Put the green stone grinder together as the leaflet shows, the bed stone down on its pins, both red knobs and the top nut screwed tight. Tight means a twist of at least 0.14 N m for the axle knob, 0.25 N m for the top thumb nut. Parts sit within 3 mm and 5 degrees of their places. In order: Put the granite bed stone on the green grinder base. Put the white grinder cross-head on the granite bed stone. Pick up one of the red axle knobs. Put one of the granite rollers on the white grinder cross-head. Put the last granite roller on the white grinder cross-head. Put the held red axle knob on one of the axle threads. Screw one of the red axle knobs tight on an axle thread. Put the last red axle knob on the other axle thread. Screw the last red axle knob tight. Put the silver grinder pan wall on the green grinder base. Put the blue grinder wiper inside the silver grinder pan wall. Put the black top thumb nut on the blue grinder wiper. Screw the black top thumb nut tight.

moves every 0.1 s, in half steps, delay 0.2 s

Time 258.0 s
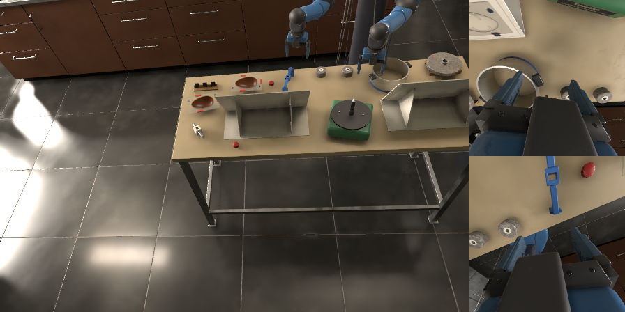C554 R543812622500600500404500529094e586778685 L625812576500600500404500529094e674769637

hold
R500494500 L500494500
R500480500e500482500 L500480500e500482500
R500464500e500464500 L500464500e500464500
R500454500e500456500 L500454500e500456500
R501454501e500458500 L501454501e500458500
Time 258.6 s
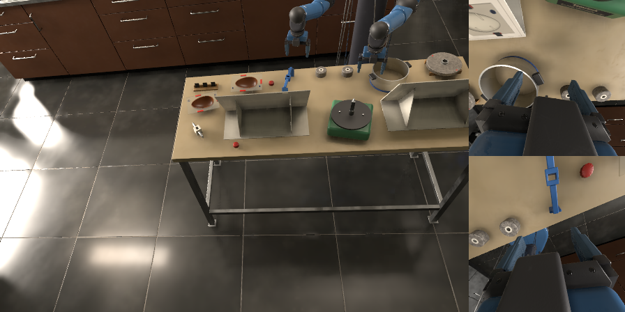C554 R543809622500600500404500529094e586777685 L625809576500600500404500529094e674768637

R501462501e501460501 L501460501e500460500
R500476500e501468501 L500476500e501470501
L500494500
R500500500
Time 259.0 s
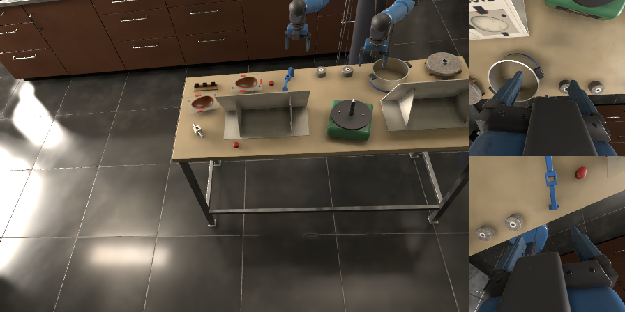C554 R543800622500600500404500529094e586766685 L625800576500600500404500529094e674757637

hold
hold
hold
R501498499497498500500 L513498504500502500500
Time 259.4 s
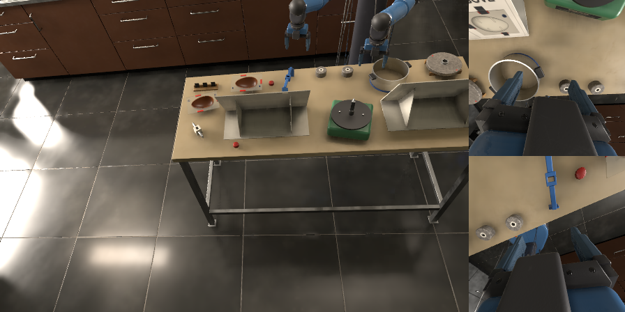C554 R543800622500600500404500529094e586766685 L625800576500600500404500529094e674757637

R503498497493496502500 L529500504500504500497
R507496495487494502500 L553504505500508500500
R510494492480494501500 L573506506500514500494
R512492490476490503500 L591506510500516500500
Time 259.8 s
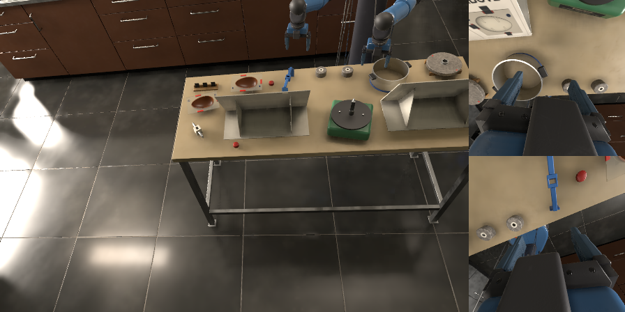C554 R543800622499600497404500527094e586766686 L629800576500600500405500531094e676758638

R512492487472488504500 L605506512500518500491
R513490485469488504500 L610506513500520500500
R513488485470488503500 L607508510500520500497
R513488485470488503500 L607510508500518497500
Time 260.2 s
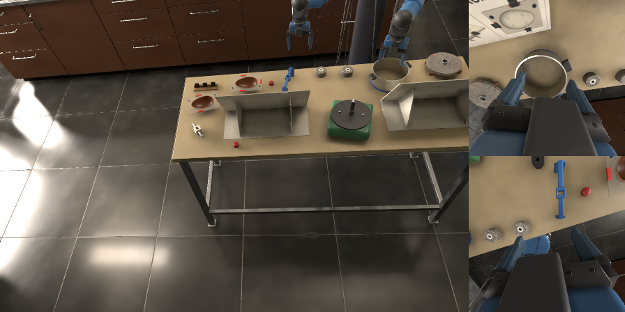C554 R546798619498597477402503519094e590768692 L650801578499600500410499543085e686763645

R513490485469488504500 L608510506500518497497
R513490485469488504500 L605510512501520499500
R515490487470488503500 L602512522501520499497
R516488488472488504500 L601514532499520499500
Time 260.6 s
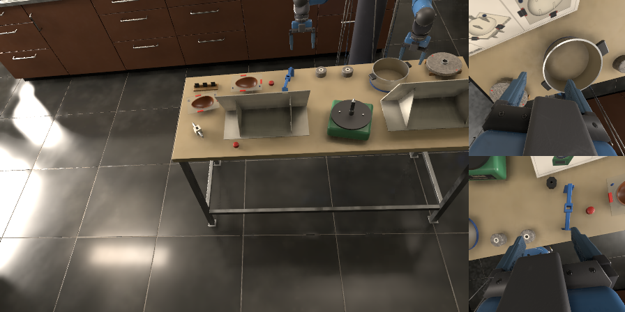C554 R549795615499588453400503508094e597769702 L676804581499600500418499558079e698767655

R514488488472488504500 L600516539499522499496
R512490490473490503500 L597518542501522499500
R511492491477492501500 L596520544501520499497
R508494494485494502500 L596524544499520499500
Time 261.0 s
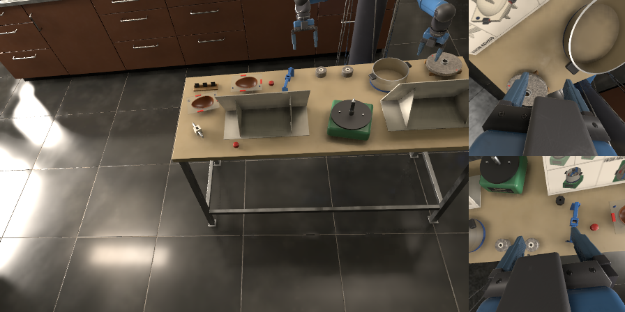C554 R552793613502578437400501499094e601769706 L696807588499600500428499569072e702769663

R505496494490496502500 L593524544499520499500
R503498497 L584520538500518497500
L572516531500516497497
L553514522500512497500
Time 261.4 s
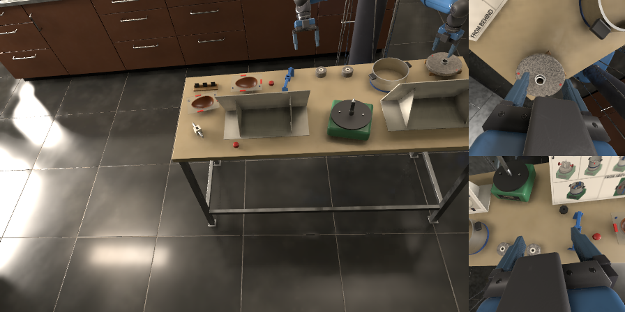C554 R554792611503571429400500495094e604769710 L718812598499600500440500580069e702769675

L533510514501508499500
L516504506
hold
hold
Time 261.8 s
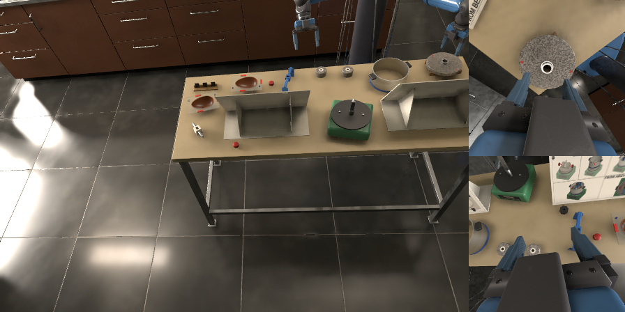C554 R554792611503571429400500495094e605769710 L726814602499600500446500584066e701769677

hold
L500506500
L501512501500500500494
L501520501
L500526500500502500488
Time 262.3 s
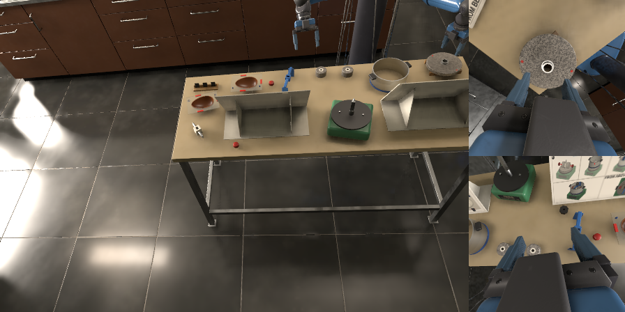C554 R554792611503571430400500495094e605769710 L726815602500600500445500584066e701769676

L500534500
L501540501499502499496
L501538501
L501530501500502500500
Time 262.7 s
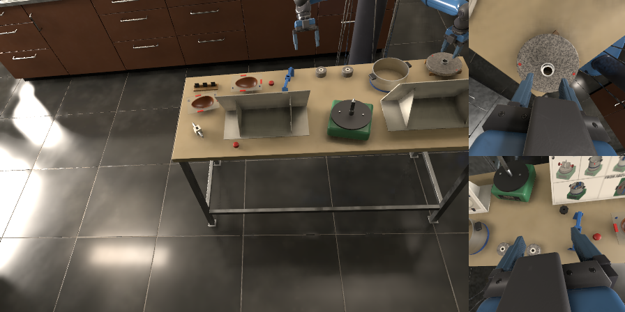C554 R554792611503571430400500495094e605769710 L727822602500600500446500584050e701769678

L501520501
L500514500
hold
hold
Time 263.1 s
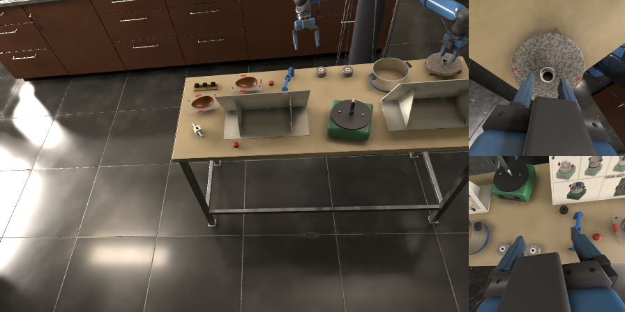C554 R554792611503571430400500495094e605769710 L727828602500600500447500585050e701769678

hold
hold
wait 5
L500502500
L500504500500500500497
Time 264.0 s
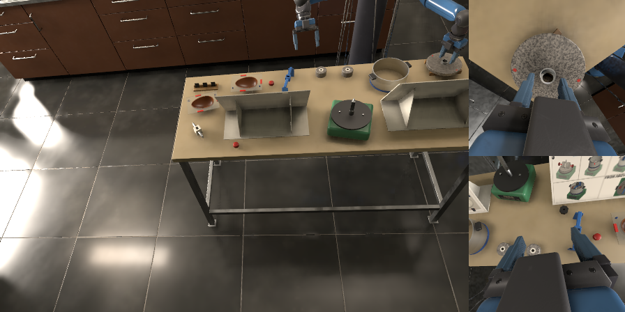C554 R554792611503571430400500495094e605769710 L727828602500600500447500585050e701769678

L500506500
L497508500
L497510500
L497512500
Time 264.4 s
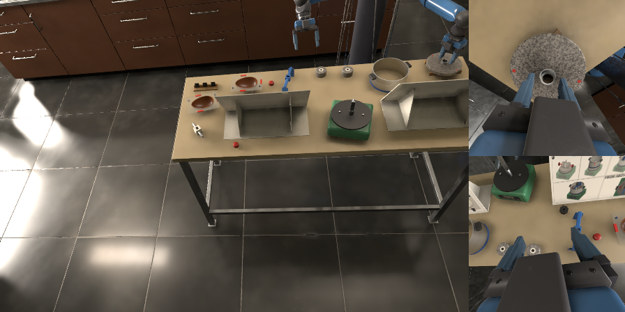C554 R554792611503571430400500495094e605769710 L727830602500600500447500585047e701769678

L497512500
L497510500
L500508500
L500504500
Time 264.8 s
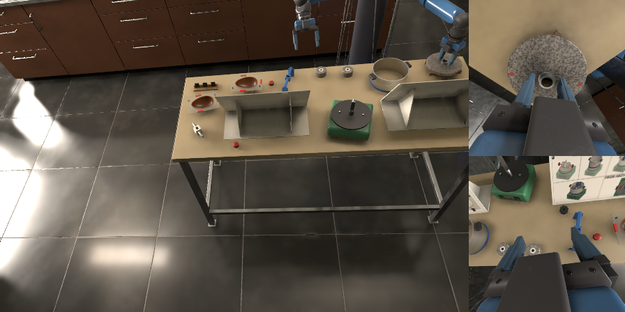C554 R554792611503571430400500495094e605769710 L726832602500600500447500585047e701769678

hold
L499500501
hold
L500500500
L500500500500500500460
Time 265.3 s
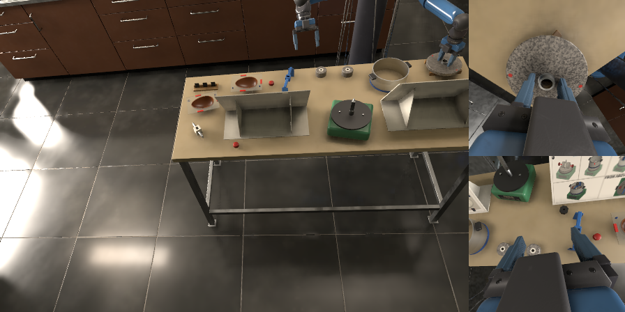C554 R554792611503571430400500495094e605769710 L726833602500600500447500585047e701769678

L500500500500500500460
L500500500500500500460
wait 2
L500498500500500500466
hold
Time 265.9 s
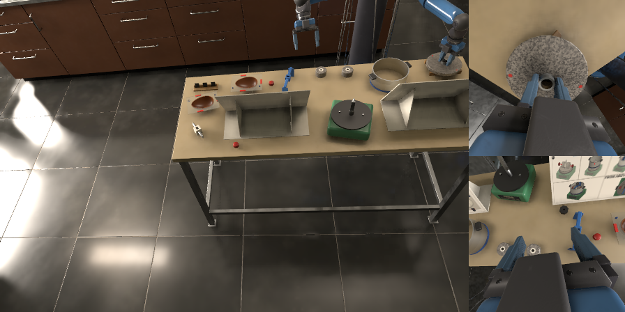C554 R554792611503571430400500495094e605769710 L726833602500600500447500585030e701769678

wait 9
L500494500
L500490500
L500486500
L500482500
L499478501
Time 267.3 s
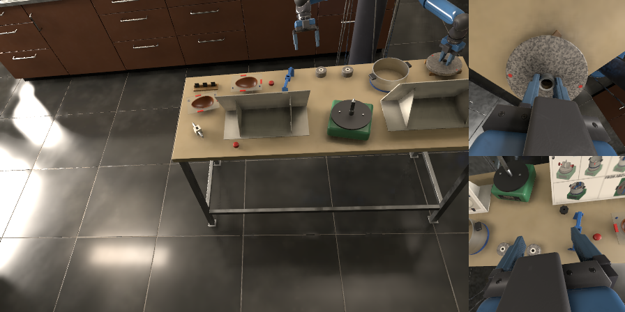C554 R554792611503571430400500495094e605769710 L726832602500600500447500585030e701769678

L499474501
L497462500
L496456499
L494456497
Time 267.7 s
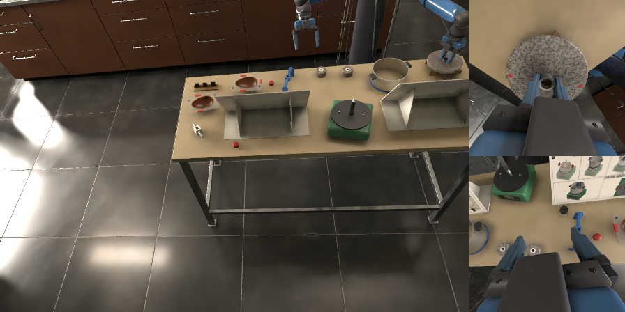C554 R554792611503571430400500495094e605769710 L726829602500600500447500585030e701769678

L490456499
L480452498500498500500
L469454496500496500500
L457456491500494500500
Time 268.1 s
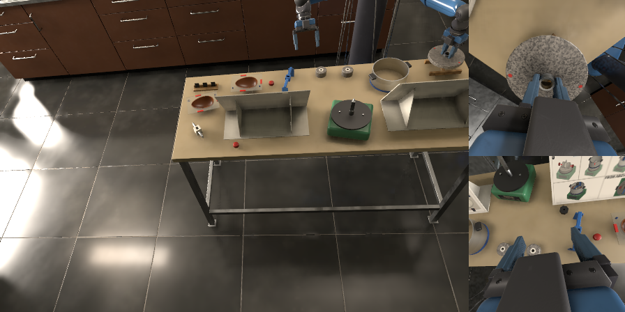C554 R554792611503571430400500495094e605769710 L724819602500600500447500585030e701769678

L447458490500492500500
L436466487499490501500
L427474485499488501500
L423480484500486500500
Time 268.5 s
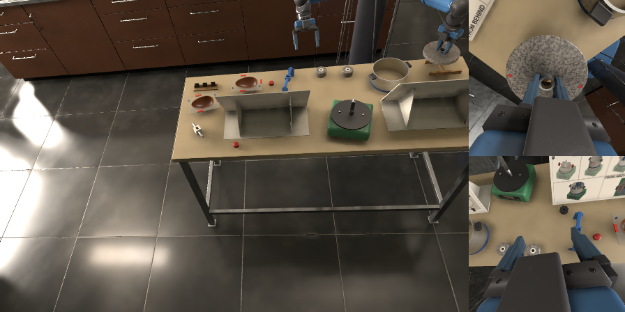C554 R554792611503571430400500495094e605769710 L714811600501600500442500582030e702769677

L420482481500484500500
L417484481499482501500
L417484481499484501500
L417484484500484500500
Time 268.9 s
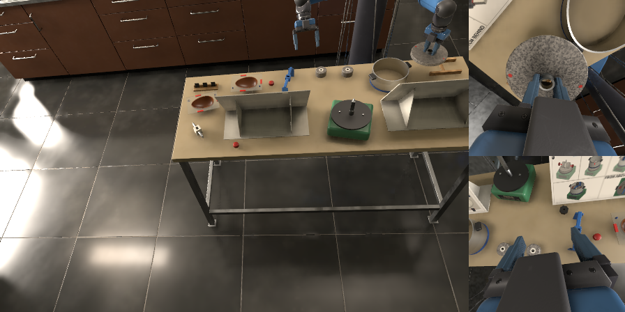C554 R554792611503571430400500495094e605769710 L694808595501600500432500573030e703769672

L414484484500482500500
L412482487500482503500
L412482490500484503500
L415484493499482501500
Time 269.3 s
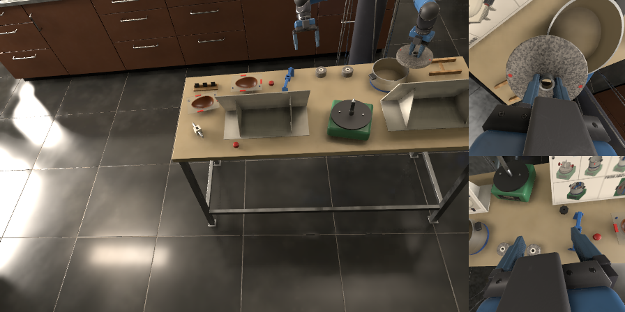C554 R554792611503571430400500495094e605769710 L678806592501600500424501565030e701769667

L416486497500480500500
L417486503500480500500
L414486506499480501500
L413486510499480501500
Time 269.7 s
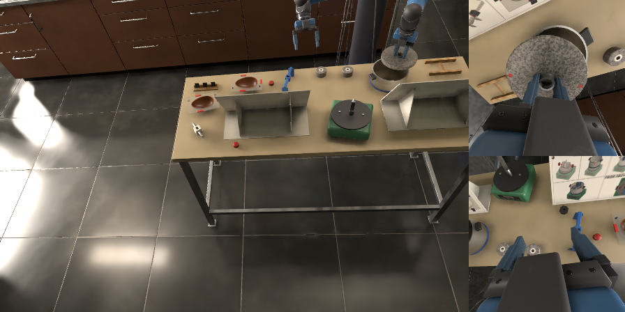C554 R554792611503571430400500495094e605769710 L657803591501600500414501551030e694767658

L416486513500480500500
L423486511500482500500
L431488508500484503500
L445488504500486503500
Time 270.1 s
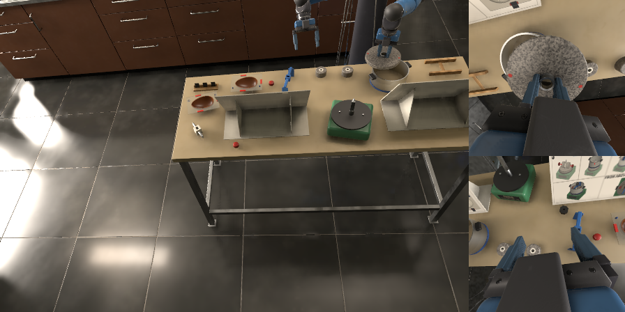C554 R554792611503571430400500495094e605769710 L638802593501600500407501538030e686765653

L460488502499490501500
L473490503500494500500
L482492502500496500500
hold
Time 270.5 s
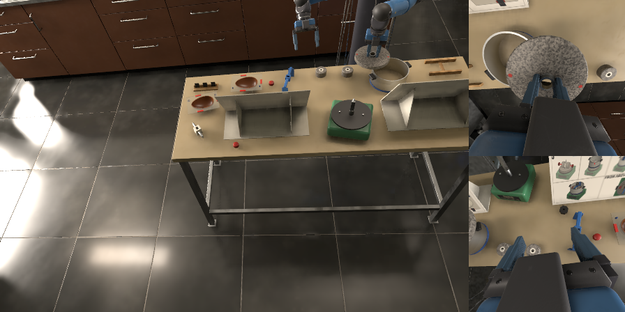C554 R553792611503571430400500495094e605769710 L629801594500600500405500530030e682764651

hold
hold
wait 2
L500494503
hold
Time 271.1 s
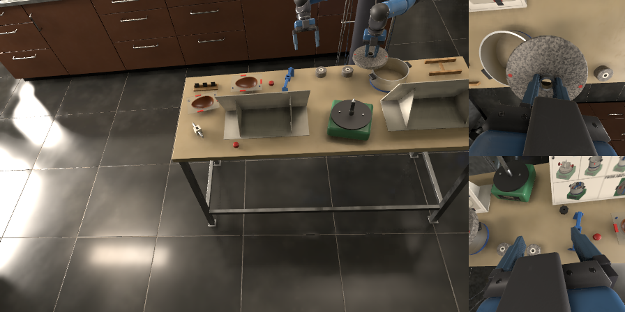C554 R554792611503571430400500495094e605769710 L628801594500600500404500529030e681763650

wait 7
B501500500
B505499500
B511498500
B517496500
B522495500
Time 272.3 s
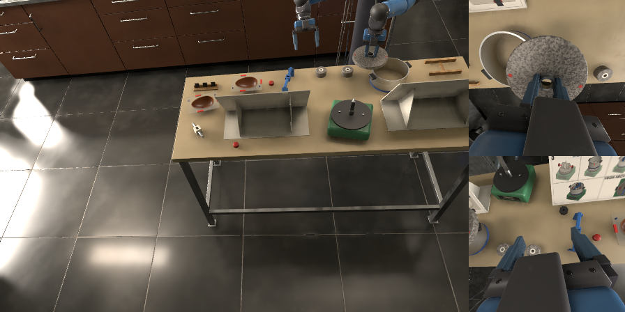C554 R553792610503571429400500495094e604769709 L627800593500600500404500529030e680763649

B526494500
B530494500
B533493501
B535493501
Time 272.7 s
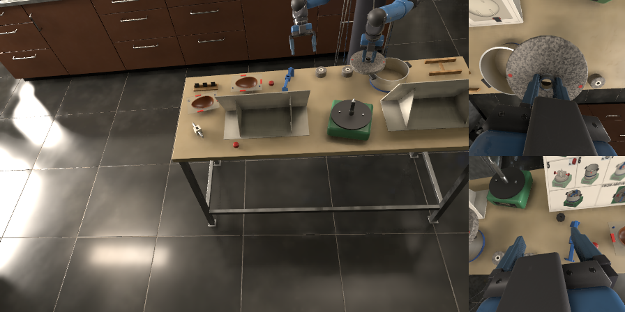C554 R548792601503571430400500495094e600769701 L622801584500600500404500529030e676763641

B536492500
B535492500
B534493500
B532494500
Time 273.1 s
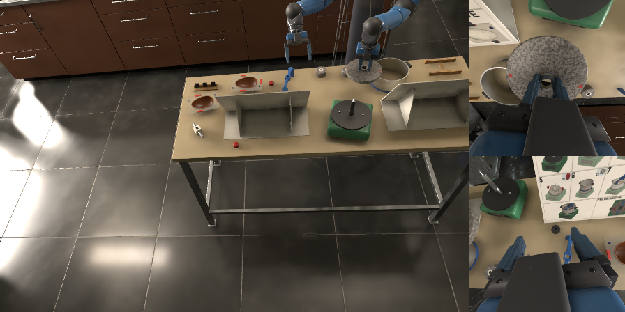C554 R540792587503571430400500495094e592769687 L614800570500600500404500529030e668763627

B529494500
B524494501
B519496500
B514497500
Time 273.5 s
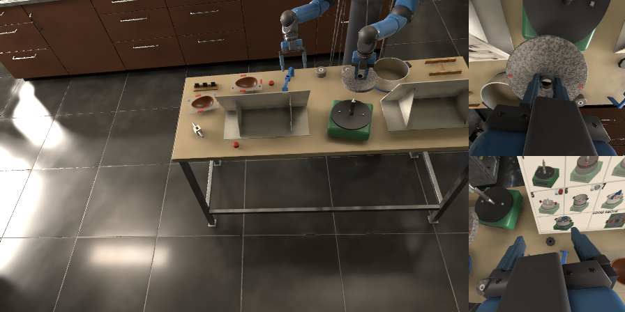C554 R533793574504571430400500495094e585769674 L607801557500600500404500529030e661763615

B509498500
hold
hold
hold
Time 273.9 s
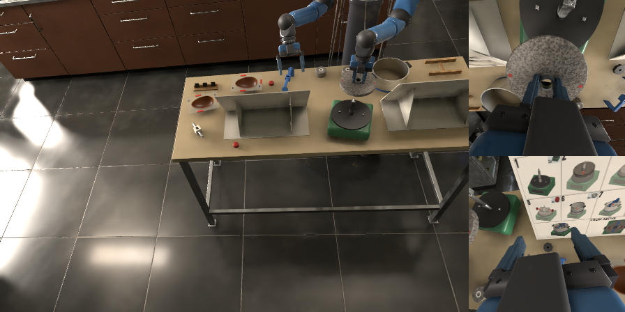C554 R531792569504571430400500495094e582769668 L605801552500600500404500529030e658763609

hold
hold
hold
hold
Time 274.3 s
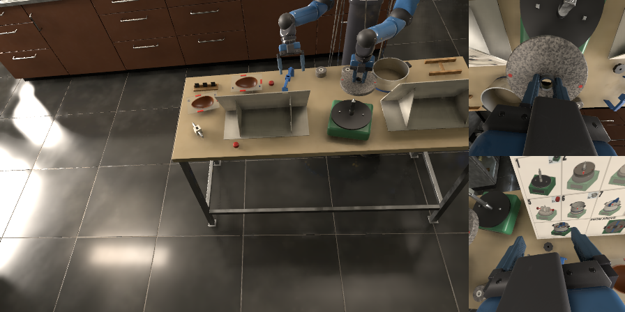C554 R531792570504571430400500495094e582769668 L605800553500600500404500529030e658763609

hold
hold
hold
hold
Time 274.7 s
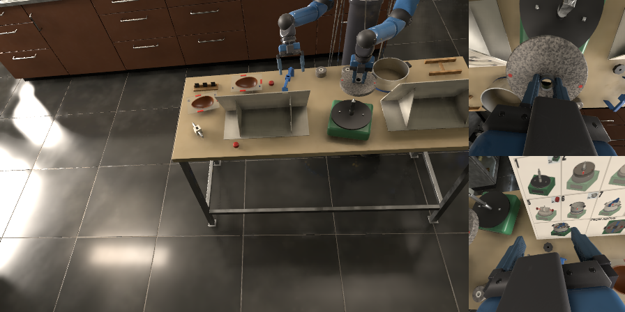C554 R531792569504571430400500495094e582769668 L605801553500600500404500529030e658763609

L500492500
L499488499
L497482497
L497478497
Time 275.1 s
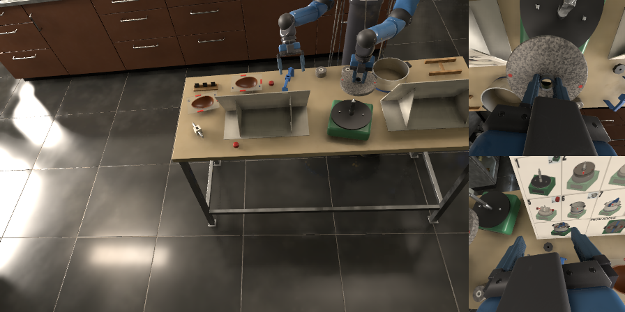C554 R531792570504571430400500495094e582769668 L605800553500600500404500529030e658763609

L495474493
L492472488
L491476483
L494484489499500501500
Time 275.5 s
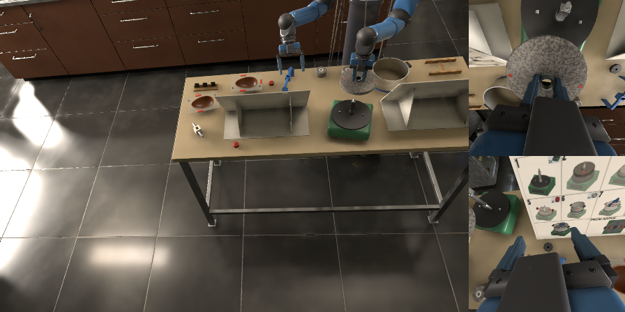C554 R531792570504571430400500495094e582769668 L604796551500600500404500529030e656763607

hold
L501494501
hold
hold
hold
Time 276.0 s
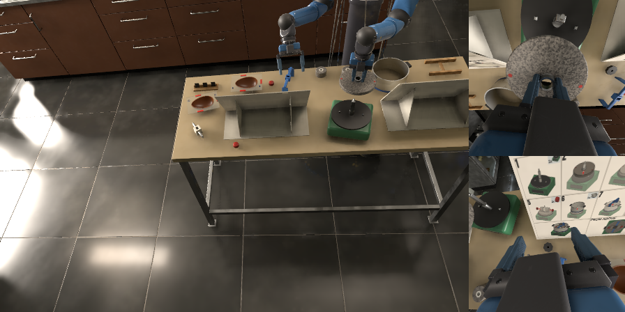C554 R531792569504571430400500495094e582769668 L603795549500600500404500529030e655761605

hold
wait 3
L500492500
L500492497
L498490493
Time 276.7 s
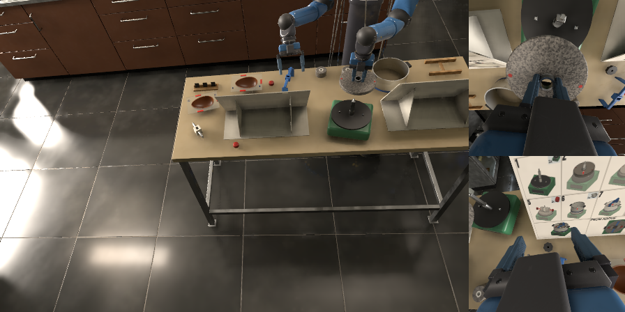C554 R531792569504571430400500495094e582769668 L603795549500600500404500529030e655761605

L497488489
L494486483
L492484482
L492482479
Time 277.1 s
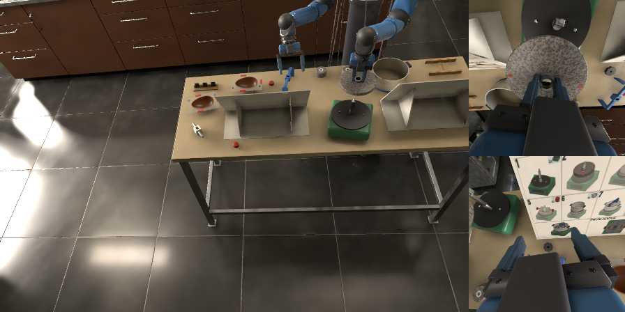C554 R531792570504571430400500495094e582769668 L603794547500600500404500529030e654761604

L492484473
L489486468
L487490464
L485492460
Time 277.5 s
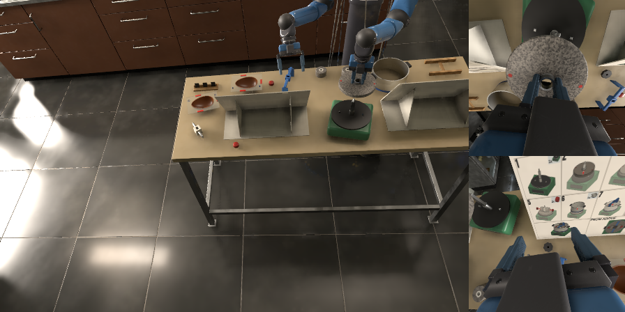C554 R531792570504571430400500495094e582769668 L601792542500600500404500529030e651758599

L484492458
L485492460
L487492461
L489494468
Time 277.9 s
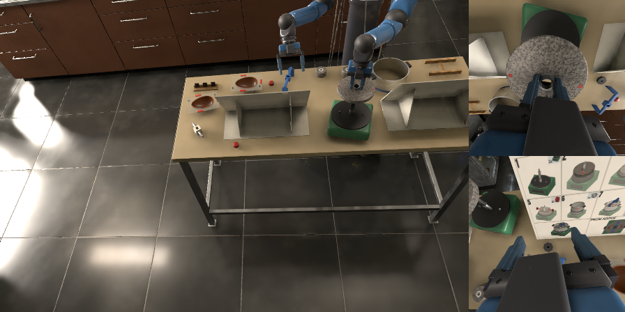C554 R531792569504571430400500495094e582769668 L597792533500600500404500529030e647753593

L492496473
L495498482
L498498490
L499498499
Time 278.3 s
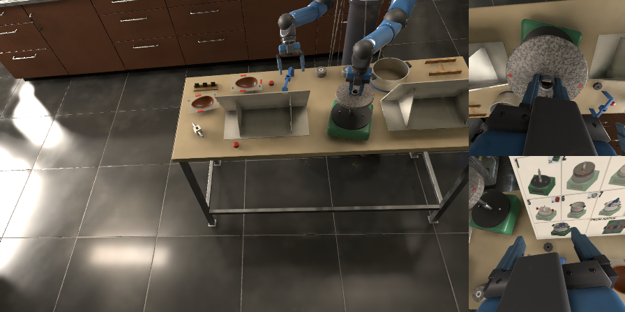C554 R531792569504571430400500495094e582769668 L595792525500600500404500529030e644749587

hold
L500494503
hold
hold
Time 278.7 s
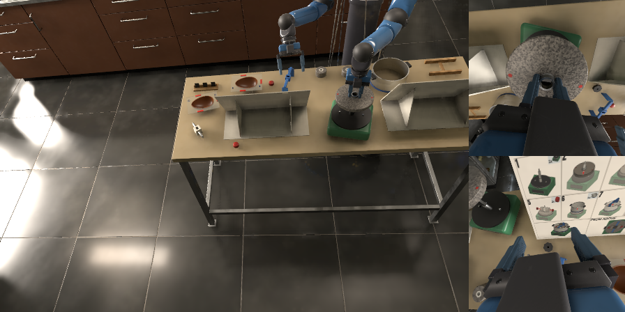C554 R531792569504571430400500495094e582769668 L594793524500600500404500529030e643748586

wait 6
L500494500
L501496501
L501498501
L500502503
L500502503
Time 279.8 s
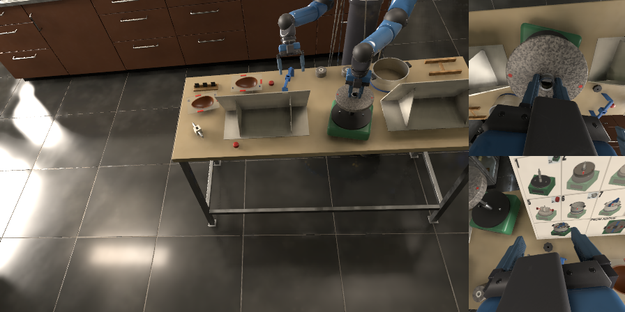C554 R531792569504571430400500495094e582769668 L594793524500600500404500529030e643748586

L501504501
L501502501
L500500500501498499500
L499498501
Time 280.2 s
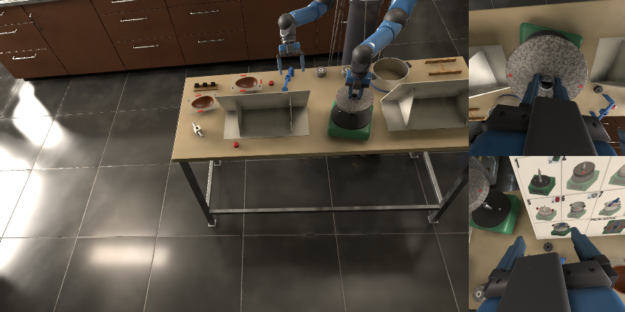C554 R531792569504571430400500495094e582769668 L594796524500600500404500529030e644748586

L499498501
hold
hold
hold
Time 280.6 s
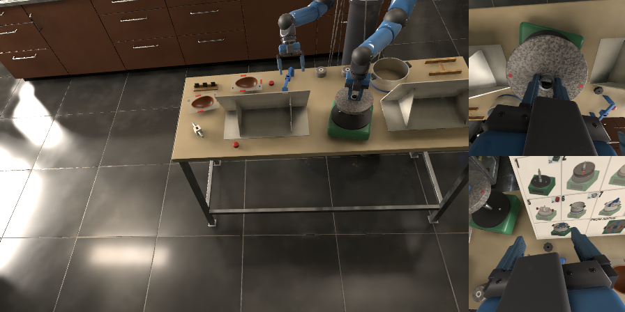C554 R531792569504571430400500495094e582769668 L594797524500600500404500528030e643748586

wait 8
L500496500
L500498500
L500500500
L500500500497500500500
L501502501
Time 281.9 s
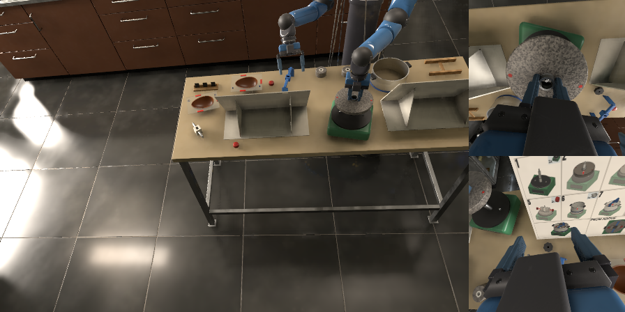C554 R531792569504571430400500495094e582769668 L594798523500600500404500528030e643748586

L500506503
L500506500
L500506500
L501506501
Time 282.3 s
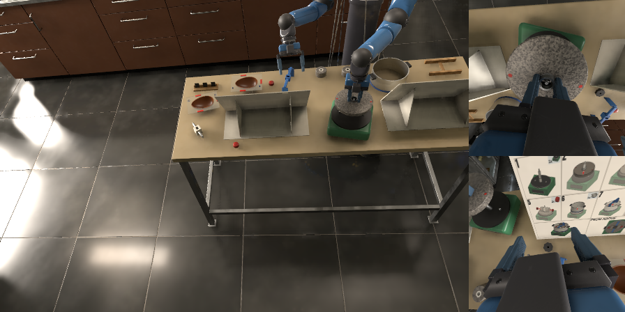C554 R531792569504571430400500495094e582769668 L594800523500600499404500528030e644748586

L501506501
L501504501
L501502501
L500500503
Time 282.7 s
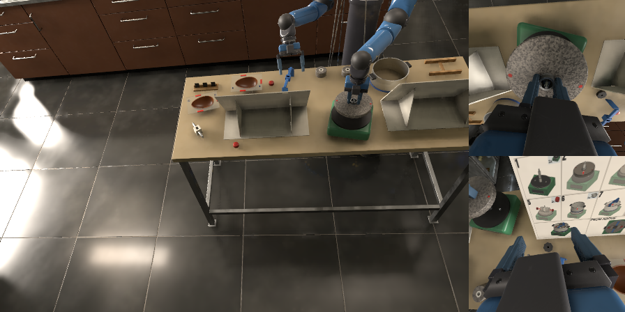C554 R531792569504571430400500495094e582769668 L594803523500600499404500528030e644748586

hold
L500494503
hold
hold
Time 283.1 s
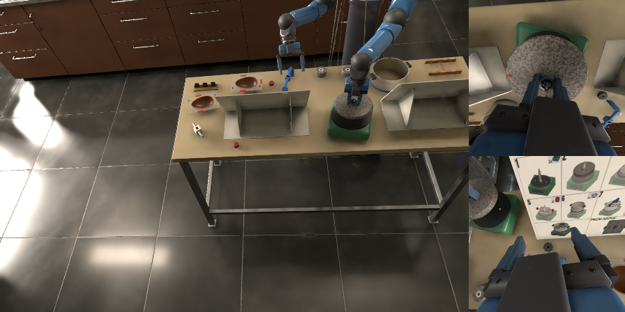C554 R531792569504571430400500495094e582769668 L594804523500600499404500528030e644748586

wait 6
L500494500
L499498501
L499502501
L500504503
L501506501
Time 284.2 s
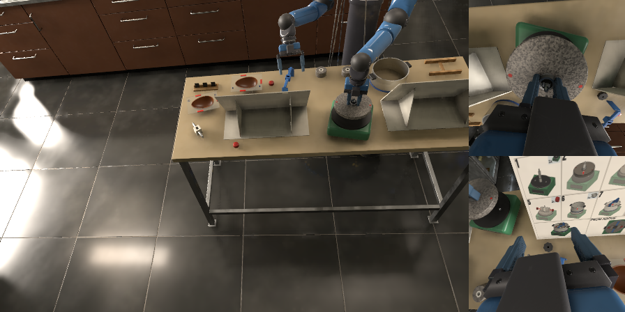C554 R531792569504571430400500495094e582769668 L594805523500600499404500528030e644748586

L501510501
L501510501
L500508503
L500508503
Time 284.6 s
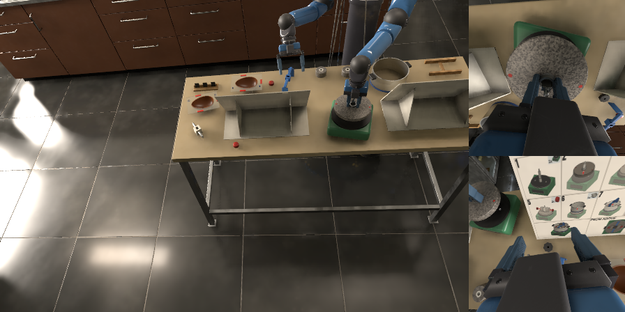C554 R531792569504571430400500495094e582769668 L594808523500600499404500528030e644748586

L500510503
L501512501
L500510500
L500506500
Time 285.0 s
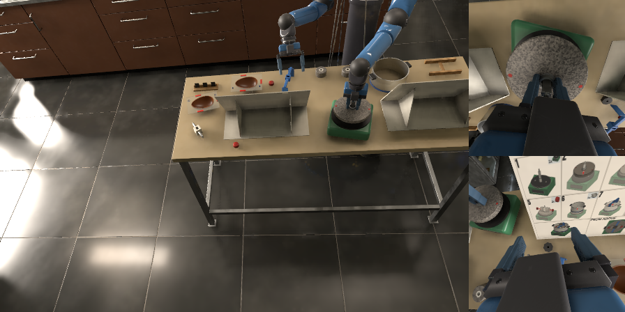C554 R531792569504571430400500495094e582769668 L594812523500600499404501528030e644748586

L500506500
L499506501
L499504501
L499502501
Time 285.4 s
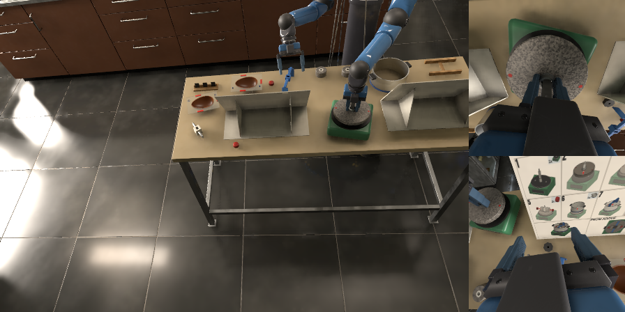C554 R531792570504571430400500495094e582769668 L594815523500600500404500528030e643748586

L500500500
L500498500
L501498501
L501500501500500500500
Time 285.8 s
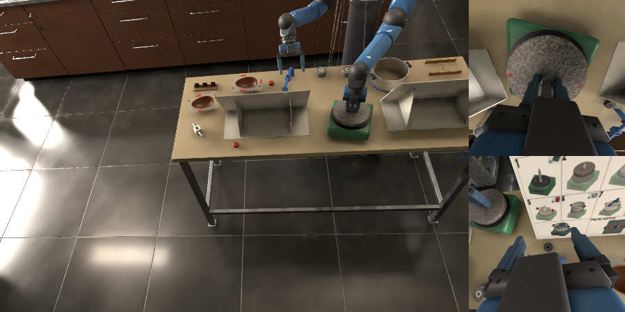C554 R531792570504571430400500495094e582769668 L594817523500600500404500528030e643748586

hold
L500498500
hold
hold
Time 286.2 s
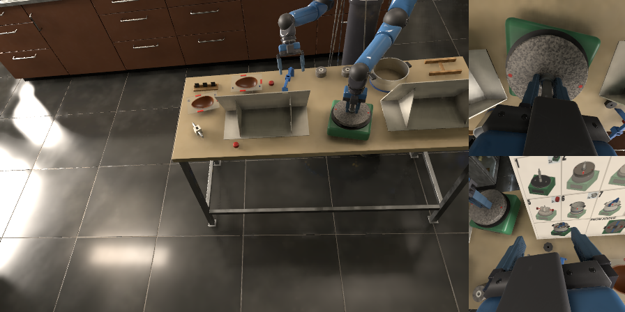C554 R531792570504571430400500495094e582769668 L594818524500600500404500529030e643748586

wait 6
L500494500
hold
hold
L501496499
hold
L500496500
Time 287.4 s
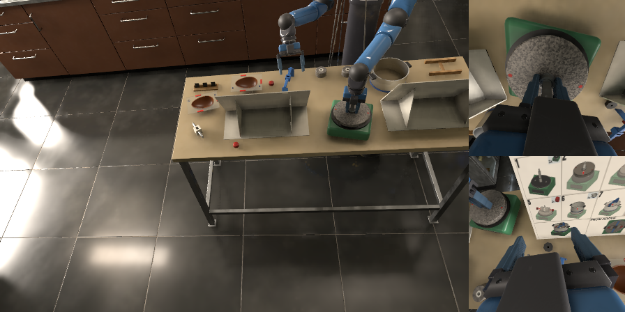C554 R531792570504571430400500495094e582769668 L594818524500600500404500529030e643747586

L500498500
L499500499
hold
hold
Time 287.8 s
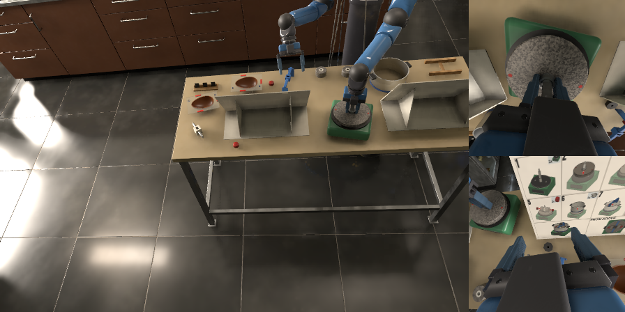C554 R531792570504571430400500495094e582769668 L594819523500600500404500529030e643747586

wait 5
L499498499
hold
hold
L499496499500500500507
L500500500500500500521
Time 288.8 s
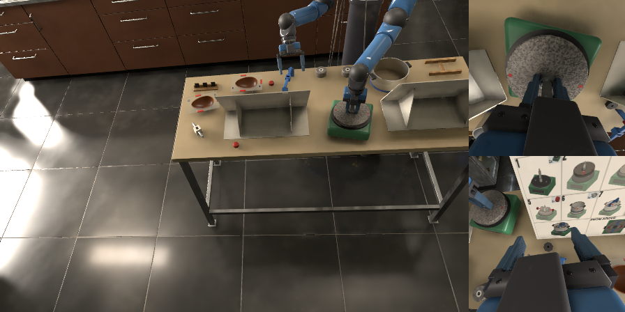C554 R531792570504571430400500495094e582769668 L594819523500600500404500529030e643747585

L500498500
L500496500
hold
L502500504
hold
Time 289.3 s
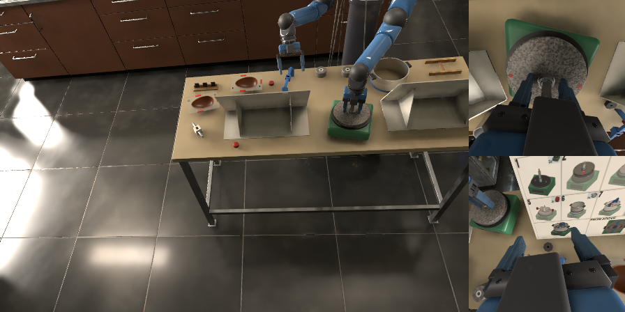C554 R531792570504571430400500495094e582769668 L594818523500600500404500529051e643747585

hold
L500500500
hold
hold
hold
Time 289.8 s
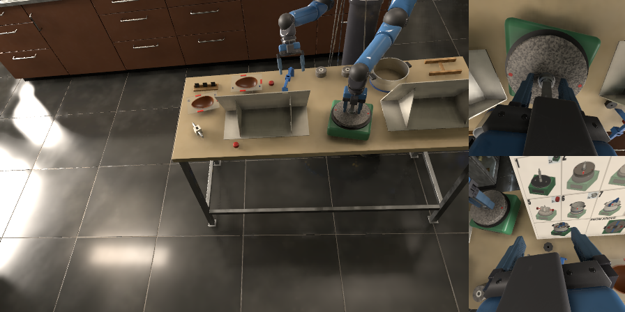C554 R531792570504571430400500495094e582769668 L594818523500600500404500529051e643747585

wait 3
R500500503503502500500 L501496501
R502502504504504498497 L503492503
R503504506508508497500 L503488506
R502508510513514495494 L505484510
R504508514517518494500 L508478524
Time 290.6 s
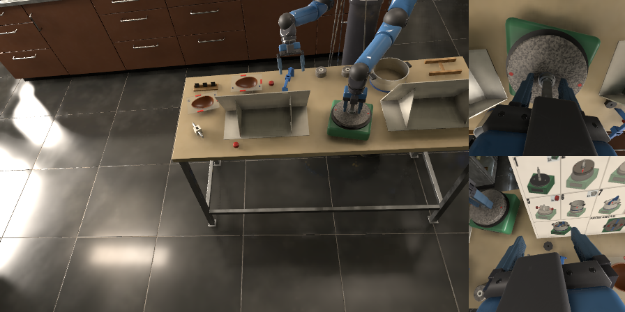C554 R531792570503572431400500496094e582769668 L594817524500600500404500529051e643748586

R504510517520520493491 L513474536
R504512517522520493500 L518476546
R504514520524522492497 L524476554
R504514520524524492500 L534478555
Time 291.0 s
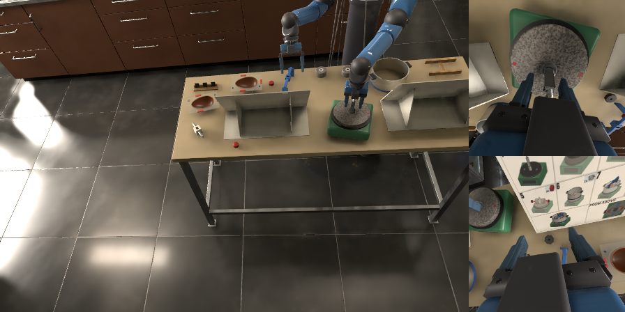C554 R532795573498580440401505510085e581769668 L596813528500600500404500529051e646752591

R505512518524522492496 L544482556
R507512520524522492500 L555486553
R507512520524522492497 L562488548
R507512520524522492500 L569490543
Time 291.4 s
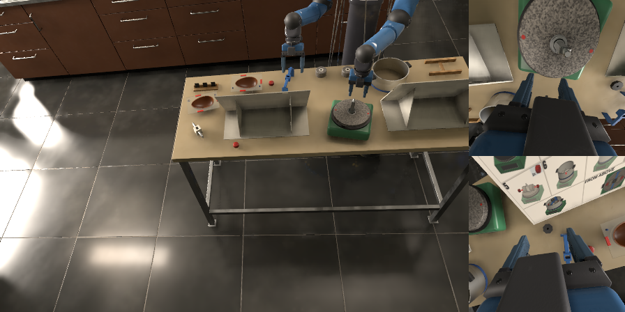C554 R532798577494590456404507528078e579769666 L603808540500600500404500529051e654760601

R507514520524522492497 L571494540
R505512518524522492500 L574496538
R505510518524522492497 L573494536
R506510517522522490500 L570494533
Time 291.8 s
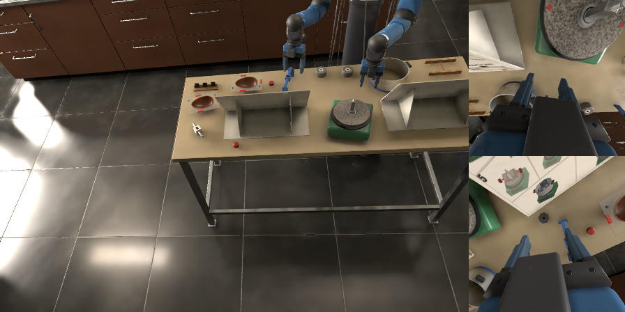C554 R534801581494596474411507545072e576769662 L618805550500600500404500529051e665766612

R508512518521522492500 L565496529
R506510514518518495500 L555498526
R505506513515514495497 L542500522
R503502508510510495500 L531500517
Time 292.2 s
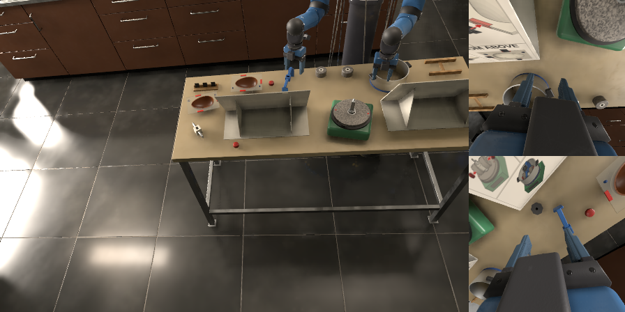C554 R535803585497600491420503561069e574769657 L633804557500600500404500529051e674768622

R503502506506506497500 L519500512
R502502504504502498500 L509500505
hold
hold
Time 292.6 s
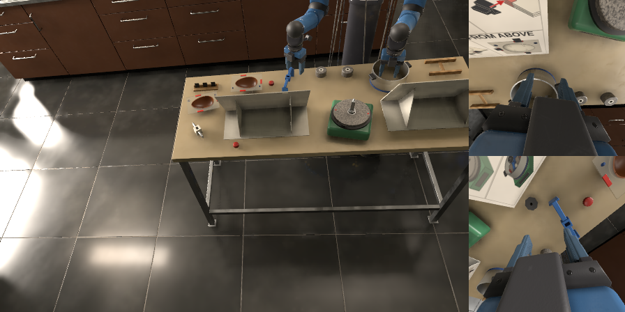C554 R536804587500600500426500567066e572769655 L641804561500600500404500529051e678769628

hold
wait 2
B500497500
B499494501
B499491501
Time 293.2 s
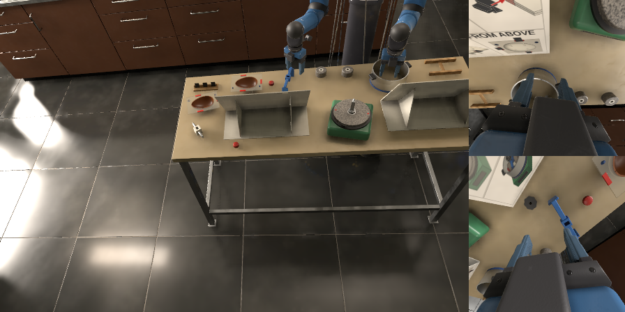C554 R536804587500600500426500567066e572769655 L641804561500600500404500529051e678769628

B499488501
B498485502
B498482503
B498479503
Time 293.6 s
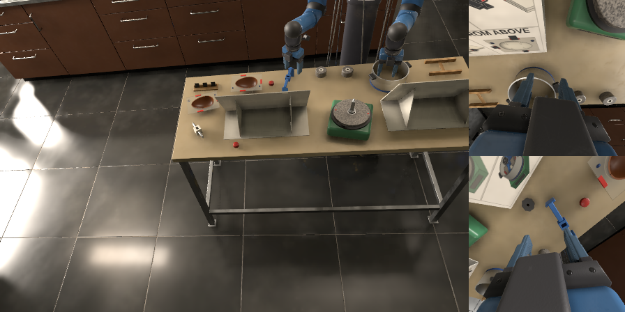C554 R533804589500600501426500567066e569769656 L638804563500600500404500529051e674769630

B498476503
B497474503
B497471504
B497468504
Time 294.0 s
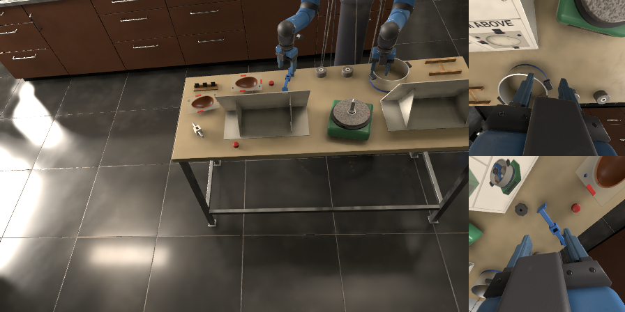C554 R525804591500600501425500566066e560769659 L630804566500600500404500528051e666769634

B497466504
B496464505
B496461505
B496458505
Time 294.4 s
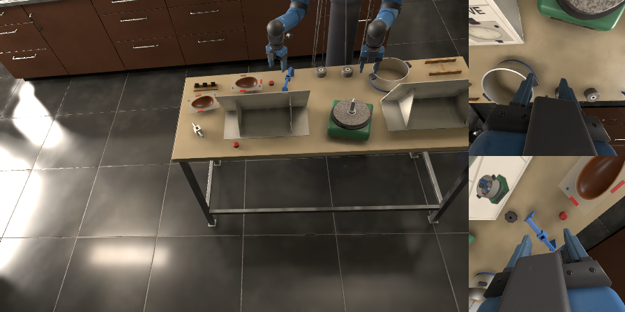C554 R513804595500600500424500565066e548769663 L619804572500600500404500527051e654769639

B496457505
B495455506
B495453506
B495451507
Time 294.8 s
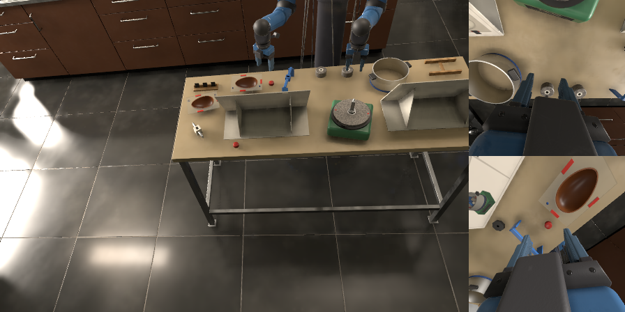C554 R498804600500600500423500564066e531769669 L603804578500600500403500525051e637769646

B495449507
B495448506
B495447506
B495446507
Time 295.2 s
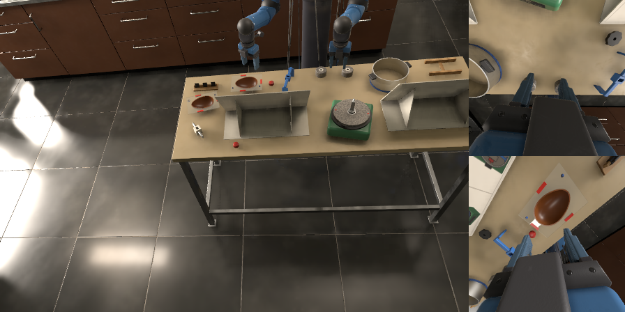C554 R479804606500600500422500562066e511769675 L585804586500600500403500523051e618769655

B494444508
B494444507
B494443507
B495442508
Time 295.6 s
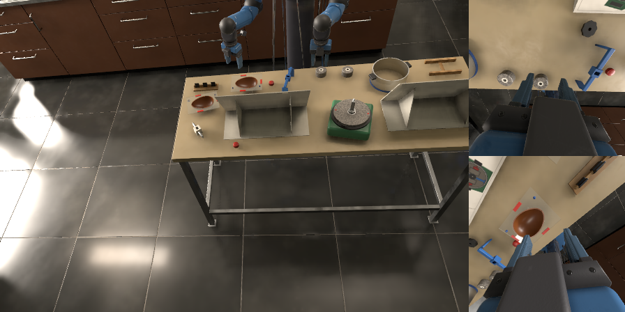C554 R458804611500600501421500561066e488769682 L564804594500600500402500521051e595769664

B495442508
B494442507
B494442507
B495442508
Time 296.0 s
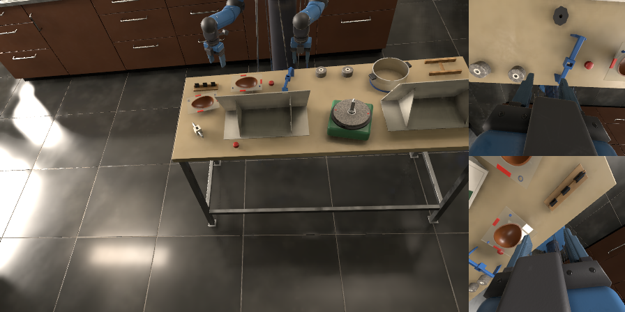C554 R435804617500600500419500559066e464769688 L542804602500600500402500519051e572769672

B495442508
B494442507
B494443507
B494444507
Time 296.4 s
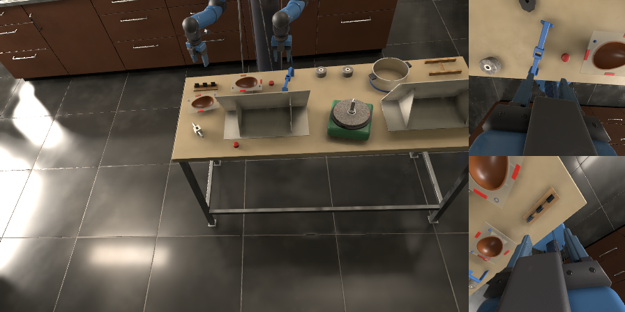C554 R412804622500600500418500557066e439769694 L519804610500600500401500516051e548769681

B495444507
B495445507
B495447507
B495449507
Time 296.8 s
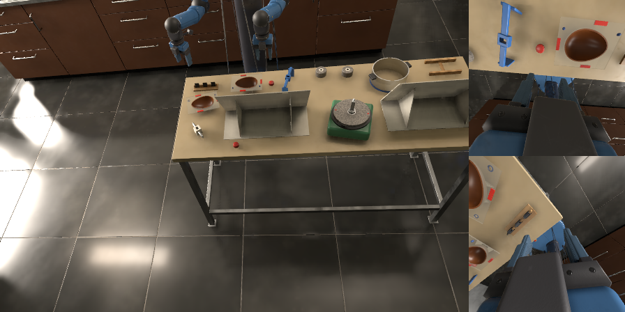C554 R390804627500600500417500555066e415769699 L497804617500600500401500514051e524769688

B495450506
B495451506
B495453506
B495455506
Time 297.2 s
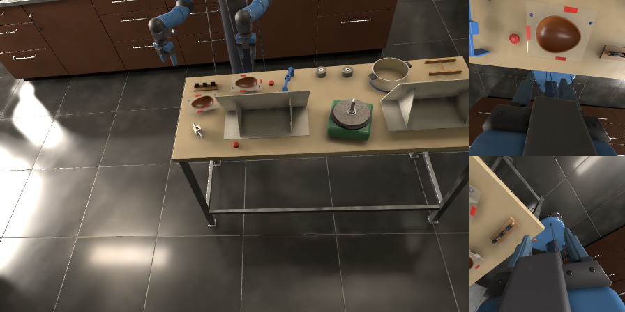C554 R367805631500600500415500553066e388769704 L474804623500600500401500512051e497769696

B496457505
B496459505
L501500499 B496462505
B496464505
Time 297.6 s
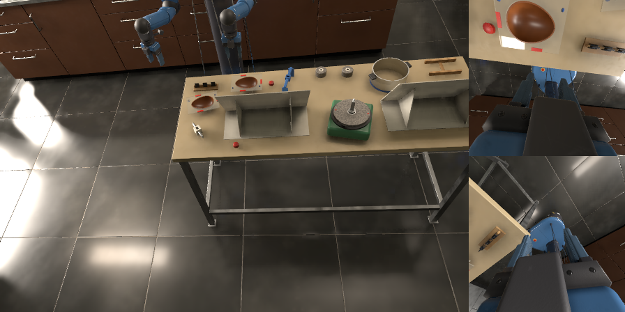C554 R349804634500600500414500552066e370769707 L456804628500600500401500510051e478769701

B497466505
B497468504
B497471503
B497474503
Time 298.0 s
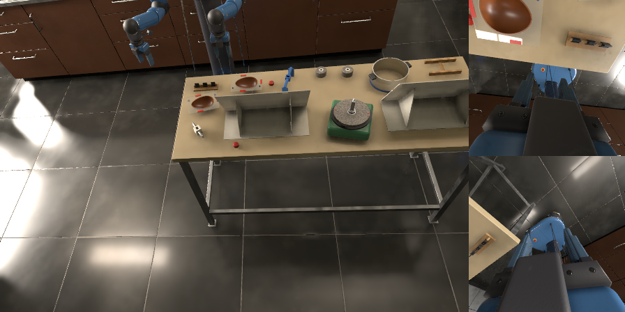C554 R336805636500600500414500551066e358769709 L444804631500600500400500509051e467769704

B498477503
B498480503
B498483502
B498485502
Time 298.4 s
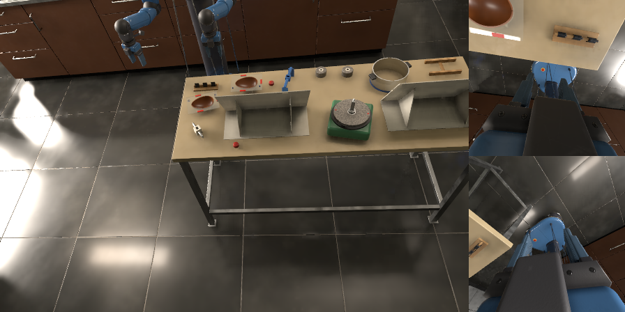C554 R325805637500600500413500550066e347769710 L433804634500600500400500508051e456769707

B499488502
B499492501
B499495500
hold
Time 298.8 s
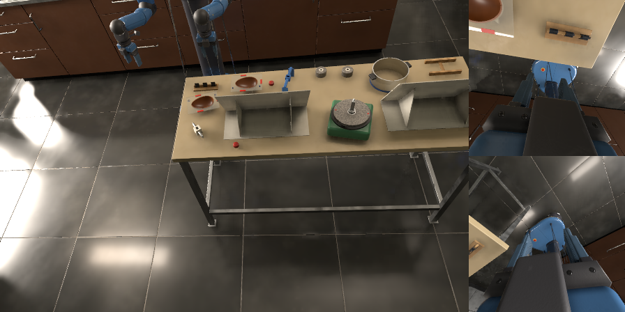C554 R320805638500600500413500549066e340769711 L427804635500600500400500507051e449769708

B500497503
B500494508
B500490514
B500486520
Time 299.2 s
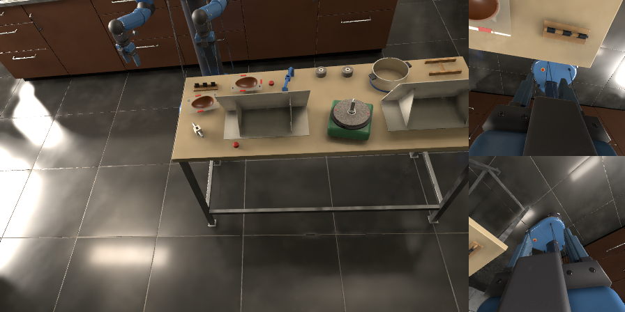C554 R319804638500600500413500549066e339769712 L426804635500600500400500507051e448769709

B501480526
B501475532
B500472538
B500468543
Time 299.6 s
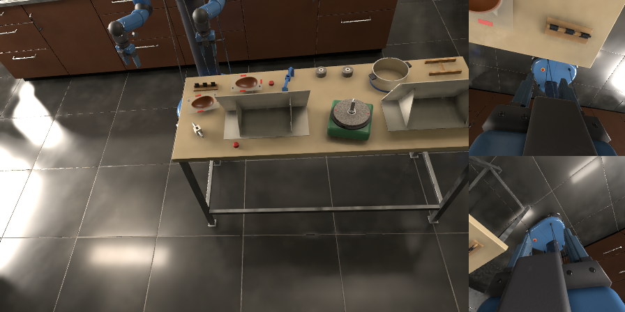C554 R319804634500600500410500544066e334769708 L426804638500600500400500501051e443769712

B501464548
B502460553
B502457558
B502454562
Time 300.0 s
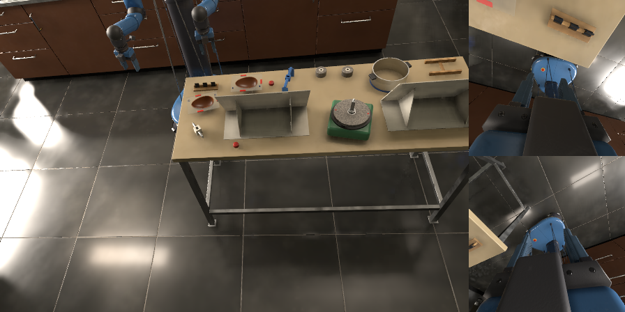C554 R319804625500600500405500532066e324769701 L425804643500600500401500488051e432769719

B502451566
B503449569
B503447572
B503445575
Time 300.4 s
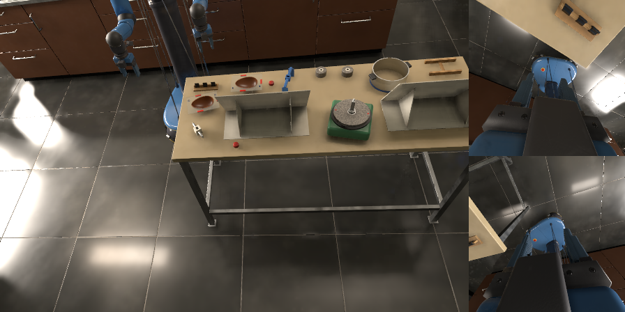C554 R321804612500600500401500513066e312769688 L422804650500600500405500469051e414769725

B503443577
B503442578
B503441580
B504440580
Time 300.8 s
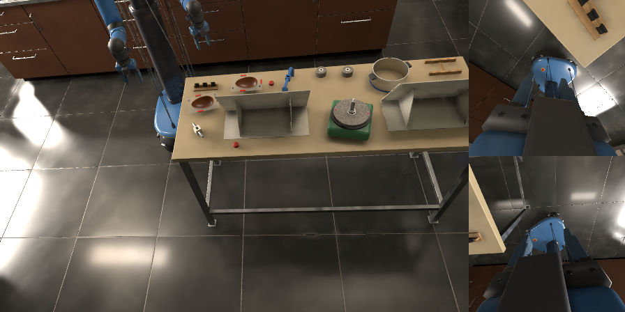C554 R328804595500600500401500487066e299769664 L416804658500600500416500446051e386769729

B504440580
B504441579
B503442579
B503443577
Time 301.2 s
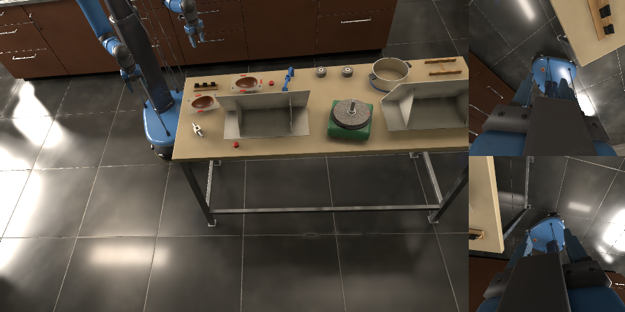C554 R336804583500600500406500466066e294769646 L409804663500600500430500429051e367769727

B503445575
B503446573
B502448571
B502450567
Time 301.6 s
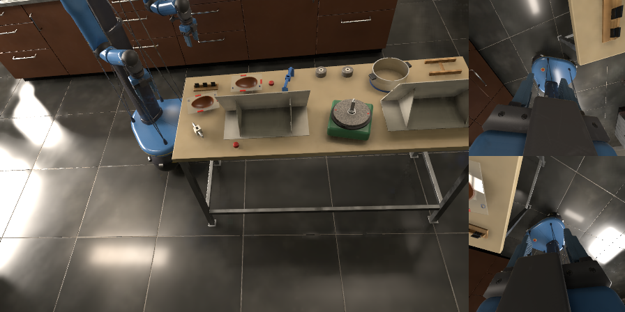C554 R349804572500600500417500445066e293769624 L400804667500600500448500414051e345769720

B502453563
B502456559
B502460554
B501463549
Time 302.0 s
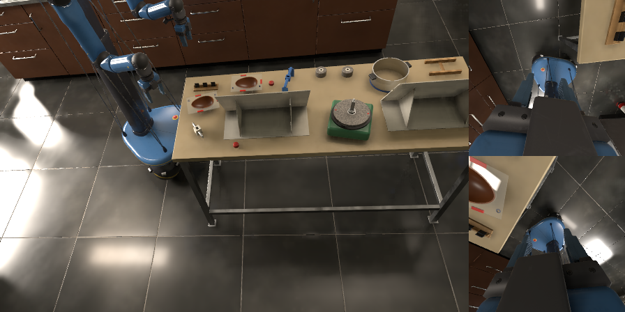C554 R362804566500600500430500429066e296769604 L392804669500600500467500405051e327769709

B501467545
B501471540
B500476533
B500479528
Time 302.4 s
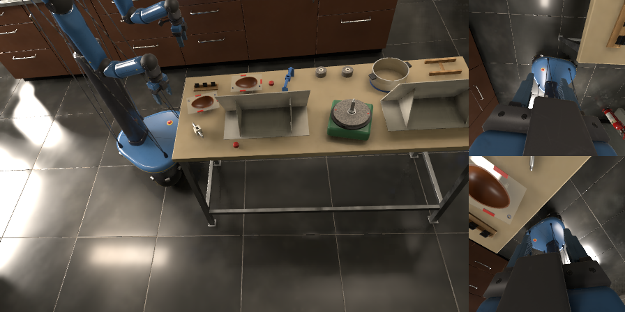C554 R373805562499600500442500418066e302769591 L387804669500600500482500402051e316769698

B500484522
B500488516
B500493509
hold
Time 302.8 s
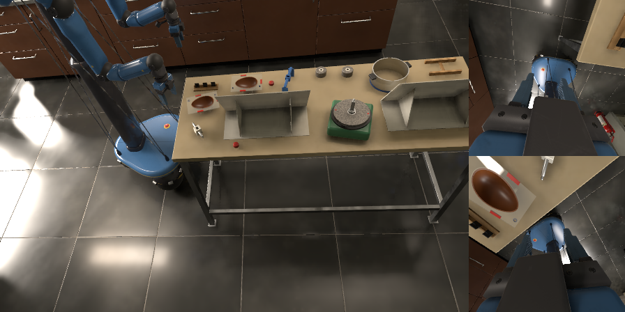C554 R379805561500600500450500414066e306769583 L383804669500600500491500400051e310769692

hold
hold
R504500496500502500500
R511504488500506500500
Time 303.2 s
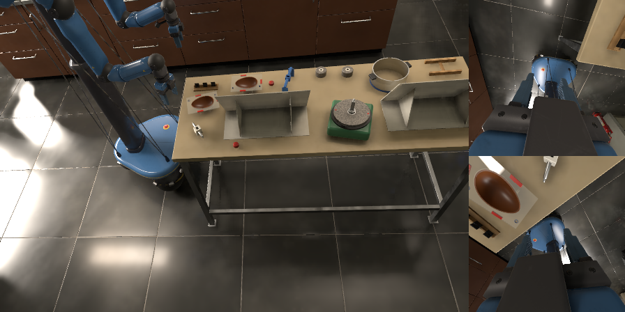C554 R380805561499600500451500413066e306769582 L383804669500600500493500400051e309769691

R522508476500512500500
R530510467500516500497
R538512459500522500500
R546514453500528500500
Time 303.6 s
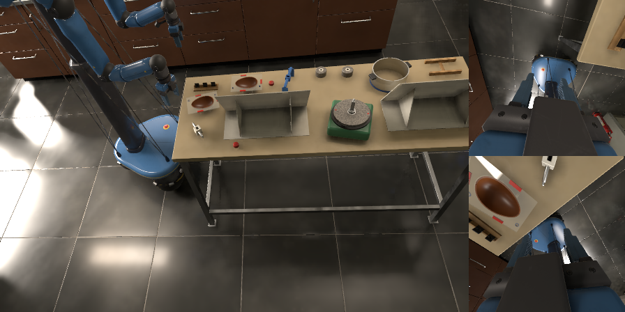C554 R382805559500600500447500415066e309768581 L382804669500600500493500400051e309769691

R551516449499530499500
R554518446499530499500
R550524448499528499500
R546532450499526499497
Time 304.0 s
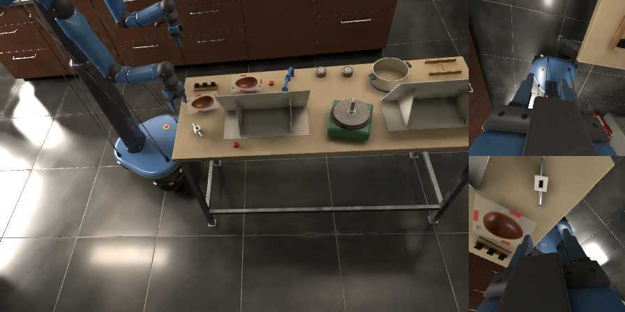C554 R392809549499600500431500428063e319766576 L383804669500600500493500400051e309769691

R539540457500522500500
R532546464500518500500
R526544475499514499500
R519538482499508499500
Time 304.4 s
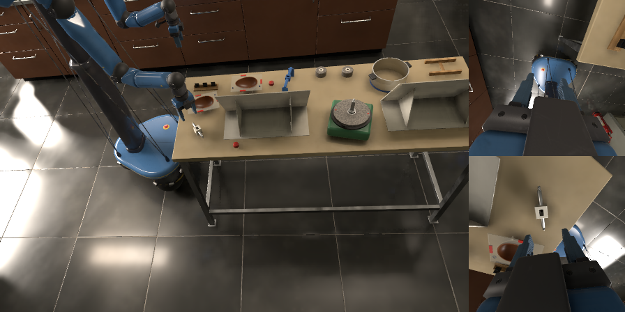C554 R402816538499600501418499443060e330762570 L383804669500600500493500400051e309769691

R511528488499504499500
R507518493499504499500
R503508497
hold
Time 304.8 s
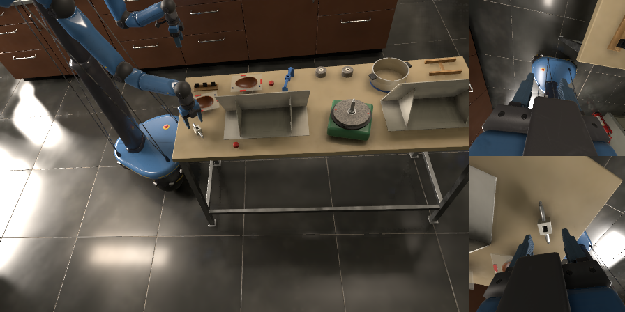C554 R407825533499600500414499449060e335759567 L383804669500600500493500400051e309769691

hold
hold
hold
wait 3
R500504500500500500497
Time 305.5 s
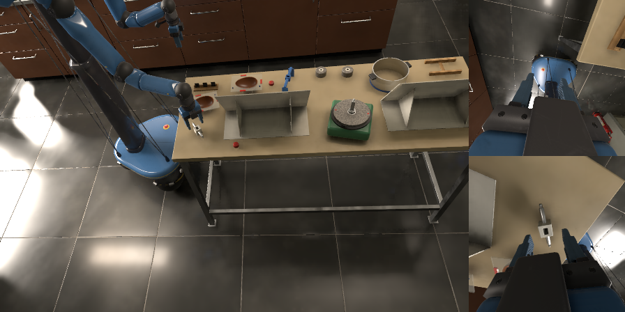C554 R407826533499600500413499450060e336759567 L383804669500600500493500400051e309769691

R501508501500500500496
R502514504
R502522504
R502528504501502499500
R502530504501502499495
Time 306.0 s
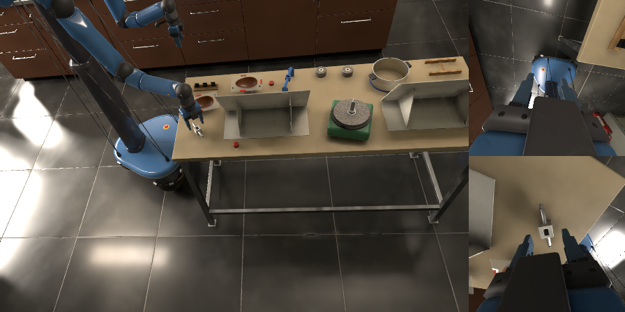C554 R408828533499600500413499450056e336759567 L383804669500600500493500400051e309769691

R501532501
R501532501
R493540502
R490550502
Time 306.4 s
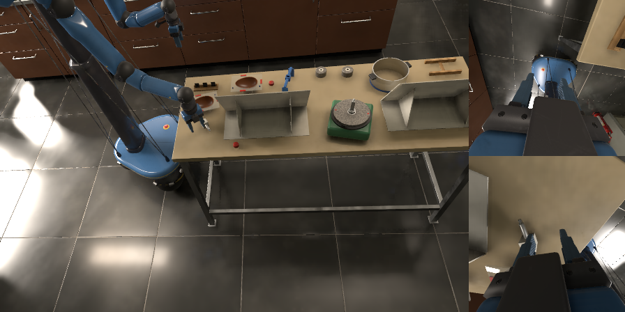C554 R409833534501600501413501451050e338757566 L382804669500600500493500400051e309769691

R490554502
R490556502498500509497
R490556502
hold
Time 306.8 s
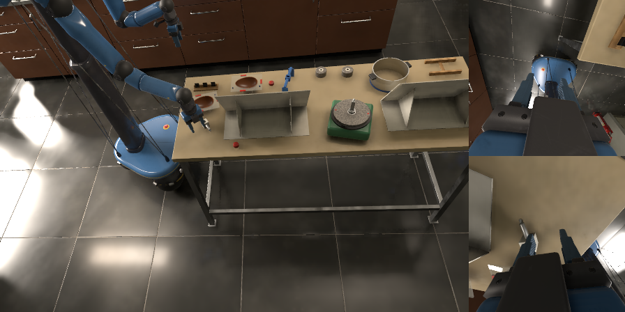C554 R409833534505600502413505451050e338757565 L381804670501600500493500400051e309769691

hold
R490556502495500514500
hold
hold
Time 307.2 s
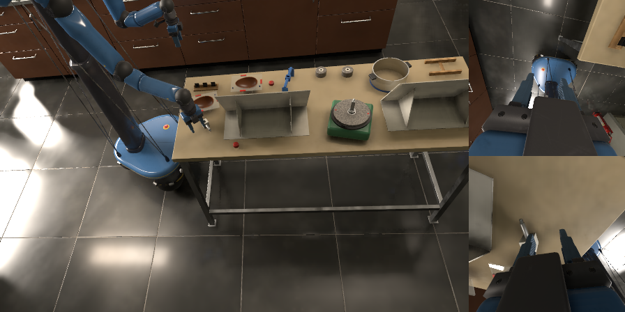C554 R409834534506600503413507451050e337758565 L381804670500600500493500400051e309769691

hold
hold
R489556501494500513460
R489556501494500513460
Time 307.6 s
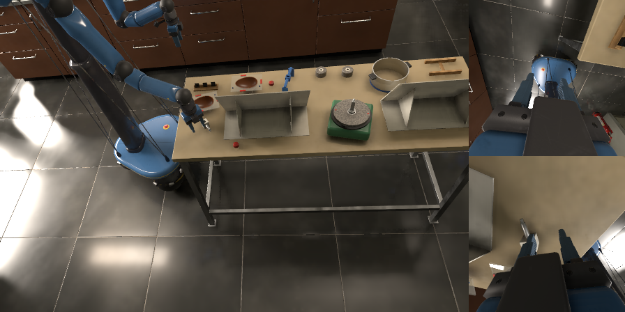C554 R409834534506600503413506451047e337758565 L381804670500600500493500400051e309769691

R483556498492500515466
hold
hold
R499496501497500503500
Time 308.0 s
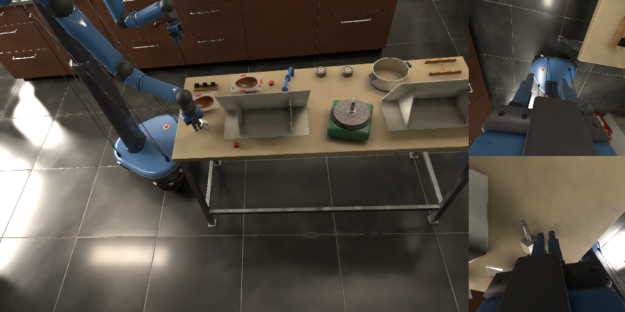C554 R407839535502600503413503451004e337758565 L382804670500600500493500400051e309769691

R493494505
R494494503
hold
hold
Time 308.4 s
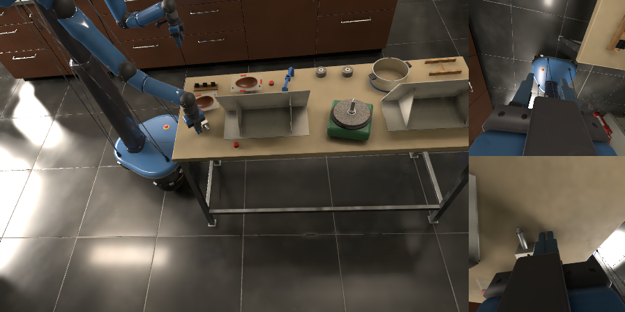C554 R408841534500600500413500451005e339757565 L383804669500600500493500400051e309769691

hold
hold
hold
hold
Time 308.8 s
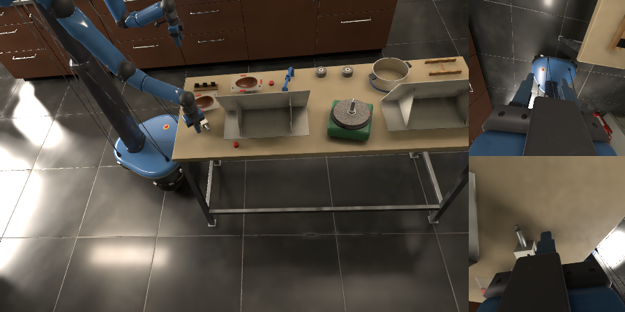C554 R408841534500600500413500451000e339757565 L383804669500600500493500400051e309769691

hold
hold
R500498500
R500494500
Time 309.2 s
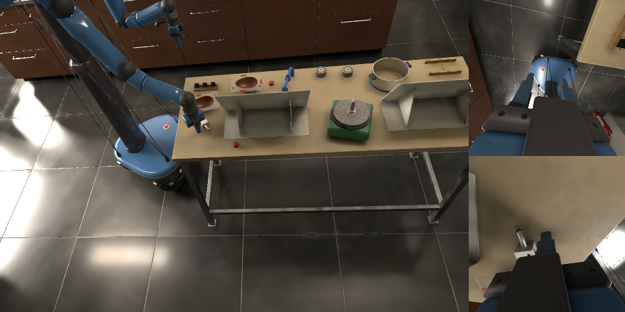C554 R408840534500600500413500451000e339757565 L382804669500600500493500400051e309769691

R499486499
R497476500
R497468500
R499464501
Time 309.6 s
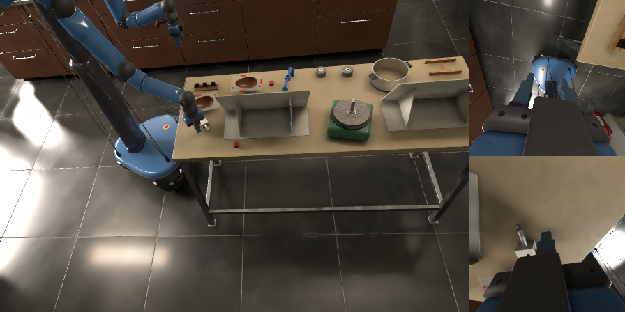C554 R408839534500600500413500451000e338758566 L383804669500600500493500400051e309769691

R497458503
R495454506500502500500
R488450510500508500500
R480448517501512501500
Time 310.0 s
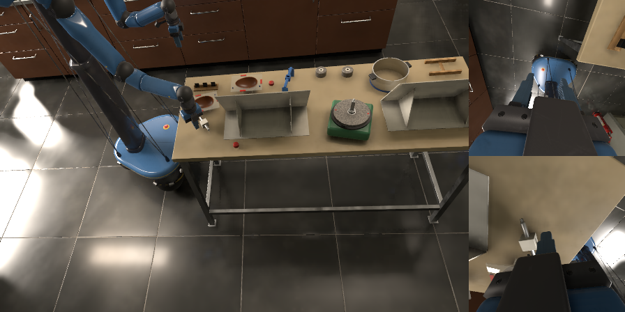C554 R407830534500600500413500451000e336759567 L382804669500600500493500400051e309769691

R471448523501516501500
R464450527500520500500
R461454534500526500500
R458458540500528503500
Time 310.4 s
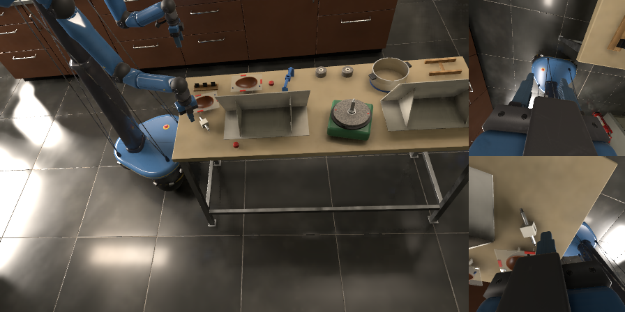C554 R403819537500600501409500458000e330762570 L383804669500600500493500400051e309769691

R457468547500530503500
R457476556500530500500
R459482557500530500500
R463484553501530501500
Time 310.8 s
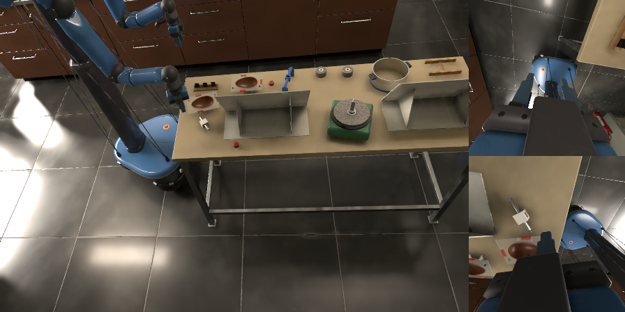C554 R394810546500600500402500478000e321766575 L383804669500600500493500400051e309769691

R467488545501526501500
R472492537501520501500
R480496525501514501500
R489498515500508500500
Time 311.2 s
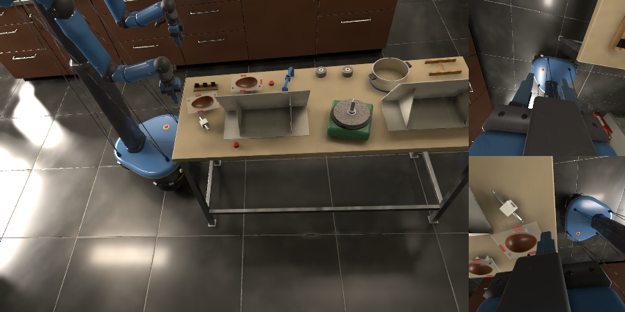C554 R386806558500600500400500500000e312768580 L382804669500600500493500400051e309769691

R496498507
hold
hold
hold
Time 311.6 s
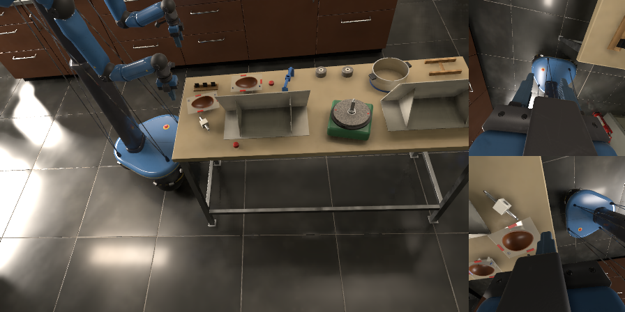C554 R383805562500600500400500507000e309768581 L383804669500600500493500400051e309769691

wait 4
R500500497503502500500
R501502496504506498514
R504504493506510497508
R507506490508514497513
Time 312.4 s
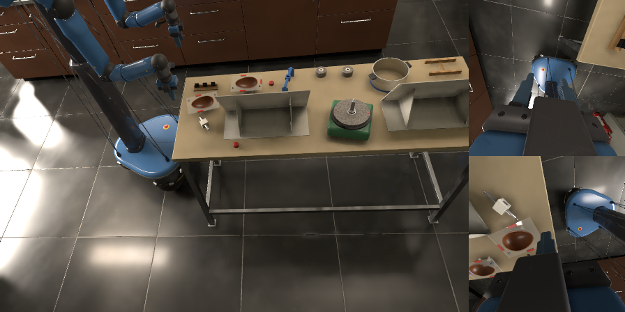C554 R383805561500600501400500508000e309768581 L383804669500600500493500400051e309769691

R509506484513520495500
R512508481515524495507
R513508480515524495500
R515508478517526494507
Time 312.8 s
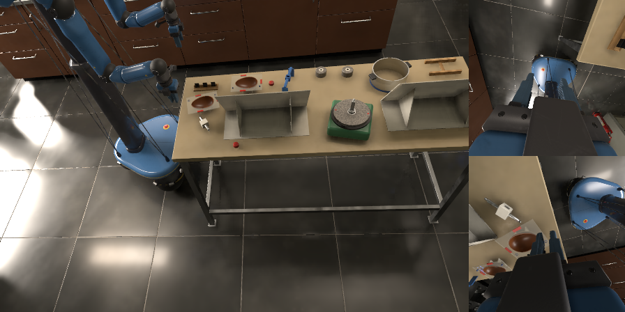C554 R385807558504599511403502523021e310768579 L383804669500600500493500400051e309769691

R515508478517526494500
R515510478517526494508
R517510478515526492500
R517510478515526492505
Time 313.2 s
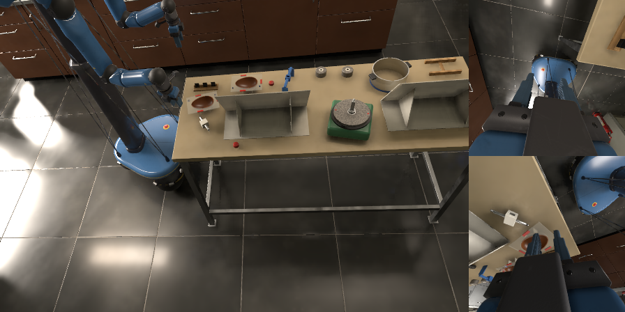C554 R388809554511597520408502540035e312768577 L383804669500600500493500400051e309769691

R519514479517526491500
R520518481517526491505
R523524483515526489500
R528528485513526485503
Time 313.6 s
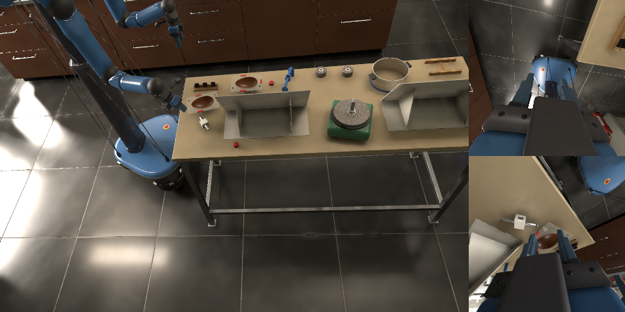C554 R392812549522593529418501558046e313767575 L383804669500600500493500400051e309769691

R528532485515524484500
R526534486515524484504
R529534486513524482500
R531536487512524484503
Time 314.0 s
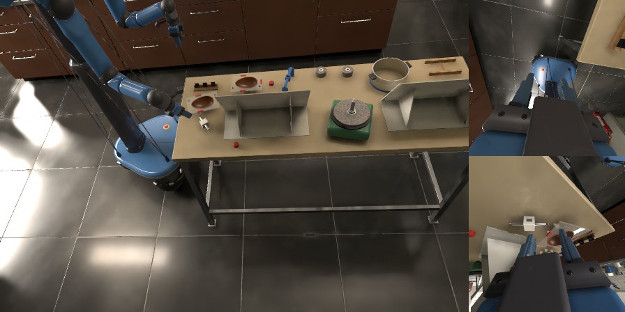C554 R398819546537586534431501572053e312767573 L383804669500600500493500400051e309769691

R529534486512524484500
R528530487512522484500
R524526489509518487500
R518520492507514490500
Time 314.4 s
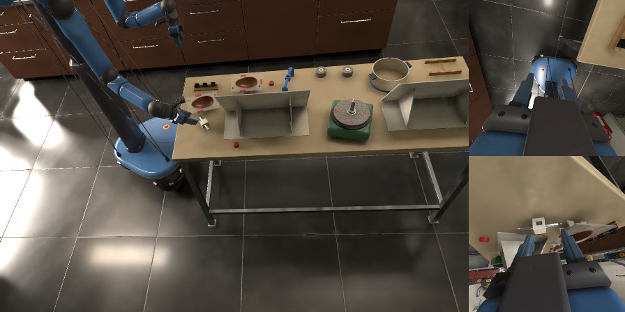C554 R405826543554577534445501584056e312767572 L383804669500600500493500400051e309769691

R513512495505510491500
R508508497503506494503
hold
R500500500500502500500
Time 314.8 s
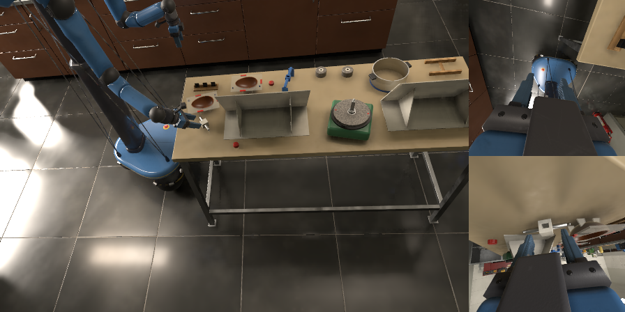C554 R409831541563571533454500589056e313767571 L383804669500600500493500400051e309769691

hold
hold
hold
hold
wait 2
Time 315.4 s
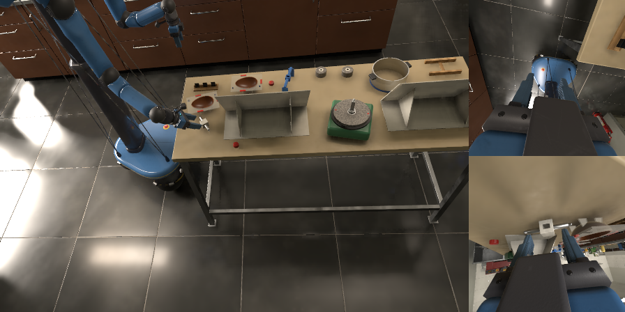C554 R409831541563571532455500589059e313767571 L383804669500600500493500400051e309769691

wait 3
R501502501
R503504503500500500497
R506506503
R507508504
R512510505
R513512506500498500496
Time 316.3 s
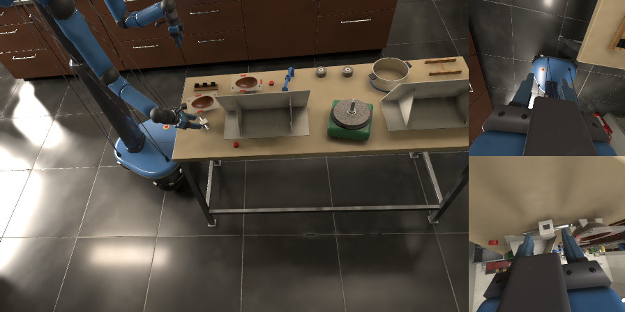C554 R410832541563571532455500589056e314767571 L383804669500600500493500400051e309769691

R515512508
R512512508
R510512507
R509510502
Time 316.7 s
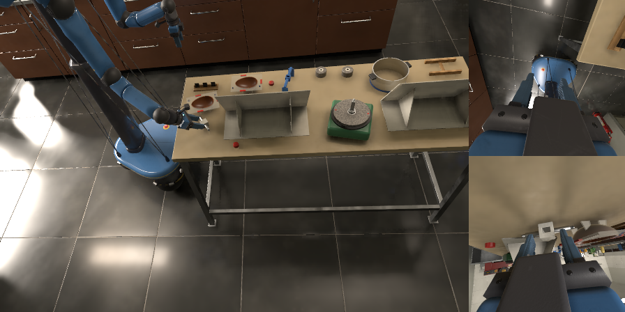C554 R413834543563571533454500589052e316766570 L383804669500600500493500400051e309769691

R506506503
R504504501
R501502501
hold
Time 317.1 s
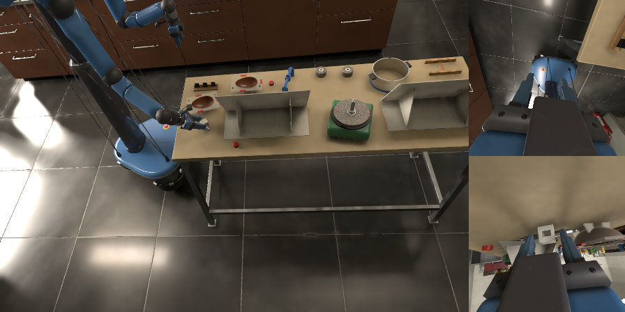C554 R414837544563571533454500589052e318765569 L383804669500600500493500400051e309769691

hold
R500500500500500500460
R500500500500500500460
R500498500500500500460
hold
R500500500500500500460
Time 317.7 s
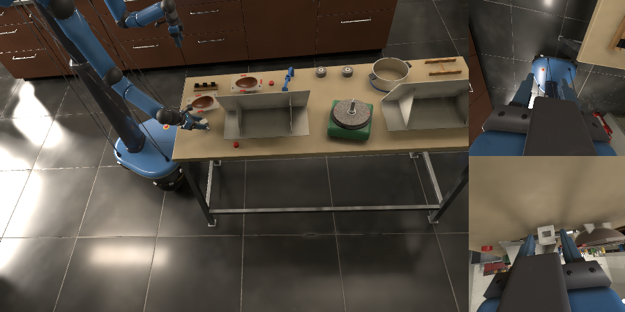C554 R415837544563571533454500589052e318765569 L383804669500600500493500400051e309769691

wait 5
R500500500
R500498497
R503494494
R504490490
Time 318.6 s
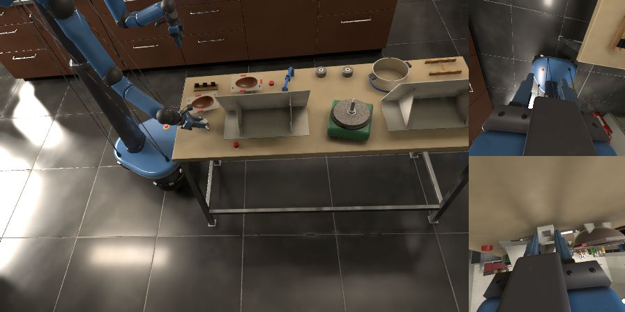C554 R415837544563571533454500589031e318765569 L383804669500600500493500400051e309769691

R502484489
R501478487
R498468487
R496460486
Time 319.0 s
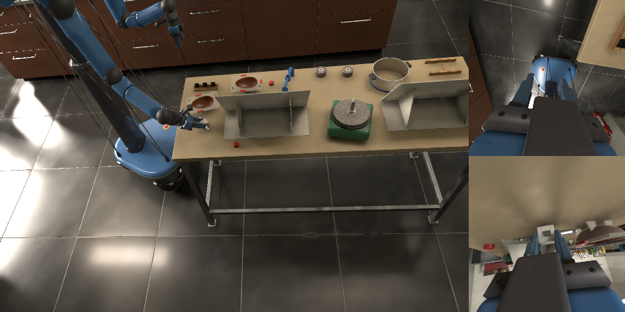C554 R415835542563571533454500589031e319765568 L383804669500600500493500400051e309769691

R492456488
R490454491
R490456496497496497500
R490460499493492496500
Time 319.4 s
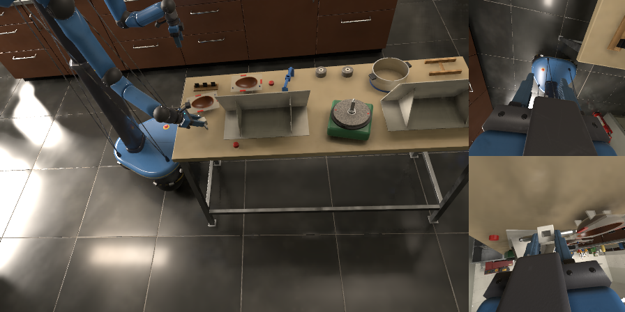C554 R414827539563571532454500589031e317766568 L383804669500600500493500400051e309769691

R490468505489490498500
R490474508486486498500
R492482512481480497500
R494488513478478494500
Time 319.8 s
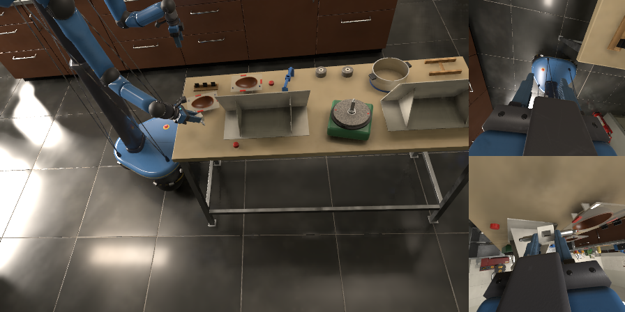C554 R412819539562572532450505586031e314767570 L383804669500600500493500400051e309769691

R492492515478478494500
R491490513477478495500
R492490512477478495500
R492492512477476495500
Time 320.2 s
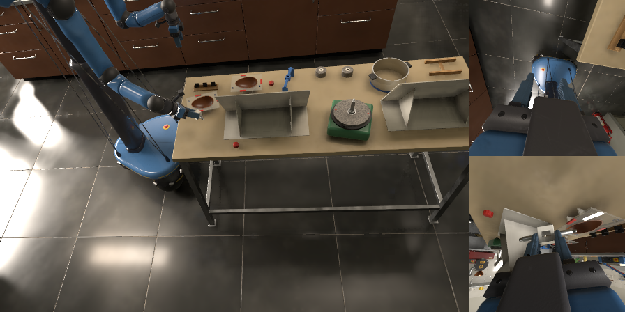C554 R410816541560574530437520575031e312767573 L383804669500600500493500400051e309769691

R491492513477476495500
R491490513478478494500
R491490513478478494500
R492490515477478495500
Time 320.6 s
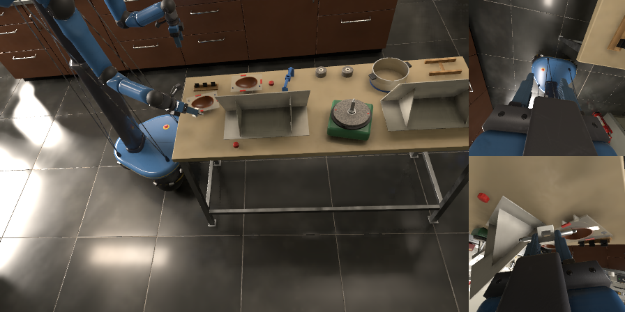C554 R409814544557578527426534558031e310768575 L383804669500600500493500400051e309769691

R494490513477478495500
R492490512477476495500
R491490513477476495500
R492490512477478495500
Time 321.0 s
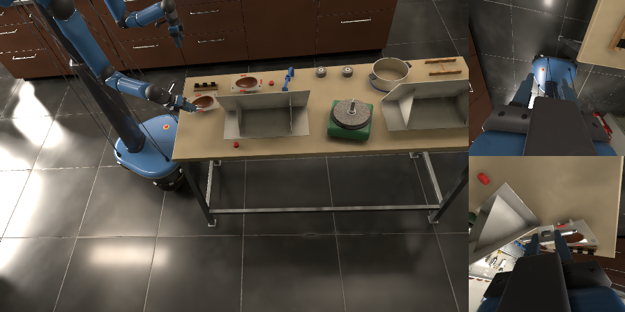C554 R407812547556580522420546538031e307768578 L383804669500600500493500400051e309769691

R492490512478478494500
R491490513478478494500
R491490513477478495500
R492490512476476494500
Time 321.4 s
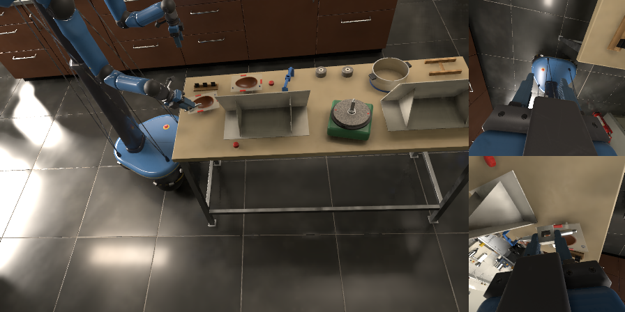C554 R405810549555581518417554514031e304769580 L383804669500600500493500400051e309769691

R495490512477476495500
R495488512477478495500
R492488512477478495500
R492490512477478495500
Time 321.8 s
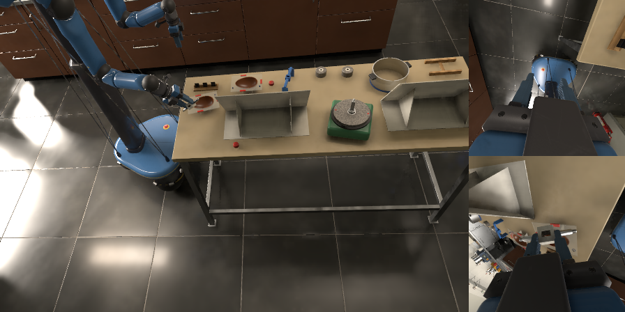C554 R404808552556582513419557489031e301769582 L383804669500600500493500400051e309769691

R492490512478478494500
R492490512478478494500
R494488513477476495500
R494486513477476495500
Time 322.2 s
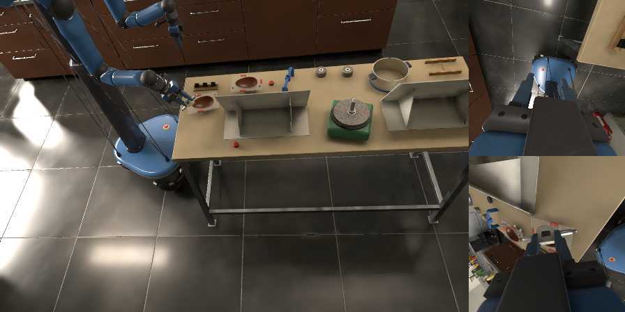C554 R402806555557582508424556466031e297769584 L383804669500600500493500400051e309769691

R492488515477478495500
R494490513476478494500
R494490513477478493500
R491488513478478494500
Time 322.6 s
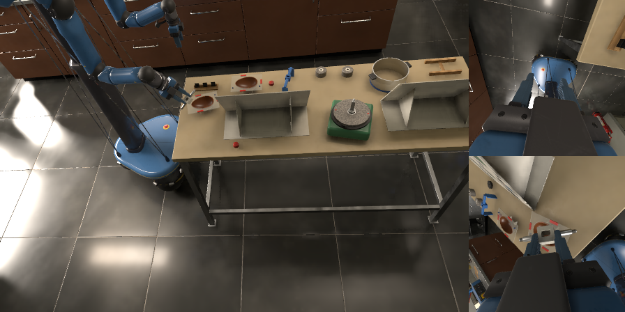C554 R400803558559581504434550444031e293769586 L383804669500600500493500400051e309769691

R492488512477478495500
R494488513477478495500
R494488513477476495500
R494488513477476495500
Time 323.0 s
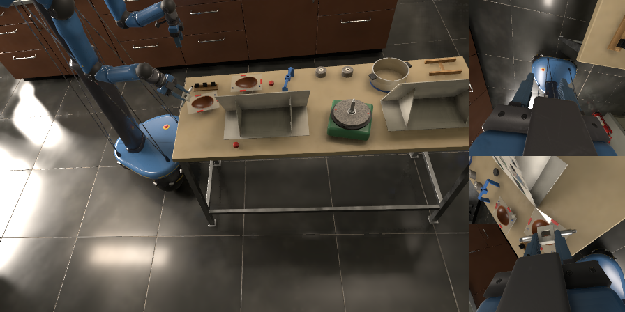C554 R399801561562578500450539423031e288769588 L383804669500600500493500400051e309769691

R494488513477478495500
R494488513477478495500
R492488515477478495500
R492488515478478494500
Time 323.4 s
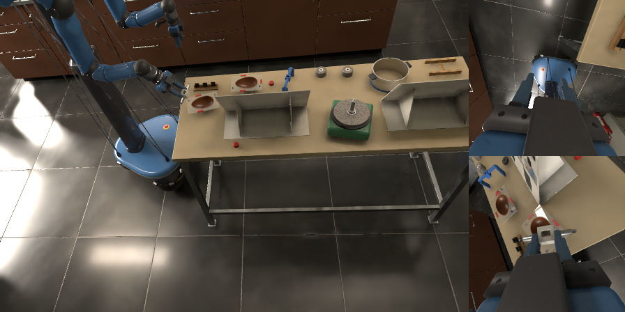C554 R398799563565576497464528411031e285768588 L383804669500600500493500400051e309769691

R494488513478478494500
R494490513478478494500
R495490512483482495500
R495492509486486498500
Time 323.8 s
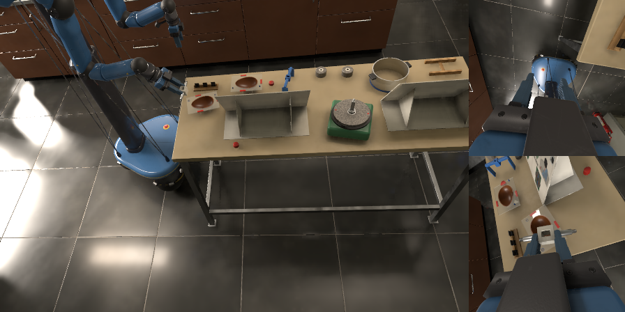C554 R396796566568573496481512403031e280767589 L383804669500600500493500400051e309769691

R496494507490490499500
R497496506494494497500
R499498501
hold
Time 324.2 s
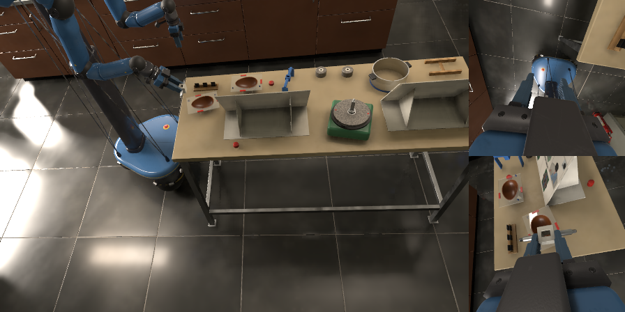C554 R395795568570571495492501400031e277767589 L383804669500600500493500400051e309769691

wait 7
B500499500
B500496501
B500491501
B500487500
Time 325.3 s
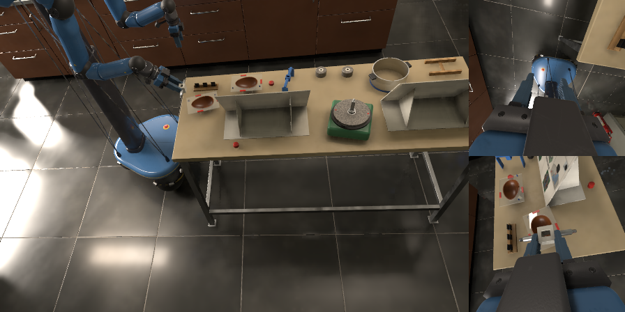C554 R395795568571571496493501400031e277767589 L383804669500600500493500400051e309769690

R498500496500500500500 B500482500
B501478500
B501473500
B500470501
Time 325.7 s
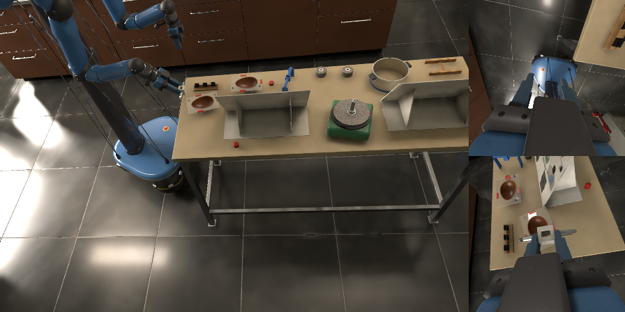C554 R395795562571571495493500400031e276767581 L382804663500600500493500400051e309769682

B500466501
B501462501
B501458501
B500455501
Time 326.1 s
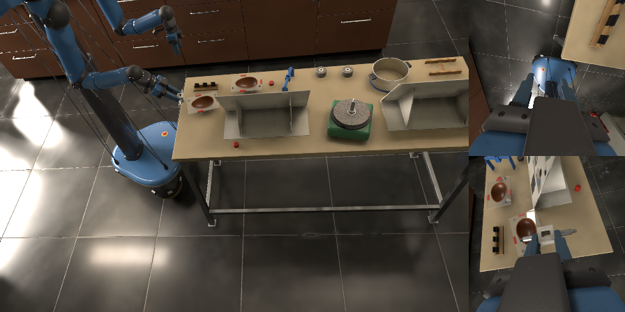C554 R394795550570571495493500400031e276767570 L381804651500600500493500400051e308769672

B500452500
B501449501
B501447501
B501445501
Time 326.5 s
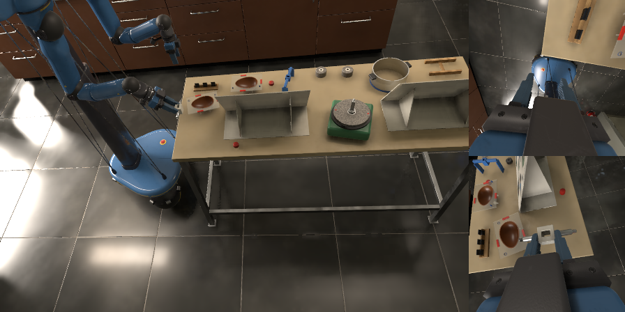C554 R393795531571571496494500400031e275767551 L380804631500600500493500400051e307769652

B501443501
B501442501
B500441501
B500440501
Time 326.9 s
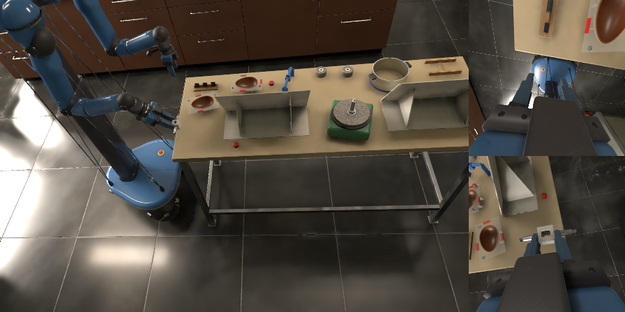C554 R392795504571571496494500400031e273767520 L379804604500600500494500400051e305769621

B501440501
B501440501
B501441501
B501441501
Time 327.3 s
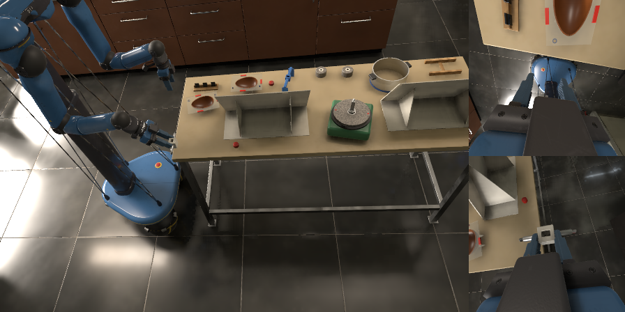C554 R391795481571571496494500400031e272767500 L377804581500600500494500400051e304769602

B501442501
B501444501
B501446501
B500448501
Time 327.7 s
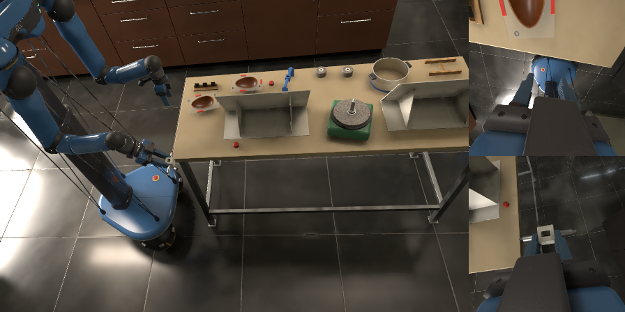C554 R390795455571571496495500400031e271767473 L376804555500600500494500400051e303769575

B500450501
B501453501
B501456501
B500460501
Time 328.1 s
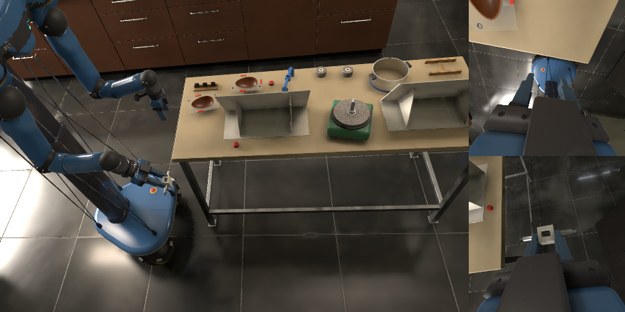C554 R389795432571571497495500400031e271767450 L375804532500600500495500400051e301769552

B500463501
B501467501
B501471500
B500475500
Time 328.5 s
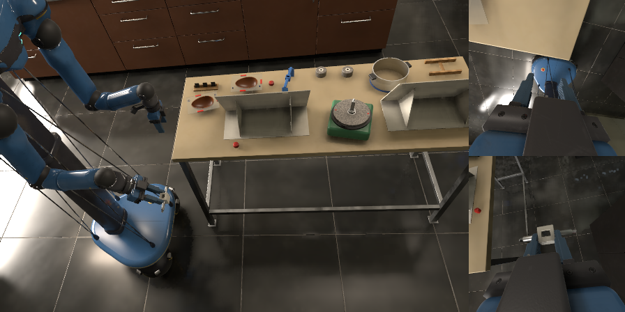C554 R389795414571571497495500400031e270767432 L374804514500600500495500400051e301769534

B500479500
B500484500
B500489500
B500493501
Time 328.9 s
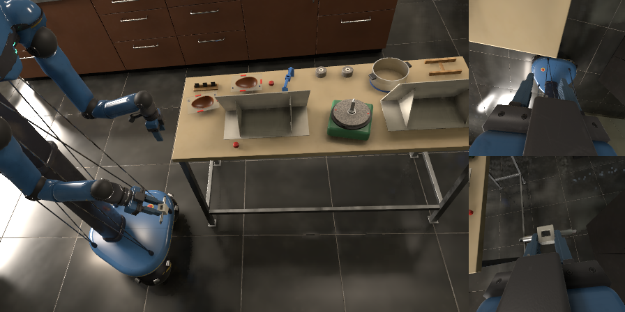C554 R389795402571571497495500400031e270767421 L374804503500600500495500400051e300769523

hold
B504496500
B509491500
B515484500
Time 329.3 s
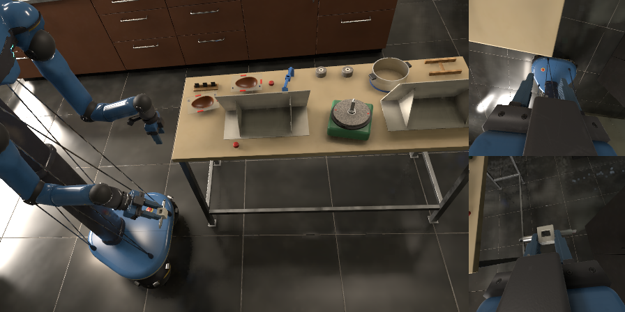C554 R388795399571571497495500400031e270767417 L374804499500600500495500400051e300769519

B520479500
B525473500
B529469500
B533465500
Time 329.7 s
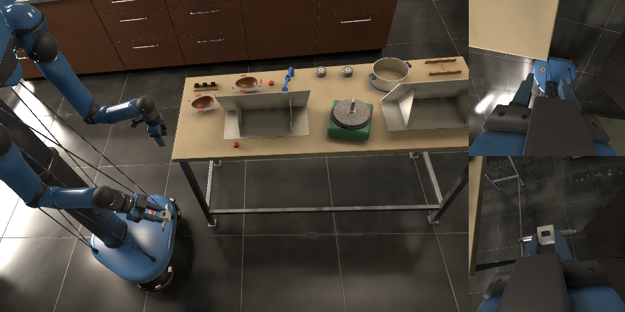C554 R394794394571571497495500400031e275767411 L379804494500600500495500400051e306769513

B535462501
B537460501
B539459500
B539459500
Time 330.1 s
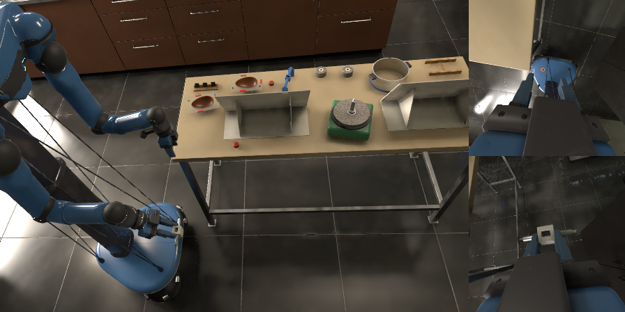C554 R408795377571571497495500400031e289767395 L393804477500600500495500400051e319769497

B538459501
B537461501
B534464500
B531467500
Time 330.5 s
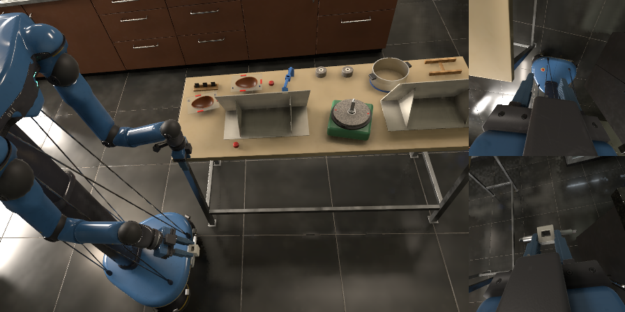C554 R424795358571571497496500400031e305767376 L409804458500600500495500400051e335769478

B527471500
B522476500
B517482500
B512488500
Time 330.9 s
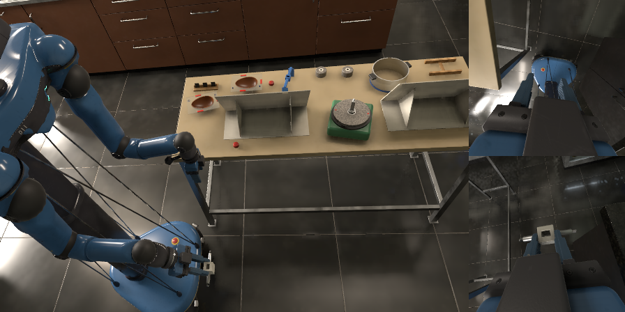C554 R438795343571571497496500400031e319767360 L423804443500600500496500400051e349769463

B506494500
B503498500
B507500500
B514500500
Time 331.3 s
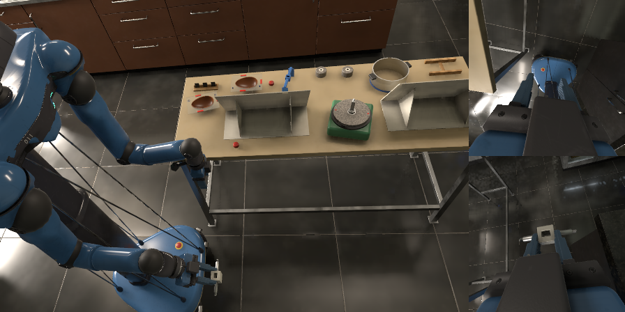C554 R443795336570571497496501400031e324767354 L428804436500600500496500400051e354769456

B521499500
B527498500
B532497500
B535497500
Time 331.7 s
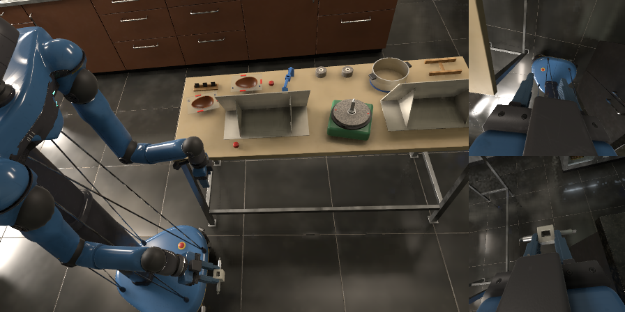C554 R447794337571570497496500400031e329767354 L432804437500600500496500400051e359769456

B536498500
B536498500
B533498500
B530498500
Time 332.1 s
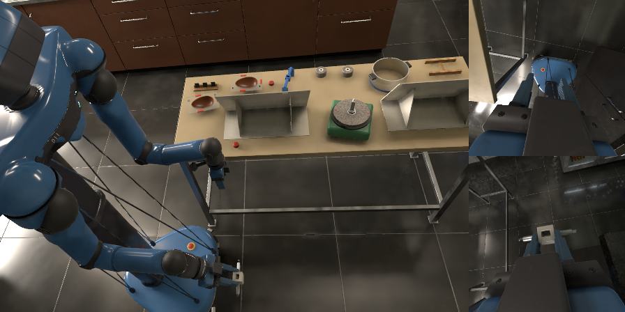C554 R464795334571571497496500400031e344767352 L449804434500600500496500400051e374769454

B526498500
B520499500
B513499500
B506500500
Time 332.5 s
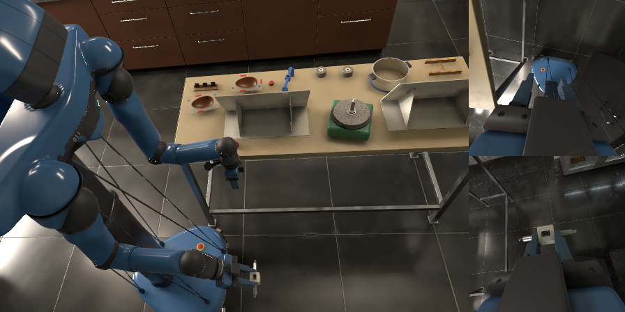C554 R477795333571571497496500400031e358767350 L462804433500600500496500400051e388769453

hold
hold
hold
hold
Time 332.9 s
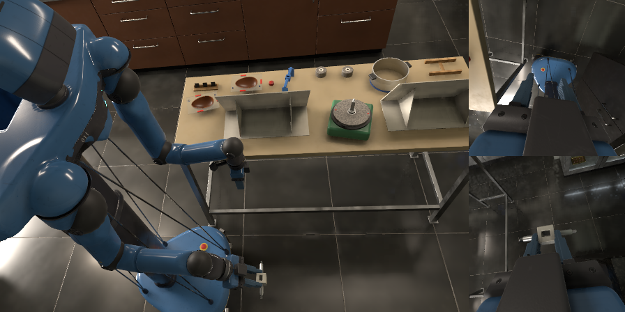C554 R481795333570571497496500400031e361767350 L466804433500600500496500400051e391769453

hold
hold
hold
hold
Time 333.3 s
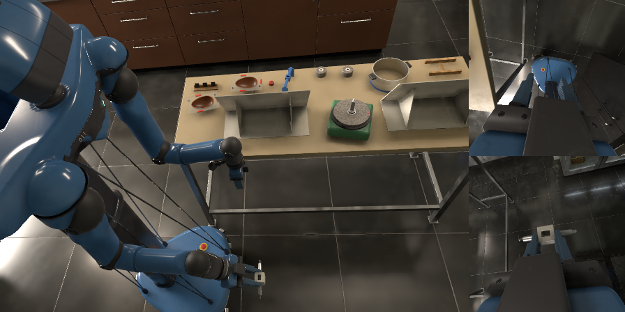C554 R480795333571571497496500400031e361767350 L465804433500600500496500400051e391769453

hold
hold
hold
hold
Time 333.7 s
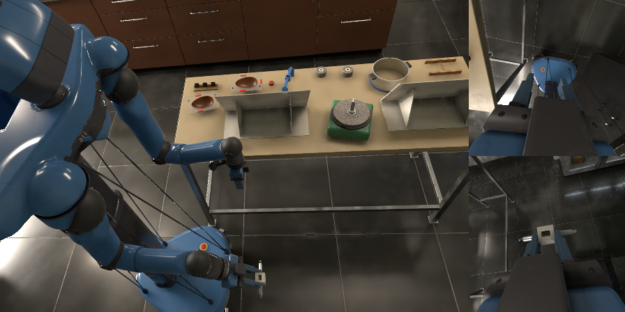C554 R480795333571571497496500400031e361767350 L465804433500600500496500400051e391769453

hold
hold
L499500504501498499500
L498500509504496496500
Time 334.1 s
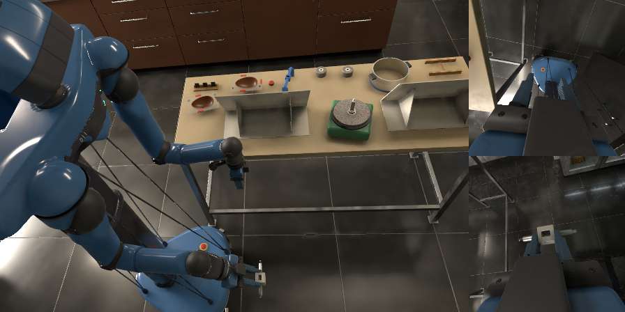C554 R480795333571571497496500400031e361767350 L465804433500600500496500400051e391769453

L498502517507492493500
L498504523509490487500
L499506528512486484500
L499506534515484481500
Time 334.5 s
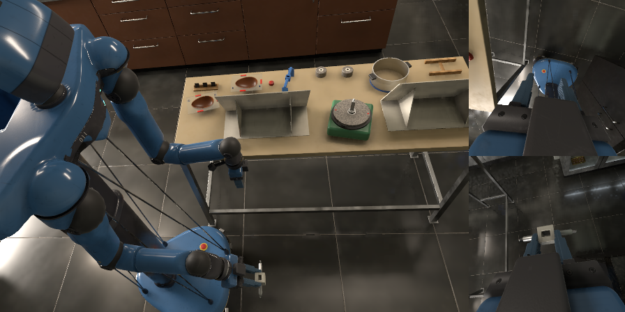C554 R480795333571571497496500400031e361767350 L465805436504600504500504400051e388769453

L499506540516482479500
L498506541517480481500
L496506540519480479500
L496508540517482478500
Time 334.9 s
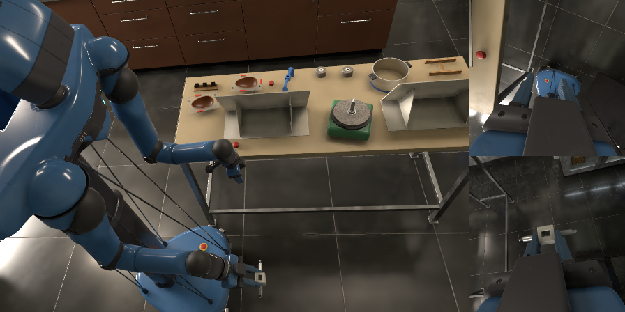C554 R480795333571571497496500400031e361767350 L465806442516598515512513402051e381769455

L496506540517482478500
L496504540517480478500
L496504540517480478500
L496504540519480479500
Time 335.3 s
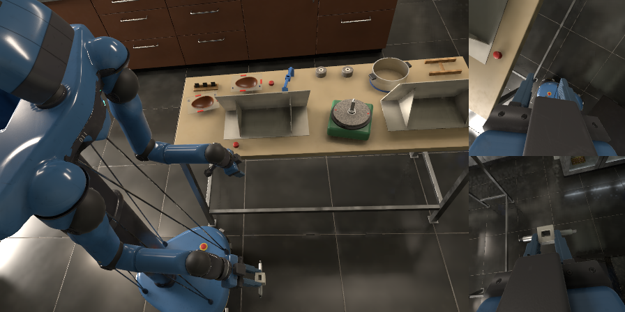C554 R480795333571571497496500400031e361767350 L464808451527591531529522407051e373768458

L498504538517482481500
L495504538516482479500
L495504538517480478500
L496504540517480478500
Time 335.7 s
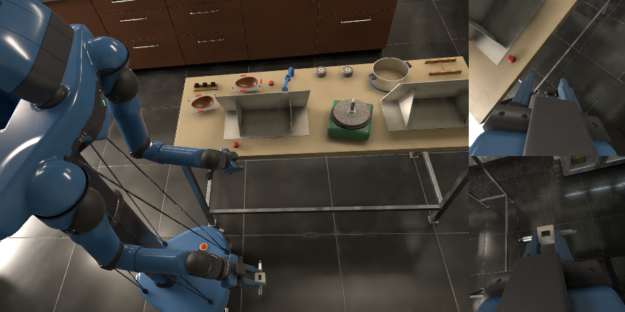C554 R480795333571571497496500400031e361767350 L464809460535581547547528416051e368767461

L495504541519482479500
L492504541519482479500
L492504539516480479500
L493504540516480479500
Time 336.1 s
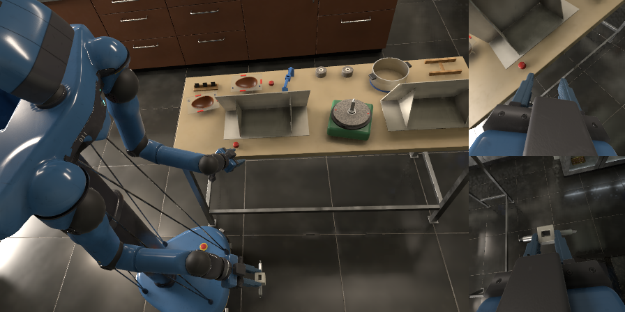C554 R480795333571571497496500400031e361767350 L462810470540565564565530430051e365766463

L493502540517480478500
L492502539519480479500
L491502540519482479500
L491504540516482479500
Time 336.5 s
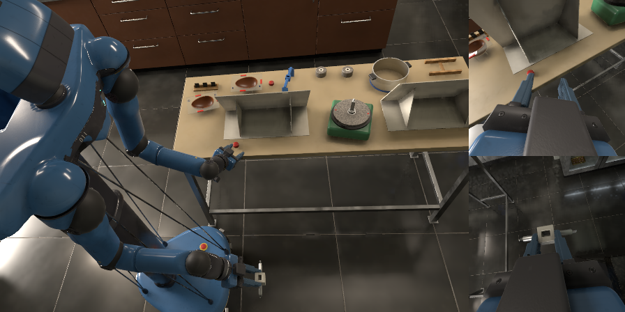C554 R480795333571571497496500400031e361767350 L461811479538550578579526445051e366766462

L490504537516480479500
L492502536517480478500
L492502536519480479500
L490502534517480481500
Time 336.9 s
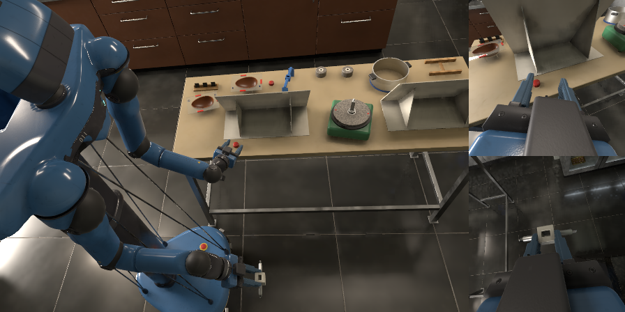C554 R480795333571571497496500400031e361767350 L459811487534535587589520458051e367767461

L490502534516482479500
L490504532515484481500
L489504527513484485500
L491500522511488488500
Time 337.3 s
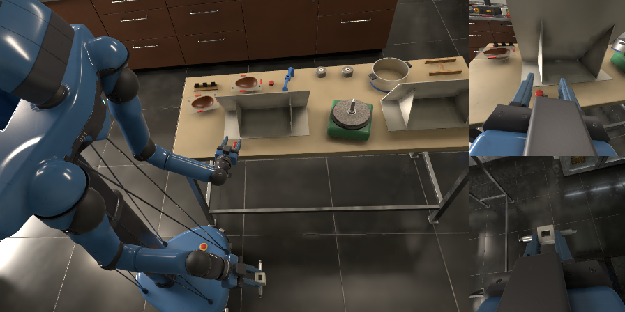C554 R480795333571571497496500400031e361767350 L457812495525518595596509474051e373768458

L497500516507492490500
L498500511504494493500
hold
hold
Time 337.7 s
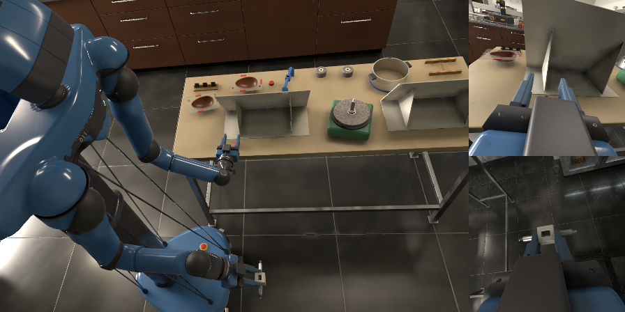C554 R480795333571571497496500400031e361767350 L456812500516508598599500484051e378769455

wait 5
L500500500
hold
hold
L500500500
hold
L500502500
L500504500
L501510501
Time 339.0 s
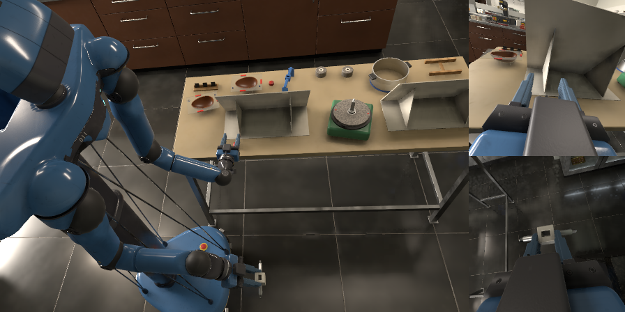C554 R480795333571571497496500400031e361767350 L456812500516507599599500484051e378769455

L501516501
L500520503
L500522503
L500520503
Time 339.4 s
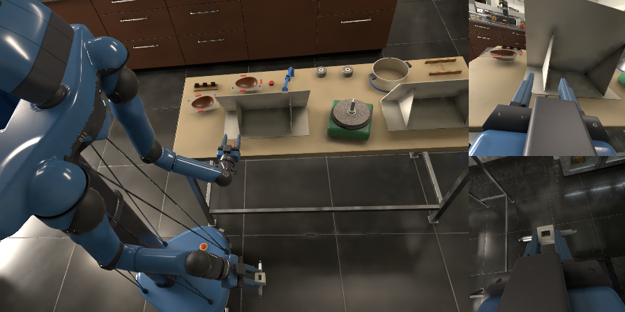C554 R480795333571571497496500400031e361767350 L456815501516507599599500484051e380769455

L499514501
hold
L499502499
hold
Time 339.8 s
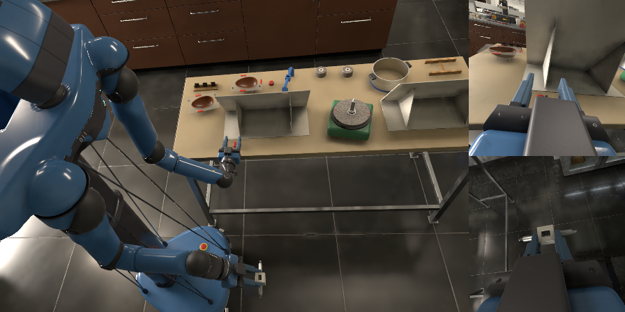C554 R480795333571571497496500400031e361767350 L456819501516507599599500484051e382769455

hold
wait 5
L499504501
L500508503
L500514506
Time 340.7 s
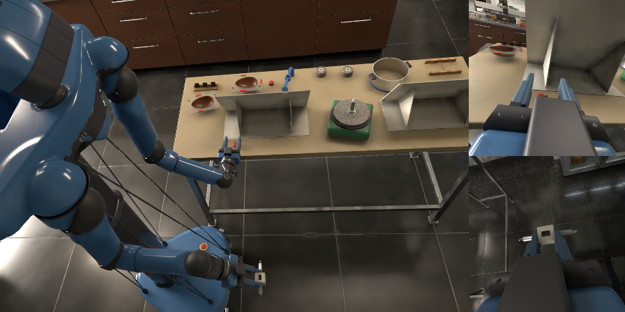C554 R480795333571571497496500400031e361767350 L456819501516507599599500484051e382769455

L499520507
L500526508
L500530508
L499530510
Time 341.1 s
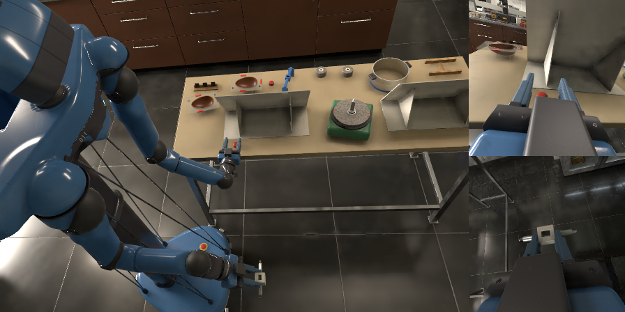C554 R480795333571571497496500400031e361767350 L456823502516507599599500484051e384769454

L499530510
L499528510
L499524510500500500497
L499522510500500500497
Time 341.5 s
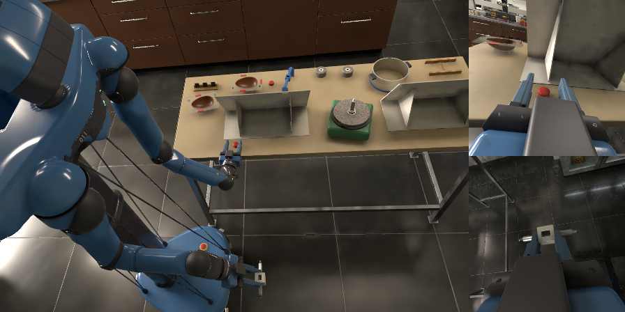C554 R480795333571571497496500400031e361767350 L456831505516507599599500484051e391769453

L500518508
L502516507
L502514507499500501496
L502514507
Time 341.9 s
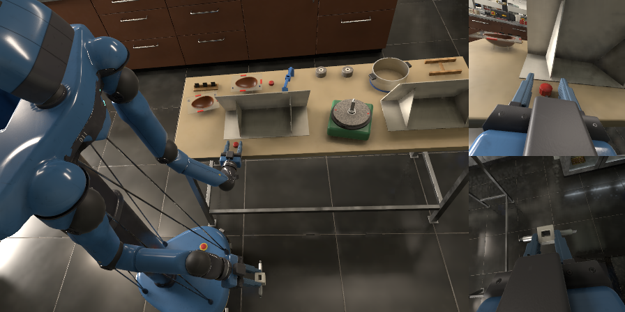C554 R480795333571571497496500400031e361767350 L456835507516507599599500484051e397769453

L502512507
L502508504
L500504503
hold
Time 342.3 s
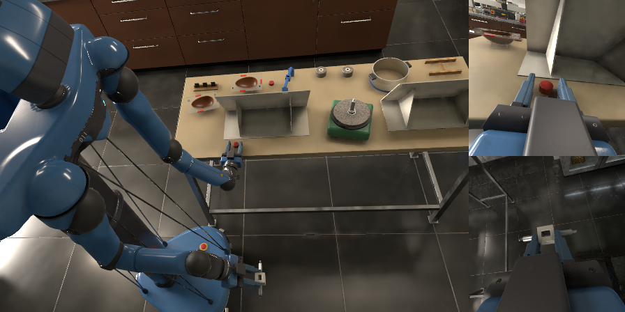C554 R480795333571571497496500400031e361767350 L456838508516507598599500484047e401768453

L499500501
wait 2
L500500500500500500460
L500500500501500499460
L500500500501500499460
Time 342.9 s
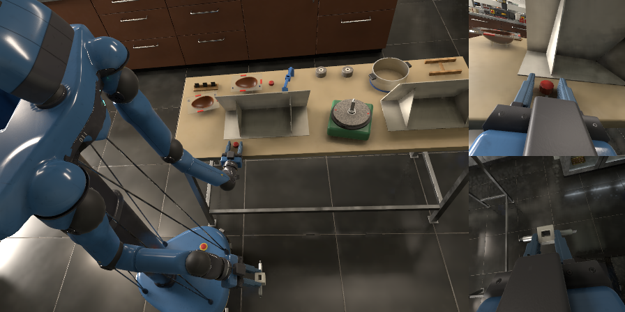C554 R480795333571571497496500400031e361767350 L456838508516507598599500484047e401768453

L500500500500500500460
L500500500499500501471
hold
hold
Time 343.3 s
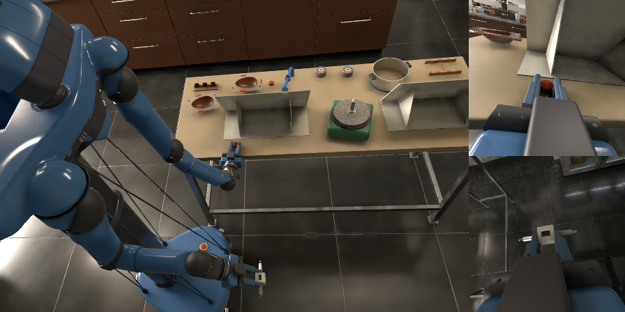C554 R480795333571571497496500400031e361767350 L456838508516507599599500484027e402768453

hold
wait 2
L499494499
L499490499
L500484497
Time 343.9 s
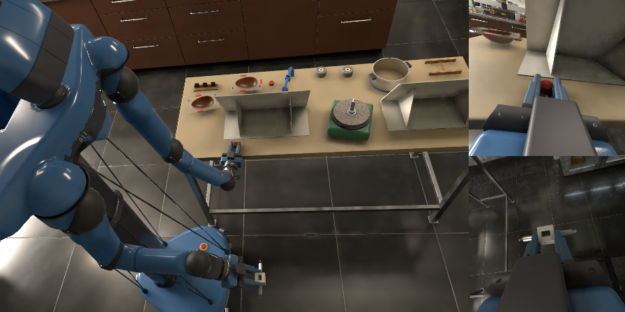C554 R480795333571571497496500400031e361767350 L456838508516507598599500484027e402768453

L500476494
L498466490
L495458485499504499500
L496450475497508500500
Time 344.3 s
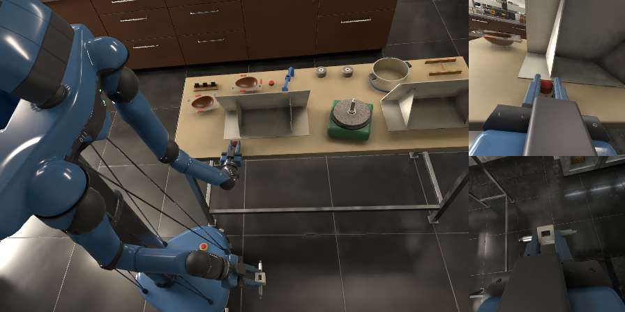C554 R480795333571571497496500400031e361767350 L456834508516508598599500484027e396769453

L497444465494510503500
L496446456492514503500
L498452452490518505500
L503460452490522508500
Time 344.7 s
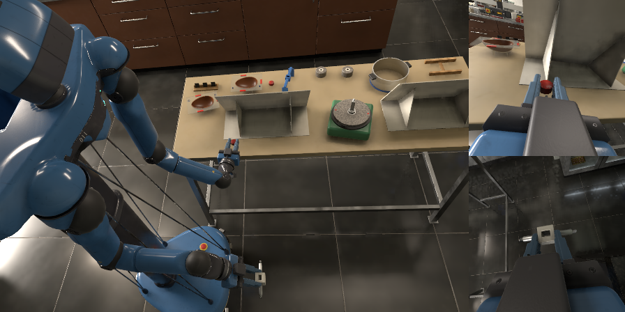C554 R480795333571571497496500400031e361767350 L456824502520511597598501479027e381769455

L509468451489526509500
L513476455491528510500
L515484460492528512500
L517486461494530513500
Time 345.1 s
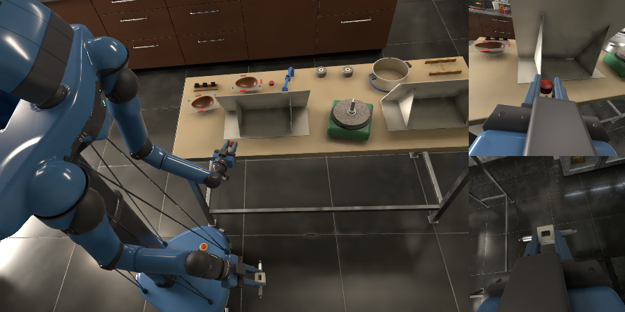C554 R480795333571571497496500400031e361767350 L456815491535521591593503463027e368767460

L517486464494530513500
L517484464491530513500
L514484461491530513500
L514486461494530513500
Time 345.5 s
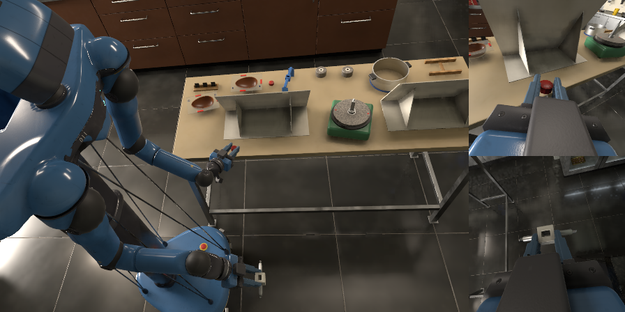C554 R480795333571571497496500400031e361767350 L460811481553531578580510441027e359764466

L514486461494530513500
L514486461491528513500
L514486461491528513500
L512486463492530515500
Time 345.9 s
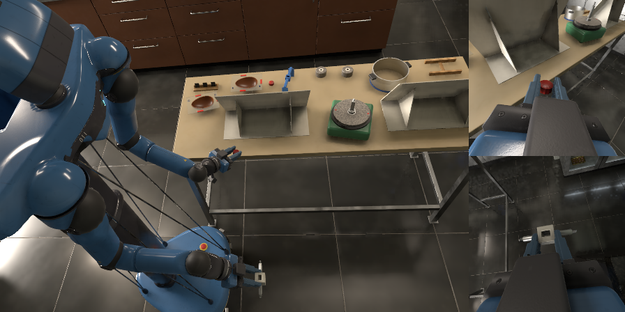C554 R480795333571571497496500400031e361767350 L463808474565540565566513426027e355762469

L511484461492530515500
L509484460491530513500
L511486458491530513500
L512486460492530512500
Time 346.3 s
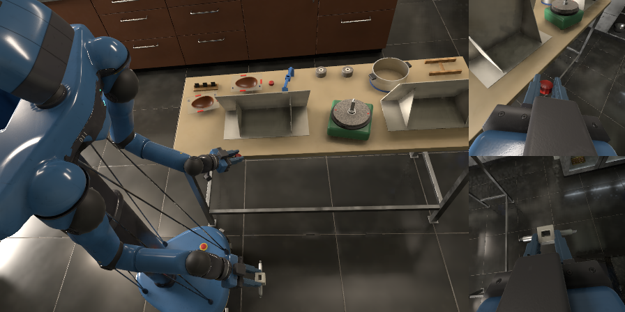C554 R480795333571571497496500400031e361767350 L465805465572552546546514413027e351760470

L512486460494530513500
L511486461492530515500
L512486460491530513500
L509484460491530513500
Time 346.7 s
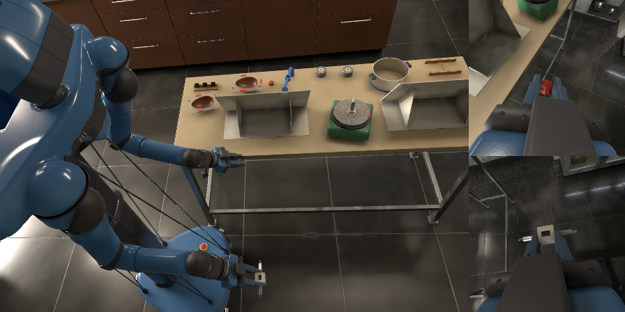C554 R480795333571571497496500400031e361767350 L468802456574561526524512404027e349760467

L508484459492530515500
L509484460492528515500
L510486463494528513500
L507486469493524510500
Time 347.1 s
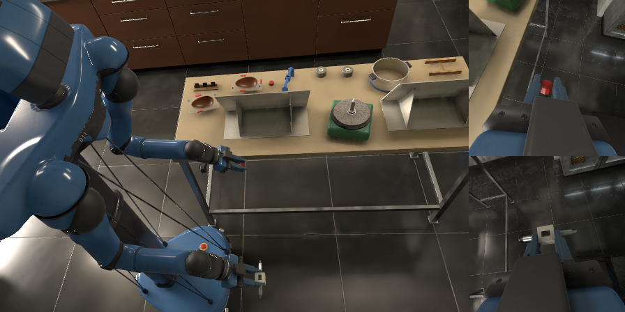C554 R480795333571571497496500400031e361767350 L470798447571570505500507400027e351761462

L504490474495520509500
L502492483496514507500
L501494490497508503500
hold
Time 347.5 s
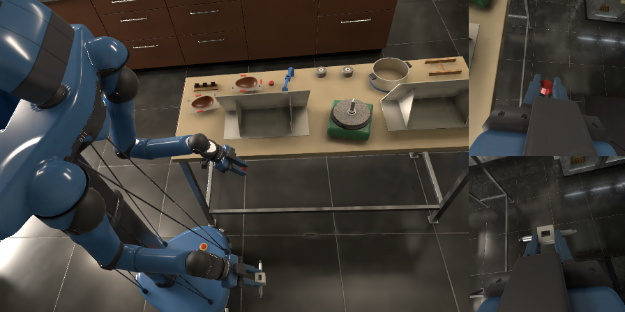C554 R480795333571571497496500400031e361767350 L472796440564576489482502402027e356763459

hold
L500500500
hold
hold
hold
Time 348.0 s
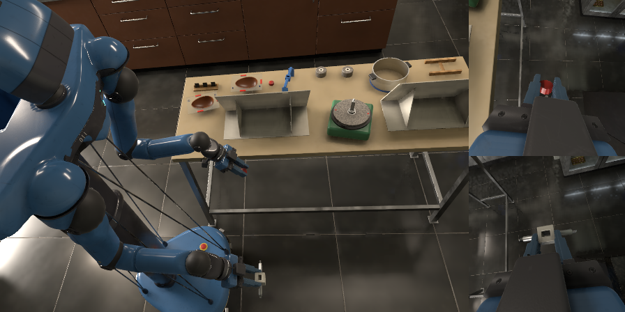C554 R480795333571571497496500400031e361767350 L472795438563576486478500402027e357764458

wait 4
B493500500
B479500500
B463501499
B452502499
B446502499
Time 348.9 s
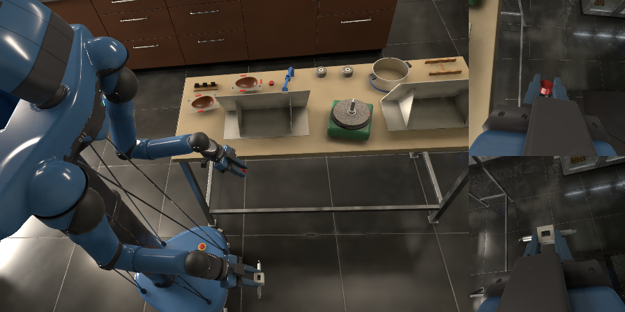C554 R478796333570571497496500400031e357767350 L470796438562577486478500402027e353764458

B446501499
B452501499
B463501500
L514506499500500503500 B478500500
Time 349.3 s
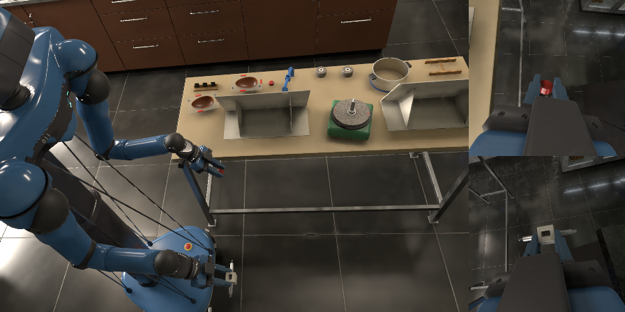C554 R452794335571570497495500400031e335767352 L445795440563576486478500402027e331764460

L514506499 B492500500
B497503500
B494508500
B488513500
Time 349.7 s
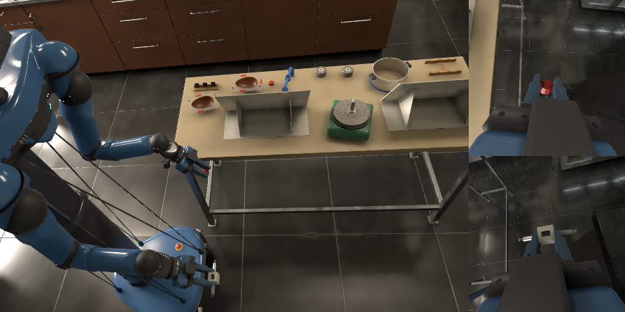C554 R441794335571570497495500400031e323767353 L434795440563576486478500402027e320764461

B483517500
B479521500
B476524500
B473527500
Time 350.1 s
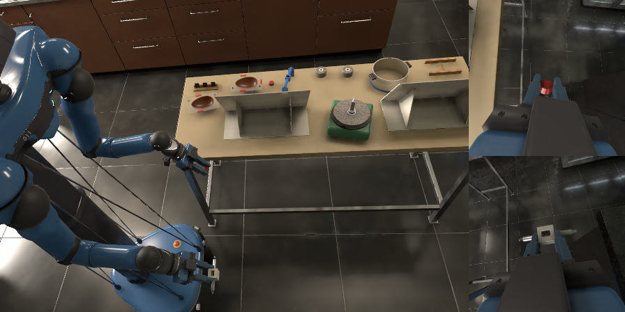C554 R439795340570571497495501400031e319767358 L431795445562577486478500402027e316764466

B470530500
B469532500
B468534500
B466535500
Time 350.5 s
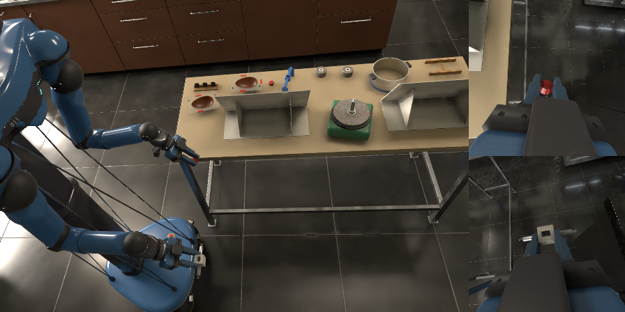C554 R427795353571571497495500400031e308767371 L419795458563577486478500402027e304764479

B465535500
B465535500
B466534500
B469532500
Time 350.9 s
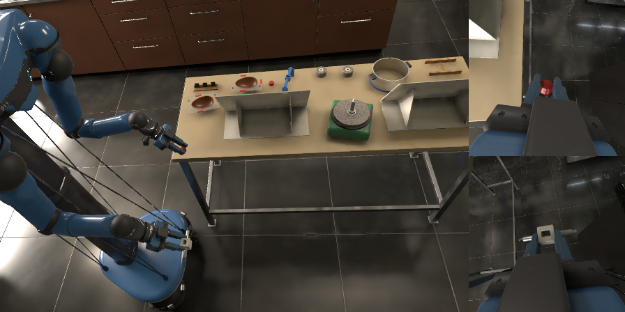C554 R413795369571571497495500400031e294767387 L405795474563577486478500402027e290764495

B471530500
B473528500
B476524500
B480520500
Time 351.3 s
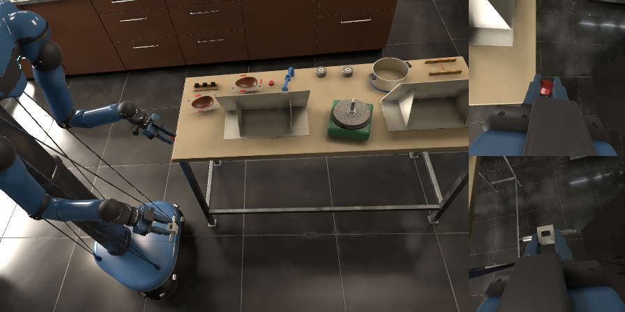C554 R399795384571571497495500400031e280767402 L391795489563577486478500402027e277764510

B484516500
B488512500
B493508500
hold
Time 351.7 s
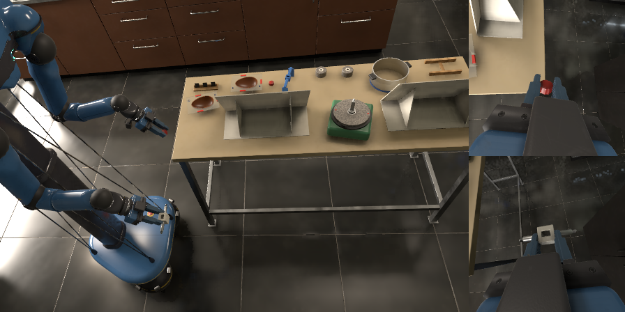C554 R390794394571571497495500400031e272767411 L382795499563577486478500402027e268764519

B500503500
B500506500
B500511500
B500515500
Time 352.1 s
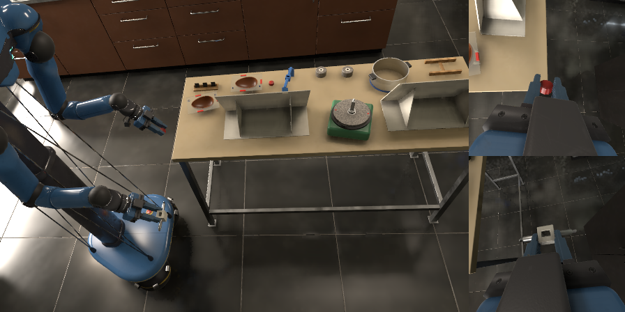C554 R389795396571571497495500400031e270767414 L381795501563577486478500402027e266764522

B500520500
B500524500
B500528501
B500532501
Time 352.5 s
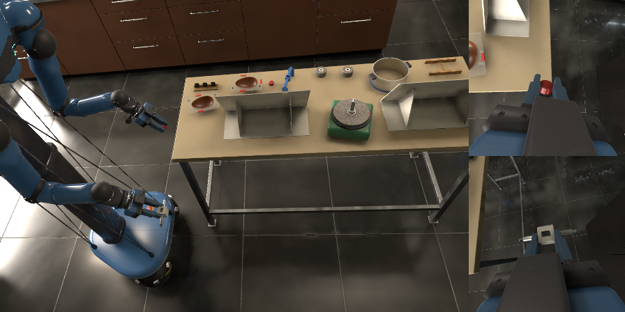C554 R389795402571571497495501400031e270767420 L381795507563577486478500402027e267764528

B500536500
B500539500
B500542501
B500545501
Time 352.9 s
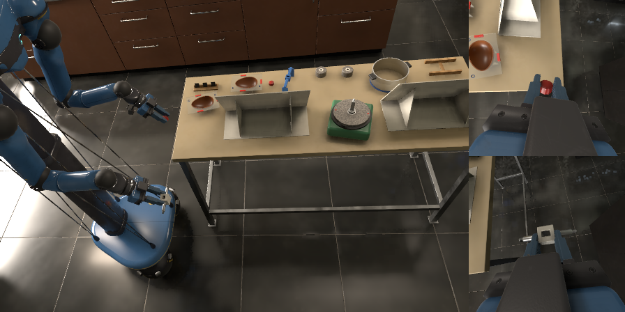C554 R390795416571571497495500400031e271767434 L382795522563577486478500402027e267764542

B500548500
B500551500
B500553501
B500555501
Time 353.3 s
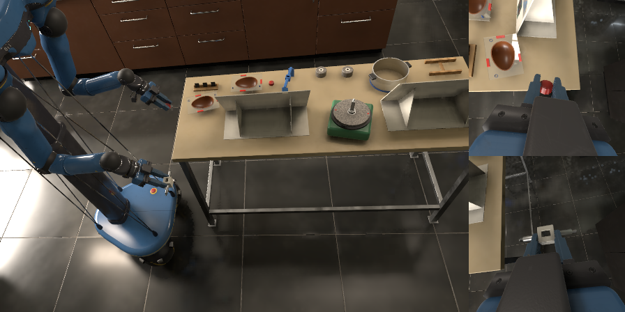C554 R391795437571571497496500400031e272767454 L383795542563577486478500402027e268764562

B500556500
B500557500
B500558501
B500559501
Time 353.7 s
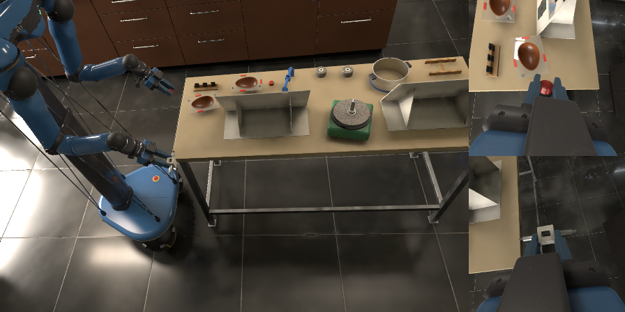C554 R392795464571571497496500400031e273767485 L384795569563577486478500402027e269764593

B500559501
B500559501
B500558501
B500557500
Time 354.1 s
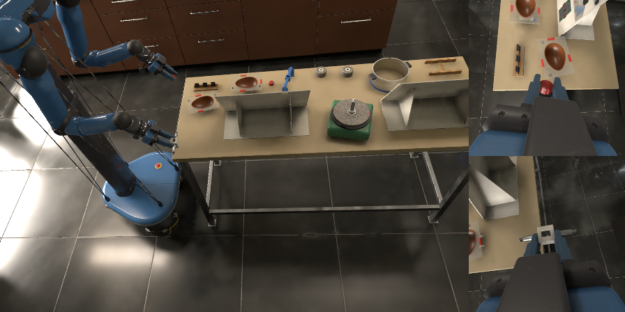C554 R393795487571571497496500400031e274767504 L385795593563577486479500402027e270764612

B500556500
B500555501
B500553501
B500551501
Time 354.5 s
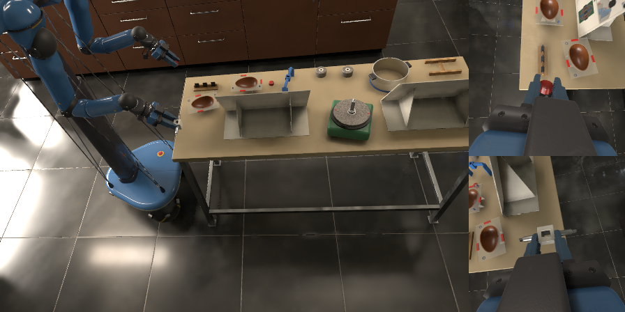C554 R394795513571571497496500400031e275767530 L386795618563577486479500402027e271764638

B500548500
B500545500
B500543501
B500540501
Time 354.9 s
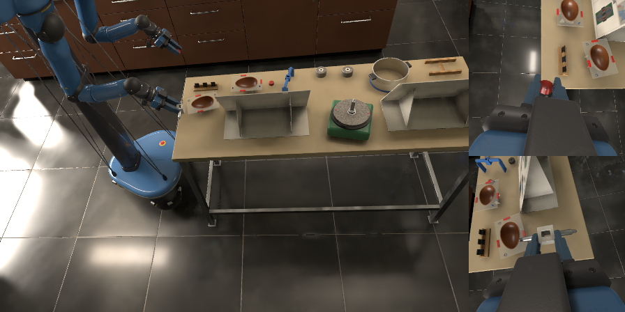C554 R396795536571571498496500400031e277767552 L387795642563577487479500402027e272764660

B500536500
B500532500
B500528500
B500524500
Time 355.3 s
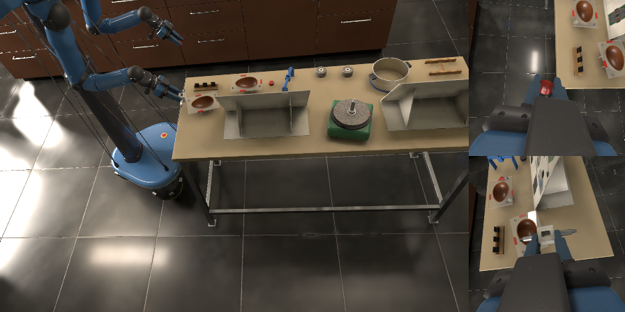C554 R396795554571571498497500400031e277767570 L387795659563577487479500402027e272764678

B500520501
B500515501
B500511500
B500507500
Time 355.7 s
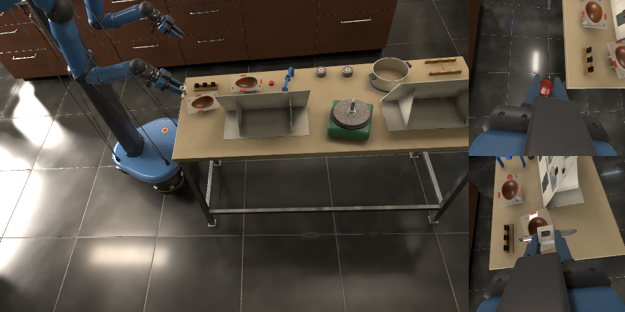C554 R397795565571571498497500400031e278767581 L388795671563577487479500402027e273764689

B500503499
B500503496
B500506491
B500511486
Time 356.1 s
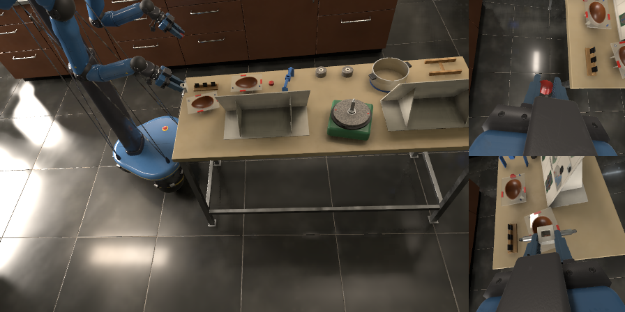C554 R397795569571571498497500400031e278767585 L388795674563577487479500402027e273764693

B500516480
B501521474
B501525468
B501529462
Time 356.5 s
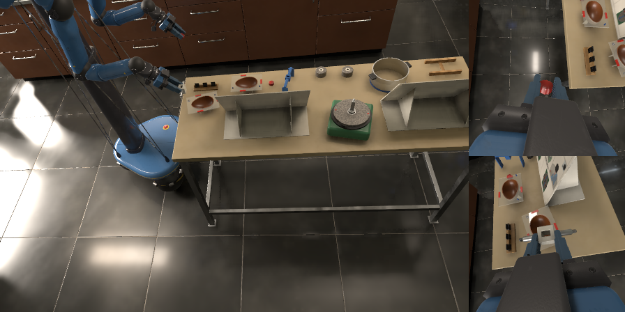C554 R394795567571571495492501400031e276767589 L390795673562577484475501403027e276764697

B502533457
B502537453
B502540448
B503543444
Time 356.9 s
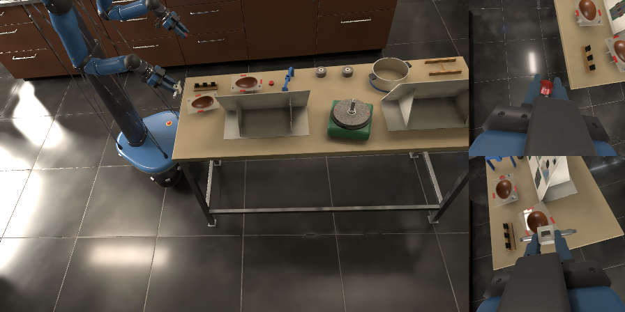C554 R386795568569571486479500402031e271767607 L395795673560577476463500407027e287764714

B504546440
B504549437
B504552434
B504554430
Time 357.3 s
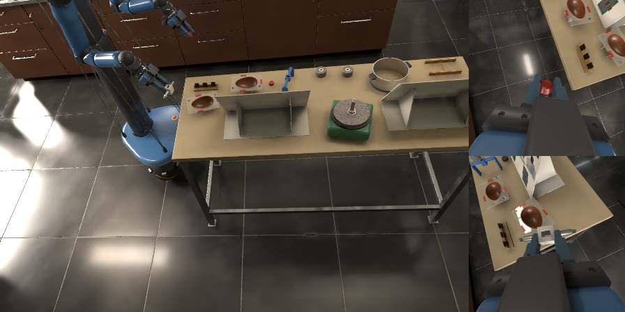C554 R375795570566571474462500407031e269767630 L403795672554577466447500415027e304764732

B504556427
B505556427
B505558425
B505559424
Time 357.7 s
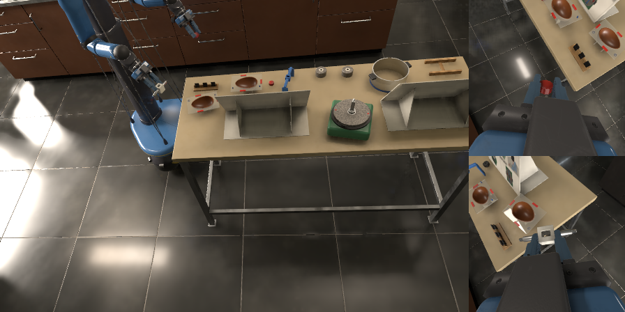C554 R364795575559571462446500416031e271767650 L411795669547577456432500427027e322764745

B505559423
B506559423
B505559423
B505559424
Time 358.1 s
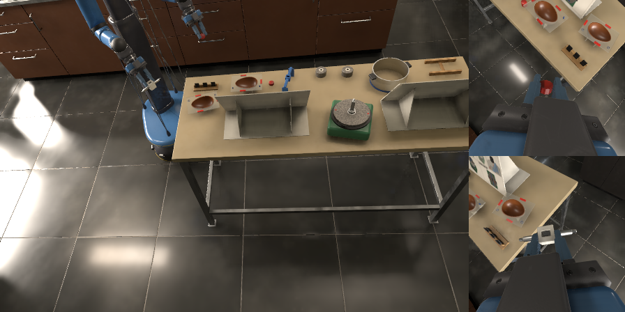C554 R352795583549571449427500431031e279767678 L419795664536577446417500445027e351764758

B505557426
B505556428
B504554429
B504552432
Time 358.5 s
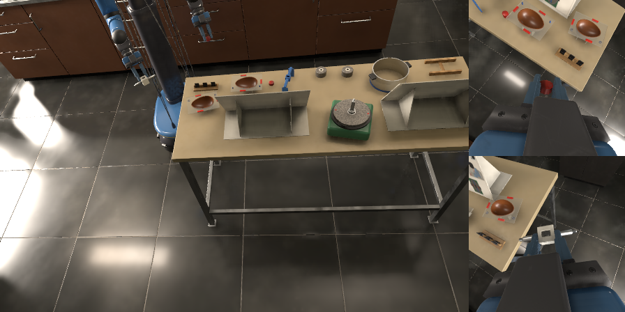C554 R342795593536571439413500450031e293767702 L427795656522577440406500466027e382764764

B504550435
B503548438
B503544442
B503541447
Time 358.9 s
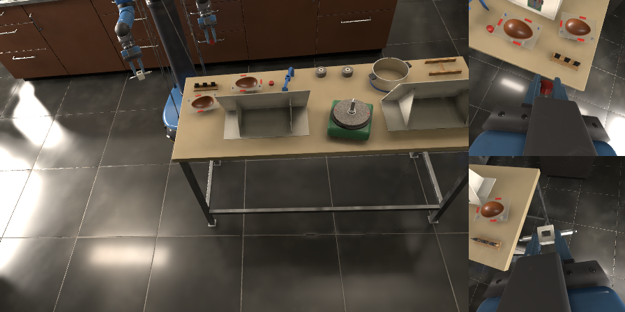C554 R335795605520571432404500472031e315767725 L432795647507577436401500489027e417764762

B502538451
B501534455
B502530460
B502526466
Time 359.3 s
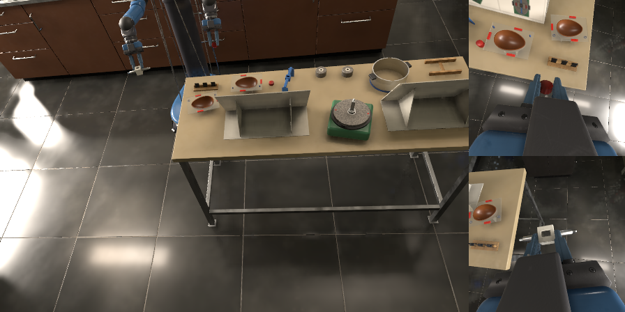C554 R333795614510571430401500486031e327767734 L435795641498577436400500503027e433764758

B501522472
B500518478
B500513483
B500509488
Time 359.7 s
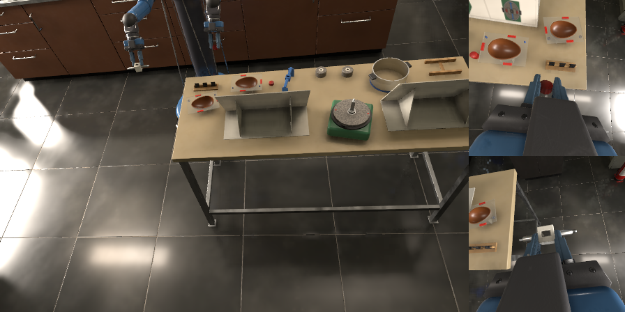C554 R331795620503571429400500496031e339767740 L435795636491577436401500514027e446764752

hold
B500502499
B500504500
B501509499
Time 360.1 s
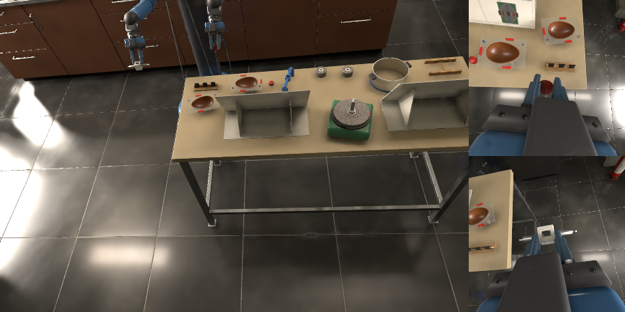C554 R331795622500571429400500500031e343767742 L436795635489577437402500518027e451764750

B501513499
B501517498
B501521498
B502524498
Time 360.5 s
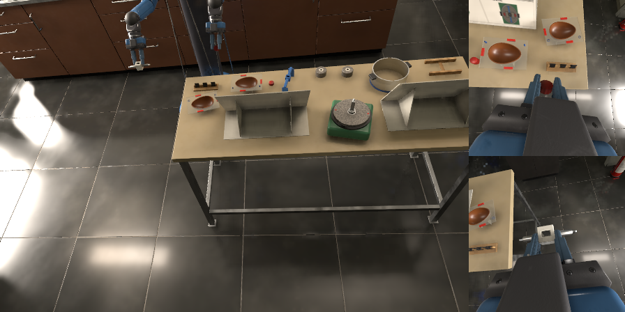C554 R333795622500571429400501500031e346767742 L438795634489577437402501518027e454764750

B502528497
B502531496
B502535496
B503538496
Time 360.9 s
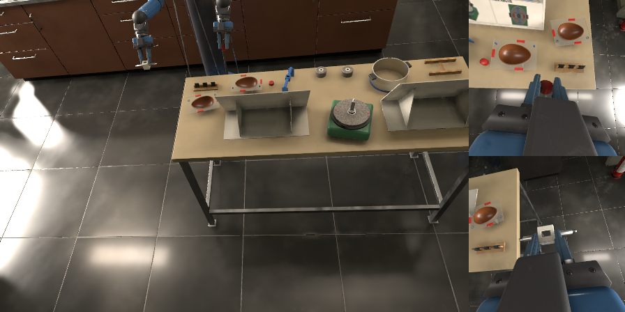C554 R343795622499571429400500501031e357767741 L448795633488577437402500519027e465764749

B503541496
B503544496
B503547495
B503550494
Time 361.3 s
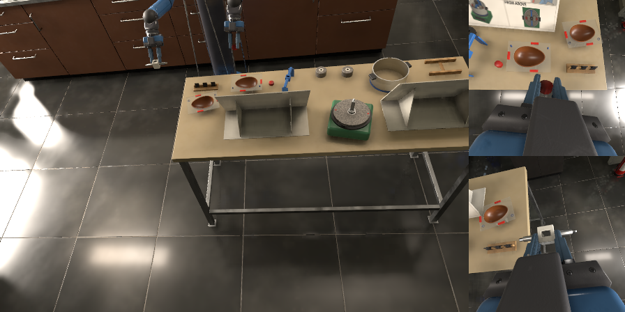C554 R361795621498571429400500503031e379767740 L466795631487577437402500520027e487764746

B504552494
B504554495
B504556494
B504558494
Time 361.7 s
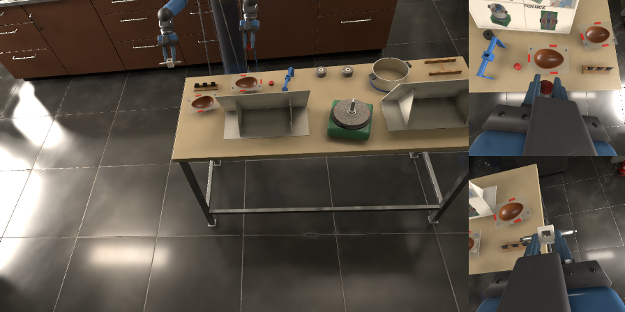C554 R381795620497571429400500504031e401767739 L486795628486577437402500522027e510764742

B504560494
B504561494
B504561493
B504562493
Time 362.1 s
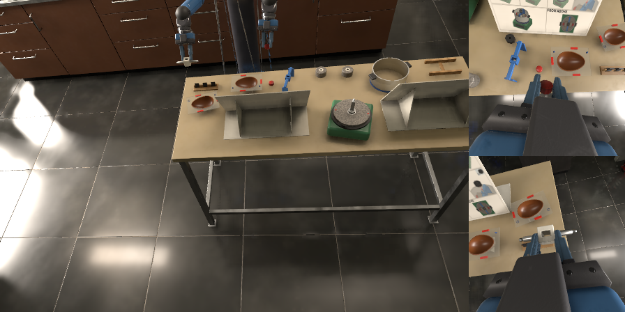C554 R402795619496571429400500506031e421767737 L507795625485577438403500523027e529764739

B504563493
B505563493
B505562494
B504562494
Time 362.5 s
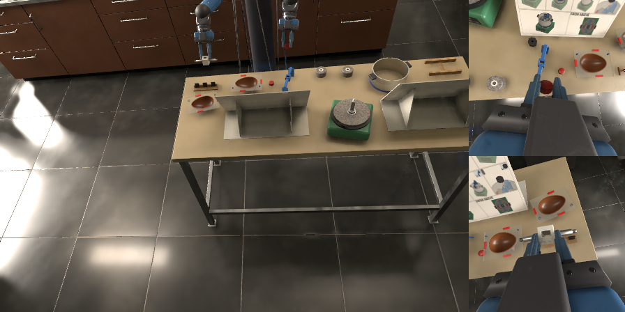C554 R427795617495571430400500508031e449767735 L532795621484577438403500525027e557764735

B504562493
B504561493
B504559494
B504558494
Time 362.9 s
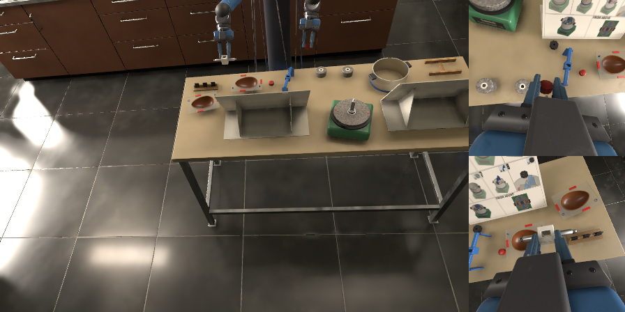C554 R452795614493571430401500510031e476767731 L558795616483577438404500527027e584764729

B504557494
B504555494
B504552494
B504550495
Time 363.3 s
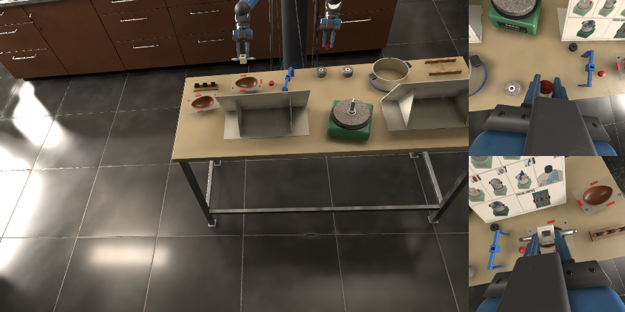C554 R476795611492571430401500512031e502767728 L581795611481577439404500529027e610764723

B503548495
B503545495
B503542496
B503539496
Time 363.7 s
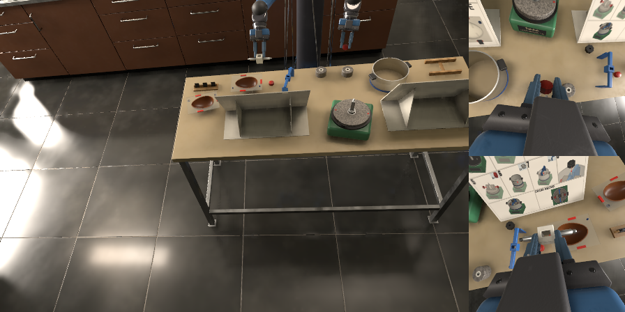C554 R498795607490571430401500514031e529767723 L604795605480577439405500531027e637764717

B502536496
B502532497
B502529497
B502525497
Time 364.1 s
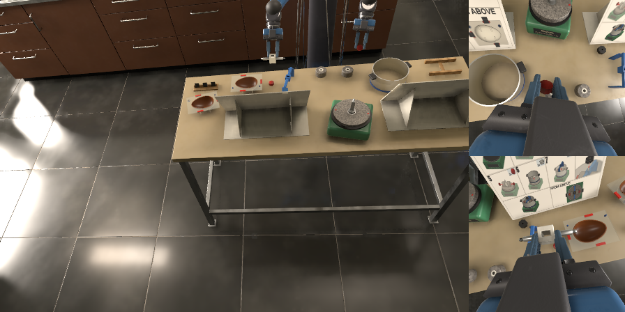C554 R512795605490571430401500515031e541767721 L617795602480577439405500532027e649764714

B501521498
B501518498
B501514498
B501510499
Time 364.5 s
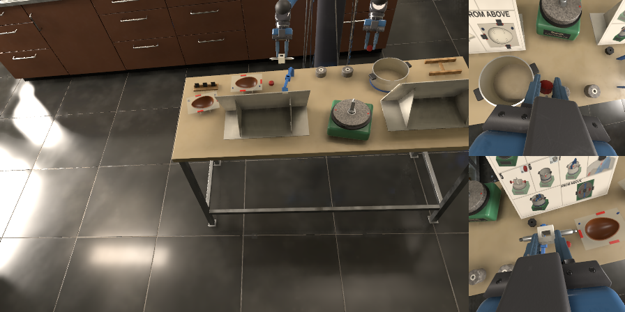C554 R522795603489571430401500516031e553767719 L628795599479577439405500533027e660764711

B500505500
hold
hold
hold
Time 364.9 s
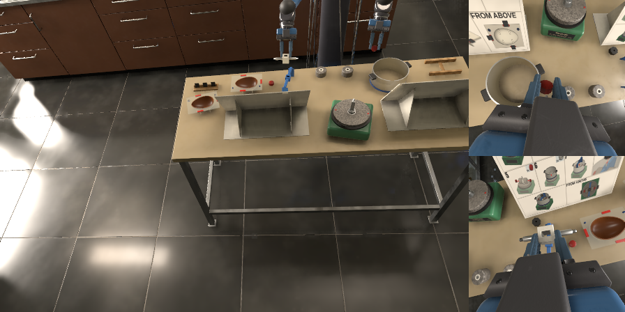C554 R527795602489571430401500516031e557767718 L632795598479577439406500533027e665764709

hold
hold
hold
B501501500
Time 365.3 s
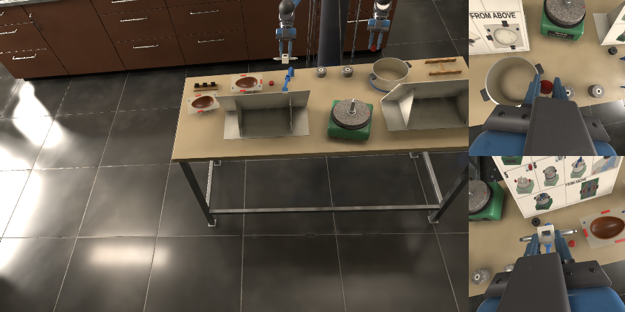C554 R526795602489571430401500516031e557767718 L631795598479577439406500533027e665764710

B505505499
B513511496
B521518494
B528524493
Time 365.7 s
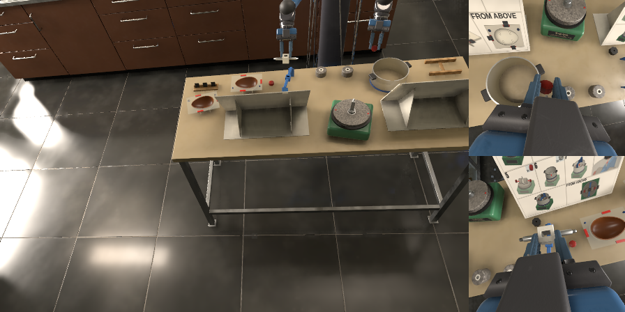C554 R526795602489571430401500516031e558767717 L632795597479577439406500533027e666764709

B533529492
B537532491
B537532491
B536531491
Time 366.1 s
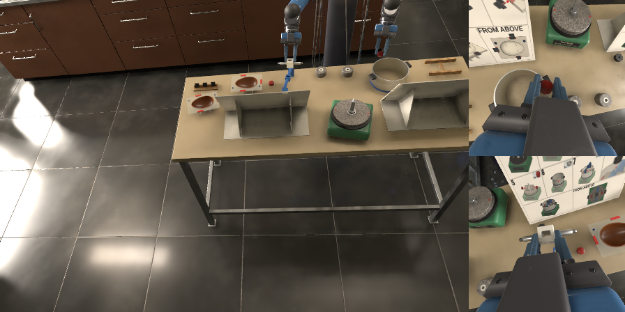C554 R532795590487571430402500518031e566767705 L637795584478577440406500535027e674764694

B534529491
B530526492
B523521494
B516514496
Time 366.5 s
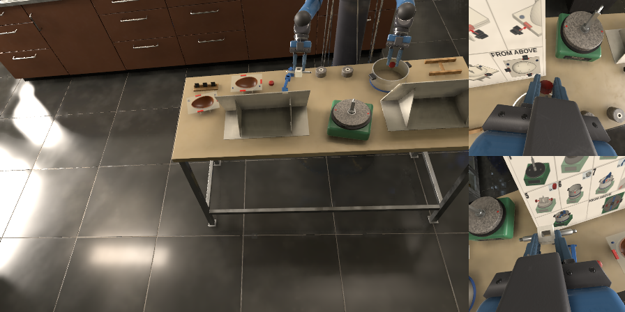C554 R541795572485571431402500521031e579767685 L646795562476577441408500538027e686764670

B509507498
hold
hold
hold
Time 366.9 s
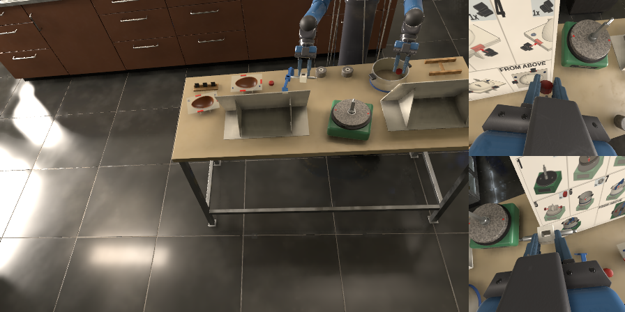C554 R544795565484571431403500522031e582767680 L649796554475577441408500539027e689764664

hold
hold
hold
hold
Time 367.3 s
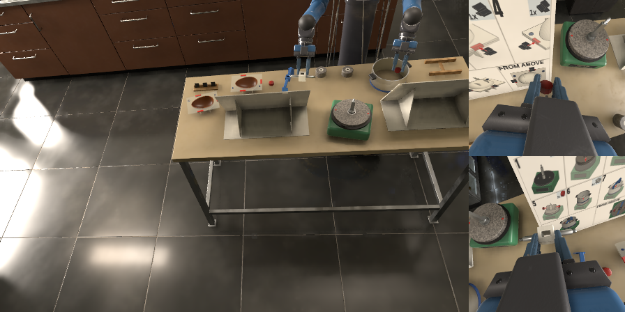C554 R543795567485571431403501522031e582767680 L648795556475577441408500539027e689764665

hold
hold
hold
hold
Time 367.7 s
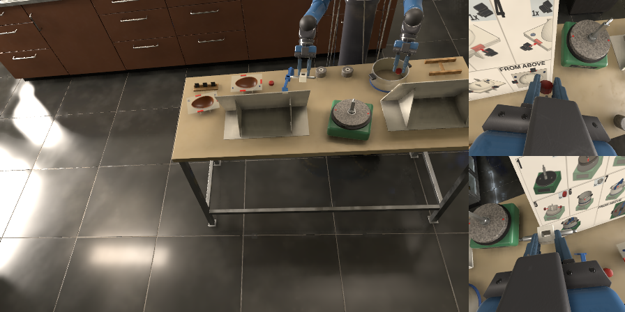C554 R544795566484571431403500522031e582767680 L649795555475577441408500539027e689764664

R507498495
R515496489
R523494483
R531492477500502500500
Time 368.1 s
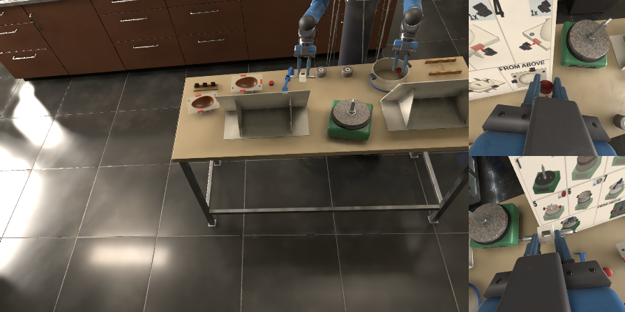C554 R544795566484571431403500522031e582767680 L648795555475577441408500539027e689764664

R541490470
R551490462500502500500
R556488456
R561486453499502499500
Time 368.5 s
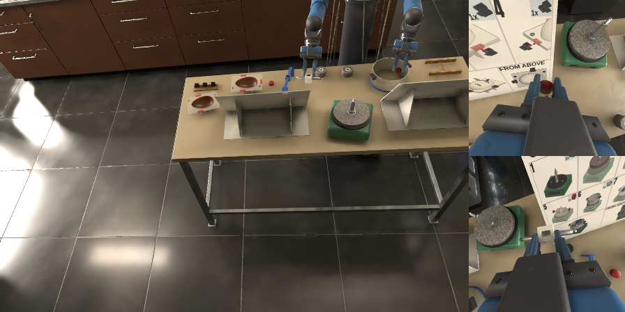C554 R551793561483571431403500523031e578767678 L648795555475577441408500539027e689764664

R563486452499504499500
R561484453500504500500
R562484456
R560484457500502500500
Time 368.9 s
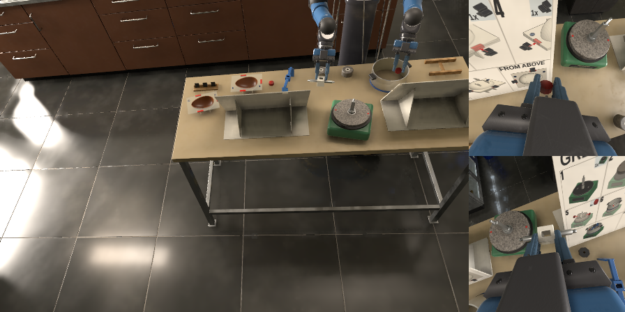C554 R564791551482571432403500526031e574769669 L648795555475577441408500539027e689764664

R555488461
R552490464500502500500
R548490465
R541492467
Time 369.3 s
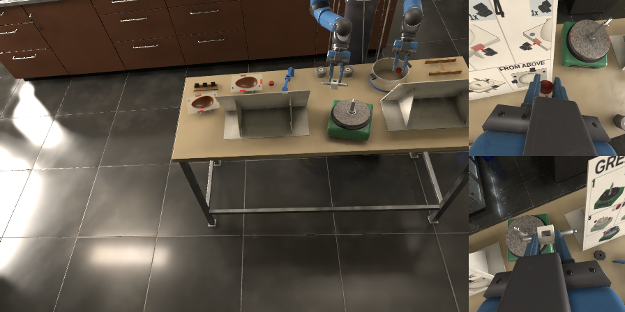C554 R577788541480571432404500528031e575769656 L648795555475577441408500539027e689764664

R537496469
R534498469
R533500470
R529504475
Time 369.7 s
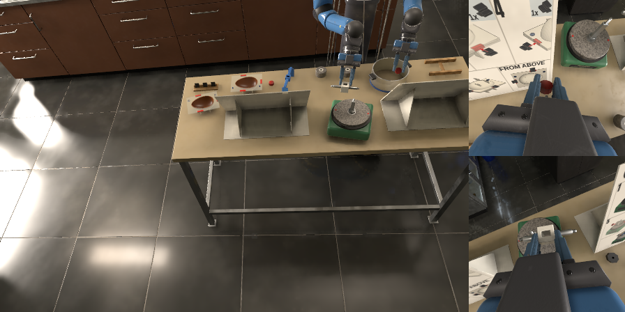C554 R586787533480571432404500529031e578768647 L649795555475577441408500539027e689764664

R524504479
R518504484
R511506488
R507508493
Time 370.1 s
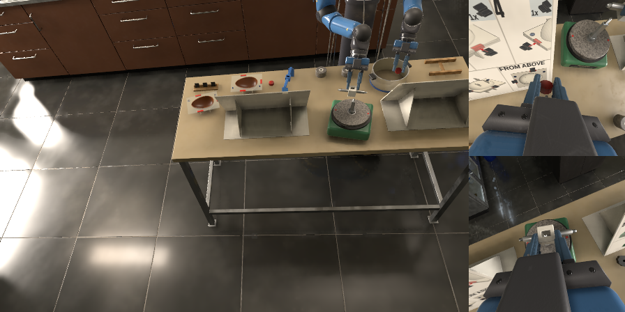C554 R593788527480571432404500529031e580767641 L648795555475577441408500539027e689764664

R504506498
R501506501
R499506501
hold
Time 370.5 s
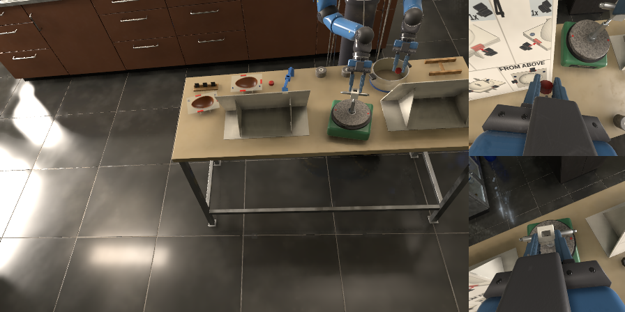C554 R594789525480571432404500529031e581766639 L648795555475577441408500539027e689764664

R500500500
hold
hold
hold
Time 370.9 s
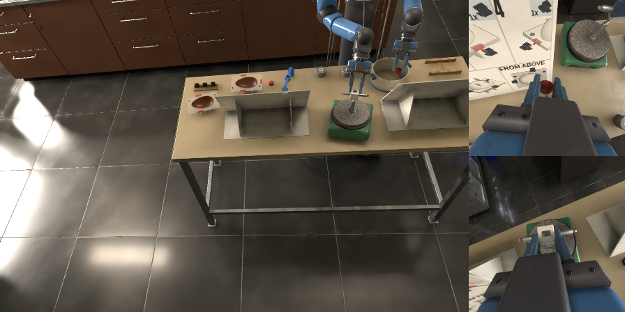C554 R594790526480571432404500529031e581766639 L648795555475577441408500539027e689764664

hold
hold
R499496501
hold
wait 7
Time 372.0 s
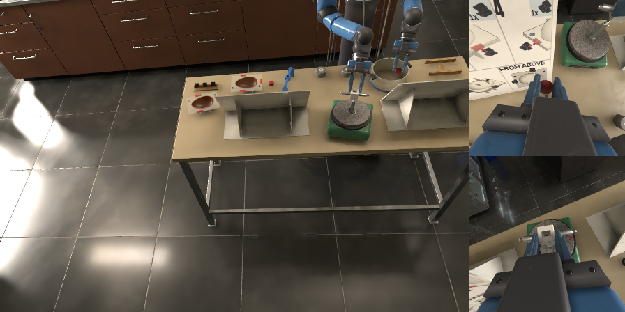C554 R594790526480571432404500529031e581766639 L648795555475577441408500539027e689764664

hold
R500500500
R501500499
R501500499500502500500
R501502499
R501502496
R501504496
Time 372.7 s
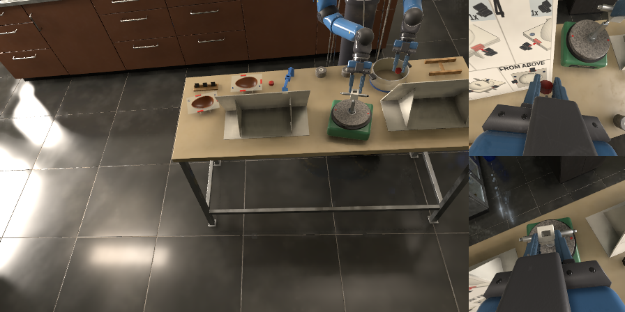C554 R594791525479571433404500529031e581766639 L648795555475577441408500539027e689764664

R501506499
R500508500
R499508501
R499510501
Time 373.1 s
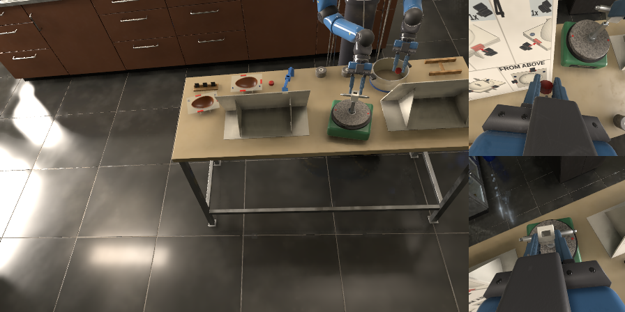C554 R595792524479571433404500529031e581766638 L648795555475577441408500539027e689764664

R499510501
R499508501
R499506501
R500504500
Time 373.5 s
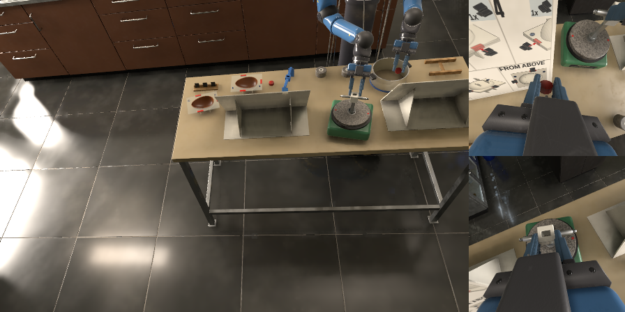C554 R594794525479571433404500529031e581766639 L648795555475577441408500539027e689764664

R500502500
hold
hold
R501498501
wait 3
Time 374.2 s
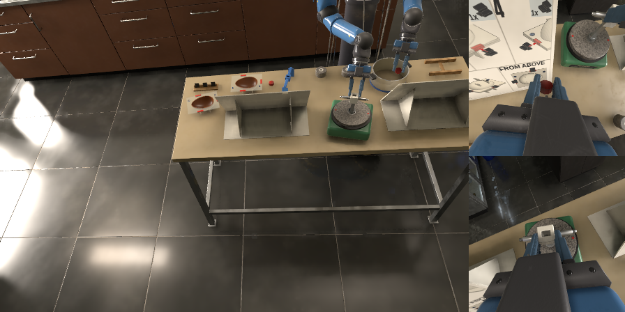C554 R594795525479571433404500529031e581766639 L648795555475577441408500539027e689764664

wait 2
R500500500
R500502500
hold
R501502501
R501504501
R501504501
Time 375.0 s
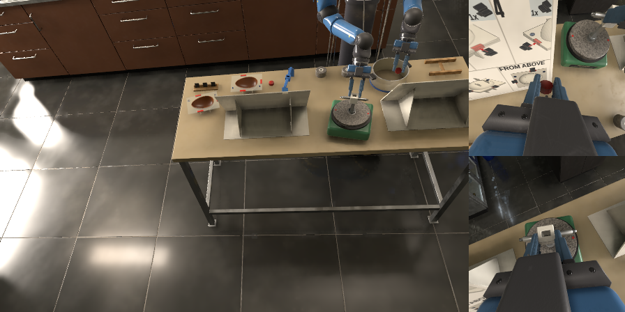C554 R594796525479571433404500529031e581766639 L648795555475577441408500539027e689764664

R501504501
R501504501
R501504501
hold
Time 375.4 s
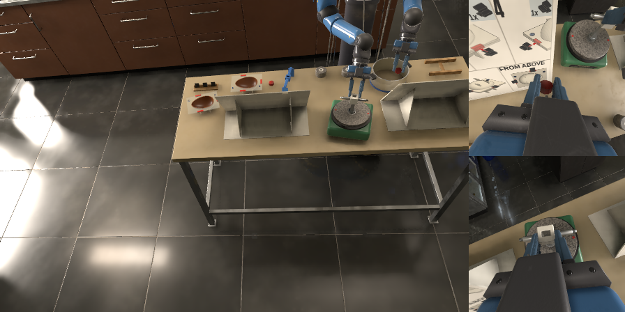C554 R595797525479571432404500529031e581766639 L648795555475577441408500539027e689764664

hold
hold
R501500501
R501502501
R501506501499500499500
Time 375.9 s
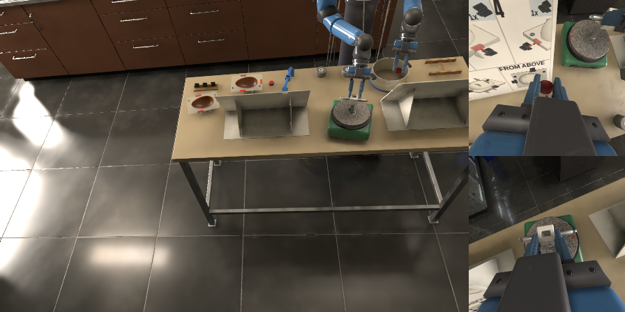C554 R595798525479571433404500529031e581766639 L648795555475577441408500539027e689764664

R501508501
R501510501
R501510501
R501512501
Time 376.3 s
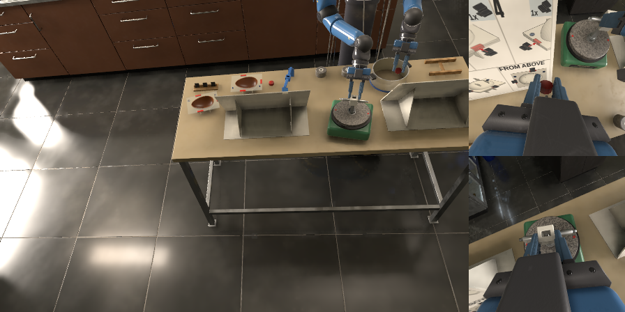C554 R595799525479570432404500529031e581767640 L648795555475577441408500539027e689764664

R501512501
R501512501
R500510500
R500510500
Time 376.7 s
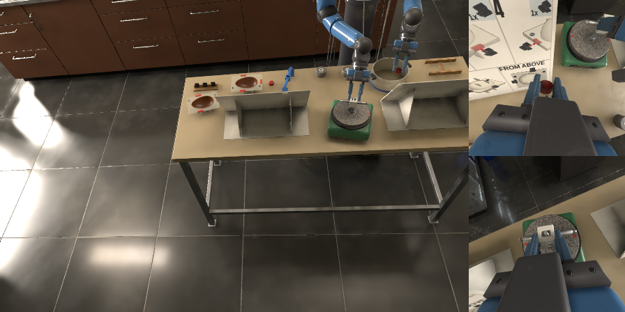C554 R595802525479570432404500530031e581767640 L648795555475577441408500539027e689764664

R500506500
R500502500
R500502500
hold
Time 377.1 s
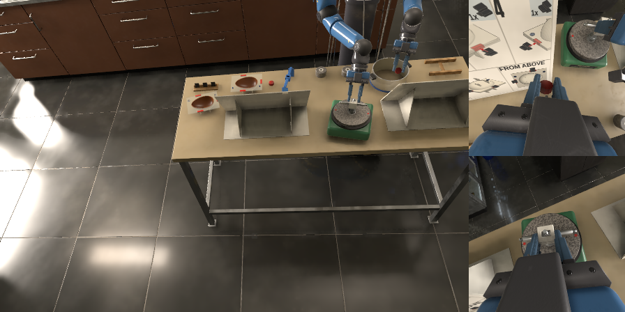C554 R594804525479571432404500529031e581767640 L648795555475577441408500539027e689764664

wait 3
R500500500
R500504500
R500506500
R500510500
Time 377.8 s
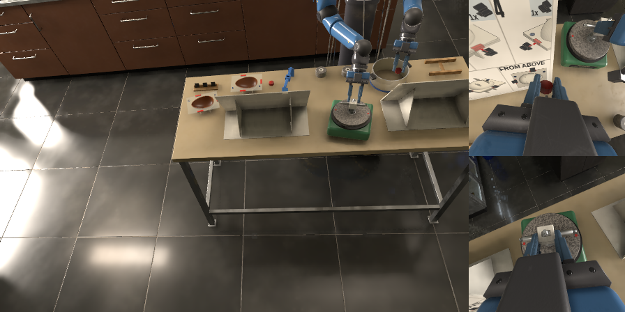C554 R594805524479571432404500529031e581767640 L648795555475577441408500539027e689764664

R501512501
R501512501
R501510501
R501508501
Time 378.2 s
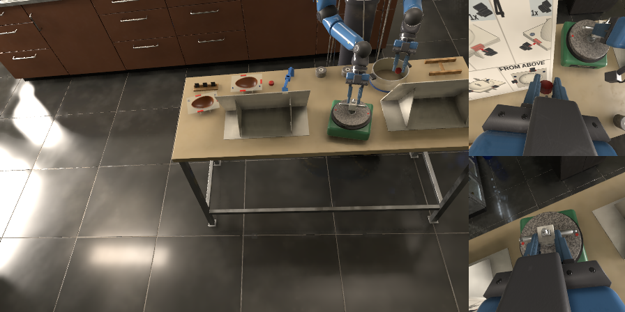C554 R594807524479571432404500530031e581767640 L648795555475577441408500539027e689764664

R501506501
R500506500
R501506499
R501504501
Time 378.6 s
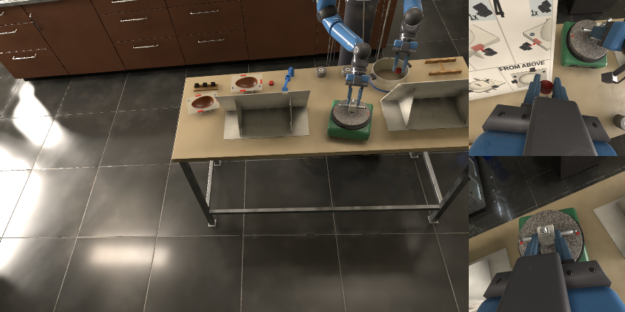C554 R594809525479570432404500530031e581767640 L648795555475577441408500539027e689764664

hold
R501504501
hold
hold
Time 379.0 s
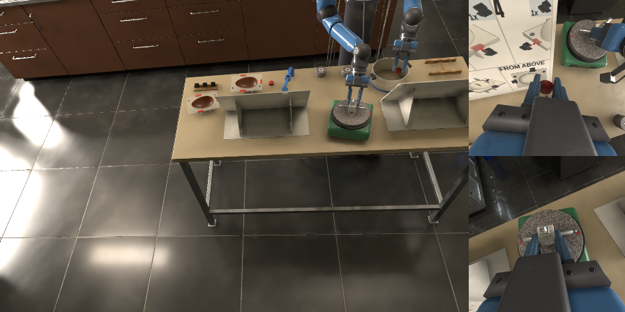C554 R594810525479570432404500530031e581767640 L648795555475577441408500539027e689764664

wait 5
R501504501503500500516
R501502501
hold
hold
hold
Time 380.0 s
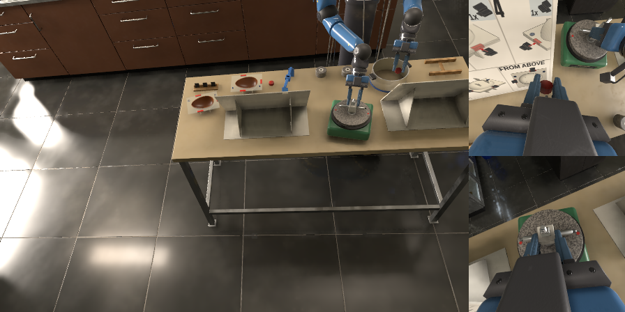C554 R595810525479571432404500530045e581767640 L648795555475577441408500539027e689764664

hold
hold
R500496503
R502492507500500500503
R504486514
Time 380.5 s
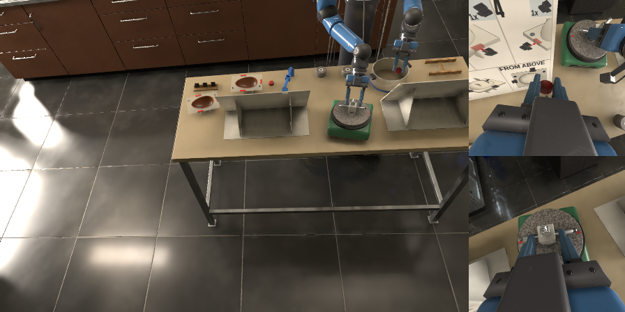C554 R595810525479571433404500530047e581767640 L648795555475577441408500539027e689764664

R505480521500500500506
R507474528
R506468532
R502470534500504497503
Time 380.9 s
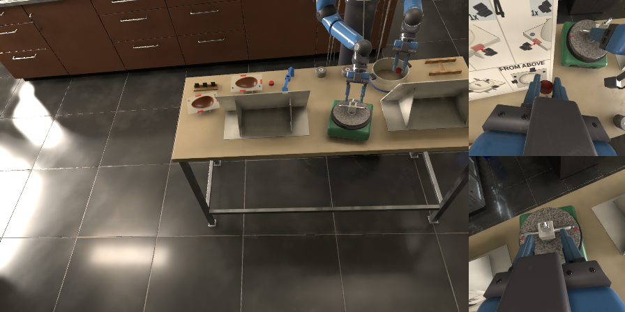C554 R596806529479571433404500530053e580767644 L648795555475577441408500539027e689764664

R496474531503508494505
R483484533507514493500
R472492534508518491500
R459500536511522488500
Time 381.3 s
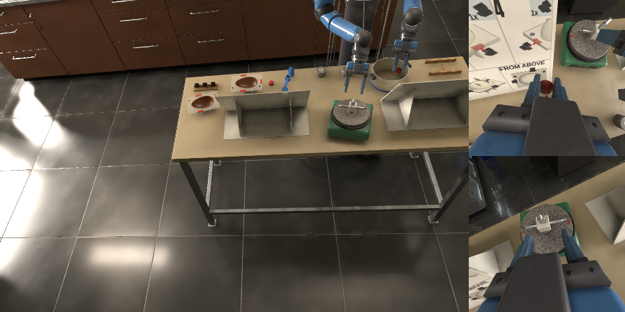C554 R595800536479572434406502533058e579768648 L648795555475577441408500539027e689764664

R451504536512526484505
R448504536512530484500
R449506535512530484500
R448508536513528485500
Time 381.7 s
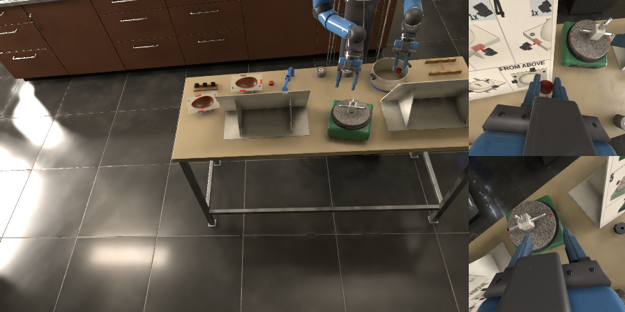C554 R586800544476580445414509550063e577769651 L648795555475577441408500539027e689764664

R449508538513528485504
R451508539512530484500
R451506539512530484500
R449506538513528485500
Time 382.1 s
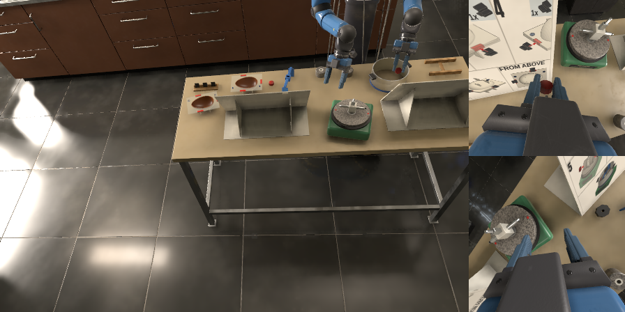C554 R575802552475587458429513569067e575769653 L648795555475577441408500539027e689764664

R448506536513528485505
R451506536512530484500
R452504538512530484500
R452504538513528485500
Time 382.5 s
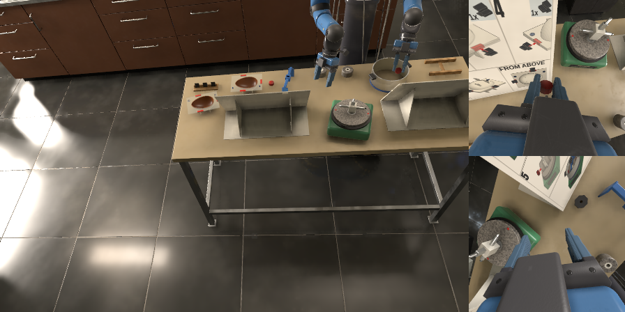C554 R564803560479594472447513584072e574769654 L648795555475577441408500539027e689764664

R452504535513528485504
R455506535512528484500
R455504535512528484500
R455504535513528485500
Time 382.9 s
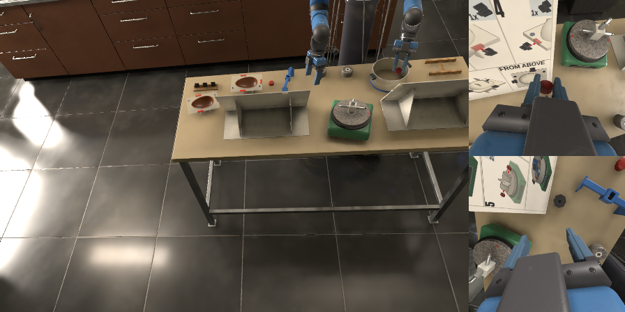C554 R552805570487598486472510595076e573769653 L648795555475577441408500539027e689764664

R459502533512526487503
R466502529511522488500
R471504523508518491500
R481502515505512494500
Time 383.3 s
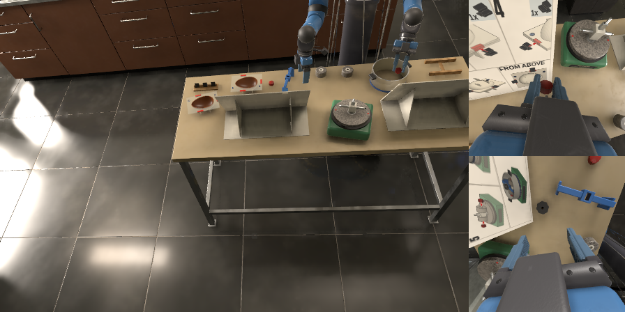C554 R544805576496600496490504599079e571769652 L648795555475577441408500539027e689764664

R489500509504508496500
R496500504
R499500501
hold
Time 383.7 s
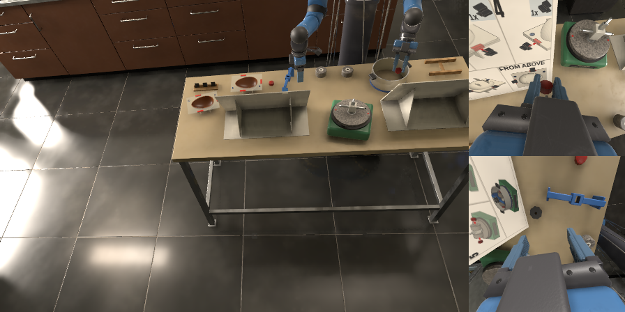C554 R540806579501600500498500600079e570769650 L648795555475577441408500539027e689764664

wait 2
L496500499 B499501500
L491500498 B498503501
L490498499 B498504501
L487498499 B498505502
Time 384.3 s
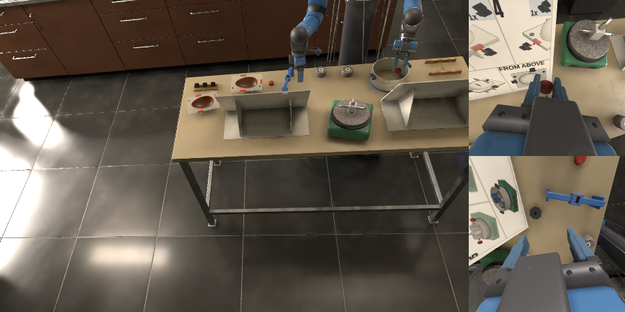C554 R540806579500600500498500600079e570769650 L648795555475577441408500539027e689764664

L483500498500502500500 B497507502
L477500495 B496509502
L476500494 B495510503
L474500496 B495510503
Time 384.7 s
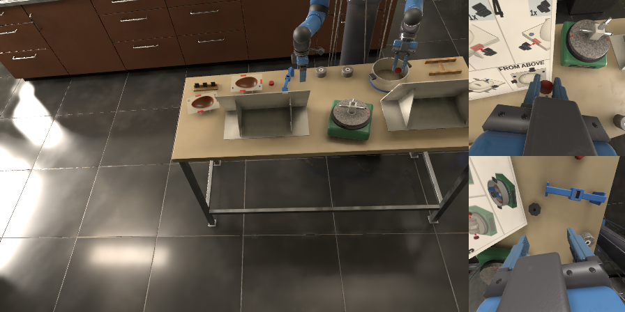C554 R544806579500600500498500600079e573769651 L648795555475577441408500539027e693765663

L471500496500502500500 B495511503
L467498494 B494512504
L466500493500502500500 B494513504
L466500493 B494514504
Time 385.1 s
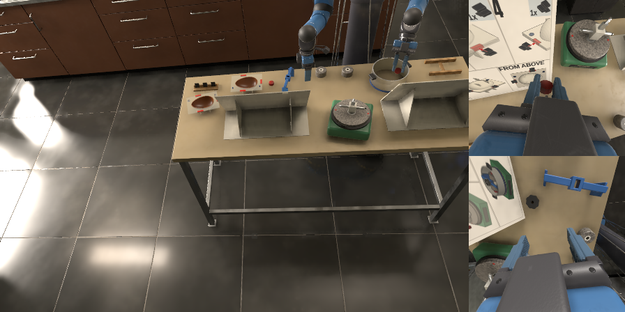C554 R551806580500600500496500600079e579769651 L648795555476577441408501539027e700766659

L464498495501502501500 B494514504
L463498493 B493514504
L463500493500502500500 B493515504
L460500493 B493515504
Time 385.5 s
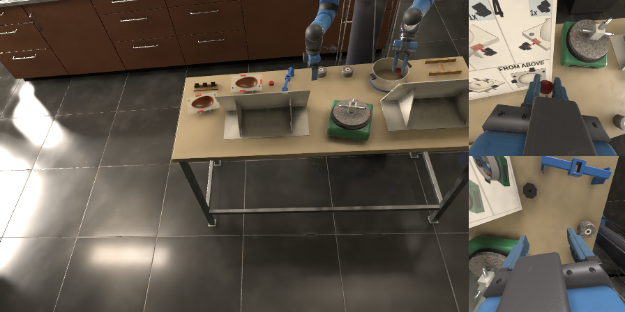C554 R557806580500600500495500600079e584769652 L648795555475577441408500539027e704767656

L463500493499502501500 B493515504
L463498493 B493514504
L464498495500502500500 B494514504
L463498493500504500500 B494513504
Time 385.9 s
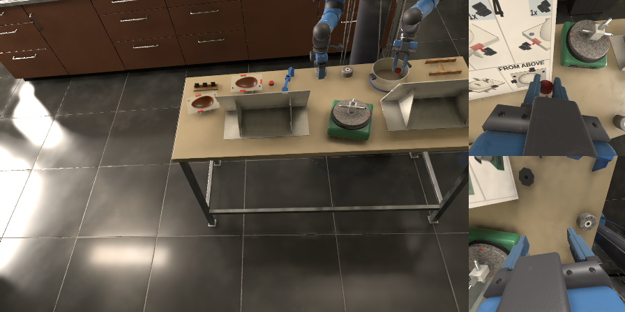C554 R566806581500600500494500600079e592769653 L648795555475577441408500539027e709768653

L466500493 B494513504
L469500493 B494512504
L471500496 B495511503
L474498496500502500500 B495510503
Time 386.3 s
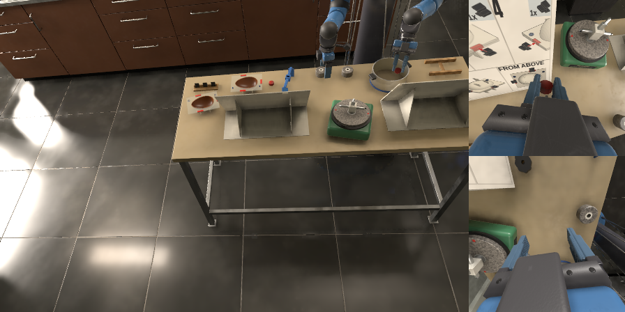C554 R573806581500600500493500600079e598769654 L648795555475577441408500539027e712769650

L476498497 B496509503
L479500497 B496508502
L484500497 B497507502
L487500496 B498505502
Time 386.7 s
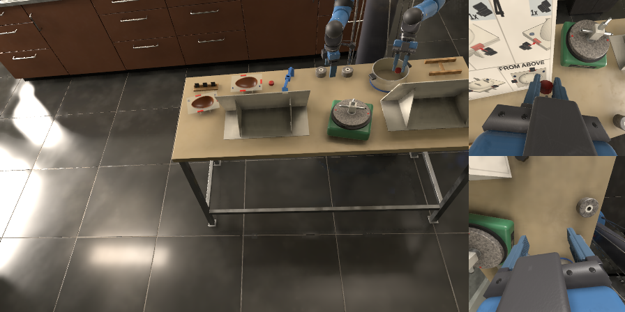C554 R579806582500600500492500600079e604769655 L648795556475577441408500539027e715769648

L490500499 B499504501
L493500499
hold
hold
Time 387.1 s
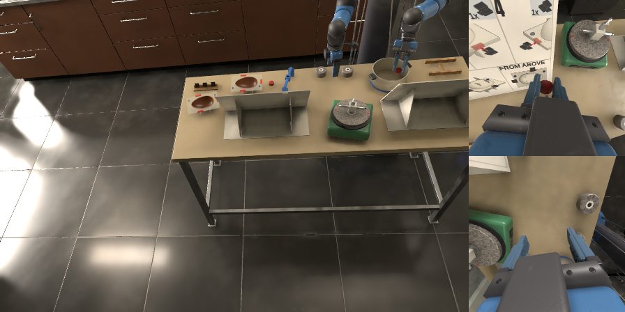C554 R581806582500600500492500600079e606769655 L649795555475577441408500538027e716769647

hold
hold
hold
hold
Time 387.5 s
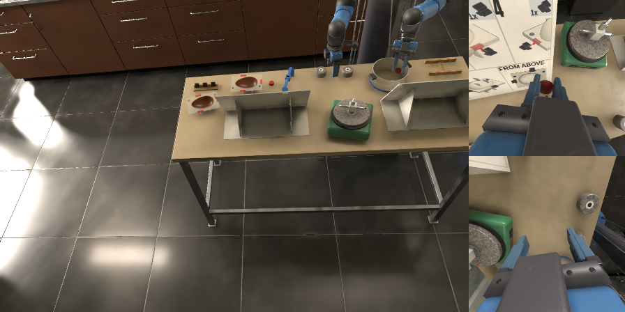C554 R581806582500600500492500600079e606769655 L648795555475577441408500539027e716769647

hold
hold
R496504504500502497500
R493510510503504494500
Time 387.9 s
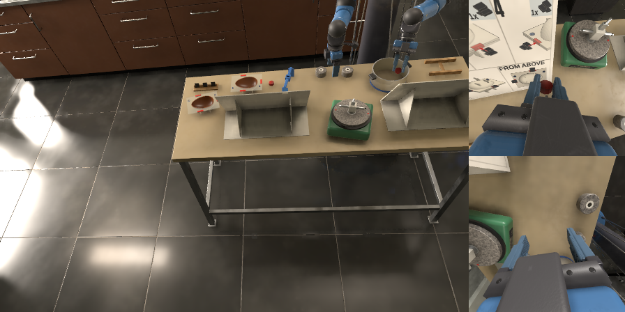C554 R581806582500600500492500600079e606769655 L648795555475577441408500539027e716769647

R491516519504506490500
R487522526503508484503
R482528535505512480500
R479532541506514476500
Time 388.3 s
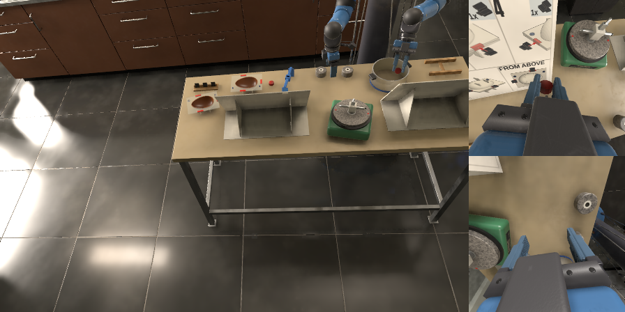C554 R579809585507600502495499600079e606769655 L648795555475577441408500539027e716769647

R479534543503516473500
R479534543503518473500
R482530543501518472500
R486524542499518472500
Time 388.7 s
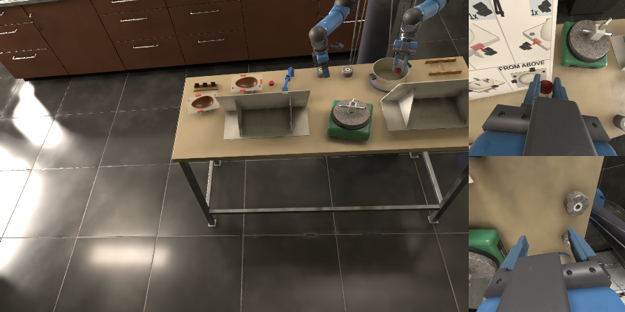C554 R575816594526597503506496600082e605769657 L648795555475577441408500539027e716769647

R489522539497520473500
R492522536497520473500
R494520533494520473500
R494518530493520475503
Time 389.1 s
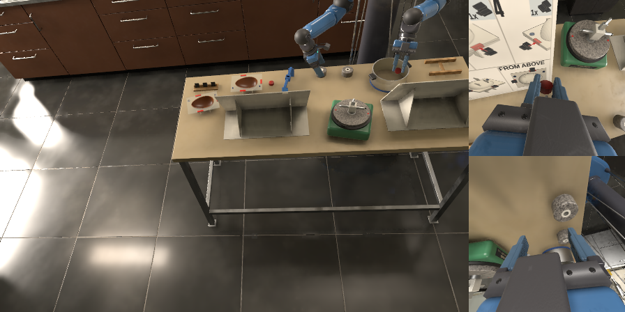C554 R572822603546589496520494598082e604769659 L648795555475577441408500539027e716769647

R496518529492522476500
R497516527490522478500
R500512524488522478500
R500510524488522478500
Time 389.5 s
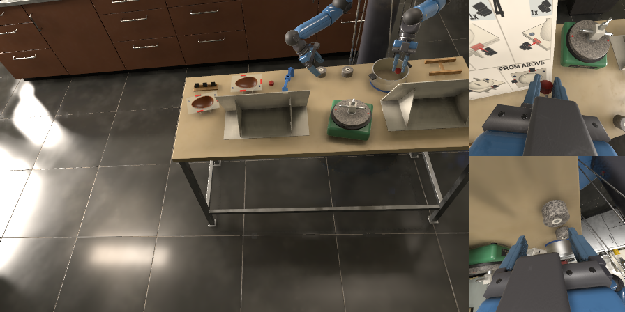C554 R571826609561577482534495594085e603769661 L648795555475577441408500539027e716769647

R498510523488522481500
R498510520486524482500
R498508520485524481500
R497506519484524482500
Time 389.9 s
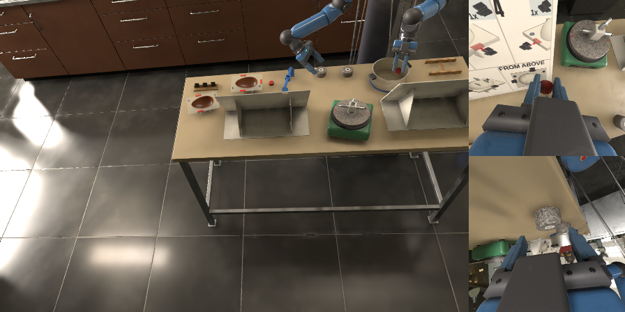C554 R571828614568564464549497587085e603769662 L648795555475577441408500539027e716769647

R497506516485524484500
R496504513487522485500
R496502510488518489500
R498502509491516492500
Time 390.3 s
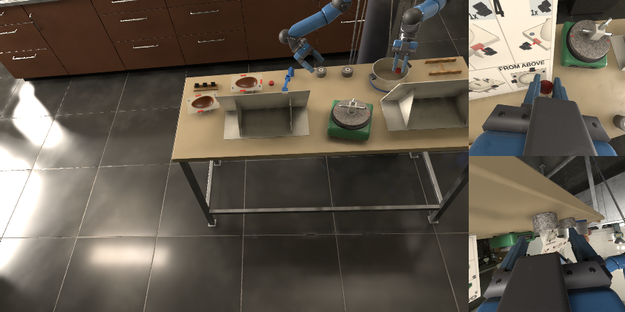C554 R570830618567549444565499576085e603769664 L648795555475577441408500539027e716769647

R500502506493510493500
R500502503496506496500
hold
hold
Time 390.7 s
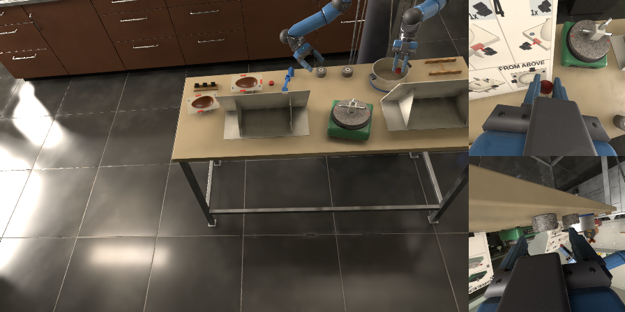C554 R569830620563540434572500569085e603769664 L648795555475577441408500539027e716769647

hold
R501500501
hold
R501500501
R503500500
hold
R500500500
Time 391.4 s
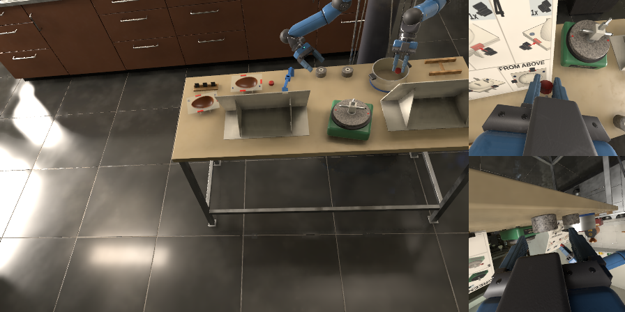C554 R570831620563541434573500569085e603769664 L648795555475577441408500539027e716769647

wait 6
R501502499
R504504496
R507508493
R509514490500500500497
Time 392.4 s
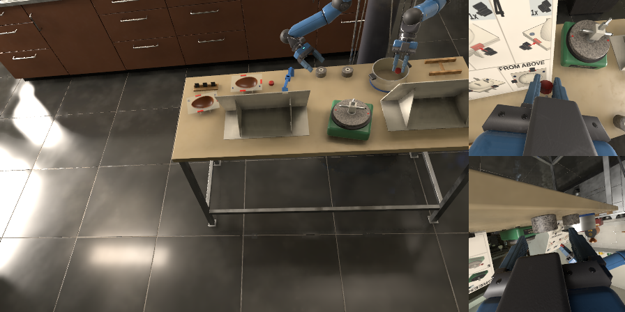C554 R570831620563541434573500569085e603769664 L648795555475577441408500539027e716769647

R511518485
R512518484
R513516485
R513512485
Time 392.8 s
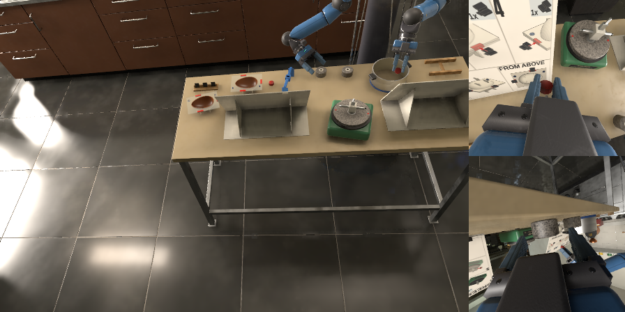C554 R572834617563540434573500569085e603769664 L648795555475577441408500539027e716769647

R511510488500502500497
R508506491
R505504494
R504502496
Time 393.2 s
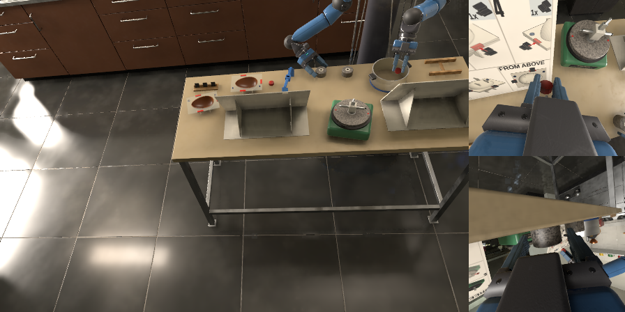C554 R574837614563540433573500569079e603769664 L648795555475577441408500539027e716769647

hold
hold
hold
hold
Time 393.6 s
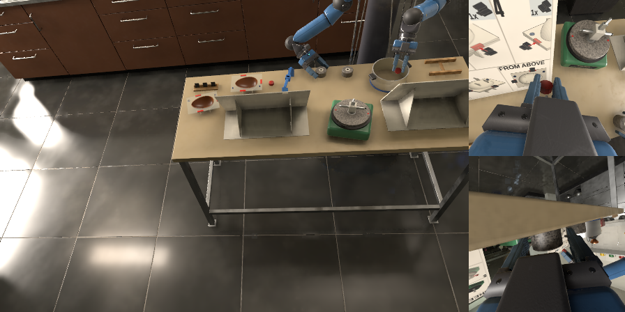C554 R575837613562540433573500568079e604769664 L648795555475577441408500539027e716769647

hold
R499500499
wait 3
R500498500500500500460
R500498500500500500460
R500500500500500500460
hold
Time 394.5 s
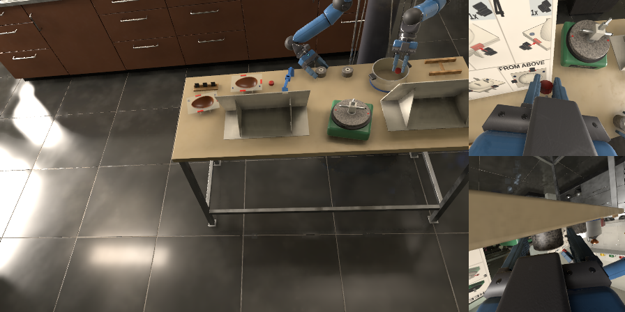C554 R575837613562540433573500568079e604769664 L648795555475577441408500539027e716769647

R500500500500500500460
R500500500500500500460
R500500500500500500490
R500500500500500500490
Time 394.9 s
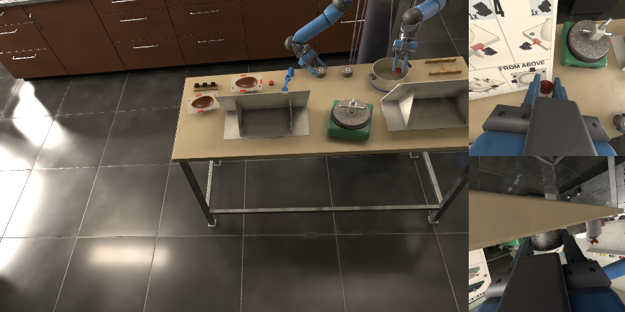C554 R575837613562540433573500568057e604769664 L648795555475577441408500539027e716769647

R500500500500500500490
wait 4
R501492499501500501500
R503482494503500503500
R505470491504500504500
R508464488505500507500
R509460484502498513500
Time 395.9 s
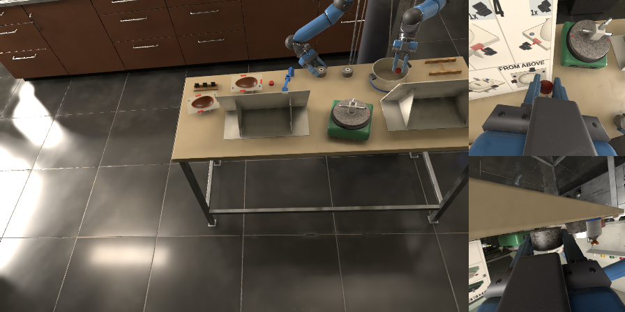C554 R575836612562542434573500568057e606769664 L648795555475577441408500538027e716769647

R506460481499494516500
R502470480495488517500
R499480480494482519500
R496490480490478520500
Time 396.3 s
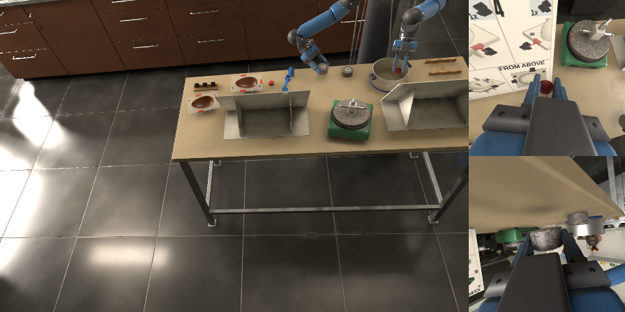C554 R577828609559549436571505570057e614769666 L648795555475577441408500538027e716769647

R495496482488474522500
R495496482488474522500
R495496482487474520500
R495494482487474520500
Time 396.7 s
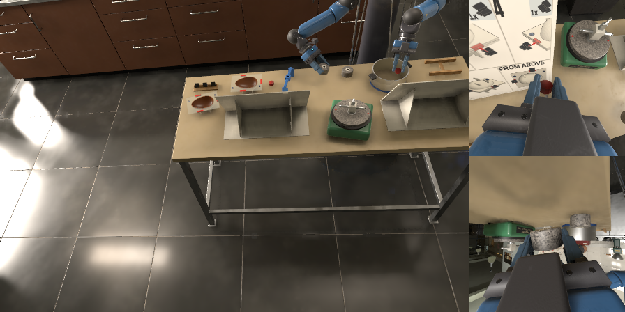C554 R576825604561555443557520580057e612769666 L648795555475577441408500539027e716769647

R495494479487476520500
R496496478487474520500
R499496477487474520500
R500494476485474519500
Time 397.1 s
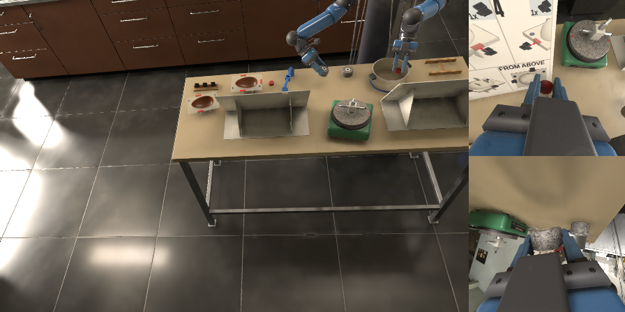C554 R575825600562560449536536586057e608769664 L648795555475577441408500539027e716769647

R500494476485474519500
R500494476485472519500
R500492476485472519500
R500492476487474518500
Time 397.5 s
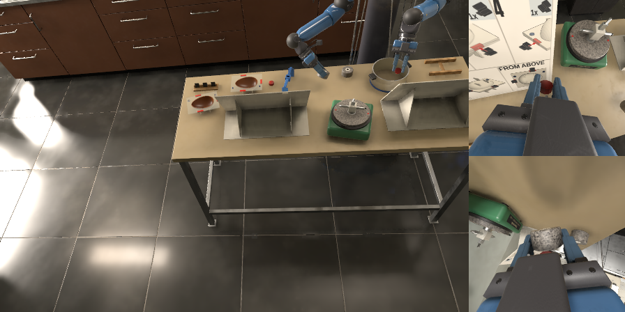C554 R575824594562564456511549587057e605769662 L648795555475577441408500538027e716769647

R500492473485474516500
R503492473485472516500
R504492474485472516500
R504490474485472516500
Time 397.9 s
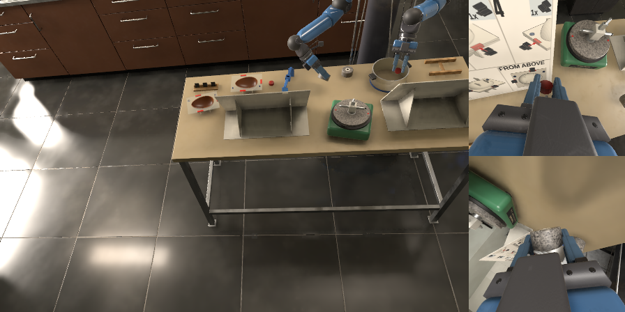C554 R575823589562568462486558580057e602769659 L648795555475577441408500538027e716769647

R507490474485472516500
R506490473485472516500
R506488473484472515500
R509488473484472515500
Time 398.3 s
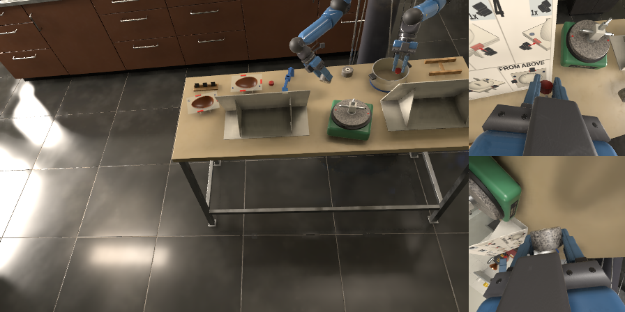C554 R577821582560573468459563566057e599768655 L648795555475577441408500538027e716769647

R507488471485472516500
R508488470484472515500
R513488471485472513500
R514486470485470513500
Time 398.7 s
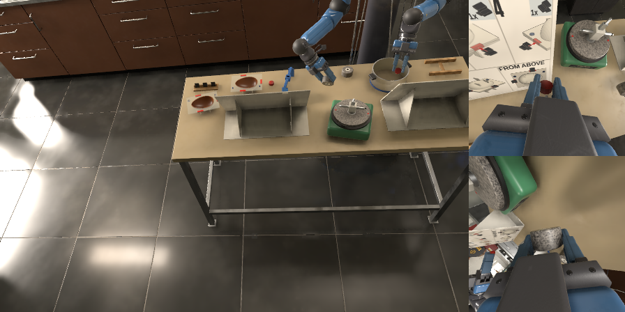C554 R578819576558576472441563549057e598767652 L648795555475577441408500538027e716769647

R514486470485470513500
R516486471485472513500
R517486469484472512500
R517486469484470512500
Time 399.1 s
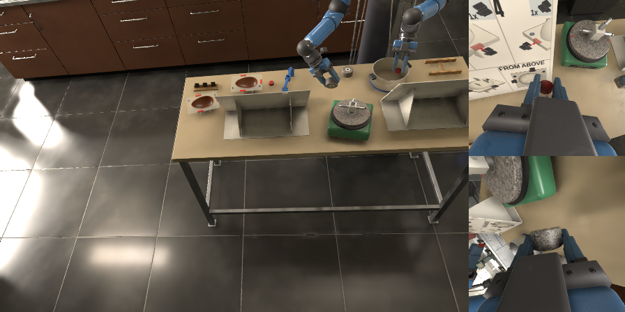C554 R581816569555580476424560524057e596766646 L648795555475577441408500538027e716769647

R518486471485470513500
R517484469485470513500
R518482468484470512500
R520484469484472512500
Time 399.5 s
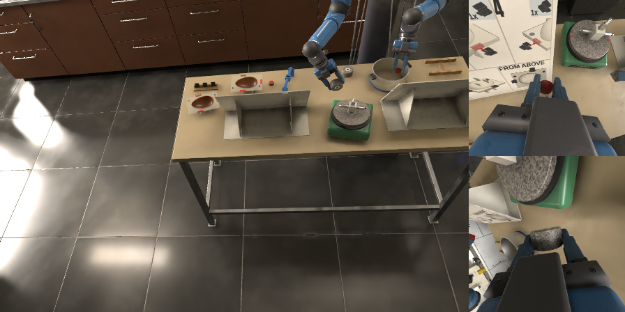C554 R585814562552583479415553498057e596765642 L648795555475577441408500538027e716769647

R521484471484470512500
R526484472485470511500
R528482472485470511500
R526482472484470512500
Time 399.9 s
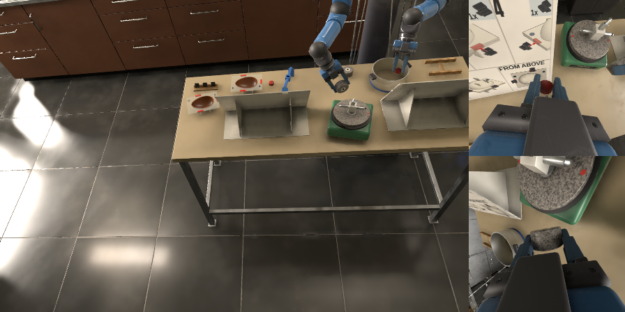C554 R590810555549585481414543472057e596764637 L648795555475577441408500538027e716769647

R524482473484470512500
R527482473485470511500
R530480473485470511500
R531480474485470511500
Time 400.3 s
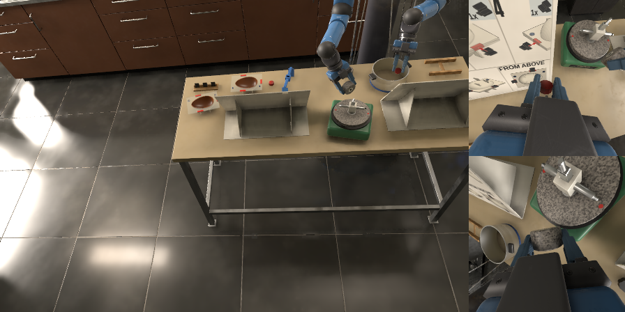C554 R595807549546587482419532451057e597763634 L648795555475577441408500538027e716769647

R534480474485470511500
R537478471485470511500
R537478471485470511500
R537476474485468511500
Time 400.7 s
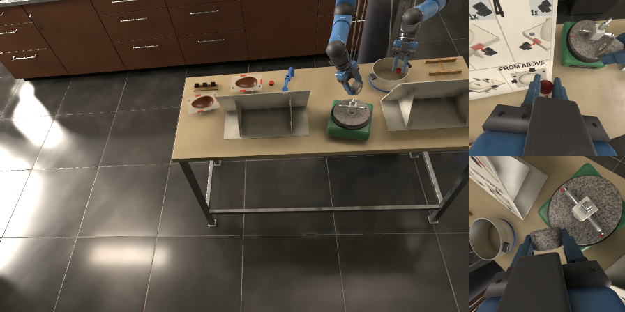C554 R602804543543589482431519431057e599762630 L648795555475577441408500538027e716769647

R537476477485468511500
R536476476485470511500
R534478474486472509500
R528486472488474508500
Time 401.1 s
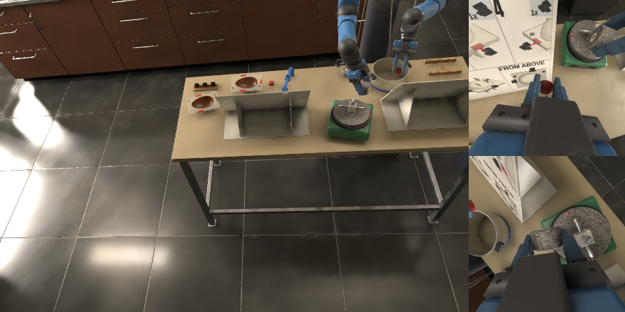C554 R610799537539590482449505414057e602760625 L648795555475577441408500538027e716769647

R521496471489478506500
R513502468492486503500
R505510464494490503500
R497518462
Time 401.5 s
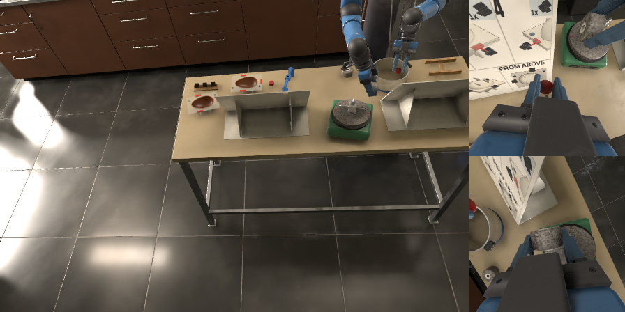C554 R617797530537591481468493406057e604756619 L648795555475577441408500538027e716769647

R491524462
R488526465
R489524471
R491522481
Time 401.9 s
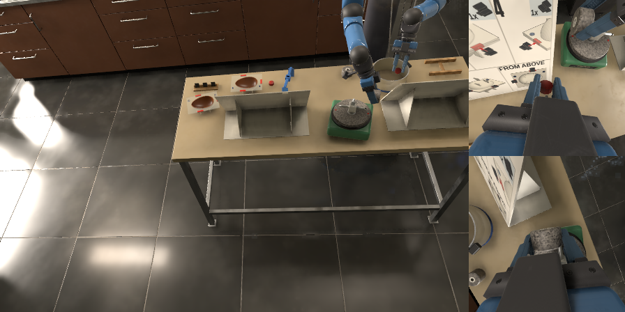C554 R616801521537591481471492405057e603751611 L648795555475577441408500538027e716769647

R492524488
R495524493
R497522497
R497518500
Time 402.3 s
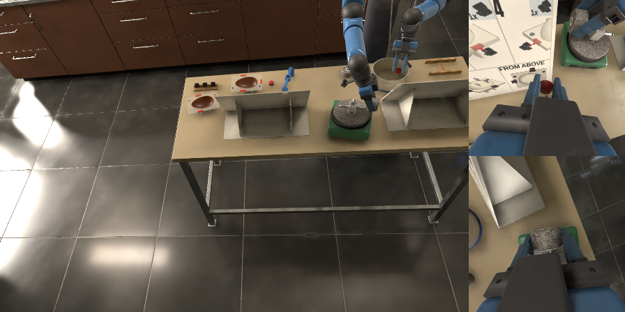C554 R615807517537591481471492405057e603749608 L648795555475577441408500539027e716769647

R499514501
R499510501
R500506500
hold
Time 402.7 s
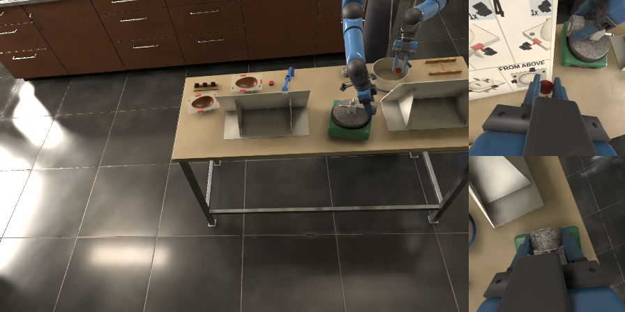C554 R614812517537591481471491405057e602748607 L648795555475577441408500539027e716769647

hold
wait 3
R499498501
hold
hold
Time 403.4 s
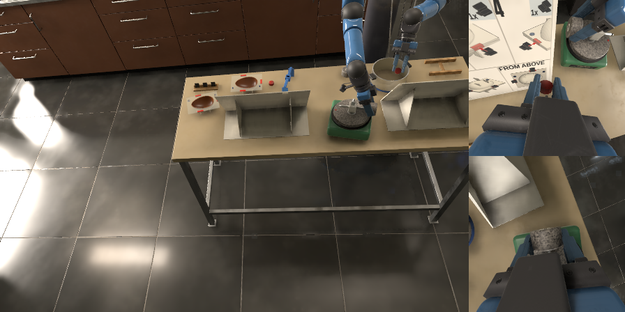C554 R614812517537591480471491405057e602748607 L648795555475577441408500539027e716769647

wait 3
R500500503
hold
R497500503
hold
R496500502500498500500
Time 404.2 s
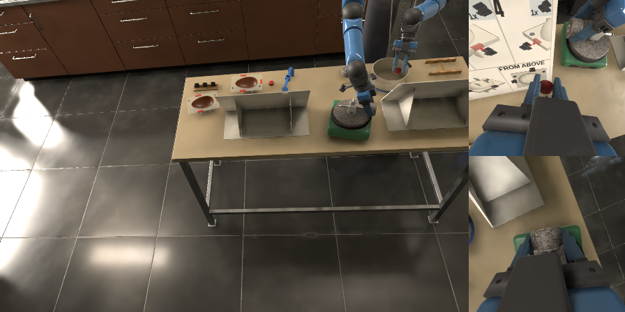C554 R614813517537591480471491405057e602748607 L648795555475577441408500539027e716769647

R494500503
R493498502
R494496503
R494496503
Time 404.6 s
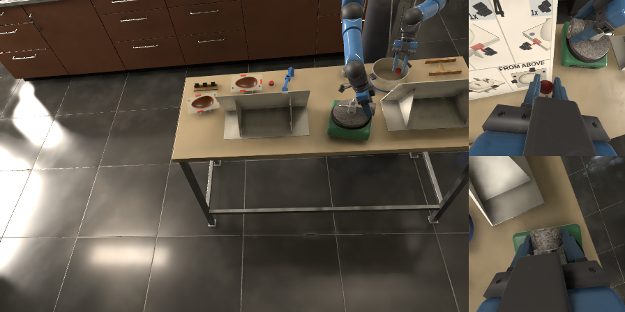C554 R613813518537591481472491404057e602748607 L648795555475577441408500539027e716769647

R494498503
hold
R499498501
hold
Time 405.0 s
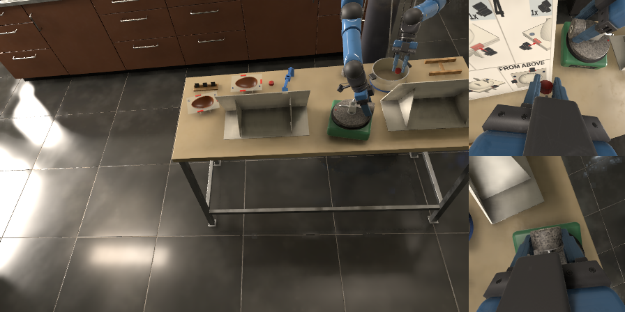C554 R611813518537591481472491404057e601748608 L648795555475577441408500539027e716769647

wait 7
R499498501
R496498502
R496498502
R496498502
R496498502
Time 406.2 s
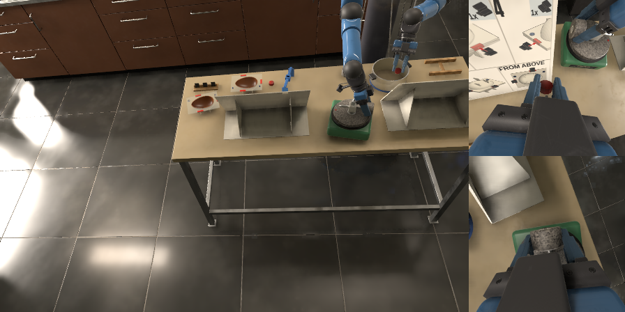C554 R611813518537591481472491404057e601749608 L648795555475577441408500539027e716769647

R496498502
R497498503
R497498503
R496498502
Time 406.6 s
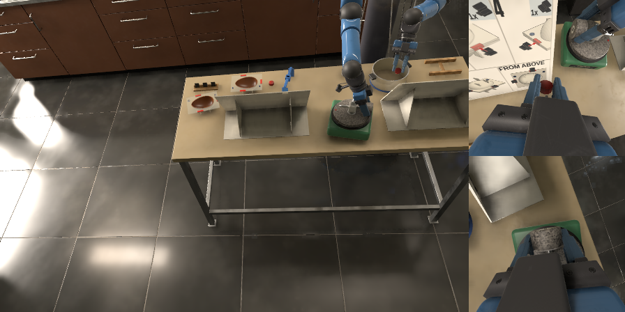C554 R610813518537591481472491404057e601749608 L648795555475577441408500539027e716769647

R496498502
R496498502
hold
R499496501
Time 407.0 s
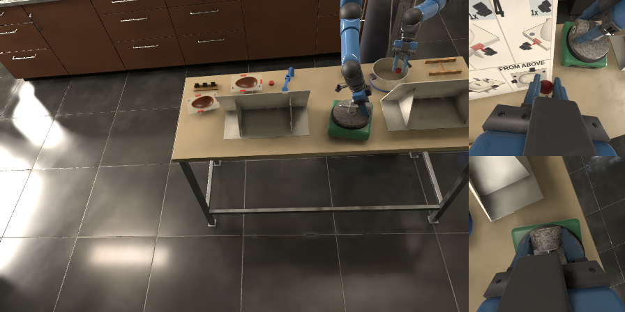C554 R609813519537591481472491404057e600749608 L648795555475577441408500539027e716769647

hold
hold
hold
R499498501
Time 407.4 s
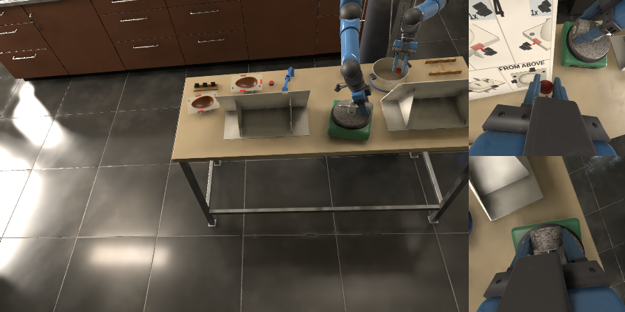C554 R609813519537591481472491404057e600749608 L648795555475577441408500539027e716769647

hold
R494498503
R492496503
R489496503
R487498505
R487498505
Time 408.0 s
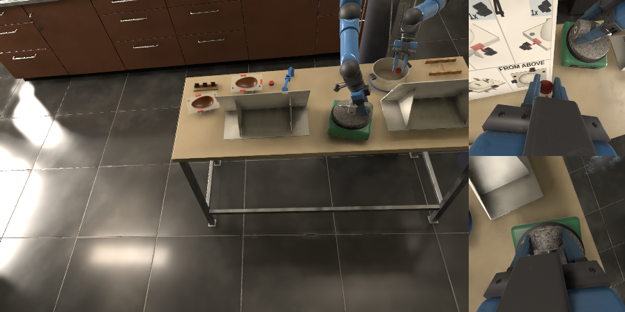C554 R608813519537591481472491404057e600749609 L648795555475577441408500539027e716769647

R487498505
R487498505
R489498503
R490498502
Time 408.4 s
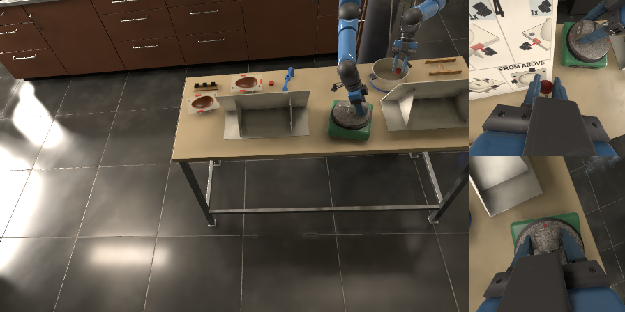C554 R605813520537591481472491404057e599749609 L648795555475577441408500539027e716769647

R492498503499502501500
R493498502
R494498503500500500500
R496498504
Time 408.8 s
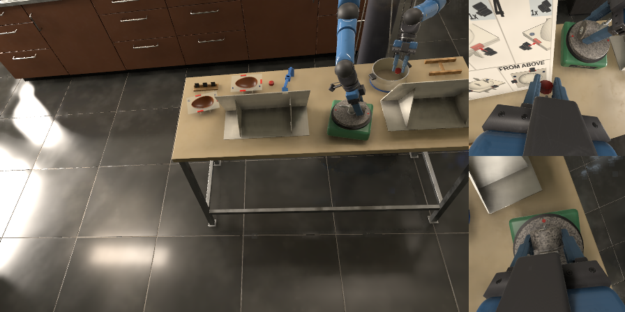C554 R603813520536591480471491405057e598750610 L648795555475577441408500539027e716769647

R497498503
hold
hold
R499498501
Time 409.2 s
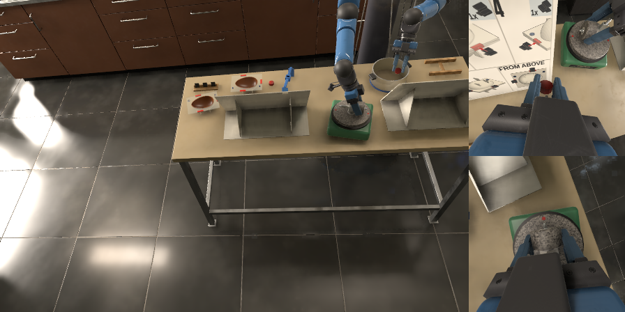C554 R602813521536591480471491405057e597750610 L648795555475577441408500539027e716769647

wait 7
R500498500500500500518
R503498500
hold
hold
hold
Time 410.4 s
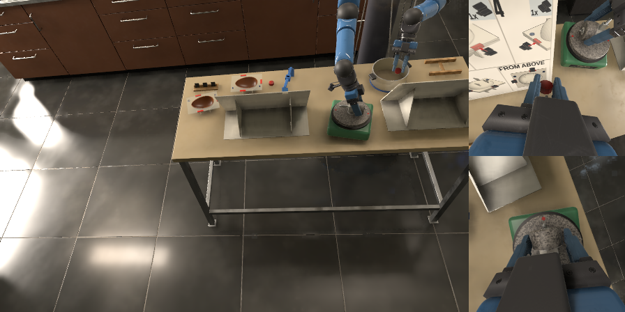C554 R602813521536591480471491405074e597750610 L648795555475577441408500539027e716769647

R500500500
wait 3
R499492501
R497482503500500500503
R499468504
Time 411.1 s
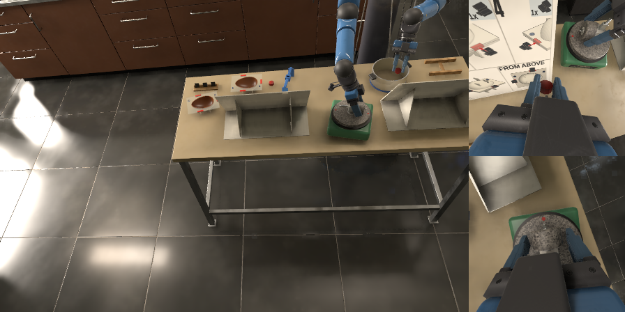C554 R602813521536591480471491405075e598750610 L648795555475577441408500539027e716769647

R497454506500500500505
R495442506
R490438508503504500500
R488446513506508497500
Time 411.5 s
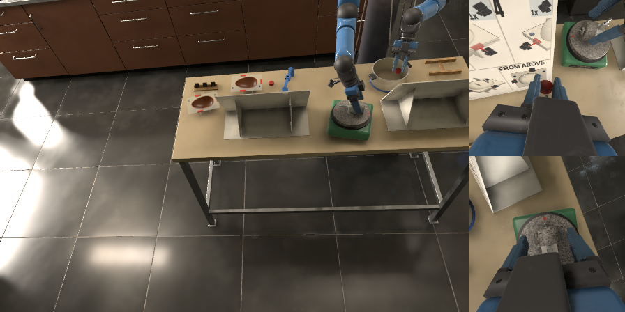C554 R601805522536591480471491405080e597751612 L648795555475577441408500539027e716769647

R485462519508512494503
R483482525512518492500
R480498528514522491500
R479510532515526489500
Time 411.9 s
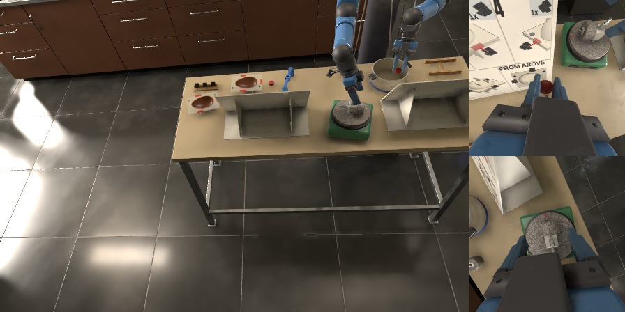C554 R599795524537591481465495406083e596751612 L648795555475577441408500539027e716769647

R476514535518528489500
R479518538518528489500
R482522538518528489500
R482522538518528489500
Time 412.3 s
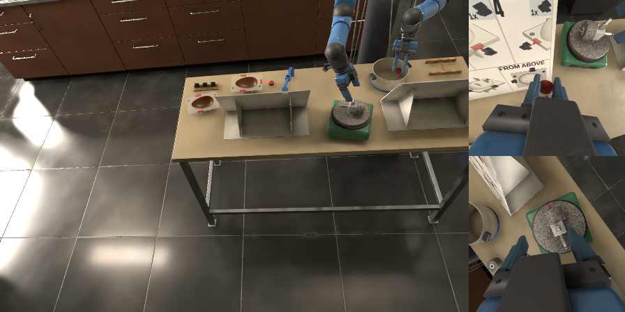C554 R593797532541590485446511417083e594754617 L648795555475577441408500539027e716769647

R482520538518528489500
R483522536518528489500
R483524536518528489500
R486522539518528489500
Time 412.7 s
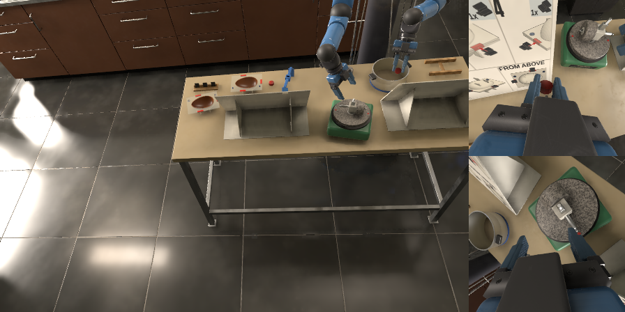C554 R589802541545588487431526433083e592757623 L648795555475577441408500539027e716769647

R488518540518528489500
R491518540519528488500
R492520539519528488500
R493520537519526491500
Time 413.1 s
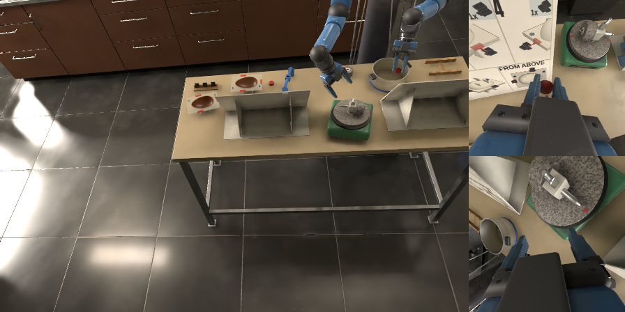C554 R587806548550586489422539451083e592759627 L648795555475577441408500539027e716769647

R493518537519526491500
R495516538519528488500
R495516538519528488500
R496516540518526489500
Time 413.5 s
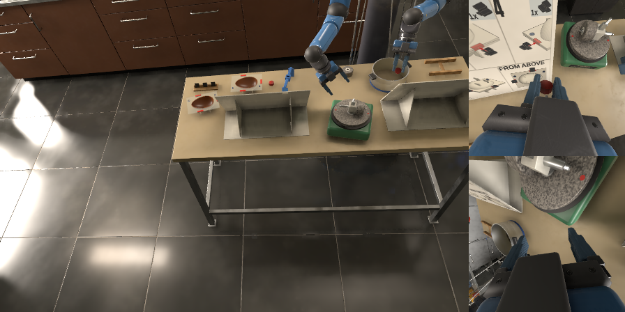C554 R585810556555583491418551475083e591761632 L648795555475577441408500539027e716769647

R496516540518526489500
R498518541521526489500
R499516540521526489500
R500514538521526489500
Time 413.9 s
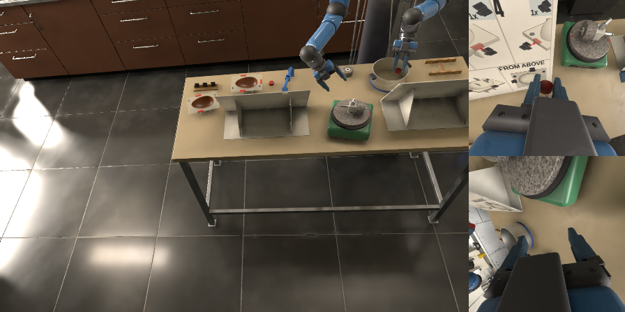C554 R584814565560579490420560500083e592763638 L648795555475577441408500539027e716769647

R502514537519526488500
R502514537521526486500
R502512537521526486500
R505512537522526488500
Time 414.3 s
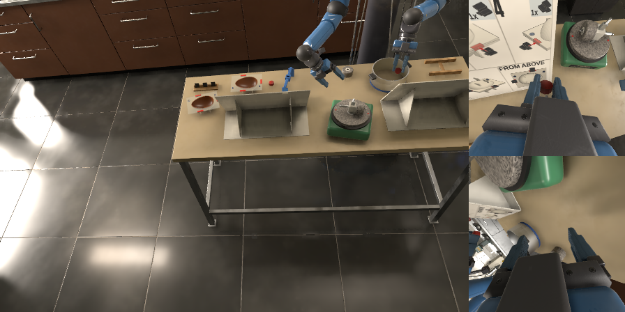C554 R584818575566575489430566529083e594766645 L648795555475577441408500539027e716769647

R506510535521524489500
R507510534519524488500
R506512532521524486503
R509512532522524485500
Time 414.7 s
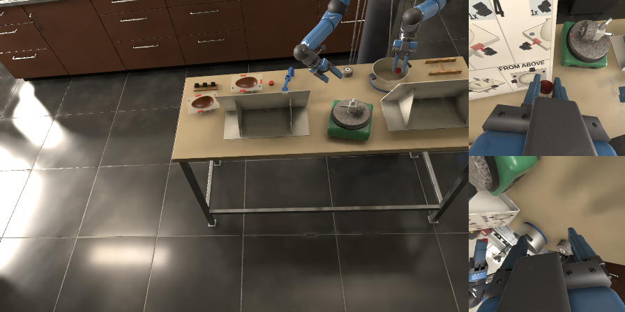C554 R585820582570571488442565549083e596767649 L648795555475577441408500539027e716769647

R511508532522524488500
R511508532522524488500
R513510533522524485500
R514510532522524485500
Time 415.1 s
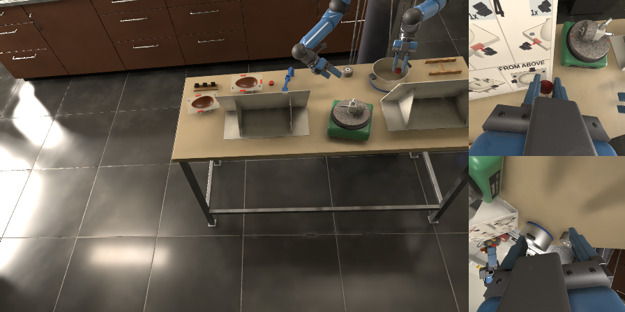C554 R587823589574565485460561569086e598768653 L648795555475577441408500539027e716769647

R513508531521524486500
R514508529522522485500
R515508528522522485500
R515508528522522485500
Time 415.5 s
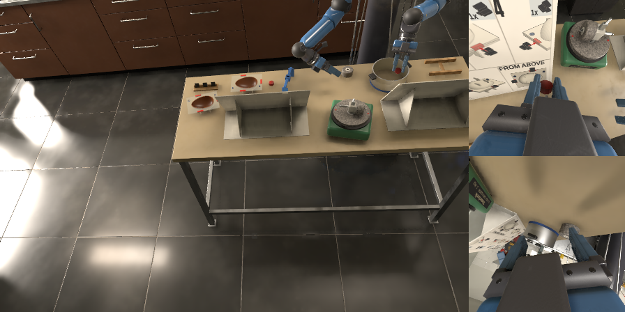C554 R590825597579559481484550585086e602769659 L648795555475577441408500539027e716769647

R515508528522522485500
R517508526520522483500
R518506527522522482500
R520506526523520483500
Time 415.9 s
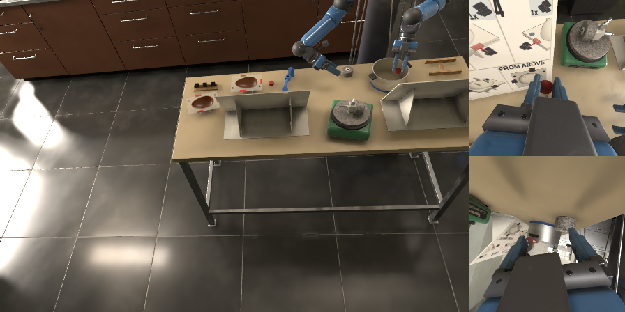C554 R593827602581554477502537593086e605769661 L648795555475577441408500539027e716769647

R521508524522520482500
R519506520520520483500
R519504520520518483500
R516506518518516486500
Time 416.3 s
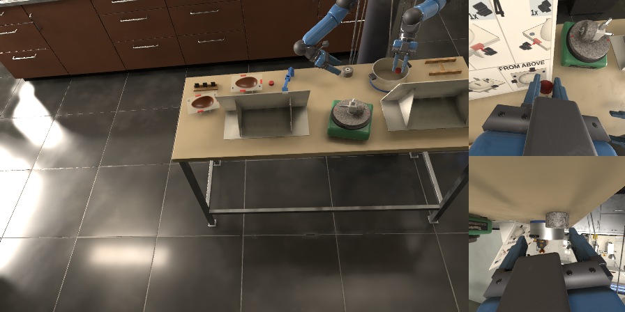C554 R598828608584546471524517596086e610769665 L648795555475577441408500539027e716769647

R512506514514512488500
R508504510510508492500
R503502506504506496500
R501500501
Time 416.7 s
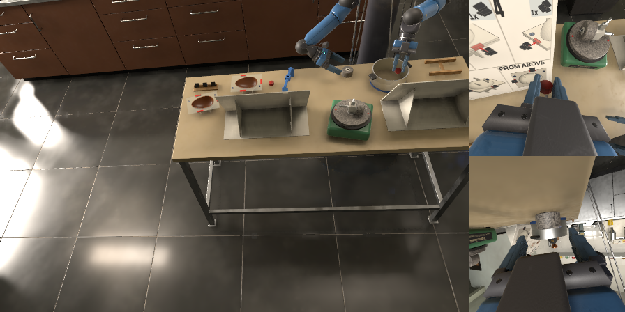C554 R601830611585541467535503594086e612769667 L648795555475577441408500539027e716769647

R501498501501500499500
hold
R500500500
hold
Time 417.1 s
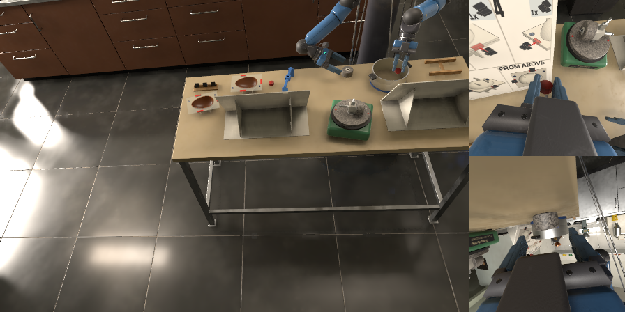C554 R601830612585540466537500593086e613769667 L648795555475577441408500539027e716769647

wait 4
R501502499
R504506498
R508510497
R513516495500500500497
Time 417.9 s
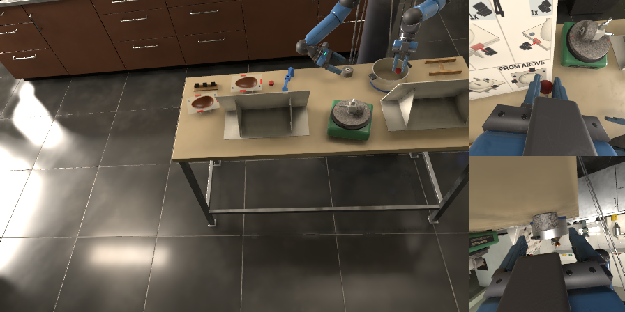C554 R601830612585540466537500593086e613769667 L648795555475577441408500539027e716769647

R518520492
R522520493
R522518493
R520514493500502503497
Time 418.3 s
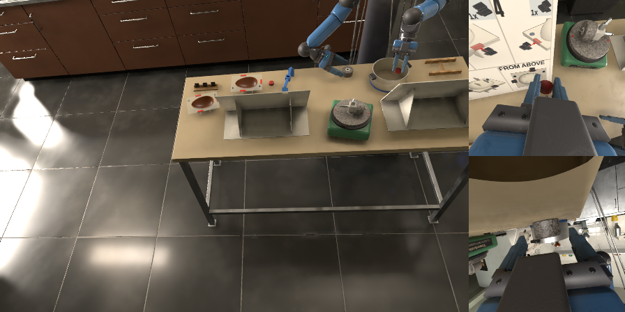C554 R605834611585540466537500593084e613769667 L648795555475577441408500539027e716769647

R515510495
R513506495500500500500
R508504497
R504504498
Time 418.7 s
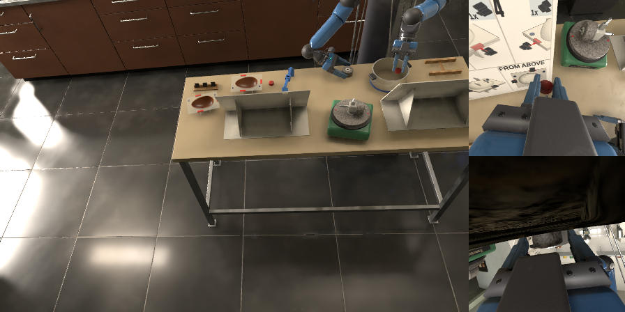C554 R609837609585541466537500593080e614769668 L648795555475577441408500539027e716769647

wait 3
R500498500500500500460
R500498500500500500460
R500500500500500500460
hold
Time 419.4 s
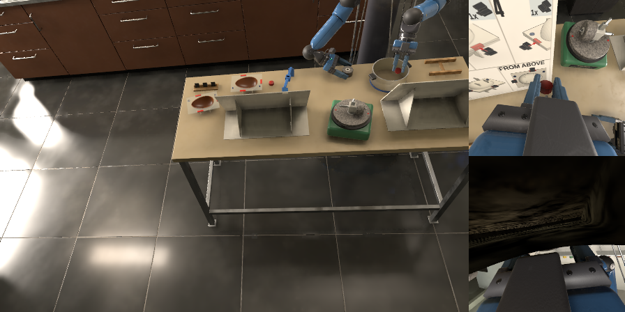C554 R610837609585541466537500593080e614769668 L648795555475577441408500539027e716769647

R500500500500500500460
R500500500500500500490
R500500500500500500490
R500500500500500500490
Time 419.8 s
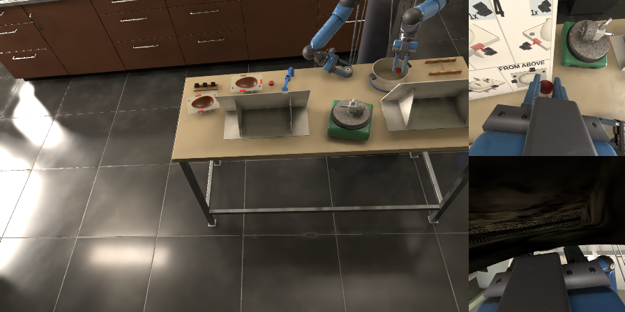C554 R610837609585541466537500593057e614769668 L648795555475577441408500539027e716769647

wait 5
R499492499500502503500
R498484496502502504500
R498474493503502508500
R498466490506502514500
R492460488509502517500
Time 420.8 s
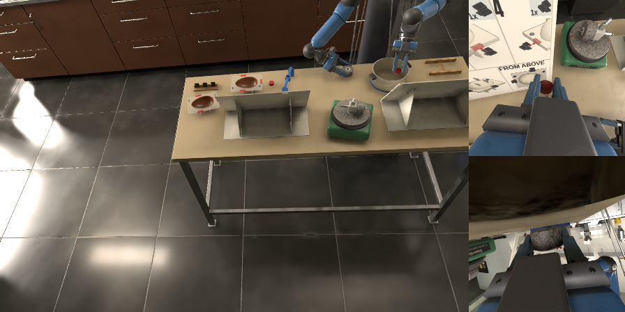C554 R609835608583543466538500592057e615769669 L648795555475577441408500539027e716769647

R487460485512498519500
R481468483515494522500
R474478481517492523500
R466488480518490525500
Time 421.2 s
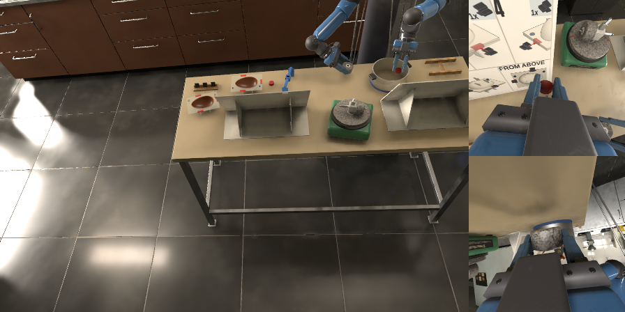C554 R607827605576558470538498593057e619768673 L648795555475577441408500538027e716769647

R465494479518490525500
R465494476518488525500
R465494473518488527500
R463494469517490529500
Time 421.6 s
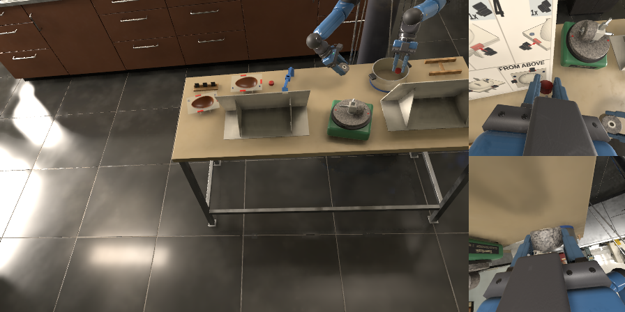C554 R600825601565574485532491594057e614769670 L648795555475577441408500539027e716769647

R462494465514492529500
R461490459513494531500
R461488457511494532500
R464484454509494532500
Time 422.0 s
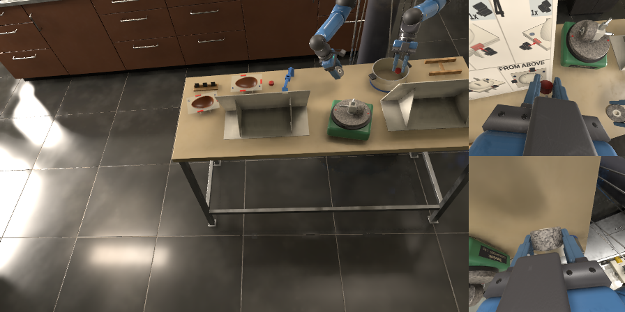C554 R592824593547588500527486595057e608769662 L648795555475577441408500538027e716769647

R465480452507494534500
R466478448506496535500
R470478443504498534500
R474474439502498534500
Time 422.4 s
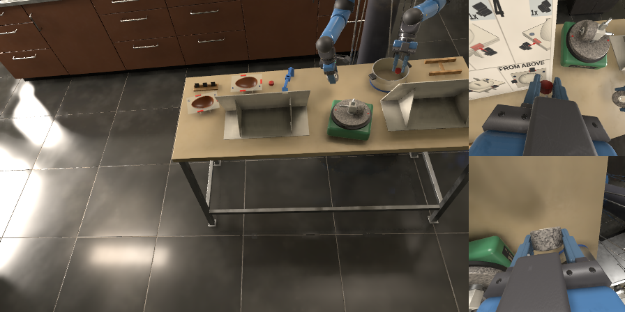C554 R583821583523597508527486595057e604768652 L648795555475577441408500538027e716769647

R480468436499498534500
R483464433497498533500
R487460431496500534500
R494456430493500534500
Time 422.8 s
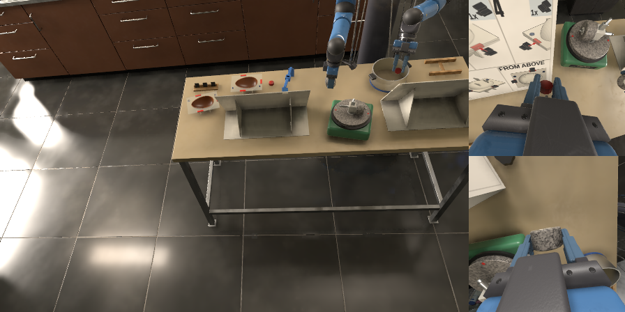C554 R578815569498600509528492596057e602766641 L648795555475577441408500538027e716769647

R499452429492500533500
R500454432492502530500
R500460435491502527500
R499472439492500520500
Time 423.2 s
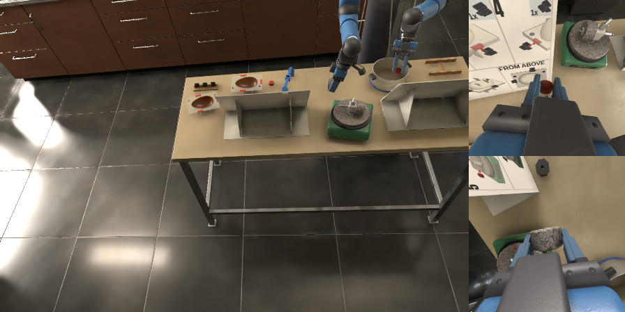C554 R577805553472596505529504595057e604762630 L648795555475577441408500538027e716769647

R496484445494500516500
R493500451495500509500
R492512455497500503500
R492518461499500501500
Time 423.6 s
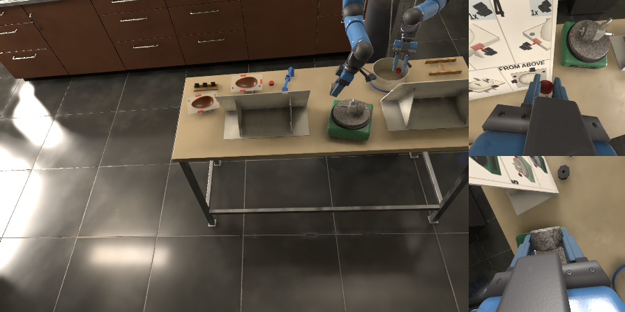C554 R576801540459591500529513595057e606757620 L648795555475577441408500538027e716769647

R493520466
R494520473
R498520482
R499520489
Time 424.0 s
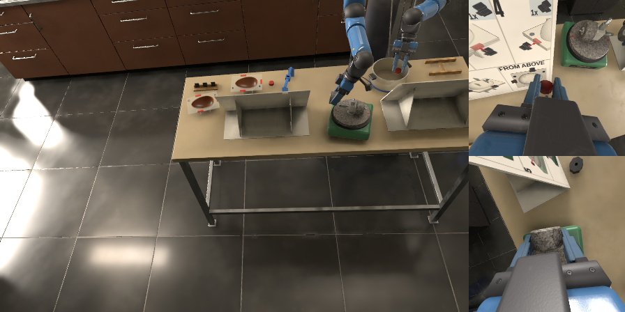C554 R574806532458591500529514595057e606752612 L648795555475577441408500538027e716769647

R503520494
R504518498
R504514501
R503508500
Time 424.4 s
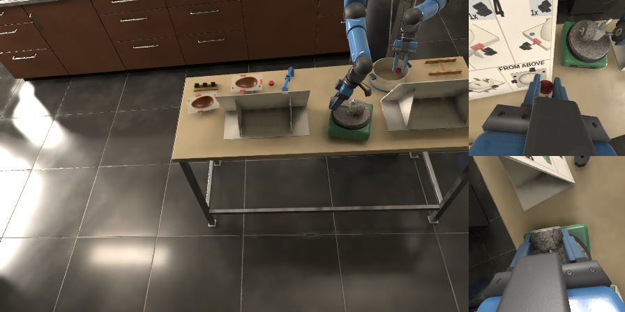C554 R574811529458591500529514595057e605750609 L648795555475577441408500539027e716769647

R503504500
hold
hold
hold
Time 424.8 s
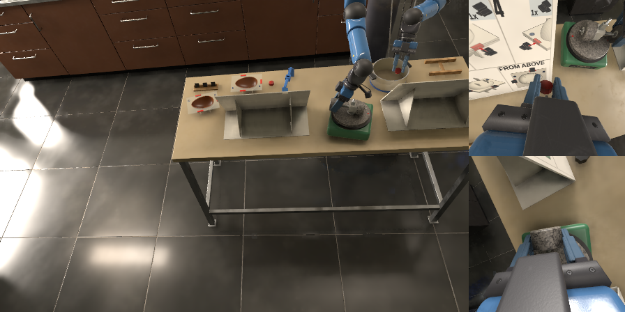C554 R574813529458591499529514595057e605749609 L648795555475577441408500539027e716769647

hold
hold
R500498500
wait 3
R501498501
R503500500
hold
R504498498
R506498500
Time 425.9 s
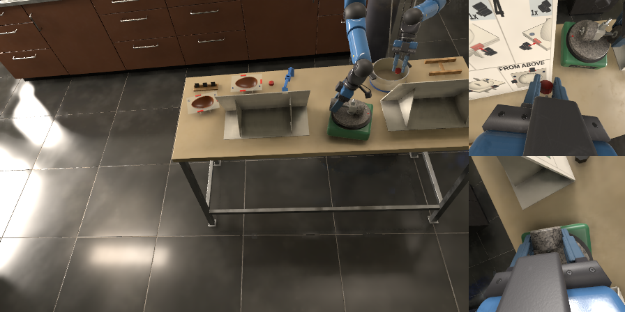C554 R575813529458591500529514595057e605749608 L648795555475577441408500539027e716769647

R508498500501500501500
R508498500
R508498497
R507498498
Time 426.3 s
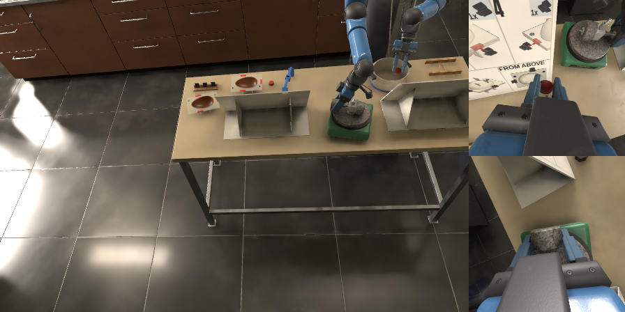C554 R576813529458591500529514595057e606749608 L648795555475577441408500539027e716769647

R507498498
R507498498
R506498500
R506498500
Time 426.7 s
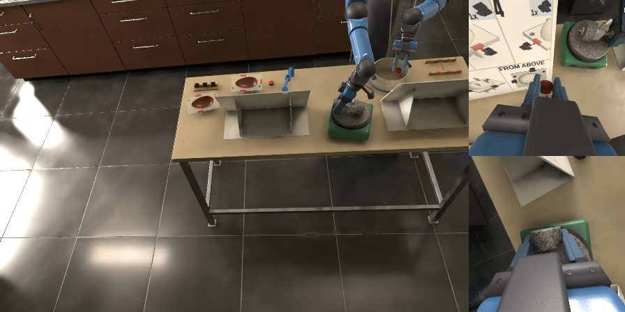C554 R578813528457590500529513595057e607748607 L648795555475577441408500539027e716769647

R506498500
R504496498
R506498500
R506498500
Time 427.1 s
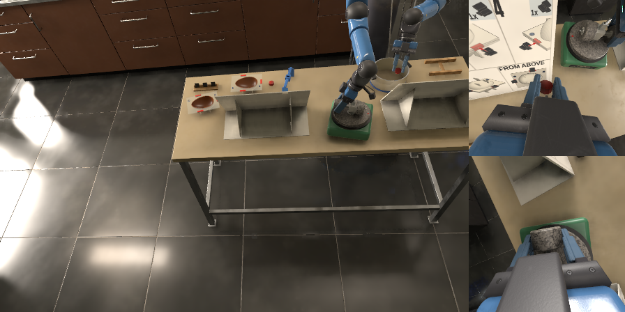C554 R578813528457590500529513595057e607748607 L648795555475577441408500539027e716769647

R506498500
R504498498
R503498500
hold
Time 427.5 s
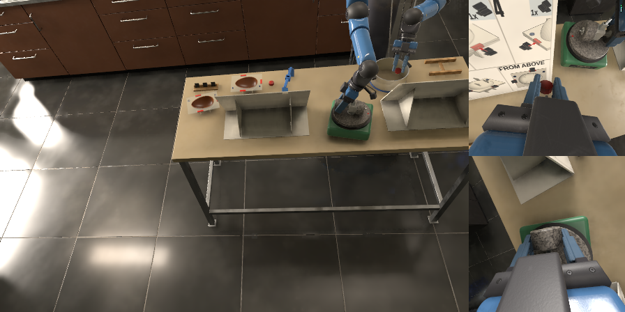C554 R579813528457590500529513595057e608748607 L648795555475577441408500539027e716769647

R501496501
hold
hold
hold
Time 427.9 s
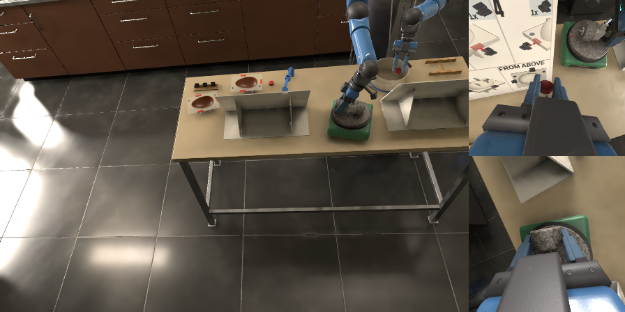C554 R580813527457590500529513595057e608748606 L648795555475577441408500539027e716769647

R503498500
hold
R506498500
R510498498
R511498497
R513498498
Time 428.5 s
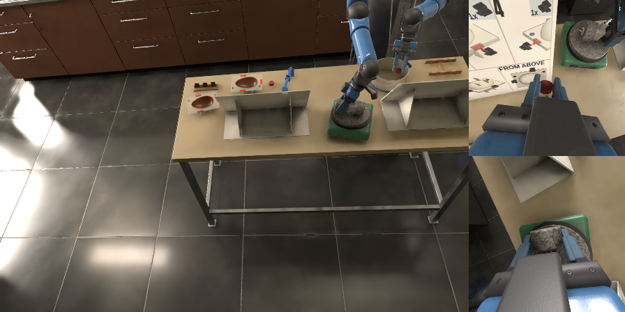C554 R581813527457590500529513595057e608748606 L648795555475577441408500539027e716769647

R513498498
R514498496
R513498495
R511498497
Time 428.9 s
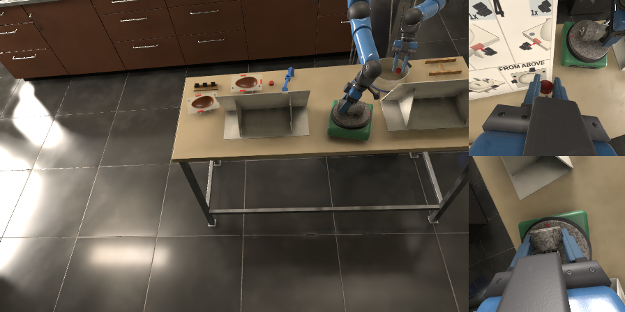C554 R583813527457590500529513595057e609747605 L648795555475577441408500539027e716769647

R510498498
R508498500
R507498498
R506498500
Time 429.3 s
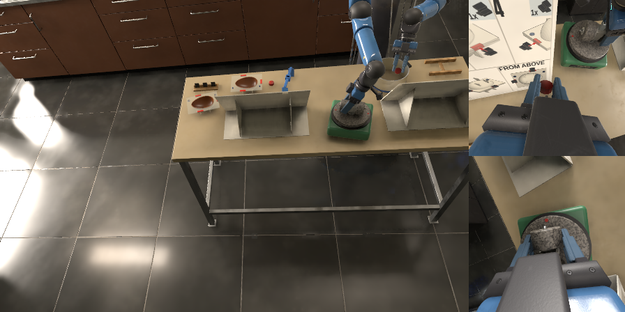C554 R586813526457590500529513595057e610746604 L648795555475577441408500539027e716769647

R506498500
hold
R506496500
hold
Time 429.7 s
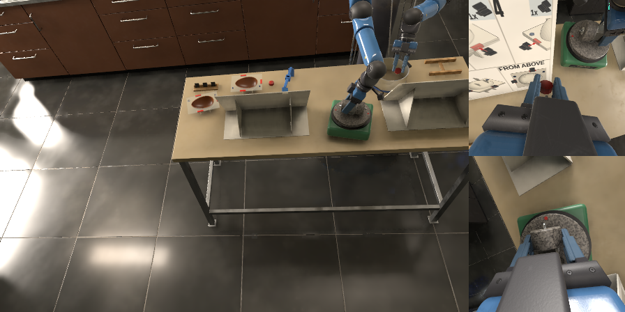C554 R586813525457590500529513595057e611746604 L648795555475577441408500539027e716769647

hold
R504498498499500499518
R503498500
hold
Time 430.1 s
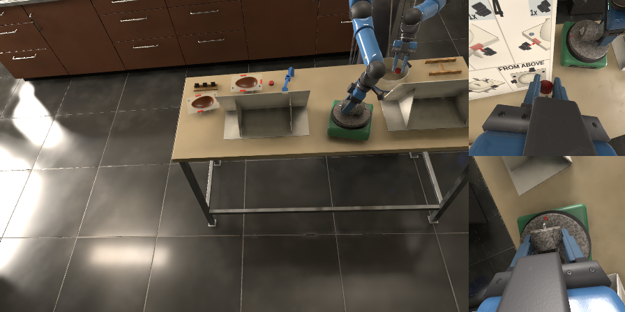C554 R586813526457590500529513595057e611746604 L648795555475577441408500539027e716769647

hold
hold
hold
hold
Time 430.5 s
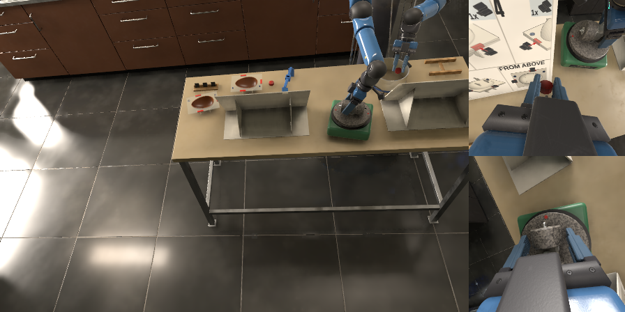C554 R587813525458591500529514595075e611746604 L648795555475577441408500538027e716769647

hold
hold
hold
R500490500
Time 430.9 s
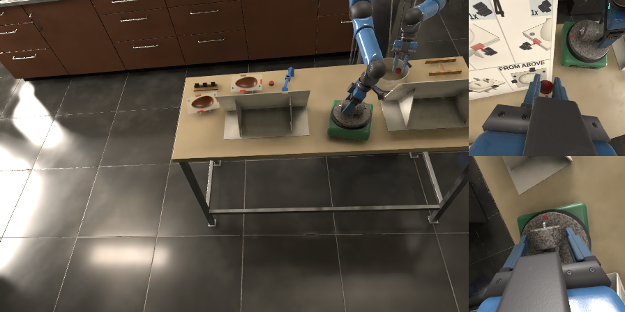C554 R587813525458591500529514595075e611746604 L648795555475577441408500539027e716769647

R500480500
R501466501
R503452503500498500503
R502442504
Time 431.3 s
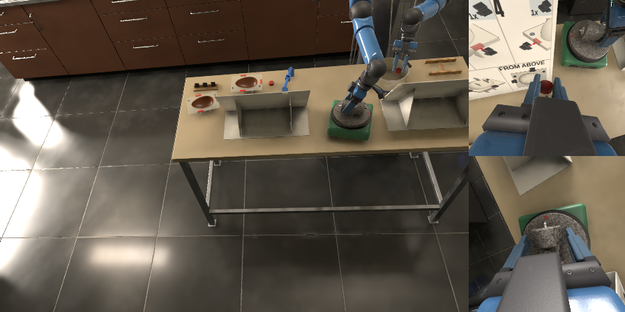C554 R587811525458591500529514595075e611746605 L648795555475577441408500539027e716769647

R499440507501496501500
R492450515503490500500
R487466520501484499500
R477486528501478499497
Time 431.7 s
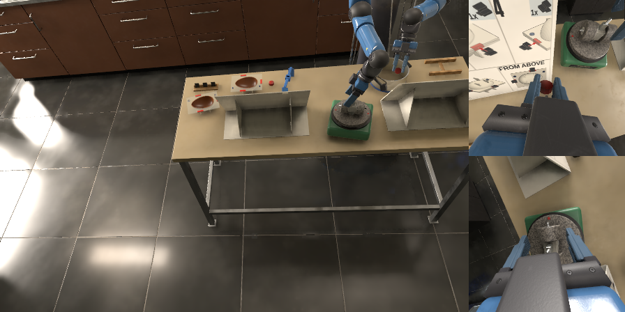C554 R587799526458591499527514595075e611748607 L648795555475577441408500539027e716769647

R472504537503472497494
R468516544503468497500
R464520548501466499497
R469522552501466501500
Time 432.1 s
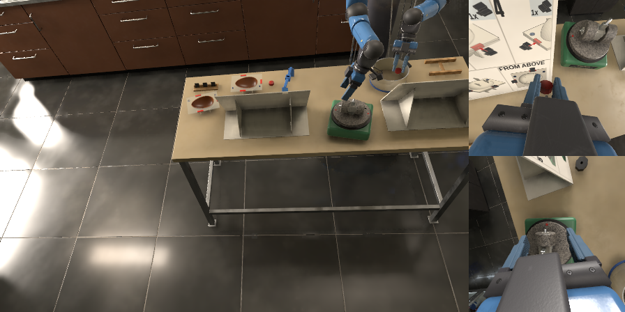C554 R582796533461592492508512599072e608757619 L648795555475577441408500539027e716769647

R473522554501466501497
R474520555500466503500
R476516559499466504497
R479512562500466506500
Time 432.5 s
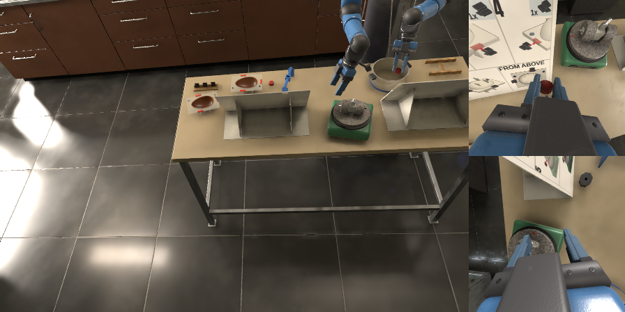C554 R576800544464592484485511598066e606762631 L648795555475577441408500539027e716769647

R482508562499466507497
R485502562498466509500
R487498564499466510497
R490492564499466513500
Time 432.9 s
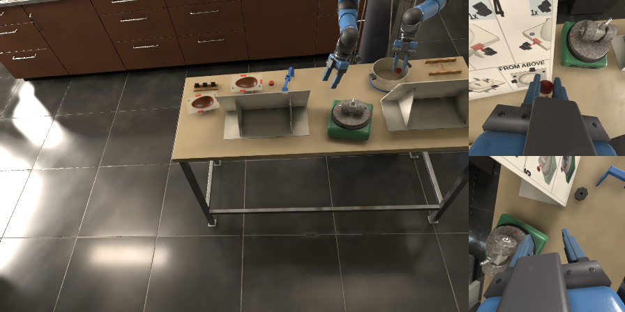C554 R571803557466590474459511590060e607768649 L648795555475577441408500539027e716769647

R490484564498468514497
R493480561498470514500
R496478558498472514500
R498480550499476513500
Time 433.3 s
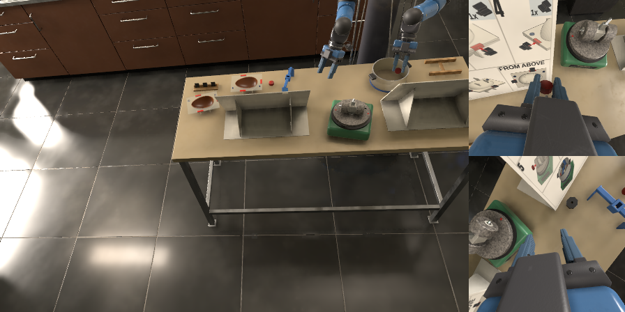C554 R569801571466587463436507576054e610769667 L648795555475577441408500539027e716769647

R499482540499482510500
R500488527499488507500
R499494516500492506497
R500496506500496503500
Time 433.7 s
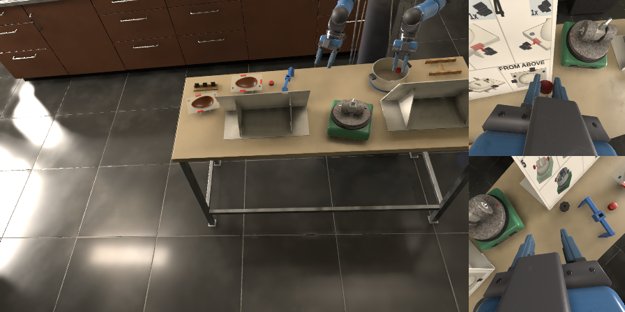C554 R568796582466583456423502563054e616768681 L648795555475577441408500539027e716769647

hold
R500500500
hold
hold
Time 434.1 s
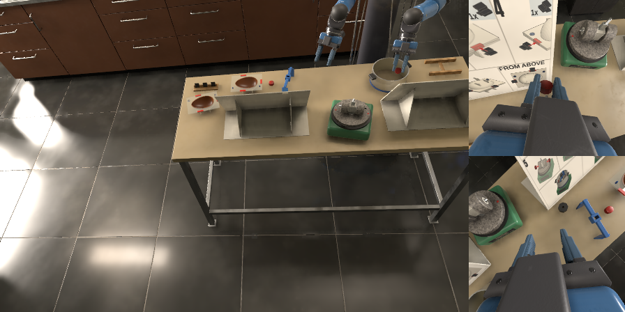C554 R568795584465582454420500560051e617767683 L648795555475577441408500539027e716769647

hold
B502496498
B507486493
B514472487
B519460481
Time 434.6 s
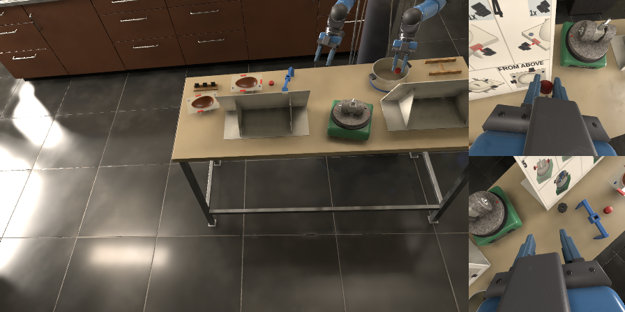C554 R567795585465582454421500561051e616767683 L647795555475576441408500539027e715769647

B522453478
B522454478
B519460481
B513471486
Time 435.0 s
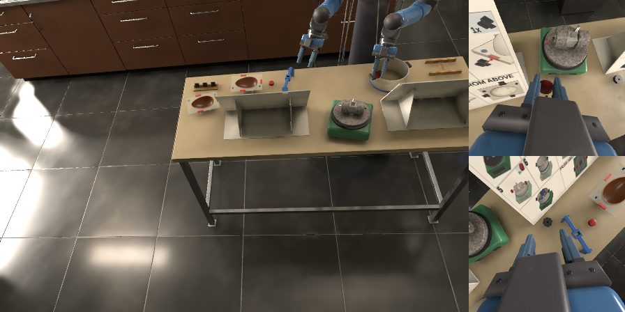C554 R542796585462582457424500565051e600767681 L620795551472577442410500544027e697769640

B506486493
hold
hold
hold
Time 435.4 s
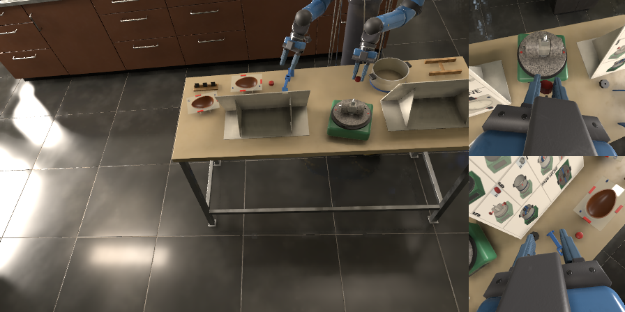C554 R526796586462582458426500568051e586767680 L603796549470577443412501547027e681769634

hold
hold
hold
hold
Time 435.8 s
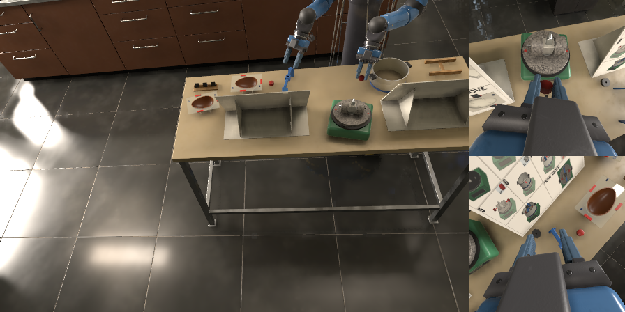C554 R529795586461582458426500568051e587767680 L606795550469576443412500547027e682769635

hold
hold
hold
hold
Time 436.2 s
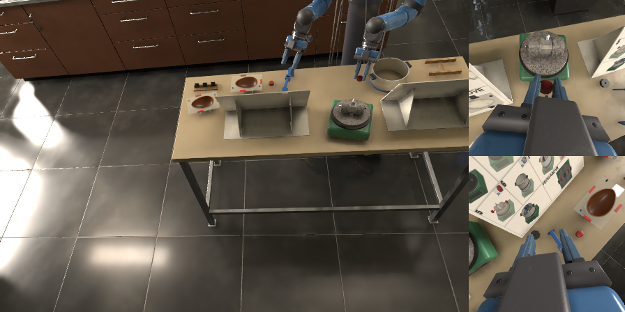C554 R528796586461582458426500568051e586767680 L605795550470577443412500547027e681769634

hold
hold
hold
hold
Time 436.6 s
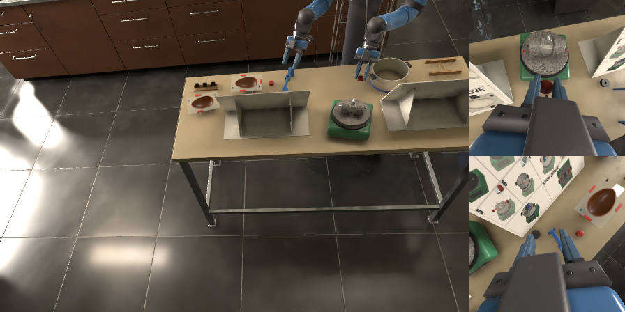C554 R528796586461582458426500568051e586767680 L605795550470577443412500547027e681769635

R503504500 L503504500
R500518500e500518500 L500518500e500518500
R500536500e500536500 L500536500e500536500
R500546500e501544501 L499546499e501544501
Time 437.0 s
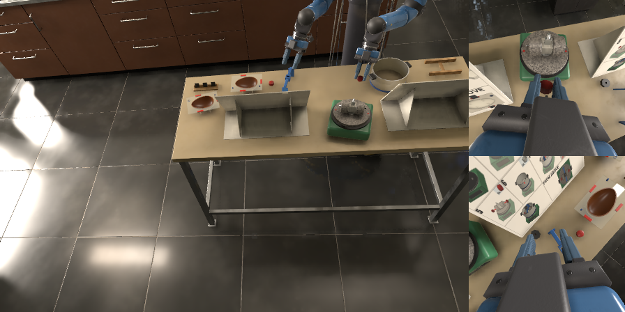C554 R529796586461582458426500568051e586767680 L605796550470577443412500547027e681769635

R499548499e501542501 L499548499e501542501
R500546500e501540501 L500546500e501540501
R500534500e500540500 L501536501e500540500
R501518501e500534497 L501518501e497534497
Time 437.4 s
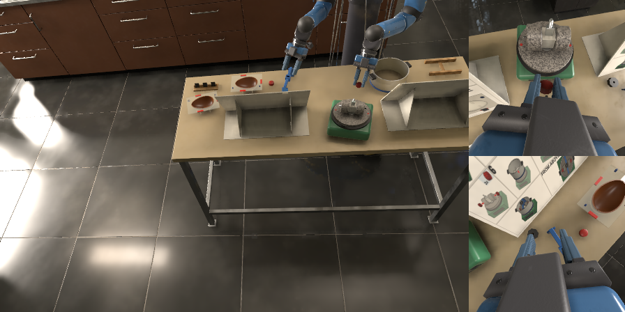C554 R528807586461582458426500568051e587775680 L605807549470577443412500547027e681778635

hold
hold
hold
hold
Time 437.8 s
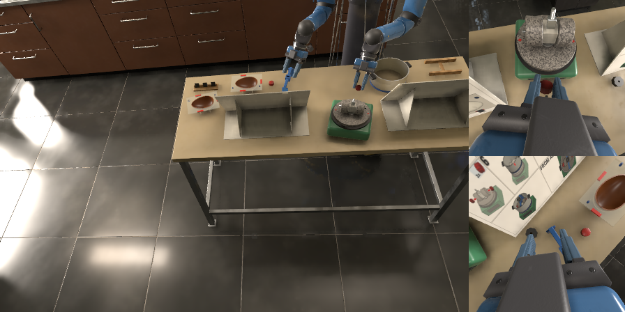C554 R528810586461582458426500568051e586782680 L605810550470577443412500547027e681784634

hold
R500500500
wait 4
L501500499501498501500
L503500497502494504500
L503498494505490507500
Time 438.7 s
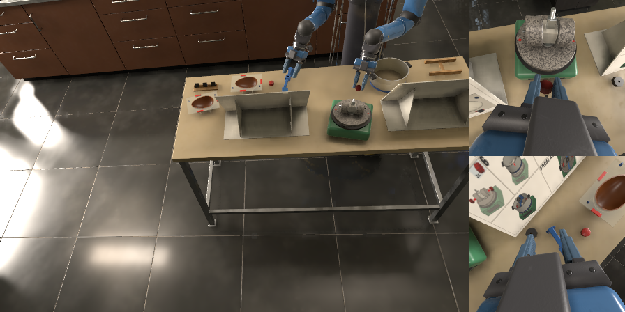C554 R528810586461582458426500568051e586782680 L605810550470577443412500547027e681784634

L502498491506486508500
L504496487508480512500
L506496484509476517500
L505496483511474518500
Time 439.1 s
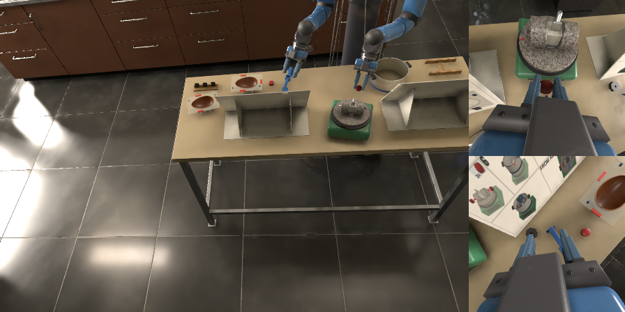C554 R528810586461582458426500568051e586782680 L606810548470577443408493539027e680784634

L505494483512472516500
L508494483512472516500
L510496483509472517500
L509494481509472517500
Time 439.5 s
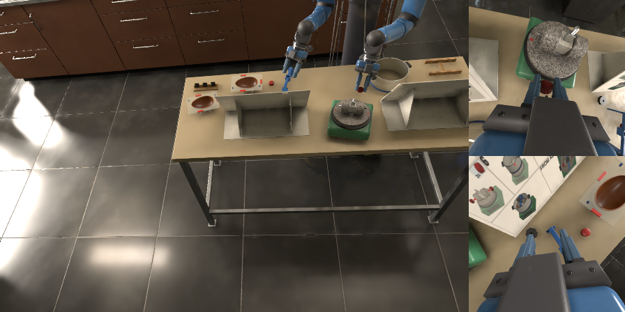C554 R528810586461582458426500568051e586782680 L607809545472578444404480521027e678784632

L508494480511472518500
L506494481511472518500
L508494483511472518500
L509494484511472518500
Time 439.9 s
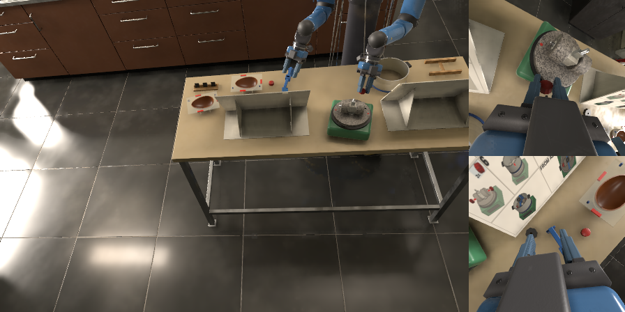C554 R528810586461582458426500568051e586782680 L609808540473579444406466498027e677784630

L509494484509472517500
L509494484509474517500
L510494483508472518500
L510494483509472519500
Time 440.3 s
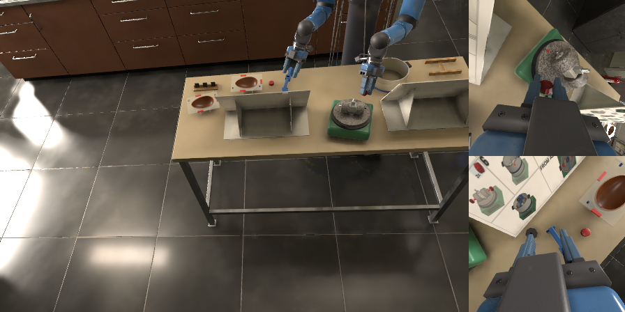C554 R528810586461582458426500568051e586782680 L611807537474580445414455475027e675784627

L509494481511472518500
L509494481509472517500
L510494483509472517500
L510492483509472517500
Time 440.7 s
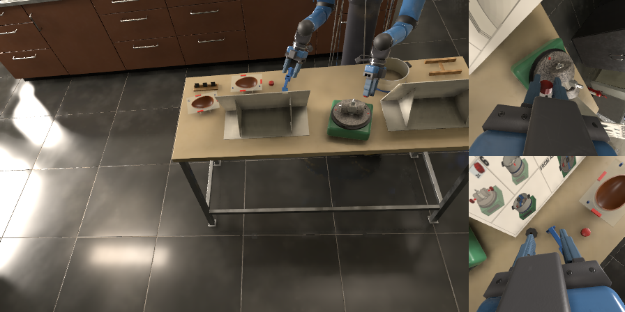C554 R528810586461582458426500568051e586782680 L613806533475580446429447454027e674783625

L510492483509472517500
L512494484509472517500
L513496482508472518500
L512496481509474517500
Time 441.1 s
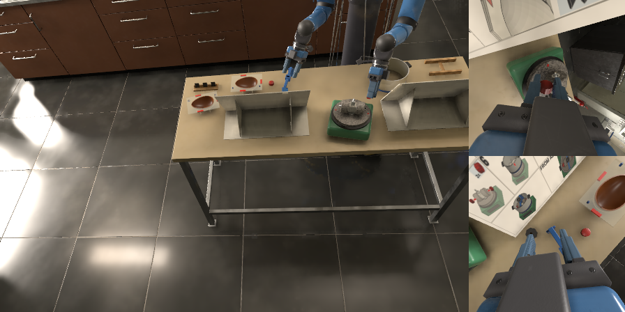C554 R528810586461582458426500568051e586782680 L615804529476581446448443437027e672783622

L509500481508478512500
L503506481505484510500
L501512482503488508500
L498516482503492506500
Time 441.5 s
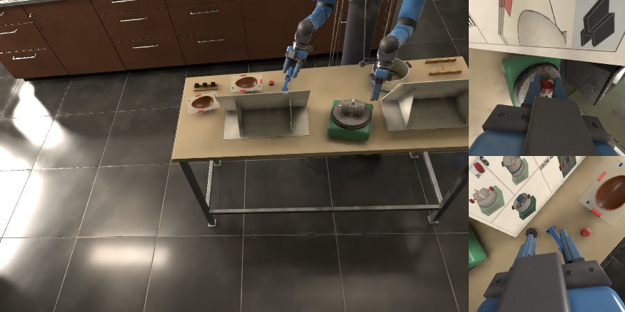C554 R528810586461582458426500568051e586782680 L618804525477582447468442425027e672782619

L496520480500496503500
L495522479
L493524480
L495520485
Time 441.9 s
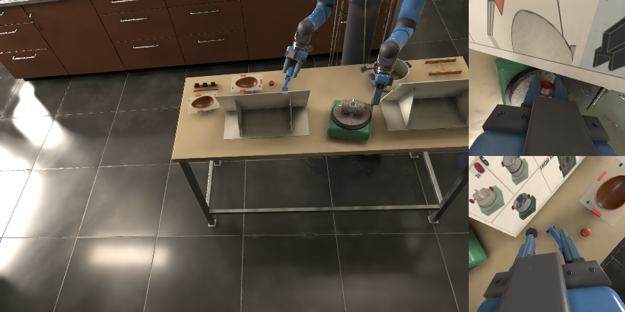C554 R528810586461582458426500568051e586782680 L617807520477582447476443422027e671782617

L498514487
L500508492
L498506496
hold
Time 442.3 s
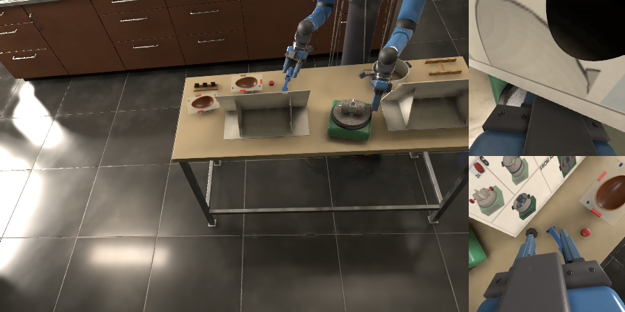C554 R528810586461582458426500568051e586782680 L616812516477582447476442422027e670781615

hold
hold
hold
L500500500
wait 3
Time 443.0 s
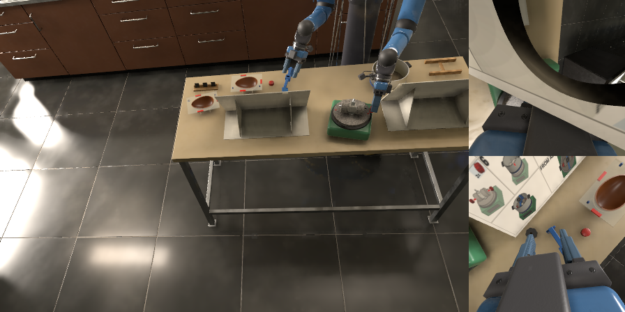C554 R528810586461582458426500568051e586782680 L616813516477581447476442422027e669781614

hold
L500500500508500497500
L499498501517500496500
L499498501525500493500
L499500501531500490500
L499500501533500490500
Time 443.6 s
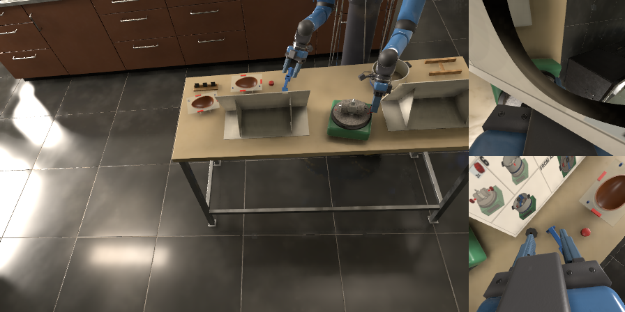C554 R528810586461582458426500568051e586782680 L616813516479588456475452416027e667779609

L497500503536500490500
L497500503535500488500
L496500504533500490500
L496500504533500490500
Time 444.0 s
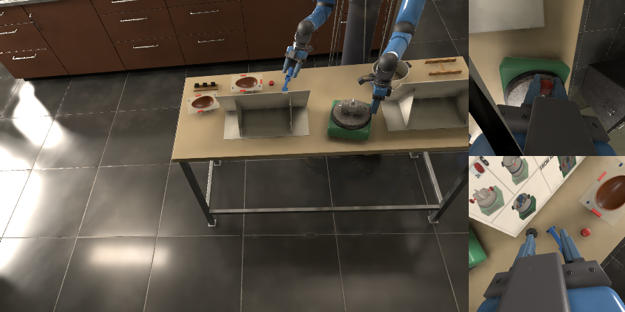C554 R528810586461582458426500568051e586782680 L615813516487597481472478407027e660773596

L497498503535500491500
L497496503535500491500
L497498503533500490500
L497498503533500490500
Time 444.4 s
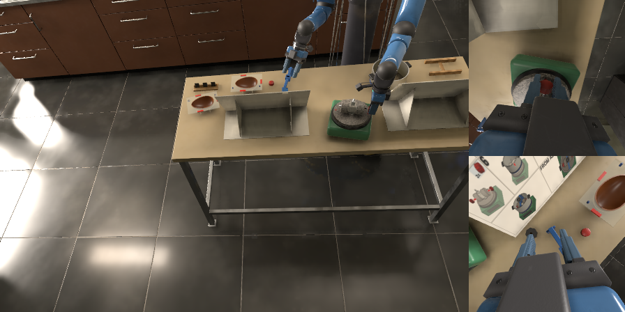C554 R528810586461582458426500568051e586782680 L614813517493600504471502404027e656766587

L496498502533500490500
L497498500527500492500
L499498501518500495500
L500498503508500497500
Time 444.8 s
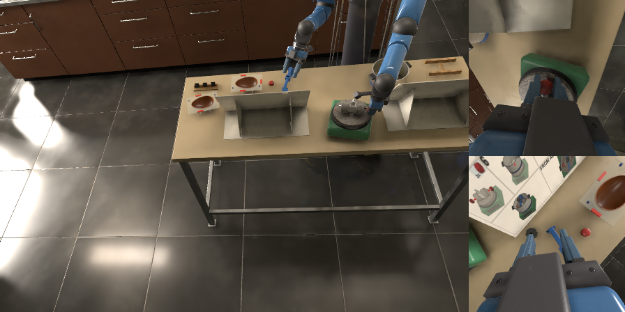C554 R528810586461582458426500568051e586782680 L614813518501596529472528408027e650752573

L500498503
hold
hold
hold
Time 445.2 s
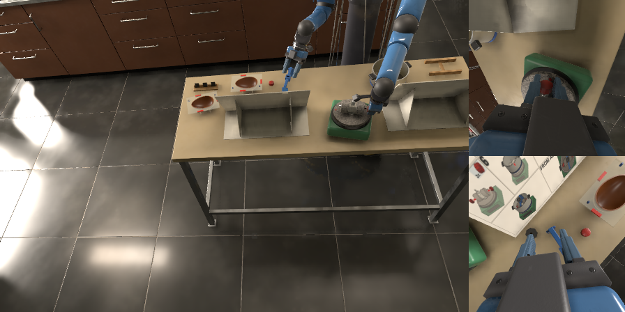C554 R528810586461582458426500568051e586782680 L614813518503594534473534410027e647744568

hold
hold
hold
hold
hold
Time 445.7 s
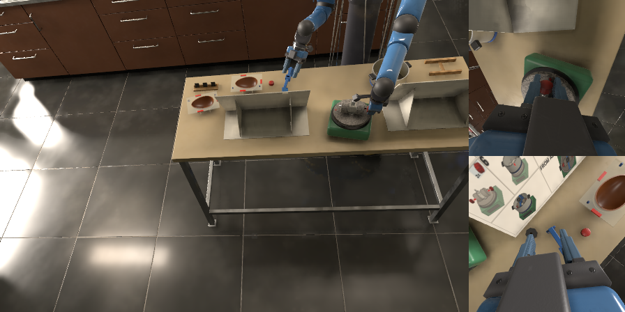C554 R528810586461582458426500568051e586782680 L613813518503594534473534410027e647744568

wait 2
L497500500
hold
L497498503
L497498503
hold
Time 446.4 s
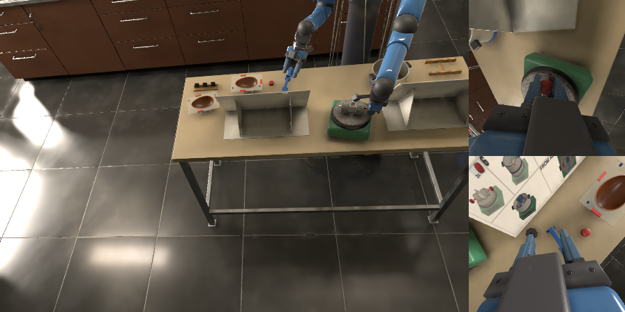C554 R528810586461582458426500568051e586782680 L613813518503594534473534410027e647744568

L497500500
hold
L499500501
hold
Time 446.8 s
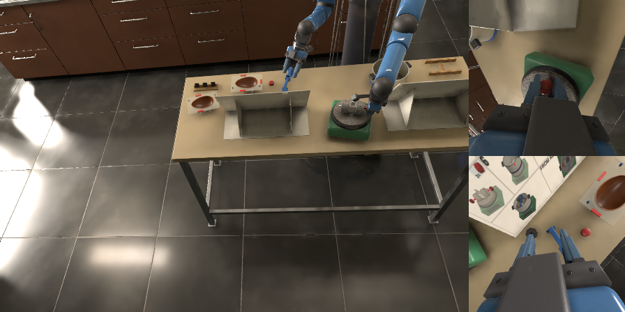C554 R528810586461582458426500568051e586782680 L612813518503594534473534410027e647744568

hold
hold
hold
L499500501
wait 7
L497500500493500502500
L497500500485500505500
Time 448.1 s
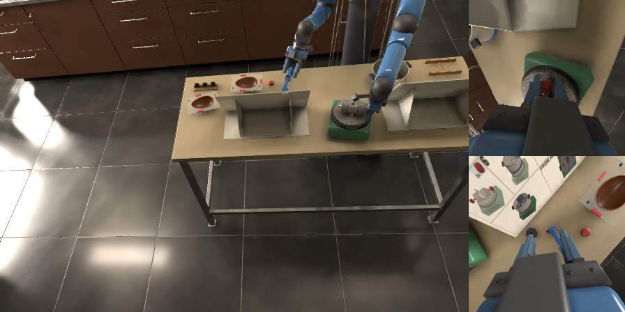C554 R528810586461582458426500568051e586782680 L612813518503594534473534410027e647744568

L497502500475500510500
L499502499467500510500
L500502500465500509500
L500502500464500510500
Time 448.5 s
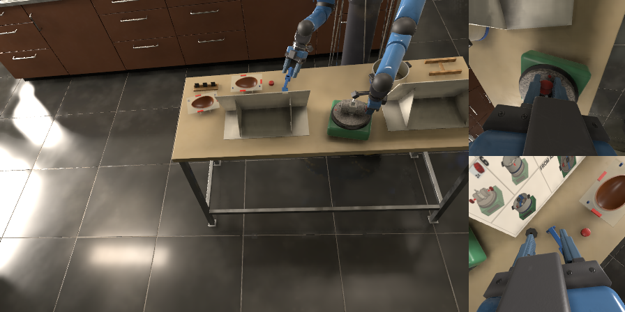C554 R528811586461582458426500568051e586782680 L612813518499597524472523407027e650753575

L499500499465500512500
L501500499464500510500
L501500499464500510500
L501500499465500512500
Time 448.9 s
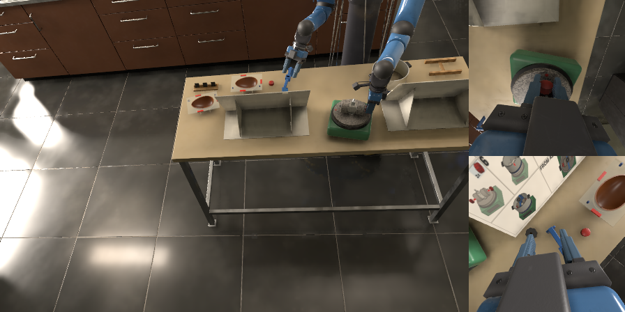C554 R528810586461582458426500568051e586782680 L611813518491600497471494404027e655767589

L500500497465500509500
L500500497465500509500
L503500497464500510500
L503500497464500510500
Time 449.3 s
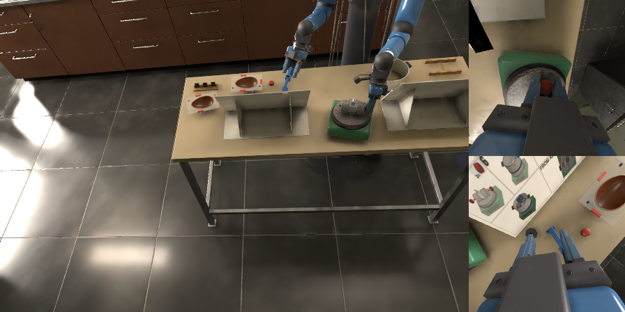C554 R528810586461582458426500568051e586782680 L611813518484594470473467410027e661775602

L501500499464500510500
L501500499465500512500
L501500499467500510500
L500500497465500509500
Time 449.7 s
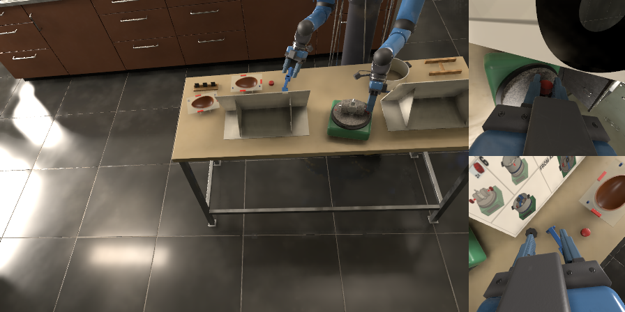C554 R528811586461582458426500568051e586782680 L611812517476578443478438425027e670782617

L500500497464500510500
L503498497464500510500
L503498497465500509500
L503498497467500510500
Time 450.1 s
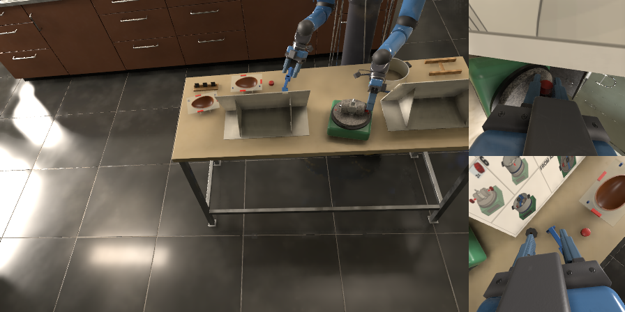C554 R528810586461582458426500568051e586782680 L611812517470558424483418445027e676784627

L501498499472500507500
L501498499479500505500
hold
hold
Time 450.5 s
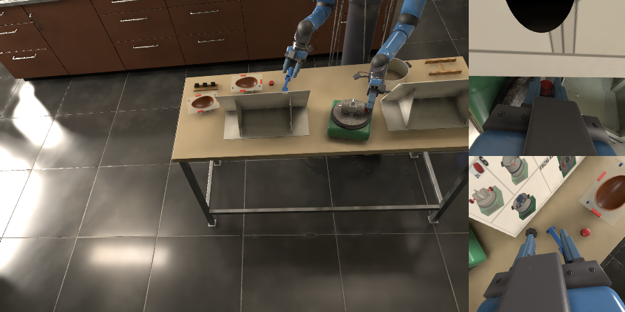C554 R528810586461582458426500568051e586782680 L611812517467537413489407465027e679784631

hold
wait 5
L499500501
L496502502
hold
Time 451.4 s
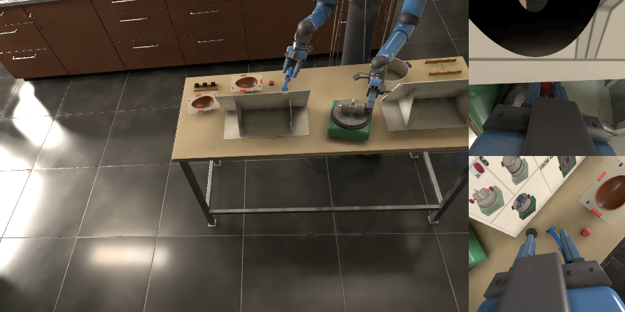C554 R528811586461582458426500568051e586782680 L611812517466534412490406467027e679784631

hold
hold
hold
hold
hold
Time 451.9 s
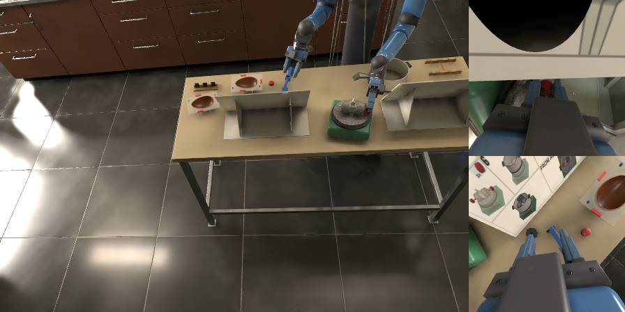C554 R529810586461582458426500568051e586782680 L611812517466534412490406467027e679784631

hold
hold
hold
L500502500500500500514
L500502500500500500507
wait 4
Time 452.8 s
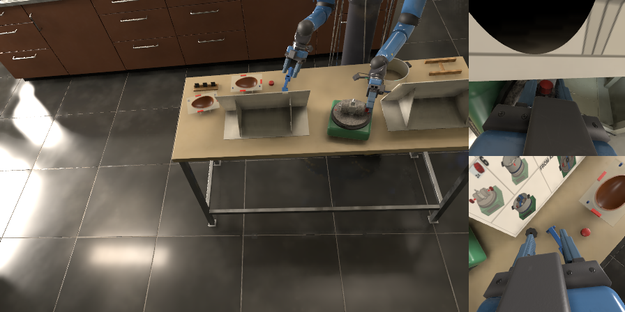C554 R528810586461582458426500568051e586782680 L611811517466534412490406468040e679784631

hold
L500500500507500498500
L500500500515500495500
L503500500527500492500
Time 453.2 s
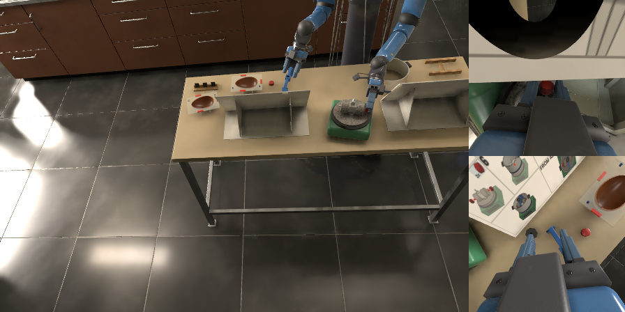C554 R528810586461582458426500568051e586782680 L611812517467535412490406467033e679784631

L501500501533500490500
L500502500536500490500
L500502500536500490500
L500500503535500488500
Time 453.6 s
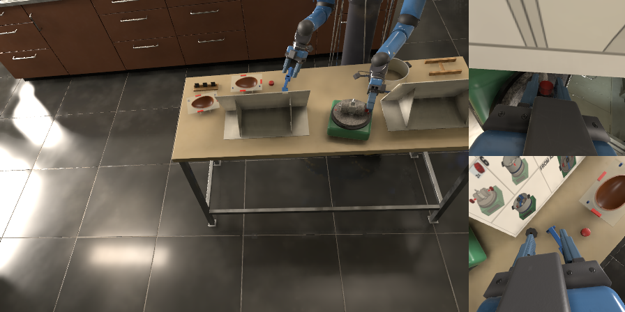C554 R528810586461582458426500568051e586782680 L611812517469551420485414451034e677784628

L500500503535500488500
L501502501536500490500
L501502501536500490500
L500500503536500490500
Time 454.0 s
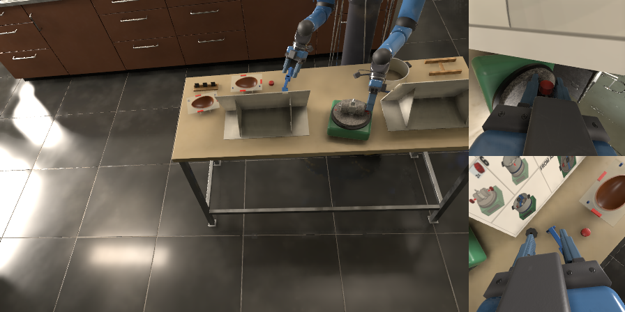C554 R528810586461582458426500568051e586782680 L611812517474573437479432430034e671782619

L501500501536500490500
L501500501535500488500
L499500501535500488500
L499500501538500488500
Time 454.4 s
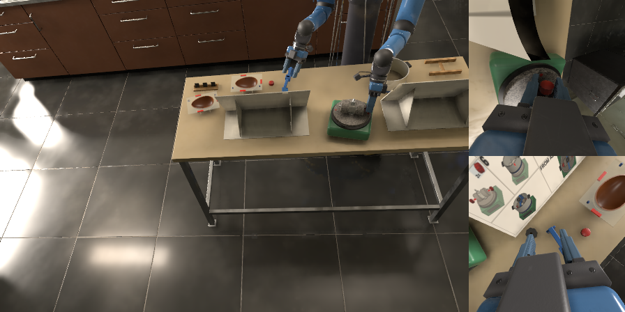C554 R528810586461582458426500568051e586782680 L611813518481591462474458413034e663777604

L501500501538500488500
L501500501536500490500
L499498501535500491500
L499498501535500488500
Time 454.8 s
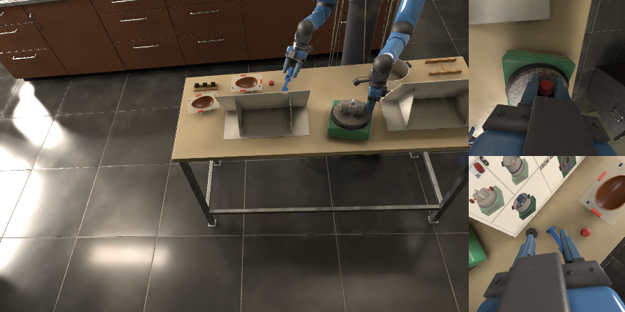C554 R528810586461582458426500568051e586782680 L611813518488598486471483406034e658771594

L501498501535500488500
L503498503536500490500
L502498504533500490503
L500498503527500492500
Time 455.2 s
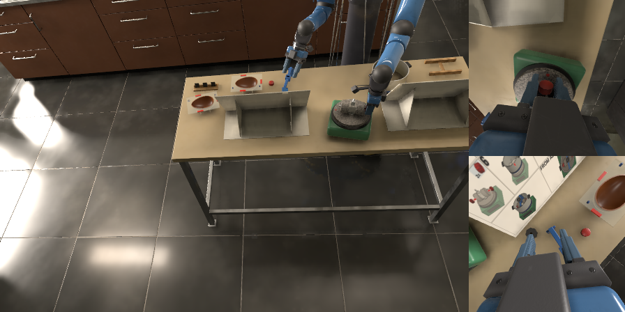C554 R528810586461582458426500568051e586782680 L611813518497599513471511405034e652760581

L501498501520500493500
L501498501510500498500
L500498500503500500500
hold
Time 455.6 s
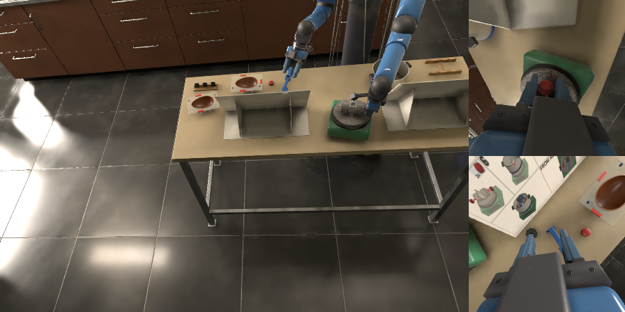C554 R528811586461582458426500568051e586782680 L611813519503594534473533410037e647745569

hold
hold
hold
hold
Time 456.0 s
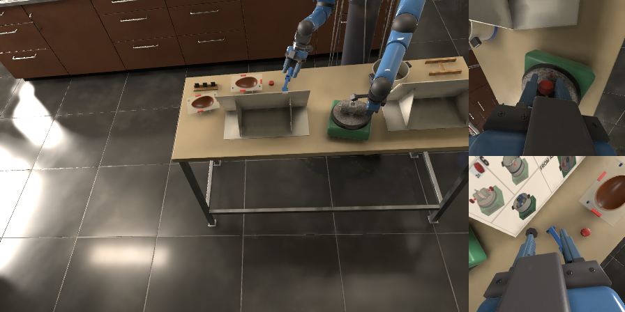C554 R528810586461582458426500568051e586782680 L611813519503594535473534410037e646743568

hold
hold
hold
hold
L500500500500500500497
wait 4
L500500503500500500497
hold
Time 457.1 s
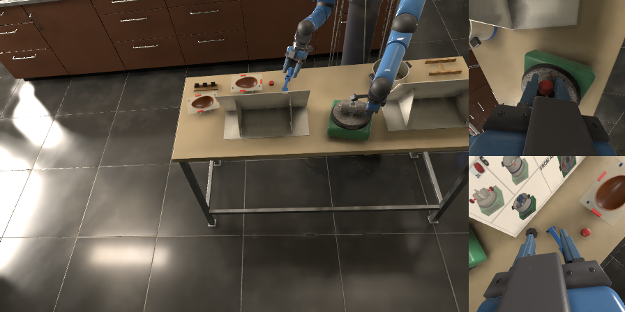C554 R528810586461582458426500568051e586782680 L611813519503594535473534410034e646743568

L500500500500500500497
hold
L500498500500500500497
hold
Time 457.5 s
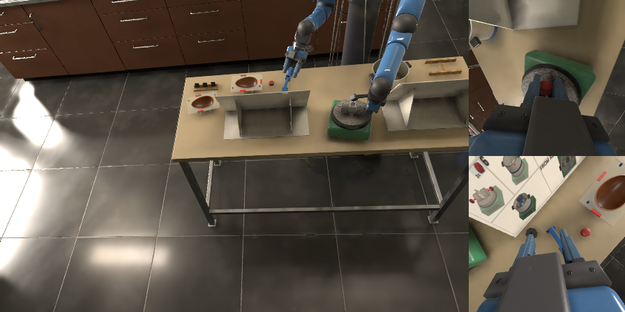C554 R528810586461582458426500568051e586782680 L611813519503594535473534410028e646743568

L500498500500500500497
hold
L500498500500500500497
hold
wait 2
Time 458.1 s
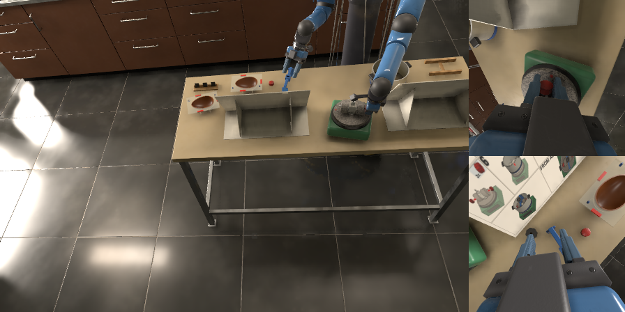C554 R528810586461582458426500568051e586782680 L611813519503594535473534410027e646743568

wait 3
L501498499492500503500
L500498497483500506500
L500500497475498507500
L500500497468498509500
L500500497465500512500
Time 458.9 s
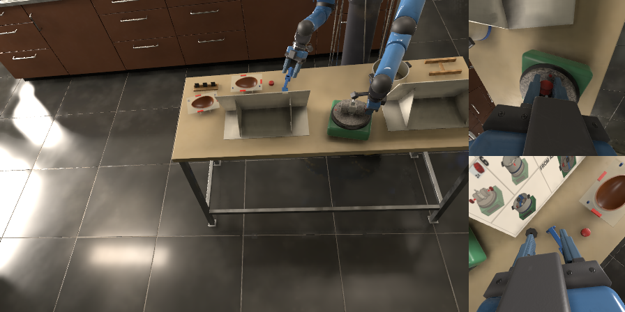C554 R528811586461582458426500568051e586782680 L611813518501596527472526408027e648749572

L500500497464500510500
L499500499464500510500
L499500499465500512500
L499500499465500512500
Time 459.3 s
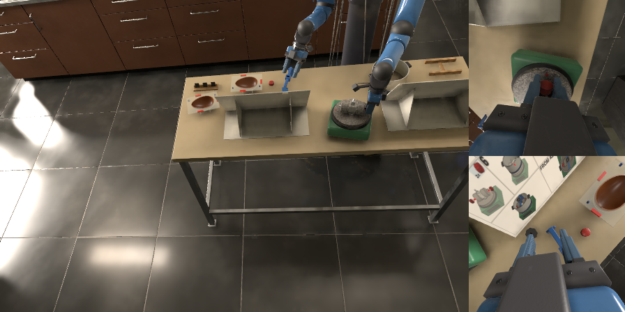C554 R528810586461582458426500568051e586782680 L611813518493600500471498404027e654764585

L499500499465500509500
L499500499465500509500
L499500499465500512500
L499500499465500512500
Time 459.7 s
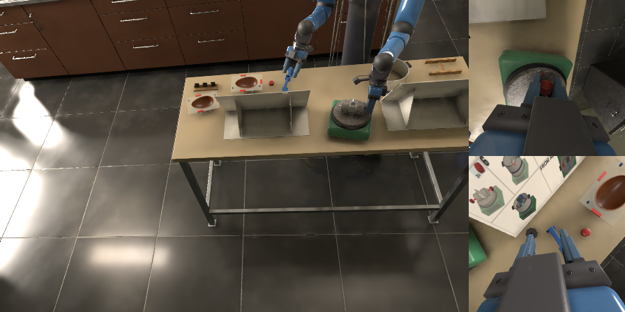C554 R528810586461582458426500568051e586782680 L611813517485595473472470409027e660773598

L499498499464500510500
L499498499464500510500
L500498500465500512500
L499500501467500510500
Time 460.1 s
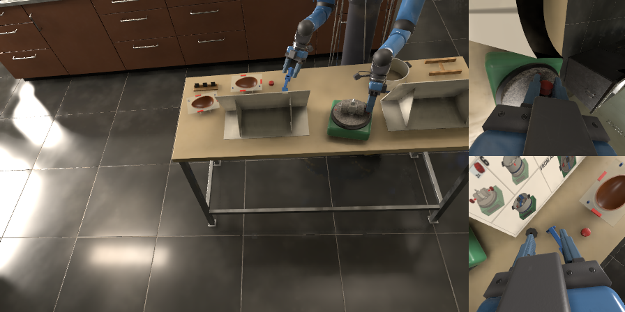C554 R528810586461582458426500568051e586782680 L611812517477583448476444421027e666780611

L497500500465500509500
L499498499464502510500
L500498500464502510500
L500498500464500510500
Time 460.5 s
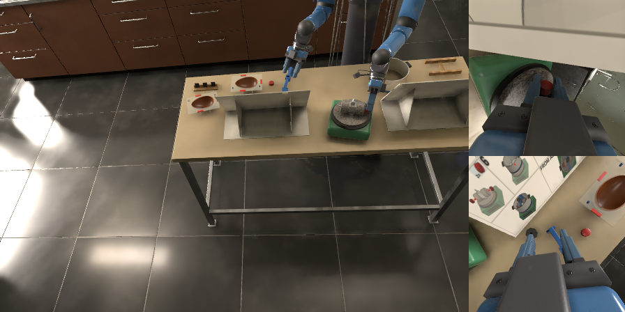C554 R528810586461582458426500568051e586782680 L610812517471561426482421442027e674783625

L499498499467500510500
L499498499473500508500
L497500500480500507500
L497500500489502503500
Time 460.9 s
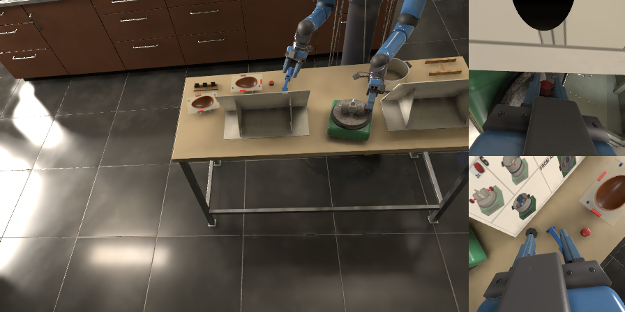C554 R528810586461582458426500568051e586782680 L610812516467541415488409461027e678784630

hold
hold
hold
hold
hold
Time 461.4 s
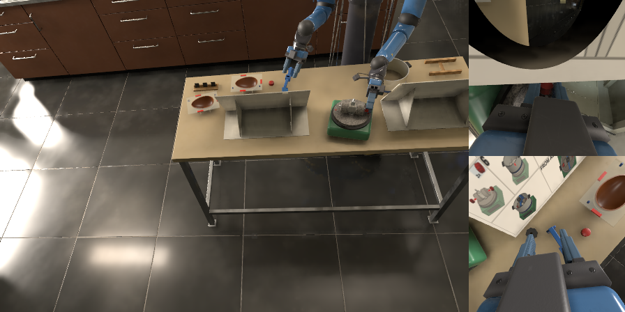C554 R528810586461582458426500568051e586782680 L610812516466534412490406468027e679784631

hold
hold
hold
L499500501501500499505
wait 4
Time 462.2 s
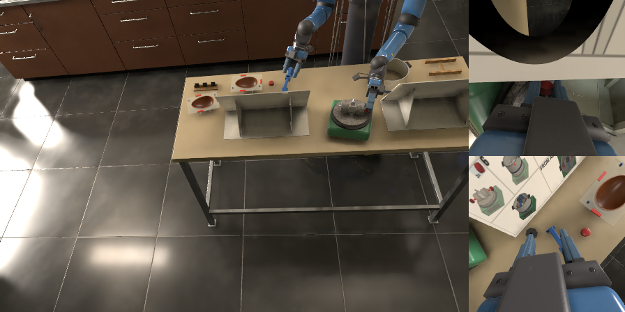C554 R528810586461582458426500568051e586782680 L610812516466534412490406467028e679784631

hold
L503500500503500500500
L503500500510500498500
L503500500520500493500
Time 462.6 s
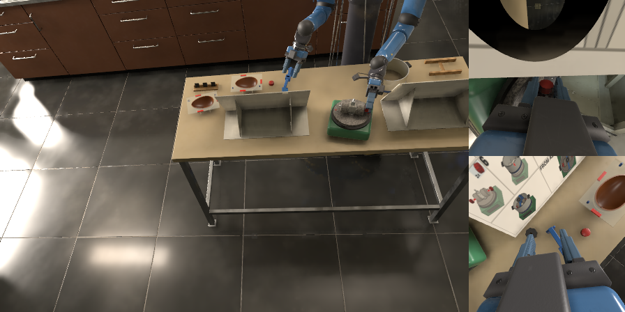C554 R528810586461582458426500568051e586782680 L610812517466535412490406467032e679784631

L501500501528500490500
L499502501533500490500
L499504501536500490500
L500502500536500490500
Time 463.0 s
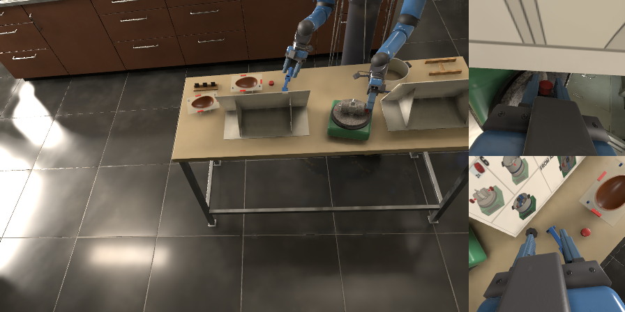C554 R528810586461582458426500568051e586782680 L611812517468550419485414452032e677784629

L500500503536500490500
L500498503538500488500
L501498501536500487500
L500500500535500488500
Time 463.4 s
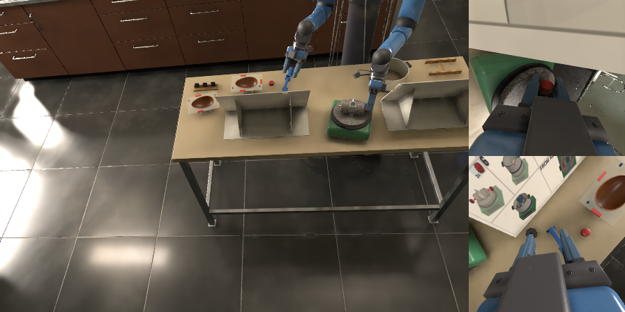C554 R528810586461582458426500568051e586782680 L610812517473573437479431430032e672782621

L500502503536500490500
L501500501536500490500
L501500501536500490500
L500500503536500490500
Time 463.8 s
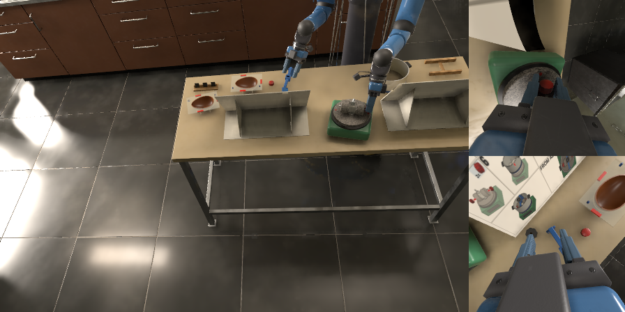C554 R528810586461582458426500568051e586782680 L611812517480589459474455415032e665779609

L500500503535500488500
L501498501535500488500
L501498501536500490500
L500498503536500490500
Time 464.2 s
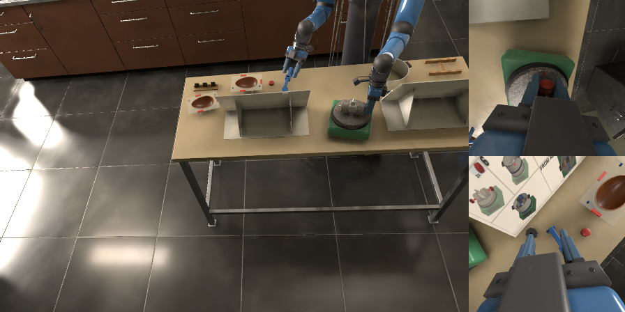C554 R528810586461582458426500568051e586782680 L611813518489599488471485405032e657770593

L500500503535500488500
L500500503535500488500
L501500501536500490500
L500498500532500491500
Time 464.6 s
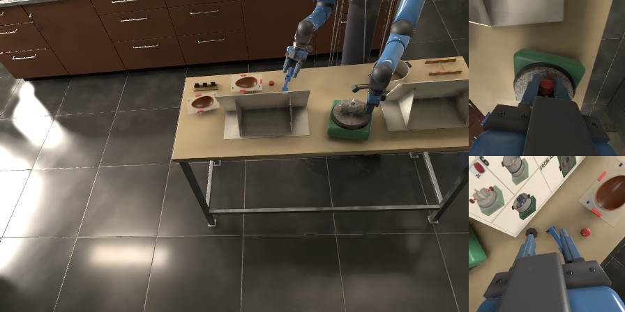C554 R528810586461582458426500568051e586782680 L611813518496599512471510405032e652762583

L500498503524500492500
L500498503515500495500
hold
hold
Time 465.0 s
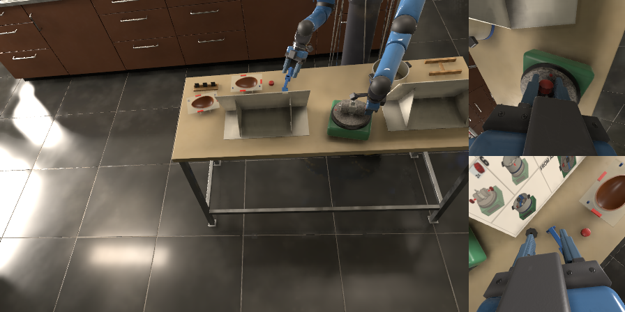C554 R528811586461582458426500568051e586782680 L611813519503594533472533410032e647746570

hold
L501500501
L501500501500500500497
L500500500
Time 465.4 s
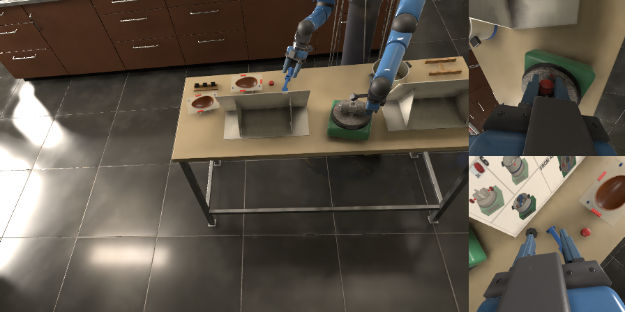C554 R528810586461582458426500568051e586782680 L611812519503594534472534410032e646743568

hold
hold
hold
L500500500500500500497
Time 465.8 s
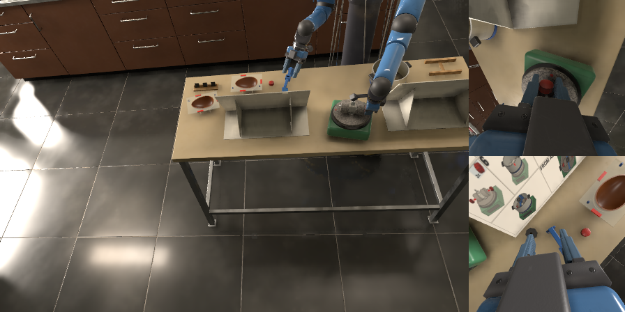C554 R528810586461582458426500568051e586782680 L611813519503594535472534410029e646744568

hold
L500500500500500500497
hold
L500500500500498500497
hold
L500500500500500500500
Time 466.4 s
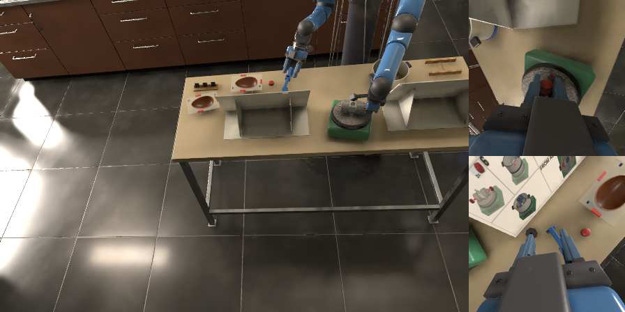C554 R528810586461582458426500568051e586782680 L611813519503594535472534410027e646743568

hold
hold
L500500500500500500497
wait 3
L500502500493500502500
L499502499483500504500
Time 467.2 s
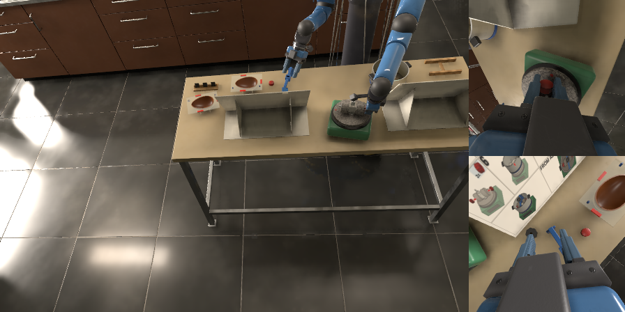C554 R528810586461582458426500568051e586782680 L611813519503594535473534410027e646743568

L499502499473500508500
L499502499467498510500
L499502499464498510500
L499502499464500510500
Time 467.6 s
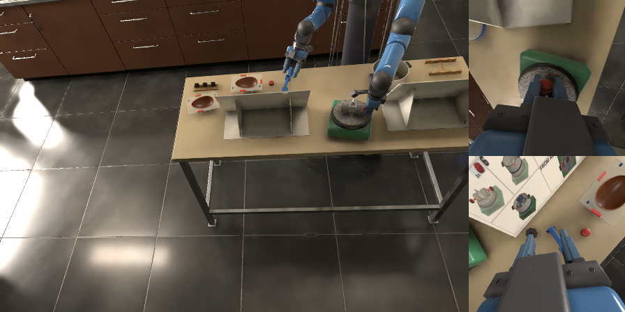C554 R528810586461582458426500568051e586782680 L611813519499598521471519406027e649753575

L500500497465500512500
L500500497465500512500
L500500497464500510500
L499500499464500510500
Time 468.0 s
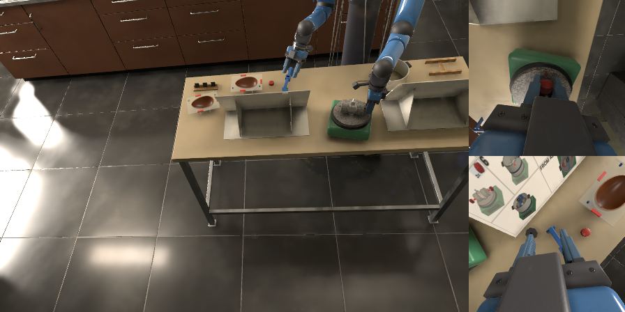C554 R528810586461582458426500568051e586782680 L611813518490599494471491405027e655767588

L499500499464500510500
L499500499464500510500
L499500499464500510500
L500498497465500512500
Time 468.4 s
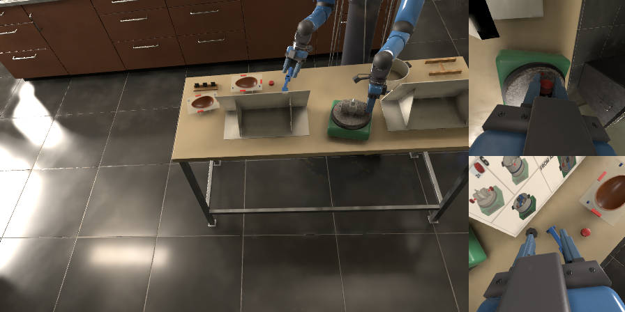C554 R528810586461582458426500568051e586782680 L611813518483593467473463411027e661775602

L500498497467500510500
L500498497464500510500
L499500499464500510500
L499500499464500510500
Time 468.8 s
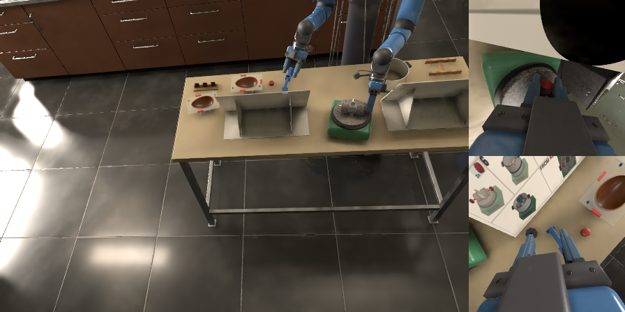C554 R528810586461582458426500568051e586782680 L610812517476579443477439424027e668781614

L499500499464500510500
L500500497465500509500
L500500497467500510500
L500500500467500510500
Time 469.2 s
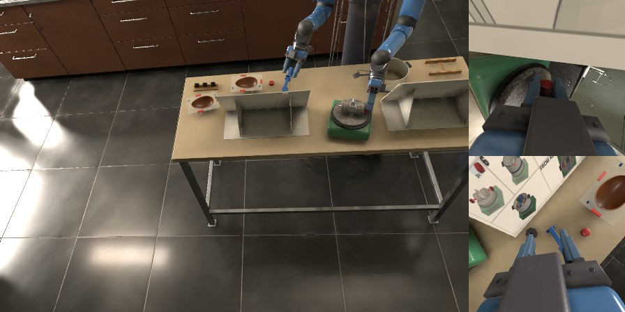C554 R528810586461582458426500568051e586782680 L610812517470555422484416448027e676784627

L500500500472500507500
L499500501482502505500
hold
L499500501497500500500
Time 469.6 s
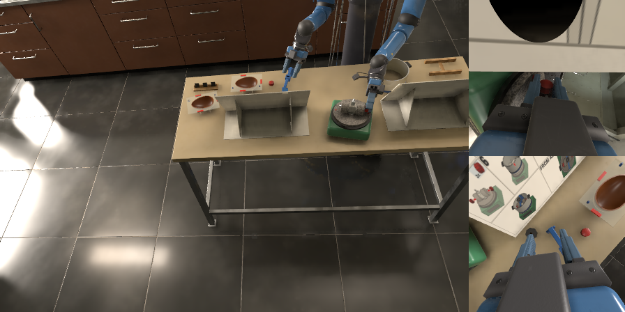C554 R528810586461582458426500568051e586782680 L610812516467536413490407465027e678784630

L499500501499500499500
hold
L499500501501502499515
L499500501500502500505
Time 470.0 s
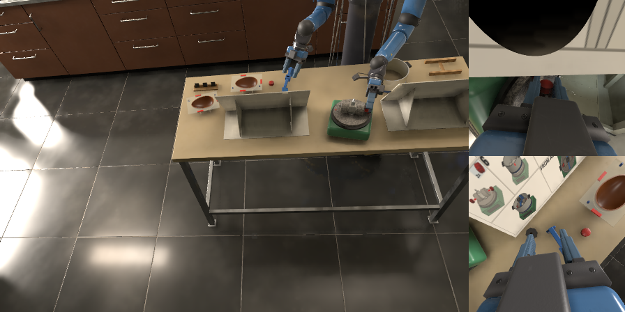C554 R528810586461582458426500568051e586782680 L610812517467534412490406468027e679784631

L500500500500500500500
hold
hold
hold
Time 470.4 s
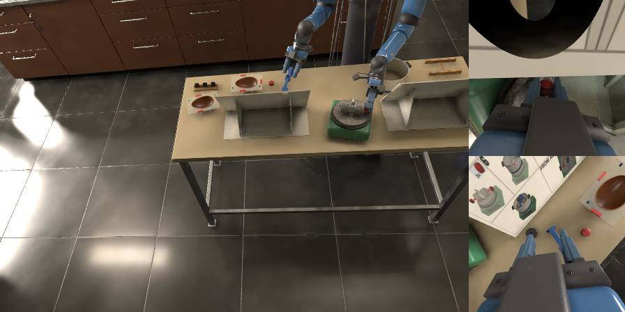C554 R528810586461582458426500568051e586782680 L610812517466534412490406467027e679784631

hold
hold
hold
L500500500507500498500
L500500500515500495500
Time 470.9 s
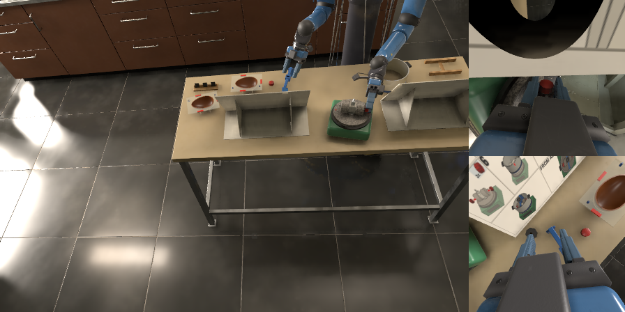C554 R528810586461582458426500568051e586782680 L610812517466534412490406467032e679784631

L500500500527500492500
L500502503533500490500
L500502503535500488500
L501502501535500488500
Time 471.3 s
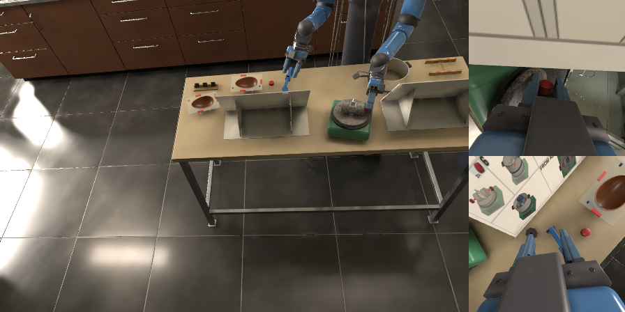C554 R528810586461582458426500568051e586782680 L610812517468548418486412454032e677784629

L501502501536500490500
L501500501536500490500
L501500501536500490500
L501502501536500490500
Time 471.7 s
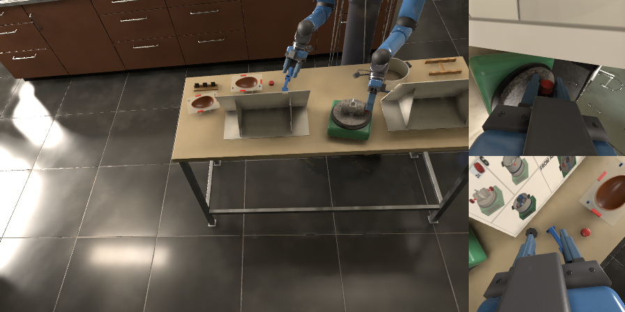C554 R528810586461582458426500568051e586782680 L610812517473571434480429432032e672783622

L500502500536500490500
L500502500535500488500
L501500501536500487500
L500500503538500488500
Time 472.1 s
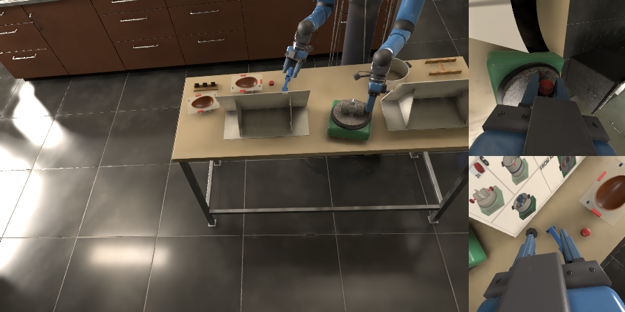C554 R528810586461582458426500568051e586782680 L610813517479587456475452416032e666779610

L501498501536500490500
L501500501536500490500
L500500503536500490500
L500498503535500488500
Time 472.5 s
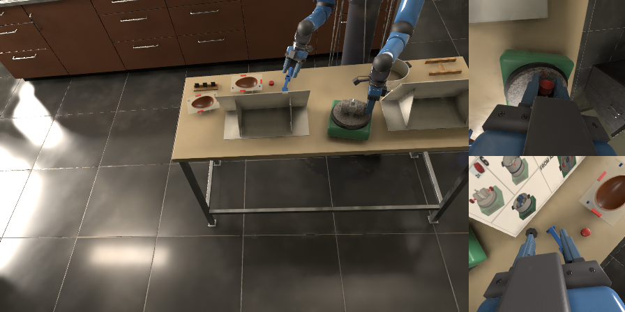C554 R528810586461582458426500568051e586782680 L611813518487598482472479406032e659773597

L501498501535500488500
L501500501536500490500
L500500503536500490500
L500498503533500490500
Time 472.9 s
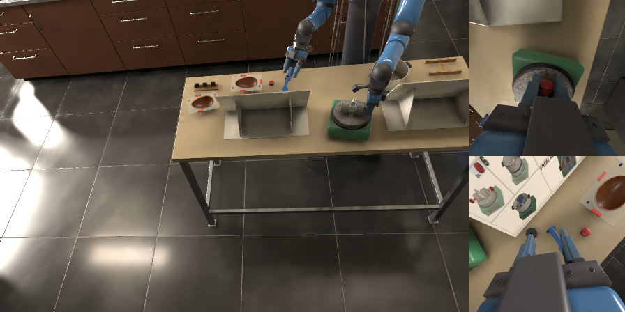C554 R528810586461582458426500568051e586782680 L611813518496599510471508405032e653763584

L501496501527500492500
L501498501518500495500
L500498503510500498500
hold
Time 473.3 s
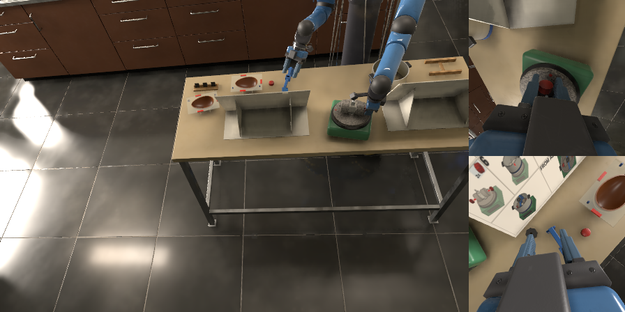C554 R528811586461582458426500568051e586782680 L611813519502595532472532409032e647748571

L501500501
hold
L501500499500500500497
hold
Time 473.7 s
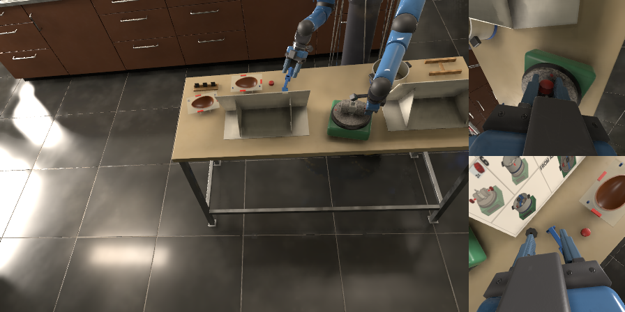C554 R528810586461582458426500568051e586782680 L611813519503594535472534410032e646743568

L500500500
hold
L500500503500500500497
hold
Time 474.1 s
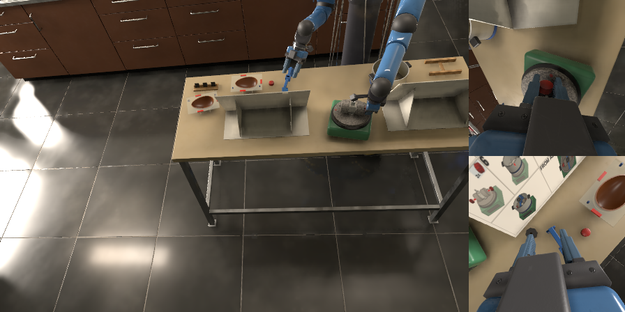C554 R528811586461582458426500568051e586782680 L611813519503594535472534410029e646743568

L500500500500500500497
hold
L500500500499500499500
L500500500493500502497
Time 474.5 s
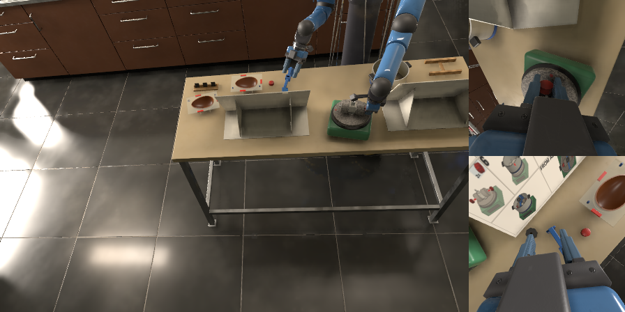C554 R528810586461582458426500568051e586782680 L611813519503594535472534410027e646743568

L500500500485500505500
L499500499475500507500
L499500499467500510500
L499500499464500510500
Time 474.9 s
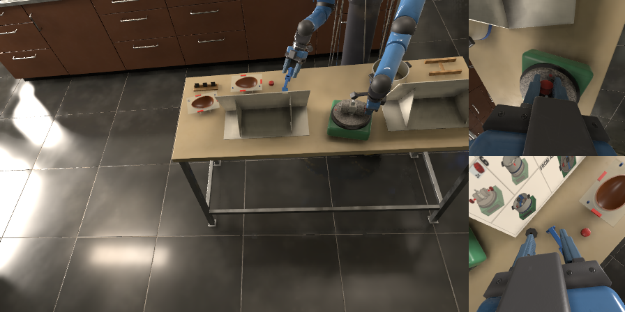C554 R528811586461582458426500568051e586782680 L611813519501596527472526408027e648749572

L499500499464500510500
L500500500465500512500
L500500500465500512500
L499500499464500510500
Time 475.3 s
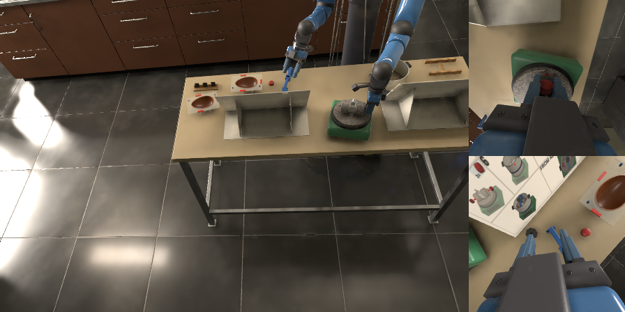C554 R528810586461582458426500568051e586782680 L611813518493600500471498404027e653764585

L499498499464500510500
L499498499465500512500
L499500499465500512500
L499500499465500509500
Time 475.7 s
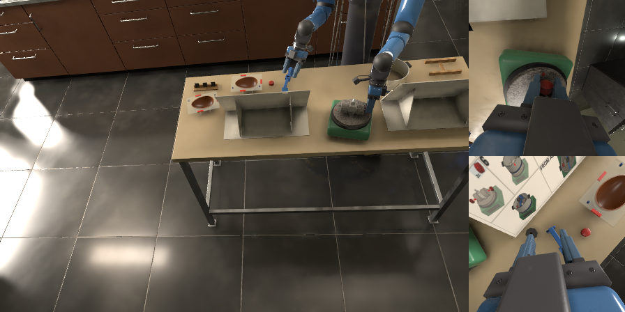C554 R528810586461582458426500568051e586782680 L611813518483594470473466410027e661775602

L499498499465500509500
L499498499464502510500
L499498499465502512500
L500498500465500512500
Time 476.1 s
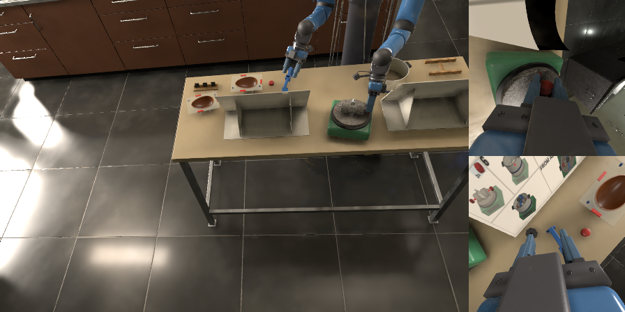C554 R528810586461582458426500568051e586782680 L610813517478583449476444420027e666779611

L500498500464500510500
L500498500464500510500
L500500500465500509500
L500500500465500509500
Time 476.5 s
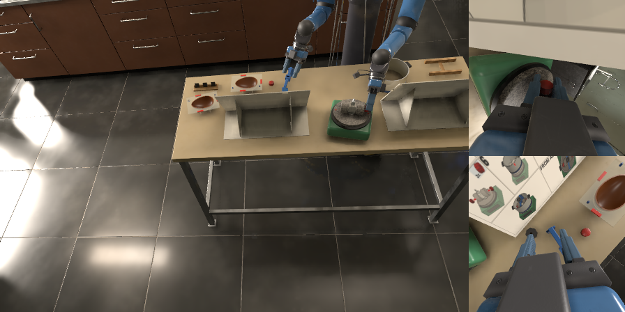C554 R528810586461582458426500568051e586782680 L610812517471561426483421442027e674783625

L501500499467502510500
L500500497473502508500
L499500499480500507505
L499500501489500503500
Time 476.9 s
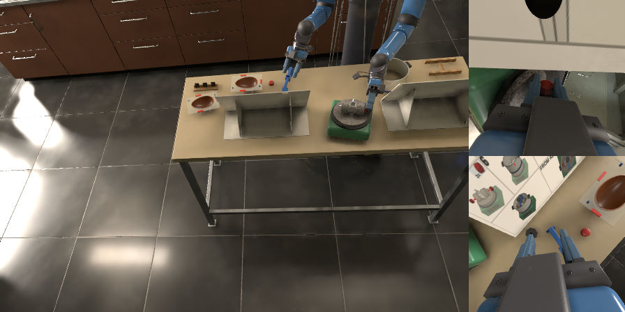C554 R528810586461582458426500568051e586782680 L610812516467541415488409461027e678784630

hold
hold
L500500500501500499500
L501500499508500497500
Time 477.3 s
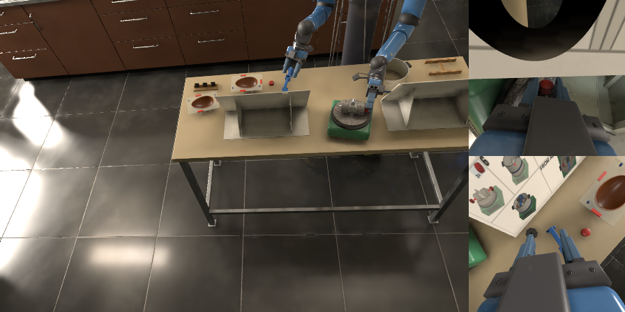C554 R528810586461582458426500568051e586782680 L610812517466534412491406468032e679784631

L501500499515500495500
L500500500525500493500
L500502500533500490500
L500502500535500488500
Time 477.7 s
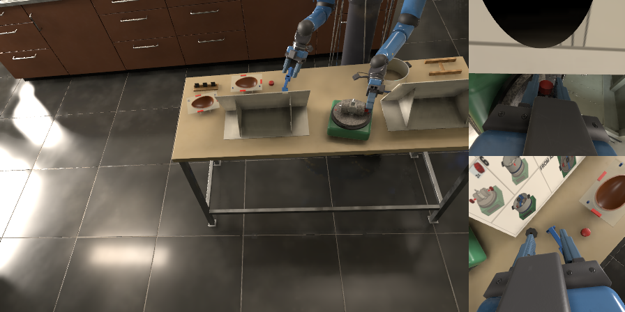C554 R528810586461582458426500568051e586782680 L610812516467542415488409460032e678784630

L500502503536500490500
L500502503536500490500
L500500503536500490500
L501502501538500488500
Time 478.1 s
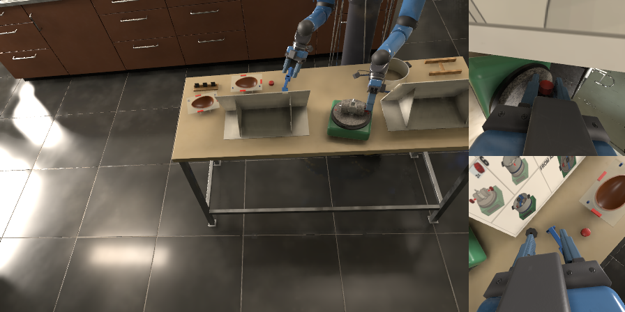C554 R528810586461582458426500568051e586782680 L610813517472565430481424437032e674783624

L501502501538500488500
L501500501535500488500
L501500501535500488500
L500500503536500490500
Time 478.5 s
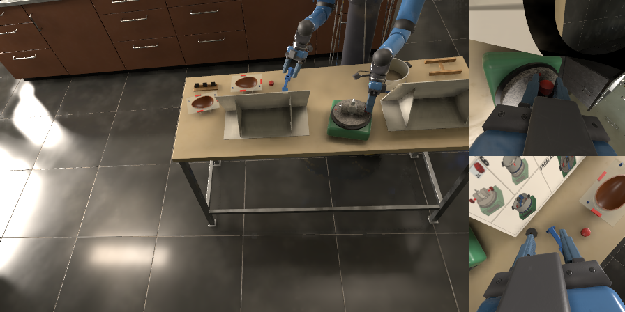C554 R528810586461582458426500568051e586782680 L610813517478584451476446419032e667780613

L500500503536500490500
L501500501536500490500
L503500503536500490500
L500498503535500488500
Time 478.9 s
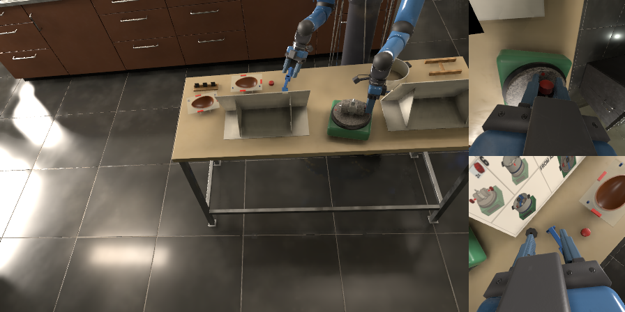C554 R528810586461582458426500568051e586782680 L610813518485596475472472408032e661775601

L499498501535500488500
L499498501536500490500
L501498501536500490500
L501498501535500488500
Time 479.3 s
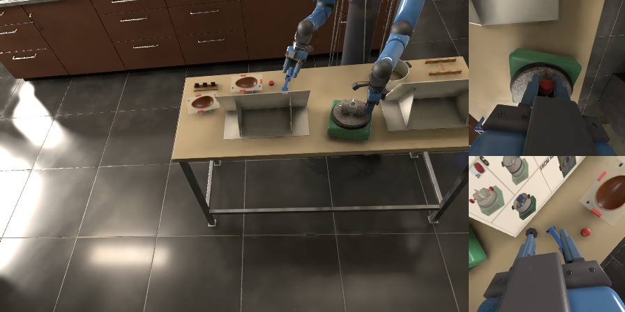C554 R528810586461582458426500568051e586782680 L611813518493600502471500404032e654766587

L501498501533500490500
L501498501528500493500
L500498503520500493500
hold
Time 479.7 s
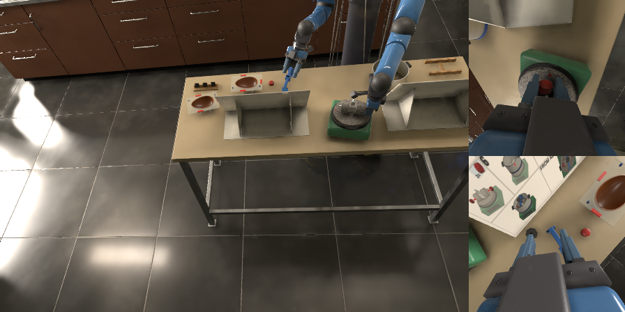C554 R528810586461582458426500568051e586782680 L611813518501596528472528408032e648751573

L501498501503500500500
L503500503
hold
L500500500500500500497
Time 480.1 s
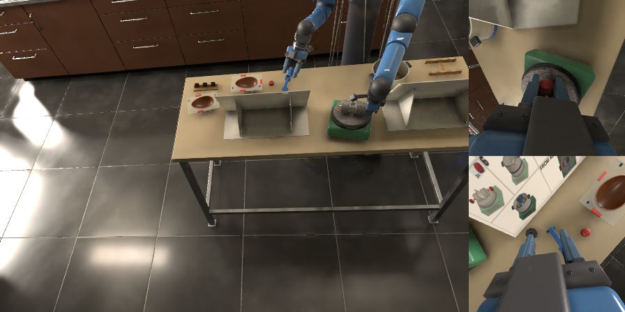C554 R528811586461582458426500568051e586782680 L611813519503594535473534410032e646743568

hold
hold
L500500500
hold
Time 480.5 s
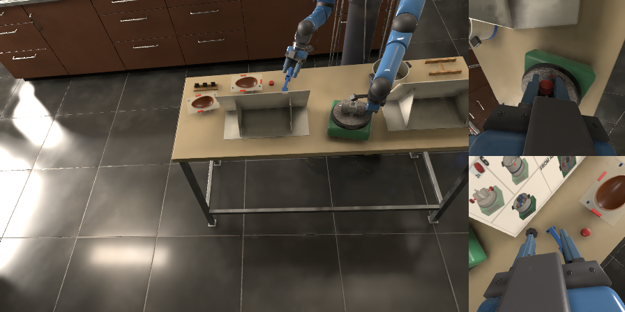C554 R528810586461582458426500568051e586782680 L611813519503594535473535410032e646743568

L500500500500500500497
hold
L500500500500500500497
hold
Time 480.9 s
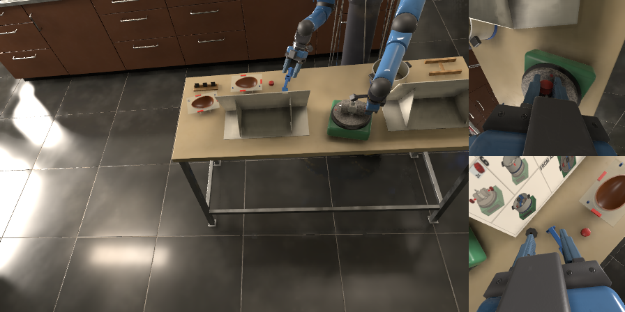C554 R528810586461582458426500568051e586782680 L611813519503594535473535410027e646743567

hold
L500500500497500500497
L500500500490500502500
L500500500485500505500
L500500500476498508500
L499500499468498509500
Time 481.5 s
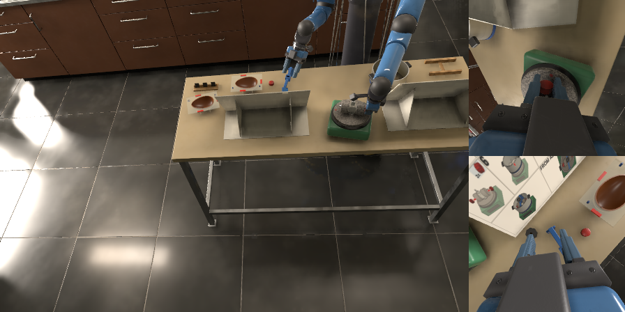C554 R528811586461582458426500568051e586782680 L611813519502595530472530409027e648749572

L499500499464500510500
L500500497464500510500
L501500499465500512500
L499500499465500512500
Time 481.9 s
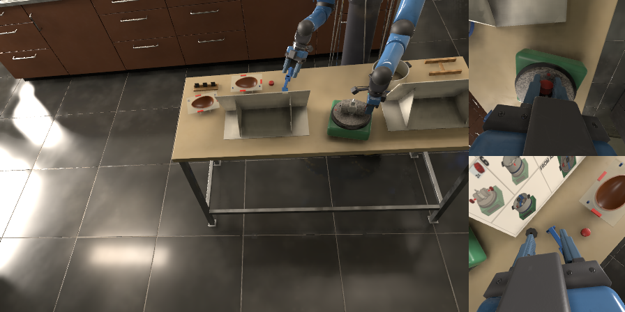C554 R528810586461582458426500568051e586782680 L611813518496599510471508405027e652761582

L499500499465500509500
L499498499465500509500
L499500499465500512500
L499500499465500512500
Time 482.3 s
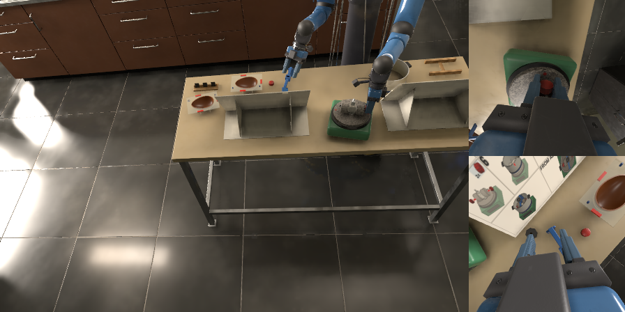C554 R528810586461582458426500568051e586782680 L610813518487597480472477407027e659773598

L499498499464500510500
L499498499464500510500
L500500500464500510500
L501500499467500510500
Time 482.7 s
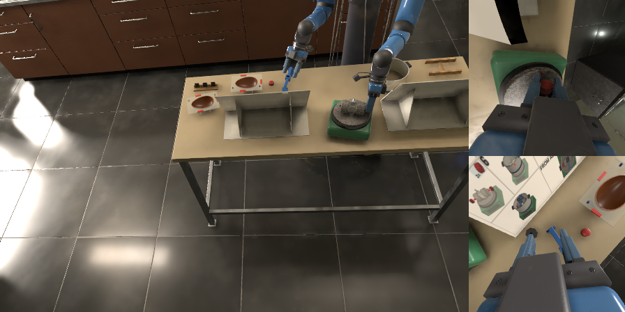C554 R528810586461582458426500568051e586782680 L610813517479586454475450417027e666780611

L500500497467502510500
L499498499464502510500
L500498500464500510500
L501498499465500509500
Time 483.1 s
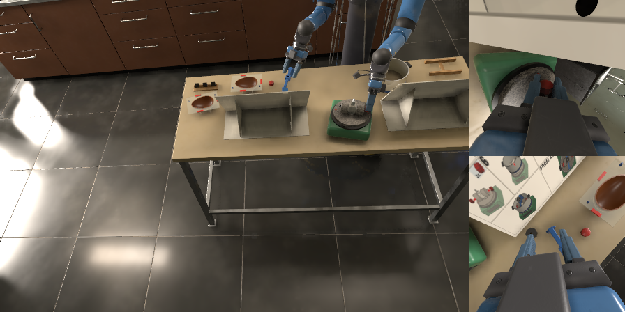C554 R528810586461582458426500568051e586782680 L610812517473572436479430431027e671782620

L500498500465500509500
L500498500467500510500
L500500500472500510500
L500500500480502507505
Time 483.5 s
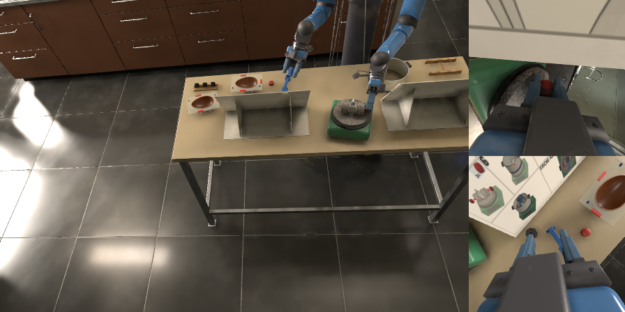C554 R528810586461582458426500568051e586782680 L610812517469549419486413453027e677784628

L499500501490502502500
hold
hold
hold
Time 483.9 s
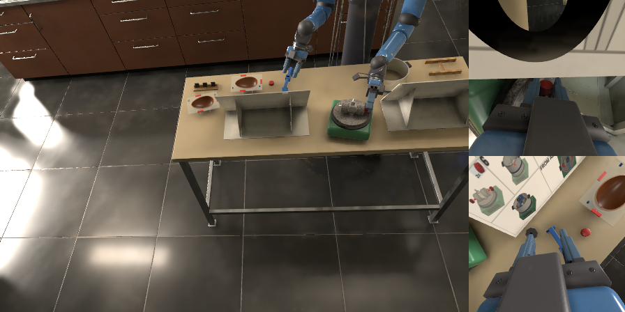C554 R528810586461582458426500568051e586782680 L610812517466534412490406467032e679784631

L501500499507500498500
L501500499515498495500
L500500500525498493500
L499502501533500490500
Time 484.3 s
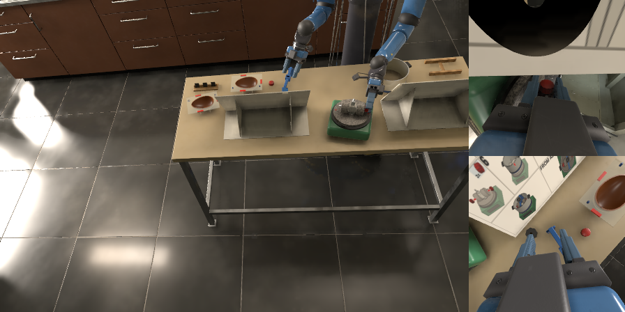C554 R528810586461582458426500568051e586782680 L610812517467538414489407464032e678784630

L500502503536502490500
L499500501536502490500
L501502501536500490500
L501500501535500488500
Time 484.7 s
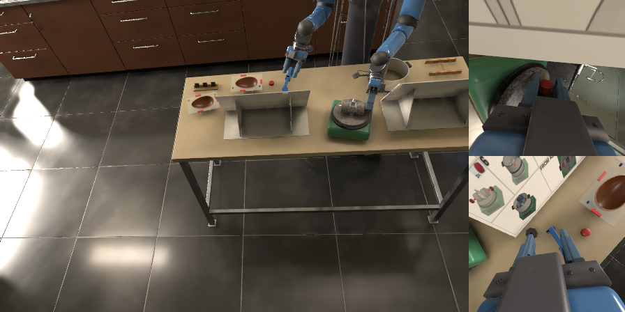C554 R528810586461582458426500568051e586782680 L610812517470557424484418445032e675783626

L501500501536500487500
L500500500538500488500
L500502500536500490500
L501502501536500490500
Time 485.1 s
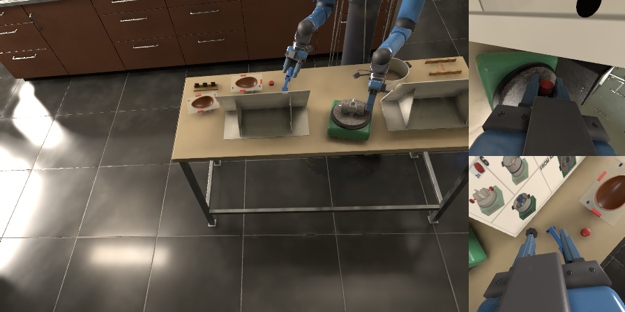C554 R528810586461582458426500568051e586782680 L610812517476580445476440423032e667780613

L501500501535500488500
L500500503535500488500
L502500504536498490500
L502500504536498490500
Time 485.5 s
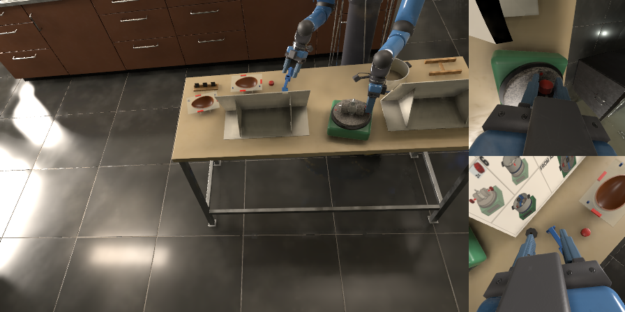C554 R528810586461582458426500568051e586782680 L610813517482592466473462412032e662776604

L501498501536500490500
L501498501536500490500
L499498501535500488500
L499500501535500488500
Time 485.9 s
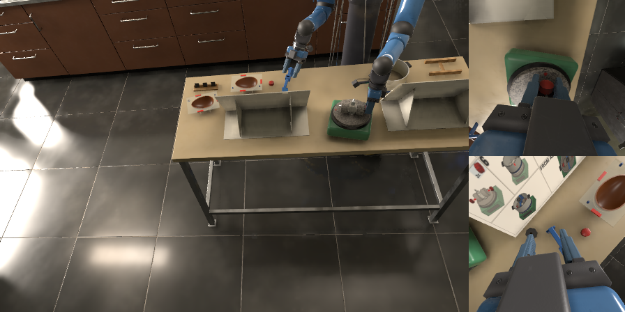C554 R528810586461582458426500568051e586782680 L610813518490599492471490405032e656768591

L501498501536500490500
L503498503535500491500
L501498501527500492500
L500498503520500493500
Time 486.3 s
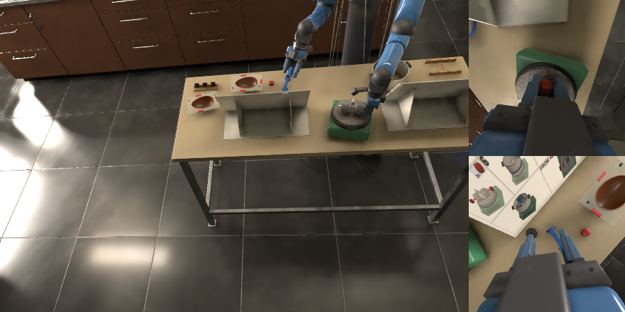C554 R528810586461582458426500568051e586782680 L610813518498598520472519406032e650756577

hold
hold
L501500501500500500500
hold
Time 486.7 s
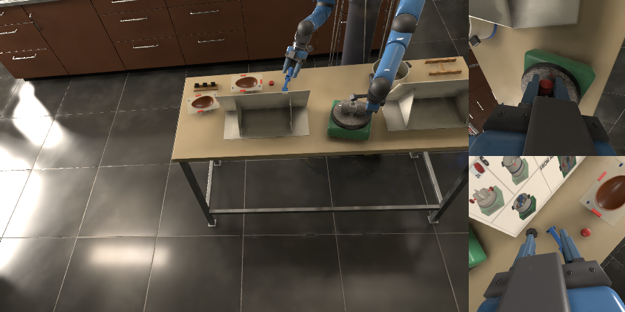C554 R528811586461582458426500568051e586782680 L610813519503594535473534410032e646743568

hold
L500500500500500500497
hold
hold
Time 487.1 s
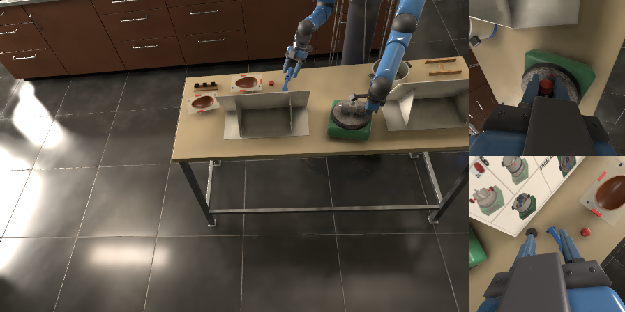C554 R528810586461582458426500568051e586782680 L611813519503594535473534410032e646743568

hold
hold
L500500500500500500497
hold
L500500500500500500497
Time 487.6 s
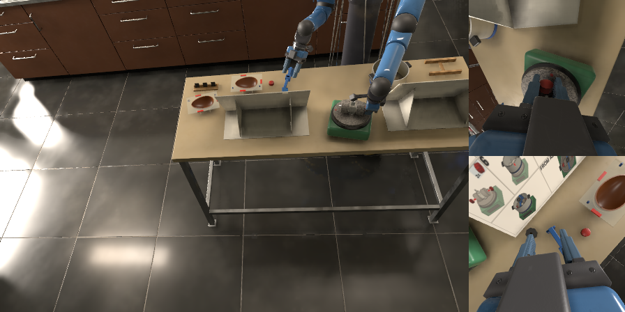C554 R528810586461582458426500568051e586782680 L611813519503594535473534410029e646743568

hold
hold
L500500500499500501497
L501500499493500502500
L501500499483500504500
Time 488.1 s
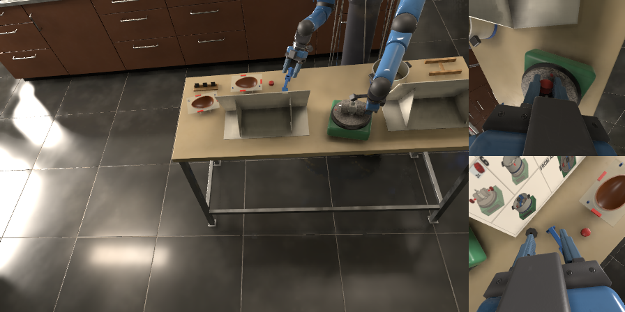C554 R528810586461582458426500568051e586782680 L611813519503594535473534410027e646743568

L500502497475500507500
L500502497468500509500
L501502499464500510500
L500502500464500510500
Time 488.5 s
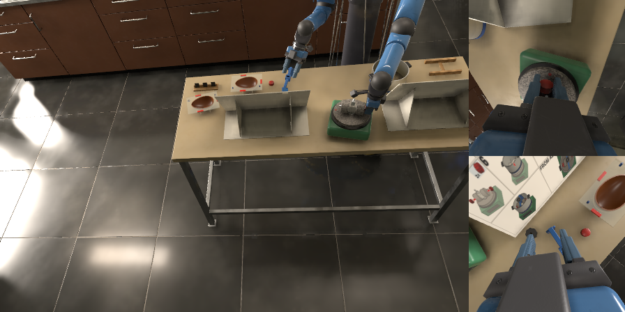C554 R528810586461582458426500568051e586782680 L610813519499598521471520406027e649753575

L500500500465500512500
L500500497465500512500
L500500497464500510500
L500500497464500510500
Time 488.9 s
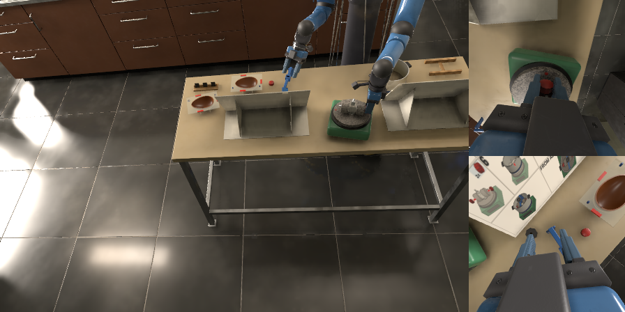C554 R528811586461582458426500568051e586782680 L610813518489599490471488405027e656769592

L500500497464500510500
L500500497464500510500
L500500497465500509500
L500498497465500509500
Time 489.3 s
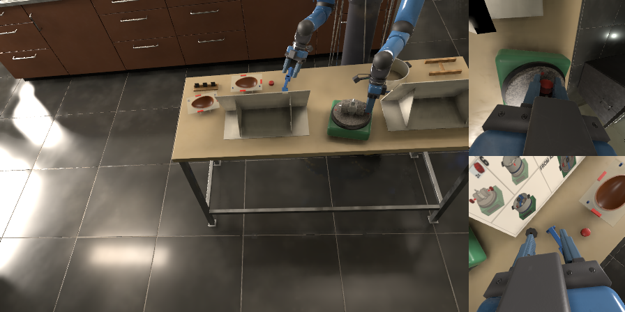C554 R528810586461582458426500568051e586782680 L610813518482593466473463411027e661775602

L501500499465500512500
L501500499465500512500
L500500500464500510500
L500498500465500509500
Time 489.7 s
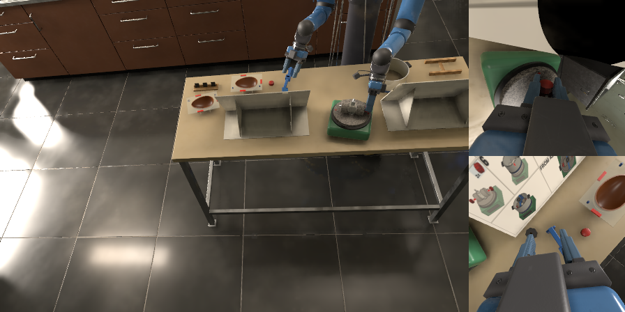C554 R528810586461582458426500568051e586782680 L610812517475578443478438425027e668781614

L500498500465500509500
L501498499464500510500
L501500499465500512500
L501500499467500510500
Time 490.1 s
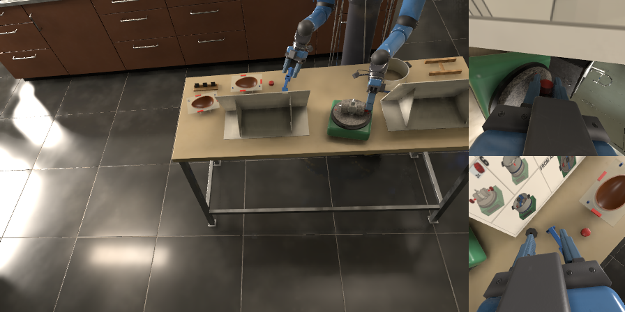C554 R528811586461582458426500568051e586782680 L610812517470555422484416447027e676784627

L501500499472500507500
L500500500480502504505
L500500500490502502500
hold
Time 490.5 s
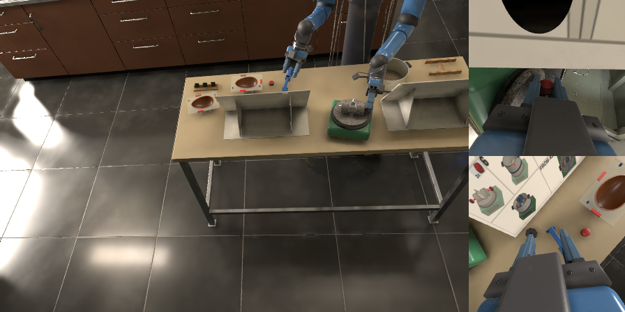C554 R528810586461582458426500568051e586782680 L610812517467536413490407465027e678784630

hold
hold
L500500500507498498500
L501500499515498495500
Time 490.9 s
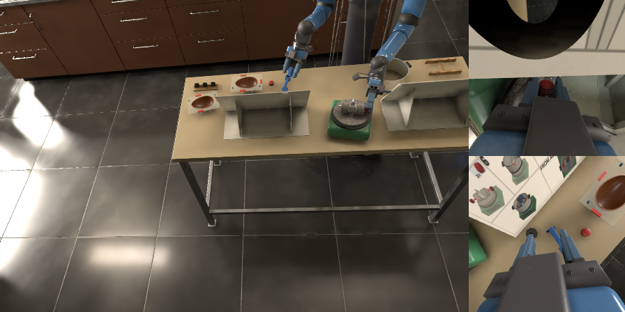C554 R528810586461582458426500568051e586782680 L610812517466534412490406467032e679784631

L501500499527500492500
L500502500533500490500
L499502501536500490500
L499502501536500490500
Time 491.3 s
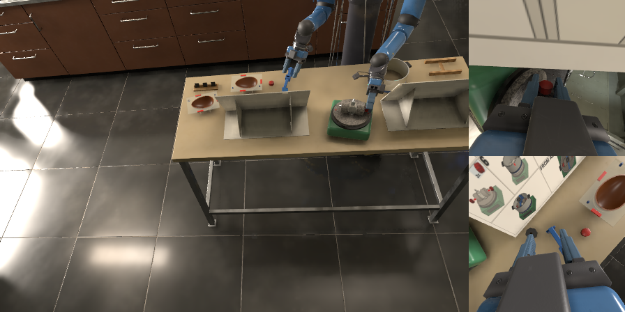C554 R528810586461582458426500568051e586782680 L610812517469548418486412454032e677784629

L500502503536502490500
L500500503536502490500
L501500501535500488500
L500502500535498488500
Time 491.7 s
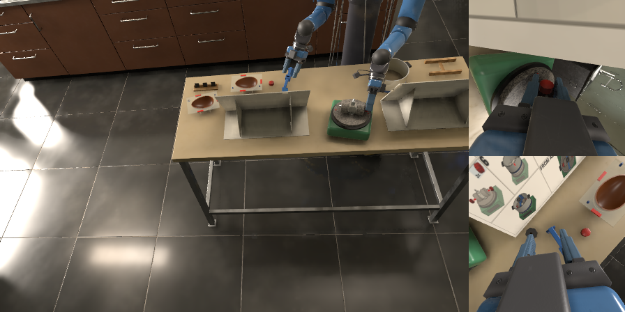C554 R528810586461582458426500568051e586782680 L610812517473571435479429432032e672783622

L501502501536500490500
L501500501536500490500
L501500501538500488500
L500500503538500488500
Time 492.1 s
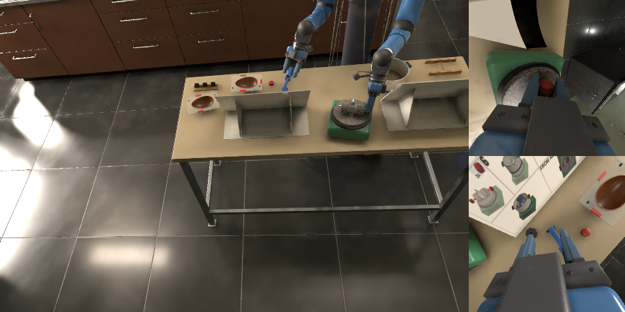C554 R528810586461582458426500568051e586782680 L610813517479587456475452416032e666779610

L500500503535500488500
L501500501535500488500
L501498501536500490500
L500498503536500490500
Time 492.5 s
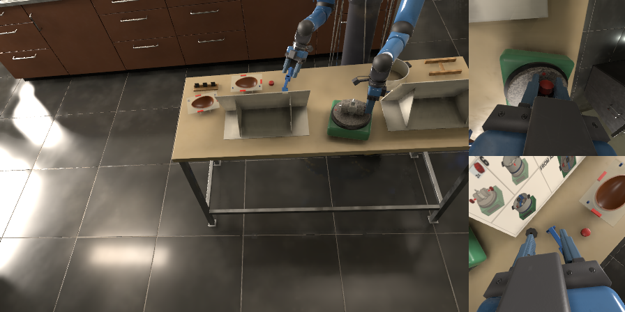C554 R528810586461582458426500568051e586782680 L610813518488598485471483406032e657771594

L500500503536500490500
L501500501535500488500
L501498501533500490500
L500498503533500490500
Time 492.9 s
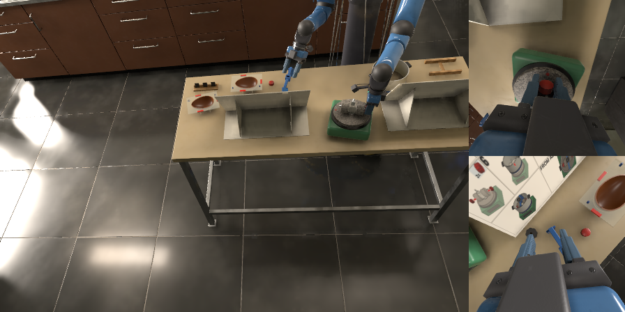C554 R528810586461582458426500568051e586782680 L610813518496599510471508405032e653763584

L500498503528500493500
L500498503520500493500
L501500501511500497500
hold
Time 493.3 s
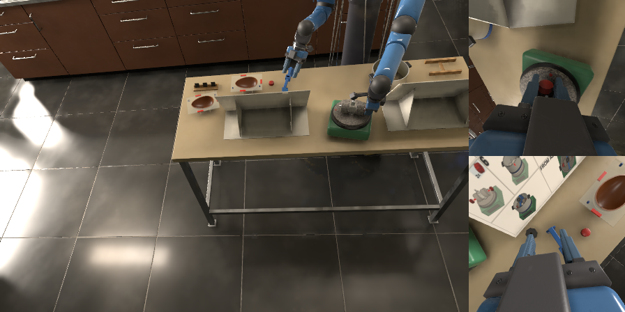C554 R528811586461582458426500568051e586782680 L611813519503594534473533410032e646744569

hold
hold
L500500500499500499497
hold
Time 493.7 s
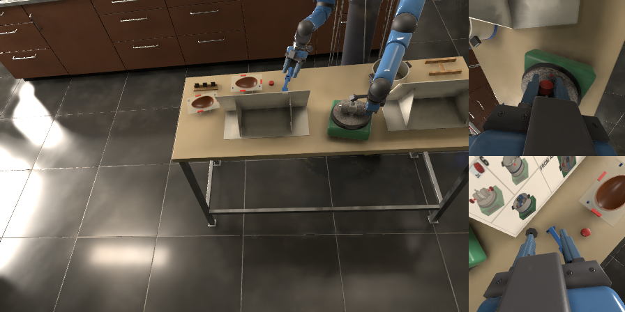C554 R528810586461582458426500568051e586782680 L611813519503594535472535410032e646742567

hold
hold
L500498500499500501497
hold
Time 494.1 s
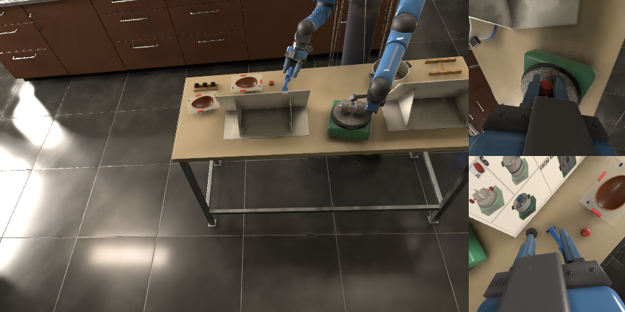C554 R528811586461582458426500568051e586782680 L611813519504594535473534410029e646742568

L500498500500500500497
hold
L500500500496500502497
L500500500489500503500
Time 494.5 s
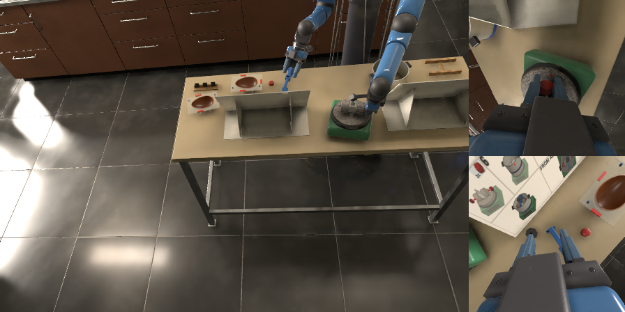C554 R528810586461582458426500568051e586782680 L611813519503594534473534410027e646743568

L500500500480498507500
L501500499472498510497
L501500499467500510500
L500500500464500510500
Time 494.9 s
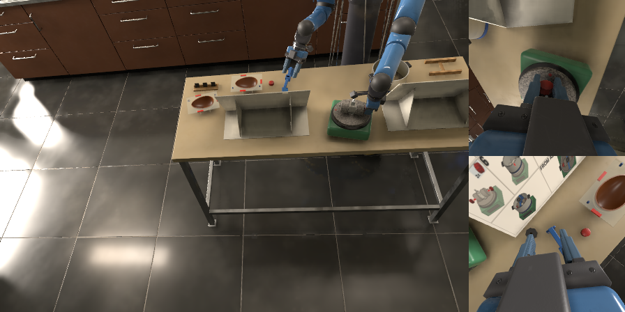C554 R528811586461582458426500568051e586782680 L610813519499597524472523407027e648751573

L500500500464500510500
L500500500465500509500
L501500499467500510500
L501500499465500512500
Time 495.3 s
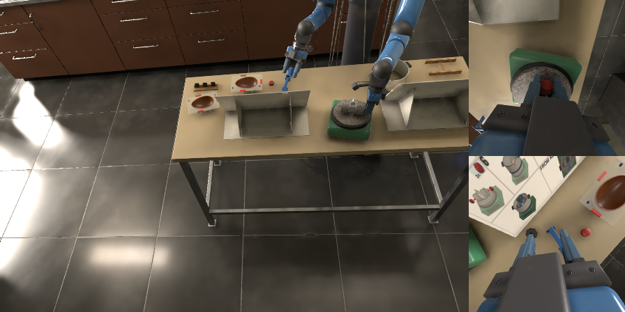C554 R528810586461582458426500568051e586782680 L610813518491599493472491405027e656768590

L501500499464502510500
L501498499465502509500
L500498500465500509500
L500498500464500510500
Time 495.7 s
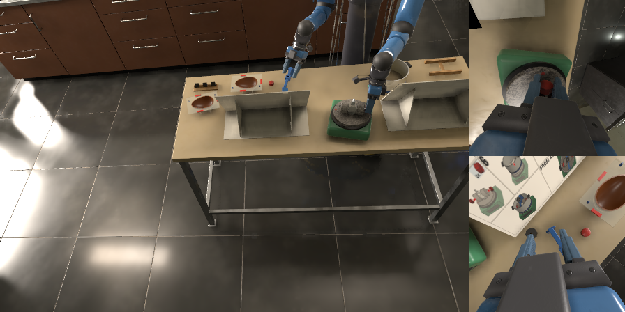C554 R528811586461582458426500568051e586782680 L610813518483594470473466410027e660775600

L500500500465502512500
L501500499465502512500
L501498499465500509500
L501498499465500509500
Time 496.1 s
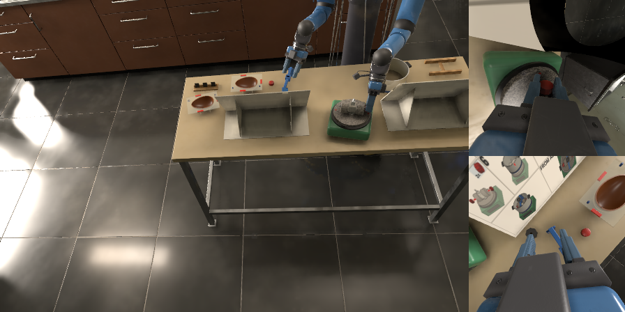C554 R528811586461582458426500568051e586782680 L610813517476581446477441423027e667780613

L501500499464500510500
L501500499464500510500
L501498499464500510500
L501498499465500509500
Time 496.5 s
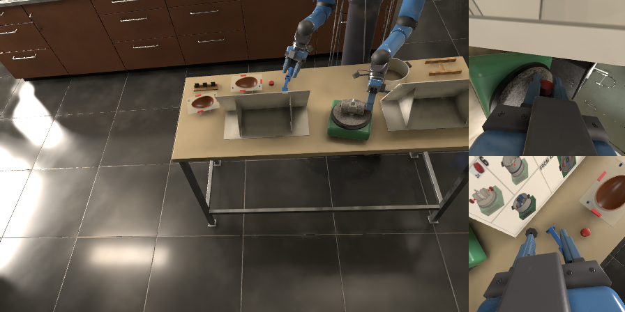C554 R528811586461582458426500568051e586782680 L610812517471561426483421442027e673783624

L501500499469500510500
L501500499476502508500
L500500500486502504505
L501500501494500500500
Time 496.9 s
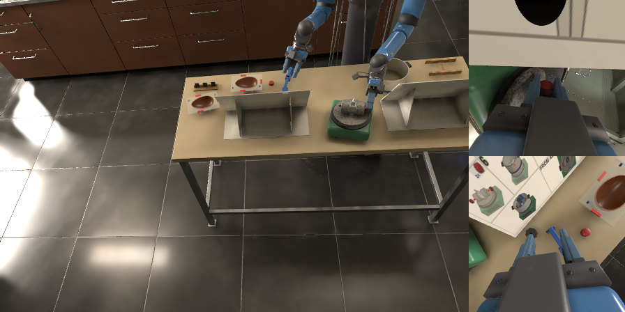C554 R528811586461582458426500568051e586782680 L610812517466537413490407465027e678784631

hold
hold
hold
hold
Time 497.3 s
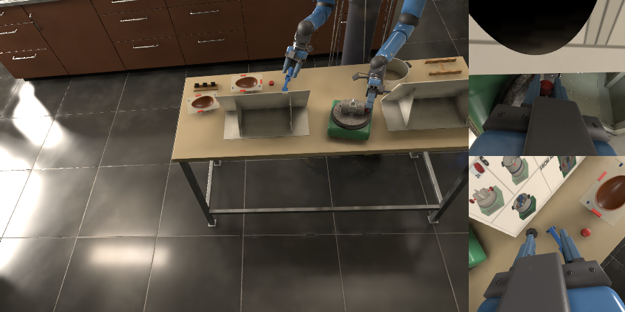C554 R528811586461582458426500568051e586782680 L610812517466534412490406467031e679784631

L499502499504500498500
L499502499511500497500
L499500499520500493500
L500500500529500492500
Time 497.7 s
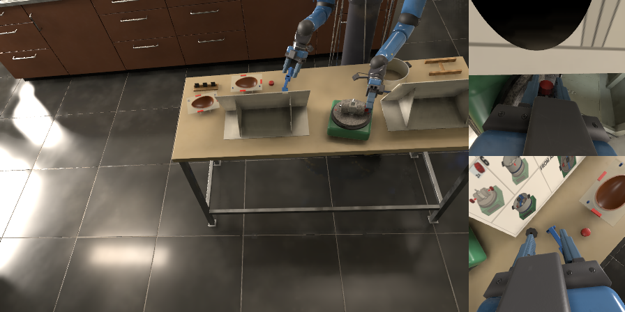C554 R528810586461582458426500568051e586782680 L610812517467537413489407465032e679784631

L500502503533500490500
L500502503536500490500
L500502500536500490500
L499500501536500490500
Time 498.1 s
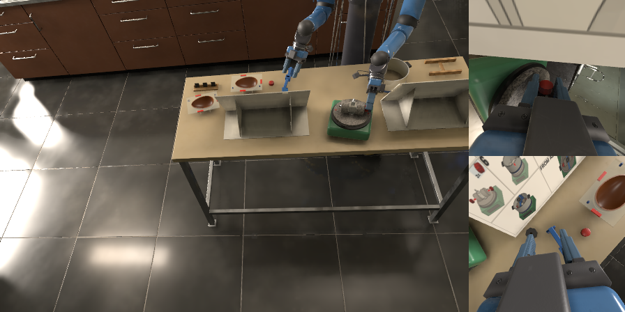C554 R528810586461582458426500568051e586782680 L610812517470557423483418446032e676784627

L499502501536500490500
L501502501535500488500
L503500503536500487500
L502500504538500488500
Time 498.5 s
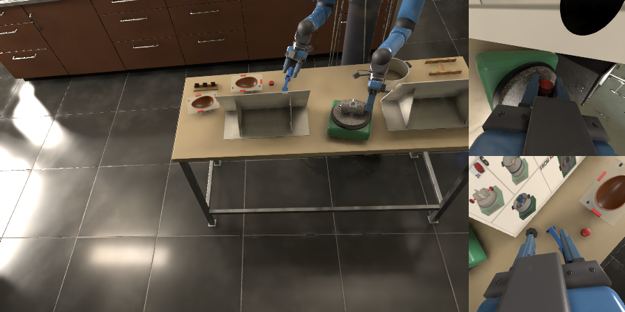C554 R528810586461582458426500568051e586782680 L610813517476580445477440424032e668781615

L501500501536500490500
L501500501536500490500
L501500501536500490500
L501500501535500488500
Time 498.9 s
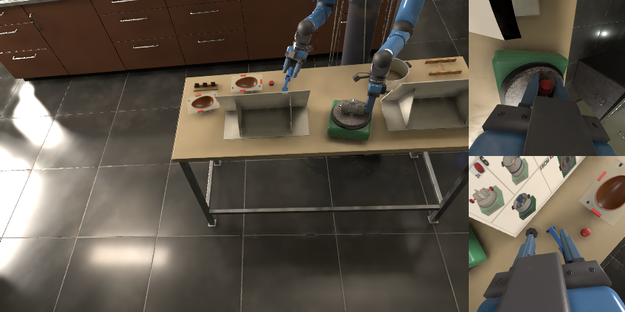C554 R528810586461582458426500568051e586782680 L610813518482592466473462412032e663777606

L501498501535500488500
L501498501536500490500
L500500503536500490500
L500500503535500488500
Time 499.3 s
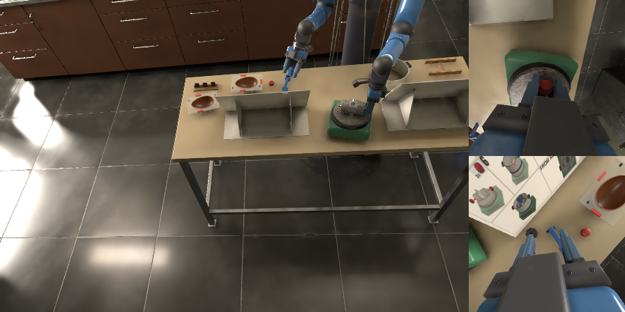C554 R528810586461582458426500568051e586782680 L611813518490599492471490405032e657770593

L500500503535500488500
L501498501536498490500
L501496501531500493500
L501498501522500493500
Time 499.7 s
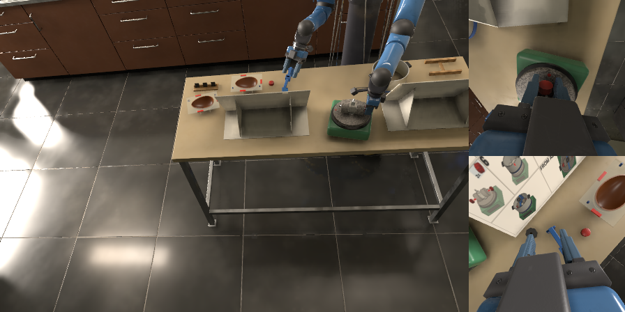C554 R528810586461582458426500568051e586782680 L611813519500597523472522407032e649754575

L500500503515500495500
hold
hold
hold
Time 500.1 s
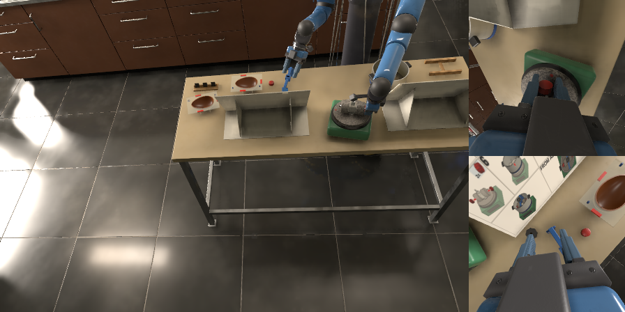C554 R528811586461582458426500568051e586782680 L611813519503594535473535410032e646744568

L500500500500500500497
L500500500
hold
hold
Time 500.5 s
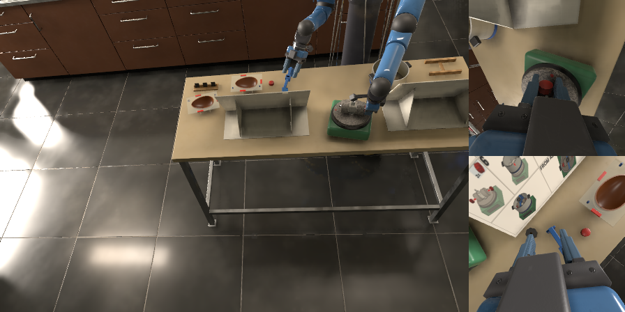C554 R528810586461582458426500568051e586782680 L611813519503594535473534410032e646743568

hold
L500498500500500500497
hold
L500500500500500500497
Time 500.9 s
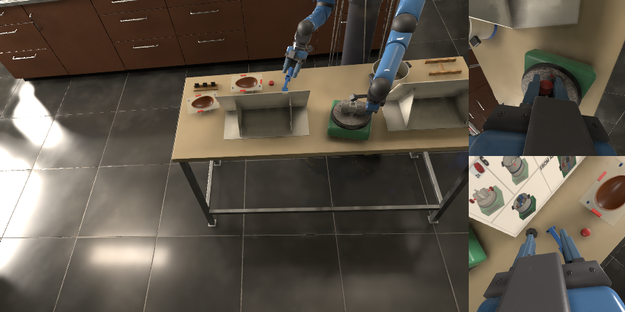C554 R528810586461582458426500568051e586782680 L611813519503594535473534410027e646743568

hold
L500500500500500500497
L500500500496500502500
L500498500489500503500
L500500500479500505497
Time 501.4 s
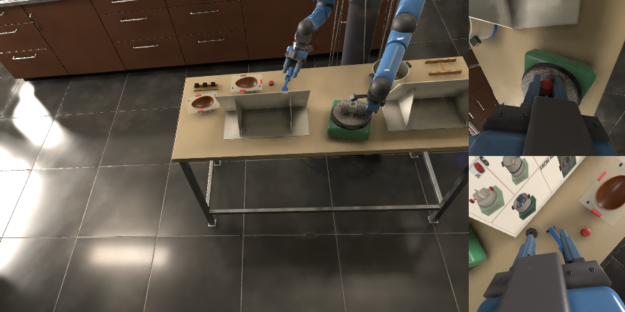C554 R528810586461582458426500568051e586782680 L611813519503594535473534410027e646743568

L500500497471500508500
L499500499465500512500
L499498499464500510500
L500498500464498510500
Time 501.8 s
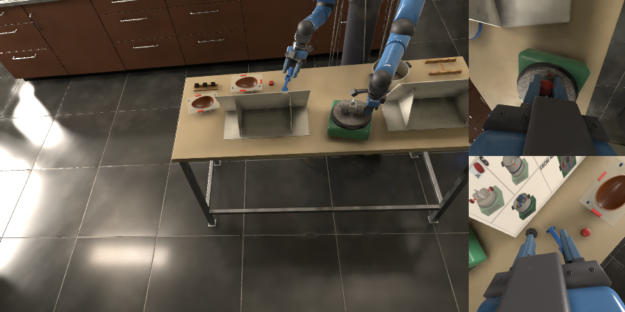C554 R528810586461582458426500568051e586782680 L610813518497599514471512405027e651759580

L500500500465500512500
L499500499465500512500
L499498499465500509500
L500498500465500509500
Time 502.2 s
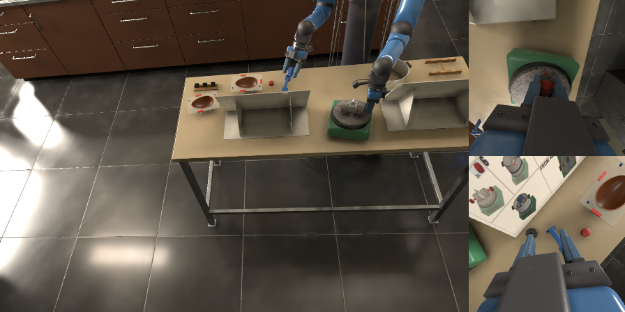C554 R528811586461582458426500568051e586782680 L610813518489599490471487405027e656768590

L499498499465500512500
L499500499465500512500
L499500499464502510500
L499500499464502510500
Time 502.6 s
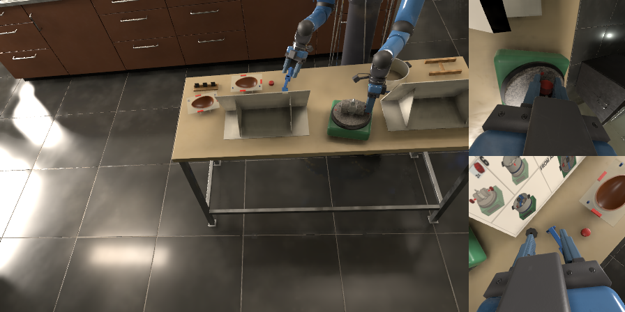C554 R528810586461582458426500568051e586782680 L610813518482591463474460412027e662776603

L500498500467500510500
L500498500467500510500
L500498500464500510500
L500498500464500510500
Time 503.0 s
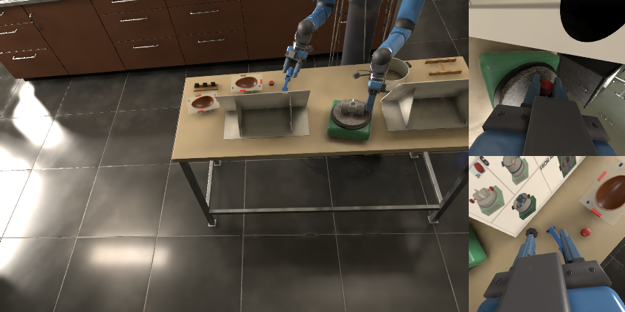C554 R528810586461582458426500568051e586782680 L610812517475576441478436427027e669781616

L501498499465500509500
L501498499465500509500
L500498497464500510500
L501498499469502510500
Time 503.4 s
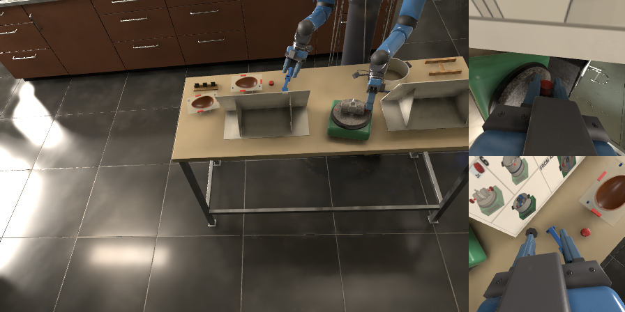C554 R528810586461582458426500568051e586782680 L610812517470555422484417447027e675783626

L500498500476502508500
L500498500485500505515
L500498500494500500505
hold
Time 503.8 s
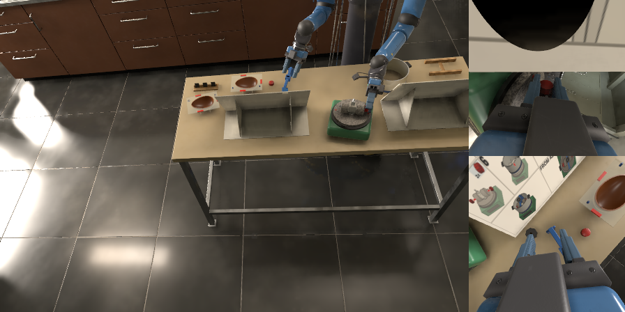C554 R528810586461582458426500568051e586782680 L610812517466535413490406466027e678784631

L500500500500500500500
hold
L501500501500500500497
hold
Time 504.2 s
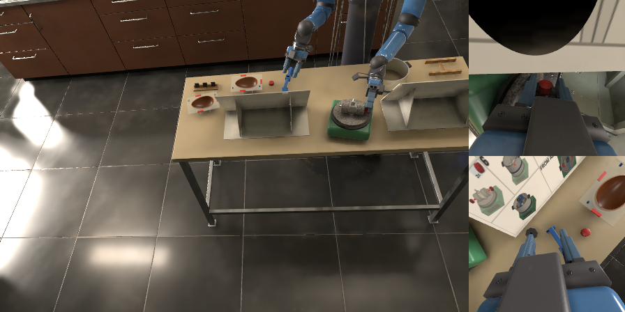C554 R528810586461582458426500568051e586782680 L610811517466534412490406467032e679784631

hold
L500500500504500498496
L500500500511500497500
L500500500521498495500
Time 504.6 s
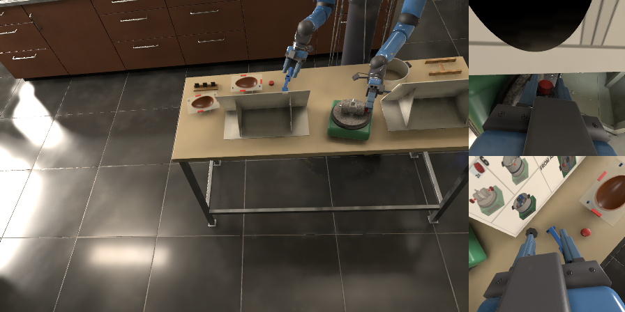C554 R528810586461582458426500568051e586782680 L610812517466535413489406466036e679784631

L501502501529500492500
L500502500533500490500
L499502501536500490500
L499502501538500488500
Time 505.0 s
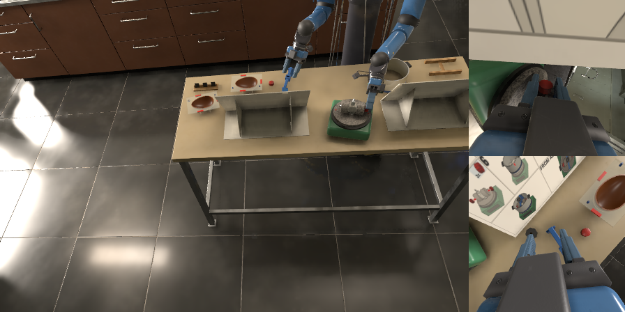C554 R528810586461582458426500568051e586782680 L610812517469551420485414451032e677784629

L500500503536500490500
L500500503536500490500
L501500501535500488500
L501500501535500488500
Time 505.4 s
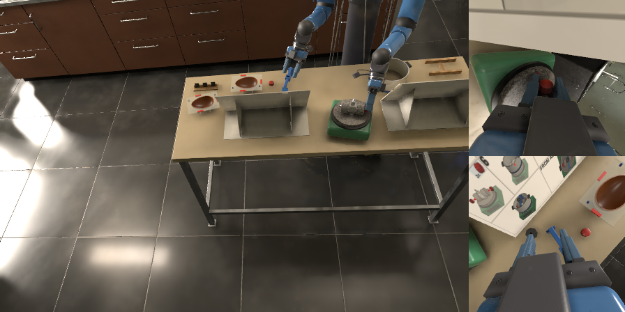C554 R528810586461582458426500568051e586782680 L610812517474573437479432430032e671782620

L500502503536500490500
L501502501536500490500
L501500501536500490500
L500500503536500490500
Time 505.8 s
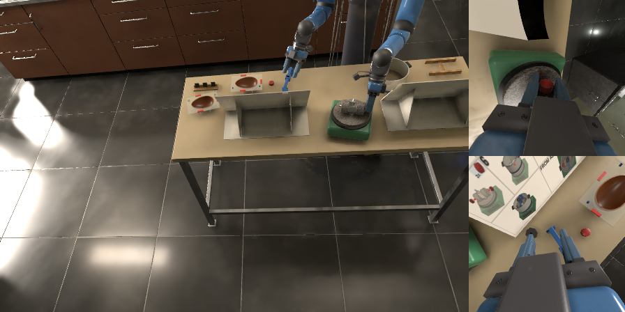C554 R528810586461582458426500568051e586782680 L610813518480589459474455414032e665779609

L501500501536500490500
L501500501535500488500
L500498503535500488500
L500498503536500490500
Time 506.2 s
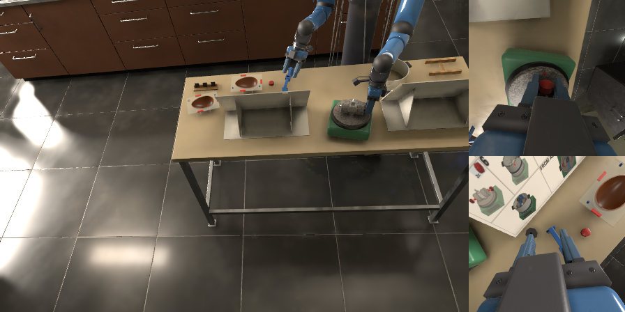C554 R528810586461582458426500568051e586782680 L610813518488598485472482406032e658772596

L501500501536500490500
L499500501535500488500
L499500501535500488500
L501498501532500491500
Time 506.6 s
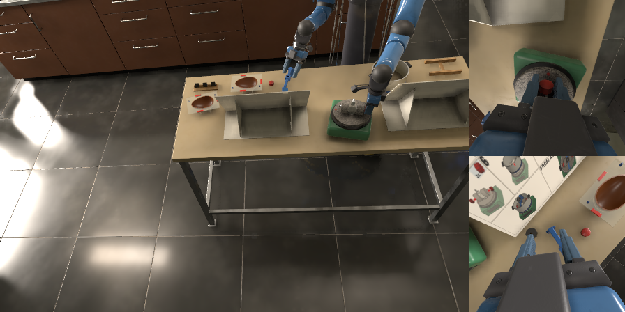C554 R528810586461582458426500568051e586782680 L610813519496599513471511405032e652761583

L501498501525500493500
L500498503514500496500
L501498501504500498500
hold
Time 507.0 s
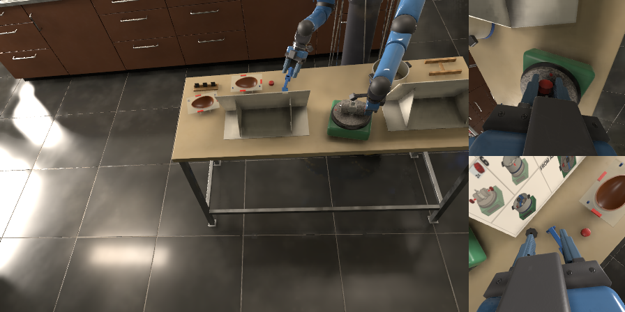C554 R528811586461582458426500568051e586782680 L610813519503594534473533410032e646746569

L501500501500500500500
hold
hold
L500500500500500500497
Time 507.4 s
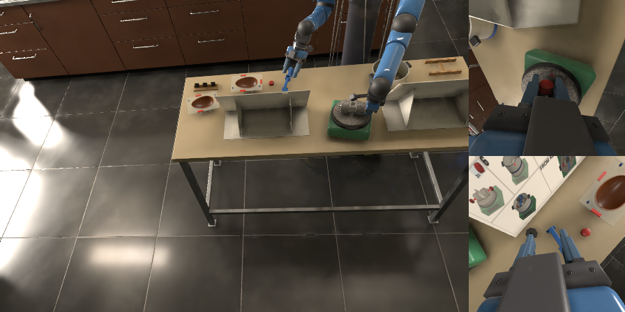C554 R528810586461582458426500568051e586782680 L611813519503594535473534410032e646743568

hold
hold
L500500500500500500497
hold
L500500500500500500497
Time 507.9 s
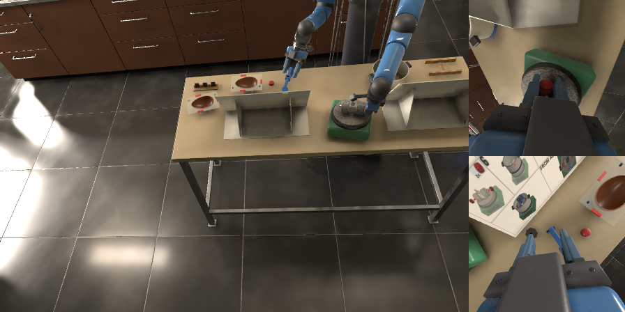C554 R528810586461582458426500568051e586782680 L610813519503594535473534410027e646743568

hold
L500500500500500500497
L500500500496500502500
L500500500489500503500
L500500500479500505497
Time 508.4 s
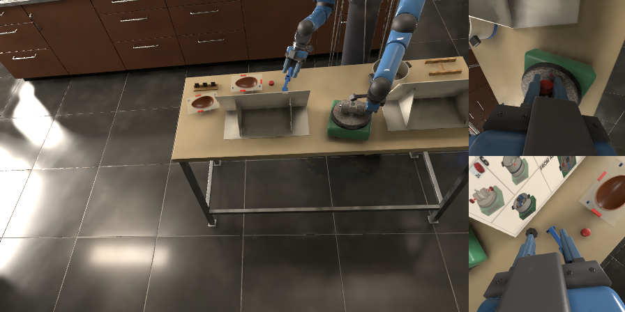C554 R528810586461582458426500568051e586782680 L610813519503594535473534410027e646743568

L500500500471500508500
L500500500467500510500
L500500500464500510500
L501500499464500510500
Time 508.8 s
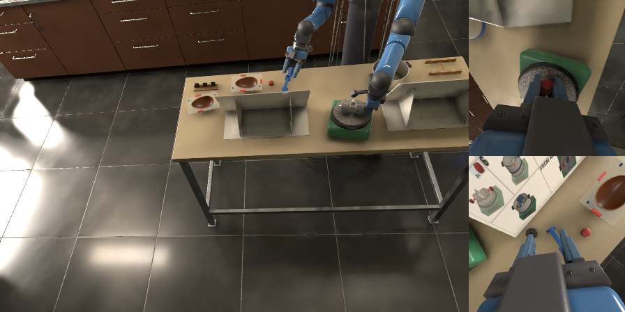C554 R528811586461582458426500568051e586782680 L610813519499598521471519406027e650755577

L501498499465500512500
L500498497465500512500
L500498497465500509500
L501498499465500509500
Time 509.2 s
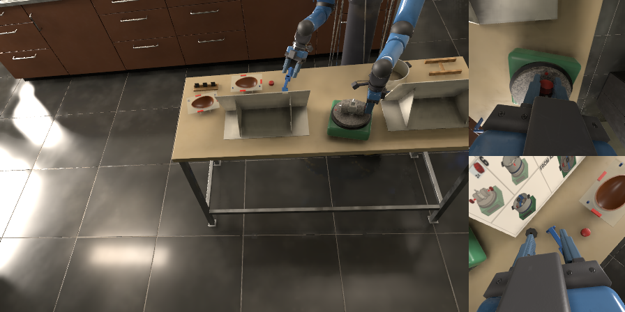C554 R528811586461582458426500568051e586782680 L610813518490599493471491405027e656768590

L500498497464500510500
L500498497465500512500
L500498497465500512500
L500498497464500510500
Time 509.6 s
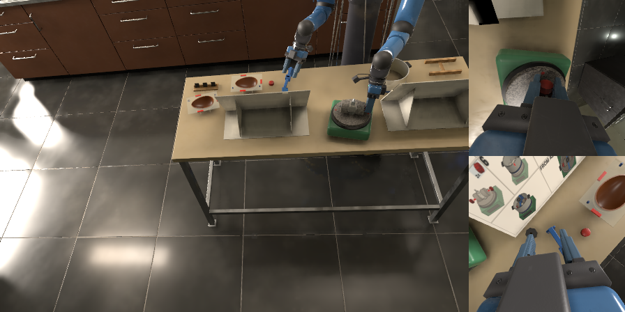C554 R528810586461582458426500568051e586782680 L610813518483593467473463411027e662776603

L501498499464500510500
L501498499464500510500
L501498499464500510500
L501498499465500512500
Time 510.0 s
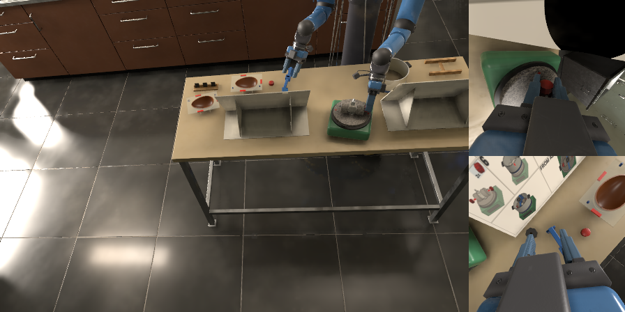C554 R528810586461582458426500568051e586782680 L610812517476579443477438425027e669781616

L503498497467500510500
L503498497465500509500
L503498497464500510500
L501498499468500509500
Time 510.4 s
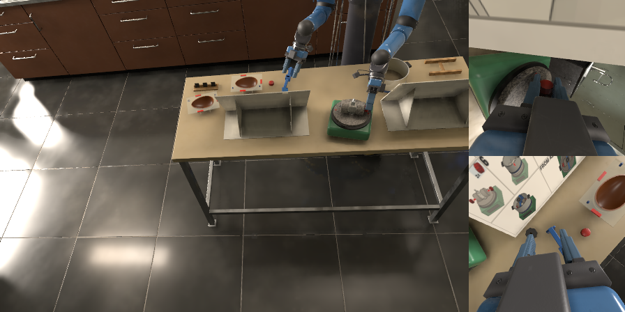C554 R528811586461582458426500568051e586782680 L610812517470558425483419444027e675783625

L503498500475500507500
L501500501485500505505
hold
hold
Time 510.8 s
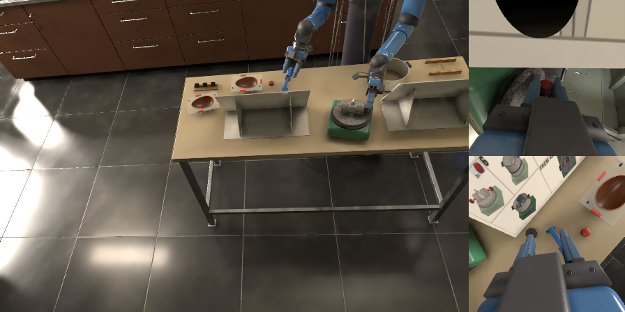C554 R528811586461582458426500568051e586782680 L610811517466535413490406467027e679784631

hold
hold
hold
L501500499504500498500
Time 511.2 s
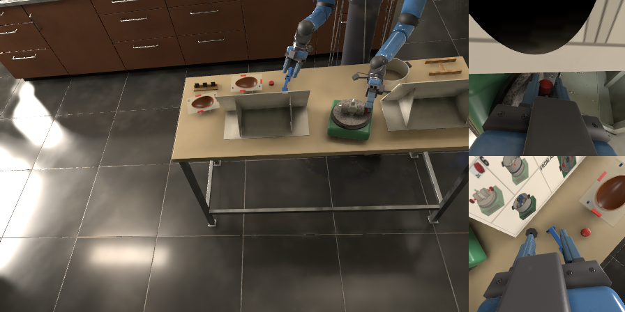C554 R528810586461582458426500568051e586782680 L610811517466534412490406468032e679784631

L501502499511500497500
L500502500521498495500
L499502501529498492500
L499500501535500488500
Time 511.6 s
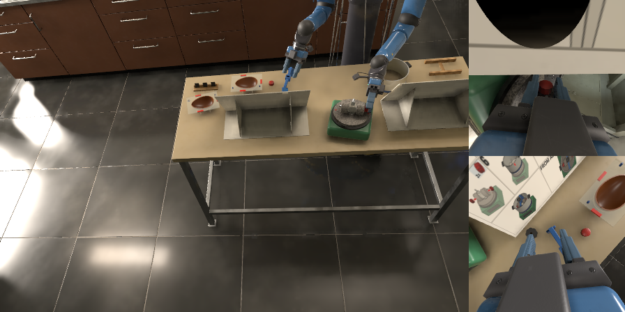C554 R528810586461582458426500568051e586782680 L610812517467540414488408462032e678784630

L500502500536502490500
L501502501536502490500
L500502503535500488500
L499500501535500488500
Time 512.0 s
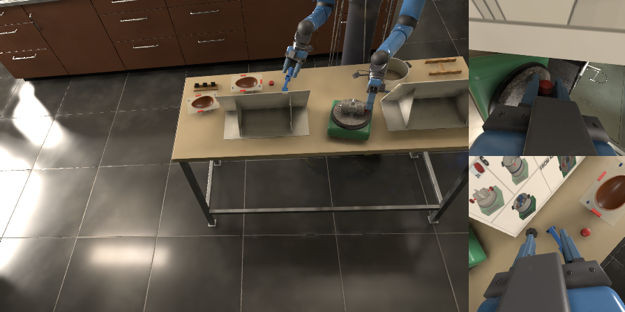C554 R528810586461582458426500568051e586782680 L610812517471563428482422440032e673783623

L500500500536500490500
L501500501536500490500
L500502503538500488500
L501500501538500488500
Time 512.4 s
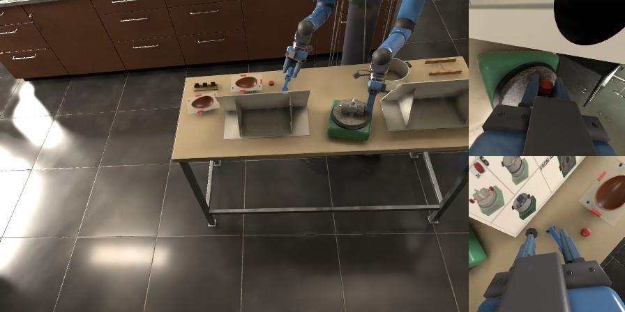C554 R528810586461582458426500568051e586782680 L610812517476580445477440424032e668781615

L501500501536500490500
L501500501535500488500
L500500503535500488500
L500498503536498490500
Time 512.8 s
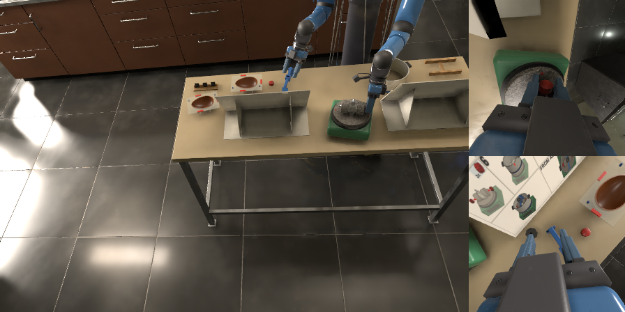C554 R528810586461582458426500568051e586782680 L610813518483594469473465410032e661775602

L501498501536498490500
L501498501536500490500
L501500501535500488500
L501500501535500488500
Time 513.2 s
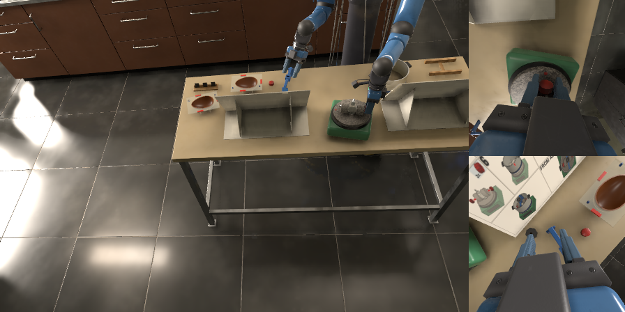C554 R528810586461582458426500568051e586782680 L610813518491600496471493404032e655767589

L500498503535500491500
L499498501531500493500
L501498501524500492500
L500498503515500495500
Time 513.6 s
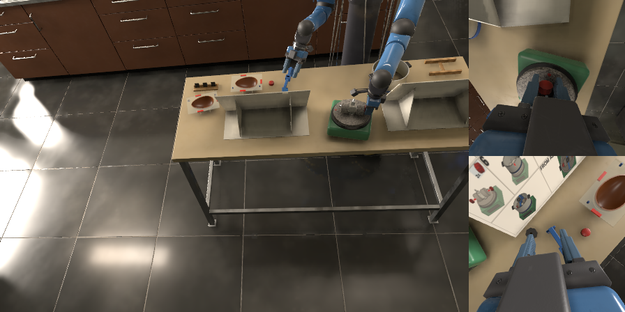C554 R528810586461582458426500568051e586782680 L610813519499597523472522407032e649754575

hold
hold
hold
L503500500500500500497
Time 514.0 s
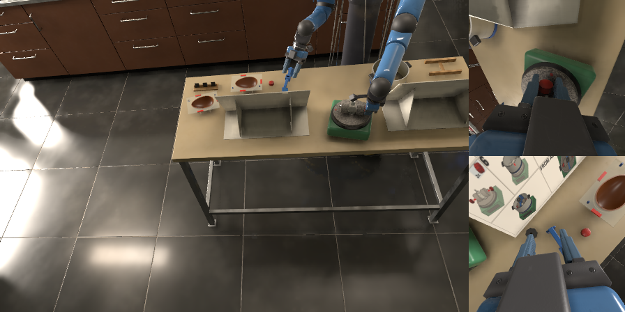C554 R528811586461582458426500568051e586782680 L610813519503594535473535410032e646743568

hold
L500500500
hold
L500500500500500500497
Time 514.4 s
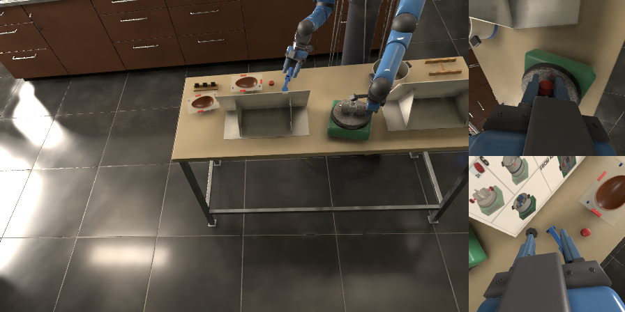C554 R528810586461582458426500568051e586782680 L611813519503594535473534410032e646743568

L500498500
L500498500500500500497
hold
L500500500497500500497
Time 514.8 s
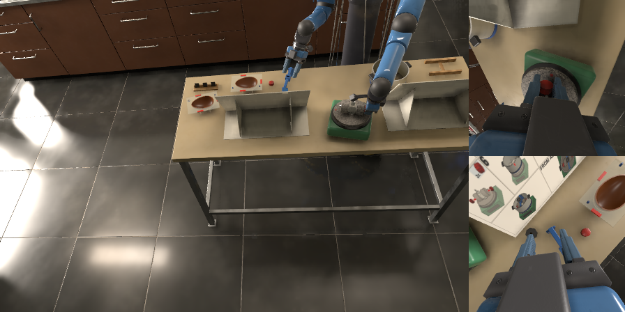C554 R528810586461582458426500568051e586782680 L611813519503594535473534410027e646743568

L499500499492500503500
L499500499485500505500
L499500499475500507497
L499500499468500509500
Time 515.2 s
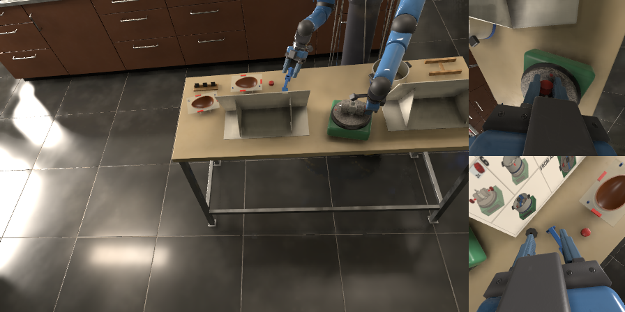C554 R528810586461582458426500568051e586782680 L611813519502595531472530409027e648749572

L499500499464500510500
L499500499464500510500
L499500499465500512500
L500500500465500512500
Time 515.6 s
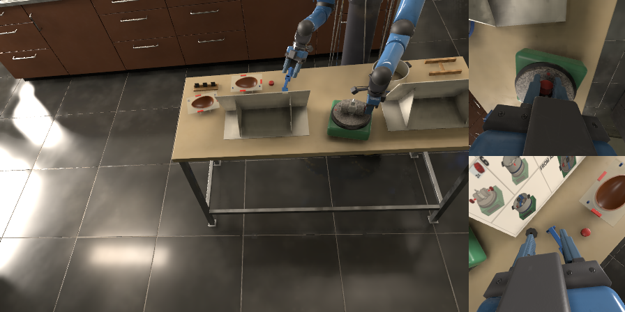C554 R528810586461582458426500568051e586782680 L610813518496599510471509405027e652761582

L500500500464500510500
L499500499464500510500
L499500499467500510500
L499500499467500510500
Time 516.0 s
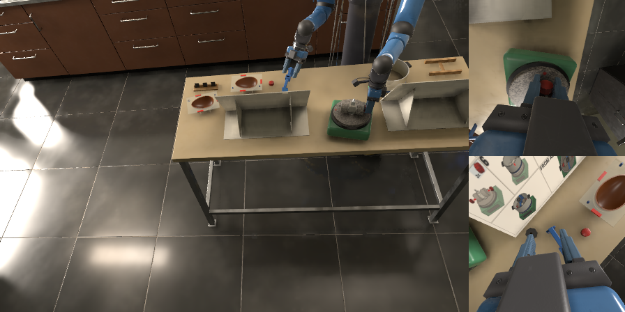C554 R528810586461582458426500568051e586782680 L610813518487597479472476407027e659773599

L499498499464500510500
L499498499464500510500
L500498500465500512500
L500498500465500512500
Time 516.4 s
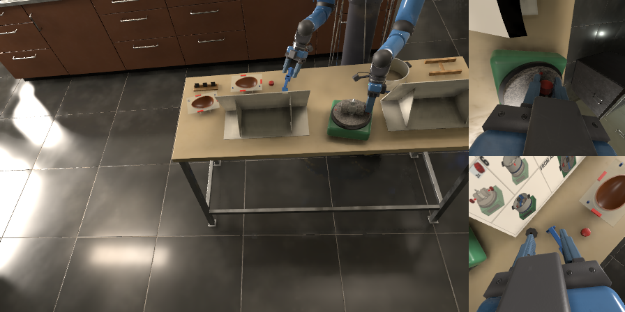C554 R528810586461582458426500568051e586782680 L610812517480588457474453415027e664778608

L500498500464500510500
L499498499464502510500
L500498497467502510500
L501500499467500510500
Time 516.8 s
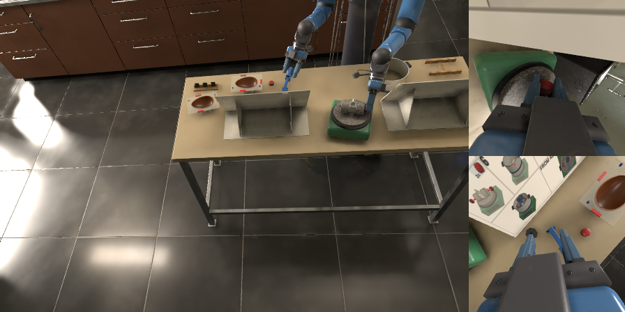C554 R528810586461582458426500568051e586782680 L610812517473569433480427434027e673783622

L501500499464500510500
L501500499465500509500
L500500500472500507500
L500500500480500507500
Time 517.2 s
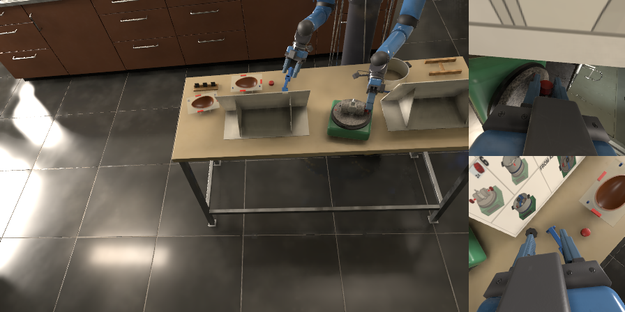C554 R528810586461582458426500568051e586782680 L610812517468549419486413453027e677784628

L500500500
L500500500497502500500
hold
hold
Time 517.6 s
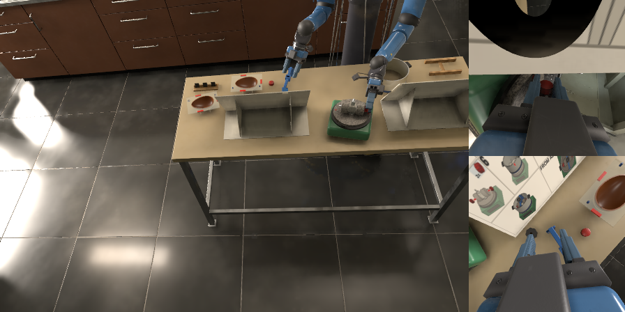C554 R528810586461582458426500568051e586782680 L610812517466534412491406467027e679784631

L501500501501500499505
hold
hold
hold
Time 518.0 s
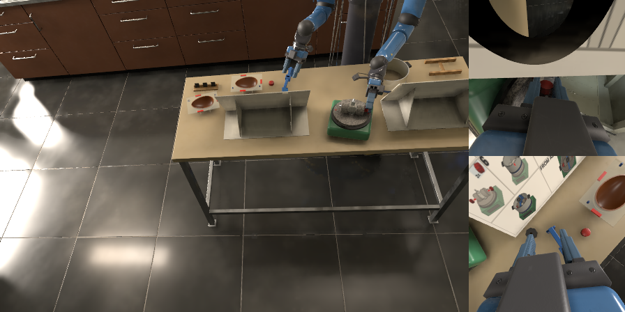C554 R528810586461582458426500568051e586782680 L610812517466534412490406467027e679784631

hold
L500498500507500498500
L500500500515498495500
L500500500525498493500
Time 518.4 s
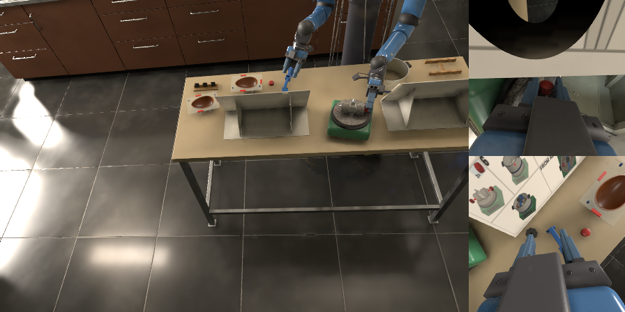C554 R528810586461582458426500568051e586782680 L610812517466535413489406466032e679784631

L499502501532500491500
L499502501535502488500
L500500500536500490500
L500502503536500490500
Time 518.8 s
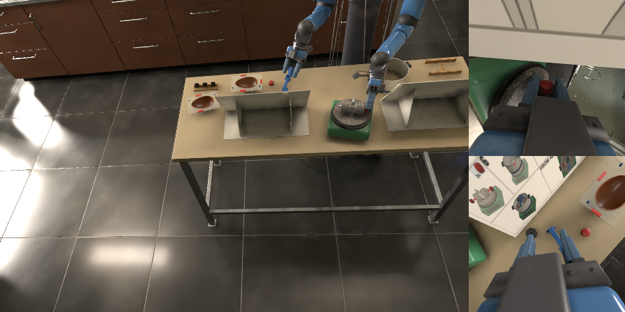C554 R528810586461582458426500568051e586782680 L610812517469554421485416448032e676784628

L499500501538500488500
L499500501538500488500
L501500501535500488500
L503502503535500488500
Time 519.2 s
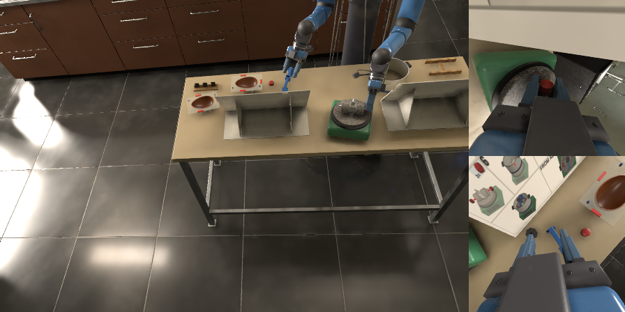C554 R528810586461582458426500568051e586782680 L610812517475576440478435427032e670782619

L501500501536500490500
L500500503536500490500
L500500503536500490500
L500500503536500490500
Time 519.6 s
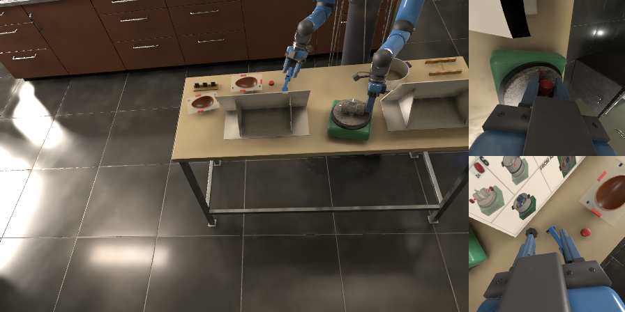C554 R528810586461582458426500568051e586782680 L610813518481591463474459413032e664778607

L501500501535500488500
L501500501535500488500
L501498501536500490500
L500498503536500490500
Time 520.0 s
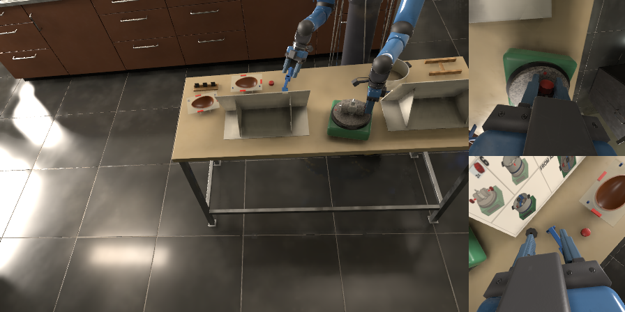C554 R528810586461582458426500568051e586782680 L610813518489599488471486405032e657771594

L500500503535500488500
L501500501535500488500
L501498501533500490500
L501498501528500493500
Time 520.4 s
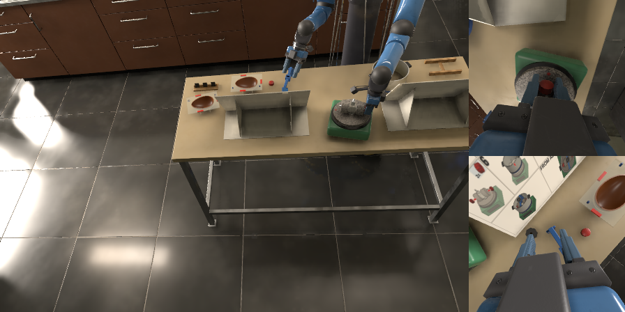C554 R528810586461582458426500568051e586782680 L610813519499598519471518406032e650756577

L501498501521500495500
hold
hold
hold
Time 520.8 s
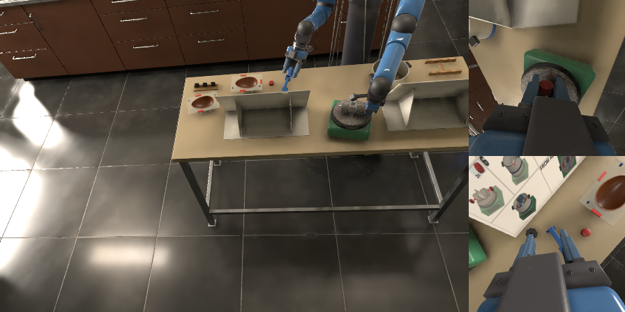C554 R528811586461582458426500568051e586782680 L610813519503594535472534410032e646744569

hold
L500500500500500500497
hold
L500500500
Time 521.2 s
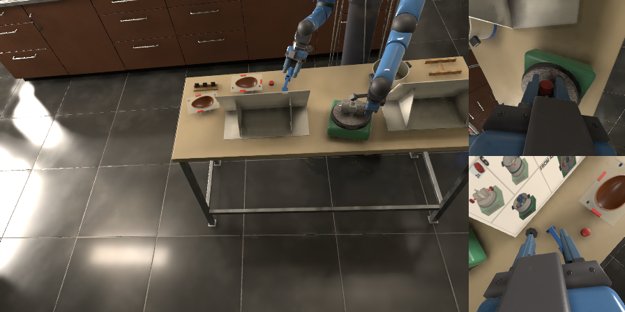C554 R528810586461582458426500568051e586782680 L611813519503594534472534410032e646743568

L500500503500500500497
hold
L500500500500500500497
L500500500
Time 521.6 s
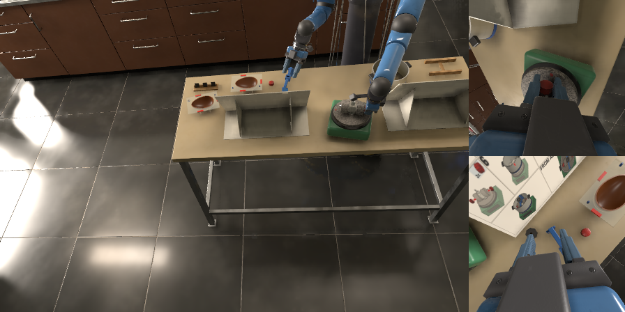C554 R528811586461582458426500568051e586782680 L611813519503594534473534410028e646744568

L500500500500500500497
hold
L500500500493500502497
L499500499483500504500
L499500499475500507500
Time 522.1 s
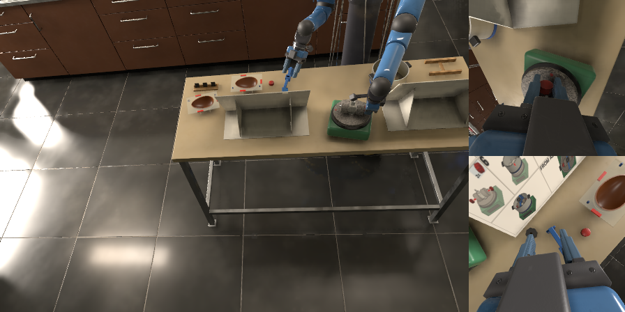C554 R528810586461582458426500568051e586782680 L610813519503594534472533410027e647746569

L499500499467500510500
L499500499465498512500
L500498497465500512500
L500498497464500510500
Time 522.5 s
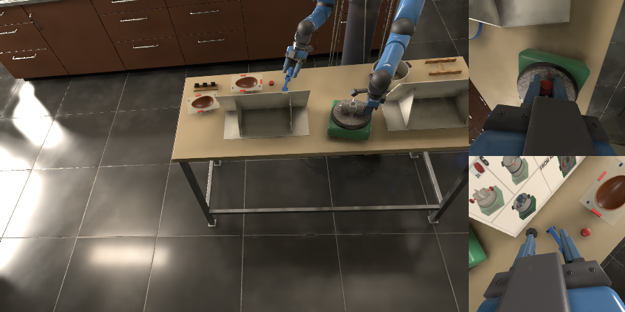C554 R528810586461582458426500568051e586782680 L610813518497599514471512405027e652761582

L500498500464500510500
L500498500464500510500
L500498497465500512500
L500500497465500512500
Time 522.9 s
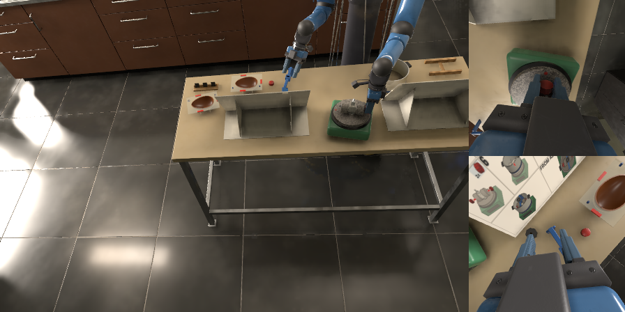C554 R528811586461582458426500568051e586782680 L610813518490599490471487405027e656769592

L499500499465500512500
L499500499464500510500
L500500497465500509500
L500500497467500510500
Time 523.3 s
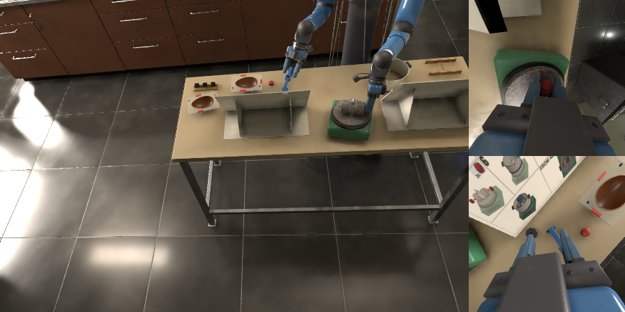C554 R528810586461582458426500568051e586782680 L610813518481591464474460412027e663777605

L501498499465500512500
L500498500464500510500
L500498500464500510500
L500498500464500510500
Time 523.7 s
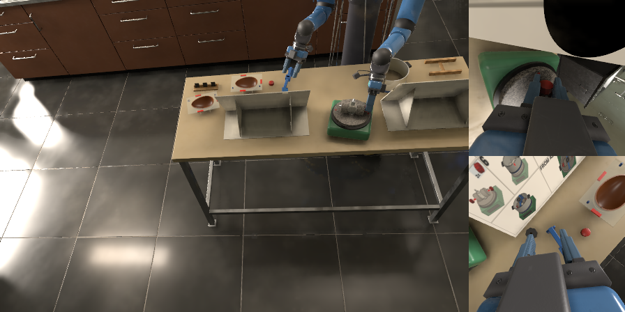C554 R528810586461582458426500568051e586782680 L610812517475576441478436427027e669781617

L500498500465500509500
L500498500467500510500
L500500497467500510500
L499500499471502508500
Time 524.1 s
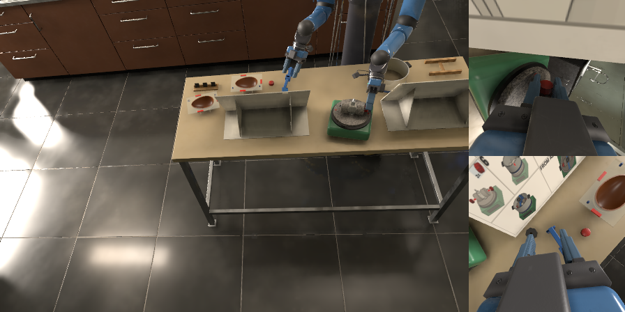C554 R528810586461582458426500568051e586782680 L610812517470555422484417447027e675784627

L500500500479502505500
hold
hold
L499500501500500500500
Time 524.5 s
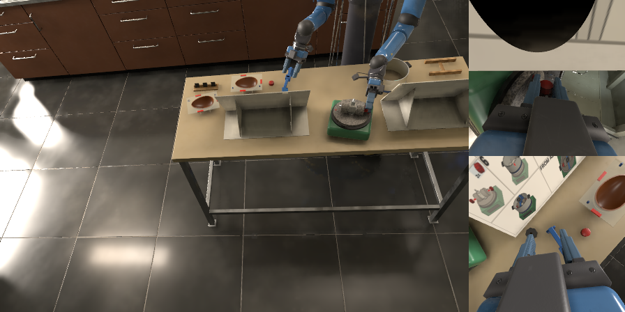C554 R528810586461582458426500568051e586782680 L610812516467535412490406467027e678784631

hold
hold
L500500500500500500505
hold
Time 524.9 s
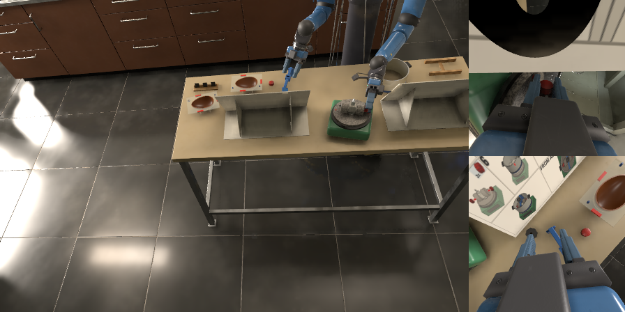C554 R528810586461582458426500568051e586782680 L610812517467534412490406467027e679784631

hold
hold
hold
hold
L500498500501500499500
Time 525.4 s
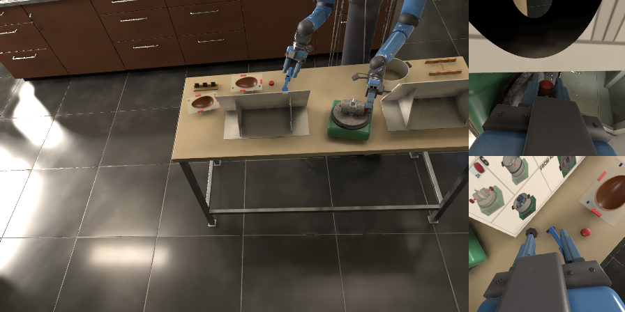C554 R528810586461582458426500568051e586782680 L610812517467534412490406467032e678784631

L501498501508500497500
L501500501515500495500
L501500499525500493500
L500502500532500491500
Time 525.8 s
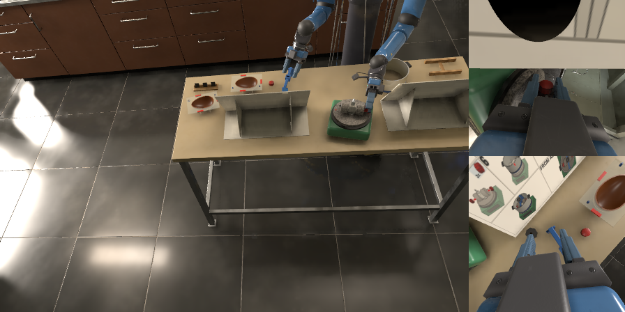C554 R528810586461582458426500568051e586782680 L610812517467540414488408462032e678784630

L499502501536500490500
L499502501536500490500
L500502503535502488500
L500500503535502488500
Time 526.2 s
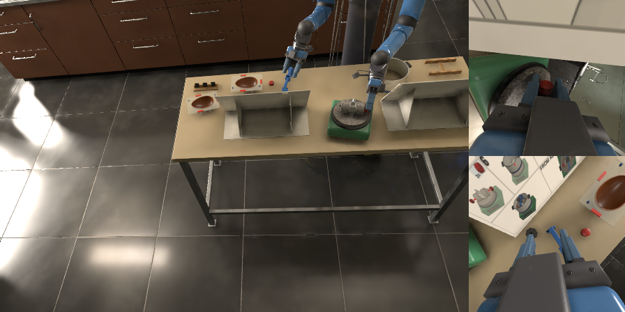C554 R528810586461582458426500568051e586782680 L610812517471560426483420442032e675783626

L500500503536500490500
L501502501536498490500
L500502500538500488500
L500500500538500488500
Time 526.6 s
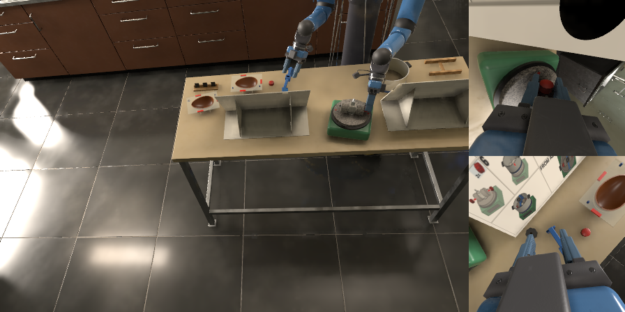C554 R528810586461582458426500568051e586782680 L610812517476580445477440424032e669781616

L501500501535500488500
L500500503535500488500
L500500503536500490500
L503500503536500490500
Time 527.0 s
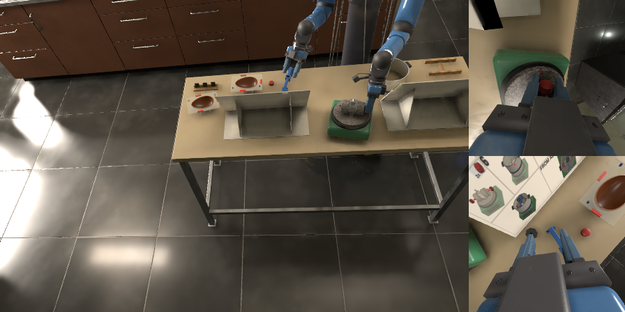C554 R528810586461582458426500568051e586782680 L610813518484595472472469409032e660775600

L503500503536500490500
L500498503535500488500
L499498501535500488500
L500500503536500490500
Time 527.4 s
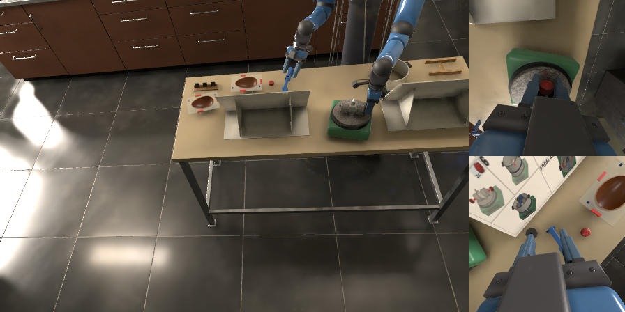C554 R528810586461582458426500568051e586782680 L610813518491600496471493405032e656768591

L501498501536500490500
L501498501533500490500
L500498503527500492500
L500498503518500495500
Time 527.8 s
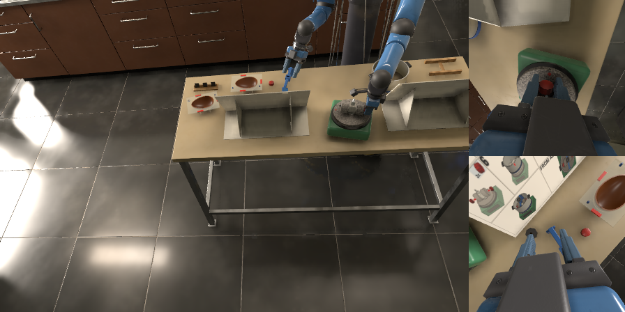C554 R528810586461582458426500568051e586782680 L610813519500597523471522407032e650755577

L501498501510500498500
L501498501
hold
hold
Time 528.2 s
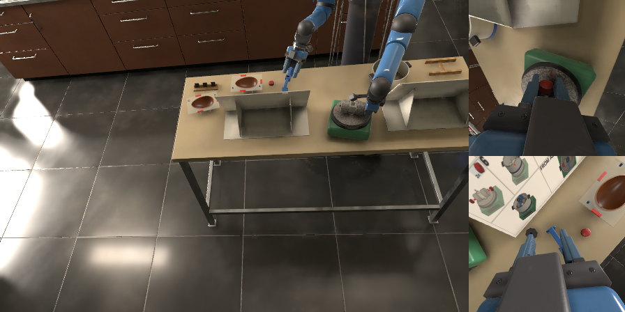C554 R528811586461582458426500568051e586782680 L610813519503594535472534410032e646743568

L500500500500500500497
hold
L500500500
L500500500500500500497
L500500500500500500497
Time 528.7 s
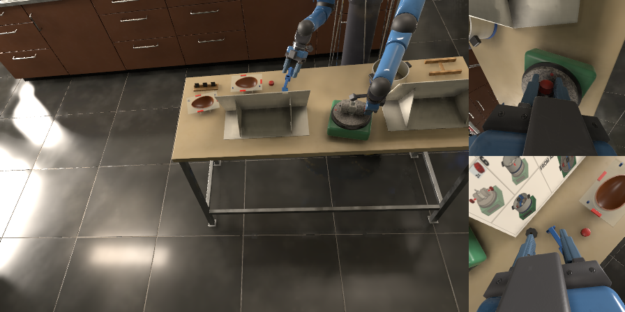C554 R528810586461582458426500568051e586782680 L610813519503594535472534410031e646743568

L500498500500500500497
L500498500499500499497
hold
L500500500499500501497
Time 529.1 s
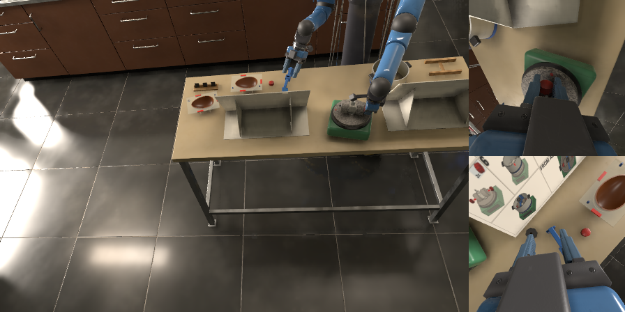C554 R528810586461582458426500568051e586782680 L610813519503594535472534410027e646743568

L500500500493498502500
L501500499485498505500
L501500499475500507500
L501500499468500509500
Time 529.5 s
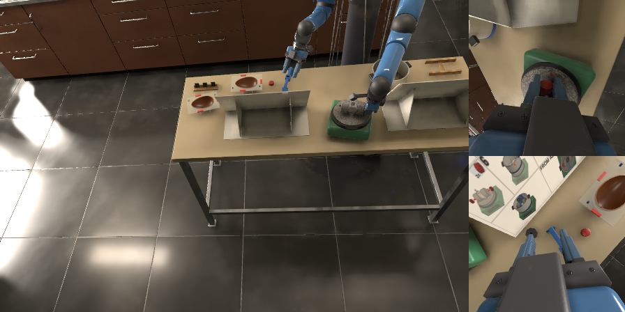C554 R528810586461582458426500568051e586782680 L610813519502595531473530409027e647749572

L501500499464500510500
L501500499464500510500
L501500499465500512500
L501498499465500512500
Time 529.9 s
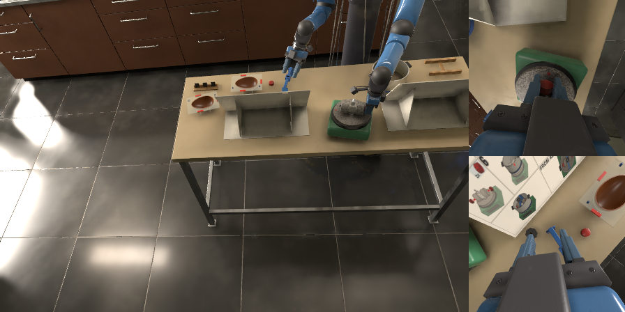C554 R528811586461582458426500568051e586782680 L610813518495600506471505404027e653764585

L501498499465500509500
L503498497465500509500
L503500497465500512500
L501500496465500512500
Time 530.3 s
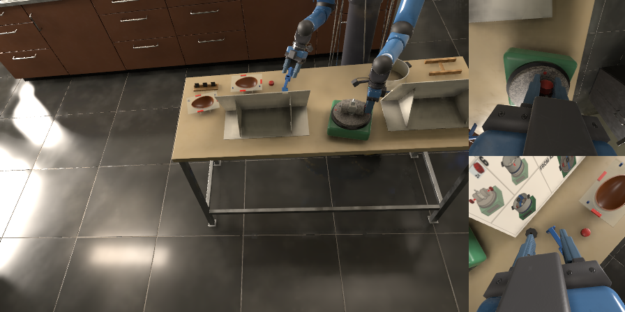C554 R528811586461582458426500568051e586782680 L610813518488598483472480406027e658771595

L500498497464500510500
L501498499464500510500
L501498499464500510500
L501498499464500510500
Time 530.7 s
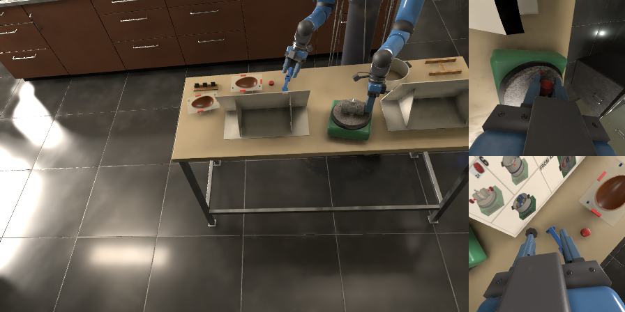C554 R528811586461582458426500568051e586782680 L610813518480588457475453415027e664778608

L501498499464500510500
L501498499465500509500
L501498499464500510500
L501498499464500510500
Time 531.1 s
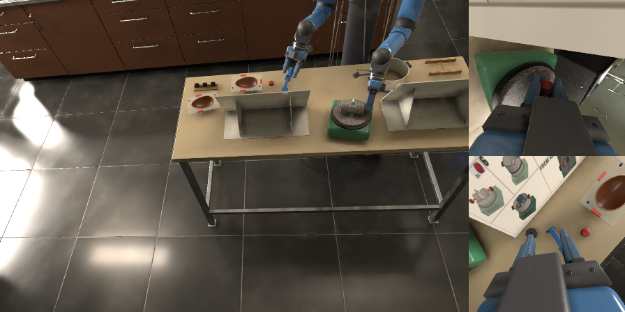C554 R528811586461582458426500568051e586782680 L610812517473571435480430431027e671782620

L503498497464500510500
L503498497467500510500
L501500499473500508500
L501500499479500505500
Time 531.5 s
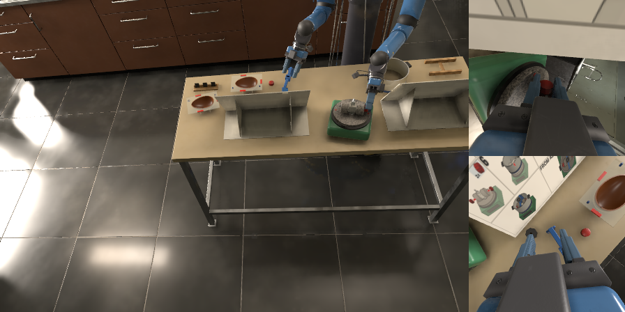C554 R528811586461582458426500568051e586782680 L610812517469549419486413453027e677784628

L501500499489500503500
hold
hold
L503500500500500500505
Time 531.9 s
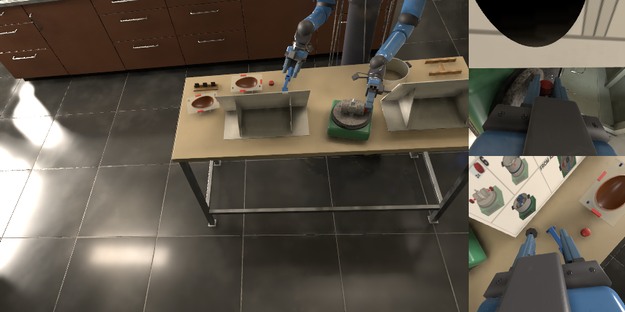C554 R528810586461582458426500568051e586782680 L610811517466534412490406467027e679784631

hold
hold
hold
L500502500501500499500
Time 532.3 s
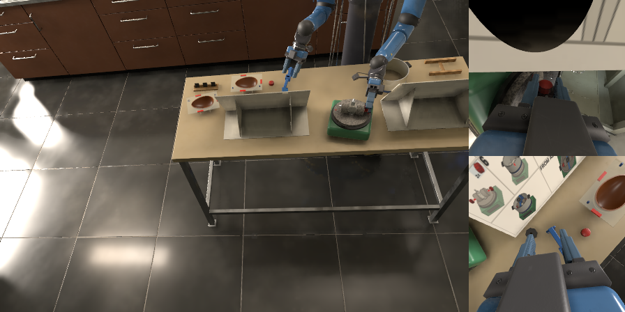C554 R528811586461582458426500568051e586782680 L610811517466534412490406467032e679784631

L499502499508500497500
L499502499515500495500
L500502500525500493500
L501502501532500491500
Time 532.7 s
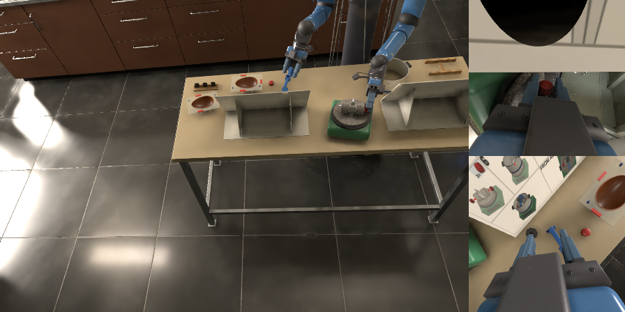C554 R528810586461582458426500568051e586782680 L610812517467538414489408464032e678784631

L500502503535500488500
L499500501535500488500
L499500501536500490500
L500502503536500490500
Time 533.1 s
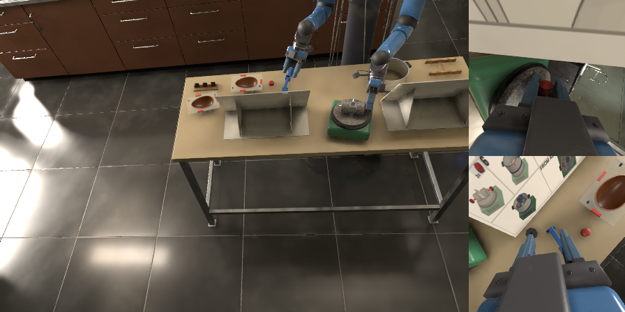C554 R528810586461582458426500568051e586782680 L610812517470560425482420443032e675783626

L501502501538500488500
L501500501538500488500
L501500501536500490500
L501500501535500488500
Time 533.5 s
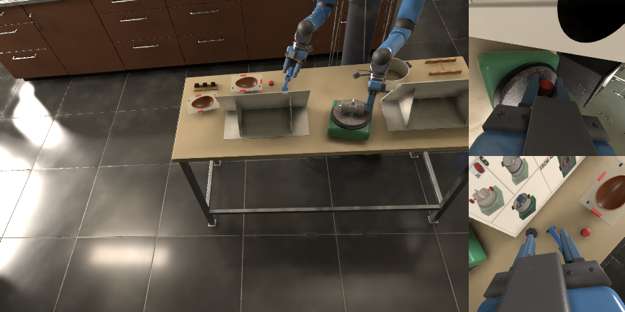C554 R528810586461582458426500568051e586782680 L610812517476580445477440423032e669781616

L501500501535500488500
L500502503536500490500
L500502503536500490500
L501500501536500490500
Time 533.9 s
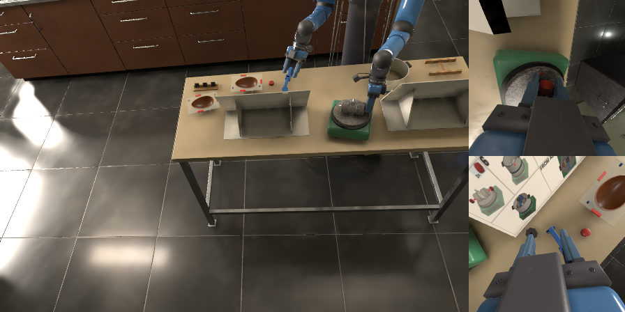C554 R528810586461582458426500568051e586782680 L610813518483593469473465410032e662776604

L501498501536500490500
L500498503535500488500
L500498503535500488500
L501498501536500490500
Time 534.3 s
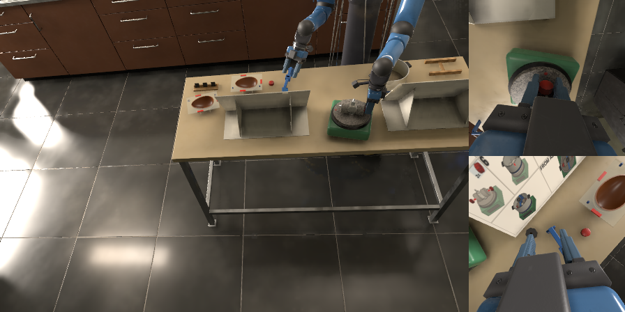C554 R528810586461582458426500568051e586782680 L610813518491599496471493405032e656768591

L501498501536500490500
L500498503533500490500
L499500501527500492500
L500500503520500493500
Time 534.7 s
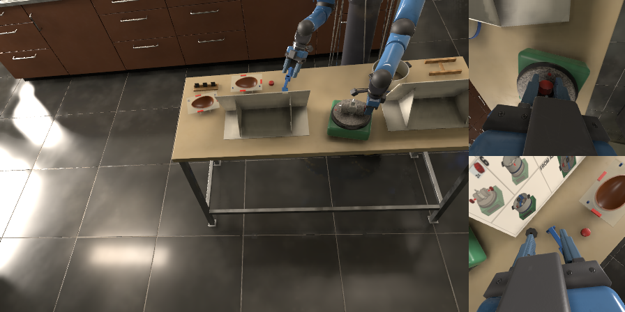C554 R528810586461582458426500568051e586782680 L610813519499597523471522407032e650756577

L501498501511500497500
hold
hold
hold
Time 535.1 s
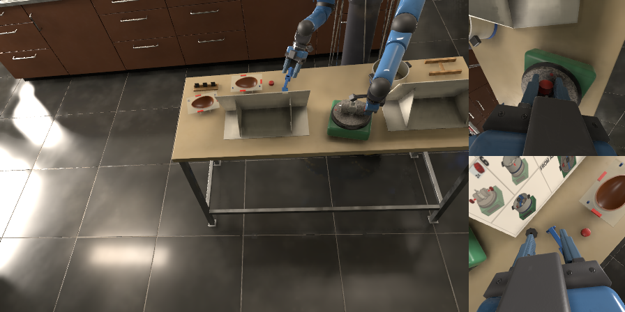C554 R528811586461582458426500568051e586782680 L610813519503593535473535410032e646743568

L500500500499500499497
hold
hold
hold
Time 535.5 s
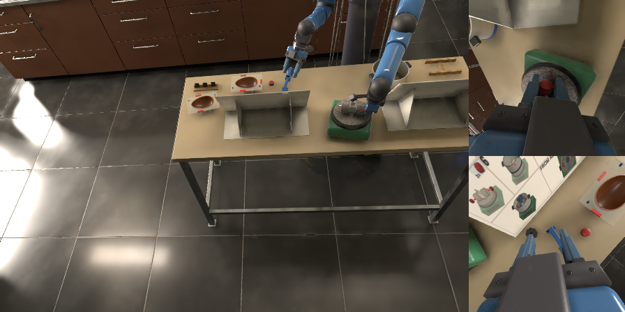C554 R528810586461582458426500568051e586782680 L610813519504594535473534410032e646743568

L500500500500500500497
hold
L500500500499500501497
hold
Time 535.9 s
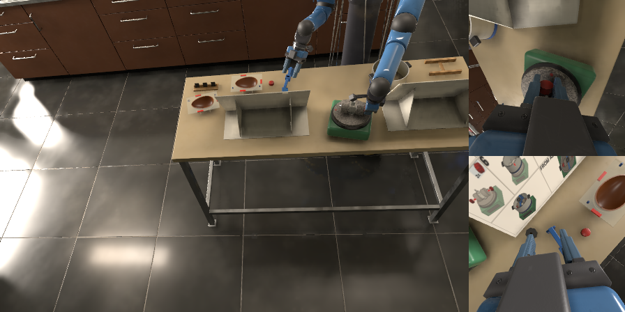C554 R528810586461582458426500568051e586782680 L610813519504594535473534410027e645742568

L500500500496500502497
L500500500492500503500
L500500500482498505500
L500500500473500508500
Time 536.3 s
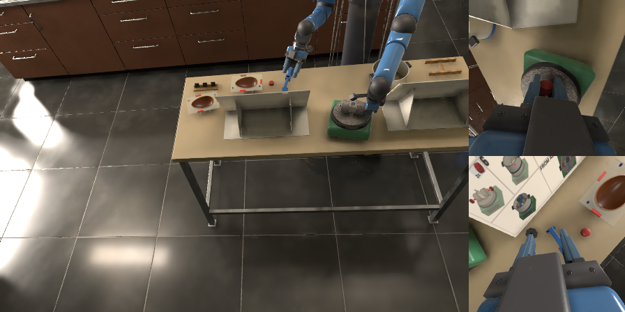C554 R528810586461582458426500568051e586782680 L610813519502595532472531409027e647747570

L500500500467500510500
L500500500467500510500
L501500499467500510500
L500502497467500510500
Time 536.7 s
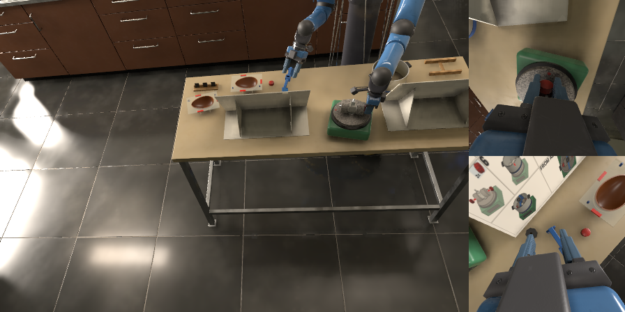C554 R528810586461582458426500568051e586782680 L610813519495599509471508405027e652761582

L500502497468500509500
L500502497468500509497
L500502497467500510497
L500500497467500510500
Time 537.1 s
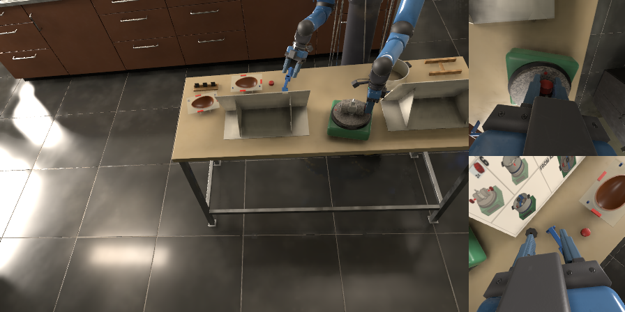C554 R528810586461582458426500568051e586782680 L610813518489599488471485405027e656769591

L500500497471500508500
L499500499476500508500
L500498500485500505500
hold
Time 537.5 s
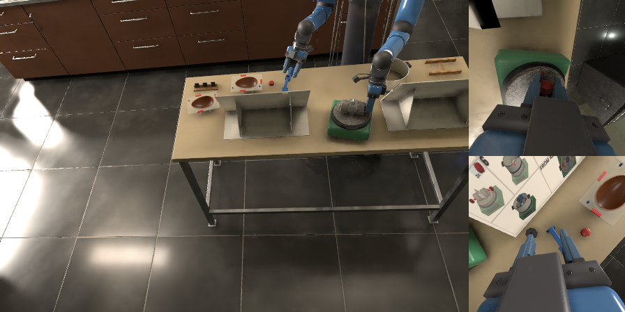C554 R528810586461582458426500568051e586782680 L610813518483592466473462411027e661776602

hold
L500500500492500503497
L499500499482500505500
L499500499475500507500
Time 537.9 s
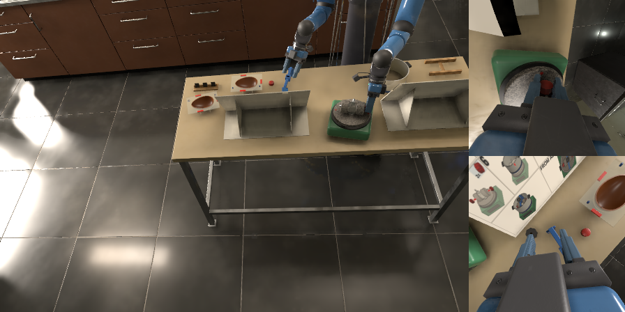C554 R528810586461582458426500568051e586782680 L610813518481590462474458413027e663777606

L499498499471500508500
L499498499467500510500
L499498499467500510500
L499498499467500510500
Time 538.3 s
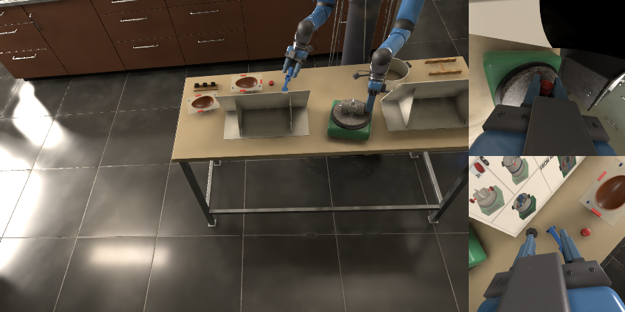C554 R528810586461582458426500568051e586782680 L610812517476578442477438425027e669781616

L499498499467500510500
L499498499467500510500
L500498500467500510500
L501498499467502510500
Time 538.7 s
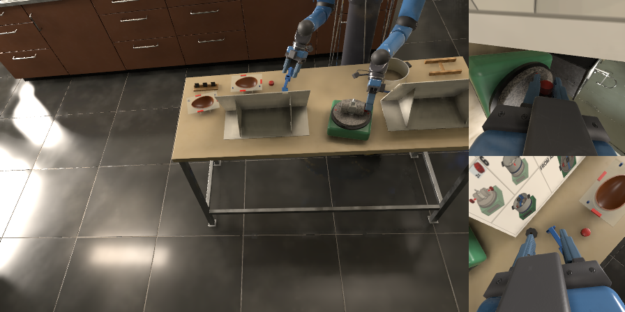C554 R528810586461582458426500568051e586782680 L610812517471562427482422441027e673783623

L500498497468502509500
L500498497473500508500
L500498500480500507500
L499500501
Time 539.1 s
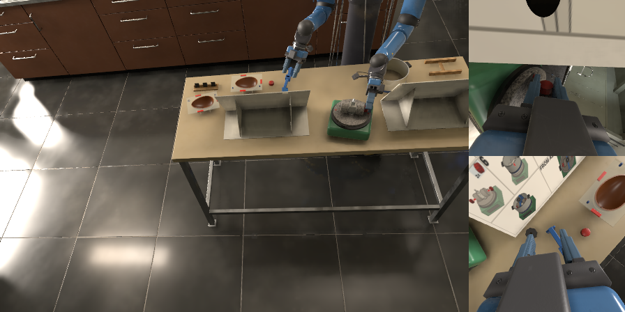C554 R528810586461582458426500568051e586782680 L610812517467540414488409461027e678784630

hold
hold
L500500500499500499497
hold
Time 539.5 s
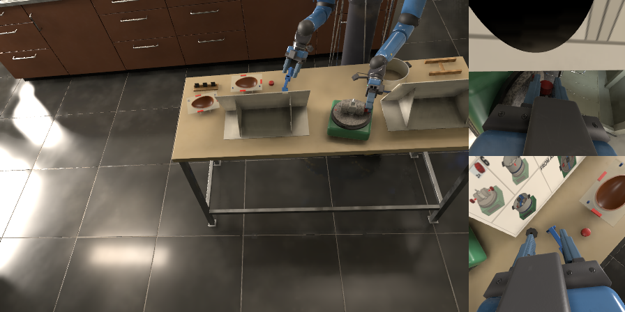C554 R529810586461582458426500568051e586782680 L610812517467535412490406467027e678784631

hold
L500500500500502500506
hold
hold
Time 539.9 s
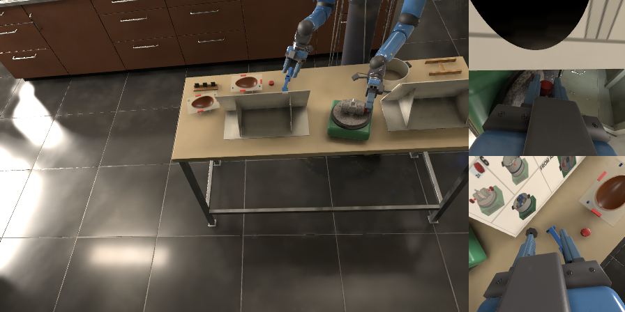C554 R528810586461582458426500568051e586782680 L610812517467534412490406467027e678784631

hold
hold
L500498500507500498500
L500500500515498495500
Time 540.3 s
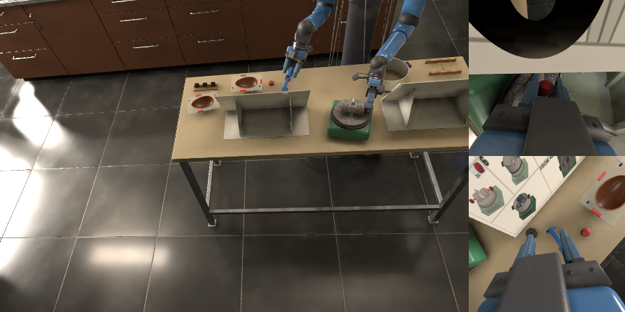C554 R528810586461582458426500568051e586782680 L610812517466534412490406467033e679784631

L500500500525498493500
L499502501532500491500
L499502501535502488500
L499502501535500488500
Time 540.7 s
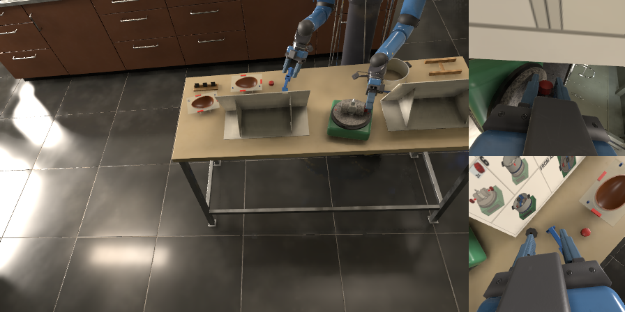C554 R528810586461582458426500568051e586782680 L610812517469551420486414451033e676784628

L501502501536500490500
L501500501536500490500
L501500501536500490500
L501502501538500488500
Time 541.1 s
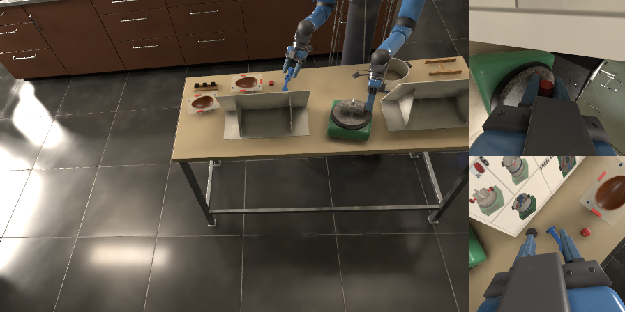C554 R528810586461582458426500568051e586782680 L610812517474573437479432430033e671782619

L501502501538500488500
L500500503536500490500
L500500503535500488500
L501500501535500488500
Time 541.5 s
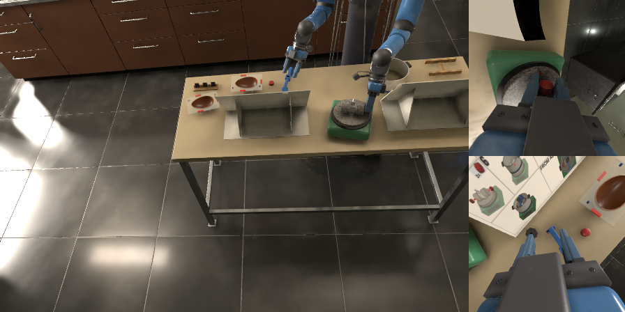C554 R528810586461582458426500568051e586782680 L610813518479588457475452416033e665779610

L501498501536500490500
L501498501536500490500
L501498501536500490500
L501498501535500488500
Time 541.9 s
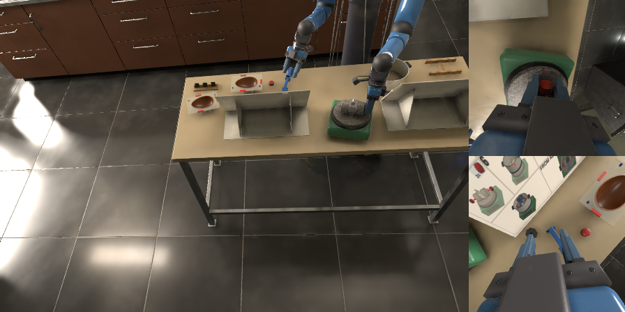C554 R528810586461582458426500568051e586782680 L610813518487598482472479406033e659773597

L500500503535500488500
L500500503536500490500
L501498501536500490500
L501498501533500490500
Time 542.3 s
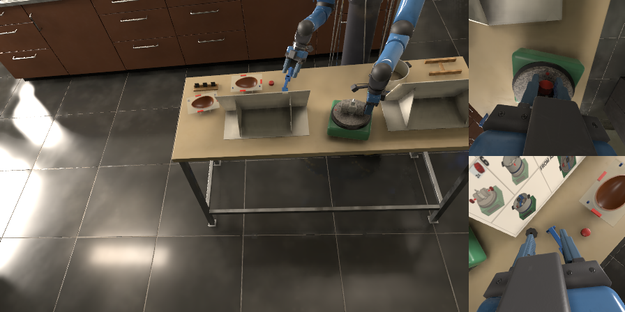C554 R528810586461582458426500568051e586782680 L610813519496599509471508405033e653763584

L501498501527500492500
L500498503520500493500
hold
L501498501503500500500
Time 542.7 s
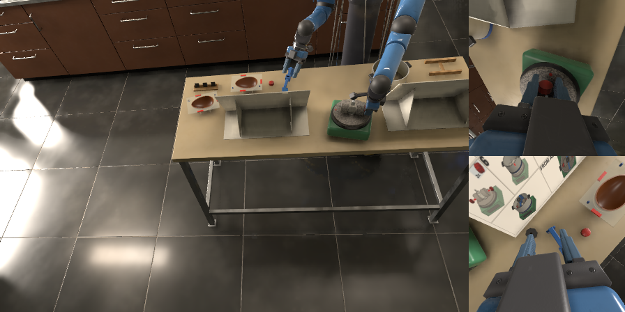C554 R528811586461582458426500568051e586782680 L610813519502595532472532409033e647748571

hold
hold
L500500500500500500497
hold
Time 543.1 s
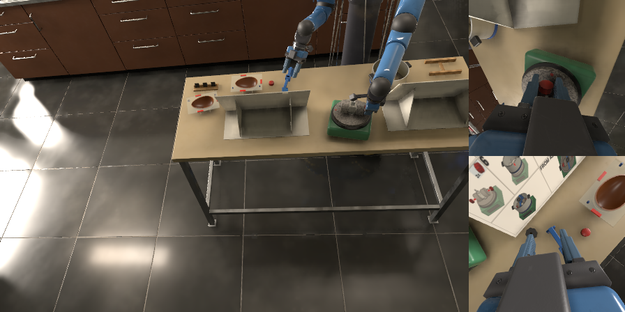C554 R528810586461582458426500568051e586782680 L611812519503594535473534410033e646743568

hold
L500500500
hold
L500500500500500500497
hold
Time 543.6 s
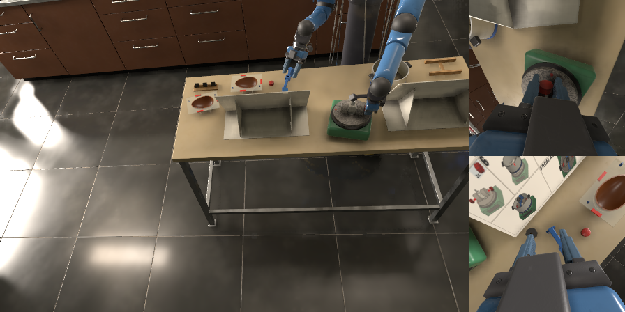C554 R528811586461582458426500568051e586782680 L610813519503594535473535410030e646743568

L500498500500500500497
hold
L500500500500500500497
L500500500497500500500
L500500500492500503497
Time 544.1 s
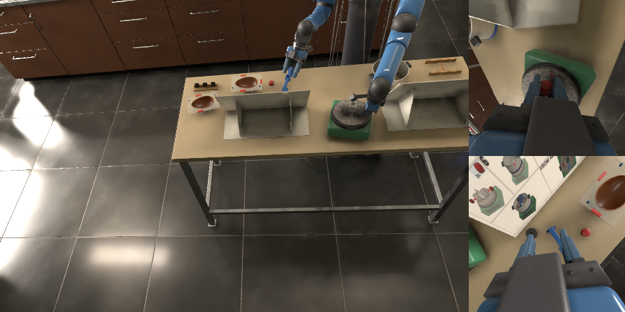C554 R528811586461582458426500568051e586782680 L610813519503594535473535410027e646742568

L500500500485498505500
L499500499475498507500
L499502499467500510500
L499502499462500512500
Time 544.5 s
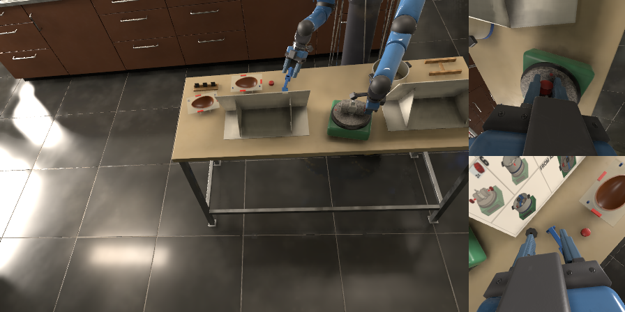C554 R528811586461582458426500568051e586782680 L610813519501595530472529408027e647749571

L499502499462500512500
L499502499464500510500
L499502499464500510500
L499500499464500510500
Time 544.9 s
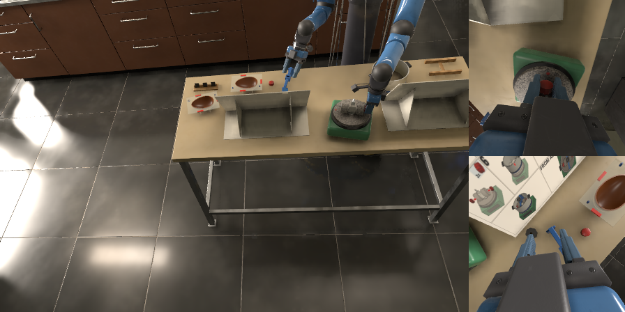C554 R528810586461582458426500568051e586782680 L610813518493600504471502404028e653764585

L499500499464500510500
L499500499464500510500
L499498499462500512500
L499498499462500512500
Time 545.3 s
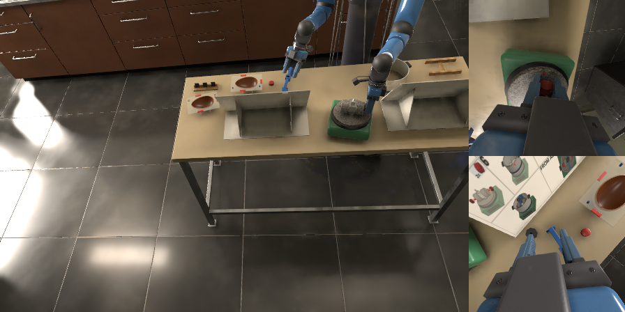C554 R528810586461582458426500568051e586782680 L610813518486596477472474408027e659773598

L499498499462500512500
L499498499464502510500
L499498499464502510500
L499500499462500512500
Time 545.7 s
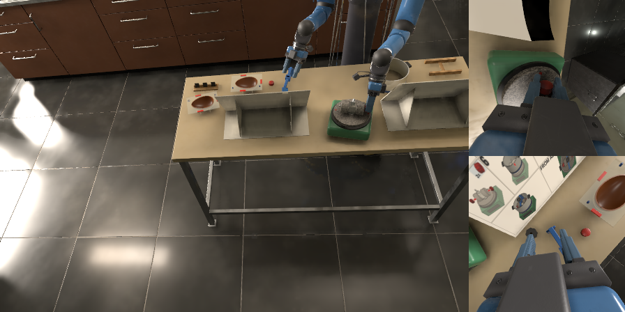C554 R528810586461582458426500568051e586782680 L610812517479585452476448418027e666779611

L499498499462500512500
L499498499465500512500
L499498499465500512500
L499498499464500510500
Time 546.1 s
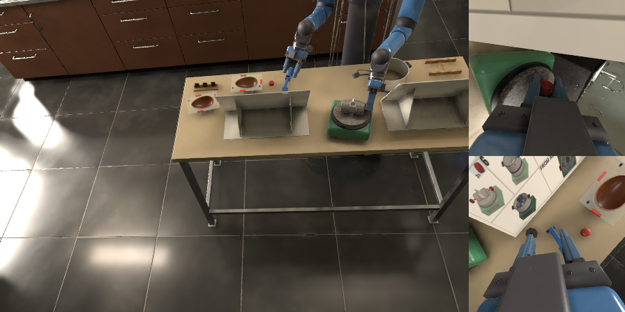C554 R528810586461582458426500568051e586782680 L610812517472567431481426436027e673783622

L499498499464500510500
L499498499471502508500
L497500500479502505500
L497500500489500503500
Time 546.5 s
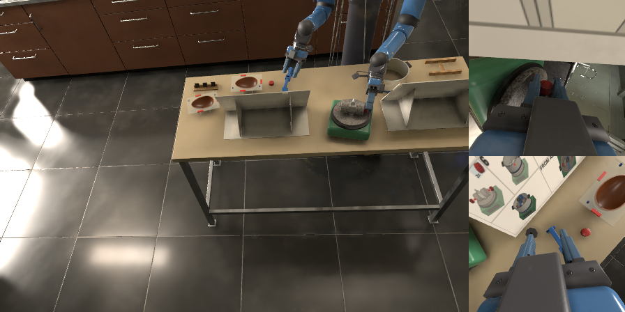C554 R528810586461582458426500568051e586782680 L610812517468543416488410458027e677784629

hold
hold
L499500499500502500506
hold
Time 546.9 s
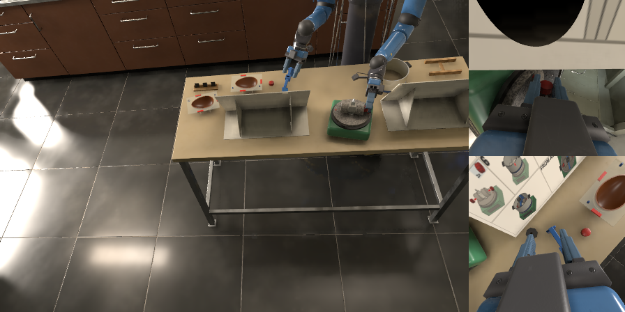C554 R529810586461582458426500568051e586782680 L610812517467534412490406467027e679784631

hold
hold
L500500500
L501500501507498498500
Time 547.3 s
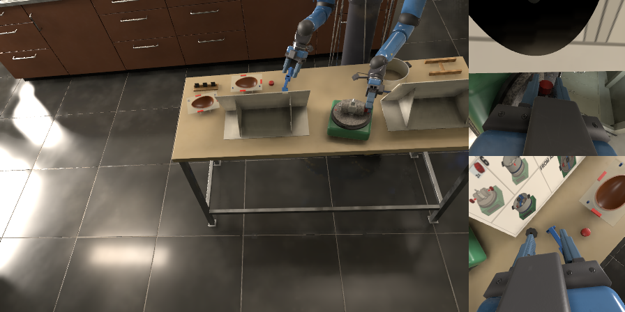C554 R528810586461582458426500568051e586782680 L610812517466535413490406467033e679784631

L503500500515498495500
L503500500525500493500
L501502501533500490500
L500502503535500488500
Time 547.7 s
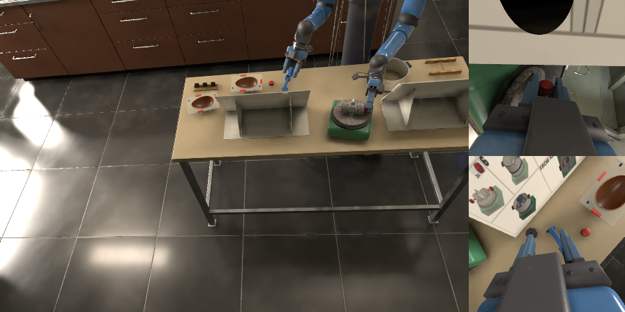C554 R528810586461582458426500568051e586782680 L610812517467540414489408462033e678784630

L499502501536500490500
L499502501536500490500
L499500501536500490500
L500500503536500490500
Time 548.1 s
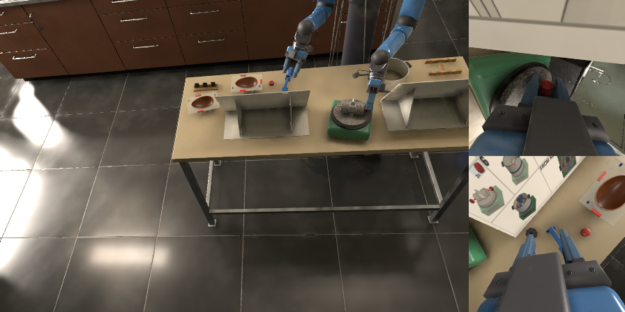C554 R528810586461582458426500568051e586782680 L610812517472565430481425437033e672783622

L501500501535500488500
L501502501536500487500
L499500501538500488500
L499500501536500490500
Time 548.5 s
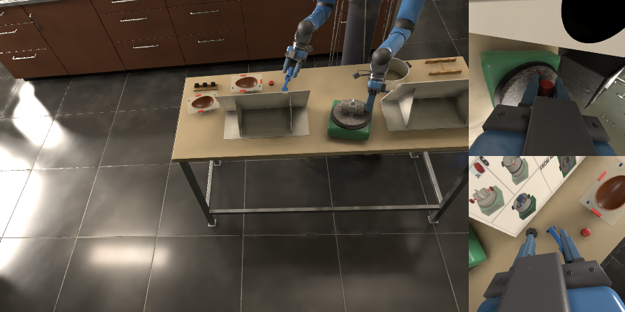C554 R528810586461582458426500568051e586782680 L610812518477582447476443422033e667780613

L500500503536500490500
L500500503536500490500
L501500501536500490500
L501500501535500488500
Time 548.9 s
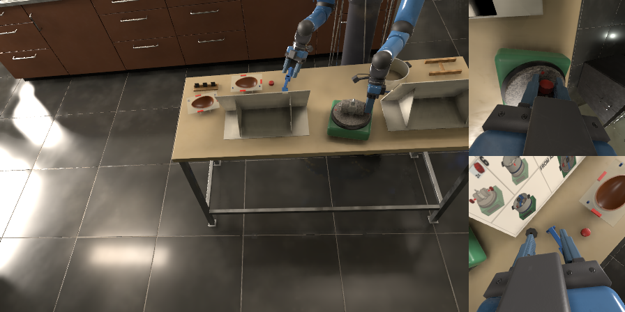C554 R528810586461582458426500568051e586782680 L610813518484595472473469409033e660775600

L501498501535500488500
L500498503536500490500
L500498503535500491500
L500500503533500490500
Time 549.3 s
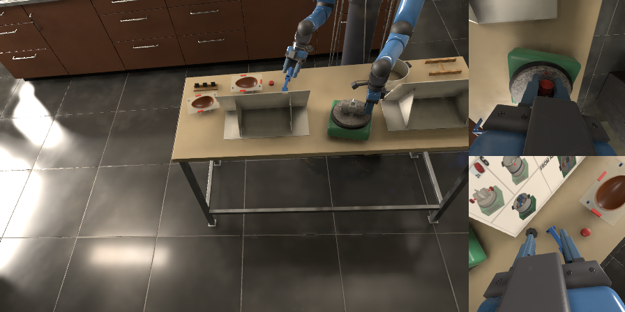C554 R528810586461582458426500568051e586782680 L610813518493600499471497404033e654766587

L501500501533500490500
L501498501529500492500
L500498503520500493500
L500498503508500497500
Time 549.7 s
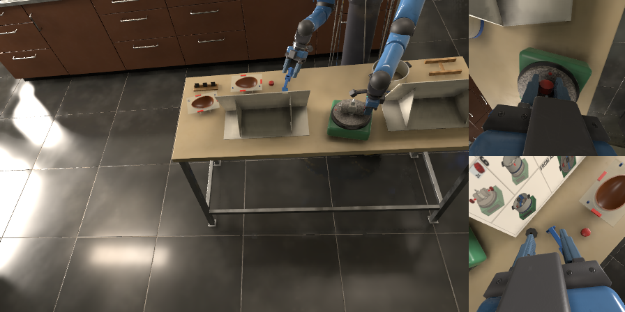C554 R528810586461582458426500568051e586782680 L610813519501596528472527408033e647747571

L501498501503500500500
L501500501
hold
L500500500500500500497
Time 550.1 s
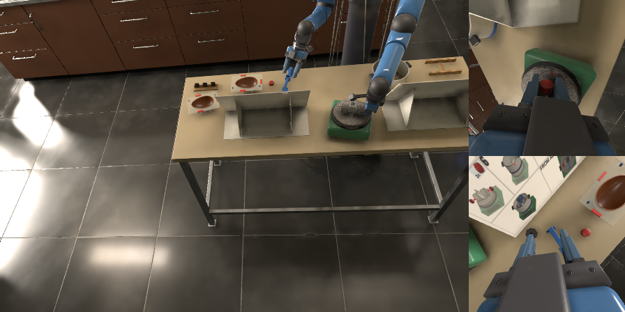C554 R528811586461582458426500568051e586782680 L610813519503594535473534410033e646743568

hold
hold
L500500500500500500497
hold
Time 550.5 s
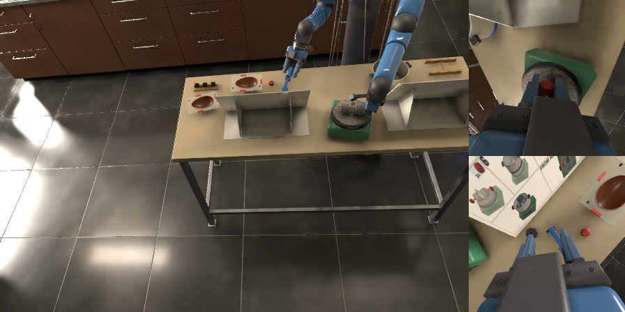C554 R528810586461582458426500568051e586782680 L610813519503594535473534410030e646743568

L500498500500500500497
hold
L500498500500500500497
hold
L500500500500500500497
hold
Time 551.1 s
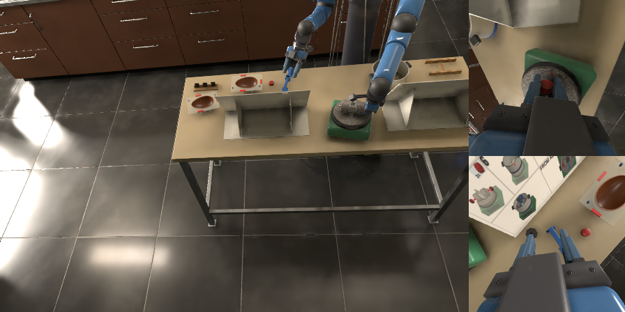C554 R528810586461582458426500568051e586782680 L610813519503594535473535410027e645742568

hold
L499500499492500503500
L499500499485500505500
L499500499476500505500
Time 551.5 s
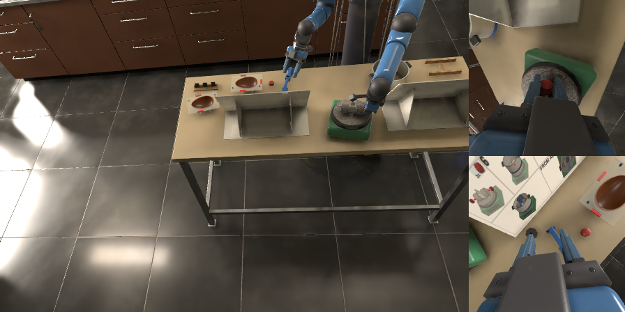C554 R528810586461582458426500568051e586782680 L610813519503594535473534410027e646745569

L499500499468500509500
L499500499465500512500
L499502499467498510500
L500502497467498510500
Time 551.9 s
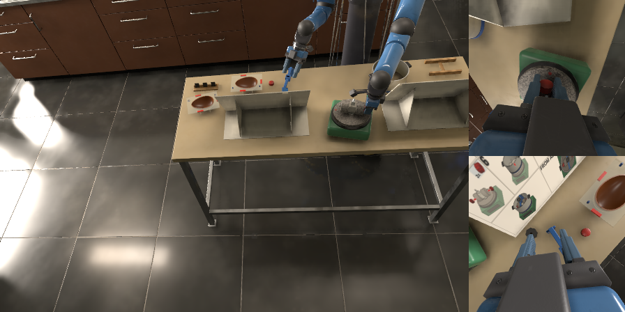C554 R528810586461582458426500568051e586782680 L610813519497599516471515405027e651759581

L500502497467500510500
L500500497467500510500
L499500499465500509500
L499500499467500510500
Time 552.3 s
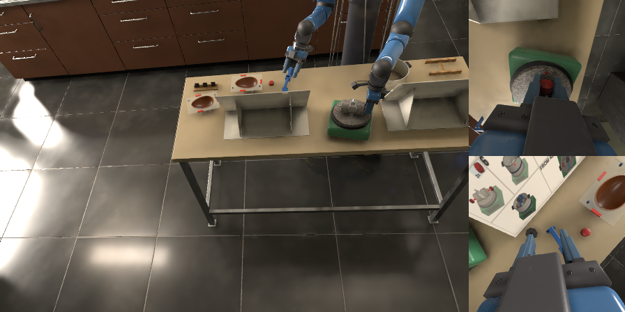C554 R528810586461582458426500568051e586782680 L610813518491599495471492405027e655767590

L499502499467500510500
L499500499473500508500
L500500500480500507500
L500500500489500503500
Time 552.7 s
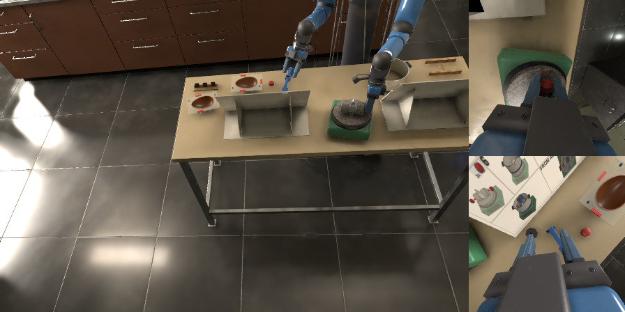C554 R528810586461582458426500568051e586782680 L610813518484594470473466410027e661775602

L500500500
hold
hold
L500500500500500500494
hold
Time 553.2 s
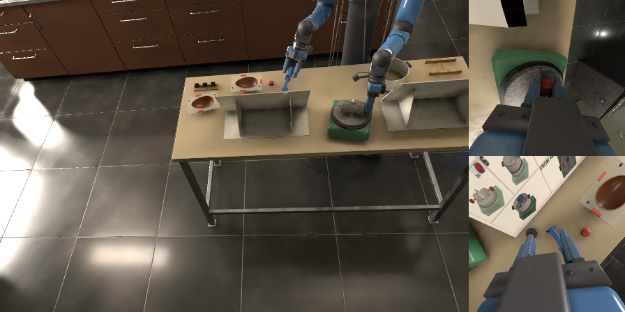C554 R528810586461582458426500568051e586782680 L610813518481591462474458413027e663777606

hold
L500500500497500500500
L500500500493500502500
L500498500489500503500
L501498499485500505500
L501498499479500505500
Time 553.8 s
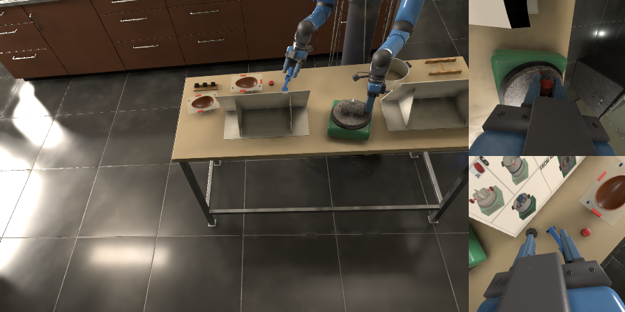C554 R528811586461582458426500568051e586782680 L610813518481589460474456414026e663778606

L501498499475500507500
L501498499475500507500
L500498497476500508500
L499498499476500508500
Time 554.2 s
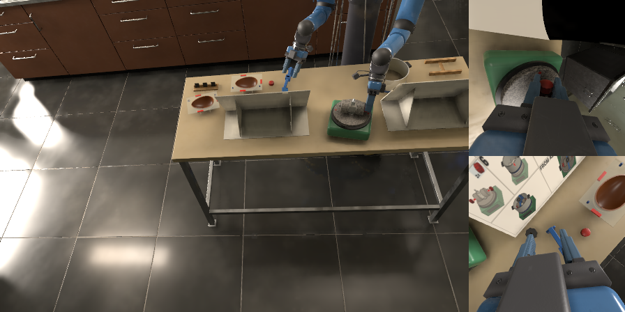C554 R528810586461582458426500568051e586782680 L610812518477581446477441423027e668781614

L500498500480500507500
L501498499486500504500
L501498499
L500498500496500502500
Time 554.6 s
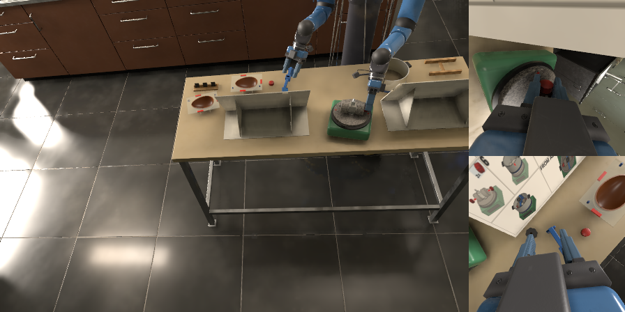C554 R528810586461582458426500568051e586782680 L610812517473572436479431430027e670782619

hold
hold
L501498499497500500515
L501498499497500500509
hold
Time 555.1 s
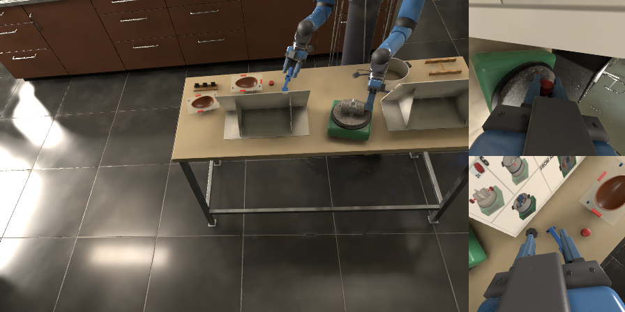C554 R528810586461582458426500568051e586782680 L610812517473571435479430432027e671782620

hold
hold
hold
hold
L499500501
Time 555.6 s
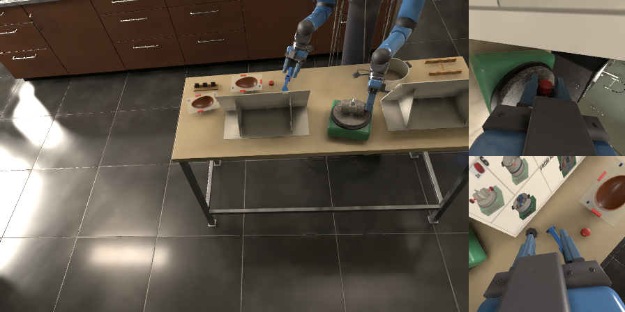C554 R528810586461582458426500568051e586782680 L610812517473570434480429432036e671782620

hold
hold
hold
R493500502500496500500
R483502506501492499500
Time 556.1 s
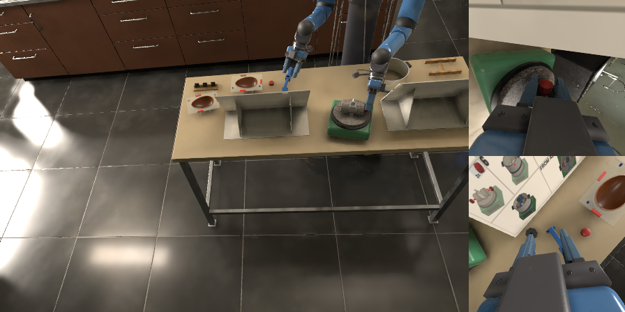C554 R528810586461582458426500568051e586782680 L610812517473570434480429433036e671782620

R468506511504486498500
R454506515506478497500 L500498503
R444506520506474497500 L503494506
R440506524506470497500 L505488510
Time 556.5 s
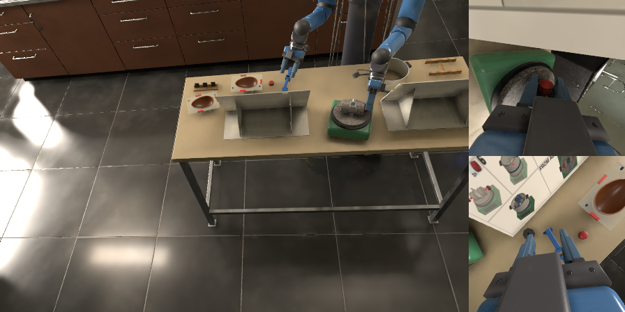C554 R525811587464583457422499563051e588782678 L610812517473570434480429433036e671782620

R445510525503468497500 L506482517
R450510525499470499500 L508476524
R464510527492472500500 L510474533504498498500
R476508527486474504500 L511478542507496498500
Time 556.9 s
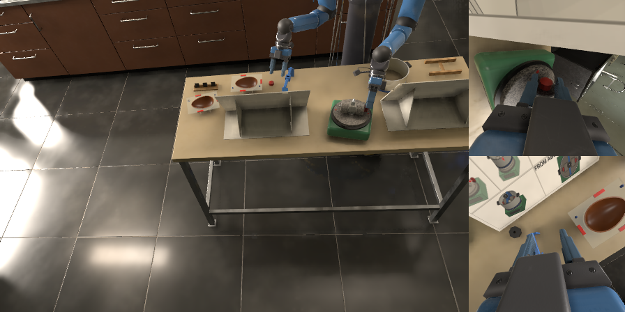C554 R512813592477585453410500544051e586784669 L611810519473570434480429433036e672783622

R486508528483476504500 L507484552513494498500
R491508527480478504497 L505492566518490498500
R494510527478478504500 L502498578522488496500
R496510526476476503500 L501504585528486496500
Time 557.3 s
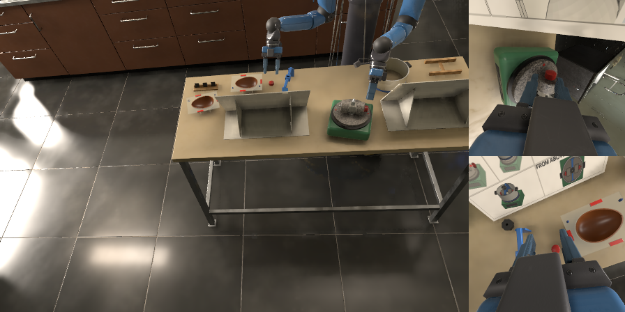C554 R506815599488578439403502522051e585784666 L613805531476575439481434427036e675784627

R494508527478476504500 L503506586529484494500
R496506529478478504500 L507508585528484496500
R497504524480480504500 L517510583525486496500
R497504521483482504500 L527510584524486497500
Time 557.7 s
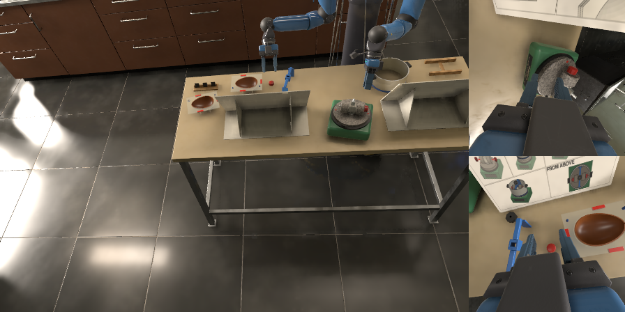C554 R505817605498566425400502504048e584784663 L613805549485587452488451414036e676784629

R498504517487488502500 L534512582521486498500
R499502510493492502500 L538514580520488499500
R500500503497496500500 L541514580520488499500
L541514580518486498500
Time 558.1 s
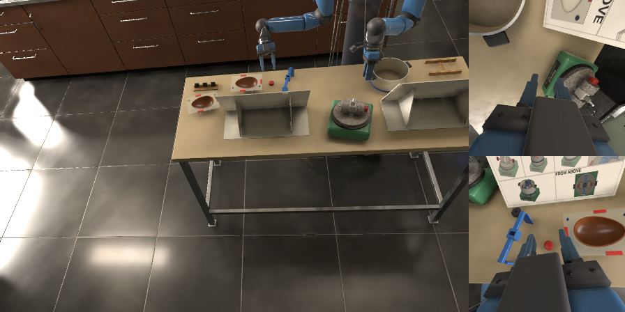C554 R504818609506556418400500493048e580784663 L620808567490594466497466406036e683784636

L539516579518486498500
L543516577520486499500
L548516576518486498500
L553516573518486498500
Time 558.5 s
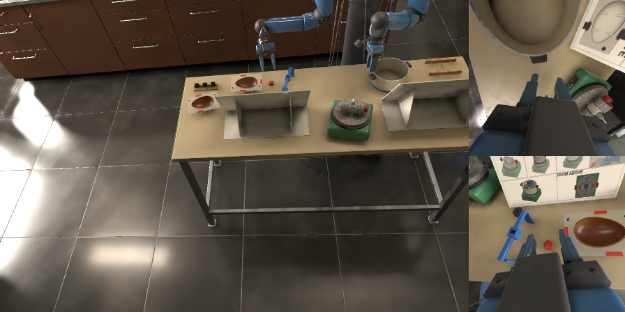C554 R504818609507556417400500491048e580784663 L627810583494597477505477403036e690784641

L557518571518486498500
L558516567517486496500
L552514558514486496500
L543510547513488498500
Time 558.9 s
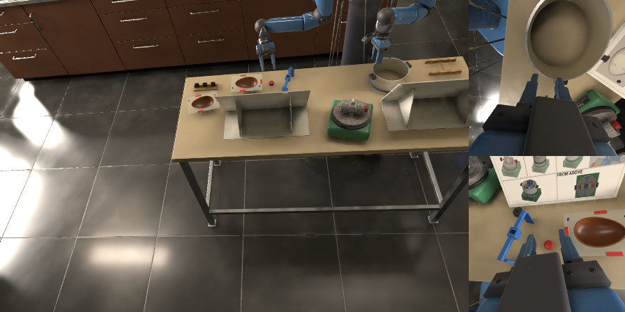C554 R504818609507556417400500491048e580784663 L639814599497599490516490402036e702781650

L530508533510492498500
L519504520507496498500
hold
L503500503
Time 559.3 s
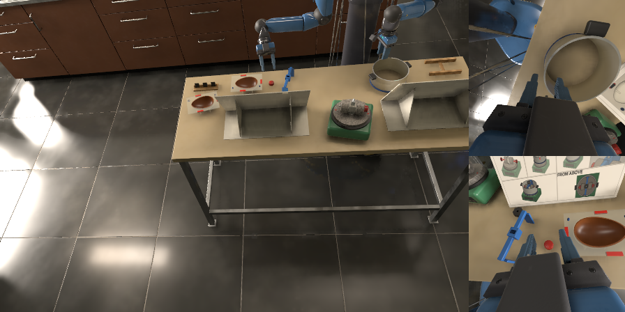C554 R504818609507556417400500491048e580784663 L649817610499600499524499403036e711776657

hold
hold
hold
hold
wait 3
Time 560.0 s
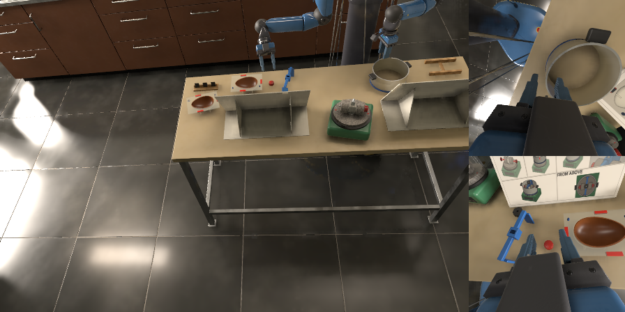C554 R504818609507556417400500491048e580784663 L650817611500600500525500403036e712776658

R503502503497502500500
R504506504493504499497
R506514505487506499500
R509518508480508501500
R512522508476512500500
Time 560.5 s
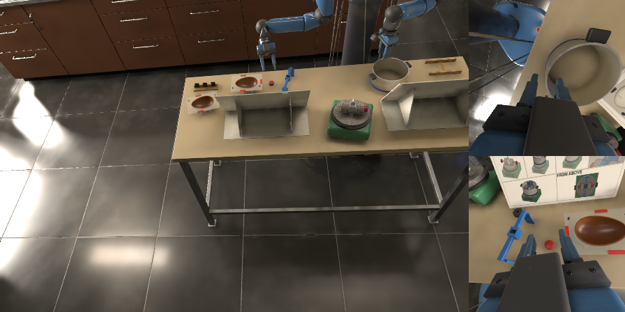C554 R505819610506553415400500493048e581784663 L650817611500600500525500403036e712776658

R515526508473514500500
R512530508475514501500
R507532507475514501497
R502534504477514501500
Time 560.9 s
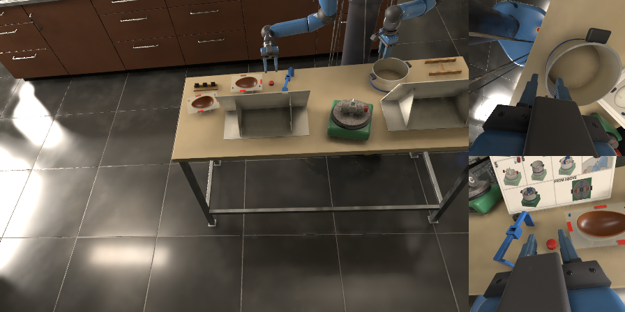C554 R507825612498536407400499502045e586784662 L650817611500600500525500403036e712776658

R497536503482514502500
R497532497485512502500
R497526492489510501500
R495520487493506499500
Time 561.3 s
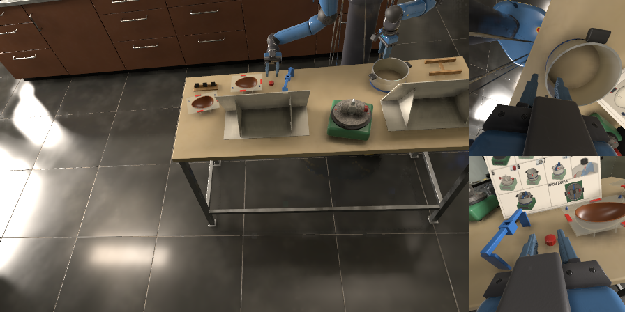C554 R508833612486519403401499514042e585784662 L650817611500600500525500403036e712776658

R496514486497504500500 L500500500
R496510483
R498506482
R498504482
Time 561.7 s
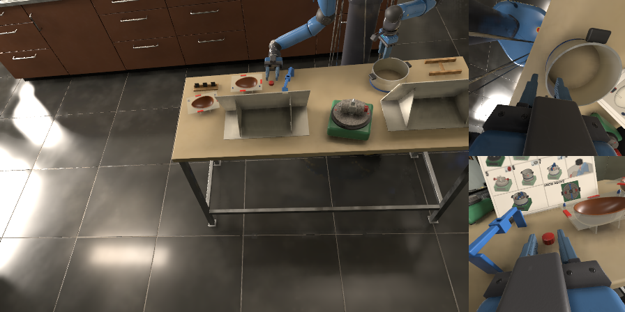C554 R507837609483515403402500518042e584784662 L650817611500600500525500403036e712776658

R498504485500500500500
R497502489
R498500493
R500500497
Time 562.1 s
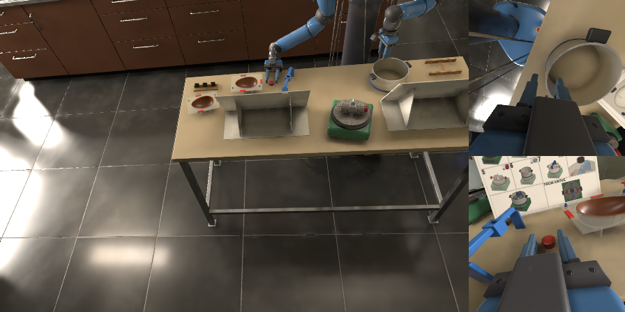C554 R506838606483515403402500517042e582784662 L650817611500600500525500403036e712776658

hold
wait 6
R501500499
R500500497
hold
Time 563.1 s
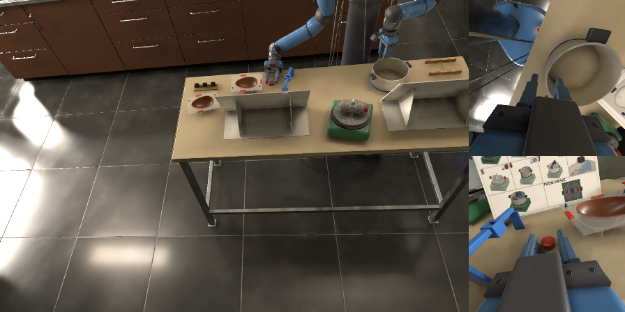C554 R506838605483515403402500517042e582784662 L650817611500600500525500403036e712776658

R500500500
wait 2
R500500500500500500460
R500500500500500500460
R500500500500500500460
hold
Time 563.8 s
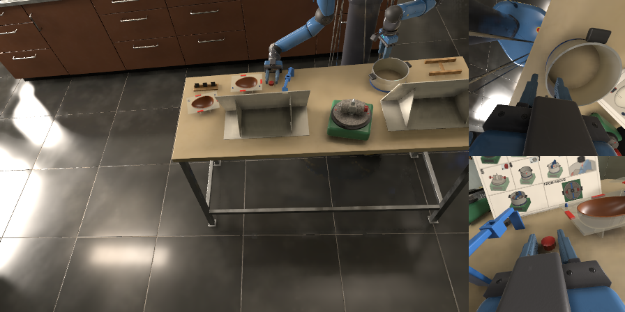C554 R506838605483515403402500517042e582784663 L650817611500600500525500403036e712776658

R500498500500500500466
hold
R500500500
hold
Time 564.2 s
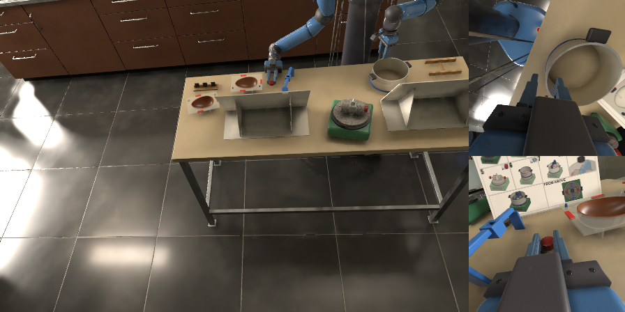C554 R506838605483515403402500517026e582784663 L650817611500600500525500403036e712776658

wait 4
R501496501
R500492503
R500486506501498499500
R503478508504496498500
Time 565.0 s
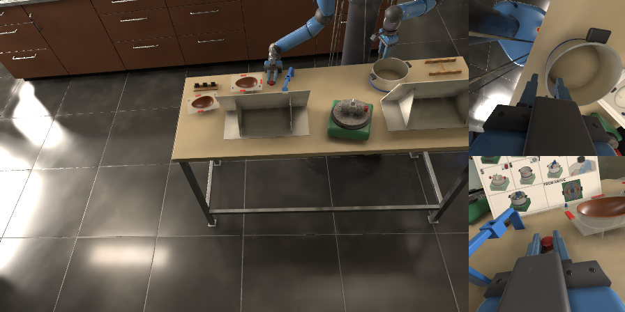C554 R506837605483515403402500517026e583784663 L650817611500600500525500403036e712776658

R505470510508492500500
R505462510514488499500
R503458508520486499500
R502460510525484499500
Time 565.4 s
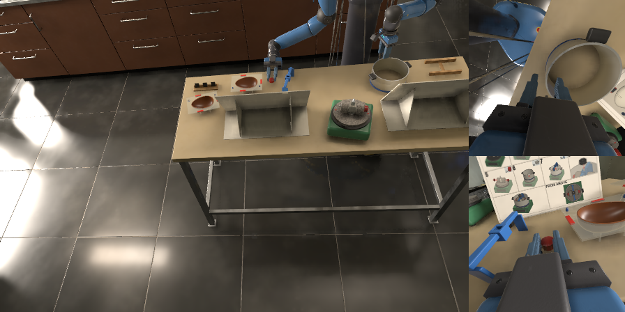C554 R507833607486519403401500514026e585784662 L650817611500600500525500403036e712776658

R497464506528484499500
R494470500528486499500
R493474496528492499500
R491476495528496499500
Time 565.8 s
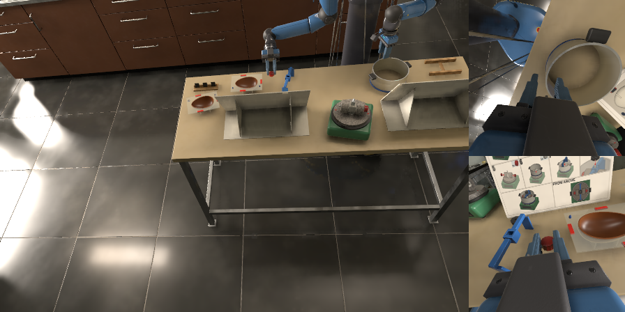C554 R507824608497537407400499503026e586784662 L650817611500600500525500403036e712776658

R494478489528500499500
R496482483527506497500
R500486479525514496500
R503490476522520496500
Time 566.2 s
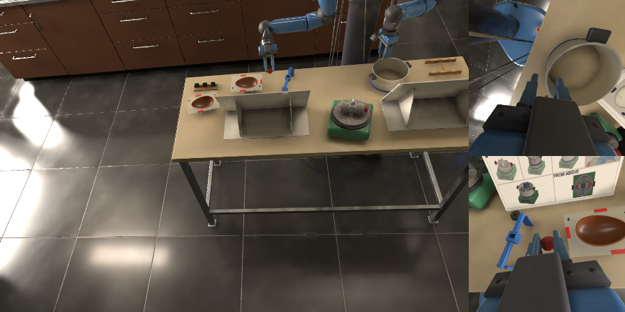C554 R505819607501557418400500499026e584784663 L650817611500600500525500403036e712776658

R504492474522522496500
R504490474522522496500
R504490474522522496500
R506490476522522496500
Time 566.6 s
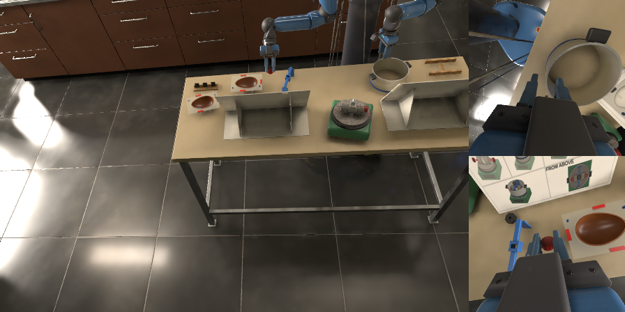C554 R506817602493571430401503513026e586784665 L650817611500600500525500403036e712776658

R507488474521522495500
R511490473517522494500
R521492473514524491500
R531490474509526490500
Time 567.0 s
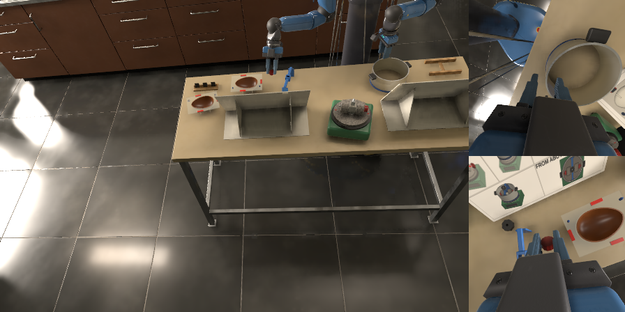C554 R507815596484582445405502530026e584784666 L650817611500600500525500403036e712776658

R540488474503526484500
R547490472499526483500
R548490474499526483500
R550492472498528482500
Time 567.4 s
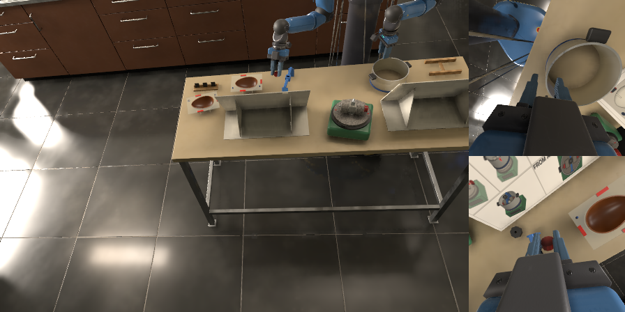C554 R513813590482588455413507548026e582784667 L650817611500600500525500403036e712776658

R548492471496528483500
R550492472496526483500
R550492472498526482500
R550492469498528482500
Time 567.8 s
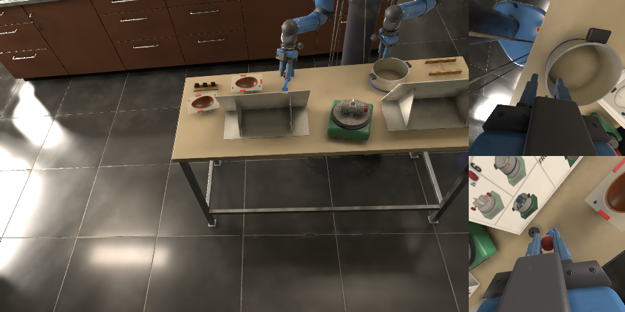C554 R525810583484589458429519567026e581784668 L650817611500600500525500403036e712776658

R551492468496528483500
R551494468495528485500
R548494465492528488500
R546494461491528489500
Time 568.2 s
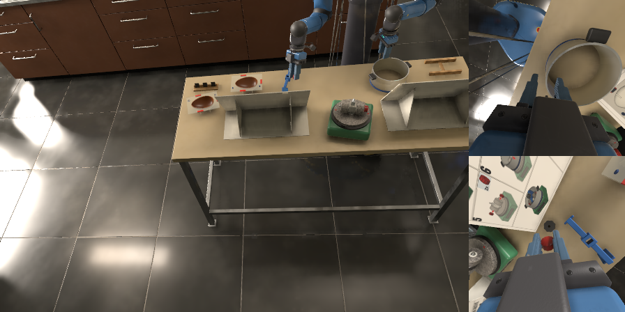C554 R535809577486590459445528579026e580784667 L650817611500600500525500403036e712776658

R546496461492530490500
R545496460491530492500
R546494458490530491500
R547494457490530491500
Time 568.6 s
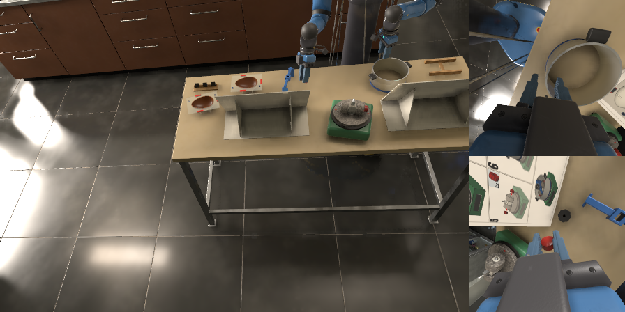C554 R546808569484589457467536587026e578784665 L650817611500600500525500403036e712776658

R546494455491530492500
R543494455490528491500
R540496456488526489500
R537498453488522486500
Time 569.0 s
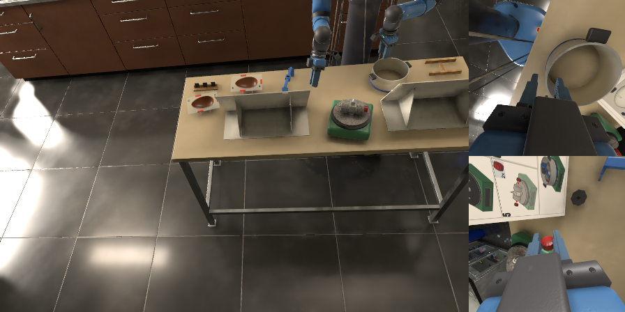C554 R556807559479587455490544589026e577784660 L650817611500600500525500403036e712776658

R534502450488514481500
R531506448488510478500
R527508446486506474500
R523508445486502474500
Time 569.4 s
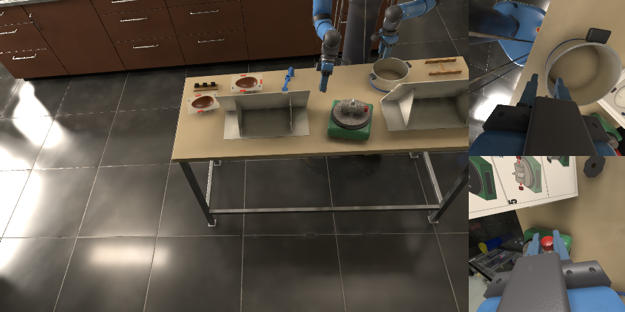C554 R565807549481585451509551585026e577784653 L650817611500600500525500403036e712776658

R515510448488500481500
R508512453491500486500
R502516462495498490500
R496514472497498494500
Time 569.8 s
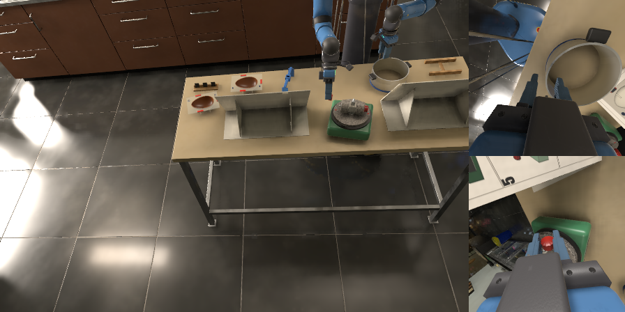C554 R569809537494582444521556580026e577783647 L650817611500600500525500403036e712776658

R495510482
R495506490
hold
hold
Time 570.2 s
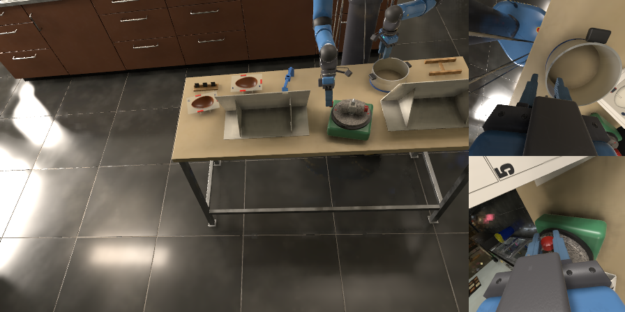C554 R569812530498581441524557578026e576782642 L650817611500600500525500403036e712776658

hold
hold
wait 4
R503500500494502503500
R503500500486502504500
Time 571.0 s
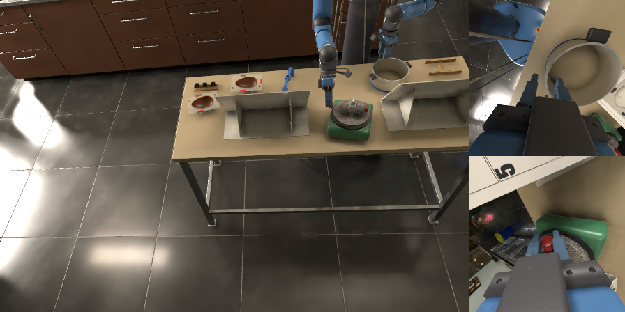C554 R569812529498581441524557578026e576782642 L650817611500600500525500403036e712776658

R504498498478500507500
R507496498472500510500
R508496497469500510500
R510498495468500509500
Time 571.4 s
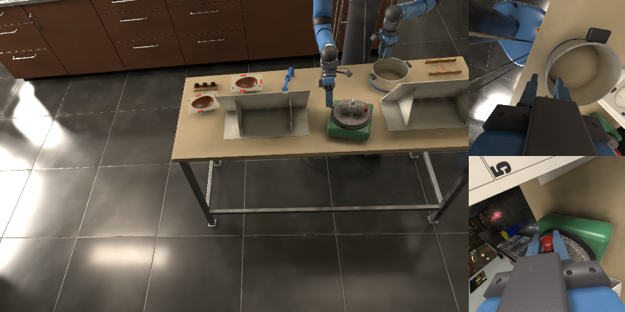C554 R570813529496575434522565573026e577783647 L650817611500600500525500403036e712776658

R508498497468500509500
R508498497469500510500
R508498497469500510500
R508498497471500508500
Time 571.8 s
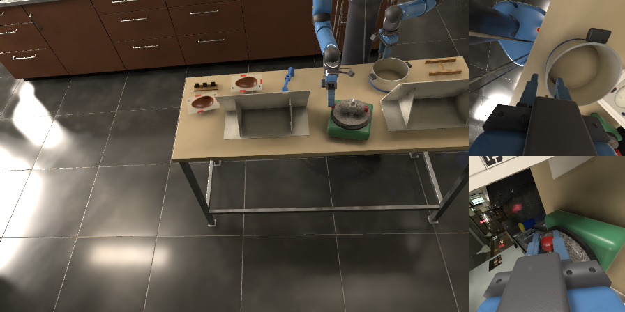C554 R571812528491557418517582555026e577784656 L650817611500600500525500403036e712776658

R508498500475500507500
R507498498482500505500
hold
hold
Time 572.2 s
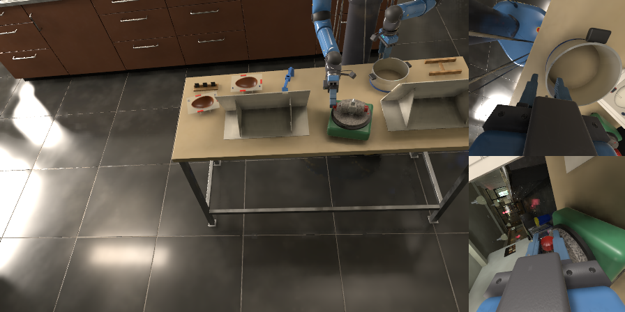C554 R573811528487537408511593536026e577784661 L650817611500600500525500403036e712776658

hold
hold
hold
R499500501
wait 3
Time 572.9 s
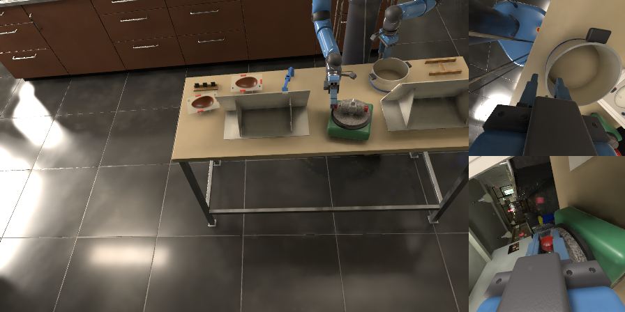C554 R574812528487534407510594533026e577784662 L650817611500600500525500403036e712776658

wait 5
R503500500
hold
R506500500
R507500498
R507500498
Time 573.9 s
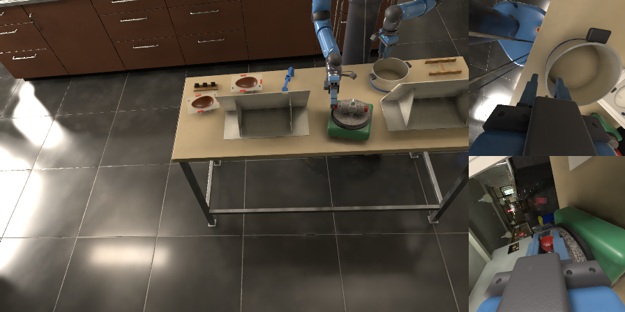C554 R574812528487534407510594533026e577784662 L650817611500600500525500403036e712776658

R507500498
R506500497
R504500498
R506500500500498500500
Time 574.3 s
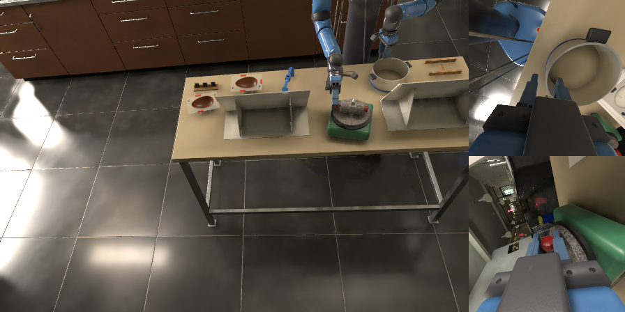C554 R576812527487534407510594533026e578784661 L650817611500600500525500403036e712776658

R504500498
hold
hold
hold
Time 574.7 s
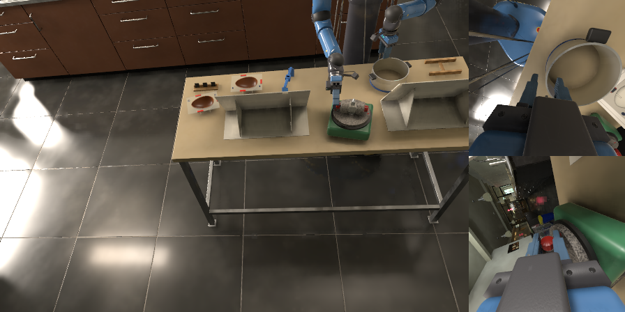C554 R576812527488534407510594533026e578784661 L650817611500600500525500403036e712776658

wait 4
R501500499507500498500
R501500499517500496500
R501502499525500493500
R501502499531502490500
R503504500535502488500
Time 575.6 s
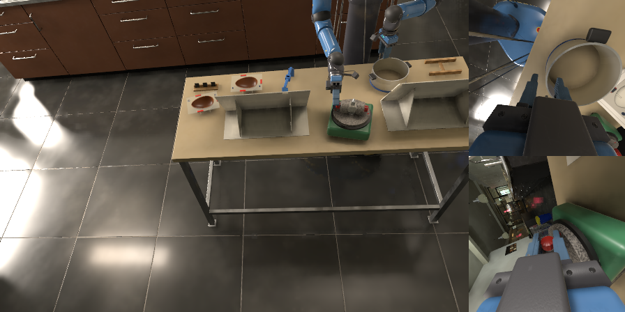C554 R576812527488540409511592539026e578784660 L650817611500600500525500403036e712776658

R503504500536500490500
R503502500536500490500
R503502500536500490500
R503502500535500488500
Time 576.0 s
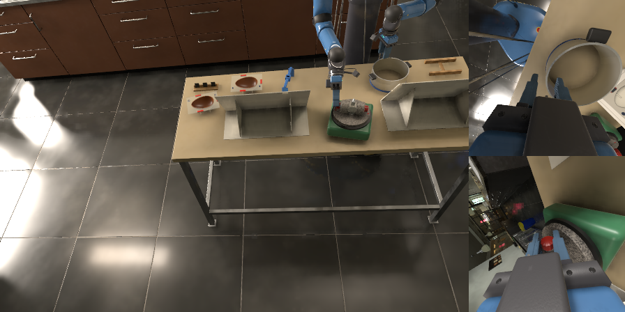C554 R577812527492562422518578560026e578784652 L650817611500600500525500403036e712776658

R503504500535500488500
R503502500536500490500
R503502500536500490500
R503502500536500490500
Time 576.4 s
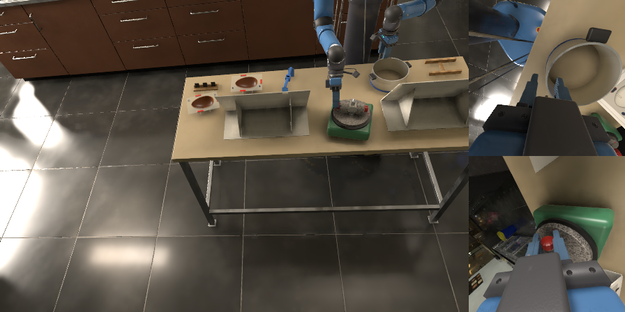C554 R577812528498581441524557578026e578781640 L650817611500600500525500403036e712776658

R503502500536500490500
R503502500535500488500
R503502500535502488500
R504502501536502490500
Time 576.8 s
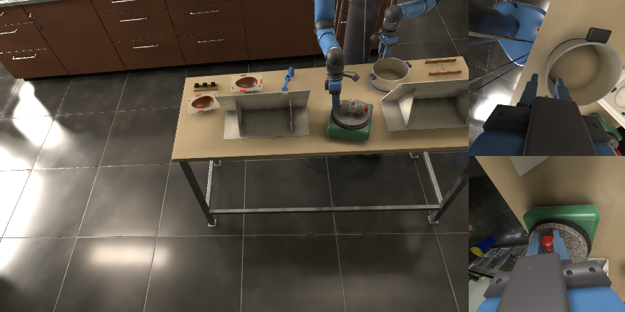C554 R577813528505594466527531591026e576776625 L650817611500600500525500403036e712776658

R504500501536500490500
R503500500536500490500
R503502500535500488500
R503502500535502488500
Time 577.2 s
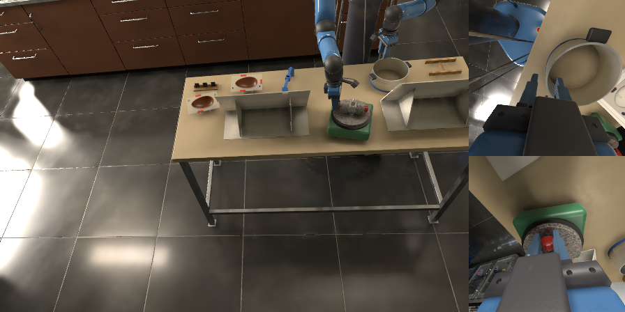C554 R577813528513599492529503596026e574768611 L650817611500600500525500403036e712776658

R503500500533502490500
R503500500528502493500
R503500500520502493500
R503500500511500497500
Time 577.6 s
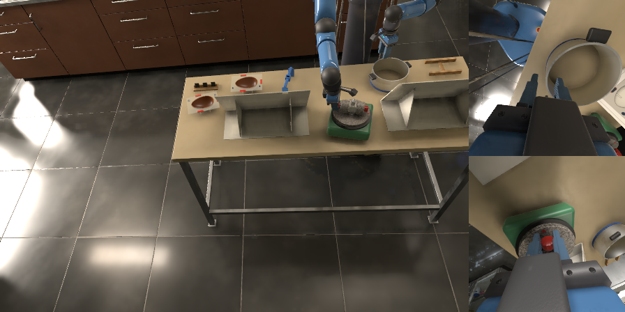C554 R577813529522596519528475593026e572756597 L650817611500600500525500403036e712776658

hold
hold
hold
hold
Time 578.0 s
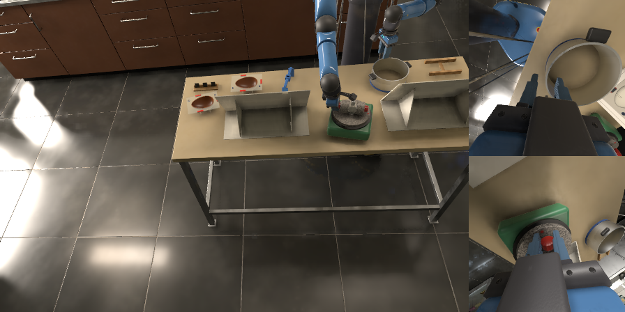C554 R577813529524593529527465590026e571750591 L650817611500600500525500403036e712776658

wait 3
R499500499
R496500499
R494500500
R494500500
R494500500
hold
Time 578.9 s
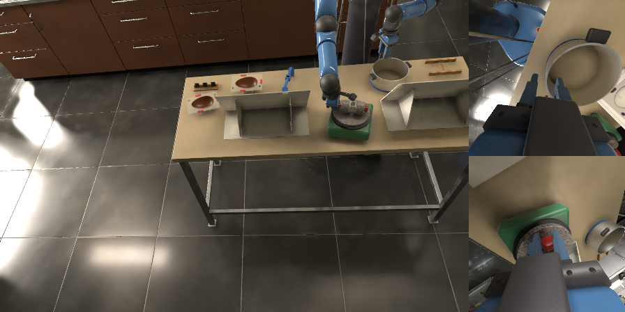C554 R577813529524593529527465590026e571750591 L650817611500600500525500403036e712776658

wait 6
R496500502
R497500500499502501515
R497500500500502500507
hold
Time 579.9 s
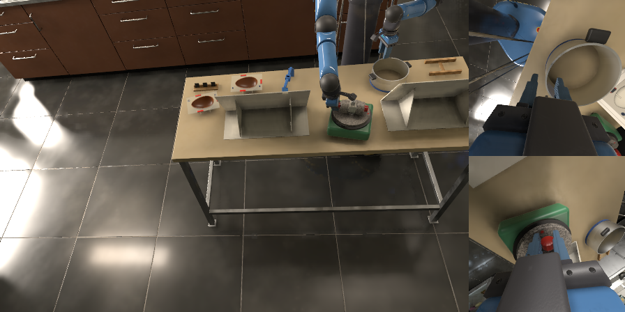C554 R577813529524593528527465590026e570750592 L650817611500600500525500403036e712776658

hold
hold
hold
R500500500497500500500
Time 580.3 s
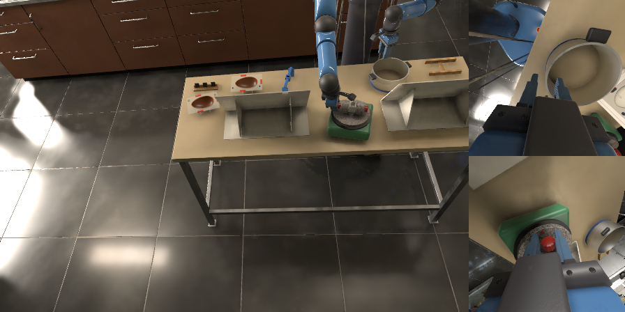C554 R576813529525593528528465590033e570750592 L650817611500600500525500403036e712776658

R501498499492500503500
R501498499485500505500
R501500499475500507500
R500502500468500509500
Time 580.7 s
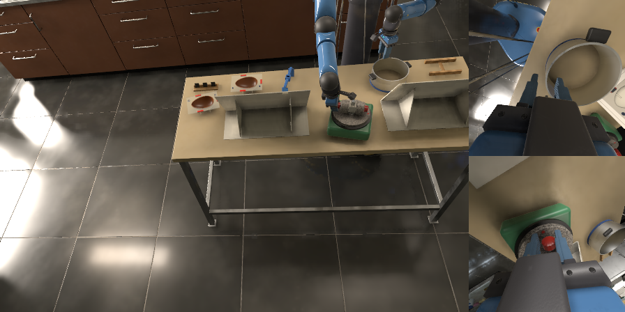C554 R577813529523595522528472592033e571754595 L650817611500600500525500403036e712776658

R500500500465500512500
R500500500465500512500
R500500497465500512500
R500500497465500512500
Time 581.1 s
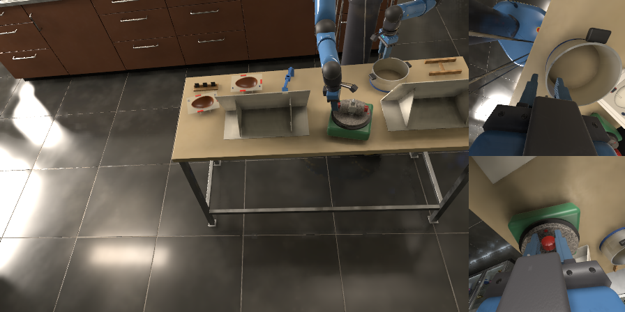C554 R577813528516599500529495595033e573764605 L650817611500600500525500403036e712776658

R499500499465500512500
R499500499464500510500
R500500500464500510500
R500500500465500512500
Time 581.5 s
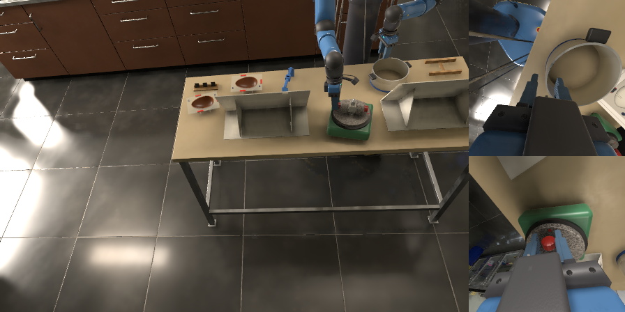C554 R576813528507596474529523593033e575773619 L650817611500600500525500403036e712776658

R500500497465500512500
R500500497464500510500
R499500499464500510500
R499500499464500510500
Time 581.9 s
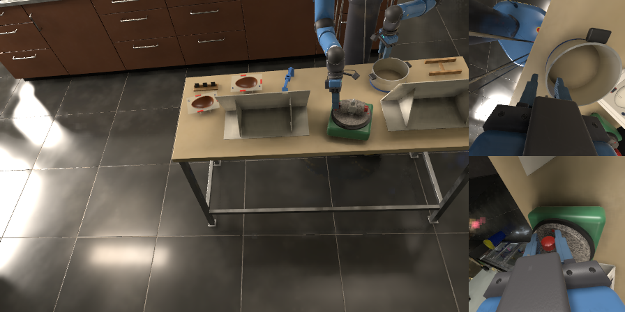C554 R576812527499584446525553581033e577781637 L650817611500600500525500403036e712776658

R500498500465500512500
R500498500465500512500
R501498499464500510500
R500500497464500510500
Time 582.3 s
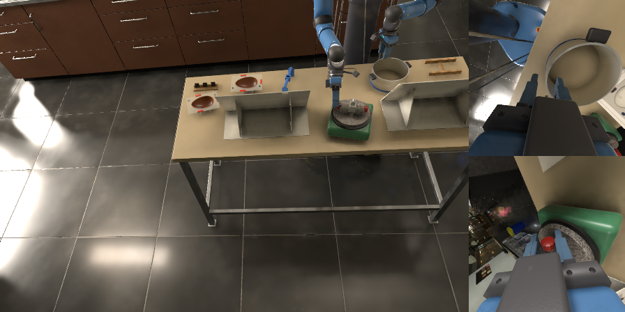C554 R576812527493569428520572566033e578783647 L650817611500600500525500403036e712776658

R500500497464500510500
R500498500465500512500
R500498500472500510500
R500498500479498505500
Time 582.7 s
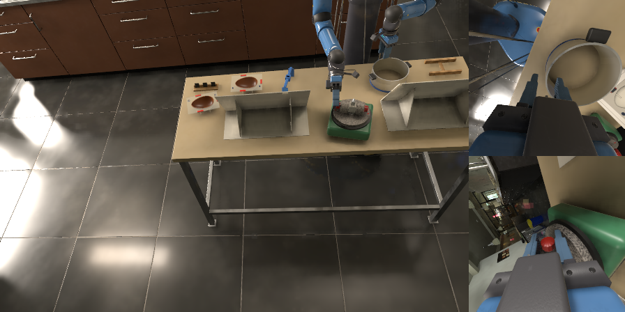C554 R576812527488546412514589545033e578784657 L650817611500600500525500403036e712776658

hold
R500500500497500500500
hold
hold
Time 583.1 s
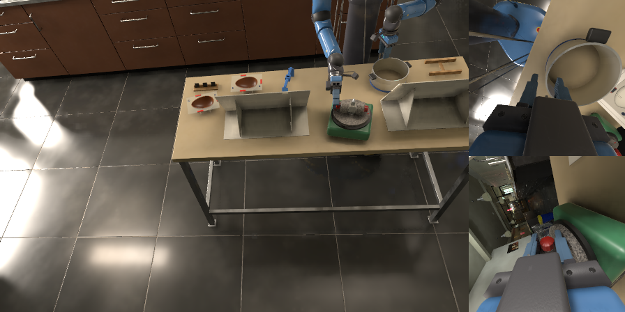C554 R576812527488534407510594533033e578784661 L650817611500600500525500403036e712776658

R500500500500500500497
hold
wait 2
R500498500500500500497
hold
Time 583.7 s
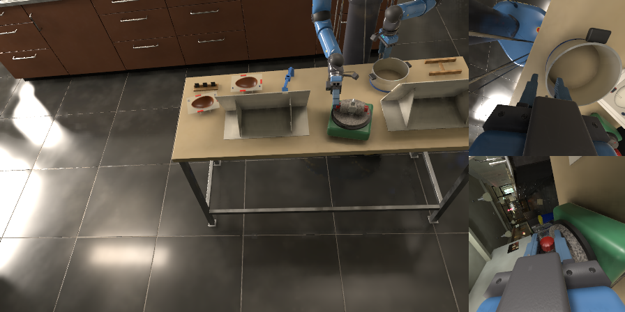C554 R576812527488534407510594533030e578784661 L650817611500600500525500403036e712776658

R500500500500500500497
hold
R500500500500500500497
R499500499507502498500
R499500499515502495497
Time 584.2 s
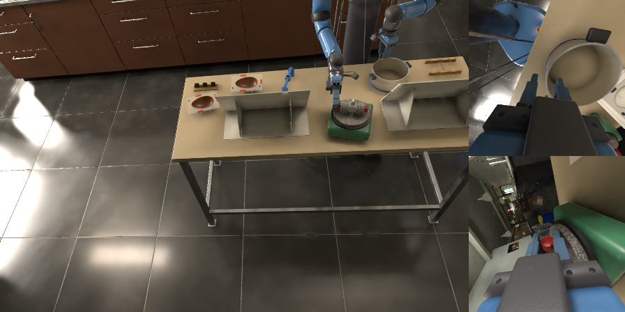C554 R576812527488534407510594533027e578784661 L650817611500600500525500403036e712776658

R500500500525500493500
R500500500532500489500
R500500500535500488500
R501500501535500488500
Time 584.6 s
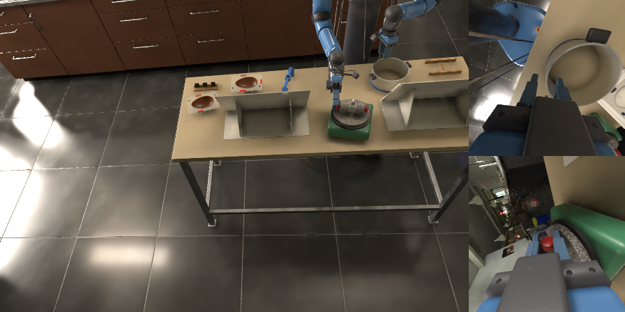C554 R576812527489548413514588546027e578784657 L650817611500600500525500403036e712776658

R501500501535500488500
R501500501535500488500
R500500500535502488500
R501500501535502488500
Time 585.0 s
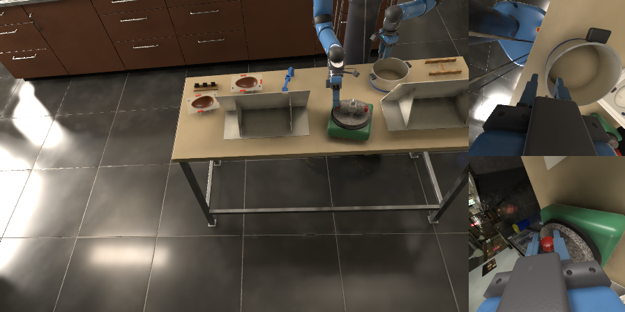C554 R577812527494568427519573566027e578783649 L650817611500600500525500403036e712776658

R501500501535500488500
R500500500535500488500
R500500500536500490500
R500500503536502490500
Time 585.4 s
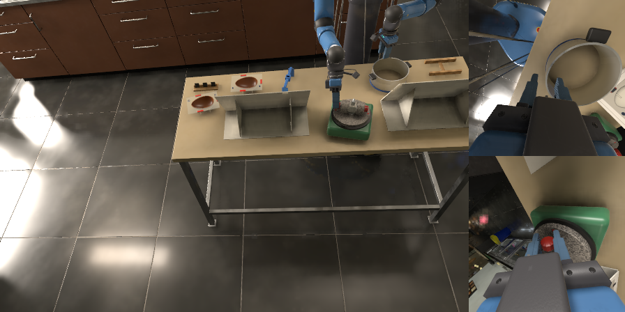C554 R577813528501587451525547584027e577779633 L650817611500600500525500403036e712776658

R500500503535502488500
R500500500533502490500
R500500500533500490500
R500500500535500488500
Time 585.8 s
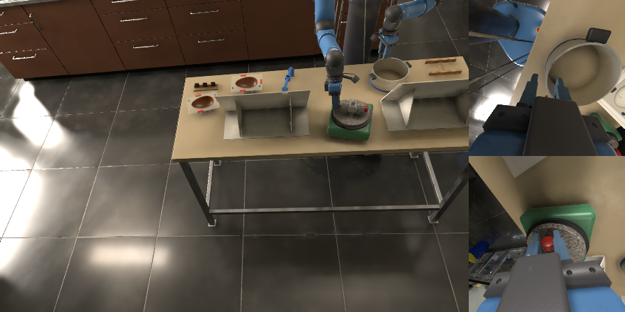C554 R577813528508596473528524593027e576775622 L650817611500600500525500403036e712776658

R500500500536502490500
R500498500536502490500
R500500500533502490500
R499498501532500491500
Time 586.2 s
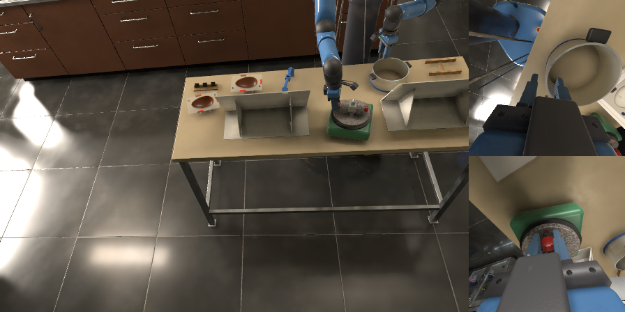C554 R577813529516599500529495596027e574766607 L650817611500600500525500403036e712776658

R499498501527500492500
R500498500520502493506
hold
hold
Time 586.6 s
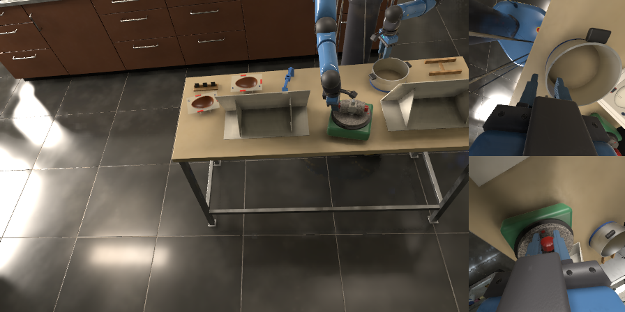C554 R577813529523594524527470591027e571753594 L650817611500600500525500403036e712776658

hold
hold
R500502500493500502500
R499502499485500505500
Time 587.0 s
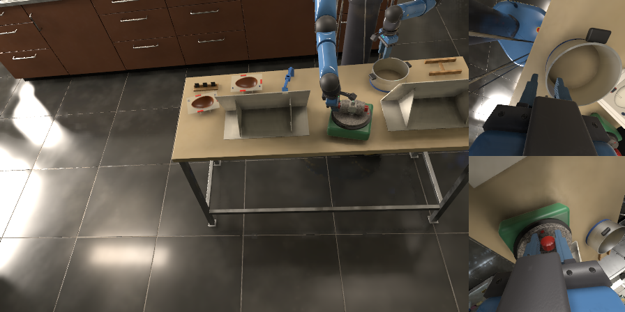C554 R577813529524593528527466590033e571750592 L650817611500600500525500403036e712776658

R500502500476500508500
R500500500468500509500
R500500500464500510500
R500498500465500512500
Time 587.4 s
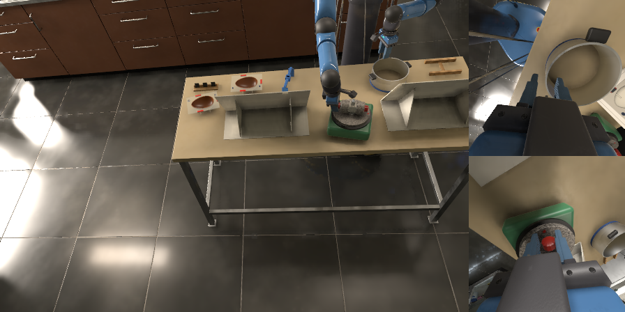C554 R577813528521596517528477593033e572757598 L650817611500600500525500403036e712776658

R500498497465500512500
R500500497464500510500
R501502499465500512500
R501500499465500512500
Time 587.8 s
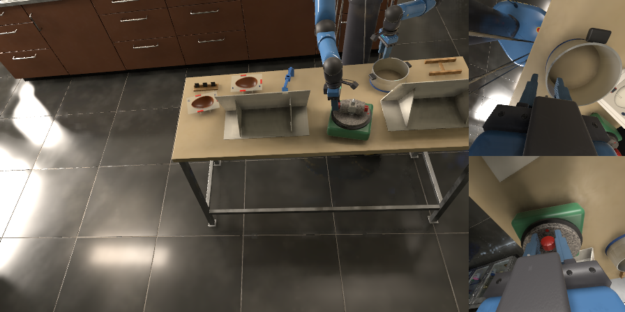C554 R577813528512598487529509595033e575771616 L650817611500600500525500403036e712776658

R499500499464500510500
R499500499464500510500
R499500499465500512500
R499498499465500512500
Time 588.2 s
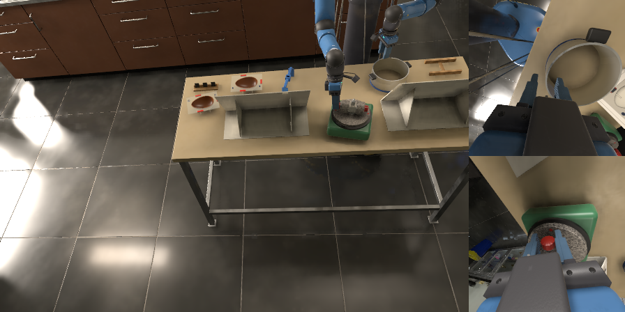C554 R577813528504592461527537589033e577778630 L650817611500600500525500403036e712776658

R500498497464500510500
R500500497464500510500
R500500497464500510500
R499498499464500510500
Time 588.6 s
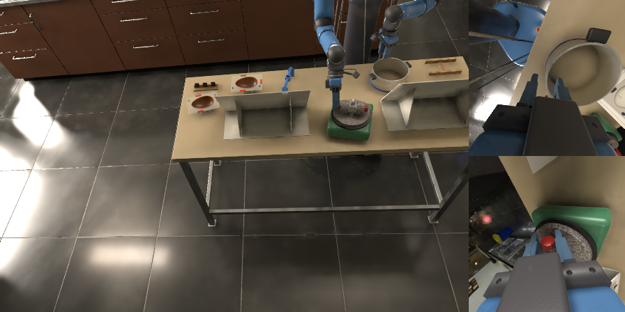C554 R577812527497580440524559577033e578781641 L650817611500600500525500403036e712776658

R499498499465500512500
R499498499465500512500
R500498500464500510500
R500498500464500510500
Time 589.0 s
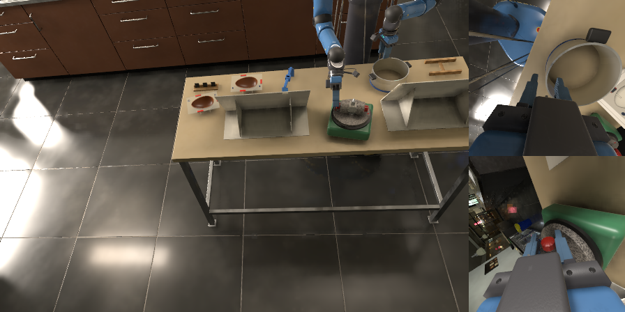C554 R576812527491561421518579559033e578784653 L650817611500600500525500403036e712776658

R500498500471500508500
R501498501480500507500
R501498501489500503500
hold
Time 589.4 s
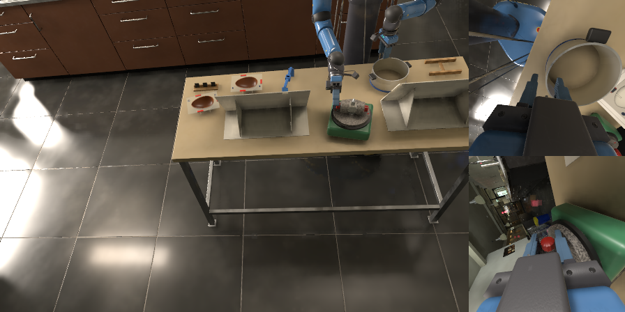C554 R576812527488538408511592537033e578784660 L650817611500600500525500403036e712776658

hold
R500500500500500500497
hold
hold
hold
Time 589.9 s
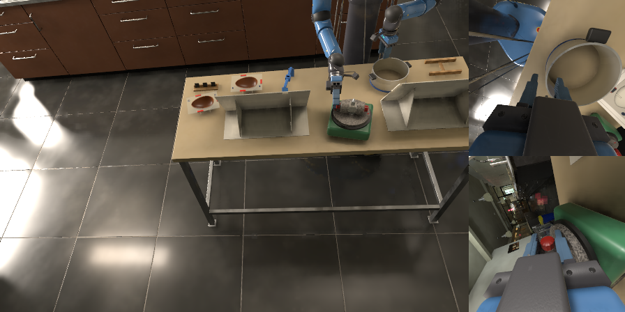C554 R576812527487534407510594533033e578784661 L650817611500600500525500403036e712776658

R500500500500500500497
hold
R500500500501500499497
hold
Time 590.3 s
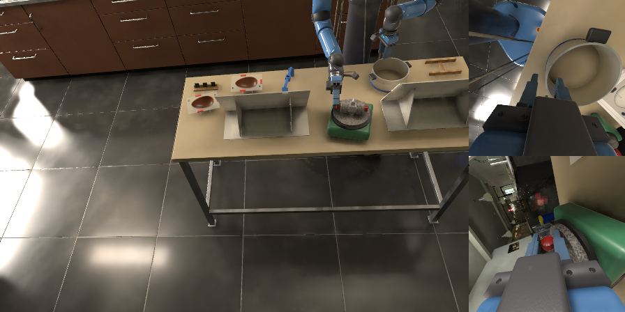C554 R576812527487533407510594532028e578784661 L650817611500600500525500403036e712776658

R500500500500500500497
R500500500507500498500
R499500499515500495497
R499500499525500493500
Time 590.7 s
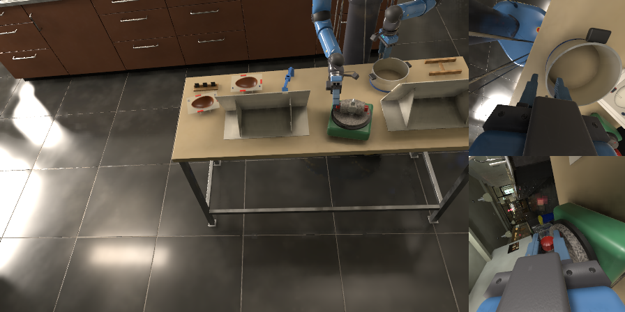C554 R576812527487534407510594533027e578784661 L650817611500600500525500403036e712776658

R500500500533500490500
R500502500535500488500
R500502500535500488500
R501500501535502488500
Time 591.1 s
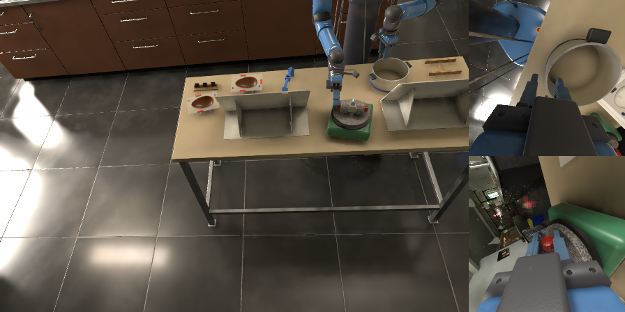C554 R576812527490554416515584553027e578784655 L650817611500600500525500403036e712776658

R501500501535502488500
R500500500535500488500
R499500501535500488500
R499500501535502488500
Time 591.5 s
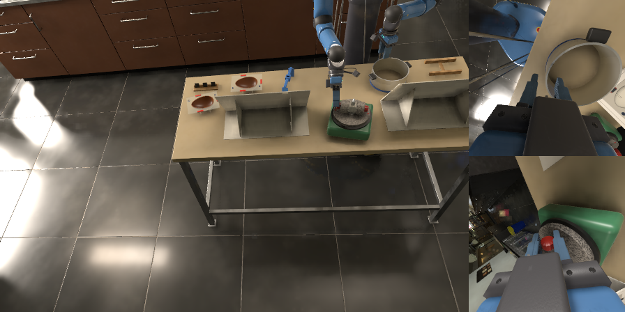C554 R577812527496575434522565573027e578782643 L650817611500600500525500403036e712776658

R497500500536502490500
R499500499536502490500
R500500500535502488500
R500500500535502488500
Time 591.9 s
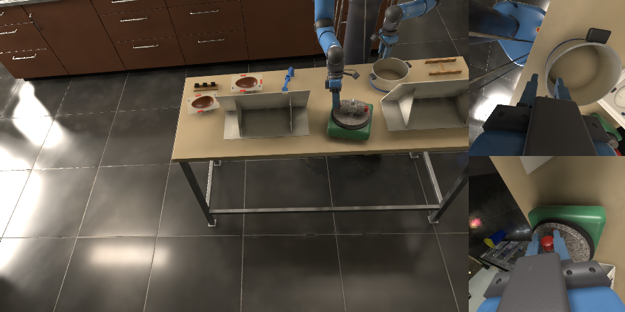C554 R577813528502589454526544586027e577779632 L650817611500600500525500403036e712776658

R500500500533502490500
R500498500533500490500
R501498501535500488500
R500500503536502490500
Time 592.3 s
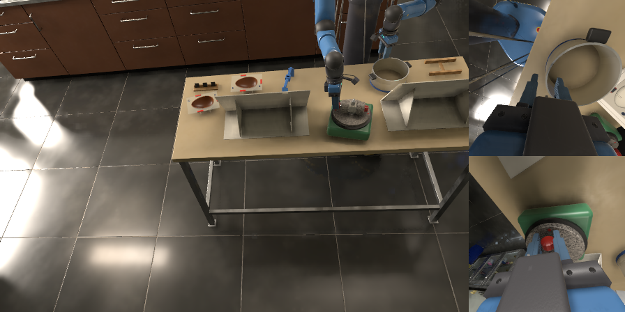C554 R577813528509597479528517594027e575773618 L650817611500600500525500403036e712776658

R499500501536502490500
R499500501533502490500
R499500501533500490500
R500500503527500492500
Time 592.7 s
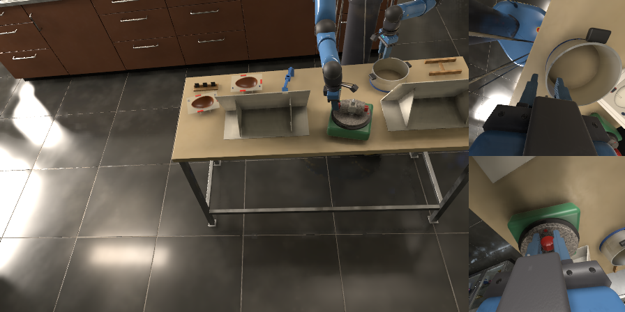C554 R577813529518598507529488595027e573763604 L650817611500600500525500403036e712776658

R500498503518502495506
R500498503510502498500
R500498500503500500500
hold
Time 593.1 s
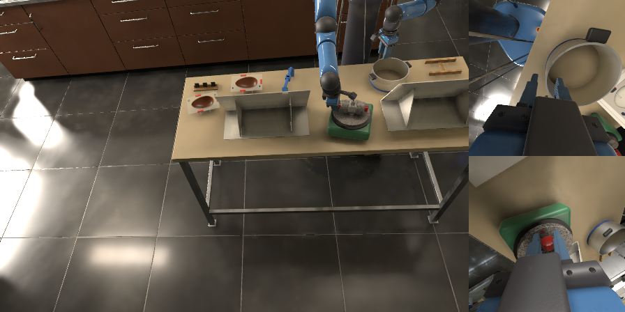C554 R577813529524593528528466590027e571751592 L650817611500600500525500403036e712776658

hold
hold
hold
R500502500493500502500
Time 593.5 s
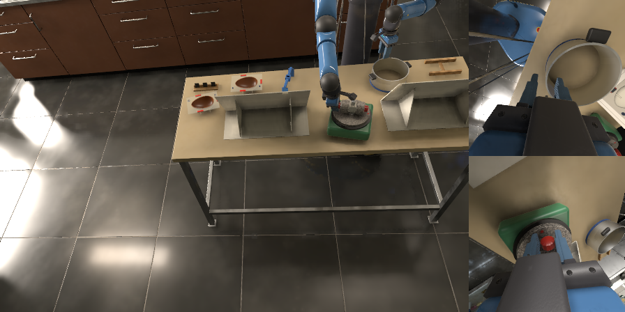C554 R577812529524593528527466590033e571750592 L650817611500600500525500403036e712776658

R500502500485500505500
R500500500475500507500
R500498497467500510500
R499500499465500512500
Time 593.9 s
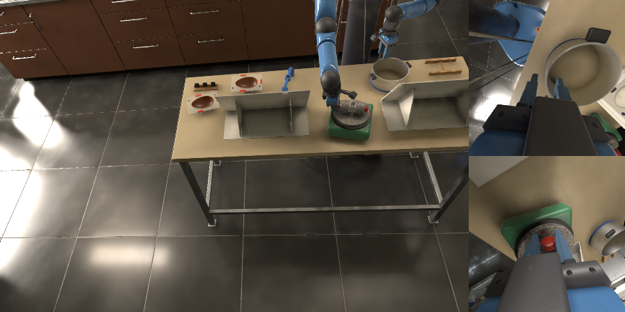C554 R577813529521596517528477593033e572757598 L650817611500600500525500403036e712776658

R500500500465500512500
R501500499464500510500
R501500496464500510500
R500500497465500512500
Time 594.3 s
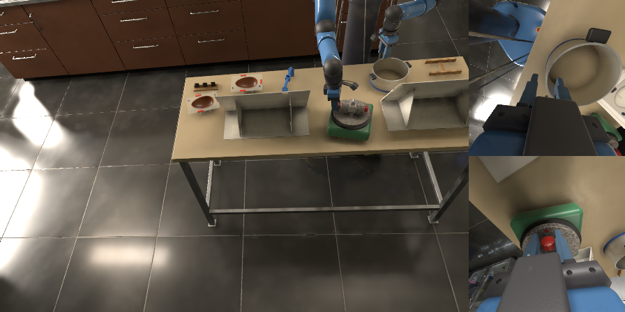C554 R577813528514599494529502596033e574767609 L650817611500600500525500403036e712776658

R499500499467500510500
R499500499465500509500
R500500497464500510500
R501498499465500512500
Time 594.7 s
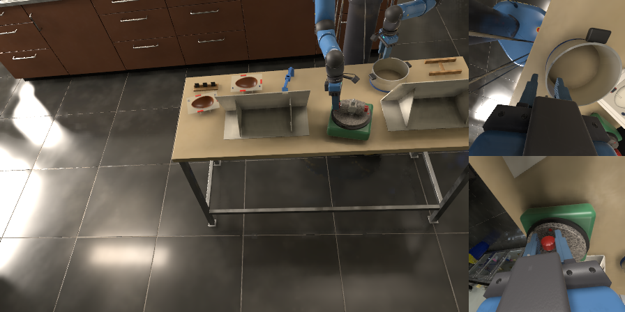C554 R577813528506594467528530591033e576775623 L650817611500600500525500403036e712776658

R499498499465500512500
R499500499464500510500
R499500499464500510500
R499498499464500510500
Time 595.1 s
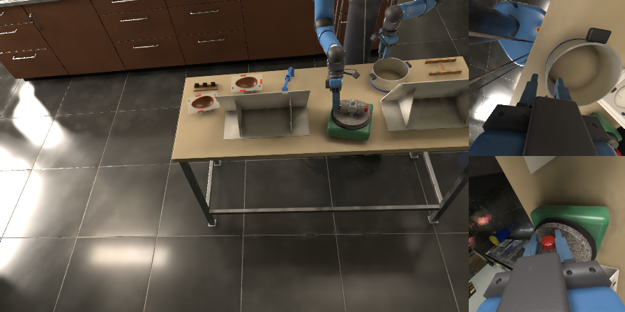C554 R577812527498582443524555580033e577780637 L650817611500600500525500403036e712776658

R500498497464500510500
R501500499465500512500
R499500499464500513500
R499498499462500512500
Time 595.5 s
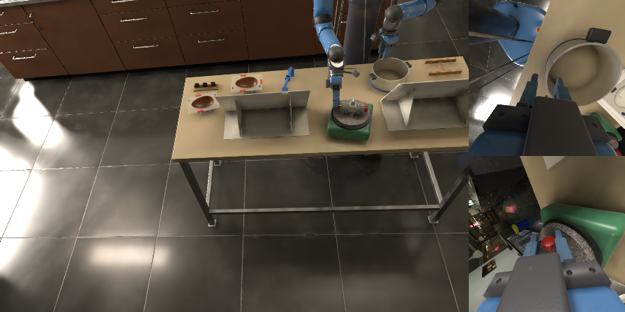C554 R577812527492561421518579559033e578784653 L650817611500600500525500403036e712776658

R500498500465500509500
R501498501472500507500
R500498500480500507500
R500500500489500503500
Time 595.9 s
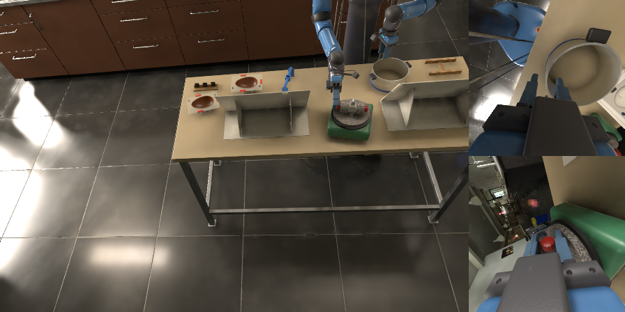C554 R576812527488541409512591539033e578784659 L650817611500600500525500403036e712776658

R500500500
hold
hold
R500498500500500500497
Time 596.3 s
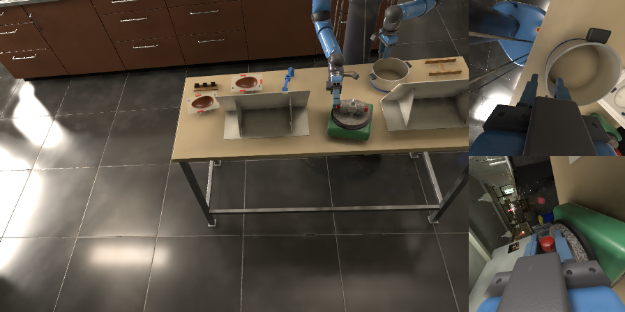C554 R576812527487534407510594533033e578784661 L650817611500600500525500403036e712776658

hold
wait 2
R500500500500500500497
hold
R500500500500500500497
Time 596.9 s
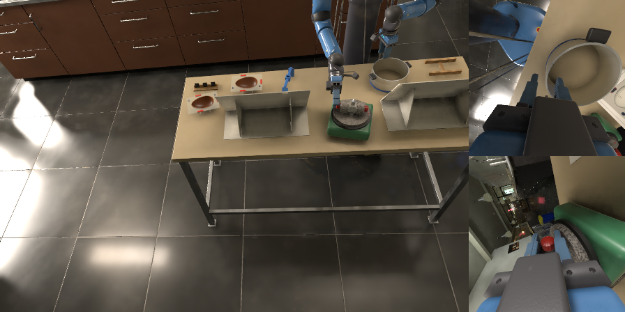C554 R577812527487534407510594533028e578784661 L650817611500600500525500403036e712776658

hold
R500500500503500500497
R499502501511500497500
R497502500521500495497
R497502500529500492500
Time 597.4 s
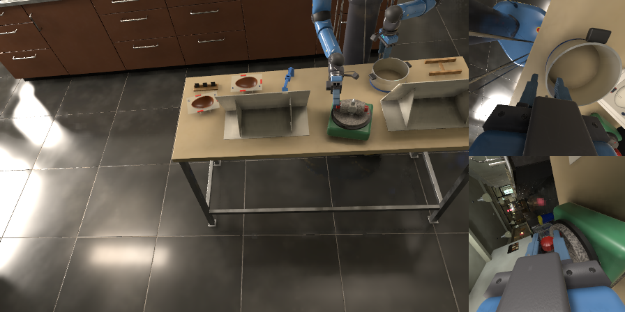C554 R577812527488537408511593536027e578784660 L650817611500600500525500403036e712776658

R500502500533500490500
R500502500536500490500
R500502500536500490500
R500502503536500490500
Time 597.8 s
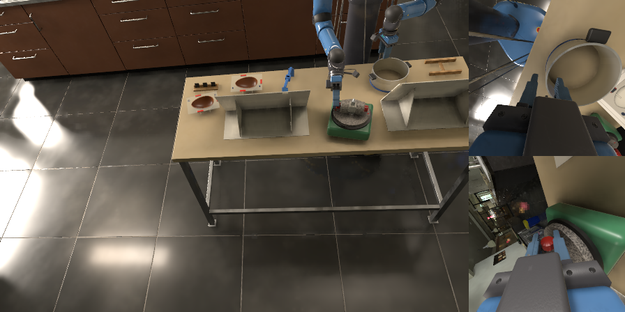C554 R577812527491556418516582555027e578784656 L650817611500600500525500403036e712776658

R500502503535502488500
R500500503535502488500
R499500501536500490500
R499500501536500490500
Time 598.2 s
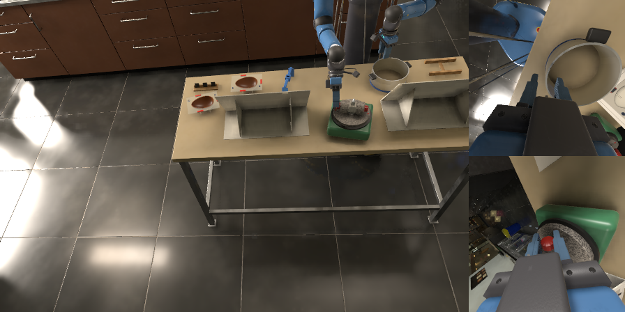C554 R577813527497577437523562575027e578782645 L650817611500600500525500403036e712776658

R499500501535502488500
R500500503535502488500
R500498503535500488500
R499498501533500490500
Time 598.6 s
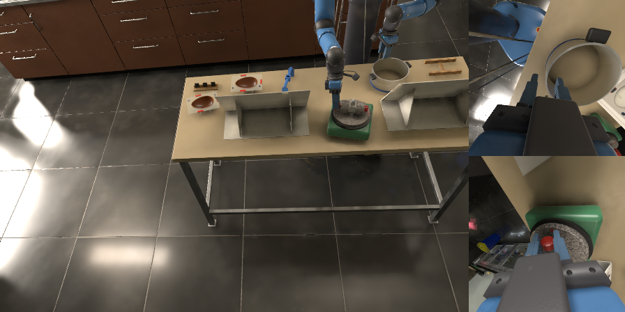C554 R577813528504592460527538589027e577778631 L650817611500600500525500403036e712776658

R499498501535500491500
R500498503536502490500
R500498503535502488500
R500498503533500490500
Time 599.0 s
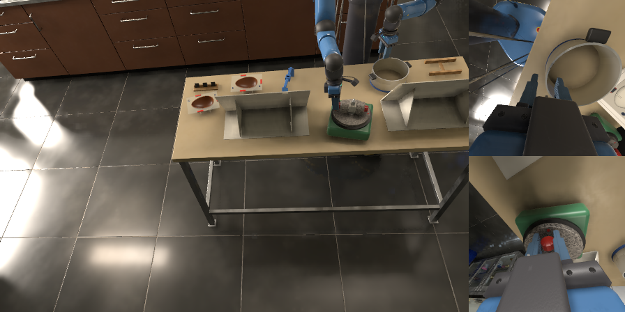C554 R577813528511598486528510595027e575772617 L650817611500600500525500403036e712776658

R500498503535500491500
R500498503536500490500
R501498501531500490500
R500498500522500493500
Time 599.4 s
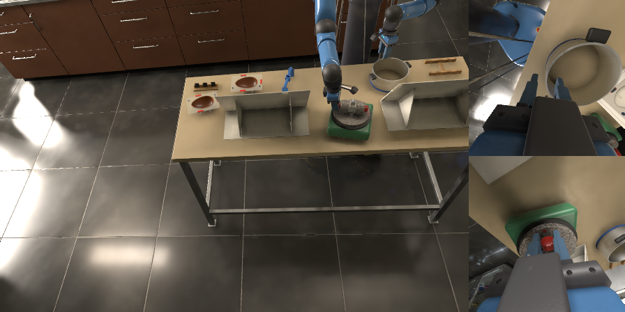C554 R577813529519597513529481594027e573762603 L650817611500600500525500403036e712776658

R500498500514500496506
R500498500506502497500
hold
hold
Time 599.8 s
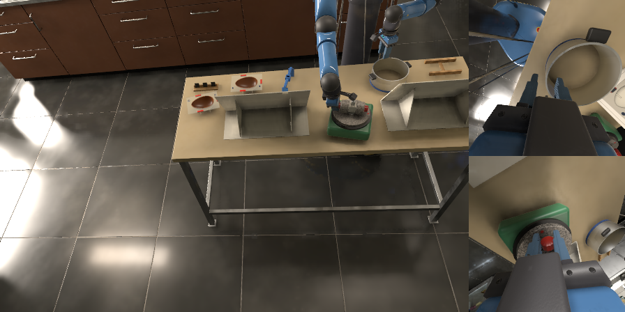C554 R577813529524593528527466590028e571750592 L650817611500600500525500403036e712776658

R500500500496500502500
R500500500487500505500
R500502500479500508500
R499502499472500510500
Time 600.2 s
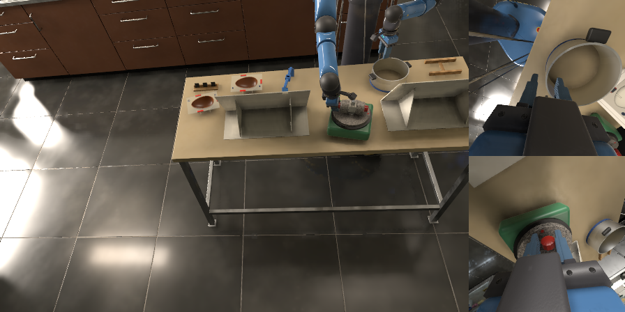C554 R577813529524594526528468591033e571751592 L650817611500600500525500403036e712776658

R499500499467500510500
R500500500464500510500
R500500500464500510500
R501500499465500512500
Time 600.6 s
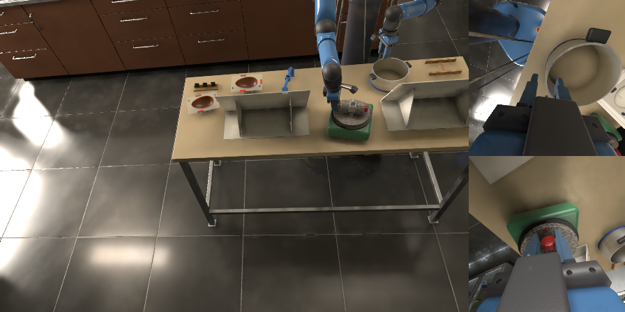C554 R577813528517598504529492595033e573762604 L650817611500600500525500403036e712776658

R500500497465500512500
R500500497467498510500
R500500497467498510500
R500498497464500510500
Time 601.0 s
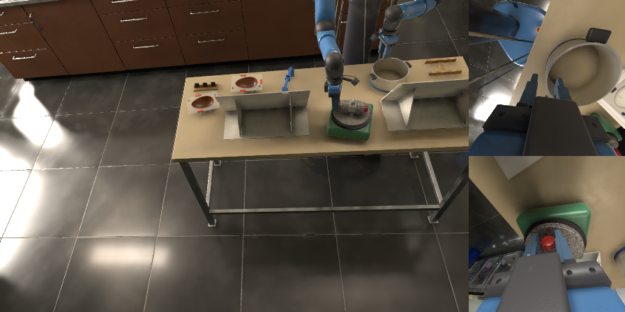C554 R577813528508597477529520594033e575772618 L650817611500600500525500403036e712776658

R499498499464500510500
R499498499464500510500
R499500499464500510500
R499500499465500512500
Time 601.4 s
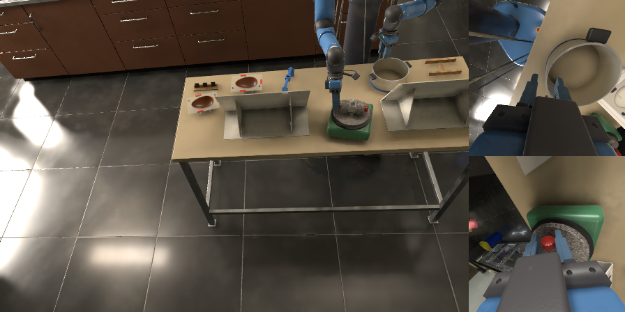C554 R577812528501588452526546585033e577779632 L650817611500600500525500403036e712776658

R500498497465500512500
R500498497464500510500
R501500499464500510500
R500500500464502510500
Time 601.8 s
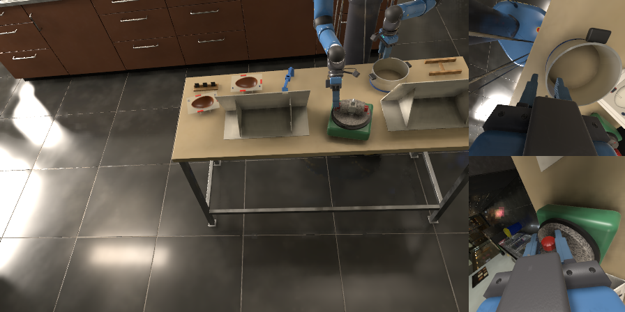C554 R577812527495571430521569569033e578782645 L650817611500600500525500403036e712776658

R499498499464502510500
R499498499462500512500
R500498500467500510500
R501498501476500508500
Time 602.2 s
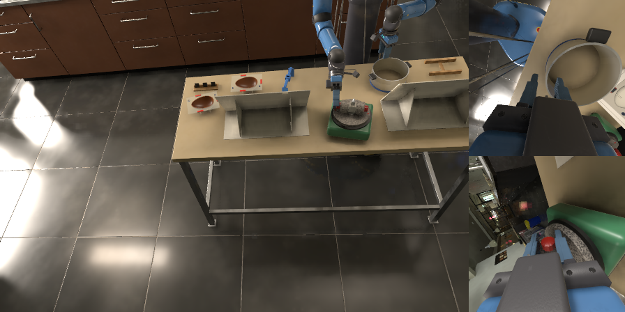C554 R576812527488546412514589544033e578784658 L650817611500600500525500403036e712776658

R501498501485498505500
hold
hold
hold
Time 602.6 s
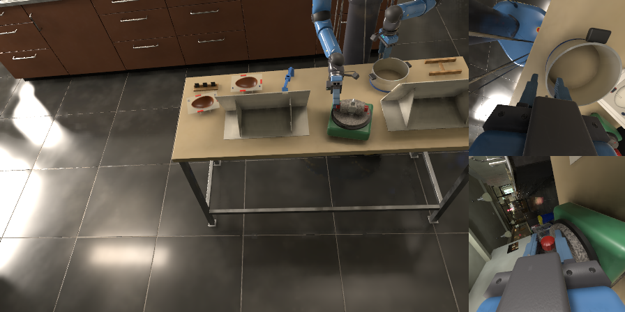C554 R577812527488534407510594533033e578784661 L650817611500600500525500403036e712776658

R499500499500500500497
hold
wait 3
R501498501500500500497
hold
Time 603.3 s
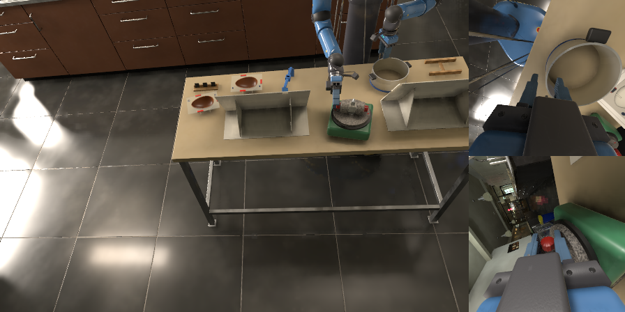C554 R576812527488534407510594533030e578784661 L650817611500600500525500403036e712776658

R500500500500500500497
hold
R500500500500500500497
R500500500504502498500
R500500500511502497497
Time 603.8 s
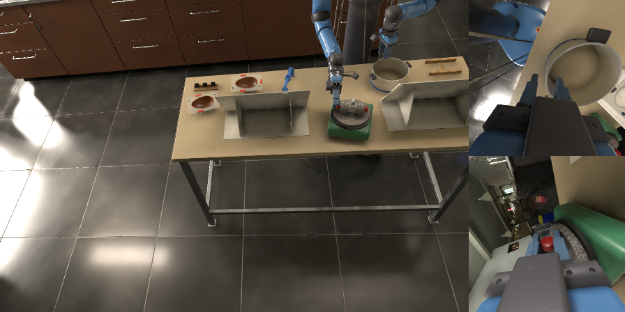C554 R576812527488534407510594533027e578784661 L650817611500600500525500403036e712776658

R500500500521500495500
R500500500529500492500
R500502500533500490500
R500502500535500488500
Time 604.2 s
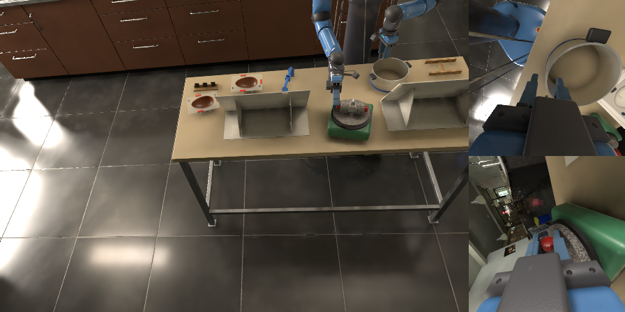C554 R576812527488542410512590541027e578784659 L650817611500600500525500403036e712776658

R501500501535500488500
R501500501535500488500
R501500501535500488500
R500500500535500488500
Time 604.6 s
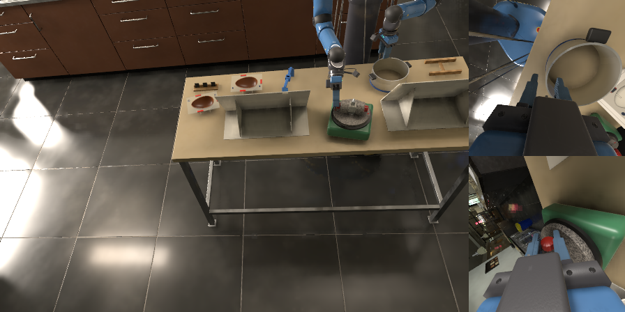C554 R577812527493565424519575563027e578783651 L650817611500600500525500403036e712776658

R500500500536500490500
R500498500536502490500
R500498500535502488500
R501500501535502488500
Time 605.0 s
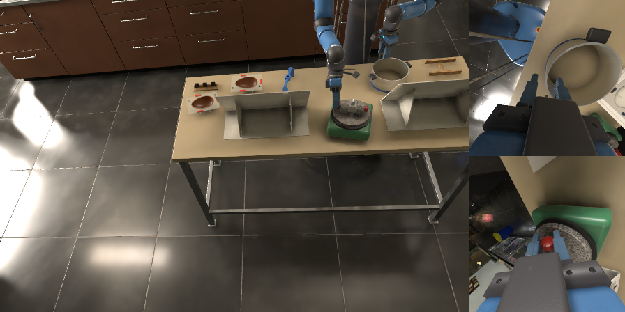C554 R577813527499584445524554581027e577781638 L650817611500600500525500403036e712776658

R501500501535502488500
R500500500535502488500
R500500500533500490500
R500500500533500490500
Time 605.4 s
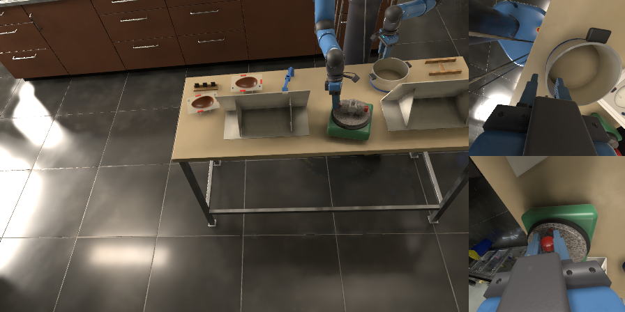C554 R577813528508596473528524593027e576773620 L650817611500600500525500403036e712776658

R500500503535502488500
R502498504536502490500
R501498501536500490500
R501500501535500488500
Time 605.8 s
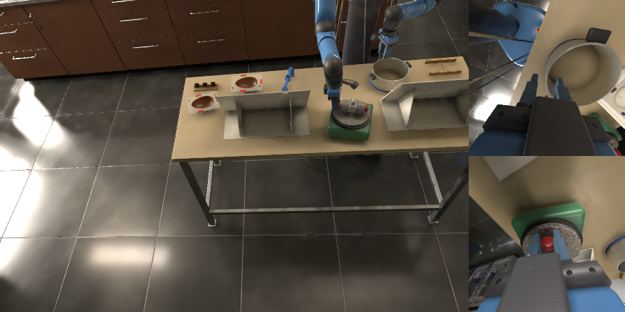C554 R577813529516599500529496596027e573764606 L650817611500600500525500403036e712776658

R500498503529502492500
R501498501522502493500
R500498500514500496506
hold
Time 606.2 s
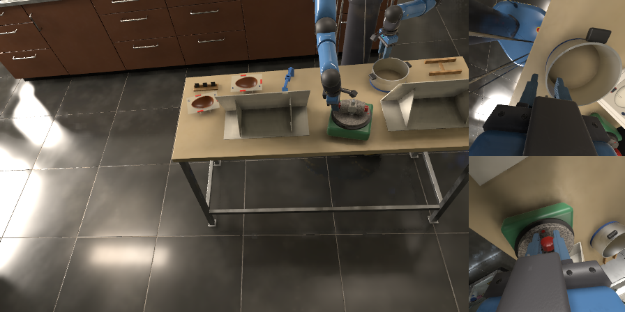C554 R577813529522595522528472592027e571755596 L650817611500600500525500403036e712776658

R500498500500500500500
hold
hold
hold
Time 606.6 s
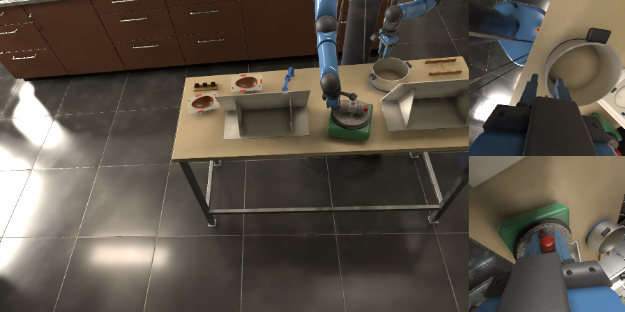C554 R577813529524593528527466590033e571750592 L650817611500600500525500403036e712776658

R500500500497500500500
R500500500489500503500
R500502500480500507500
R500500500471500508500
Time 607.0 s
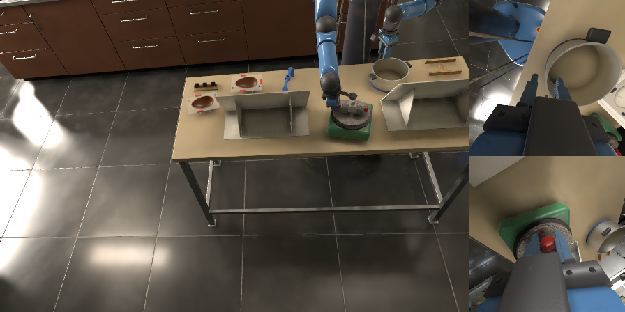C554 R577813529524594526527468591033e571751592 L650817611500600500525500403036e712776658

R499500499467500510500
R499500499465500512500
R501500499464500510500
R501500499464500510500
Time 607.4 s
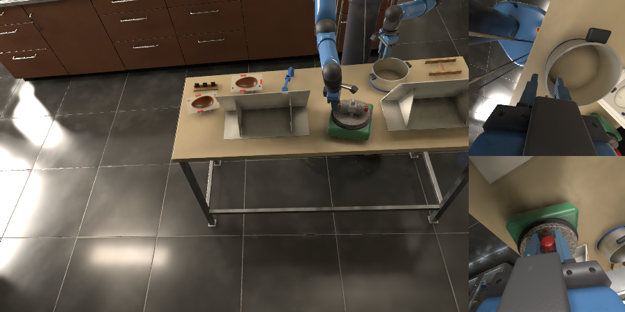C554 R577813528516599501529495596033e574765607 L650817611500600500525500403036e712776658

R500500497465500512500
R500500497465500512500
R500500497464500510500
R499500499464500510500
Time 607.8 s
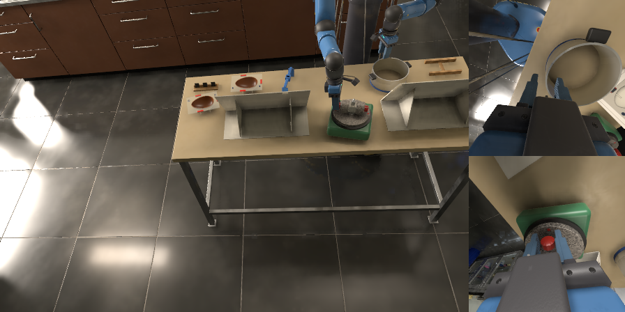C554 R577813528508597477528520594033e575772618 L650817611500600500525500403036e712776658

R499500499465500512500
R500500497465500512500
R501498499464500510500
R500498500464500510500
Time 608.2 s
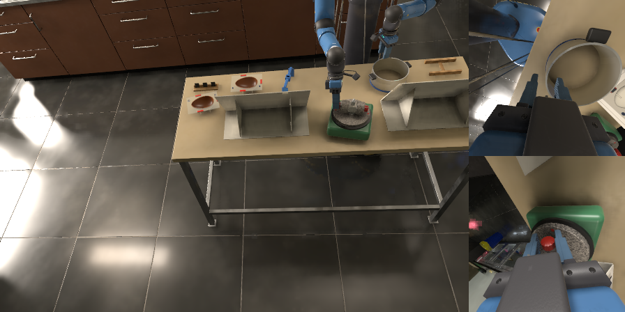C554 R577813527501588452526547585033e577779632 L650817611500600500525500403036e712776658

R499498499464500510500
R499498499464500510500
R499498499464500510500
R499500499465500512500
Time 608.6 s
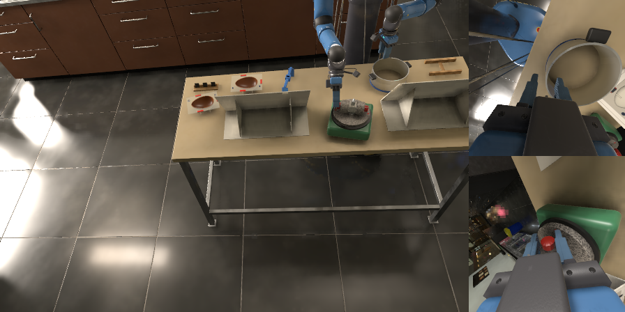C554 R577812527494571430521570569033e578783646 L650817611500600500525500403036e712776658

R499500499465500512500
R500498500464500510500
R500496500468500509500
R501498499475500507500
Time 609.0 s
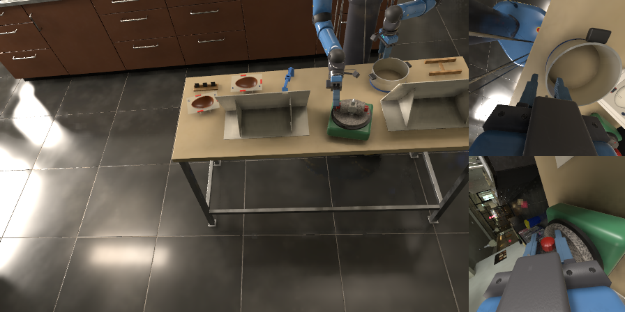C554 R576812527489549413514587547033e578784656 L650817611500600500525500403036e712776658

R501500499485500505500
hold
R500498500
hold
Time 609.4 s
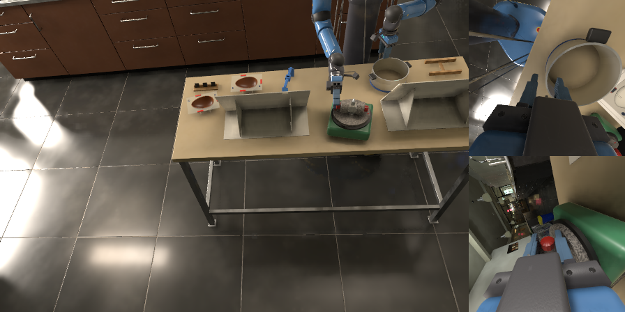C554 R577812527487534407510594533033e578784661 L650817611500600500525500403036e712776658

hold
R500500500500500500497
hold
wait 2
R500500500500500500497
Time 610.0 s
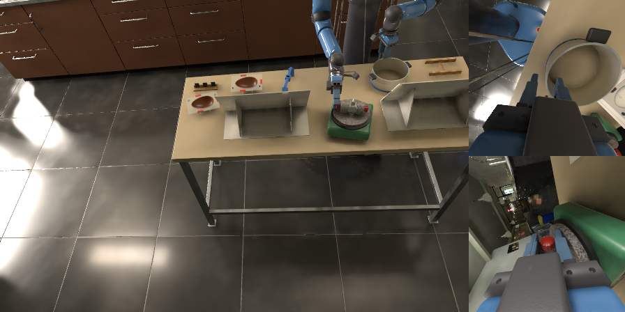C554 R577812527487534407510594533030e578784661 L650817611500600500525500403036e712776658

hold
R500500500500500500497
hold
R499500501504500498497
R499500501511500497500
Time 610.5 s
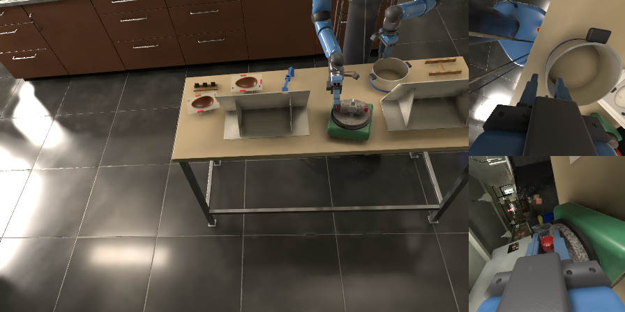C554 R577812527487534407510594533027e578784661 L650817611500600500525500403036e712776658

R499500501520500493497
R499502501529500492500
R499502501533500490500
R499502501535500488500
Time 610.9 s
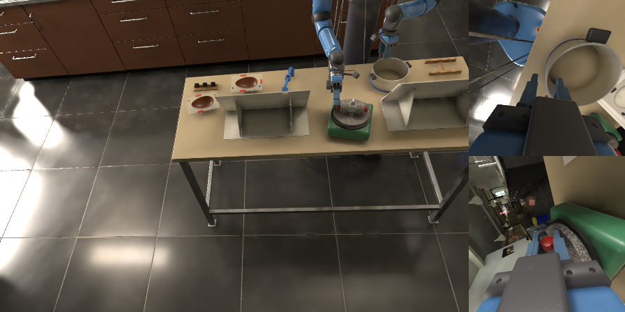C554 R577812527489548413514587546027e578784658 L650817611500600500525500403036e712776658

R500502503535500488500
R499502501536500490500
R499502501536500490500
R499500501535502488500
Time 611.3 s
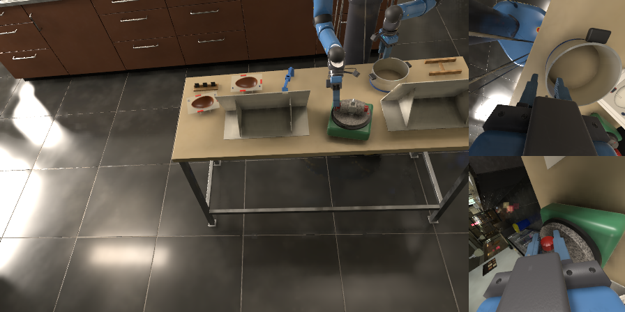C554 R577812527494568427520573566027e578783651 L650817611500600500525500403036e712776658

R499500501535502488500
R499500501535500491500
R499500501535500491500
R499500501535502488500
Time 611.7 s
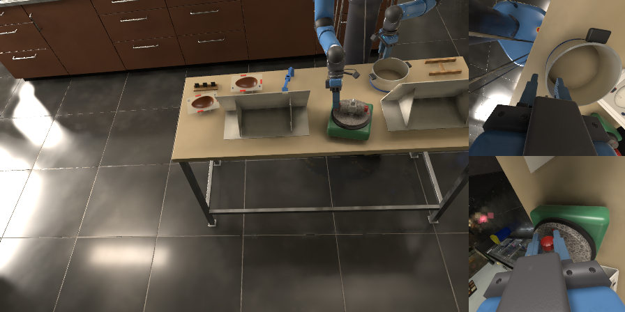C554 R577813528500585448525550583027e577781638 L650817611500600500525500403036e712776658

R499500501535502488500
R499500501536502490500
R499500501536502490500
R501500501533500490500
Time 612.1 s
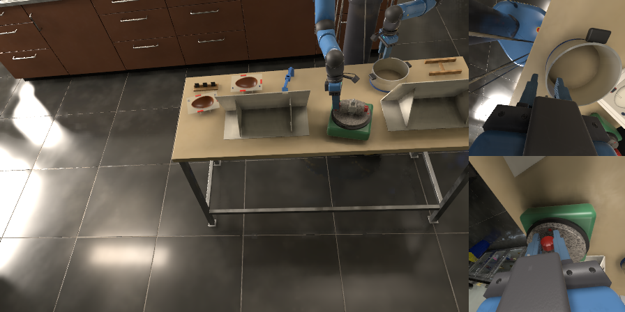C554 R577813528508596473528524593027e576775624 L650817611500600500525500403036e712776658

R501500501533500490500
R500500503535502488500
R500500503536502490500
R500500500535500491500
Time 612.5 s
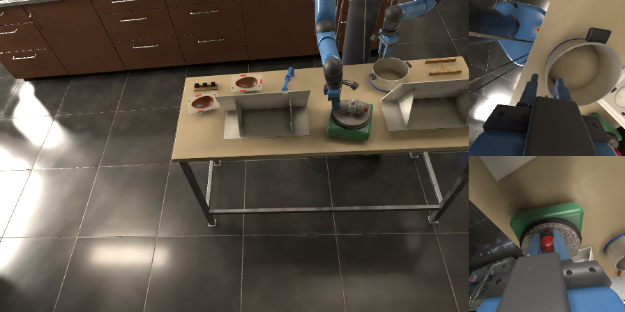C554 R577813529516599499529496596027e574767610 L650817611500600500525500403036e712776658

R500500500531500490500
R500500500524500492500
R500498500514500496506
hold
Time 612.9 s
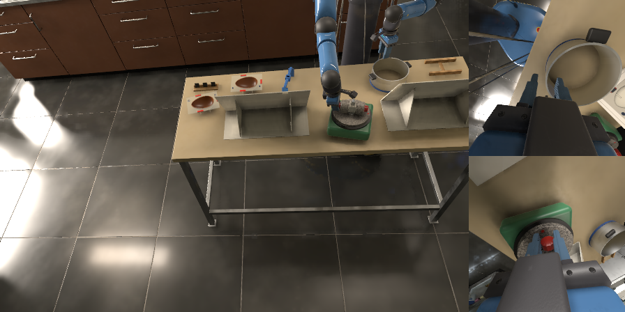C554 R577813529523594524527470591027e571754596 L650817611500600500525500403036e712776658

R500500500500502500500
hold
hold
hold
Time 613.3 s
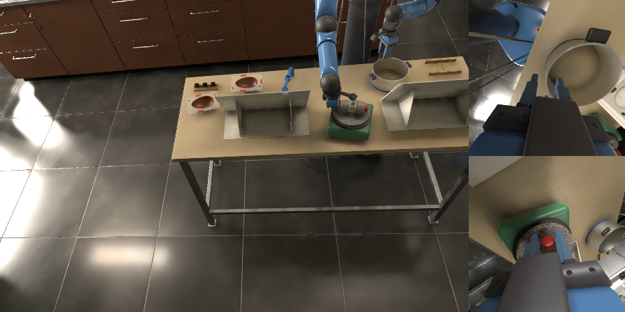C554 R578813529524593528527466590033e571750592 L650817611500600500525500403036e712776658

R499500499496500502500
R500498500489500503500
R500500500480500507500
R500500500471500508500
R500500500467500510500
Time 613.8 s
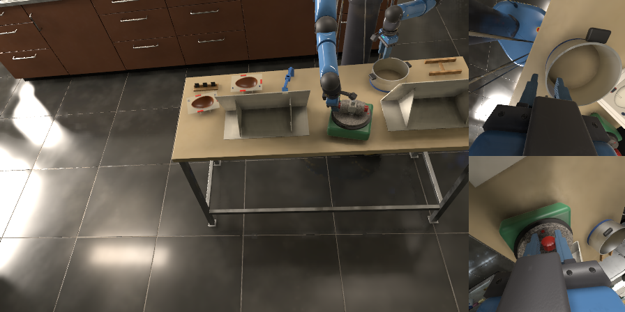C554 R577813529523594524528470591033e571753594 L650817611500600500525500403036e712776658

R500500500465500512500
R499500499464500510500
R499502499464500510500
R499502499465500512500
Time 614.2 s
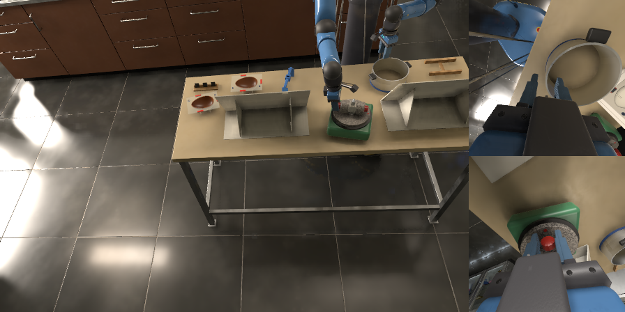C554 R577813529515599497529498596033e574768611 L650817611500600500525500403036e712776658

R500500497465500512500
R500498497465500512500
R501498499465500512500
R500498497464500510500
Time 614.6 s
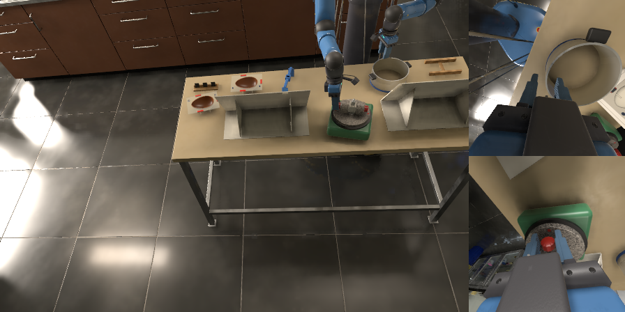C554 R577813528508596473529523593033e576774621 L650817611500600500525500403036e712776658

R500498497464500510500
R501500499465500512500
R500500500465500512500
R499498499464500510500
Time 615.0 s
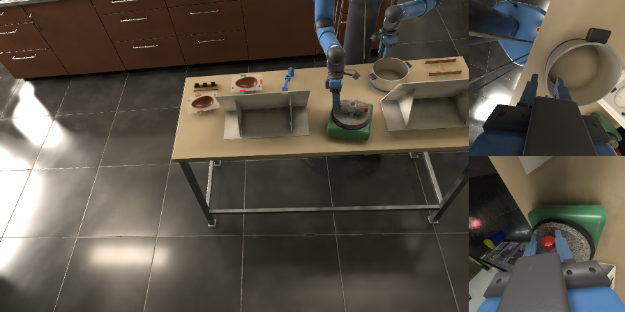C554 R577812527500586449526550583033e577780636 L650817611500600500525500403036e712776658

R499498499464500510500
R499498499464500510500
R499498499464500510500
R500500497465500512500
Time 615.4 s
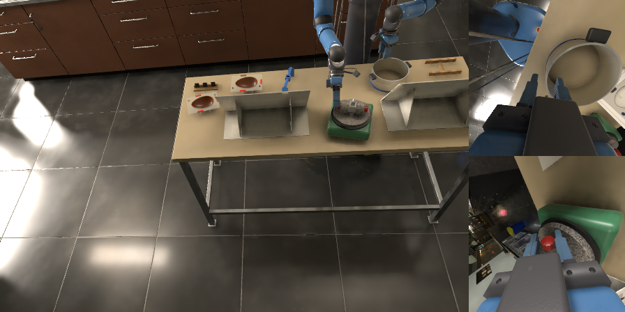C554 R577812527493569428520572566033e578783649 L650817611500600500525500403036e712776658

R500498497465500512500
R499498499468500509500
R499498501475500507500
R501498501485500505500
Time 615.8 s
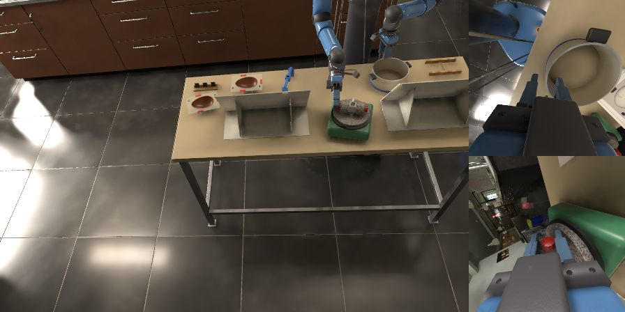C554 R577812527488546412513588545033e578784658 L650817611500600500525500403036e712776658

hold
R500500500
hold
hold
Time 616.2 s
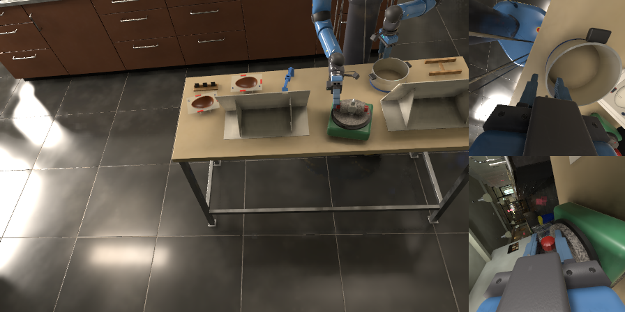C554 R577811527487534407510594533033e578784661 L650817611500600500525500403036e712776658

R500500500500500500497
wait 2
R500498500500500500497
hold
R500500500500500500497
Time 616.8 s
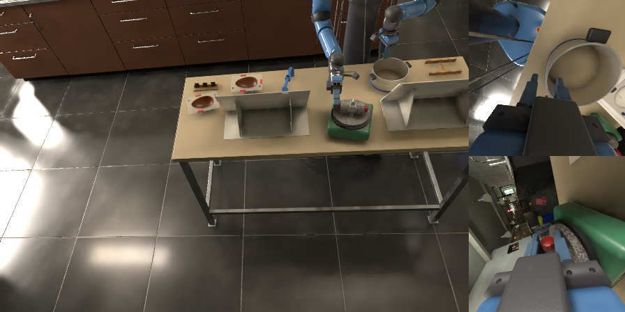C554 R577812527487534407510594533030e578784661 L650817611500600500525500403036e712776658

hold
R500500500500500500497
R500500500503500500497
R499500501511500497500
R497500500520500493497
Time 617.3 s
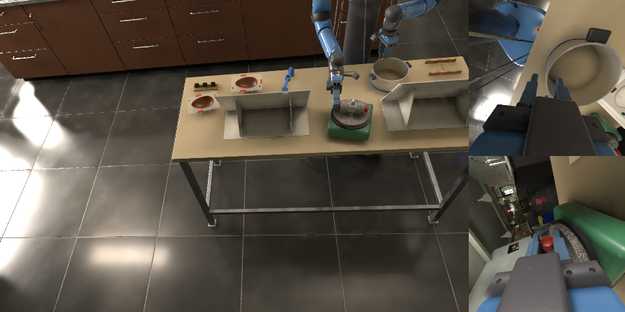C554 R577812527487535407510594533027e578784661 L650817611500600500525500403036e712776658

R499500499529500492500
R500500500533500490500
R499502501535500488500
R500502503535500488500
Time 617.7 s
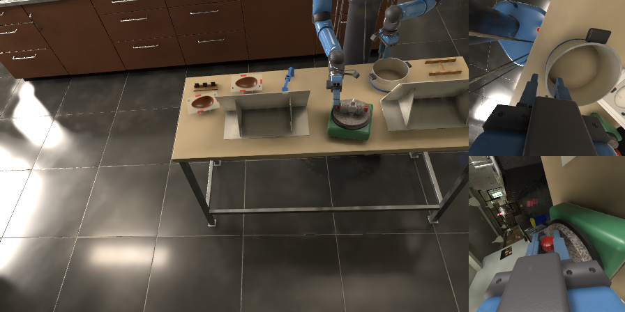C554 R577812527489548413514587546027e578784658 L650817611500600500525500403036e712776658

R500500503536500490500
R501500501536500490500
R500500500535500488500
R500500500535502488500
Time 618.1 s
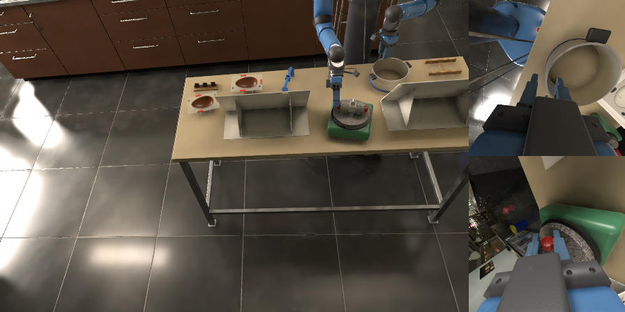C554 R577812527494570429520570568027e578783648 L650817611500600500525500403036e712776658

R500500500535502488500
R500500500533500490500
R500498503533500490500
R500498503536502490500
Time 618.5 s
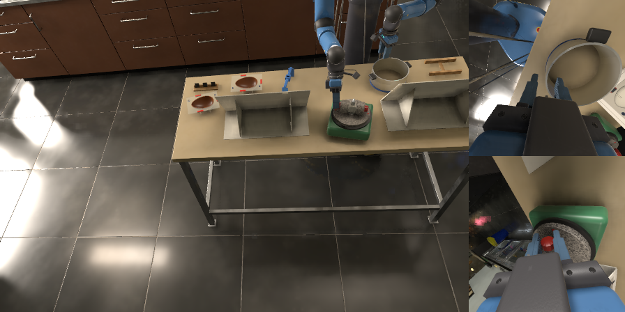C554 R577813528501587451526547584027e577780634 L650817611500600500525500403036e712776658

R500498503536502490500
R501498501535500488500
R500498500535500488500
R499500501535500488500
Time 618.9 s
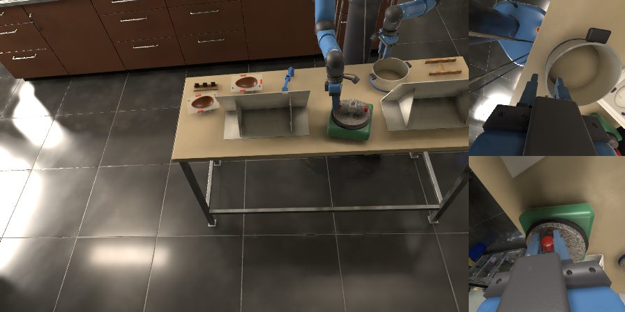C554 R577813528508597476528521594027e576774620 L650817611500600500525500403036e712776658

R500500500533502490500
R501500501535502491500
R501498501536500490500
R501498501531500490500
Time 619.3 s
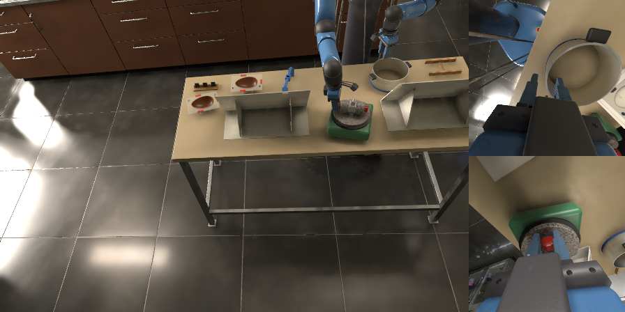C554 R577813528517599503529492595027e573764606 L650817611500600500525500403036e712776658

R500498500522502493500
R500498500514502496506
hold
R500500500
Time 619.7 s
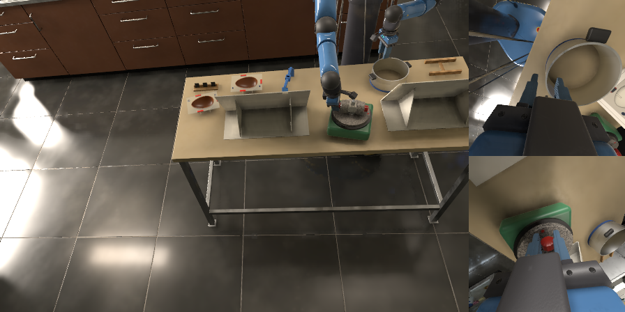C554 R577813529524594526527468591027e571752593 L650817611500600500525500403036e712776658

hold
R500500500496500502500
R500500500489500503500
R500502500479500505500
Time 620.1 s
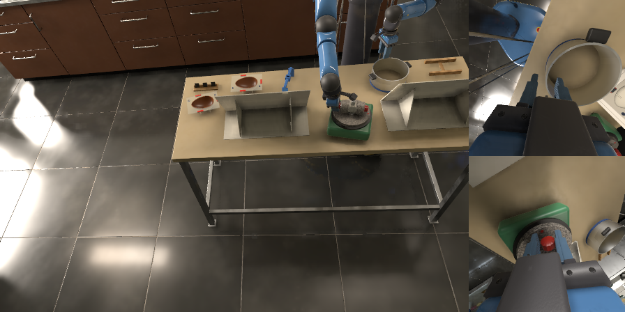C554 R578813529524593528528466590033e571750592 L650817611500600500525500403036e712776658

R500502500471500508500
R499500501467500510500
R500498500465500512500
R500498497465500512500
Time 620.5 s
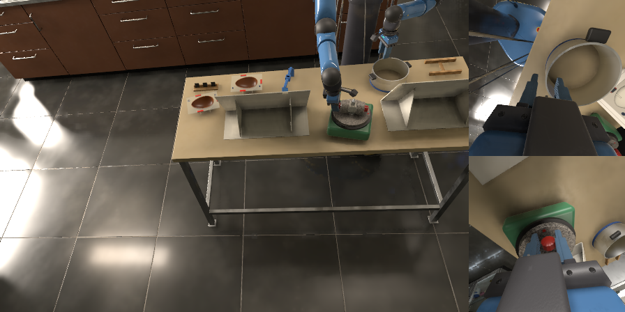C554 R577813529519598510529484594033e573763604 L650817611500600500525500403036e712776658

R500500497467500510500
R500502497465500509500
R500500497464500510500
R499500499465500512500
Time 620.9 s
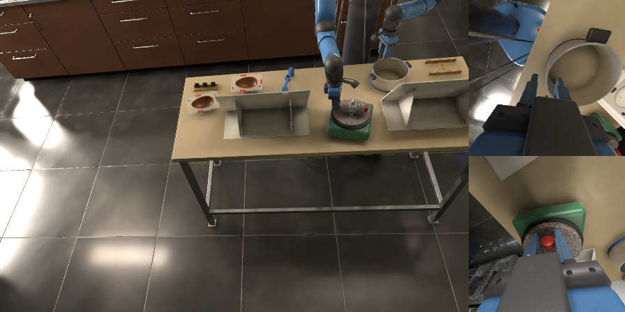C554 R577813528512598487529509595033e575770614 L650817611500600500525500403036e712776658

R500500500465500512500
R499500499464500510500
R499498499464500510500
R500498497465500512500
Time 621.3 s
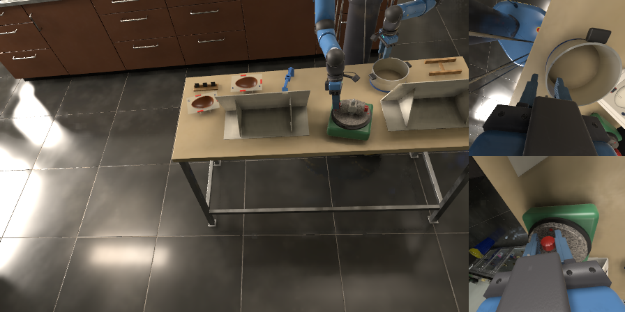C554 R577813528504592461527536589033e577777628 L650817611500600500525500403036e712776658

R500500497465500512500
R499500499464500510500
R499498499464500510500
R500498500464500510500
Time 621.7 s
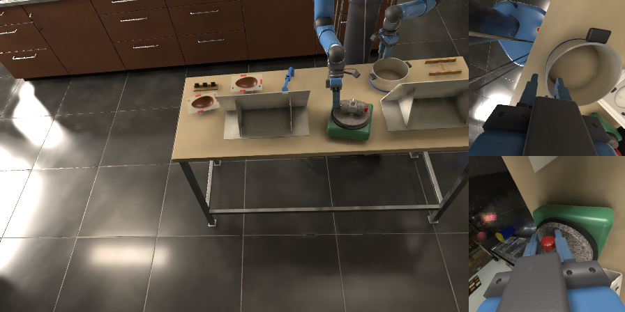C554 R577812527497578438523561576033e578782642 L650817611500600500525500403036e712776658

R500498500464500510500
R499498499462500512500
R499498499464500513500
R500498500469500510500
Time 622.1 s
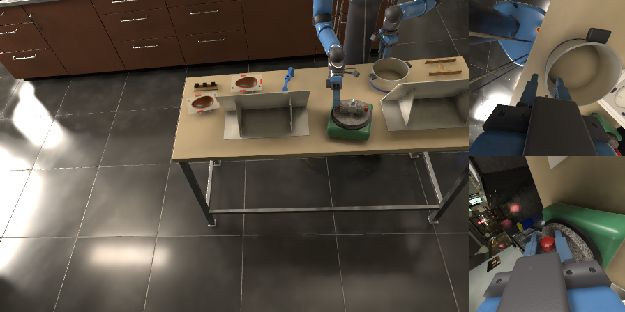C554 R577812527491558419517581556033e578784654 L650817611500600500525500403036e712776658

R500498500475500507500
R500500500483500504500
hold
hold
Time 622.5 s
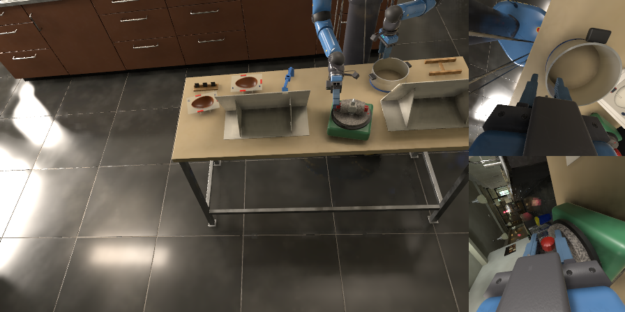C554 R576812527487537408511593536033e578784660 L650817611500600500525500403036e712776658

R500498500
hold
R500500500500500500497
R500500500
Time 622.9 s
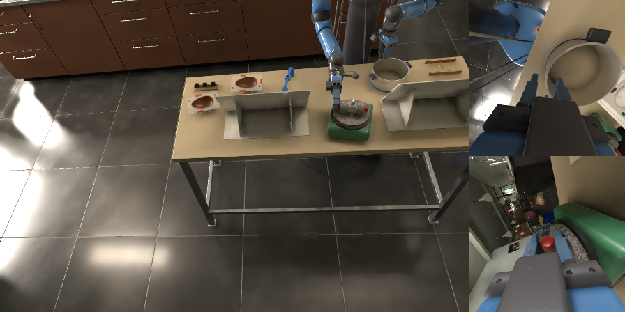C554 R577812527487534407510594533033e578784661 L650817611500600500525500403036e712776658

hold
hold
R500500500500500500497
hold
R500500500500500500497
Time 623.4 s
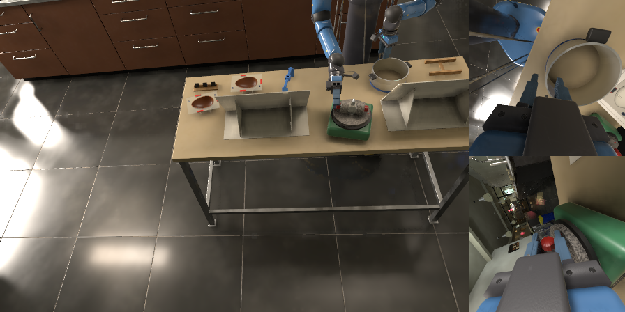C554 R577812527487534407510594533028e578784661 L650817611500600500525500403036e712776658

hold
R500500500504500498497
R500500500511500497500
R500500500521500495497
R500502500529500492500
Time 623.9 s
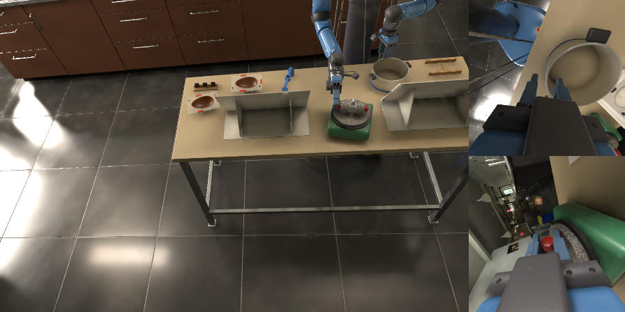C554 R577812527488536408511593535027e578784661 L650817611500600500525500403036e712776658

R500502500533500490500
R501502501535500488500
R501502501535500488500
R501500501536500490500
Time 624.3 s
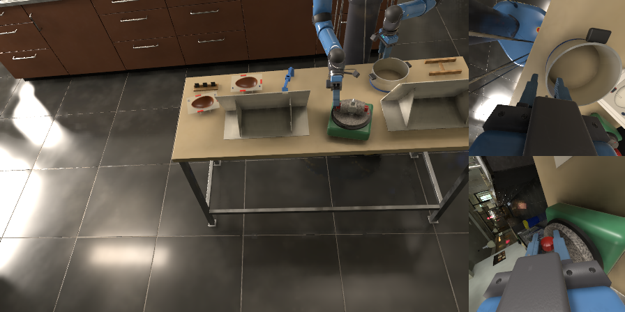C554 R577812527491557418516582555027e578784656 L650817611500600500525500403036e712776658

R501502501536500490500
R501502501535500488500
R501502501535500488500
R501500501536502490500
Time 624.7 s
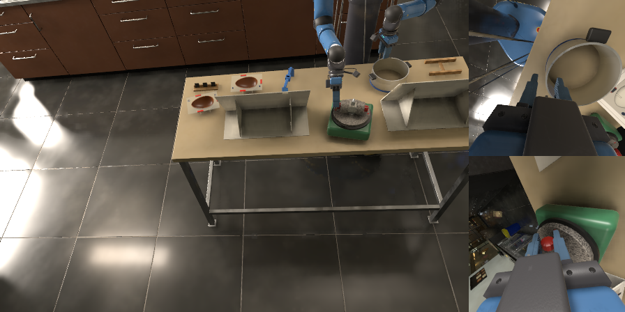C554 R577812527497577437522562575027e578782645 L650817611500600500525500403036e712776658

R501500501536502490500
R501500501535500488500
R501500501535500488500
R500500500535500488500
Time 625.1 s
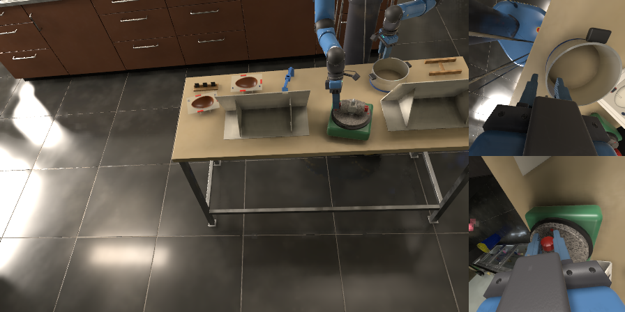C554 R577813528503592460527538589027e577778631 L650817611500600500525500403036e712776658

R500500500535500488500
R501500501533502490500
R501500501535502491500
R501500501536500490500
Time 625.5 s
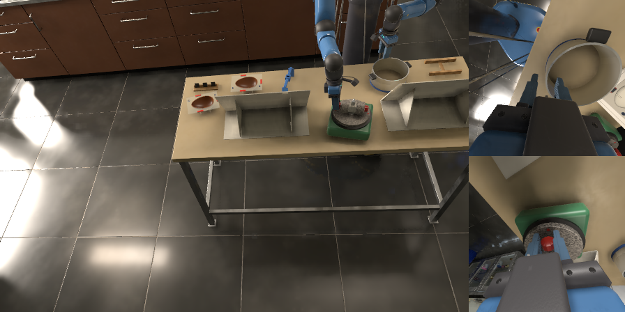C554 R577813528512598486529510595027e575771616 L650817611500600500525500403036e712776658

R501500501535500488500
R501500501533500490500
R501500501531500490500
R501500501524502492500
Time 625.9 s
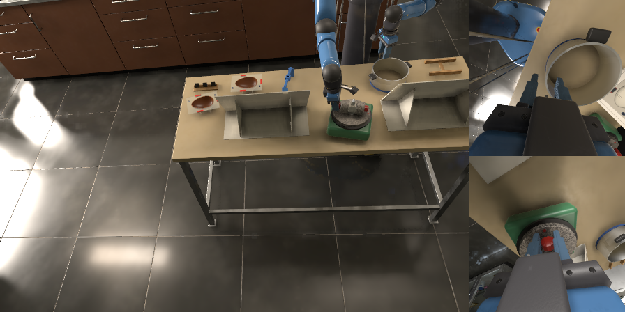C554 R577813529521596516528478593027e572758599 L650817611500600500525500403036e712776658

R503498500514502496506
hold
R501500499500500500500
hold
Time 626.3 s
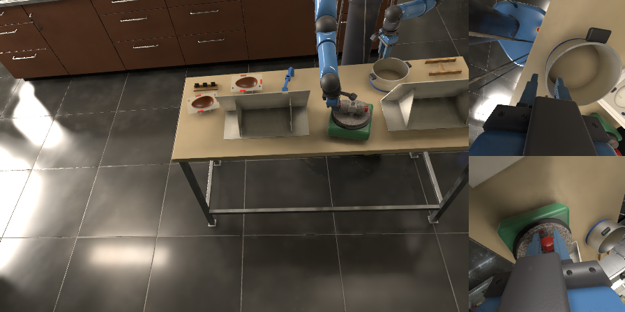C554 R577813529524593528528465590027e571750592 L650817611500600500525500403036e712776658

hold
hold
R499500499496500502500
R497500500489500503500
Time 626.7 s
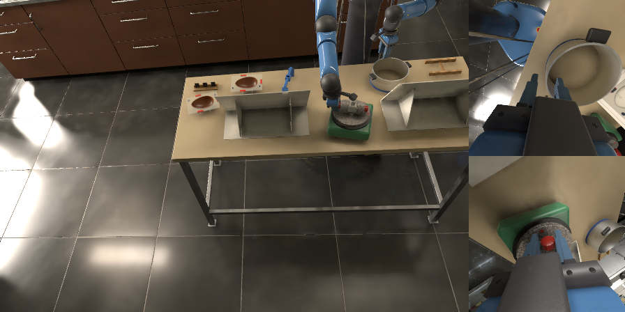C554 R578813529524593528527466590033e571750592 L650817611500600500525500403036e712776658

R499500501479500505500
R500500500471500508500
R500500500467500510500
R500500500465500512500
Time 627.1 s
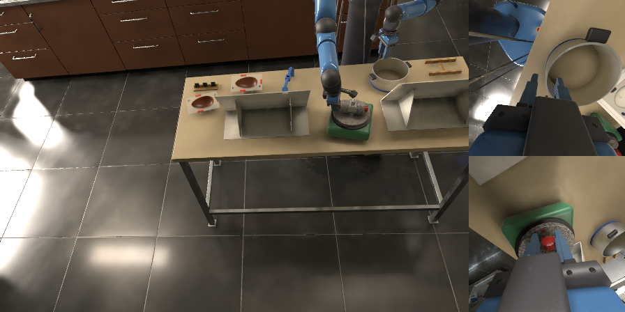C554 R577813529521596517528477593033e572756597 L650817611500600500525500403036e712776658

R501500499465500512500
R500500497465500512500
R500500497464500510500
R499500499464500510500
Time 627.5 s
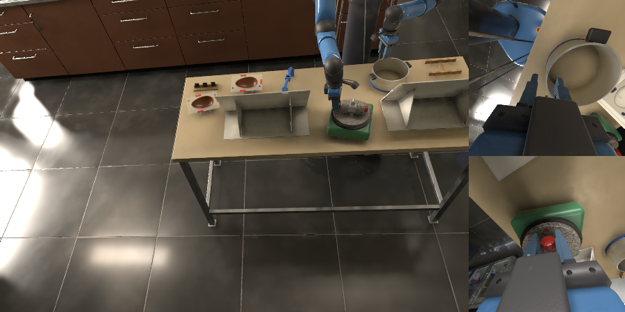C554 R577813528513599490529506596033e574768611 L650817611500600500525500403036e712776658

R499500499465500512500
R500500500465500512500
R499500499464500510500
R500500497464500510500
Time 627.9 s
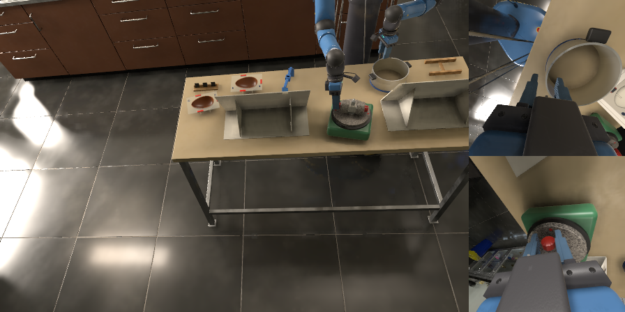C554 R577813528504593464527533590033e576776625 L650817611500600500525500403036e712776658

R500500497465500512500
R500498497465500512500
R499498499464500510500
R499498499464500510500
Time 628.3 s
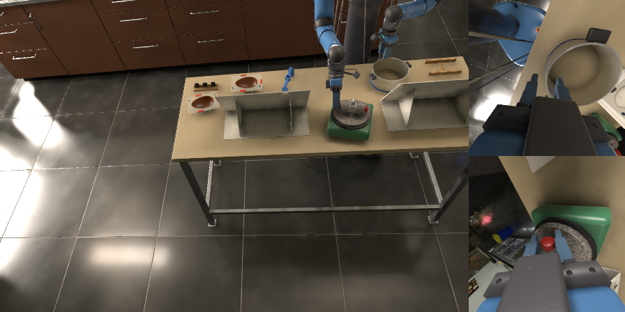C554 R577812527496578438523561576033e578782642 L650817611500600500525500403036e712776658

R499498499464500510500
R499500499464500510500
R499500499465500512500
R500498497465500512500
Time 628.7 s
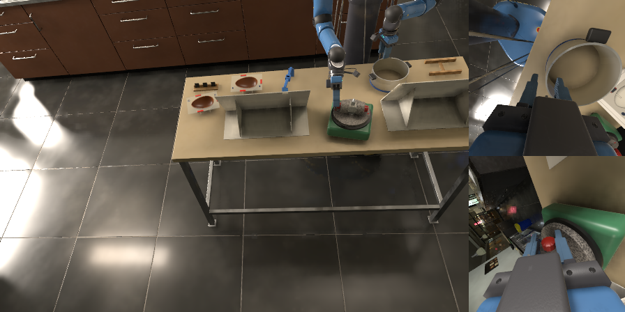C554 R577812527491558419517581556033e578784654 L650817611500600500525500403036e712776658

R501498499468500509500
R501498501475500507500
R501498501485500505500
R500498500493500502500
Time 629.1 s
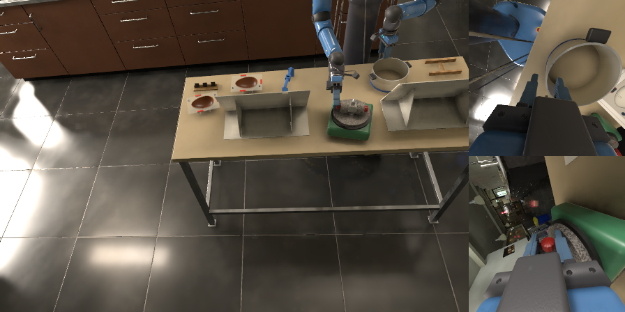C554 R577812527487537408511593536033e578784660 L650817611500600500525500403036e712776658

hold
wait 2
R500500500500500500497
hold
hold
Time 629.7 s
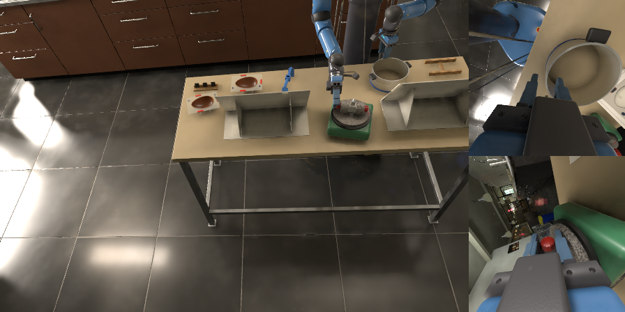C554 R577812527487534407510594533033e578784661 L650817611500600500525500403036e712776658

R500498500
R500498500500500500497
hold
R500500500500500500497
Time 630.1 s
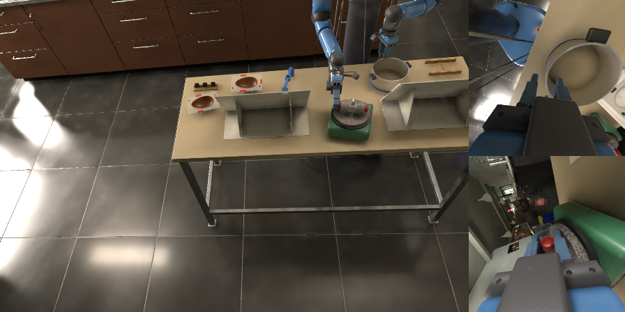C554 R577812527487534407510594533028e578784661 L650817611500600500525500403036e712776658

hold
R500500500504500498497
R500500500511500497500
R499500501521500495497
R501502501529500492500
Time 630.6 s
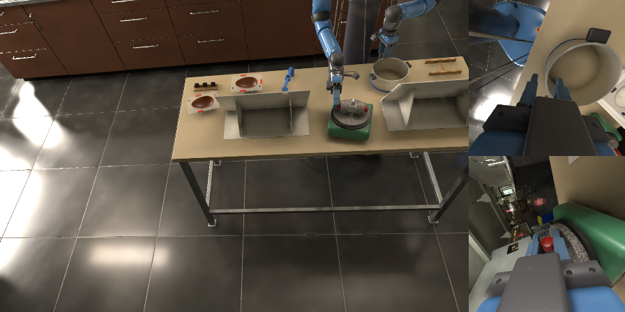C554 R577812527488538408511592537027e578784660 L650817611500600500525500403036e712776658

R501502501533500490500
R501502501535500488500
R501502501535500488500
R501500501535500488500
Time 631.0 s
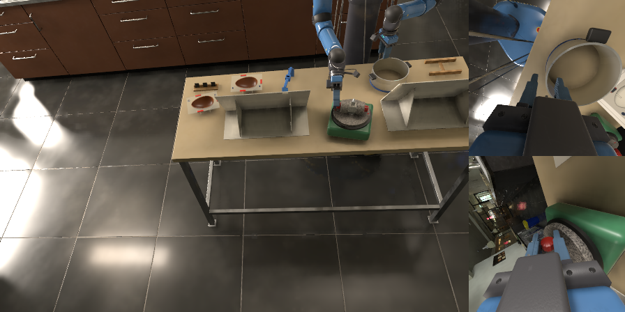C554 R577812527491560420518580558027e578784653 L650817611500600500525500403036e712776658

R499500501535500488500
R499500501536500490500
R501500501536500490500
R501500501533500490500
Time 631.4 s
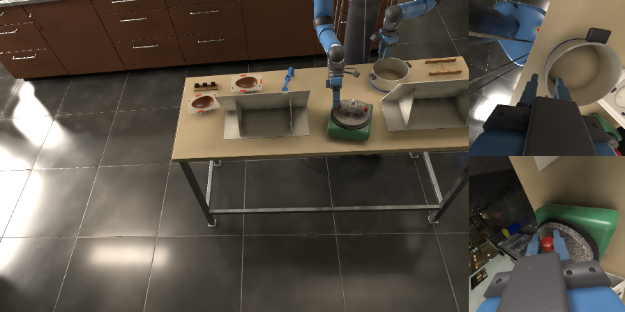C554 R577813527497577437523562575027e578782645 L650817611500600500525500403036e712776658

R501500501533500490500
R500500503535502488500
R500500503535502488500
R501498501536500490500
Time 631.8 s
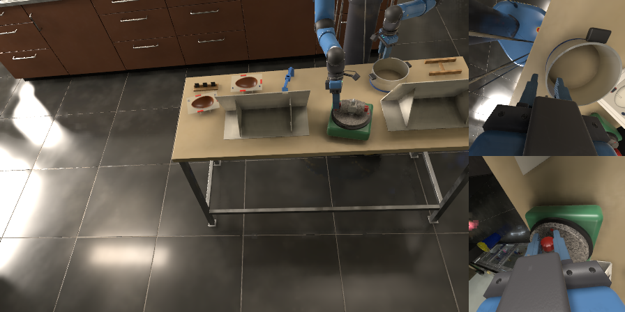C554 R577813528504591460526538589027e577778631 L650817611500600500525500403036e712776658

R501498501536500490500
R501498501535500488500
R501498501535500488500
R500498500533500490500
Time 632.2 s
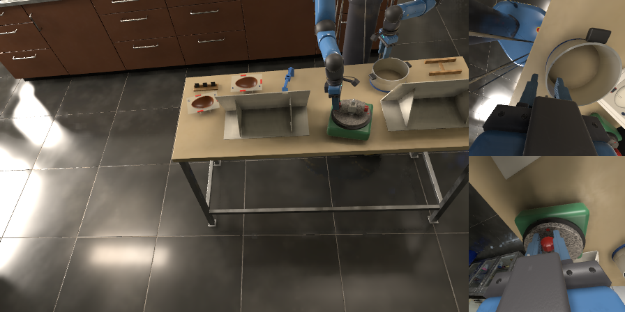C554 R577813528512598486529510595027e575772616 L650817611500600500525500403036e712776658

R500498500533502490500
R500498500536502490500
R500498500531500490500
R500498500522500493500
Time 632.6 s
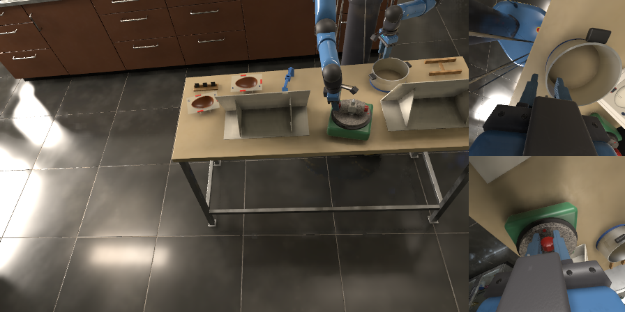C554 R577813529520597513529482594027e573761603 L650817611500600500525500403036e712776658

R500498500514502496506
hold
hold
hold
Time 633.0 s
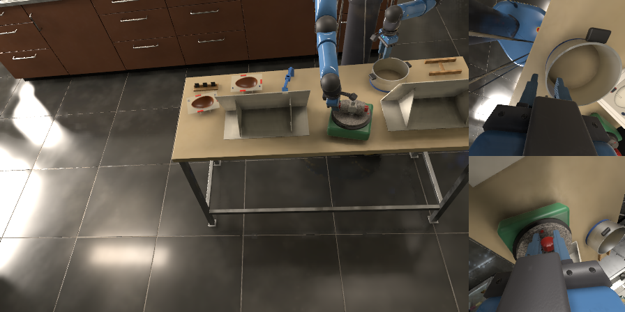C554 R578813529524593528527466590027e571750592 L650817611500600500525500403036e712776658

hold
R500500500
R500500500497500500500
R500500500489500503500
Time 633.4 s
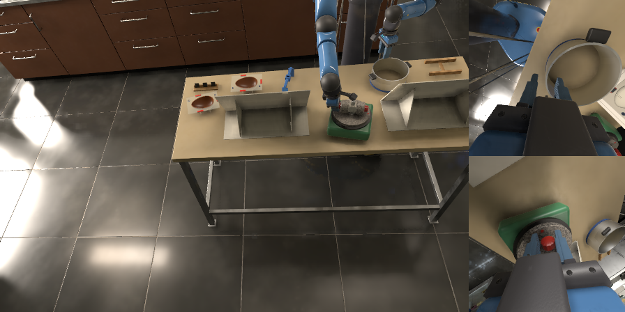C554 R578813529524593528528466590033e571750592 L650817611500600500525500403036e712776658

R500502500479500505500
R500500500471500508500
R500500500467500510500
R500500500465500512500
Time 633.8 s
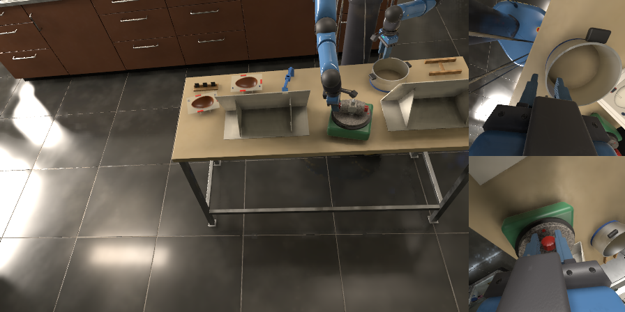C554 R577813528521596517528477593033e572756597 L650817611500600500525500403036e712776658

R501500499465500512500
R500500497465500512500
R500502497465500512500
R500502497464500510500
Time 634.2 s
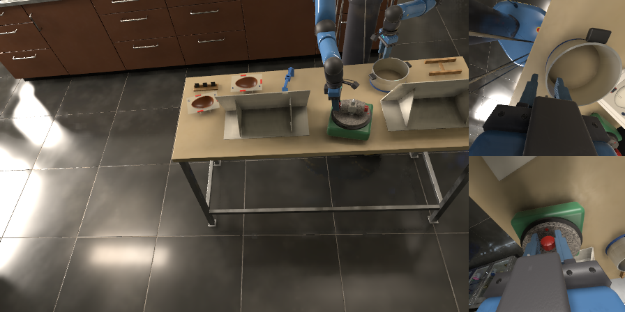C554 R577813528513599490529506595033e574768611 L650817611500600500525500403036e712776658

R499500499464500510500
R500498500465500512500
R499498499465500512500
R499500499464500510500
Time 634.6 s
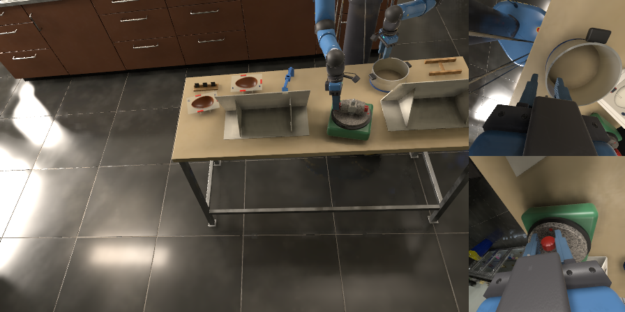C554 R577813528503592461527537589033e577777628 L650817611500600500525500403036e712776658

R500500497464498510500
R500500497465500512500
R499498499465500512500
R500498500464500510500
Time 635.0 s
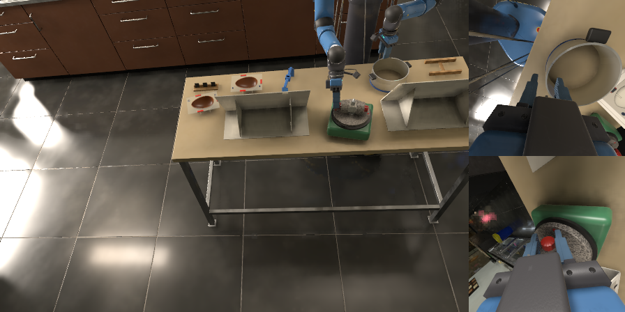C554 R577812527497580440523559577033e578781639 L650817611500600500525500403036e712776658

R500498500464500510500
R499500499464500510500
R499500499464500510500
R500498500464500510500
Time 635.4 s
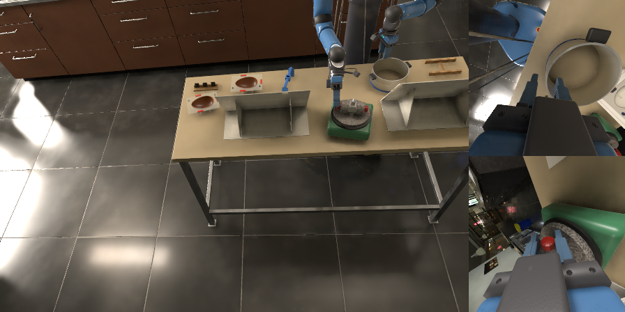C554 R577812527491561421518579559033e578783652 L650817611500600500525500403036e712776658

R500498500468500509500
R501496499476500508500
R501498499485500505500
hold
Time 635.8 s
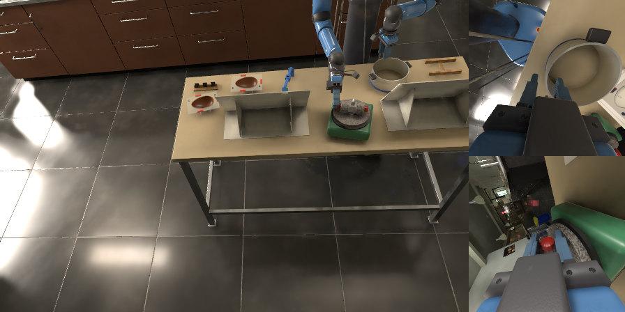C554 R577812527488539409511592537033e578784660 L650817611500600500525500403036e712776658

hold
hold
R500498500500500500497
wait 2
R499500501500500500497
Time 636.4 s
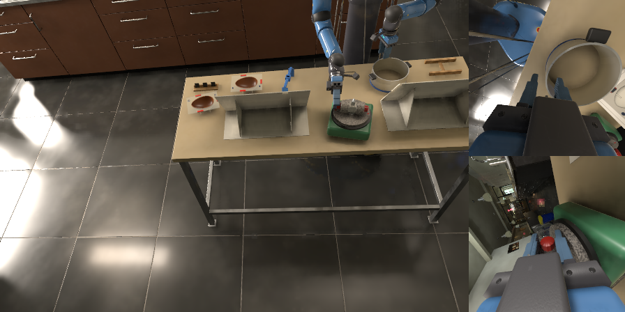C554 R577812526487534407510594533033e578784661 L650817611500600500525500403036e712776658

hold
R500500500500500500497
hold
R500500500500500500497
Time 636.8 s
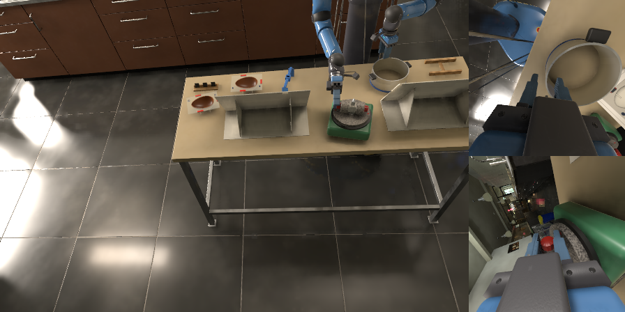C554 R577812527488534407510594533027e578784661 L650817611500600500525500403036e712776658

R499500501504500498500
R499500501511500497497
R499500501521500495500
R499502501529500492500
R499502501533500490500
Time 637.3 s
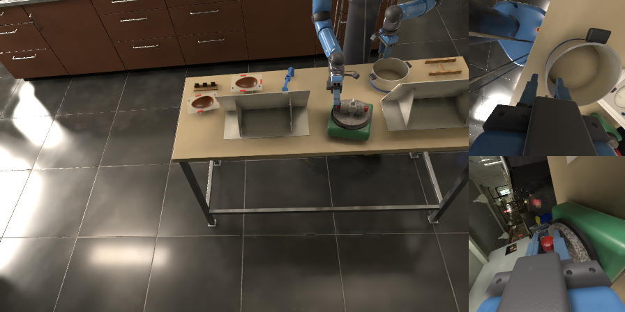C554 R577812527489542410512590541027e578784659 L650817611500600500525500403036e712776658

R499502501536500490500
R500502503536500490500
R500502503535502488500
R500500503535502488500
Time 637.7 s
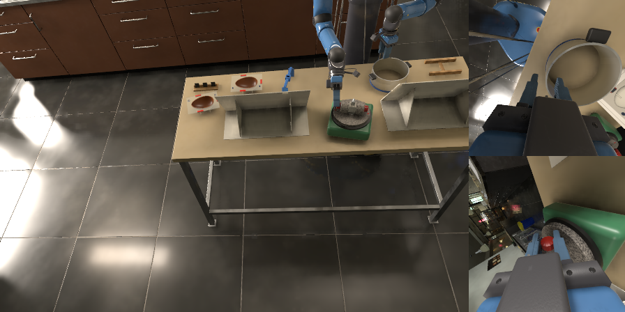C554 R577812527493563422518577561027e578784653 L650817611500600500525500403036e712776658

R499500501536500490500
R499500501536500490500
R501500501533500490500
R501500501533500490500
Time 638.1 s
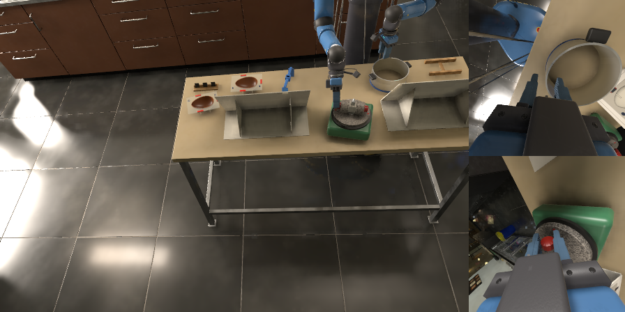C554 R577813527498582442524556579027e578782641 L650817611500600500525500403036e712776658

R500500503535500488500
R500500503536502490500
R501498501536502490500
R500498500535500488500
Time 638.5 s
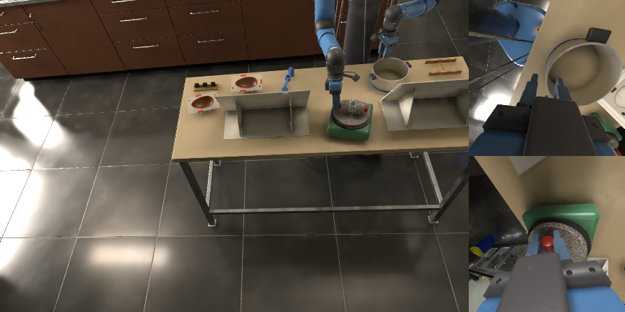C554 R577813528506594466527531591027e577777627 L650817611500600500525500403036e712776658

R500498500535500488500
R500498500533500490500
R500498500533500490500
R500498500536502490500
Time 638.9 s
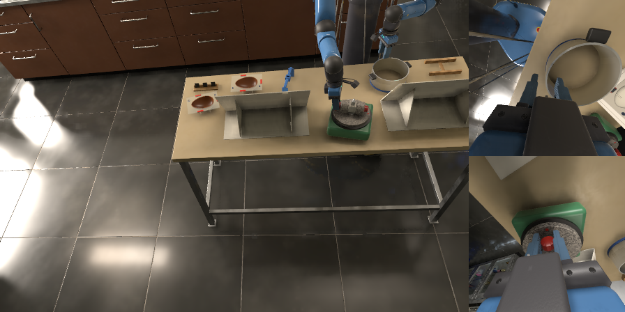C554 R578813528514599493529503596027e575769613 L650817611500600500525500403036e712776658

R501498501536502490500
R501498501529502492500
R500498500522500493500
R500498500514500496506
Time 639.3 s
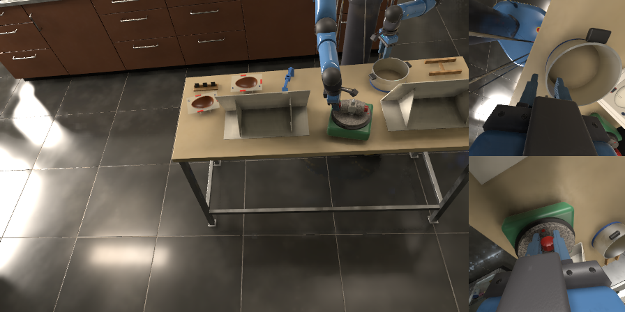C554 R578813529522595522528472592027e572755596 L650817611500600500525500403036e712776658

hold
hold
R500498500499502499500
hold
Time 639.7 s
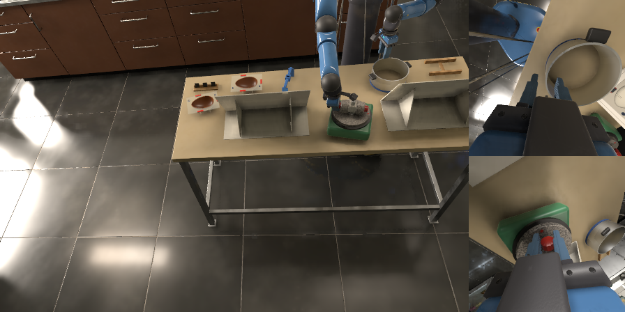C554 R578813529524593528527466590027e571750592 L650817611500600500525500403036e712776658

R500500500500500500500
R500502500496500502500
R499502499489500503500
R499502501480500507500
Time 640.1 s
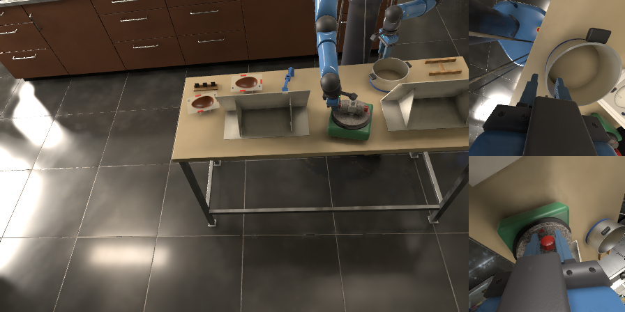C554 R578812529524593527527466590033e571750592 L650817611500600500525500403036e712776658

R500500500471500508500
R500500500467500510500
R499498499465500512500
R500498497465500512500
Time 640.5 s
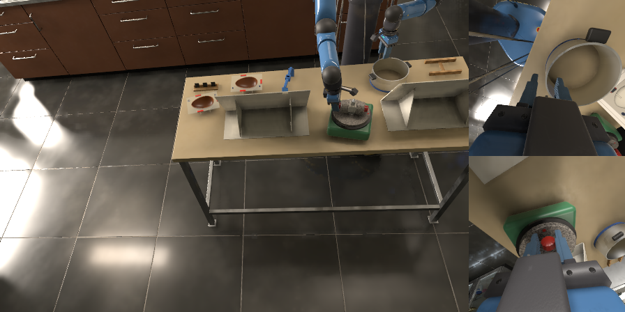C554 R577813528519598510529484594033e572759600 L650817611500600500525500403036e712776658

R501500499465500512500
R501502499464500510500
R499502499464500510500
R499500499465500512500
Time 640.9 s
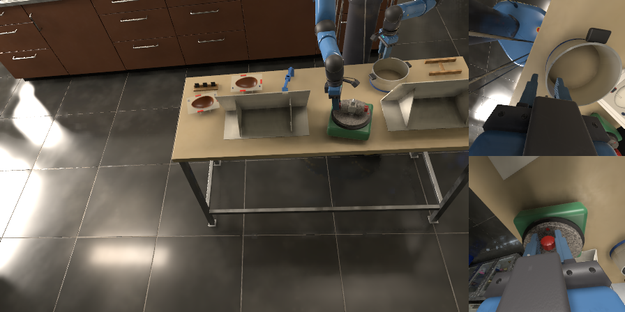C554 R578813528510598484529513595033e575770614 L650817611500600500525500403036e712776658

R500500497465500512500
R500500497464500510500
R500500497464498510500
R500500500465498512500
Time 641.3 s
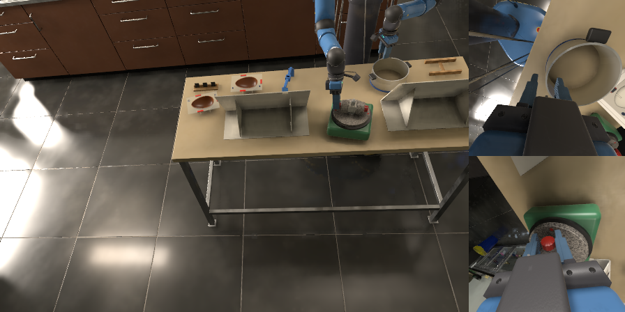C554 R577813527502591458527540587033e577777628 L650817611500600500525500403036e712776658

R499498499465500512500
R499496499464502510500
R501498499464500510500
R501498499464500510500
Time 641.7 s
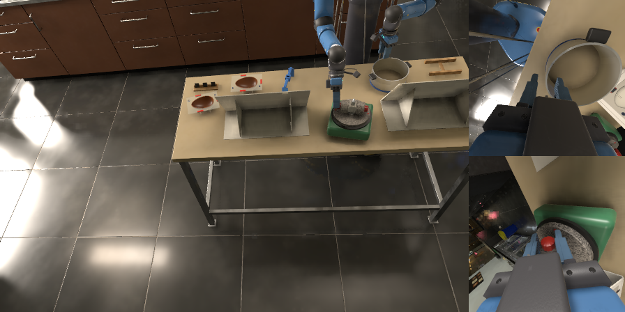C554 R577812527496576435522564573033e578782642 L650817611500600500525500403036e712776658

R499500499464500510500
R497500500465500512500
R497498500465500512500
R500496500468500509500
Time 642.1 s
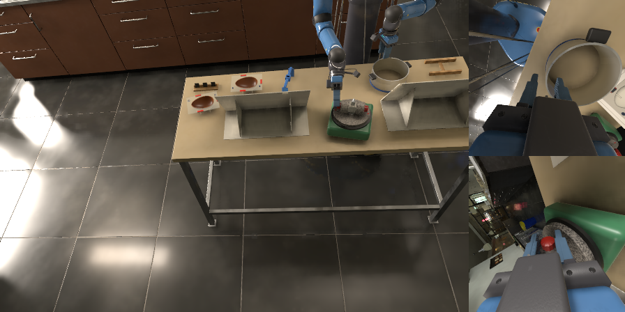C554 R577812527490555417516583553033e578784654 L650817611500600500525500403036e712776658

R501496499475500507500
R501500499485500505500
R500500500493500502500
R500500500
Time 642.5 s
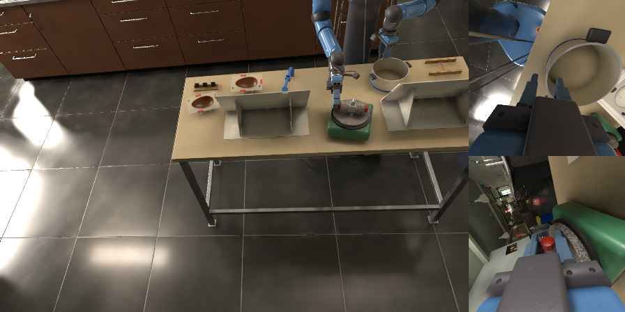C554 R577812527487535407510594534033e578784661 L650817611500600500525500403036e712776658

hold
hold
R500498500500500500497
hold
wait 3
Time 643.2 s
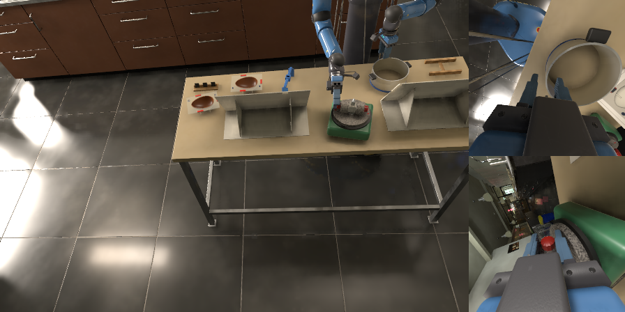C554 R577812527487534407510594533033e578784661 L650817611500600500525500403036e712776658

R500500500500500500497
hold
R500500500500500500497
hold
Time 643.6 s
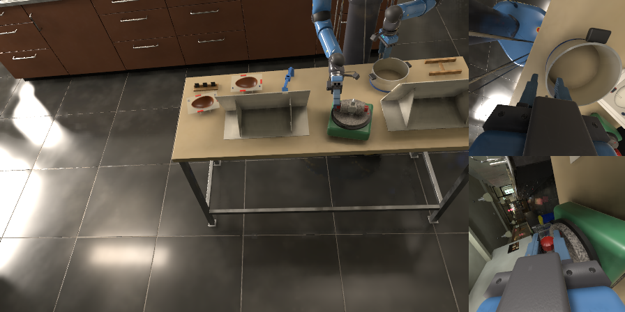C554 R577812527487534407510594533028e578784661 L650817611500600500525500403036e712776658

R500500500500500500497
R500500500504500498500
R500500500511500497497
R500500500521500495500
R500502500529500492500
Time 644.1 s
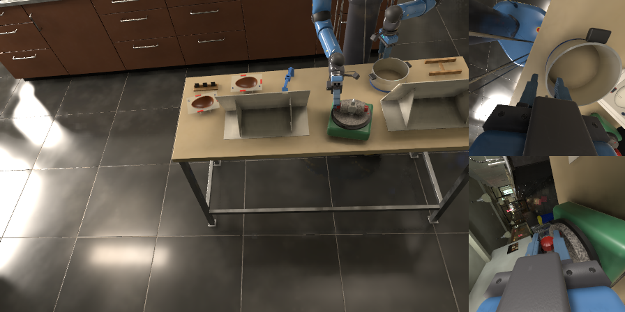C554 R577812527488536408511593535027e578784660 L650817611500600500525500403036e712776658

R500502500533500490500
R499502501535500488500
R499500501535500488500
R501500501536500490500
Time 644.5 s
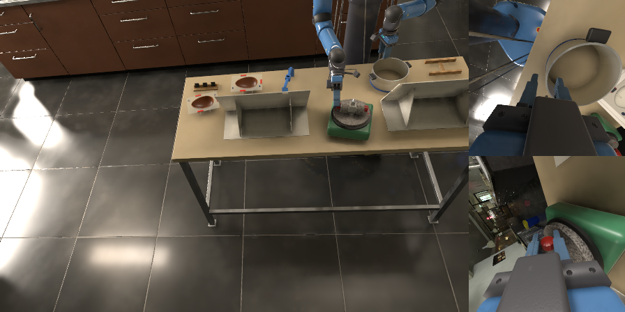C554 R577812527491557418517582555027e578784656 L650817611500600500525500403036e712776658

R501500501535500488500
R500502503535502488500
R499500501533502490500
R499500501536500490500
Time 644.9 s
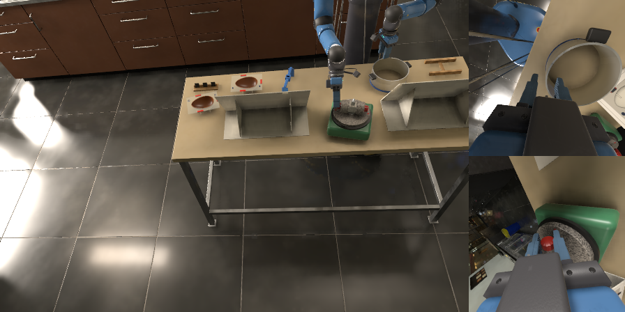C554 R577813527497577437523562575027e578782644 L650817611500600500525500403036e712776658

R499500501536500490500
R500500503535500488500
R500500503535502488500
R500500503536502490500
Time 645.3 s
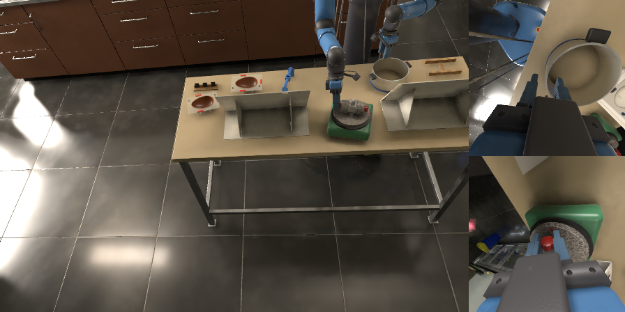C554 R577813528504592460527538589027e577778631 L650817611500600500525500403036e712776658

R501500501535500491500
R501500501533500490500
R501500501535500488500
R500498503535500488500
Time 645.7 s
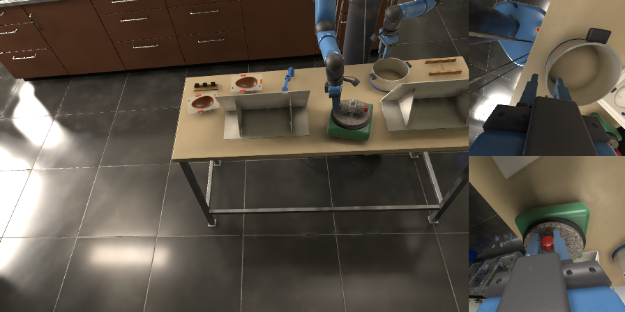C554 R578813528511598486529510595027e575772616 L650817611500600500525500403036e712776658

R500500503536500490500
R500500500536500490500
R500498500531502490500
R500498500522502493500
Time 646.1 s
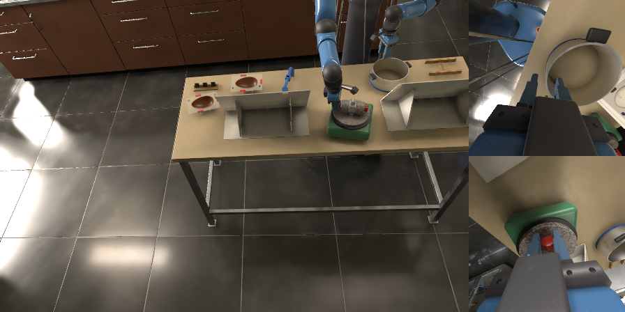C554 R578813529520597514528481594027e573761602 L650817611500600500525500403036e712776658

R500498500514500496506
hold
hold
hold
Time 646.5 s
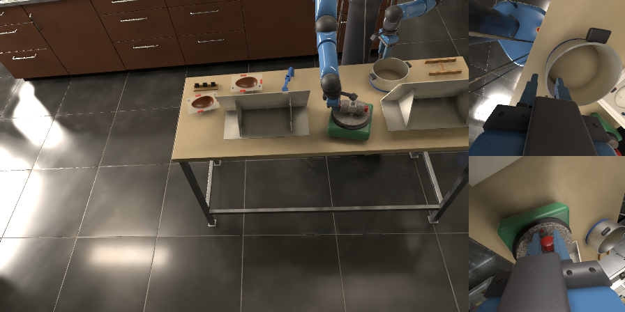C554 R578813529524593529527465590027e571750592 L650817611500600500525500403036e712776658

R500500500
hold
R500500500496500502500
R500500500489500503500
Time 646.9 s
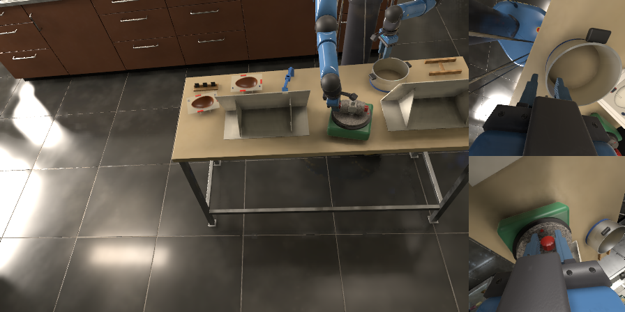C554 R578813529524593528527466590033e571750591 L650817611500600500525500403036e712776658

R500500500479500505500
R501500499471500508500
R501502499467500510500
R500500500465500512500
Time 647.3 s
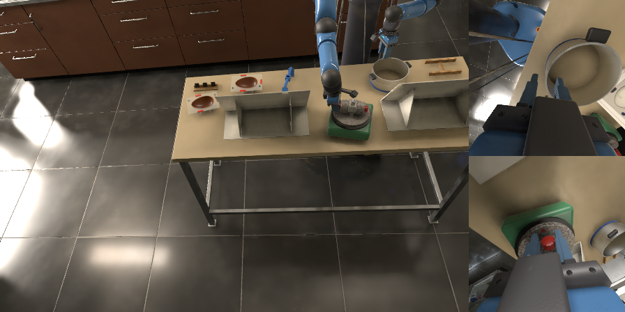C554 R578813528521596517528478593033e572756597 L650817611500600500525500403036e712776658

R500500500465500512500
R500500497464500510500
R500500497464500510500
R499500499465500512500
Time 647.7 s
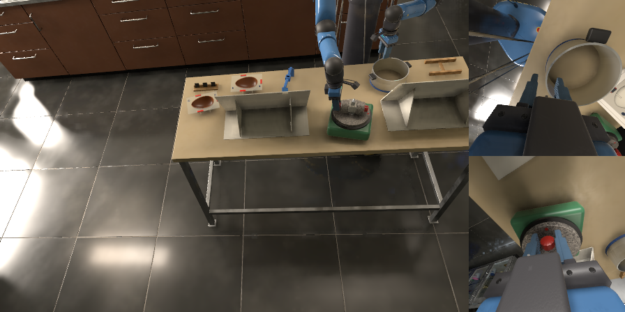C554 R578813528513599490529506596033e574768611 L650817611500600500525500403036e712776658

R499500499467500510500
R501498499465500509500
R499498499464500510500
R497500500465500512500
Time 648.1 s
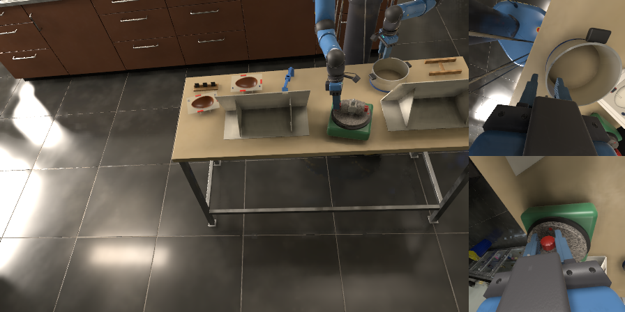C554 R578813528505593464527533590033e576776625 L650817611500600500525500403036e712776658

R499500499465500512500
R499498499464500510500
R499498499464500510500
R499498499464500510500
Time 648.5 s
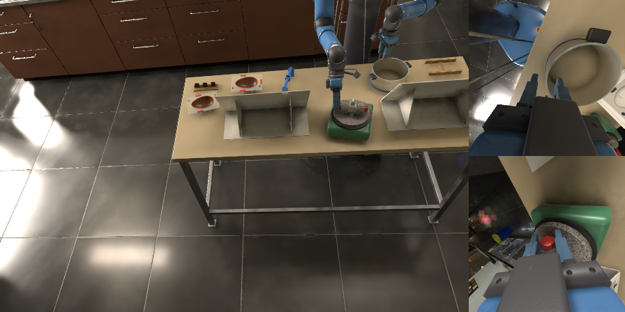C554 R577812527498580441523558578033e578781639 L650817611500600500525500403036e712776658

R500498500464500510500
R500500500465500512500
R499500499465500512500
R499498499462500512500
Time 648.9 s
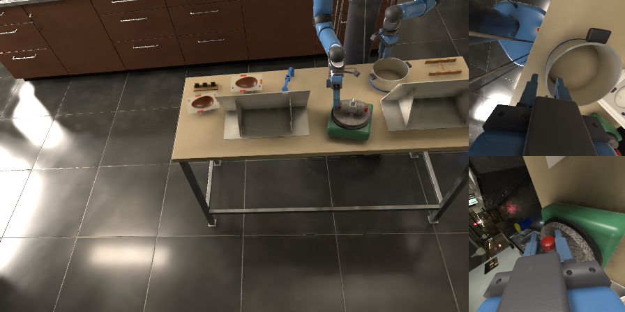C554 R577812527492561421518579559033e578783652 L650817611500600500525500403036e712776658

R500496500467500510500
R500498500475500507500
R501500499485500505500
R501498499493500502500
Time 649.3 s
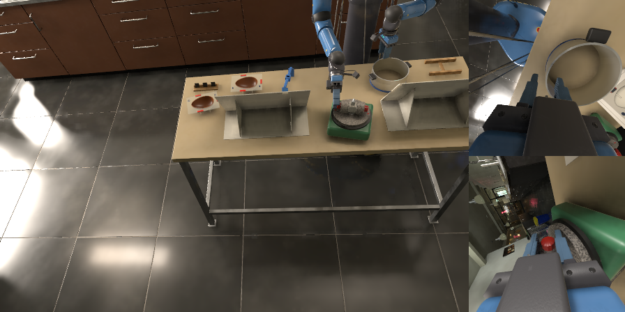C554 R577812527488538409511592537033e578784660 L650817611500600500525500403036e712776658

hold
hold
R500500500500500500497
hold
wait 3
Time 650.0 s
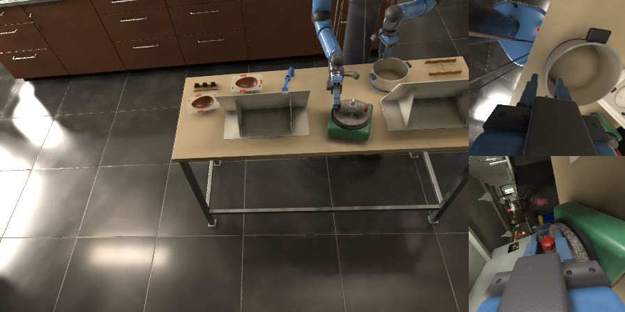C554 R577812527487534407510594533033e578784661 L650817611500600500525500403036e712776658

R500500500500500500497
hold
R500500500500500500497
hold
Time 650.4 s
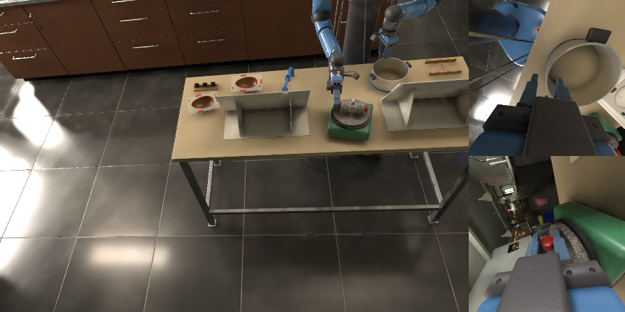C554 R577812527487534407510594533027e578784661 L650817611500600500525500403036e712776658

R500500500500500500497
R500500500501500499500
R500500500508500497497
R500500500517500496500
R499500501525500493500
R499500501531500490500
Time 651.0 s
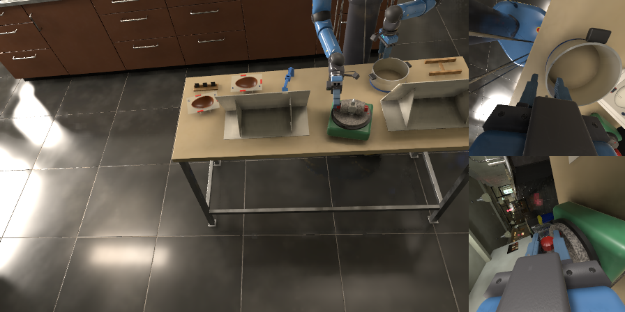C554 R577812527488538408511592537027e578784660 L650817611500600500525500403036e712776658

R500502500535500488500
R501502501535500488500
R501500501535500488500
R500500503536502490500
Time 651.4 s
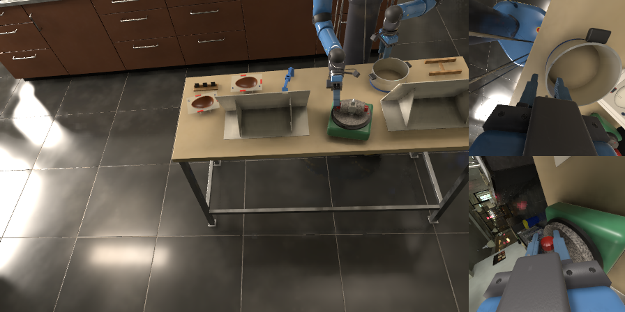C554 R577812527492560420517580558027e578784652 L650817611500600500525500403036e712776658

R499500501536502490500
R500502500535500488500
R500500500533500490500
R500500500535500488500
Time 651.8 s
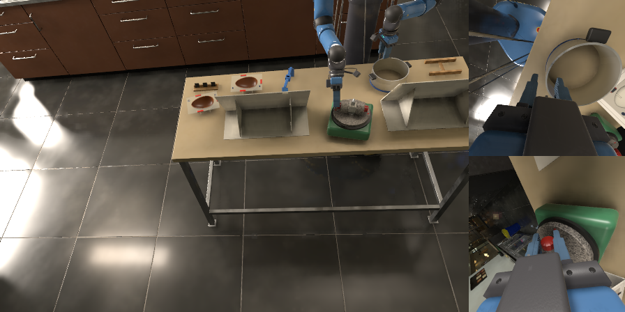C554 R577812527497578437523562575027e578782643 L650817611500600500525500403036e712776658

R500502500536502490500
R501502501536502490500
R501500501535500488500
R501500501535500488500
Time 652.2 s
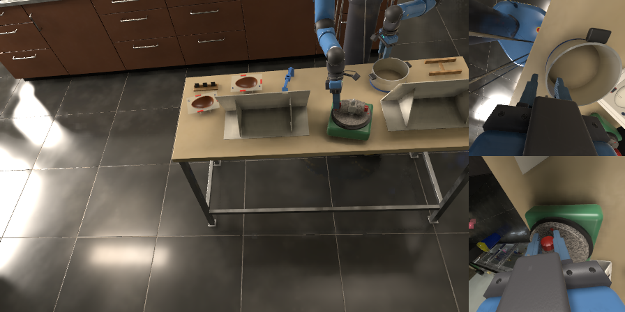C554 R577813528504592460527538589027e577778629 L650817611500600500525500403036e712776658

R501500501535502491500
R501500501535502491500
R501500501535500488500
R500500500535500488500
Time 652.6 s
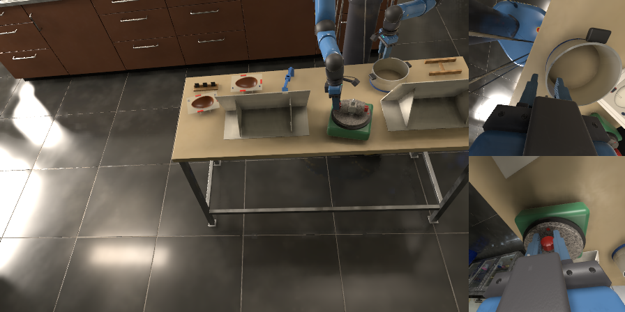C554 R578813528511598486529510595027e575770615 L650817611500600500525500403036e712776658

R501500501535500488500
R501500501533502490500
R501500501527502492500
R500498500520500493514
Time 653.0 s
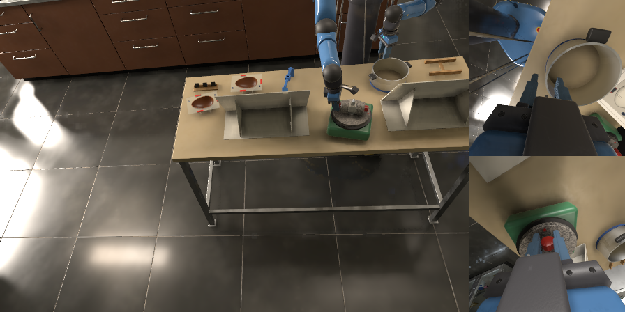C554 R578813529520597513528482594027e573760600 L650817611500600500525500403036e712776658

R500498500511500497506
hold
hold
hold
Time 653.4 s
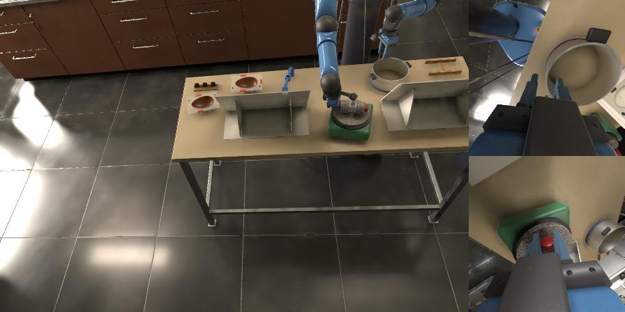C554 R578813529524593528527466590027e571750592 L650817611500600500525500403036e712776658

hold
hold
hold
R500500500499500501500
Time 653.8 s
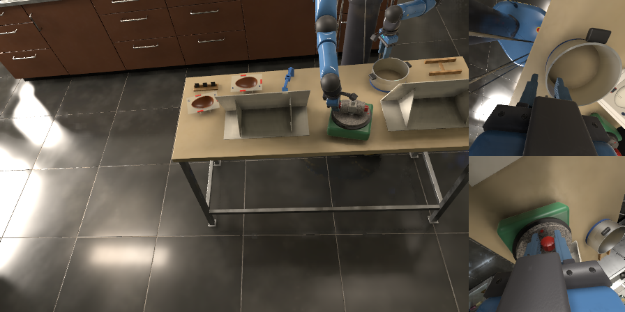C554 R578813529524593528527466590033e571750592 L650817611500600500525500403036e712776658

R500500500492500503500
R500500500485500505500
R500502500475500507500
R500500500468500509500
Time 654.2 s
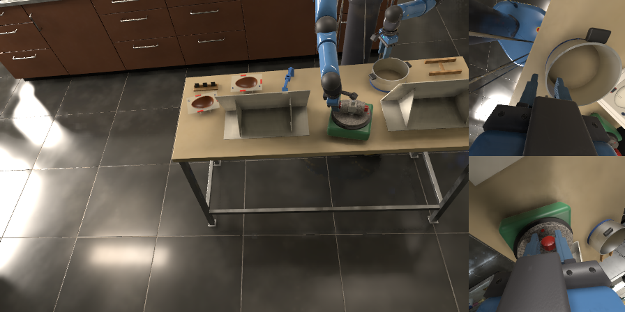C554 R578813529522595522528472592033e572754595 L650817611500600500525500403036e712776658

R500500500467500510500
R500500500465500512500
R501500499465500512500
R501500499464500510500
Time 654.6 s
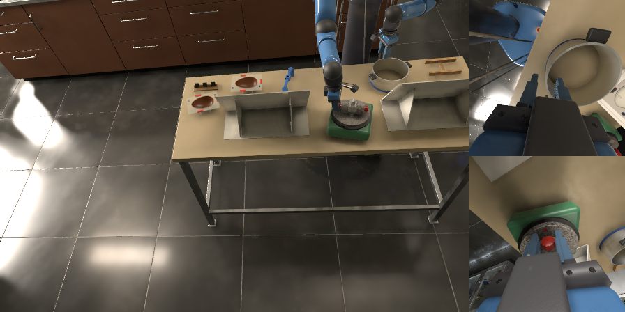C554 R578813528516599501529495596033e573764605 L650817611500600500525500403036e712776658

R499500499464500510500
R499500499465500512500
R500500497465500512500
R500500497464500510500
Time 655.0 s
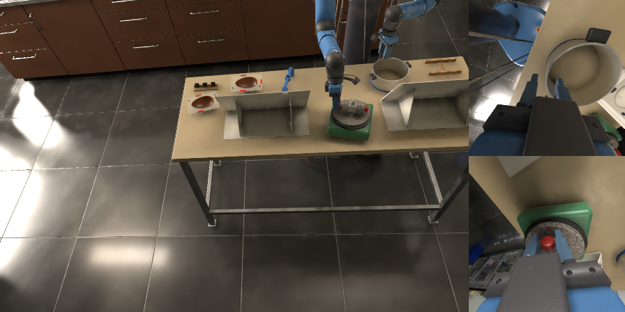C554 R578813528508596473528523593033e576773620 L650817611500600500525500403036e712776658

R499498499464500510500
R499498499465500512500
R499498499465500512500
R499500499464500510500
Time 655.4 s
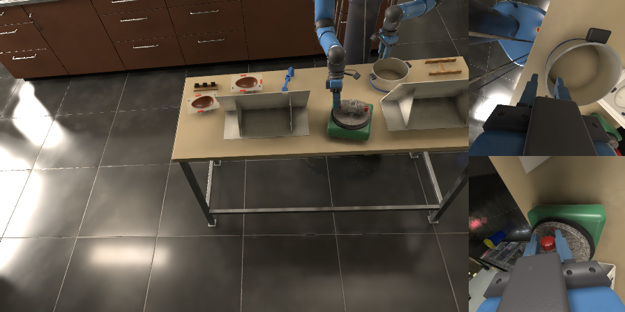C554 R577812527500586448525550583033e577780634 L650817611500600500525500403036e712776658

R500500500464500510500
R500498500464500510500
R499498499464500510500
R500498497465500512500
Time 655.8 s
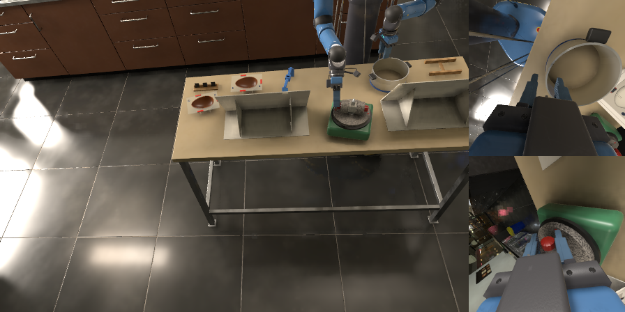C554 R577812527493568427520572566033e578783647 L650817611500600500525500403036e712776658

R500498497465500512500
R499498499465500509500
R500500500471500508500
R501498501479500505500
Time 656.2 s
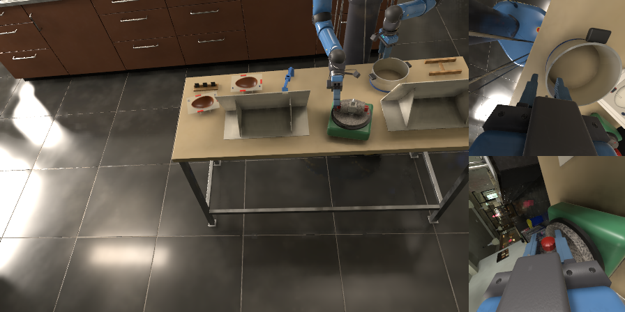C554 R577812527489546412513588545033e578784657 L650817611500600500525500403036e712776658

R501498501489500503500
hold
R499500499
hold
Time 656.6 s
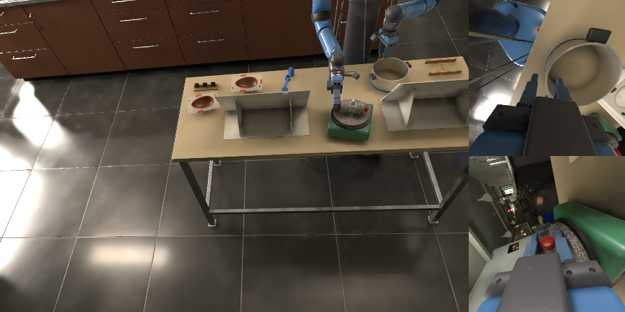C554 R577812527487534407510594533033e578784661 L650817611500600500525500403036e712776658

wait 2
R500498500500500500494
hold
R500500500
hold
R500500500500500500494
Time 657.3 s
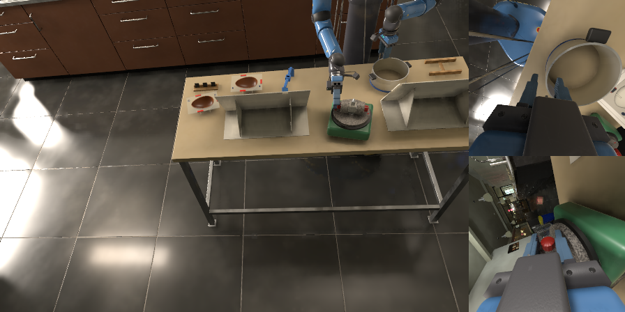C554 R577812527487534407510594533031e578784661 L650817611500600500525500403036e712776658

hold
R500500500500500500494
hold
R500500500504500498500
R500500500511500497500
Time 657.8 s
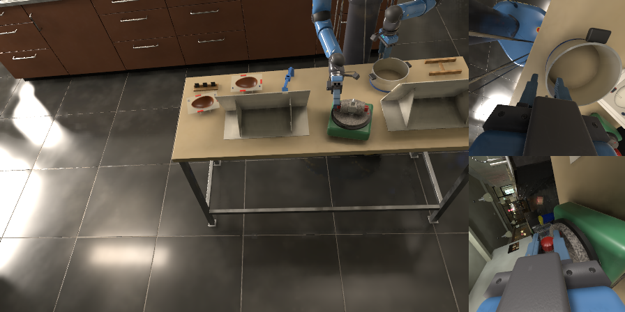C554 R577812527487534407510594533027e578784661 L650817611500600500525500403036e712776658

R500502500521500495500
R500502500531500490500
R500502500535500488500
R500502500535500488500
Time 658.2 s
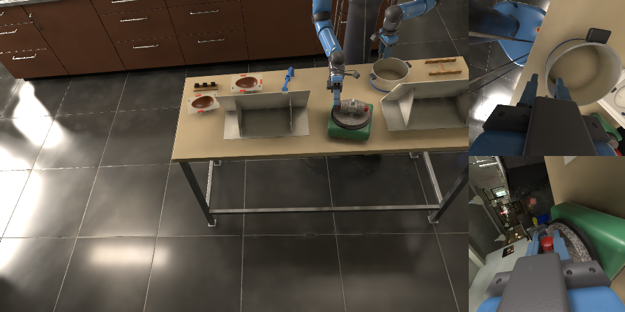C554 R577812527488544411513589543027e578784659 L650817611500600500525500403036e712776658

R501502501538500488500
R500502500538500488500
R500500500538500488500
R501500501538502488500
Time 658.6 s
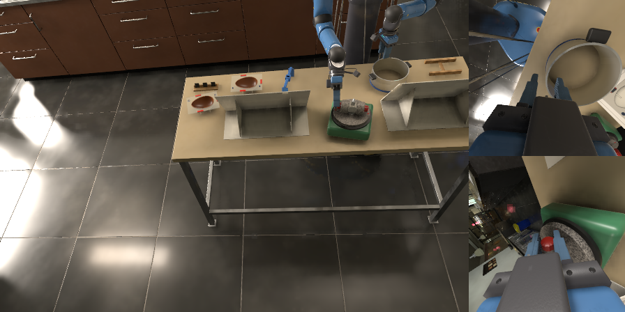C554 R577812527493567426519573565028e578783651 L650817611500600500525500403036e712776658

R500500503538502488500
R500500503535500488500
R499500501535500488500
R499500501538500488500
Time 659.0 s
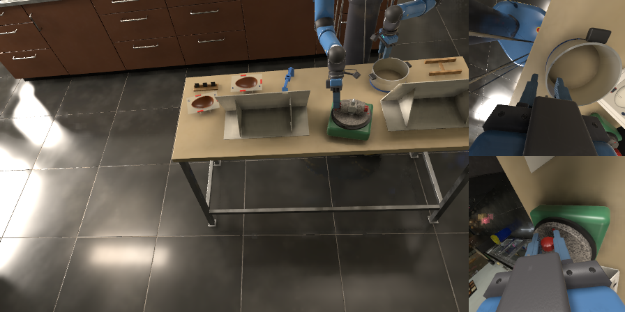C554 R577813528501587450525548584027e577780635 L650817611500600500525500403036e712776658

R500500503538500488500
R502498504538502488500
R502496504538502488500
R500498503538500488500
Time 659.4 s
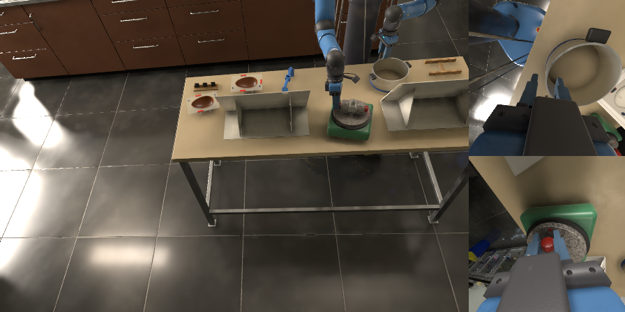C554 R577813528508596472528525593027e576776624 L650817611500600500525500403036e712776658

R500498503536500490500
R500498503536500490500
R500498503538500488504
R501498501538500488500
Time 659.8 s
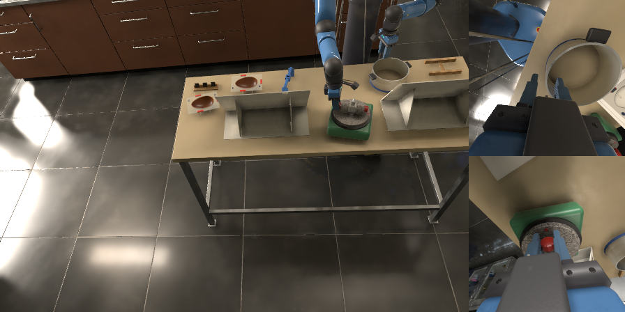C554 R578813529516599502529493596028e574765606 L650817611500600500525500403036e712776658

R501498501532500491500
R500498500522502493500
R500498500515502495500
hold
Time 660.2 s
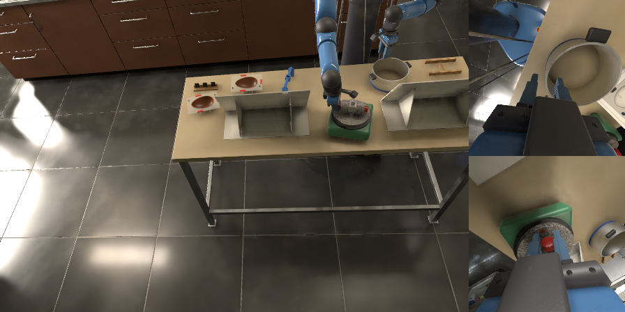C554 R578813529523594523527471592027e572755596 L650817611500600500525500403036e712776658

R499498499503500500504
hold
hold
hold
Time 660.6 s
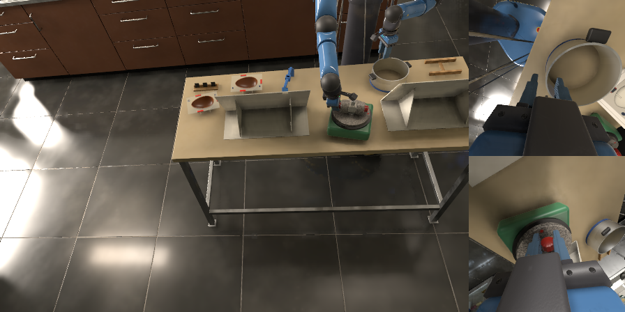C554 R578813529524593528527466590027e571750592 L650817611500600500525500403036e712776658

hold
R500498500
hold
hold
R500498500500500500515
R500498500500500500506
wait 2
R500500500497500500500
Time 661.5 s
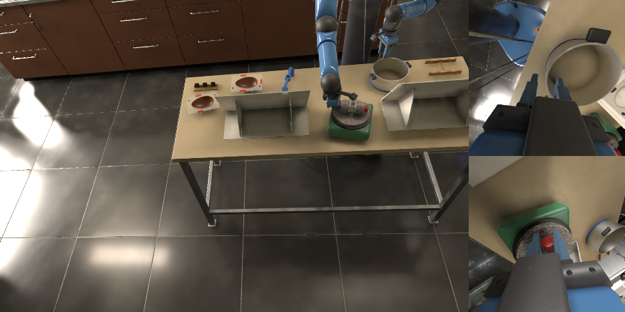C554 R578813529524593528527466590040e571750592 L650817611500600500525500403036e712776658

R500500500489500503500
R499502501480500507500
R500500500471500508500
R500500500467500510500
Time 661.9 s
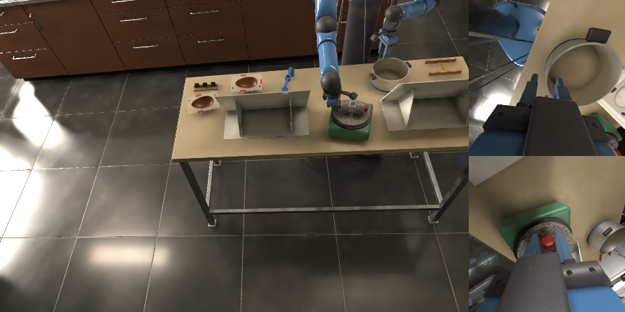C554 R578813529523594524528470591033e571753594 L650817611500600500525500403036e712776658

R500500500465500512500
R501500499464500510500
R500500497464500510500
R499500499465500512500
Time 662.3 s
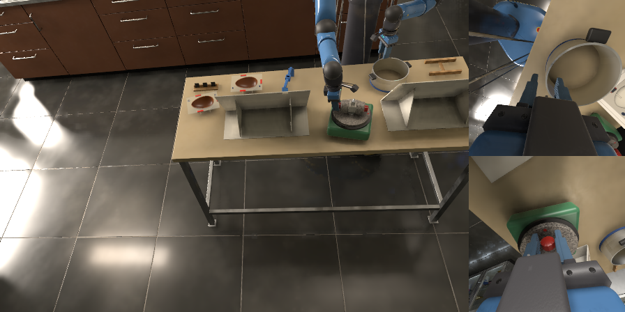C554 R577813529516599501529495596033e574765607 L650817611500600500525500403036e712776658

R499500499465500512500
R500500497464500510500
R500500497464500510500
R497500497465500512500
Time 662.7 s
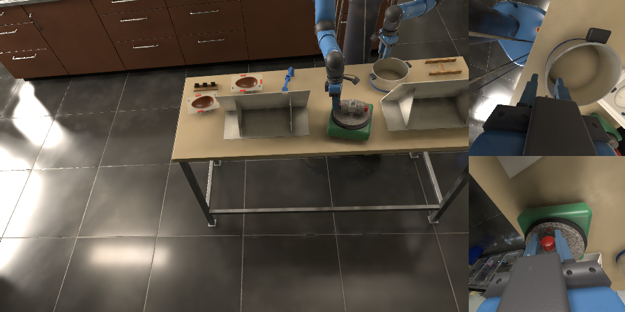C554 R577813528507596474528523593033e576774621 L650817611500600500525500403036e712776658

R497498497465500512500
R500498497464500510500
R501500499464500510500
R501500499465500512500
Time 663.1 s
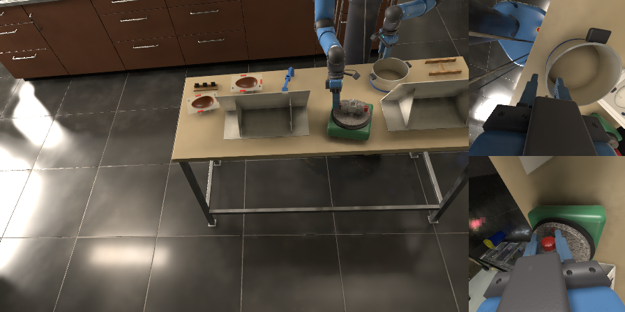C554 R577812527500586449525550583033e577780635 L650817611500600500525500403036e712776658

R500498500465500512500
R499498499464500510500
R499500499464500510500
R500500500464500510500
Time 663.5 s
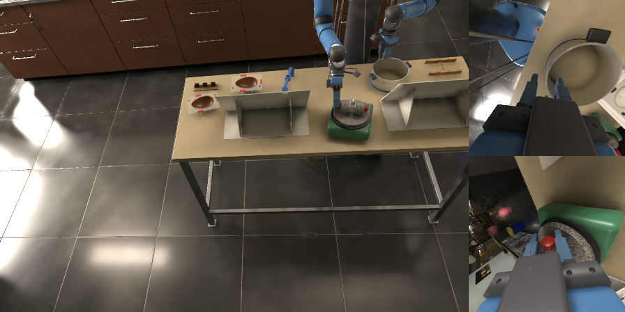C554 R577812527493569428520572567033e578783649 L650817611500600500525500403036e712776658

R499498499464500510500
R499498499468500509500
R500498500475500507500
R500498500485500505500
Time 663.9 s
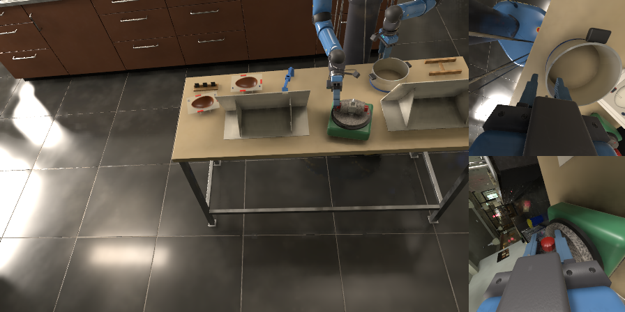C554 R577812527488543411513590542033e578784659 L650817611500600500525500403036e712776658

hold
hold
R500500500
hold
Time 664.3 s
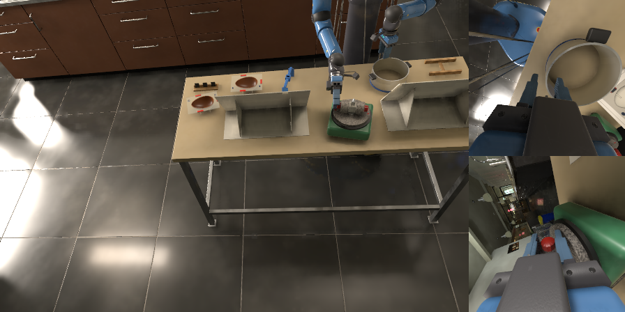C554 R577812527487534407510594533033e578784661 L650817611500600500525500403036e712776658

R500500500500500500494
hold
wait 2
R500500500500500500494
hold
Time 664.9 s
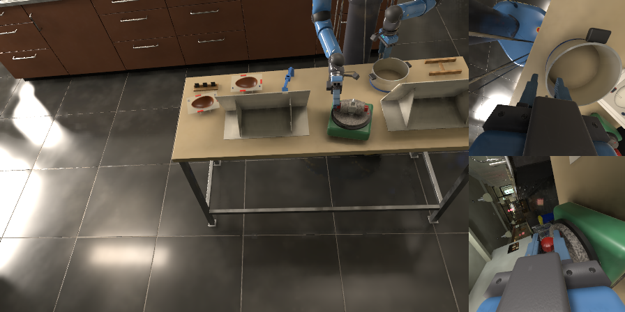C554 R577812527487534407510594533027e578784661 L650817611500600500525500403036e712776658

R500500500500500500494
hold
R500500500503500500500
R500500500510500498500
R500500500520500493500
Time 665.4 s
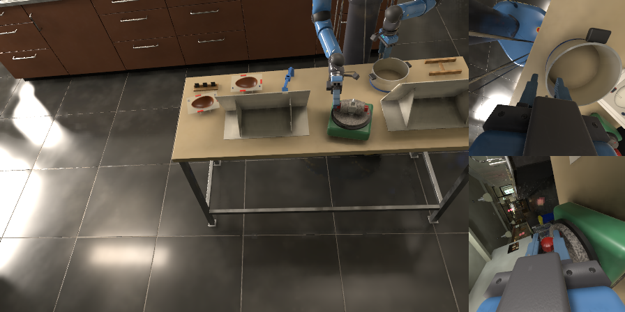C554 R577812527487534407510594533027e578784661 L650817611500600500525500403036e712776658

R499500501528500490500
R499500501533500490500
R500502503533500490500
R501500501533500490500
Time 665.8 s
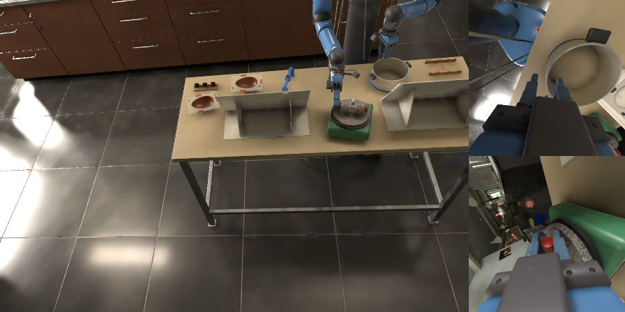C554 R577812527490552415515585550027e578784656 L650817611500600500525500403036e712776658

R501500501535500488500
R501500501535500488500
R501502501535502488504
R500502503533502490500
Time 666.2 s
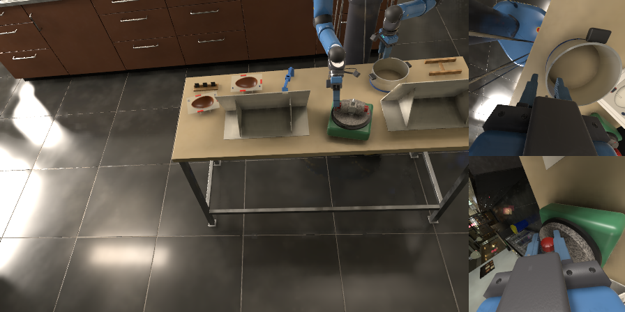C554 R577812527494570428520571567028e578783649 L650817611500600500525500403036e712776658

R500500503533500490500
R500500503531500490500
R500500503524500492500
R501500501515500495500
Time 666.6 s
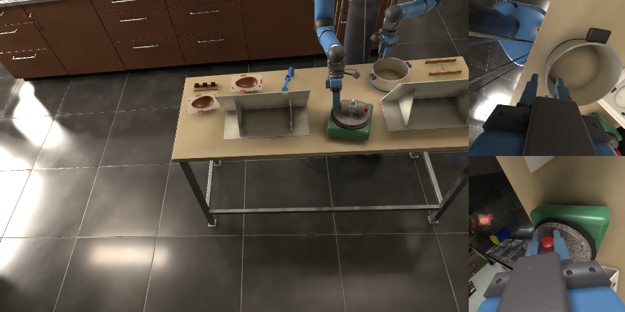C554 R577813527500585448525551583027e578781638 L650817611500600500525500403036e712776658

hold
hold
R501500501501500499504
hold
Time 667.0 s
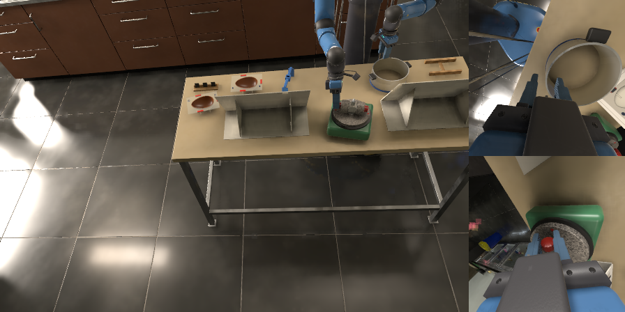C554 R577813528502590456526542587027e577779632 L650817611500600500525500403036e712776658

R500500500503500500500
R500498500507500498500
R500498500513500495500
R500500500520500493500
R500500500524502492500
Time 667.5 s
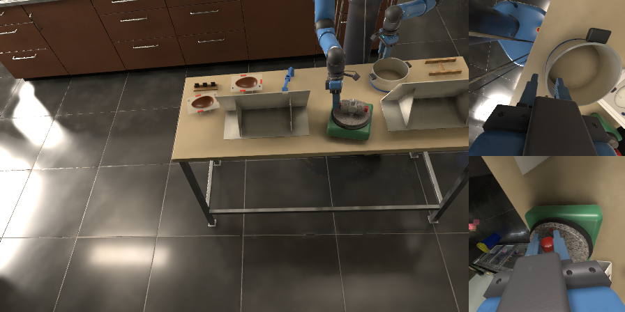C554 R577813528503591458526540588027e577778631 L650817611500600500525500403036e712776658

R500500503525502493500
R501498501525500493500
R501498501524500492500
R501498501520500493500
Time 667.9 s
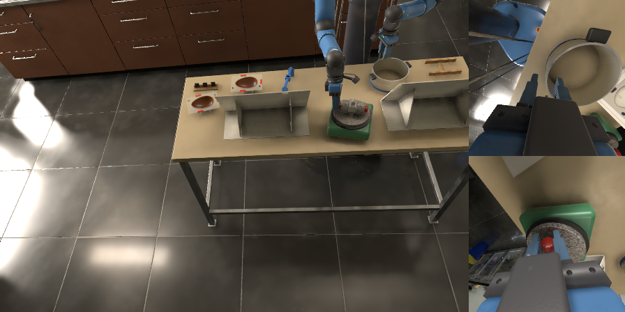C554 R577813528508597475528521594027e576774620 L650817611500600500525500403036e712776658

R500498500515500495500
R500498500511500497500
hold
hold
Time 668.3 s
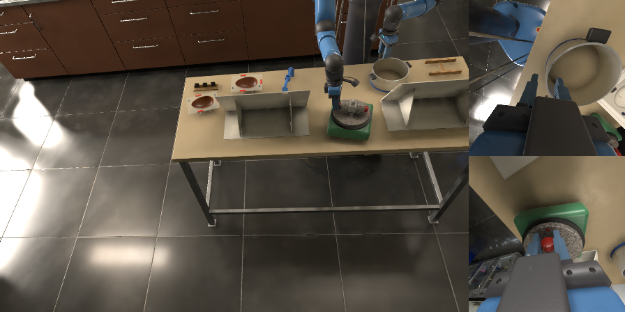C554 R577813528512598486529510595027e575771615 L650817611500600500525500403036e712776658

R500500500501500499514
R500500500501500499511
hold
hold
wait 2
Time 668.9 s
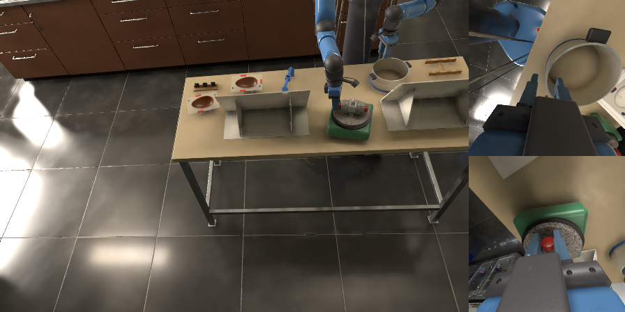C554 R577813528512598487529509595035e575770614 L650817611500600500525500403036e712776658

R500498500
hold
hold
hold
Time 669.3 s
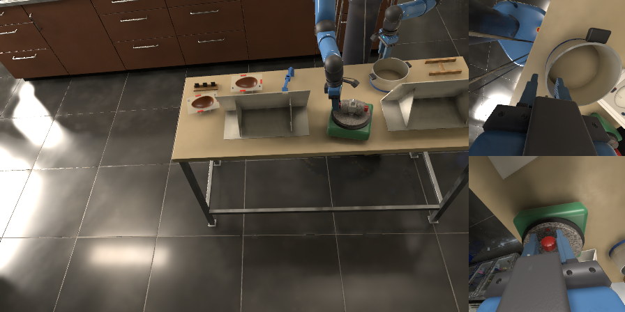C554 R577813528512598487529509595038e575770614 L650817611500600500525500403036e712776658

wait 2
R499492501
R497484503
R496474504499500501500
R495470509497500506500
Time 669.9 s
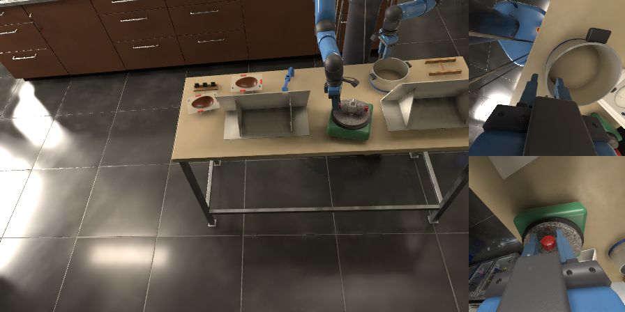C554 R577812528512598487529509595038e575770614 L650817611500600500525500403036e712776658

R494474513493498510500
R491480519492496515500
R487486526490496520500
R487492529486496525500
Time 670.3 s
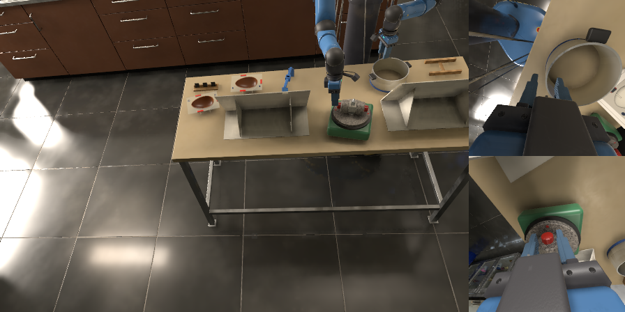C554 R576806530507598484527514595038e575771616 L650817611500600500525500403036e712776658

R486494530483494528500
R485494532483494528500
R483494533484492526500
R483496533487490523500
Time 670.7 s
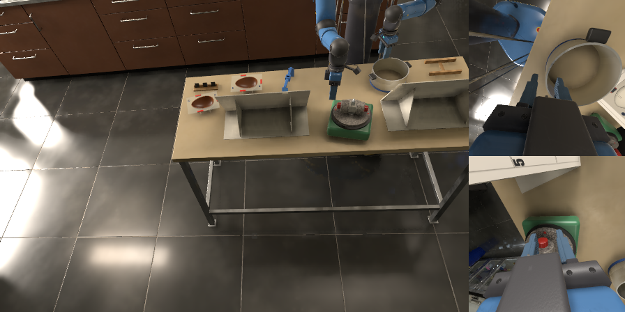C554 R572804538487595471518531593038e578778629 L650817611500600500525500403036e712776658

R480500536492484520500
R479504541498480514500
R477506544502476510500
R476508541505474507500
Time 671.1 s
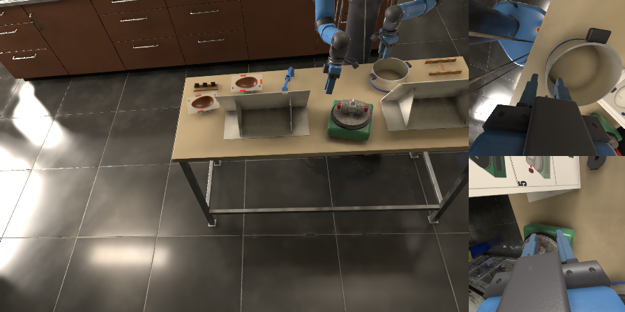C554 R569803545477590463504539592038e579781639 L650817611500600500525500403036e712776658

R484506526504482504500
hold
hold
hold
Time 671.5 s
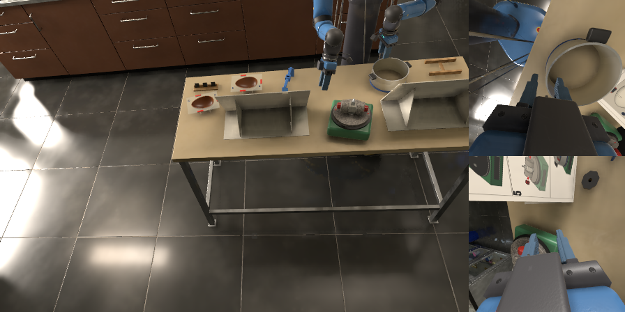C554 R565805552479590462488537592038e577783648 L650817611500600500525500403036e712776658

hold
hold
hold
hold
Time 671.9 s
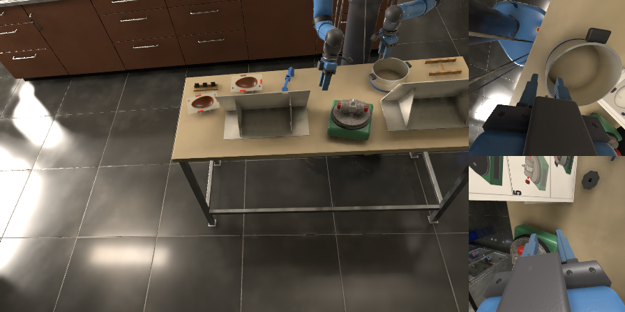C554 R565805552479590462489536592038e577783648 L650817611500600500525500403036e712776658

hold
hold
R488504519504486501497
R476508541509474502500
R473510548507470504500
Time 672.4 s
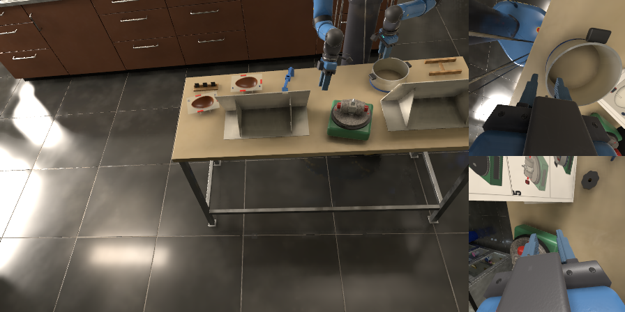C554 R565805552479590462489536593038e577783648 L650817611500600500525500403036e712776658

R473510548509468505500
R471510547509468505500
R472510545509470505500
R471510544510470504500
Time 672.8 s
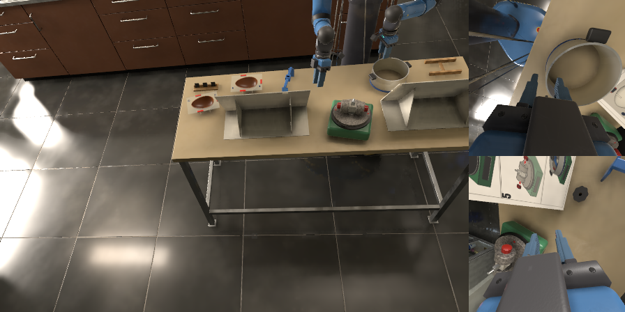C554 R559807561485592464467530590035e577784656 L650817611500600500525500403036e712776658

R469508543511470502500
R468510538513470504497
R463514534513470504500
R462514533514470502500
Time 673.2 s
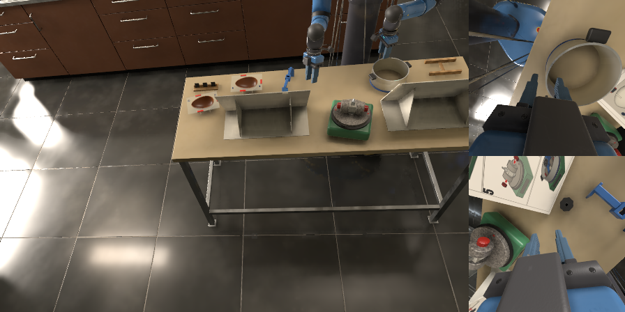C554 R552809572491594468444522580035e577784662 L650817611500600500525500403036e712776658

R462514530516472501500
R462516530517472502500
R460516532517472502500
R460514532516472501500
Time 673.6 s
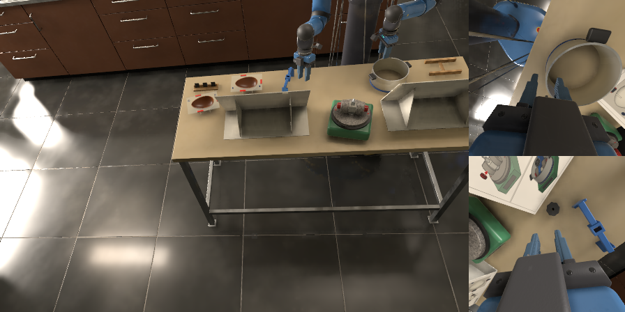C554 R545812579496597476429514569032e577784661 L650817611500600500525500403036e712776658

R460516532516472501500
R459518530516470501500
R459516530516472501500
R464512527514476502500
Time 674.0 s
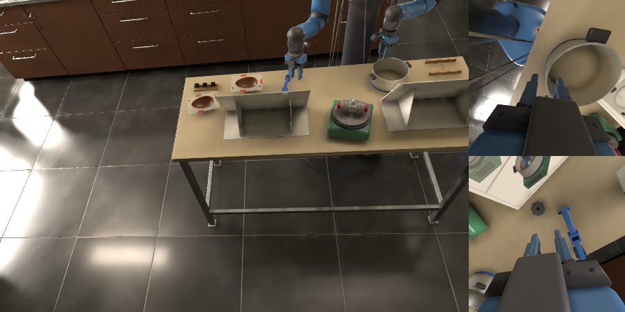C554 R536816586499599487415506552032e575784658 L650817611500600500525500403036e712776658

R469510523511478502500
R478506515509484502500
R486502512507492501500
R493500505503496500500
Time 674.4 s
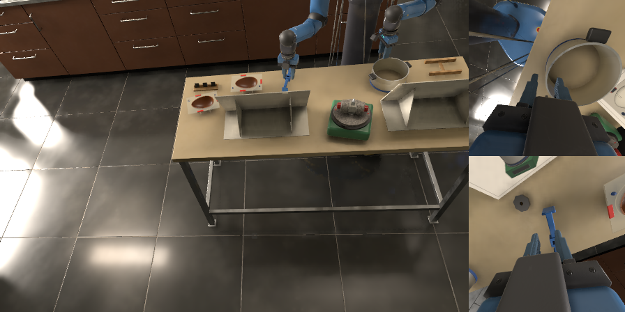C554 R528819591500600497406501535032e572784655 L650817611500600500525500403036e712776658

hold
R500500500
hold
hold
hold
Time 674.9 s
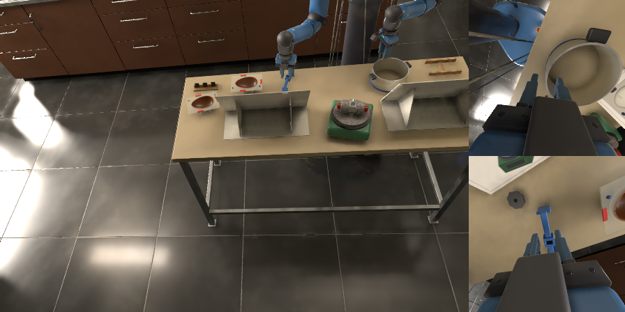C554 R526819593500600500405500531032e571784654 L650817611500600500525500403036e712776658

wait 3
R500502500500500500497 L499504499500498500497
R500506500 L497508500
R500510500 L496514499500496500500
R500514500500502500500 L496520499500494500500
R500518500 L496526499
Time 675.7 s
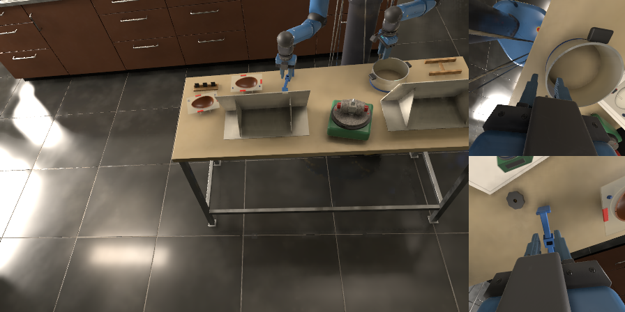C554 R526820593500600500405500531029e571784654 L649818611500600500526500403036e712776658

R501520501 L497530500500496500494
R500522503 L497532500
R499520501500500500497 L497532500500498500495
R500516500 L500530500
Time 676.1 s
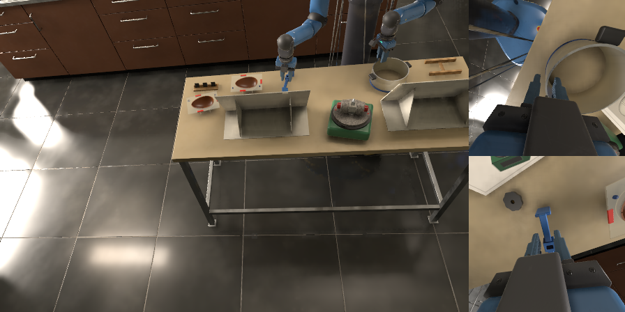C554 R526824593500600500405500532029e572784655 L649824610500600500529500404027e712776658

R500514500 L500530500
R500510500 L500526500
R500506500 L501520501
L500512500
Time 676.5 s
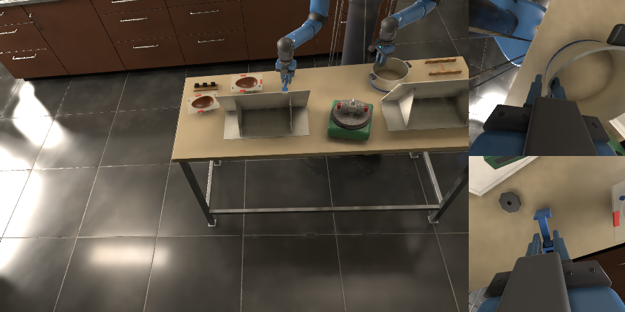C554 R526828593500600500405500532026e573784656 L648831610500600500530500405022e712776658

L500508500
hold
hold
hold
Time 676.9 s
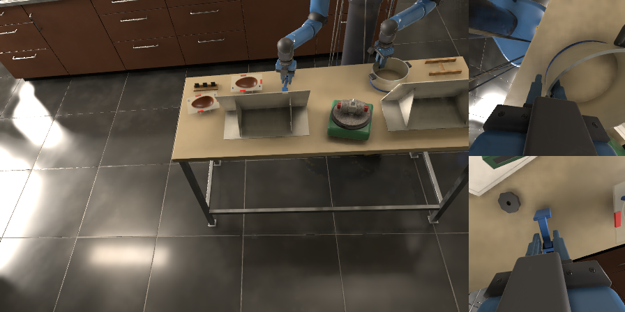C554 R526829593500600500405500532026e573784656 L648834610500600500530500405022e712776658

hold
hold
hold
hold
hold
R500500500500500500474 L500500500500500500478
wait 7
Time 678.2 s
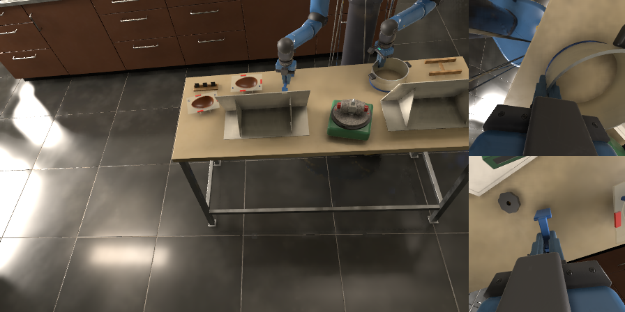C554 R526829593500600500405500532013e573784656 L648834610500600500530500405007e712776658

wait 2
R500494500 L499496501
R500482500e501484501 L499484501e501484499
R500466500e501466501 L500464500e501466499
R500456500e500458500 L500452497e503456500
R500450503e500458500 L500446500496500499500e504458498
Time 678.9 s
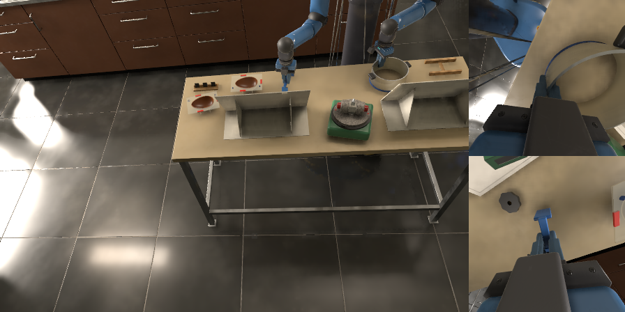C554 R526827593500600500405500532013e573783656 L648833611500600501530501405007e712775658

R500452503e500460500 L500448500e504458498
R500462500e501460501 L500460500e503458500
R500480500e501468501 L501478499e501468501
hold
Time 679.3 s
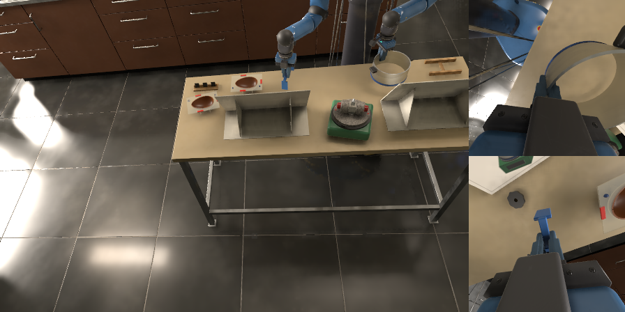C554 R526817593500600500405500532013e573773656 L648822611500600500530500405007e713765658

hold
hold
R500498500
hold
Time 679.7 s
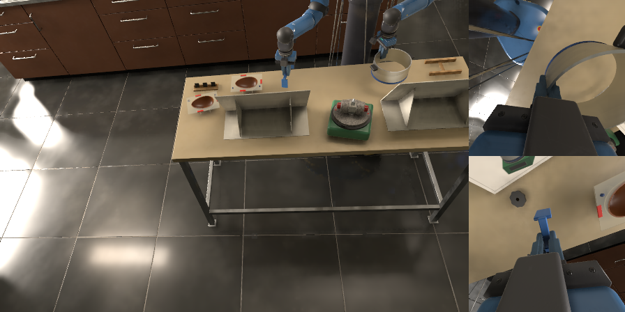C554 R526814593500600500405500532013e573769656 L648820610500600501530501405007e712761658

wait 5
L494492497496504499500
L484486494494506500500
L470476489494510500500
L458468481493516499500
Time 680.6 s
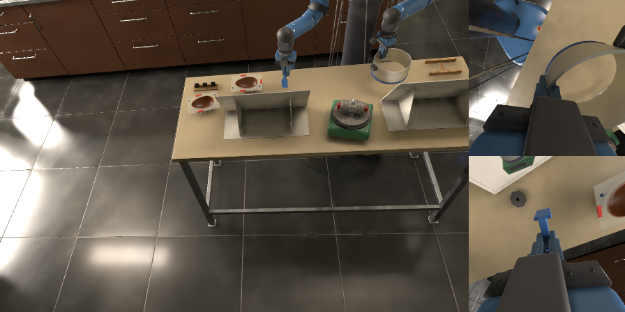C554 R526814593500600500405500532013e573769656 L648819610500600500529500404007e712761657

L445460474492522500500
L438456468492524500500
L437454462489524501500
L443456456487522499500
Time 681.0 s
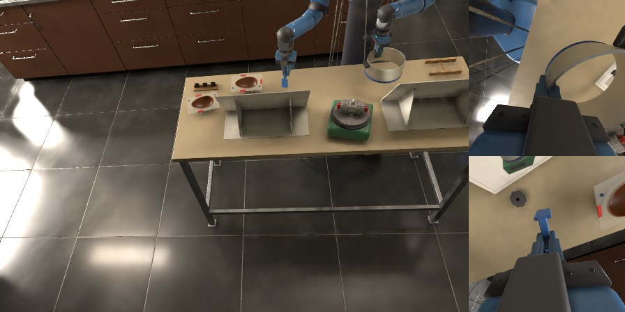C554 R526814593500600500405500532013e573769656 L637812606499600495515495401007e703766648

L445458450486522501500
L446458446486522501500
L448460442486522501500
L450464436486522501500
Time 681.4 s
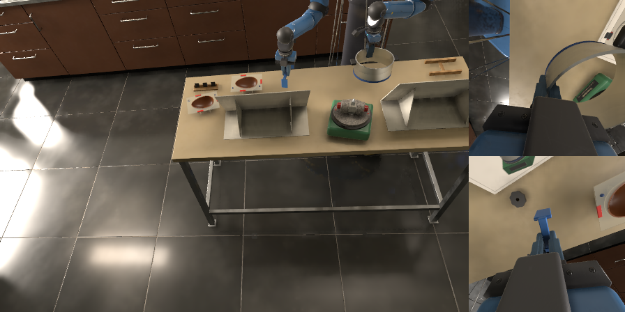C554 R526814593500600500405500532013e573769656 L624803595498599488497487401007e690769640

L454470431487520502500
L458474430489516501500
L465478428492512500500
L469482424493510499500
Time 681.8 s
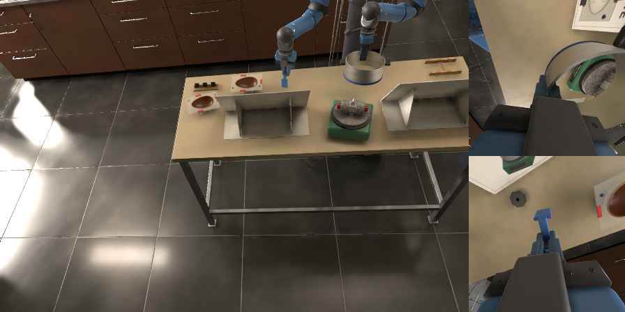C554 R526814593500600500405500532013e573769656 L615797583495598481482481404007e680770634

L472488426496508499500
L473492429497506500500
L476498435500504500500
L479500440
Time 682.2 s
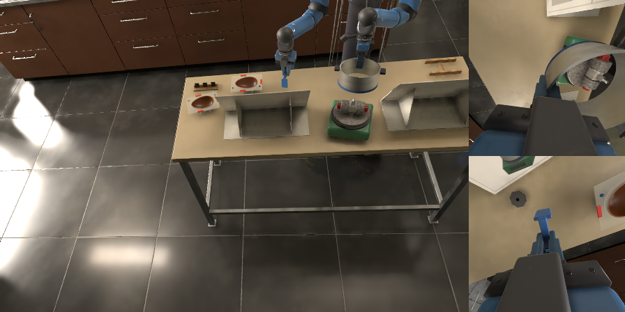C554 R526814593500600500405500532013e573769656 L607794566495598479474478406007e668768624

L483502444501500499500
L486506450504500498500
L489512458506500500500
L491518465507498498500
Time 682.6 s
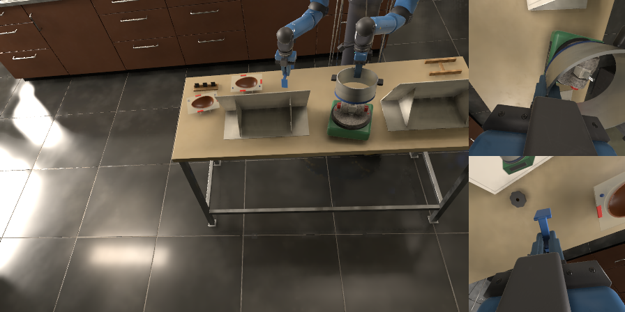C554 R526814593500600500405500532013e573769656 L603794553496598482472481406007e660765614

L493524475510498498500
L496526483510500498500
L498526490508500497500
L498524496507500498500
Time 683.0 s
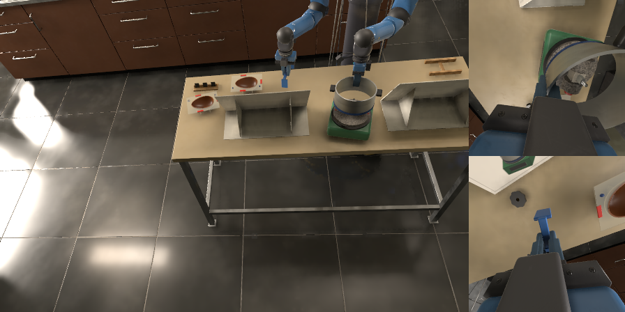C554 R526814593500600500405500532013e573769656 L600800544498600492472491404007e654760605

L499520499504500498500
L500518500503500500500
L500510500
L501504499
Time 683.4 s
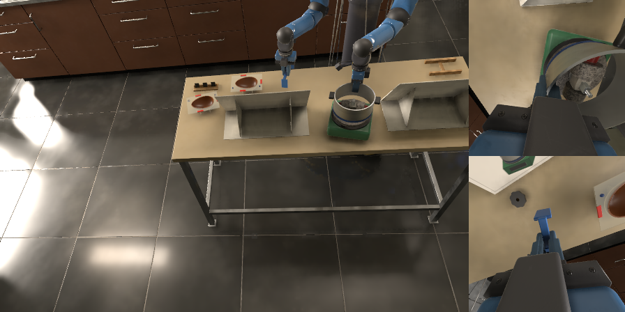C554 R526814593500600500405500532013e573769656 L600805543500600498472498404007e653759603

hold
hold
hold
hold
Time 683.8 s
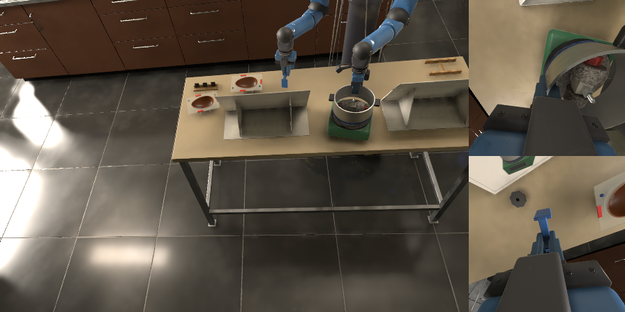C554 R526814593500600500405500532013e573769656 L600808543500600499472499404007e653759603

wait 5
L499498501
L500500503
L500502503
L499504501
L499506501
L500508503
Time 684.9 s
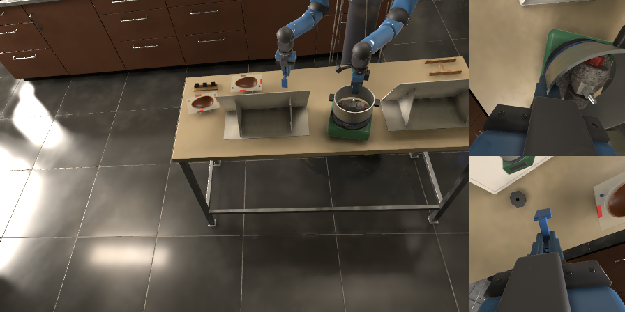C554 R526814593500600500405500532013e573769656 L600808543500600499472499404007e653759603

L500510503
L501510501
L501506501
L501504501
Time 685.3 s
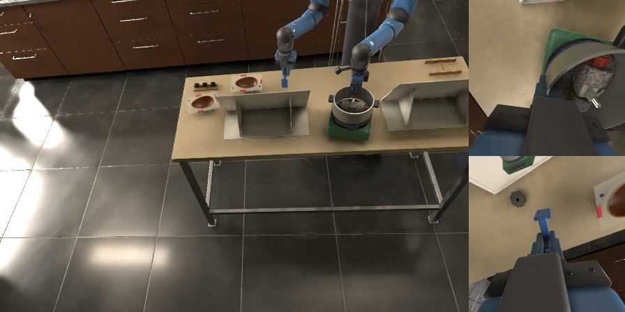C554 R526814593500600500405500532013e573769656 L600811544500600499472499404007e653759603

L500504500
hold
hold
hold
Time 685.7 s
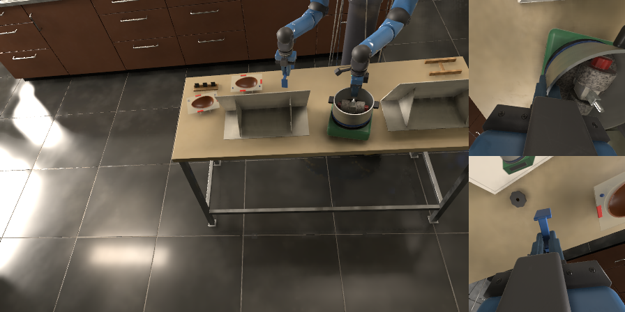C554 R526814593500600500405500532013e573769656 L600813543500600498472498404007e653759604

L500498503
L500500503
L500502503
L500504503
L500504503
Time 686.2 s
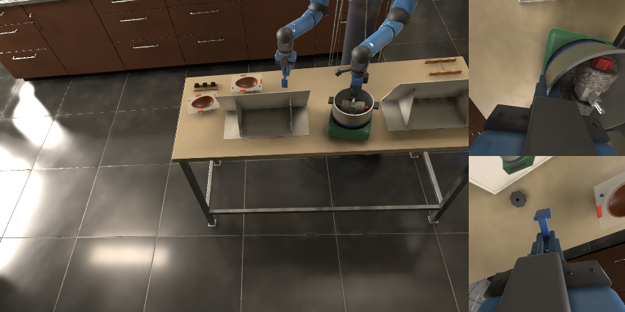C554 R526814593500600500405500532013e573769656 L600813543500600498472498404007e653759604

L499504501
L499506501
L501504501
L501506501
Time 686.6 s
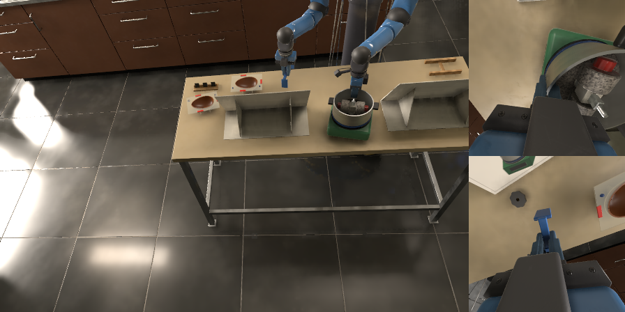C554 R526814593500600500405500532013e573769656 L600815543500600498472498404007e653759604

hold
hold
hold
hold
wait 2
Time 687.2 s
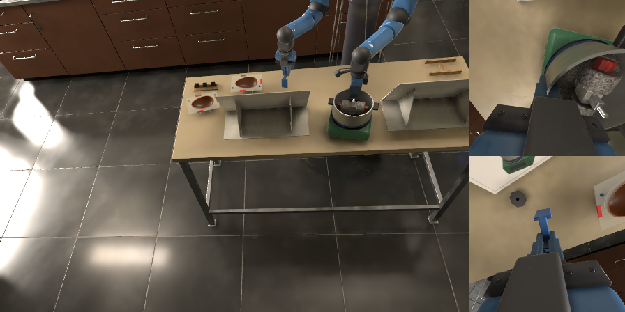C554 R526814593500600500405500532013e573769656 L600815543500600498472498404007e653759604

hold
L500502503
L500502503501502499516
hold
L500500503500500500500
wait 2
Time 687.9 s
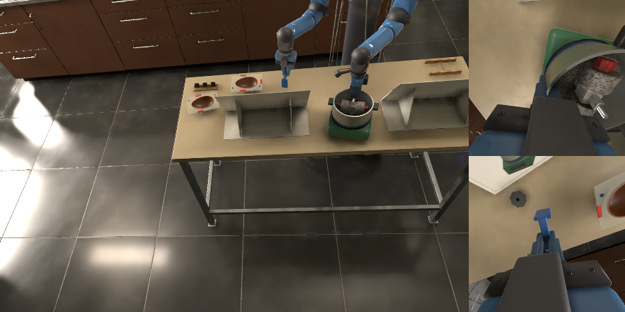C554 R526814593500600500405500532013e573769656 L600815543500600499472499404009e653759603

hold
hold
L501494499
L503486500
L500474500
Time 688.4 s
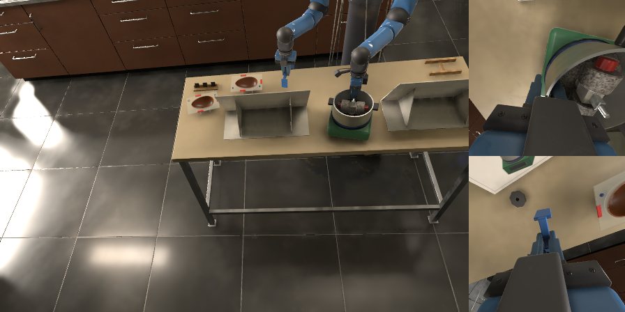C554 R526814593500600500405500532013e573769656 L600814544500600499472499404023e653759604

L499464501
L499456501
L501452501500502500500
L506454503497506500500
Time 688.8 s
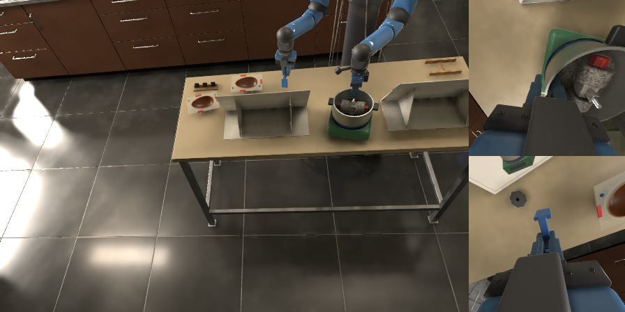C554 R526814593500600500405500532013e573769656 L600809544500600499472499404023e653759603

L507462504494508500500
L507480504496506499500
hold
hold
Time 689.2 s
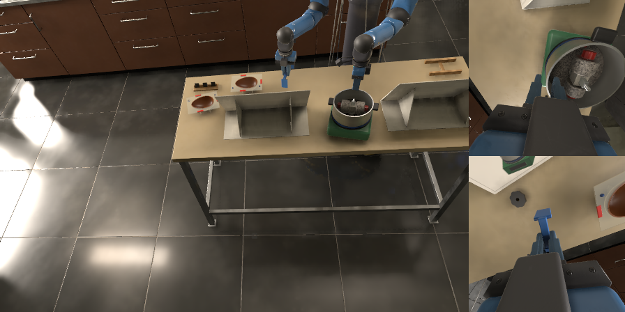C554 R526814593500600500405500532013e573769656 L601799544500600496467496406023e653759604

hold
L507492507493512499503
L518484513487524499505
L524484519483528498500
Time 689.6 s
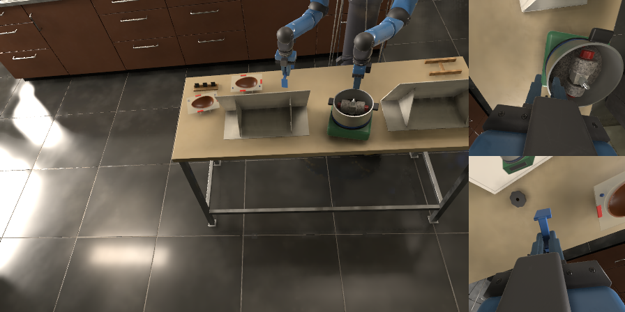C554 R526814593500600500405500532013e573769656 L601799544500600495466495406023e653759604

R503498500 L525488520480530498508
R507492495499500501500 L526488519480530498500
R512486487494498503500 L525488517482530499500
R523478475489496503500 L523488516482530499500
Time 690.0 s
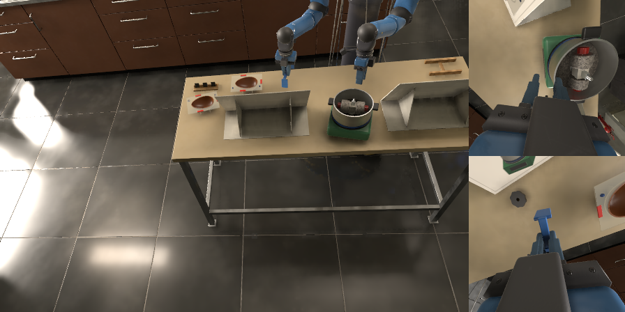C554 R526814593500600500405500532013e573769656 L606796548499598481446484417031e659764612

R535468464486496504500 L523488516480530498505
R546460458482496505500 L525488517480530498500
R550456454479494505500 L524490519480530498500
R553454451482494505500 L525492517480528495500
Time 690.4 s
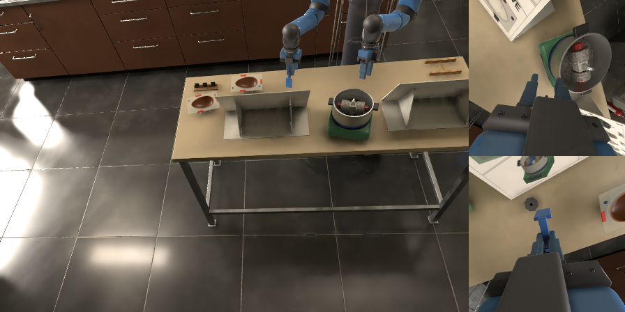C554 R532808586497600491404500529013e574769657 L612793552493594468429473435036e667767621

R556456448486494504500 L523494513480528495504
R557460446489494501500 L520496510480526492500
R558462448492496500500 L520496508477526490500
R561466448 L519496506477526490500
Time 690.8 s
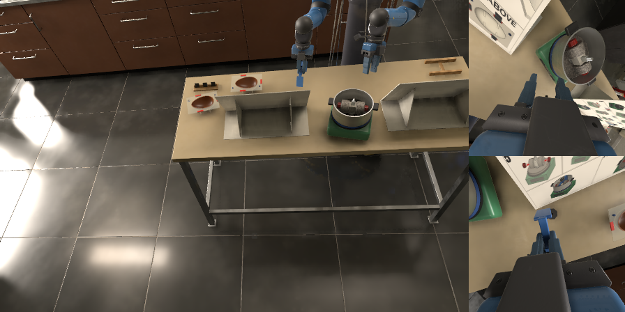C554 R544799575494598479403499525013e575770658 L617791555488589456416467457040e677769630

R561470448500498500500 L519496506477524490503
R563470446500496500500 L520494508477524490500
R563470446499496499500 L522494506477526490500
R561468448 L522494506477526490500
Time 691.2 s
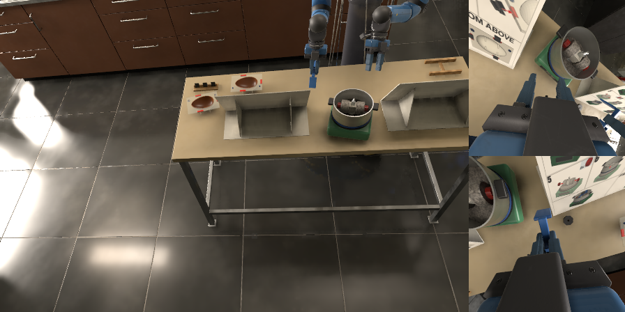C554 R557791563494597476403499523013e575769650 L621790557485581443407469480043e686770638

R560470446501498499500 L520496508475524488504
R552474442 L519496509475524488500
R544482437506500497500 L520494508477524490500
R536490430511504497500 L519494506477524490500
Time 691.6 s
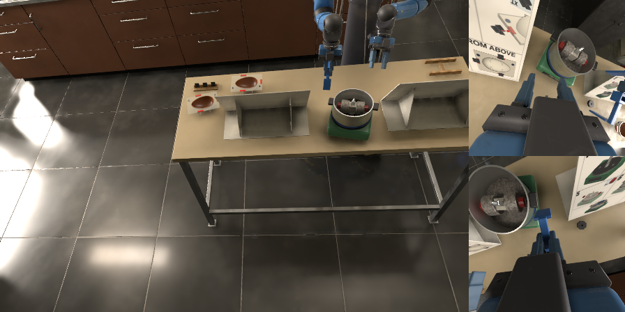C554 R571785551494597476402500521013e576766637 L626789558479571433403476504047e696768647

R530496425514506496500 L519496506477526490503
R526500427513508495500 L519496509477526490500
R525500431513508495500 L517496510477524490500
R525500439511506497500 L515496508478522491500
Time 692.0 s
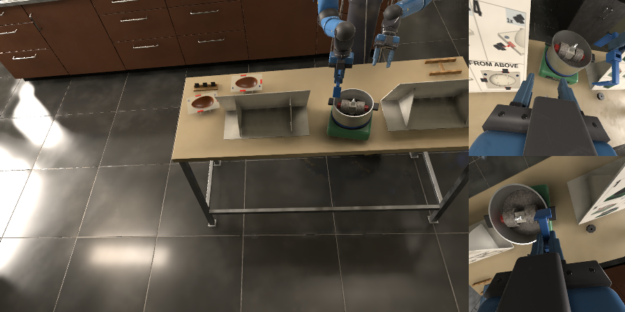C554 R579783536496599485403500525013e579759620 L630788560471561426405487527050e705764655

R527500449510502498500 L513496506483518492500
R529502462508500497500 L510496507488514495500
R530504467507500495500 L504496504491508498500
R527508473506502497500 L501498501496504499500
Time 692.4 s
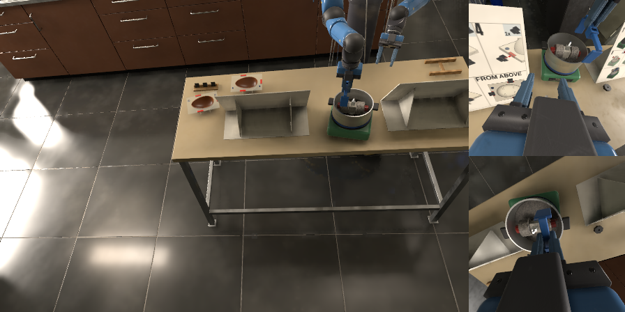C554 R585784523498600494404499528013e581748604 L633787562463552423409498542050e710760664

R523508478504500498500
R518510484504500498500
R514512488
R507510495
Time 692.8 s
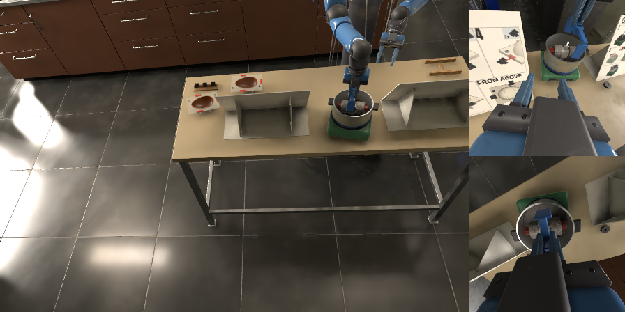C554 R591786517500600500404500529013e584740596 L633787562461550423411500545050e710759666

R501506499500500500500
R500504500
hold
L500498500
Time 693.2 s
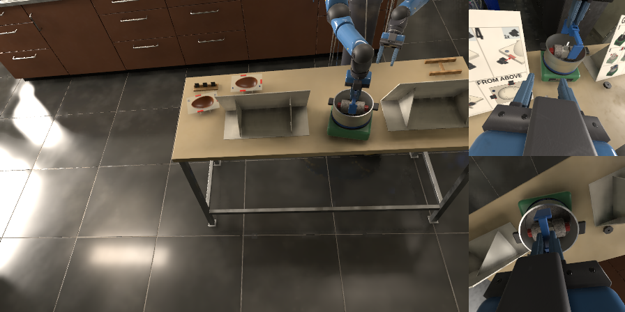C554 R592788516500600500404500529013e584739595 L633787562461550423411500545050e710759666

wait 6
R500500500
R500502500
R501506499
R501510499
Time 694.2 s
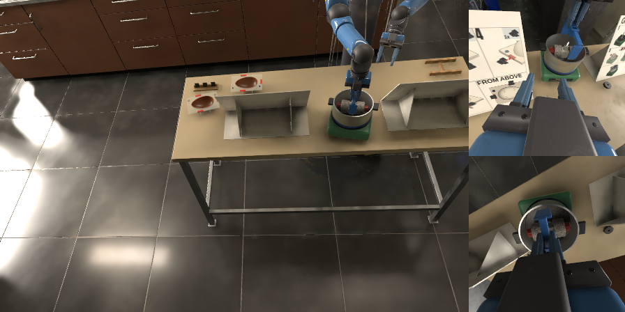C554 R592788516500600500404500529013e584739595 L633787562461550423411500545050e710759666

R500514500
R500518500500498500500
R500520500
R499520499
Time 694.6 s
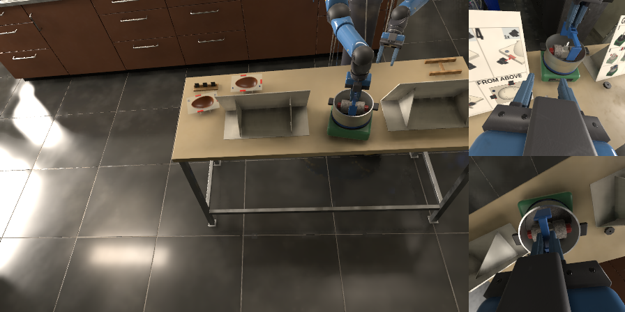C554 R592790516500600500404500529013e584739595 L633787562461550423411500545050e710759666

R499520501
R499520501
R500518500
R500514500
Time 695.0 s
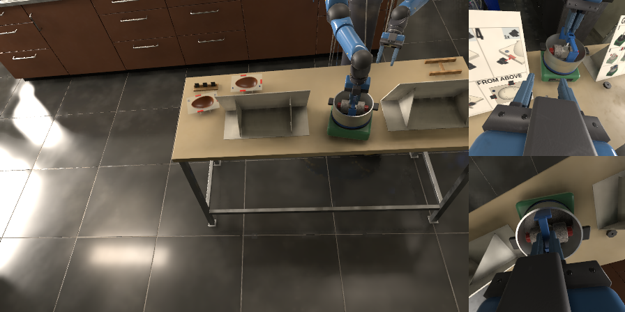C554 R592795516500600500404500528013e584740595 L633787562461550423411500545050e710759666

R500508500
R500506500
hold
hold
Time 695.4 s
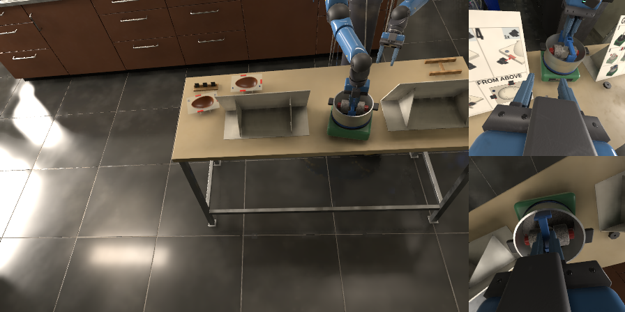C554 R592798516500600500404500528013e584740595 L633787562461550423411500545050e710759666

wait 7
R500500500
R500502500
R500504500
R500506500
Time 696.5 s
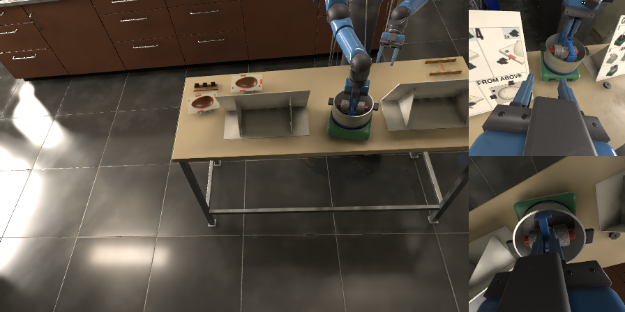C554 R592799516500600500404500528013e584740595 L633787562461550423411500545050e710759666

R501508501
R501512501
R500514500
hold
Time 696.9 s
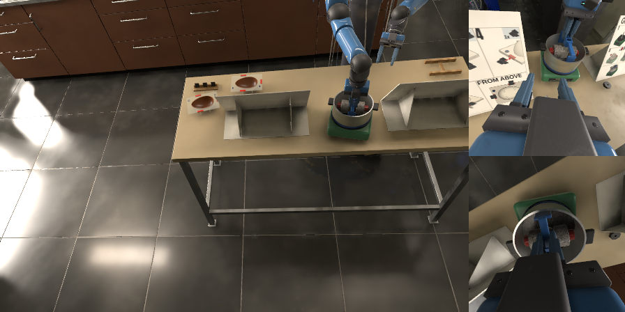C554 R592799516500600500404500528013e584739595 L633787562461550423411500545050e710759666

R500516500
hold
hold
R500510500
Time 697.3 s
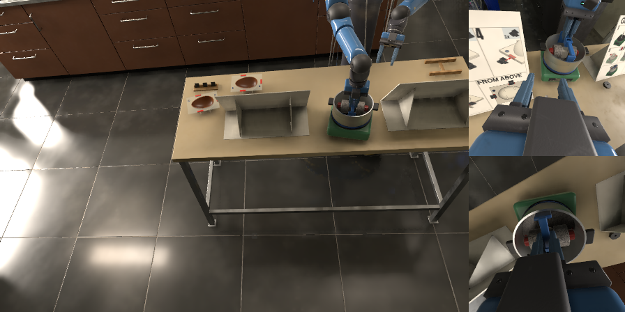C554 R592799516500600501404500528013e584739594 L634787562461550423411500545050e710759666

R500506500
R500502500
R500498500
hold
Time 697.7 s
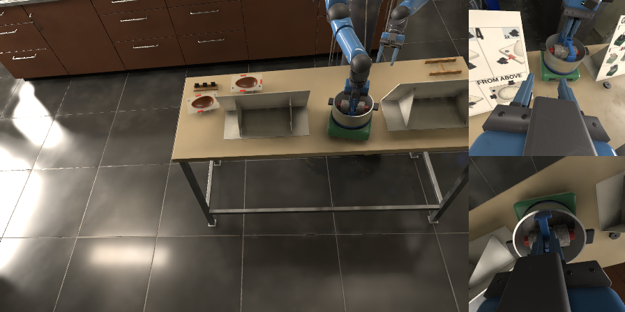C554 R592799516500600501404500528013e584739595 L634787562461550423411500545050e710759666

R503498500
hold
hold
hold
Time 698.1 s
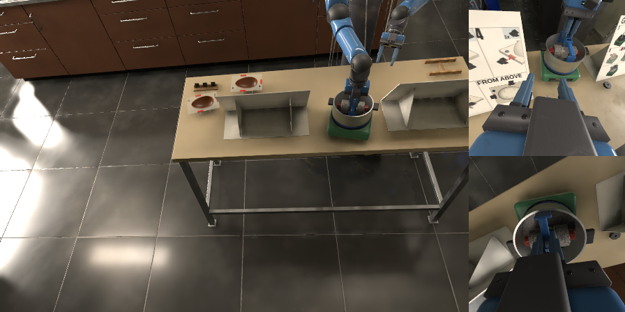C554 R592799516500600500404500528013e584740595 L633787562461550423411500545050e710759666

R500500500
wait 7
R499500501
R499502501
hold
R499504501
hold
R499506501
hold
hold
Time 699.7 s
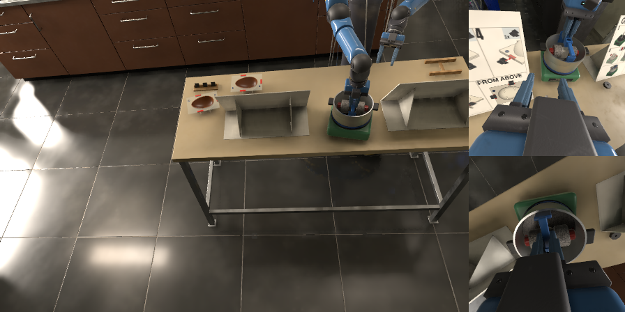C554 R592799516500600500404500528013e584740595 L634787562461550423411500545050e710759666

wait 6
R499504504
hold
R500500500
hold
R500498503
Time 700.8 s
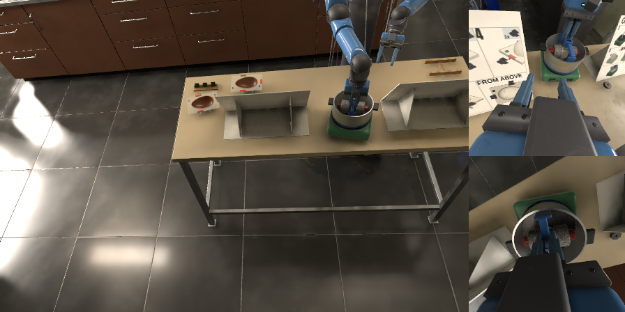C554 R592800516500600500404500528013e584740596 L633787562461550423411500545050e710759666

hold
R500502503
hold
R500502503
hold
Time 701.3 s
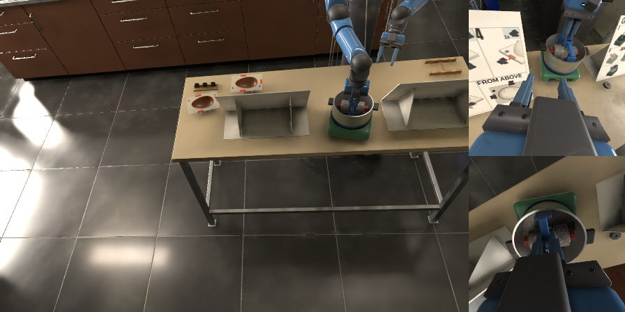C554 R592800516500600500404500528013e584740596 L633787562461550423411500545050e710759666

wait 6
R500502503
hold
R500504503
R500506503
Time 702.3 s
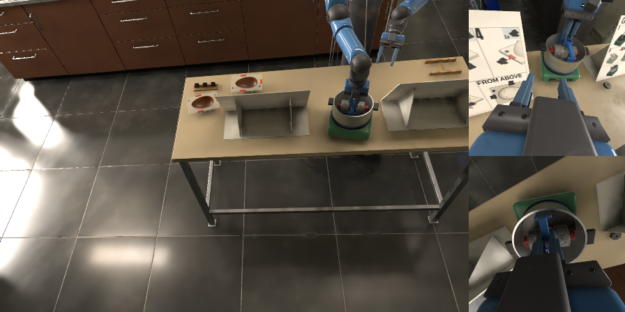C554 R592800516500600500404500528013e584741596 L633787562461550423411500545050e710759666

R501506501
R501506501
R500506503
R499506501
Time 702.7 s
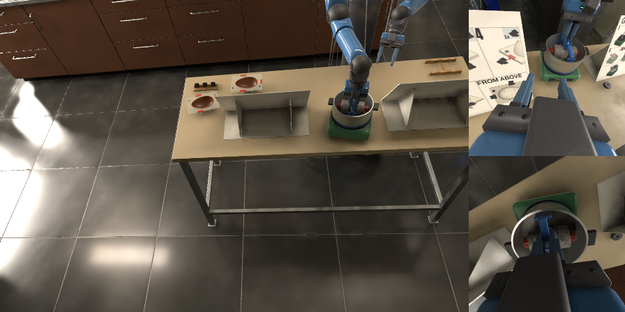C554 R592802516500600500404500528013e584740596 L633787562461550423411500545050e710759666

hold
hold
hold
R499500501
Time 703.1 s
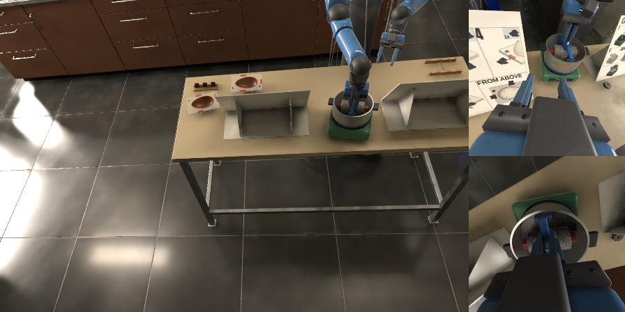C554 R592803516500600500404500528013e584740596 L634787562461550423411500545050e710759666

R499502501
R499504501
R499506501
R500510500
R500510500
R500510500
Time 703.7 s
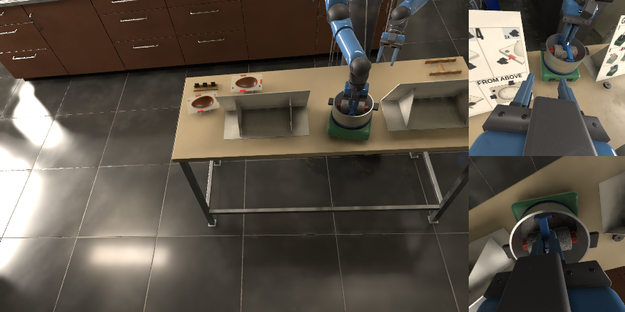C554 R592804516500600500404500528013e584740596 L634787562461550423411500545050e710759666

R499512501
R499514501
hold
hold
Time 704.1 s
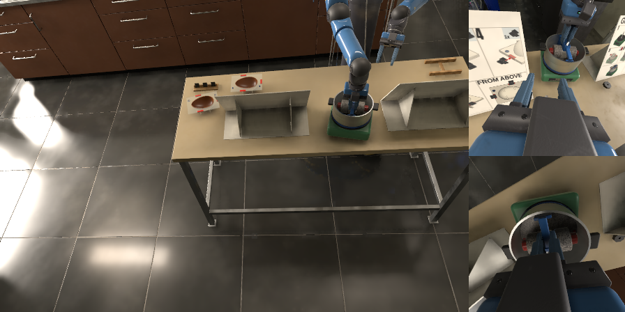C554 R592804516500600500404500528013e584739595 L634787562461550423411500545050e710759666

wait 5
R500510500
R500506500
R500502500
R500500500500500500515
R500500500500500500510
hold
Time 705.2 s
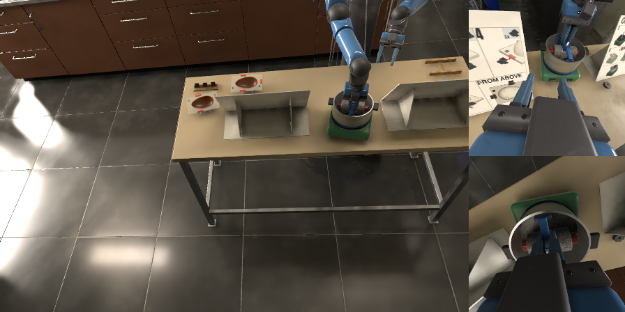C554 R592804516500600500404500528013e584740595 L633787562461550423411500545050e710759666

hold
hold
hold
hold
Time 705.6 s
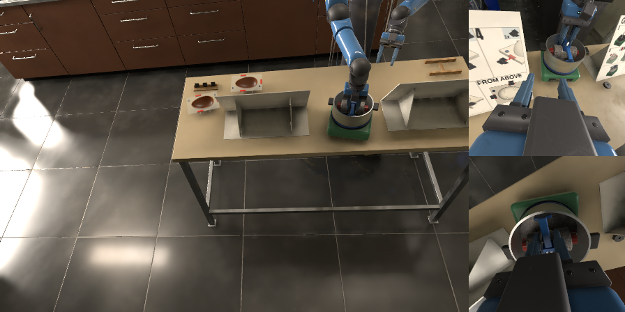C554 R592804516500600501404500528028e584740595 L633787562461550423411500545050e710759666

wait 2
R500494500
R500488500
R500480500
R499472501500500500503
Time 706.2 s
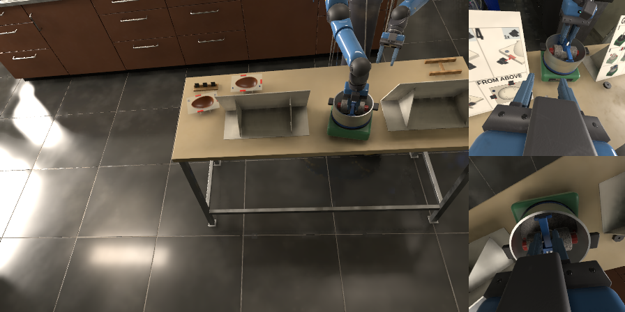C554 R592803516500600500404500528023e584740595 L633787562461550423411500545050e710759666

R496468504
R489468509499500501508
R478474521496502502500
R468480533496502502513
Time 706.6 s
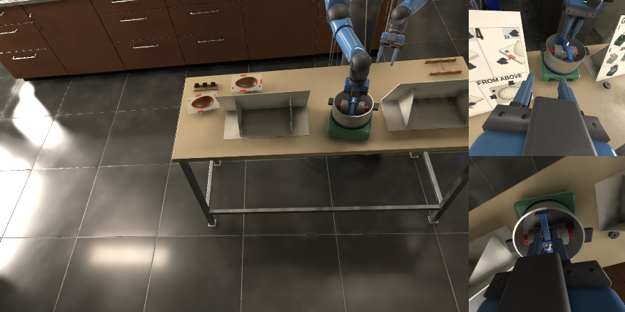C554 R591797516500600500404500528023e584740596 L633787562461550423411500545050e710759666

R455490546496500502500
R445498555494500503506
R444506562494502503500
R449510565496502502504
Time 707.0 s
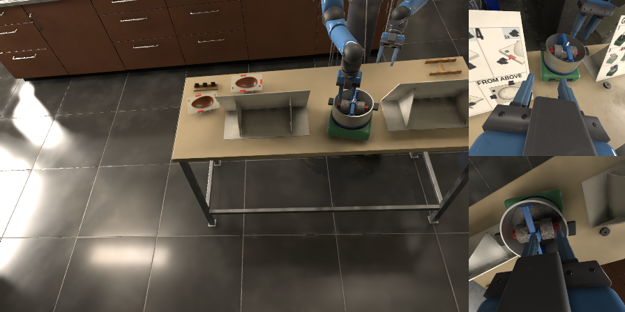C554 R583794524499600496404500529044e581748604 L634787562461550423411500545050e710759666

R455516567497500500500
R458520567499500501503
R459524568499500501500
R458524570499500501503
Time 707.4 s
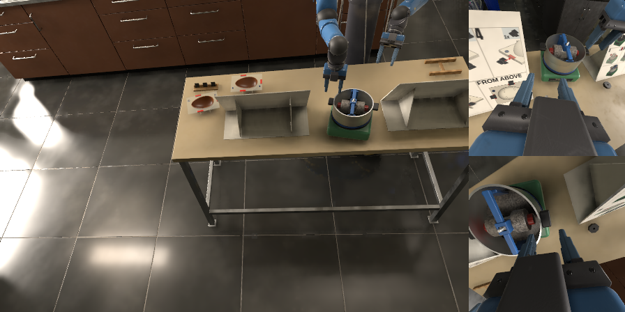C554 R572796539498600492404500529051e576758619 L633787562461550423411500545050e710759666

R457524569
R455524567
R453530560
R450538552503502500500
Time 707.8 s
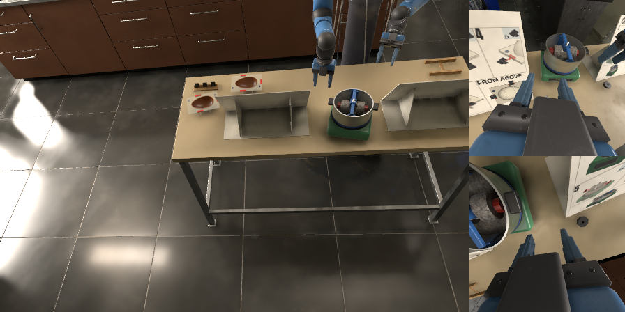C554 R563802554497600491404500529054e574765634 L633787562461550423411500545050e710759666

R445544542504502498500
R444548535507502498500
R442550531508504500500
R441552530507504498500
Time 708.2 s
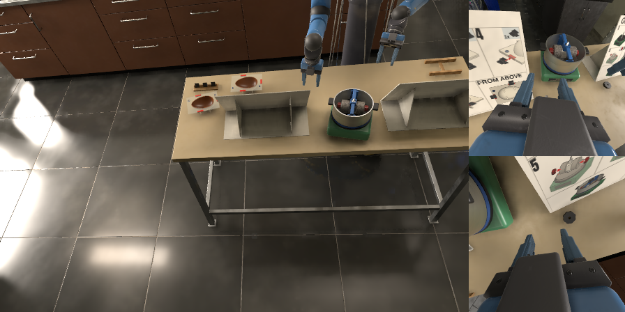C554 R551810565498600493405500530054e573768644 L634787562461550423411500545050e710759666

R449550524507504498500
R460544517506502500500
R471540508503500500500
R482540502
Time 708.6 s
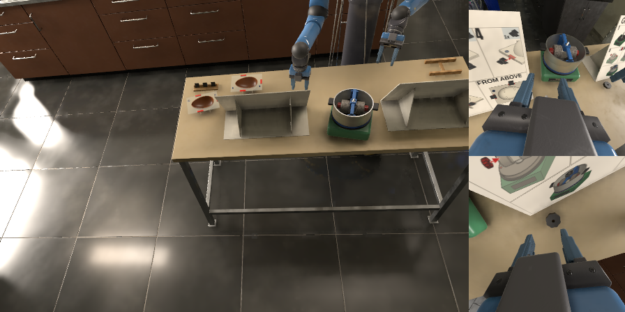C554 R539822571500600499406500533054e570768645 L633787562461550423411500545050e710759666

R491536498
R497530497
R499520499500502500500
R499512499
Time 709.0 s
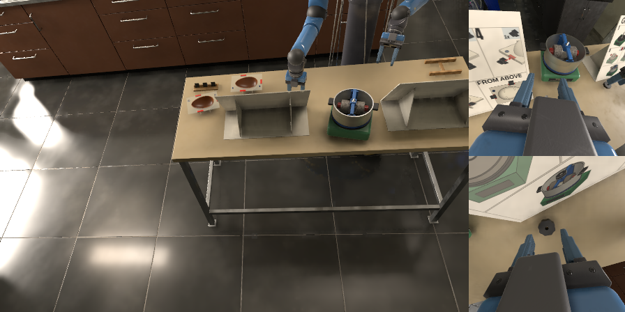C554 R536830571500600500406500533054e569767644 L633787562461550423411500545050e710759666

hold
hold
R500500500
hold
hold
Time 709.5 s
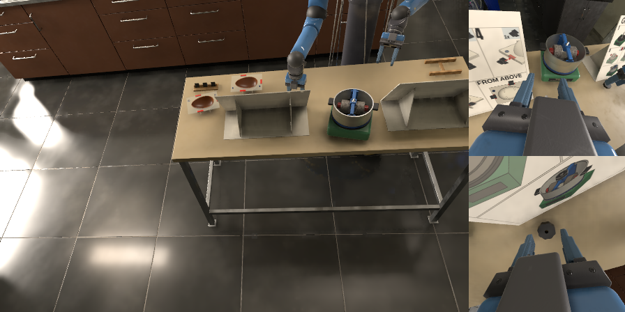C554 R535833571500600500406500534054e569767644 L633787562461550423411500545050e710759666

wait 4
R500502500
R500506500
R500510500
R500514500
R500518500
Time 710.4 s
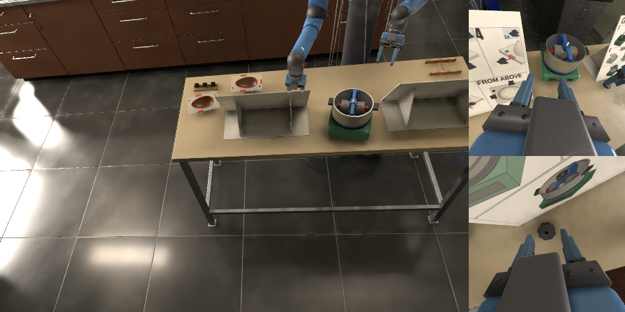C554 R535834571500600500406500534054e569767643 L633787562461550423411500545050e710759666

R500522497500500500497
R500522497
R499518499
R500512500
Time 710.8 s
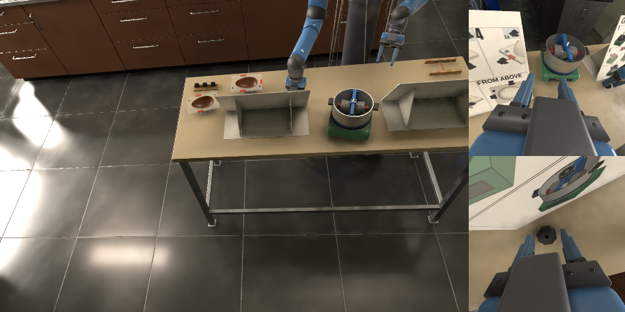C554 R535839571500600500406500534054e568767642 L633787562461550423411500545050e710759666

R500506500
R500502500
hold
hold
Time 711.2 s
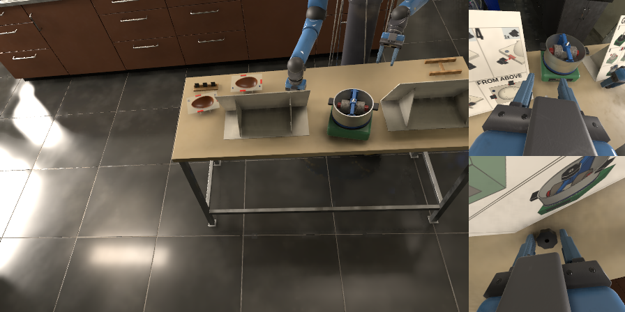C554 R535841571500600500406500534051e568767642 L633787562461550423411500545050e710759666

R501500501500500500460
R501500501500500500460
R500498500500500500460
hold
R500500500500500500460
R500500500500500500490
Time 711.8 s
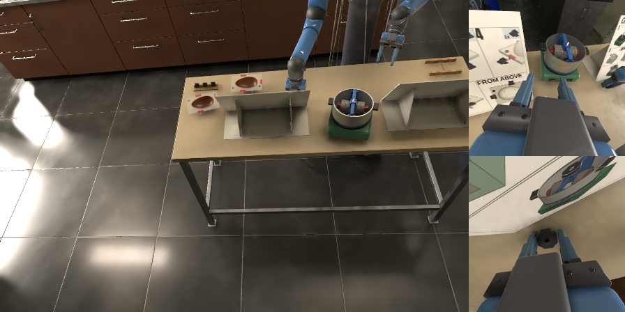C554 R535841571500600500406500534038e568767642 L633787562461550423411500545050e710759666

R500500500500500500490
R500500500500500500490
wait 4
R500494500
R500488500
R501476501
R504466501500498500500
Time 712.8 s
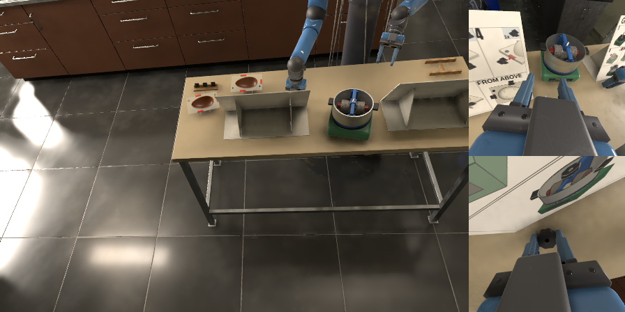C554 R535839571500600500406500534036e568767642 L633787562461550423411500545050e710759666

R511456499499494501500
R520450496499490501500
R531446493499482501500
R538446488499476501500
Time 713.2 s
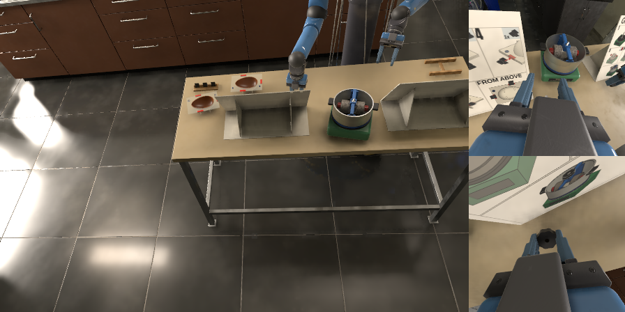C554 R538830570499600499404500529036e570768645 L633787562461550423411500545050e710759666

R543446485496472502500
R546446485496470502500
R549448485496468502500
R550450483496468502500
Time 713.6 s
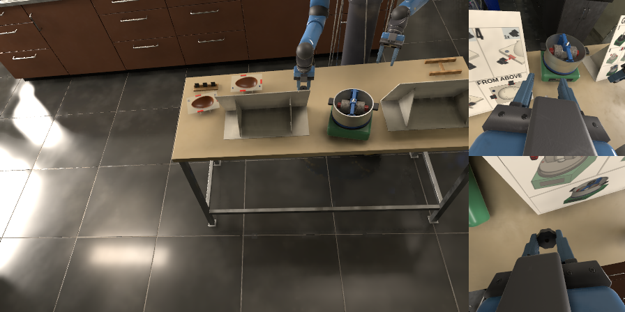C554 R547818567498600496400498509036e572768646 L633787562461550423411500545050e710759666

R549452479496468502500
R545454471497468503500
R542460463497468503500
R540464456499468501500
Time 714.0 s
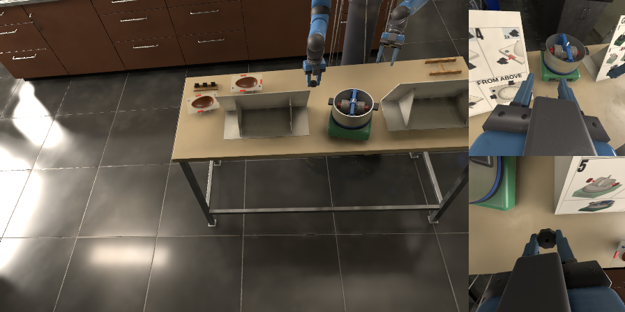C554 R557808564497600493401496487036e574768645 L633787562461550423411500545050e710759666

R540466456500470503500
R539464457500470503500
R538464456500468503500
R537466453500468503500
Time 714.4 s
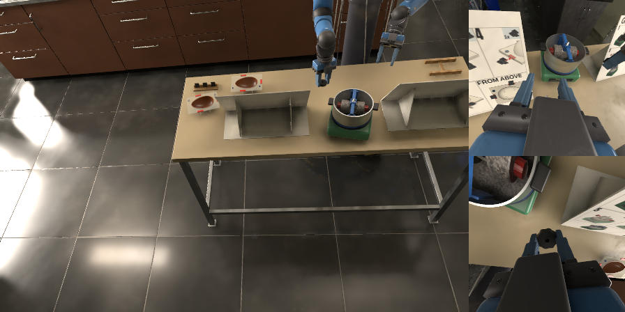C554 R566800554497600491407494464036e575766637 L633787562461550423411500545050e710759666

R537466453499468501500
R539468454499468501500
R536470457500468503500
R535474459503468503500
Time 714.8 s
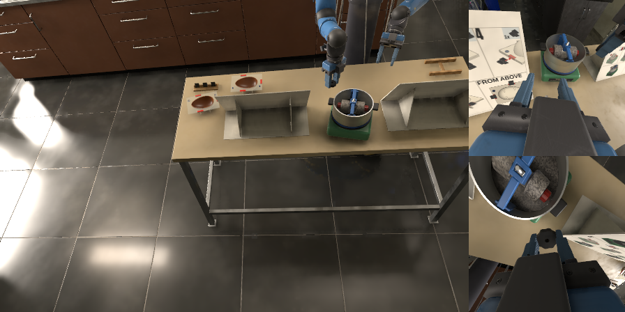C554 R574793544497600490419492442036e577762626 L633787562461550423411500545050e710759666

R534480463504470501500
R534486466504470498500
R532490467504468498500
R532492467506468500500
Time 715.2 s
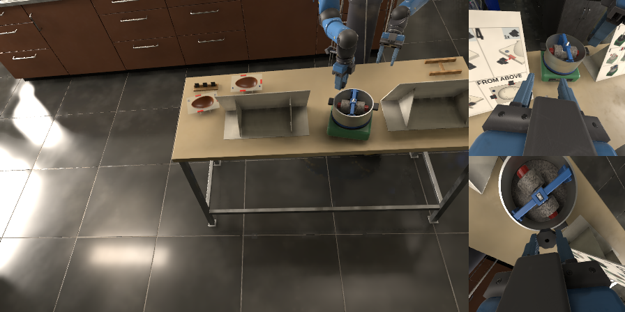C554 R583788534498600493437494422036e580756614 L634787562461550423411500545050e710759666

R532494467506468500500
R533492470506470500500
R529492475506474500500
R523494478503478500500
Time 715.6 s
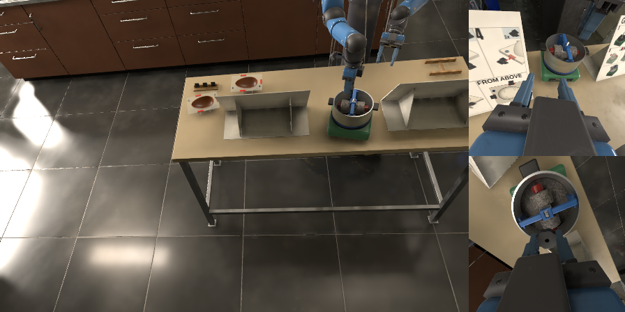C554 R589787528500600497456497410036e582751607 L633787562461550423411500545050e710759666

R516496485503484500500
R510496492501490499500
hold
R501500499500498500500
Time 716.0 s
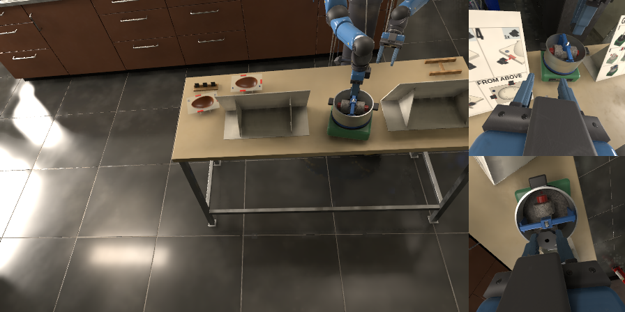C554 R594786524500600500470500405036e585746601 L634787562461550423411500545050e710759666

R500500500
hold
hold
hold
hold
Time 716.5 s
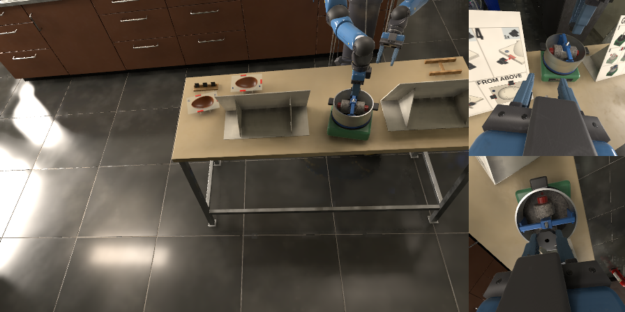C554 R594786523500600500471500404036e585745601 L633787562461550423411500545050e710759666

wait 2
R500500500500496500500
R500502500500492500500
R501502501500486500500
R501504501500478500500
R501504501500472500500
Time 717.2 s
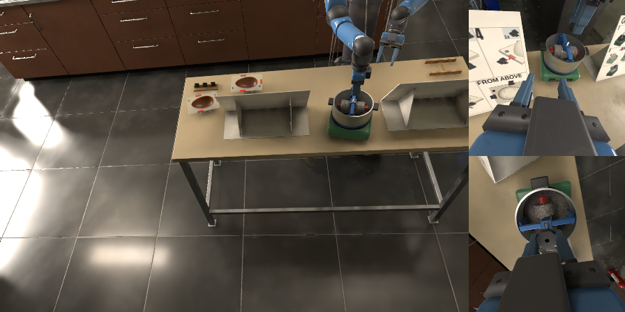C554 R594786523500600500475500403036e585745601 L633787562461550423411500545050e710759666

R500506500500468500500
R500506500500466500500
R500506500500466500500
R500508500500466500500
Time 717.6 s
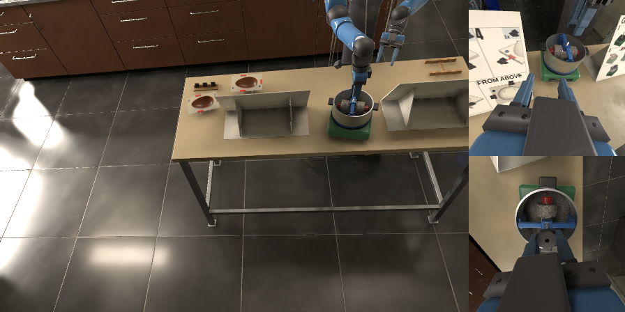C554 R594787523500600500497500400036e585745601 L633787562461550423411500545050e710759666

R500508500500466500500
R501506501500466500500
R501506501500466500500
R499506501500466500500
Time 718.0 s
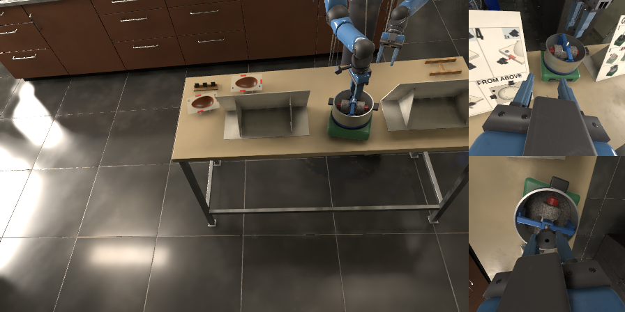C554 R594789523500600500520500402036e585745601 L633787562461550423411500545050e710759666

R497506500500466500500
R500506500499468499500
R500504500499468499500
R500504500500466500500
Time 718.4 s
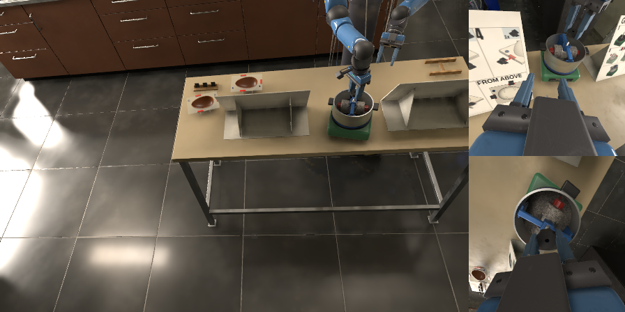C554 R594790523500600501545501411036e585746601 L633787562461550423411500545050e710759666

R500506500500466500500
R501506501499466501500
R500506503499466501500
R500506500500466500500
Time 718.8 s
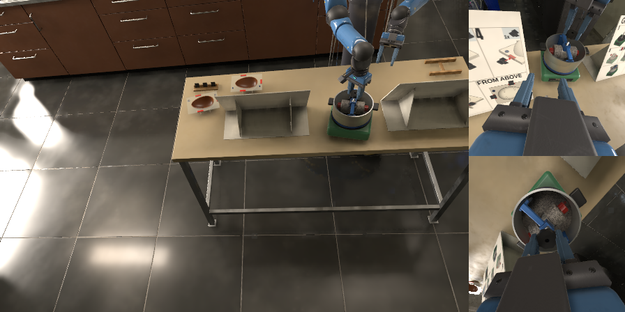C554 R594792523500600500569500428036e585746602 L633787562461550423411500545050e710759666

R500506500500466500500
R500504500500466500500
R500504500500466500500
R499504501500470500500
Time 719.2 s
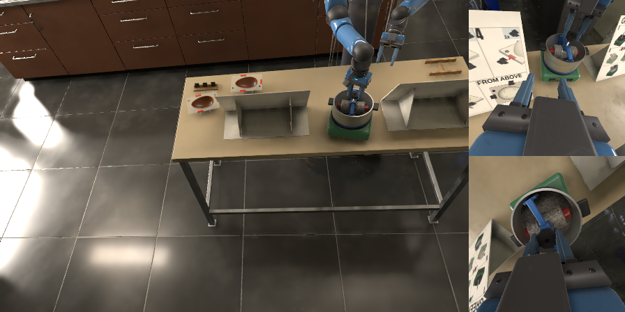C554 R594793523500600500584500446036e585746602 L633787562461550423411500545050e710759666

R500504503500476500500
R501502501500484500500
R500500500500490500500
hold
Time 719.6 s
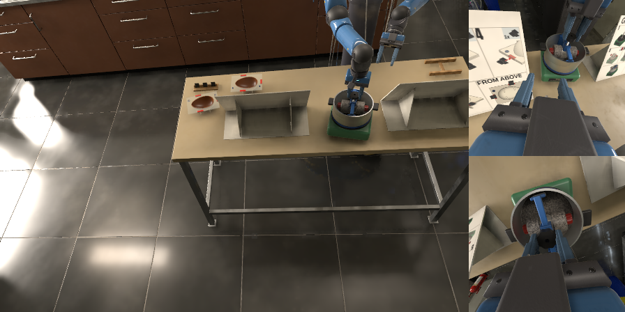C554 R594794524500600500594500466036e585747602 L633787562461550423411500545050e710759666

R500500500
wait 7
R500500500500498500500
R500502500
R500502500
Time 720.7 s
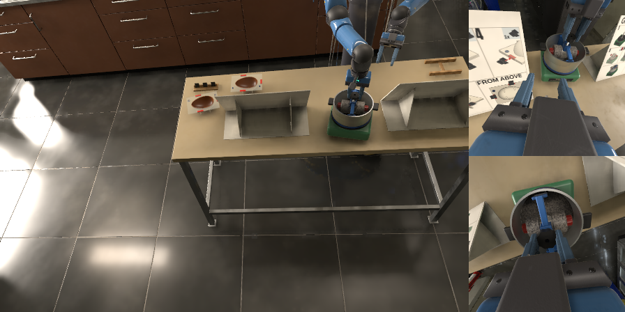C554 R594794524500600500595500470036e585747602 L633787562461550423411500545050e710759666

R500504500
R501506501
R500508503
R500508503
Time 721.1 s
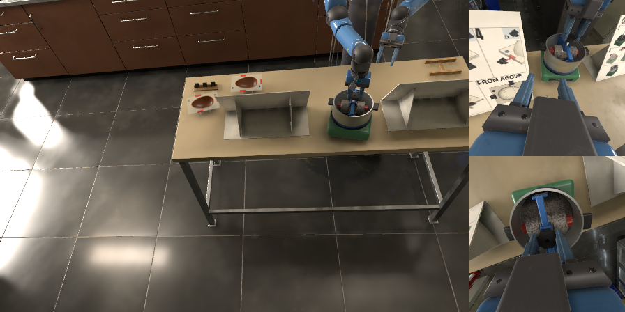C554 R594795523500600500596500471036e585747602 L633787562461550423411500545050e710759666

R499508501
R499510501
R500510503
hold
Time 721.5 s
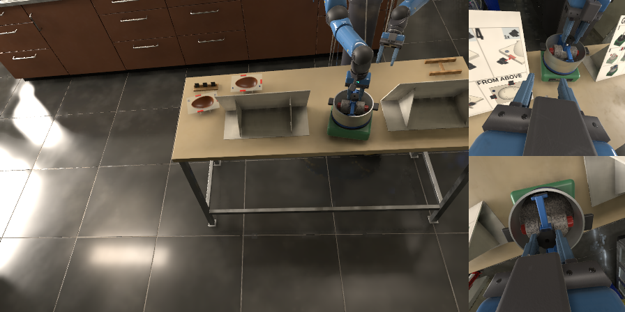C554 R594797523500600499596500471036e585747603 L633787562461550423411500545050e710759666

R502502504
hold
hold
hold
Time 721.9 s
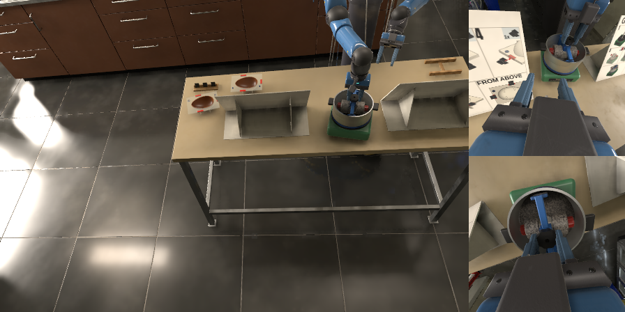C554 R594798523500600499596500471036e585747603 L633787562461550423411500545050e710759666

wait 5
R500502503
R500502503501504499500
R500504503501522499500
R500504503500546500500
R500504503500572500500
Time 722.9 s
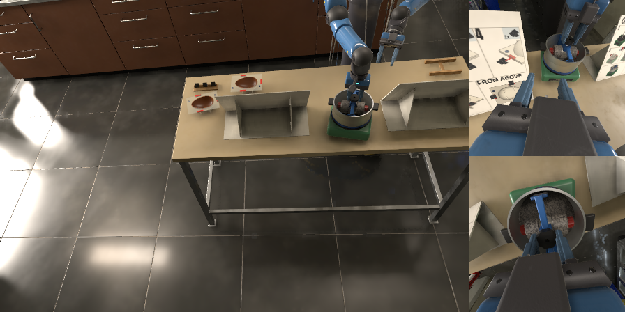C554 R594798523500600499595500470036e585747603 L633787562461550423411500545050e710759666

R500502503501592499500
R500504503501602499500
R500504503500604500500
R500504503500604500500
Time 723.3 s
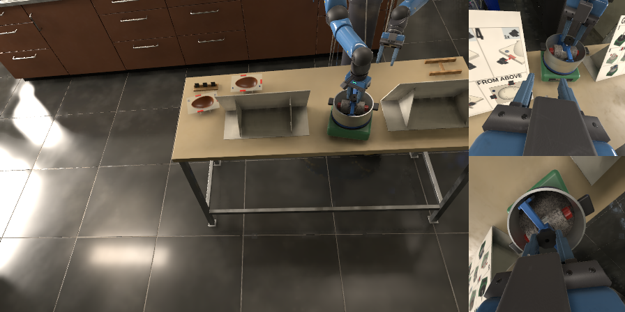C554 R594798523500600500562500421036e585747602 L633787562461550423411500545050e710759666

R500504500500604500500
R500502500500604500500
R500502500499604499500
R500502500500604500500
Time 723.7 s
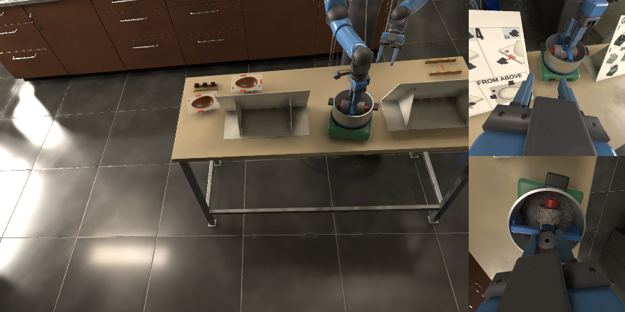C554 R594798523499600500487500401036e585747602 L633787562461550423411500545050e710759666

R500502500500602500500
R500502500499602499500
R500502500500602500500
R500502500500602500500
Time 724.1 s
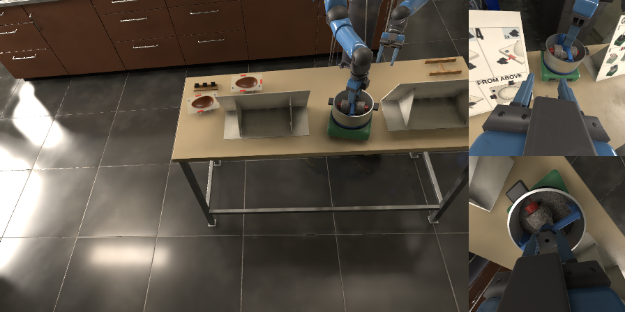C554 R594798523500600500427500432036e585747602 L633787562461550423411500545050e710759666

R500502500500604500500
R500502500500604500500
R500502500499602501500
R500502500499602501500
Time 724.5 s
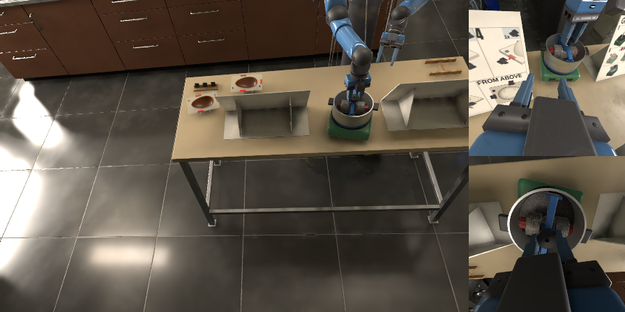C554 R594798523500600501400500503036e585747602 L634787562461550423411500545050e710759666

R500502500500602500500
R500502500500602500500
R499502501499604501500
R497502500500604500500
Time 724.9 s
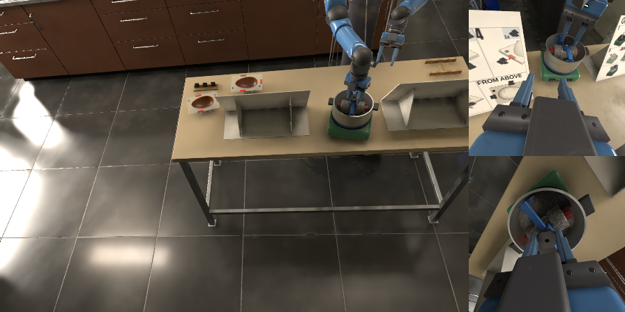C554 R594798523500600500431500573036e585747602 L633787562461550423411500545050e710759666

R497502500500602500500
R497502500501602501500
R499502501501604501500
R499502501500604500500
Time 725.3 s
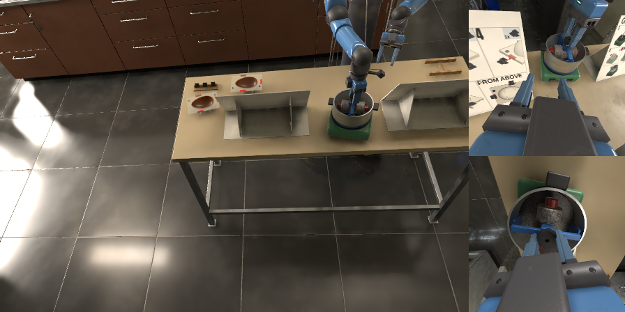C554 R594798523501600500513500599036e585747602 L634787562461550423411500545050e710759666

R499502501500598500500
R499502501501580501500
R499502501500558500500
R499502501500532500500
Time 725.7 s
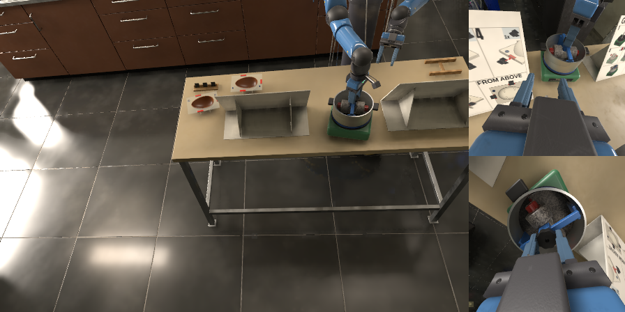C554 R594798523500600500572500569036e585747603 L634787562461550423411500545050e710759666

hold
hold
R499498501
R499496501
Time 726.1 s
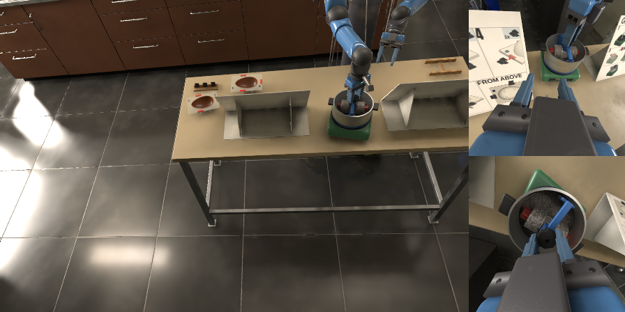C554 R594798523500600499588500547036e585747603 L634787562461550423411500545050e710759666

R499494501
R499492501
hold
hold
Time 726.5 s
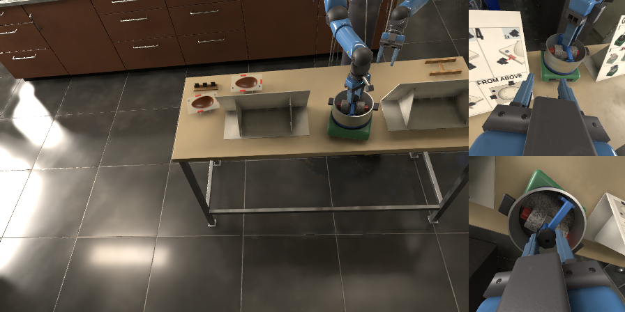C554 R594798523500600500588500547036e585747603 L634787562461550423411500545050e710759666

R497496503500500500507
R497498503501500501515
R497500503
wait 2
R499498499500496500500
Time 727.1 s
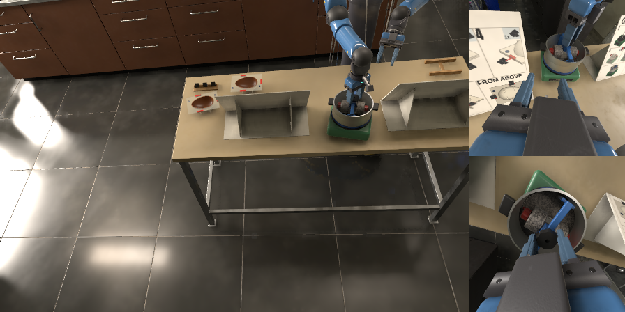C554 R594798524500600500589500546049e585747603 L634787562461550423411500545050e710759666

R501498499500478500500
R501498499500454500500
R501500499500428500500
R500500500500408500500
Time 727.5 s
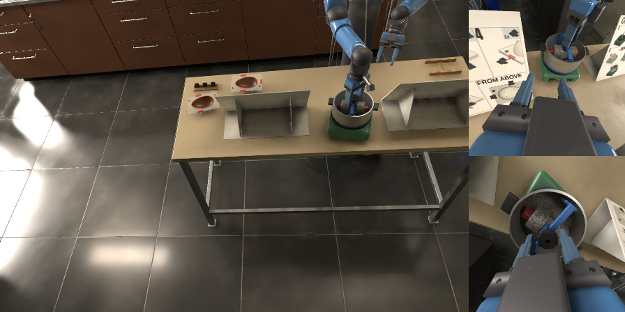C554 R594798524500600500582500557051e584747603 L633787562461550423411500545050e710759666

R501500501500398500500
R500500503500398500500
R499500501500398500500
R500500500500398500500
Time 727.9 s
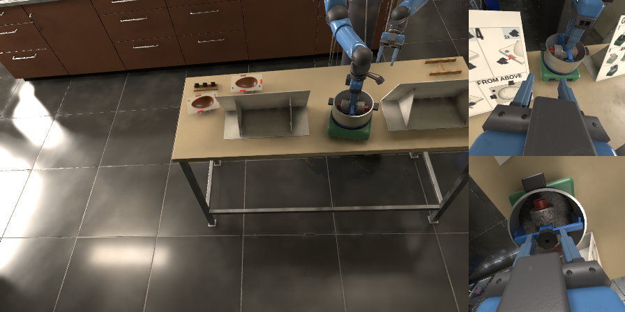C554 R594798523500600500526500597051e585747602 L633787562461550423411500545050e710759666

R501500499500398500500
R500500500500398500500
R500500500500398500500
R501500501500396500500
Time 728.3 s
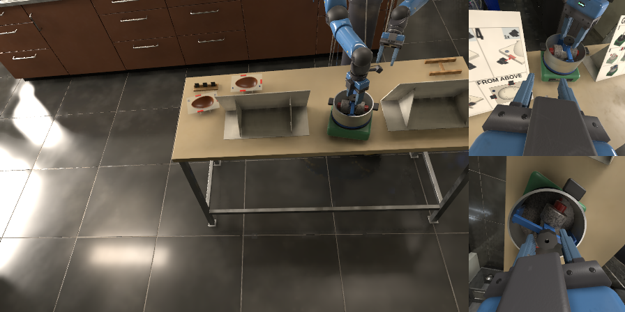C554 R594798523500600500451500587051e585747603 L633787562461550423411500545050e710759666

R501498501501396501500
R500498500501398501500
R500500500500398500500
R500500500500398500500
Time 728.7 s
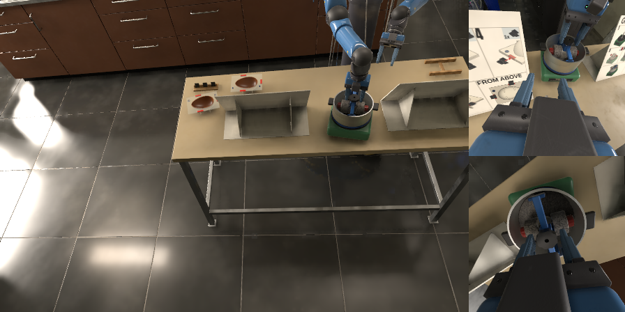C554 R594798523500600500403500526051e585747603 L633787562461550423411500545050e710759666

R500500500500398500500
R500498500500398500500
R500498500500398500500
R500498500500398500500
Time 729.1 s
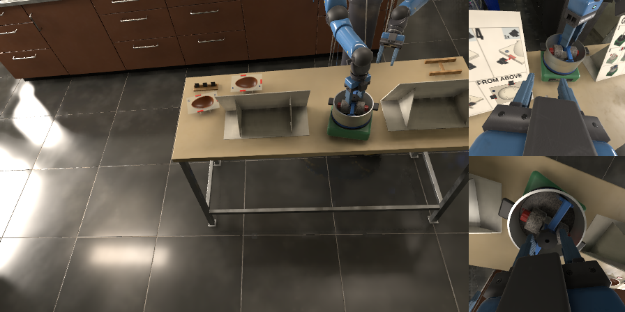C554 R594798523500600500413500450051e585747603 L633787562461550423411500545050e710759666

R500500500500398500500
R499500501500396500500
R499500501500398500500
R500500500500398500500
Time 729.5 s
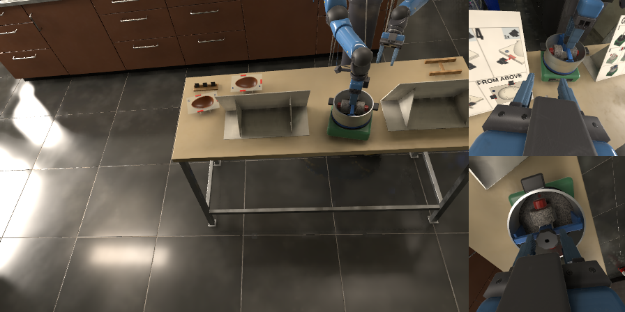C554 R594798523500600500474500404051e585747602 L633787562461550423411500545050e710759666

R500500500500396500500
R500500500500396500500
R500500500500398500500
R500500500500402500500
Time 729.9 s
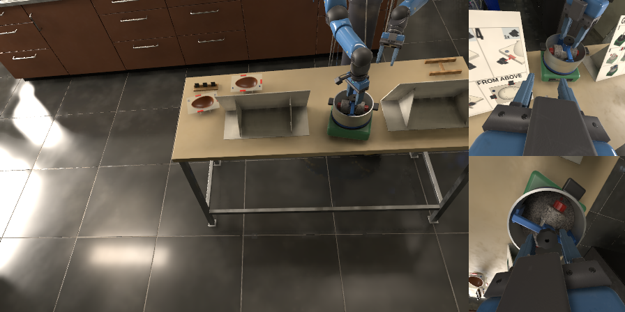C554 R594798523500600500550500413051e584747602 L633787562461550423411500545050e710759666

R501500501500420500500
R501498501500442500500
R499498501500468500500
hold
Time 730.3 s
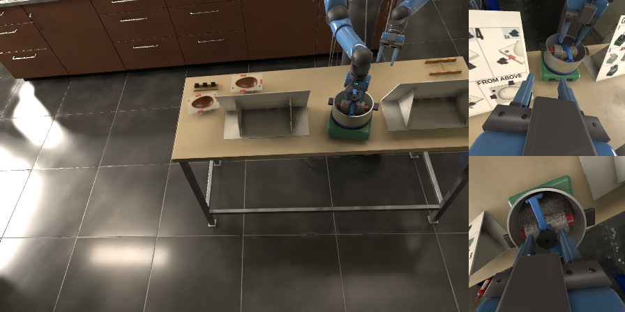C554 R594798523500600500593500463051e585747602 L633787562461550423411500545050e710759666

R500500500
R500500500500502500497
hold
hold
R501500501500500500497
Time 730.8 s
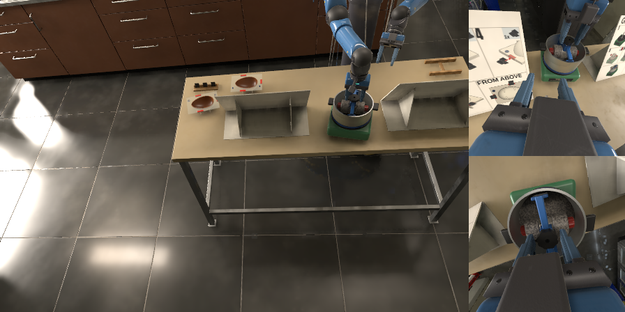C554 R594798523500600500596500471051e585747602 L633787562461550423411500545050e710759666

hold
R500500500500500500497
hold
R500498500500500500497
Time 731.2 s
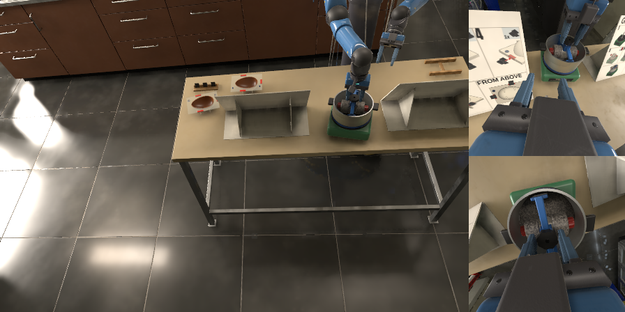C554 R594798524500600500596500471045e585747602 L633787562461550423411500545050e710759666

hold
R500500500500500500497
R500500500
R500500500500500500497
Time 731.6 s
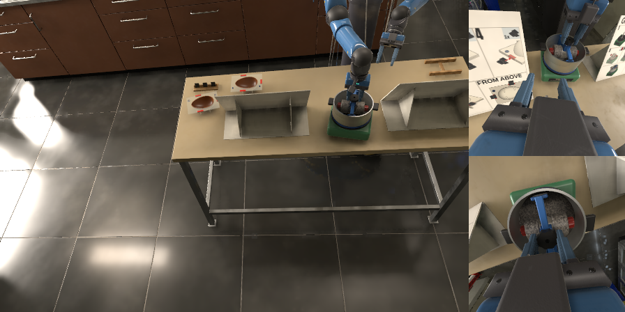C554 R594798523500600500596500471039e585747602 L633787562461550423411500545050e710759666

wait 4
R500502500
hold
hold
R500502500500522500500
R500502500500546500500
R500502500499572501500
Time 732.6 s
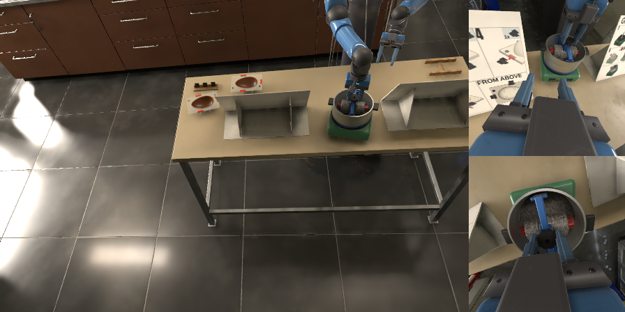C554 R594798523500600500596500471036e585746602 L633787562461550423411500545050e710759666

R500500500499594501500
R500500500500602500500 L500500500
R500500500500604500500
R500500500500604500500
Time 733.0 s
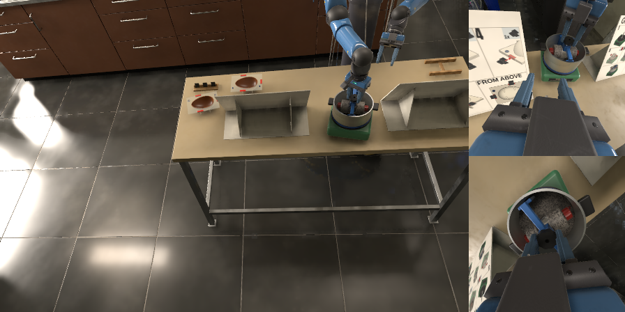C554 R594798523500600500569500427037e585747602 L633787562461550423411500545050e710759666

R500500500500602500500
R499500501500602500500
R499500501500602500500
R499500501500602500500
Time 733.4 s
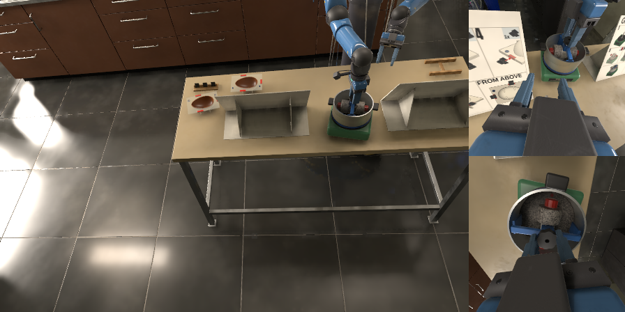C554 R594798523500600500497500400036e585747602 L633787562461550423411500545050e710759666

R499502501500604500500
R499500501500604500500
R499500501500602500500
R499500501500602500500
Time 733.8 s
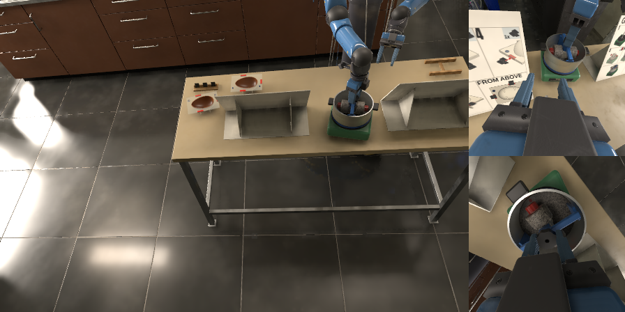C554 R594798523500600500420500439036e585747602 L634787562461550423411500545050e710759666

R499502501500602500500
R500502500500602500500
R500502500500604500500
R500500500500604500500
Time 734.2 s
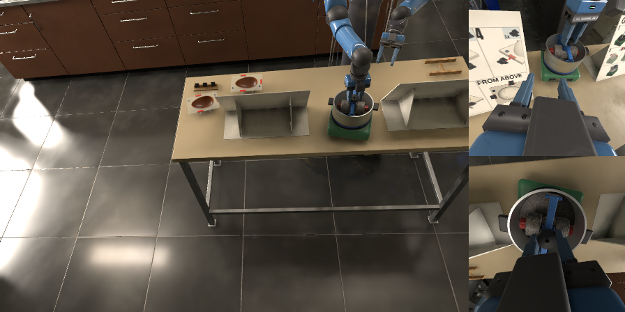C554 R594798523500600500400500503036e585747603 L634787562461550423411500545050e710759666

R499500501500602500500
R499500501500602500500
R499500501500602500500
R500500500500602500500
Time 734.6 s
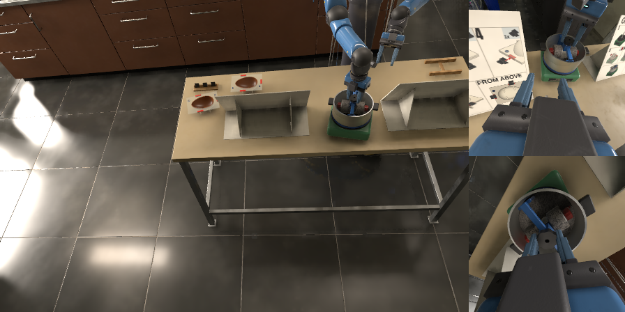C554 R594798523500600500432500573036e585747603 L633787562461550423411500545050e710759666

R500500500500604500500
R499500501500602500500
R499500501500602500500
R499500501500604500500
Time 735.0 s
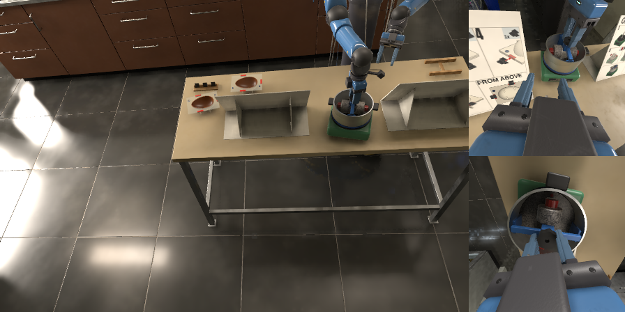C554 R594798523500600500503500600036e585747603 L634787562461550423411500545050e710759666

R500500500500600500500
R500500500500580500500
R500500500500558500500
R500500500500532500500
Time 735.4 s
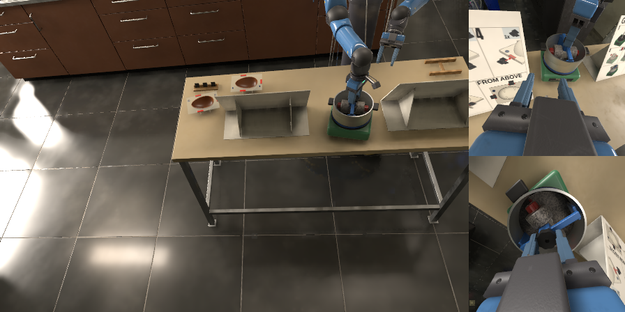C554 R594798523500600500572500569036e585747603 L634787562461550423411500545050e710759666

hold
hold
R500500500500500500514
hold
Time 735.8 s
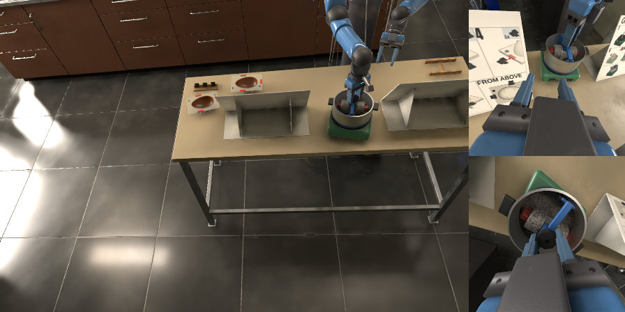C554 R594798523500600500588500547036e585747603 L633787562461550423411500545050e710759666

hold
hold
hold
hold
R500498500500496500500
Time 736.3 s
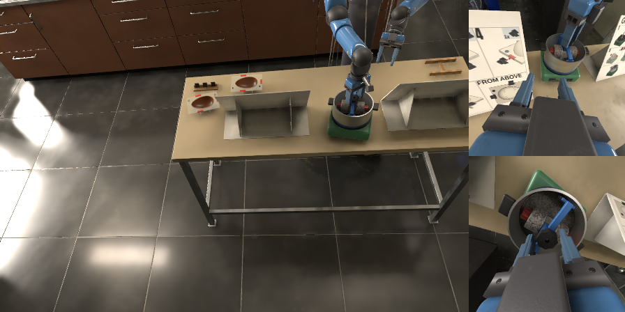C554 R594799523500600500588500547050e585747602 L633787562461550423411500545050e710759666

R500498500500478500500
R500500500500454500500
R499500501500428500500
R499500501500408500500
R500500500500400500500
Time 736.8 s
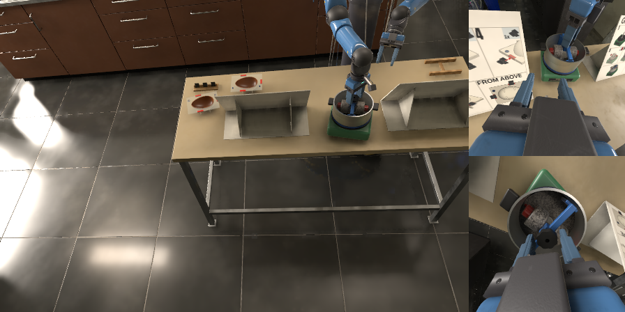C554 R594798523500600500579500562050e585747602 L633787562461550423411500545050e710759666

R500500500500398500500
R500500500500398500500
R499500501500398500500
R500500500500398500500
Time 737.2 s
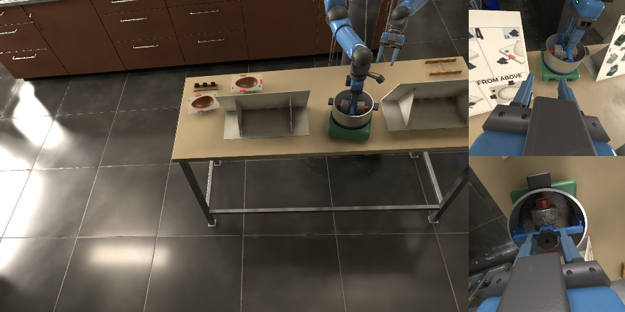C554 R594799523500600500507500600050e585747603 L633787562461550423411500545050e710759666

R500500500500398500500
R500498500500396500500
R500498500501398501500
R500500500501398501500
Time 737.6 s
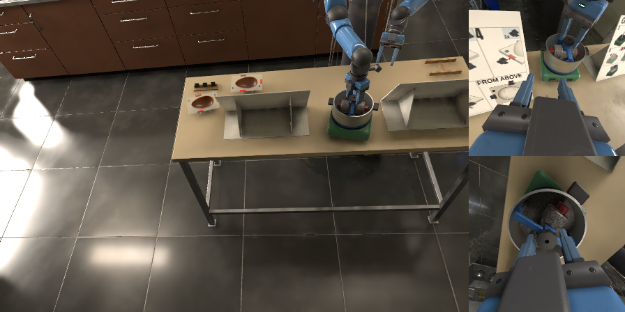C554 R594799523500600500442500582050e585747603 L633787562461550423411500545050e710759666

R501500501500398500500
R499500501500398500500
R499498501500398500500
R500498500500398500500
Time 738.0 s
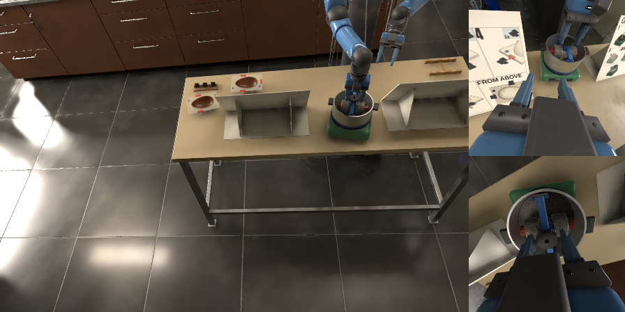C554 R594799523500600500401500517050e585747603 L633787562461550423411500545050e710759666

R500500500500396500500
R500500500500396500500
R500498500500398500500
R500498500500398500500
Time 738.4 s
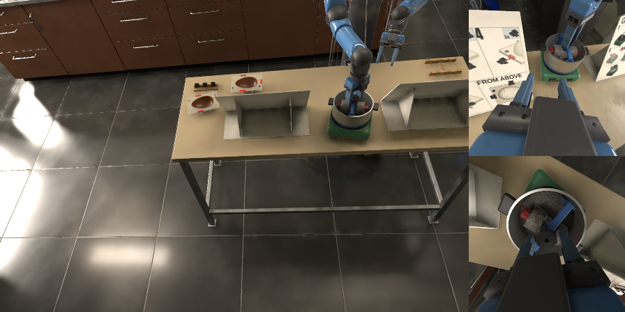C554 R594799523500600500425500434050e584747603 L633787562461550423411500545050e710759666

R500498500500398500500
R501500501500398500500
R501500501500398500500
R500500500500398500500
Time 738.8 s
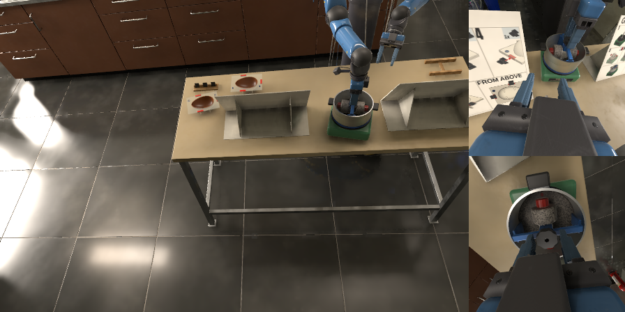C554 R594798523500600500483500401050e584747603 L633787562461550423411500545050e710759666

R500500500500398500500
R500500500499396501500
R500500500499400501500
R501498501500420500500
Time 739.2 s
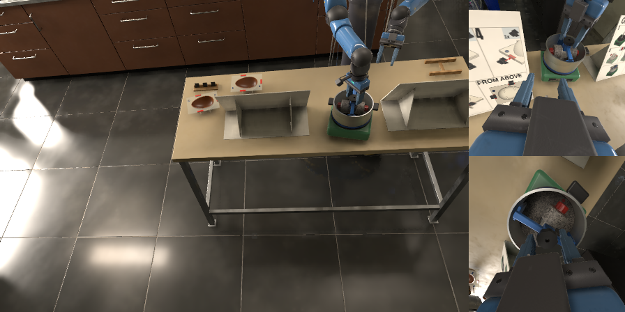C554 R594798523500600500558500418050e584747602 L633787562461550423411500545050e710759666

R501498501500442500500
R500500500500468500500
hold
hold
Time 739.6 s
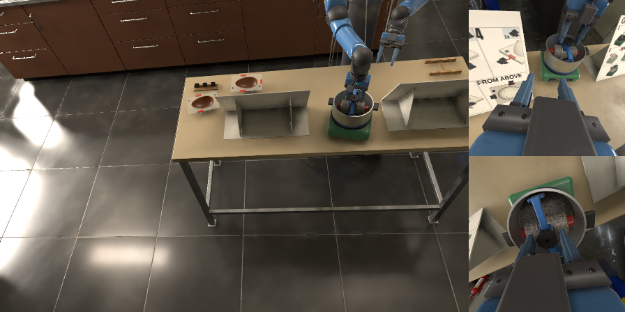C554 R594798524500600500595500470050e585747603 L633787562461550423411500545050e710759666

R500498500500502500497
hold
R500500500500500500500
R500500500500500500497
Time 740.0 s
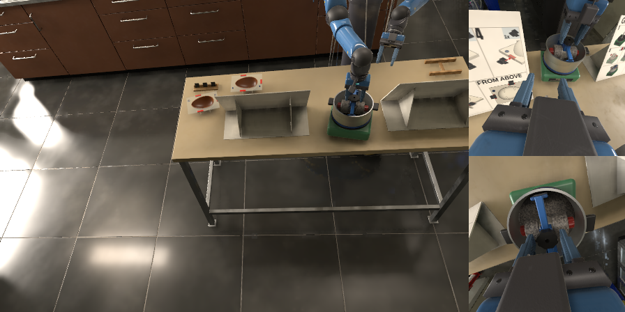C554 R594798523500600500596500471050e585747603 L633787562461550423411500545050e710759666

hold
R499498501500500500497
hold
R501500501500500500497
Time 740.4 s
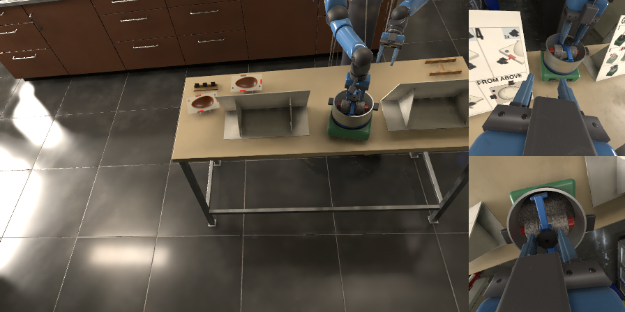C554 R594798523500600500596500471041e585747602 L633787562461550423411500545050e710759666

hold
R500500500500500500497
hold
R500500500500500500497
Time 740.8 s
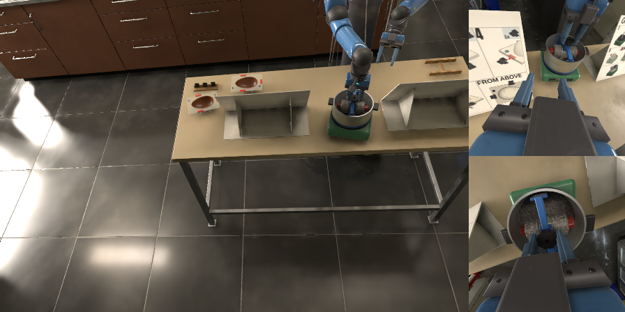C554 R594798524500600500596500471037e585747603 L633787562461550423411500545050e710759666

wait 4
R500502500
hold
hold
R497502500500522500500
R497502500500546500500
R499502499500572500500
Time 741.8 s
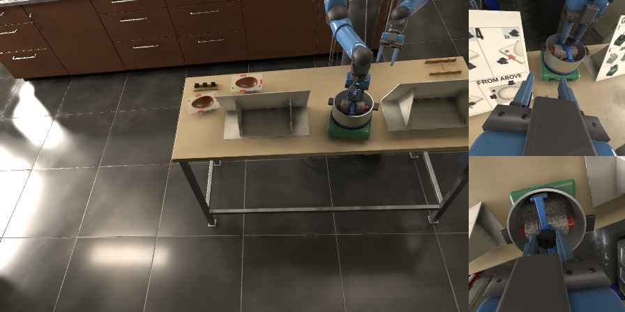C554 R594798524500600500595500469036e585747602 L633787562461550423411500545050e710759666

R500502500500594500500
R500502500500602500500
R499502501500602500500
R499502501500604500500
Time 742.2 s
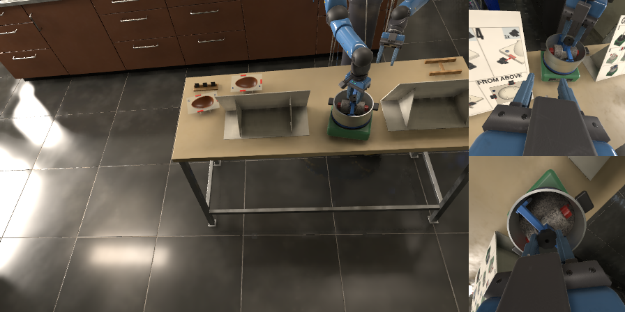C554 R594798523500600500561500421036e585747602 L634787562461550423411500545050e710759666

R499502501500604500500
R499502501500602500500
R499502501500602500500
R499502501500604500500
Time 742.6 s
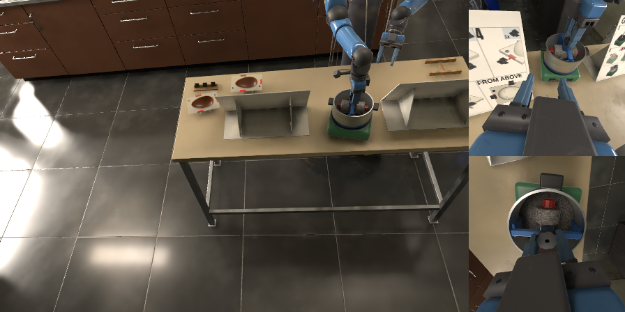C554 R594798523500600500487500401036e585747603 L634787562461550423411500545050e710759666

R499502501500604500500
R499502501500602500500
R499500501500602500500
R499502501500602500500
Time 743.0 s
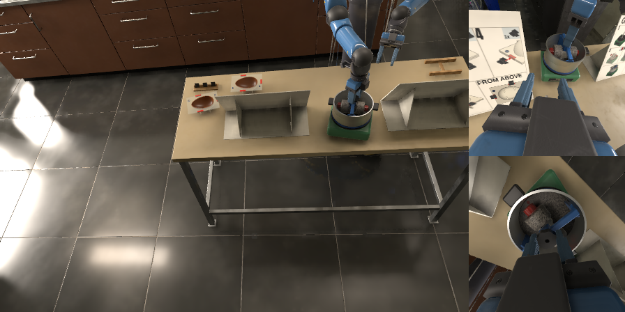C554 R594798523500600500421500439036e585747602 L634787562461550423411500545050e710759666

R499502501500602500500
R499502501500604500500
R499500501500604500500
R499500501500602500500
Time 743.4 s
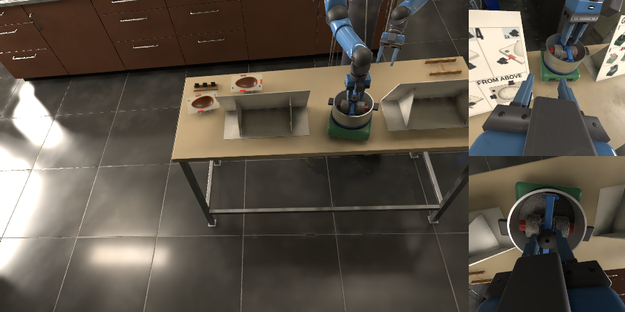C554 R594798523500600500401500513036e585747602 L634787562461550423411500545050e710759666

R500502503500602500500
R500502503500602500500
R500502503500604500500
R501502501500604500500
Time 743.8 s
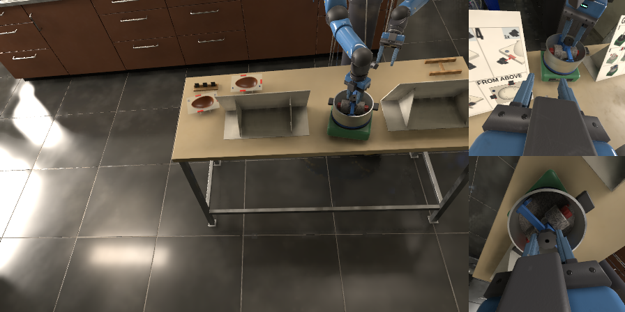C554 R594799523500600500447500585036e585747602 L633787562461550423411500545050e710759666

R501502501500602500500
R501500501500602500500
R500500500500602500500
R500500500500602500500
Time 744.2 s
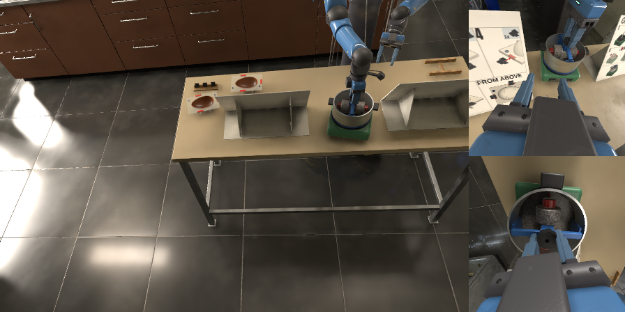C554 R594799523500600500513500599036e585747602 L633787562461550423411500545050e710759666

R499500501500600500500
R500500500500582500500
R500500500500558500500
R500500500500530500500
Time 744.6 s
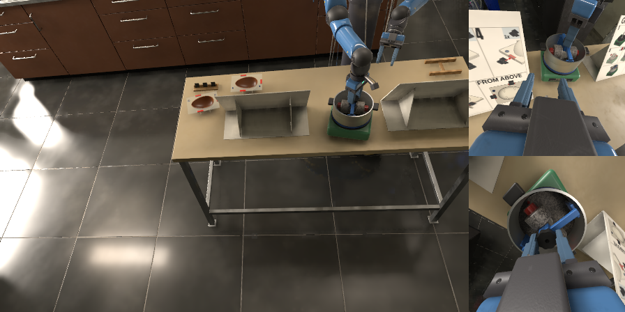C554 R594799523500600500577500564036e585747603 L634787562461550423411500545050e710759666

R500500500500510500500
hold
hold
hold
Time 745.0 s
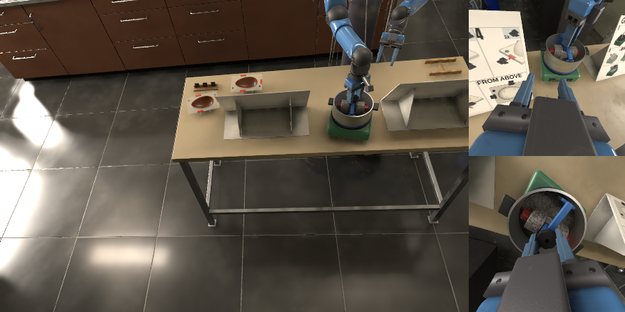C554 R594799524500600500588500547036e585747603 L633787562461550423411500545050e710759666

R499502499500500500514
hold
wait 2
R500500500500496500500
R501498501500478500500
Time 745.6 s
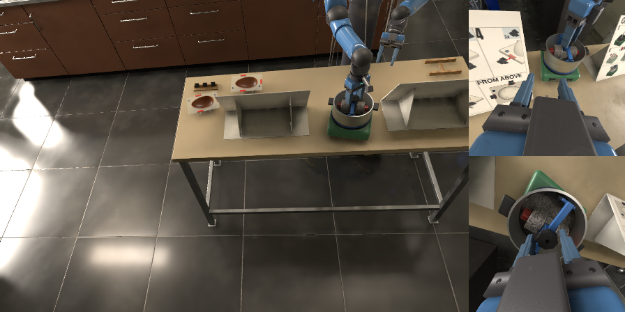C554 R594799523500600500588500547050e585747602 L633787562461550423411500545050e710759666

R501498501500454500500
R501498501500428500500
R500500500500408500500
R500500500500400500500
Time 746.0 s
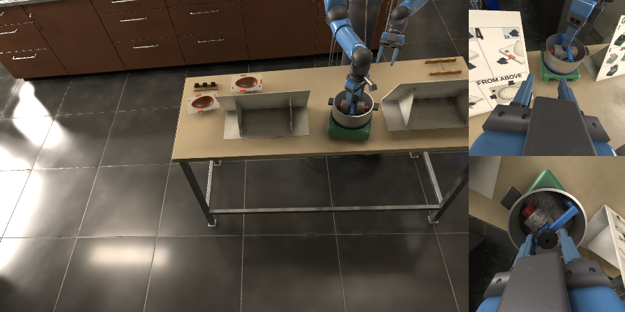C554 R594799523500600500574500567050e585747602 L633787562461550423411500545050e710759666

R500500500500398500500
R500500500500398500500
R499500501500398500500
R499500501500396500500
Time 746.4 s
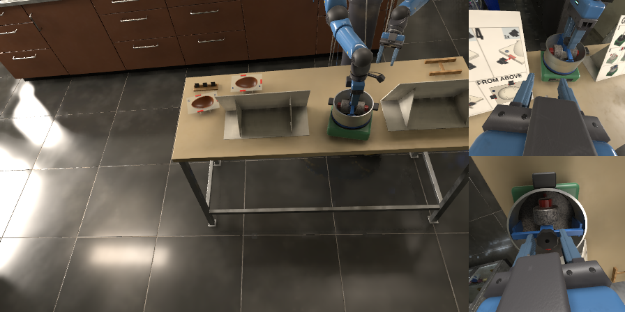C554 R594799523500600500507500600050e585747602 L633787562461550423411500545050e710759666

R500500500500398500500
R500498500500398500500
R500498500500398500500
R500498500500398500500
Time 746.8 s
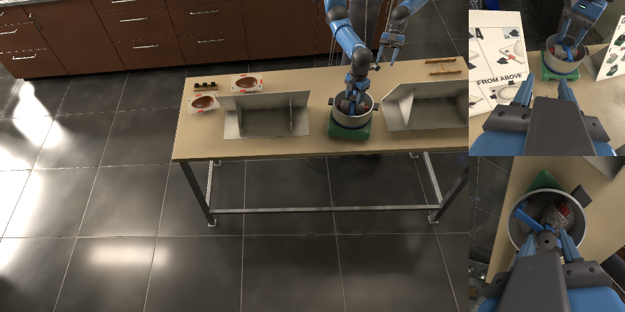C554 R594799523500600500427500569050e585747603 L633787562461550423411500545050e710759666

R500498500500398500500
R500500500501396501500
R500500500501396501500
R501500501500398500500
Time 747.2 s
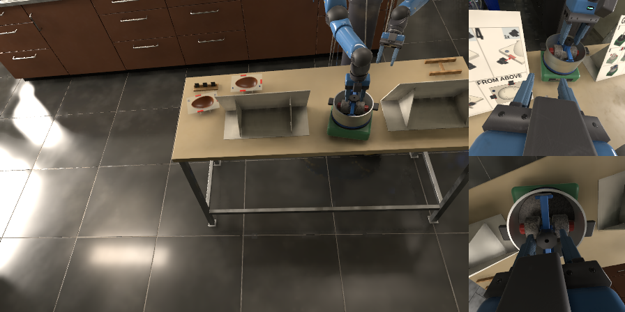C554 R594799523500600500400500507050e585747603 L633787562461550423411500545050e710759666

R500500503500398500500
R499500501500398500500
R500498500500398500500
R500498500500398500500
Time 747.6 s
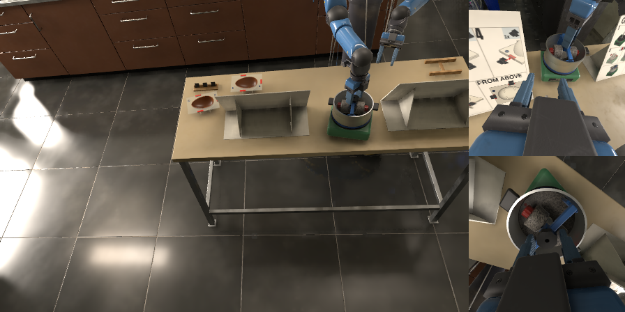C554 R594799524500600500425500434050e585747603 L633787562461550423411500545050e710759666

R500500500500398500500
R500500500500398500500
R500498500500398500500
R500498500500396500500
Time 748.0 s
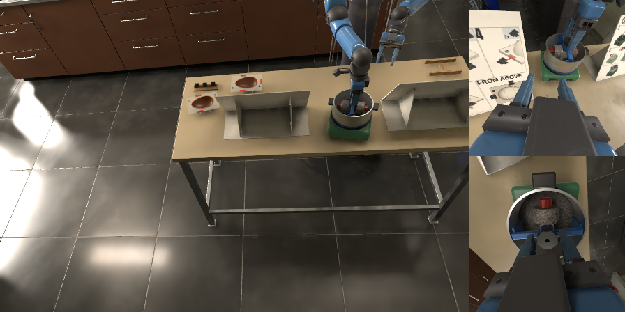C554 R594799524500600500493500400050e585747603 L633787562461550423411500545050e710759666

R499500501500396500500
R499500501500398500500
R500500500500402500500
R500500500500420500500
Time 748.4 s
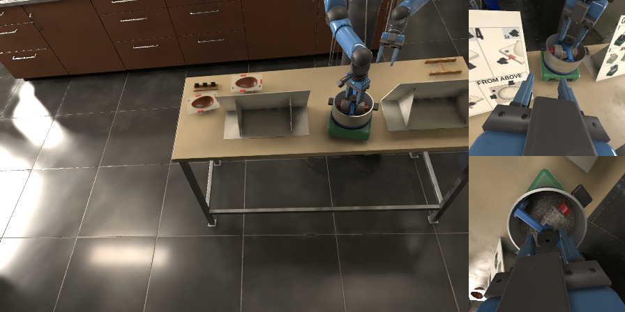C554 R594799524500600500573500431050e584747603 L633787562461550423411500545050e710759666

R501500501500442500500
R501500501500468500500
hold
hold
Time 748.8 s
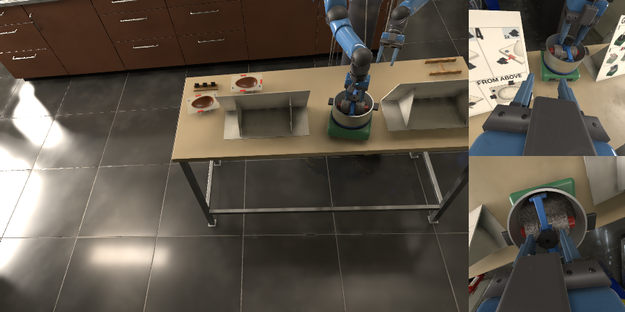C554 R594799524500600500595500470050e585747603 L633787562461550423411500545050e710759666

R500498500500502500497
hold
hold
hold
R500500500500500500497
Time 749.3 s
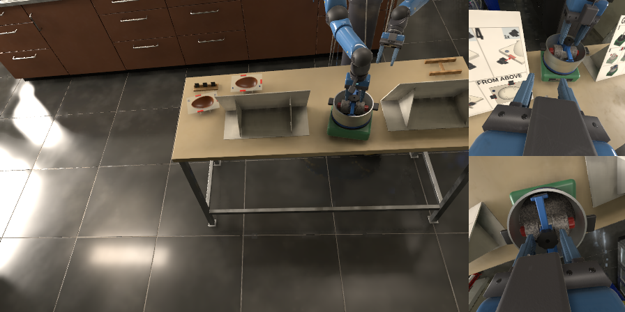C554 R594799524500600500596500471050e585747603 L633787562461550423411500545050e710759666

hold
R499500501500500500497
hold
R500500500500500500497
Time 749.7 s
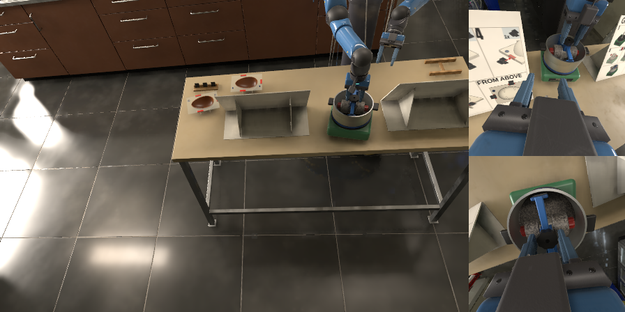C554 R594799524500600500596500471044e585747602 L633787562461550423411500545050e710759666

hold
R500500500500500500497
hold
R499500501500500500497
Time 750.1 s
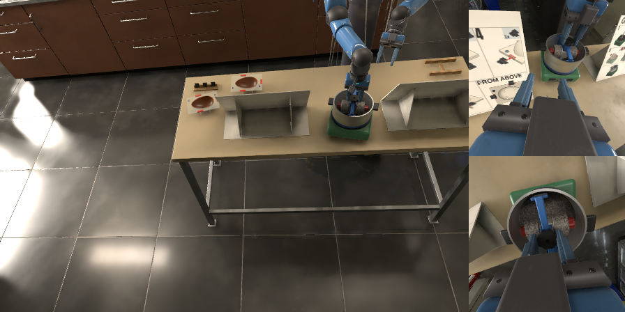C554 R594799524500600500596500471038e585747603 L634787562461550423411500545050e710759666

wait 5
R499500501500520500500
R499500501500546500500
R499500501500572500500
R499500501500590500500
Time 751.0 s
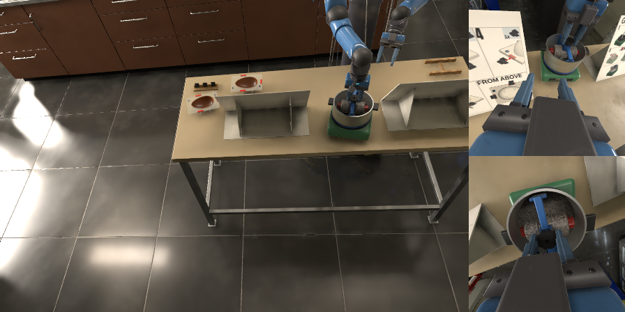C554 R594799523500600500594500465036e585747603 L634787562461550423411500545050e710759666

R499500501500600500500
R499500501500602500500
R497500500500602500500
R497500500500602500500
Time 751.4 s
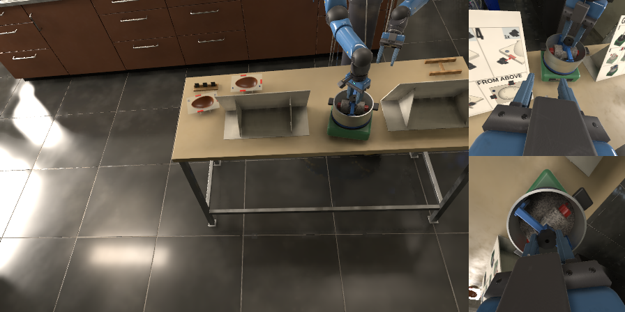C554 R594799523500600500555500416036e585747603 L634787562461550423411500545050e710759666

R497500500500602500500
R497500500500598500500
R499500501500580500500
R499500501500558500500
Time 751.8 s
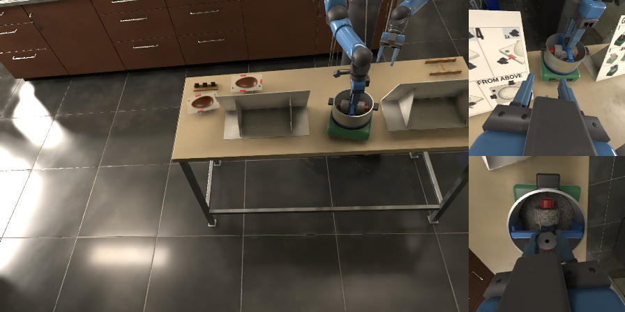C554 R594799523500600500481500402036e585747603 L634787562461550423411500545050e710759666

R499500501500532500500
hold
hold
R499498501500516500500
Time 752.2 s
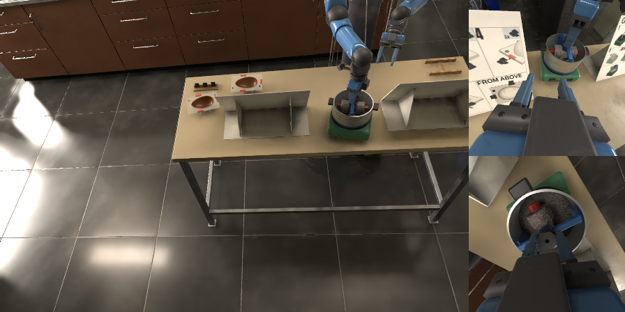C554 R594799523500600500440500420036e585747603 L634787562461550423411500545050e710759666

R499498501500536500500
R499500501500558500500
R499500501500570500500
R499500501500562500500
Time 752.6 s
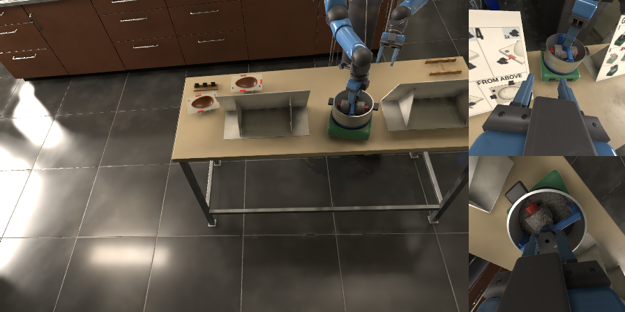C554 R594799523500600500430500429036e585747603 L634787562461550423411500545050e710759666

R499500501500546500500
R499500501500524500500
R499500501500508500500
hold
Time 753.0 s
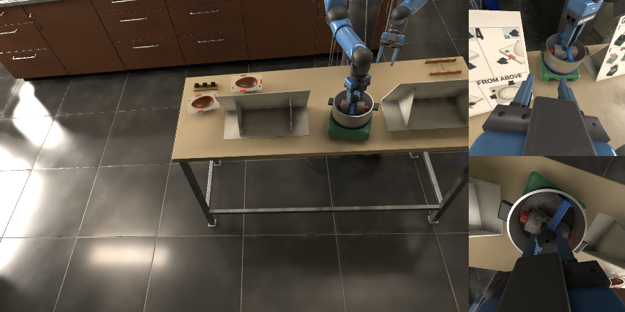C554 R594799523500600500406500466036e585747603 L634787562461550423411500545050e710759666

hold
R499500501500516500500
R499500501500536500500
R499500501500556500500
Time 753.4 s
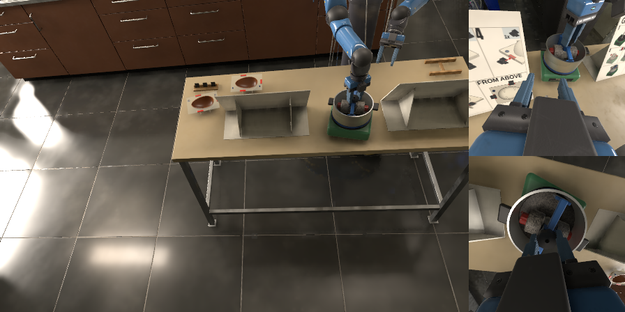C554 R594799523500600500405500469036e585747603 L634787562461550423411500545050e710759666

R499500501500570500500
R499500501500562500500
R499500501500544500500
R499500501500524500500
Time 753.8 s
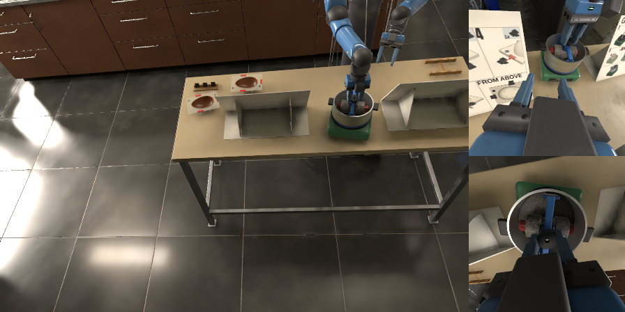C554 R594799523500600500400500508036e585747603 L634787562461550423411500545050e710759666

hold
R499500501500502500500
hold
R499500501500502500500
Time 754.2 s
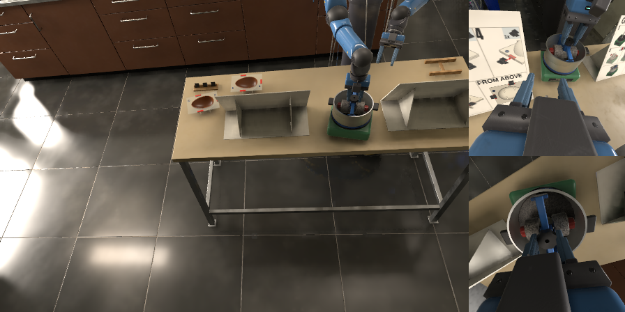C554 R594799523500600500404500529036e585747603 L634787562461550423411500545050e710759666

R499500501500516500500
R499498501500534500500
R499498501500556500500
R499498501500570500500
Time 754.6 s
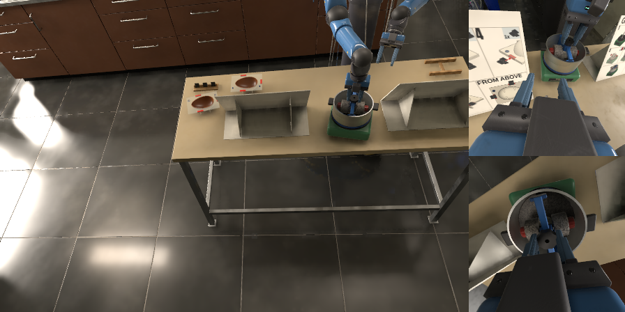C554 R594799523500600500406500534036e585747603 L634787562461550423411500545050e710759666

R500498503500562500500
R500498503500546500500
R500498503500524500500
hold
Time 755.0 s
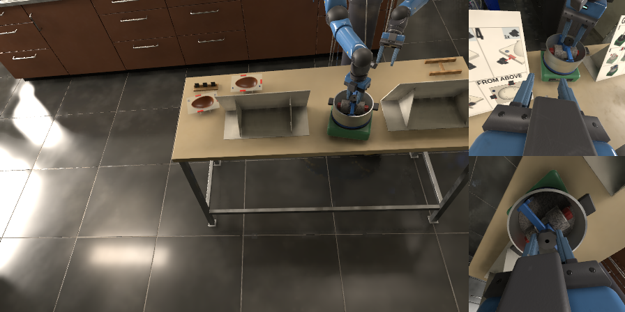C554 R594799523500600500430500572036e585747603 L634787562461550423411500545050e710759666

hold
R499498501500518500500
R499498501500538500500
R501498501500556500500
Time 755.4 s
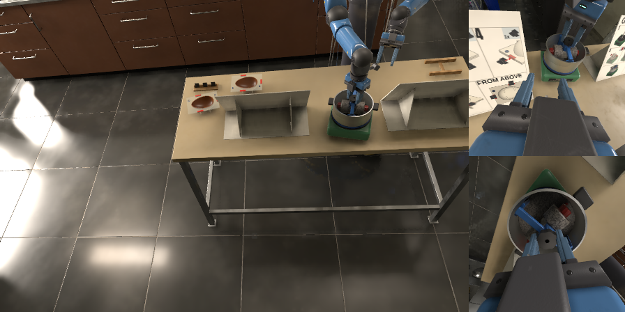C554 R594799523500600500438500579036e585747603 L633787562461550423411500545050e710759666

R501498501500568500500
R501498501500562500500
R499498501500546500500
R499498501500524500500
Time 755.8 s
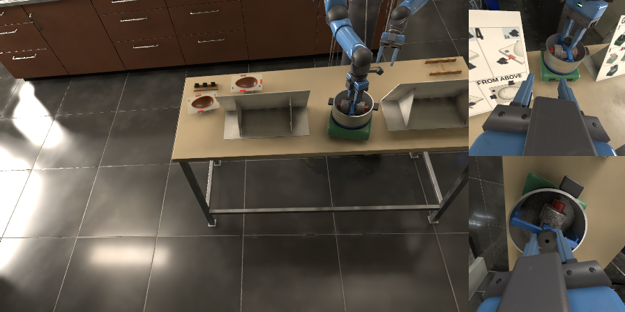C554 R594799523500600500479500598036e585747603 L633787562461550423411500545050e710759666

hold
hold
hold
R501498501500516500500
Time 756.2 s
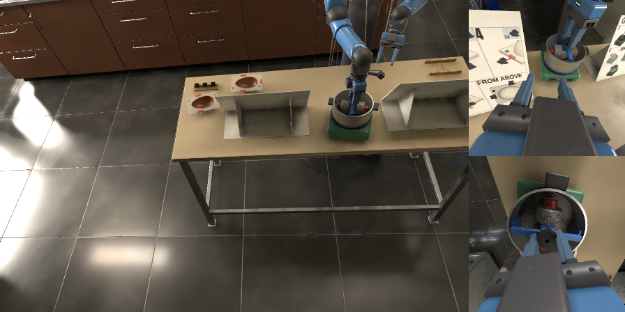C554 R594799523500600500495500600036e585747603 L634787562461550423411500545050e710759666

R501498501500536500500
R501498501500556500500
R499498501500568500500
R499498501500562500500
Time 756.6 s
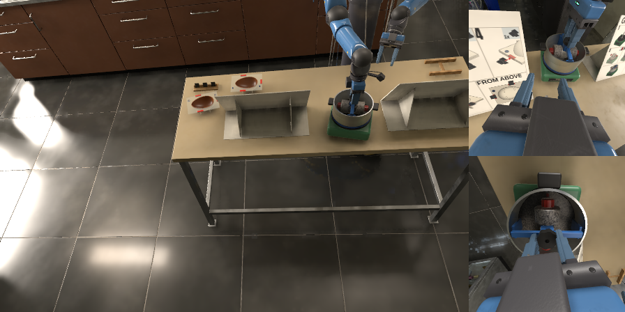C554 R594799523500600500514500599036e585747603 L633787562461550423411500545050e710759666

R500498500500546500500
R500498500500524500500
hold
hold
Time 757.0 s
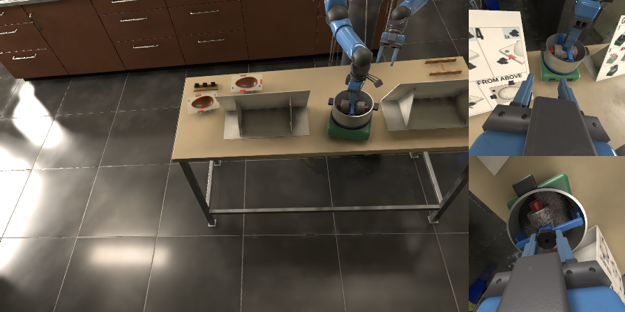C554 R594799523500600500552500585036e585747603 L634787562461550423411500545050e710759666

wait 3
R500496500
hold
hold
R500496500500518500500
R500496500500538500500
R500496500500556500500
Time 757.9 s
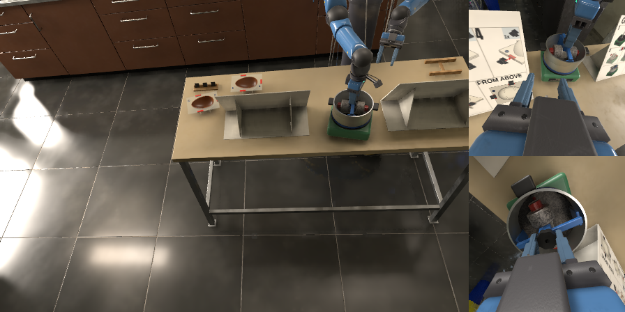C554 R594799523500600500557500582036e585747603 L633787562461550423411500545050e710759666

R500496500500568500500
R500496500500562500500
R500496500500544500500
R500496500500524500500
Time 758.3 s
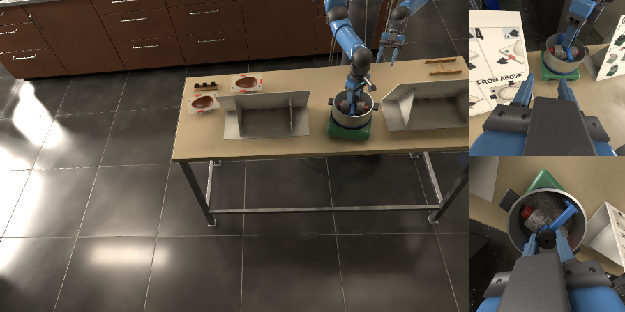C554 R594799523500600500585500553036e585747602 L633787562461550423411500545050e710759666

hold
hold
hold
hold
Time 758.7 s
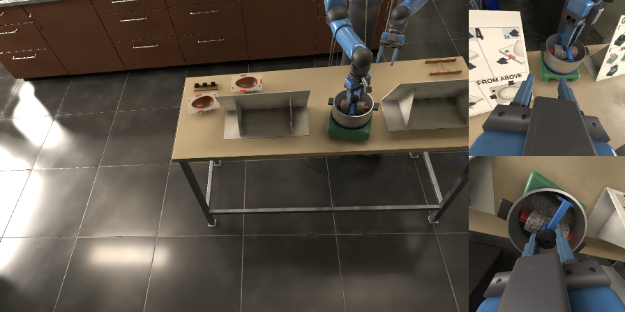C554 R594799523500600500592500539036e585747603 L633787562461550423411500545050e710759666

hold
hold
hold
R500496500500500500514
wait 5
R499502501500498500500
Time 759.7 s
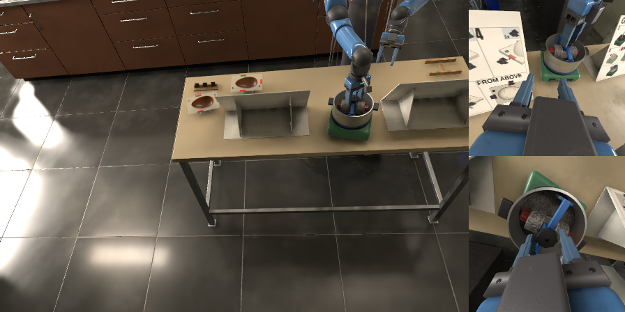C554 R594798523500600500592500539050e585747602 L633787562461550423411500545050e710759666

R499502501500480500500
R499500501500458500500
R500498500500430500500
R500500500500408500500
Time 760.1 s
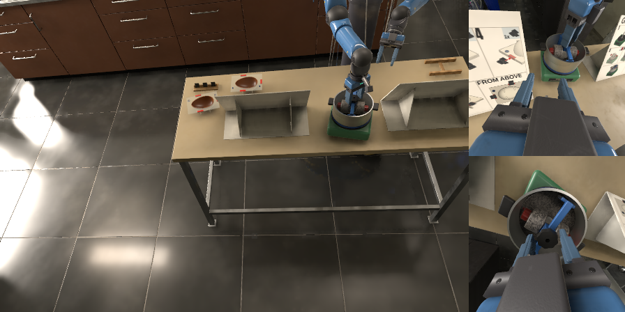C554 R594799523500600500585500553050e585747602 L633787562461550423411500545050e710759666

R500500500500400500500
R500502500500398500500
R500500500500398500500
R501500501500398500500
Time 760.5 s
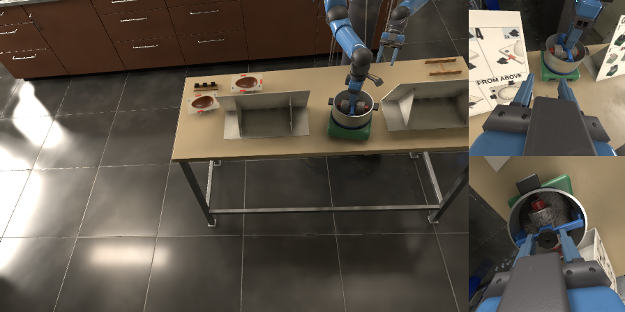C554 R594799523500600500536500593050e585747602 L633787562461550423411500545050e710759666

R501498501500398500500
R500498500500398500500
R500498500500396500500
R500500500500396500500
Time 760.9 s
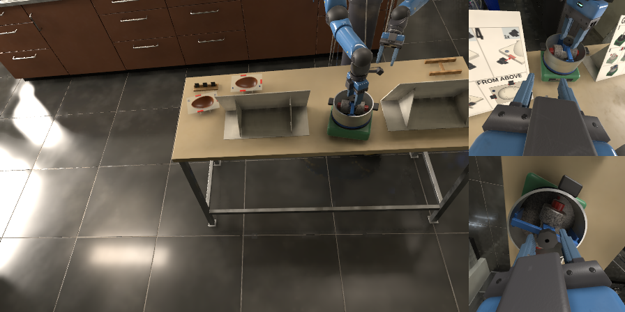C554 R594799523500600500460500592050e585747603 L633787562461550423411500545050e710759666

R500500500500398500500
R499500501500398500500
R499498501501398501500
R500498500501398501500
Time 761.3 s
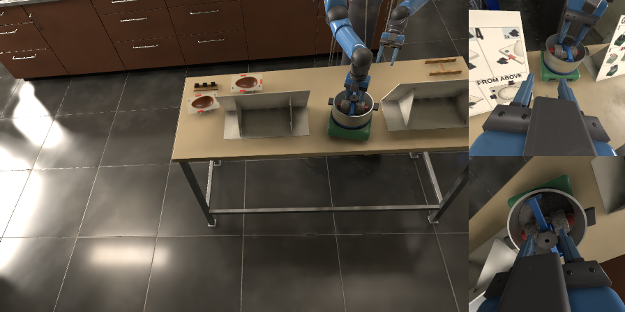C554 R594799523500600500407500536050e585747603 L633787562461550423411500545050e710759666

R501500499500398500500
R500502500500398500500
R499500501500398500500
R499498501500398500500
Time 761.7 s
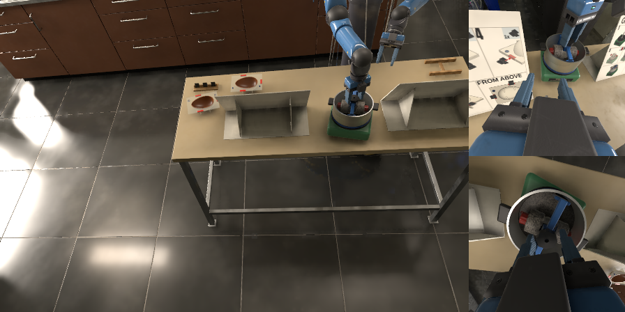C554 R594799523500600500408500460050e585747602 L633787562461550423411500545050e710759666

R499498501500398500500
R501500501500396500500
R501500501500396500500
R500500500500398500500
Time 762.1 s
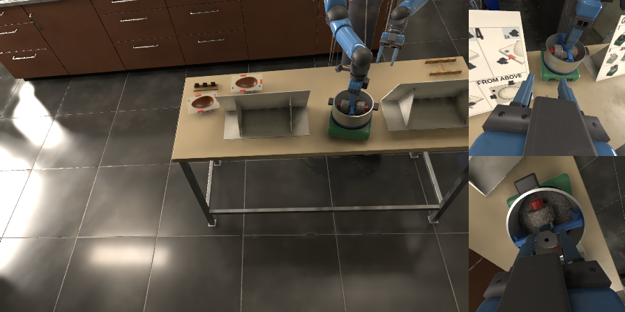C554 R594799523500600500463500407050e584747602 L633787562461550423411500545050e710759666

R500500500500398500500
R500500500500398500500
R501500501500398500500
R501498501500400500500
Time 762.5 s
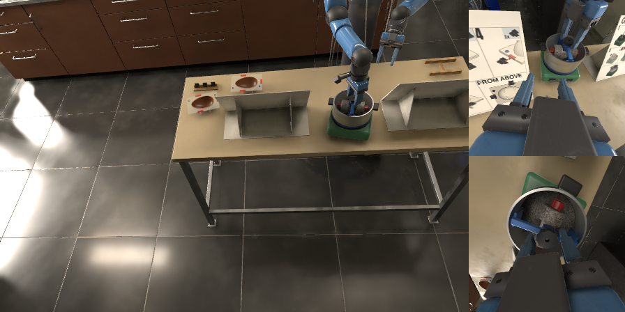C554 R594799523500600500549500413050e585747602 L633787562461550423411500545050e710759666

R500498500500416500500
R500498500500440500500
R500500500500468500500
R500500500500488500500
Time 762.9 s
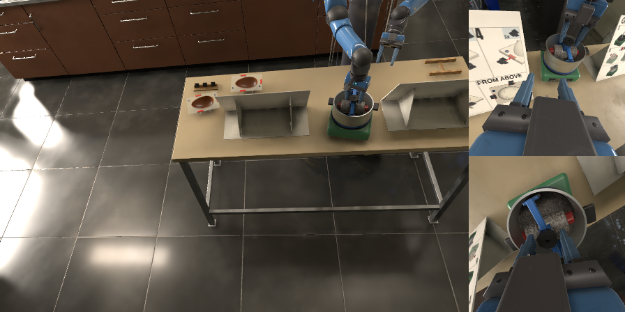C554 R594799523500600500589500454050e585747602 L633787562461550423411500545050e710759666

hold
hold
R500498500500502500497
hold
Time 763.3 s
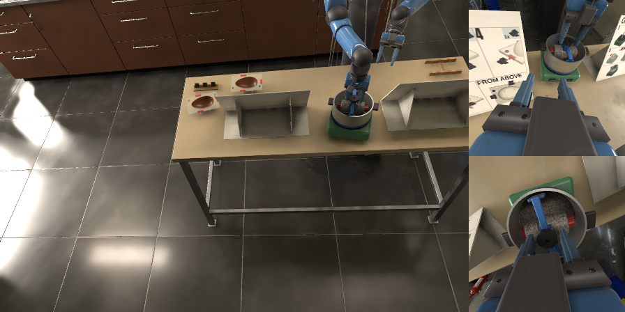C554 R594799523500600500593500463050e585747602 L633787562461550423411500545050e710759666

hold
R500500503500500500497
hold
R500500500500500500497
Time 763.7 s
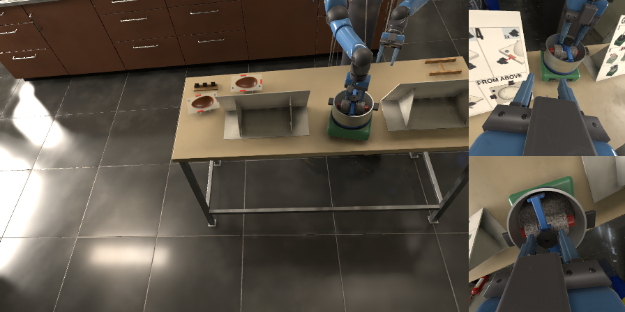C554 R594799523500600500593500462045e585747602 L633787562461550423411500545050e710759666

hold
R500500500500500500497
hold
R500500500500500500497
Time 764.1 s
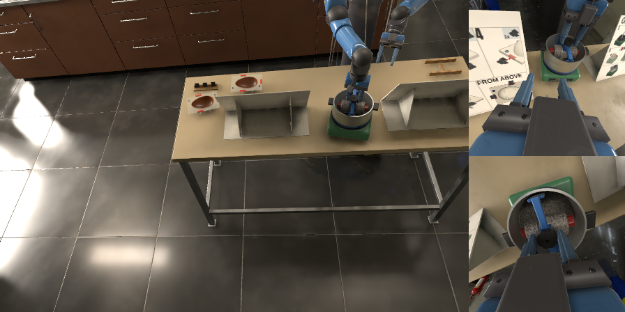C554 R594799524500600500593500462039e585747602 L633787562461550423411500545050e710759666

hold
R499498501500500500497
hold
hold
hold
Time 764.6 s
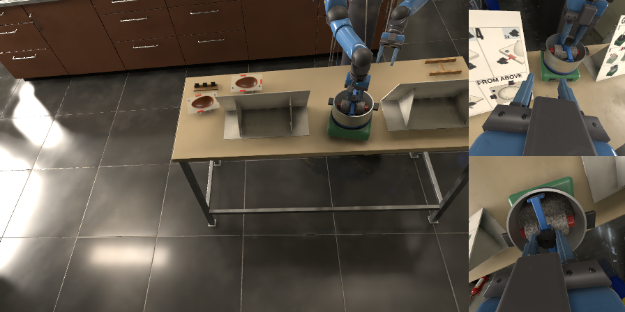C554 R594799523500600500593500463037e585747602 L634787562461550423411500545050e710759666

R499500501
hold
R499502501
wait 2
R499502501500520500500
R499502501500542500500
R499502501500564500500
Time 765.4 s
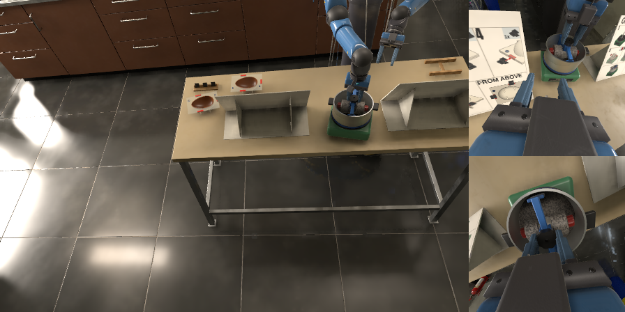C554 R594799523500600500592500461036e585747602 L634787562461550423411500545050e710759666

R499502501500580500500
R499500501500572500500
R499500501500552500500
R499500501500528500500
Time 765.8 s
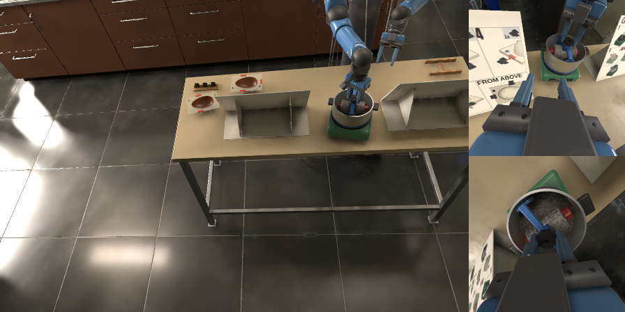C554 R594799523500600500567500426036e585747602 L634787562461550423411500545050e710759666

hold
hold
R499500501500518500500
R499500501500540500500
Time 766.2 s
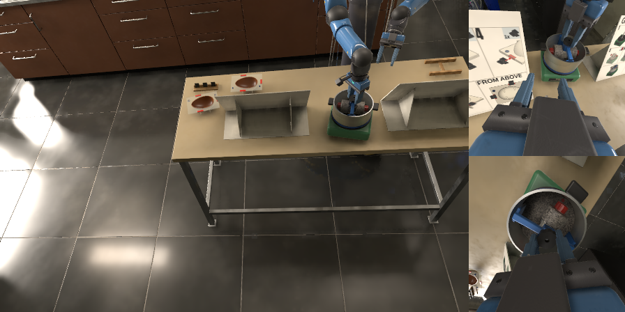C554 R594799523500600500547500412036e585747602 L634787562461550423411500545050e710759666

R499502501500560500500
R499502501500574500500
R499502501500568500500
R499502501500550500500
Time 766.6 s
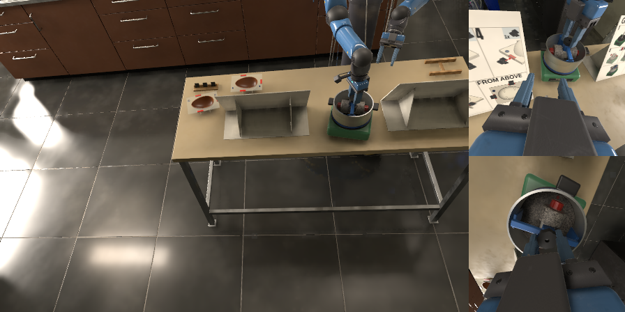C554 R594799523500600500521500402036e585747602 L634787562461550423411500545050e710759666

R499502501500526500500
hold
hold
R499502501500518500500
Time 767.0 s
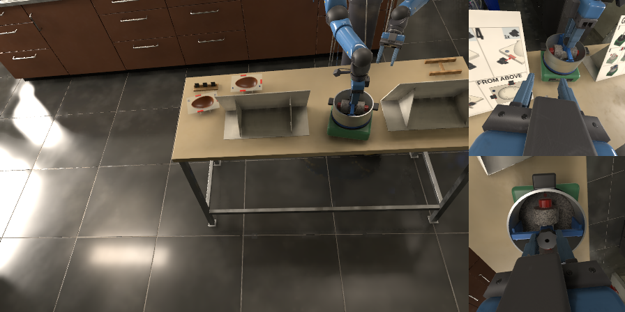C554 R594799523500600500483500401036e585747602 L634787562461550423411500545050e710759666

R499500501500540500500
R499500501500560500500
R499500501500574500500
R499500501500568500500
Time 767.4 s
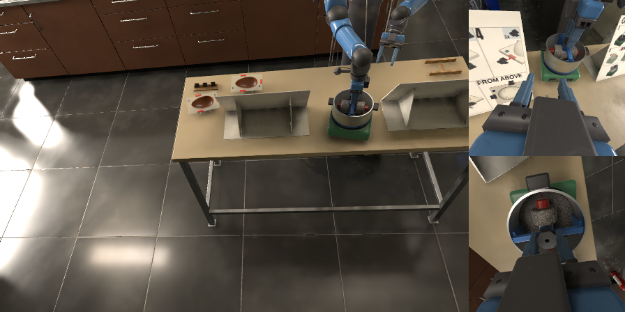C554 R594799523500600500468500405036e585747602 L634787562461550423411500545050e710759666

R497500500500550500500
R497500500500526500500
hold
hold
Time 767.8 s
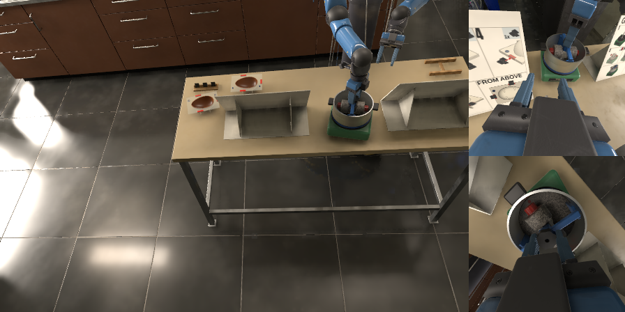C554 R594799523500600500426500432036e585747602 L634787562461550423411500545050e710759666

R499500501500518500500
R499500501500540500500
R499500501500560500500
R499500501500574500500
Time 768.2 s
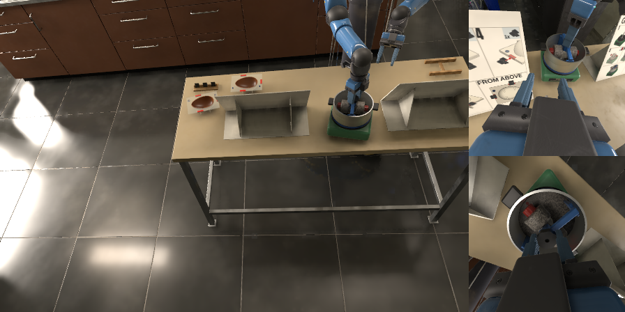C554 R594799523500600500419500441036e585747603 L634787562461550423411500545050e710759666

R499500501500566500500
R499500501500548500500
R499500501500526500500
hold
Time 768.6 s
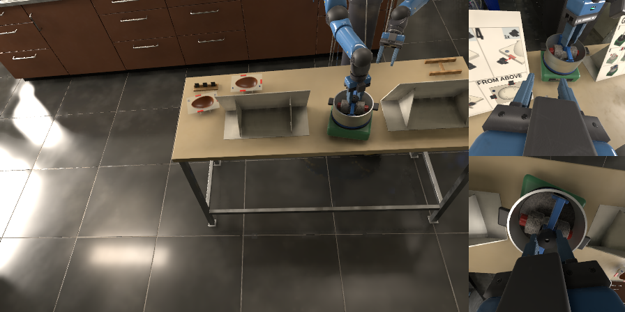C554 R594799523500600500402500481036e585747603 L634787562461550423411500545050e710759666

hold
R499500501500518500500
R499500501500540500500
R499500501500560500500
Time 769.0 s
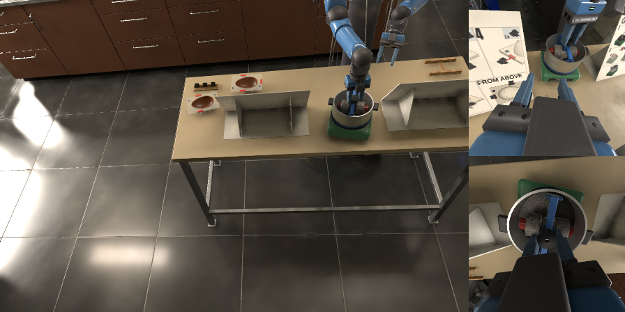C554 R594799523500600500400500493036e585747603 L634787562461550423411500545050e710759666

R500500500500574500500
R500500500500566500500
R501500501500550500500
R501500501500528500500
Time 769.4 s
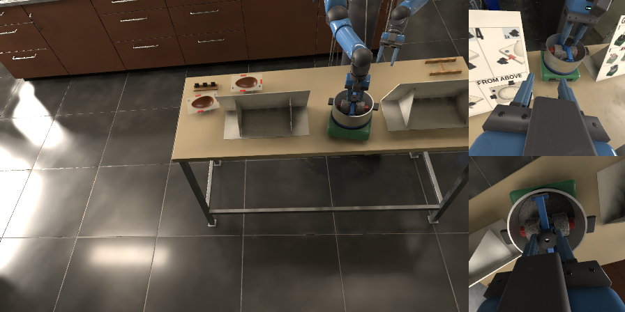C554 R594799523500600500409500541036e585747603 L634787562461550423411500545050e710759666

hold
hold
R500500500500520500500
R500500500500542500500
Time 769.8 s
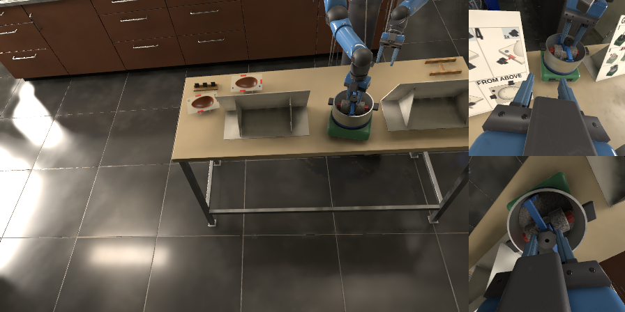C554 R594799523500600500417500555037e585747603 L633787562461550423411500545050e710759666

R500500500500562500500
R500500500500576500500
R500498500500570500507
R500498500500554500507
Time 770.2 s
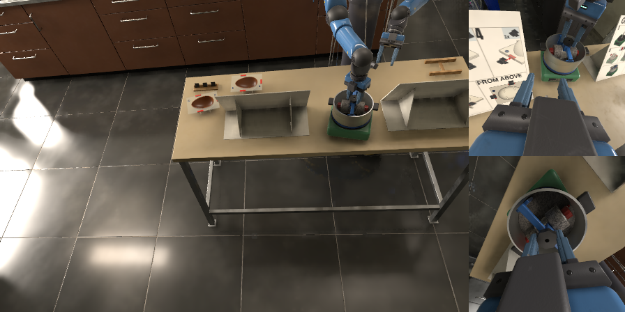C554 R594799523500600500435500576038e585747603 L633787562461550423411500545050e710759666

R500498500500530500500
hold
hold
R500498500500502500500
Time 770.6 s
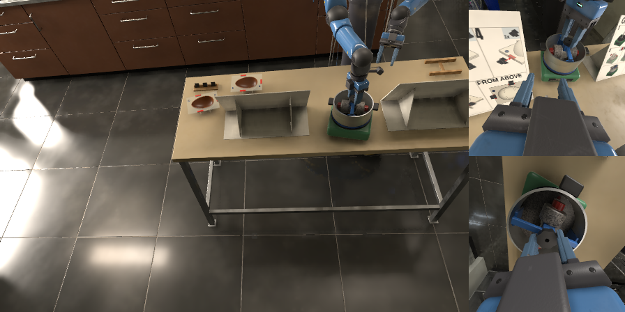C554 R594799523500600500468500595039e585747603 L633787562461550423411500545050e710759666

hold
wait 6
R500498500500506500504
R500500500500510500500
R500500500500512500500
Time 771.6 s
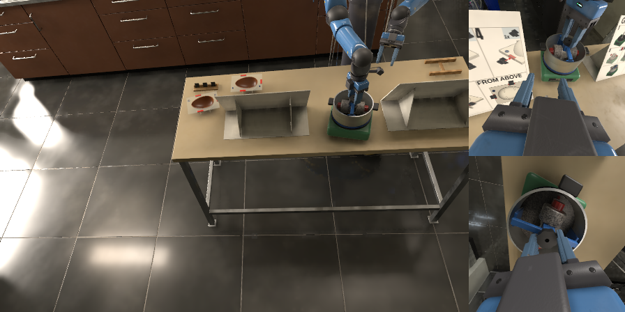C554 R594799523500600500470500595039e585747602 L633787562461550423411500545050e710759666

R500498500500512500500
R500498500500508500500
hold
hold
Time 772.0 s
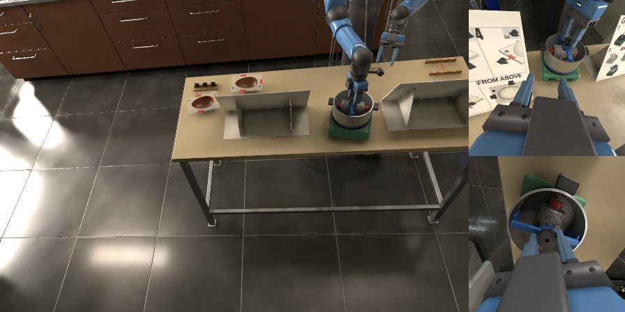C554 R594799523500600500476500597038e585747602 L633787562461550423411500545050e710759666

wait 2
R500500500500506500500
R500500500500512500500
R500500500500514500500
R500500500500512500504
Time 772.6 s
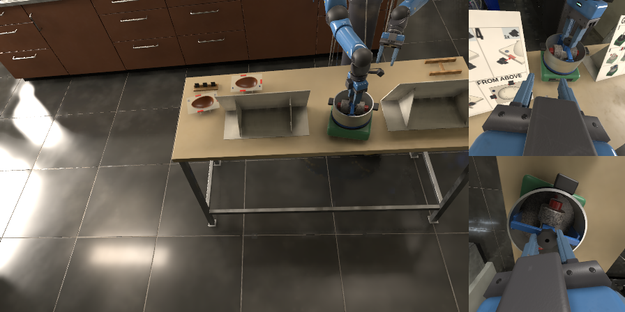C554 R594799523500600500480500598038e585747602 L633787562461550423411500545050e710759666

hold
hold
R500500500500502500500
hold
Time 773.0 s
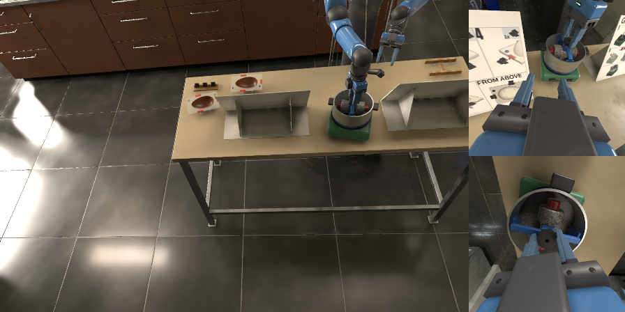C554 R594799523500600500485500599037e585747602 L633787562461550423411500545050e710759666

R500500500500502500504
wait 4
R501502501
hold
hold
R501502501500504500500
R500502500500510500500
R500502500500512500500
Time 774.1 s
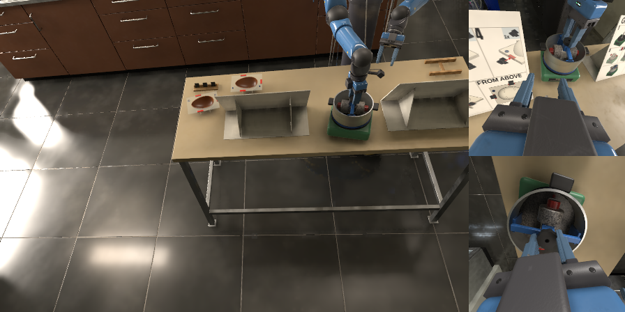C554 R594799523500600500487500599037e585747602 L633787562461550423411500545050e710759666

R500502500500512500500
hold
R500502500500502500504
hold
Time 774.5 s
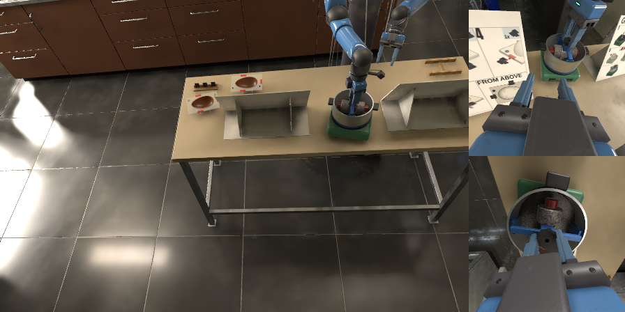C554 R594799523500600500494500600036e585747602 L634787562461550423411500545050e710759666

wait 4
R499502501500506500500
R499502501500510500500
R499502499500514500500
R499502499500516500500
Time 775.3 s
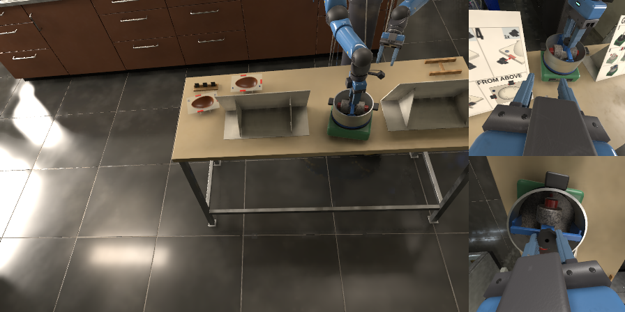C554 R594799523500600500496500600036e585747603 L634787562461550423411500545050e710759666

hold
hold
hold
hold
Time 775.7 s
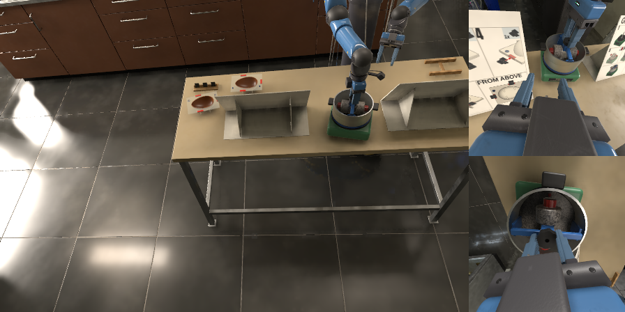C554 R594799523500600500501500600036e585747602 L634787562461550423411500545050e710759666

hold
hold
hold
R500500500500504500522
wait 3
R500500500
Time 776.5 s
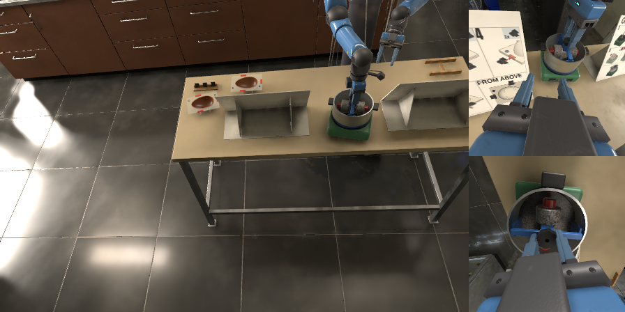C554 R594799523500600500502500600042e585747603 L633787562461550423411500545050e710759666

hold
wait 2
R500494500
R500488500
R500480500
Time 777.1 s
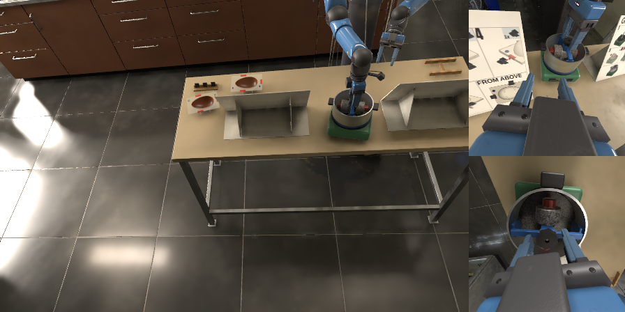C554 R594799523500600500503500600058e585747603 L633787562461550423411500545050e710759666

R499472501500500500503
R499466504499498501500
R498466509497494503505
R494472519493488505500
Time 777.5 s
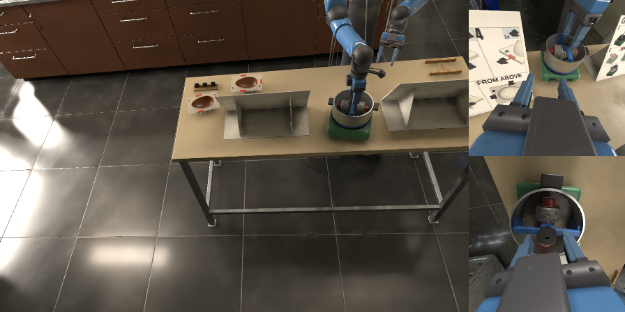C554 R594795523500600500503500600058e585747602 L633787562461550423411500545050e710759666

R490478526490484508500
R486486533489480509500
R485490538486476509503
R485492540485474511500
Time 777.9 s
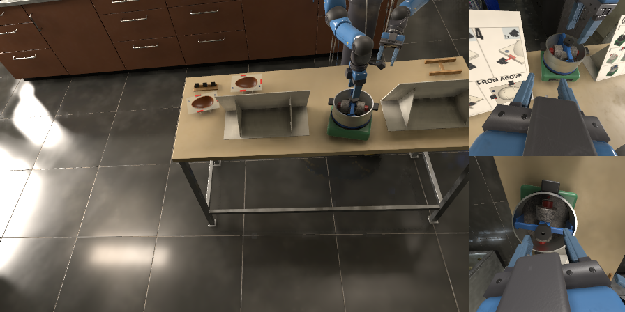C554 R593789527497600494495505600063e585750607 L633787562461550423411500545050e710759666

R486492539484474512500
R486492539485474511500
R485492538485474511503
R485492538484474512500
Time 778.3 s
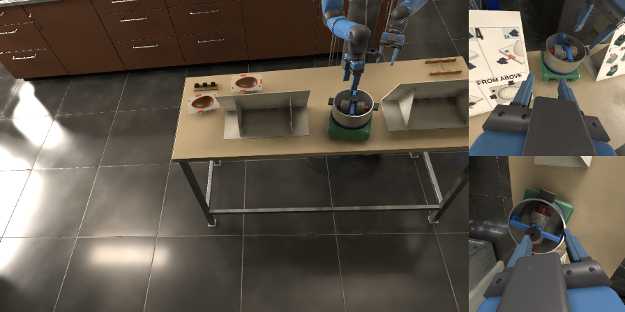C554 R589787535491598481475516596066e584759620 L633787562461550423411500545050e710759666

R486492539485474513500
R486490539486474512500
R488490537486474512500
R486492539487476515500
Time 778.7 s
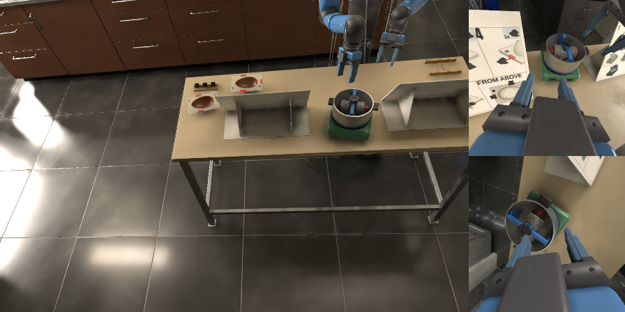C554 R586785544488594468455524586069e582765634 L633787562461550423411500545050e710759666

R486494542487476518503
R486494542488476519500
R485496540488476519500
R485498540490476520500
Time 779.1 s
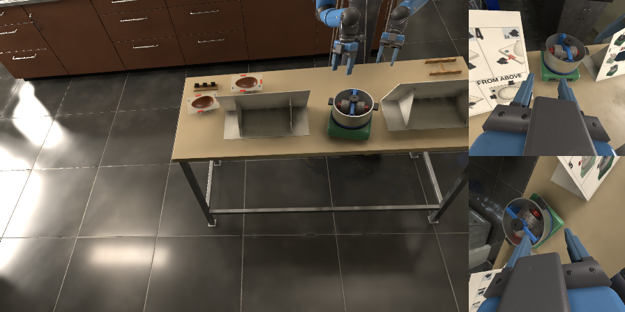C554 R583783553485588455436526573069e580769649 L633787562461550423411500545050e710759666

R485496540491476519504
R485496540490476517500
R486496542488478519500
R488494543488478519500
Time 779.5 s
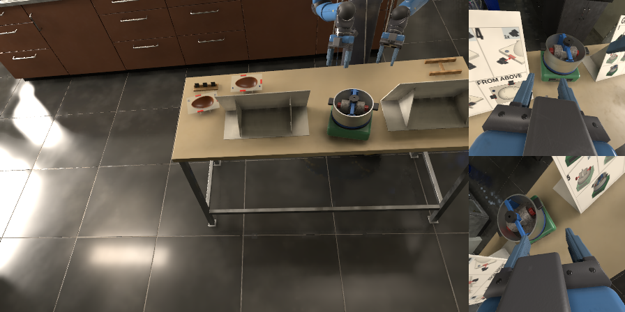C554 R580782562482582445420521557073e577770664 L633787562461550423411500545050e710759666

R486492542488476519500
R486492542490476520500
R488494540490478520500
R490494534490480517500
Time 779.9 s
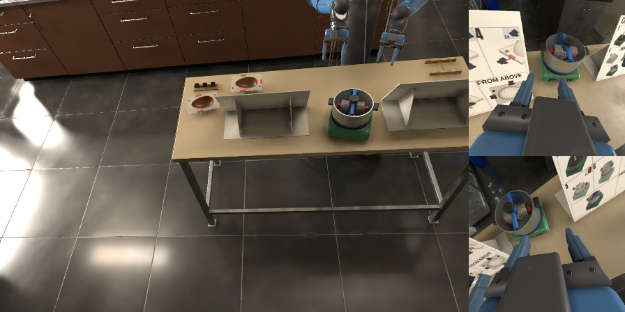C554 R577780571482574435409512540073e574767682 L633787562461550423411500545050e710759666

R492496530491482513500
R494498522493488510500
R496498513496492507500
R499498507
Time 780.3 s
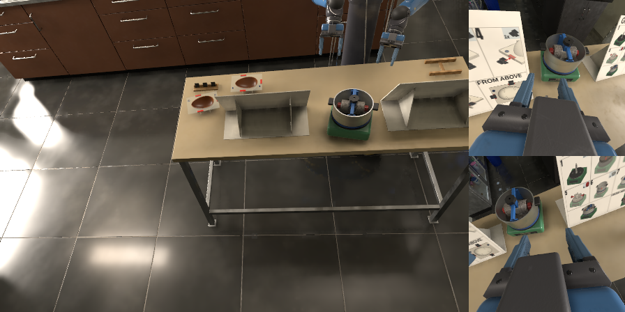C554 R575779579483566427403502524073e571762698 L633787562461550423411500545050e710759666

hold
hold
hold
hold
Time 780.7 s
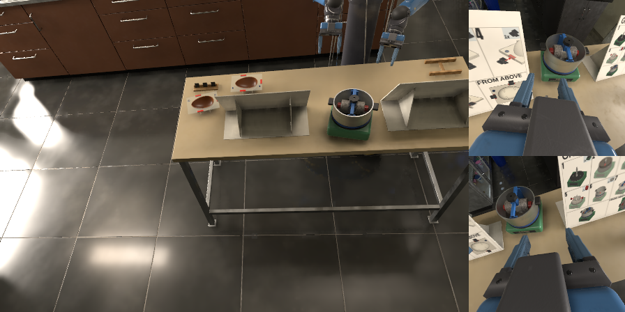C554 R574779581484564425402500521073e571761702 L633787562461550423411500545050e710759666

R500500500
hold
hold
hold
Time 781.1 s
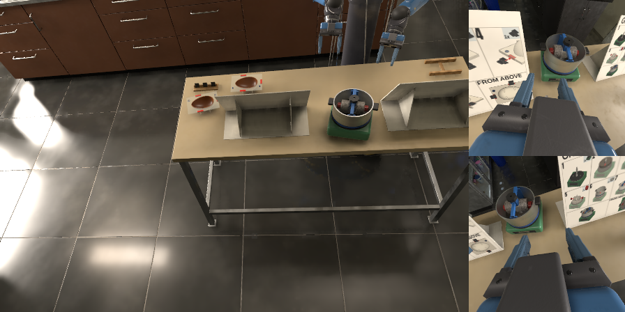C554 R574779581484564425402500521073e571761702 L633787562461550423411500545050e710759666

hold
hold
hold
hold
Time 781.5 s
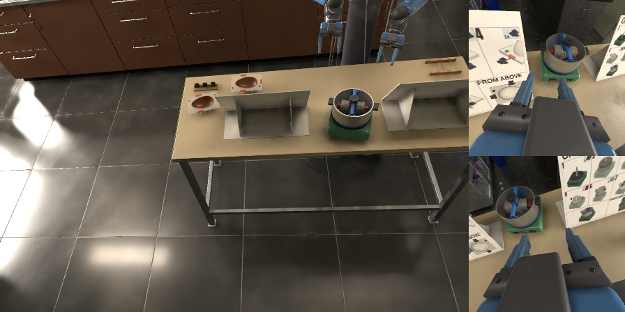C554 R574779581484564425402500521073e571761702 L633787562461550423411500545050e710759666

done
